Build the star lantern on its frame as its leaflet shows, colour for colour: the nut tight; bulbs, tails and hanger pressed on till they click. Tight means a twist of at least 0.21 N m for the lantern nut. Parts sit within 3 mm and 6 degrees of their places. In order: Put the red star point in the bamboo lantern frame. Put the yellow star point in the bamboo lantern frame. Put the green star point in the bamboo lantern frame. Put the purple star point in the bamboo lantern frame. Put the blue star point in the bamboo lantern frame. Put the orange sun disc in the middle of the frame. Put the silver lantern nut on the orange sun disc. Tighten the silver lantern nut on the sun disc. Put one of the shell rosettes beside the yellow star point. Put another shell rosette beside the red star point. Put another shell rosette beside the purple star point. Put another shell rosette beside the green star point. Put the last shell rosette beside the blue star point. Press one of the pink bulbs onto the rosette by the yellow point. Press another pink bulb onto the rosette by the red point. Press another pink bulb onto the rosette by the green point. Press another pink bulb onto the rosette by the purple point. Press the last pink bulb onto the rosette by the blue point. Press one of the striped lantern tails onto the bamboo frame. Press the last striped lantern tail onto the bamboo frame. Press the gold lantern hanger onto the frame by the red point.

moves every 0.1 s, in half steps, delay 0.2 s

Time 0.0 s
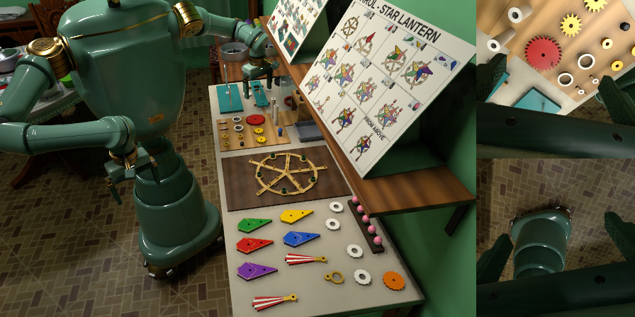C540 R418666411500600500421500438110e345607407 L510666547500600500421500439110e488622616

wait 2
R502500506503502497500
R505500512506504495500
R510502518509508492500e496504501
R516500526514510488500e496504501
R521498535520514486500e493506501
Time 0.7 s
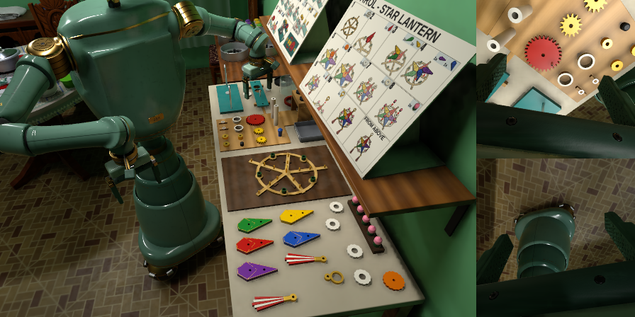C540 R419667414504600505419507442110e345607407 L510666547500600500421500439110e488623615

R525496542523518484500e490510503
R530492548529522481500e488512505
R533486556535526479500e485514504
R539478559542532478500e484516506
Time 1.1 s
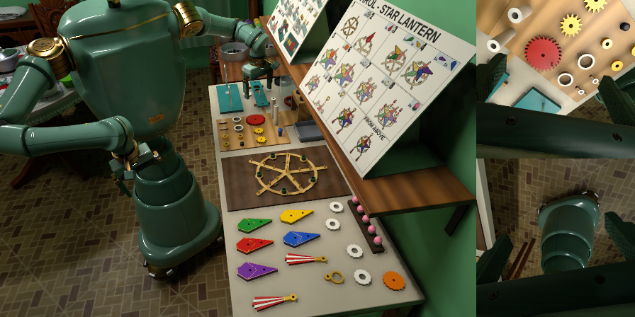C540 R424666422516597519414523454110e343609407 L510666547500600500421500439110e488622615

R543468561549538478500e481518508
R547456560553542476500e478518508
R550444557560548479500e476518509
R551430549567552481500e476518509
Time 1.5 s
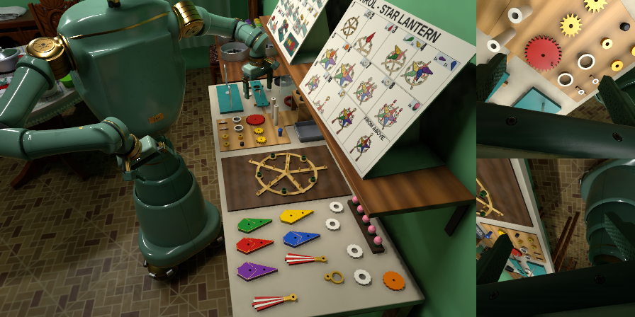C540 R433660434538582542412547490110e340613409 L510666547500600500421500439110e488622615

R551418533576556481500e472518510
R549408519584560485500e471522512
R546400498590560490500e472520513
R541398474599564491500e470520514
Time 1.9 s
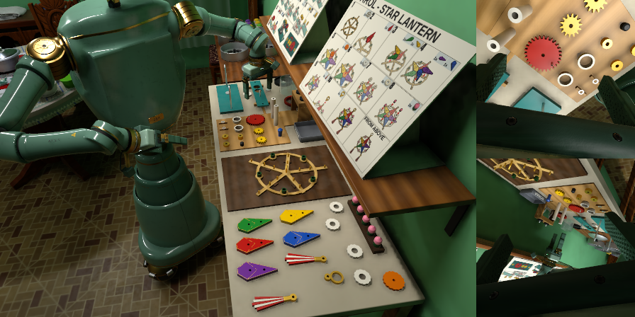C540 R445641442570544556429542557110e335616411 L510666547500600500421500439110e488623615

R534400451606566493500e469520516
R524412426611564496500e467520517
R512426402615564498500
R497446383619564500500
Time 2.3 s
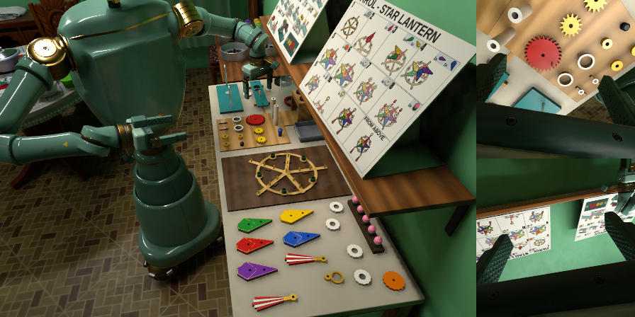C540 R451621430594504535467481592110e329619413 L510666547500600500421500439110e488623616

R483468373622564500500
R467490369621562498500
R451510369622562497500
R437530378618562495500
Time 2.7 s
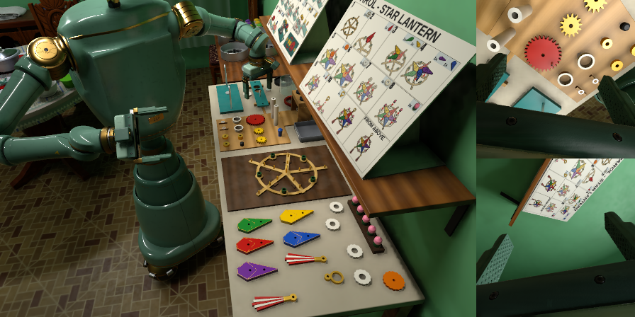C540 R448616407600494494499419558110e321620416 L510666547500600500421500439110e488623615

R426548392615560495500
R419564412611560496500e468502518
R411576434608560499500e470500517
R409584459602560501500e472494516
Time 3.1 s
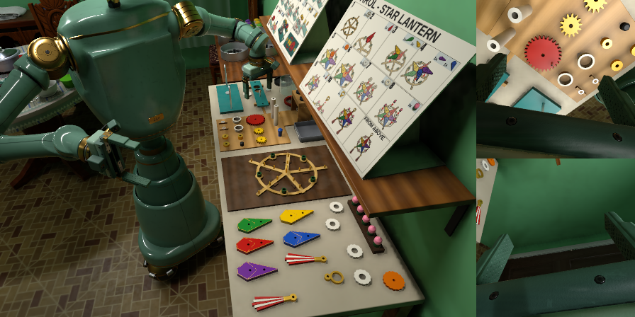C540 R434625384588515454504403475110e314620420 L510666547500600500421500439110e488623615

R405586480595560502500e472490513
R405580501588558505500e473488512
R404576520581556510500e476488512
R409566534574552514500e479486509
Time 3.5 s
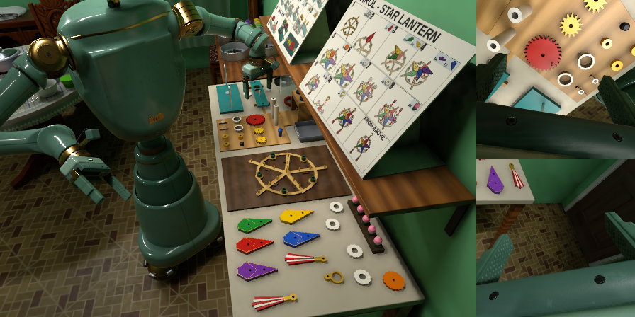C540 R414642379565553446481442420110e307618423 L510666547500600500421500439110e488623615

R411558546568550516500e481486508
R414548553561548517500e482488510
R421536555552542519500e484486508
R425526557548538520500e487488506
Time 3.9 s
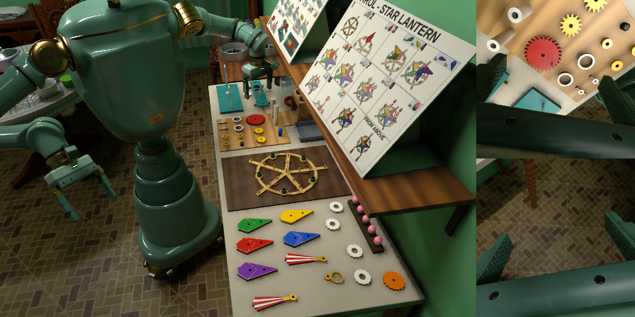C540 R393655389538585463450485415110e303615425 L510666547500600500421500439110e488622615

R431518555542534522500e488488505
R435512554536530522500e491488505
R443504550531524521500e491490505
R449500545527520519500e493492504
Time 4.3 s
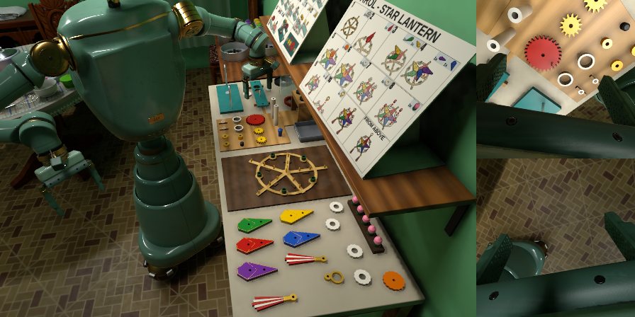C540 R379659400518597482432499427110e299611427 L510666547500600500421500439110e488622615

R455498537523518518500e494492502
R463496531518514516500e496494501
R469496526514510514500e496494501
R474496522509508511500e497496503
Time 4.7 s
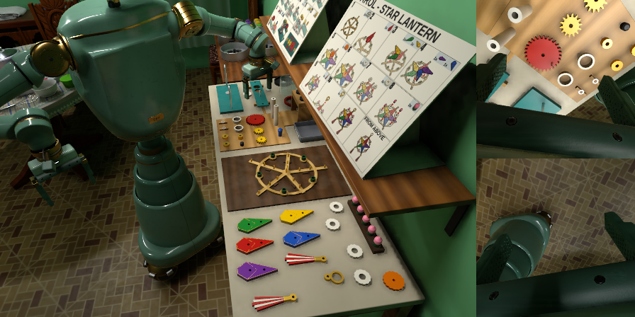C540 R372658407506600494425501434110e298609428 L510666547500600500421500439110e488623615

R482496515506506508500e498498501
R488496510507504505500e500498500
R494498505
hold
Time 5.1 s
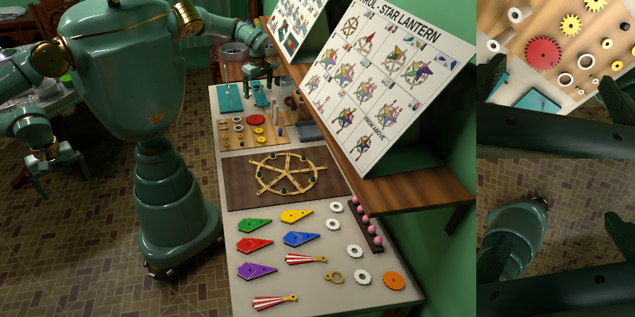C540 R367657411500600500421500438110e297608428 L510666547500600500421500439110e488623615

hold
hold
B501499502
B502497508
B505495518
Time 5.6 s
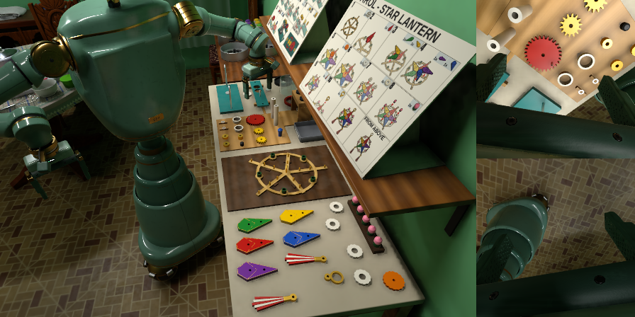C540 R368657410500600500422500438110e297608428 L510666548500600500421500438110e488622615

B508492527
B511489537
B513486545
B516484554
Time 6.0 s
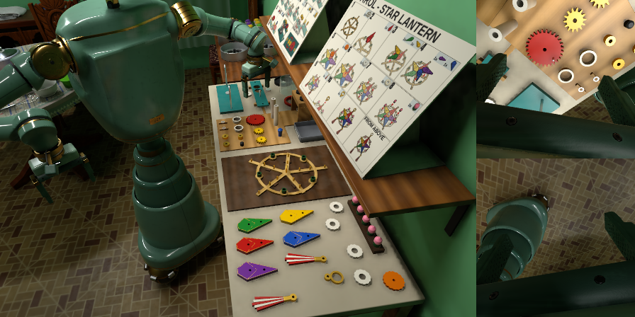C540 R376657405500600500426500432110e304608417 L508666552500600500426500433110e481623618

B518482561
B520480567
B522478573
B524477578
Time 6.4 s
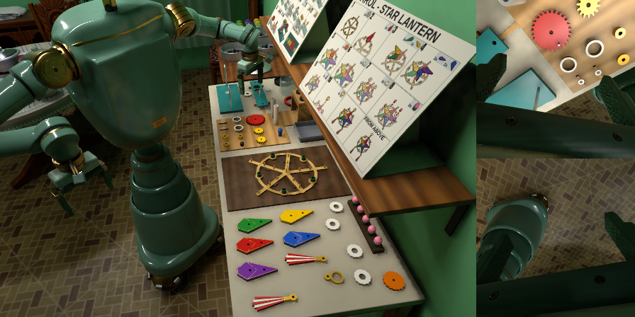C540 R397657394500600500439500421110e324608393 L501666561500600500439500421110e463623622

B524477580
B525476582
B525476583
B525476583
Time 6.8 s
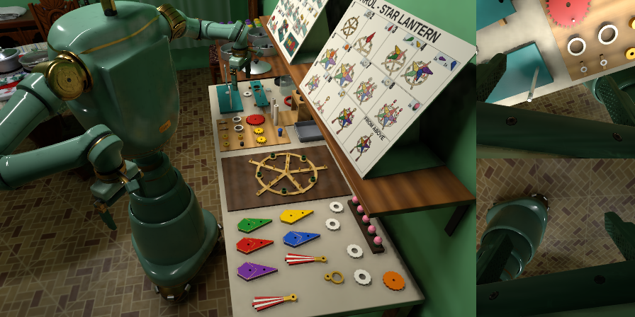C540 R432657384500600500462500407110e358608367 L488666574500600500462500408110e439623622

B525476581
B525476580
B523478576
B521479571
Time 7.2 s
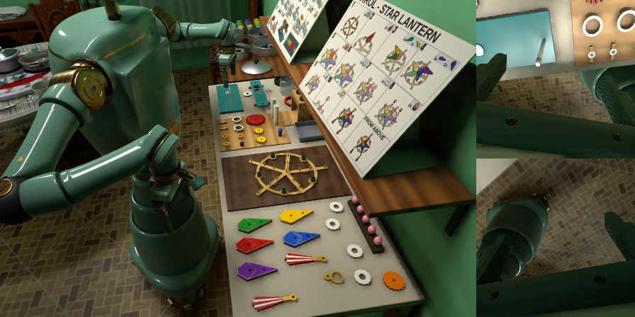C540 R461658383500600500483500402110e397608350 L476666580500600500482500402110e414623617

B519480566
B518482560
B515485551
B513487544
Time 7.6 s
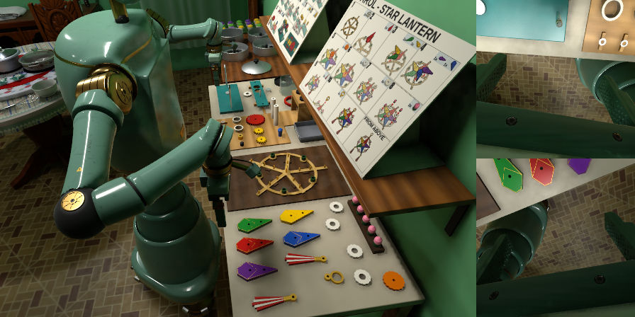C540 R490658389500600500504500400110e431608342 L462666584500600500503500400110e396623608

B511489536
B508492526
B504495516
hold
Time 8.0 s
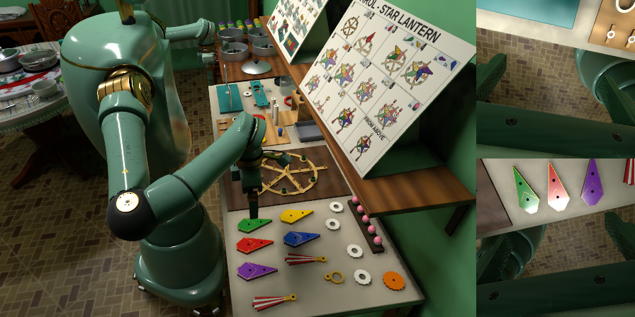C540 R502658393499600500514500401110e451608342 L456666586500600500513500401110e387623602

hold
hold
hold
hold
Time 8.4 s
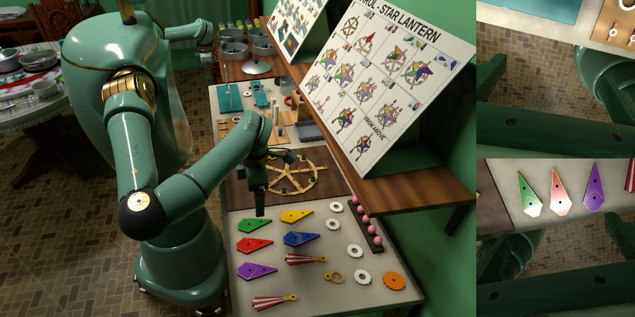C540 R503657394500600500514500401110e453608342 L455666586500600500514500401110e386623601

hold
hold
R500504500e502494499 L500504500e499492506
R500514500e505490496 L500514500e500480513
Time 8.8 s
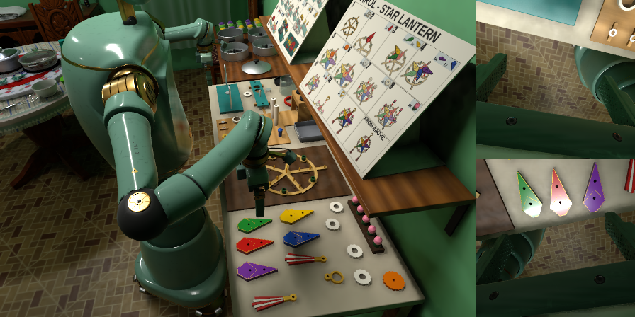C540 R503658394500600500514500401110e453608342 L456666586500600500514500401110e386622601

R500528500e506496495 L500528500e500484516
R500542500e506508495 L500542500e502502512
R500552500e506520495 L500552500500500500500e501518507
R502558499e506528498 L500558500e503528503
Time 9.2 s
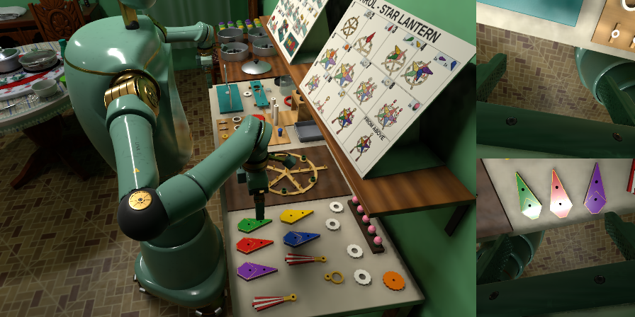C540 R503665394500600500514500401110e454608341 L456674586500600500514500401110e386620604

R500552500e506528498 L500552500e501532502
R500548500e506526498 L500548500e502536499
R500544500e506524498 L500544500e502536499
R499546498e507524499 L498546501e500538497
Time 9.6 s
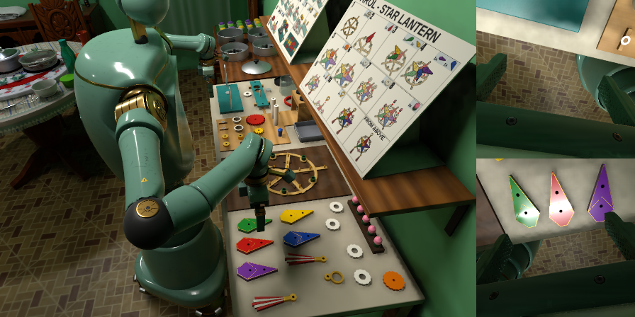C540 R503676394500600500514500401110e455614340 L456685586500600500514500401110e386627604

R497544500e507522499 L500544500e500538497
R498540501e507518499 L500540500e499534498
R500534500e507512499 L497534500e499528498
R500522500e504502499 L497524500e499520498
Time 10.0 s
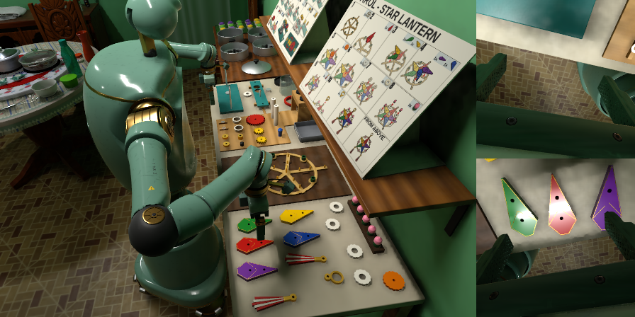C540 R503686394499600500514500401110e456619340 L456694586500600500514500401110e386635603

Re501494502 Le499514498
R497502500 L500502500
hold
hold
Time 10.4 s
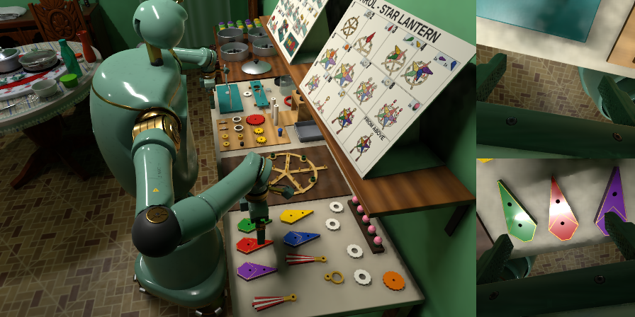C540 R503687394500600500514500401110e456618340 L456696586500600500514500401110e385638603

hold
R500506500500500500496
R497512500500500500483
R496524498
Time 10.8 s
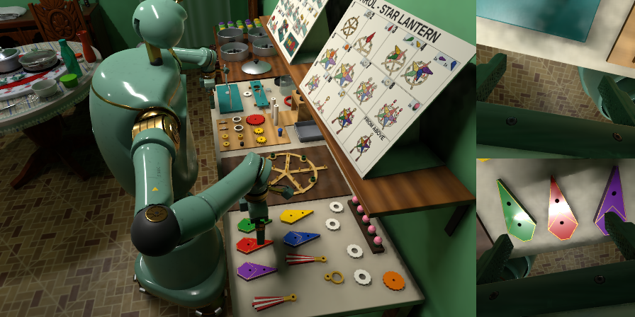C540 R503688394500600500514500401106e456618340 L456696586500600500514500401110e385638603

R495536497500500500482
R492544494
R491548492500502500487
R491546495
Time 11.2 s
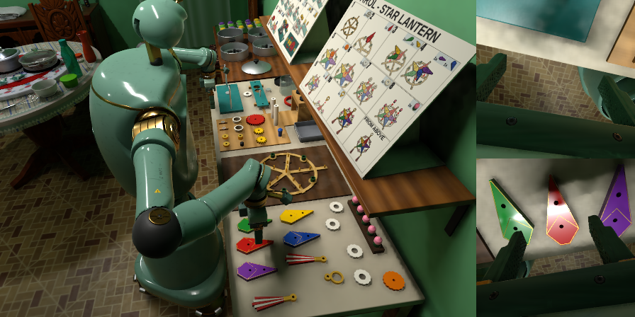C540 R501695393499600500514500401075e457620340 L456696586500600500514500401110e385638603

R492540496500500500496
R495528497
R497518500
hold
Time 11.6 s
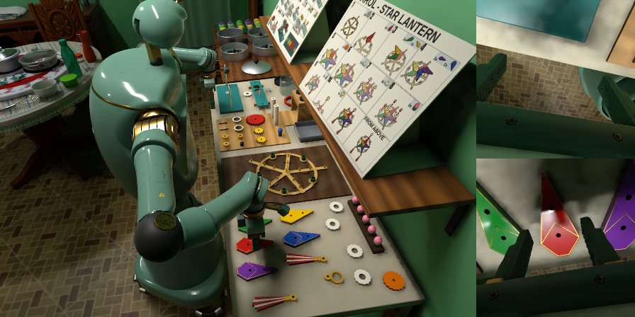C540 R500703392499600500514501401058e457623340 L456696586500600500514500401110e385638603

hold
R499500498
hold
L500500500
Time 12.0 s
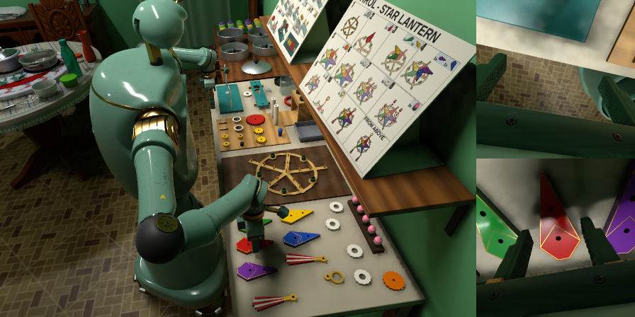C540 R500705392499600500514500401058e457624340 L456696586500600500514500401110e385638603

hold
R500502500
R500504500
R500510500
R500514500499502498500
R500518500
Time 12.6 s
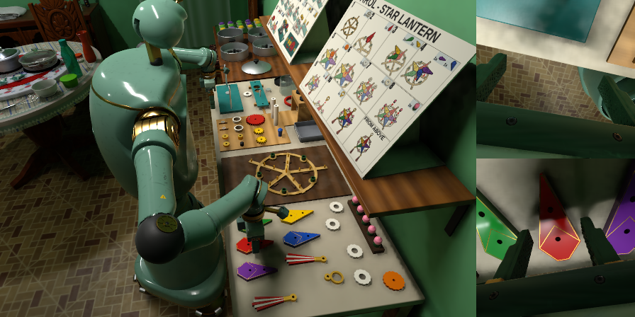C540 R500705392499600500514500401058e457625340 L456696586500600500514500401110e385638603

R500518500
R500514500
R498508501
hold
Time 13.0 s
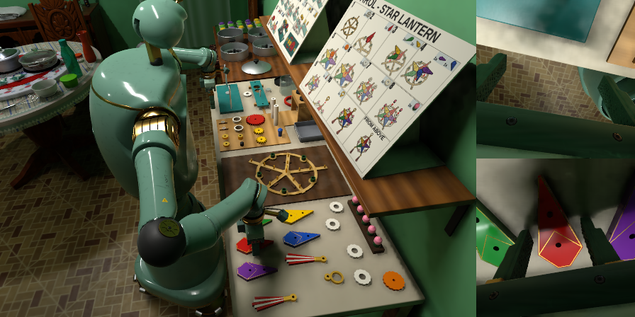C540 R500709392500600500513500401058e457628340 L456696586500600500514500401110e385638603

R500500500
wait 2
R500500500500500500496
hold
R499500498500500500496
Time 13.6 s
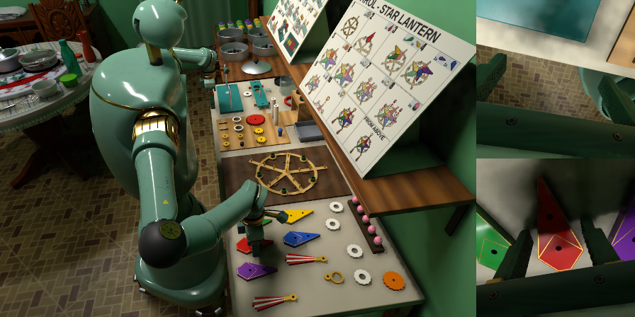C540 R500710392500600500513500401056e457629340 L456696586500600500514500401110e385638603

R499498498500500500496
R500498500498500501496
R500500500500500500496
R500500500500500500496
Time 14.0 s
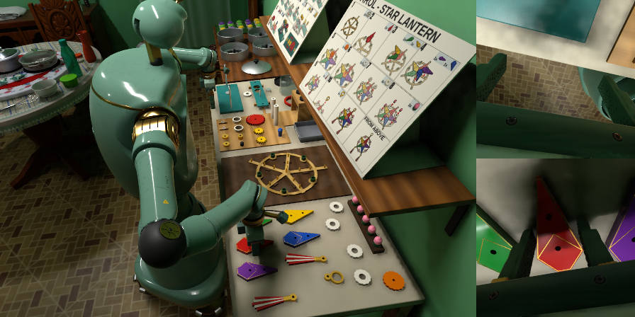C540 R500710392500600500513500401048e457629340 L456696586500600500514500401110e385638603

R498500501500500500496
hold
R500500500500500500496
hold
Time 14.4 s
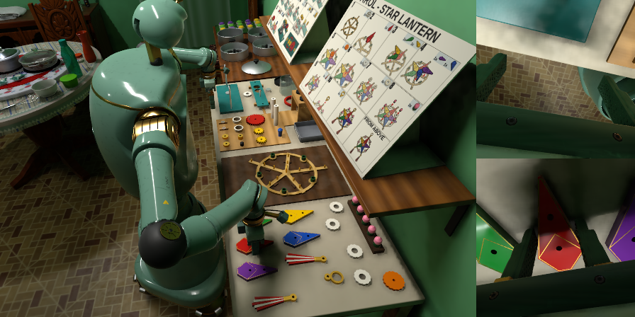C540 R500710392500600500513500401045e457629340 L456696586500600500514500401110e385638603

hold
R498492501
R500482503
R501462504
R505450509
R517454527
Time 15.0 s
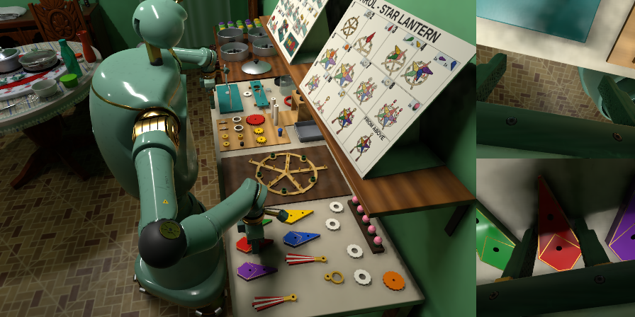C540 R500707393500600500513500401045e457627340 L456696586500600500514500401110e385638603

R530470548
R537486563
R541498568
R542500572
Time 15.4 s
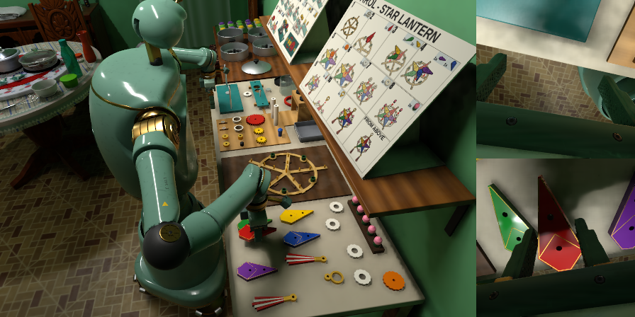C540 R504699400500600500513500401045e462641344 L456696586500600500514500401110e385638603

R542498572
R543498574
R542498572
R540498573
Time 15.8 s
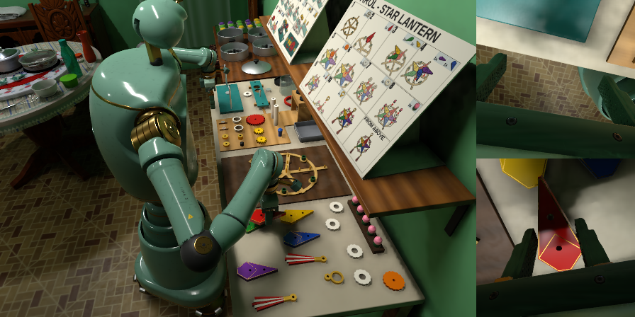C540 R513699415499600499513499401045e477656356 L456696586500600500514500401110e386638603

R537498573
R536498574e555522566
R536498571
R535500564
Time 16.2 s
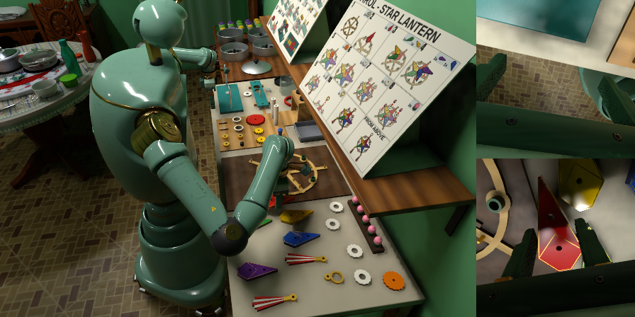C540 R522699430499600499513499401045e490660370 L456696586500600500514500401110e386638603

R532500551
R522502536
R514500523
hold
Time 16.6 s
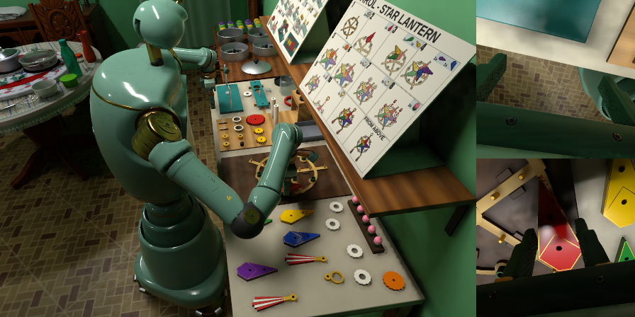C540 R529699443499600499513499401045e498662381 L456696586500600500514500401110e385638603

R500500503
hold
hold
R506500501
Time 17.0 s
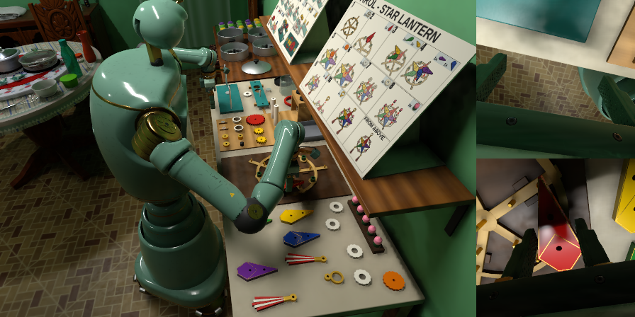C540 R530699445500600499513500401045e498662383 L456696586500600500514500401110e385638603

R512500505
R523500512
R534500516e510508531
R544502521
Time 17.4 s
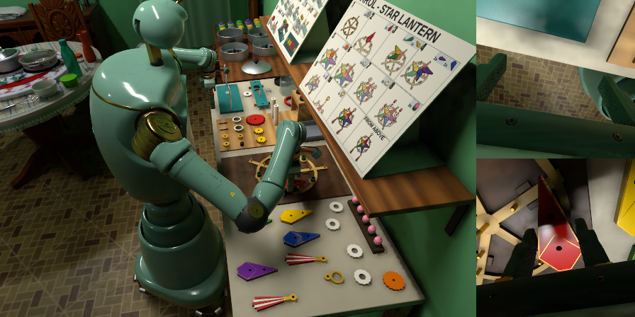C540 R532699446499600499513500401045e499662385 L456696586500600500514500401110e385638603

R549504524
R553504526
R551502527
R544500534
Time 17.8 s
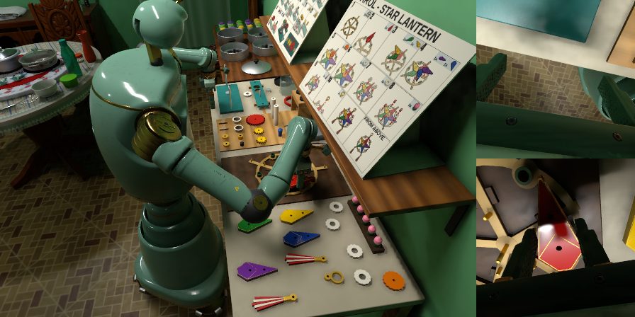C540 R543700451499600499513499401045e503663394 L456696586500600500514500401110e385638603

R535498542e514504554
R520500549e509506555
R506502555
R498500551
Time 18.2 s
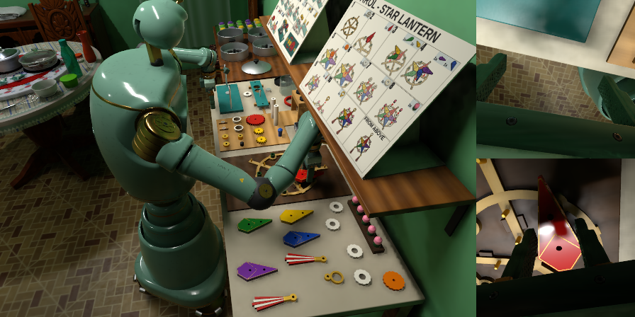C540 R550701461499600499513499401045e506663405 L456696586500600500514500401110e385638603

R493500545502498499500
R493500532
R495500519502500499500
R498498510
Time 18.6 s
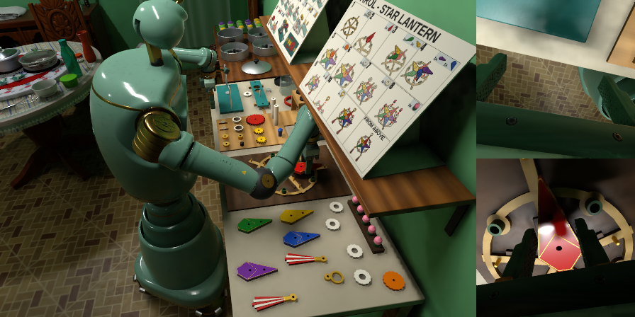C540 R549701470500600500514500401045e507663413 L456696586500600500514500401110e385638603

hold
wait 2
R500502500
hold
R498506501
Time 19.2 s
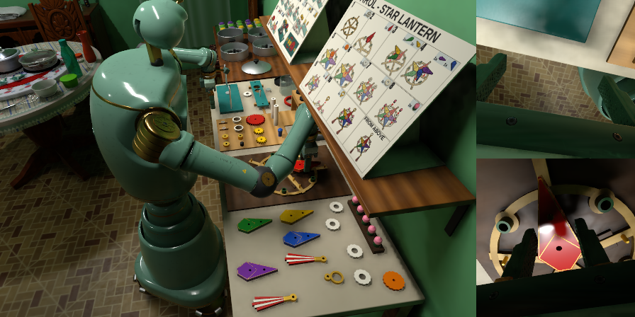C540 R549701470500600500513500401045e507663414 L456696586500600500514500401110e385638603

R497508500
R497508500
R499508498
R500510500
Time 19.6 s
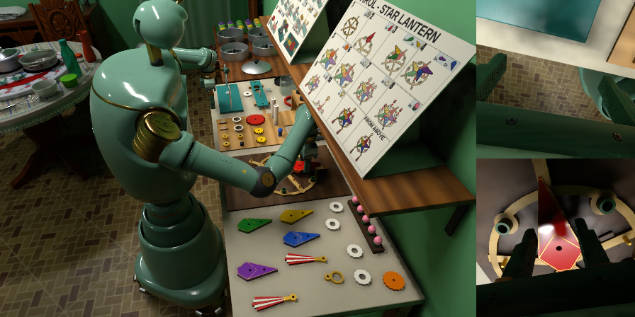C540 R549703470500600500513500401045e506664414 L456696586500600500514500401110e385638603

R498508501
R498506501
R498506501
R499506498
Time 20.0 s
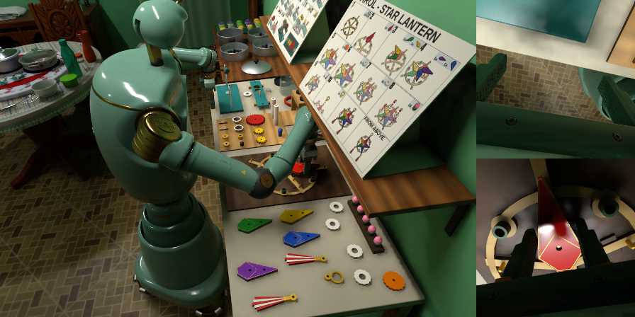C540 R549704471500600500513500401045e506665414 L456696586500600500514500401110e385638603

R499502498501500502500
hold
R500500500
hold
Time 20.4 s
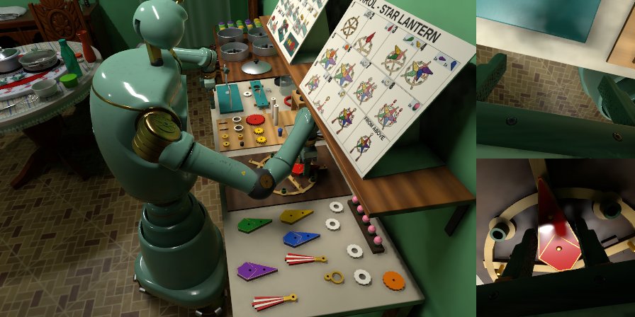C540 R549706470499600501513501401045e505665414 L456696586500600500514500401110e385638603

hold
R499498498500500500514
R499498498500500500513
hold
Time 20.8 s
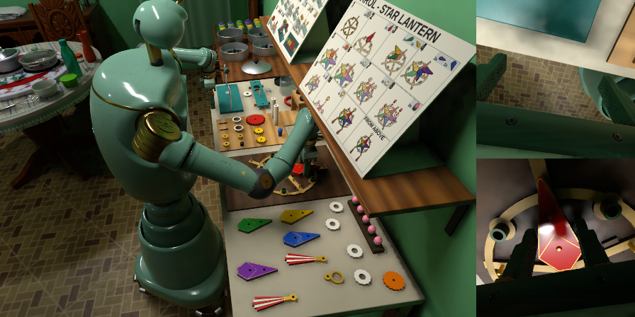C540 R549706470499600501513501401059e505665414 L456696586500600500514500401110e385638603

R498500501
hold
hold
hold
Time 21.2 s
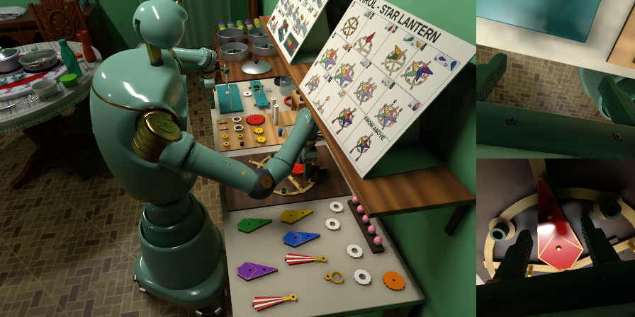C540 R549706471499600501513501401058e505665414 L456696586500600500514500401110e385638603

R499492498
R500484497
R498474491
R496470483
R489480462497498500500
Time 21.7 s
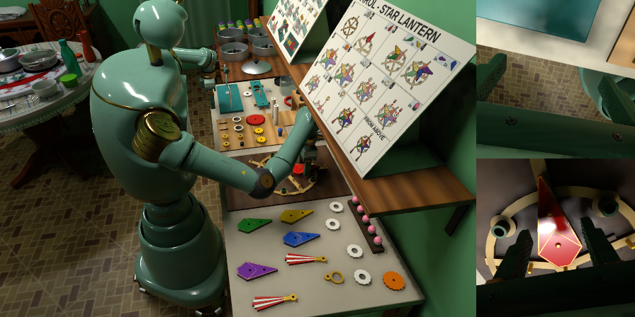C540 R548703470499600501513501401058e506664413 L456696586500600500514500401110e385638603

R484494446498496501500e489506449
R481500433500496500500e483512439
R482500429500496500500e482508434
R482500429498496501500e480502436
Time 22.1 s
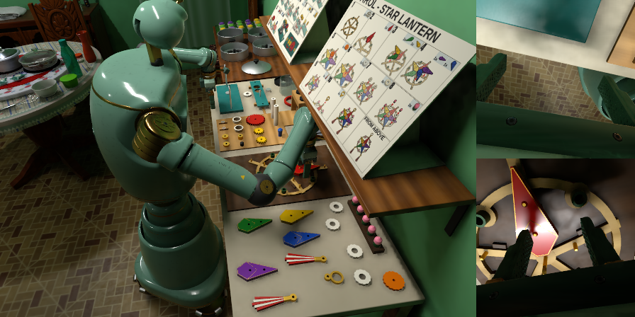C540 R546700460500600500515500401058e505664403 L456696586500600500514500401110e385638603

R481500430498494501500
R478500430
R478500430498496501500
R481502430500496503500
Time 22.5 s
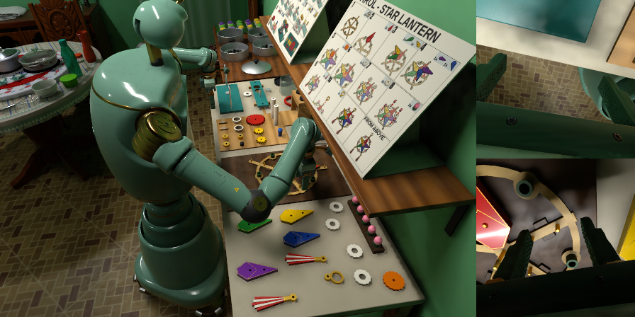C540 R542700445500600500519500402058e500664389 L456696586500600500514500401110e385638603

R482500429500496500500e464500444
R481500427500496500500e461502447
R480502429498496501500
R482512437498496501500
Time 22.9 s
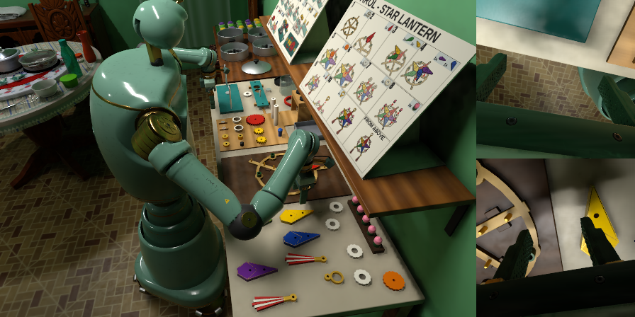C540 R537700428500600500522500402058e492664376 L456696586500600500514500401110e385638603

R485522450
R491532471500498500500
R497538490
R500532500
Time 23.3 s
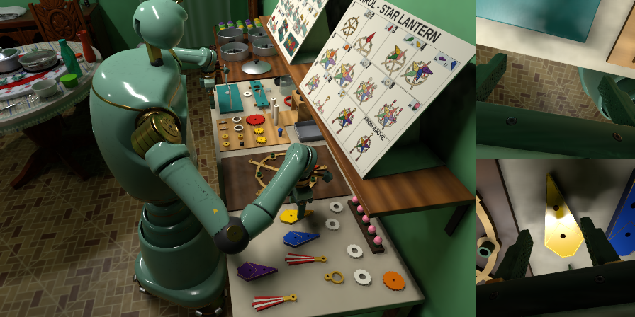C540 R535706419500600500524500403058e485665369 L456696586500600500514500401110e385638603

R500518500e493518511
R500508500
hold
hold
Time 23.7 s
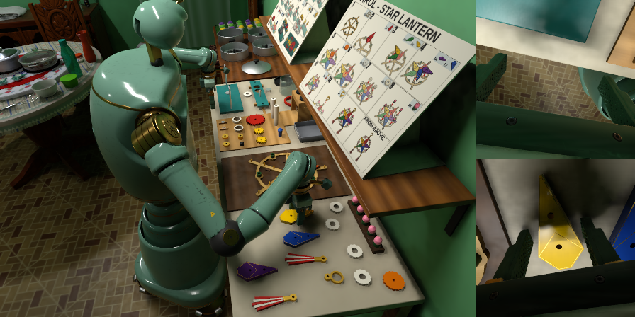C540 R535710419499600500524500403058e483669371 L456696586500600500514500401110e385638603

hold
R499498498500500500496
hold
R500500500500500500496
hold
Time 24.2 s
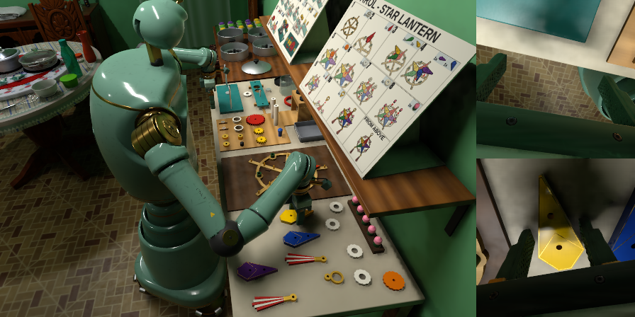C540 R535710419500600500524500403054e483669371 L456696586500600500514500401110e385638603

R498498501500500500496
hold
R500498500500500500496
R500500500
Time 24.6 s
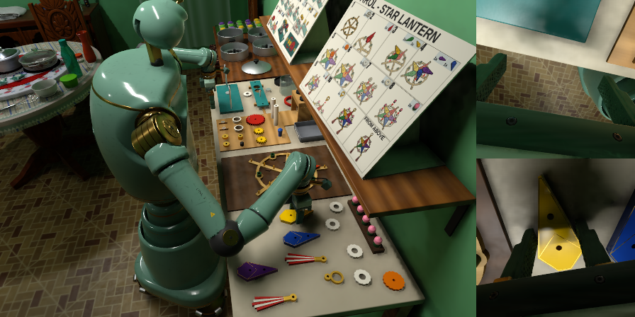C540 R535709419500600500524500403047e483669371 L456696586500600500514500401110e385638603

R500500500500500500496
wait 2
R497490500500498500500
R496478501500496500500
R495460504500492500500
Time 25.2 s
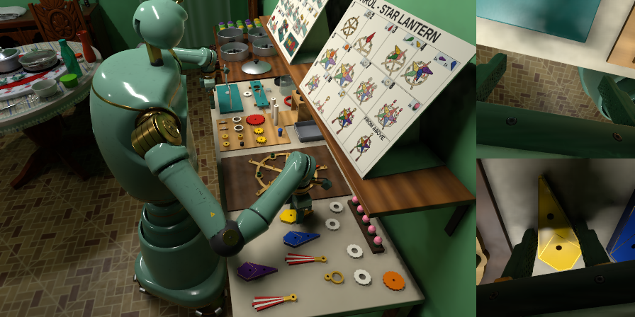C540 R535709419499600500524500403046e483668371 L456696586500600500514500401110e385638603

R493448514500488500500
R487450534498478501500
R480460558498468501500
R476476572501462502500e532498536
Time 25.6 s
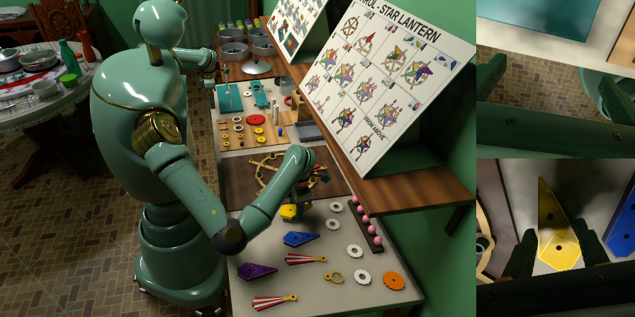C540 R533700423500600499534499406046e488662370 L456696586500600500514500401110e385638603

R472488576501462502500e530508543
R469494578500462500500e533498540
R469492578500462500500
R469492578501462502500
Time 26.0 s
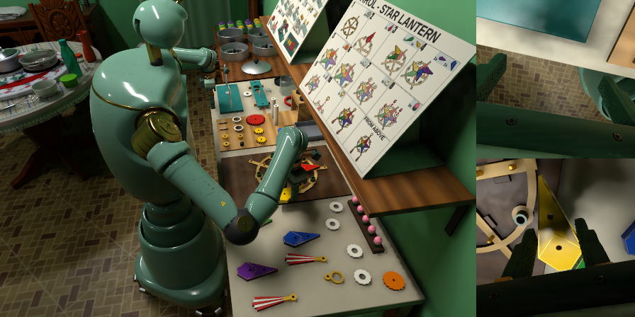C540 R527696439500600499559499419046e495662378 L456696586500600500514500401110e385638603

R468492581501462502500e535490551
R476494580500462500500
R483494582500464500500
R491498583503466500500
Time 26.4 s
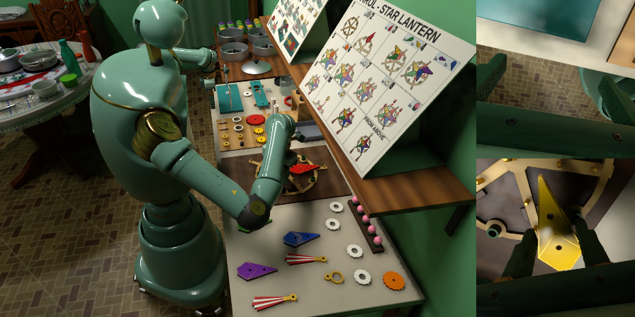C540 R521695456500600498579499439046e503660389 L456696586500600500514500401110e385638603

R499500584503466500500e522498573
R508504585503468500500
R515506581502470499500
R530510574500470500500
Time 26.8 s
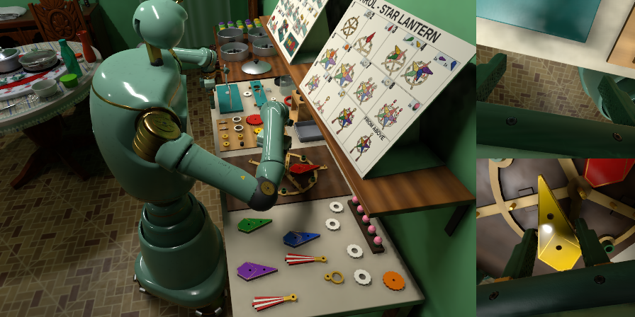C540 R521695473499600499592500460046e508659405 L456696586500600500514500401110e385638603

R546512558502472499500e501504567
R557514531502480499500e498504541
R559516505502486499500
R542516494
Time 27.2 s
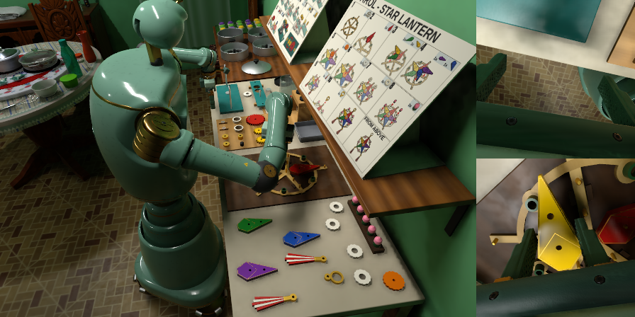C540 R528697485499600498598501478046e508660420 L456696586500600500514500401110e385638603

R522514492502498499500
R511508494
hold
R500500497499500498500
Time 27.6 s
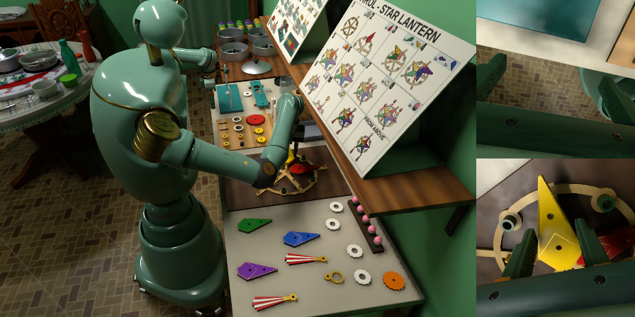C540 R535701485499600499598501483046e507662421 L456696586500600500514500401110e385638603

hold
hold
R499500498
R499502498
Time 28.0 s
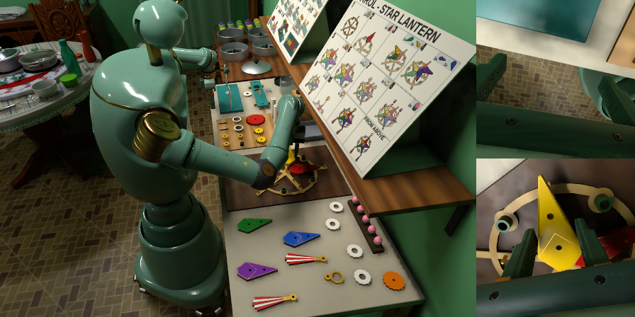C540 R536701485500600499598500483046e507662421 L456696586500600500514500401110e385638603

R496504498
R494506499
R497506500
R500506500
R500508500502500499500
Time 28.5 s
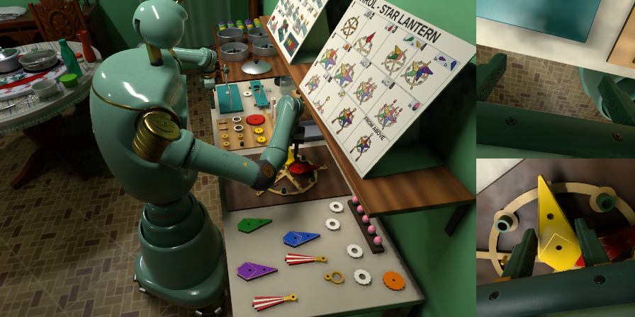C540 R535702485500600499598500483046e506663420 L456696586500600500514500401110e385638603

R500510500
R499510498
R499508498
R499508498
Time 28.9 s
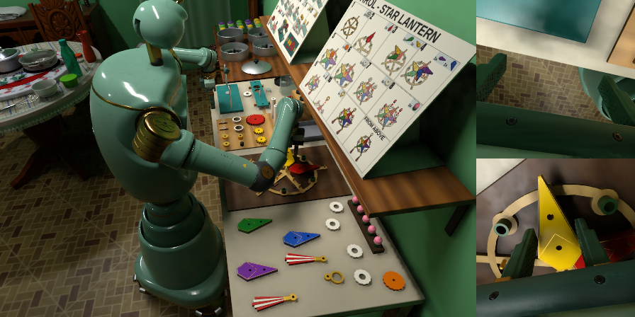C540 R535704485500600499598500483046e505664420 L456696586500600500514500401110e385638603

R499506496
R499504496
R499502498
R499502498
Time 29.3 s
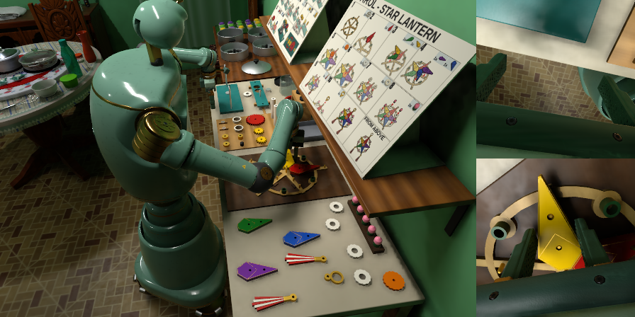C540 R535705485500600500598500483046e505665420 L456696586500600500514500401110e385638603

hold
hold
R500500497500500500514
R500500497500500500512
hold
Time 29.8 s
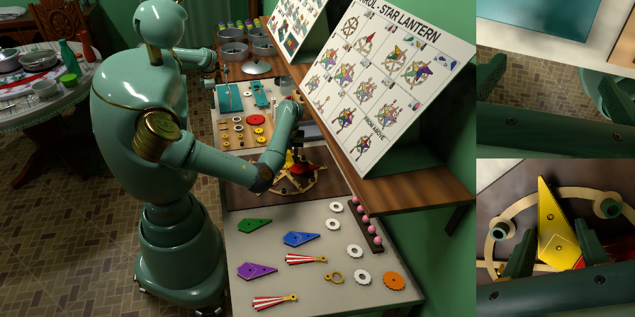C540 R535705485500600499598500483046e505665421 L456696586500600500514500401110e385638603

hold
hold
hold
hold
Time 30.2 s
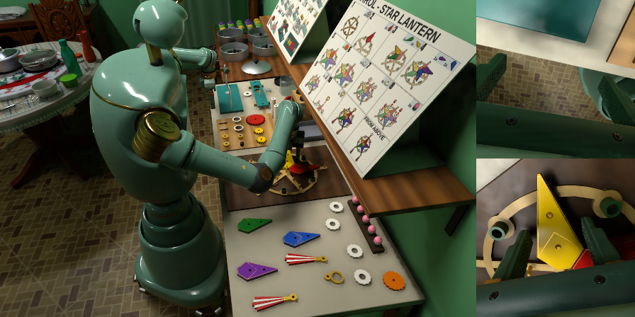C540 R535706485500600499598500483058e505665420 L456696586500600500514500401110e385638603

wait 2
R497492500
R497484500
R493472498500502500500
R484464493500506500500
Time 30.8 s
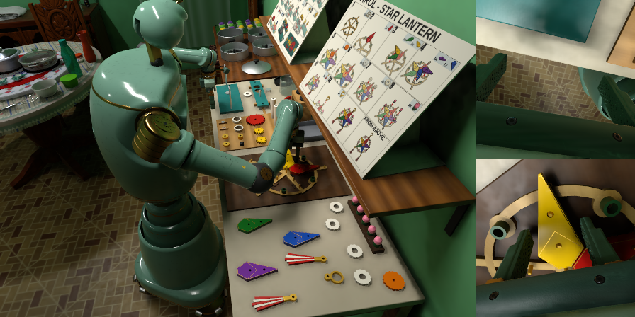C540 R535704485500600499598499482058e505664420 L456696586500600500514500401110e385638603

R463468481500518500500
R444478471500530500500e507488455
R433486467498536501500
R431488461500536503500
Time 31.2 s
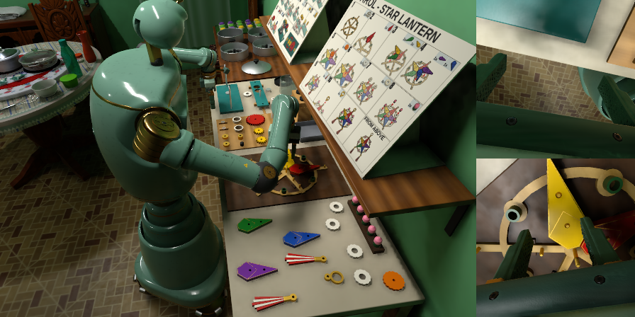C540 R526697480501600499594499467058e508661414 L456696586500600500514500401110e385638603

R443492451500536503500
R456496438500536503500
R467504429498534501500e484496428
R473508424498532501500e476502424
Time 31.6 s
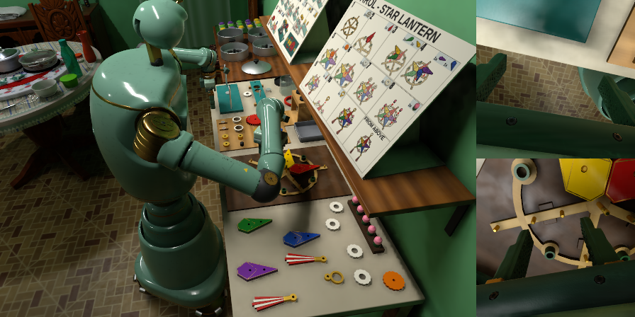C540 R516696471501600499584499446058e508657401 L456696586500600500514500401110e385638603

R479508421500530503500
R480506420501530502500
R478504420500530500500
R478504420498530501500
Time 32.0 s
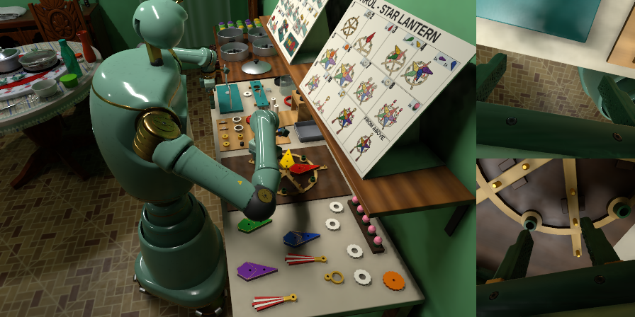C540 R512698455500600500570500429058e502657384 L456696586500600500514500401110e385638603

R479504419498530501500e452490423
R478504417498530501500
R478506420498530501500
R478506420500530500500
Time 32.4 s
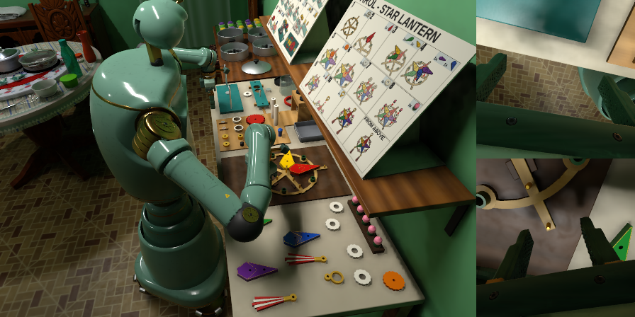C540 R507698437500600500553500415058e492654367 L456696586500600500514500401110e385638603

R480506420500530500500
R480504420500530500500
R481514424498526501500
R482526437498522501500
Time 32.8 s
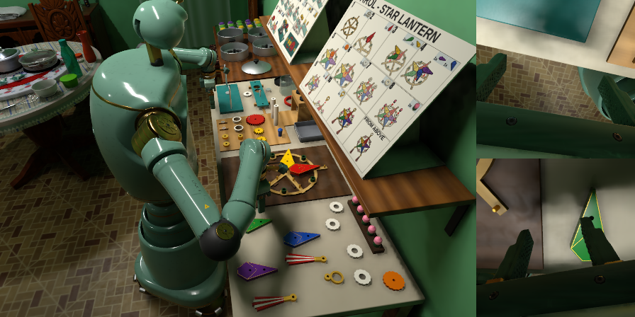C540 R503700420500600500532500405058e478647352 L456696586500600500514500401110e385638603

R489536462500514500500
R496542485500506500500
R497534497
R498522501
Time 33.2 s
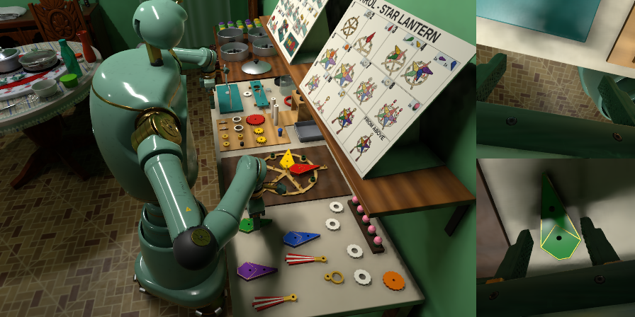C540 R500707411500600500522500402058e469643347 L456696586500600500514500401110e385638603

R500510500
hold
hold
R500498500500500500496
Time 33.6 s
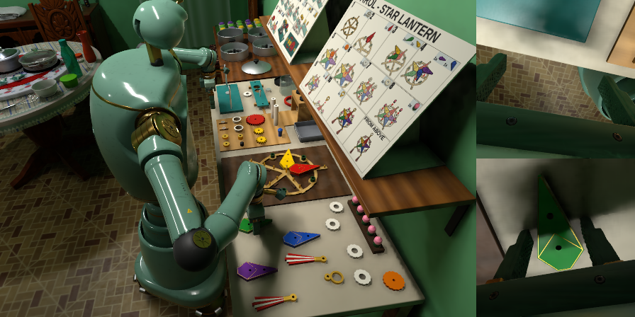C540 R500710411500600499522500402058e469644347 L456696586500600500514500401110e385638603

hold
R500500500500500500496
hold
R497500500500500500496
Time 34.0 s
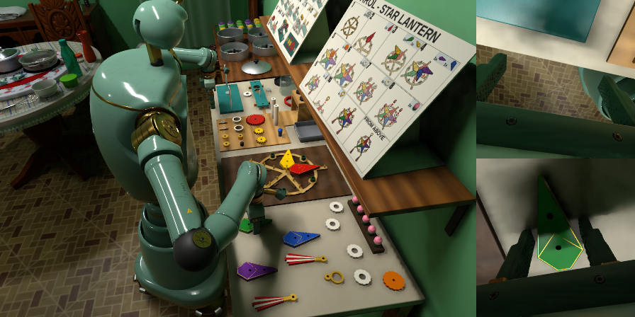C540 R500710411500600499522500402050e469644347 L456696586500600500514500401110e385638603

hold
R500498500500500500496
R500498500
R500500500500500500496
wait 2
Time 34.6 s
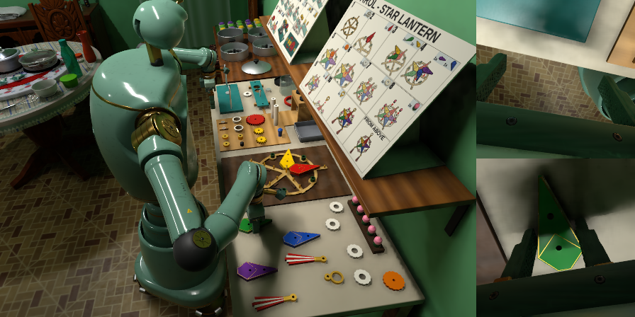C540 R500710411500600500522500402046e469644347 L456696586500600500514500401110e385638603

R500492500500498500500
R500482503500494500500
R501468504500490500500
R502456506500484500500
R506454511500474500500
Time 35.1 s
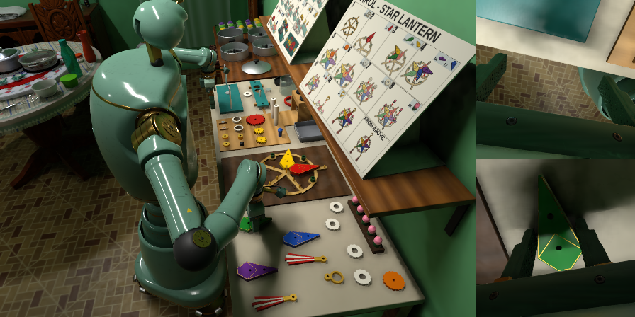C540 R500706412500600500526500403046e470643347 L456696586500600500514500401110e385638603

R505460519500466500500
R507474528500464500500
R507488533500464500500
R507496536498464501500
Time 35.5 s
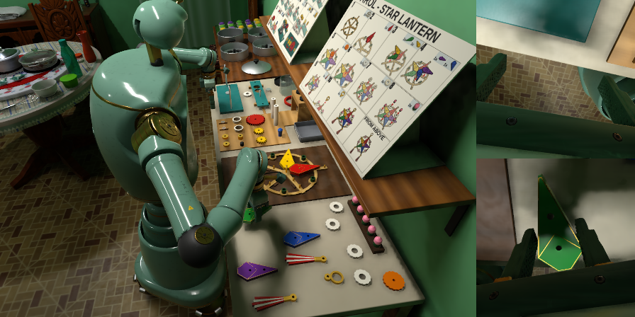C540 R502698416500600500546500411046e474643349 L456696586500600500514500401110e385638603

R507500536500462500500
R507500536500462500500
R507500536500462500500
R507500536500464500500e527526532
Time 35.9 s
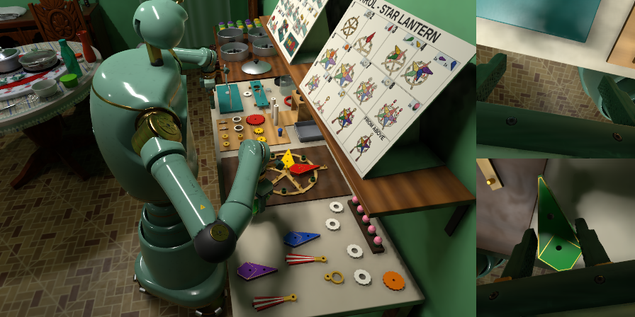C540 R503698424500600499572500430046e481648355 L456696586500600500514500401110e385638603

R508500535500464500500e525526534
R508500535500464500500
R507498536502464499500
R507498536502462499500
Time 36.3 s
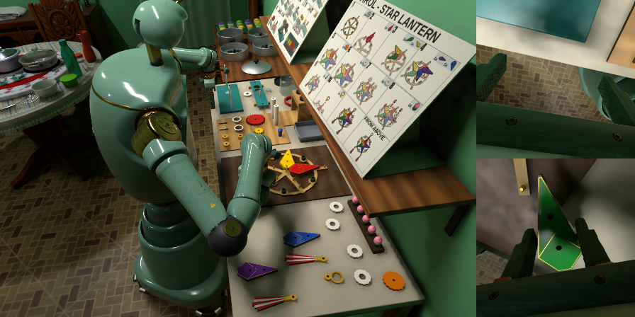C540 R505698431500600499586500449046e487653362 L456696586500600500514500401110e385638603

R507500536500462500500
R507500536500464500500
R505498535500464500500
R507498533500462500500
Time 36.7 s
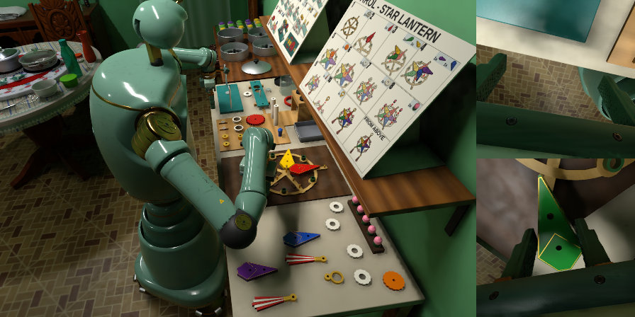C540 R506698439500600499597500474046e492656369 L456696586500600500514500401110e385638603

R507498533500462500500e517518536
R505500535500462500500
R504500536500464500500
R507500536502464499500
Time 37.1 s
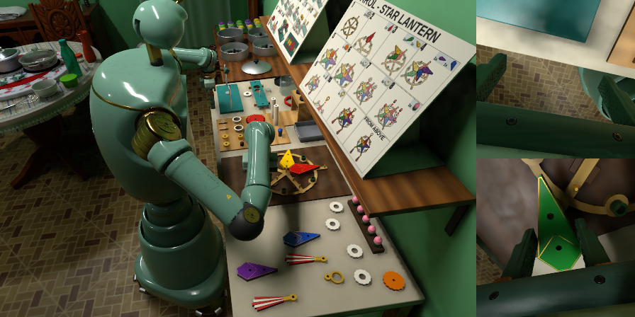C540 R508698447500600499600500506046e496659377 L456696586500600500514500401110e385638603

R508502535502464499500
R508500535500464500500
R508500535500462500500
R507498536502462499500e509516539
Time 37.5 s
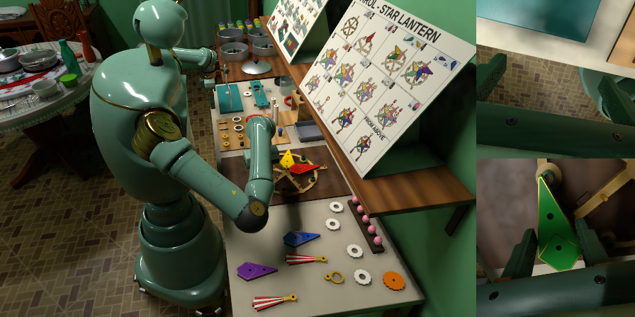C540 R509698454500600499596500529046e500661385 L456696586500600500514500401110e385638603

R507498536502464499500
R507500536500464500500
R507500533500462500500e515494534
R507500533500462500500
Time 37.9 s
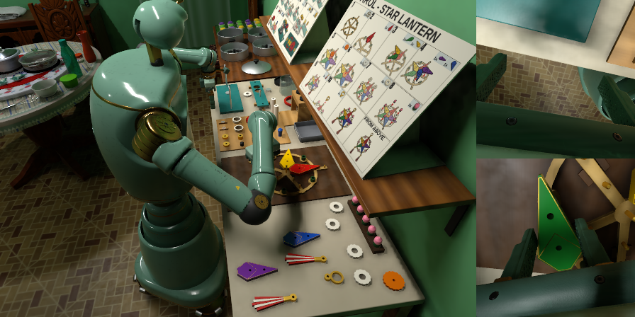C540 R511698462500600499584500554046e502664393 L456696586500600500514500401110e385638603

R508500535502462499500
R512502537502464499500
R517504536500464500500e510498534
R520508533500466500500
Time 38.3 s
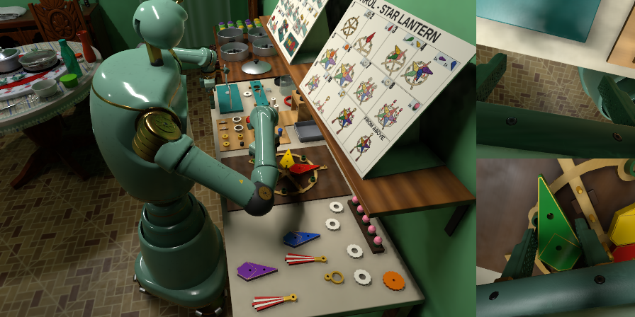C540 R513699470500600499563500577046e504664400 L456696586500600500514500401110e385638603

R521510529502472499500
R517508520502480499500
R512504514500488497500
R505502506
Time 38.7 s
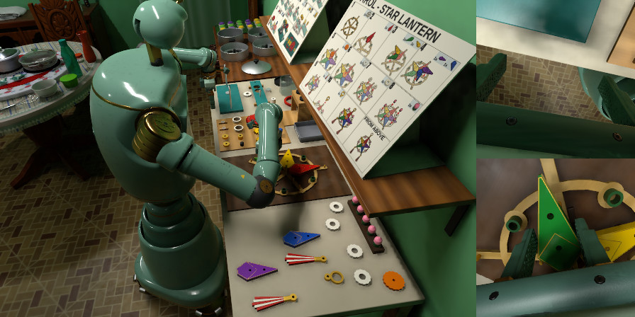C540 R517701475500600499549501587046e504665407 L456696586500600500514500401110e385638603

R501500502500498500500
hold
hold
R498500501
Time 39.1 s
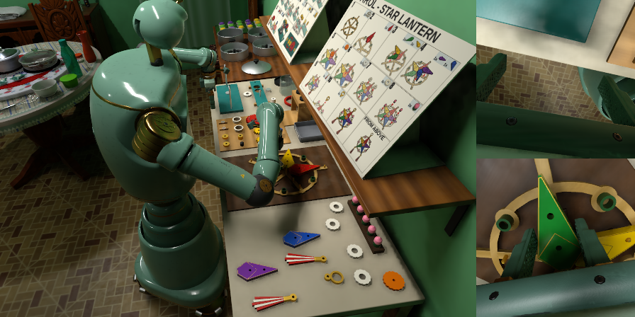C540 R518701476501600499546500589046e504666408 L456696586500600500514500401110e385638603

R500500503
R498502501
R498504501500502500500
R500508500
R500508500
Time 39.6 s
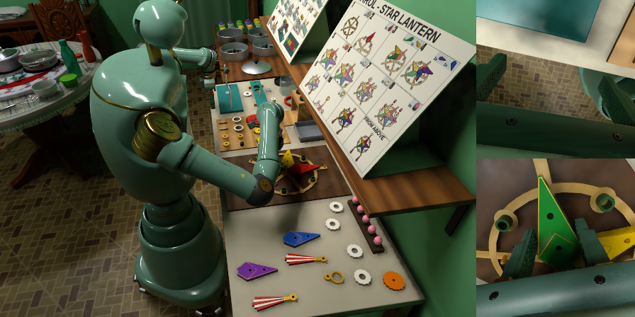C540 R518702477501600499547500588046e504666408 L456696586500600500514500401110e385638603

R500506500
R500506500
R500506500
R499508498
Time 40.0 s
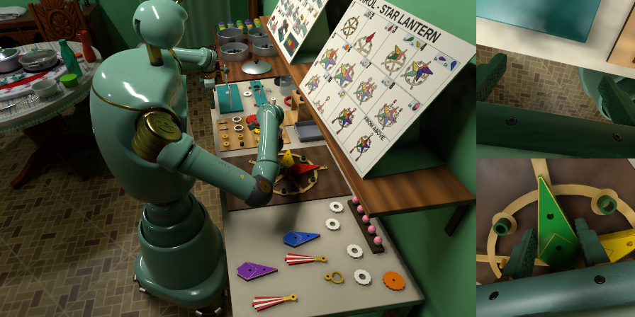C540 R518703477500600499547500588046e503667408 L456696586500600500514500401110e385638603

R499508498
R499506498502500499500
R498504501
hold
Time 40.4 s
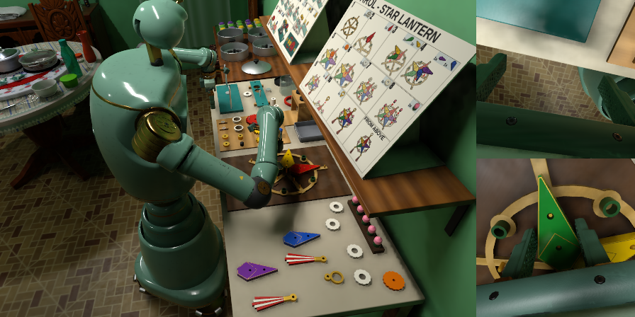C540 R518705477501600500547500588046e502669408 L456696586500600500514500401110e385638603

R498502501
hold
R499500498
hold
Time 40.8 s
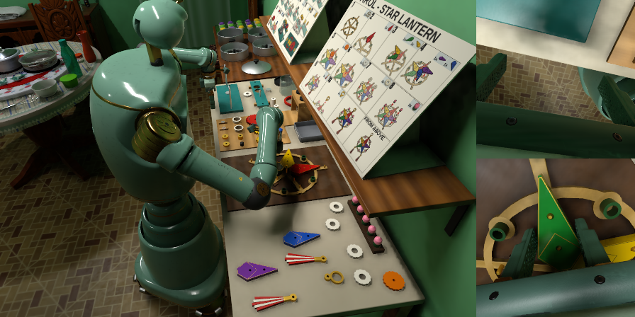C540 R517706477501600500547500588046e502669408 L456696586500600500514500401110e385638603

hold
hold
R500498500500500500515
R500498500500500500512
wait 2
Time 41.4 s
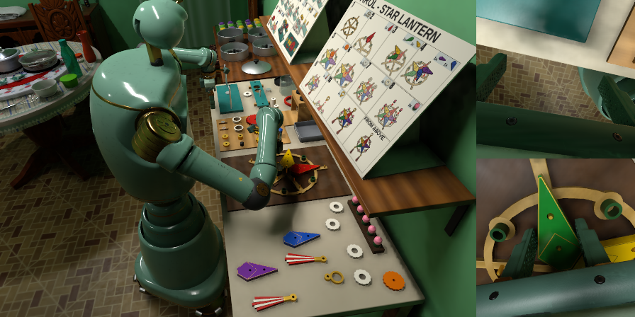C540 R517706477501600500547500588061e502669408 L456696586500600500514500401110e385638603

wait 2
R500494500
R499484498
R498470494500498500500
R494460484
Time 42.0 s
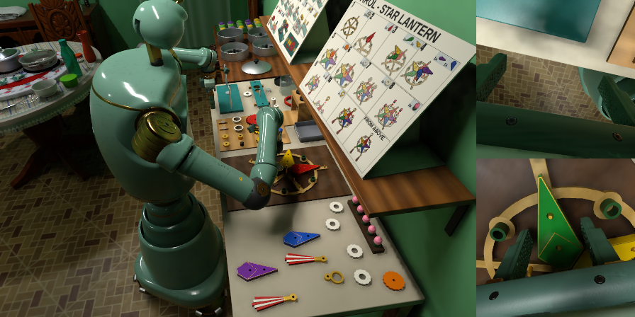C540 R517705477501600500547500588058e503668408 L456696586500600500514500401110e385638603

R485468463500494500500e506480464
R474482441500490503500e491494442
R468492428500488503500
R469496422500486500500
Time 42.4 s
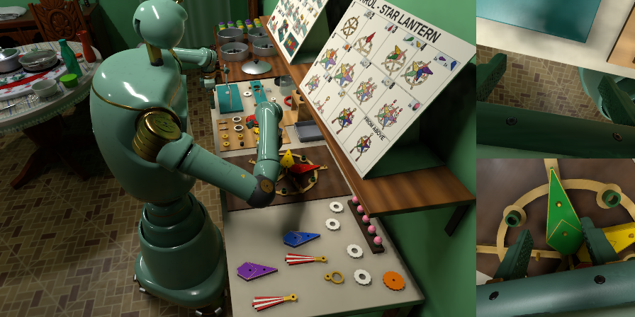C540 R515698471501600500544499590058e504664400 L456696586500600500514500401110e385638603

R475500417500486500500
R483502418498488501500
R486502415498488501500e456500425
R487502412498488501500e447502424
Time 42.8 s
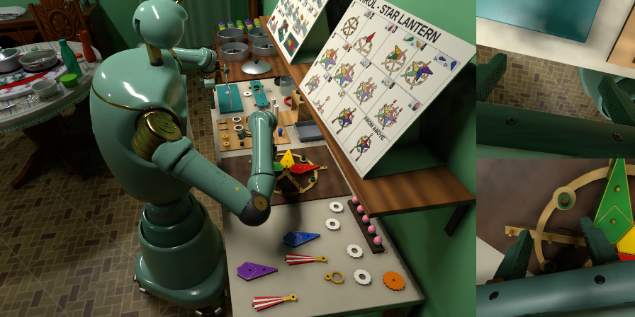C540 R510698455501600501536499593058e498663384 L456696586500600500514500401110e385638603

R490502412498490501500e443496425
R491502414498490501500e440490428
R491502414498488501500e435488432
R491504414498488501500
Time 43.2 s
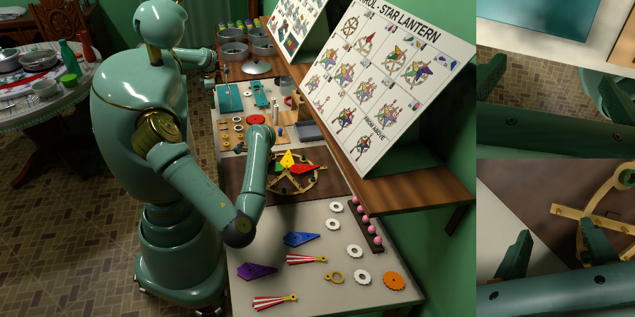C540 R507698434501600501527499596058e486663368 L456696586500600500514500401110e385638603

R489502415499488498500
R488502414499488498500
R486502415500490500500
R489502418498490501500e431452448
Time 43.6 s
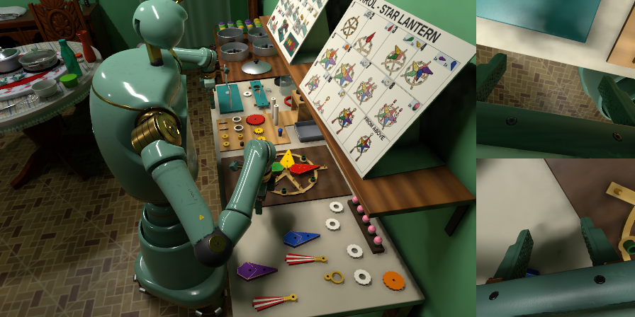C540 R506698419501600501519499598058e470658354 L456696586500600500514500401110e385638603

R489502418498488501500e436440454
R491504417498490501500
R492502431500492500500e461400462
R496500449499492498500e468434477
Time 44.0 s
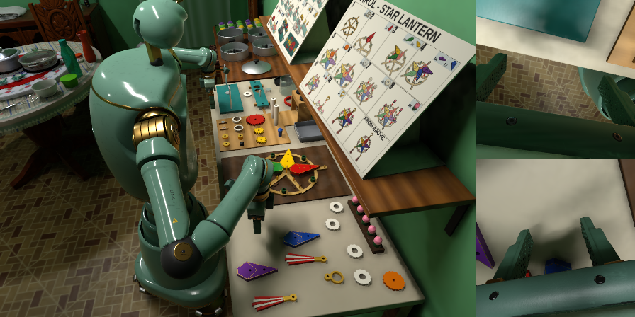C540 R503699399500600500511500599058e457644343 L456696586500600500514500401110e385638603

R495500457499492498500e460494492
R492500450500492500500
R491502430500492500500
R492506418498490501500
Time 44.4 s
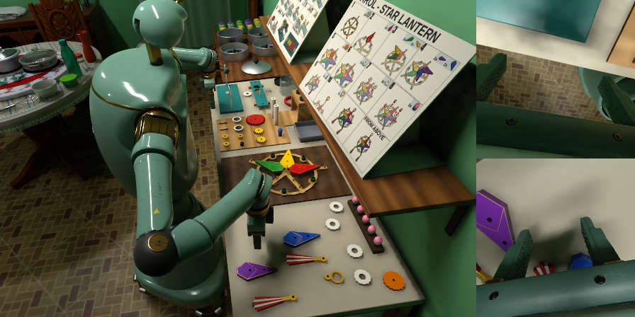C540 R502699390501600500505500600058e447640341 L456696586500600500514500401110e385638603

R490516422498490501500
R490528438498492501500
R495540465
R498544488
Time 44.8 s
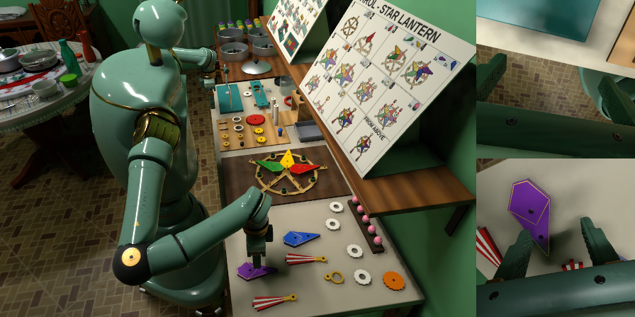C540 R501702373500600501498499600058e434651344 L456696586500600500514500401110e385638603

R500534500
R500518500
R500506500
hold
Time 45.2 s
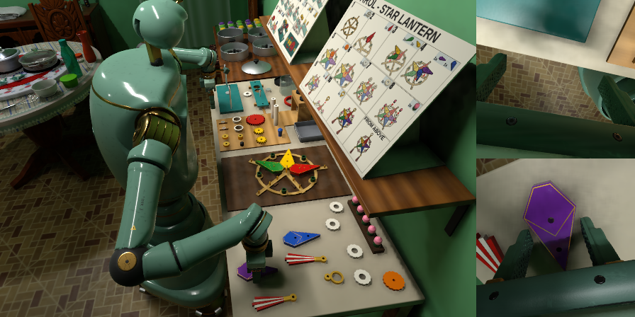C540 R501709371500600501497499600058e433654345 L456696586500600500514500401110e385638603

hold
R500500500500500500496
hold
R500500500500500500496
R498500501499500498496
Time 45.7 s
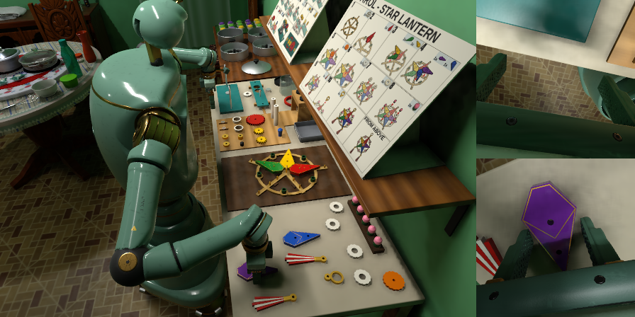C540 R501710371500600500497500600054e433655345 L456696586500600500514500401110e385638603

R498498501499500498496
R500498500500500500496
R500500500500500500496
R500500500500500500496
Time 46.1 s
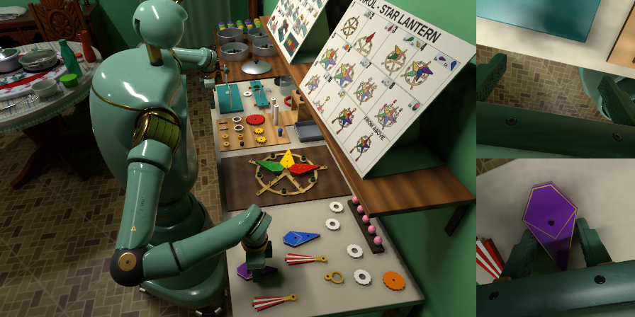C540 R500710371501600500497500600046e433655345 L456696586500600500514500401110e385638603

hold
R500500500500500500496
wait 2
Re498512507
Re496528514
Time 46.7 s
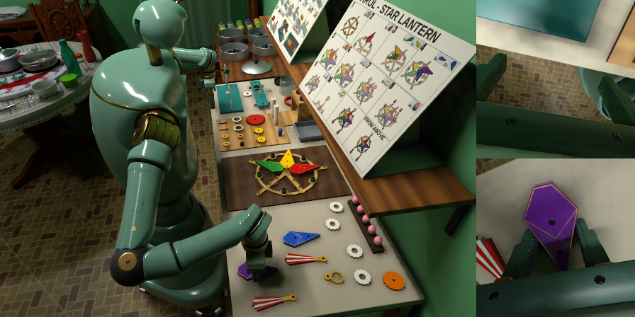C540 R501710371501600500497500600046e433655345 L456696586500600500514500401110e385638603

Re494536518
R500496500e497530515
R498488501e499510506
R498478501500504500500
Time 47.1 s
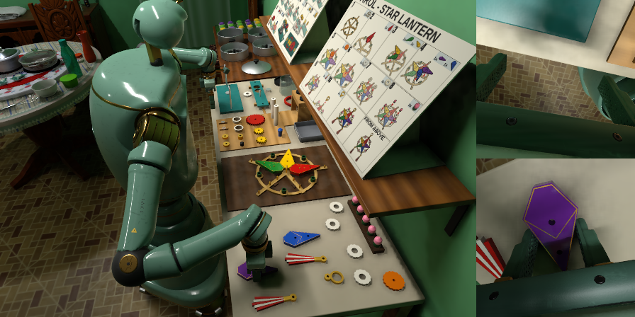C540 R501709371501600500497500600046e432661348 L456696586500600500514500401110e385638603

R501460504500508500500
R508452516501512502500
R519460539501520502500
R530474558500526500500
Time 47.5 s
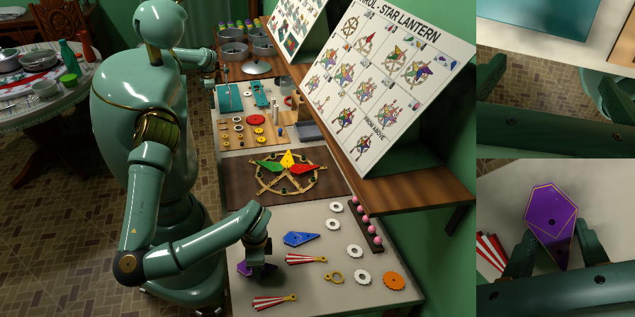C540 R501703372501600500501500600046e434655345 L456696586500600500514500401110e385638603

R536486569500526500500e582442483
R538494567502526499500e585452492
R534498560502526499500e569494508 Le498496501
R531500560503526500500e559530521
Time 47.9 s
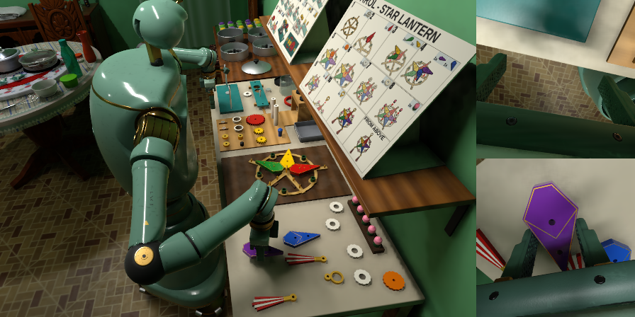C540 R507699384500600499519501598046e451643342 L456696586500600500514500401110e385638603

R535500564502526499500
R537502566502526499500
R539500569502526499500
R539500569502526499500
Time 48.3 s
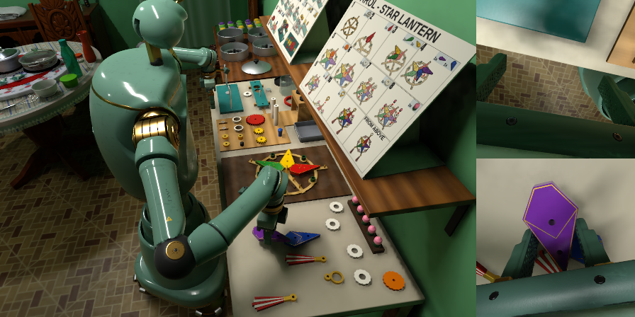C540 R514699397500600500538500593046e464652348 L456696586500600500514500401110e386637603

R536500569500526500500
R536500571500528500500
R536498571499528498500
R536496571500528497500
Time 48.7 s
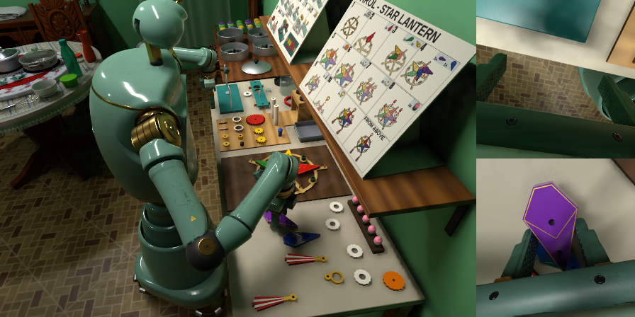C540 R522699412500600500555500584046e478659359 L456696586500600500514500401110e386637603

R536496569502528499500e555516556
R539498566502526499500e551514559
R538500567500526500500e548508561
R533498568502528499500
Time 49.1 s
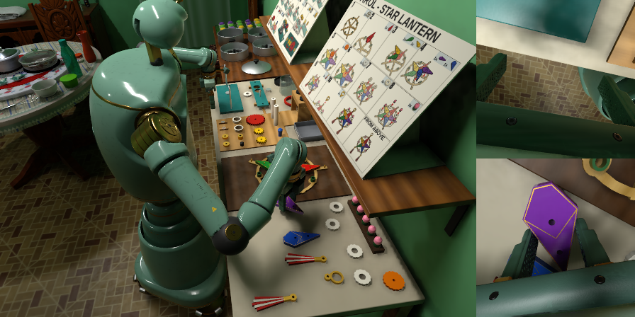C540 R530699427500600500571500570046e490662371 L456696586500600500514500401110e386638603

R529500569502528499500
R526504569502526499500
R521506566499520498500
R509506558502516499500
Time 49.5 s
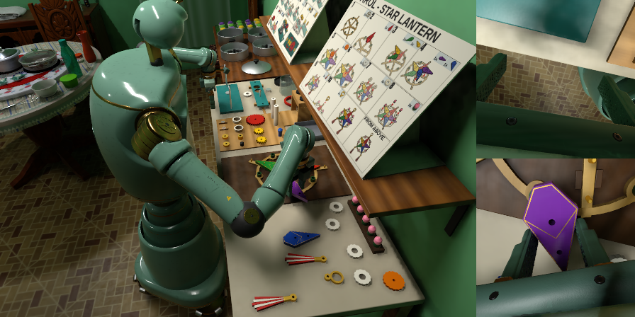C540 R537699441500600500584500555046e499661384 L456696586500600500514500401110e386637603

R502504543502512499500
R499502527
R499500514500502500500
hold
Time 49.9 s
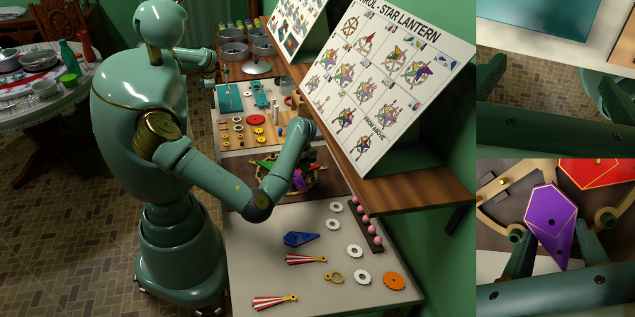C540 R539701452500600500589500545046e503662392 L456696586500600500514500401110e386637603

R500500500
hold
hold
hold
R498500501
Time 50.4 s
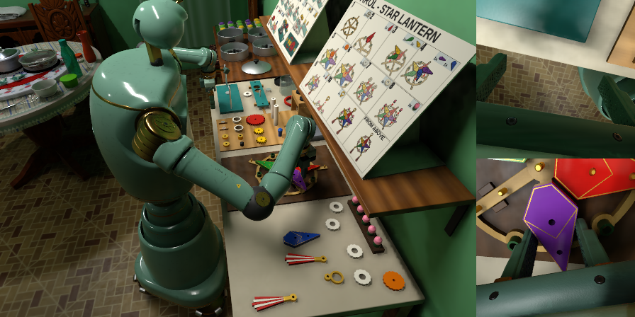C540 R539701453500600500589500545046e503662393 L456696586500600500514500401110e386637603

R500502503
R500506503e495512507
R498508501
R500508500
R500508500
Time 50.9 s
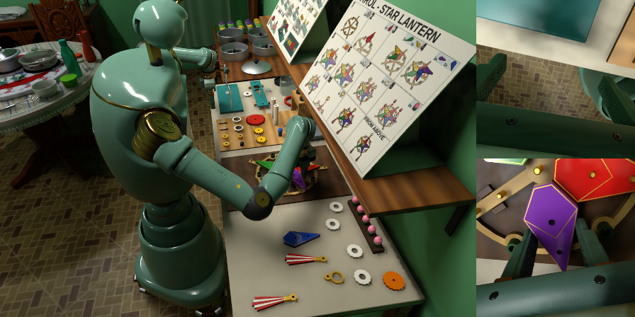C540 R539702454500600500589500545046e502663394 L456696586500600500514500401110e386637603

R500508500
R500508500
R500508500
R498508501499500498500
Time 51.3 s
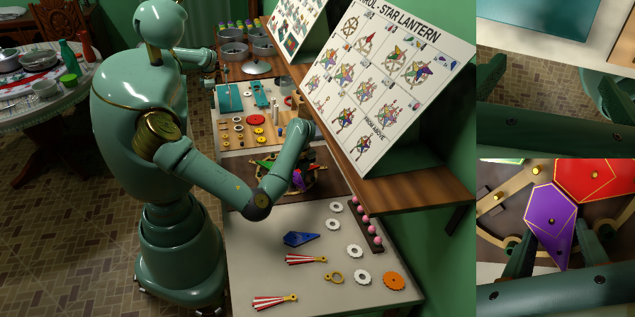C540 R540704454500600500589500545046e502665394 L456696586500600500514500401110e386637603

R498506501
R498504501
R500504500
hold
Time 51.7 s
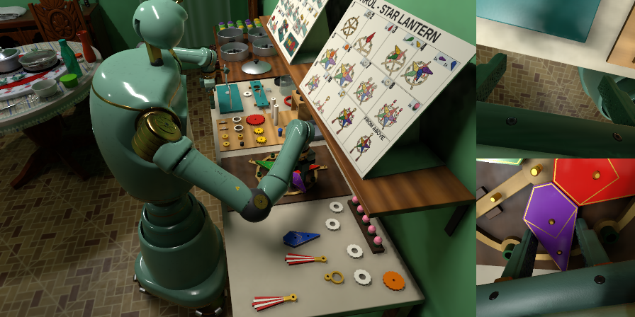C540 R540705454501600499589500545046e501665394 L456696586500600500514500401110e386637603

hold
R498500501500500500514
R498500501500500500513
hold
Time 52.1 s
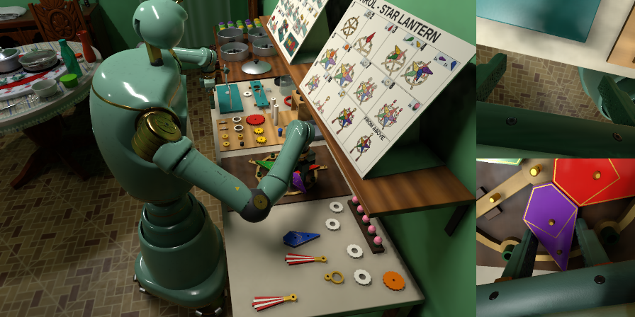C540 R540706454500600499589500545060e501666394 L456696586500600500514500401110e385637603

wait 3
R500492500
R499484498
R499472496500498500500
R498466488500492500500
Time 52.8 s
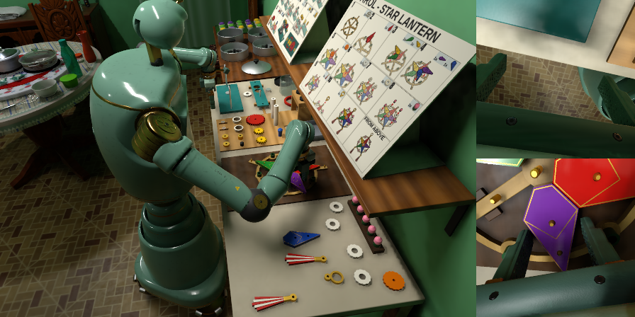C540 R539704454500600499589500545058e502665394 L456696586500600500514500401110e385637603

R496476470500480500500
R496488454500470500500
R495498444500464500500
R497500443500462500500e474510462
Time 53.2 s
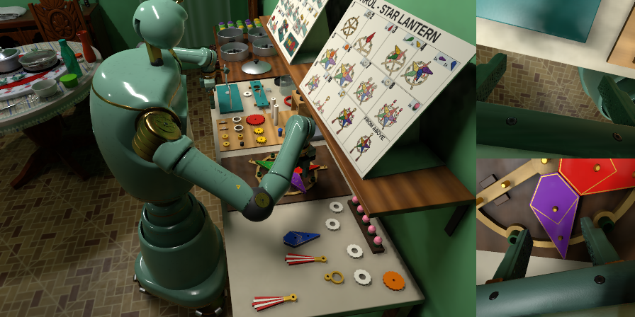C540 R539700448501600499583500556058e501662389 L456696586500600500514500401110e386637603

R494502443498462501500e472512463
R494502443498462501500
R492502444500462500500
R492500444500462500500
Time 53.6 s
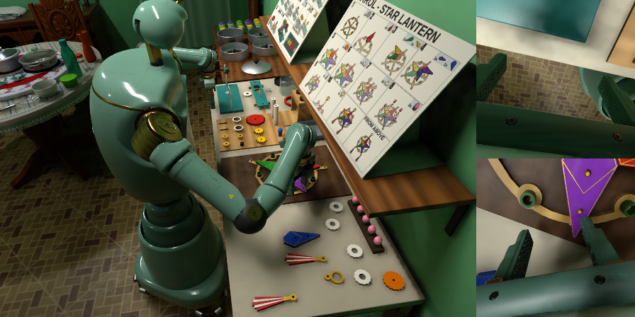C540 R538700438501600499566500575058e496664380 L456696586500600500514500401110e385637603

R494500443500462500500
R497500440498464501500
R497502440498464501500e469506472
R495500441500462500500e468508474
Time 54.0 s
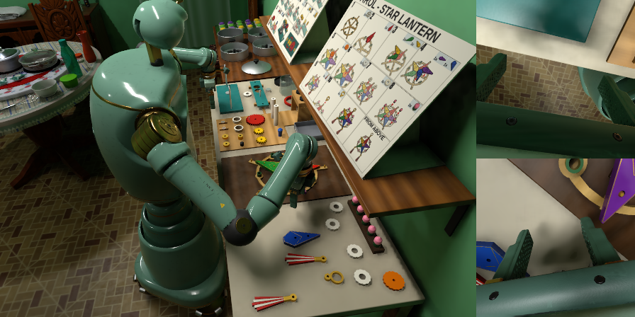C540 R537700426501600500543500590058e489664372 L456696586500600500514500401110e385637603

R493500441500462500500e467506473
R491500442497462500500
R492502444497462500500
R492504444500462500500
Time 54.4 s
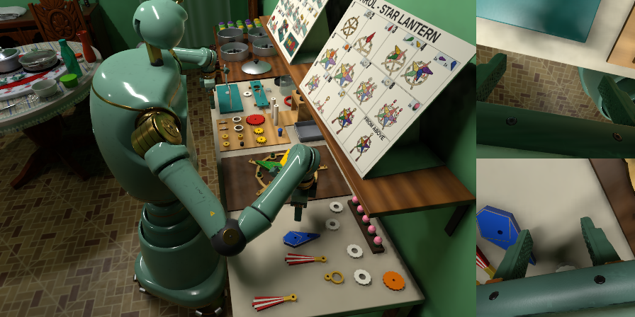C540 R536700413501600500516500599058e482665367 L456696586500600500514500401110e385637603

R496512446500468500500
R499522449498476501500
R499534464498486501500e475528508
R499538483500494500500
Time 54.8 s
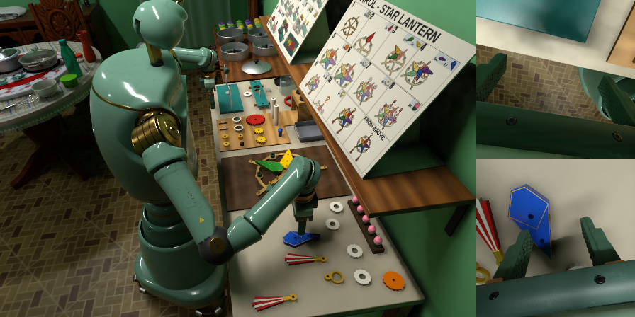C540 R535702402501600500491500600058e476667363 L456696586500600500514500401110e385637603

R501530494
R502520499
hold
hold
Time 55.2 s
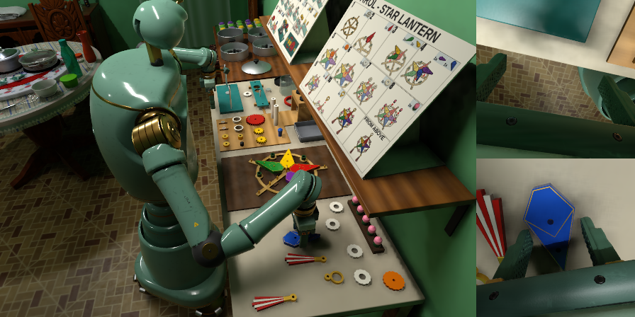C540 R535709398501600500486500599058e472672366 L456696586500600500514500401110e385637603

hold
R500500500
R500500500499500498496
hold
R498498501500500500496
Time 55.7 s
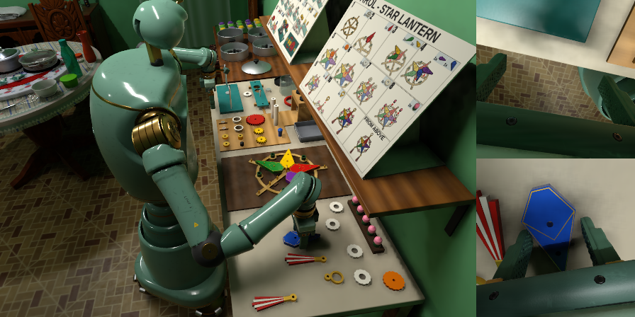C540 R535710398501600499487501599057e472673366 L456696586500600500514500401110e385637603

R498498501500500500496
R500500500500500500496
R500500500500500500496
R500500500500500500496
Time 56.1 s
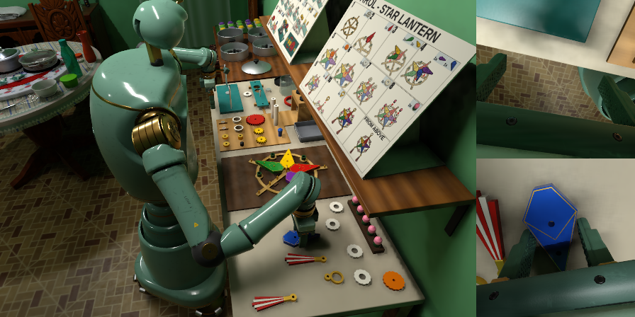C540 R535709398501600499487501599049e472673366 L456696586500600500514500401110e385637603

hold
R499498498500500500496
hold
hold
R500500500
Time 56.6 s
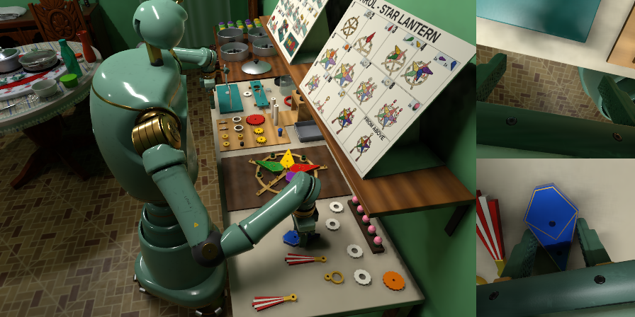C540 R535710398501600499487501599047e472672366 L456696586500600500514500401110e385637603

hold
R500498500
R498492501500504500500
R498484501500506500500
R497468503500512500500
R495456507500520500500
R493456514500528500500
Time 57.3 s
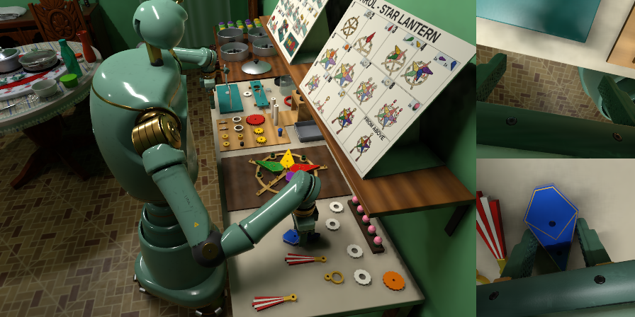C540 R535707398501600499490501599047e473670364 L456696586500600500514500401110e385637603

R491466520503534500500
R489478525503538500500e511482494
R487490529501538502500
R487498531500536500500
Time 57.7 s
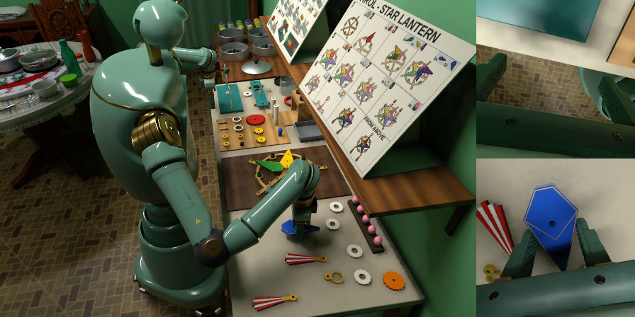C540 R533699402501600499512501599047e476663361 L456696586500600500514500401110e386637603

R488500533500538500500
R490500532500538500500
R490498532500536500500
R488498533502538499500
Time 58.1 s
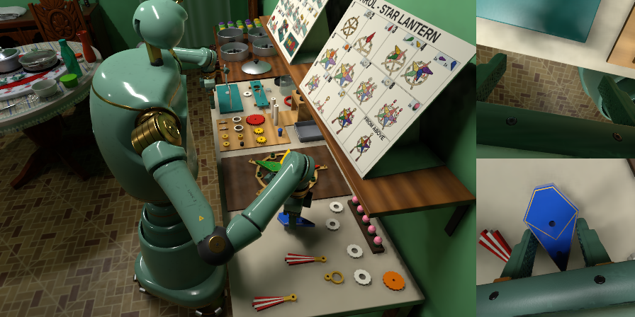C540 R531699408501600499539501592047e479661361 L456696586500600500514500401110e386637603

R488498533502538499500
R488500533501538502500e512502511
R488500533501538502500
R488500533500536500500
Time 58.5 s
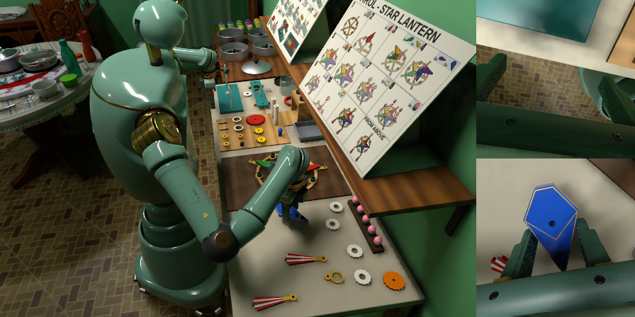C540 R528699416501600499566500575047e482661363 L456696586500600500514500401110e386637603

R488500533502536499500
R486500533502538499500
R486498533500538500500
R487498534500538500500
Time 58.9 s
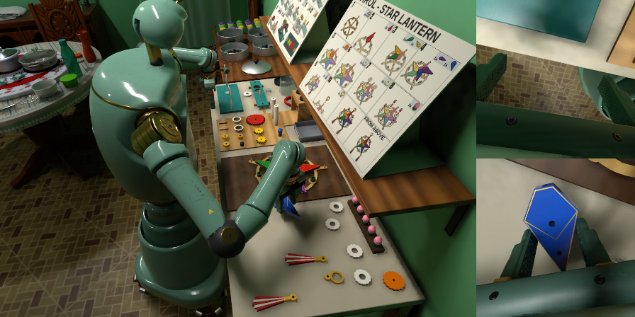C540 R526699422501600499582500558047e485660365 L456696586500600500514500401110e386637603

R488500533501536502500
R487500531501536502496
R487498531500538500500e516502516
R487498534502538499500
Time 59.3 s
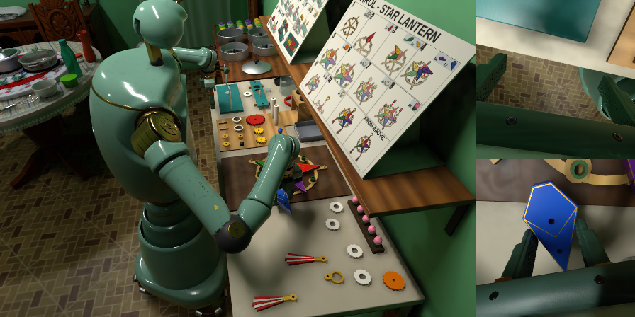C540 R523699430500600499595500530045e489659368 L456696586500600500514500401110e386637603

R487500534502538499500
R488500533500538500500
R487500531500538500500
R487500531500538500500
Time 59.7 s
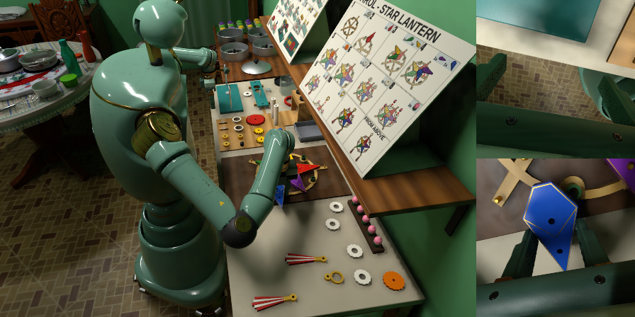C540 R521699436501600499600499506045e493659372 L456696586500600500514500401110e386637603

R487500531500536500500
R487500531501536502500
R488500533503538500500e516502523
R490500535502538499500e516502526
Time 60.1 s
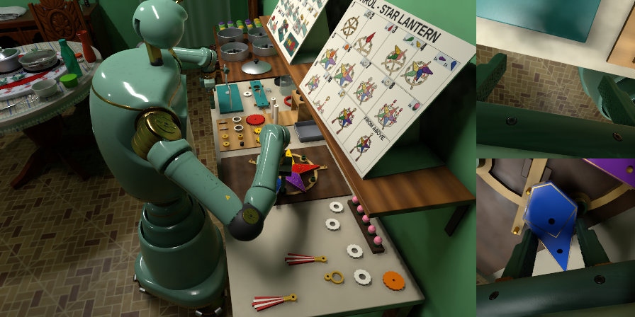C540 R518699444500600499597499475045e497658376 L456696586500600500514500401110e386637603

R491500533500536500500e517500527
R497502534500536500500
R505502535500538500500
R513504534502534499500
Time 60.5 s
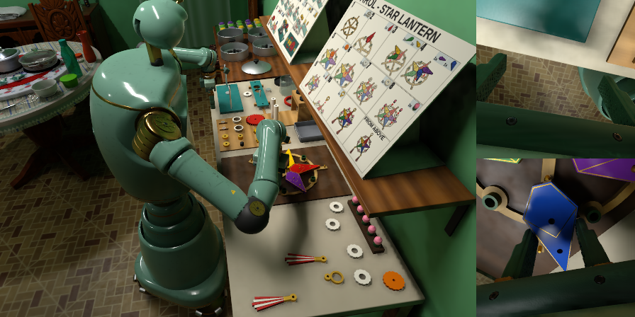C540 R517700451500600499586499449045e500658382 L456696586500600500514500401110e386637603

R517504530502528499500
R514504520502520499500
R510502512500512500500
R504500505500506500500
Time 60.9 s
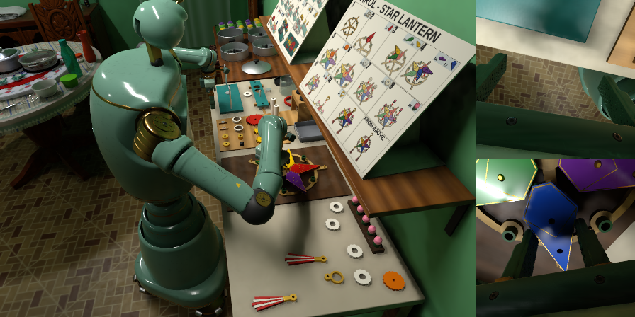C540 R519701457500600499574499433045e503657388 L456696586500600500514500401110e386637603

hold
hold
hold
R499500498500502500500
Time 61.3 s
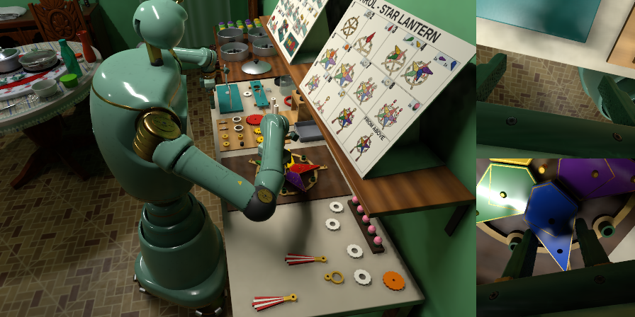C540 R520701458500600499571499430045e504657388 L456696586500600500514500401110e386637603

R500500497500504500500
R502500496500504500500
hold
R500500500500502500500
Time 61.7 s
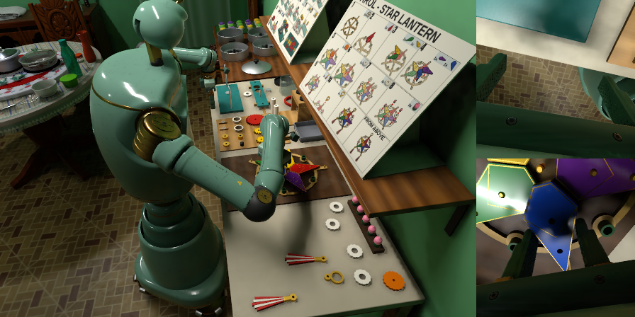C540 R520701457500600499570499428045e504657388 L456696586500600500514500401110e385637603

hold
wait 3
R499500498
R499504498
R499506498
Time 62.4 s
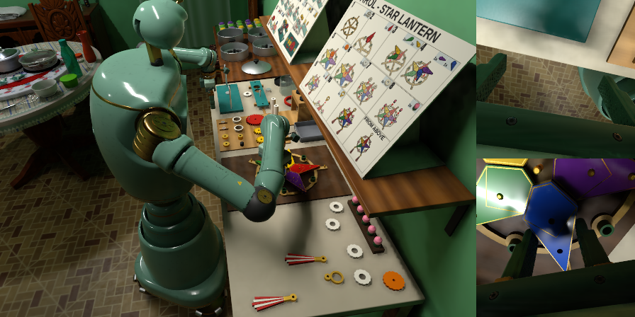C540 R520701457500600499569499428045e504657388 L456696586500600500514500401110e385637603

R499508498
R499508498
R500508500
R500508500
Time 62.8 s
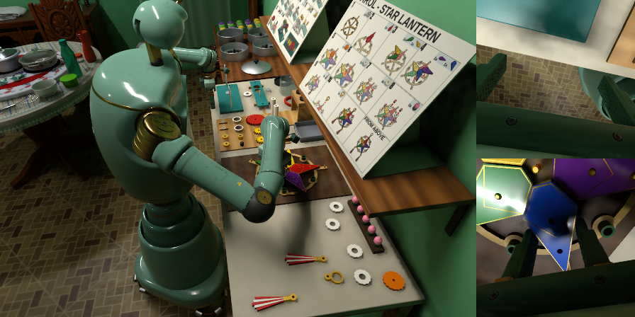C540 R520703457500600499569499428045e503658388 L456696586500600500514500401110e385637603

R500508500
R500506500502500499500
R500504500
R499504498
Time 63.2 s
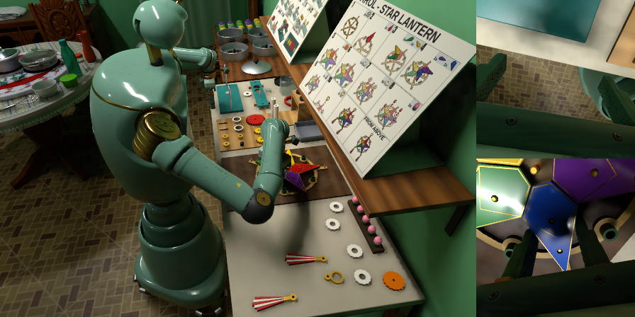C540 R520705457500600499569499428045e502660388 L456696586500600500514500401110e386637603

hold
hold
hold
R500498500500500500514
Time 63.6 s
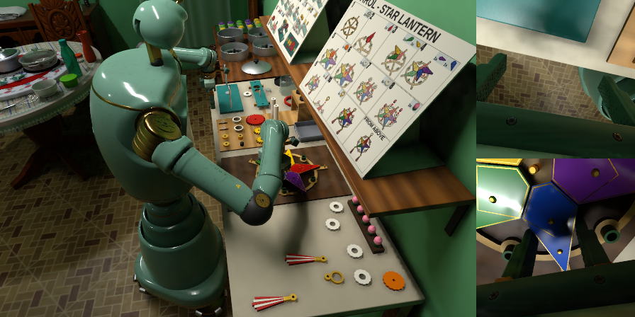C540 R520705457501600500569499428045e502660387 L456696586500600500514500401110e385637603

R500498500500500500513
hold
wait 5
R499492498
R499484498e503496500
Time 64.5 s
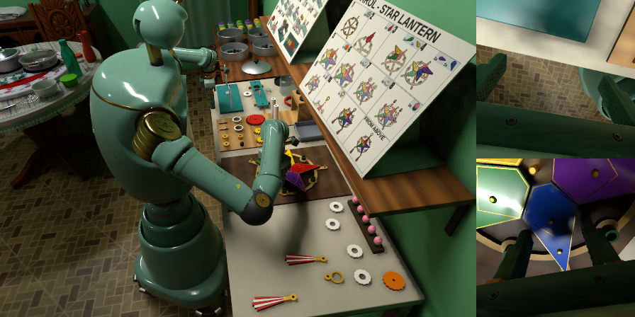C540 R520705457501600500569499428058e502660387 L456696586500600500514500401110e385637603

R498472491500502500500
R496466480500506500500
R491472455500512500500
R486488431498518501500
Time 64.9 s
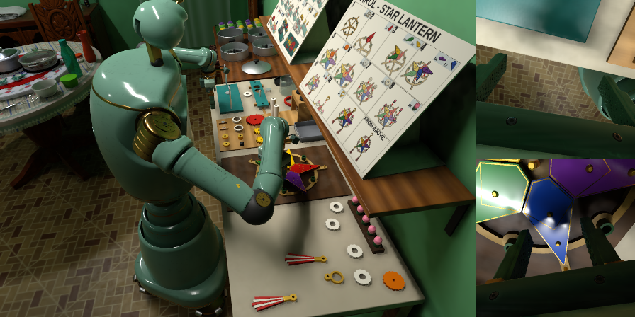C540 R520700455501600500568499427058e503657385 L456696586500600500514500401110e386637603

R488496417501522502500
R492500413501522502505e451488426
R495500413498522501500e447488430
R497502412498522501500
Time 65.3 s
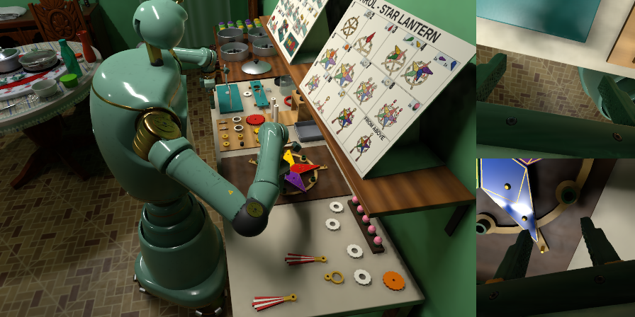C540 R518699439500600500556500417062e495653370 L456696586500600500514500401110e385637603

R498504410500520500500
R500506409500520500500
R501506411500522500500
R502504412498522501500
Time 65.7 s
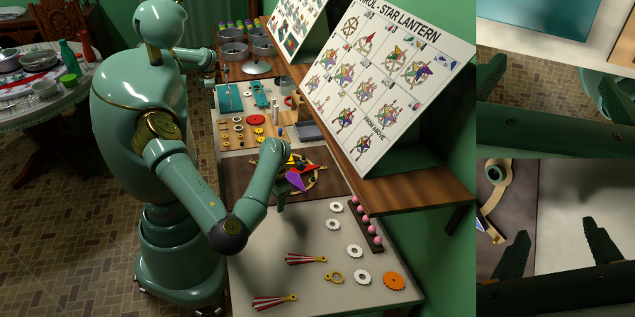C540 R518700417500600500541500409063e483648356 L456696586500600500514500401110e385637603

R501502413498520501504
R501502413500520500503
R501502411500522500500
R502500412499522498500
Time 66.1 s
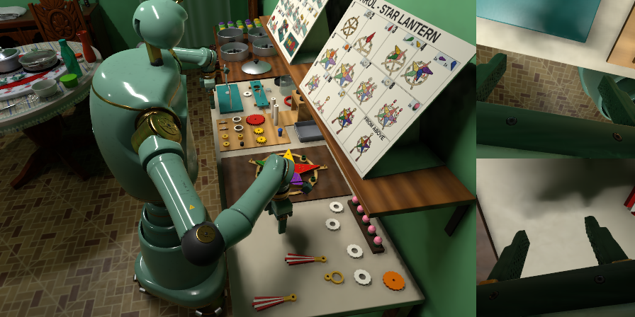C540 R518700399500600500527500404066e471639347 L456696586500600500514500401110e385637603

R501498411499522498500
R500498412500522500503
R498498410500522500500
R500500412500520500500
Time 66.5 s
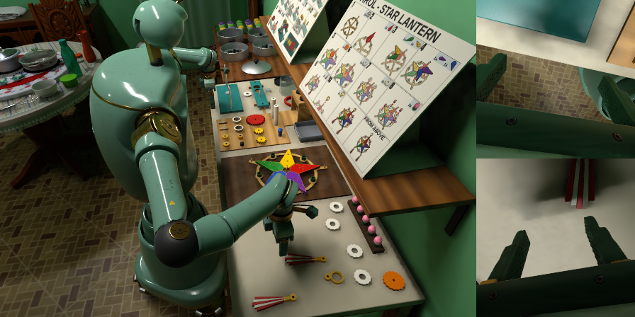C540 R518700382500600500512500401069e461629341 L456696586500600500514500401110e385637603

R498502410498520501500
R497502412498522501500
R497502412500522500500
R498502410500522500504
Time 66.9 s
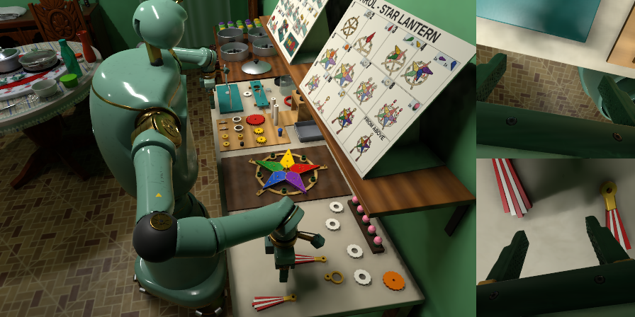C540 R518701364499600500497500400069e455621339 L456696586500600500514500401110e385637603

R500502412499520498500
R499500418499520498500
R498500429500518500500
R498500444498514501500
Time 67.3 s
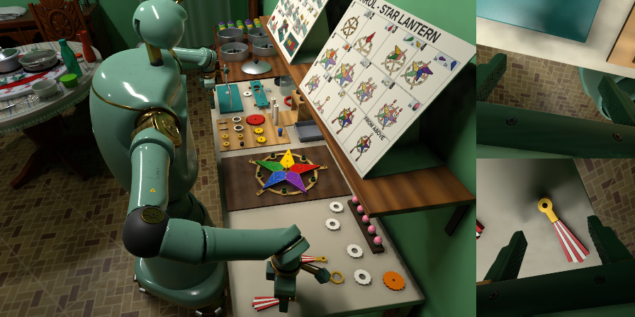C540 R518701345500600500482500402073e452617339 L456696586500600500514500401110e385637603

R499500462498508501500
R499500477499504498500
R499500490
R500500497500502500500
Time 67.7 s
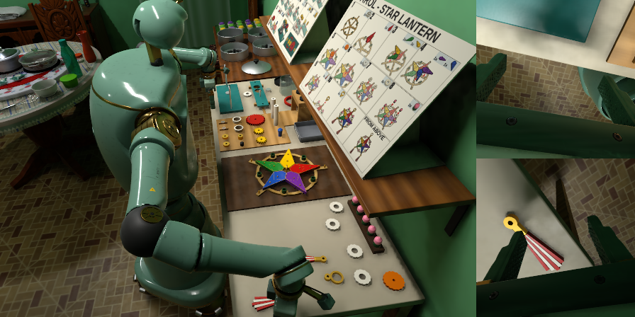C540 R518701336499600500475500403073e452617339 L456696586500600500514500401110e385637603

hold
hold
hold
Re496508498
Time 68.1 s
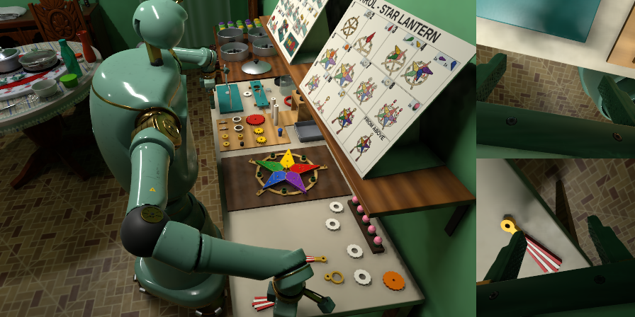C540 R518702336499600500474500403073e452617339 L456696586500600500514500401110e386637603

hold
Re495514497
R497500500
Re495512497
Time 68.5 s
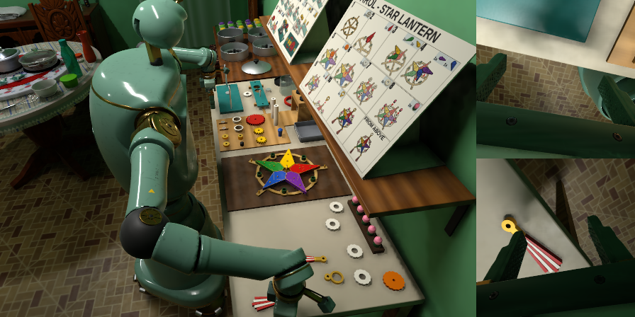C540 R518702336499600500474500403073e451619339 L456696586500600500514500401110e386637603

hold
Re496512498 Le499502498
hold
Re496514498 Le499500498
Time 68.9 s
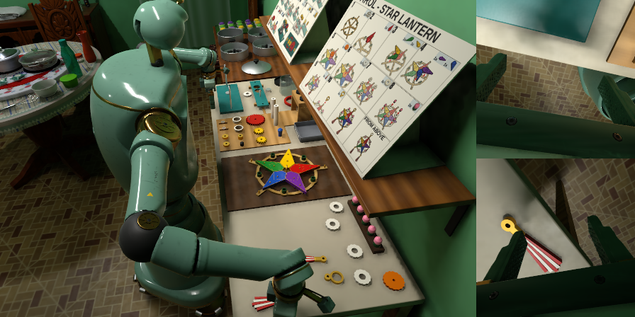C540 R518701336499600500474500403073e450621339 L456696586500600500514500401110e385638603

hold
Re497512500 Le499500498
hold
hold
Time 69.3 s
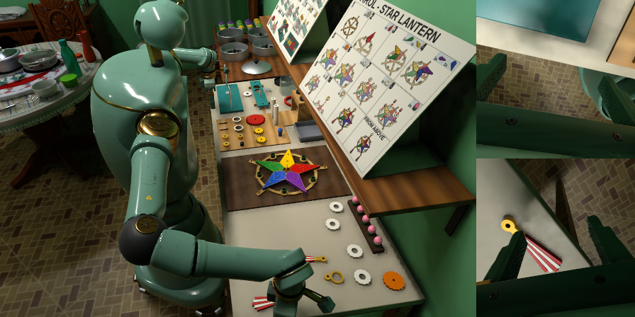C540 R518702336499600500474500403073e449623339 L456696586500600500514500401110e385638603

Re494516499 Le499500498
hold
hold
Re496522501 Le499500498
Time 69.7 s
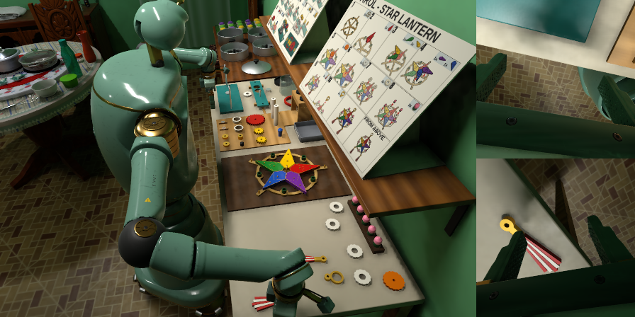C540 R518701336500600500474500403073e449626339 L456696586500600500514500401110e385638603

Re493528504
Re494530502
Re493526504
Re493532504
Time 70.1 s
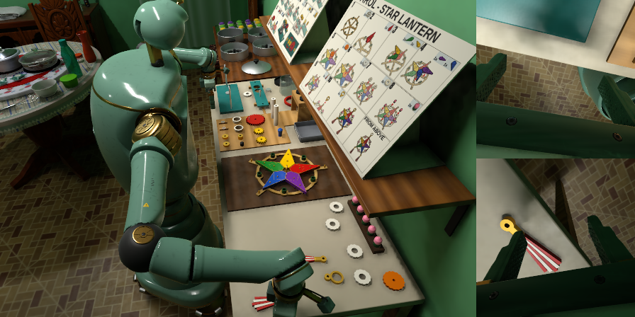C540 R518702336499600500474500403073e448630339 L456696586500600500514500401110e385638603

Re495530504
hold
hold
hold
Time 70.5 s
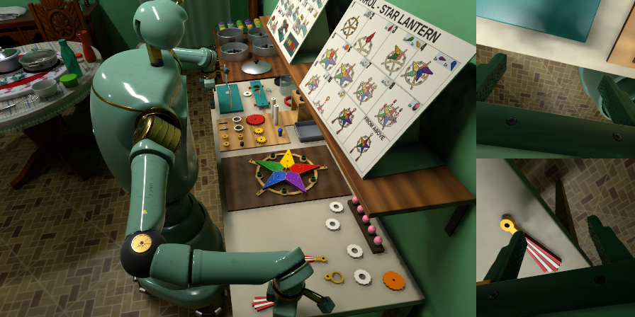C540 R518702336499600500474500403073e447636339 L456696586500600500514500401110e385638603

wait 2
R500496497497500500500
R501492494
R499488490497500500500
R501484486494500499500
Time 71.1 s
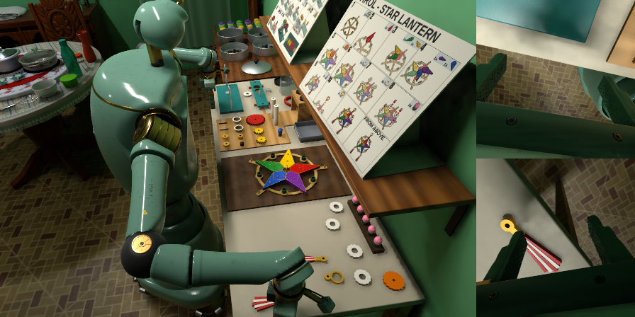C540 R518701336500600499474499403073e446635339 L456696586500600500514500401110e385638603

R502480483493498501500e502484499
R504474483492498499500e503478497
R506470482492498499500e503478497
R509468482490498501500e506480498
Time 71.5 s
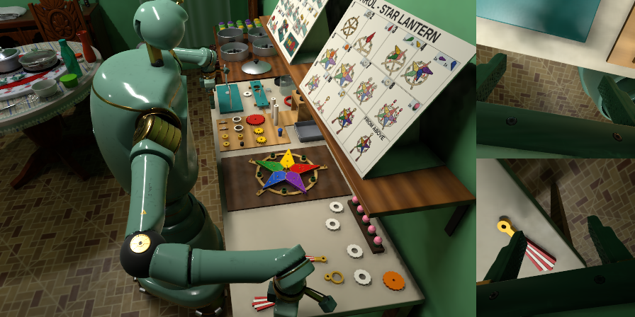C540 R519697332500600495475495403073e447633339 L456696586500600500514500401110e386637603

R513464484489498499500e509476498
R514462486489496499500e512476498
R518460487489494499500e514476498
R523462494489494499500e517476499
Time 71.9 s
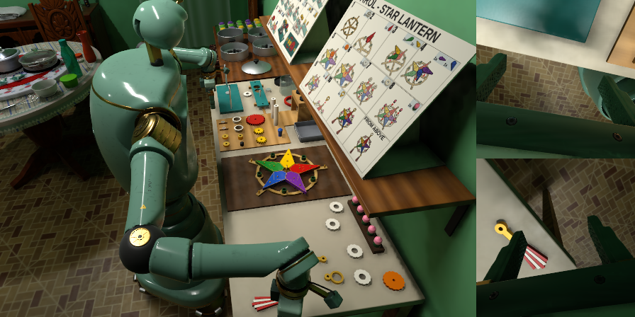C540 R521690329501599488476488404073e448628339 L456696586500600500514500401110e386637603

R527464501489492499500e523480502
R529466507489490499500e524484501
R533468512492490499500e527486504
R535474520493490498500
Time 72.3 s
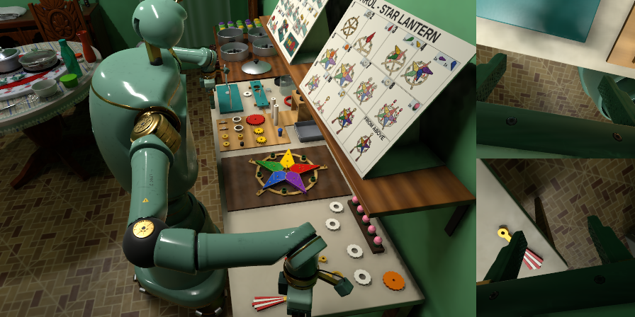C540 R527681328503598479482480404073e453624339 L456696586500600500514500401110e386637603

R537478526494488499500
R537484532497488500500e532494507
R535492536499488498500e530498508
R533500540502488499500e529498510
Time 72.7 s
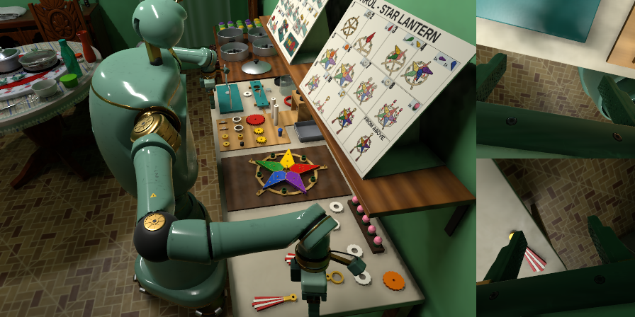C540 R533677333505597476489476403073e459622340 L456696586500600500514500401110e386637603

R527506542503488500500
R522514542506490501500
R518518540507492499500
R512522537508494501500
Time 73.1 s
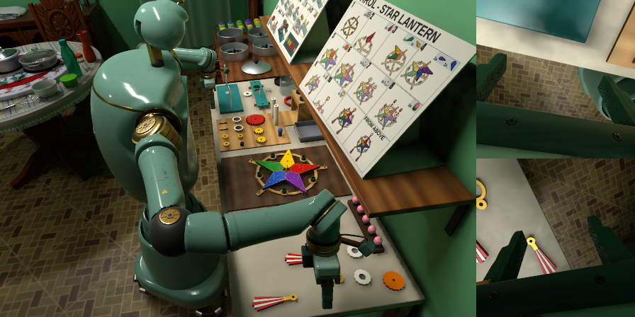C540 R540678341507597477497477403073e465621342 L456696586500600500514500401110e385638603

R506526532510498499500
R499530527511500501500e499614508
R491532520511500501500e492632509
R476546509515506503500e479640509
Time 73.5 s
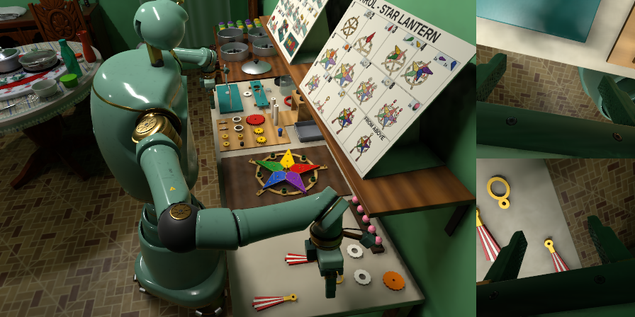C540 R543683349507598483501483401073e468622343 L456696586500600500514500401110e385638603

R460564492519514505500e461640506
R440578472522522505500e444638502
R424580456524526506500e430624501
R417568444521530506500e422602497
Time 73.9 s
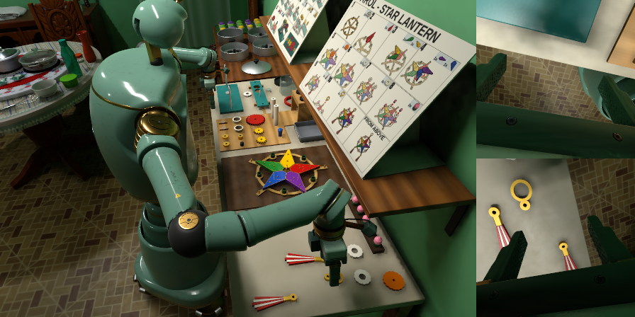C540 R545686356507599488505488401073e470634345 L456696586500600500514500401110e385638603

R416556437515530506500e423578499
R426546442509526505500e433556498
R448524460504518505500e457526499
R464516475503512503500e472516500
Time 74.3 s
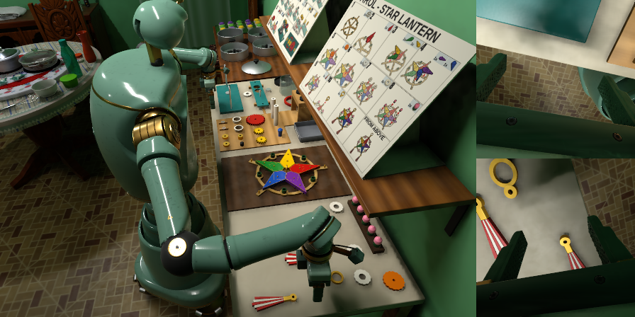C540 R532696347503600498490498400073e457649345 L456696586500600500514500401110e385637603

R465512474503512503500e472512500
R464512473501510504500
R468510474500510503500
R474506478500508503500
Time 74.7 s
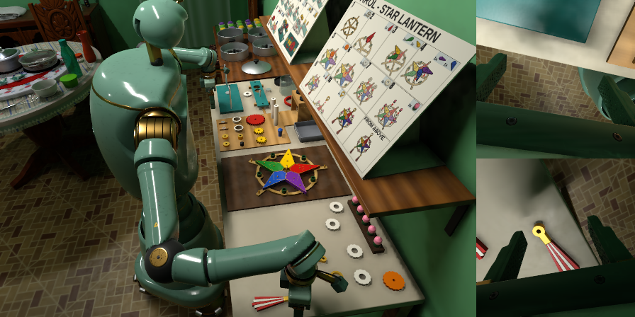C540 R524699341502600500481500402073e451652345 L456696586500600500514500401110e385637603

R476504481500506503500
R480502485498506501500
R488502492500504500500
R495500497
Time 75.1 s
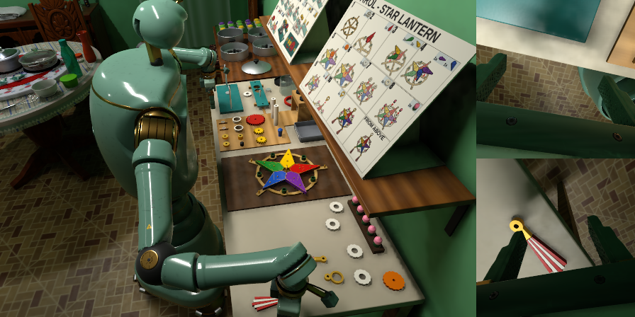C540 R519701337500600500475500403073e447653345 L456696586500600500514500401110e385637603

R499500498
hold
hold
hold
B500499503
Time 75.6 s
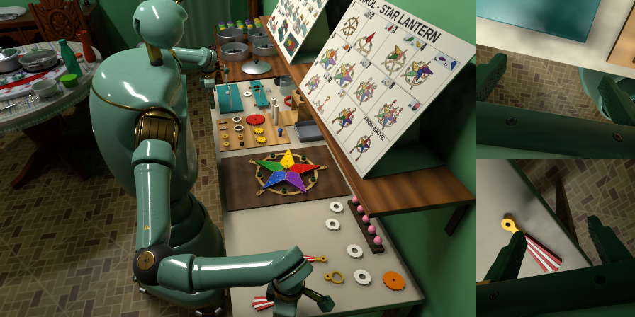C540 R518701336500600500474500403073e446653345 L456696586500600500514500401110e385637603

B499494513
B498486528
B497478544
B496472556
B496468565
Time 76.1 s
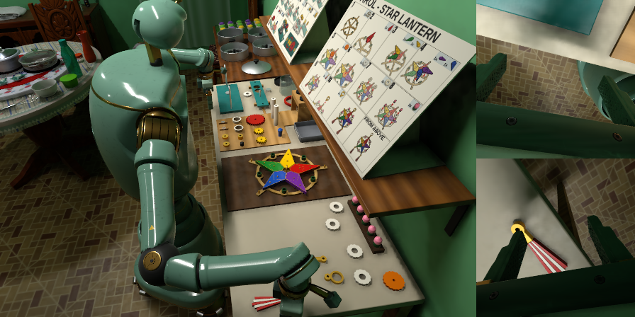C540 R528701339500600500482500402073e456653342 L447696583500600500521500402110e376637595

B496465570
B496466569
B496469563
B497474553
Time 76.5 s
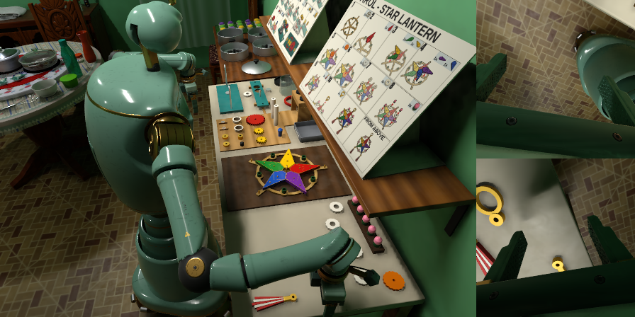C540 R550701349500600500499500400073e481653340 L428696575500600500538500407110e353637572

B497481539
B498488524
hold
hold
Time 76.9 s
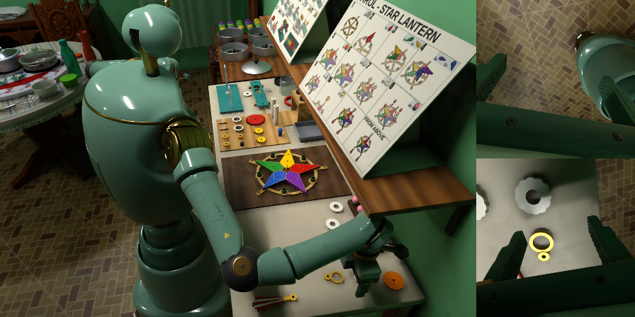C540 R567701360500600500514500401073e497653341 L413696566500600500551500414110e342637556

hold
hold
hold
R504500499
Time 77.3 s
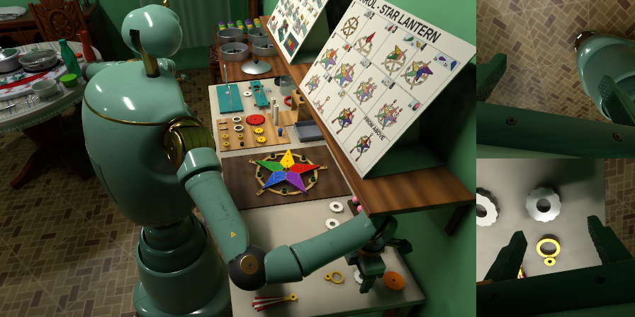C540 R567701360500600500514500401073e498653341 L413696567500600500551500414110e342637556

R507500499
R516502500
R524504501500500500503
R534502500
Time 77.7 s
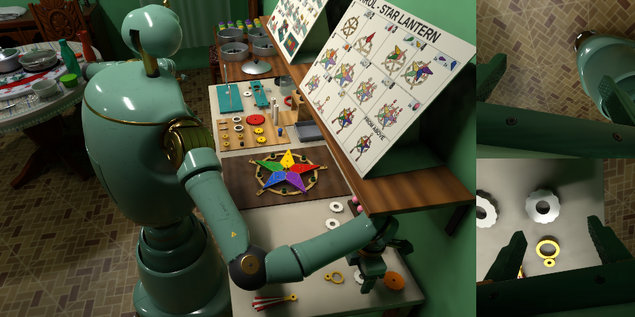C540 R568701360500600500514500401073e499653341 L413696567500600500551500414110e342637556

R540502501500500500496
R543504501
R544504500
R544504500
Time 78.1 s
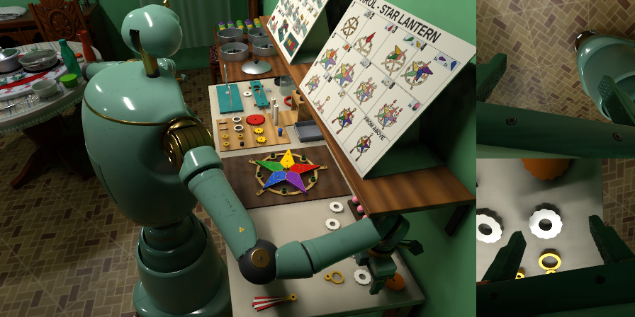C540 R577702360499600500514500401071e506651345 L413696567500600500551500414110e342637556

R547504500
R547506503
R545506501
R539512504499500498503
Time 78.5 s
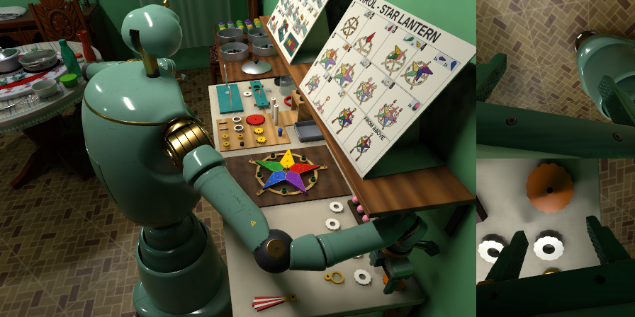C540 R586703360499600500514501401071e515652353 L413696567500600500551500414110e342637556

R532518504
R518524503499500498496
R507526499
R502520499
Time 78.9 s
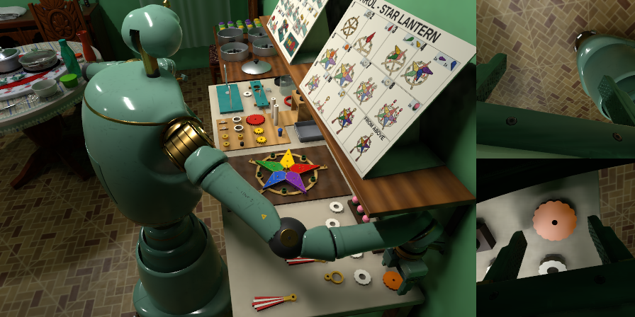C540 R593706361499600500514500401074e521654361 L413696567500600500551500414110e342637556

R500512500
hold
hold
R499500498500498500496
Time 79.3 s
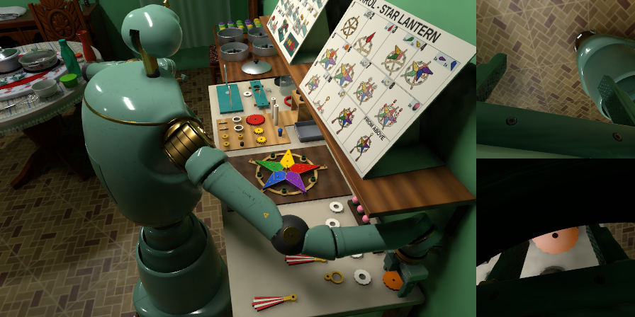C540 R593710361500600500514500401068e521655362 L413696567500600500551500414110e342637556

hold
R500500500500500500496
hold
R500500500500500500496
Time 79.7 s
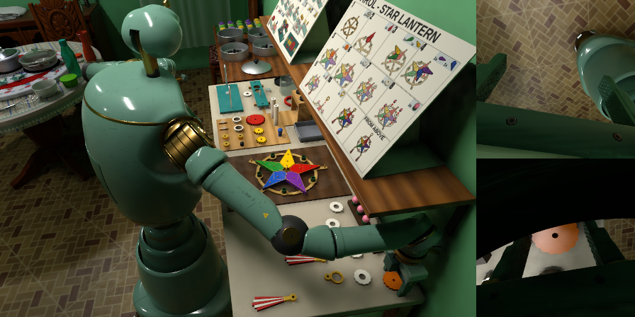C540 R593710361500600500514500401060e521655362 L413696567500600500551500414110e342637556

hold
R500500500500500500496
hold
R500500500500500500496
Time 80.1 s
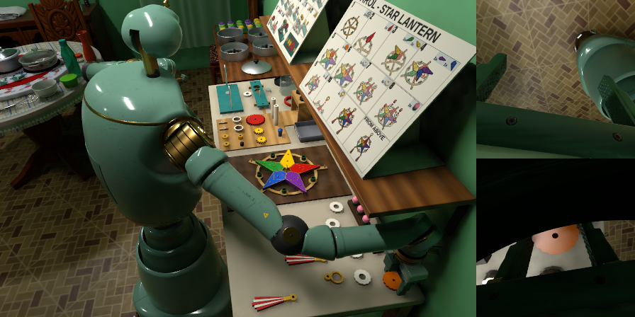C540 R593710361500600500514500401053e521655362 L413696567500600500551500414110e342637556

hold
R500500500500500500496
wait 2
R497494500
R493486501
R487470503
R480462507
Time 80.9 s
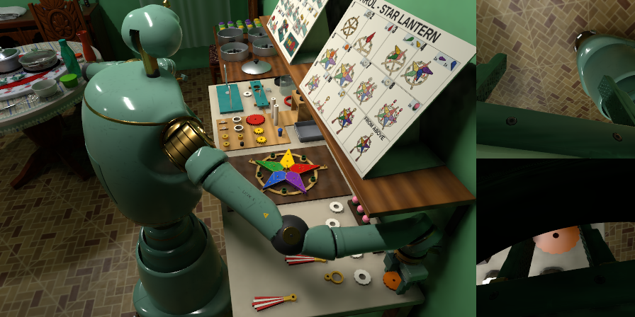C540 R593709361500600500514500401052e520655361 L413696567500600500551500414110e342637556

R460468518500496500500
R442478530501494502500e456496451
R431488539501492502500
R428492545501492502500
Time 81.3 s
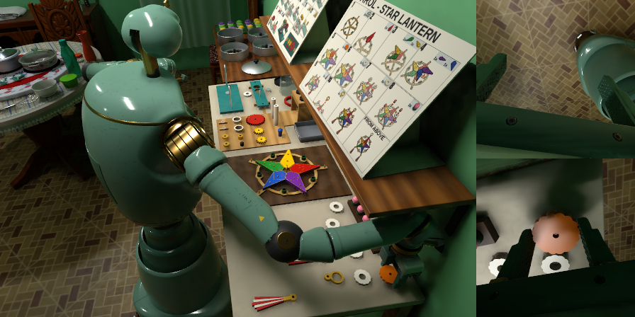C540 R585702365501600499516499401052e514653352 L413696567500600500551500414110e342637556

R425494544503492503500
R428496545503492503500e463490471
R434496552501490502500e472498482
R439496561501488502500e483498488
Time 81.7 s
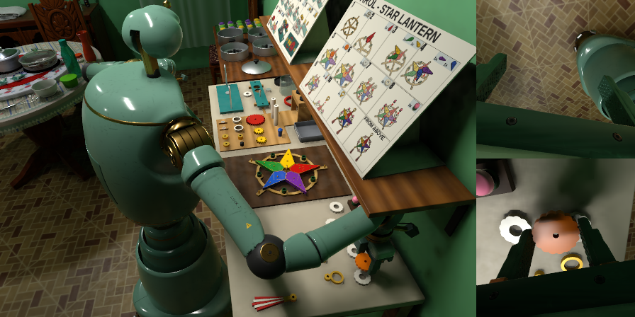C540 R570701374500600500522500402052e504650343 L413696567500600500551500414110e342637556

R448496569501488502500e499494496
R456496576501488502500e513492503
R461492574501488502500e519492507
R461490574501488502500e522494513
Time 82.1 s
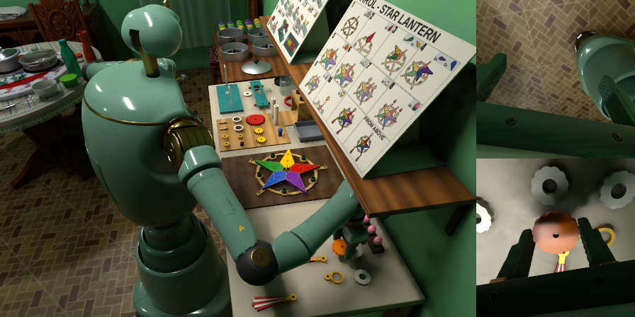C540 R560700386500600500529500404052e503649342 L413696567500600500551500414110e342638556

R461492574501488502500e523500518
R461494574500486500500e525512524
R462496576503486500500e526522528
R462496579503488500500e527528535
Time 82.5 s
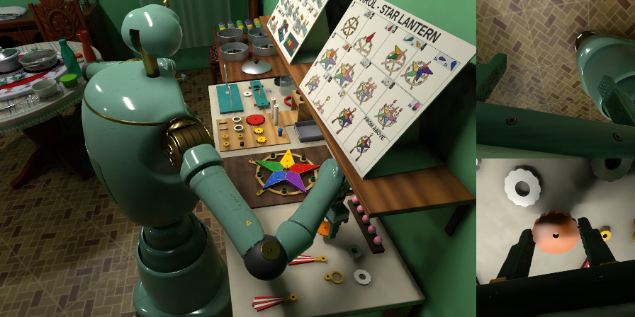C540 R552699401500600499538499407052e508649346 L413696566500600500551500414110e342637556

R462494576500488500500e529530541
R461492574500488500500e530528545
R459492573501488502500e530526548
R461492569501486502500e528524549
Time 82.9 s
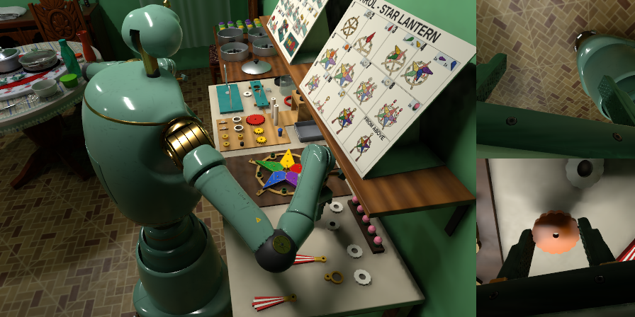C540 R543698418500600499546499411052e514655354 L413696567500600500551500414110e342637556

R459494570500486500500e529522554
R458494571500488500500e531520560
R459494576500488500500e534518566
R462496576501488502500e532516570
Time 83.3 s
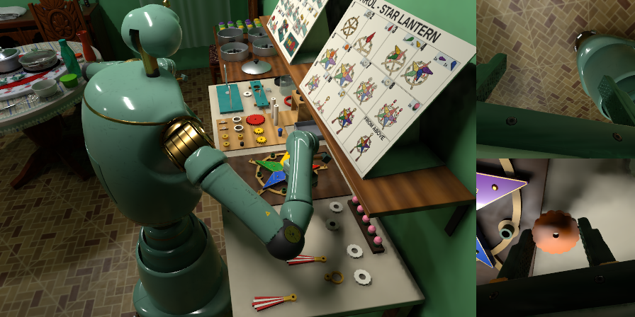C540 R535697433500600499555499416052e521660366 L413696566500600500551500414110e342637556

R474494579503490500500e530512577
R488494580503494500500
R505496581500496500500e530498579
R516500575500498500500e525494573
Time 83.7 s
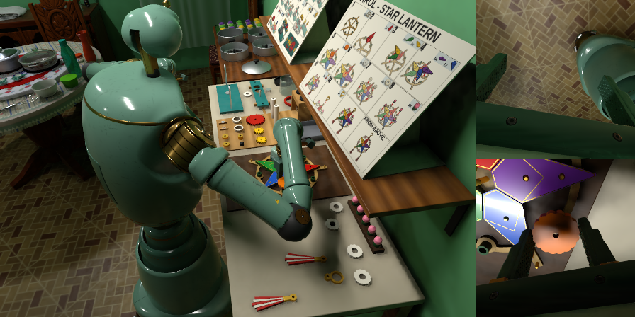C540 R528696449500600500561500421052e527662382 L413696567500600500551500414110e342637556

R519500567e513500562
R516500554
R511498535
R507498520
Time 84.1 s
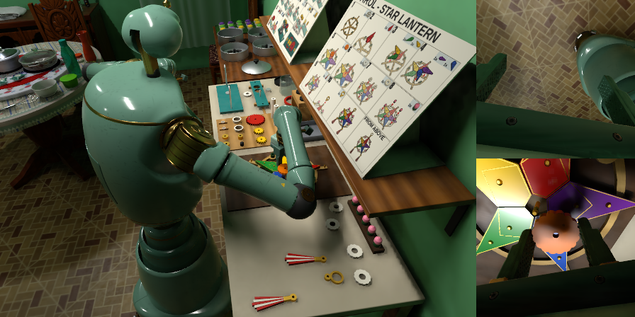C540 R531696464499600499562500421052e531661397 L413696567500600500551500414110e342637556

hold
hold
hold
hold
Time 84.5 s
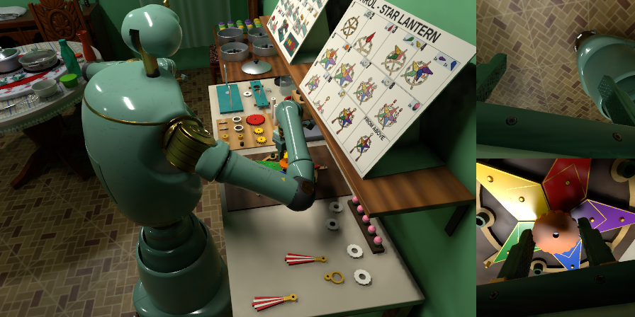C540 R532696468500600500562500421052e531661399 L413696567500600500551500414110e342637556

R500502500
hold
R498502501
R498502501
R498502501
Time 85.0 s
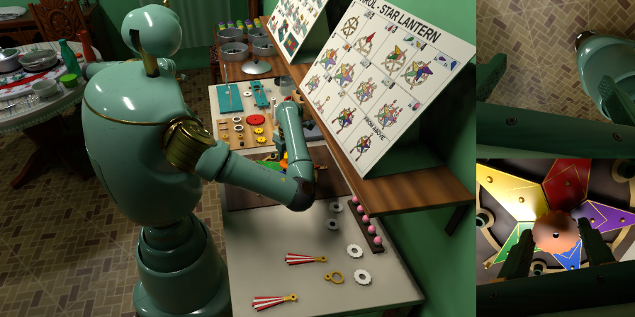C540 R532696468500600500562500421052e531662399 L413696567500600500551500414110e342637556

hold
R500500500
R500500500
hold
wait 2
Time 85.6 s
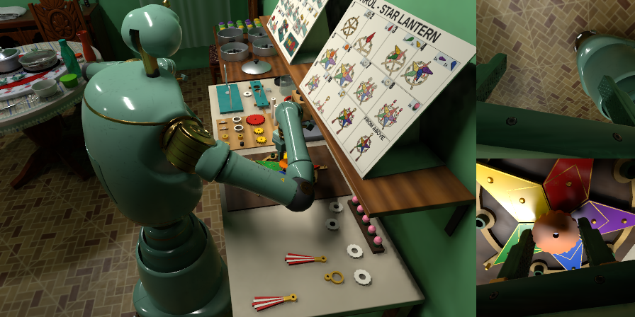C540 R532697469500600500562500421052e531662399 L413696567500600500551500414110e342637556

R500500500
R500502500
R500504500
R500504500
R499504498
R499504498
hold
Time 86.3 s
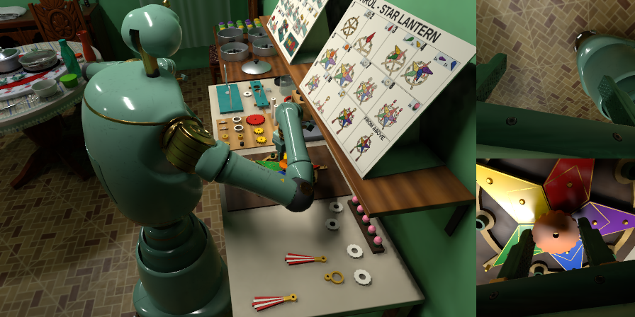C540 R532698469500600500562500421052e530663400 L413696567500600500551500414110e342637556

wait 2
R500500500
R500502500
R498506501
R497510500
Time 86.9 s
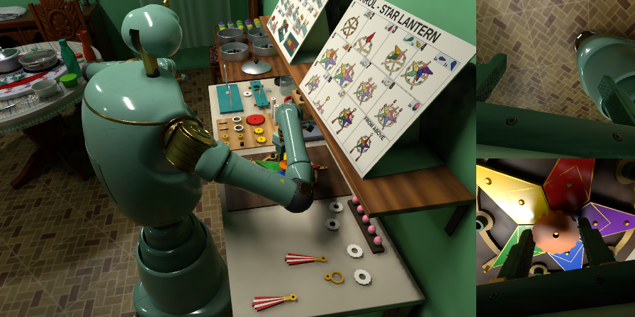C540 R532698469500600500562500421052e530663399 L413696567500600500551500414110e342637556

R499510498
R500510500
R500510500
R500510500
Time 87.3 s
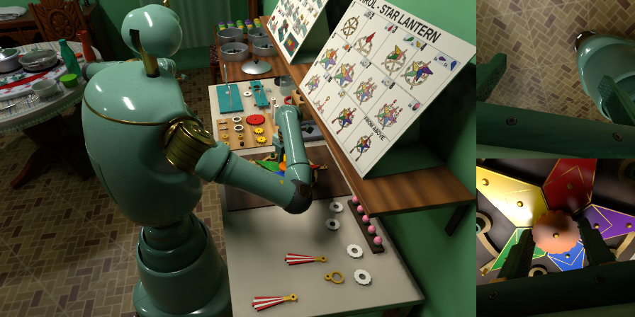C540 R532700469500600500562500421052e529665399 L413696567500600500551500414110e342637556

R500512500
hold
R499510498
R499508498
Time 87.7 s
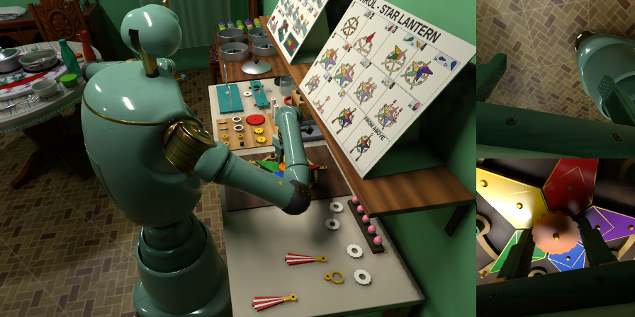C540 R532701469500600500562500421053e529666399 L413696566500600500551500414110e342637556

hold
hold
hold
R500500500
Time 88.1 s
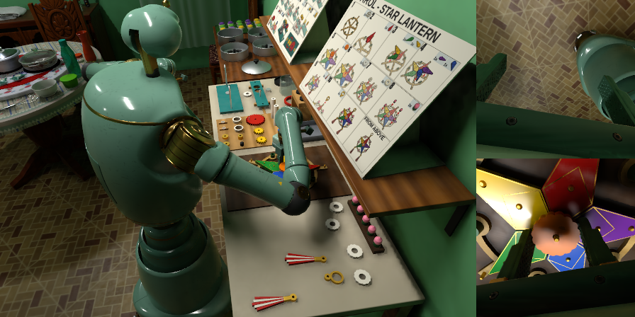C540 R532702469500600500562500421052e528666399 L413696567500600500551500414110e342637556

R499494498
R499492498
hold
R500496500
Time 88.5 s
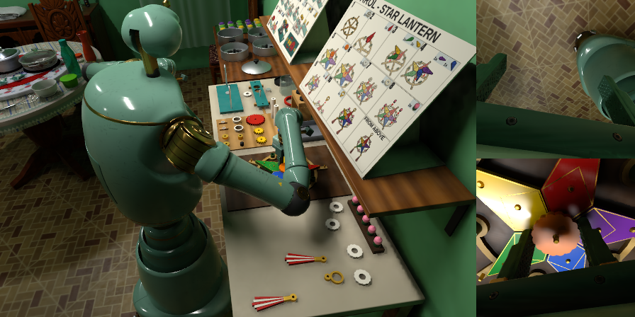C540 R532702469500600500562500421052e528666399 L413696567500600500551500414110e342637556

R500500500
R500504500
R500506500
R499504498
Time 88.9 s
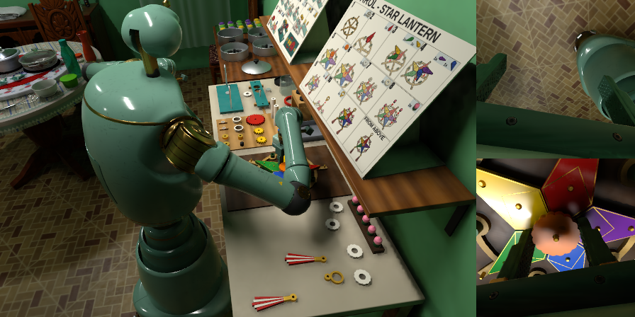C540 R532702469500600500562500421052e528666399 L413696567500600500551500414110e342637556

R499502498e493510501
R500502500e494510502
hold
hold
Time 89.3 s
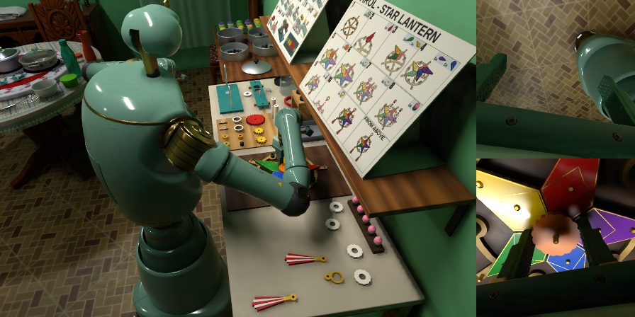C540 R532703469500600500562500421052e527668399 L413696567500600500551500414110e342637556

hold
R499500498
R499502498500500500514
R499502498500500500512
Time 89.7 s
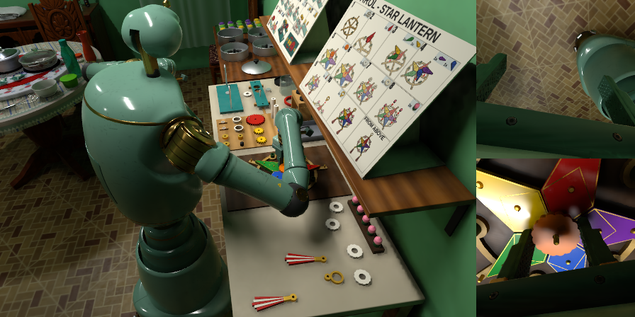C540 R532703469500600500562500421052e527668399 L413696567500600500551500414110e342637556

hold
hold
hold
hold
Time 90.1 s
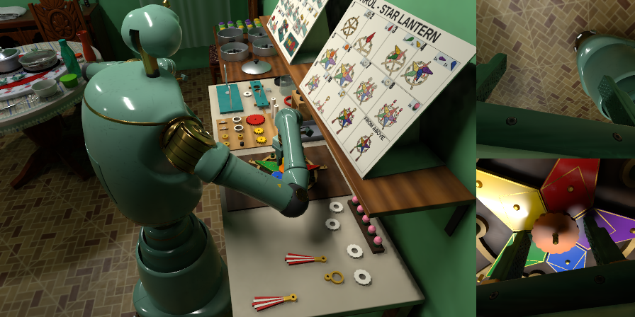C540 R532703469500600500562500421064e527668399 L413696567500600500551500414110e342637556

R498496501
R498488501
R499474498
R499464493
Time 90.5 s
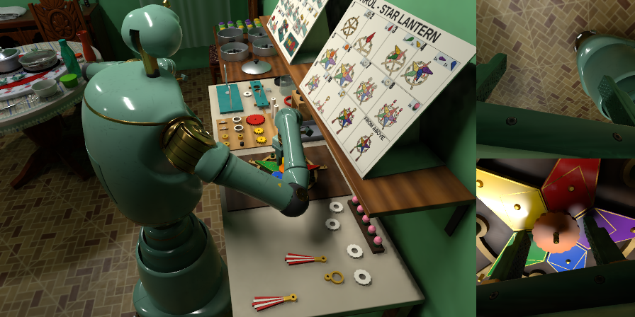C540 R532702469500600500562500421064e528667399 L413696567500600500551500414110e342637556

R501470473500502500500
R502482452500504500500
R500494435500504500500e492494437
R502502431500506500503e485500432
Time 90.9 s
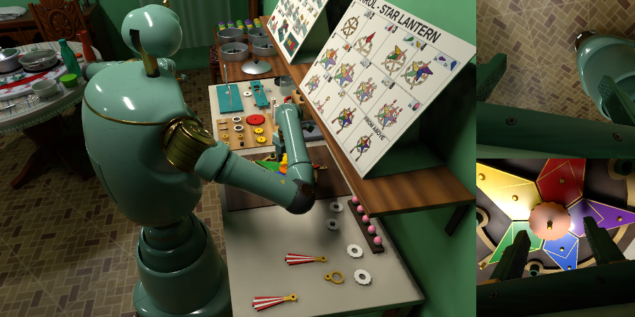C540 R532696462500600500560500420064e531661394 L413696567500600500551500414110e342637556

R512508430498506501500e482500432
R523512431498506501495e479500434
R532512435500508500500e476498440
R531512438500508500500e475496445
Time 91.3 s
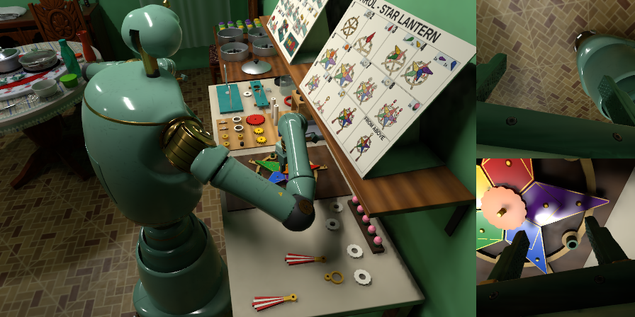C540 R536698447500600500557500418062e527661379 L413696567500600500551500414110e342638556

R531510438500506500500e478494448
R533510439500506500500e478492451
R533506439500508500500e479486453
R531502438499506498503e479482455
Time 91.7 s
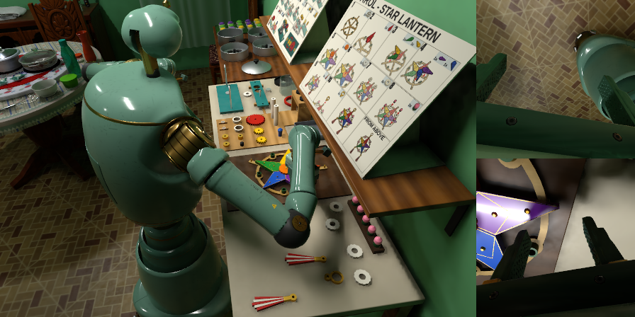C540 R542700436500600500553501415062e522660368 L413696567500600500551500414110e342638556

R531502438499506498500e478482458
R531502443500506500497e481482464
R527502451e486484470
R522502458498504501500e488488476
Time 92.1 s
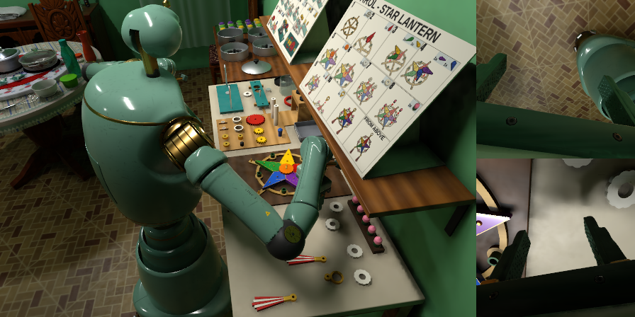C540 R549701423500600500549500413062e517657359 L413696567500600500551500414110e342637556

R515502472
R510500484499502498500
R504498492
hold
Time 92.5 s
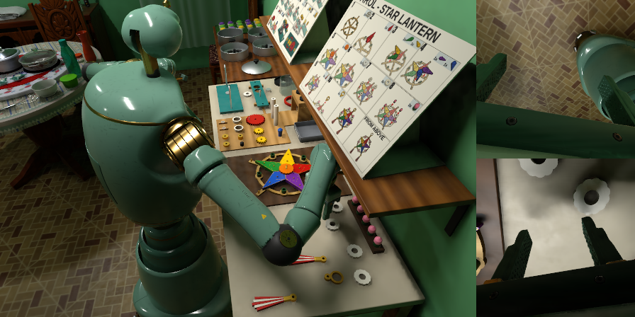C540 R553701416500600500547500412061e515655355 L413696567500600500551500414110e342637556

hold
hold
Le499512496
Le501532489
R500500500 Le502548483
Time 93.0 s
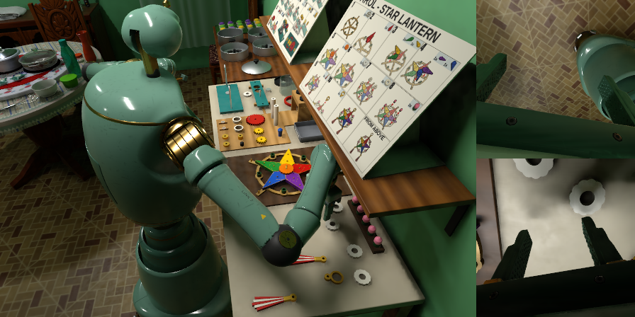C540 R553701416500600500547500412061e515654355 L413696567500600500551500414110e342638555

Le506556482
Le509558480
Le512556480
Le512544483
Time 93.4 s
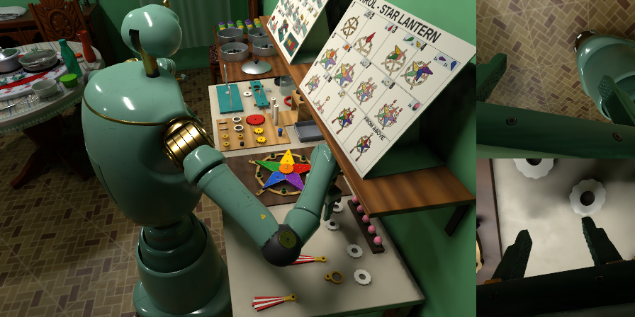C540 R553701416500600500547500412061e515655355 L413696567500600500551500414110e343649551

hold
hold
hold
hold
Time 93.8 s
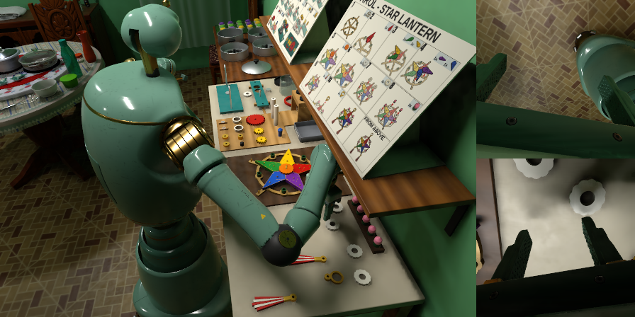C540 R553701416500600500547500412061e515654355 L413696567500600500551500414110e344655549

B500502497
B501507485
B503515469
B505523453
B506529441
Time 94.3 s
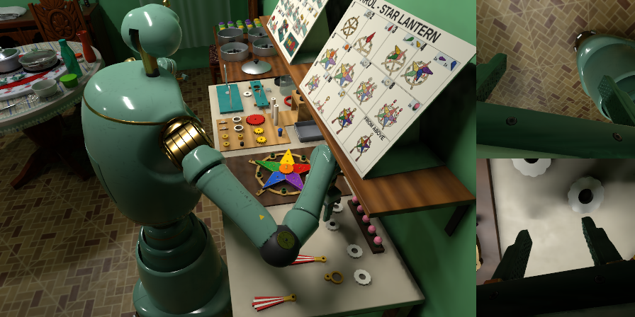C540 R550701413500600500543500410061e510654353 L418696569500600500547500412110e348655555

B507533433
B508534429
B508533431
B506530439
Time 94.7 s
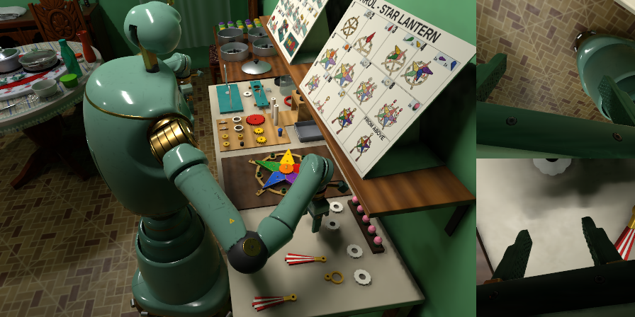C540 R540701403500600500528500404061e487654350 L434696579500600500532500405110e366655579

B505526448
B504518464
B502510480
hold
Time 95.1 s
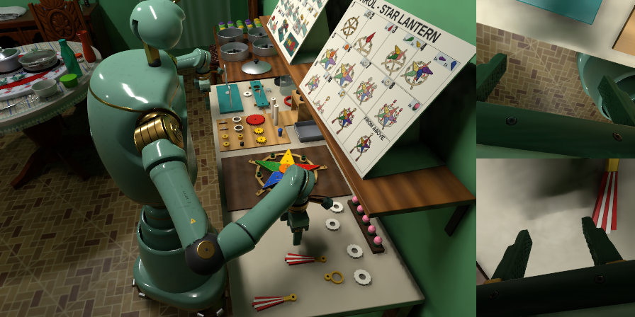C540 R527701394500600500511500401061e469654351 L453696585500600500516500401110e384655595

hold
hold
hold
L499500508500500500497
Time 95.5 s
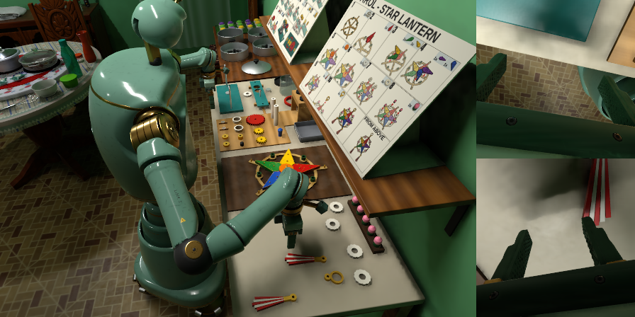C540 R526701393500600500509500400061e467654351 L455696586500600500513500401110e385655596

L497498518500500500487
L497498534
L496500548500500500488
L496500561
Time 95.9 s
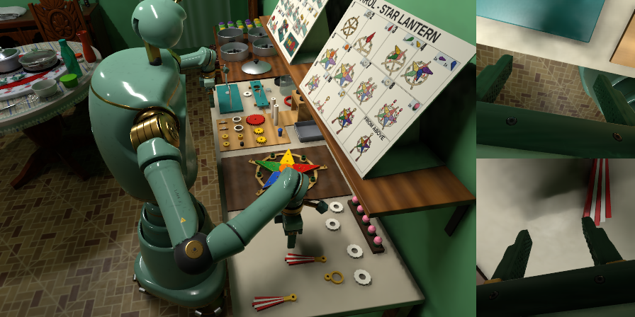C540 R526701393500600500509500400061e467654351 L455696590500600500513500401097e384655596

L498498569500500500488e503512495
L502500574e510514499
L510500572502500499494e519508507
L530500555503502500500e535500520
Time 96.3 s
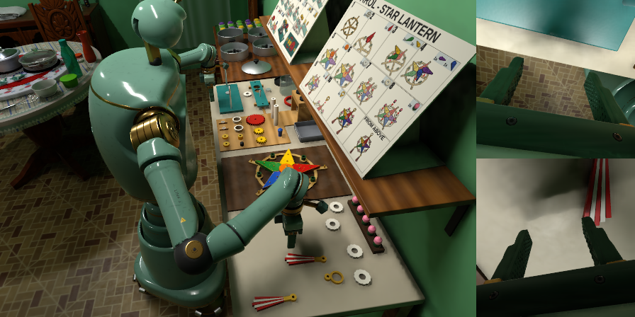C540 R526701393500600500509500400061e467654351 L454696602500600499513499401073e385657595

L552500537503504500500
L566498523503506500500
L570498515502506499495
L571498511499506498500e562482531
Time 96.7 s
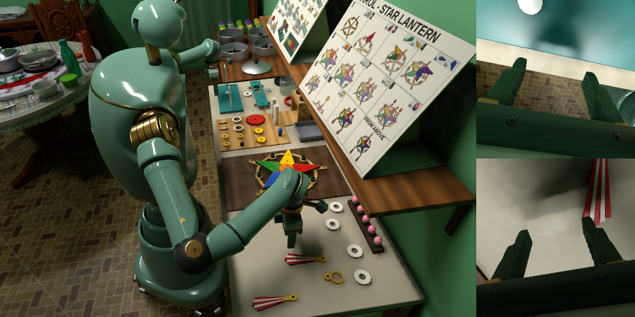C540 R526701393500600500509500400061e467654351 L462696612500600500511500401067e394656601

L571500511499506498497e564480527
L573500512502506499500e564476527
L573500512502508499500e565472524
L574500514502508499500e567478517
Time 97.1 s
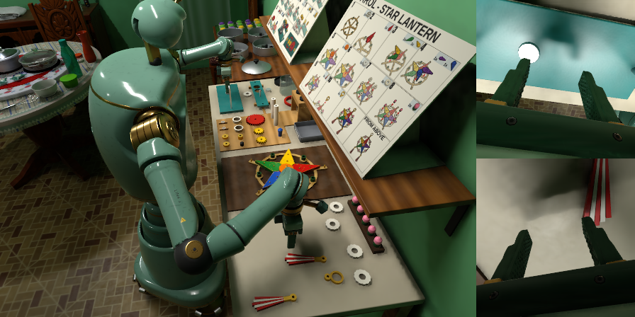C540 R526701393500600500509500400061e467654351 L479697615499600500506500400059e408650607

L573500520500506497497e570494506
L570504522500508497500e571518495
L570506522500510497500e574532485
L565506519502508499500e568532482
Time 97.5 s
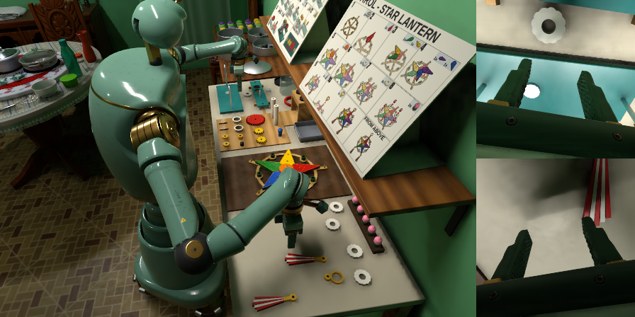C540 R526701393500600500509500400061e467654351 L492697619499600499502499400056e423649609

L555506516503508497500e561526480
L540504511e544518484
L525500505502504499503
L511500501
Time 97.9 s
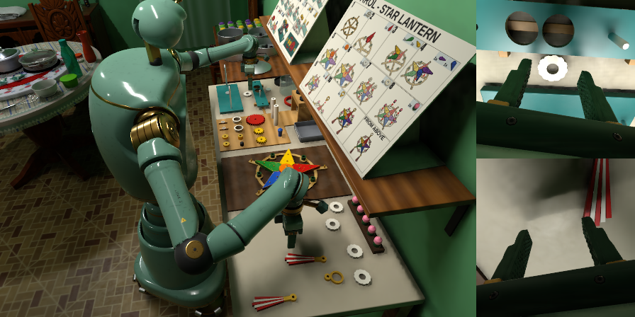C540 R526701393500600500509500400061e467654351 L505699623500600499495499400056e436654606

L506498501502500499496
hold
hold
hold
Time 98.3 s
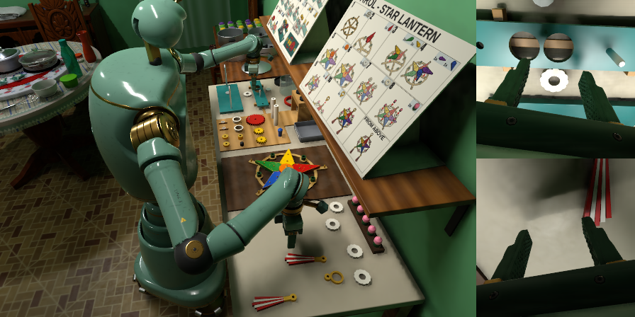C540 R526701393500600500509500400061e467654351 L507699623500600500495500400055e438655605

hold
L501500502500502500500
L508500504500504500495
L519502507500508500500
L527502511500512500495
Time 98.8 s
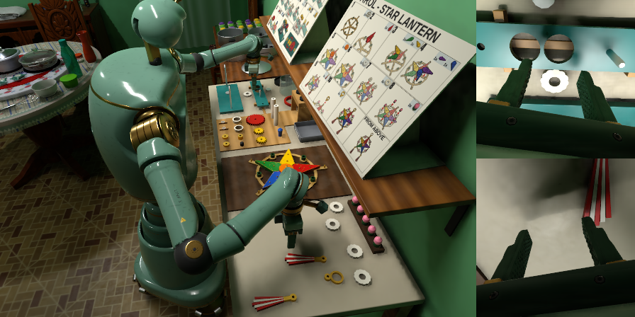C540 R526701393500600500509500400061e467654351 L508699624500600500493500400051e439655605

L534504513500514500500
L540504514500516500496
L543504514502518499500
L543502514502518499496
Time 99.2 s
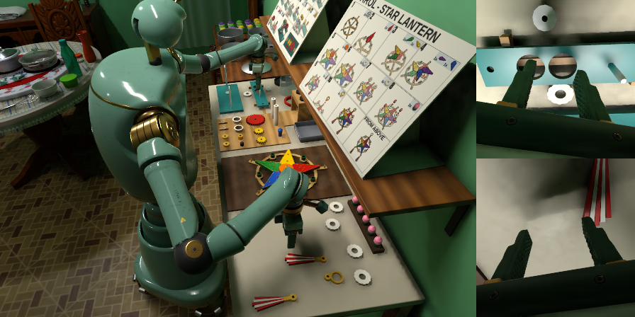C540 R526701393500600500509500400061e467654351 L515700627500600499483499401042e448656601

L541502515502518499500
L540504514502518499500
L529512510502512499500
L517520504502508499500
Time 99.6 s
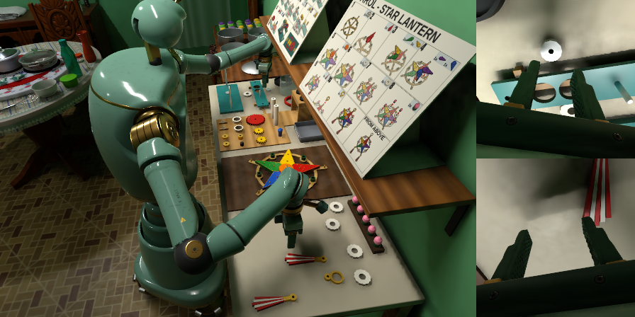C540 R526701393500600500509500400061e467654351 L525701630500600499469499405038e460653597

L507520502
L501514502
hold
hold
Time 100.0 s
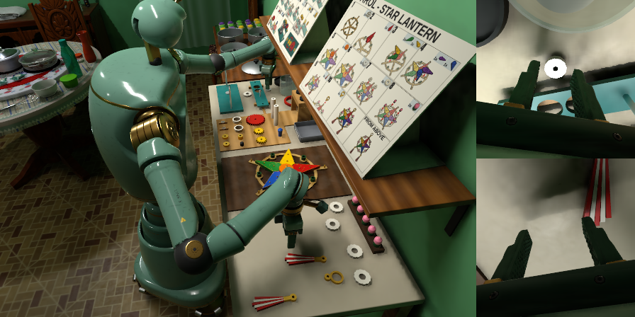C540 R526701393500600500509500400061e467654351 L526704630500600500467500406038e463653595

hold
L498502501
L498504501500498500500
L499508498500496500500
L499510498500494500500
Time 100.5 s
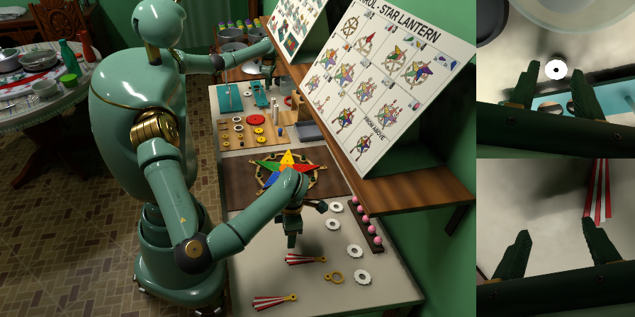C540 R526701393500600500509500400061e467654351 L526705630500600500467500405038e463653595

L500512500500494500500
L500514500500494500500
L502514499500494500500
L502514499500494500500
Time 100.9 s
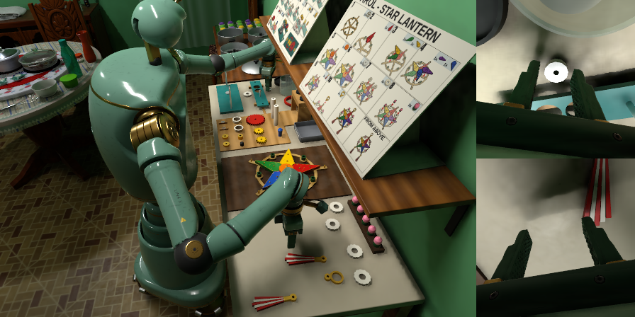C540 R526701393500600500509500400061e467654351 L526707630500600500471500404038e463654594

L502510499
L500506500502498499500
hold
hold
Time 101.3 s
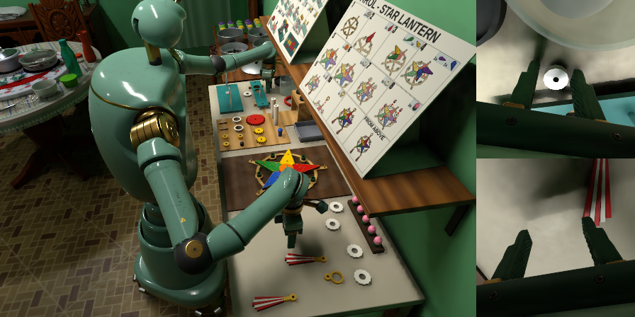C540 R526701393500600500509500400061e467654351 L526710630500600500474500403038e463655594

hold
L500500500500500500496
hold
L500500500500500500496
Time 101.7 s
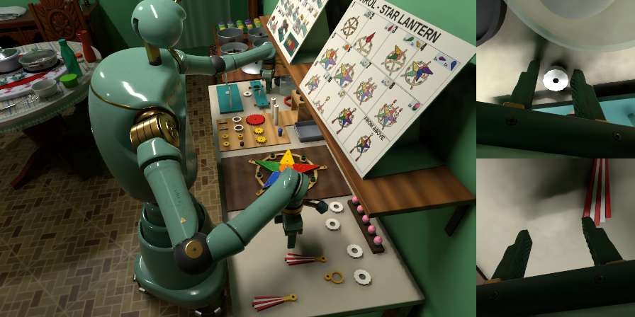C540 R526701393500600500509500400061e467654351 L526710630501600500475500403036e463655594

hold
L498500501500500500496
hold
L498500501500500500496
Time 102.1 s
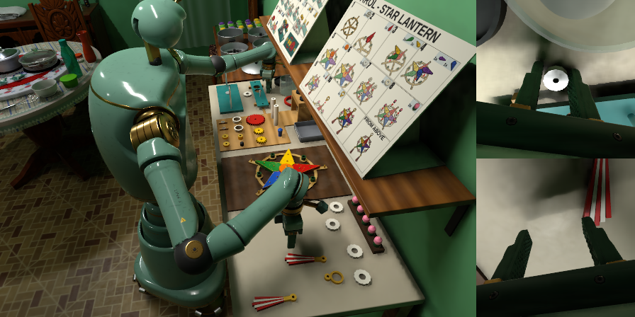C540 R526701393500600500509500400061e467654351 L526710630500600500475500403027e463654594

hold
L499500498
hold
L499500498500500500506
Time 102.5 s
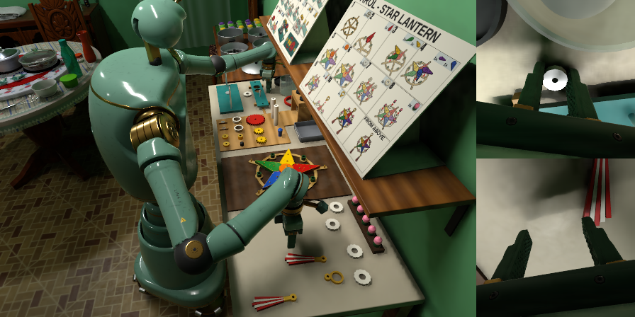C540 R526701393500600500509500400061e467654351 L526710630500600500475500403026e463655594

hold
L500500500500500500506
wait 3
L498494501
L497484500
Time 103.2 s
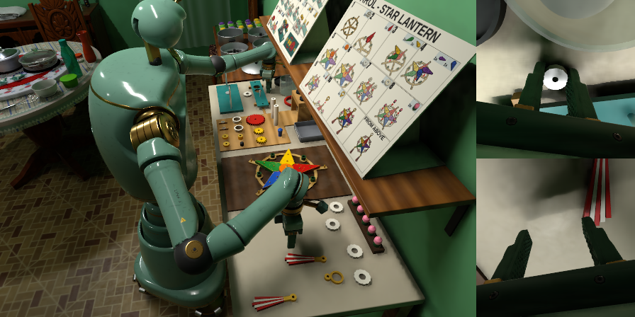C540 R526701393500600500509500400061e467654351 L526710630500600500475500403025e463655594

L496464498
L488452495500498500500
L463450489500492500500
L436458483498486501500
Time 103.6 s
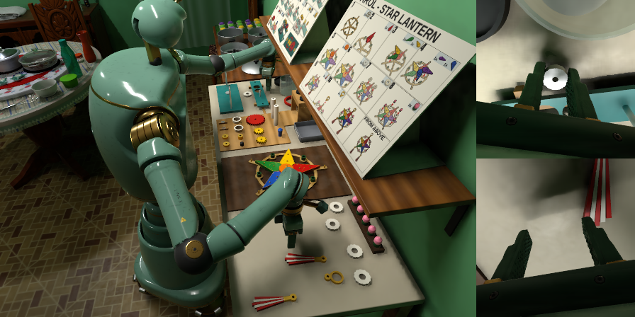C540 R526701393500600500509500400061e467654351 L525704630501600501475501403025e461654596

L417468478498484501500
L412476472497482500500
L419478456497480500500
L436476439497480503500
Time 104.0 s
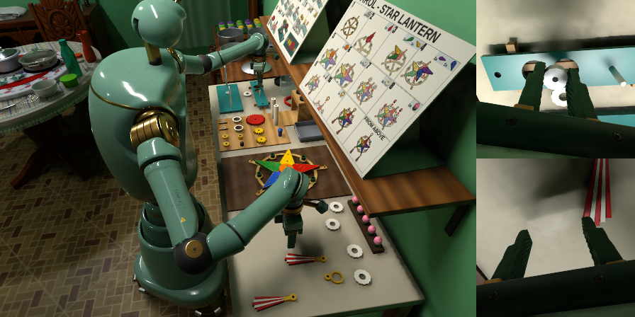C540 R526701393500600500509500400061e467654351 L508696624502600502488502401025e441656604

L459472422497482503500e453468521
L482472413497484503500e482474513
L491472408497486503500e498478510
L494472409496486501500e506480508
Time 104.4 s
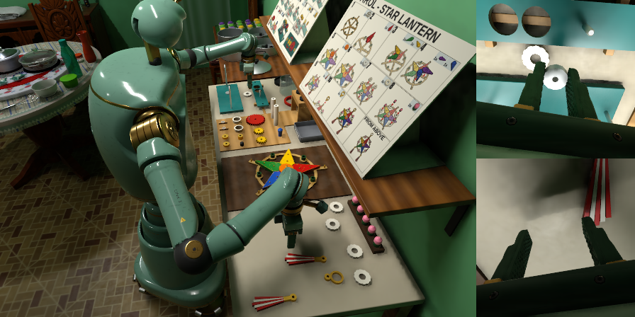C540 R526701393500600500509500400061e467654351 L501691608501600502501502400025e430649609

L494474409497486500500e512484505
L494474406498486501500e521488501
L499478405498486501500e531494497
L503482407497486500500e540502492
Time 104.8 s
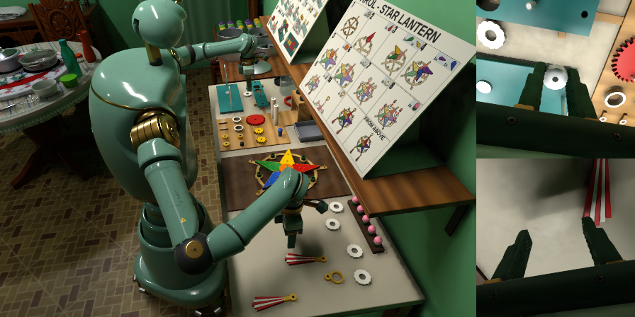C540 R526701393500600500509500400061e467654351 L500686591500600501510501400025e432646610

L509492407497486500500e548512486
L513496406499486498500e557514481
L516500403500486500500e565514475
L516502406498486501500e567514471
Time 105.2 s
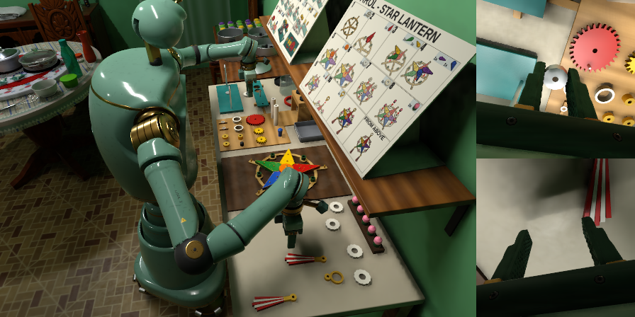C540 R526701393500600500509500400061e467654351 L502684569500600501521501402025e442647607

L515500409497486500500e565510469
L513502409499486498500e566510466
L513502409499486498500e566508461
L513502406500486500500e568506454
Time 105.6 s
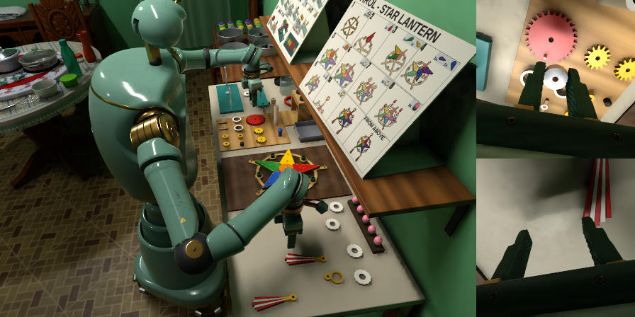C540 R526701393500600500509500400061e467654351 L505684552500600501530501405025e456650601

L513502406500486500500e567504449
L513500406499488498500e566502445
L514502408497488500500e563492445
L517504405497486500500e562486440
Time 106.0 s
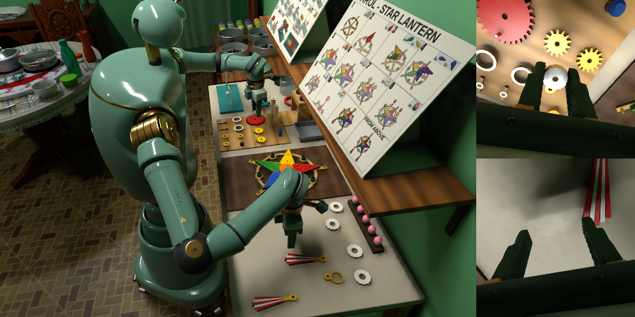C540 R526701393500600500509500400061e467654351 L508685532500600501539501408025e471650590

L523508408499484498500e557494434
L525512409499484498500e552504425
L528516409499484498500e546510420
L530518408499482498500e540512417
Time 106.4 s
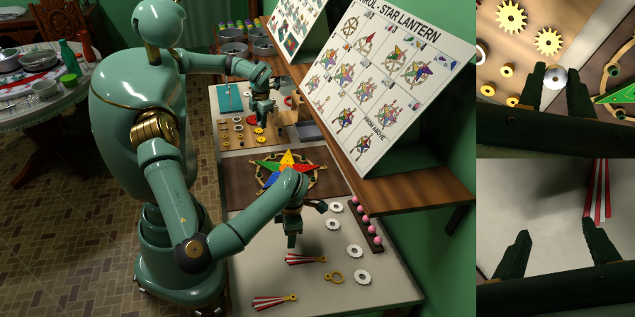C540 R526701393500600500509500400061e467654351 L513687512500600501549501413025e484649576

L532518411499482498500e532514416
L532518413499484498500e526512416
L529518416499484498500e519512417
L526520419499484498500
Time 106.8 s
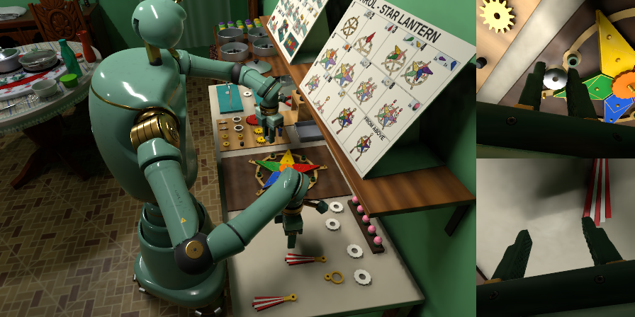C540 R526701393500600500509500400061e467654351 L520692491499600502561502421025e492650558

L522516432497486497500
L519514445497488497500
L513508463497492500500
L508506478
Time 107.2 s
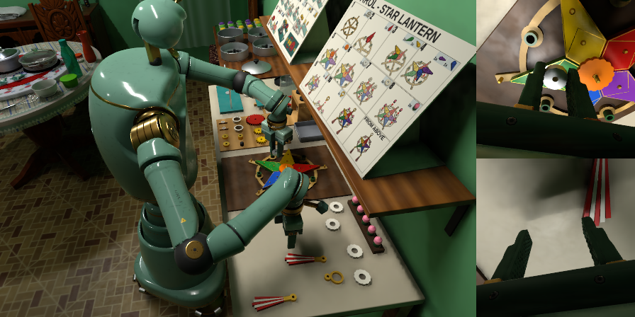C540 R526701393500600500509500400061e467654351 L524695478500600501568501427025e494652543

hold
L502500499
L500498500500498500500
hold
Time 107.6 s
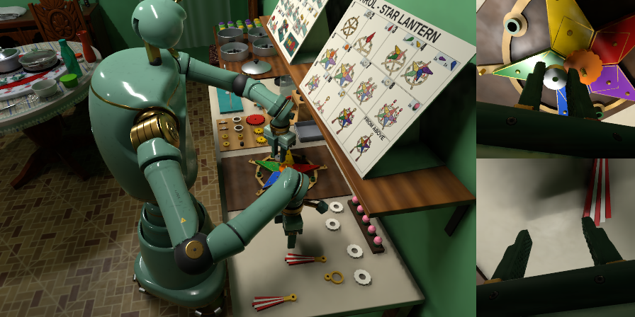C540 R526701393500600500509500400061e467654351 L526695476500600500569500428025e494652540

hold
L502500499
L503500497499498498500
L505500493499496498500
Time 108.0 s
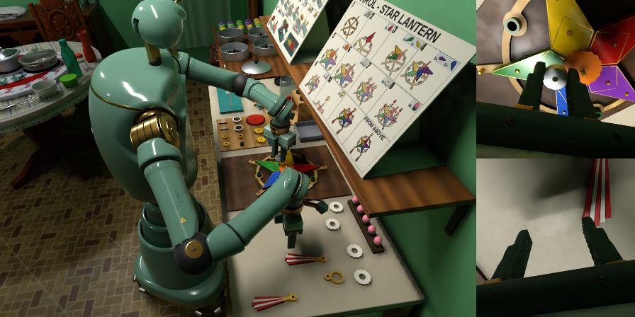C540 R526701393500600500509500400061e467654351 L526696475500600501570501428025e494652539

L508502491500494500500
L511502485500494500500
L513502484502492499500
L513500484500490497500
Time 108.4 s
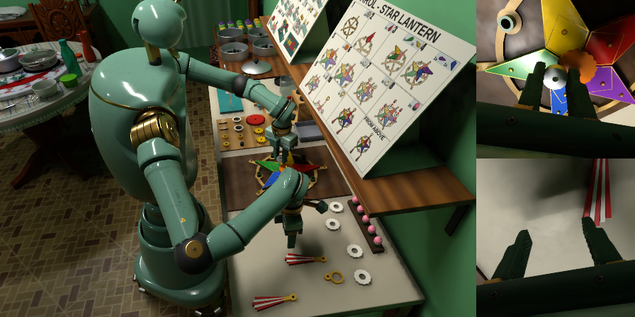C540 R526701393500600500509500400061e467654351 L528696473500600500573500431025e495651537

L514502486499492498500e498504478
L513502487499492498500e496506480
L509502490
L505498491499496498500
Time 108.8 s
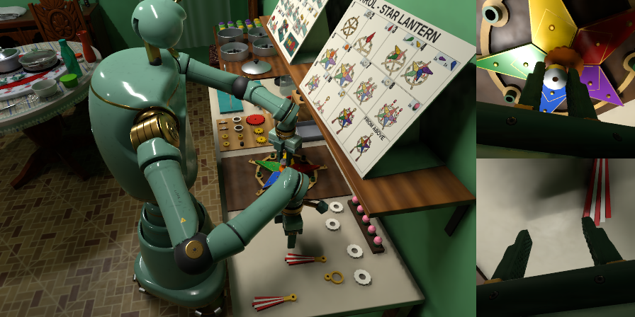C540 R526701393500600500509500400061e467654351 L531697470501600501577500436025e494652532

L505498493500496500500
hold
hold
hold
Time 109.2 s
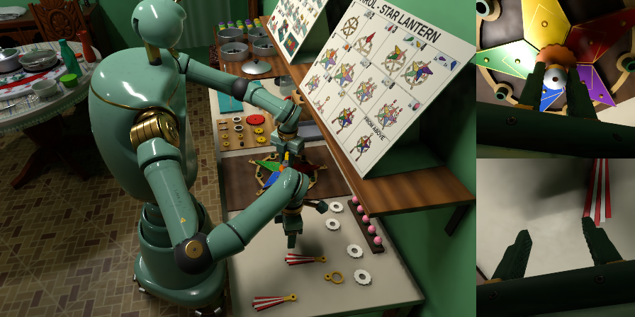C540 R526701393500600500509500400061e467654351 L532697469501600501578500438025e494651530

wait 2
L500500500
L500502500
L497502500
L497502500
hold
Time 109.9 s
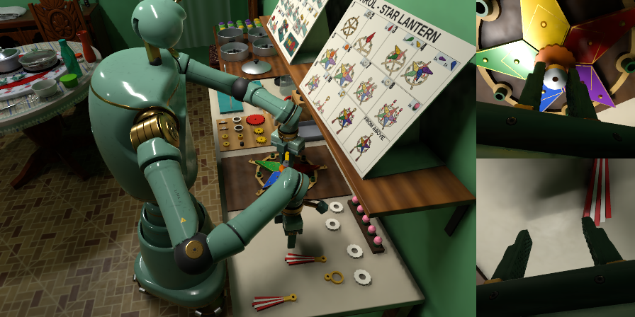C540 R526701393500600500509500400061e467654351 L532697469501600501578500438025e494651530

hold
L497504500
hold
hold
L498504501500510500500
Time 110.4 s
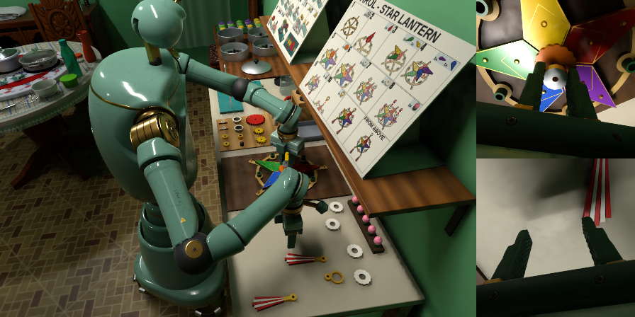C540 R526701393500600500509500400061e467654351 L532697469501600501578499438025e494651530

L498504501500524500500
L498504501500544500500
L498504501501560502500
L498504501501570502500
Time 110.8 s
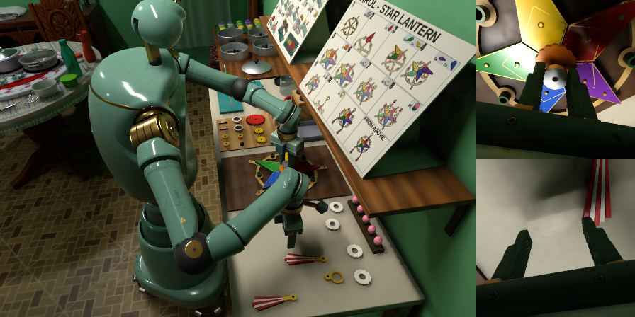C540 R526701393500600500509500400061e467654351 L532697469502600500562499421025e494652530

L497504500500574500500
L497504500500578500500e493516495
L498504501501578502500e492516494
L498504501501576502500
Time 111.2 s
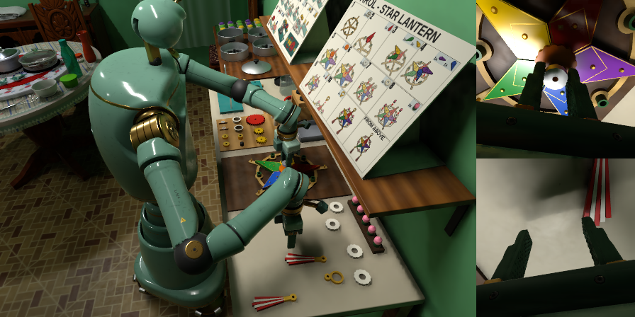C540 R526701393500600500509500400061e467654351 L532697469502600500519500402025e493654530

L500504503500576500500
L500504503500578500500
L500504503502578499500
L498504501502576499500
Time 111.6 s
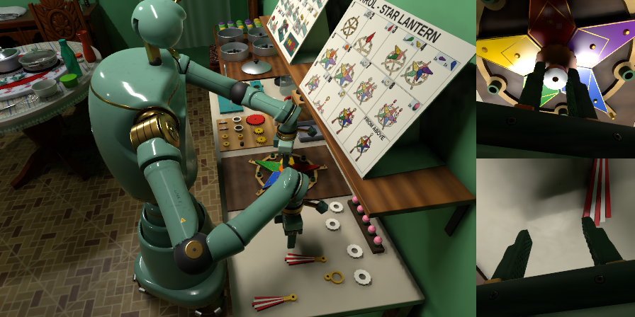C540 R526701393500600500509500400061e467654351 L532697469501600500464500407025e492655529

L498504501501576502500e492514494
L498506501501574502500
L500506503502568499500
L501506502502552499500
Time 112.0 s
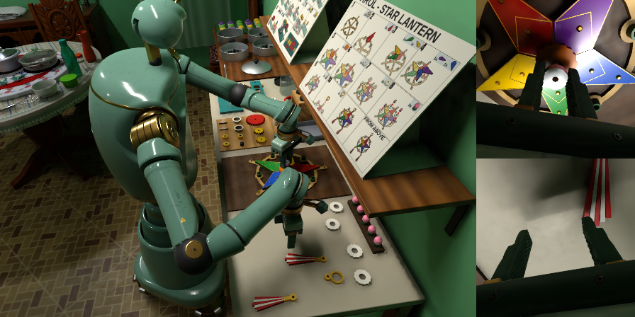C540 R526701393500600500509500400061e467654351 L532697469501600500417501444025e491657528

L501506502501536502500
L500506500501518502500
hold
hold
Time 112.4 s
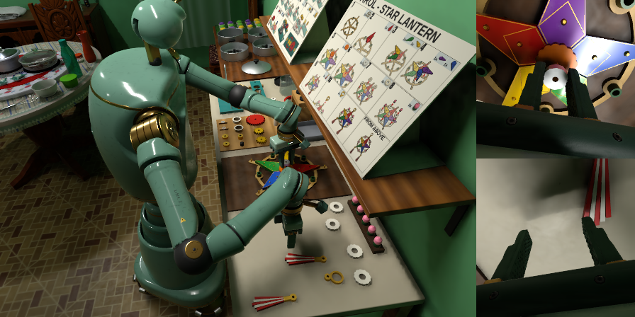C540 R526701393500600500509500400061e467654351 L532697469501600500407501463025e491658527

L498504501500506500500
L500504500500516500500
L500504500500530500500
L500504500500542500500
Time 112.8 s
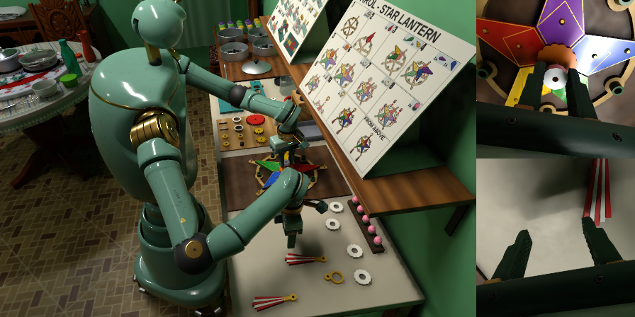C540 R526701393500600500509500400061e467654351 L532697469501600500404501471025e491658527

L500504500500548500500
L500504500500552500500
L500504500500552500500e492510491
L500504500503552500500
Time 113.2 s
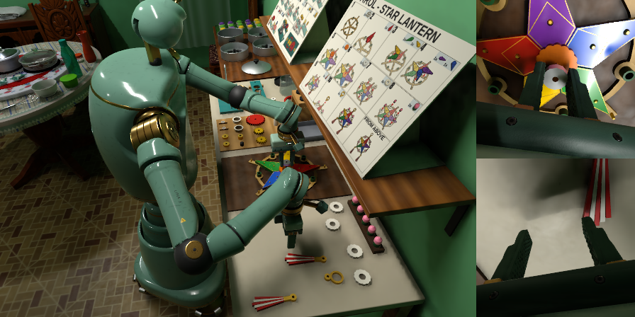C540 R526701393500600500509500400061e467654351 L532697469501600499400501501025e491658527

L500504500502552499500
L498504501500552500500
L498506501500550500500
L500506500501548502500
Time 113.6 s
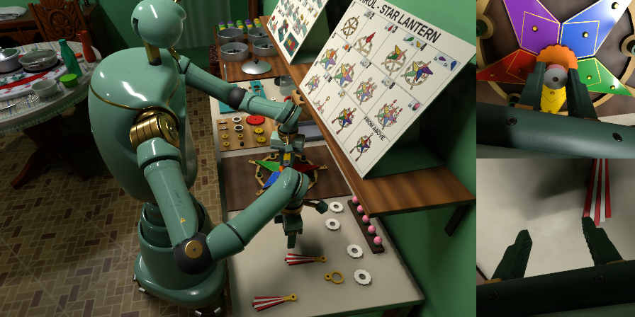C540 R526701393500600500509500400061e467654351 L532697469501600499407501538025e490659526

L500506500501536502500
L500506500500524500500
hold
hold
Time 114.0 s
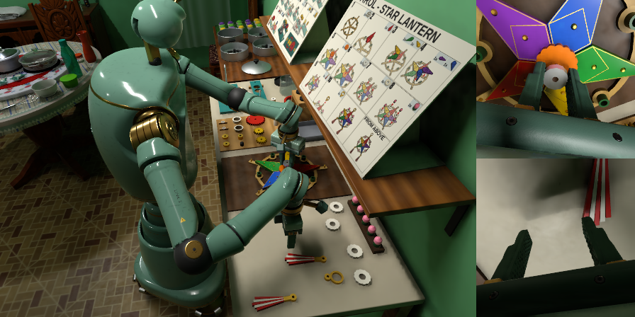C540 R526701393500600500509500400061e467654351 L532697468501600500421501561025e490659525

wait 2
L498504501
hold
L497502503
L497500503e506492508
Le509488511
hold
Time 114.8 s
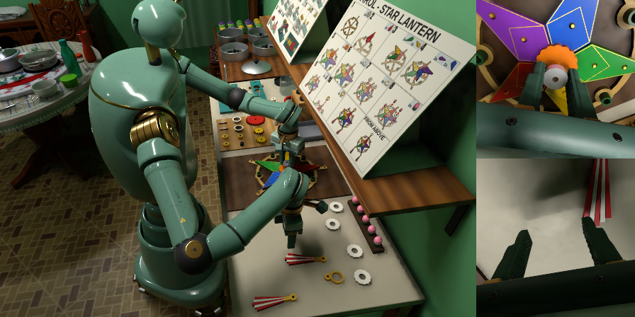C540 R526701393500600500509500400061e467654351 L532697469501600500422501562025e490659526

hold
L498502501
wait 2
L498502501500508500500
L498502501500516500500
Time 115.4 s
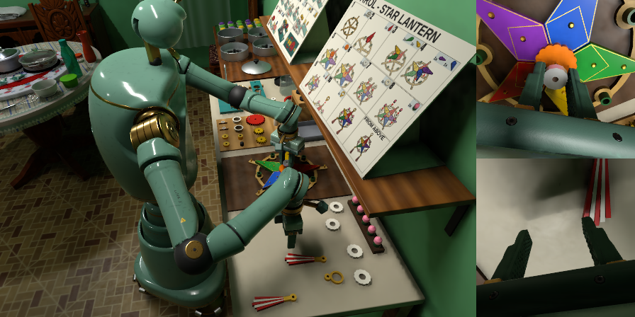C540 R526701393500600500509500400061e467654351 L532697469501600499422501562025e491658527

L497502500500530500500
L497502500500542500500
L499502498503548500500
L500502500503550500500
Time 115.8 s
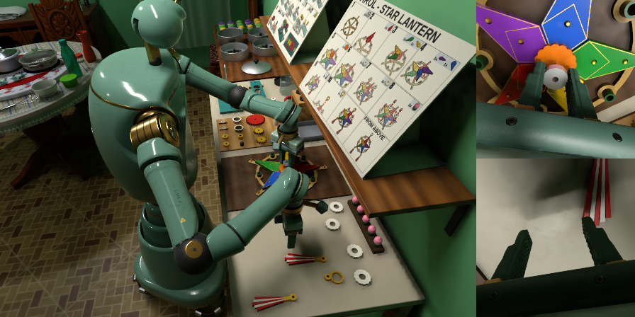C540 R526701393500600500509500400061e467654351 L532697469501600499432501574025e491659527

L498502501500552500500
L500500503500552500500
L500500503500552500500
L500498503502552499500
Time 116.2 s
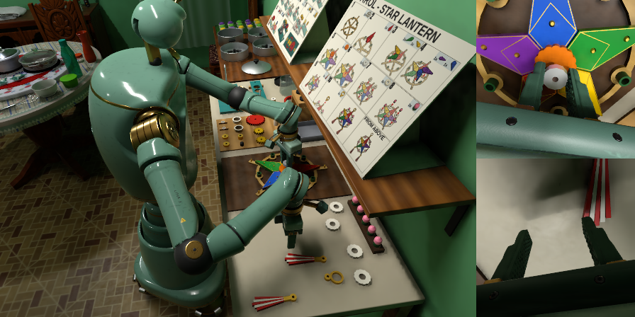C540 R526701393500600500509500400061e467654351 L532698469500600500468501595025e490659526

L498498501502552499500
L498498501500550500500e503494503
L500500500500550500500e505494503
L502500499500546500500
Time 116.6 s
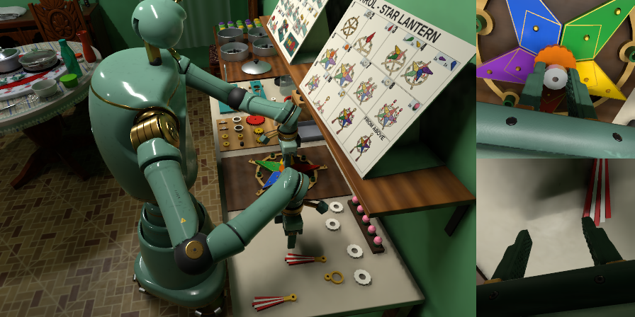C540 R526701393500600500509500400061e467654351 L532698469501600500501500600025e490659526

L502498499500534500500
L500498500500520500500
L498498501502510499500
hold
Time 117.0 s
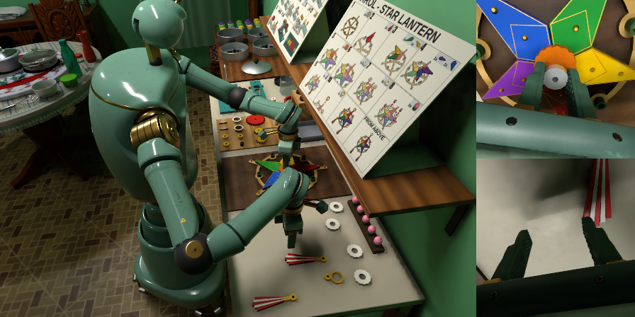C540 R526701393500600500509500400061e467654351 L532698469500600500529500596025e490659526

L500498500
hold
hold
L498500501500508500500
L498500501500518500500
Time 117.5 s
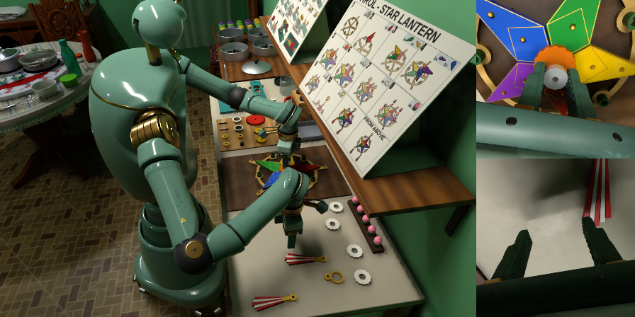C540 R526701393500600500509500400061e467654351 L532698469501600500532499595025e490659526

L498500501500532500500
L498500501500542500500
L498500501500550500500
L498498501500554500500
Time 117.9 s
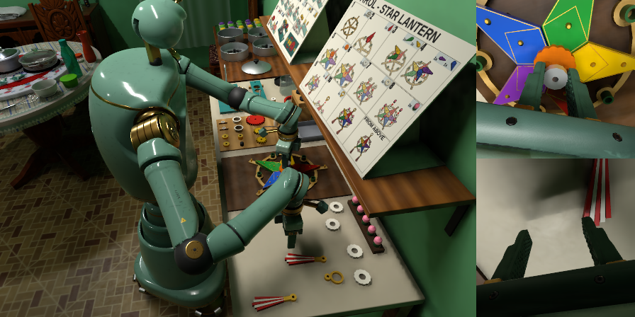C540 R526701393500600500509500400061e467654351 L532698469501600500548499588025e490660526

L500498500500556500500
L500500500500556500500
L500500500500554500500e504492505
L500500500500554500500
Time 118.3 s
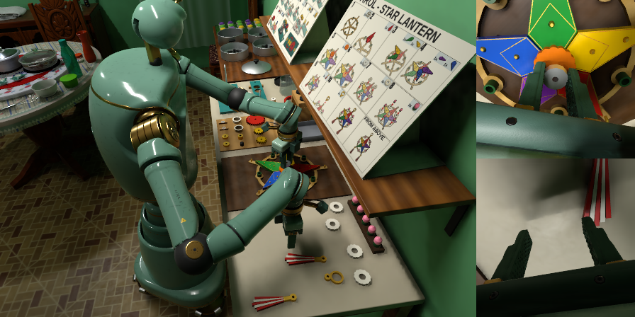C540 R526701393500600500509500400061e467654351 L532698469501600500581499558025e490660526

L500498500500554500500
L497500500500554500500
L500500500500554500500
L500500500500550500500
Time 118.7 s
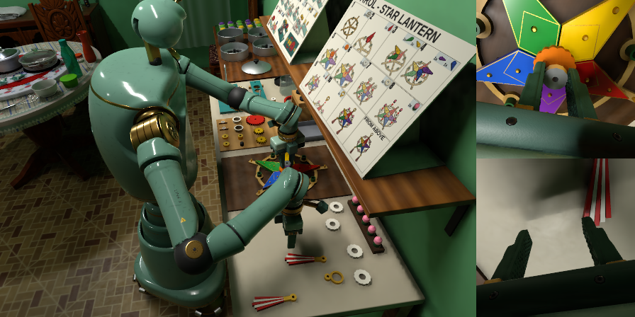C540 R526701393500600500509500400061e467654351 L532698469501600500598499522025e490659526

L500498500500536500500
L498498501502524499500
L498498501500512500500
L500500500500504500500
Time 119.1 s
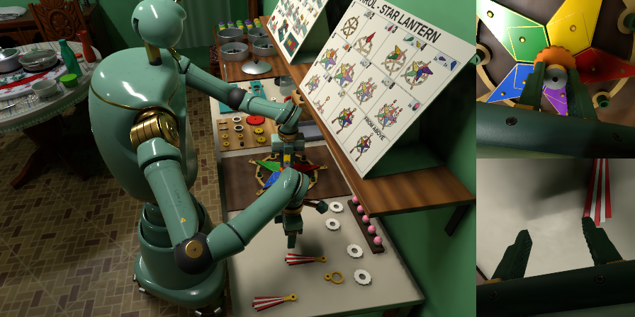C540 R526701393500600500509500400061e467654351 L532698469501600500600499496025e490660526

L500500500
hold
hold
hold
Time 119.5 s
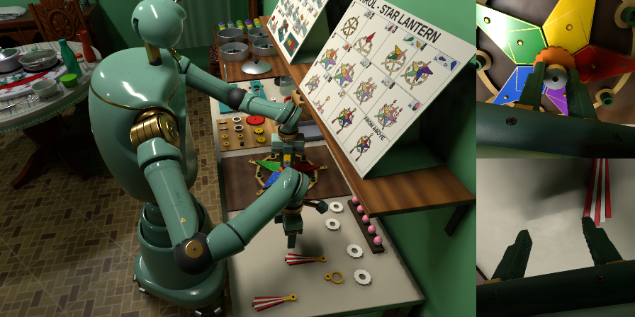C540 R526701393500600500509500400061e467654351 L532698469501600500600499492025e490660526

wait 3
L500502500
hold
L499502498
hold
L498502501
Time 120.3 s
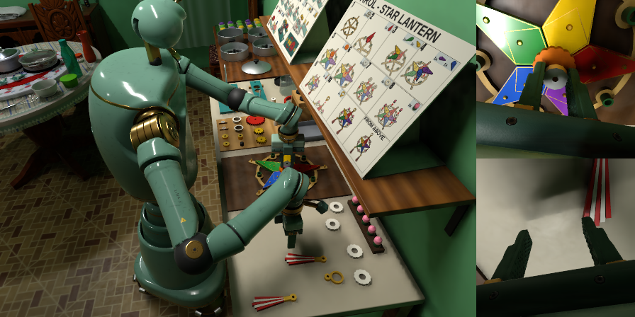C540 R526701393500600500509500400061e467654351 L532699469501600500600499492025e489660525

hold
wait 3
L499498498
L499500498
hold
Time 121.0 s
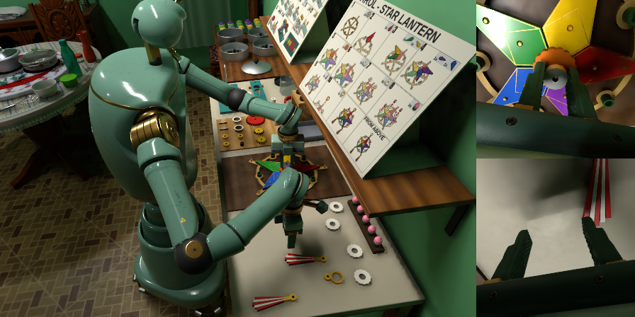C540 R526701393500600500509500400061e467654351 L532699469501600500600499492025e489660525

L500502500
L500504500
hold
L497502500
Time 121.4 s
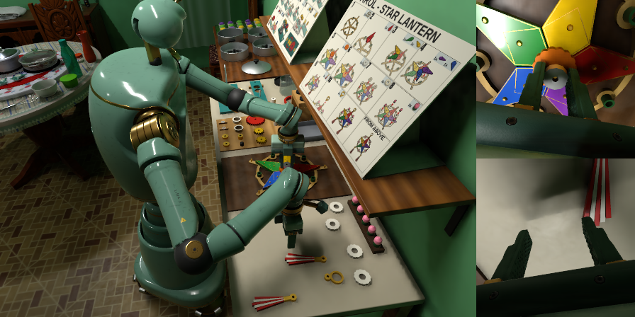C540 R526701393500600500509500400061e467654351 L532700469501600500600499492025e489661525

hold
hold
hold
hold
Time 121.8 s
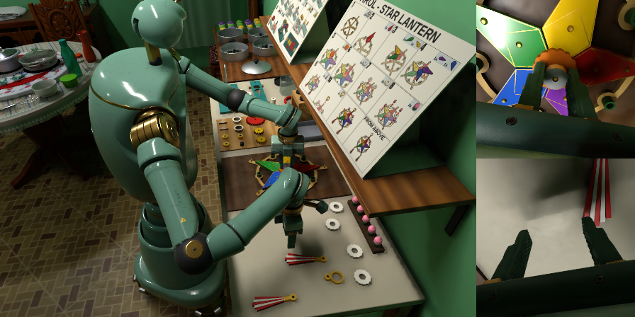C540 R526701393500600500509500400061e467654351 L532700469501600500600499492025e489661525

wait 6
L500500500
L500502500
hold
L500504500
hold
hold
L500500500
L500498500500500500515
hold
hold
hold
L498498501500498500500
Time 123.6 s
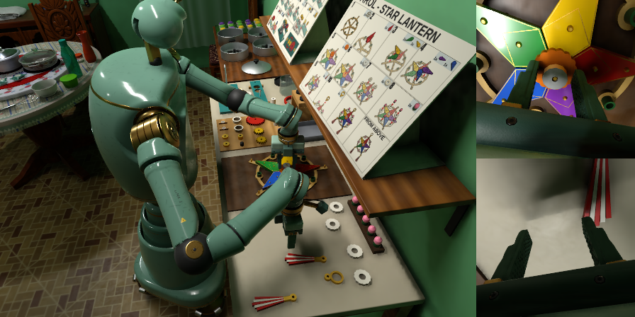C540 R526701393500600500509500400061e467654351 L532700469501600500600499492040e489661525

L498498501500486500500
L500498500500468500500
L500498500500440500500
L497500500500418500500
L496500501499404498500e501502504
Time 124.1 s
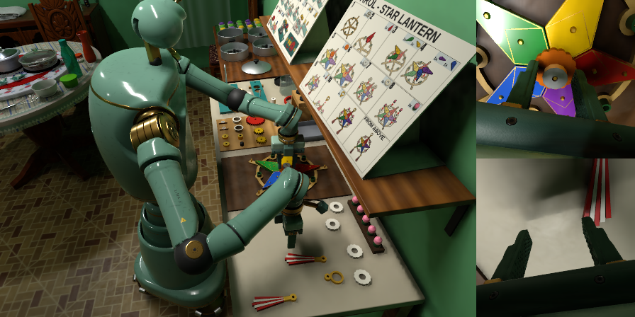C540 R526701393500600500509500400061e467654351 L532700469500600500600500509040e490660525

L497498500499396498500e500502503
L500500500498394501500
L500500500498394501500
L498500501500396500500
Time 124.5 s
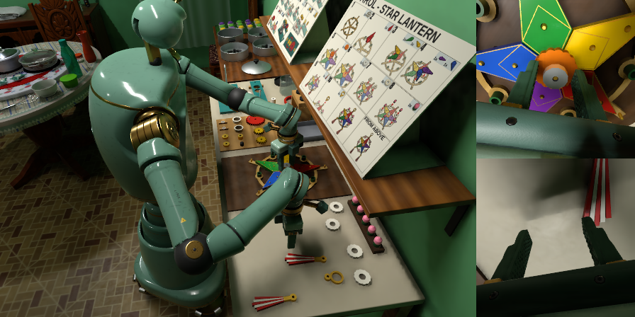C540 R526701393500600500509500400061e467654351 L532700469501600500569500572040e490660526

L497498500500396500500
L499498498500394500500
L499498498499392498500
L500498500499394498500e503496503
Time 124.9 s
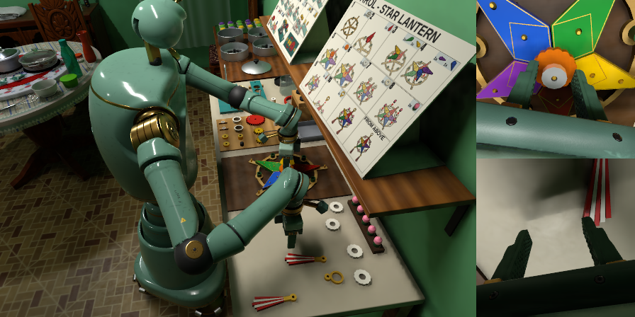C540 R526701393500600500509500400061e467654351 L532700468500600500499500600040e491658527

L498500501498396501500e501498502
L497500500498396501500
L500500500500394500500
L500498500500396500500
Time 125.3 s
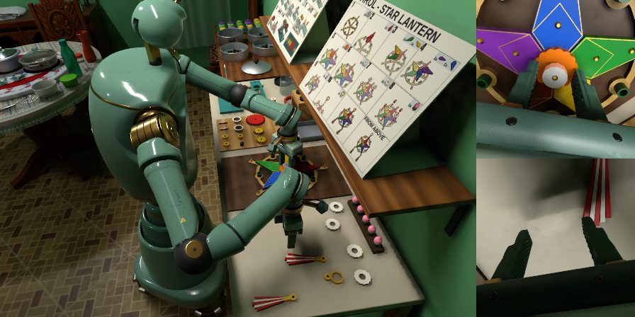C540 R526701393500600500509500400061e467654351 L532700468501600499422501563040e492657528

L500498500500396500500
L500498500498394501500
L500500500497394500500
L500498500499396498500e503496503
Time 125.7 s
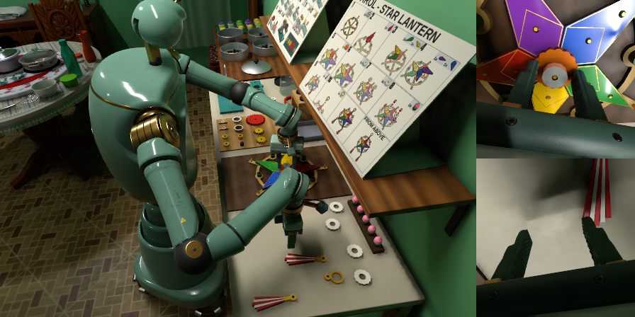C540 R526701393500600500509500400061e467654351 L532700468501600500400501491040e493654529

L500498500500394500500
L500500500498394501500
L498500501498394501500
L498498501498394501500
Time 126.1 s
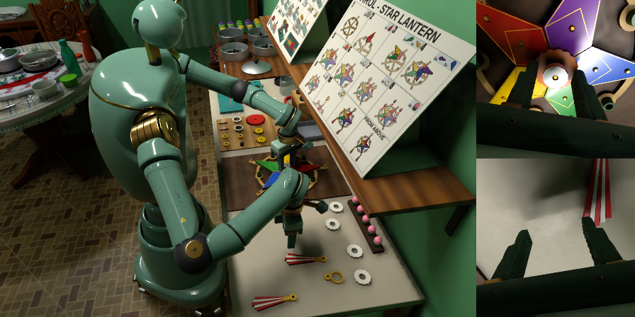C540 R526701393500600500509500400061e467654351 L532700468501600500428501430040e494652530

L500498500499396498500
L500498500499396498500
L498498501498396501500
L500498503498398501500e503492503
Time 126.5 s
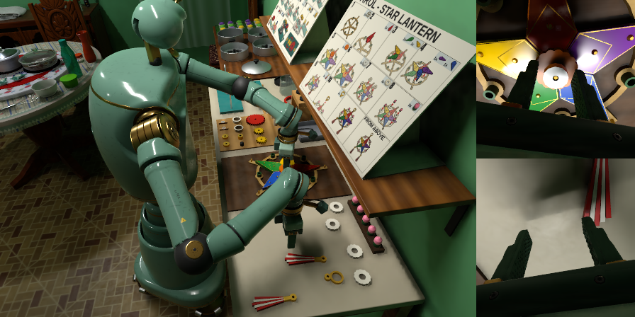C540 R526701393500600500509500400061e467654351 L532700469502600500498500400040e495649531

L501498502500404500500
L498498501500428500500
L497500500499454498500
L497500500499478498500
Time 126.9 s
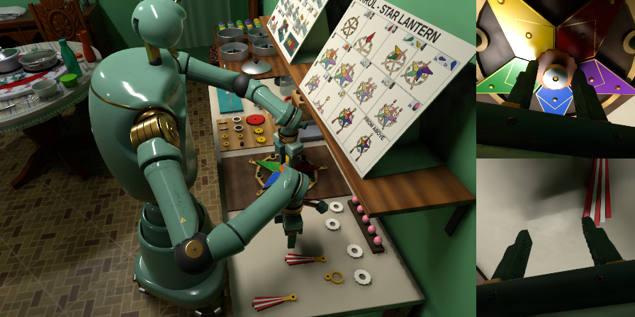C540 R526701393500600500509500400061e467654351 L532700469501600501567500426040e496647531

hold
hold
hold
L500500500500500500496
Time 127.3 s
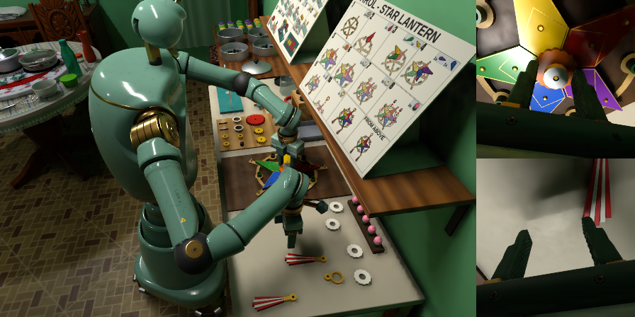C540 R526701393500600500509500400061e467654351 L532700469501600500574499433040e496647532

L501500502
L500500500500500500496
hold
hold
hold
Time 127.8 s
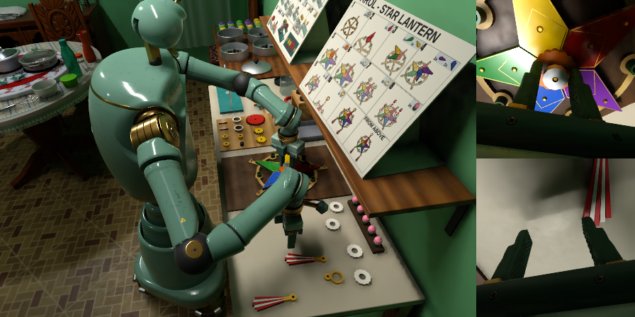C540 R526701393500600500509500400061e467654351 L532700469501600500574499433032e496647532

hold
L500498500500500500496
hold
L498500501500500500496
L498500501
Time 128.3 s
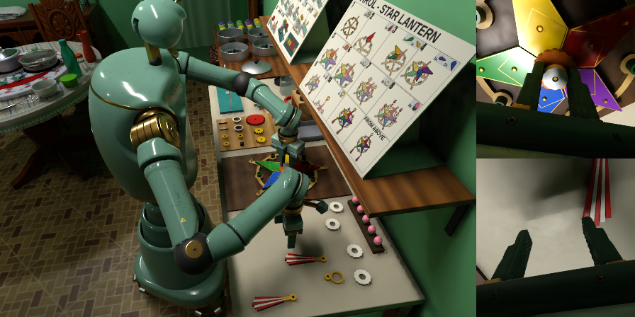C540 R526701393500600500509500400061e467654351 L532700469501600500574499433028e496647532

L498500501500500500496
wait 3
L498500501500512500500
L497500500500528500500
L499500498500550500500
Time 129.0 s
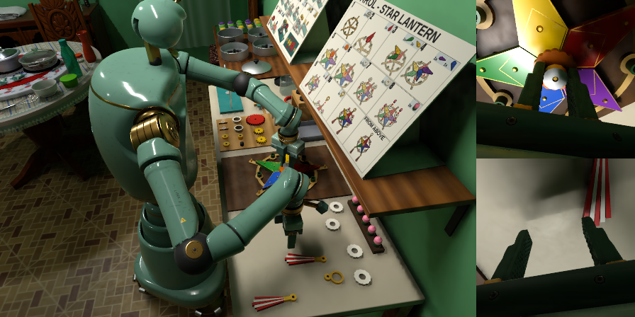C540 R526701393500600500509500400061e467654351 L532700469501600500574499433026e496647532

L499500498501570502506
L500500500501584502500
L498500501500588500500
L498500501500590500500
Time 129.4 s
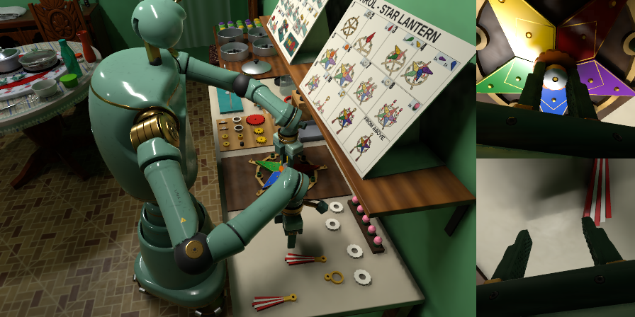C540 R526701393500600500509500400061e467654351 L532700469501600500541500409026e496648531

L498500501502590499500
L497500500502590499500e494516492
L497500500503588500500
L497500500501590502500
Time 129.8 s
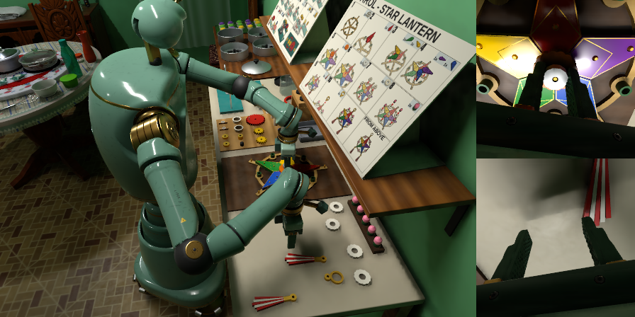C540 R526701393500600500509500400061e467654351 L532700469501600500476500403026e495651531

L497500500500592500500
L498502501502590499500
L498502501502588499500
L498502501503590500500
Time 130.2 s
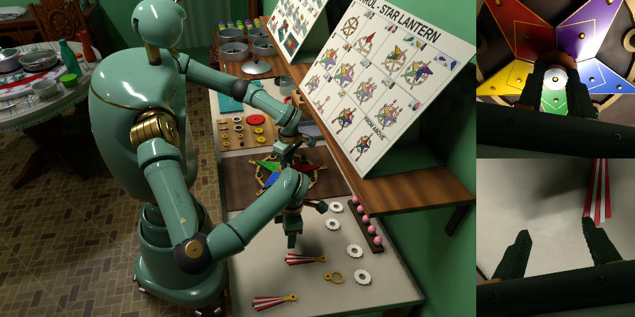C540 R526701393500600500509500400061e467654351 L532700468501600499421501439025e494653530

L498502501503590500500
L498502501502590499500
L500502503500590500500e493516495
L500502503500586500500
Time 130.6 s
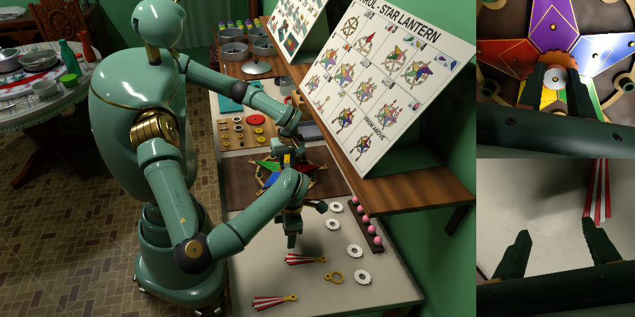C540 R526701393500600500509500400061e467654351 L532700468501600500400501508025e493654529

L500502503502580499500
L500502503502560499500
L500502503502538499500
L500502503500518500500
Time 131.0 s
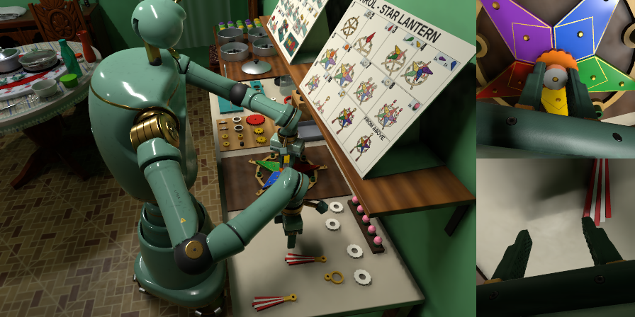C540 R526701393500600500509500400061e467654351 L532700468501600499420501560025e492656528

L501502502500506500500
hold
hold
L500502503500510500500
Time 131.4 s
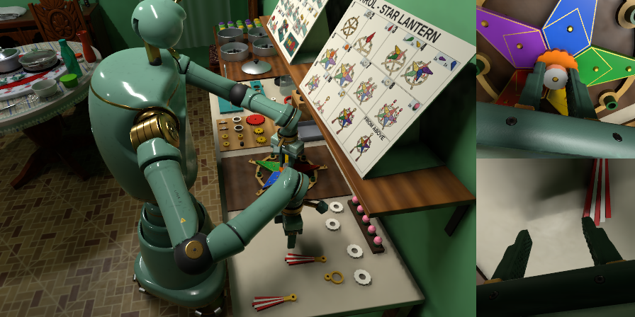C540 R526701393500600500509500400061e467654351 L532700468501600499426501567025e492656528

L500502503502526499500
L500502503502550499500
L501502502500570500500
L501502502500582500500
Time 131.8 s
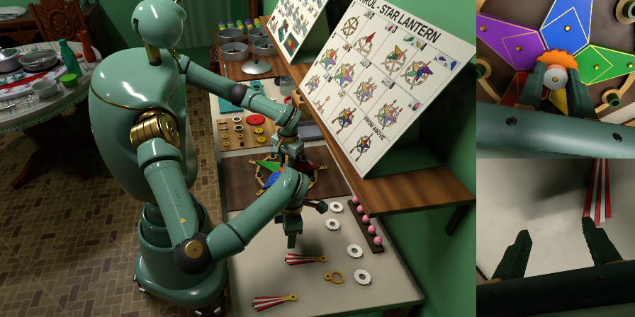C540 R526701393500600500509500400061e467654351 L532700468501600500441501581025e492657528

L501502502502586499500
L501502502502588499500
L501502502502588499500
L500502500502588499500e494510492
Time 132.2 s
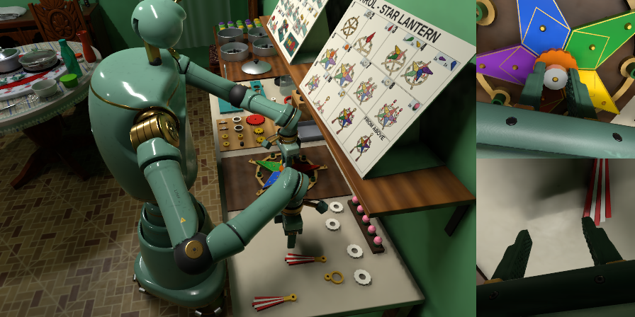C540 R526701393500600500509500400061e467654351 L532700468501600500491500600026e491658528

L500502500500588500500e492512491
L500502500500588500500
L500502500500588500500
L500502500502590499500
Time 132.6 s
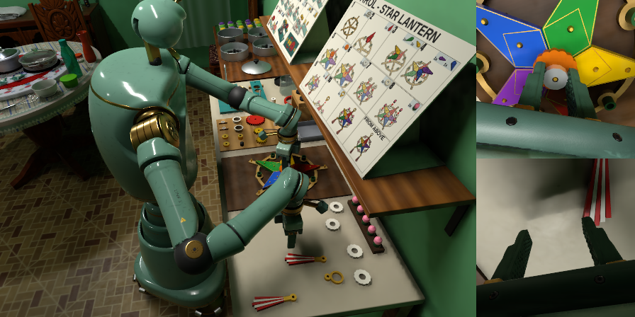C540 R526701393500600500509500400061e467654351 L532700469500600500553500585025e490660527

L500502500502588499500
L500502500501584502500
L499502498501578502500
L499502498500560500500
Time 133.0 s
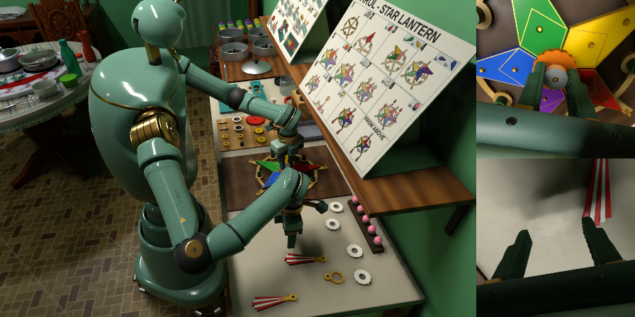C540 R526701393500600500509500400061e467654351 L532701469501600500593499536025e490660526

L499502498500540500500
L499502498500520500500
hold
hold
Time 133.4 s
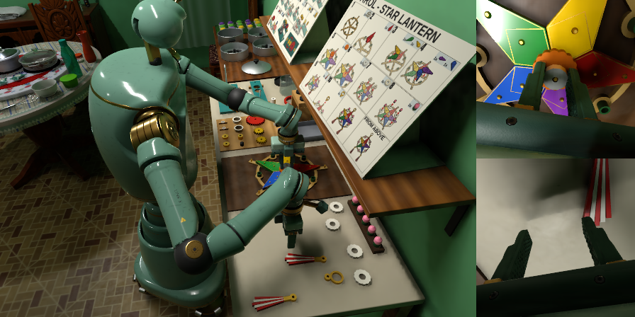C540 R526701393500600500509500400061e467654351 L532701469501600501600499497025e489660526

L499502498500498500515
L499502498500498500511
hold
hold
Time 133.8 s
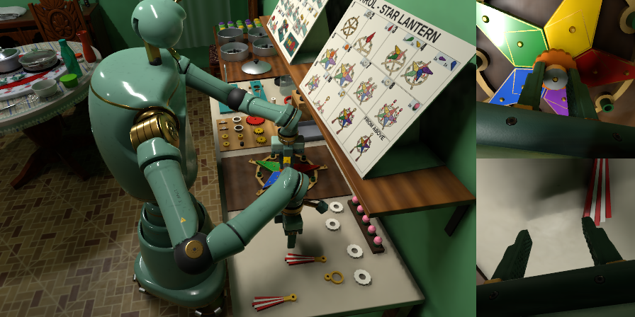C540 R526701393500600500509500400061e467654351 L532701469500600501600500497040e489660526

L500498500500498500500
L500498500500486500500
L500498500499468498500
L498500501499440498500
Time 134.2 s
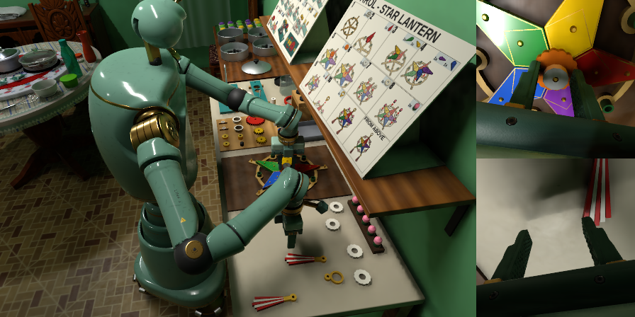C540 R526701393500600500509500400061e467654351 L532701469500600501600500501036e489660525

L498500501500414500500e500502503
L498500501498400501500
L499500498498394501500
L499498498499392498500
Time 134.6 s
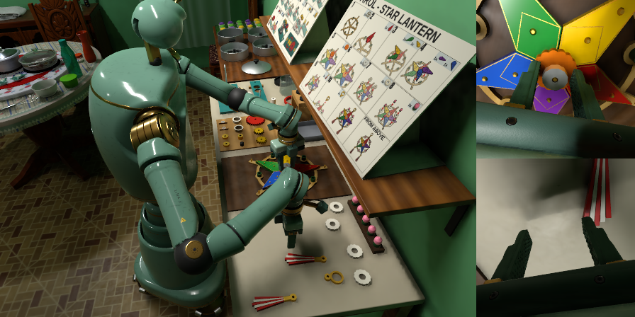C540 R526701393500600500509500400061e467654351 L532701469500600500578500562036e490660526

L497498500500392500500
L500498500500392500500
L500498500500390500500e500496500
L500500500499392498500
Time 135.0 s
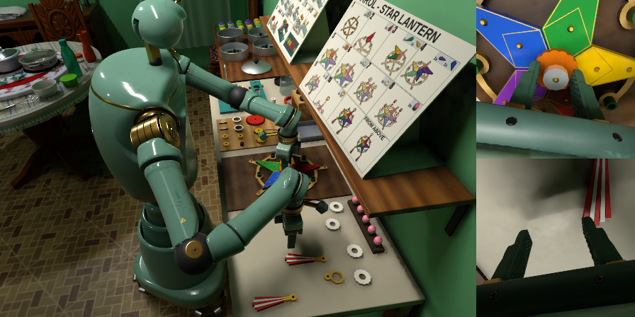C540 R526701393500600500509500400061e467654351 L532701469500600500510500600036e491658527

L497500500499394498500
L498500501498392501500
L500498500498392501500
L500498500500392500500
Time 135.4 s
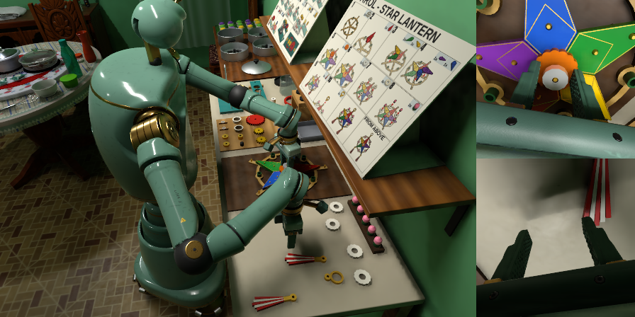C540 R526701393500600500509500400061e467654351 L532701468501600500444501583036e491657528

L500498500500390500500
L500498500500390500500
L500498500497392500500e503496503
L498500501497392500500e503498503
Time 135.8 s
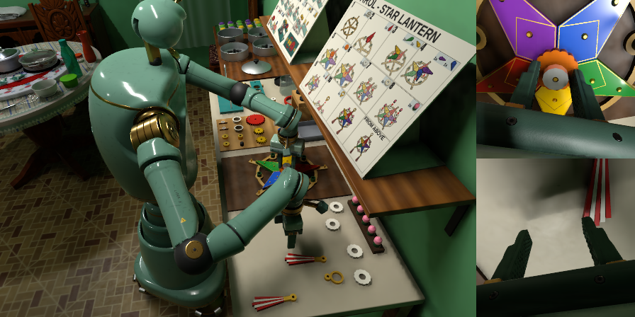C540 R526701393500600500509500400061e467654351 L532701468501600500400501508036e493655529

L498500501498394501500e503494503
L499498498500392500500
L499498498500392500500
L500498500500392500500
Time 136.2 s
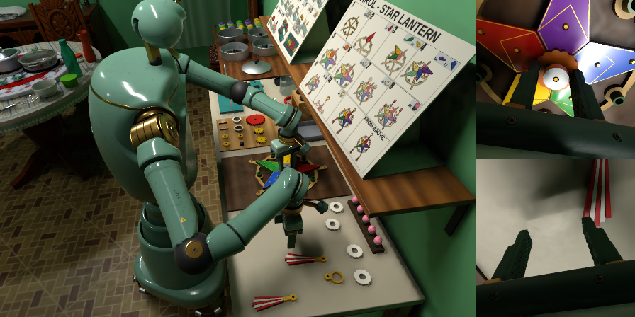C540 R526701393500600500509500400061e467654351 L532701468501600500424501435036e493654529

L501498502497392500500
L500498500497390500500
L498498501497390500500
L498500501500392500500
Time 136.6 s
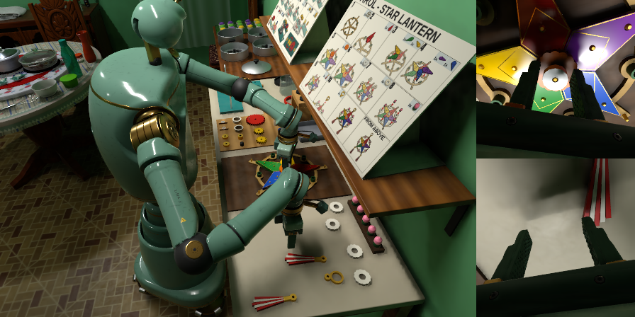C540 R526701393500600500509500400061e467654351 L533701469501600500483500401036e495651530

L500498500500392500500e504492502
L499498498498396501500e504494502
L498498501497404500500e504492505
L500498503499426498500
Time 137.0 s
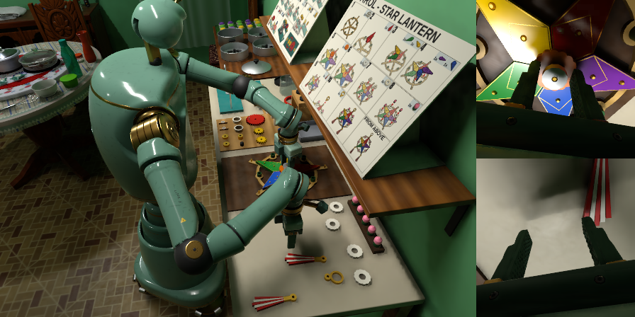C540 R526701393500600500509500400061e467654351 L532701468501600501558500419036e496649531

L498500501500454500500
L497500500500478500500
hold
hold
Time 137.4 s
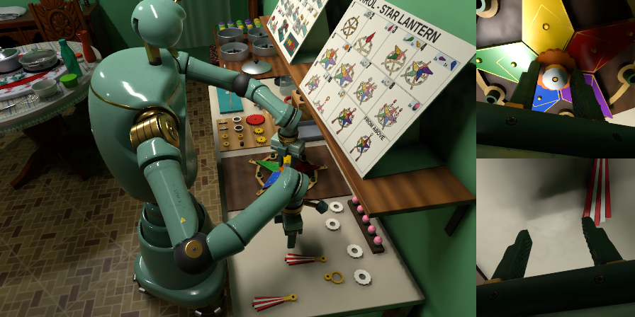C540 R526701393500600500509500400061e467654351 L532701469501600501585500447036e496647532

L500498500500500500496
hold
L499500498500500500496
hold
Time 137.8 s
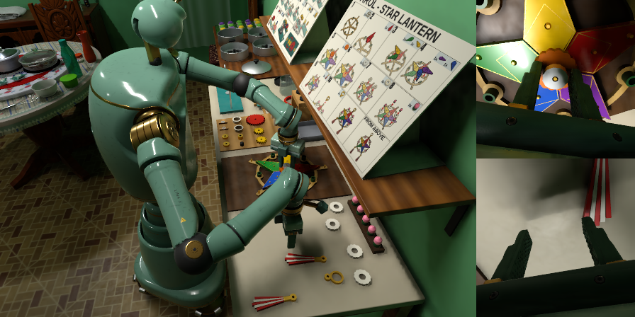C540 R526701393500600500509500400061e467654351 L532701469501600501585499448032e496647531

L498500501500502500496
hold
hold
hold
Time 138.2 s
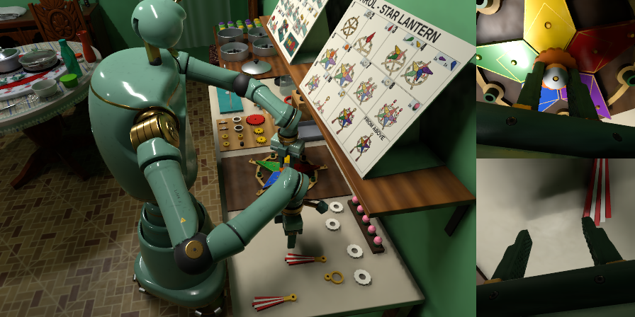C540 R526701393500600500509500400061e467654351 L532701469501600500585499447027e496647532

L500498500500512500496
L501498502500530500500
L501498502500558500500
L498498501500580500500
L498500501500594500500
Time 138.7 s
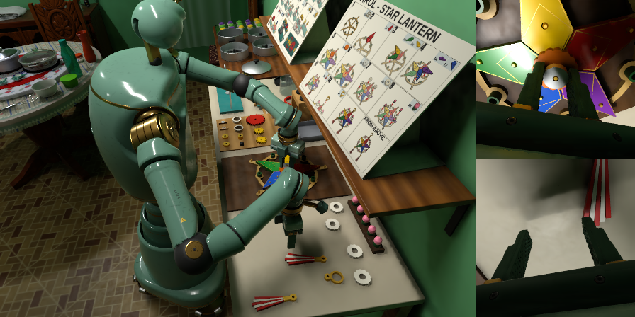C540 R526701393500600500509500400061e467654351 L532701469501600500576500434027e496648531

L497500500502600499506
L498500501502600499506
L498500501503602500500e495516494
L498500501503600500500e494516492
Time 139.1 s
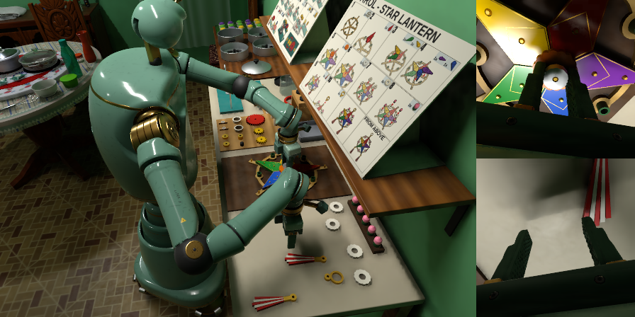C540 R526701393500600500509500400061e467654351 L532701469501600500507500400026e495650531

L498500501501600502500
L498500501500600500500
L500500503502602499500
L500500503503602500500
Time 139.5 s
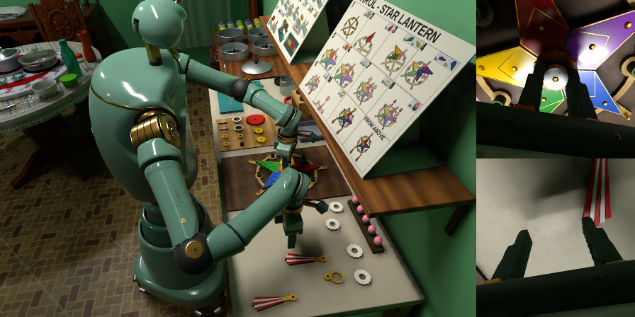C540 R526701393500600500509500400061e467654351 L532701469501600500445500416025e494653530

L500500503503600500500
L500500503502600499500
L500500503502600499500
L500500503502600499500e493514495
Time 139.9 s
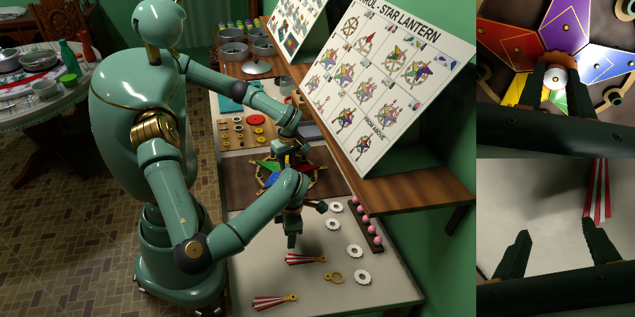C540 R526701393500600500509500400061e467654351 L532701468501600499403501475025e493654529

L501500504502602499500e493514495
L501500504502600499500e495510497
L501500504502600499500e495506497
L503500503502602499500e495506497
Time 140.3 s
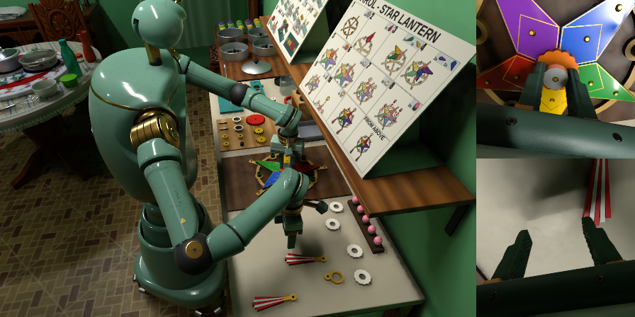C540 R526701393500600500509500400061e467654351 L532701468500600499412501547025e492657528

L504500505502602499500e496508495
L504500505502600499500
L503500503502600499500
L503502503502602499500
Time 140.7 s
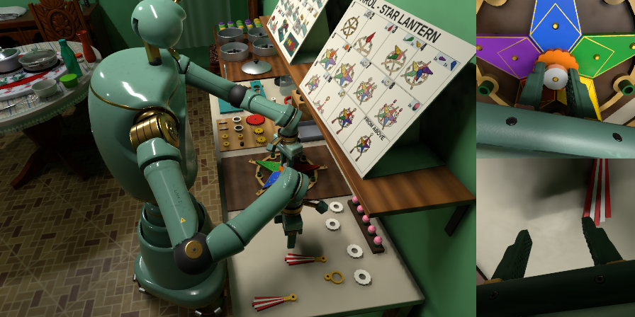C540 R526701393500600500509500400061e467654351 L532701468500600499476501597025e491658527

L504502502502602499500
L504502502500600497500
L504500502500600497500
L504500502502600499500
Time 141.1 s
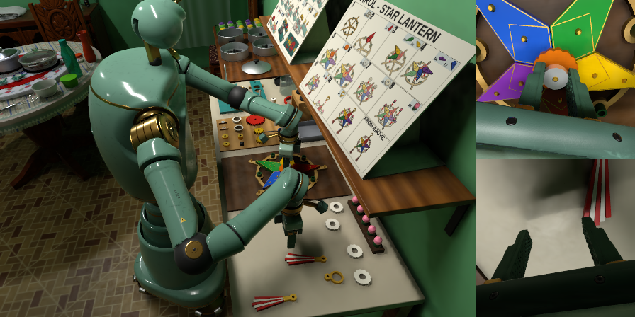C540 R526701393500600500509500400061e467654351 L532701469500600500540500592025e490659527

L504500502502600499500
L503500500502596499500
L503502500502590499500
L503500500500570497500
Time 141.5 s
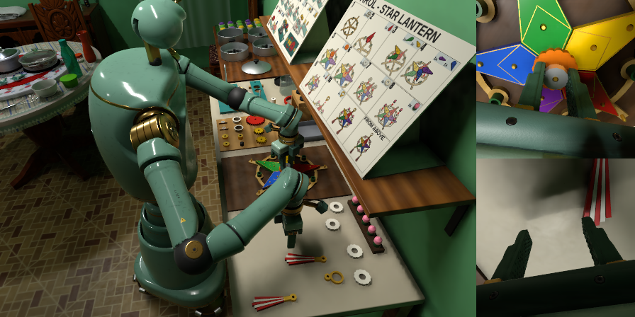C540 R526701393500600500509500400061e467654351 L532701469500600500594500533025e490660526

L503500500499544498500
L501500502500522500500
hold
hold
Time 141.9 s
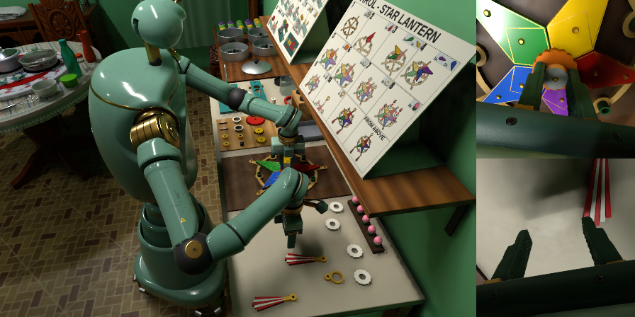C540 R526701393500600500509500400061e467654351 L532701469500600500600500497025e490660526

L502500499500498500515
L502500499500498500510
L500500500500496500500
L498500501502484499500e496506498
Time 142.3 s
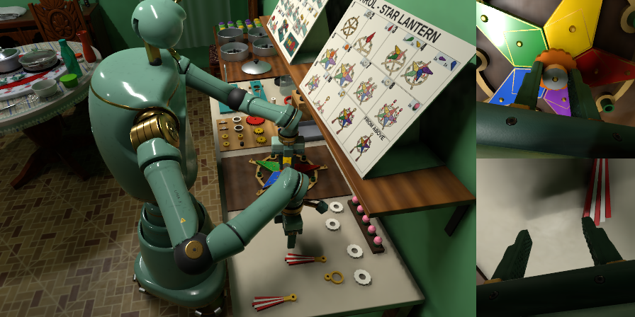C540 R526701393500600500509500400061e467654351 L532701469500600500600500496040e490660525

L498498501499468498500e496504498
L499498498499440498500e498500501
L498498501500414500500
L498500501500398500500
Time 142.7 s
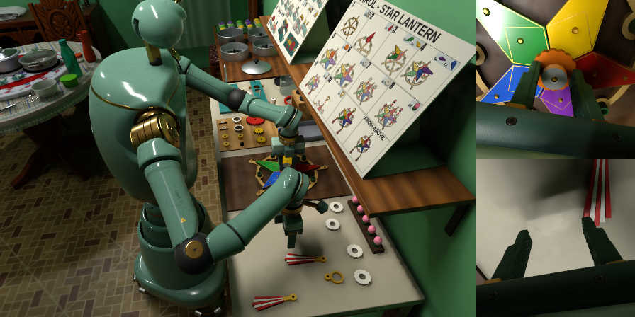C540 R526701393500600500509500400061e467654351 L532701469501600500598499521035e489660525

L500500500500394500500
L500498500499394498500
L498498501497394500500
L498500501497394500500
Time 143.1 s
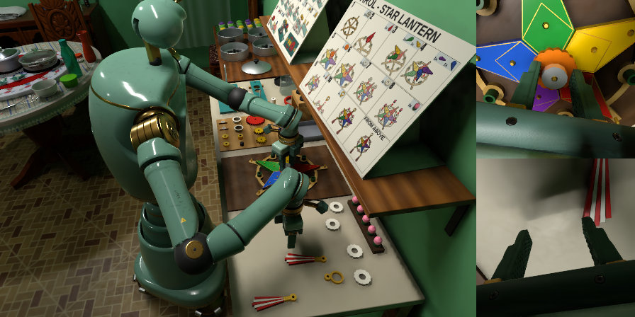C540 R526701393500600500509500400061e467654351 L532701469500600501564499577035e490659526

L498500501500392500500e503498500
L500498500500390500500e502498499
L500498500498392501500
L498498501498394501500
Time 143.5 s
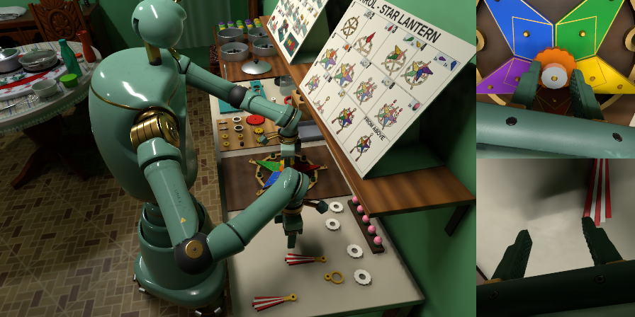C540 R526701393500600500509500400061e467654351 L532701469501600500480500598035e491658527

L497498500500394500500
L497498500500392500500
L498500501500392500500
L498500501500392500500
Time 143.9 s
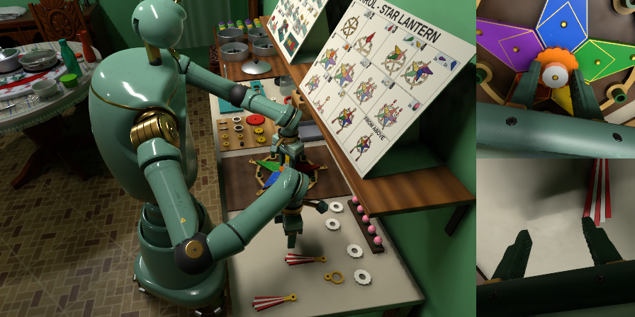C540 R526701393500600500509500400061e467654351 L532701469501600500422501563035e492656528

L498498501499390498500
L499498498497392500500e503496503
L499498498498392501500e501496502
L499498498498392501500e504492502
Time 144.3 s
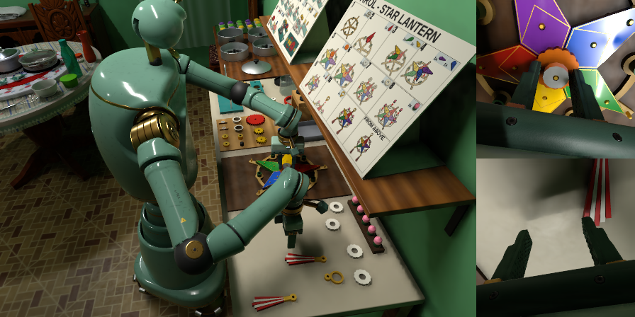C540 R526701393500600500509500400061e467654351 L532701469502600500401502488035e493655530

L500498500500392500500e504490505
L498498501500394500500
L497498500497392500500
L499498498497392500500
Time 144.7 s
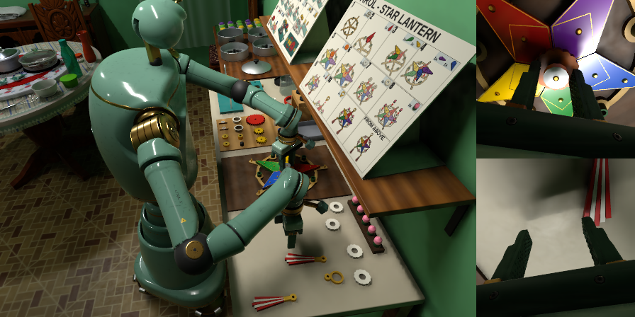C540 R526701393500600500509500400061e467654351 L532701469501600500438501421035e494653530

L500500500500392500500
L500500500500392500500
L500498500497392500500
L498498501497396500500e503492503
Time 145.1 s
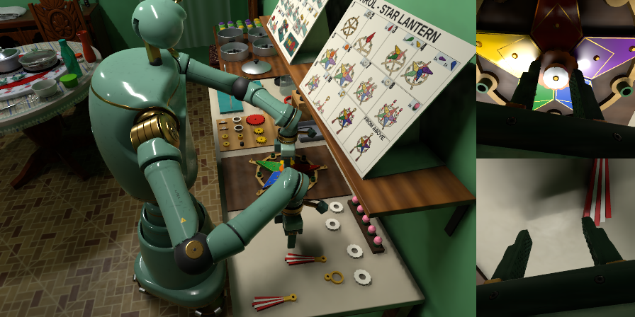C540 R526701393500600500509500400061e467654351 L532701469501600501513501401035e495650531

L498498501498404501500e501494502
L500498500500426500500
L500500500500452500500
L500500500500476500500
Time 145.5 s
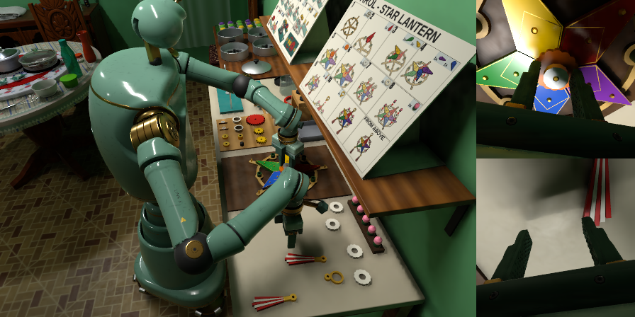C540 R526701393500600500509500400061e467654351 L532701469501600501579500439035e496648531

hold
hold
L499498498500502500496
hold
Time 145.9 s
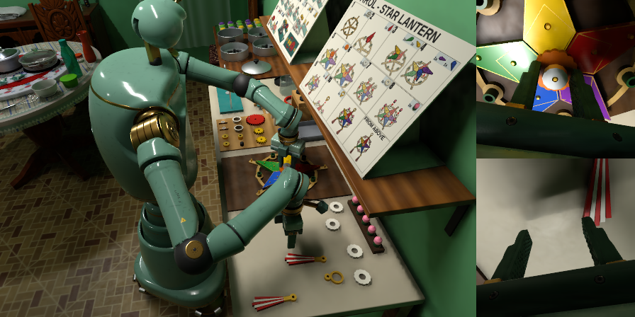C540 R526701393500600500509500400061e467654351 L532701469501600501585500447035e496647531

L498498501
L498500501500500500496
hold
L500500500500500500496
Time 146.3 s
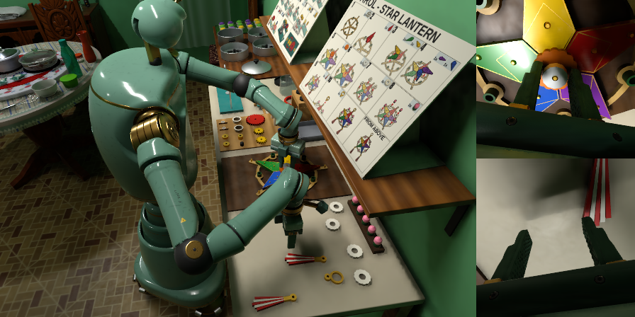C540 R526701393500600500509500400061e467654351 L532701469501600501585500447028e496647531

hold
L500498500499500498496
hold
hold
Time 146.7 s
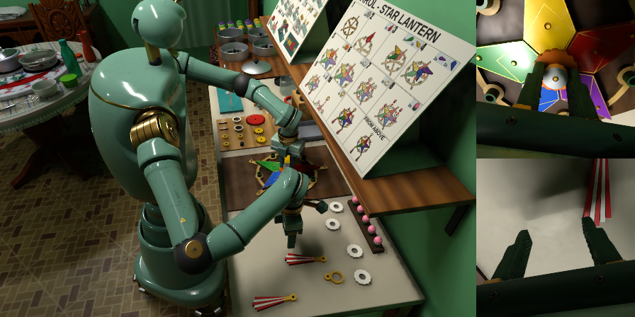C540 R526701393500600500509500400061e467654351 L532701469501600501585500447027e496647531

L500498500500508500500
L500498500500518500500
L500498500500536500500
L499498498500554500500
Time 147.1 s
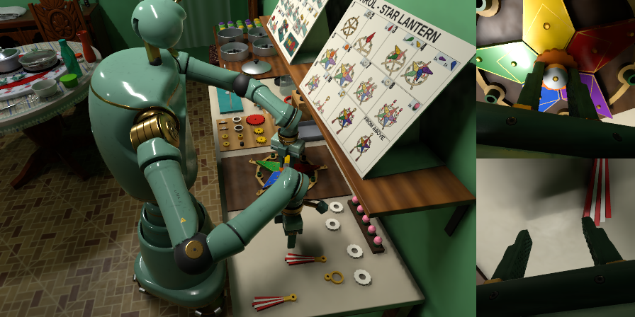C540 R526701393500600500509500400061e467654351 L532701469501600500580500439027e496648532

L499500498502574499500
L499500498502588499500
L500498500500596500500
L498498501501600502500
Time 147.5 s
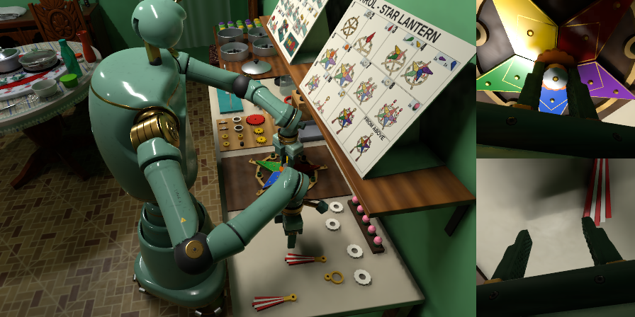C540 R526701393500600500509500400061e467654351 L532701469501600500535500406027e495649531

L498498501501602502500
L498498501502602499500e493516495
L498498501502602499500e492518494
L498498501502602499500
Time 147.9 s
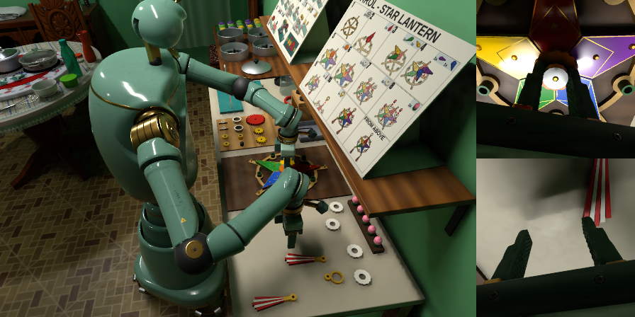C540 R526701393500600500509500400061e467654351 L532701469501600500462500408027e494652530

L500500500501600502500
L498500501501600502506
L498500501502600499500
L498500501502602499500
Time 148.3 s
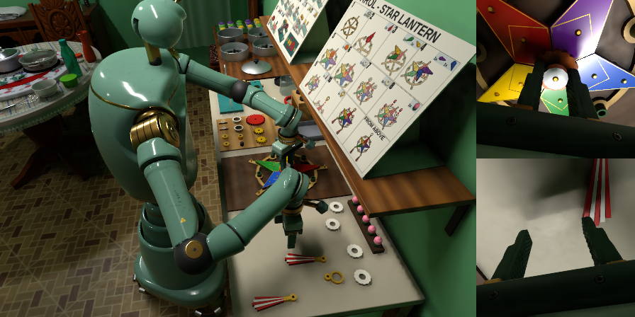C540 R526701393500600500509500400061e467654351 L532701469500600500414500449027e493654529

L500500500502602499506
L500500500500600500500
L501500502500602500500
L501500502502602499500
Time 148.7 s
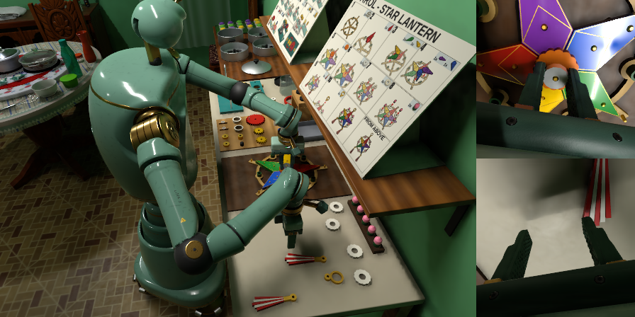C540 R526701393500600500509500400061e467654351 L532701469501600500402501521026e492655529

L501500502502600499500e495512494
L500500500502600499500e494514492
L500500500502600499500
L498500501500602500500
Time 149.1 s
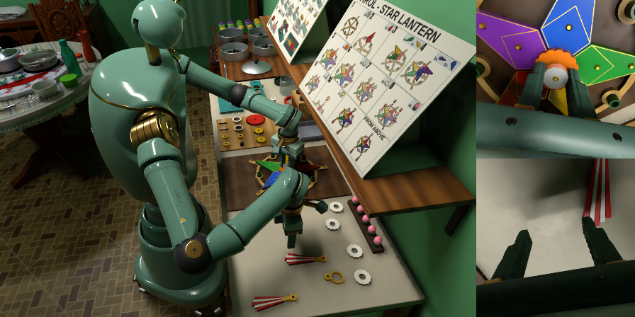C540 R526701393500600500509500400061e467654351 L532701468501600500442501581025e491658528

L500500500500600500500
L500500500500600500500
L501500502502602499500
L501500502502602499500
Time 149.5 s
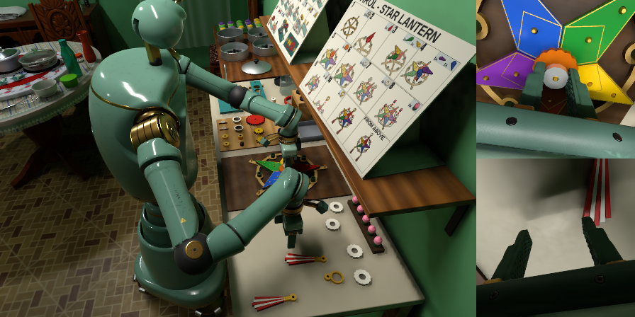C540 R526701393500600500509500400061e467654351 L532701469500600499521500598025e491659527

L501500502502602499500
L501500502502600499500
L501500502502600499500e492508491
L501500502502596499500e492508491
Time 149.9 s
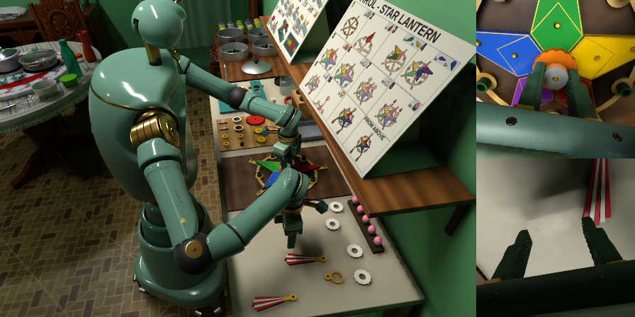C540 R526701393500600500509500400061e467654351 L532701469500600500576500565025e490660527

L500500500502582499500e498504494
L500500500502564499500e500502497
L500500500502544499500
L500500500500528500500
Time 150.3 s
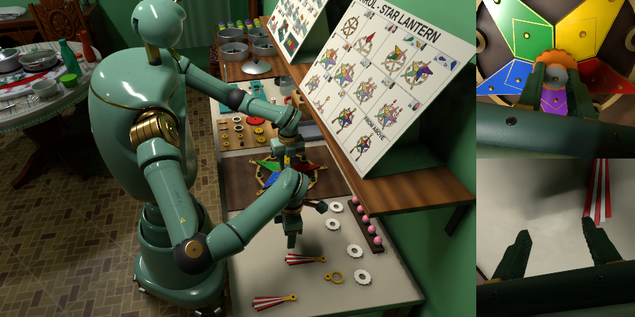C540 R526701393500600500509500400061e467654351 L532701469501600500600499506025e489661525

L500500500500514500500
hold
hold
L500500500500500500515
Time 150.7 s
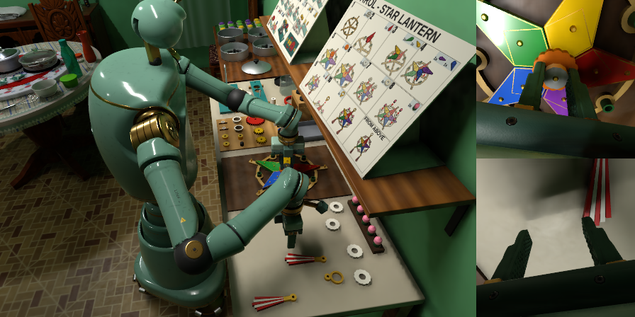C540 R526701393500600500509500400061e467654351 L532701469501600500600499496025e489661525

L500500500500500500510
hold
hold
L498500501500496500500
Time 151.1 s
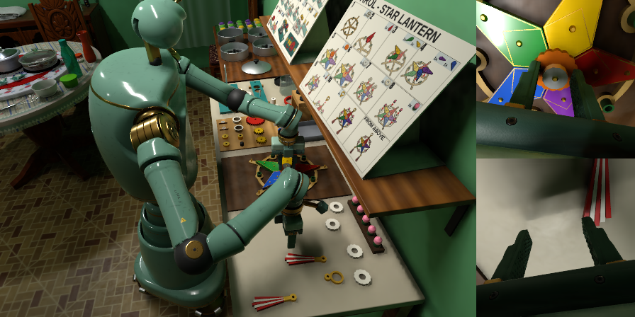C540 R526701393500600500509500400061e467654351 L532701469500600500600500496035e489661525

L500500500500484500500
L500498500500468500500
L500498500500440500500
L498500501499414498500
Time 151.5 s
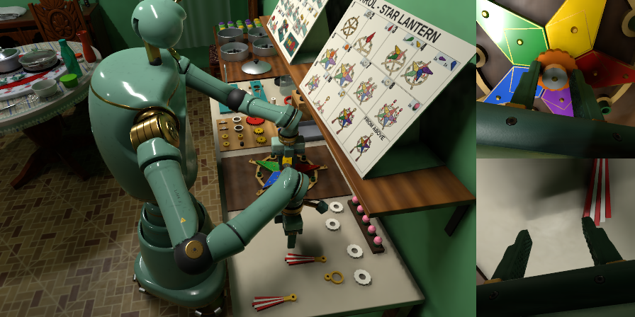C540 R526701393500600500509500400061e467654351 L532701469500600500599500514035e489660525

L498500501499400498500
L497498500500394500500
L499498498498394501500e503498500
L499498498497392500500e501500502
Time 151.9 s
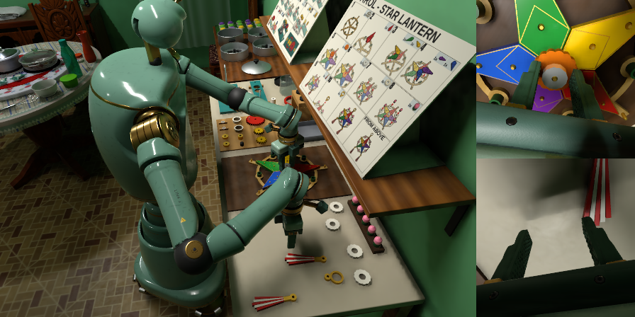C540 R526701393500600500509500400061e467654351 L532701469500600500565499576035e490659526

L498498501499390498500e503496503
L498498501500392500500e504492505
L498500501498392501500e505494503
L498500501500392500500e504494505
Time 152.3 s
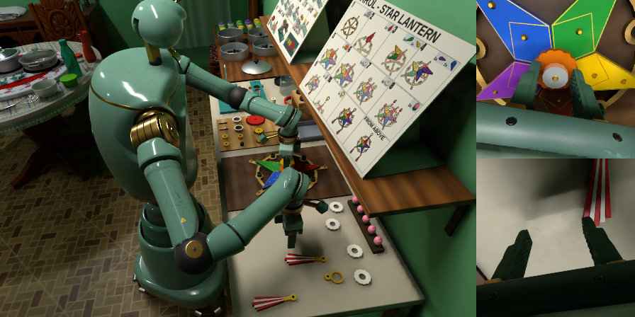C540 R526701393500600500509500400061e467654351 L532701469501600500490500600035e491659527

L498498501500392500500e505492503
L500498500500392500500e504492505
L500498500498394501500e504492505
L498498501498392501500
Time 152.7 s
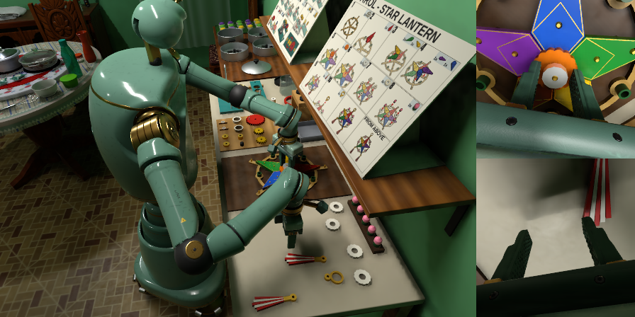C540 R526701393500600500509500400061e467654351 L532701469501600500429501570035e492657528

L498500501500392500500
L500500500500392500500
L499498498499392498500
L499498498499392498500
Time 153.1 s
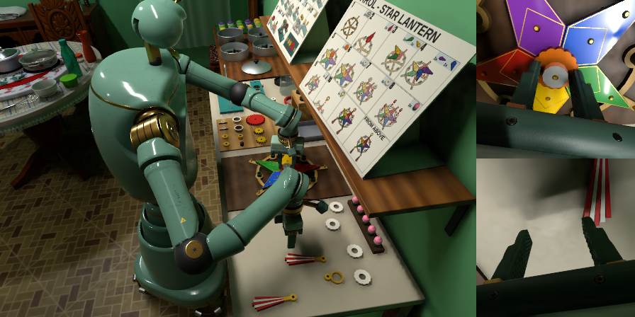C540 R526701393500600500509500400061e467654351 L532701469501600500400501499035e493655529

L499498498498390501500
L500498500498392501500e503494500
L498500501498392501500
L498500501499392498500
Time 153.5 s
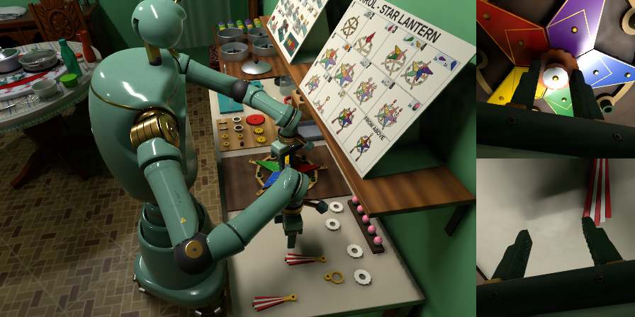C540 R526701393500600500509500400061e467654351 L533701469501600500431501427035e494653530

L498498501499392498500
L498498501498392501500
L500498500498392501500
L500498500500392500500
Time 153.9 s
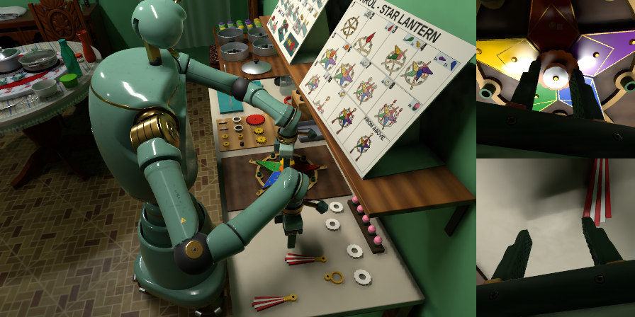C540 R526701393500600500509500400061e467654351 L532701469501600500513500401035e495651531

L500498500499396498500e503492503
L500498500497404500500e503496503
L498498501498428501500
L498498501500452500500
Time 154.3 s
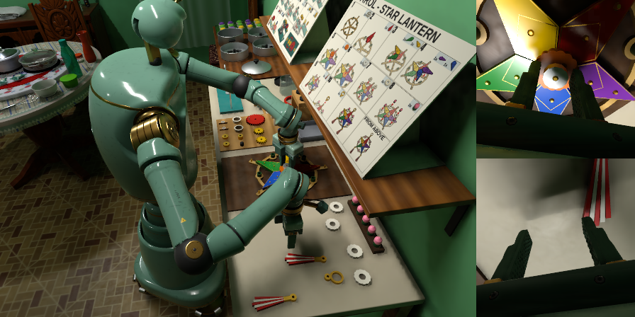C540 R526701393500600500509500400061e467654351 L532701469501600500576500435035e496648531

L497498500500478500500
hold
L500500500500500500500
hold
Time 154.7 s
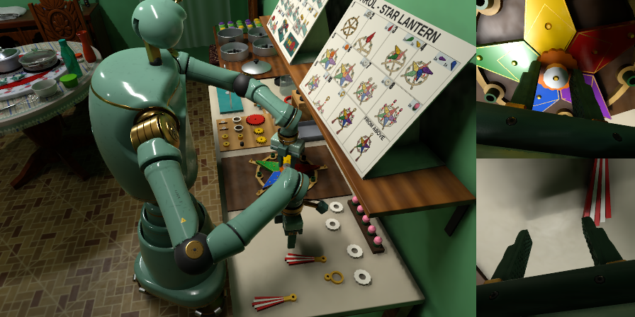C540 R526701393500600500509500400061e467654351 L532701469501600500585500447035e496647532

L500500500500500500496
hold
L497498500500500500496
hold
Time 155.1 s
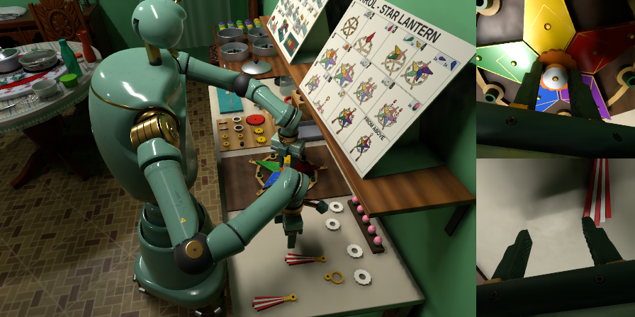C540 R526701393500600500509500400061e467654351 L532701469501600500585500447031e496648532

L500498500500500500496
hold
L500498500499500498496
hold
L498498501500500500500
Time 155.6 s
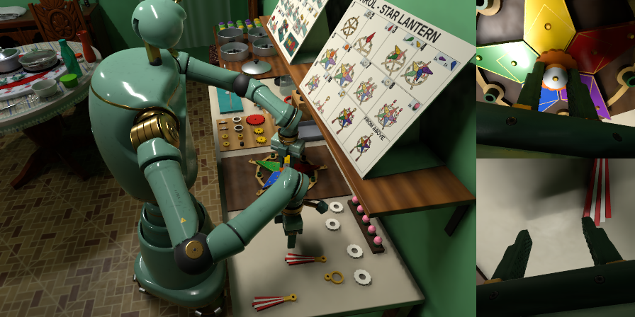C540 R526701393500600500509500400061e467654351 L532701469501600500585500447027e496647532

hold
hold
L497498500500512500500
L497498500500530500500
L499498498500554500500
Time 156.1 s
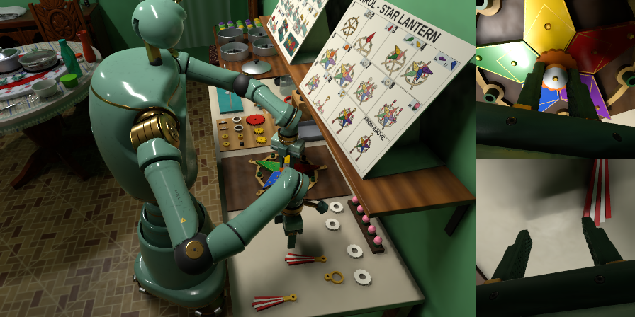C540 R526701393500600500509500400061e467654351 L532701469501600500582500442027e496648532

L499498498500576500500
L500498500502588499500
L498500501502594499500
L498500501500594500500
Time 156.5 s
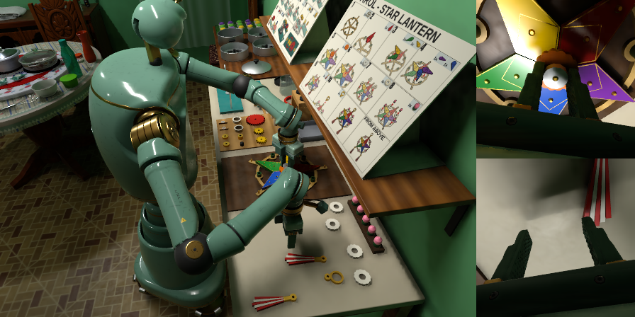C540 R526701393500600500509500400061e467654351 L532701469501600500546500411027e495649531

L498500501501594502500
L498500501503596500500e492516491
L498500501502594499500
L498500501502592499500
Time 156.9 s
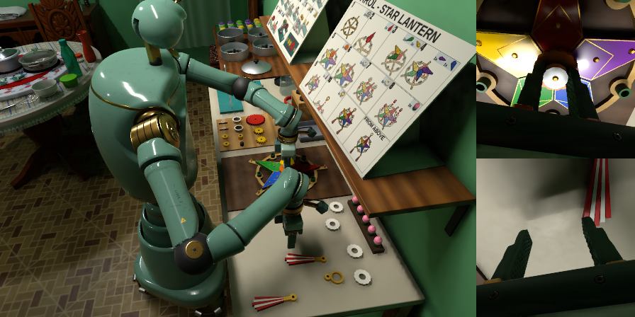C540 R526701393500600500509500400061e467654351 L532701469501600500478500402027e494652530

L498500501501586502500
L500500500501564502500
L500500500500542500506
L498500501502520499500
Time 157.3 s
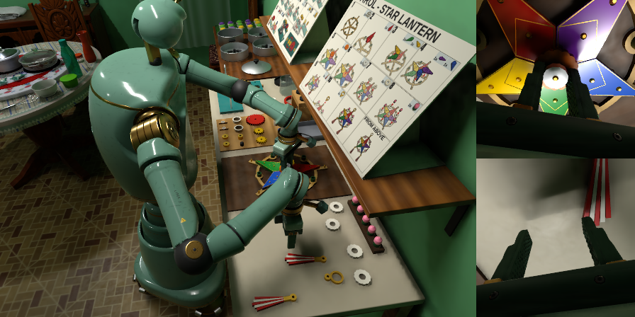C540 R526701393500600500509500400061e467654351 L532701469501600500425500434027e493653529

hold
L498500501500500500506
hold
hold
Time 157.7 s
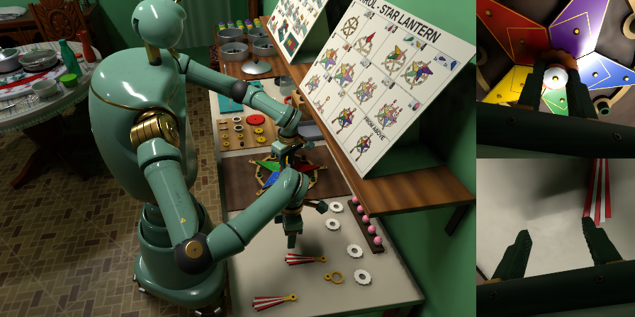C540 R526701393500600500509500400061e467654351 L532701469501600500421501438026e493654530

L500500500500500500506
hold
hold
L500498500500512500506
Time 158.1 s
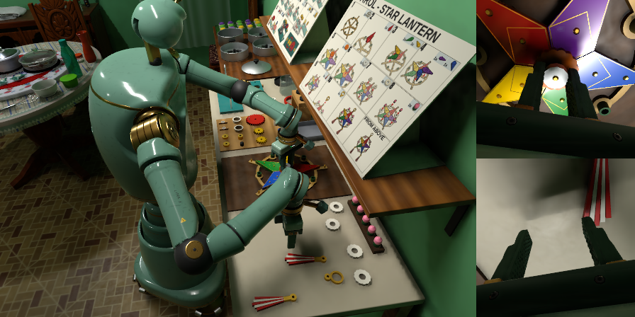C540 R526701393500600500509500400061e467654351 L532701469501600500421501438026e493654529

L500498500500530500500
L500500500500554500500
L498500501502574499500
L498500501502588499500
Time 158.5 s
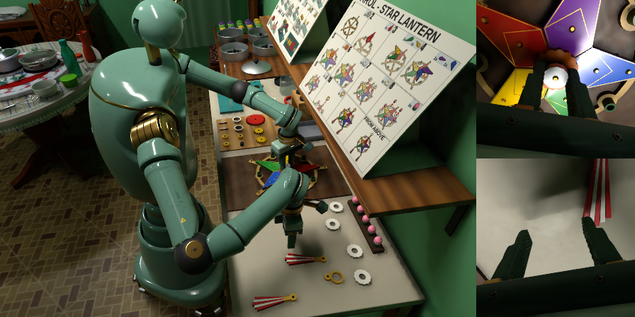C540 R526701393500600500509500400061e467654351 L532701469501600500410501457025e493654529

L498500501500594500500
L500500500500594500500
L500498500502596499500e494512492
L500498500502596499500
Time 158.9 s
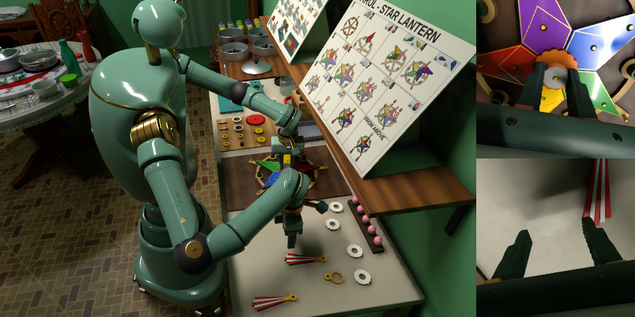C540 R526701393500600500509500400061e467654351 L532701469501600499402501522025e492655529

L500498500502594499500
L498498501500590500500
L498498501500584500500
L501498502500564500500
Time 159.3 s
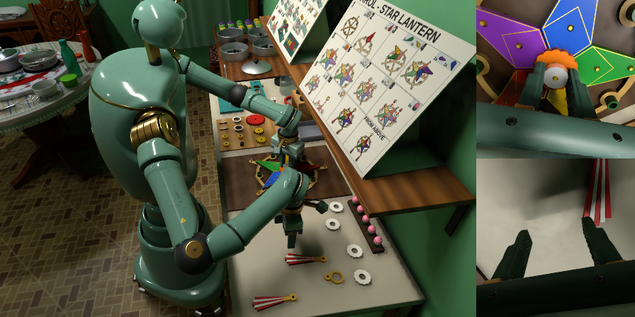C540 R526701393500600500509500400061e467654351 L532701468501600500439501579025e491657528

L501498502502542499500
L501498502502520499500
hold
L501498502500502500500
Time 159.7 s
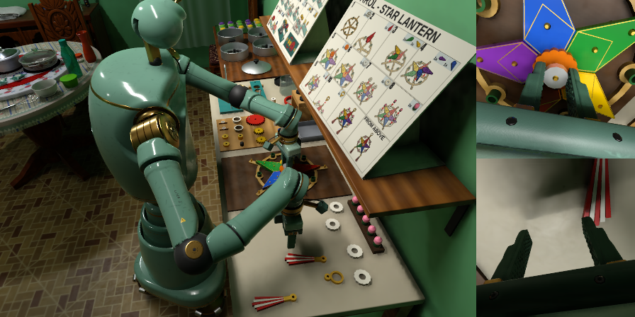C540 R526701393500600500509500400061e467654351 L532701468501600500468500595025e491658527

L501498502500500500500
hold
L501498502500500500500
L501500502500512500500
L501500502500528500500
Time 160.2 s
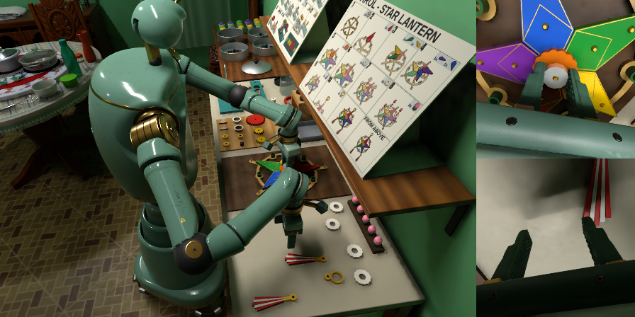C540 R526701393500600500509500400061e467654351 L532701468500600500470500595025e491658527

L501500502502552499500
L501500502502574499500
L501500502502586499500
L501500502502592499500e494508492
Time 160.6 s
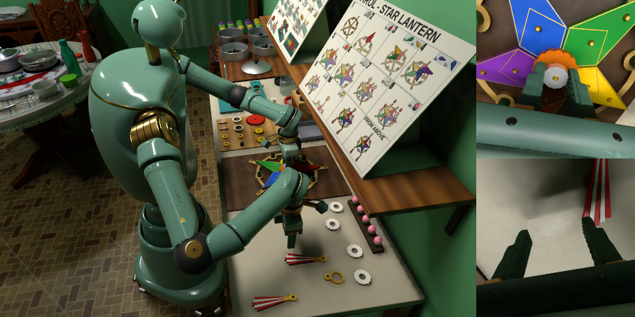C540 R526701393500600500509500400061e467654351 L532701468500600500505500600025e491658527

L501500502502594499500e494510492
L501500502502594499500
L501500502502594499500
L501500502502594499500
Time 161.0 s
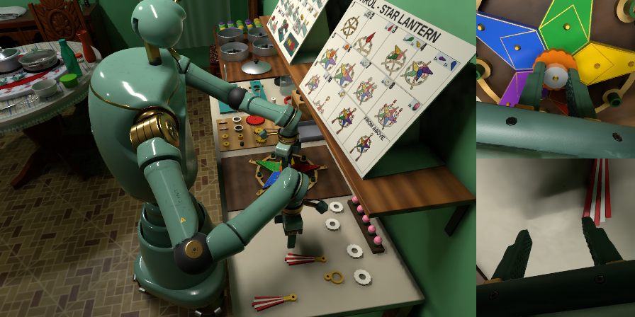C540 R526701393500600500509500400061e467654351 L532701469500600500561500579025e490660526

L500500500502592499500
L500500500502586499500
L500500500502566499500
L501500502500542500500
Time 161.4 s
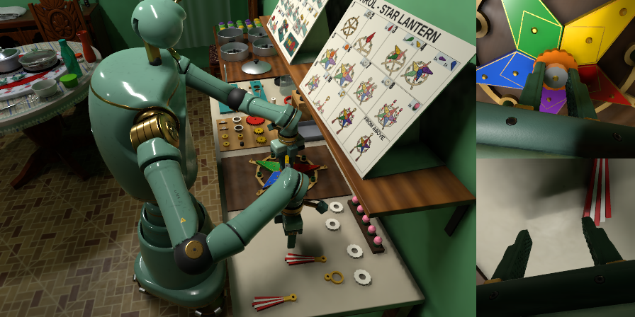C540 R526701393500600500509500400061e467654351 L532701469501600500597499523025e489660526

L501500502500520500500
hold
hold
L500500500502500499514
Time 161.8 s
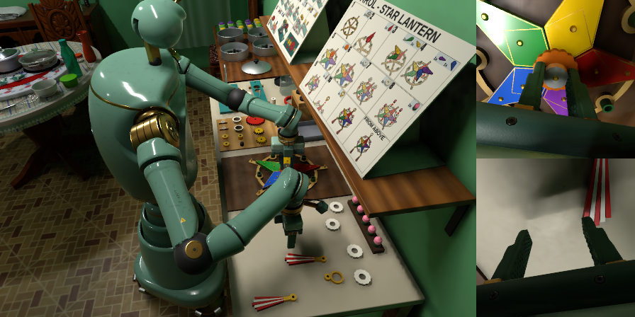C540 R526701393500600500509500400061e467654351 L532701469501600500600499496025e489661526

L500500500500500500510
L500500500500498500500
hold
L498498501500496500500
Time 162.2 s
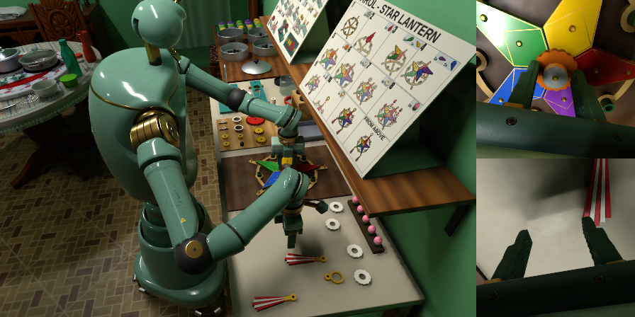C540 R526701393500600500509500400061e467654351 L532701469501600500600499496035e489661526

L498498501500486500500
L500498500500468500500
L500500500500440500500e499502498
L497500500500414500500e499502498
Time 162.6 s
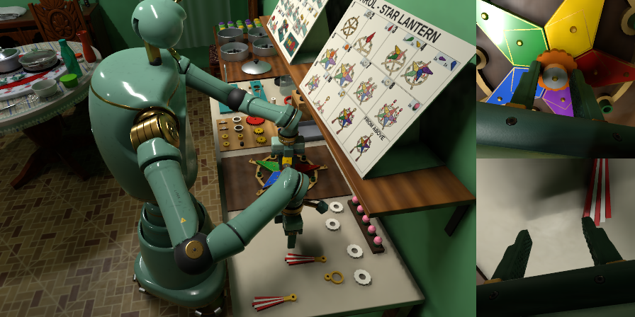C540 R526701393500600500509500400061e467654351 L532701469501600500600499508035e490660526

L497500500500400500500
L500498500499394498500
L500498500499392498500
L498500501500392500500
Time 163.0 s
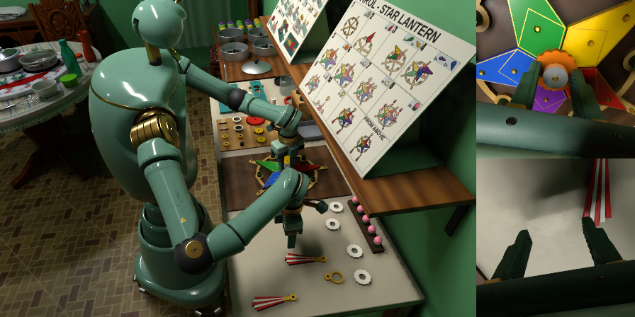C540 R526701393500600500509500400061e467654351 L532701469500600501578499562035e490660526

L497500500498392501500
L499498498497392500500
L500498500499392498500e501498502
L498498501500392500500
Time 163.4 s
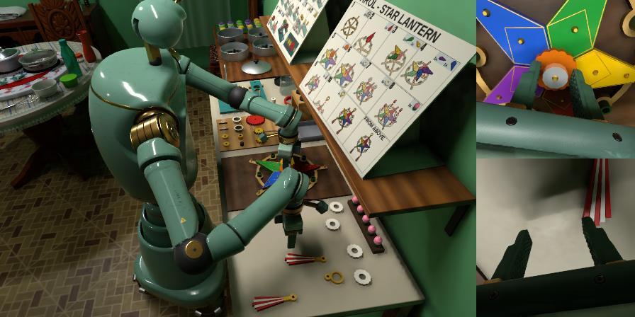C540 R526701393500600500509500400061e467654351 L532701469500600500510500600035e491658527

L497500500500392500500
L500500500500392500500
L500498500498392501500
L500498500497392500500
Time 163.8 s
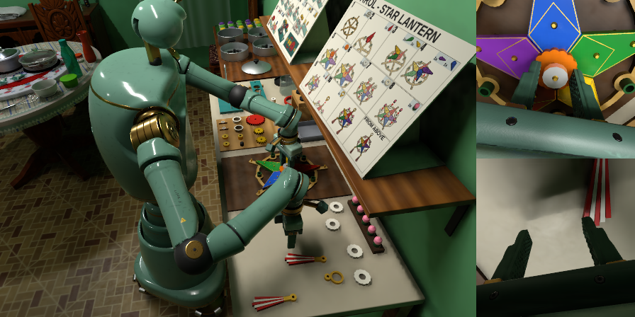C540 R526701393500600500509500400061e467654351 L532701468501600500436501577035e492657528

L498498501499394498500
L498498501500394500500e501496502
L500498500498392501500
L499500498498392501500
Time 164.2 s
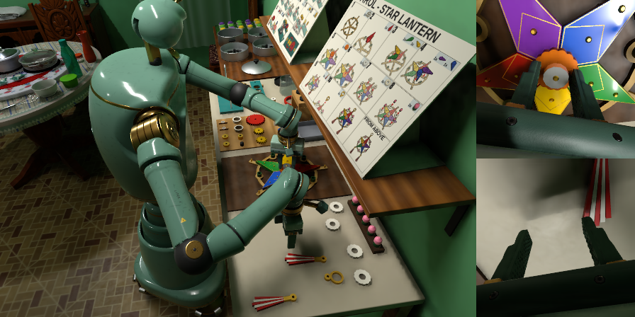C540 R526701393500600500509500400061e467654351 L532701469501600500400501499035e492655529

L498500501500392500500
L498500501500392500500
L500498500497392500500
L500498500497392500500
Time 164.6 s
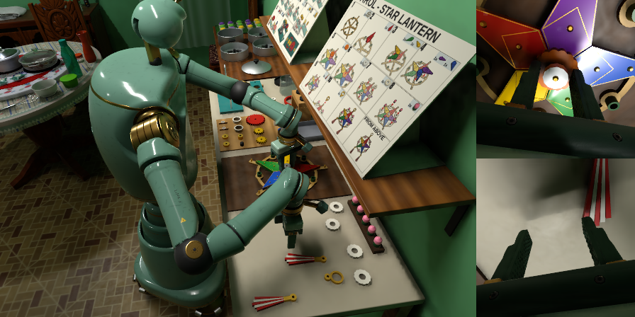C540 R526701393500600500509500400061e467654351 L532701469501600500424501435035e493653529

L500498500498392501500
L500498500500392500500e503494500
L498498501500392500500
L497500500499392498500
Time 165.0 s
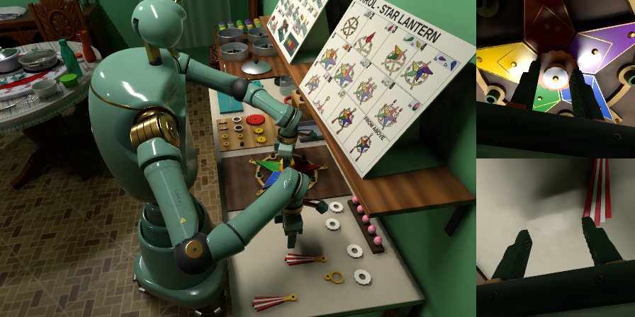C540 R526701393500600500509500400061e467654351 L533701469501600500503500400035e494651530

L500500500499398498500
L500498500498404501500
L500498500498426501500
L500498500500452500500
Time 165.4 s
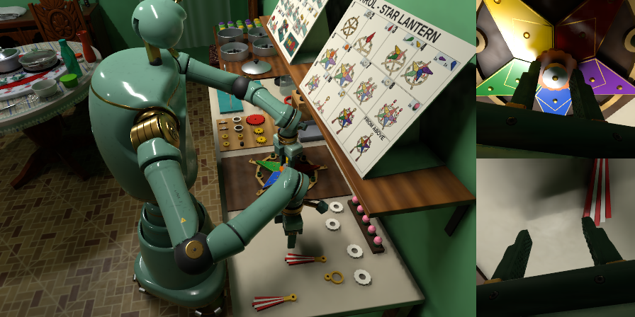C540 R526701393500600500509500400061e467654351 L532701469501600501565500424035e495649531

L498500501499476498500
hold
L498500501500500500500
hold
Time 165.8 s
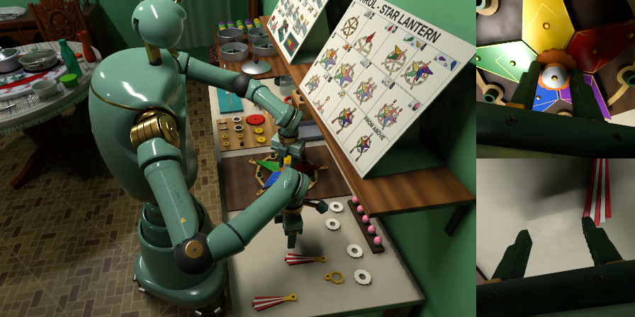C540 R526701393500600500509500400061e467654351 L532701469501600500585499448035e496648532

hold
L500498500500500500496
hold
L500498500500500500496
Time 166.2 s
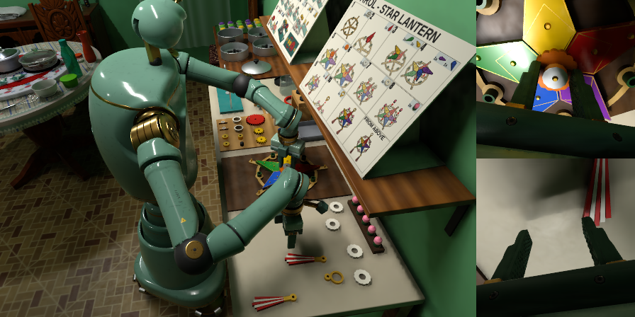C540 R526701393500600500509500400061e467654351 L532701469501600501585500447035e496648531

L499500498500500500496
L499500498500500500496
L500500500500500500496
hold
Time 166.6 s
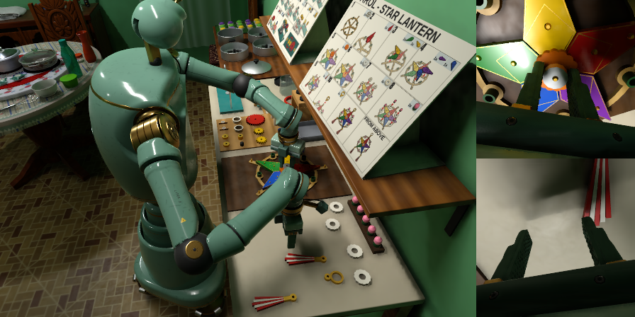C540 R526701393500600500509500400061e467654351 L532701469501600501585500447028e496648531

L500500500500500500496
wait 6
L500498500500508500500
L500498500500520500500
L500498500500536500500
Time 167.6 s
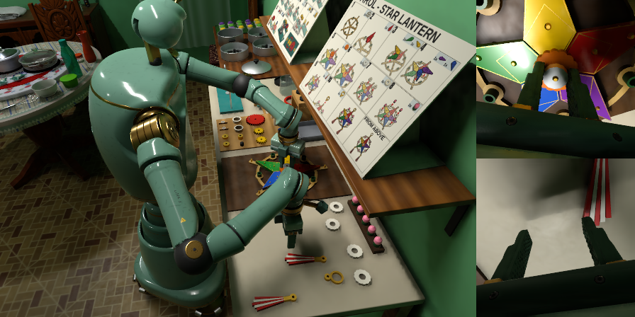C540 R526701393500600500509500400061e467654351 L532701469501600501583500444027e496648531

L500498500500548500500
L500498500500556500500
L500498500500560500500
L500498500500560500500
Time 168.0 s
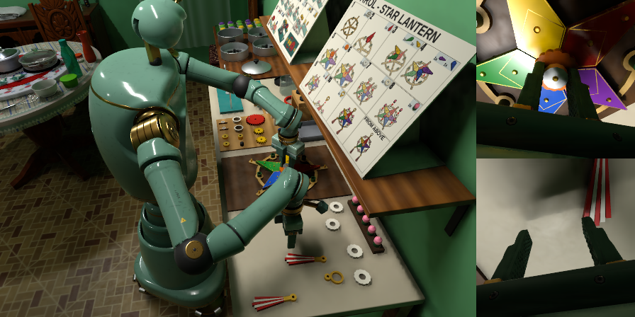C540 R526701393500600500509500400061e467654351 L532701469501600500562500422027e496649531

L500500500500560500500
L500500500500560500500
L500500500500560500500e495512497
L497500500502558499500e495514497
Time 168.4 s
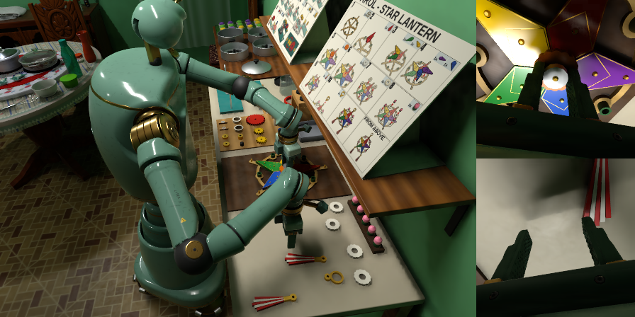C540 R526701393500600500509500400061e467654351 L532701469501600500517500401027e495650531

L497500500502554499500
L497500500500540500500
L497500500500526500500
L497500500500512500500
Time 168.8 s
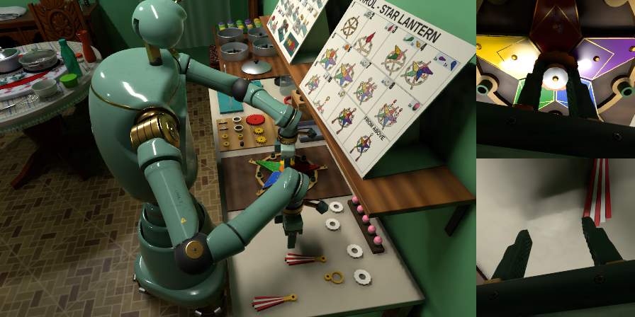C540 R526701393500600500509500400061e467654351 L532701469501600500485500401027e494652530

hold
hold
L498500501500510500506
L498498501500522500500
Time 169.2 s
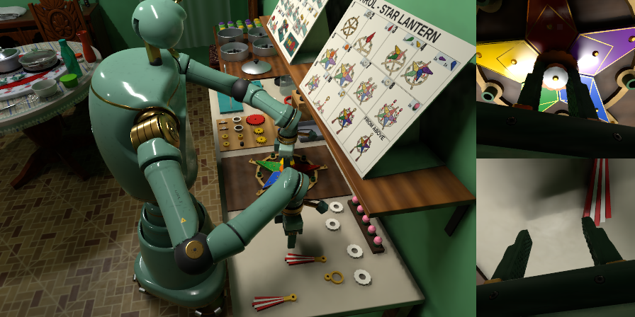C540 R526701393500600500509500400061e467654351 L532701469502600500479501402027e494652530

L498498501500538500500
L498498501501552502500
L500500500501562502506
L500500500500566500506
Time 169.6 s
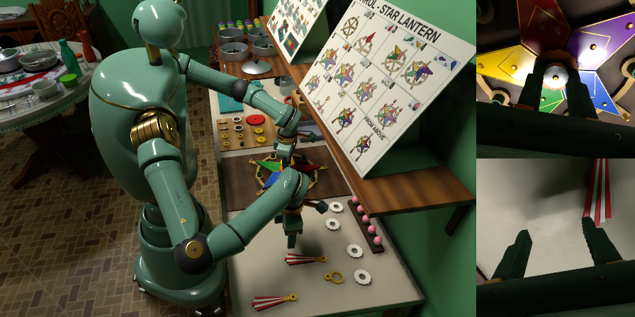C540 R526701393500600500509500400061e467654351 L532701469501600500454500411026e494653530

L500500500500564500500
L500498500502560499500
L500498500502546499500
L500500500500530500500
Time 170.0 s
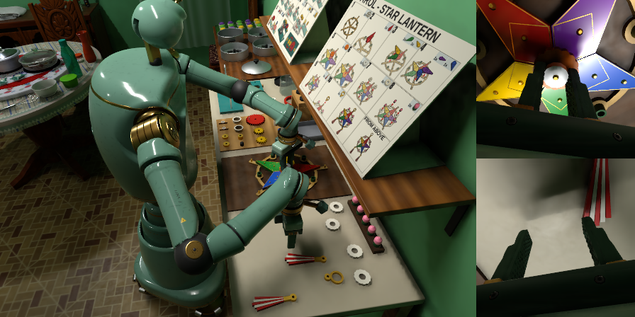C540 R526701393500600500509500400061e467654351 L532701469501600500419501441025e493654530

L500500500500514500500
hold
hold
L500500500500508500500
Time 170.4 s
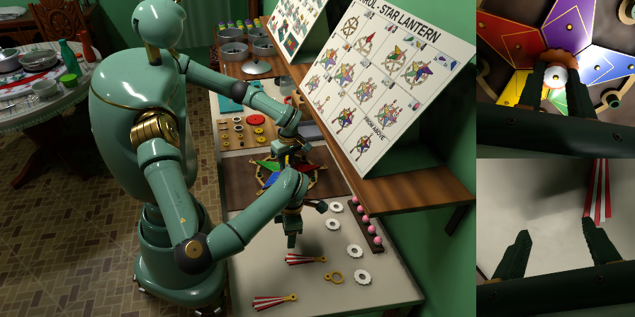C540 R526701393500600500509500400061e467654351 L532701469501600500412501453025e493654529

L500500500500520500500
L500500500500538500500
L500500500500552500500
L500500500502560499500
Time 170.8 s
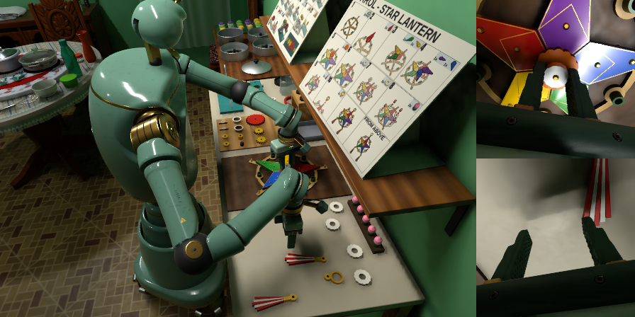C540 R526701393500600500509500400061e467654351 L532701469501600500406501467025e493654529

L500500500502558499500e493510495
L500500500500544500500
L500500500500530500500
L498500501500514500500
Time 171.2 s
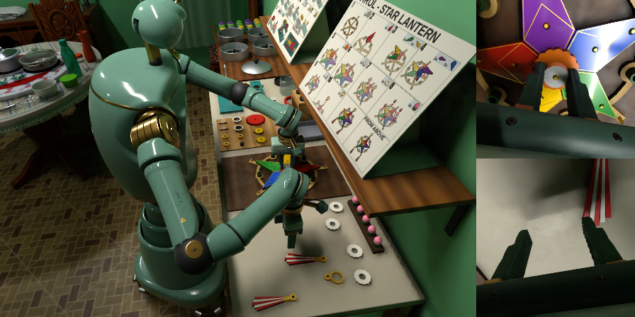C540 R526701393500600500509500400061e467654351 L532701469501600500400501508025e492656529

hold
hold
L498500501500510500500
L498500501500522500500
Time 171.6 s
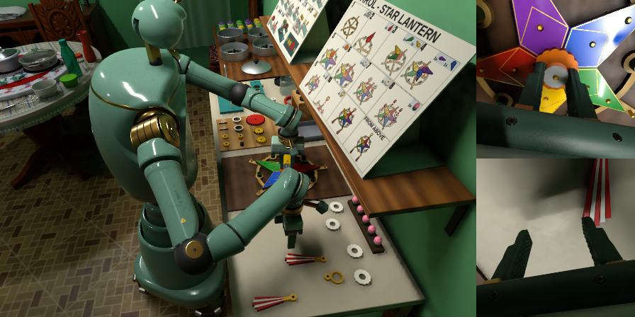C540 R526701393500600500509500400061e467654351 L532701469501600500401501512025e492656529

L500500500500538500500
L500500500500552500500
L498500501502558499500
L497500500502558499500
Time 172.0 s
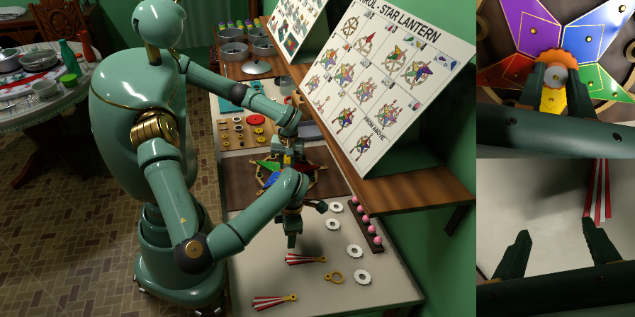C540 R526701393500600500509500400061e467654351 L532701469501600499407501537025e492656528

L498500501500544500500
L500500500500528500500
L500500500500514500500
L500500500500506500500
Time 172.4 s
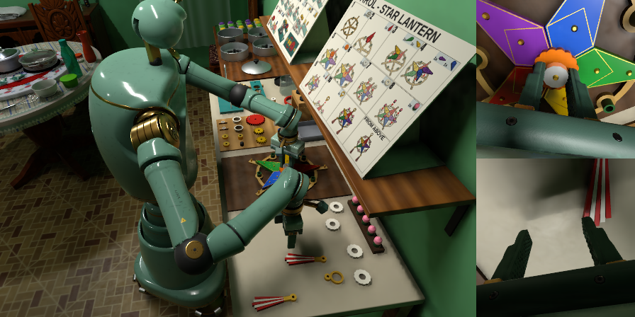C540 R526701393500600500509500400061e467654351 L532701469501600500425501566025e492657528

hold
hold
L500500500500504500500
L499500498500512500500
L499500498500522500500
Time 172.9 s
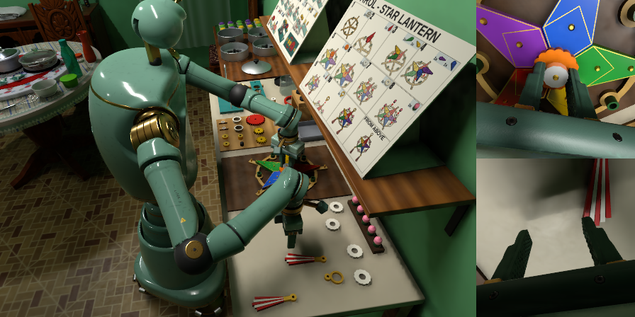C540 R526701393500600500509500400061e467654351 L532701469501600500426501567025e492657528

L499500498500530500500
L499500498500534500500
L500498500500534500500
L498498501500528500500
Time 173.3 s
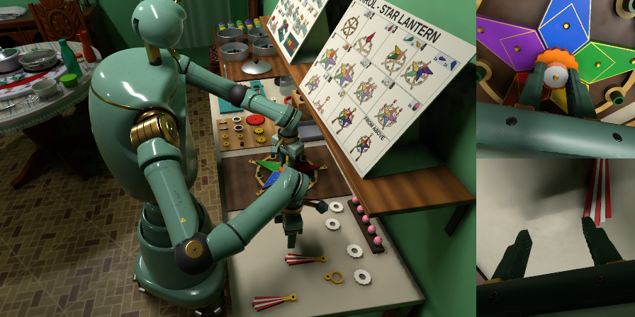C540 R526701393500600500509500400061e467654351 L532701469501600500438501579025e491657528

L498498501500518500500
hold
L500498500500504500500
hold
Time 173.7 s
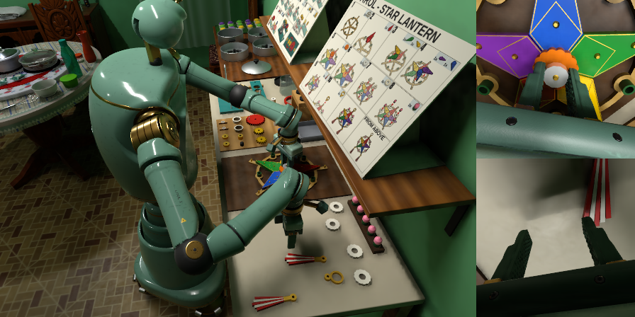C540 R526701393500600500509500400061e467654351 L532701468501600499452501588025e491657528

hold
L498500501502506499500
L498500501502516499500
L498500501500528500500
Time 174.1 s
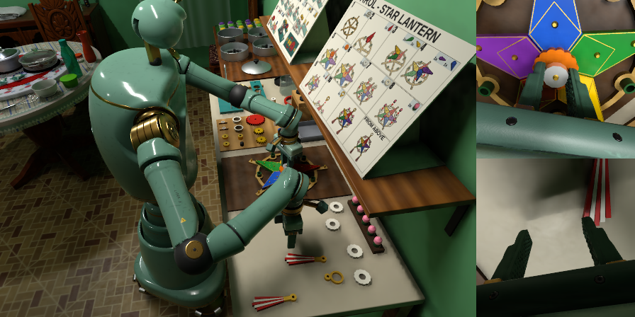C540 R526701393500600500509500400061e467654351 L532701468500600500453501588025e491657528

L497498500500538500500
L497498500500544500500
L499498498500544500500e495508494
L500498500500534500500
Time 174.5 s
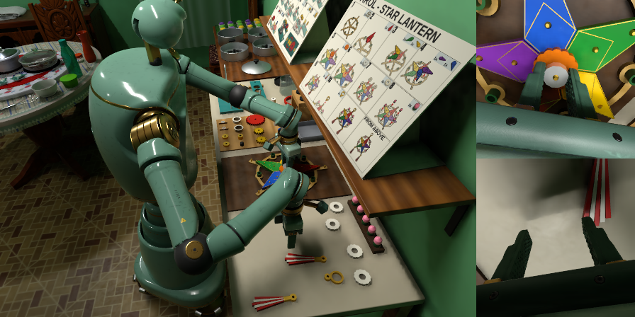C540 R526701393500600500509500400061e467654351 L532701468501600500473501596026e491658528

L500500500500522500500
hold
L497500500500504500500
hold
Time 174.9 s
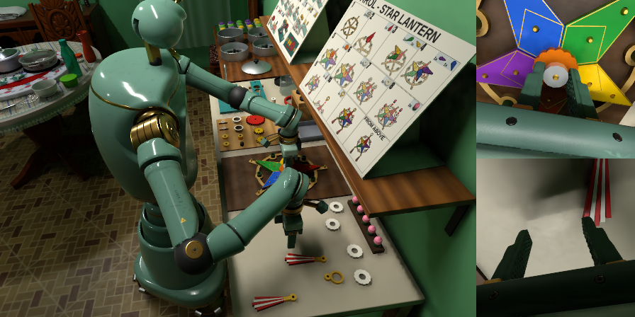C540 R526701393500600500509500400061e467654351 L532701468501600500494500600027e491659527

hold
L497500500500502500492
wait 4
L497500500500504500500
L497500500500508500500
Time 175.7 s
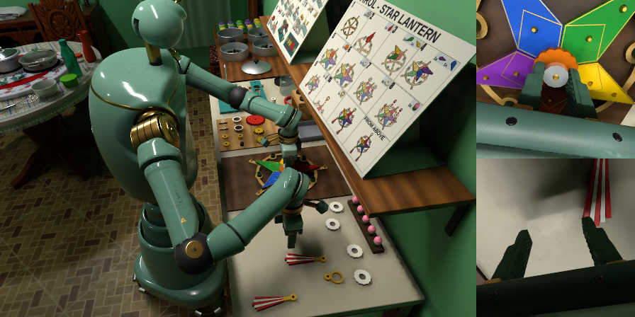C540 R526701393500600500509500400061e467654351 L532701468501600500495500600027e491659527

L497498500500516500500
L497498500500524500500
L497498500500526500500
L499498498500524500500
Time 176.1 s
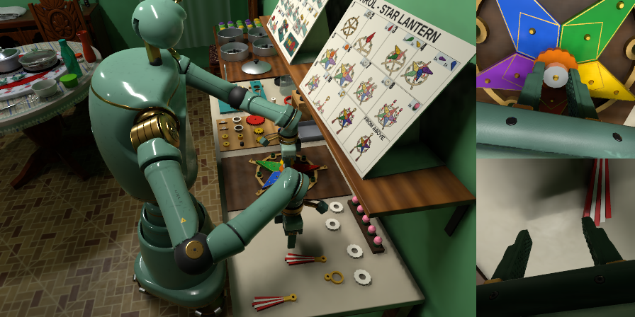C540 R526701393500600500509500400061e467654351 L532701468501600500504500600027e490659527

L500498500500520500500
L500498500500514500500
hold
hold
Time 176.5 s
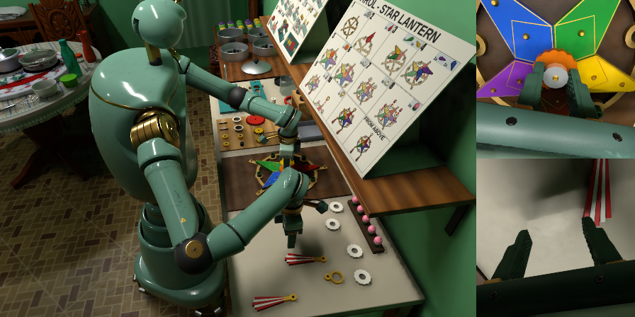C540 R526701393500600500509500400061e467654351 L532701468500600500518500598027e490659527

L499498498500506500500
L499498498500512500500
L499498498500522500500
L499498498500532500500
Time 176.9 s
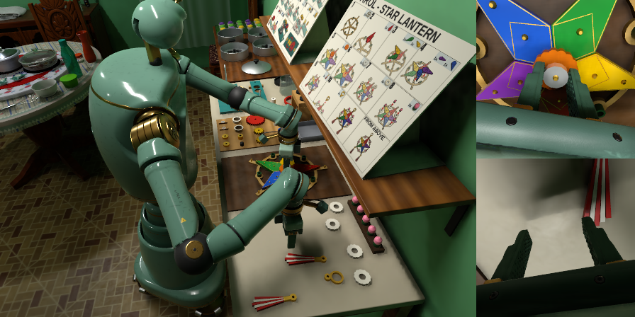C540 R526701393500600500509500400061e467654351 L532701468500600500522500597027e490659526

L499498498500536500500
L500498500500538500500
L500498500500538500500
L500498500500536500500
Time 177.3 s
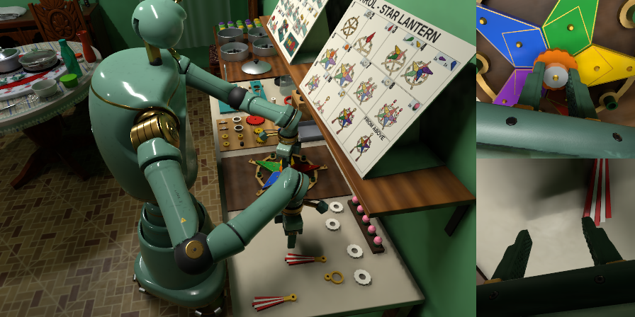C540 R526701393500600500509500400061e467654351 L532701468500600500546500589026e490659526

L499498498500536500500
L499498498500536500500
L499498498500528500500
L497498500500518500500
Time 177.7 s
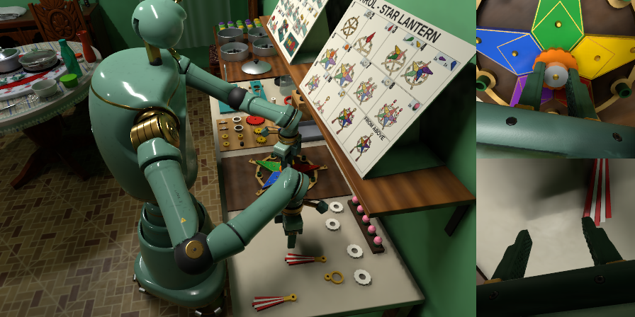C540 R526701393500600500509500400061e467654351 L532701468500600500569500573025e490659526

L497498500500510500500
hold
hold
L497498500500502500515
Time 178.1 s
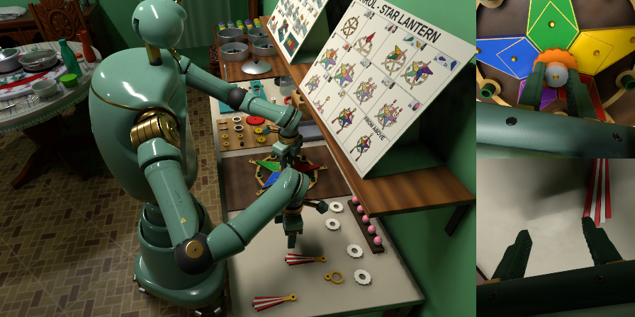C540 R526701393500600500509500400061e467654351 L532701468500600500572500569025e490659526

hold
hold
L501500502
hold
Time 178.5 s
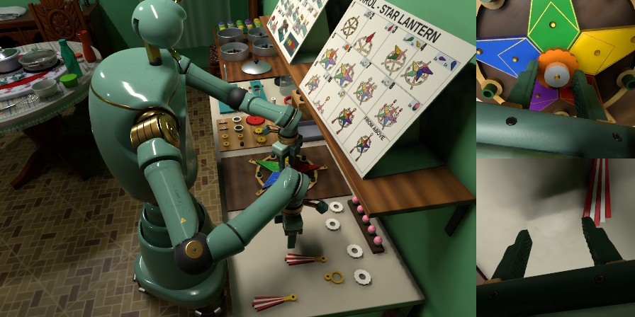C540 R526701393500600500509500400061e467654351 L532701468500600500573500569040e490659526

hold
hold
L498494501500496500500
L498488501500488500503
L497480503500478500500
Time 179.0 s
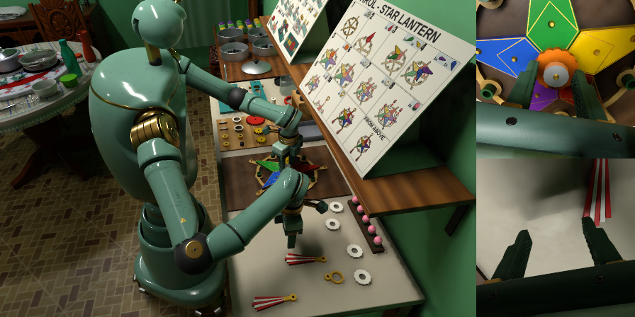C540 R526701393500600500509500400061e467654351 L532701468500600500572500569040e490659526

L495476507500468500500
L488476517500464500500
L481478527500462500504
L474484535500460500500e503500547
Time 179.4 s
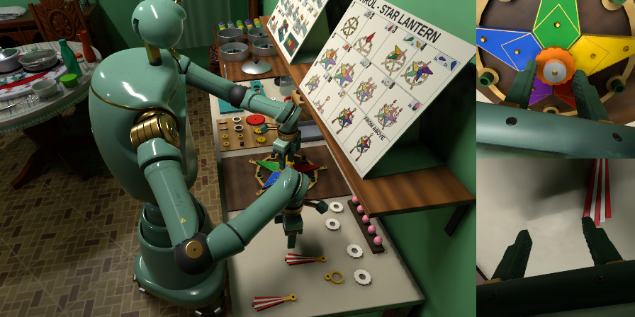C540 R526701393500600500509500400061e467654351 L531696470500600500556500583043e492657529

L471490540500460500500
L469492544498460501500
L467494545500462503503
L470492548500462503500
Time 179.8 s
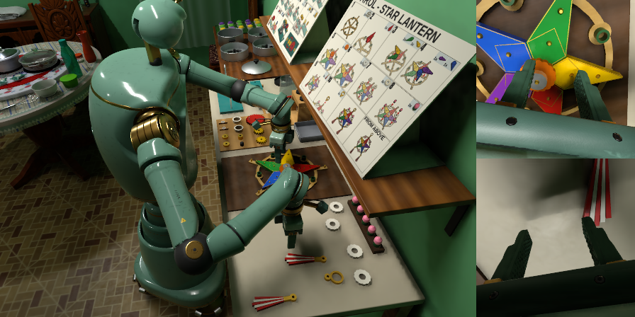C540 R526701393500600500509500400061e467654351 L525694478501600500530500595047e492657540

L473490551501460502500
L476488556501460502500
L479488559501462502503
L483488561498462501500
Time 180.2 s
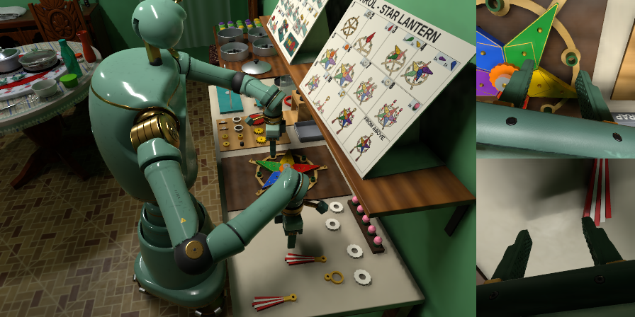C540 R526701393500600500509500400061e467654351 L520692489501600500501500600050e492653554

L484488562498460501500e483486561
L484488562500460503500e482486559
L483488564501460502503e480480561
L483488564501462502500e477478560
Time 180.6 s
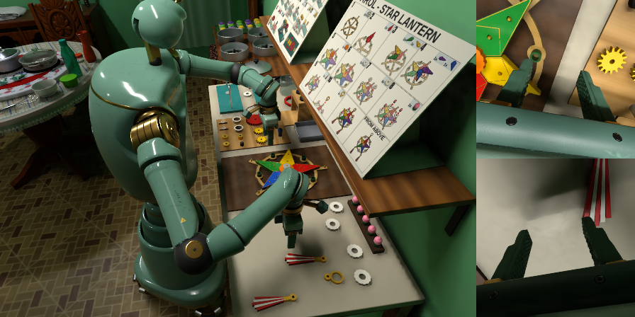C540 R526701393500600500509500400061e467654351 L516689503501600499469501595056e488650567

L483486564501462502500
L482486562500460500500
L482486562500460500500
L484488562500462503500
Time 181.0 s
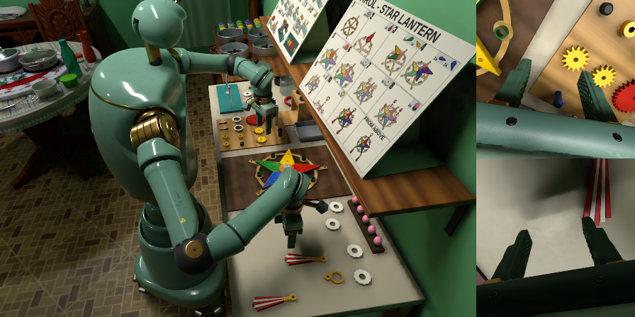C540 R526701393500600500509500400061e467654351 L513687515501600500447501585056e483645580

L487490563500462503505
L487494563500462500500
L490496566500460500497
L490498566501460502500
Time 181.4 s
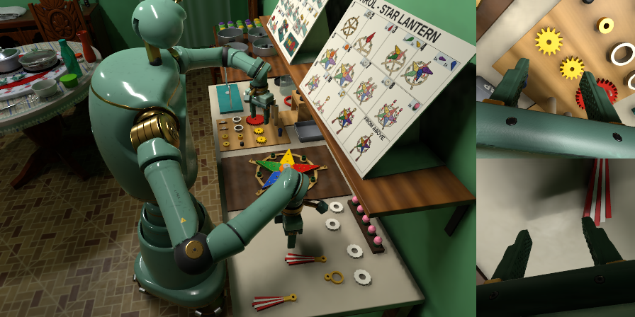C540 R526701393500600500509500400061e467654351 L509685530501600499423501563061e475641591

L490498566501462502500e454492538
L490498563500462500500
L490500566500462500500
L489498569501462502500
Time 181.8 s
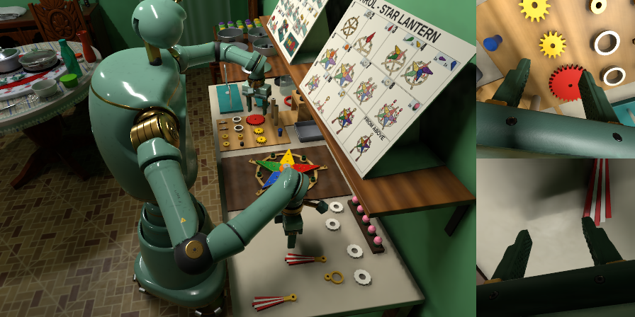C540 R526701393500600500509500400061e467654351 L508684542500600499409501542058e464639600

L488496564501462502500
L490496566500460500500
L490498566500460500500
L488498567500460500500
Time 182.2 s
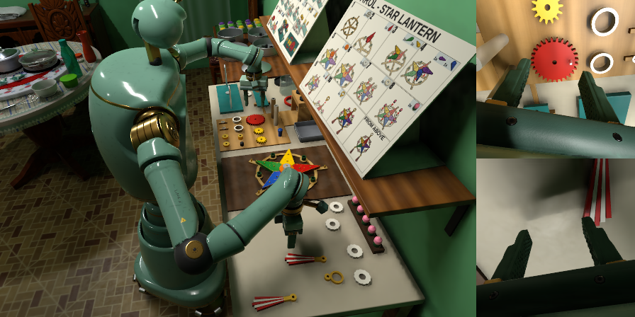C540 R526701393500600500509500400061e467654351 L506684556500600499401500514058e454635606

L490498563500462500500
L490498563501462502500
L491498565501462502504
L488496564500462500500
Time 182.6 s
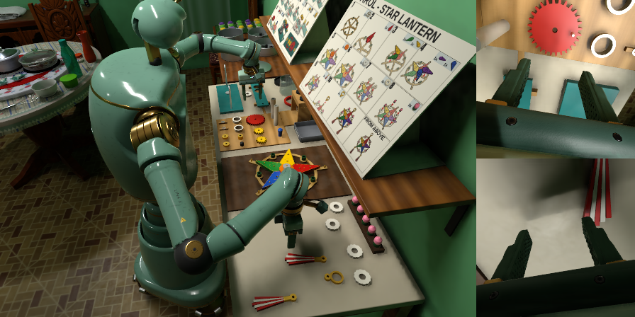C540 R526701393500600500509500400061e467654351 L503684570500600499401500485058e443632611

L488498564502460499500
L490502563502462499500
L493506560500462500500
L493510560500462500500
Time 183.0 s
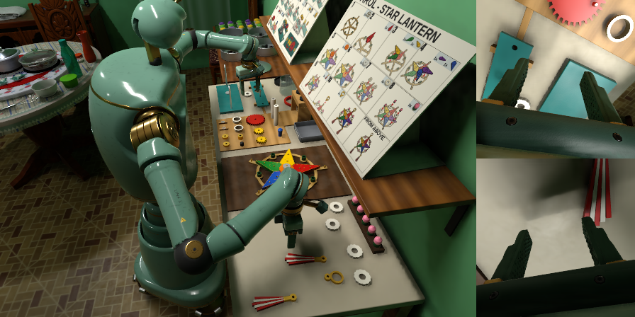C540 R526701393500600500509500400061e467654351 L501684585501600500411500454062e435629613

L494512555500464500503
L493508542501474502500
L496504527501484502494
L497502513
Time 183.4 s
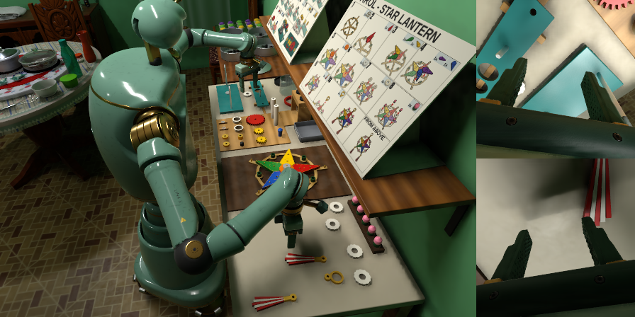C540 R526701393500600500509500400061e467654351 L500686595500600500423500437065e430628614

hold
hold
hold
hold
hold
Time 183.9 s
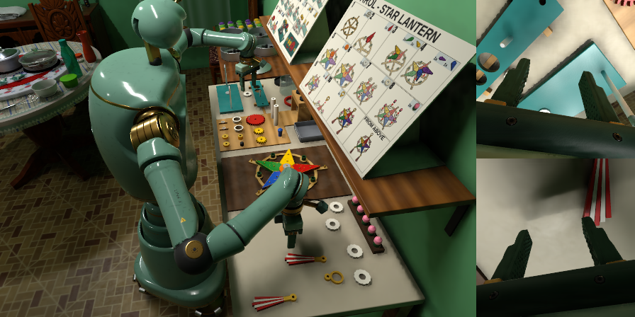C540 R526701393500600500509500400061e467654351 L500686596500600500425500434060e430628614

hold
L500500503500494500500
L498502507500490500500
L496508517500482500500
L495510528500474500500
L494512536502468499500
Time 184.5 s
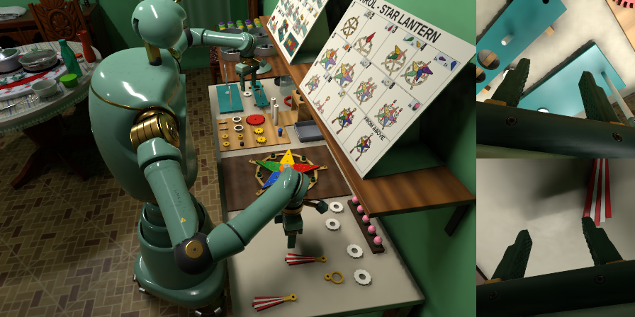C540 R526701393500600500509500400061e467654351 L499687599500600500432500427060e429627614

L494514539502464499500
L492516538499462498500
L494516539499462498500
L495514541500462500500
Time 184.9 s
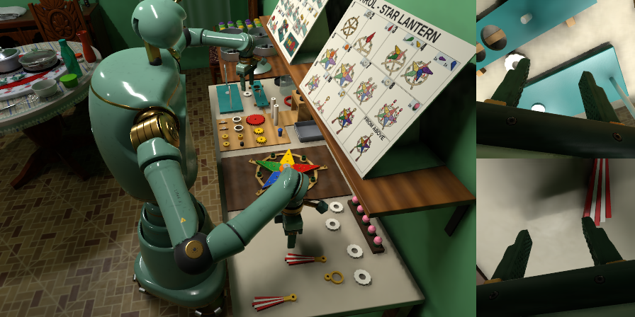C540 R526701393500600500509500400061e467654351 L498691607500600500453500412060e427627614

L495514538500462500500
L495514538500462500500
L495514538502462499500
L497518537502462499500
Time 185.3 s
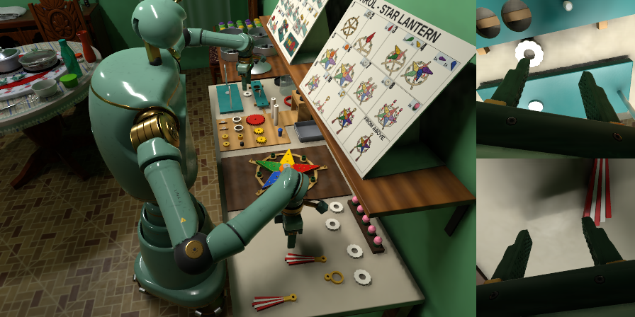C540 R526701393500600500509500400061e467654351 L497694615500600500480500402060e426627614

L496522532500464500500
L499530524500466500500
L502532514500470500500
L502528506502480499500
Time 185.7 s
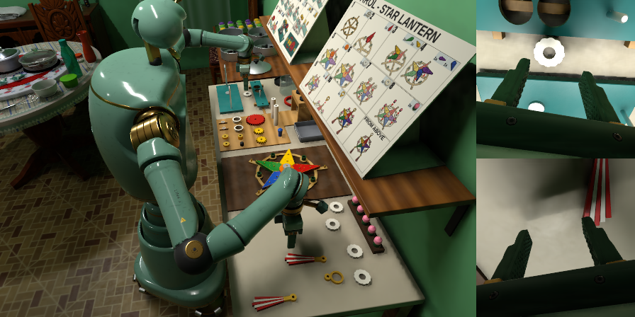C540 R526701393500600500509500400061e467654351 L497699621500600500503500400060e426628614

L501520502502488499500
L498510501
L500502500500498500500
hold
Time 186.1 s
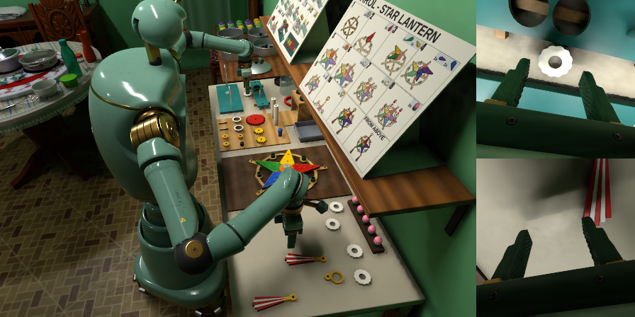C540 R526701393500600500509500400061e467654351 L497703622501600500514500401060e427629614

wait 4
L500500500
hold
hold
hold
L500500500500498500500
L501502502500494500503
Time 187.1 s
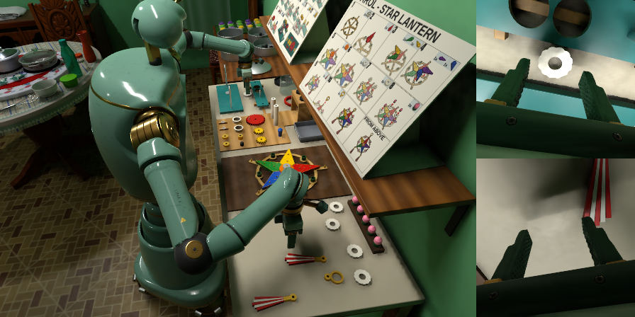C540 R526701393500600500509500400061e467654351 L497703622501600500514500401060e427630614

L501508502500490500500
L501512502500486500493
L504516502500484500500
L504520502500484500494
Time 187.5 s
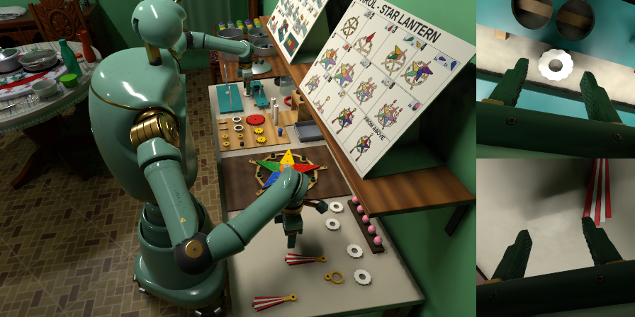C540 R526701393500600500509500400061e467654351 L498705622500600500521500402061e428630614

L503520500500488500500
L500518500500492500500
L500512500
L500508500
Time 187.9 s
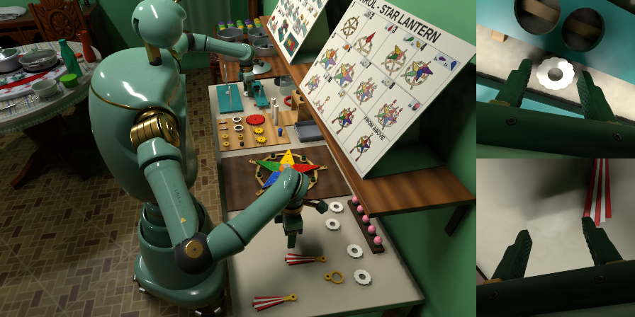C540 R526701393500600500509500400061e467654351 L498709623500600500530500405055e430632613

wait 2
L500500500
hold
L500500500500500500496
hold
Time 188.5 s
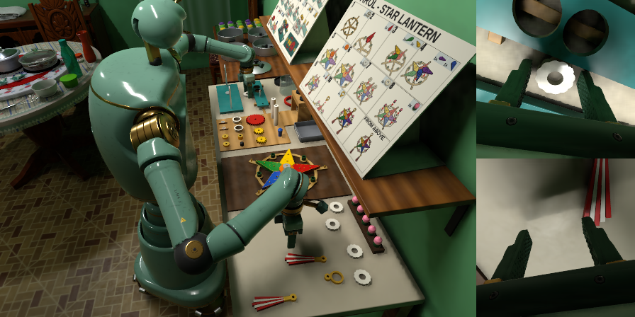C540 R526701393500600500509500400061e467654351 L498710623500600500530500405055e430632613

L500500500500500500496
hold
L500500500500500500496
hold
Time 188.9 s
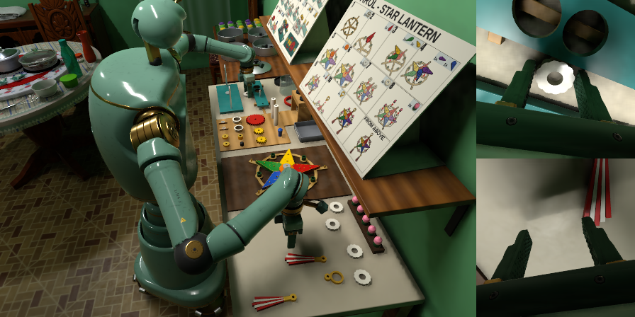C540 R526701393500600500509500400061e467654351 L498710623500600500530500405047e430633613

L500500500500500500496
hold
L498500501500500500496
hold
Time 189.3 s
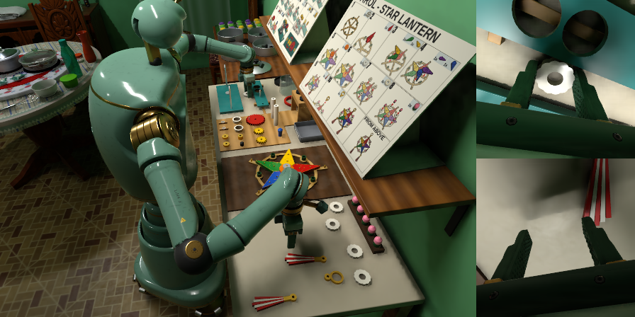C540 R526701393500600500509500400061e467654351 L498710623500600500530500405042e430633613

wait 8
L497492500
L497478500
L499454498
L499436493
L500430472
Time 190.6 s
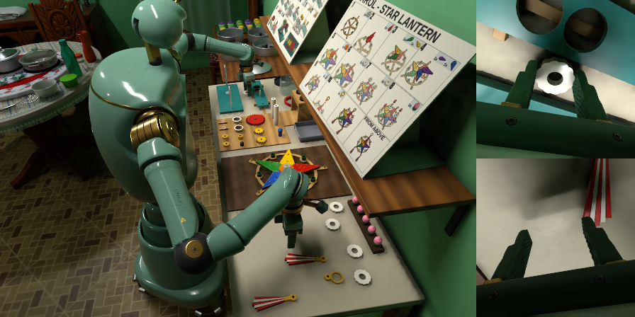C540 R526701393500600500509500400061e467654351 L498704623500600500530500405042e429631614

L501438445
L503450422
L505462412498502501500
L506468407
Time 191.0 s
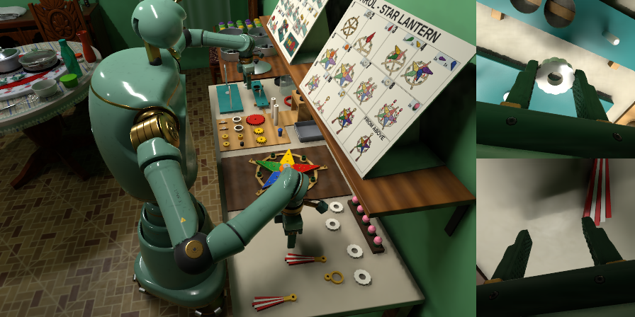C540 R526701393500600500509500400061e467654351 L498693612500600501530501405042e427627614

L504470405498502501500
L506472407500502500500
L507474406500504500500e536502496
L510480406
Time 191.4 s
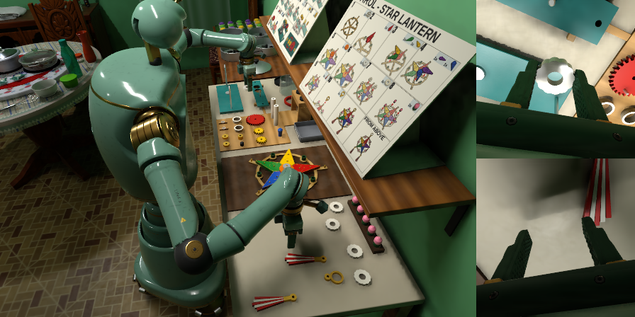C540 R526701393500600500509500400061e467654351 L500685591501600501529501404042e430628614

L513486403497504500500
L516496403
L516502403498504501500
L517502402500504500500
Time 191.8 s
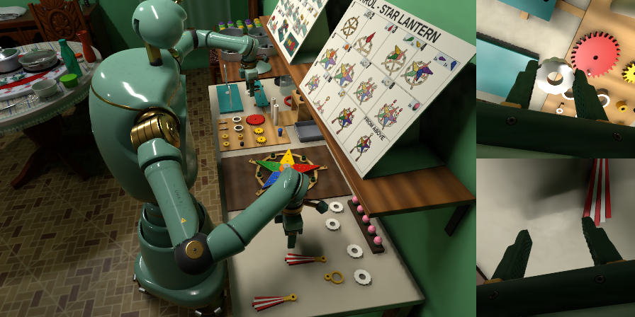C540 R526701393500600500509500400061e467654351 L503683573501600501526500404042e441630612

L516502403500504500500
L514504405499504498500
L512506404497504500500
L512506404497504500500
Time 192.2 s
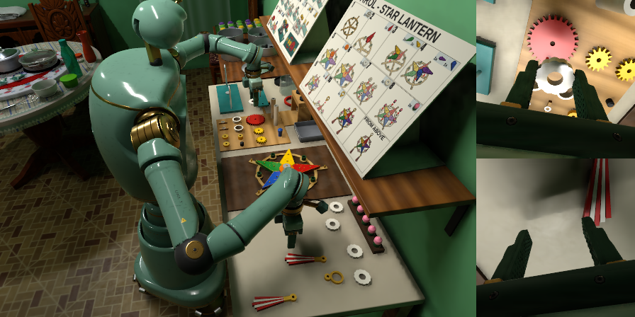C540 R526701393500600500509500400061e467654351 L507684550500600501523501403042e457633605

L513504406500504500500
L516504406500504500500
L517504408499504498500
L520508408499504498500e562516433
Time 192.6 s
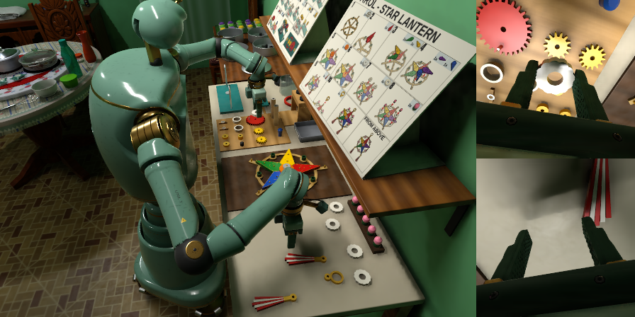C540 R526701393500600500509500400061e467654351 L509685533500600501521501402042e473634595

L524514407499504498500
L527522407499506498500
L527528410
L528528412499504498500
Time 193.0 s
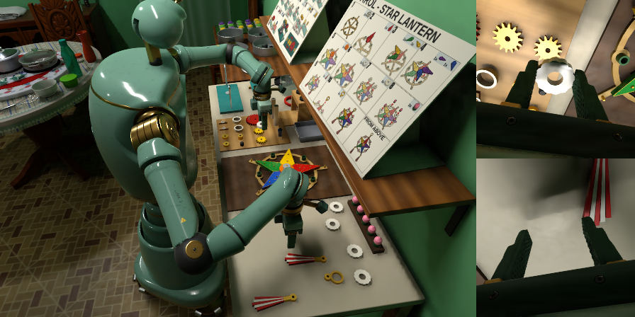C540 R526701393500600500509500400061e467654351 L514688513500600501518501402042e486637579

L529526416499504498500e532526419
L525530427499504498500e522530427
L520534442499504498500e513530440
L510532465
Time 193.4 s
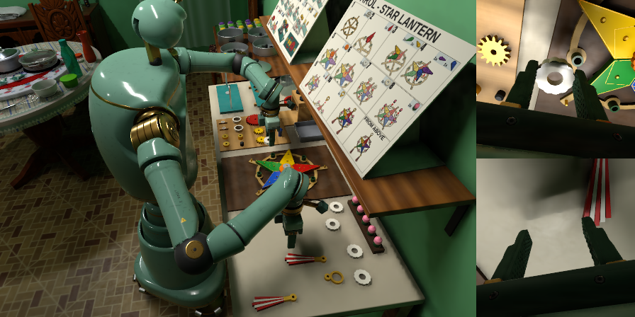C540 R526701393500600500509500400061e467654351 L520695496500600501515501401042e493642562

L504524489
L501514502
hold
hold
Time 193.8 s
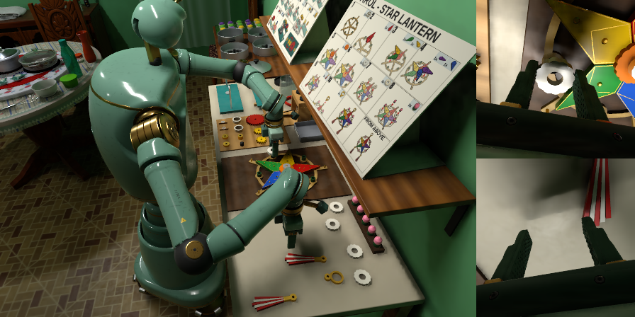C540 R526701393500600500509500400061e467654351 L522700491501600500514500401042e493646558

hold
L498500501
L498502501
L500504503
L500506503
L498506504
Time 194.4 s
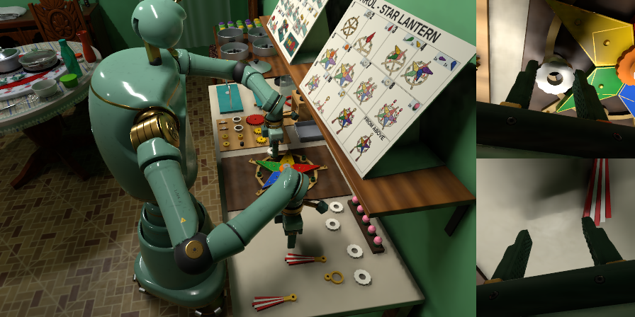C540 R526701393500600500509500400061e467654351 L522701492501600500514500401042e493647558

L498506504
L498504501
hold
hold
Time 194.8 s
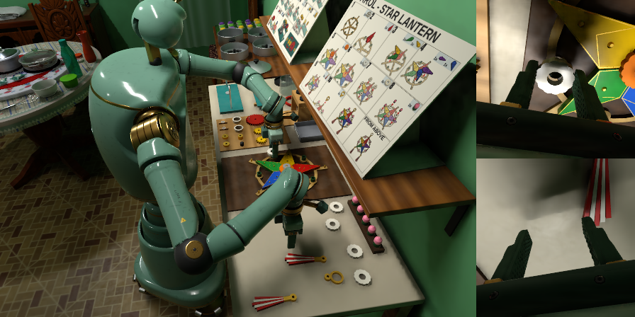C540 R526701393500600500509500400061e467654351 L522702492501600500514500401042e493647558

L498500501
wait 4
L500500497
hold
L500502500
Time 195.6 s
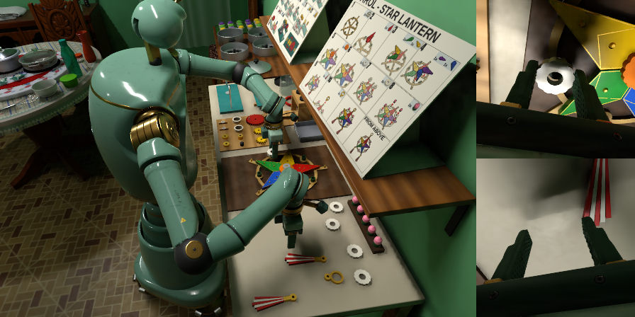C540 R526701393500600500509500400061e467654351 L522702492501600500514500401042e493648558

hold
L500502500
L500502500
hold
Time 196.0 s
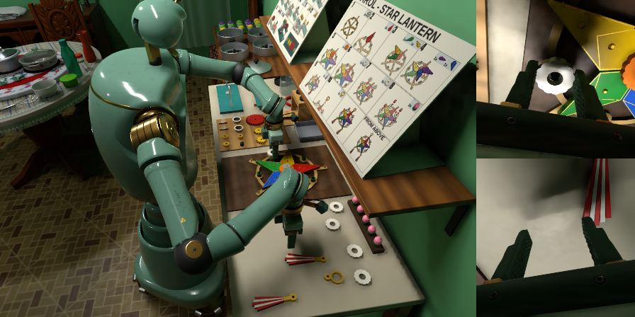C540 R526701393500600500509500400061e467654351 L522703492501600500514500401042e493648558

L498500501
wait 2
L499500498
L500502500
L498504501
L498506501
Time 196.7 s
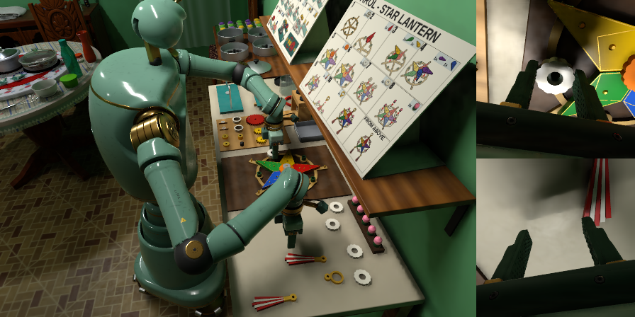C540 R526701393500600500509500400061e467654351 L522703492501600500514500401042e492648558

L497508500
L499508498
L500506500
L498506501
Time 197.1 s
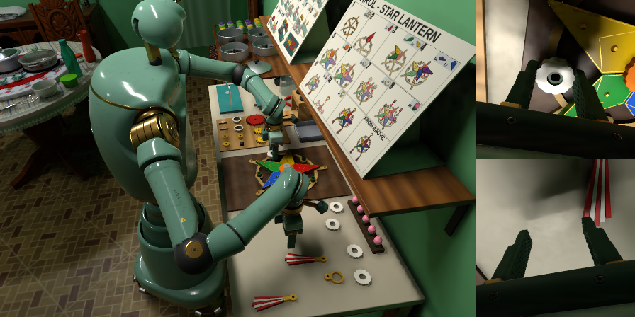C540 R526701393500600500509500400061e467654351 L522705492501600500514500401042e492649558

L498504501
L499502498
hold
hold
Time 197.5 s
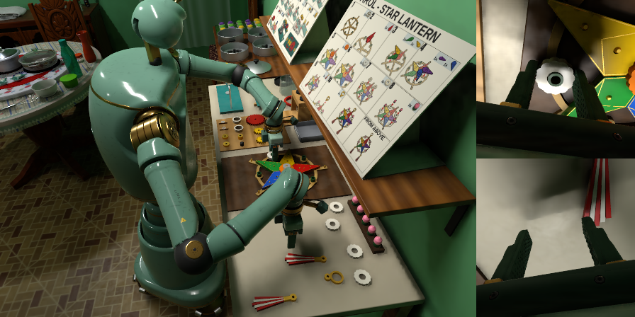C540 R526701393500600500509500400061e467654351 L522706492501600500514500401042e492650558

L498500501
hold
L498500501500500500515
L500500500500500500510
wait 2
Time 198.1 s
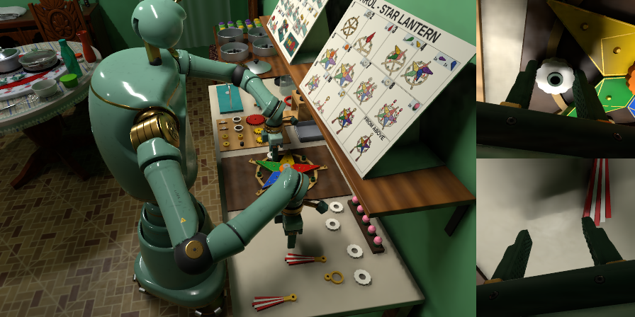C540 R526701393500600500509500400061e467654351 L522706492501600500514500401055e492650558

hold
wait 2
L498490501
L497478503
L495462509
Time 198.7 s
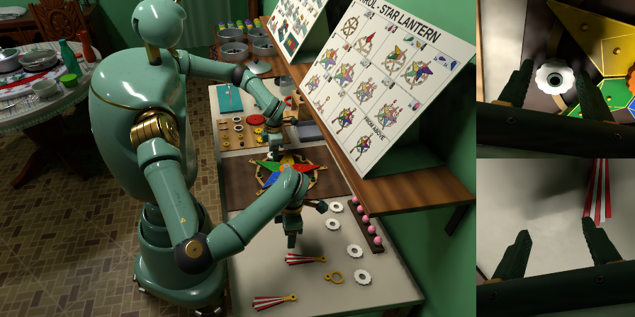C540 R526701393500600500509500400061e467654351 L522705492501600500514500401052e492650558

L489452522500498500500
L476462546500496500500
L467476569501494502500e475486570
L461486582501492502500e464492579
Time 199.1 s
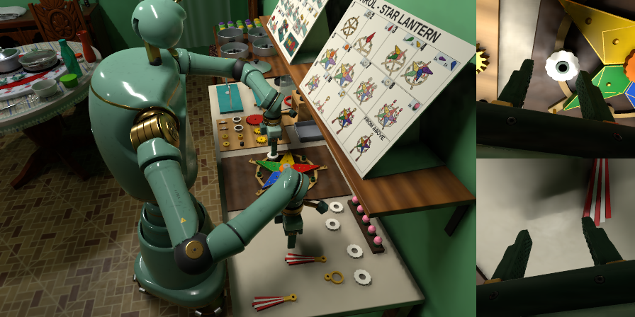C540 R526701393500600500509500400061e467654351 L519698497501600500515500401052e492644564

L463488583501492502500e459492579
L461490582501492502500
L461490582500494503500
L461490582500494500500
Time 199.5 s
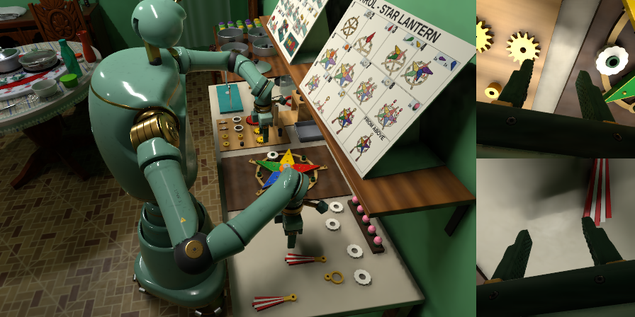C540 R526701393500600500509500400061e467654351 L511695514501600500521500402052e483642581

L460490583500494500500
L458490584501492502500
L460492583501492502500
L463492575501494502500
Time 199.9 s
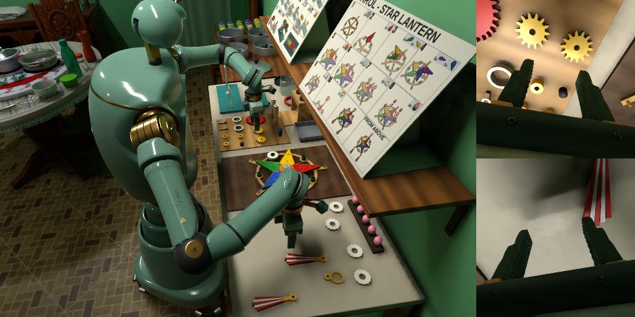C540 R526701393500600500509500400061e467654351 L503693531501600500525500403052e470639596

L467492561501496502500
L476494543501496502500
L483498527
hold
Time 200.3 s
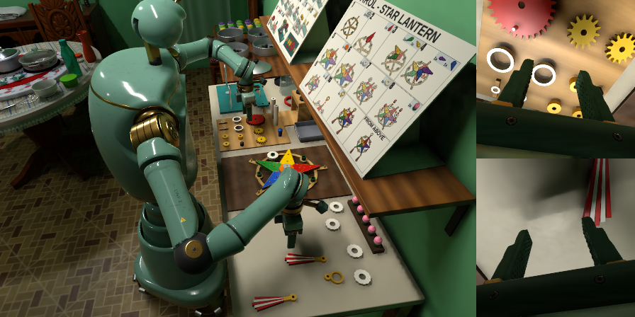C540 R526701393500600500509500400061e467654351 L496691544501600500529500404052e457636605

hold
hold
B500498503
B499493515
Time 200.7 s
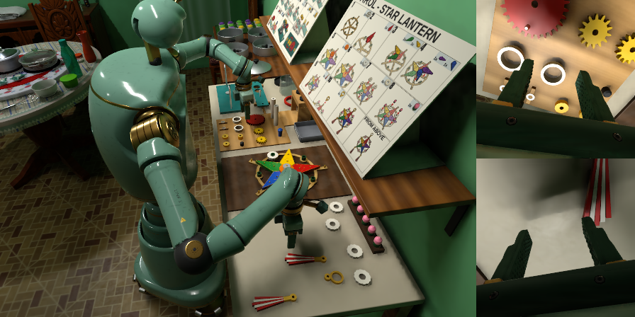C540 R526701393500600500509500400061e467654351 L495691546500600500529500404052e455635606

B498485532
B497477547
L499498498 B496472558
B496469566
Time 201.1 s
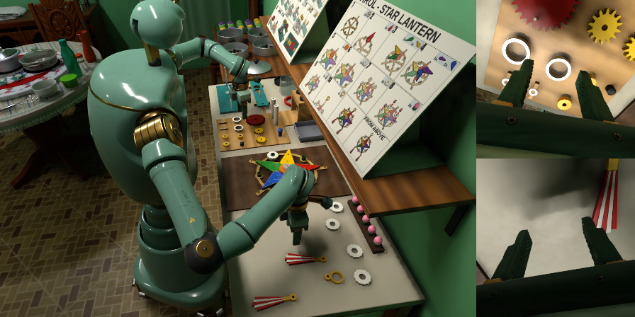C540 R534701398500600500520500402061e478654350 L487691547500600501539501408052e444635603

B497467570
B497468567
B496471560
B497476549
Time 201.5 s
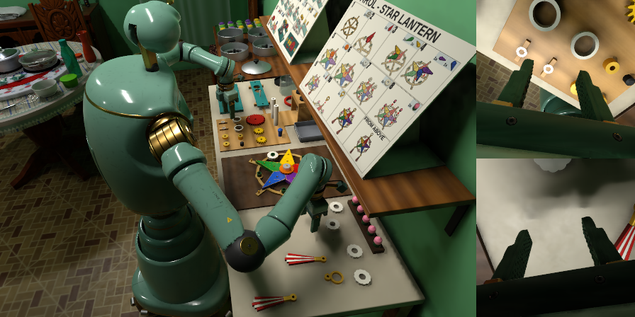C540 R546701409500600500537500407061e501654353 L474691547500600501555501416052e419635594

B498483536
B499491519
hold
hold
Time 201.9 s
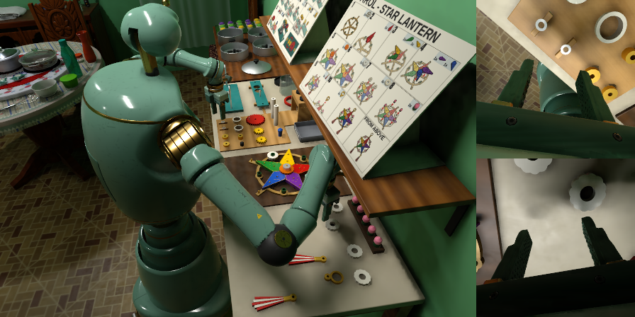C540 R552701417500600500547500411061e514654356 L466691546500600501564501423052e406635586

hold
hold
R506502495500502500503
R515506490500504500497
R529510479500506500500
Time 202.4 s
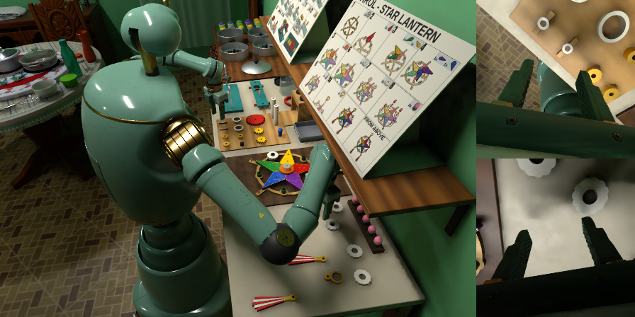C540 R553701416500600500546500411062e514654356 L466691546500600501564501423052e406635586

R538514468500508500500
R540524467500510500500
R535532473502508499500
R521532485
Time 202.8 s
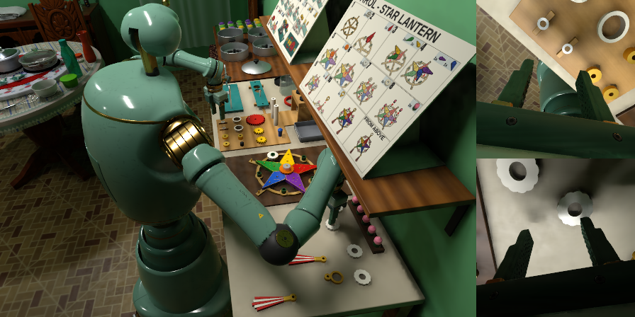C540 R559704412499600500542500409058e514655356 L466691546500600501564501423052e406635586

R506524495500502500503
R499512498
R497504500499500498496
R500500500
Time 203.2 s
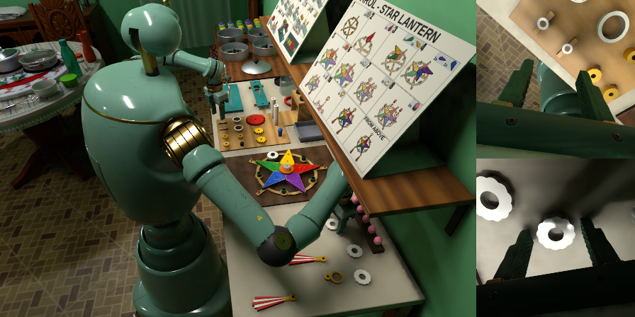C540 R563710409499600500539501408061e513658357 L466691546500600501564501423052e406635586

R500500500500500500496
hold
hold
R500500500500500500496
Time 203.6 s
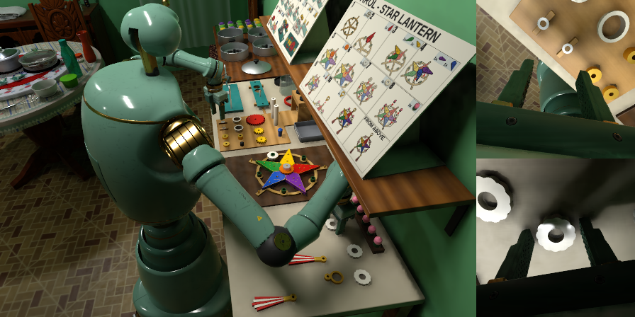C540 R563710409500600500539500408055e513658357 L466691546500600501564501423052e406635586

hold
R498500501500500500496
hold
R500500500500500500496
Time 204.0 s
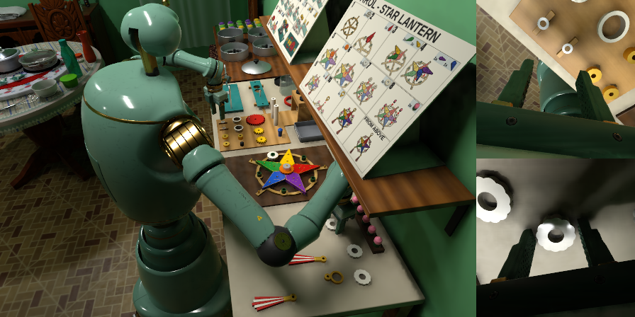C540 R563710409499600500539500408047e513658357 L466691546500600501564501423052e406635586

hold
R499500498500500500496
Re496506501
hold
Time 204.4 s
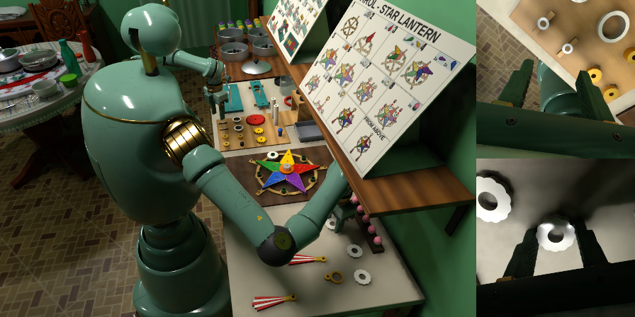C540 R563710409499600500539500408042e513658357 L466691546500600501564501423052e406635586

R500500500
R500500500500500500496
hold
hold
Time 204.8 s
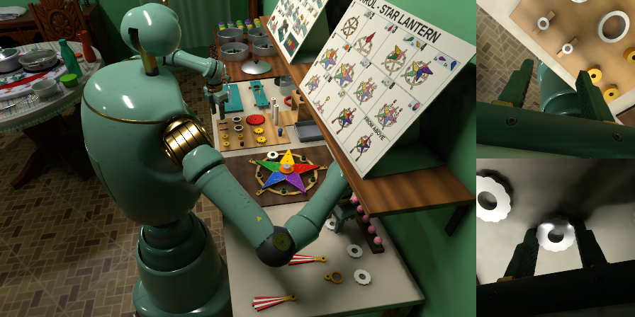C540 R563710409499600500539500408042e512659357 L466691546500600501564501423052e406635586

hold
R500490500
R500480500
R498462507502498499500
R495452519500496500500
R492462546500494500500
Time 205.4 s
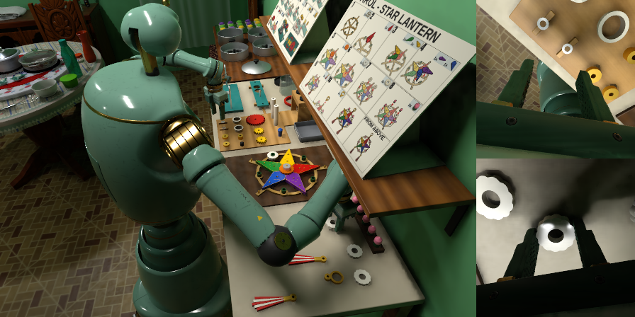C540 R563706409500600500539500408042e513656356 L466691546500600501564501423052e406635586

R489480571500492500500
R489492584500490500500
R490494589500490500500e531528565
R489496590501490502500e528526571
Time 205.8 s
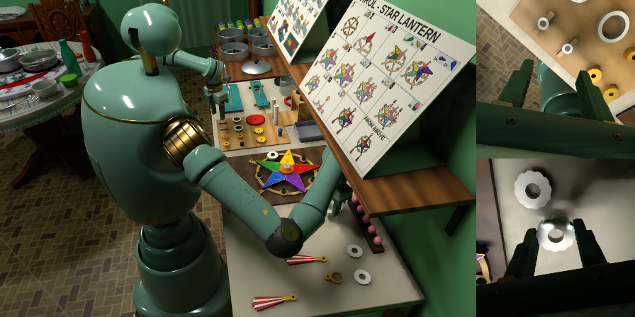C540 R561701423500600500544500410042e519657364 L466691546500600501564501423052e406635586

R485496591503490500500e526520572
R485494591502490499500e525514570
R483496589502490499500e523512575
R486500587500490500500e519512576
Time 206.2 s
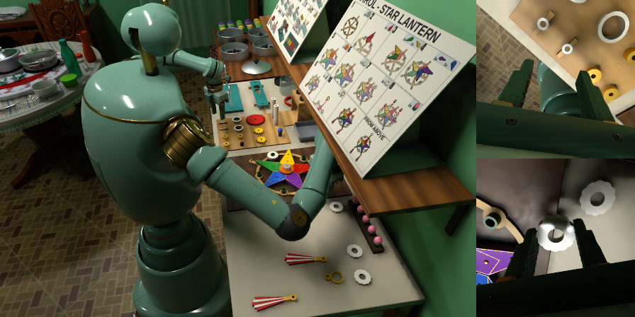C540 R558700442500600500551500414042e525662379 L466691546500600501564501423052e406635586

R485502588500492500500
R485502588502492499500
R485500588502492499500
R485500585502494499500e501506580
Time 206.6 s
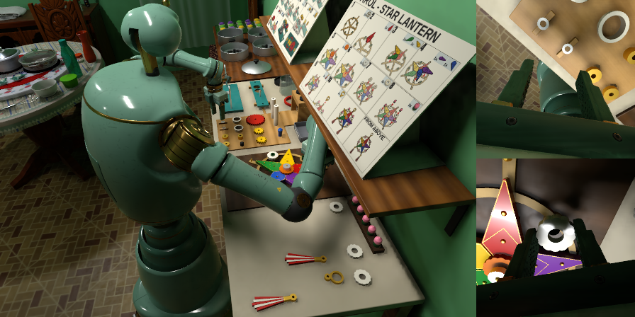C540 R555700461499600500556500417042e529663396 L466691546500600501564501423052e406635586

R487500584502494499500e497506581
R489498577502494499500e495502575
R490498566502496499500
R491498549502496499500
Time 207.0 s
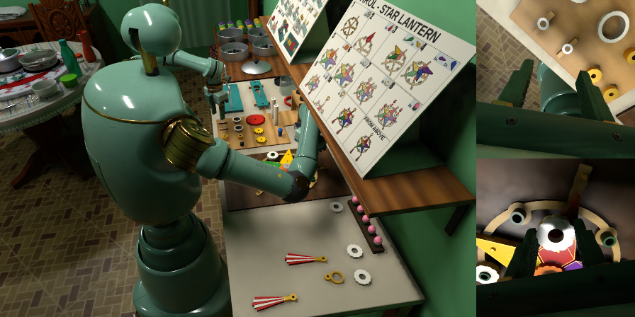C540 R552700478500600500560500420042e529664412 L466691546500600501564501423052e406635586

R493500529
R497500513
hold
R499498498
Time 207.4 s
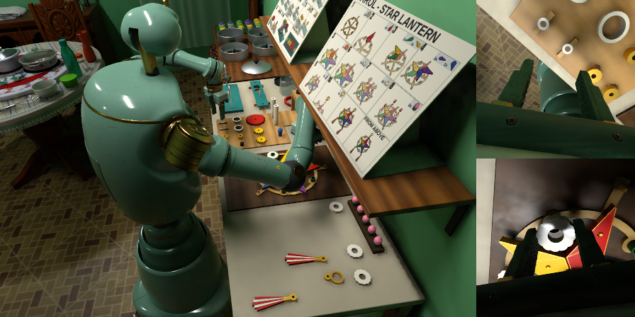C540 R551700486500600500562500421042e528663419 L466691546500600501564501423052e406635586

hold
hold
R499500498
R500502500
R500504500
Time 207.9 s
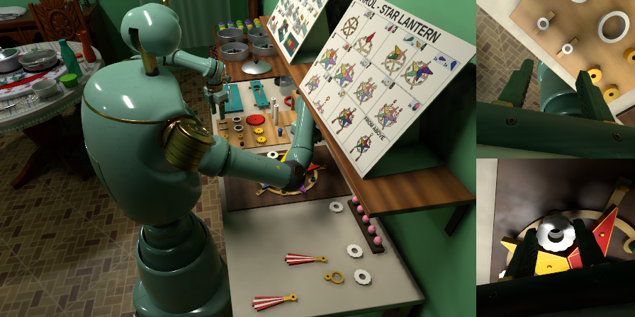C540 R551700486500600500562500421042e528663419 L466691546500600501564501423052e406635586

R500504500
R500504500
R499504498
R499502498
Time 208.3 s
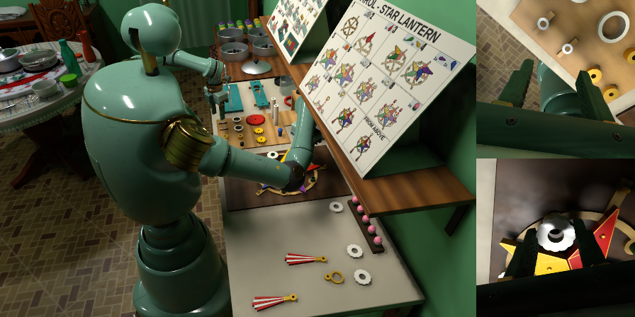C540 R551701486500600500562500421042e527664419 L466691546500600501564501423052e406635586

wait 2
R500500500
hold
R500500500
R501500502
hold
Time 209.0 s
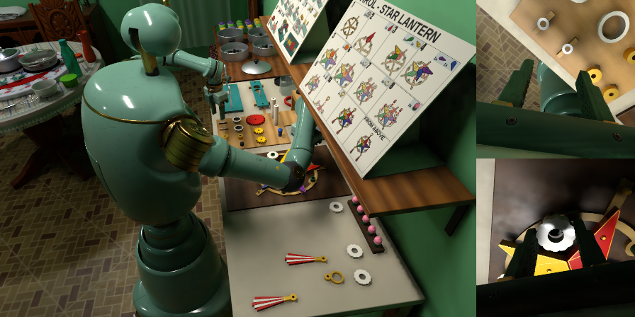C540 R551702486500600500562500421042e527664419 L466691546500600501564501423052e406635586

R498500501
R497502500
R500504500
hold
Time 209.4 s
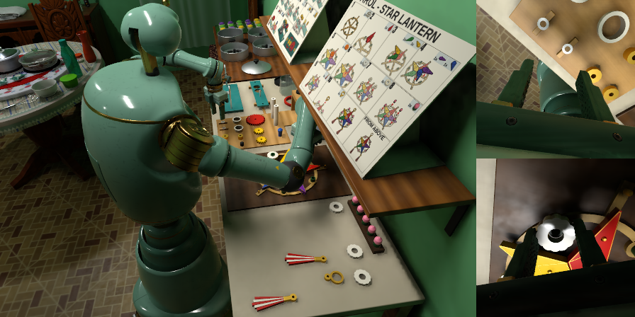C540 R551703486500600500562500421042e527664420 L466691546500600501564501423052e406635586

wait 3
R499500498
R499502498
R499504498
hold
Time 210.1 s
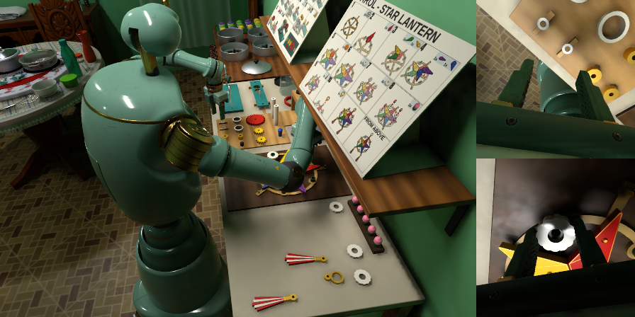C540 R551703486500600500562500421042e527665420 L466691546500600501564501423052e406635586

R500502500
hold
hold
hold
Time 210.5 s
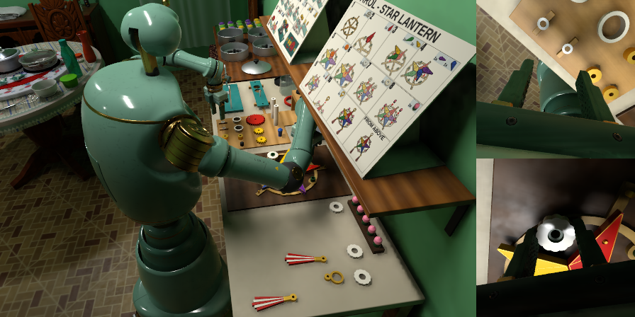C540 R551704486500600500562500421042e526665420 L466691546500600501564501423052e406635586

hold
R497500500
R497504500
R497506500
R497506500
R497504500
R499504498
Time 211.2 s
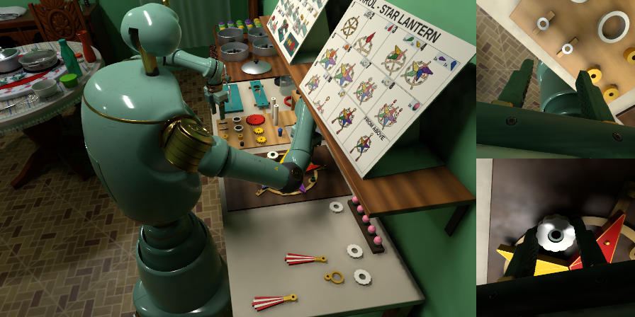C540 R551705486500600500562500421042e526666420 L466691546500600501564501423052e406635586

hold
hold
hold
R500500500500500500514
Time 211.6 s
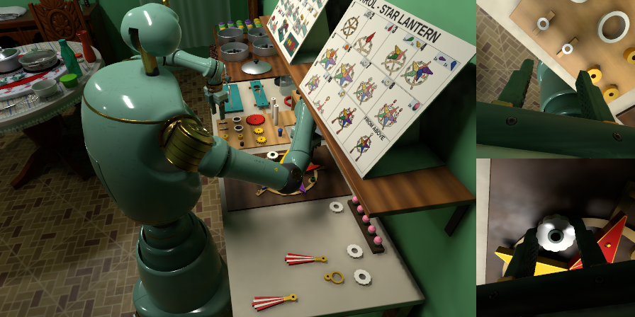C540 R551706486500600500562500421042e526666419 L466691546500600501564501423052e406635586

R500500500500500500510
hold
R499498498
hold
hold
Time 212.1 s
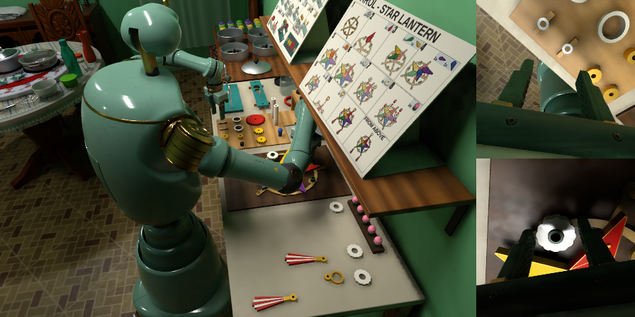C540 R551706486500600500562500421052e526666419 L466691546500600501564501423052e406635586

hold
R500490500
R500480497
R506474482
R509472464498500501504
R514480442498502501500e512496451
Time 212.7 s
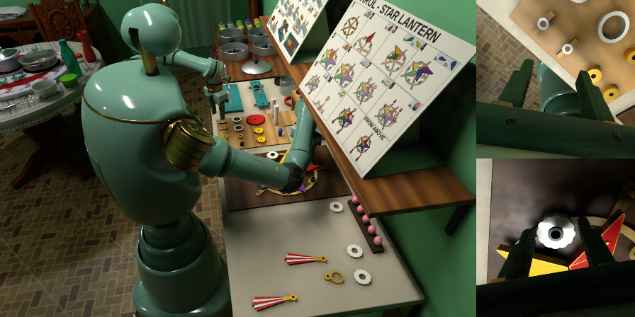C540 R551703486500600500562500421052e527664418 L466691546500600501564501423052e406635586

R520490427500504500497e504502436
R520498418e502502428
R519498417500502500500e500498428
R519500417498504501500e498498429
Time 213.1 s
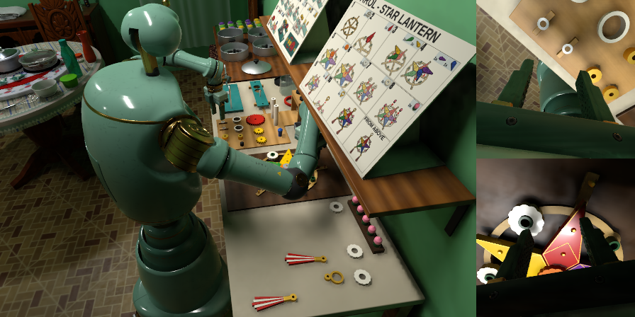C540 R555700473500600500560500420053e529664405 L466691546500600500564500423052e406635586

R522500420e495496434
R523502421498504501500e492496437
R523502421500504500505e489496439
R524506423e484498443
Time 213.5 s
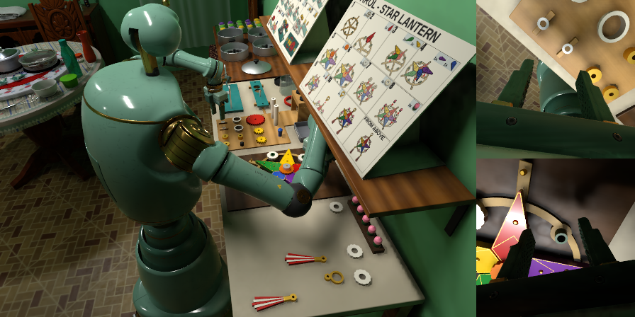C540 R560700453500600500558500419053e528663391 L466691546500600500564500423052e406635586

R524510423500502500500e483500449
R528516422498504501500e482500453
R531520422e481502459
R527526436499502498500
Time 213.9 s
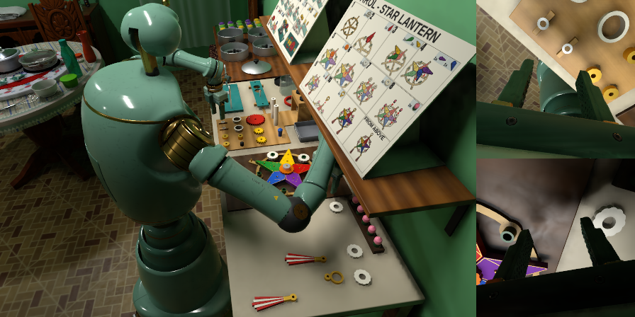C540 R565702437500600500556500417058e524663379 L466691546500600500564500423052e406635586

R517532455499502498497
R508528475499502498507
R502520490
R499512498500500500500
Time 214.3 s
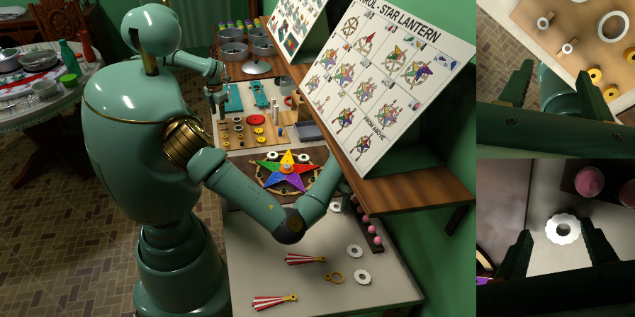C540 R570708427500600500555500417055e521665375 L466691546500600500564500423052e406635586

R498504501
hold
hold
hold
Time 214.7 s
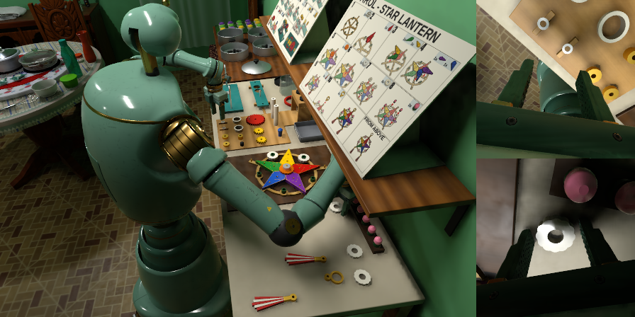C540 R570710427500600500555500417055e520666375 L466691546500600501564501423052e406635586

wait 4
R498498501
hold
R500498500
hold
R499498498500500500496
hold
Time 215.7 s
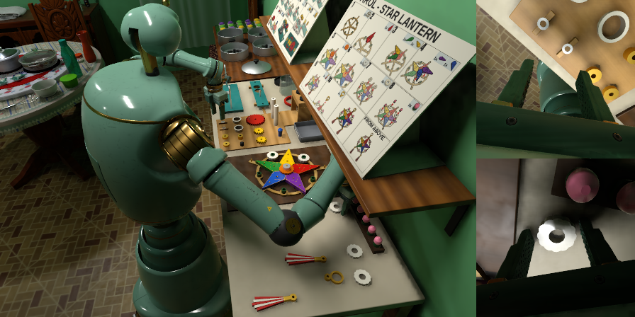C540 R570710427500600500555500417052e520666375 L466691546500600501564501423052e406635586

R500500500500500500496
R500500500
R500500500500500500496
hold
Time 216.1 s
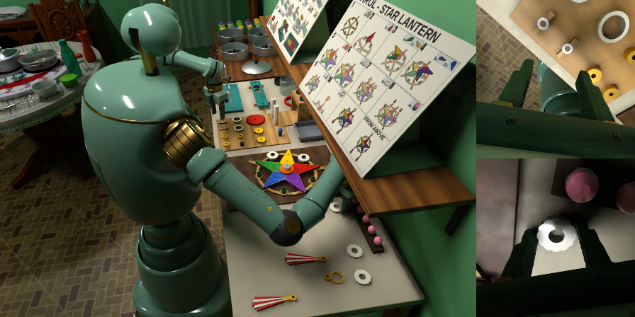C540 R570710427500600500555500417043e520666375 L466691546500600501564501423052e406635586

R499498498500500500496
hold
hold
hold
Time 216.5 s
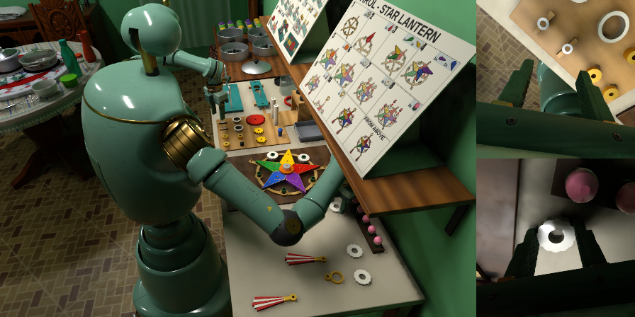C540 R570710427500600500555500417042e520665375 L466691546500600501564501423052e406635586

R500500500500500500496
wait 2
R498490501
R497480503
R495464504
R491454510
R482462531
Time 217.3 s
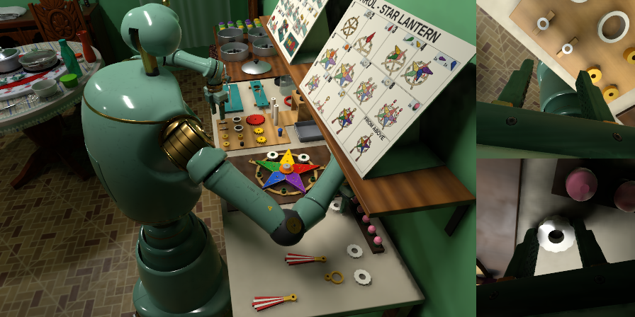C540 R569707427500600500555500417042e521663374 L466691546500600501564501423052e406635586

R473478551e513498525
R468490565e512506537
R468496568e513508541
R468498568e512508542
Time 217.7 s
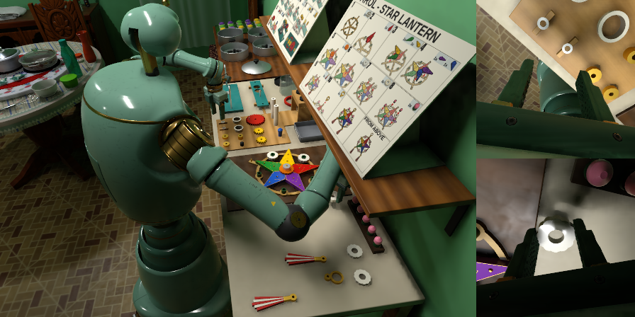C540 R565700435500600500555500417042e525662379 L466691546500600501564501423052e406635586

R467498567e510506544
R470496561e510504541
R474496553e508504538
R479498538
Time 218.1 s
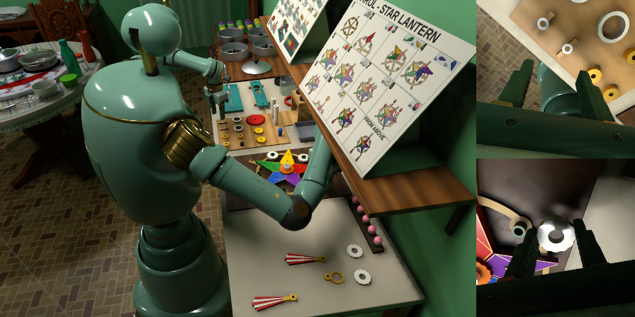C540 R558700449500600499555499417042e527663388 L466691546500600501564501423052e406635586

R488498523
R495500509
hold
hold
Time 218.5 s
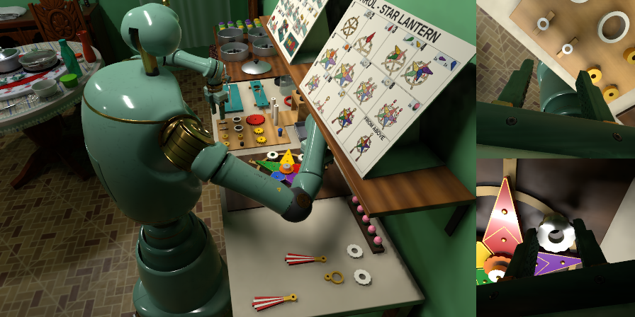C540 R555700457500600499555500417042e528663392 L466691546500600501564501423052e406635586

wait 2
R500500500
R501502502
R501504502
R500506500
R499506498
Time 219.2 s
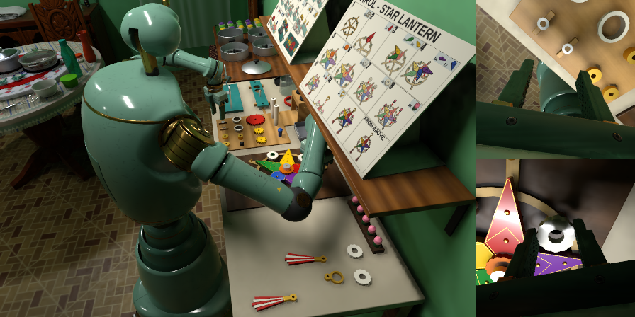C540 R555700457500600499555500417042e528664392 L466691546500600501564501423052e406635586

R499504498
hold
hold
R497500500
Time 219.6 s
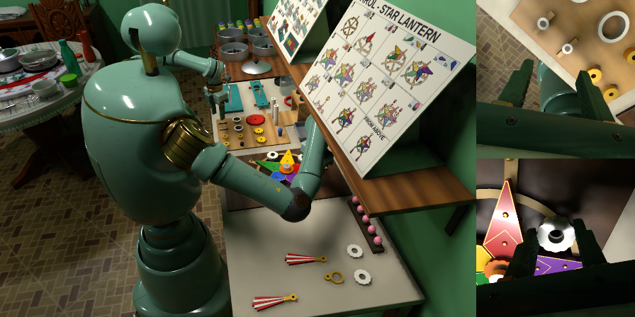C540 R555702457500600500555500417042e527664392 L466691546500600501564501423052e406635586

hold
R497502500
R500502500
R500502500
R500502500
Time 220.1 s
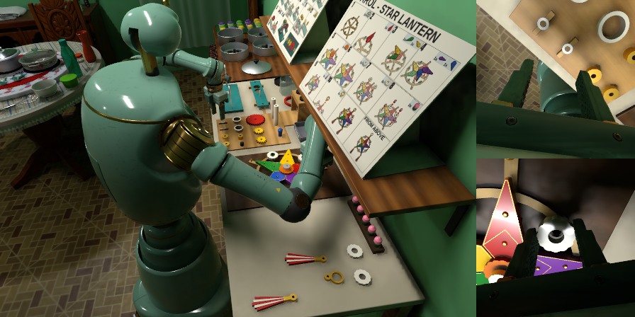C540 R555702457500600500555500417042e527665392 L466691546500600501564501423052e406635586

hold
R499502498
hold
hold
R499502498500502500500
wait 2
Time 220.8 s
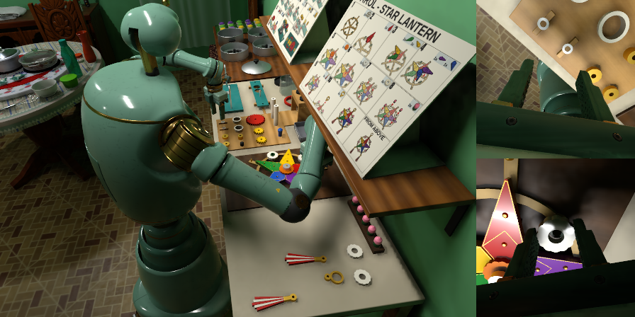C540 R555702457500600500555500417042e527665392 L466691546500600501564501423052e406635586

hold
R502504499
hold
hold
hold
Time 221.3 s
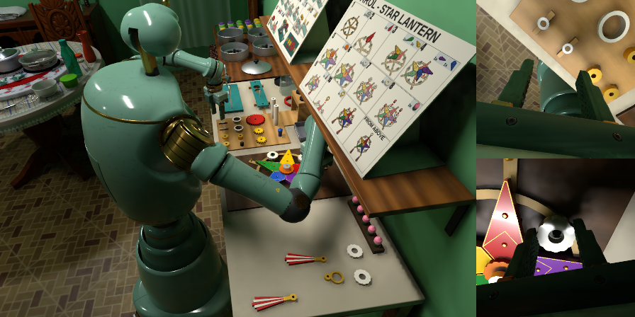C540 R555702457500600500554500416042e527665392 L465691546500600501564500423052e406635586

R502506499
hold
R500508497
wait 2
R500506497
hold
R500504497
R500502497
hold
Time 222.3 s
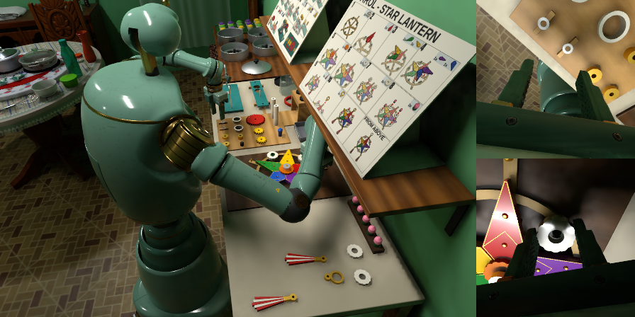C540 R555702457500600500554500416042e527665392 L466691546500600500564500423052e406635586

R500500500
R498496501
R500494500
hold
hold
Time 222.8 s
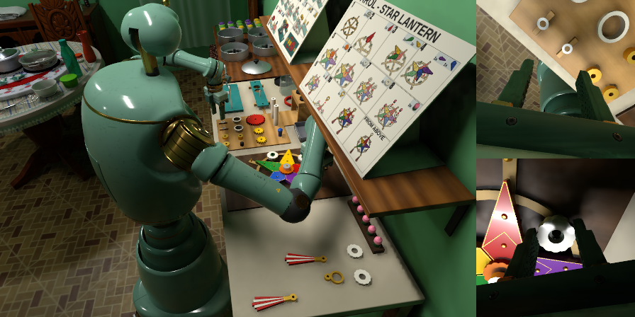C540 R555702457500600500554500416042e527664392 L466691546500600501564501423052e406635586

hold
R497500500
hold
R499502498
hold
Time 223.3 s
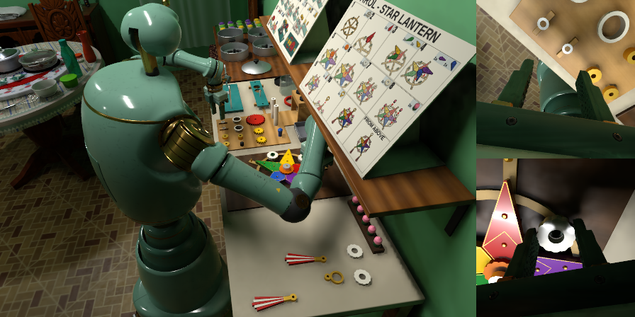C540 R555702457500600500554500416042e527664392 L466691546500600501564501423052e406635586

R500502500
R500504497
hold
hold
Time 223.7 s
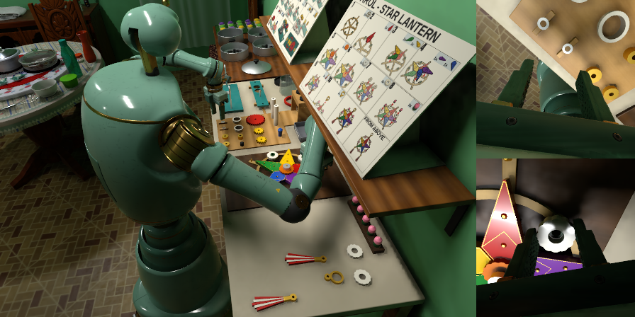C540 R555703456500600500554500416042e527665392 L466691546500600501564501423052e406635586

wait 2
R500500500
R500502500
R500504500
R500506500
R497506500
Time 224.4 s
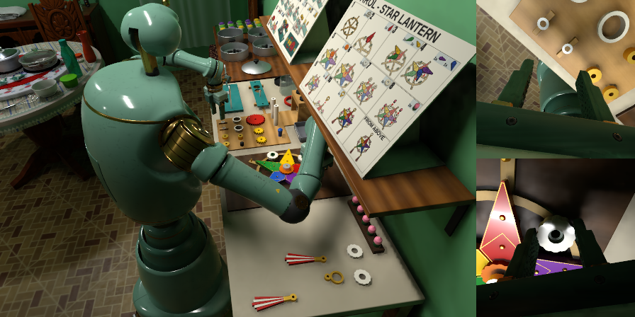C540 R555703456500600500554500416042e527665392 L466691546500600501564501423052e406635586

R497506500
R497506500
R500506500
R500504500
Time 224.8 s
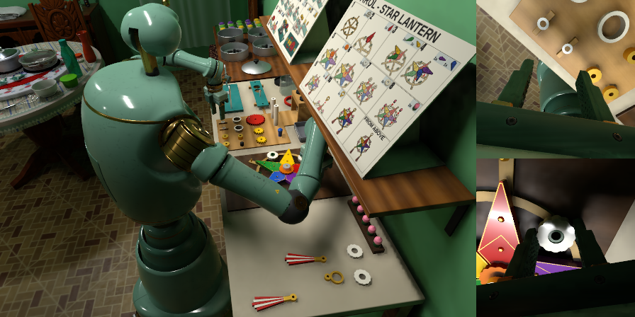C540 R555705456500600500554500416042e526666392 L466691546500600501564501423052e406635586

R499502498
hold
hold
hold
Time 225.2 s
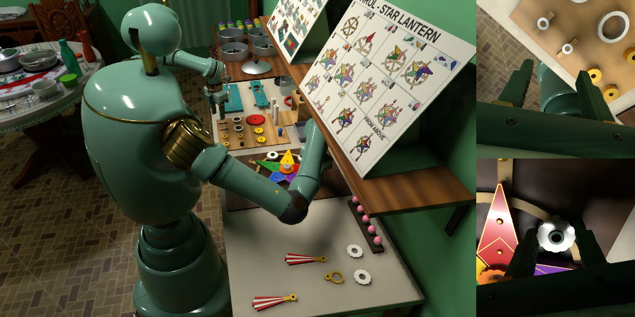C540 R555706456500600500554500416042e526667392 L466691546500600501564501423052e406635586

R500500500500500500514
R500500500500500500510
hold
hold
hold
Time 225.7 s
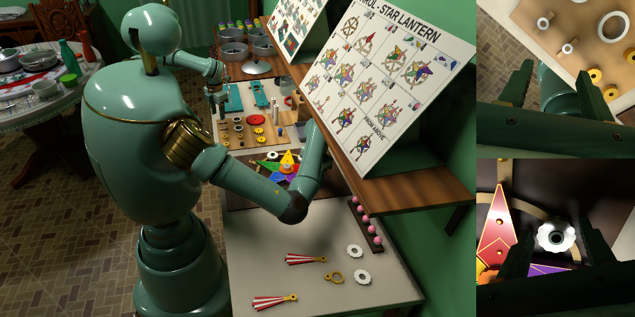C540 R555706457500600500554500416052e526667392 L466691546500600501564501423052e406635586

hold
R499490498
R499480496500498500500
R503474479
R508476457500500500504e500488466
R516484435
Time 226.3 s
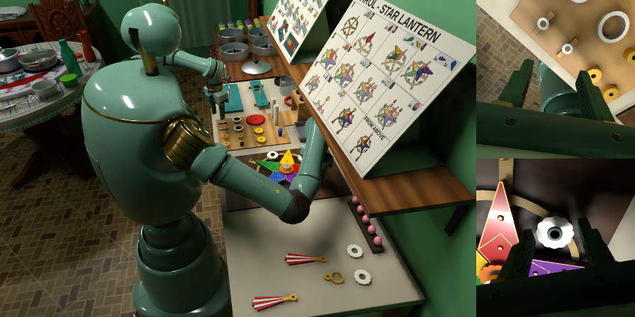C540 R555703455500600500555500417052e527664390 L466691546500600500564500423052e406635586

R520494421500502500500
R523498418
R522500417500502500500e480490441
R522500417e478490445
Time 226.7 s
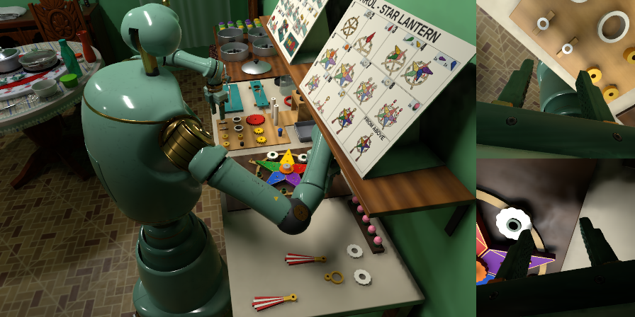C540 R560701438500600500554500416056e524662378 L466691546500600500564500423052e406635586

R520498418500502500500e478488445
R520498418e478484448
R519500417497504500500e476482450
R521502415e476482455
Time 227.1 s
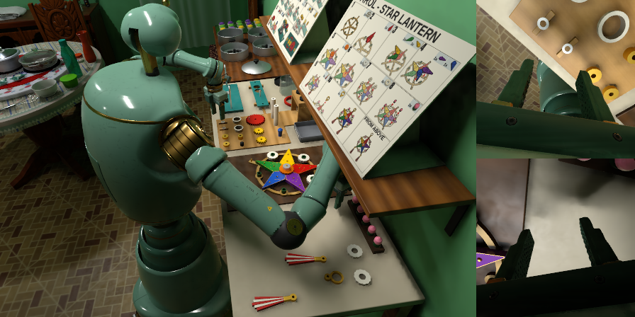C540 R564701422500600500553500415056e520659366 L466691546500600500564500423052e406635586

R521506415500502500500e475486458
R522510414500502500500e475486461
R522510417e476488465
R520510418499502498500
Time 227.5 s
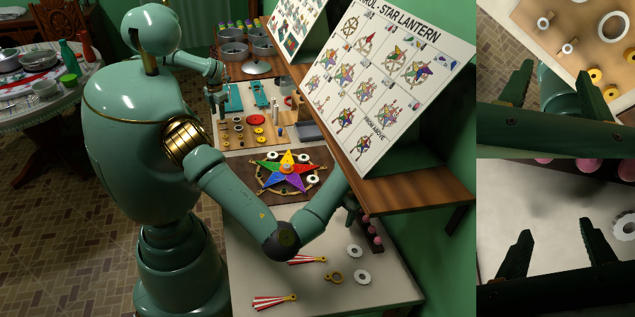C540 R569702404500600500552500414056e514656357 L466691546500600500564500423052e406635586

R519512419
R518520431500502500500
R515528449
R507528474500502500500
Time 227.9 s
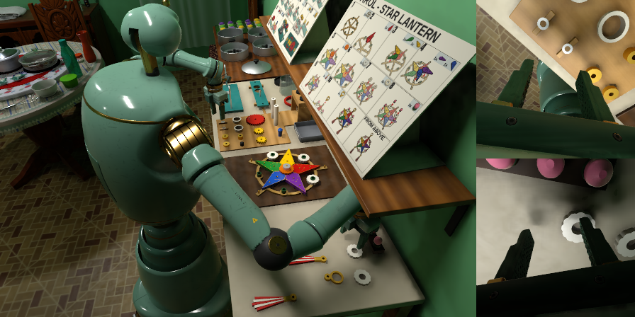C540 R573705388500600500551500414056e510654352 L466691546500600501564500423052e406635586

R501520492
R497512500
R498504501
hold
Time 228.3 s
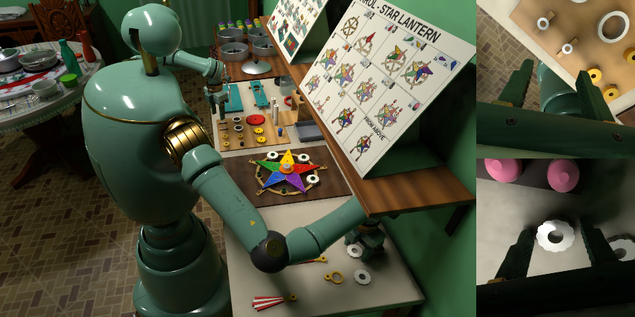C540 R574710384500600500550500413056e509656352 L466691546500600501564501423052e406635586

hold
R500498500500500500496
hold
R499500498500500500496
R497500500500500500496
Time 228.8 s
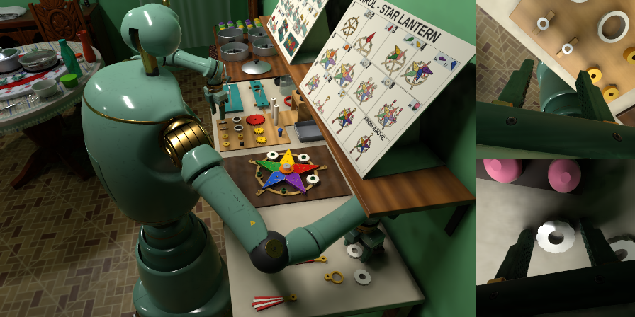C540 R574710385500600500550500413052e509656352 L466691546500600501564501423052e406635586

R498498501500500500496
R500498500500500500496
R500500500500500500496
R500500500500500500496
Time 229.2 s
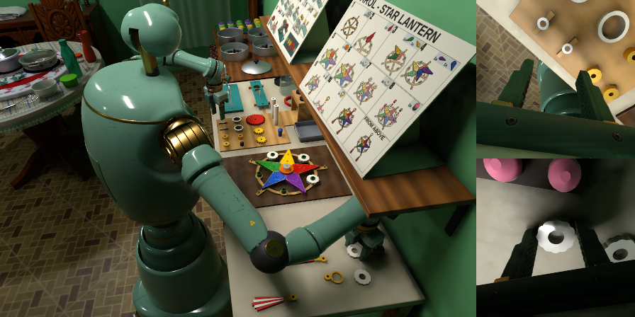C540 R574710385500600500550500413044e509656352 L466691546500600501564501423052e406635586

R500500500500500500496
hold
R499500498500500500496
Re497506503
hold
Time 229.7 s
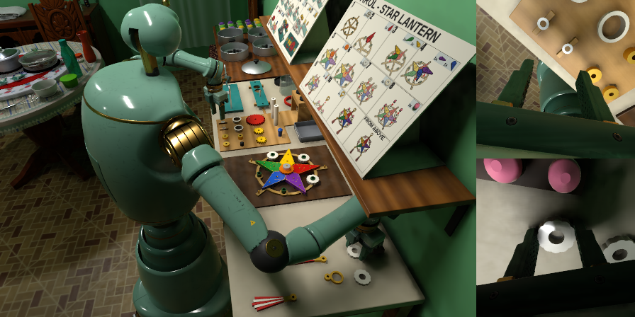C540 R574710385500600500550500413042e509656352 L466691546500600501564501423052e406635586

hold
hold
R500492500
R501482502
R500466503
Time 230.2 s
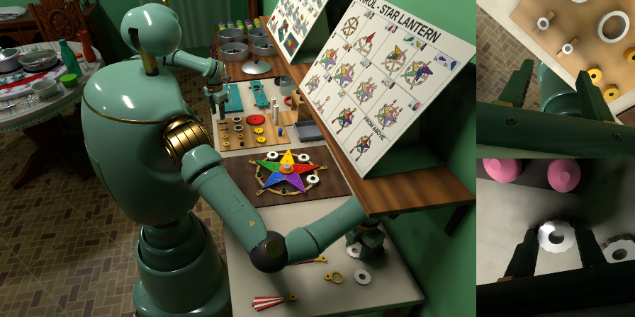C540 R574709384500600500550500413042e509656352 L466691546500600501564501423052e406635586

R494456505
R476462525500498500500
R456476547500496500500
R442490559e492494491
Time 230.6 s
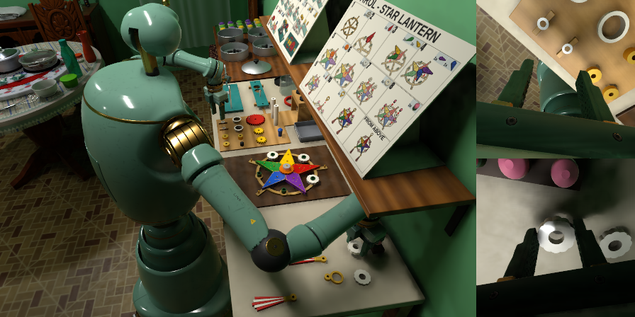C540 R573702386501600500550500413042e510651350 L466691546500600501564501423052e406635586

R437494562501496502500e493500495
R436498567501496502500e500502500
R435498569501496502500e504504505
R437498568501496502500e508508509
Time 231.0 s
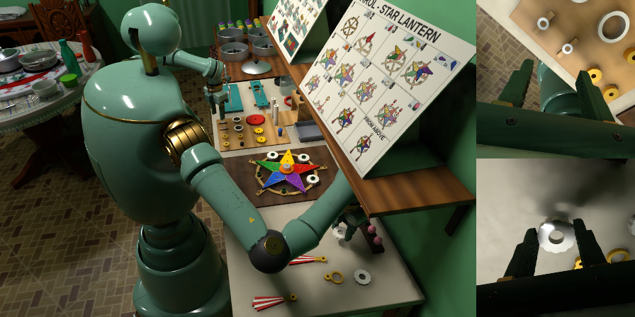C540 R561700398501600499553499415042e509650348 L466691546500600501564501423052e406635586

R438496567501494502500e510512515
R437492565e514514520
R439488564500496500500e518514524
R437488562500496500500e520514527
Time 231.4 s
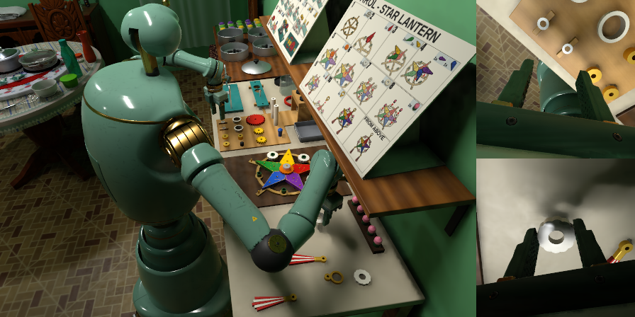C540 R548700412500600499555499417042e511652351 L466691546500600501564501423052e406635586

R438488560501496502500e521516532
R436488558501496502500e524518535
R435488559e527518542
R437488562501496502500
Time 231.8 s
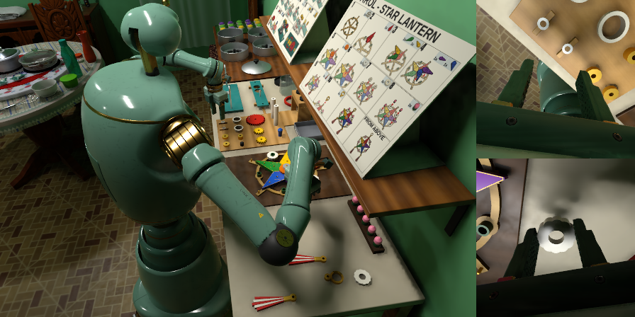C540 R533697427501600499558499418042e515656358 L466691546500600501564501423052e406635586

R442490564501496502500
R448492566
R454494572500498500500e535516583
R460494577500496500500e533516590
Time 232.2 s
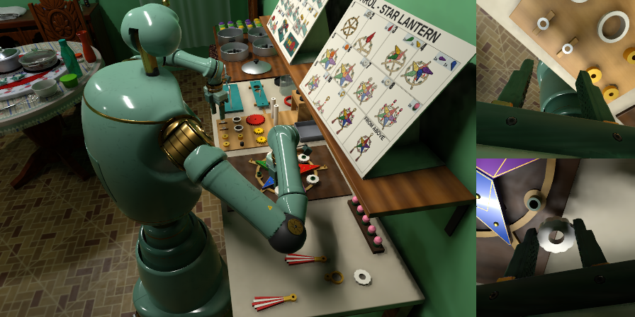C540 R522695438501600500559499420042e523659371 L466691546500600501564501423052e406635586

R460494580e530510595
R460494577501496502500e527500589
R464496572e525490583
R472510554
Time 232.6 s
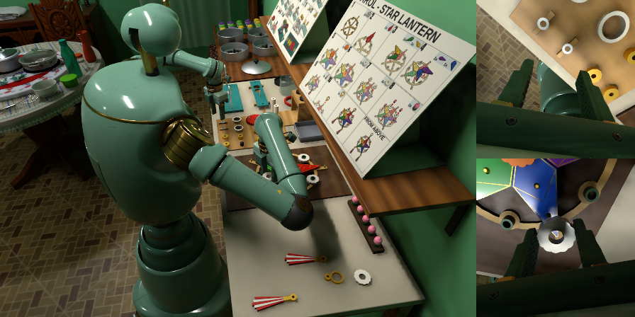C540 R513694455501600499561499421042e529660390 L466691546500600501564501423052e406635586

R481522537
R488524517
R495518504
hold
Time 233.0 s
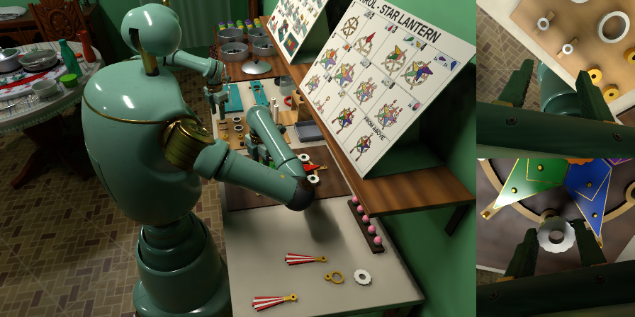C540 R508697465500600499562499421042e530662400 L466691546500600501564501423052e406635586

R500502500
hold
hold
R499500498
R499502498
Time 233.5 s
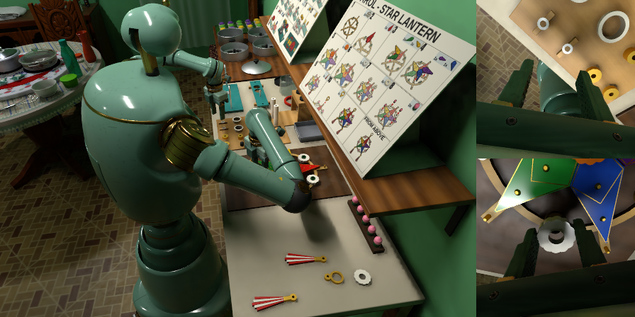C540 R508699465500600500562500421042e529663399 L466691546500600501564501423052e406635586

R500504500
R498504501
R498504501
R498504501
R500504500
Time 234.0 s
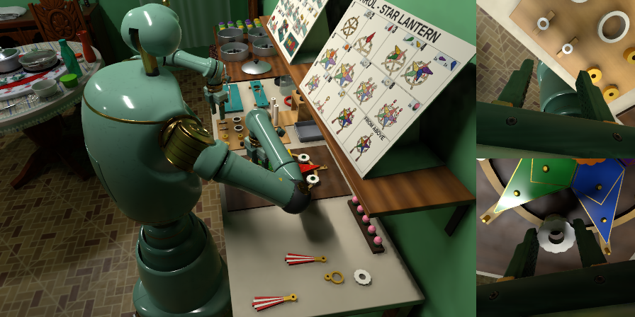C540 R508700466500600500562500421042e528664399 L466691546500600501564501423052e406635586

R500504500
R500504500
hold
hold
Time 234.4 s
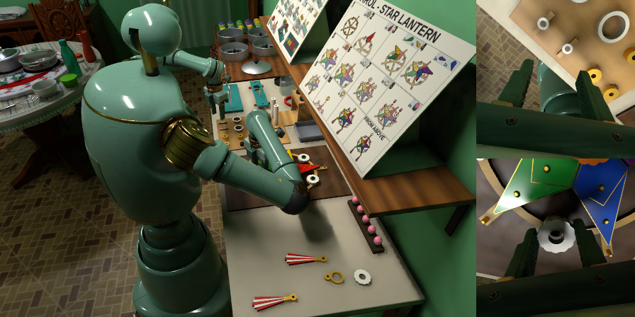C540 R508701466500600500562500421042e528665399 L466691546500600501564501423052e406635586

hold
R499502498
hold
R500502500
R498502501
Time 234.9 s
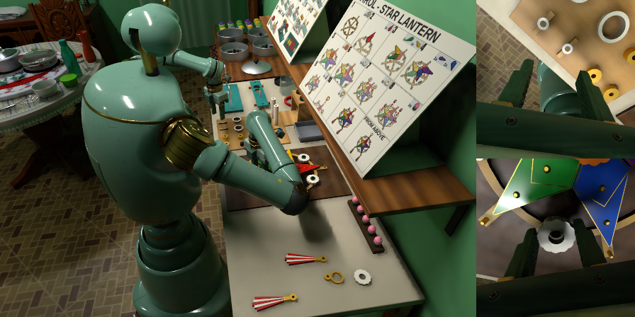C540 R508702466500600500562500421042e528666399 L466691546500600501564501423052e406635586

R498504501
R500504500
R500504500
R499506498
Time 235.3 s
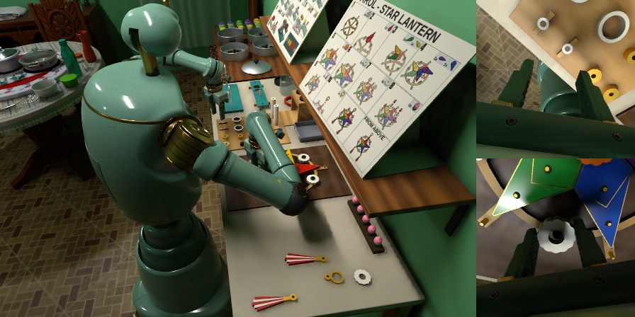C540 R508702466500600500562499421042e527666399 L466691546500600501564501423052e406635586

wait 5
R500502500
hold
R500500500
hold
hold
hold
hold
R499498498
hold
hold
hold
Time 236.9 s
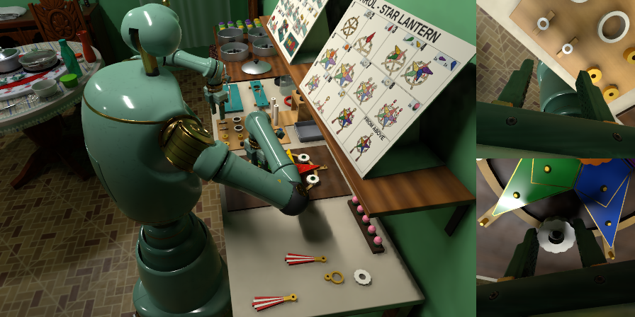C540 R508702466500600500562500421042e527666399 L466691546500600501564501423052e406635586

R500498500
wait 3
R500500500
R500502500
hold
R499502498
R499504498
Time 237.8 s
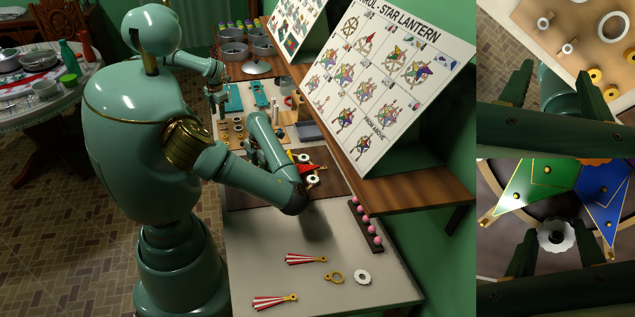C540 R508702466500600500562499421042e527666399 L466691546500600501564501423052e406635586

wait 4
R499504498500504500500
R499504498500508500500
R499504498500512500500e495506497
R499504498500512500500
R499504498500512500500
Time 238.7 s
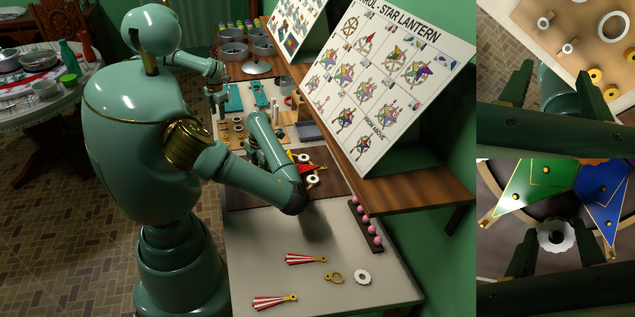C540 R508702466501600500559499419042e527666399 L466691546500600501564501423052e406635586

R499502498500512500500
R499498498500512500500
R499498498500512500500
hold
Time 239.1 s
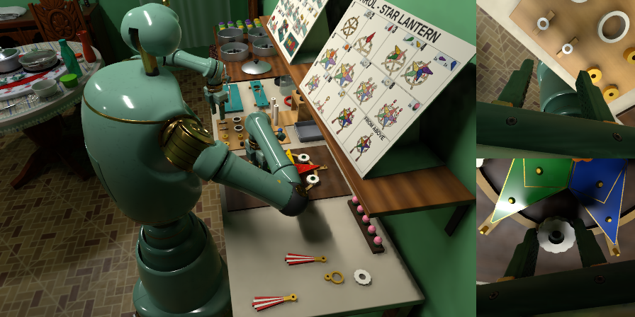C540 R508703466501600499551499414042e527666399 L466691546500600501564501423052e406635586

hold
R500500500
R498502501
R497504500
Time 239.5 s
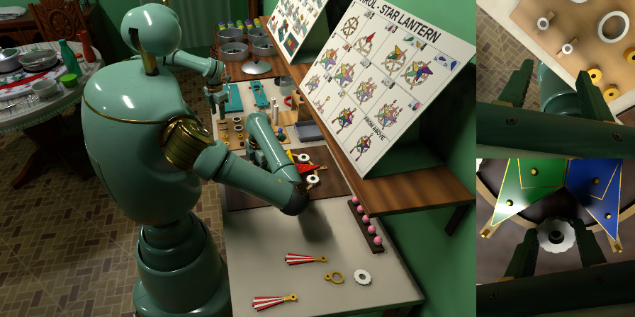C540 R508703466501600499548499412042e527665399 L466691546500600501564501423052e406635586

R499506498
R499506498
R499504498
R499504498
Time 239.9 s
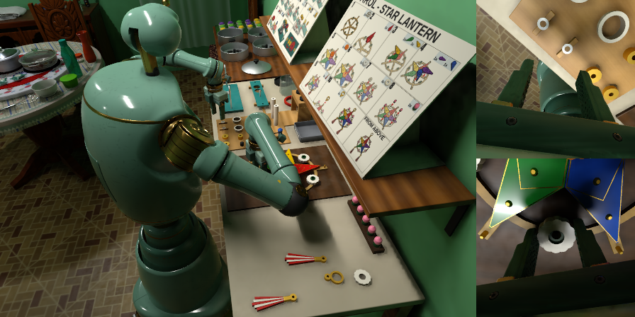C540 R508704466501600499548499412042e527666398 L466691546500600501564501423052e406635586

R499506498
R499506498
R500506500
hold
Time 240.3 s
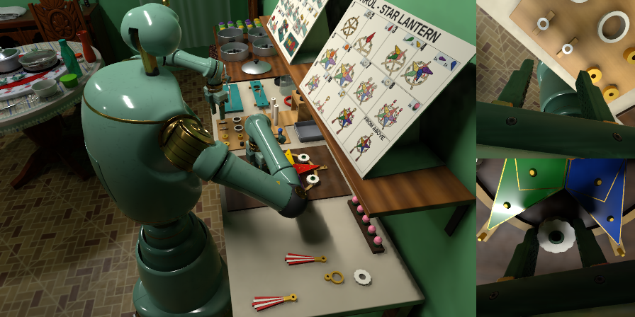C540 R508705465501600499548499412042e526667398 L466691546500600501564501423052e406635586

hold
hold
R497500500500500500514
R497500500500500500510
hold
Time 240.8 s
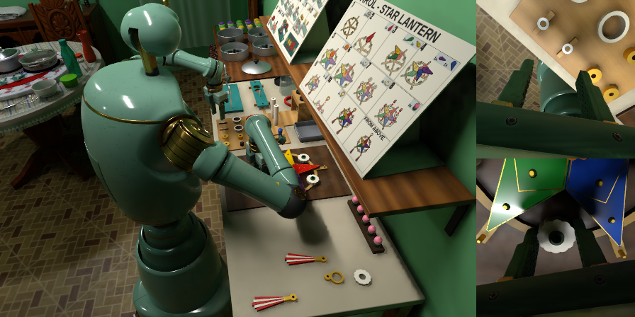C540 R508706465500600499548499412043e526667398 L466691546500600501564501423052e406635586

R500500500
hold
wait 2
R499490498
R502480496
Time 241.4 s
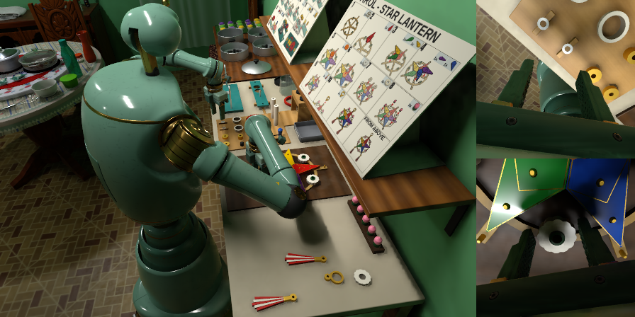C540 R507706466500600499548499412052e526668398 L466691546500600501564501423052e406635586

R507470484500498500500e511482485
R516466466500494500504e510478465
R525476445500494500500e503480441
R532490429500494500500e490486420
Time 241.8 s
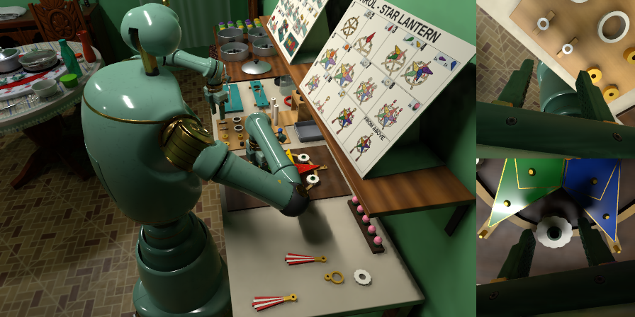C540 R509700462501600500550499413056e528664395 L466691546500600500564500423052e406635586

R537500422500494500500e479490409
R540502420500494500500e473486408
R538502421500494500500e470480411
R540502420499494498503e467474413
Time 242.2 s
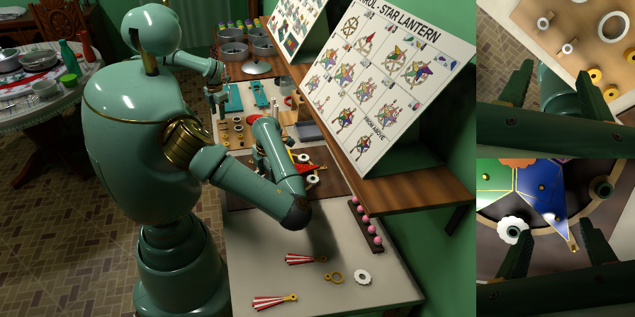C540 R516699449500600500553500415056e524661376 L466691546500600500564500423052e406635586

R543500420499494498500e465466420
R547500422498494501496e466460424
R551502427498496501500
R550504429499496498500
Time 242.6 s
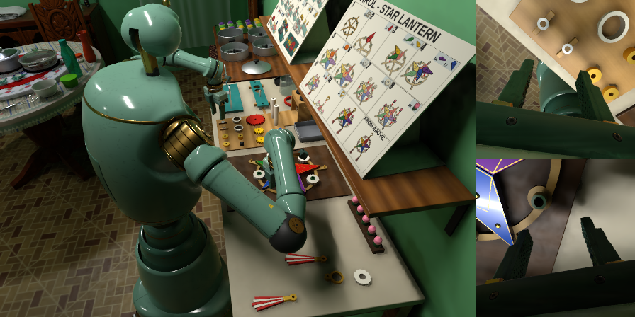C540 R525699432501600500557500418059e517654359 L466691546500600500564500423052e406635586

R550504429499496498500
R550502429500496500500
R552500431500496500500
R553500430500494500500
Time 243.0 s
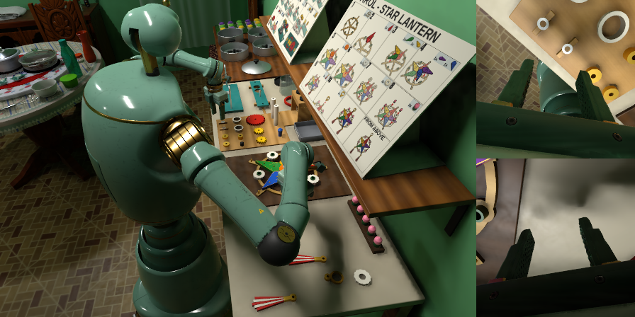C540 R536700417500600500559500420054e512643347 L466691546500600500564500423052e406635586

R553500430
R552502431500496497500
R553502430500496497500
R555500428499494498500
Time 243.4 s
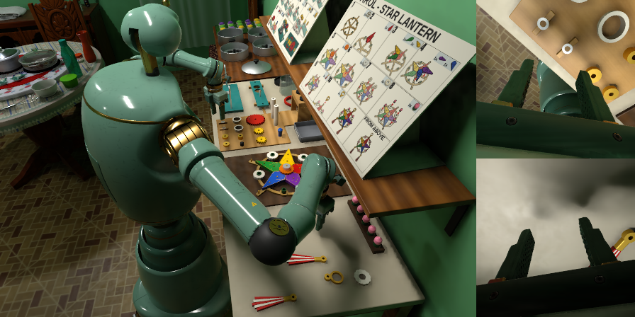C540 R548701400500600500562500422054e509629342 L466691546500600500564500423052e406635586

R555500428
R555500431500496500504
R552502431500496500500
R549508431500494500500
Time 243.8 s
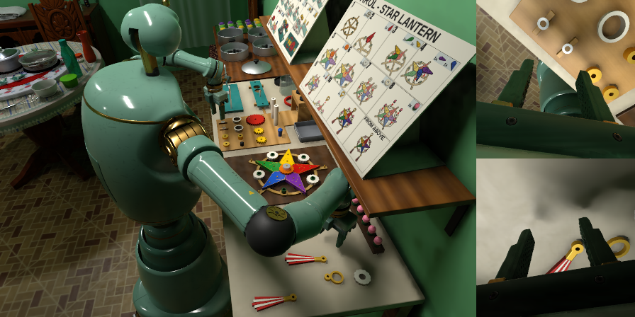C540 R560701385500600500565500424054e508622341 L466691546500600501564500423052e406635586

R544514427499494498500
R539520428499496498504
R533528439499496498500
R527534454500496500497
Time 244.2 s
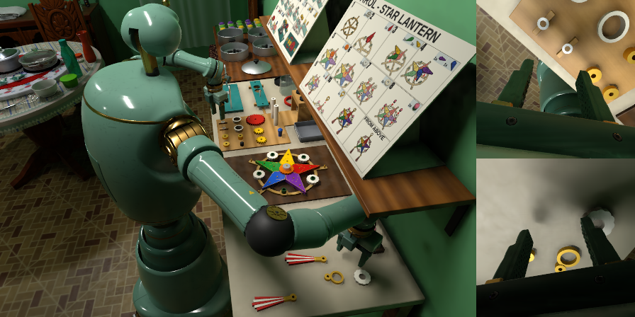C540 R569703372500600500568500426058e508624341 L466691546500600501564500423052e406635586

R514530476
R504522492
R499512498
hold
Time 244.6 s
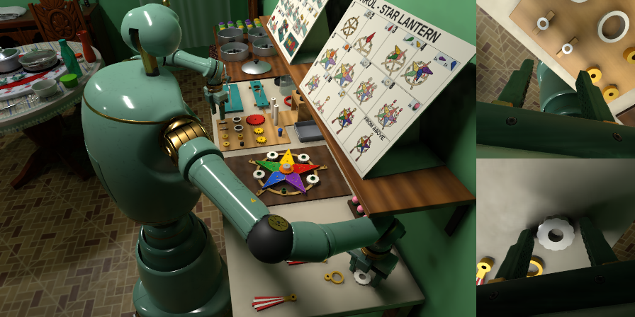C540 R574710364500600501569501428055e509631342 L466691546500600501564501423052e406635586

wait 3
R498506501500500500496
hold
hold
R498506501500500500496
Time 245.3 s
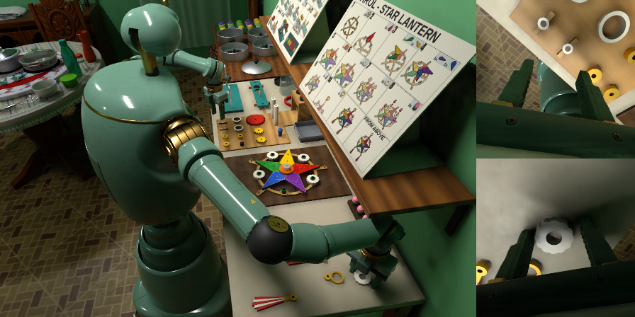C540 R574710364500600500569500428051e509631342 L466691546500600501564500423052e406635586

hold
R498506501500500500496
hold
R498506501500500500496
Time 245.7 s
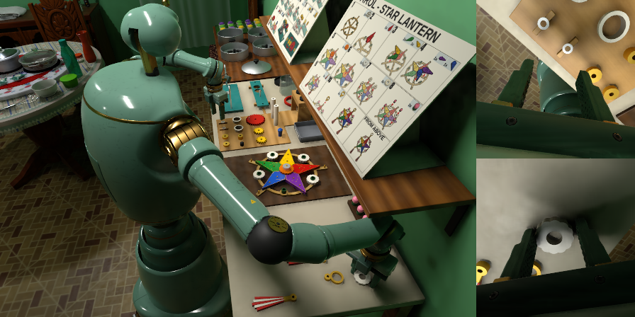C540 R574710364500600500569500428043e509631342 L466691546500600501564500423052e406635586

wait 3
R498506501500500500496
hold
hold
R497498500
R496488501
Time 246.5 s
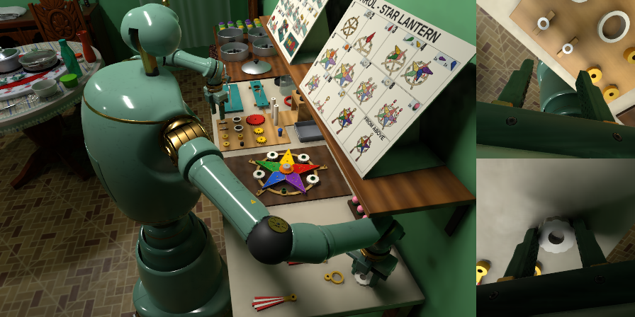C540 R574710364500600500569500428042e509631342 L466691546500600501564500423052e406635586

R490478513500502500500
R483472530
R474478550500502500500
R465488568500502500500
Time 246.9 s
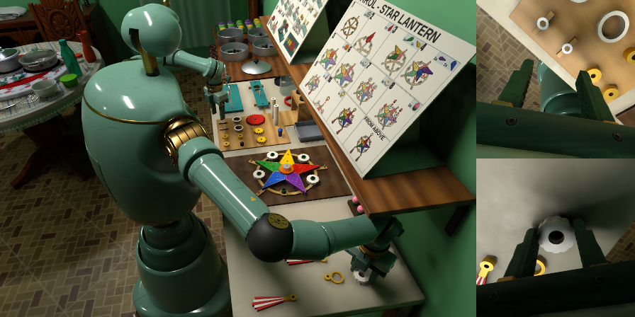C540 R571706368501600500568499427042e508627342 L466691546500600501564501423052e406635586

R457494577500502500500
R456494581501504502500
R456492581
R459492579503502500500
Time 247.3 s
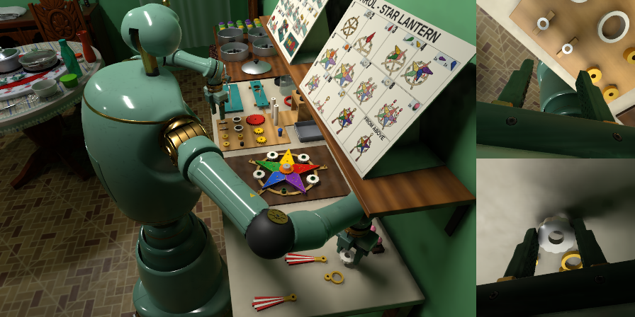C540 R563704385500600500567499426042e508626341 L466691546500600501564501423052e406635586

R455492574502502499500
R450488571500504500500
R443486569
R443486566501502502500
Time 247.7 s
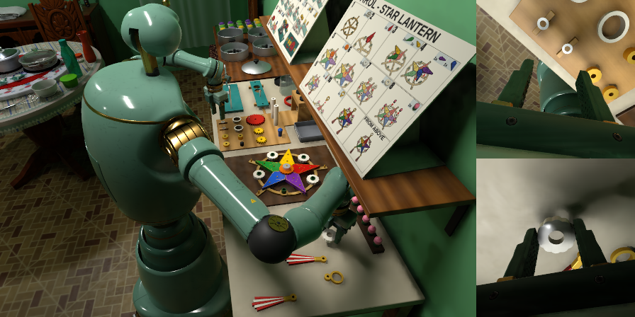C540 R553702400501600500565499424042e509632343 L466691546500600501564501423052e406635586

R441488567501502502500
R444488567
R447490570500502500500
R451490572
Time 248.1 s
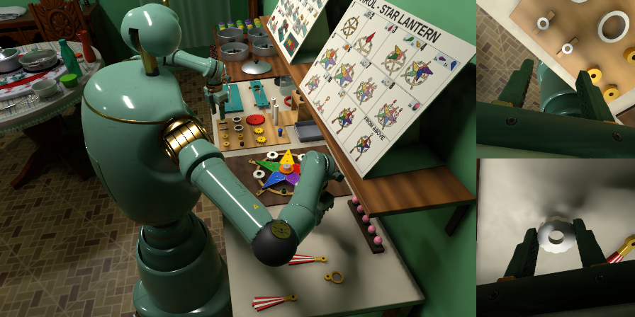C540 R541700414501600500564499423042e511640346 L466691546500600501564501423052e406635586

R459488576501502502500
R468486581501502502500
R474488581500502500500e538546577
R476490577500502500500e536538577
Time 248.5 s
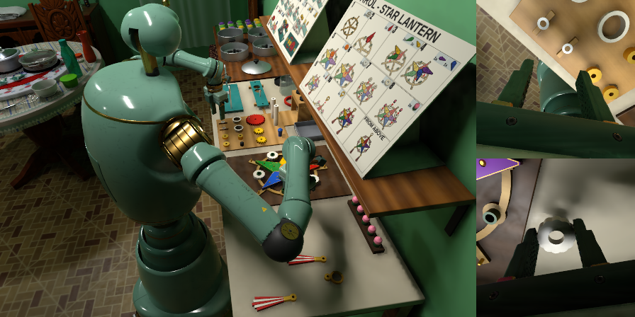C540 R533697429501600500563500422042e518651358 L466691546500600501564501423052e406635586

R478498565
R483506548
R491512526
R495514509
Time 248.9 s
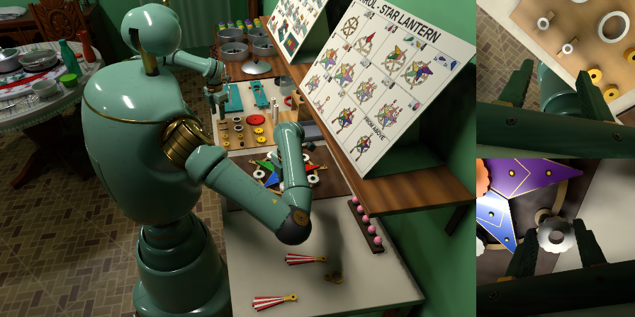C540 R529697442501600500562499422042e524657372 L466691546500600501564501423052e406635586

R498510501
hold
hold
hold
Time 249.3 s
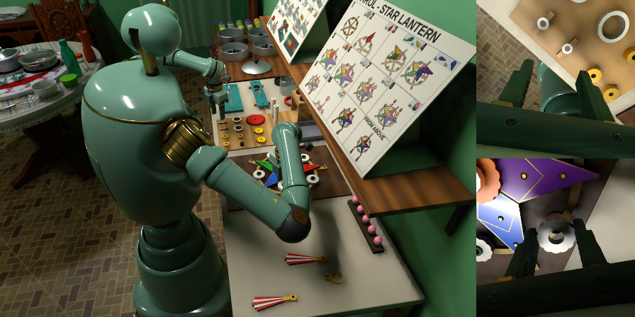C540 R528699444501600500562500422042e524659373 L466691546500600501564501423052e406635586

R499500498
R497502500
R497504500
R497504500
R499504498
R500506500
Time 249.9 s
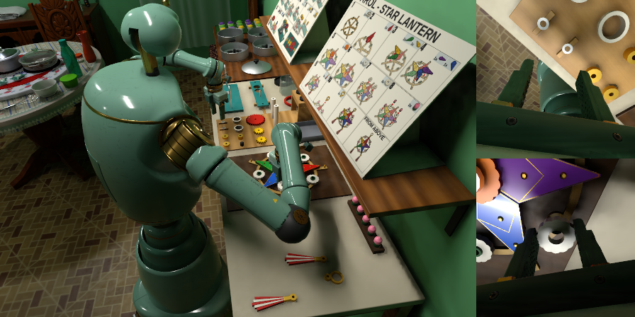C540 R528700444501600500562500422042e523660373 L466691546500600501564501423052e406635586

R498506501500502500500
R497506500
hold
R499502498
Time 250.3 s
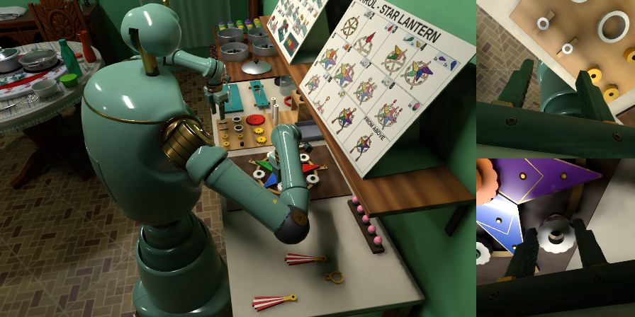C540 R528701444501600500562500421042e523660373 L466691546500600501564501423052e406635586

hold
hold
hold
R498500501
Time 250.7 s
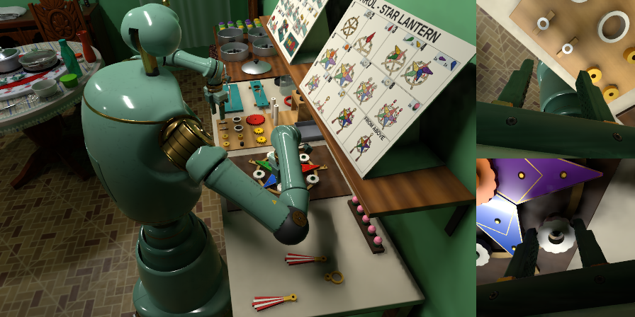C540 R528702444500600500562500421042e523661373 L466691546500600501564501423052e406635586

hold
R500502500
R500502500
R500504500
R500504500
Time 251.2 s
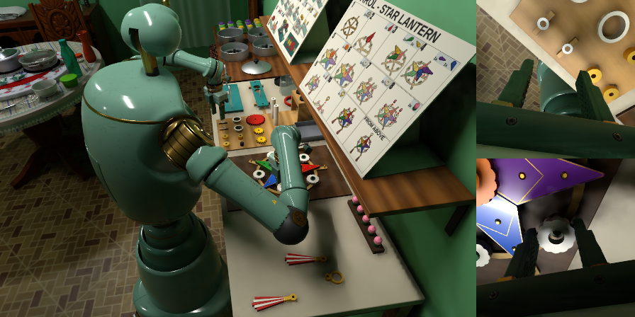C540 R528702444500600500562500421042e522661373 L466691546500600501564501423052e406635586

hold
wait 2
R500502500500504500500
R500504500500510500500
R500504500500512500500
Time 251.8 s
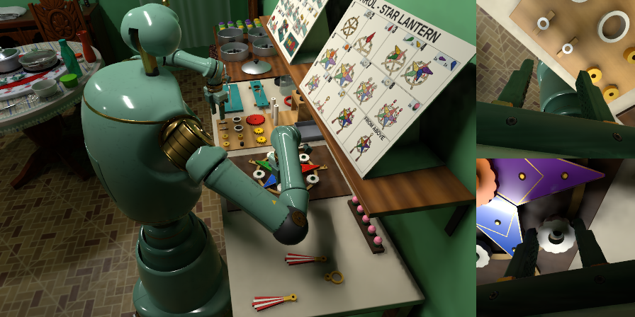C540 R528702444501600500561500421042e522661373 L466691546500600501564501423052e406635586

R500504500500512500500
R500504500500512500500
R500502497500512500500
R500502497501512502500
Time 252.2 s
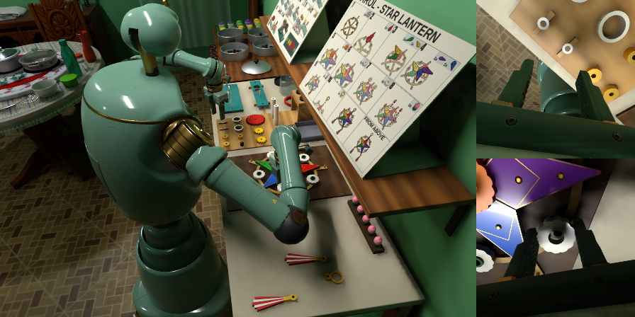C540 R528702444501600500553499415042e523661373 L466691546500600501564501423052e406635586

R500502497501512502500e494506499
hold
R500502500
hold
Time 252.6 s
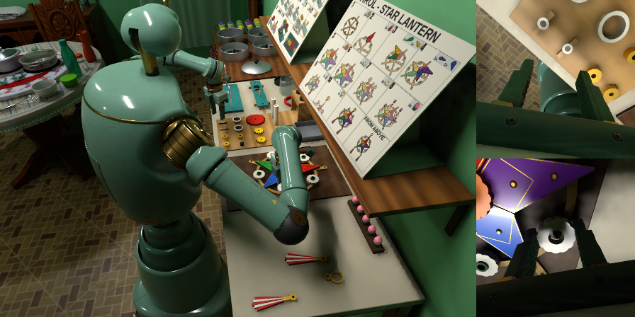C540 R528702444500600500548500412042e522661373 L466691546500600501564501423052e406635586

hold
R499502498500496500500
R499502498500490500500
R499502498500488500500
R499504498500488500500
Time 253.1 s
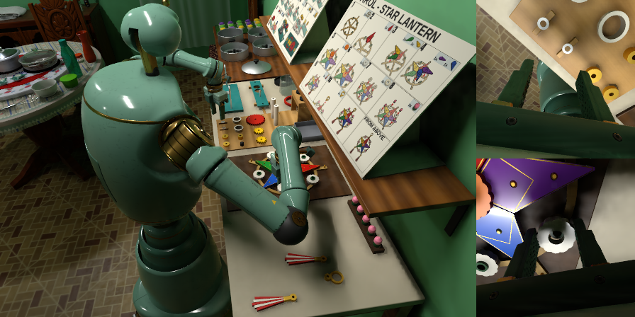C540 R528702444500600500551500414042e522661373 L466691546500600501564501423052e406635586

R499504498500488500500
R499504498500488500500
R499504498500488500500
R500504497500488500500
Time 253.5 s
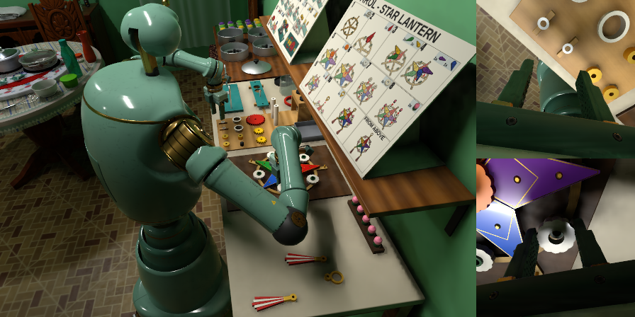C540 R528702444500600501557500418042e522661373 L466691546500600501564501423052e406635586

hold
hold
R500504500
hold
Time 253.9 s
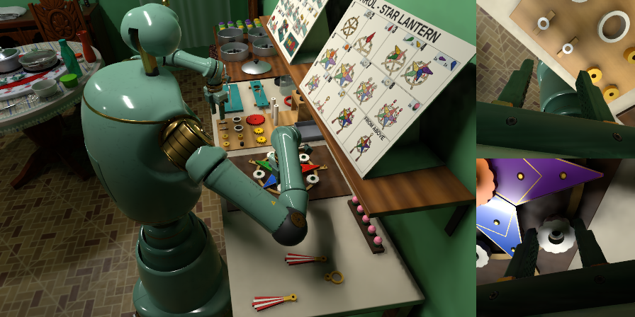C540 R528702444501600500562500421042e522661372 L466691546500600501564501423052e406635586

hold
hold
R501502502
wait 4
R501502502
hold
hold
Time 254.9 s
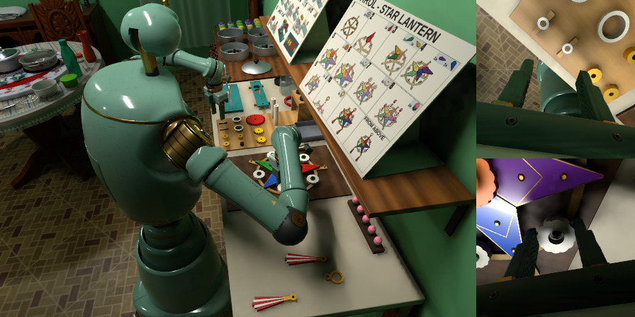C540 R528702444500600501562500421042e522661373 L466691546500600501564501423052e406635586

hold
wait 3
R498502501
R498506501
R497506500
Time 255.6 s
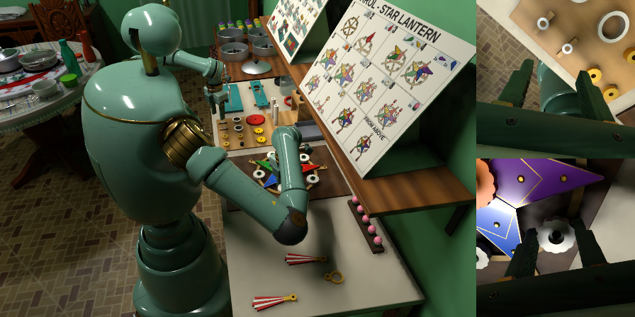C540 R528703444500600500562500421042e522662373 L466691546500600501564501423052e406635586

R497506500
R498506501
R500506500
R500506500
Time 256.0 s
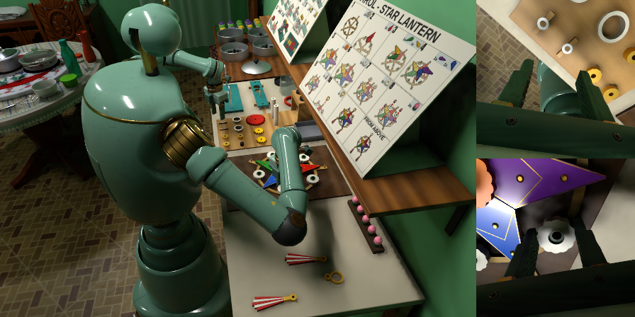C540 R528704444500600500562500421042e521663373 L466691546500600501564501423052e406635586

R500506500
hold
R497502500
hold
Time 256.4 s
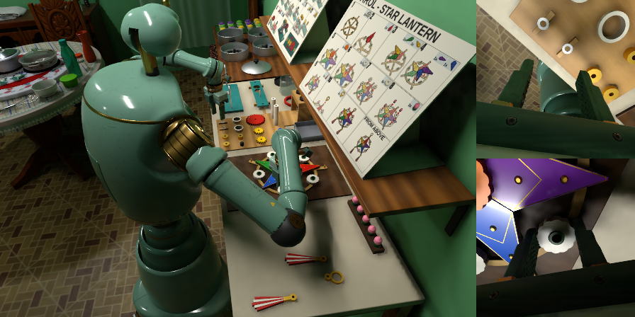C540 R528706444500600500562500421042e521663373 L466691546500600501564501423052e406635586

hold
hold
R500500500500498500514
R500500500500500500510
hold
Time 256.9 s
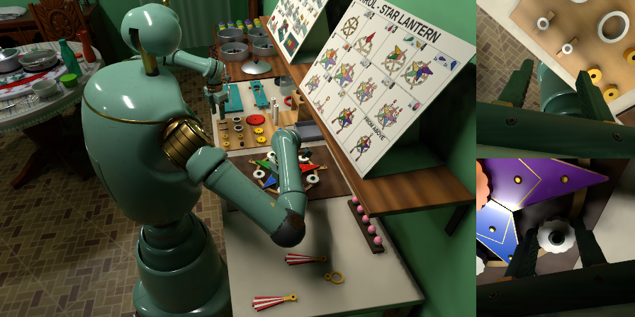C540 R528706444500600500562500422053e521663373 L466691546500600501564501423052e406635586

R497498500500500500500
hold
R500500500
hold
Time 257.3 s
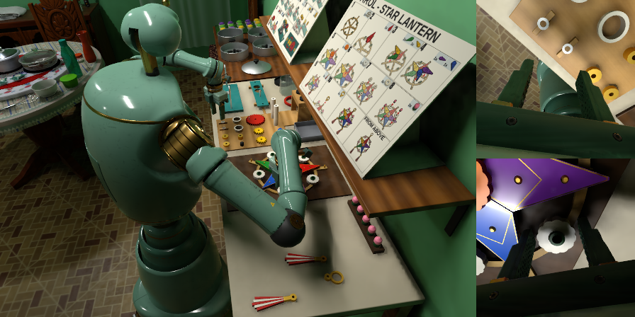C540 R528706444501600500562500422052e521663373 L466691546500600501564501423052e406635586

hold
hold
R499492498
R502482496500500500503
R514472488500504500503
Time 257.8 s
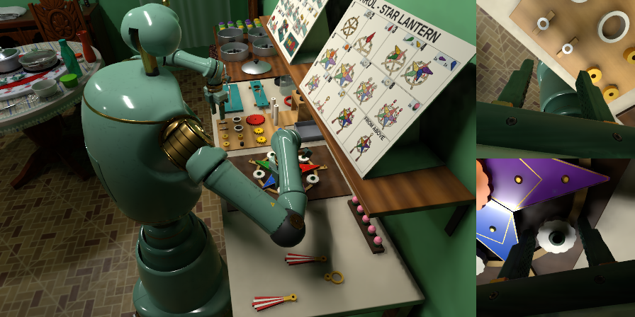C540 R528705444501600500562500421052e521663373 L466691546500600501564501423052e406635586

R527470480500510500496
R543480467498516501500e498480476
R557492455498522501500
R563498450500524500496
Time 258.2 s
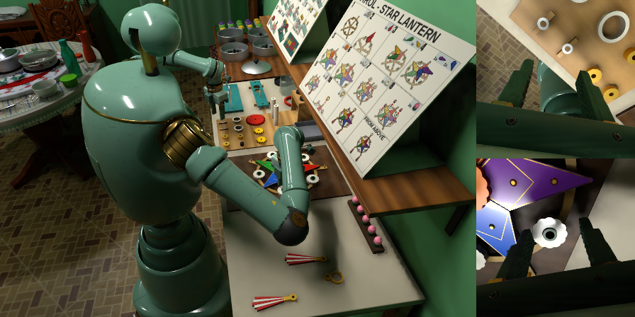C540 R532700441501600500558500419050e522658370 L466691546500600501564501423052e406635586

R563500450500524500500
R566500451500526500496
R564500452500526500500
R564500452500524500496e493492485
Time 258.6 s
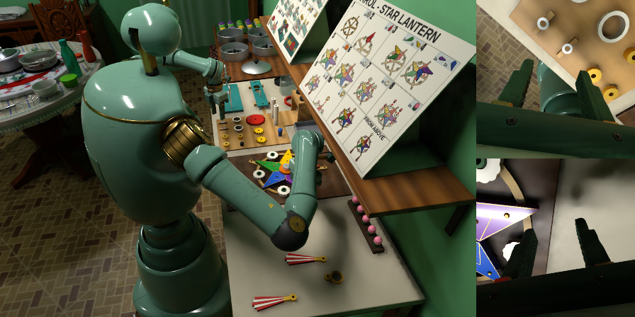C540 R545700431500600500543500410042e520654363 L466691546500600501564500423052e406635586

R564502452499524498500e495498491
R569504458499522498496
R573506465499520498500
R570508478500516500496
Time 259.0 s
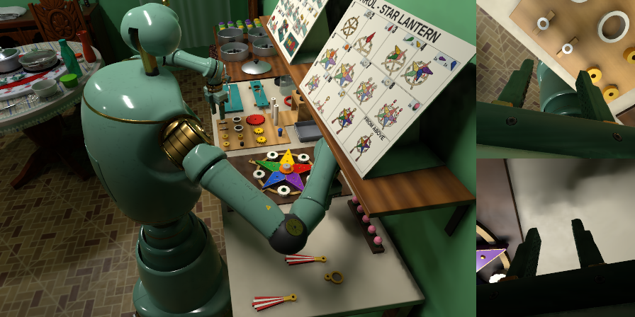C540 R561701420499600500524500403034e520653361 L466691546500600501564501423052e406635586

R559508487500512500500
R542504494
R527502498
R513500500500500497500
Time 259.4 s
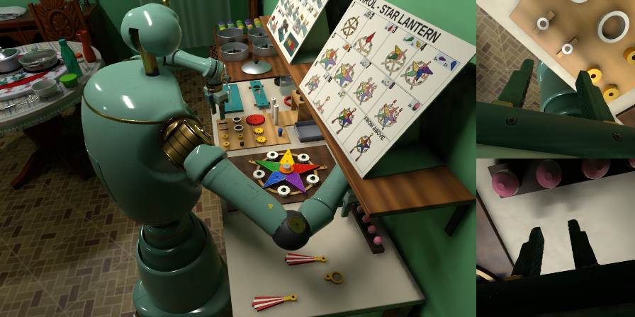C540 R573703416498600500515500401030e523654366 L466691546500600501564501423052e406635586

hold
R500498500499500498503
hold
R498500501500500500496
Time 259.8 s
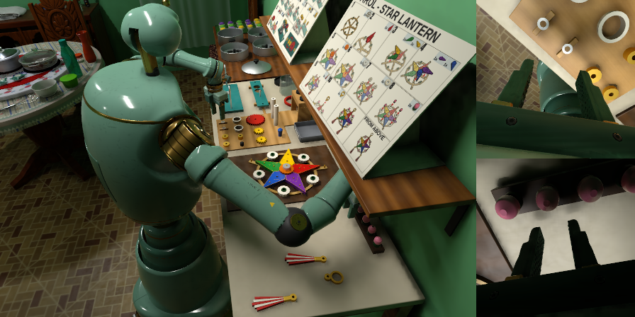C540 R576703416499600500515500401032e523655367 L466691546500600501564501423052e406635586

hold
hold
hold
R503500497
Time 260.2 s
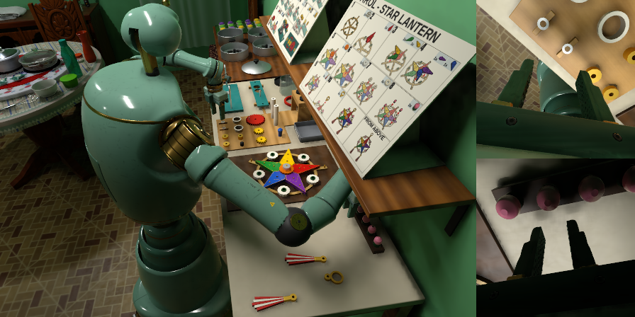C540 R575703416499600500515500401028e523655367 L466691546500600501564501423052e406635586

R507500499
R513500500
R518502500499502498500
R520502502
R520504502
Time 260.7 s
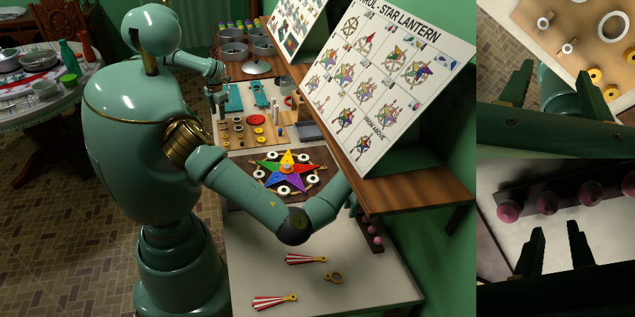C540 R578703416499600499514500401028e524655369 L466691546500600501564501423052e406635586

R521504501
R520506502502500499500
R520506502
R520504502
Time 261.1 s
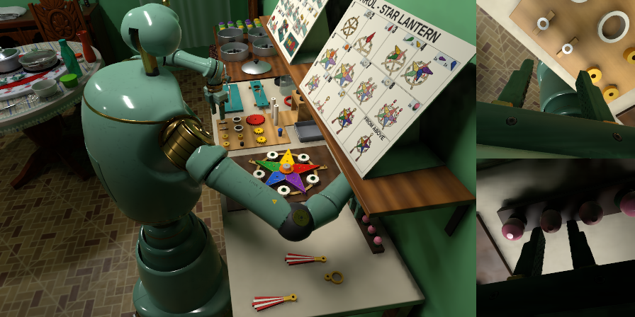C540 R582704417499600499514499401028e526656373 L466691546500600501564501423052e406635586

R515502503
R511502501
hold
hold
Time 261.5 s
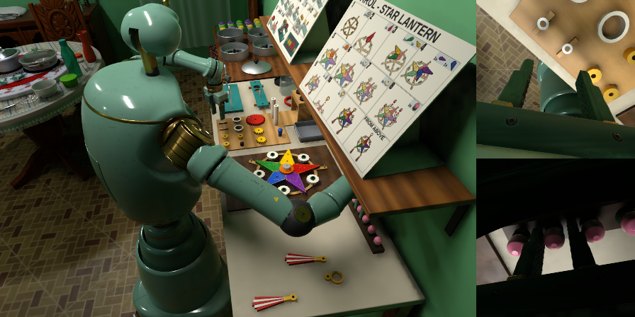C540 R586705417500600500514500401028e527656376 L466691546500600501564501423052e406635586

hold
R497498500
R496498501500500500493
hold
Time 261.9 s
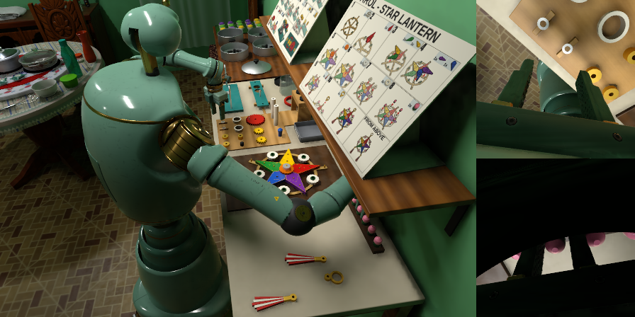C540 R586705417500600500514500401028e527656376 L466691546500600501564501423052e406635586

R497500500
R499500498500500500493
hold
R500500500500500500493
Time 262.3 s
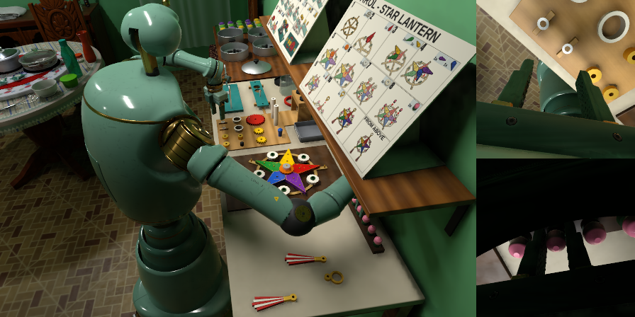C540 R586705417500600500514500401021e527656376 L466691546500600501564501423052e406635586

R500500500500500500504
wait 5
R498494501
R498488501
R497482500
R499480498
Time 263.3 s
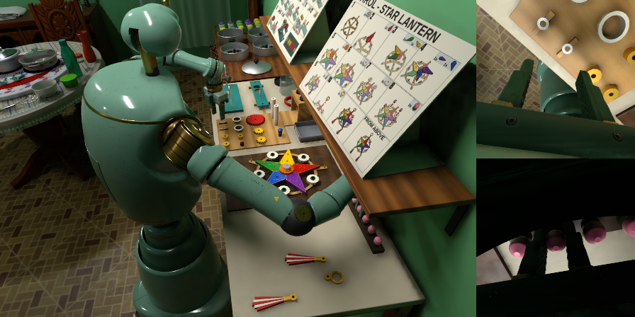C540 R586704418500600500514500401021e527656376 L466691546500600501564501423052e406635586

R499480498
R499482498
R492490499
R482496500
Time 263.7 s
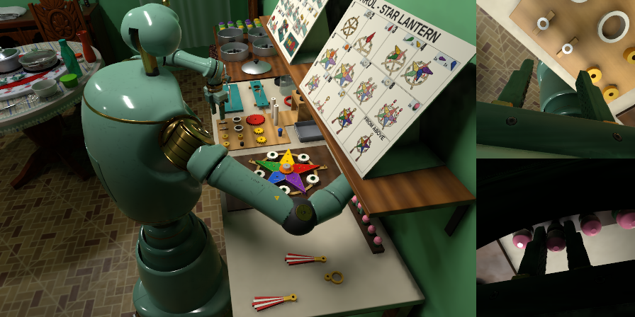C540 R586701417500600500514500401021e527654375 L466691546500600501564501423052e406635586

R466498503
R450498505500498500500e481504471
R433500507500496500500
R418500508
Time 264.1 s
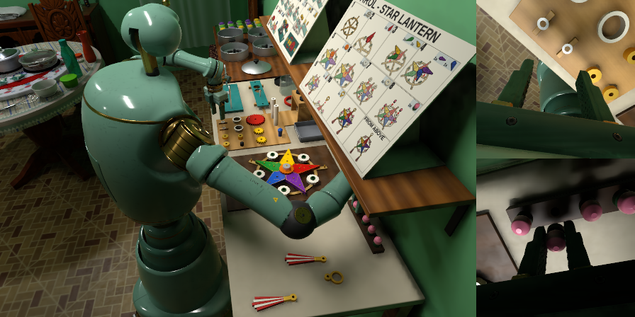C540 R579700418501600500515500401021e525654370 L466691546500600501564501423052e406635586

R410502507500496503500
R409500506
R410498507501496502500
R411496515501494502500
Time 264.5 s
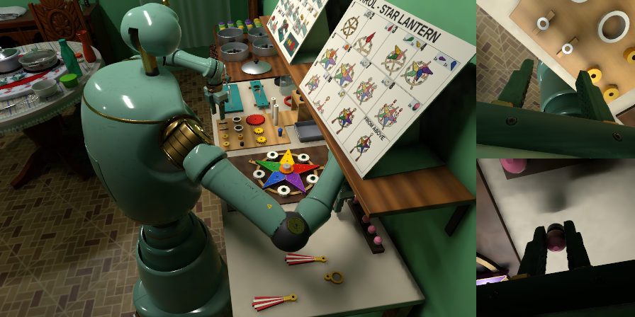C540 R561700419501600499517499402021e520652360 L466691546500600500564501423052e406635586

R412490526500492503500
R417486538500490503500
R422484547501488502500e510514518
R423486551501488502500e514522530
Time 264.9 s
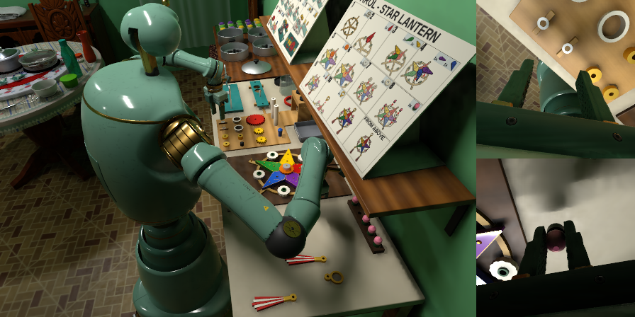C540 R543698424501600499523499403021e518649357 L466691546500600501564501423052e406635586

R429488559501488502500e523524546
R437488568498488501500e530524561
R452492579500490500500e535526580
R464494585500490500500e536522590
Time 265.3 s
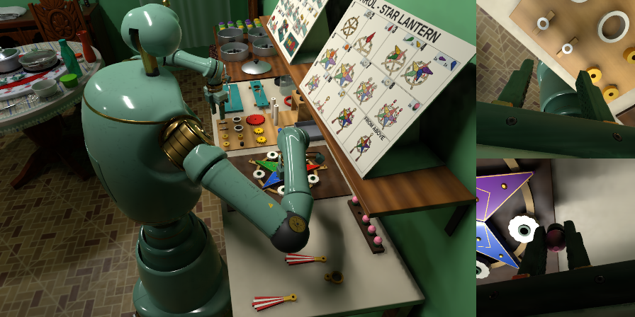C540 R528696437500600499531499405021e522654366 L466691546500600501564501423052e406635586

R469494585501490502500e533518592
R472494586501492502500e527512592
R474496587501492502500e521510594
R479498588502490499500e514510592
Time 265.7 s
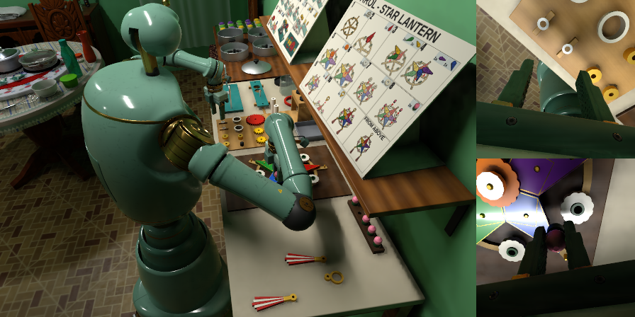C540 R521695455500600499537499407021e529658386 L466691546500600501564501423052e406635586

R490498591502490499500e507510593
R501500592503490500500e501510592
R509500589501490502500e494510586
R512502583502490499500
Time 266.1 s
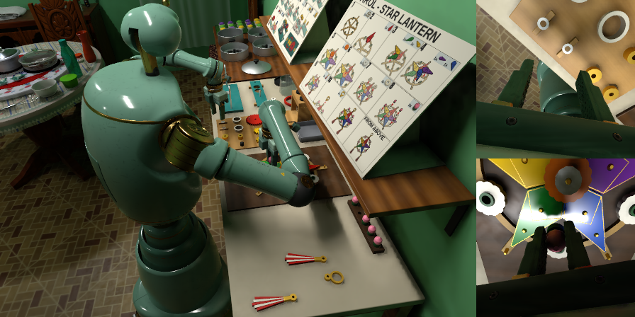C540 R519695474500600499544499410021e531660406 L466691546500600501564501423052e406635586

R512500574502492499500
R507504559502494499500
R505508535
R503512516
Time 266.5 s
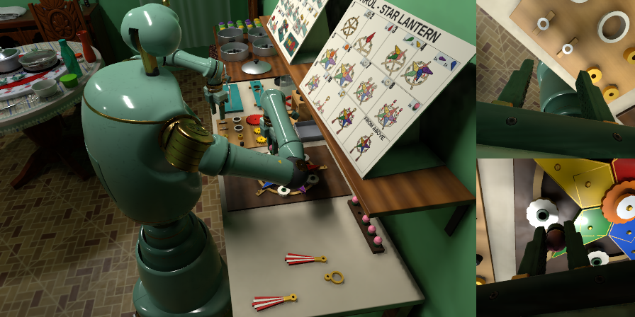C540 R521695490500600499549499413021e529660421 L466691546500600501564501423052e406635586

hold
hold
R500500497
hold
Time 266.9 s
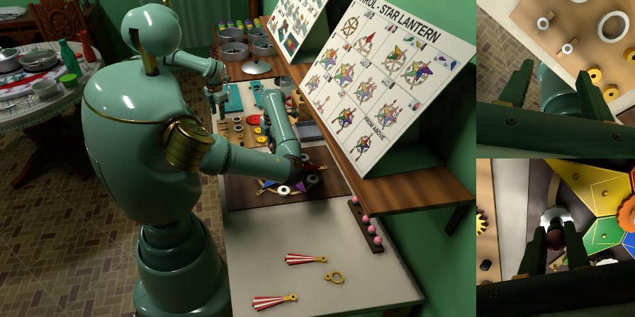C540 R521697492500600499550499413021e528662423 L466691546500600501564501423052e406635586

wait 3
R500500500
R499502498
R499504498
hold
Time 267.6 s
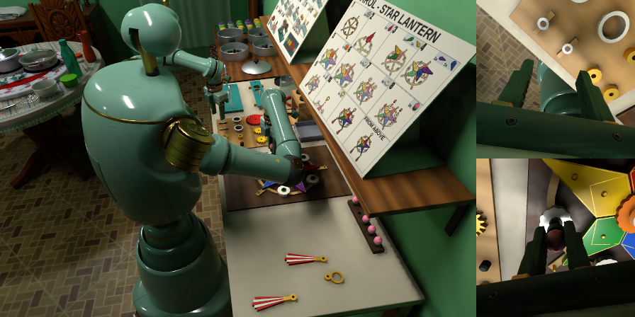C540 R522697492500600499550500413021e528662423 L466691546500600501564501423052e406635586

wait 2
R500500500
R500502500
R499504498
R499504498
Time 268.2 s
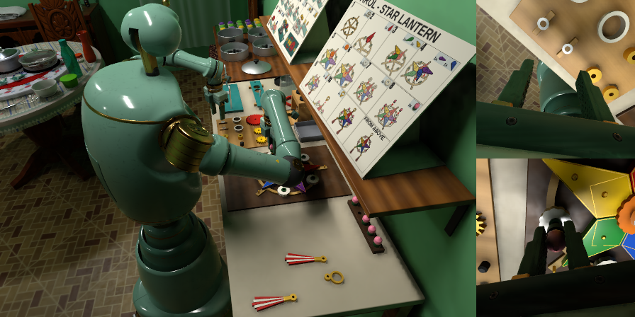C540 R522698492500600499550499413021e527663423 L466691546500600501564501423052e406635586

R500504500
R500504500
Re493510501
hold
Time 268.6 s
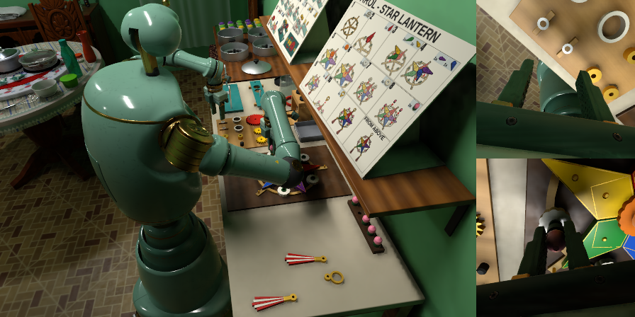C540 R522699492500600499550499413021e527663422 L466691546500600501564501423052e406635586

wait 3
R499500498
hold
hold
R499500498
R499502498
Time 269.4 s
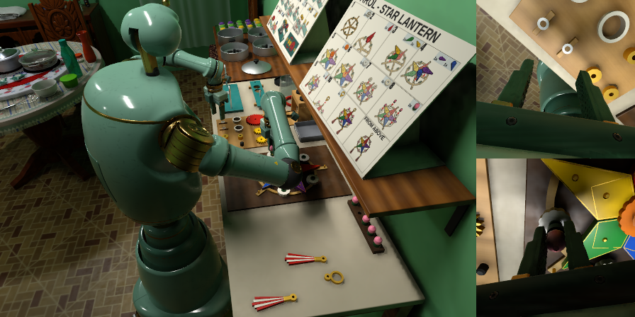C540 R522700492500600499550499413021e526665422 L466691546500600501564501423052e406635586

R499504498
R500504500
R500504500
R500502500
R500502500
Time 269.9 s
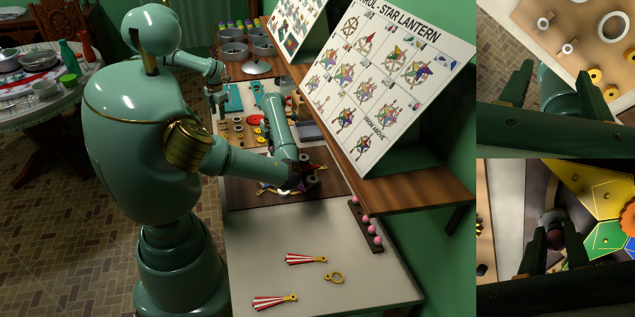C540 R522701492500600499550499413021e526665422 L466691546500600501564501423052e406635586

R500504500
hold
R499502498
hold
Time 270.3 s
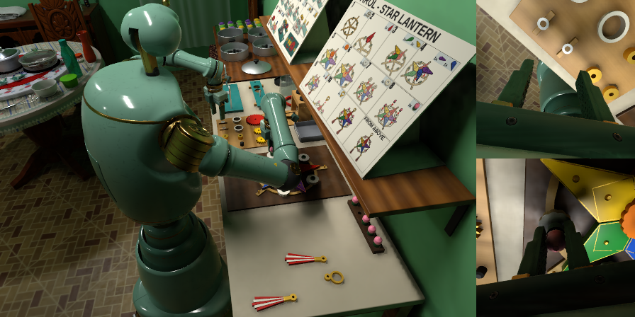C540 R522701492500600499550499413021e525666422 L466691546500600501564501423052e406635586

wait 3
R500502500
R500504500
R499506498
R499506498
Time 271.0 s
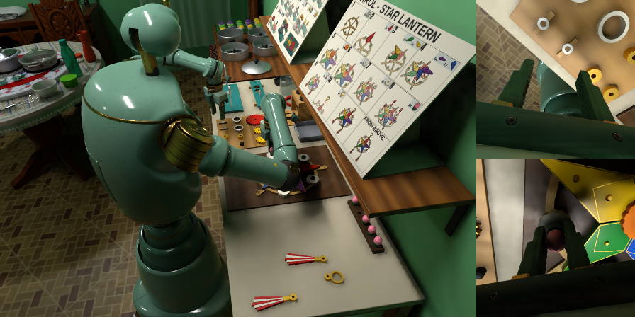C540 R522702492500600499550500413021e525666422 L466691546500600501564501423052e406635586

R499508498
R499510498
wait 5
R499508498
R499506498
R499504498
R500500497
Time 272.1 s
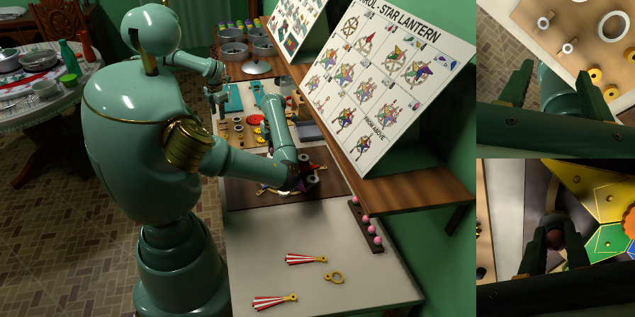C540 R522702492500600500550500413021e525666422 L466691546500600501564501423052e406635586

R499498498
R499496498
R499494498
hold
hold
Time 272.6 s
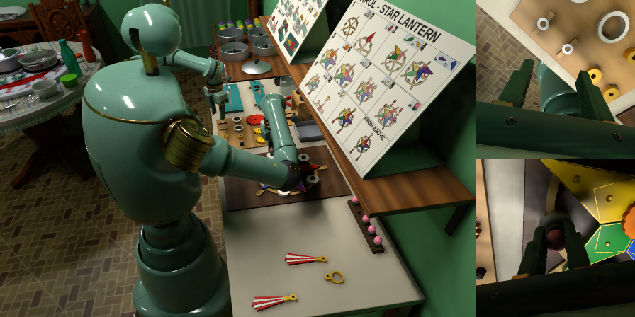C540 R522702492500600500550500413021e525666422 L466691546500600501564501423052e406635586

hold
R499500498
R499502498
hold
R499500498500498500515
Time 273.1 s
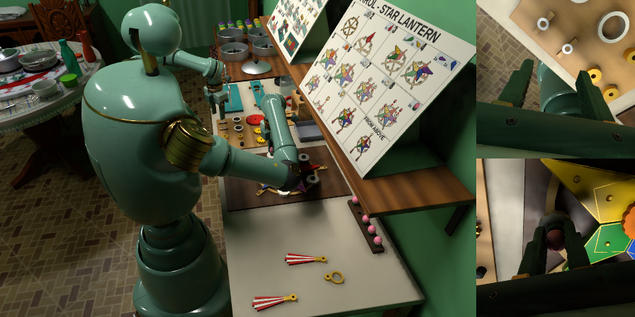C540 R522702492500600499550500413021e525666422 L466691546500600501564501423052e406635586

hold
hold
hold
hold
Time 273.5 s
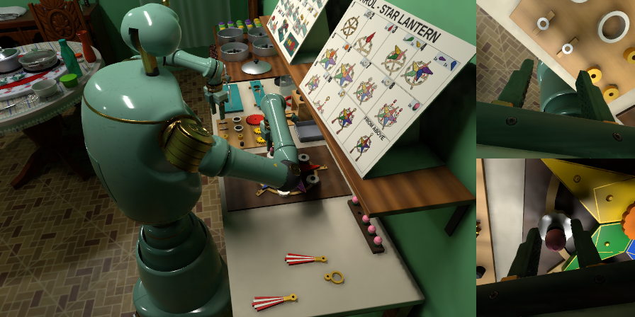C540 R522702491500600500550500414036e525666422 L466691546500600501564501423052e406635586

hold
R498492501500502500500
R498482501500502500504
R497466500
R499454493500502500500
R503458469500506500500e524470475
R508472441500508500500e521480446
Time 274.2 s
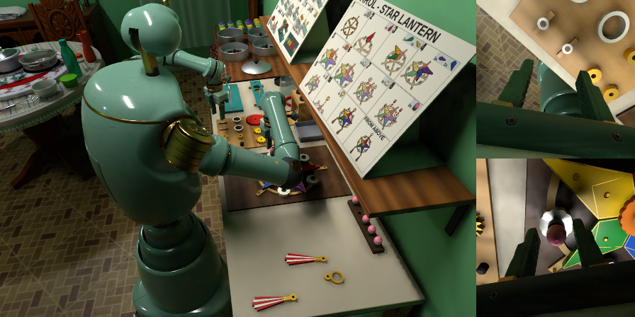C540 R521695491500600500549500413040e529661422 L466691546500600501564501423052e406635586

R510488421500508500500e517490423
R508498413500508500500e511496413
R504502408498510501500e503498407
R504502405498510501504e498496403
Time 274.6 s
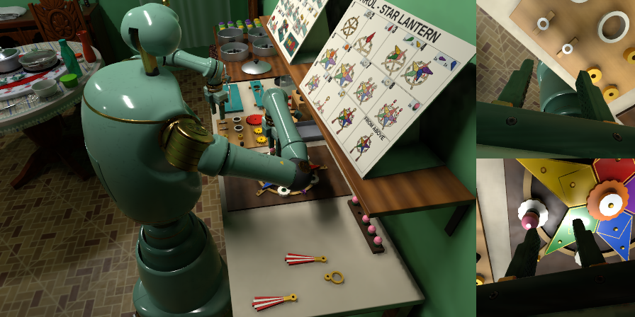C540 R523692479501600500545500411040e532658408 L466691546500600500564500423052e406635586

R504502408498510501500e492494406
R507504408498510501500e486494405
R514506410498510501500e478492404
R522510411498512501500e470492408
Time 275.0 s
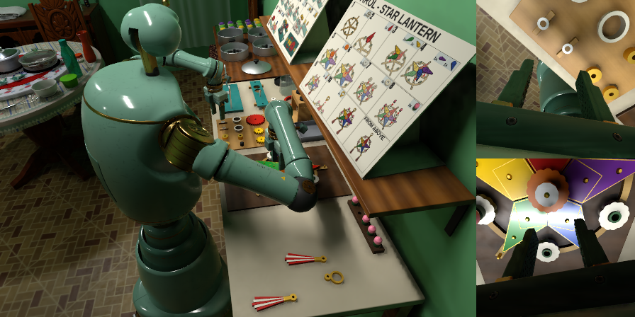C540 R524692460500600500538500407044e531657388 L466691546500600500564500423052e406635586

R537514420500512500500e468494418
R550518429500512500503e469494432
R563520438500512500500e472492445
R565518441499512498495e476492455
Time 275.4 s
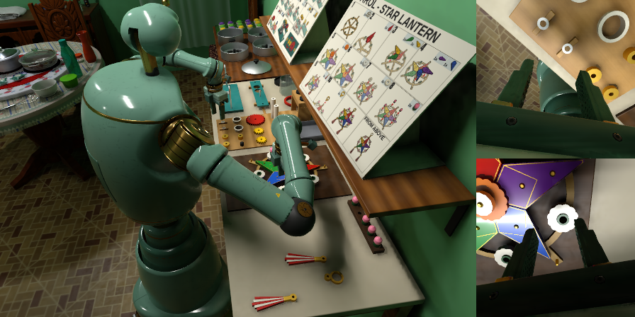C540 R532695440500600501529501404047e524656370 L466691546500600500564500423052e406635586

R569516445499512498500e480494467
R573516453500512500500e487498482
R581514469500510500500
R588510484499508498500
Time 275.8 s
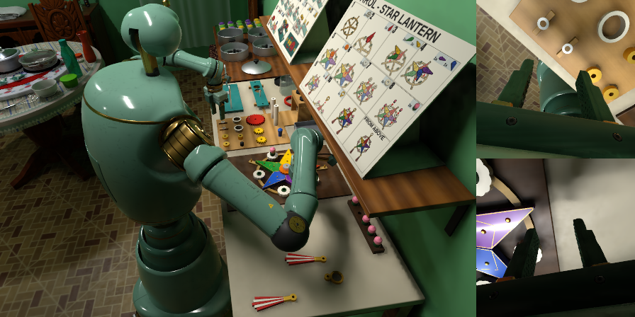C540 R547699429499600500521501402042e520655363 L466691546500600501564500423052e406635586

R590508493499506498500
R589508494499506498500
R588510497500506497500
R585510499500504497500
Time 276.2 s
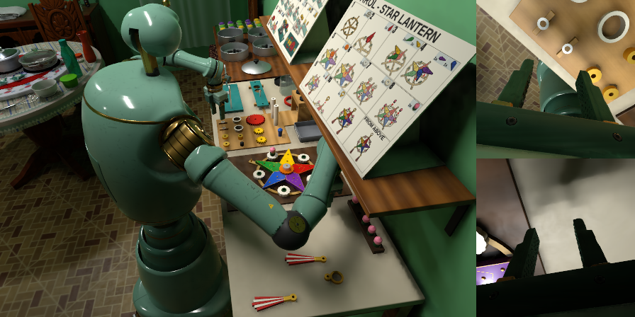C540 R566701426499600500516500401042e523656369 L466691546500600501564501423052e406635586

R575512503e518516556
R559512505
R539510506
R522504505
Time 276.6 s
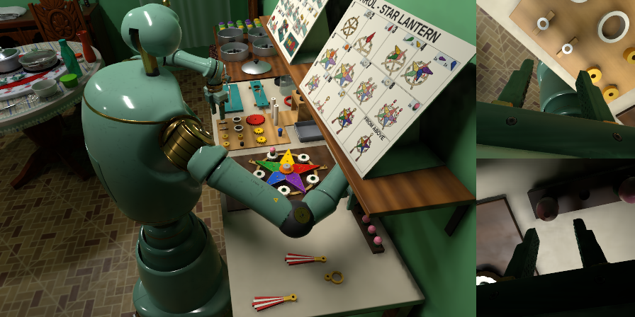C540 R581704426499600500514500401042e527659380 L466691546500600501564501423052e406635586

hold
hold
hold
R500500500
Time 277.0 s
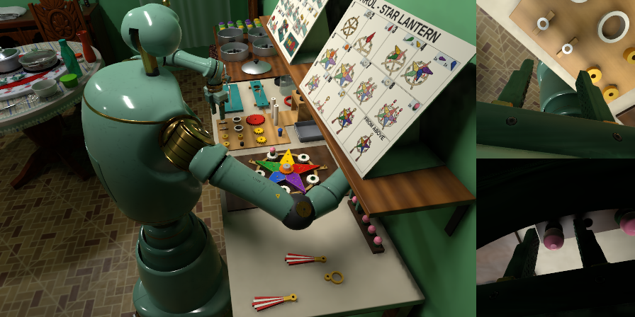C540 R584705427500600500514500401042e528659382 L466691546500600501564501423052e406635586

hold
R500500500500500500493
R500502503
R500504503
R501502502500500500493
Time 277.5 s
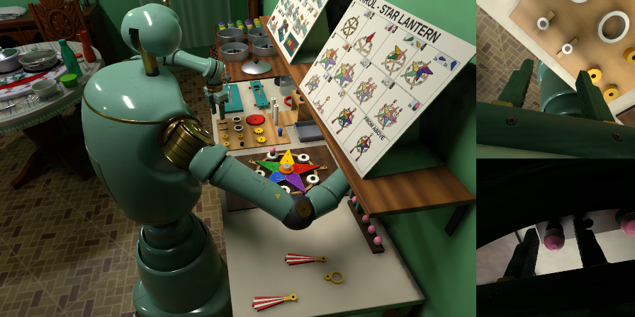C540 R585705427500600500514500401035e528659383 L466691546500600501564501423052e406635586

R500500500
R499498498500500500493
hold
R500500500500500500493
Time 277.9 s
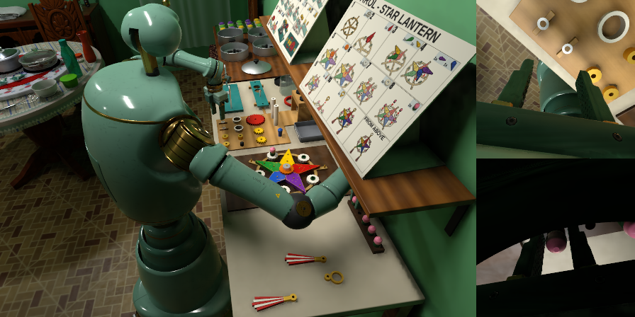C540 R585706427500600500514500401022e528660383 L466691546500600501564501423052e406635586

R500500500
R500498500500500500493
R499498498500500500504
hold
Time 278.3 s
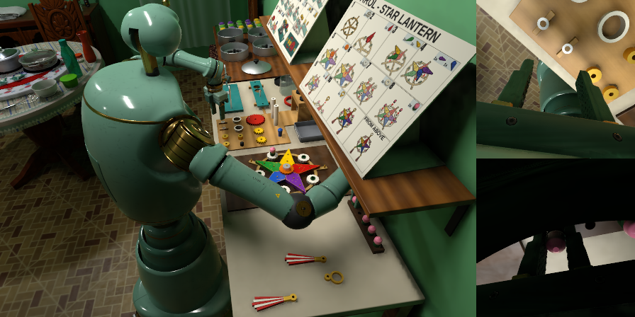C540 R585706427500600500514500401021e528659383 L466691546500600501564501423052e406635586

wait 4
R500496500
R500490500
R499482498
R497478500
R498478501
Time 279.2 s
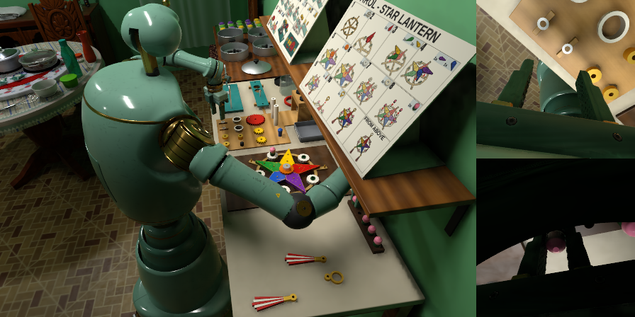C540 R585704427500600500514500401021e528659383 L466691546500600501564501423052e406635586

R498482501
R494488502
R488496507
R476498518500498500500
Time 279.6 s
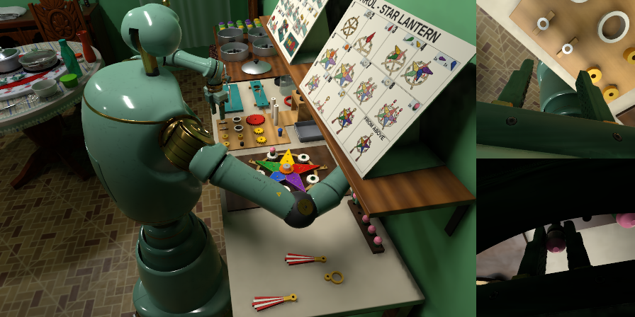C540 R584700428500600500514500401021e529657382 L466691546500600501564501423052e406635586

R462498529500496500500
R448496541500496500500
R443494553501494502500
R451494567501490502500e503510529
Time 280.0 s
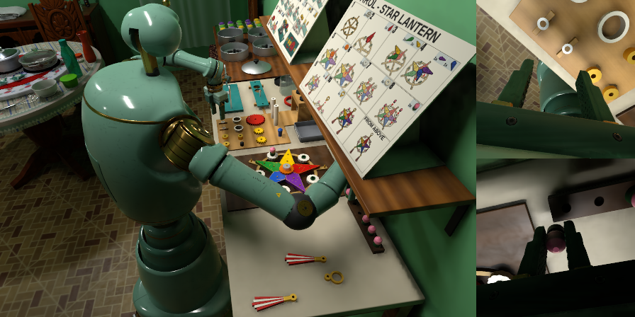C540 R577700433500600500516500401021e528658381 L466691546500600501564501423052e406635586

R466494578501488502500e508512550
R474494584500488500500
R476494587500488500500
R476494587500488500500
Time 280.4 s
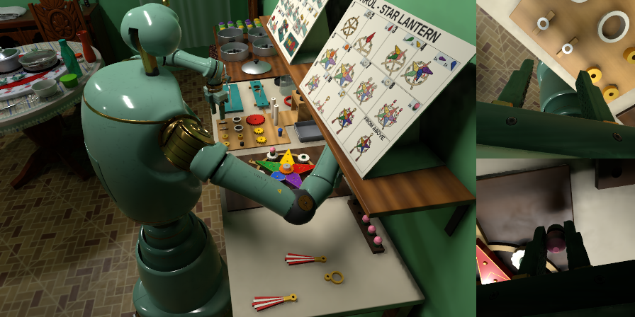C540 R568699449500600500523500403021e530659390 L466691546500600501564501423052e406635586

R475496583502488499500
R471496581502488499500e501506564
R466496578502488499500e497506565
R459496576500490500500e496504561
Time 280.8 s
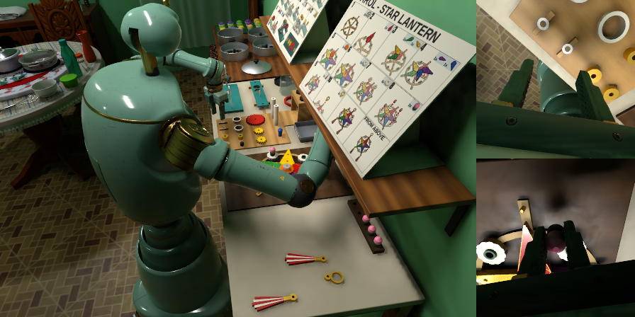C540 R563698467500600500532500405021e531660404 L466691546500600501564501423052e406635586

R454498570500490500500
R458500556500492500500
R465500545502494499500
R476500530501496502500
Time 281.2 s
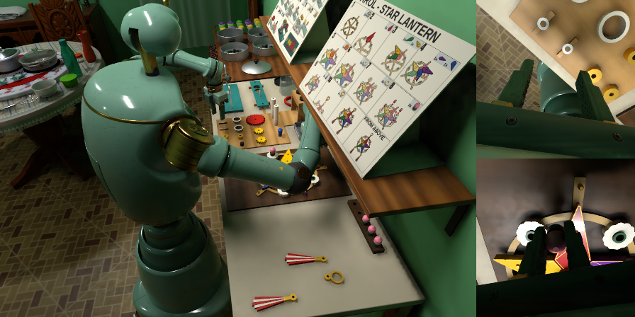C540 R554698482500600499539499408021e530660415 L466691546500600501564501423052e406635586

R486498517
R494498508
hold
hold
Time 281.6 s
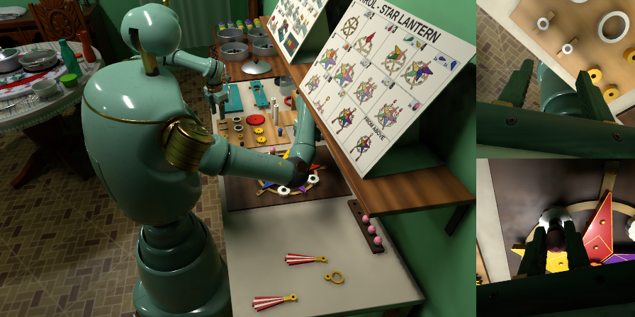C540 R551698486499600500540500409021e530660419 L466691546500600501564501423052e406635586

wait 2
R499500498
hold
R499502498
R499504498
R500504500
R500504500
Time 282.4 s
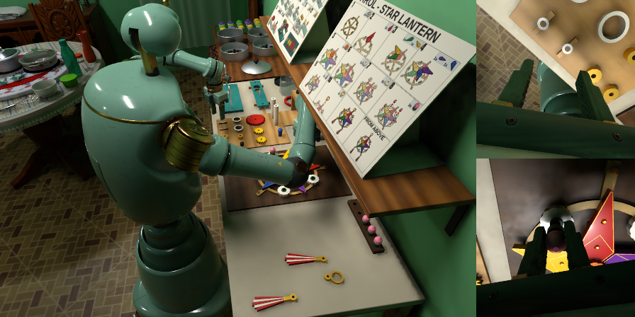C540 R551699486499600500540500409021e530660419 L466691546500600501564501423052e406635586

hold
R499502498
hold
R499500498
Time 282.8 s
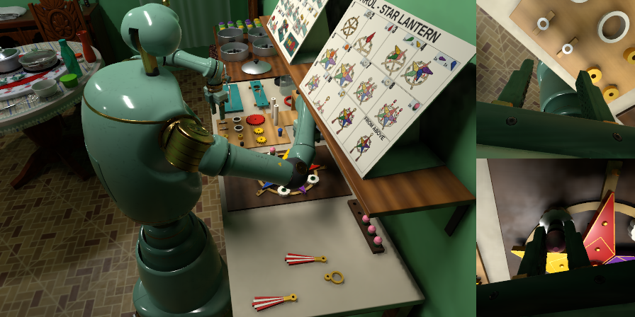C540 R551699486499600500540500408021e529661419 L466691546500600501564501423052e406635586

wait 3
R499500498
R499502498
R500504500
R500504500
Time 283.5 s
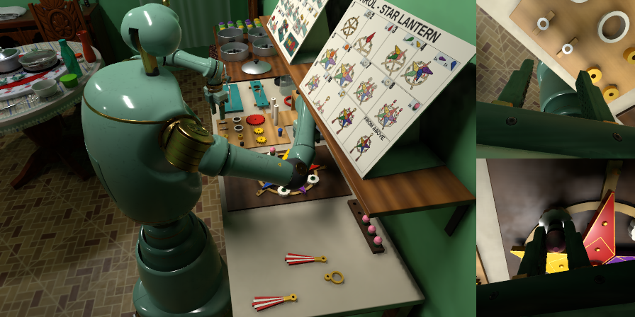C540 R551700486499600500540500408021e529661419 L466691546500600501564501423052e406635586

R500504500
R497506500
R497506500
hold
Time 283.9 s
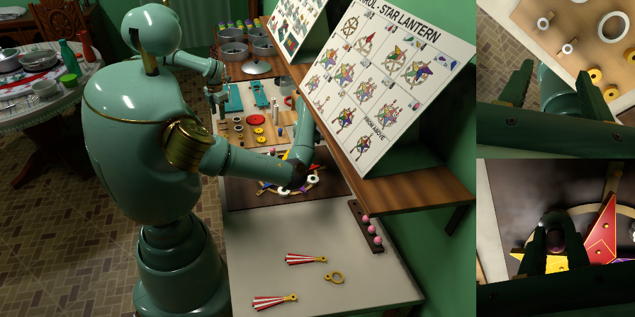C540 R551701486500600500540500408021e529662419 L466691546500600501564501423052e406635586

R499504498
R499504498
R499504498
R499504498
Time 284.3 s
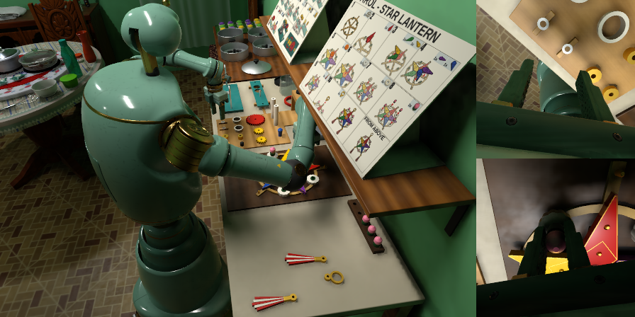C540 R551702486499600500540500409021e529662419 L466691546500600501564501423052e406635586

R499506498
hold
R499506498
R499506498500500500500
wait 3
R499504498
hold
R499500498
R499498498
R499496498
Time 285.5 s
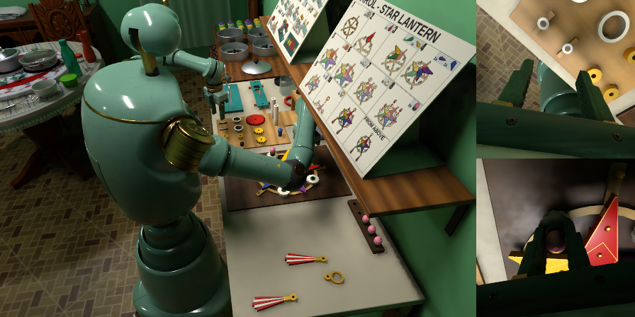C540 R551702486500600500540500409021e529662419 L466691546500600501564501423052e406635586

R499494498
R499492498
hold
R499494498
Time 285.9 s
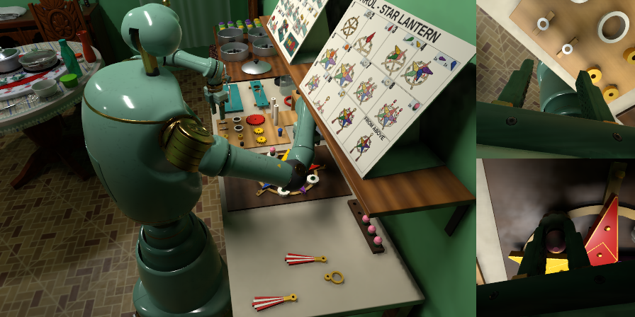C540 R551702486500600500540500409021e529662419 L466691546500600501564501423052e406635586

Re497504503
hold
hold
R499502498
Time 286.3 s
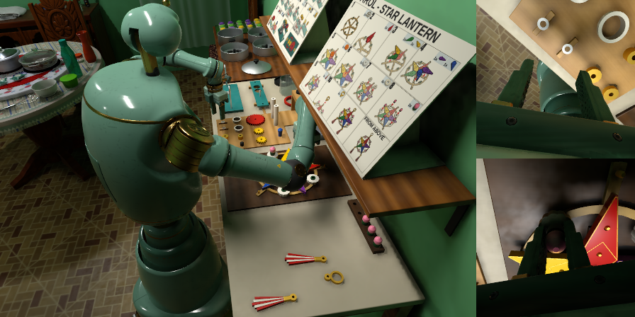C540 R551701486500600500540500408021e528662419 L466691546500600501564501423052e406635586

R499504498
hold
R499500498499500498515
hold
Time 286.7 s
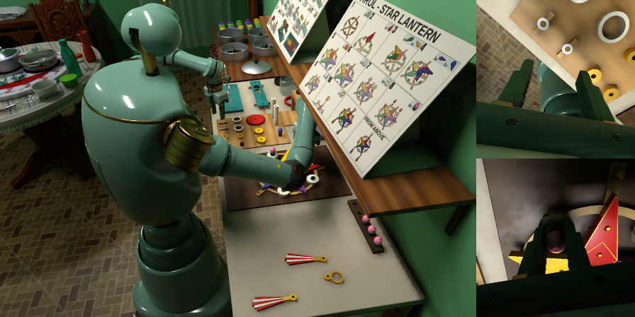C540 R551702486499600500540500408021e528663419 L466691546500600501564501423052e406635586

hold
hold
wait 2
R493498498
R488496495
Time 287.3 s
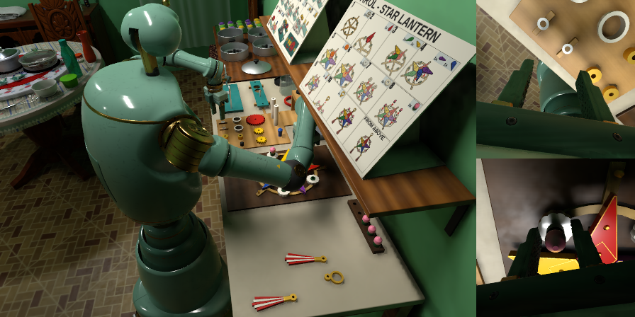C540 R551702486500600500540500408036e528663419 L466691546500600501564501423052e406635586

R477492491501502502500
R469488484501504502500
R464486473500506500500
R465488458500508500500
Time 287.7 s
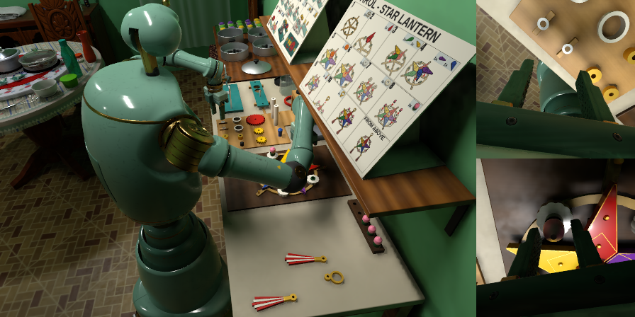C540 R546700483500600500539500408036e529662416 L466691546500600500564500423052e406635586

R484492440498508501500
R508498425498508501500e499500430
R520502418500508503500e494504424
R522504417500506503503e491500424
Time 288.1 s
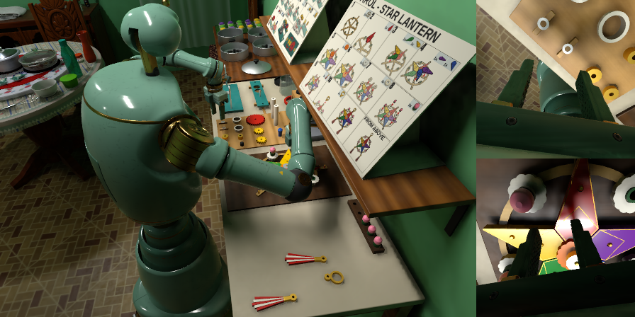C540 R544699472500600500534500406036e530662403 L466691546500600500564500423052e406635586

R523504418500506500500e491496427
R524502420500506500495e488494429
R524502420498506501500e486492431
R523500418498508501500e483488433
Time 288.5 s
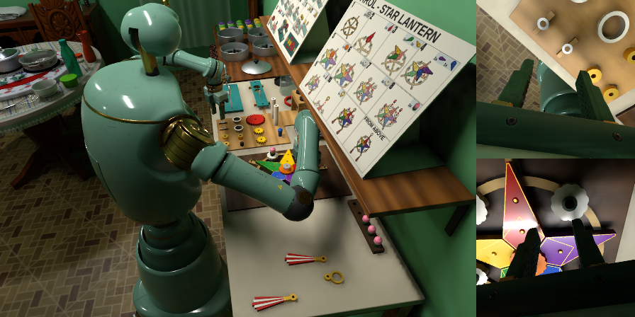C540 R549700455500600501529501404034e528661387 L466691546500600500564500423052e406635586

R525502417499508498500
R524502420500506500500
R526502421500506500500
R528502422498506501497
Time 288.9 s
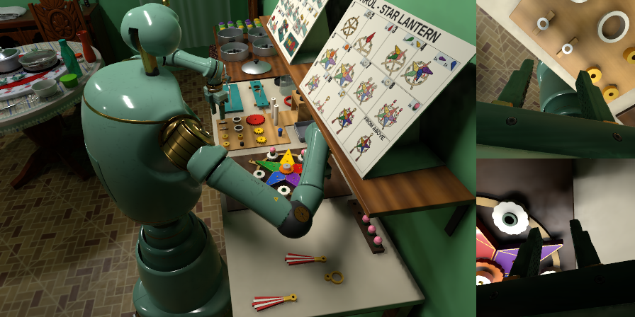C540 R554700438500600501525501403034e524659373 L466691546500600500564500423052e406635586

R531502422498506501500e480486454
R533502423500506500500
R533504423500506500500
R534506425499506498500
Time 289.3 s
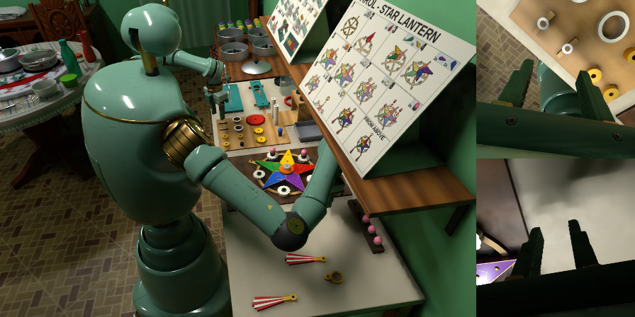C540 R561701422499600501520501402031e520655362 L466691546500600500564500423052e406635586

R535506424
R535504424500504500497e484486474
R534502428500506500500e486490480
R533504439
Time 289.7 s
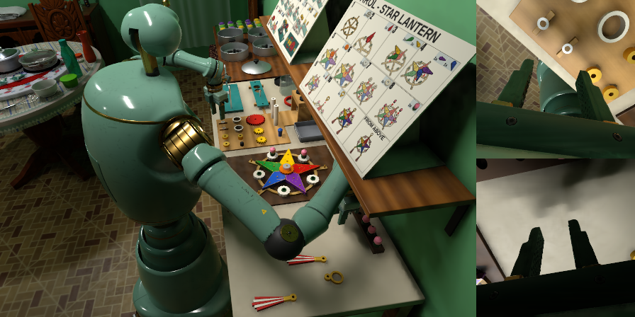C540 R568702406499600501517501401028e516651356 L466691546500600500564500423052e406635586

R535504461499502498500
R535504479
R529504491
R520502499
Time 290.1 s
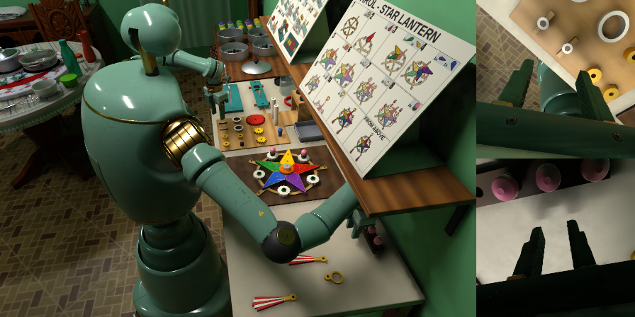C540 R576703396499600501515501401028e516651355 L466691546500600501564501423052e406635586

R508500501
hold
R500500500
hold
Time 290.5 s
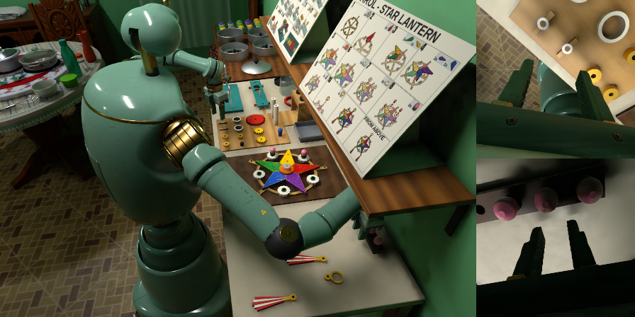C540 R578703396500600501515501401028e517652357 L466691546500600501564501423052e406635586

hold
R503500500
R508502501
R515504503
R519504505
R524504504
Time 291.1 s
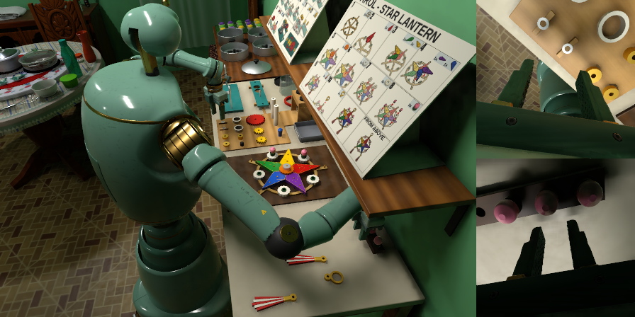C540 R580704396499600500515501401028e518653359 L466691546500600501564501423052e406635586

R527504504
R527506504
R524506504
R518504503
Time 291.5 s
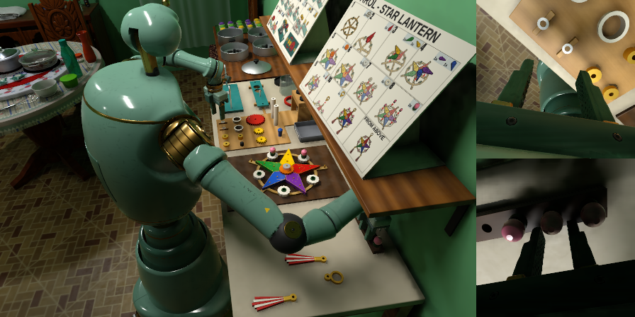C540 R585705397499600501515501401028e521655365 L466691546500600501564501423052e406635586

R511502501
hold
hold
hold
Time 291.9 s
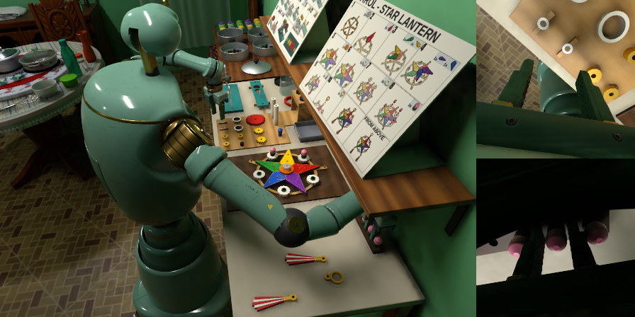C540 R588706398499600500515500401028e523655368 L466691546500600501564501423052e406635586

hold
R503500500500500500493
hold
hold
R500500500500500500493
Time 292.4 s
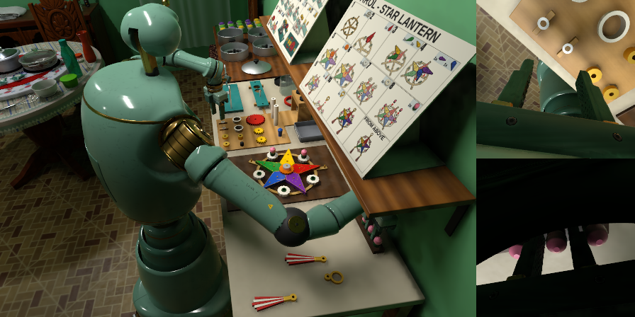C540 R589706398499600500514500401022e523655368 L466691546500600501564501423052e406635586

hold
R500500500500500500493
R500500500502500499504
hold
hold
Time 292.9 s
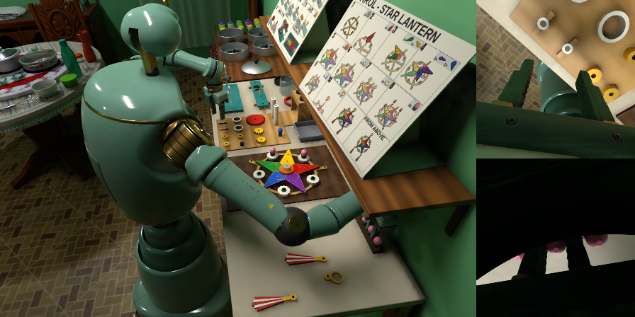C540 R589706398500600500514500401021e523655368 L466691546500600501564501423052e406635586

hold
R500494500
R500490500
R499482498
R499478498
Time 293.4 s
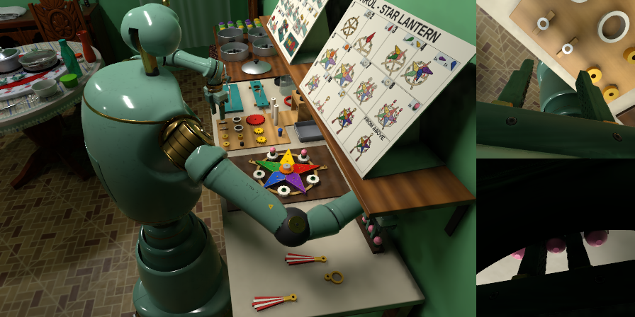C540 R589705398500600500514501401021e523655368 L466691546500600501564501423052e406635586

R499478498
R499480498
R493488501
R483494501
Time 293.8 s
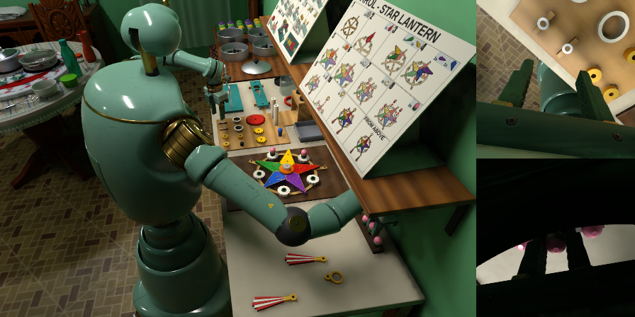C540 R589700398500600501514501401021e523653367 L466691546500600501564501423052e406635586

R467500504
R451500507501498502500
R434500511501496502500
R421498511500496503500e466484450
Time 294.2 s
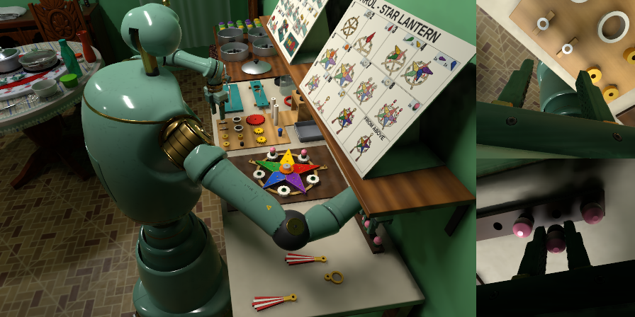C540 R581700399500600501515500401021e520652361 L466691546500600500564501423052e406635586

R414496512500496503500e466478450
R412496513501496502500
R414498519501494502500
R419498528500492503500
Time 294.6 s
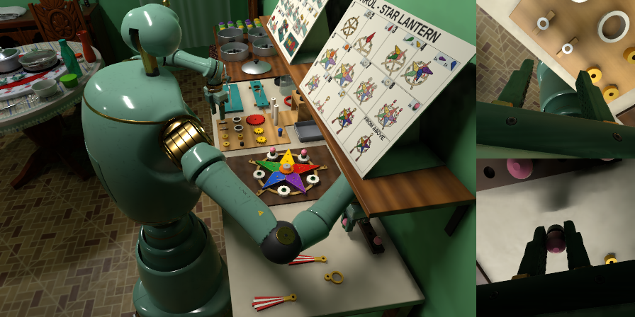C540 R565700401500600500518500402021e513647350 L466691546500600500564501423052e406635586

R424496540500492503500
R427492547501490502500
R429490549501490502500
R427488550501490502500
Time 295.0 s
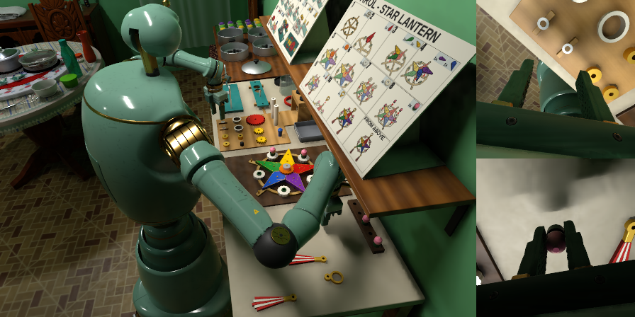C540 R549699409500600500524500403021e511643347 L466691546500600501564501423052e406635586

R427488550500490500500
R429490552500488500500e509532524
R434494555501488502500e515542534
R439496561501488502500e523544546
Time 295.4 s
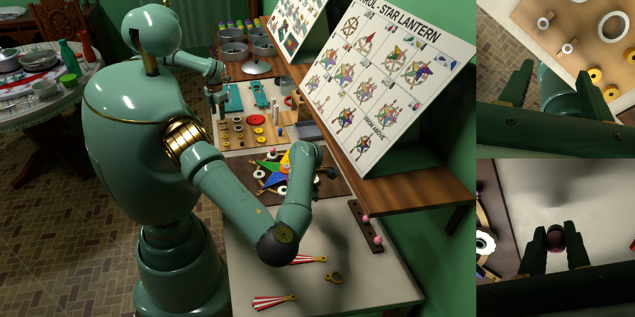C540 R534697419500600500531500405021e513646350 L466691546500600501564501423052e406635586

R448498566500488500500e531544560
R454496572500488500500e535542573
R455496574501488502500e537538579
R455496571501486502500e535528580
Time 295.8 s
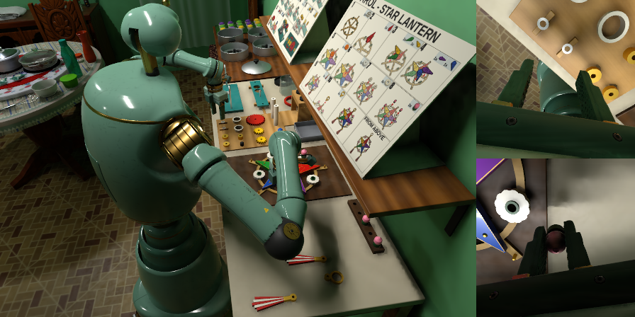C540 R522696433500600500540500408021e519656362 L466691546500600501564501423052e406635586

R456498573500486500500e533522584
R460498577500488500500e529518591
R464500579501490502500e524516592
R469500572501490502500e519512586
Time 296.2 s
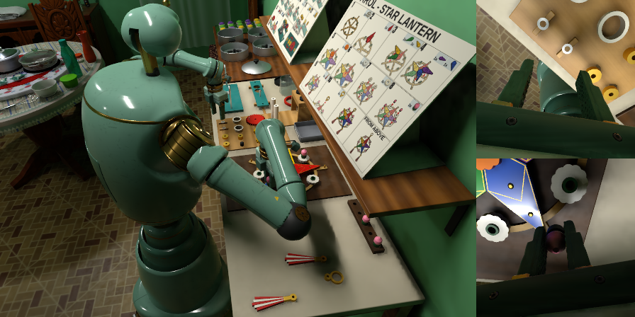C540 R513696449500600499548500412021e526661381 L466691546500600501564501423052e406635586

R474500563500492500500e516502572
R479500554502494499500e513494559
R487504534503496500500e505498535
R493508519e498508517
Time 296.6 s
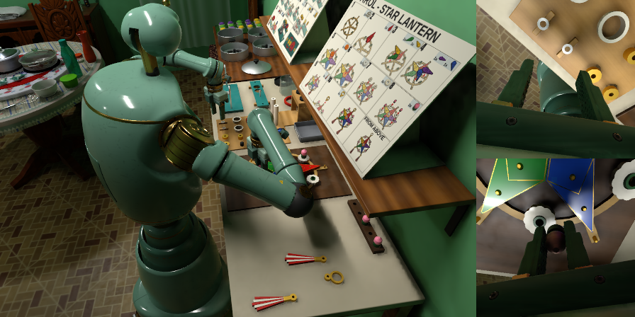C540 R508696464500600499554500416021e530661397 L466691546500600501564501423052e406635586

hold
R498502501500500500500
hold
hold
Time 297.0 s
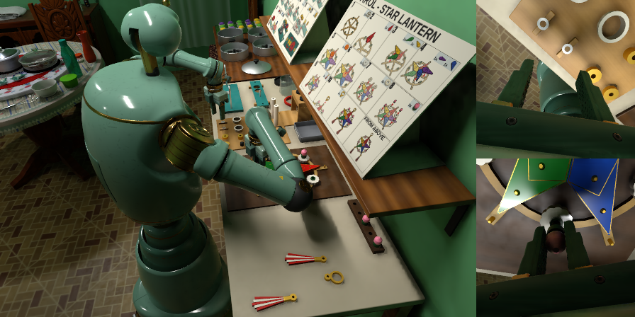C540 R507698465499600500554501416021e530662399 L466691546500600501564501423052e406635586

hold
R502500499
R502502499
R502504499
R500506500
R500504500
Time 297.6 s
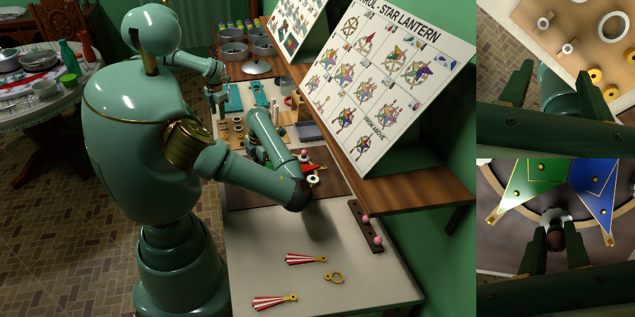C540 R507698465499600500554500416021e529663399 L466691546500600501564501423052e406635586

R500502500
hold
hold
R500500500
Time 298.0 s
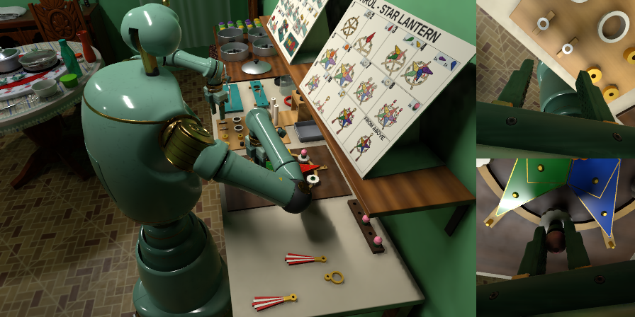C540 R508699465499600500554500416021e529663399 L466691546500600501564501423052e406635586

hold
R499500498
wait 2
R499500498
R499502498
R499502498
R499504498
hold
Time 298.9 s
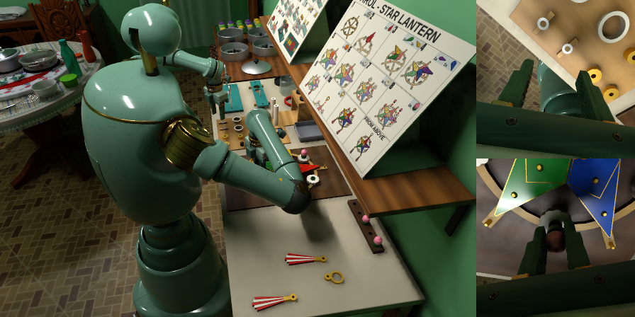C540 R507700465499600500554500416021e529664399 L466691546500600501564501423052e406635586

R500502500
R500502500
R500502500
hold
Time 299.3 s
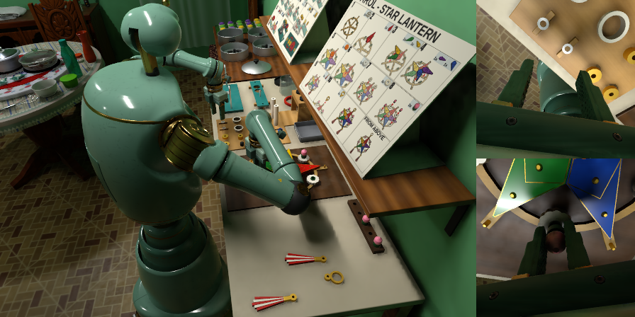C540 R507700465499600500554500416021e528664398 L466691546500600501564501423052e406635586

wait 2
R500500500
R500502500
R498504501
R497504500
R499504498
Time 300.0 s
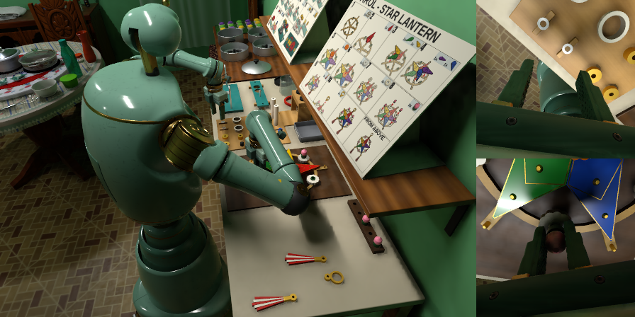C540 R508701465499600500554500416021e528665398 L466691546500600501564501423052e406635586

hold
hold
R500500500
hold
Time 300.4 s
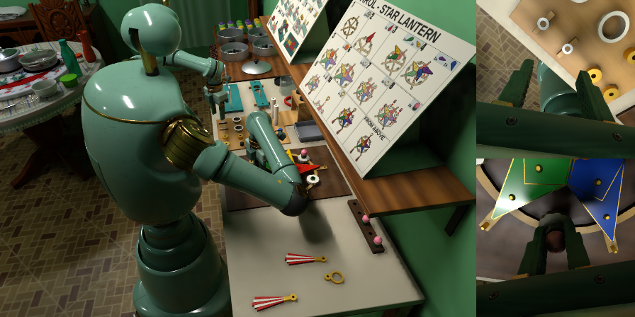C540 R507702465499600500554500416021e527665398 L466691546500600501564501423052e406635586

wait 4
R499502498
R499504498
hold
R500504500
R500506500
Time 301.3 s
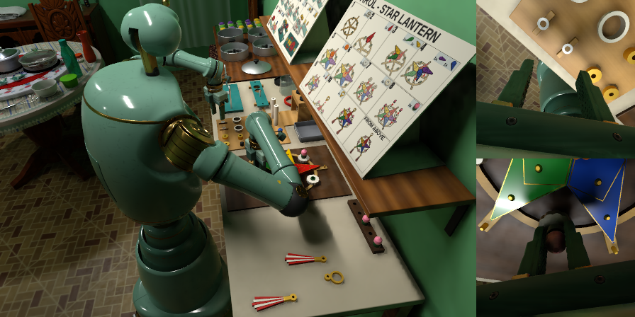C540 R507702465499600500554500416021e527666398 L466691546500600501564501423052e406635586

R500506500
R500508500
hold
R500510500
hold
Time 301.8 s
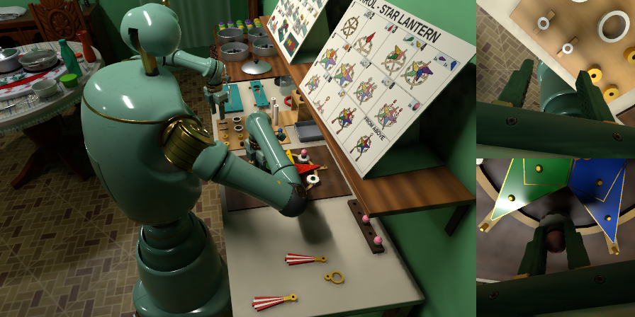C540 R507702465499600500554500416021e527666398 L465691546500600501564501423052e406635586

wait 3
R500506500
R500504500
R500502500
R500500500
R500498500
R500496500
R500494500
hold
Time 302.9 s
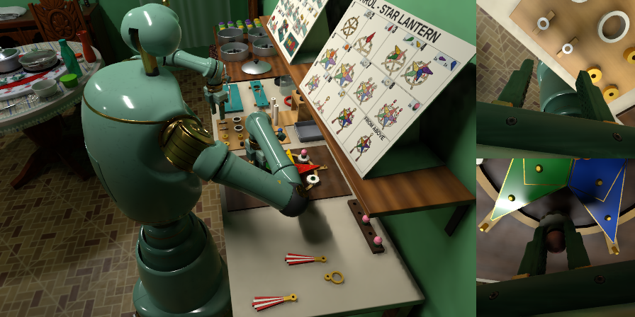C540 R507702465499600500554500416021e527666398 L466691546500600501564501423052e406635586

R497496500
hold
hold
hold
R499500498
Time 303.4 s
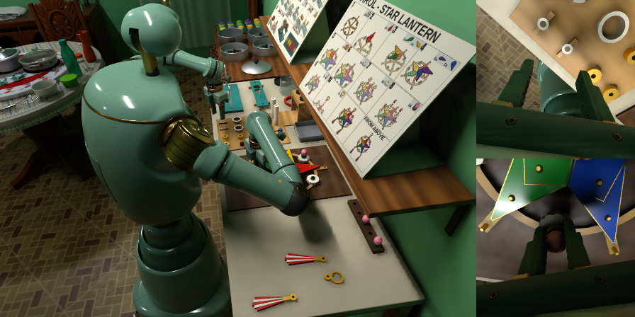C540 R507702465499600500554500416021e528665398 L466691546500600501564501423052e406635586

R499502498
R500502500
R500500500500500500515
hold
hold
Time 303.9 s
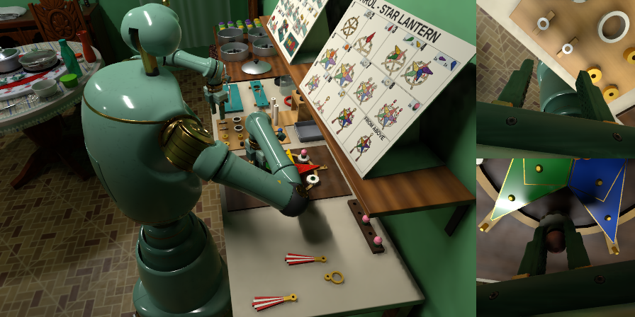C540 R507702465499600500554500416036e527666398 L466691546500600501564501423052e406635586

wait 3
R499492498e500500503
R500482500500500500505
R501466502
R503454497
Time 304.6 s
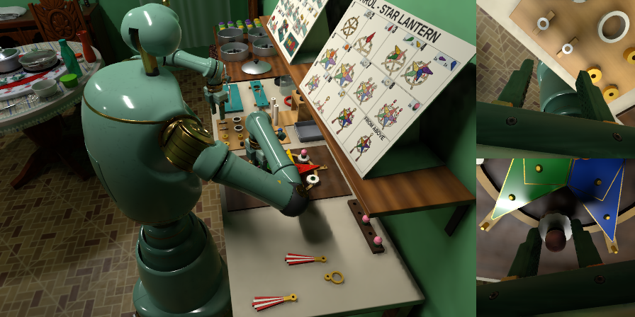C540 R507701465499600500554501416041e528665398 L466691546500600501564501423052e406635586

R512454480500504500500
R522464458500508500500e512466459
R530484439498512501500e496484430
R535504427498514501500e482496413
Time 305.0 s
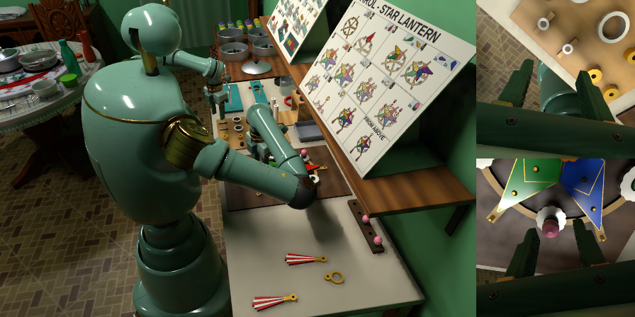C540 R510692461500600500552501414041e532657395 L466691546500600500564500423052e406635586

R537512420500514500500e472496404
R537512420499514498500e466490403
R541510421499514498500e464482410
R547510425499514498500e465480417
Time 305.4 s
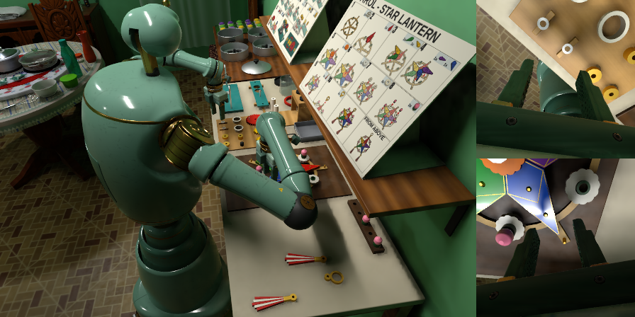C540 R518693445499600500543501410041e527655375 L466691546500600500564500423052e406635586

R557512431500514500500e467478429
R565512438498514501500e470476442
R566512442499512498500
R565512443499512498500
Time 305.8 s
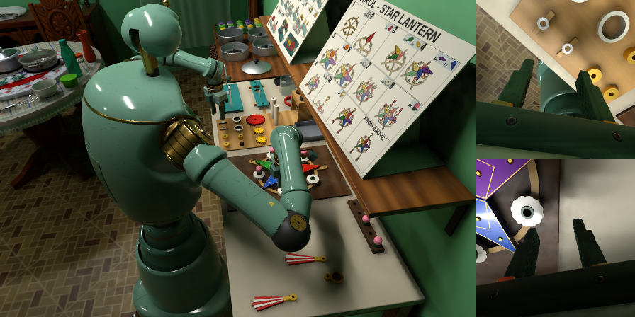C540 R530696431499600500533501406041e520651360 L466691546500600500564500423052e406635586

R566514445499512498500
R569514445500512500500
R569512445500512500500
R569510448499512498500
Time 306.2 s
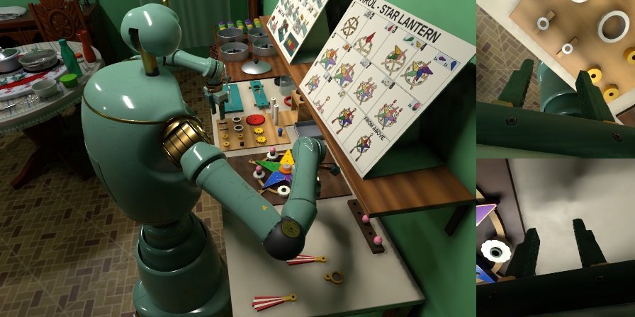C540 R546699417499600500524500403041e516646353 L466691546500600500564500423052e406635586

R578510456499510498500
R584510469500506497500
R586508478500506497500e516532531
R586508481499506498500
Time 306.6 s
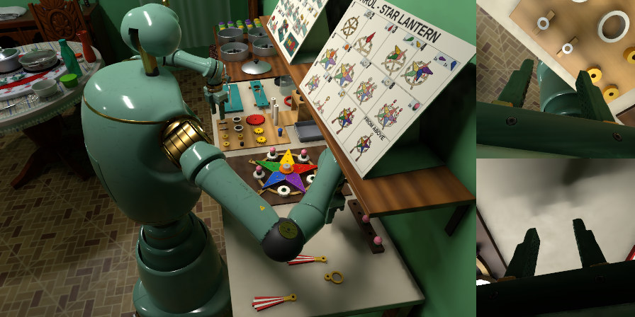C540 R560701410499600500518500402041e516646353 L466691546500600501564501423052e406635586

R584512485499504498500
R582512492500504497500
R570512499
R555510506499500498500
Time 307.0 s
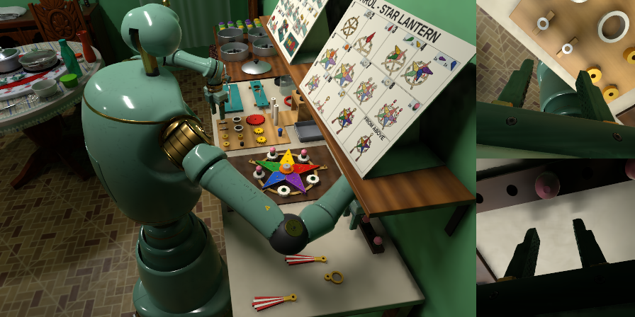C540 R578704406499600500514500401041e521652362 L466691546500600501564501423052e406635586

R536506509
R522504508
hold
hold
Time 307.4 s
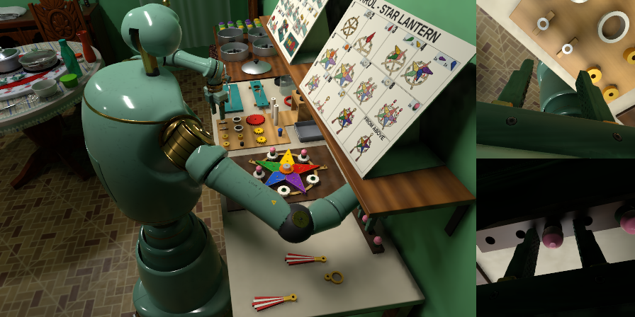C540 R587706407499600500514500401041e525654371 L466691546500600501564501423052e406635586

hold
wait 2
R501498502
hold
hold
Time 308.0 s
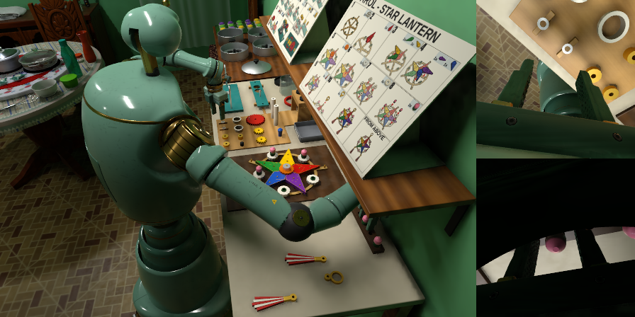C540 R587706407500600499514500401041e525654371 L466691546500600501564501423052e406635586

hold
R497500500500500500493
R496500498
R496500498500500500493
R499500498
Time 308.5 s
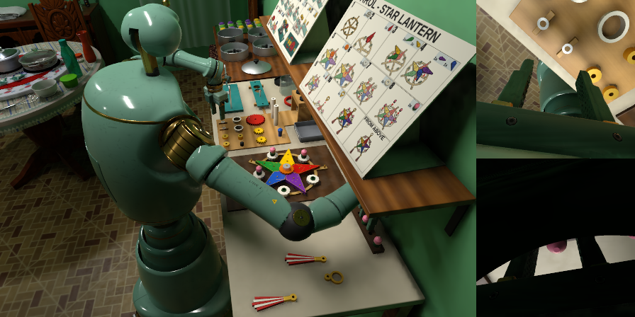C540 R587706408499600499514499401034e525655371 L466691546500600501564501423052e406635586

R500500500500500500493
hold
R500498500500500500493
hold
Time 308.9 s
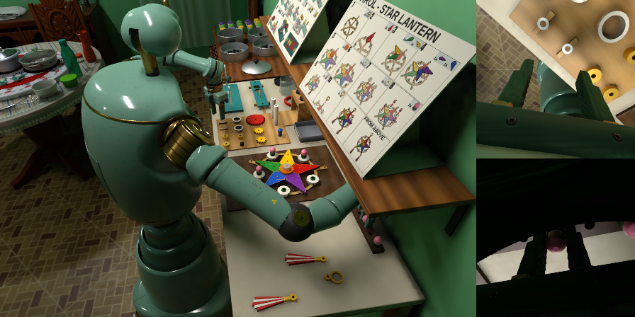C540 R587706408499600499514499401022e525655371 L466691546500600501564501423052e406635586

R499500498500500500493
R499500498500500500504
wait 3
R500494500
R500488500
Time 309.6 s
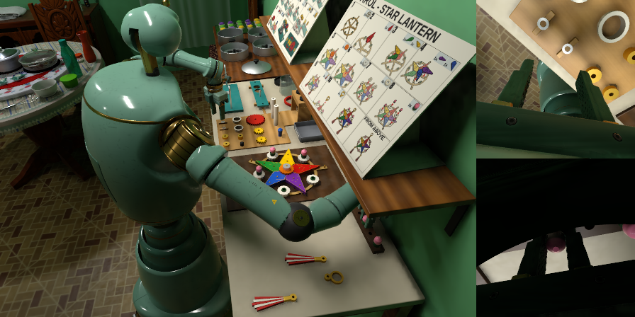C540 R587706407499600499514499401021e525655371 L466691546500600501564501423052e406635586

R498480501
R498476501
R498478501
R497482503
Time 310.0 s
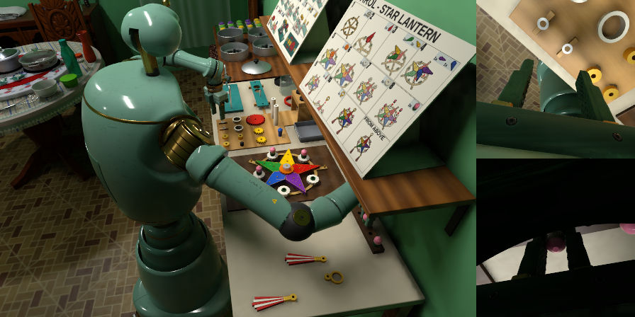C540 R587702408500600499514499401021e526653370 L466691546500600501564501423052e406635586

R494488505
R486494509
R472498516500498500500
R460498523500496500500
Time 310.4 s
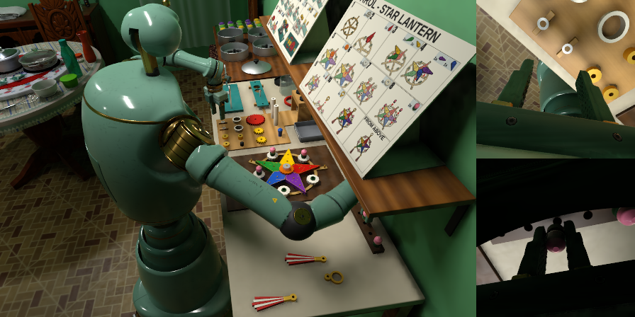C540 R585700409500600499515499401021e526652369 L466691546500600501564501423052e406635586

R450496537500494500500
R444494552501492502500
R449494563501490502500
R456494576501490502500e509516529
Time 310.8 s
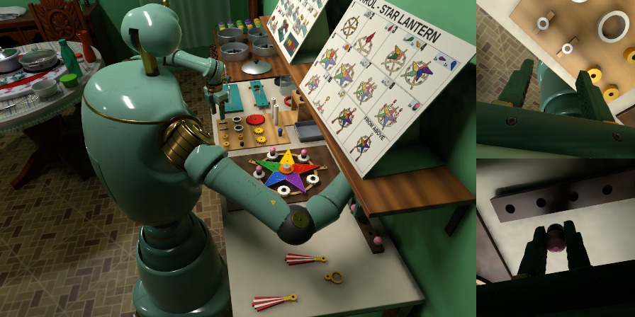C540 R576699416500600499519499402021e524652367 L466691546500600501564501423052e406635586

R460494580501488502500
R460494580500488500500
R459494579500488500500
R460494577501488502500
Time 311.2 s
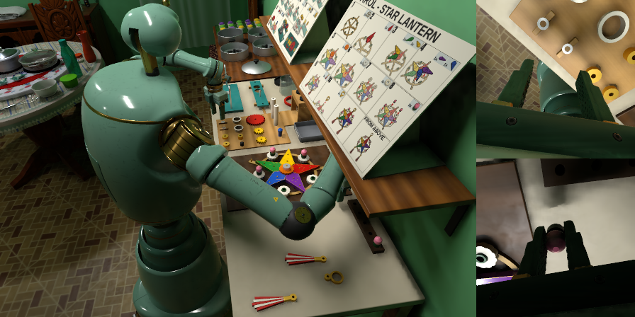C540 R566698435500600499528499404021e527655374 L466691546500600501564501423052e406635586

R461496574503488500500
R461498572502488499500e508516548
R466498562500490500500
R471498550500492500500
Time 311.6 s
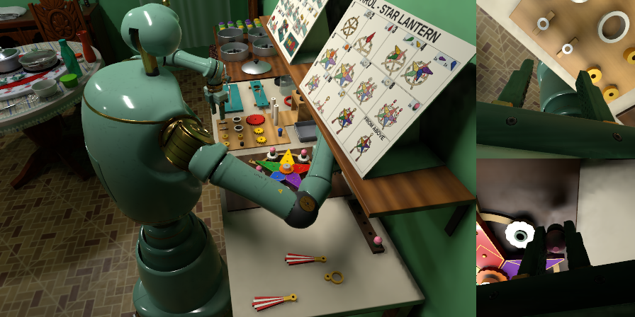C540 R559698448500600500535500406021e529657384 L466691546500600501564501423052e406635586

R481498534
R487498519501496502500
R494498508
hold
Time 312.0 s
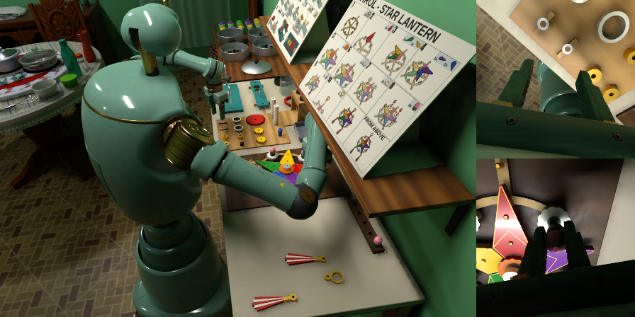C540 R554697456500600500539500408021e531657390 L466691546500600501564501423052e406635586

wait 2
R502500499
R502502499
R502504496
R502504496
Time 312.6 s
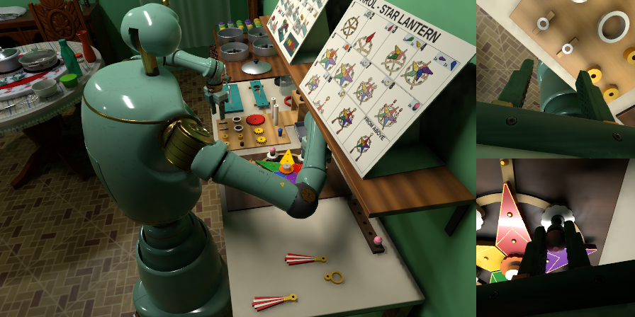C540 R554698457499600500539500408021e531658390 L466691546500600501564501423052e406635586

R503502497
R502502499
hold
hold
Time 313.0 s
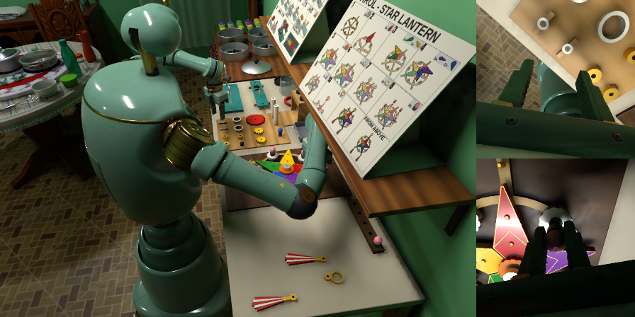C540 R555698456499600500539500408021e530658390 L466691546500600501564501423052e406635586

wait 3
R499500498
R499502498
R499504498
R500506500
hold
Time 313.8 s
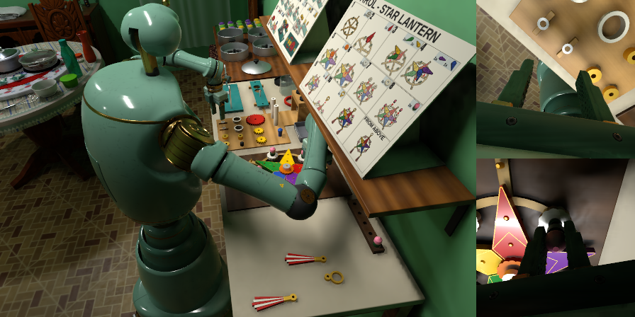C540 R555699456499600500539500408021e530658389 L466691546500600501564501423052e406635586

R500502500
R499502498
hold
R499502498
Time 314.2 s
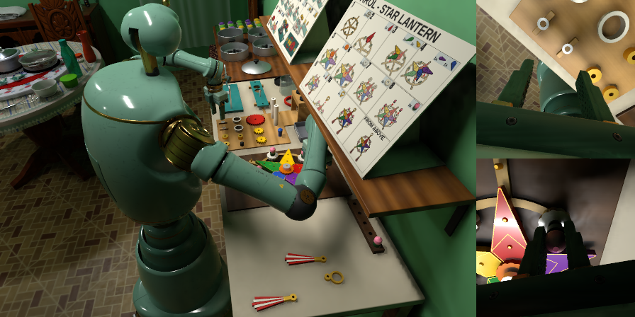C540 R555700456499600500539500408021e530659389 L466691546500600501564501423052e406635586

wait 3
R500500500
R500500500499500498500
hold
R498500501
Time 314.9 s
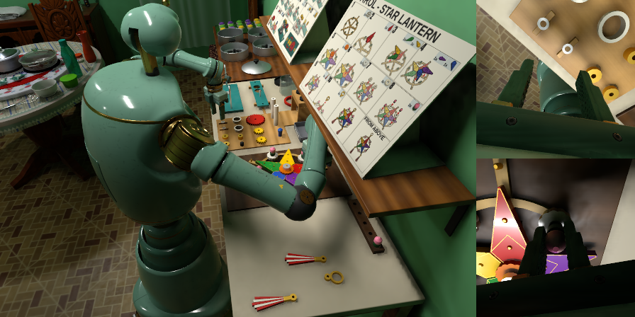C540 R555701456500600500539500408021e530659390 L466691546500600501564501423052e406635586

hold
R498500501
hold
hold
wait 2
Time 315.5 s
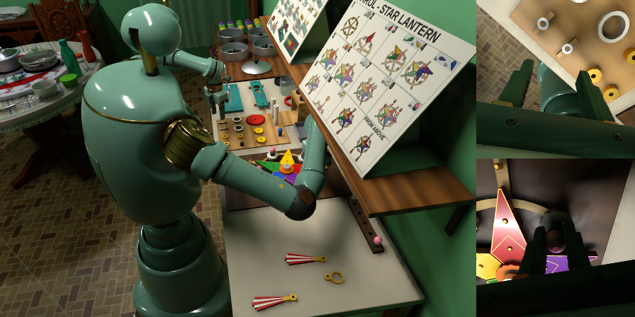C540 R555701456500600500539500408021e530659390 L466691546500600501564501423052e406635586

R500500500
hold
R500502500
R500504500
R497506500
R497506500
R499504498
R500504500
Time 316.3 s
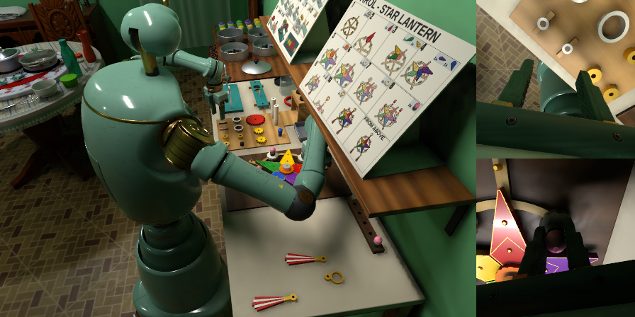C540 R555702456500600500539500408021e529660390 L466691546500600501564501423052e406635586

R500506500
R500508500
hold
R500508500
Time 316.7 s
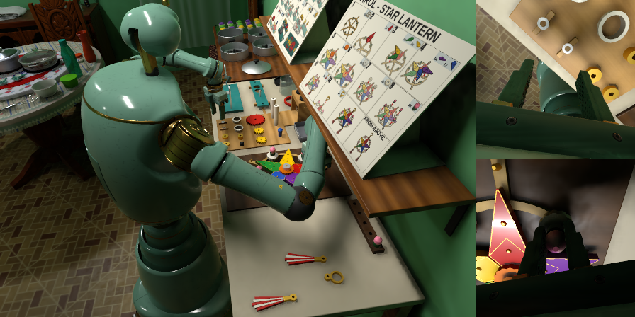C540 R555702456500600500539500408021e529660390 L466691546500600501564501423052e406635586

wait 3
R500506500
R500504500
R498502501
R498500501
R498498501
R497496500
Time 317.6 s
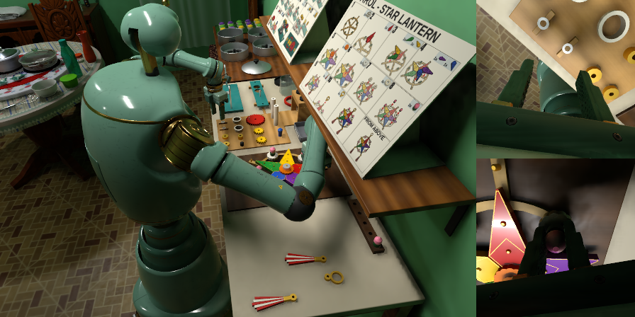C540 R555702456500600500539500408021e529660390 L466691546500600501564501423052e406635586

R499494498
hold
hold
R498496501
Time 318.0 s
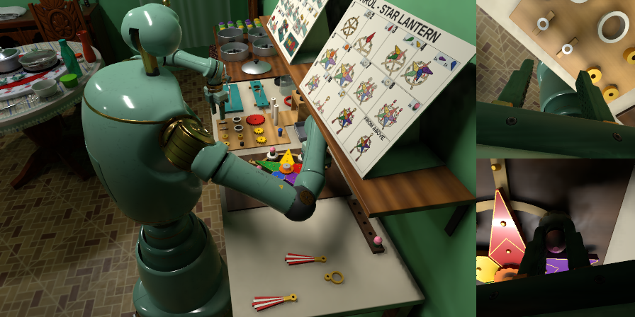C540 R555702456500600500539500408021e530660390 L466691546500600501564501423052e406635586

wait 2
R499500498
R499502498e496510501
R499502498
R499500498500500500515
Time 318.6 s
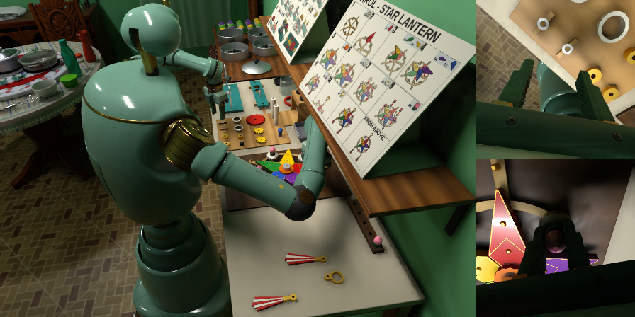C540 R555702456500600500539500408021e529661390 L466691546500600501564501423052e406635586

hold
hold
R500500500
hold
hold
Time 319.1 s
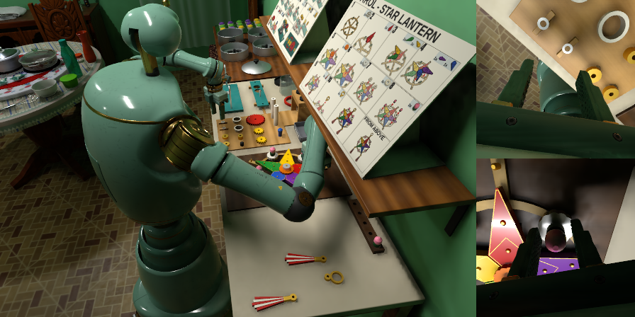C540 R555702456500600500539500408036e529661390 L466691546500600501564501423052e406635586

hold
R492496496
R484494493500502500504
R471490487500504500500
R461488481500504500500
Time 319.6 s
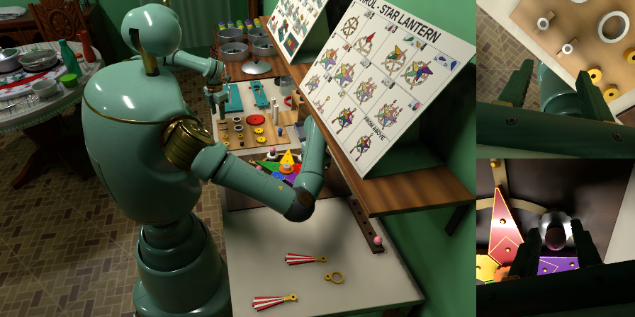C540 R553702455500600500538500408040e529661389 L466691546500600501564501423052e406635586

R465486461500506500500
R477488444501508502500
R501494429501510502500
R521500422498508501500e476486437
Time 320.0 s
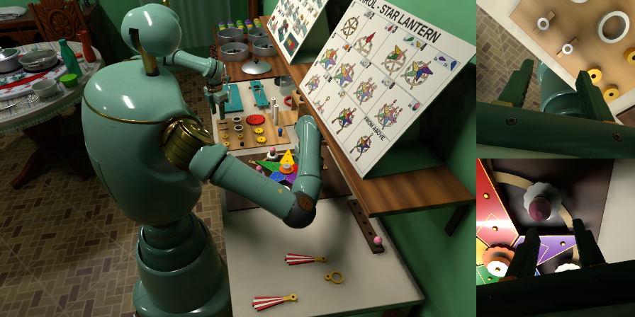C540 R547699448500600500535500406040e528657379 L466691546500600500564500423052e406635586

R530504420498508501500e474488441
R533504421500508500500
R533504421500508500500
R534502419500508500504
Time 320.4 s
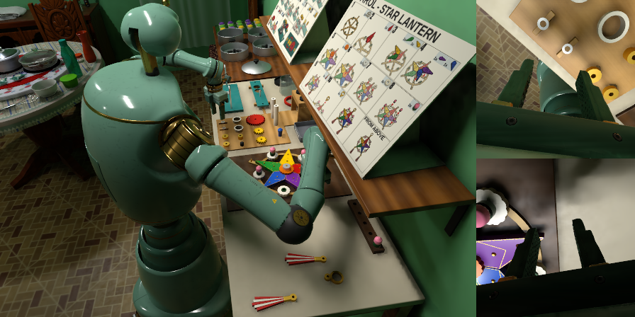C540 R552700432500600500529500404040e523654366 L466691546500600500564500423052e406635586

R535500417500508500500
R534500419500508500500
R533502421500508500500
R533506421498508501500
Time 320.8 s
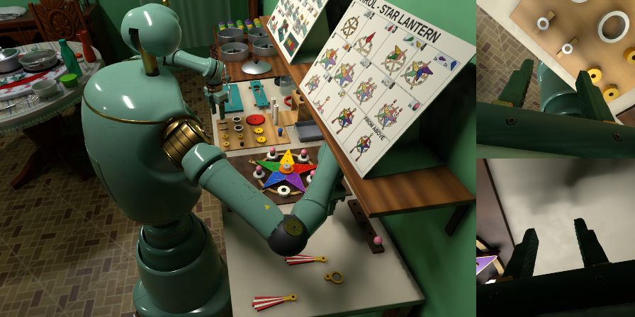C540 R560700415500600501523501403044e518648355 L466691546500600500564500423052e406635586

R541506424499508498500e485486479
R548506429499506498503
R552508434500506500500
R555508438500506500495
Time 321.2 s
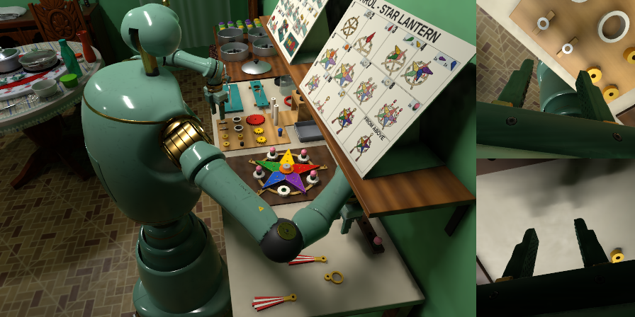C540 R569702399500600500518500402047e514644350 L466691546500600500564500423052e406635586

R560508447
R560510460499504498500
R557510481
R551512499
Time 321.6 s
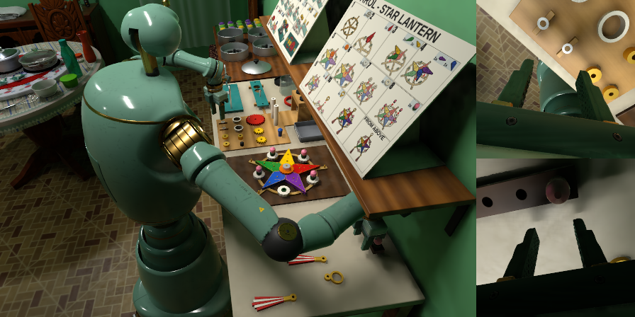C540 R581704387499600501515501401042e517647354 L466691546500600501564501423052e406635586

R538508508
R524504506
hold
hold
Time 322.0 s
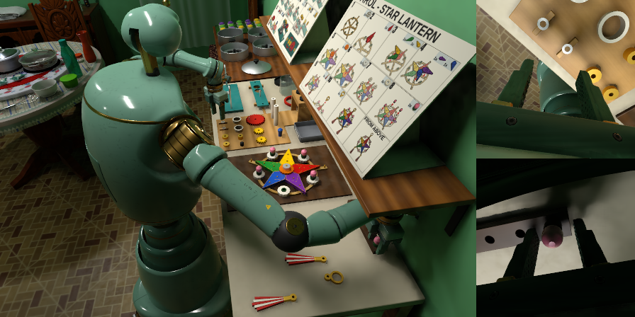C540 R589706387499600501514501401042e522650362 L466691546500600501564501423052e406635586

hold
R500498503500500500493
R501498504
R500498503500500500493
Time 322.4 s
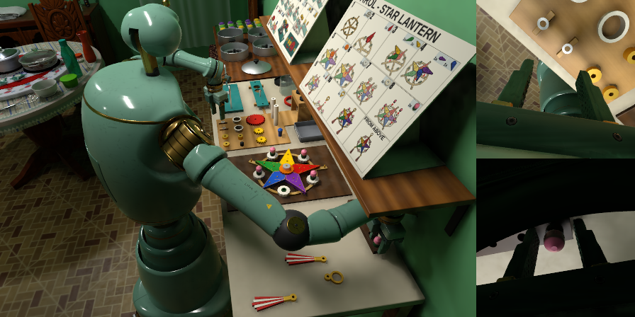C540 R590706387500600500514500401035e522651362 L466691546500600501564501423052e406635586

hold
R500500500500500500493
R500500500
R500500500500500500493
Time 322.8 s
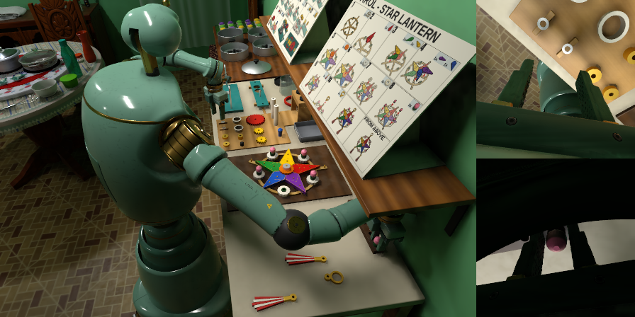C540 R590706388500600500514500401022e522651363 L466691546500600501564501423052e406635586

hold
R499500498500500500493
R499500498500500500504
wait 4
R500494500
R501488502
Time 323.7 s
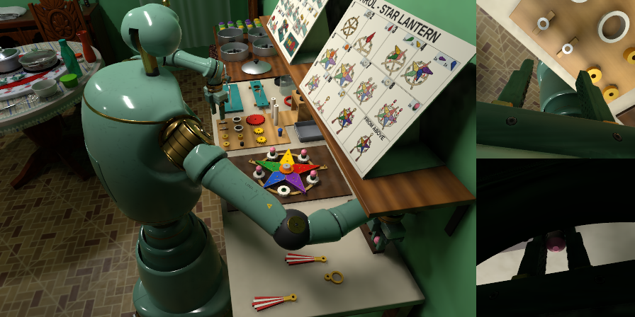C540 R590706388500600500514500401021e522651362 L466691546500600501564501423052e406635586

R500480503
R498476501
R498478501
R497482500
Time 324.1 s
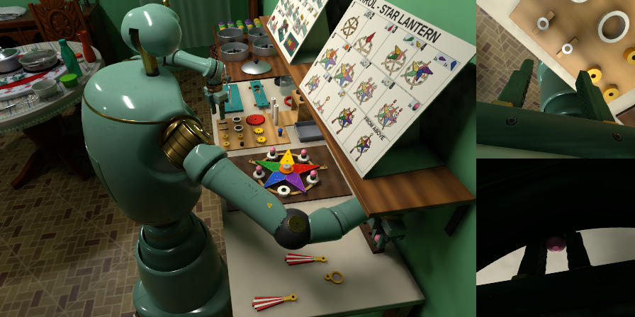C540 R590702388500600500514500401021e522649362 L466691546500600501564501423052e406635586

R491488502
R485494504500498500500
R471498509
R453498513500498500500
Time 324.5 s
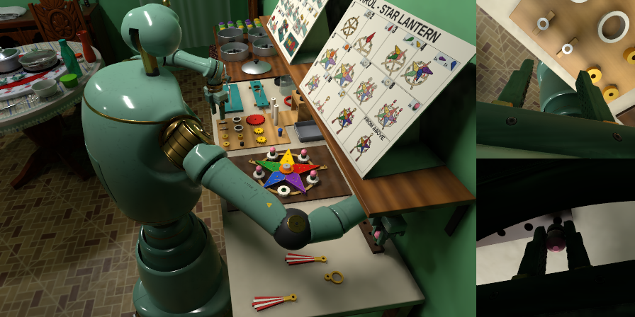C540 R588700389500600500514500401021e522648360 L466691546500600501564501423052e406635586

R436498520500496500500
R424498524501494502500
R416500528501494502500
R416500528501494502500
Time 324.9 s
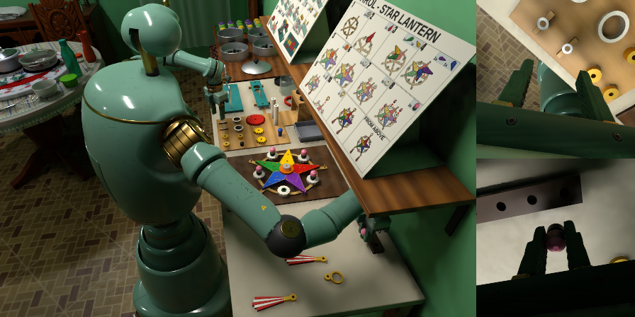C540 R576700392501600500517500401022e516643352 L466691546500600501564501423052e406635586

R420498538501490502504
R425496547501484502500
R430496553500482503504
R431496558500482503500
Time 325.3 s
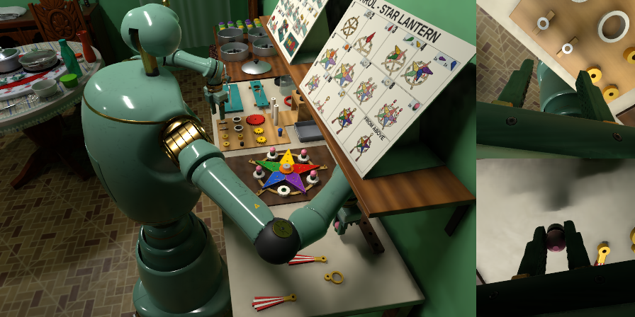C540 R558699401501600500526499404021e512637346 L466691546500600501564501423052e406635586

R431494560501482502500
R432492559501482502500
R434492558501482502500e508534519
R436492561500484500500
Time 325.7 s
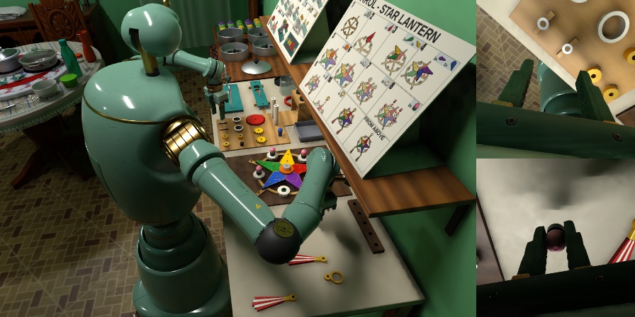C540 R543698414500600500539500408021e513640348 L466691546500600501564501423052e406635586

R447496568500486500500
R460496577500486500500
R468498581501486502500
R470498580501488502500
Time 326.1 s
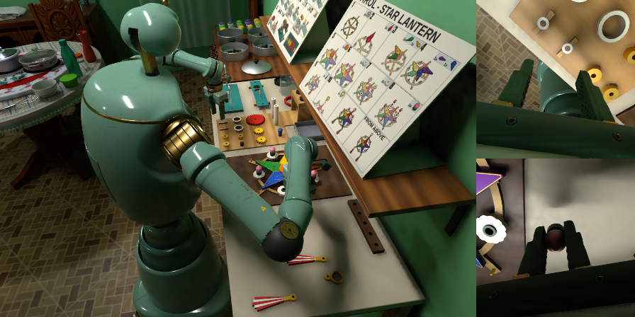C540 R533697429500600500549500413021e518650357 L466691546500600501564501423052e406635586

R474498566500492500500
R478498552500492500500
R486502533e511520535
R493504519e501516520
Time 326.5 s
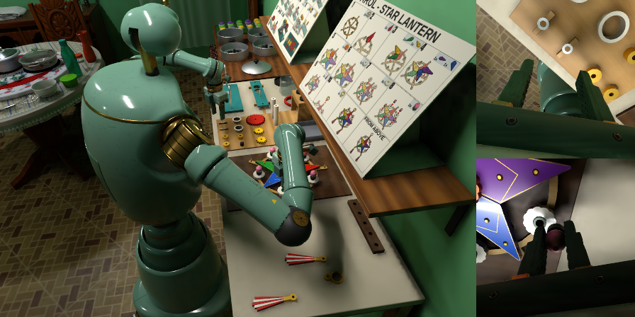C540 R528697442500600499554500416021e524656370 L466691546500600501564501423052e406635586

Re499508508
R498500501
hold
hold
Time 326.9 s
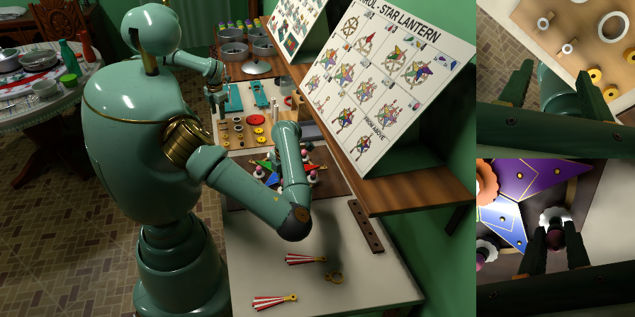C540 R527698444499600500554500416021e524658373 L466691546500600501564501423052e406635586

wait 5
R499500498
R502502499
R502504499
R501504502
R500506500
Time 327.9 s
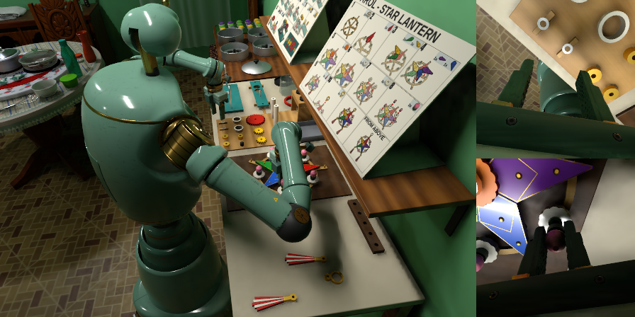C540 R528698443499600500554500416021e524658373 L466691546500600501564501423052e406635586

R500506500
R500504500
R500502500
hold
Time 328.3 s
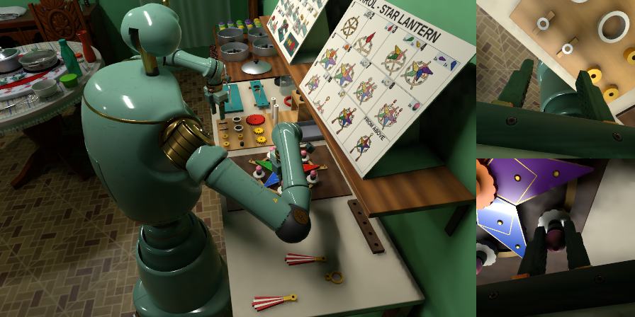C540 R528699444499600500554500416021e524659373 L466691546500600501564501423052e406635586

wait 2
R499500498
hold
R497502500
hold
R498502501
R498502501
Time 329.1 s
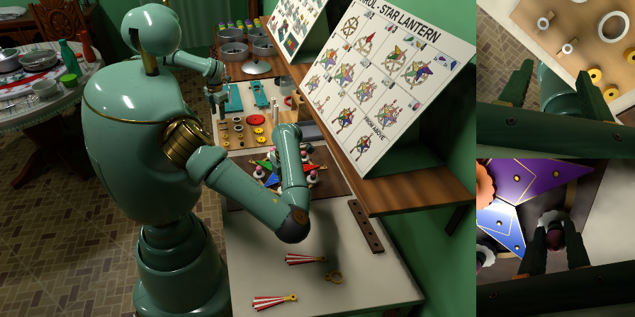C540 R528700443500600500554500416021e523660373 L466691546500600501564501423052e406635586

R500502500
R499502498
hold
hold
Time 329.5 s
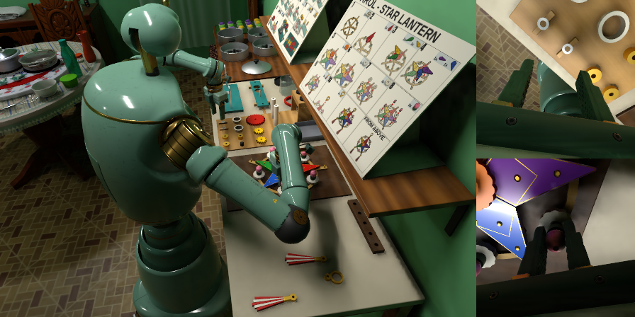C540 R528701444499600500554500416021e523660373 L466691546500600501564501423052e406635586

R500500500
R500502500
R500504500
R500504500
R500504500
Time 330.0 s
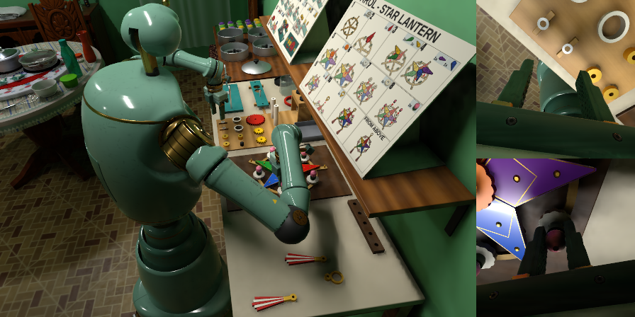C540 R528701444499600500554500416021e523660373 L466691546500600501564501423052e406635586

R499506498
R499506498
R500508500
R500510500
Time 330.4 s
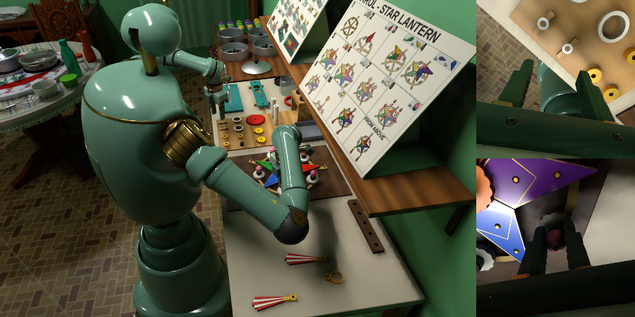C540 R528702444500600500554500416021e522661373 L466691546500600501564501423052e406635586

R500512500
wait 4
R500510500
R500508500
R500504500
R500502500
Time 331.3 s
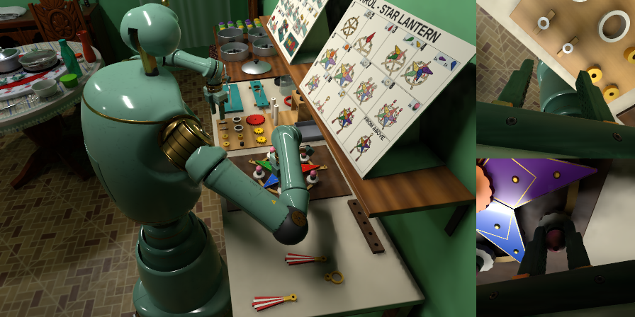C540 R528702444500600500554500416021e522661373 L465691546500600501564500423052e406635586

R500500500
R498498501
R498496501
R498494501
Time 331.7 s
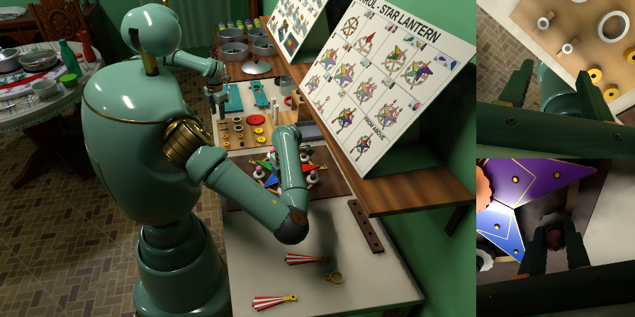C540 R528702444500600500554500416021e523661373 L466691546500600501564501423052e406635586

hold
hold
R499496498
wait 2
R498500501
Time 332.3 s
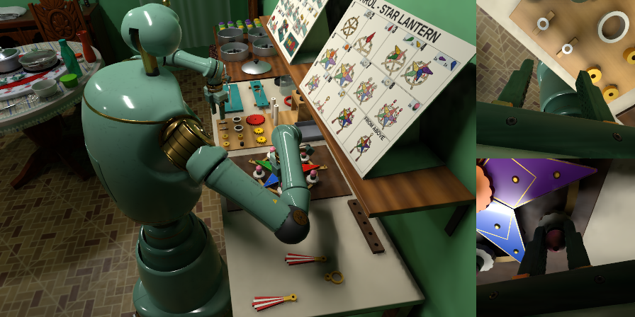C540 R528701444500600499554500416021e523660373 L466691546500600501564501423052e406635586

R500502500
R500502500
R499500498500500500515
hold
hold
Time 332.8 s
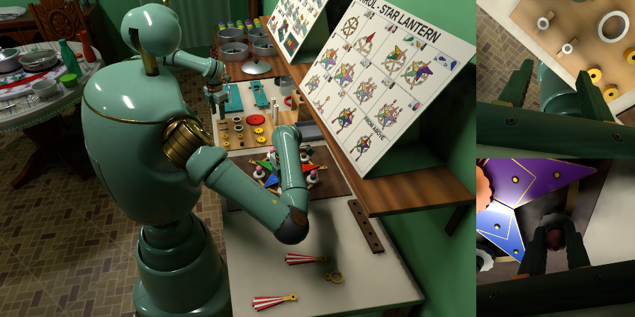C540 R528702444500600500554500416033e523660373 L466691546500600501564501423052e406635586

R500500500
hold
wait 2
R499490498
R499480498
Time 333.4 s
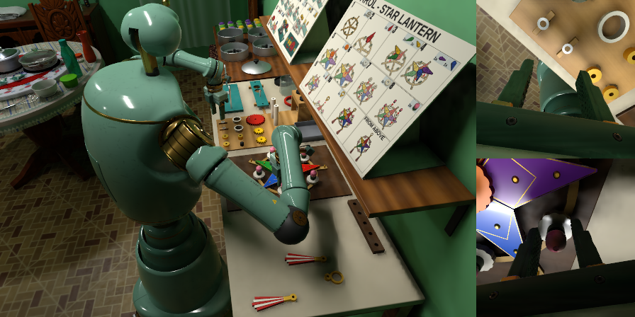C540 R528702444500600500554500416036e523660373 L466691546500600501564501423052e406635586

R500464500
R500452500
R499458498e515476503
R499474498e507488502
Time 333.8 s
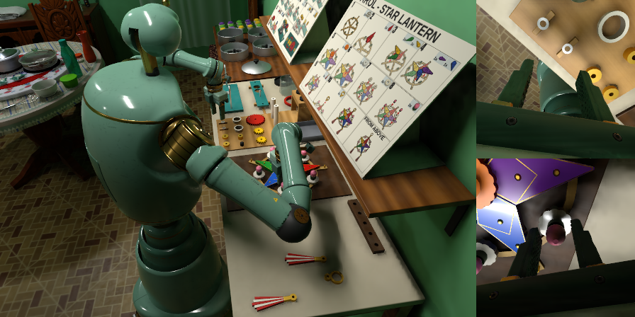C540 R528696444500600500554500416036e526655373 L466691546500600501564501423052e406635586

R499486498
hold
hold
R500500500
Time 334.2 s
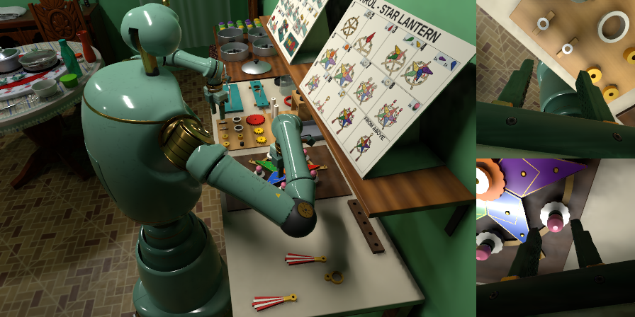C540 R528691443500600500554500416036e527654373 L466691546500600501564501423052e406635586

hold
R504500502 B498500501
R508498506 B496500501
R511498507 B493500500
R515500508 B490500500
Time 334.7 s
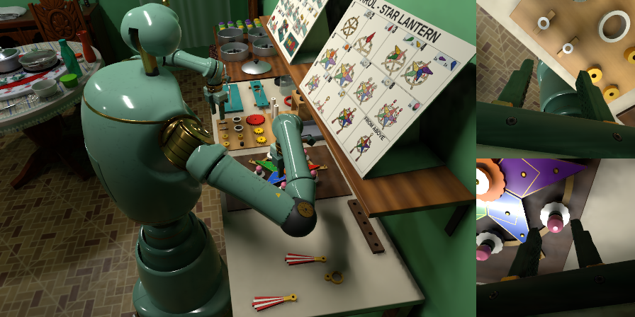C540 R528692444500600500555500416036e526654374 L465691546500600501564501423052e405635586

R520500512 B488500500
R524498514 B487500500
R524498514 B486500500
R524498514 B485500500
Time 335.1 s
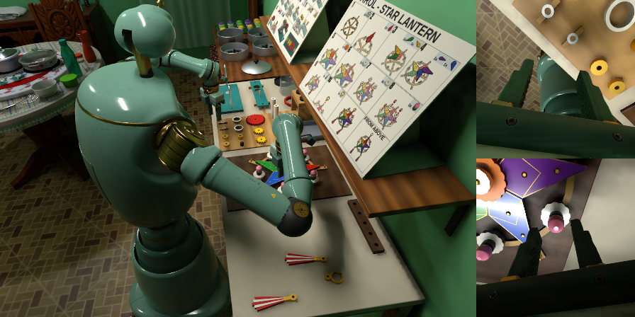C540 R528692444499600500555500416036e523654374 L461691544500600501564501423052e401635584

R524500514 B485500500
R522498513 B487500500
R520500512e503508516 B488500500
R518500509e500510513 B490500500
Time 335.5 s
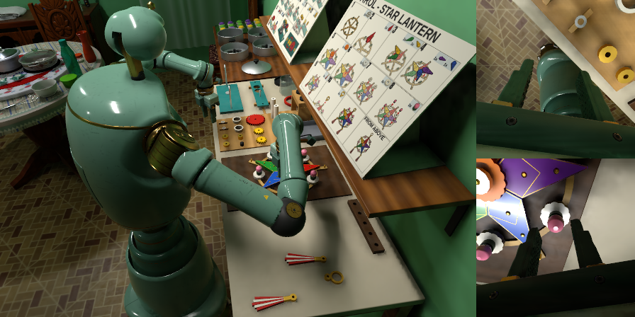C540 R528691444499600500555500416036e520654374 L455691540500600501564501423052e396635580

R511500507 B493500500
R505498503
hold
hold
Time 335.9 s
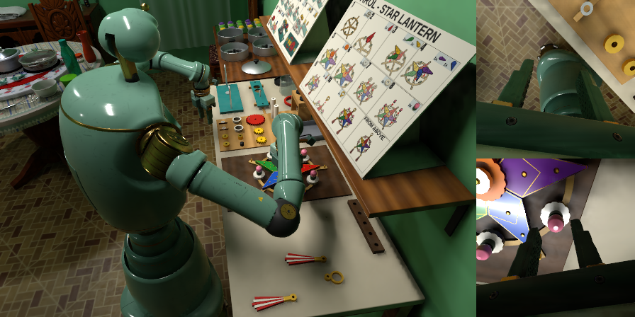C540 R528691444500600500555500416036e517656375 L453691539500600501564501423052e393635579

hold
hold
R501500492500502500500
R503500482500504500500
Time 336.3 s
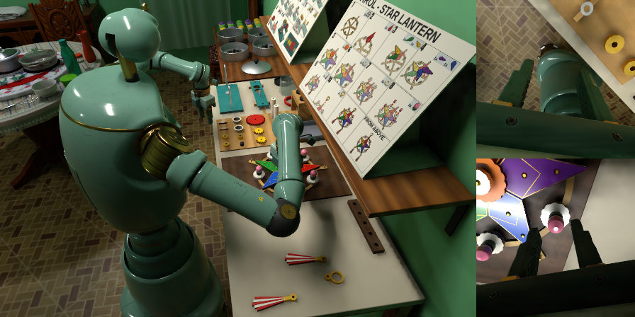C540 R528692444500600500554500416036e517656375 L453691539500600501564501423052e393635579

R506500466500508500500
R510500450500512500500
R515502430500516500500
R519502419500518500500e468486428
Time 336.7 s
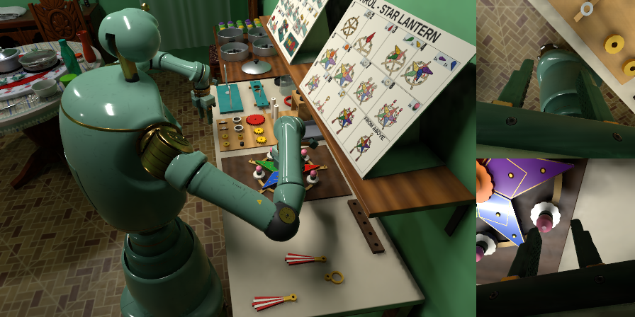C540 R530692437499600500550500413036e515654368 L453691539500600500564500423052e393635579

R519508414500522500500
R524514413500524500500
R528518414500524500500
R529520416500522500500
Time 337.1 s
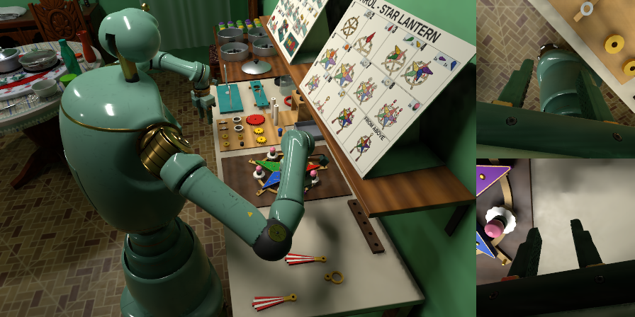C540 R534694419499600500536501407036e508650353 L453691539500600500564500423052e393635579

R529522416499524498500
R528520414499524498500e467460454
R528518414500524500500e471454459
R528520414500524500500e476442465
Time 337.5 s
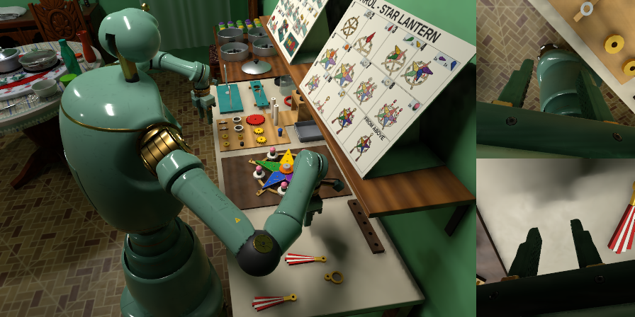C540 R540698402500600500519500402036e501642341 L453691539500600500564500423052e393635579

R529520416499522498500
R530520420499520498500
R526526434500516500500
R520528455500510500500
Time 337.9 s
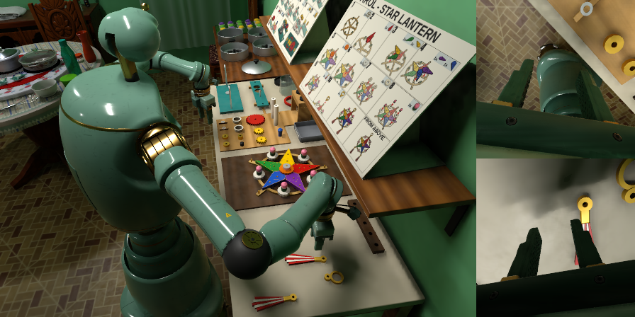C540 R548703382500600500501500400036e497630335 L453691539500600501564500423052e393635579

R512526477
R503520495
R501510502
hold
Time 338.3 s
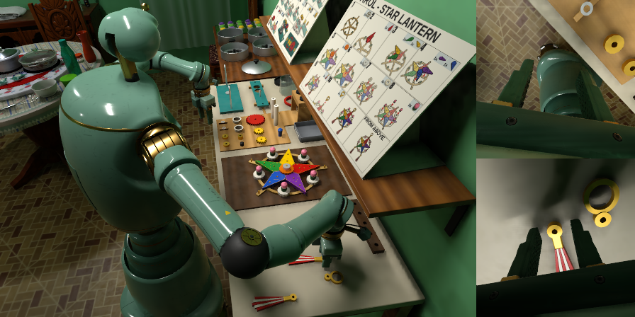C540 R550709378500600500498500400036e496631335 L453691539500600501564501423052e393635579

hold
hold
R498502501500502500497
R498506501500502500493
R497508500500502500500
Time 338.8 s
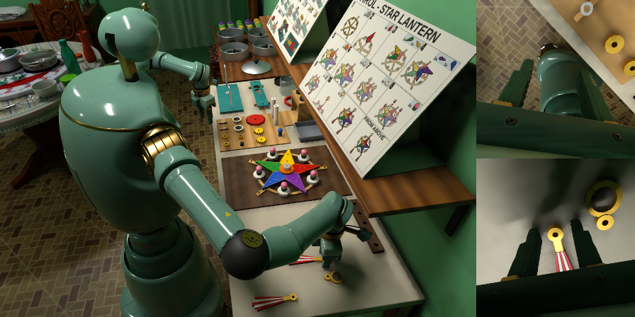C540 R550709378500600500498500400036e496632335 L453691539500600501564501423052e393635579

R497506500
hold
hold
R498502501500500500471
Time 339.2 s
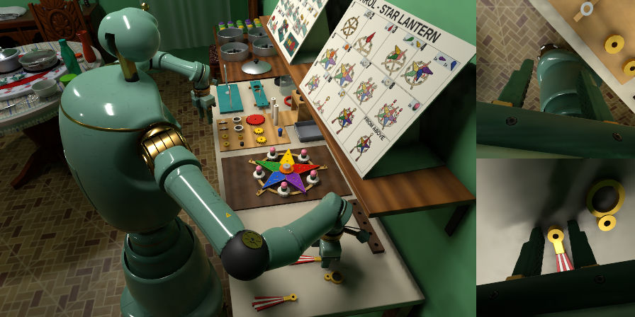C540 R550710378500600500497500400029e496632335 L453691539500600501564501423052e393635579

hold
hold
hold
hold
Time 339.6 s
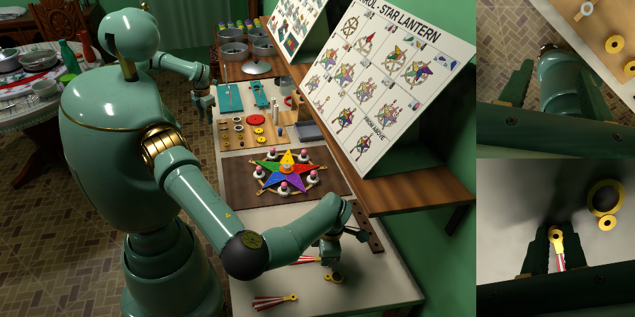C540 R550710378500600500497500400017e496632335 L453691539500600501564501423052e393635579

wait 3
R498496501
R497488503
R490478513
R478474526
R465478545500496500500
R453486560501494502500
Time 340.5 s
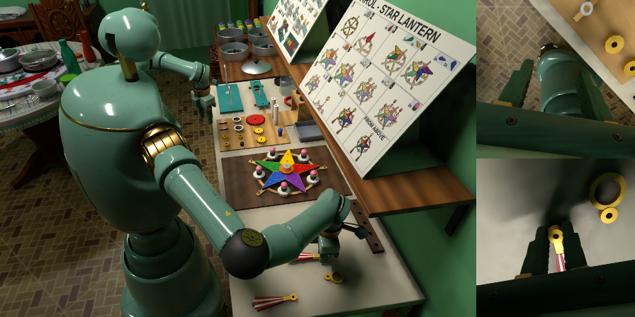C540 R546706382500600500497500400017e496630335 L453691539500600501564501423052e393635579

R447490568501494502500
R444490570501494502500
R445488572500494500500
R451488572500494500500
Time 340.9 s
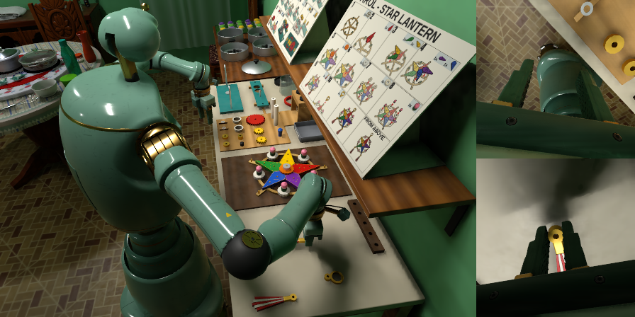C540 R535703397500600500502500400017e497634336 L453691539500600501564501423052e393635579

R454490572501494502500
R453494575501494502500
R452496577500494500500
R452498577500494500500
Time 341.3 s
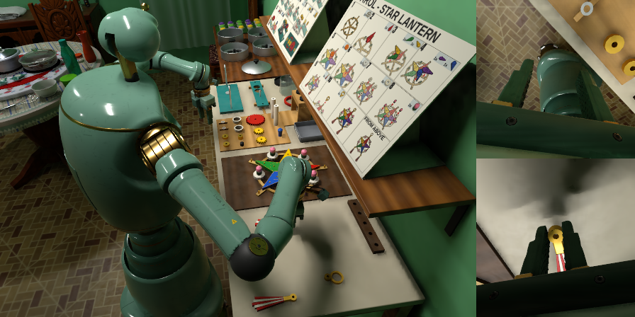C540 R525702412500600500506500400017e500646343 L453691539500600501564501423052e393635579

R452498577501494502500
R450498578501494502500e529550569
R452496577500494500500e530544574
R453496575500494500500e530534577
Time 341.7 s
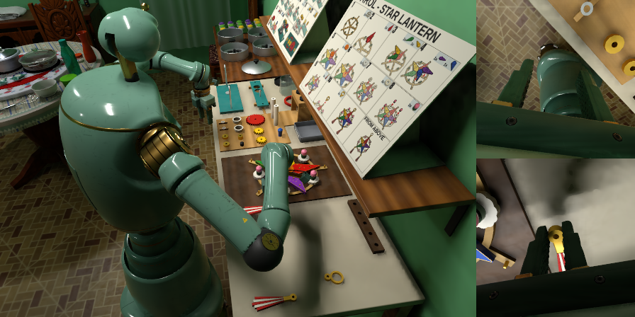C540 R516701427500600500510500400017e506656356 L453691539500600501564501423052e393635579

R453496575e527524579
R452498574501498502500e524520582
R452498574e521516584
R455500574
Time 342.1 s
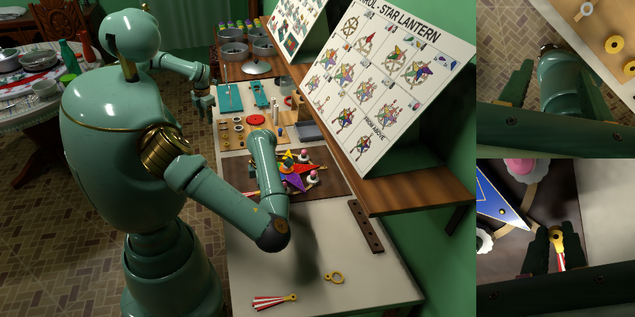C540 R506701443500600500513500401017e512662373 L453691539500600501564501423052e393635579

R463500580e523498590
R473500583
R484500587
R490500589
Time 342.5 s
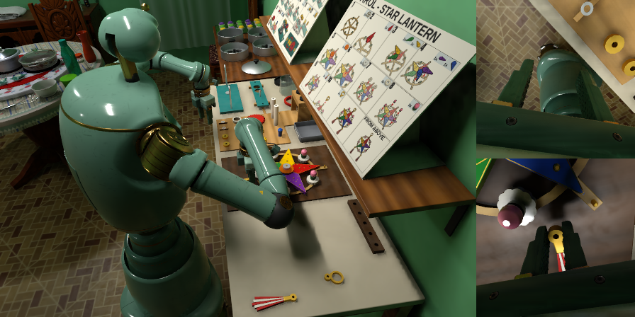C540 R499701459500600500513500401017e517663392 L453691539500600501564501423052e393635579

R498498588
R504496583e487504578
R511498569e484506562
R515500553e486504546
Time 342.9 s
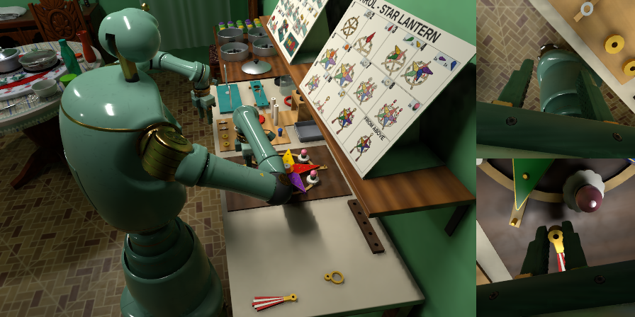C540 R498701478499600500513500401017e516663410 L453691539500600501564501423052e393635579

R515502534e490504529
R508504519e493506516
R504502507e497504505
Re498502501
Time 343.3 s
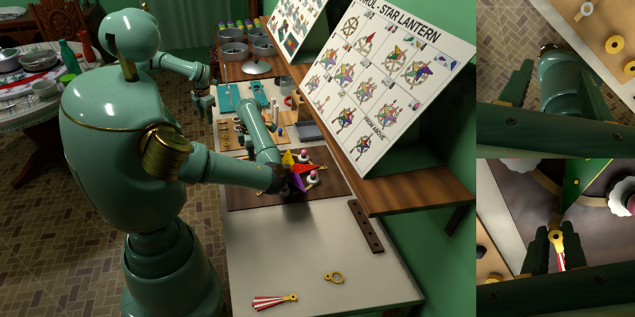C540 R500702486499600500513500401017e514663417 L453691539500600501564501423052e393635579

hold
hold
hold
R499500498500502503500
R499500498499502506500
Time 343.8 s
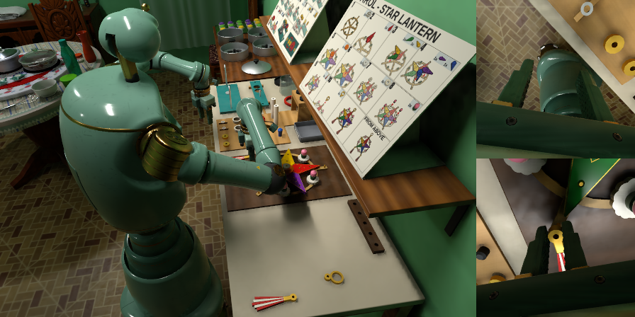C540 R500702487499600500513501401017e514664417 L453691539500600501564501423052e393635579

R500500497498502507500
R499502496498502507500
R497502497498504507500
hold
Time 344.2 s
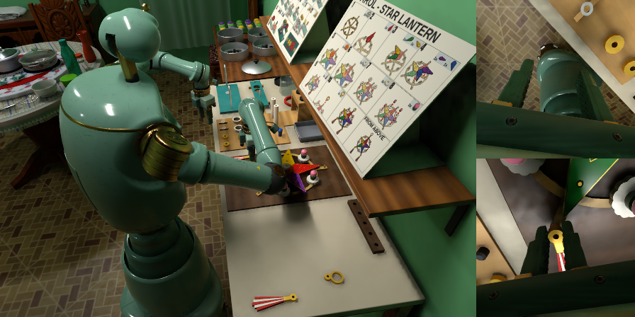C540 R500702486495600499511500401017e514664417 L453691539500600501564501423052e393635579

R499498498500502503500
hold
hold
hold
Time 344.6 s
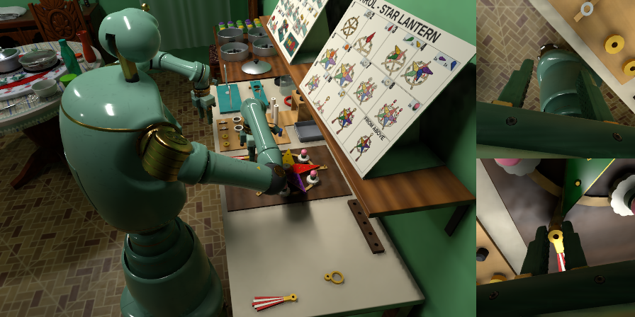C540 R500702486492600499509500400017e514664417 L453691539500600501564501423052e393635579

R500500500
hold
R499502498
R499502498
R499502498
R500502500
R500504500
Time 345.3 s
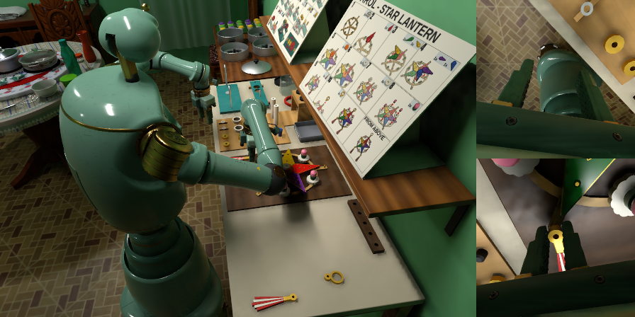C540 R500703486492600499509500400017e514664416 L453691539500600501564501423052e393635579

hold
hold
R498500501
hold
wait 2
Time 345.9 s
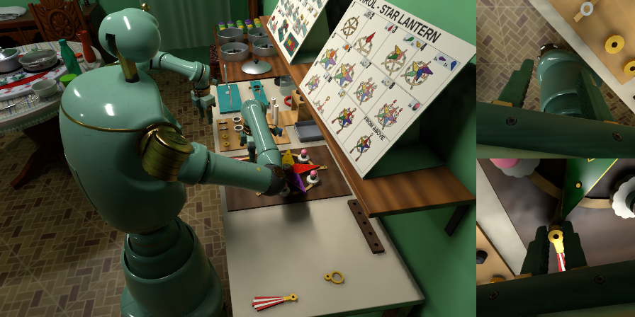C540 R500704486493600499509500400017e513664417 L453691539500600501564501423052e393635579

R499500498
R499502498
R499504498
R500504500
R500504500
R500504500
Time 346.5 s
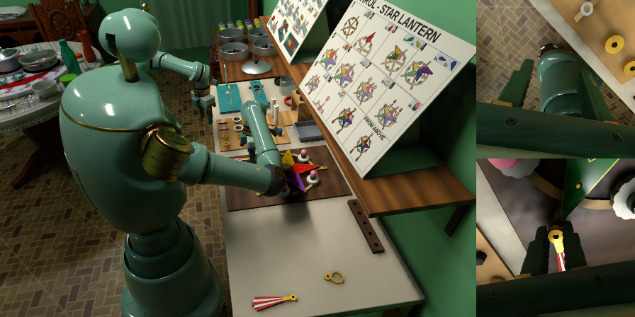C540 R500704486492600499509500400017e513665416 L453691539500600501564501423052e393635579

R499504498
R499504498
R500504497
R500504500
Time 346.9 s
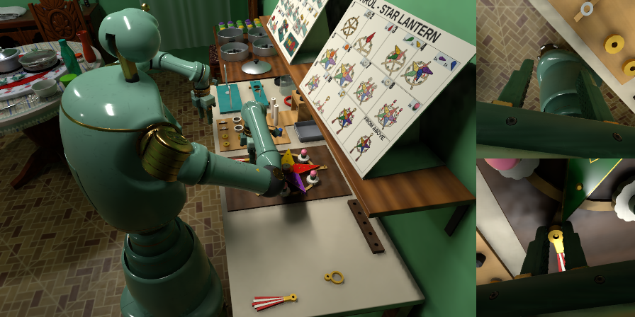C540 R500706486492600499509500400017e513666416 L453691539500600501564501423052e393635579

R500504500
R500506500
hold
R499508498
R499510498
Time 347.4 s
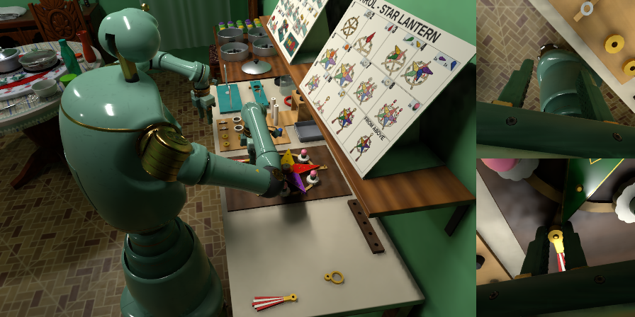C540 R500706486493600499509500400017e512666416 L453691539500600501564501423052e393635579

R497510500
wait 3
R497508500
R499506498
R499504498
R499500498
hold
R500496500
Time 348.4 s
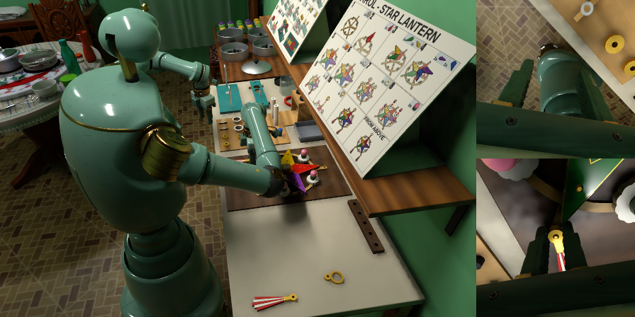C540 R500706486493600499509500400017e513666416 L453691539500600500564501423052e393635579

R498494501
hold
R499496498
hold
hold
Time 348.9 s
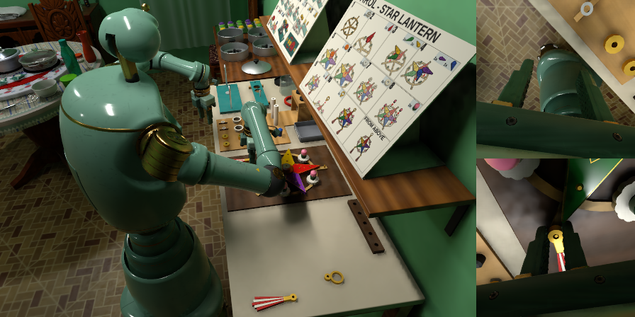C540 R500705486492600499509500400017e513665416 L453691539500600501564501423052e393635579

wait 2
R500498500
R500494500
R497492500
R497492500e498500501
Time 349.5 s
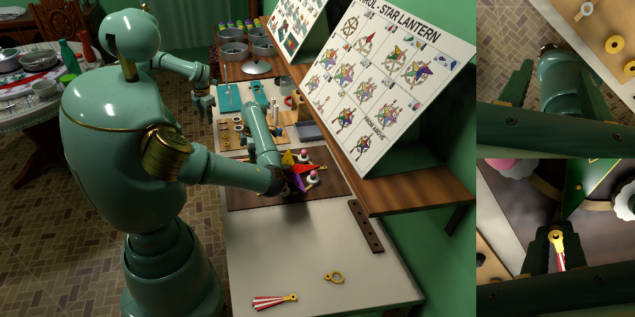C540 R500705486492600499509500400017e513665416 L453691539500600501564501423052e393635579

R499492498
R497490500
R498490501
hold
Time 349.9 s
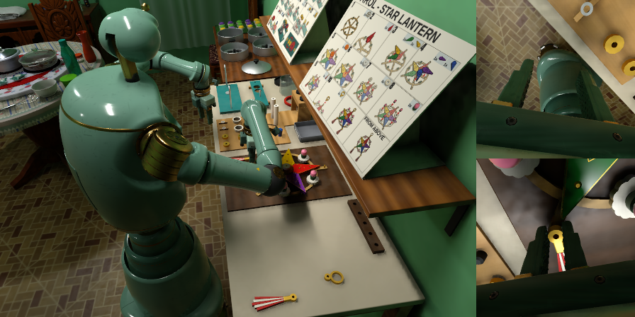C540 R500703486492600499509500400017e513664417 L453691539500600501564501423052e393635579

hold
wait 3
R499502498
R499504498500500503500
R499504498
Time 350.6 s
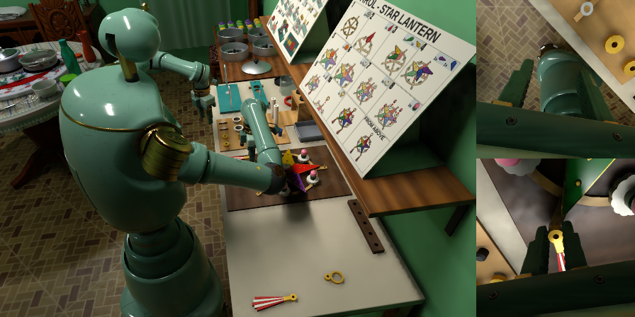C540 R500702486492600499509500400017e514664417 L453691539500600501564501423052e393635579

R502504499
hold
R499502498
hold
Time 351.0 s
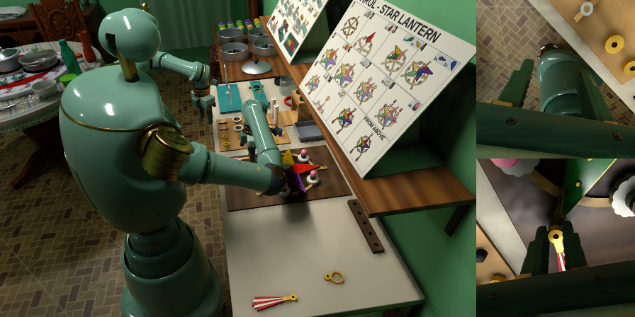C540 R500703486491600499510500400017e513664416 L453691539500600501564501423052e393635579

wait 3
R499500498
R499502498
R499504498
R497504500
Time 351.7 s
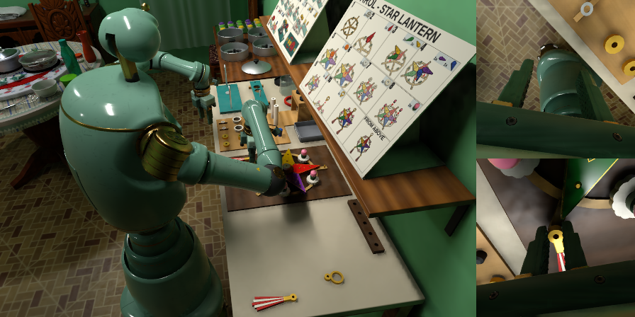C540 R500704486491600499509500400017e513665416 L453691539500600501564501423052e393635579

R497506500
R497506500
R499504498
R499504498
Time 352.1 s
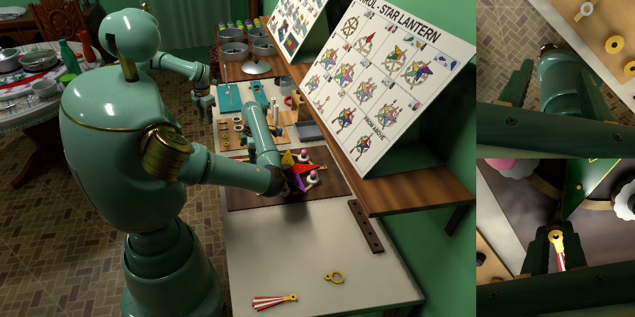C540 R500705486491600499509500400017e513665416 L453691539500600501564501423052e393635579

R497506500
R497506500
R497506500
R498508501
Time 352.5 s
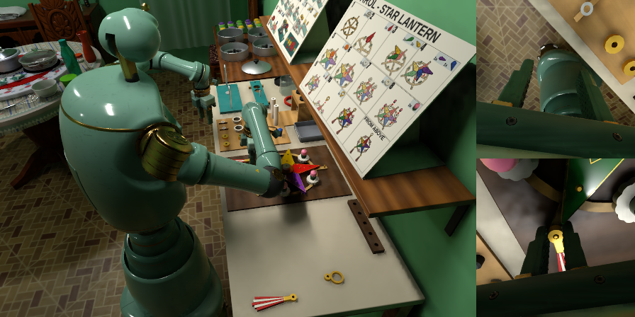C540 R500706486492600499509500400017e512666416 L453691539500600501564501423052e393635579

R498512501
R498514501
R497516500
hold
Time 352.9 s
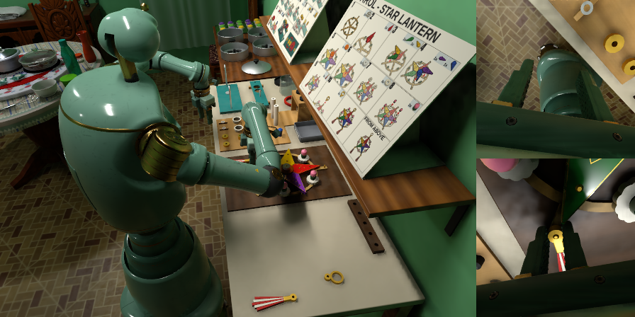C540 R500706486492600498509499400017e512666417 L453691539500600501564501423052e393635579

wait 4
R497514500
R497512500
R497508500
R497506500
R497502500
R497500500
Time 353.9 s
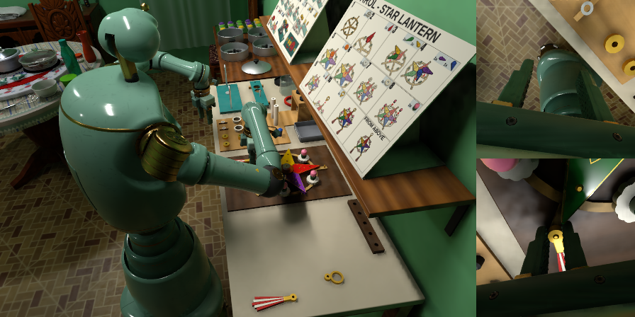C540 R500706486492600498509499400017e513666416 L453691539500600501564501423052e393635579

R497498500
R497496500
R497496500
hold
R497496500
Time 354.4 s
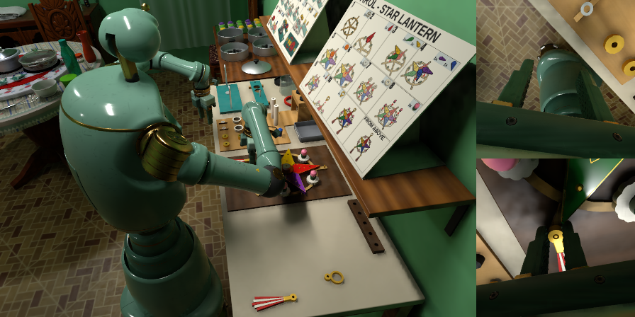C540 R500706486491600499509500400017e513665416 L453691539500600501564501423052e393635579

hold
hold
hold
hold
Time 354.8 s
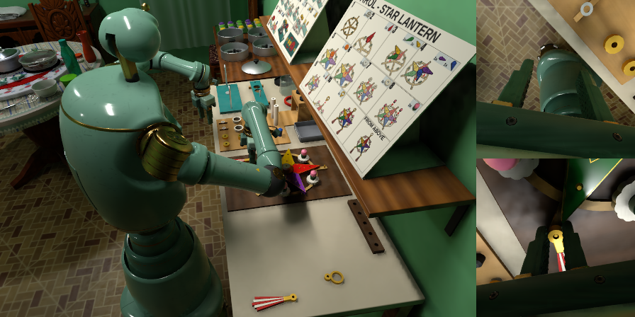C540 R500705486491600499509500400017e513665416 L453691539500600501564501423052e393635579

R497494500e497504500
R499490498
R497488497
R499486498
R499486498
R499486498
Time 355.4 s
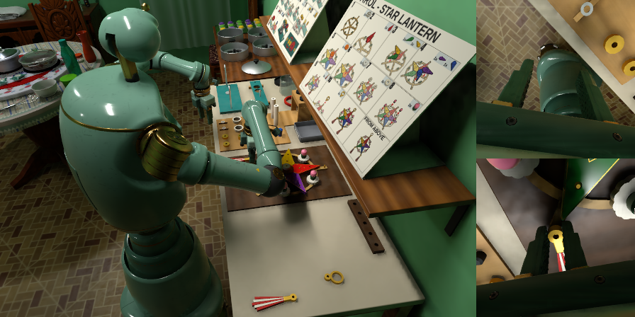C540 R500703486491600499509500400017e513664416 L453691539500600501564501423052e393635579

R500486500
R500486500
R500488500
R500490500
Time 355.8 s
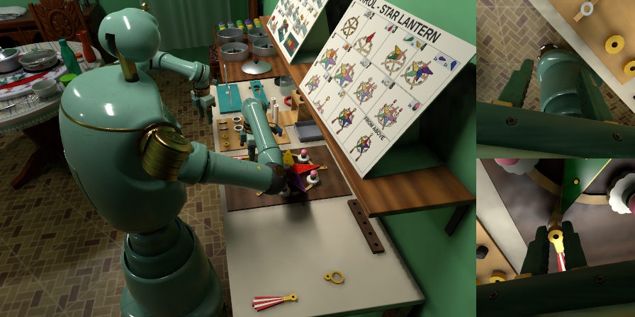C540 R500701486491600499509500400017e515662417 L453691539500600501564501423052e393635579

R500492500
hold
hold
hold
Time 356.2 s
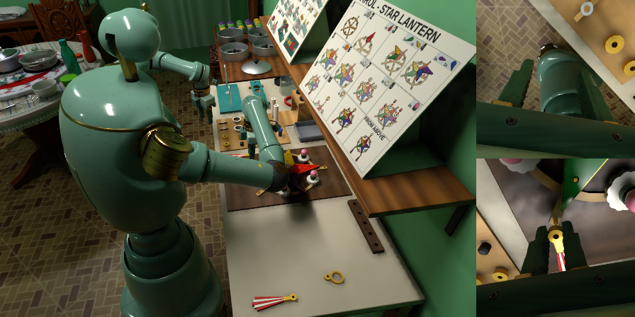C540 R500699486491600499509500400017e515661417 L453691539500600501564501423052e393635579

hold
R499502498
R499506498
R500508500
R500508500
R500506500
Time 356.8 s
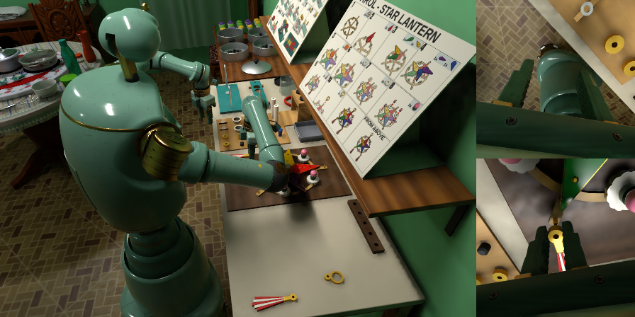C540 R500700486491600499509500400017e515662417 L453691539500600501564501423052e393635579

R499506498
R499508498
R500508500
R500508500
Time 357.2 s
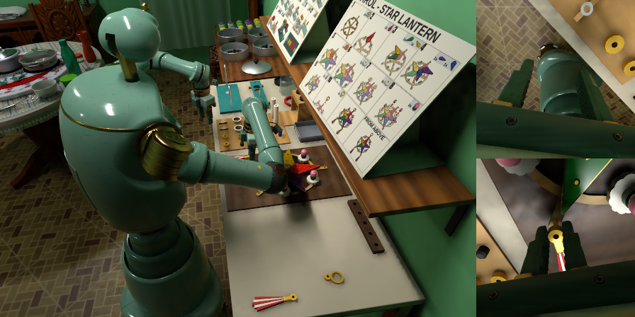C540 R500701486491600499509500400017e514663416 L453691539500600501564501423052e393635579

R499506498
R499506498
R500504500
R500504500
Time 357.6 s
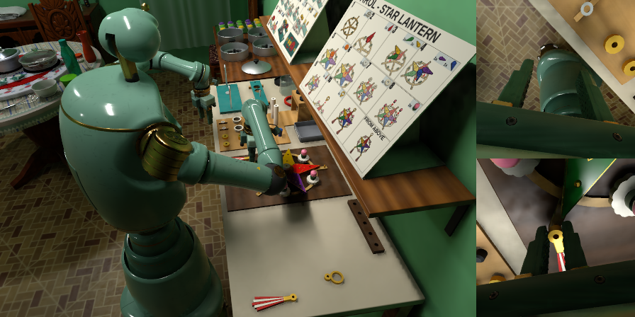C540 R500703486491600499509500400017e514664416 L453691539500600501564501423052e393635579

hold
hold
hold
hold
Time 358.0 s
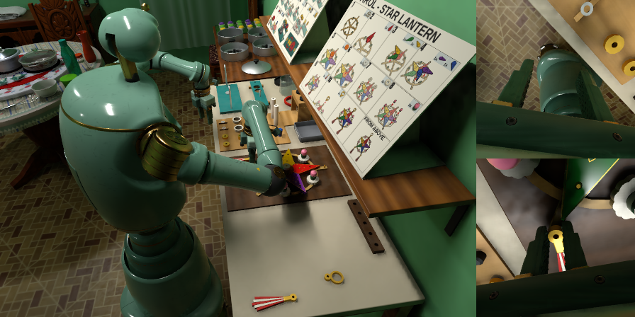C540 R500704486491600499509500400017e513664416 L453691539500600501564501423052e393635579

R497500500
R497502500e494510499
R497504500
R497506500
R497506500
R499504498
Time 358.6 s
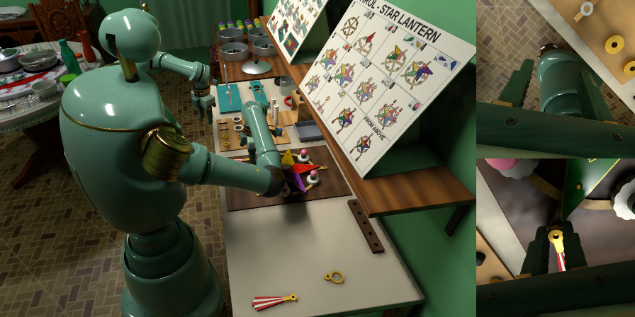C540 R500705486491600499509500400017e513666416 L453691539500600501564501423052e393635579

R498504501
R498506501
R497506500
R497508500
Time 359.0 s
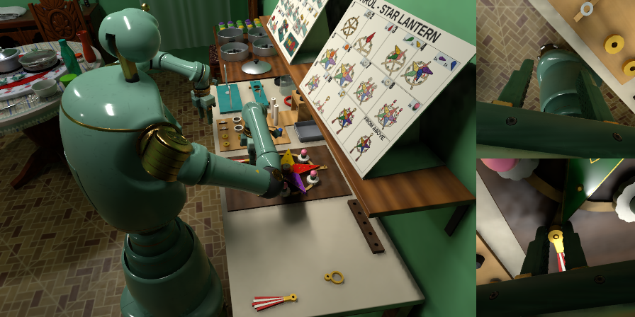C540 R500706486492600499509500400017e512666416 L453691539500600501564501423052e393635579

R499510498
R499512498
R499514498
R499518498
R499520498
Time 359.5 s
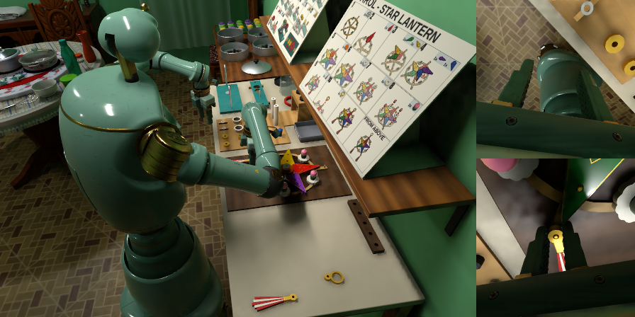C540 R500706486492600499509499400017e512666416 L453691539500600501564501423052e393635579

R497522500
R497526500
hold
R497528500
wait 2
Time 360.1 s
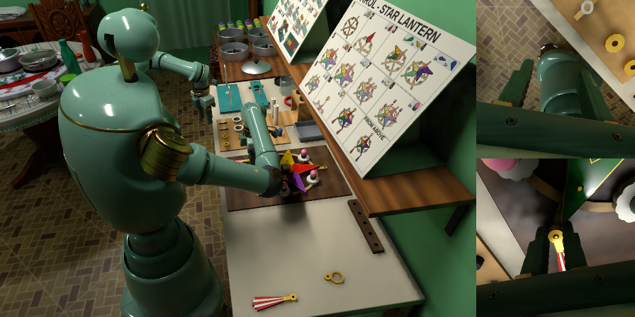C540 R500706486493600498509499400017e512666417 L453691539500600501564501423052e393635579

R497526500
hold
R497522500
R497520500
R497516500
R497514500
R497510500
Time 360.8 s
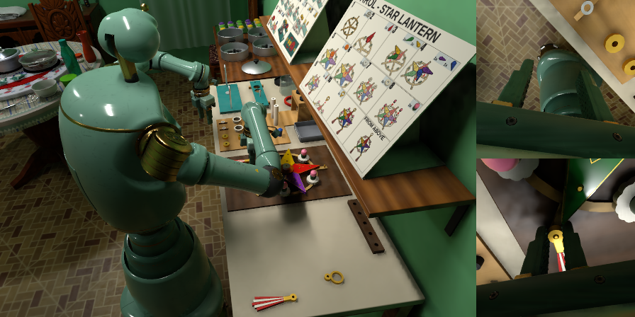C540 R500706486492600498509499400017e512666417 L453691539500600501564501423052e393635579

R497508500
R497506500
R497504500
R497502500
R497498500
hold
R498498501
R498498501
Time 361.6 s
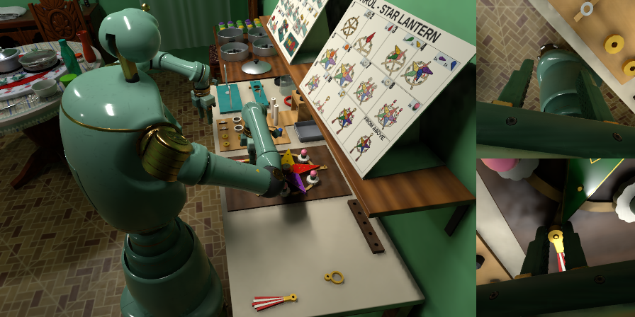C540 R500706486491600499509500400017e513666416 L453691539500600501564501423052e393635579

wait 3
R499500498500500500515
R499500498500500500506
hold
hold
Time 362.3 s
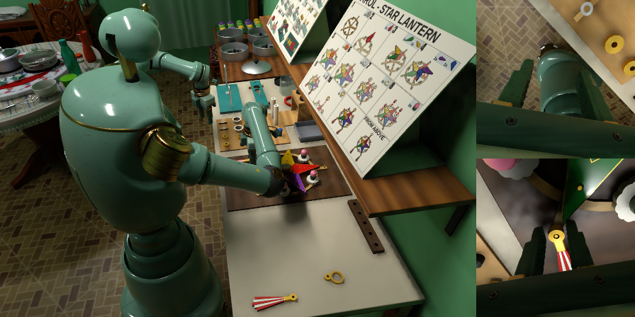C540 R500706486491600499509500400023e513666416 L453691539500600501564501423052e393635579

hold
R500500500
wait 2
R500498500502498499500
R499498498502498496500
R499496498501496492500
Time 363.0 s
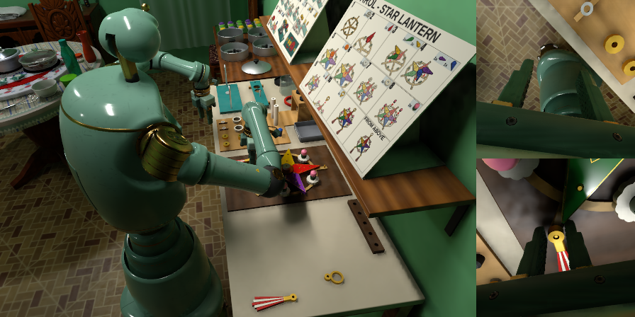C540 R500706486491600499510500400023e513666416 L453691539500600501564501423052e393635579

R500496500501496489500
R500496500501496492500
R499498498501498494500
R500498500e496504501
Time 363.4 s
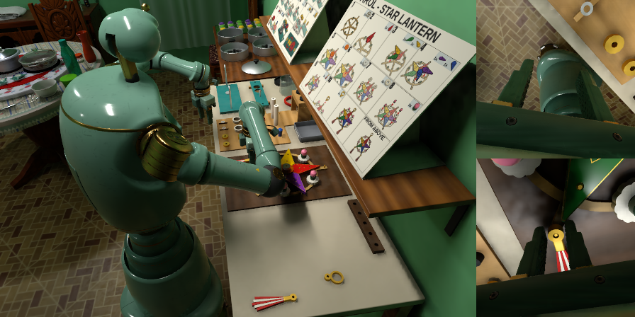C540 R500705486498600500513500401023e513665416 L453691539500600501564501423052e393635579

R500498500500500497500
hold
hold
R499500498500498500477
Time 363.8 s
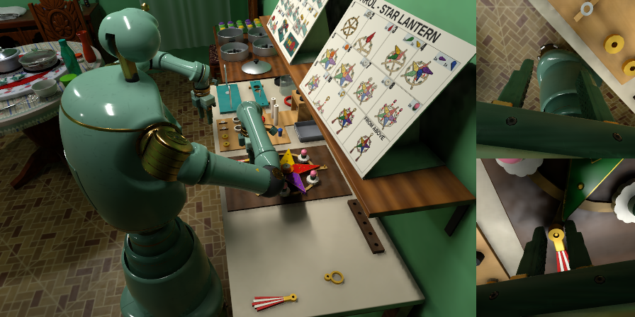C540 R500705486500600500513500401023e512666417 L453691539500600501564501423052e393635579

hold
hold
hold
hold
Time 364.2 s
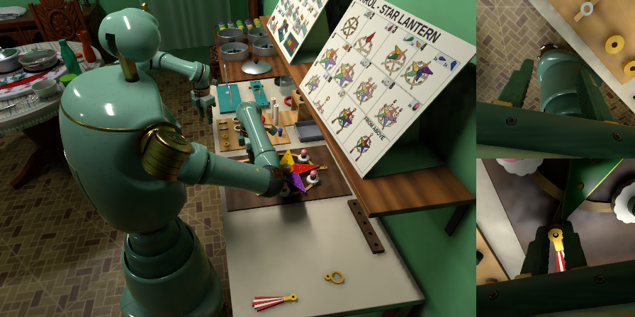C540 R500705486500600500514500401017e512666416 L453691539500600501564501423052e393635579

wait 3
R500498500500500503500
R500498500499500506500
R500498500498500510500
R500498500499500511500
R500496500499500511500
R500496500499500508500
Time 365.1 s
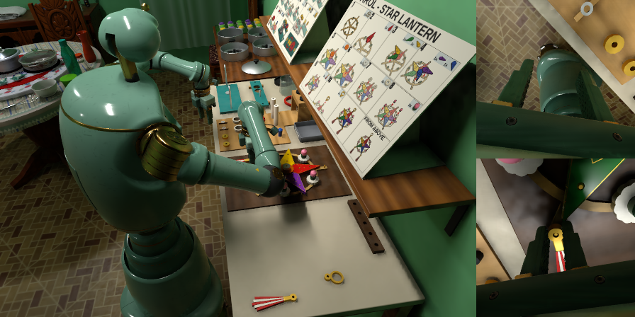C540 R500705486495600499514500401017e513665417 L453691539500600501564501423052e393635579

R500494500
R500492500
R499490498
R499490498
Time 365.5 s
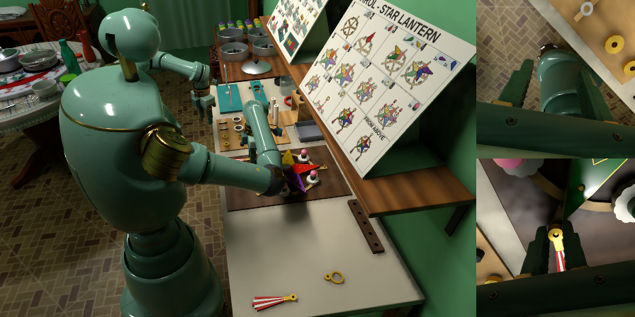C540 R500704486490599498514500401017e513665417 L453691539500600501564501423052e393635579

R499492498
R500494500
R500496500
hold
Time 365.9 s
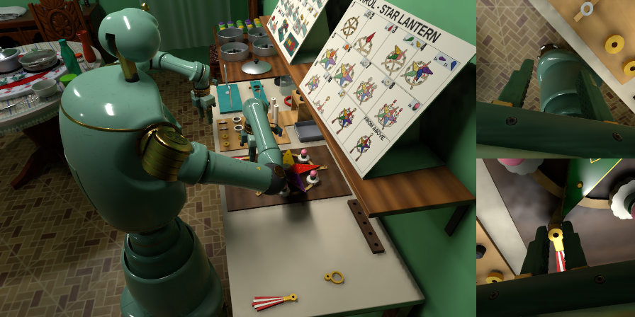C540 R500702486490599499514500401017e514663417 L453691539500600501564501423052e393635579

hold
R497500500
R497502500
R497504500
R497506500
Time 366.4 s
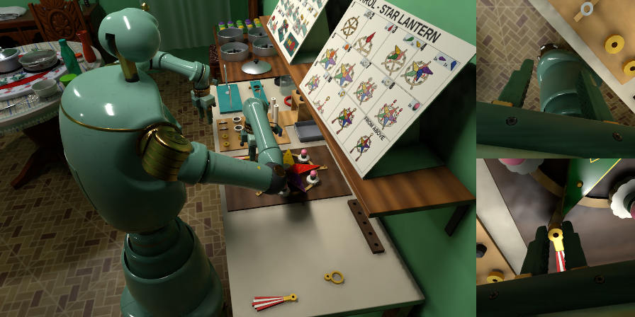C540 R500702486490599499514500401017e514663417 L453691539500600501564501423052e393635579

R499506498
R499508498
R497510500
R498508501
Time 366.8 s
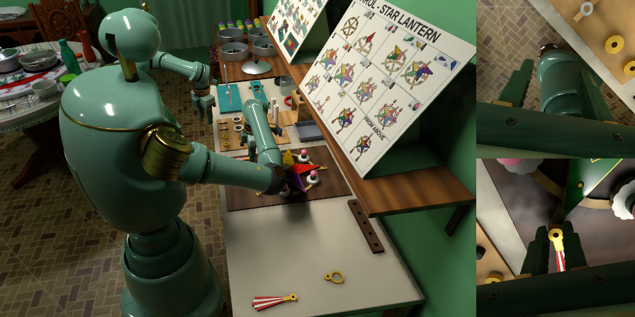C540 R500704486490600498514500401017e513664417 L453691539500600501564501423052e393635579

R499508498
R499508498e492514499
R498508501
R498508501
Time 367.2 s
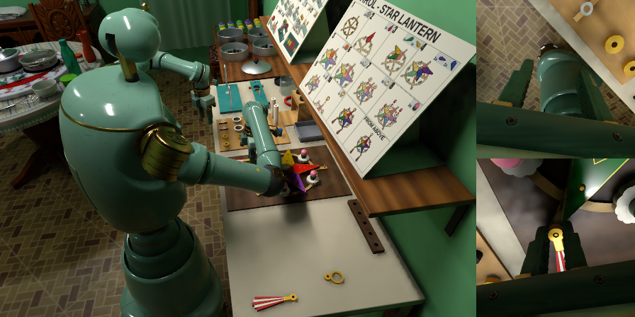C540 R500705486490600499514500401017e512666416 L453691539500600501564501423052e393635579

hold
R497510500
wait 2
R497508500
hold
R498504501
R498500501
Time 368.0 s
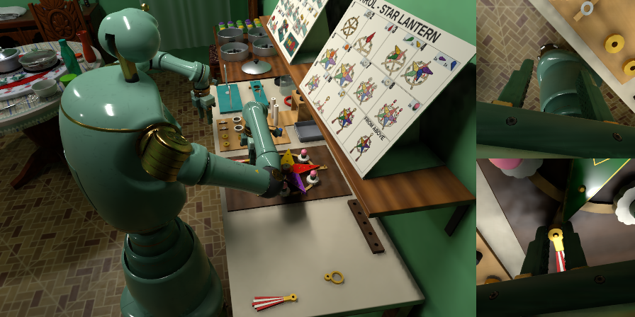C540 R500705486490600499514500401017e512666416 L453691539500600501564501423052e393635579

R498498501
R497496500
R497494500
hold
R497494500
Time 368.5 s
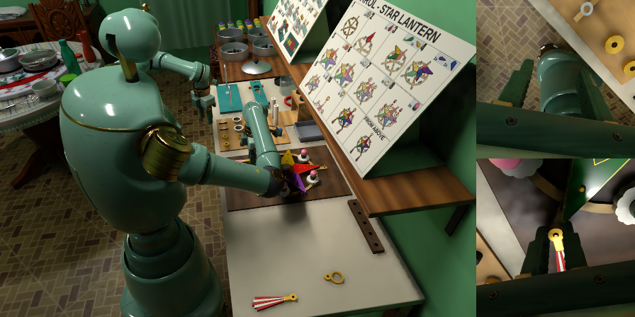C540 R500705486490599499514500401017e512666416 L453691539500600501564501423052e393635579

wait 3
R497498500
R497502500
hold
R497500500500500500515
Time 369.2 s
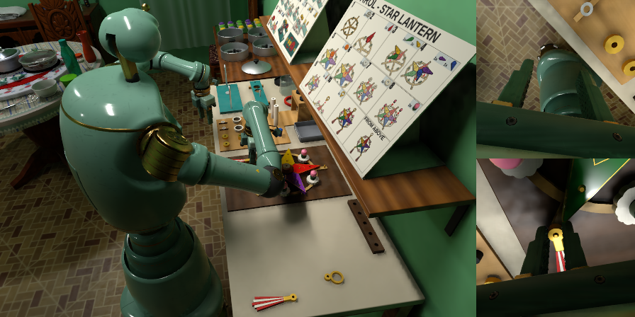C540 R500705486490599499514500401017e512666416 L453691539500600501564501423052e393635579

R497498500501500502509
hold
hold
hold
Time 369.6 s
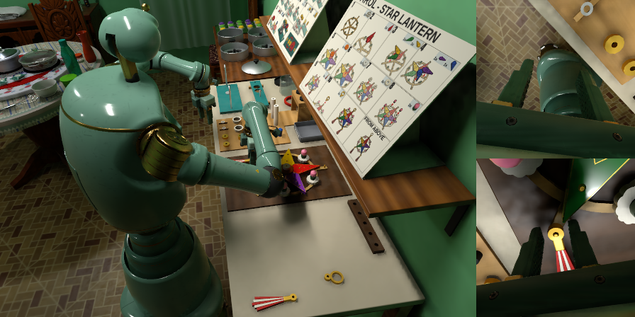C540 R500705486490599499514500401026e512666416 L453691539500600501564501423052e393635579

hold
R500494500
R500486500
R499474498
R495466491499498498506
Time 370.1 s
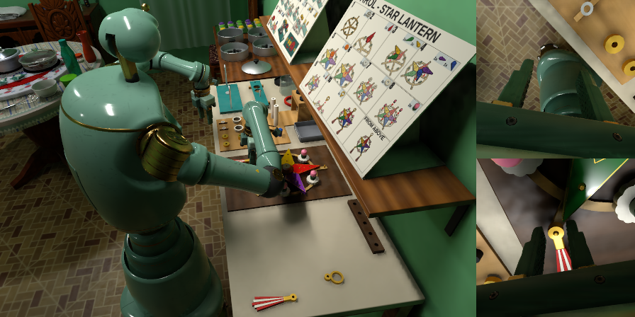C540 R500704486490599499514500401026e513665416 L453691539500600501564501423052e393635579

R488470471
R482480447e515490456
R485492426500500500500e510500434
R491500411500500500503e509502417
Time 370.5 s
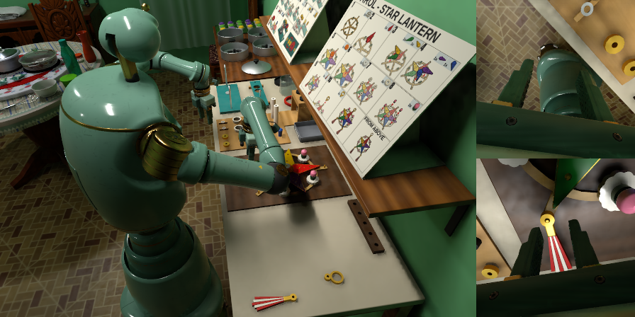C540 R497698478491600499515500401032e517661412 L453691539500600500564500423052e393635579

R500504403499500498500e506502407
R512506404499500498500e499500402
R526506406e494496399
R538506408499500498500e488492398
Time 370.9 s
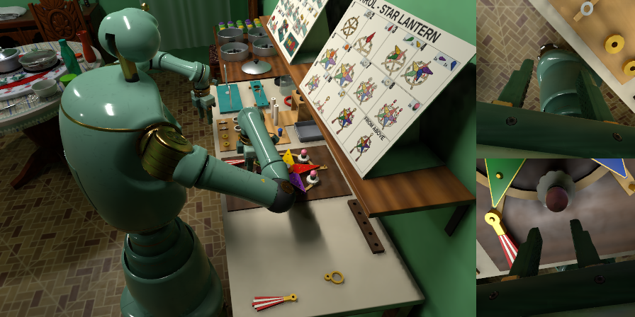C540 R498699461492600499515501401035e518661393 L453691539500600500564500423052e393635579

R548504411e482490403
R553502414499500498504
R548502413499500498500
R541500411
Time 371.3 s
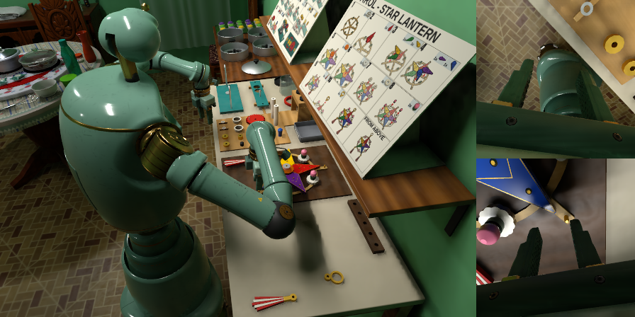C540 R508699442493600500515501401035e514659372 L453691539500600500564500423052e393635579

R534500409499500498497e464470413
R531502409500500497500
R532504403
R533504405499500498500
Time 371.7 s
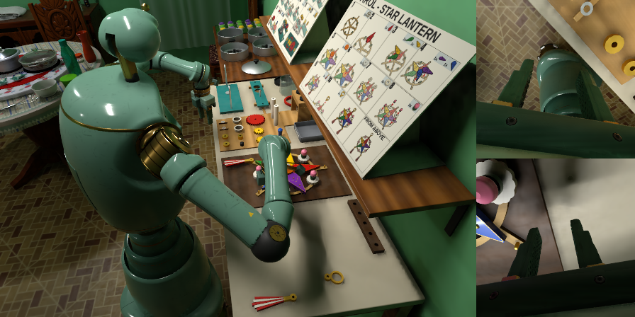C540 R516700421494600500515501401036e507652353 L453691539500600500564500423052e393635579

R534502407497500497500
R531502406
R523502403
R516502401500498497500
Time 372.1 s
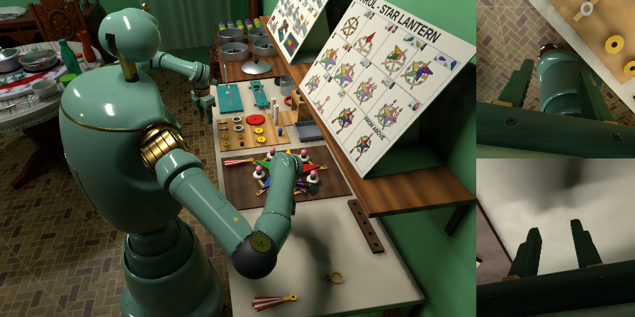C540 R523701404495600499515500401036e499636338 L453691539500600500564500423052e393635579

R509502399
R505502400
R502502399500502497500
R501502401
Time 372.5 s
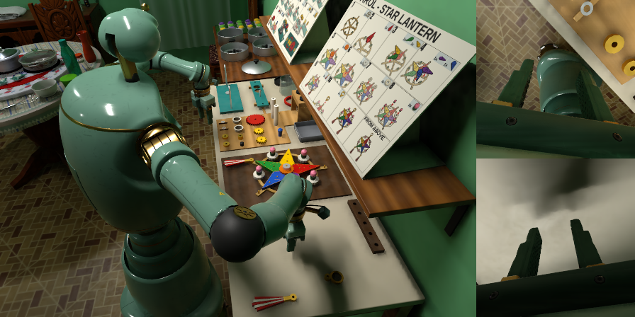C540 R525702382497600499516499401036e492607333 L453691539500600500564500423052e393635579

R499502405502500499500
R499502408
R498502416500500497500
R500504428
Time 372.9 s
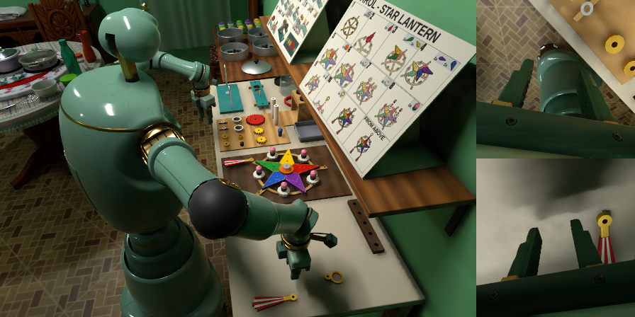C540 R525702362498600500515500401036e486595333 L453691539500600500564500423052e393635579

R502514452
R501526473
R501526489
R499518496
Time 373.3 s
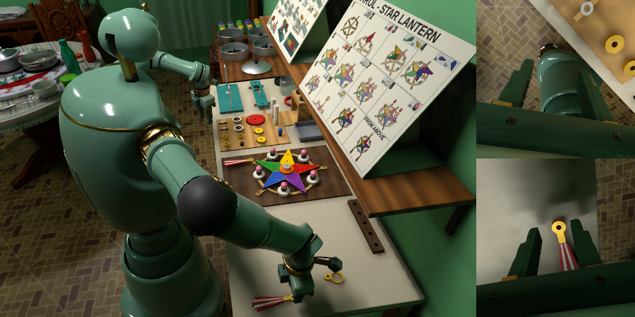C540 R526705351499600500515500401036e484595332 L453691539500600501564500423052e393635579

R500508500
hold
hold
hold
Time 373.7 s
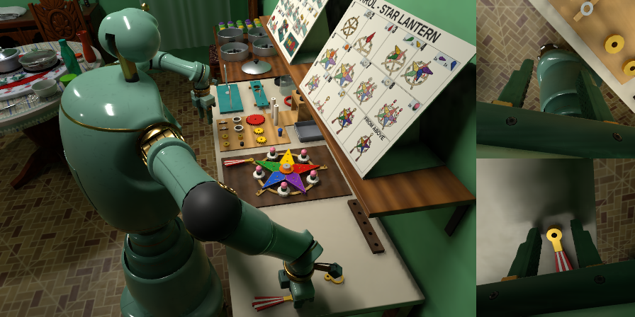C540 R526708350499600500515500401036e485596332 L453691539500600501564501423052e393635579

R496500501500500500497
R491504502500500500493
R491506502
R494506502
hold
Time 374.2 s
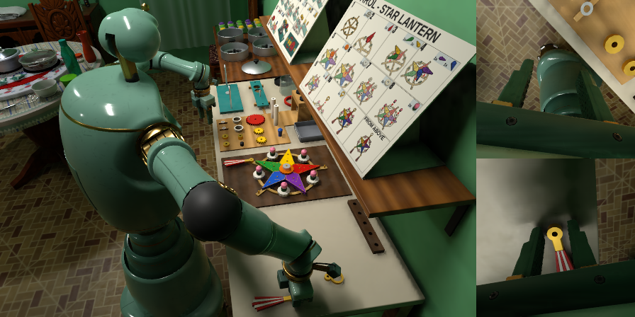C540 R525709351499600500515500401029e485596332 L453691539500600501564501423052e393635579

hold
hold
R500500500500498500471
hold
hold
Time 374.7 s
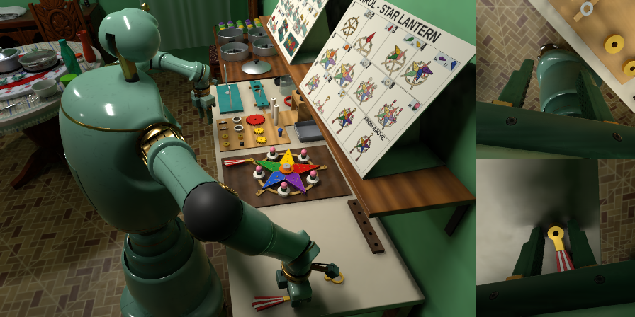C540 R524709351499600500515500401026e485597332 L453691539500600501564501423052e393635579

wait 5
R498492501
R500482503
R499474514e489486499
R497470531
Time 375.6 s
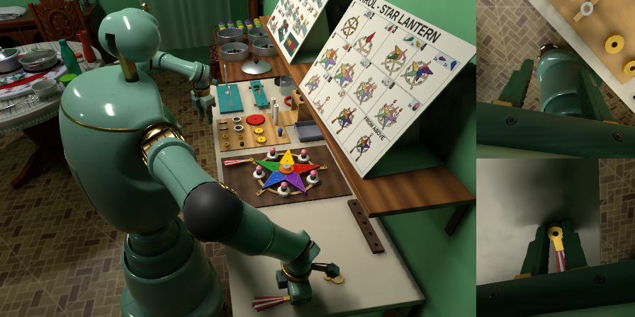C540 R524708351499600500516500401017e485596332 L453691539500600501564501423052e393635579

R496478555500502500500
R497488575
R498494585
R499494589
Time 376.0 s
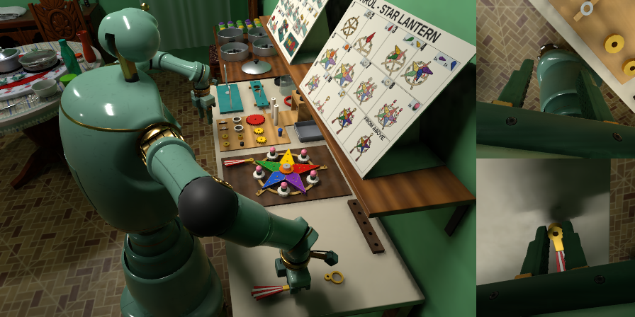C540 R524703362499600499515499401017e485595333 L453691539500600501564501423052e393635579

R497496591500502500500
R496496589
R496494589
R495494588
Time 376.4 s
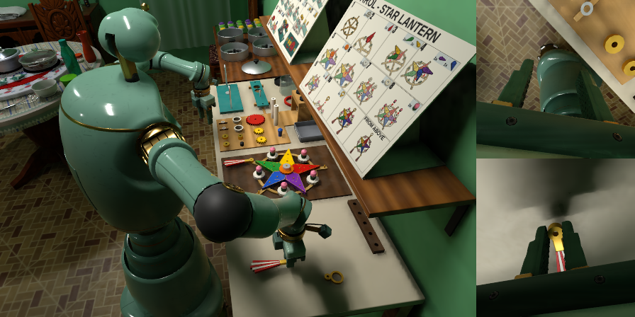C540 R524702380499600499514499401017e491604333 L453691539500600501564501423052e393635579

R486496587502502499500
R479496585
R472496586e519636526
R468496584
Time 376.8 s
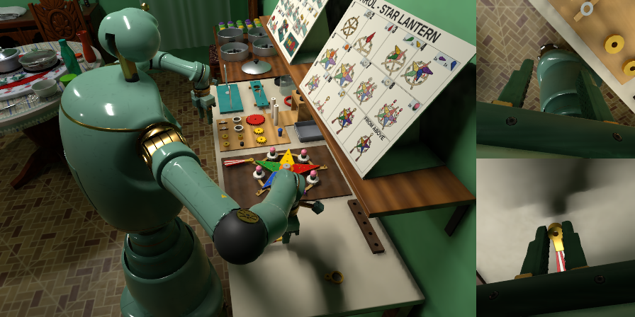C540 R522701397499600499513500401017e496626334 L453691539500600501564501423052e393635579

R465496586
R462498586
R462498586
R465500583
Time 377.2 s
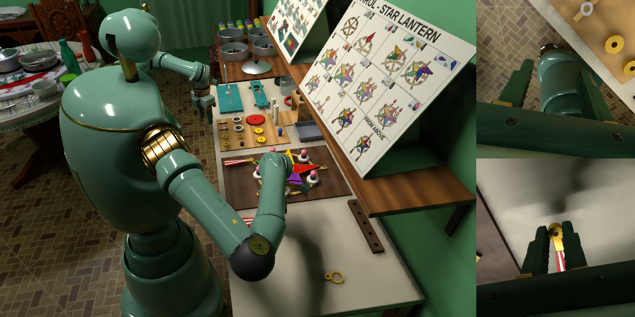C540 R515700415500600500513500401017e502650346 L453691539500600501564501423052e393635579

R471500584
R477498582
R482498572501500502500e526526578
R488498554e516520560
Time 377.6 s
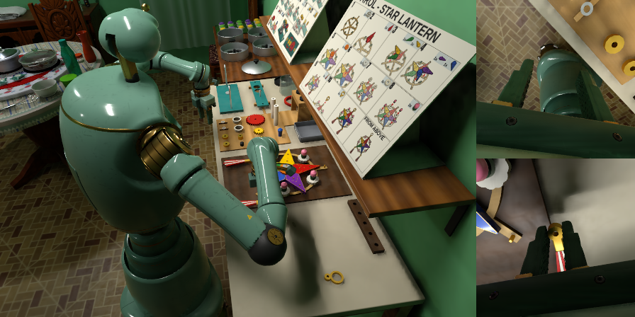C540 R508700433500600499513499401017e511659365 L453691539500600501564501423052e393635579

R493502535e508514538
R494504518e501508520
R496502508
hold
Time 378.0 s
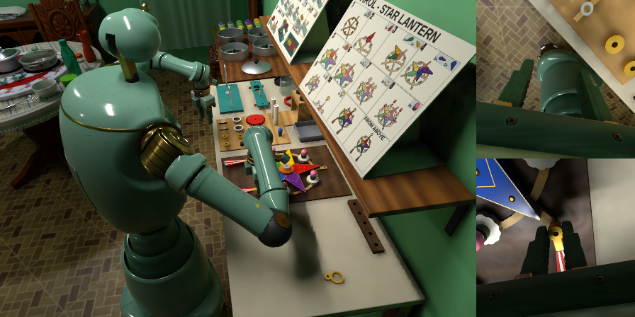C540 R506701443499600499513500401017e513663374 L453691539500600501564501423052e393635579

hold
hold
R500500497
R499502496
R499504496
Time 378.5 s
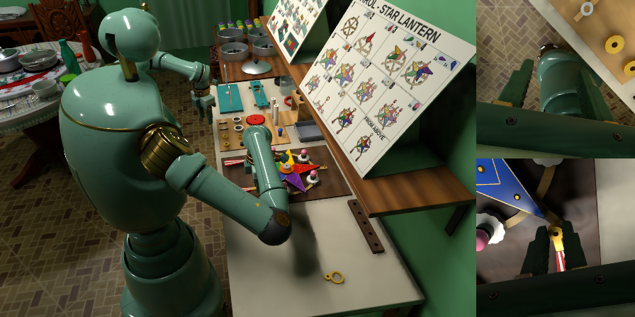C540 R506701444499600500513500401017e512663374 L453691539500600501564501423052e393635579

R500504497
R500504497
R500502497
hold
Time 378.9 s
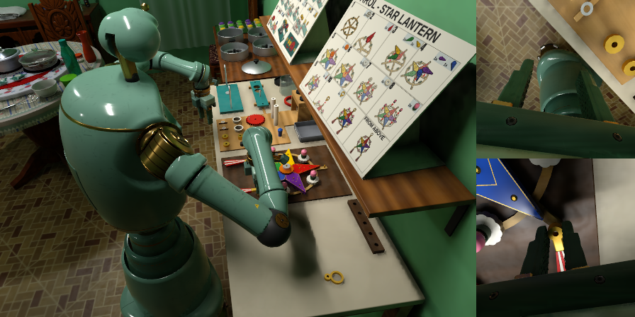C540 R506702443499600500513500401017e512663373 L453691539500600501564501423052e393635579

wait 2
R498500501
R498502501
R500504500
R500504500
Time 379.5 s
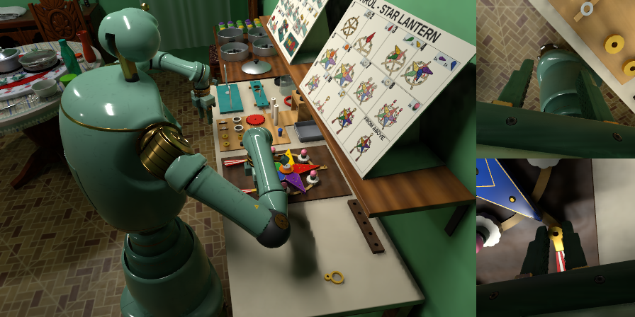C540 R506702443499600500513500401017e512664373 L453691539500600501564501423052e393635579

R499504498
R499504498
hold
hold
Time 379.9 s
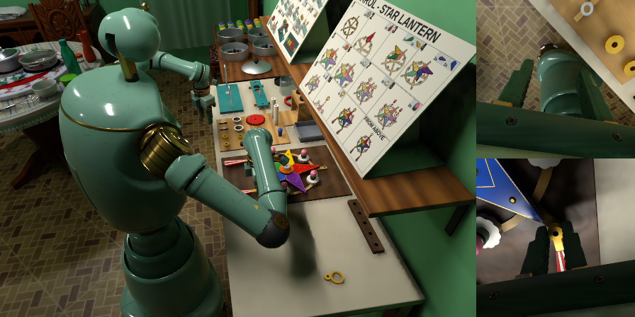C540 R506703443499600500513500401017e511664373 L453691539500600501564501423052e393635579

hold
R499502498
hold
R500506497
R500506497
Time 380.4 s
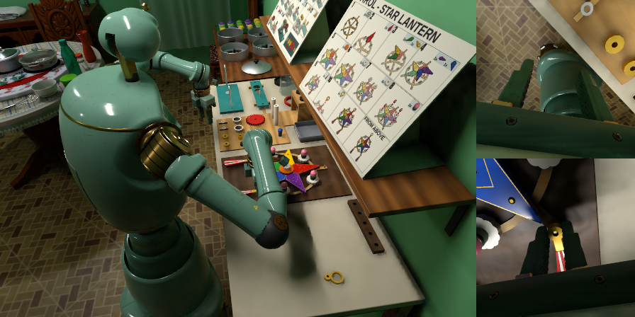C540 R506704443499600500513500401017e511665373 L453691539500600501564501423052e393635579

R500508500
R500508500
R499508498
R499510498
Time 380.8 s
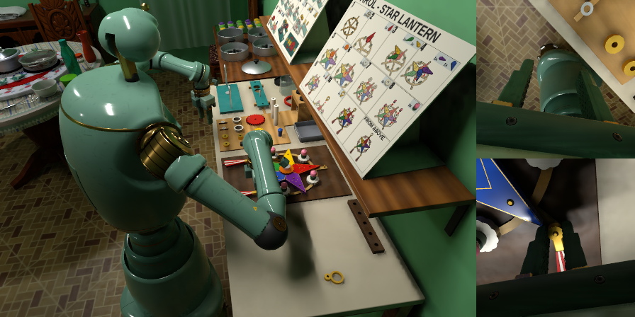C540 R506705443499600500513500401017e510665373 L453691539500600501564501423052e393635579

R499512498
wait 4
R500508497
R500506497
R502504499
R500500500
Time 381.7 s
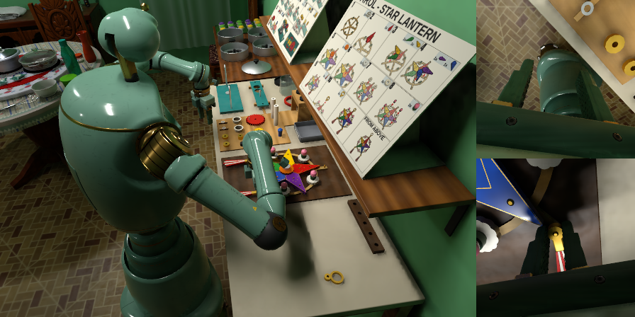C540 R506705443499600500513500401017e510665372 L453691539500600500564500423052e393635579

R500498500
R500496500
R500494500
hold
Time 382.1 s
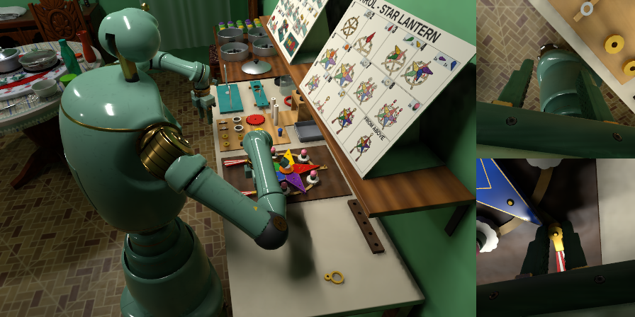C540 R506705443499600500513500401017e510665373 L453691539500600501564501423052e393635579

hold
R500496500
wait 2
R499500498
R499502498
R499502498
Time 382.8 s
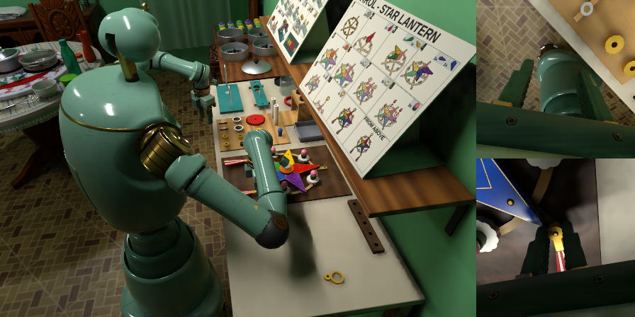C540 R506705443499600500513500401017e511665373 L453691539500600501564501423052e393635579

R499500498500500500515
R500500500500500500508
hold
hold
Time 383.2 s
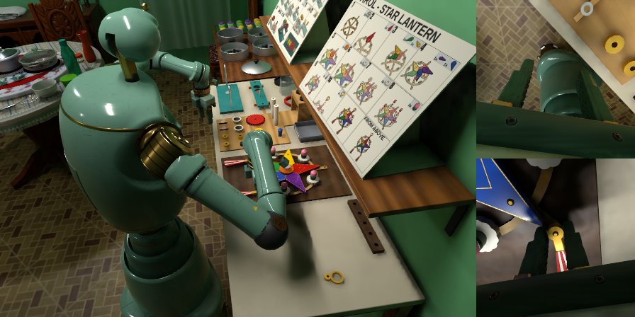C540 R506705443499600500513500401029e510665373 L453691539500600501564501423052e393635579

hold
R499498498
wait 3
R499494498
R499486498
R500474497
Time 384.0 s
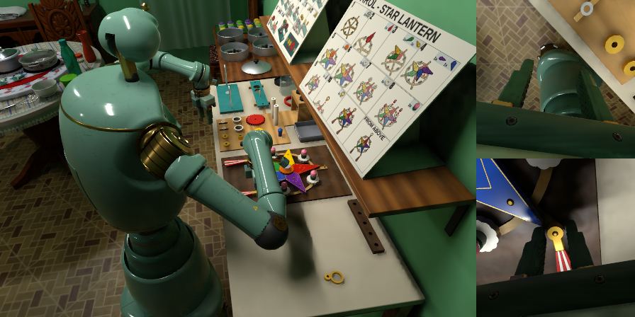C540 R506705443499600500513500401025e511665372 L453691539500600501564501423052e393635579

R505468491500500500503e512482495
R517476470e500482474
R529490450500500500503e486482449
R536500431500502500500e475478430
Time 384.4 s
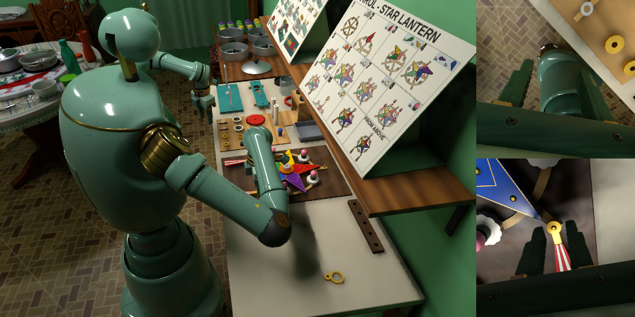C540 R507699440500600500513500401028e512661370 L453691539500600500564500423052e393635579

R540504420500502500503e466474419
R545502413500502500500e462464417
R546502412500504500504e463452421
R546504412e464444429
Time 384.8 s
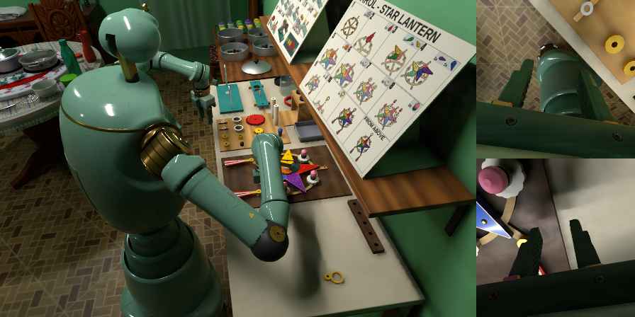C540 R515700427499600500512500401034e506655354 L453691539500600500564500423052e393635579

R546504415499502498500e467440439
R548506413499502498500
R549506412500504500500
R549504415
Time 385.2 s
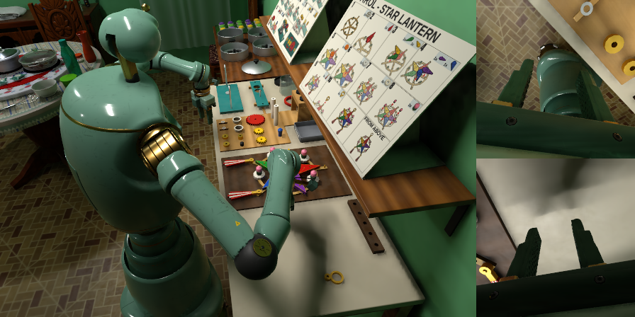C540 R525700408499600500510500401038e499642339 L453691539500600500564500423052e393635579

R547504416499502498500
R546506418499502498500
R545506416500504500500
R543506415
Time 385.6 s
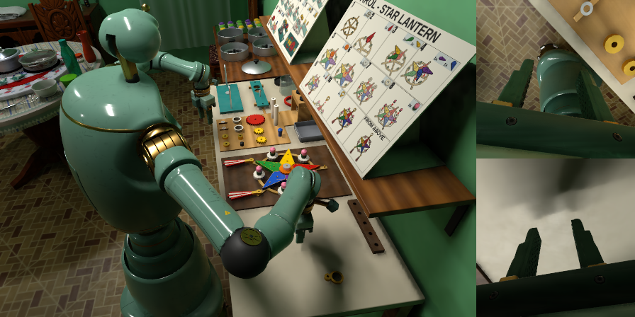C540 R535702391499600500508500400038e496622334 L453691539500600501564500423052e393635579

R543506415500502500500
R541504424499502498500
R536506437
R527516454500502500500
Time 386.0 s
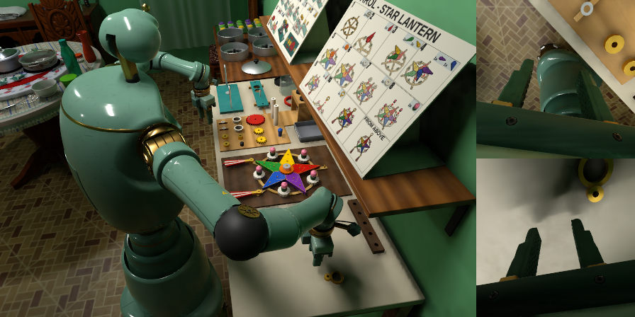C540 R546704371499600500506500400038e495613334 L453691539500600501564500423052e393635579

R517524473
R507524489
R503516497
hold
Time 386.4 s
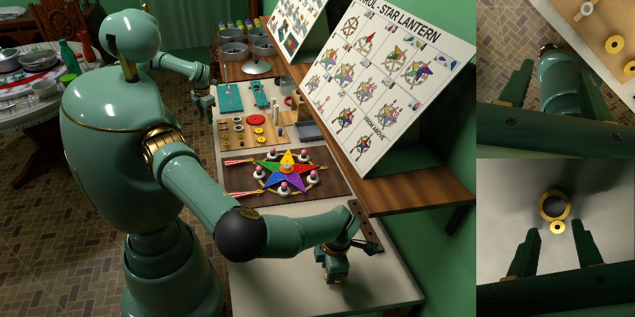C540 R550708364499600500505501400038e495617334 L453691539500600501564501423052e393635579

hold
hold
R494500499500504500497
R492502499500506500491
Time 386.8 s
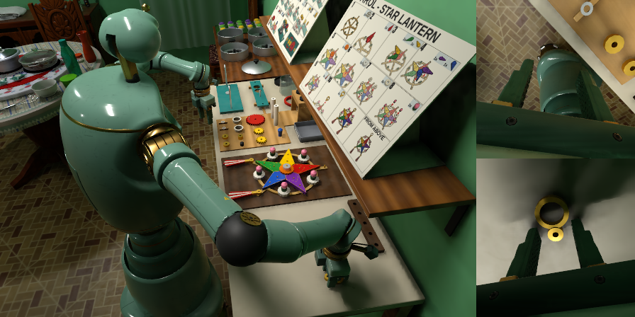C540 R550709364499600500505500400038e496618334 L453691539500600501564501423052e393635579

R490502501500508500500
R493500501500508500500
hold
hold
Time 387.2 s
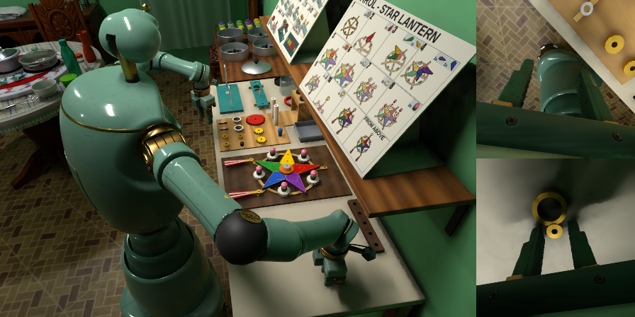C540 R549709364499600500499500400029e495616334 L453691539500600501564501423052e393635579

hold
R500500500500500500496
R500500500500500500471
hold
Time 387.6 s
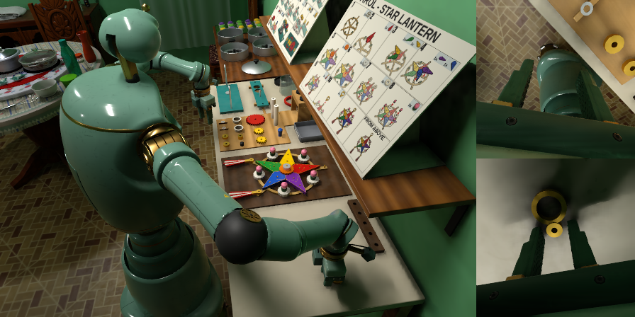C540 R549709364499600500499500400017e495616334 L453691539500600501564501423052e393635579

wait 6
R500494500
R500488500
R502478506
R507474515
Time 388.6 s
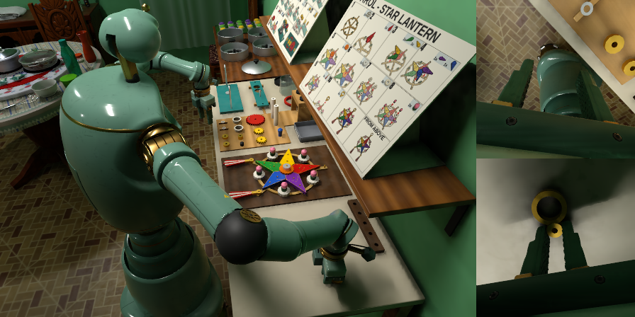C540 R549708364499600500499500400017e495615334 L453691539500600501564501423052e393635579

R515480534500498500500
R519490551500496500500
R524494563500494500500
R526494569500494500500
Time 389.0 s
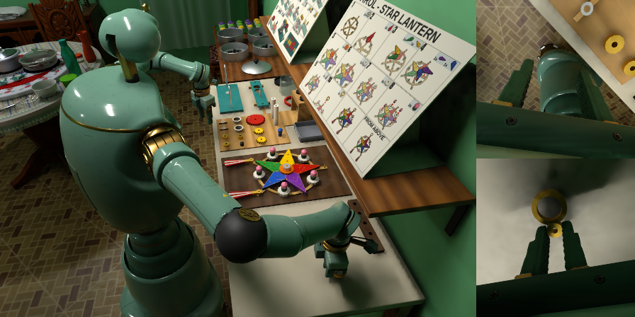C540 R551704370499600500500500400017e496622334 L453691539500600501564501423052e393635579

R529496572499494498500
R530496574499494498500
R529496575499494498500
R529496575502494499500
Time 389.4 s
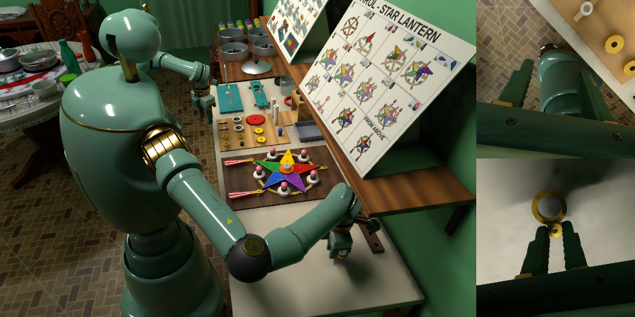C540 R557703384499600500505500400017e500645342 L453691539500600501564501423052e393635579

R529494572502494499500
R529494572500494500500
R529494572499494498500
R527496574500494497500
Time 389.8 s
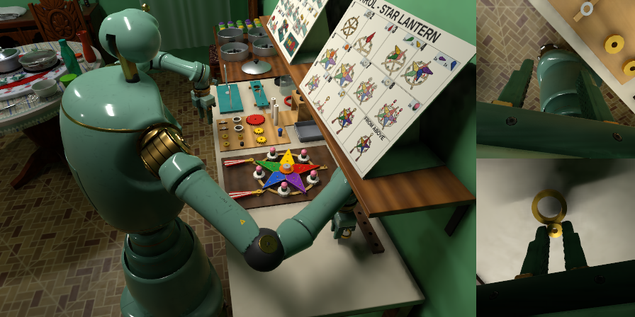C540 R563702400499600500509500400017e509653356 L453691539500600501564501423052e393635579

R520494574502496499500
R513494575500498500500
R509496576
R507498577
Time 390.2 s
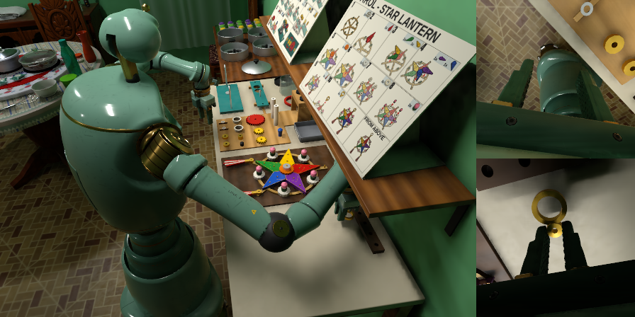C540 R568702416499600500513500401017e515656370 L453691539500600501564501423052e393635579

R506498579
R506496576
R505496574
R503498576
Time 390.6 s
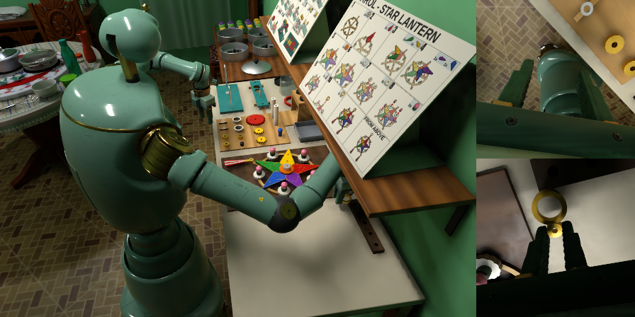C540 R570701432499600499513500401017e519657384 L453691539500600501564501423052e393635579

R499498577
R494498578
R491498577
R490500576
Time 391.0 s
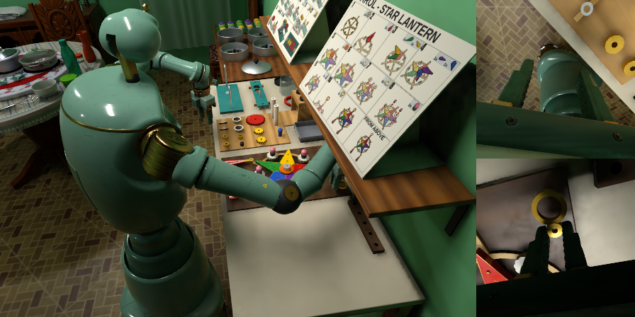C540 R570701449499600500513500401017e521656398 L453691539500600501564501423052e393635579

R489498574
R490500566
R492498553
R493498542
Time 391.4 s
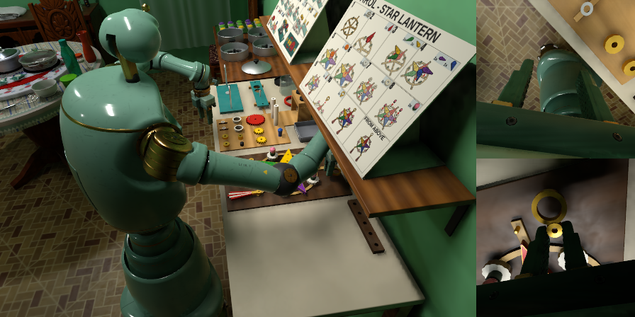C540 R568701466499600499513500401017e521654412 L453691539500600501564501423052e393635579

R496498527
R497502515
hold
hold
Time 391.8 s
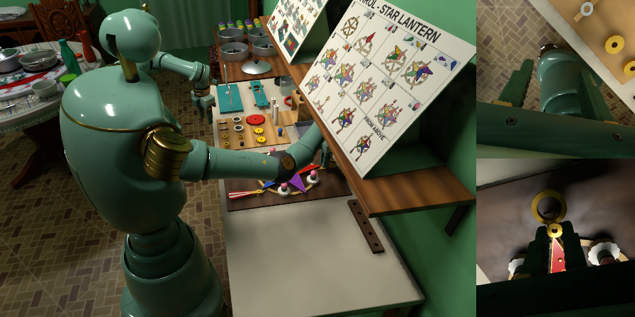C540 R567701473499600500513500401017e520652418 L453691539500600501564501423052e393635579

hold
hold
R500498500
hold
R502498499
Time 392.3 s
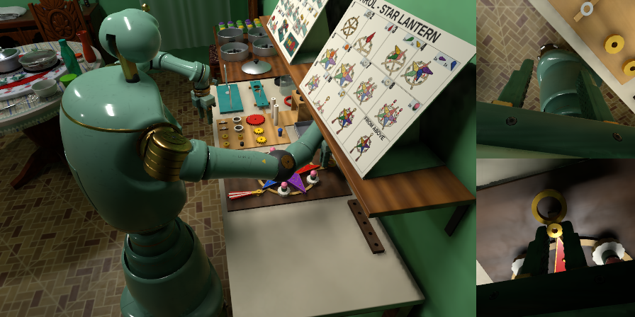C540 R567702473499600500513500401017e520652419 L453691539500600501564501423052e393635579

R502500499
R503500500
hold
hold
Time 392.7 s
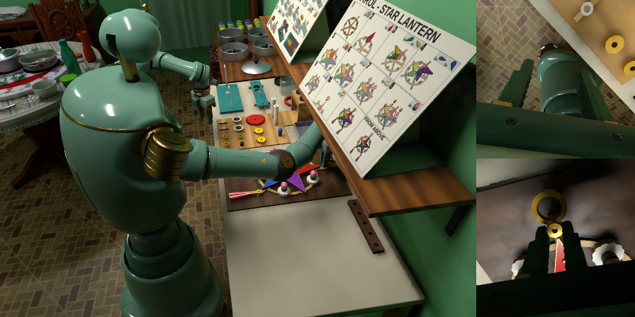C540 R568702473499600500513500401017e520652419 L453691539500600501564501423052e393635579

hold
R499500498
hold
R499502498
R499502498
R499504498
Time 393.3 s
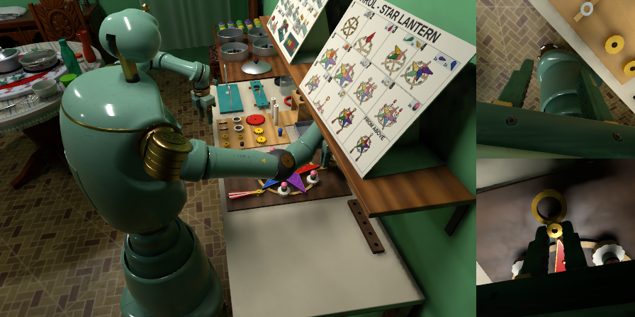C540 R567702473499600500513500401017e520652419 L453691539500600501564501423052e393635579

R499504498
R498504501
hold
R500500500
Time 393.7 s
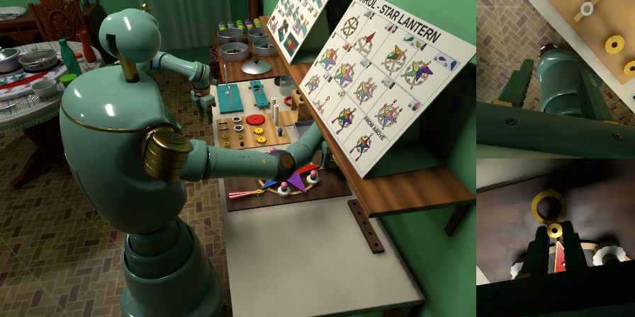C540 R567703473499600500513500401017e520653419 L453691539500600501564501423052e393635579

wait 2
R499500498
R499502498
R499504498
R500506500
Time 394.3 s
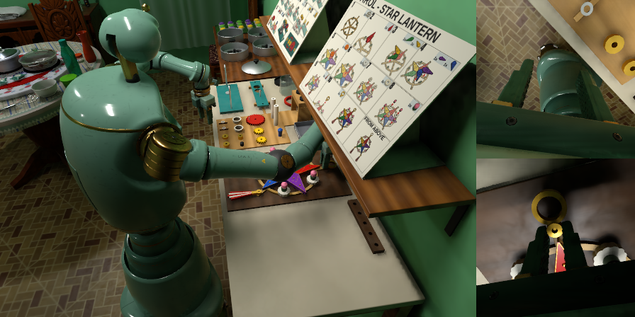C540 R567704473499600500513500401017e520653419 L453691539500600501564501423052e393635579

R500506500
R498506501
R499506498
R499508498
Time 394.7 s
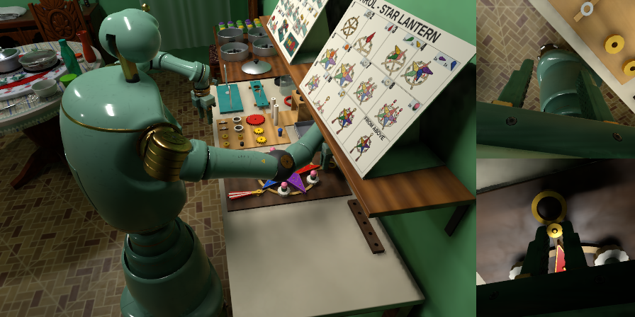C540 R567705473499600500513500401017e519653419 L453691539500600501564501423052e393635579

R499510498
R499512498
R499514498
hold
hold
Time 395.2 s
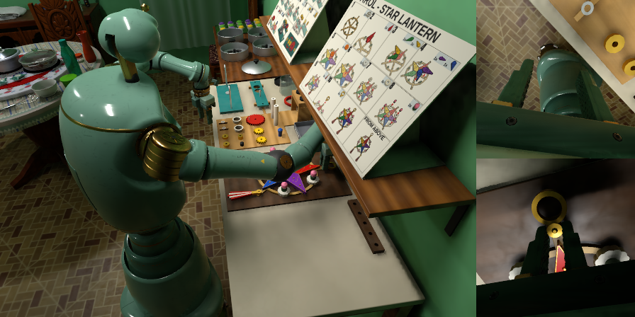C540 R567705473500600500513500401017e519653419 L453691539500600501564500423052e393635579

hold
R499512498
R500510500
R500508500
R500504500
R499502498
R499498498
R499496498
hold
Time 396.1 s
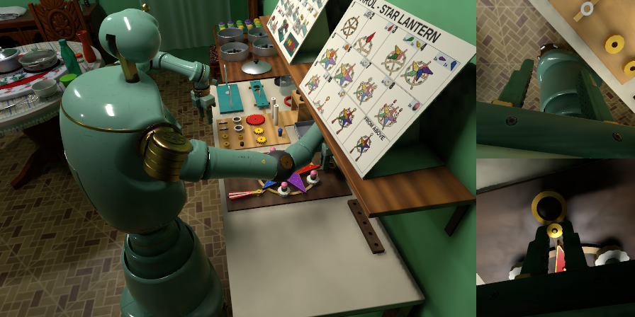C540 R567705473499600500513500401017e519653419 L453691539500600500564501423052e393635579

R500494500
hold
hold
hold
hold
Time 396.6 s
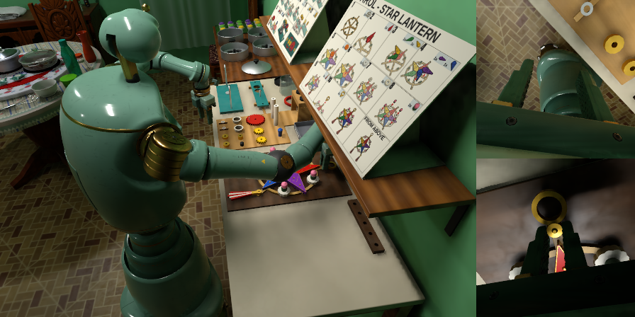C540 R567705473499600500513500401017e519653419 L453691539500600501564501423052e393635579

R499496498
hold
R499496498
R499494498
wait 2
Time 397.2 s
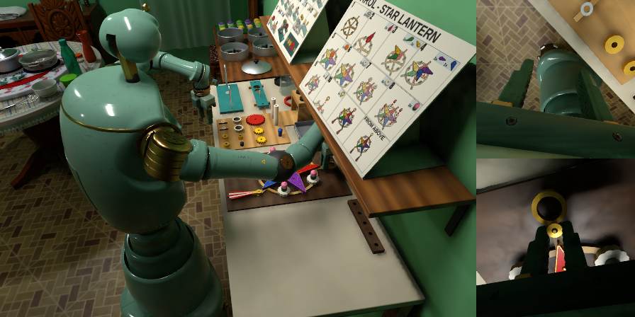C540 R567704473499600500513500401017e519653419 L453691539500600501564501423052e393635579

hold
R499500498
R499502498
R500504500
R500504500
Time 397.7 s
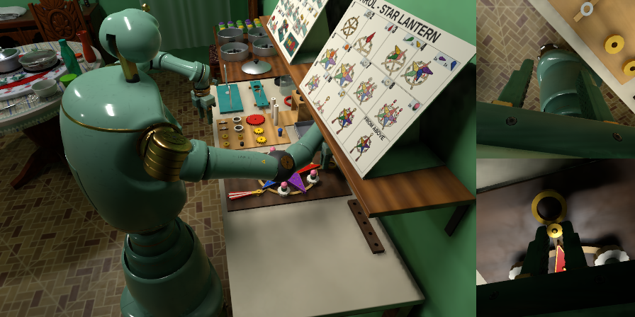C540 R567704473499600500513500401017e519653419 L453691539500600501564501423052e393635579

hold
R499500498502500499514
R499500498502500499510
hold
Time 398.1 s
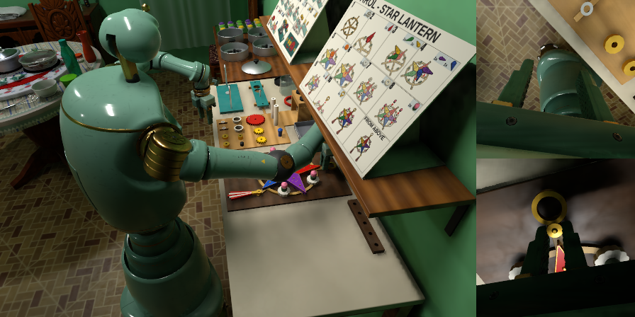C540 R567705473499600500513500401022e519653419 L453691539500600501564501423052e393635579

hold
hold
hold
R500494500
R498490501
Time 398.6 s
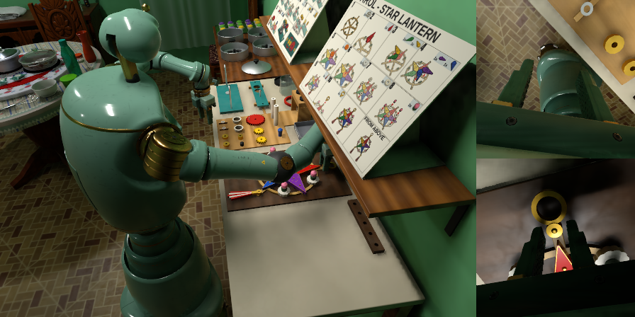C540 R567705473499600500513500401027e519654419 L453691539500600501564501423052e393635579

R497484500
R497480497500500500504
R501480489
R502482480
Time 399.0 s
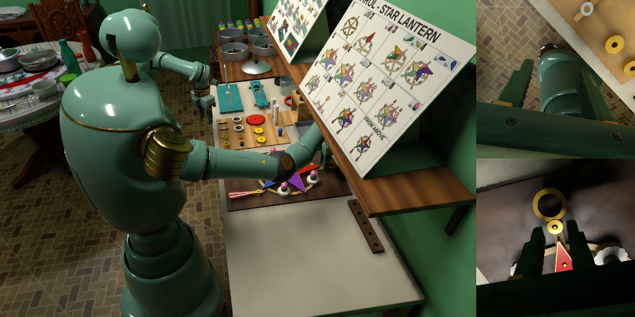C540 R567703473500600500513500401031e520653418 L453691539500600501564501423052e393635579

R504488468500498500500
R505496456
R507500442
R507498437498498501504
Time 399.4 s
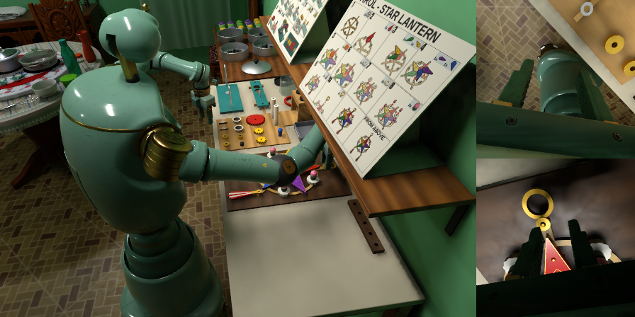C540 R568700465500600500514500401031e521654412 L453691539500600500564500423052e393635579

R508500428
R508500425500498500505e495512441
R505502418
R501502413
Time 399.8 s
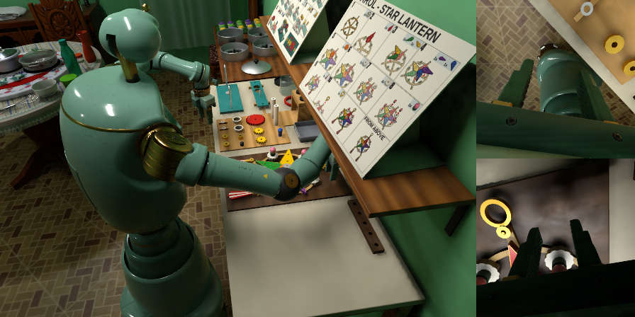C540 R570700450500600500515500401038e521656399 L453691539500600500564500423052e393635579

R494500411
R488498414498500501505
R485498413
R484500415
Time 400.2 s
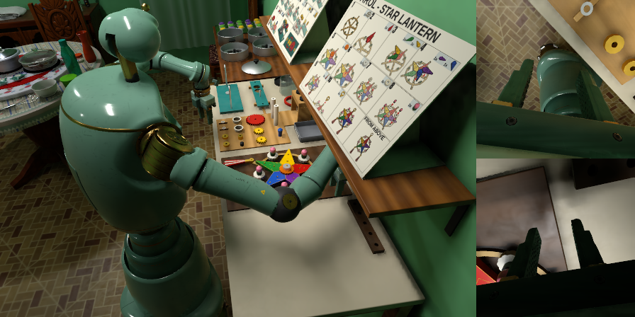C540 R569700433500600500515500401043e519657383 L453691539500600500564500423052e393635579

R482500413
R478502417501500502504
R458500431
R437500443e460484421
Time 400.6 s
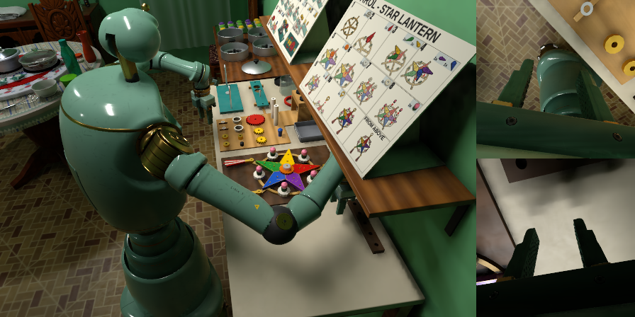C540 R566701416500600500515500401047e514655366 L453691539500600500564500423052e393635579

R429498452e459478425
R429498455e460468430
R435498460
R441498466498500501505
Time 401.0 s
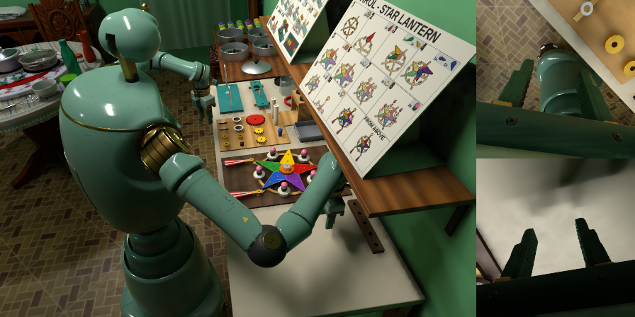C540 R550700404500600500515500401047e505650349 L453691539500600500564500423052e393635579

R446498469
R451498473
R460498476
R466498481
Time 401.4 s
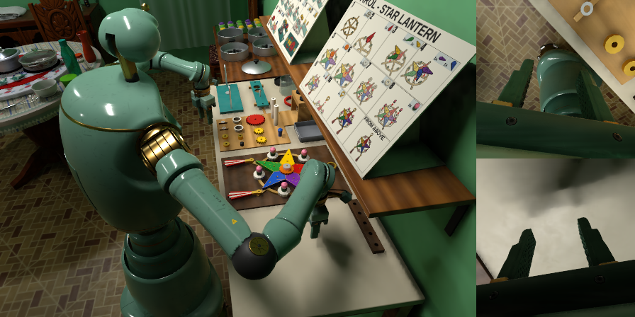C540 R540700397500600499515499401052e499640339 L453691539500600500564500423052e393635579

R473498483
R480498485
R487498490501500502503
R492498494
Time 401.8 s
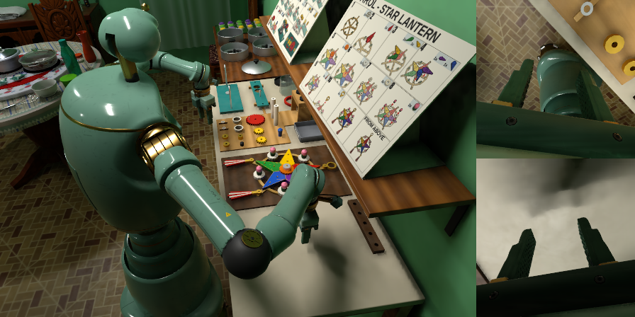C540 R534700394500600499515499401052e497630335 L453691539500600501564501423052e393635579

R495500497500500500495
R499498498
hold
hold
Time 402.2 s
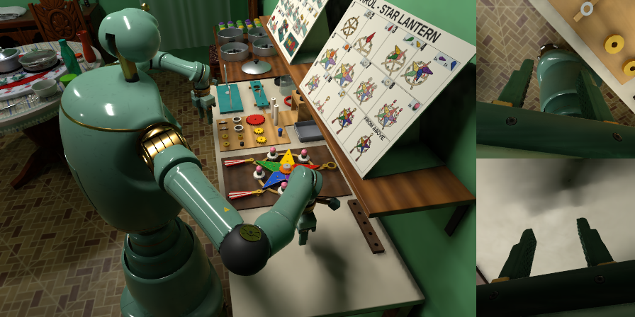C540 R534700393500600500515500401050e496627334 L453691539500600501564501423052e393635579

R500500500
hold
hold
hold
hold
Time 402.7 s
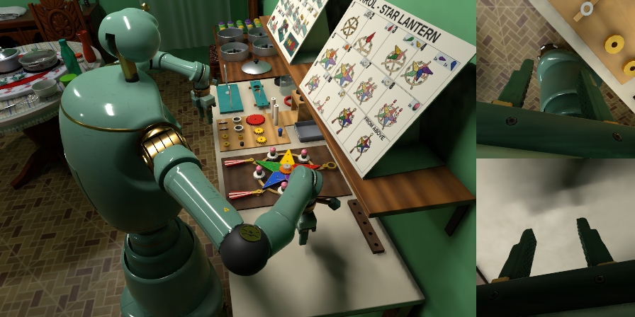C540 R534700393500600500515500401050e496627334 L453691539500600501564501423052e393635579

hold
hold
hold
hold
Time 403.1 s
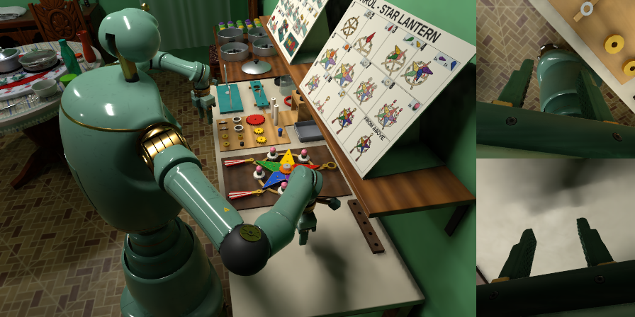C540 R534700393500600500515500401050e496627334 L453691539500600501564501423052e393635579

hold
hold
hold
hold
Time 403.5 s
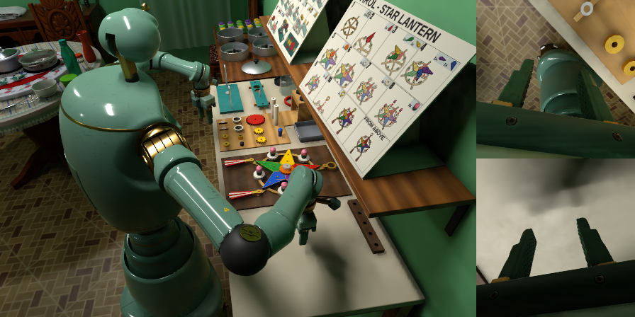C540 R534700394500600500515500401050e496627334 L453691539500600501564501423052e393635579

done
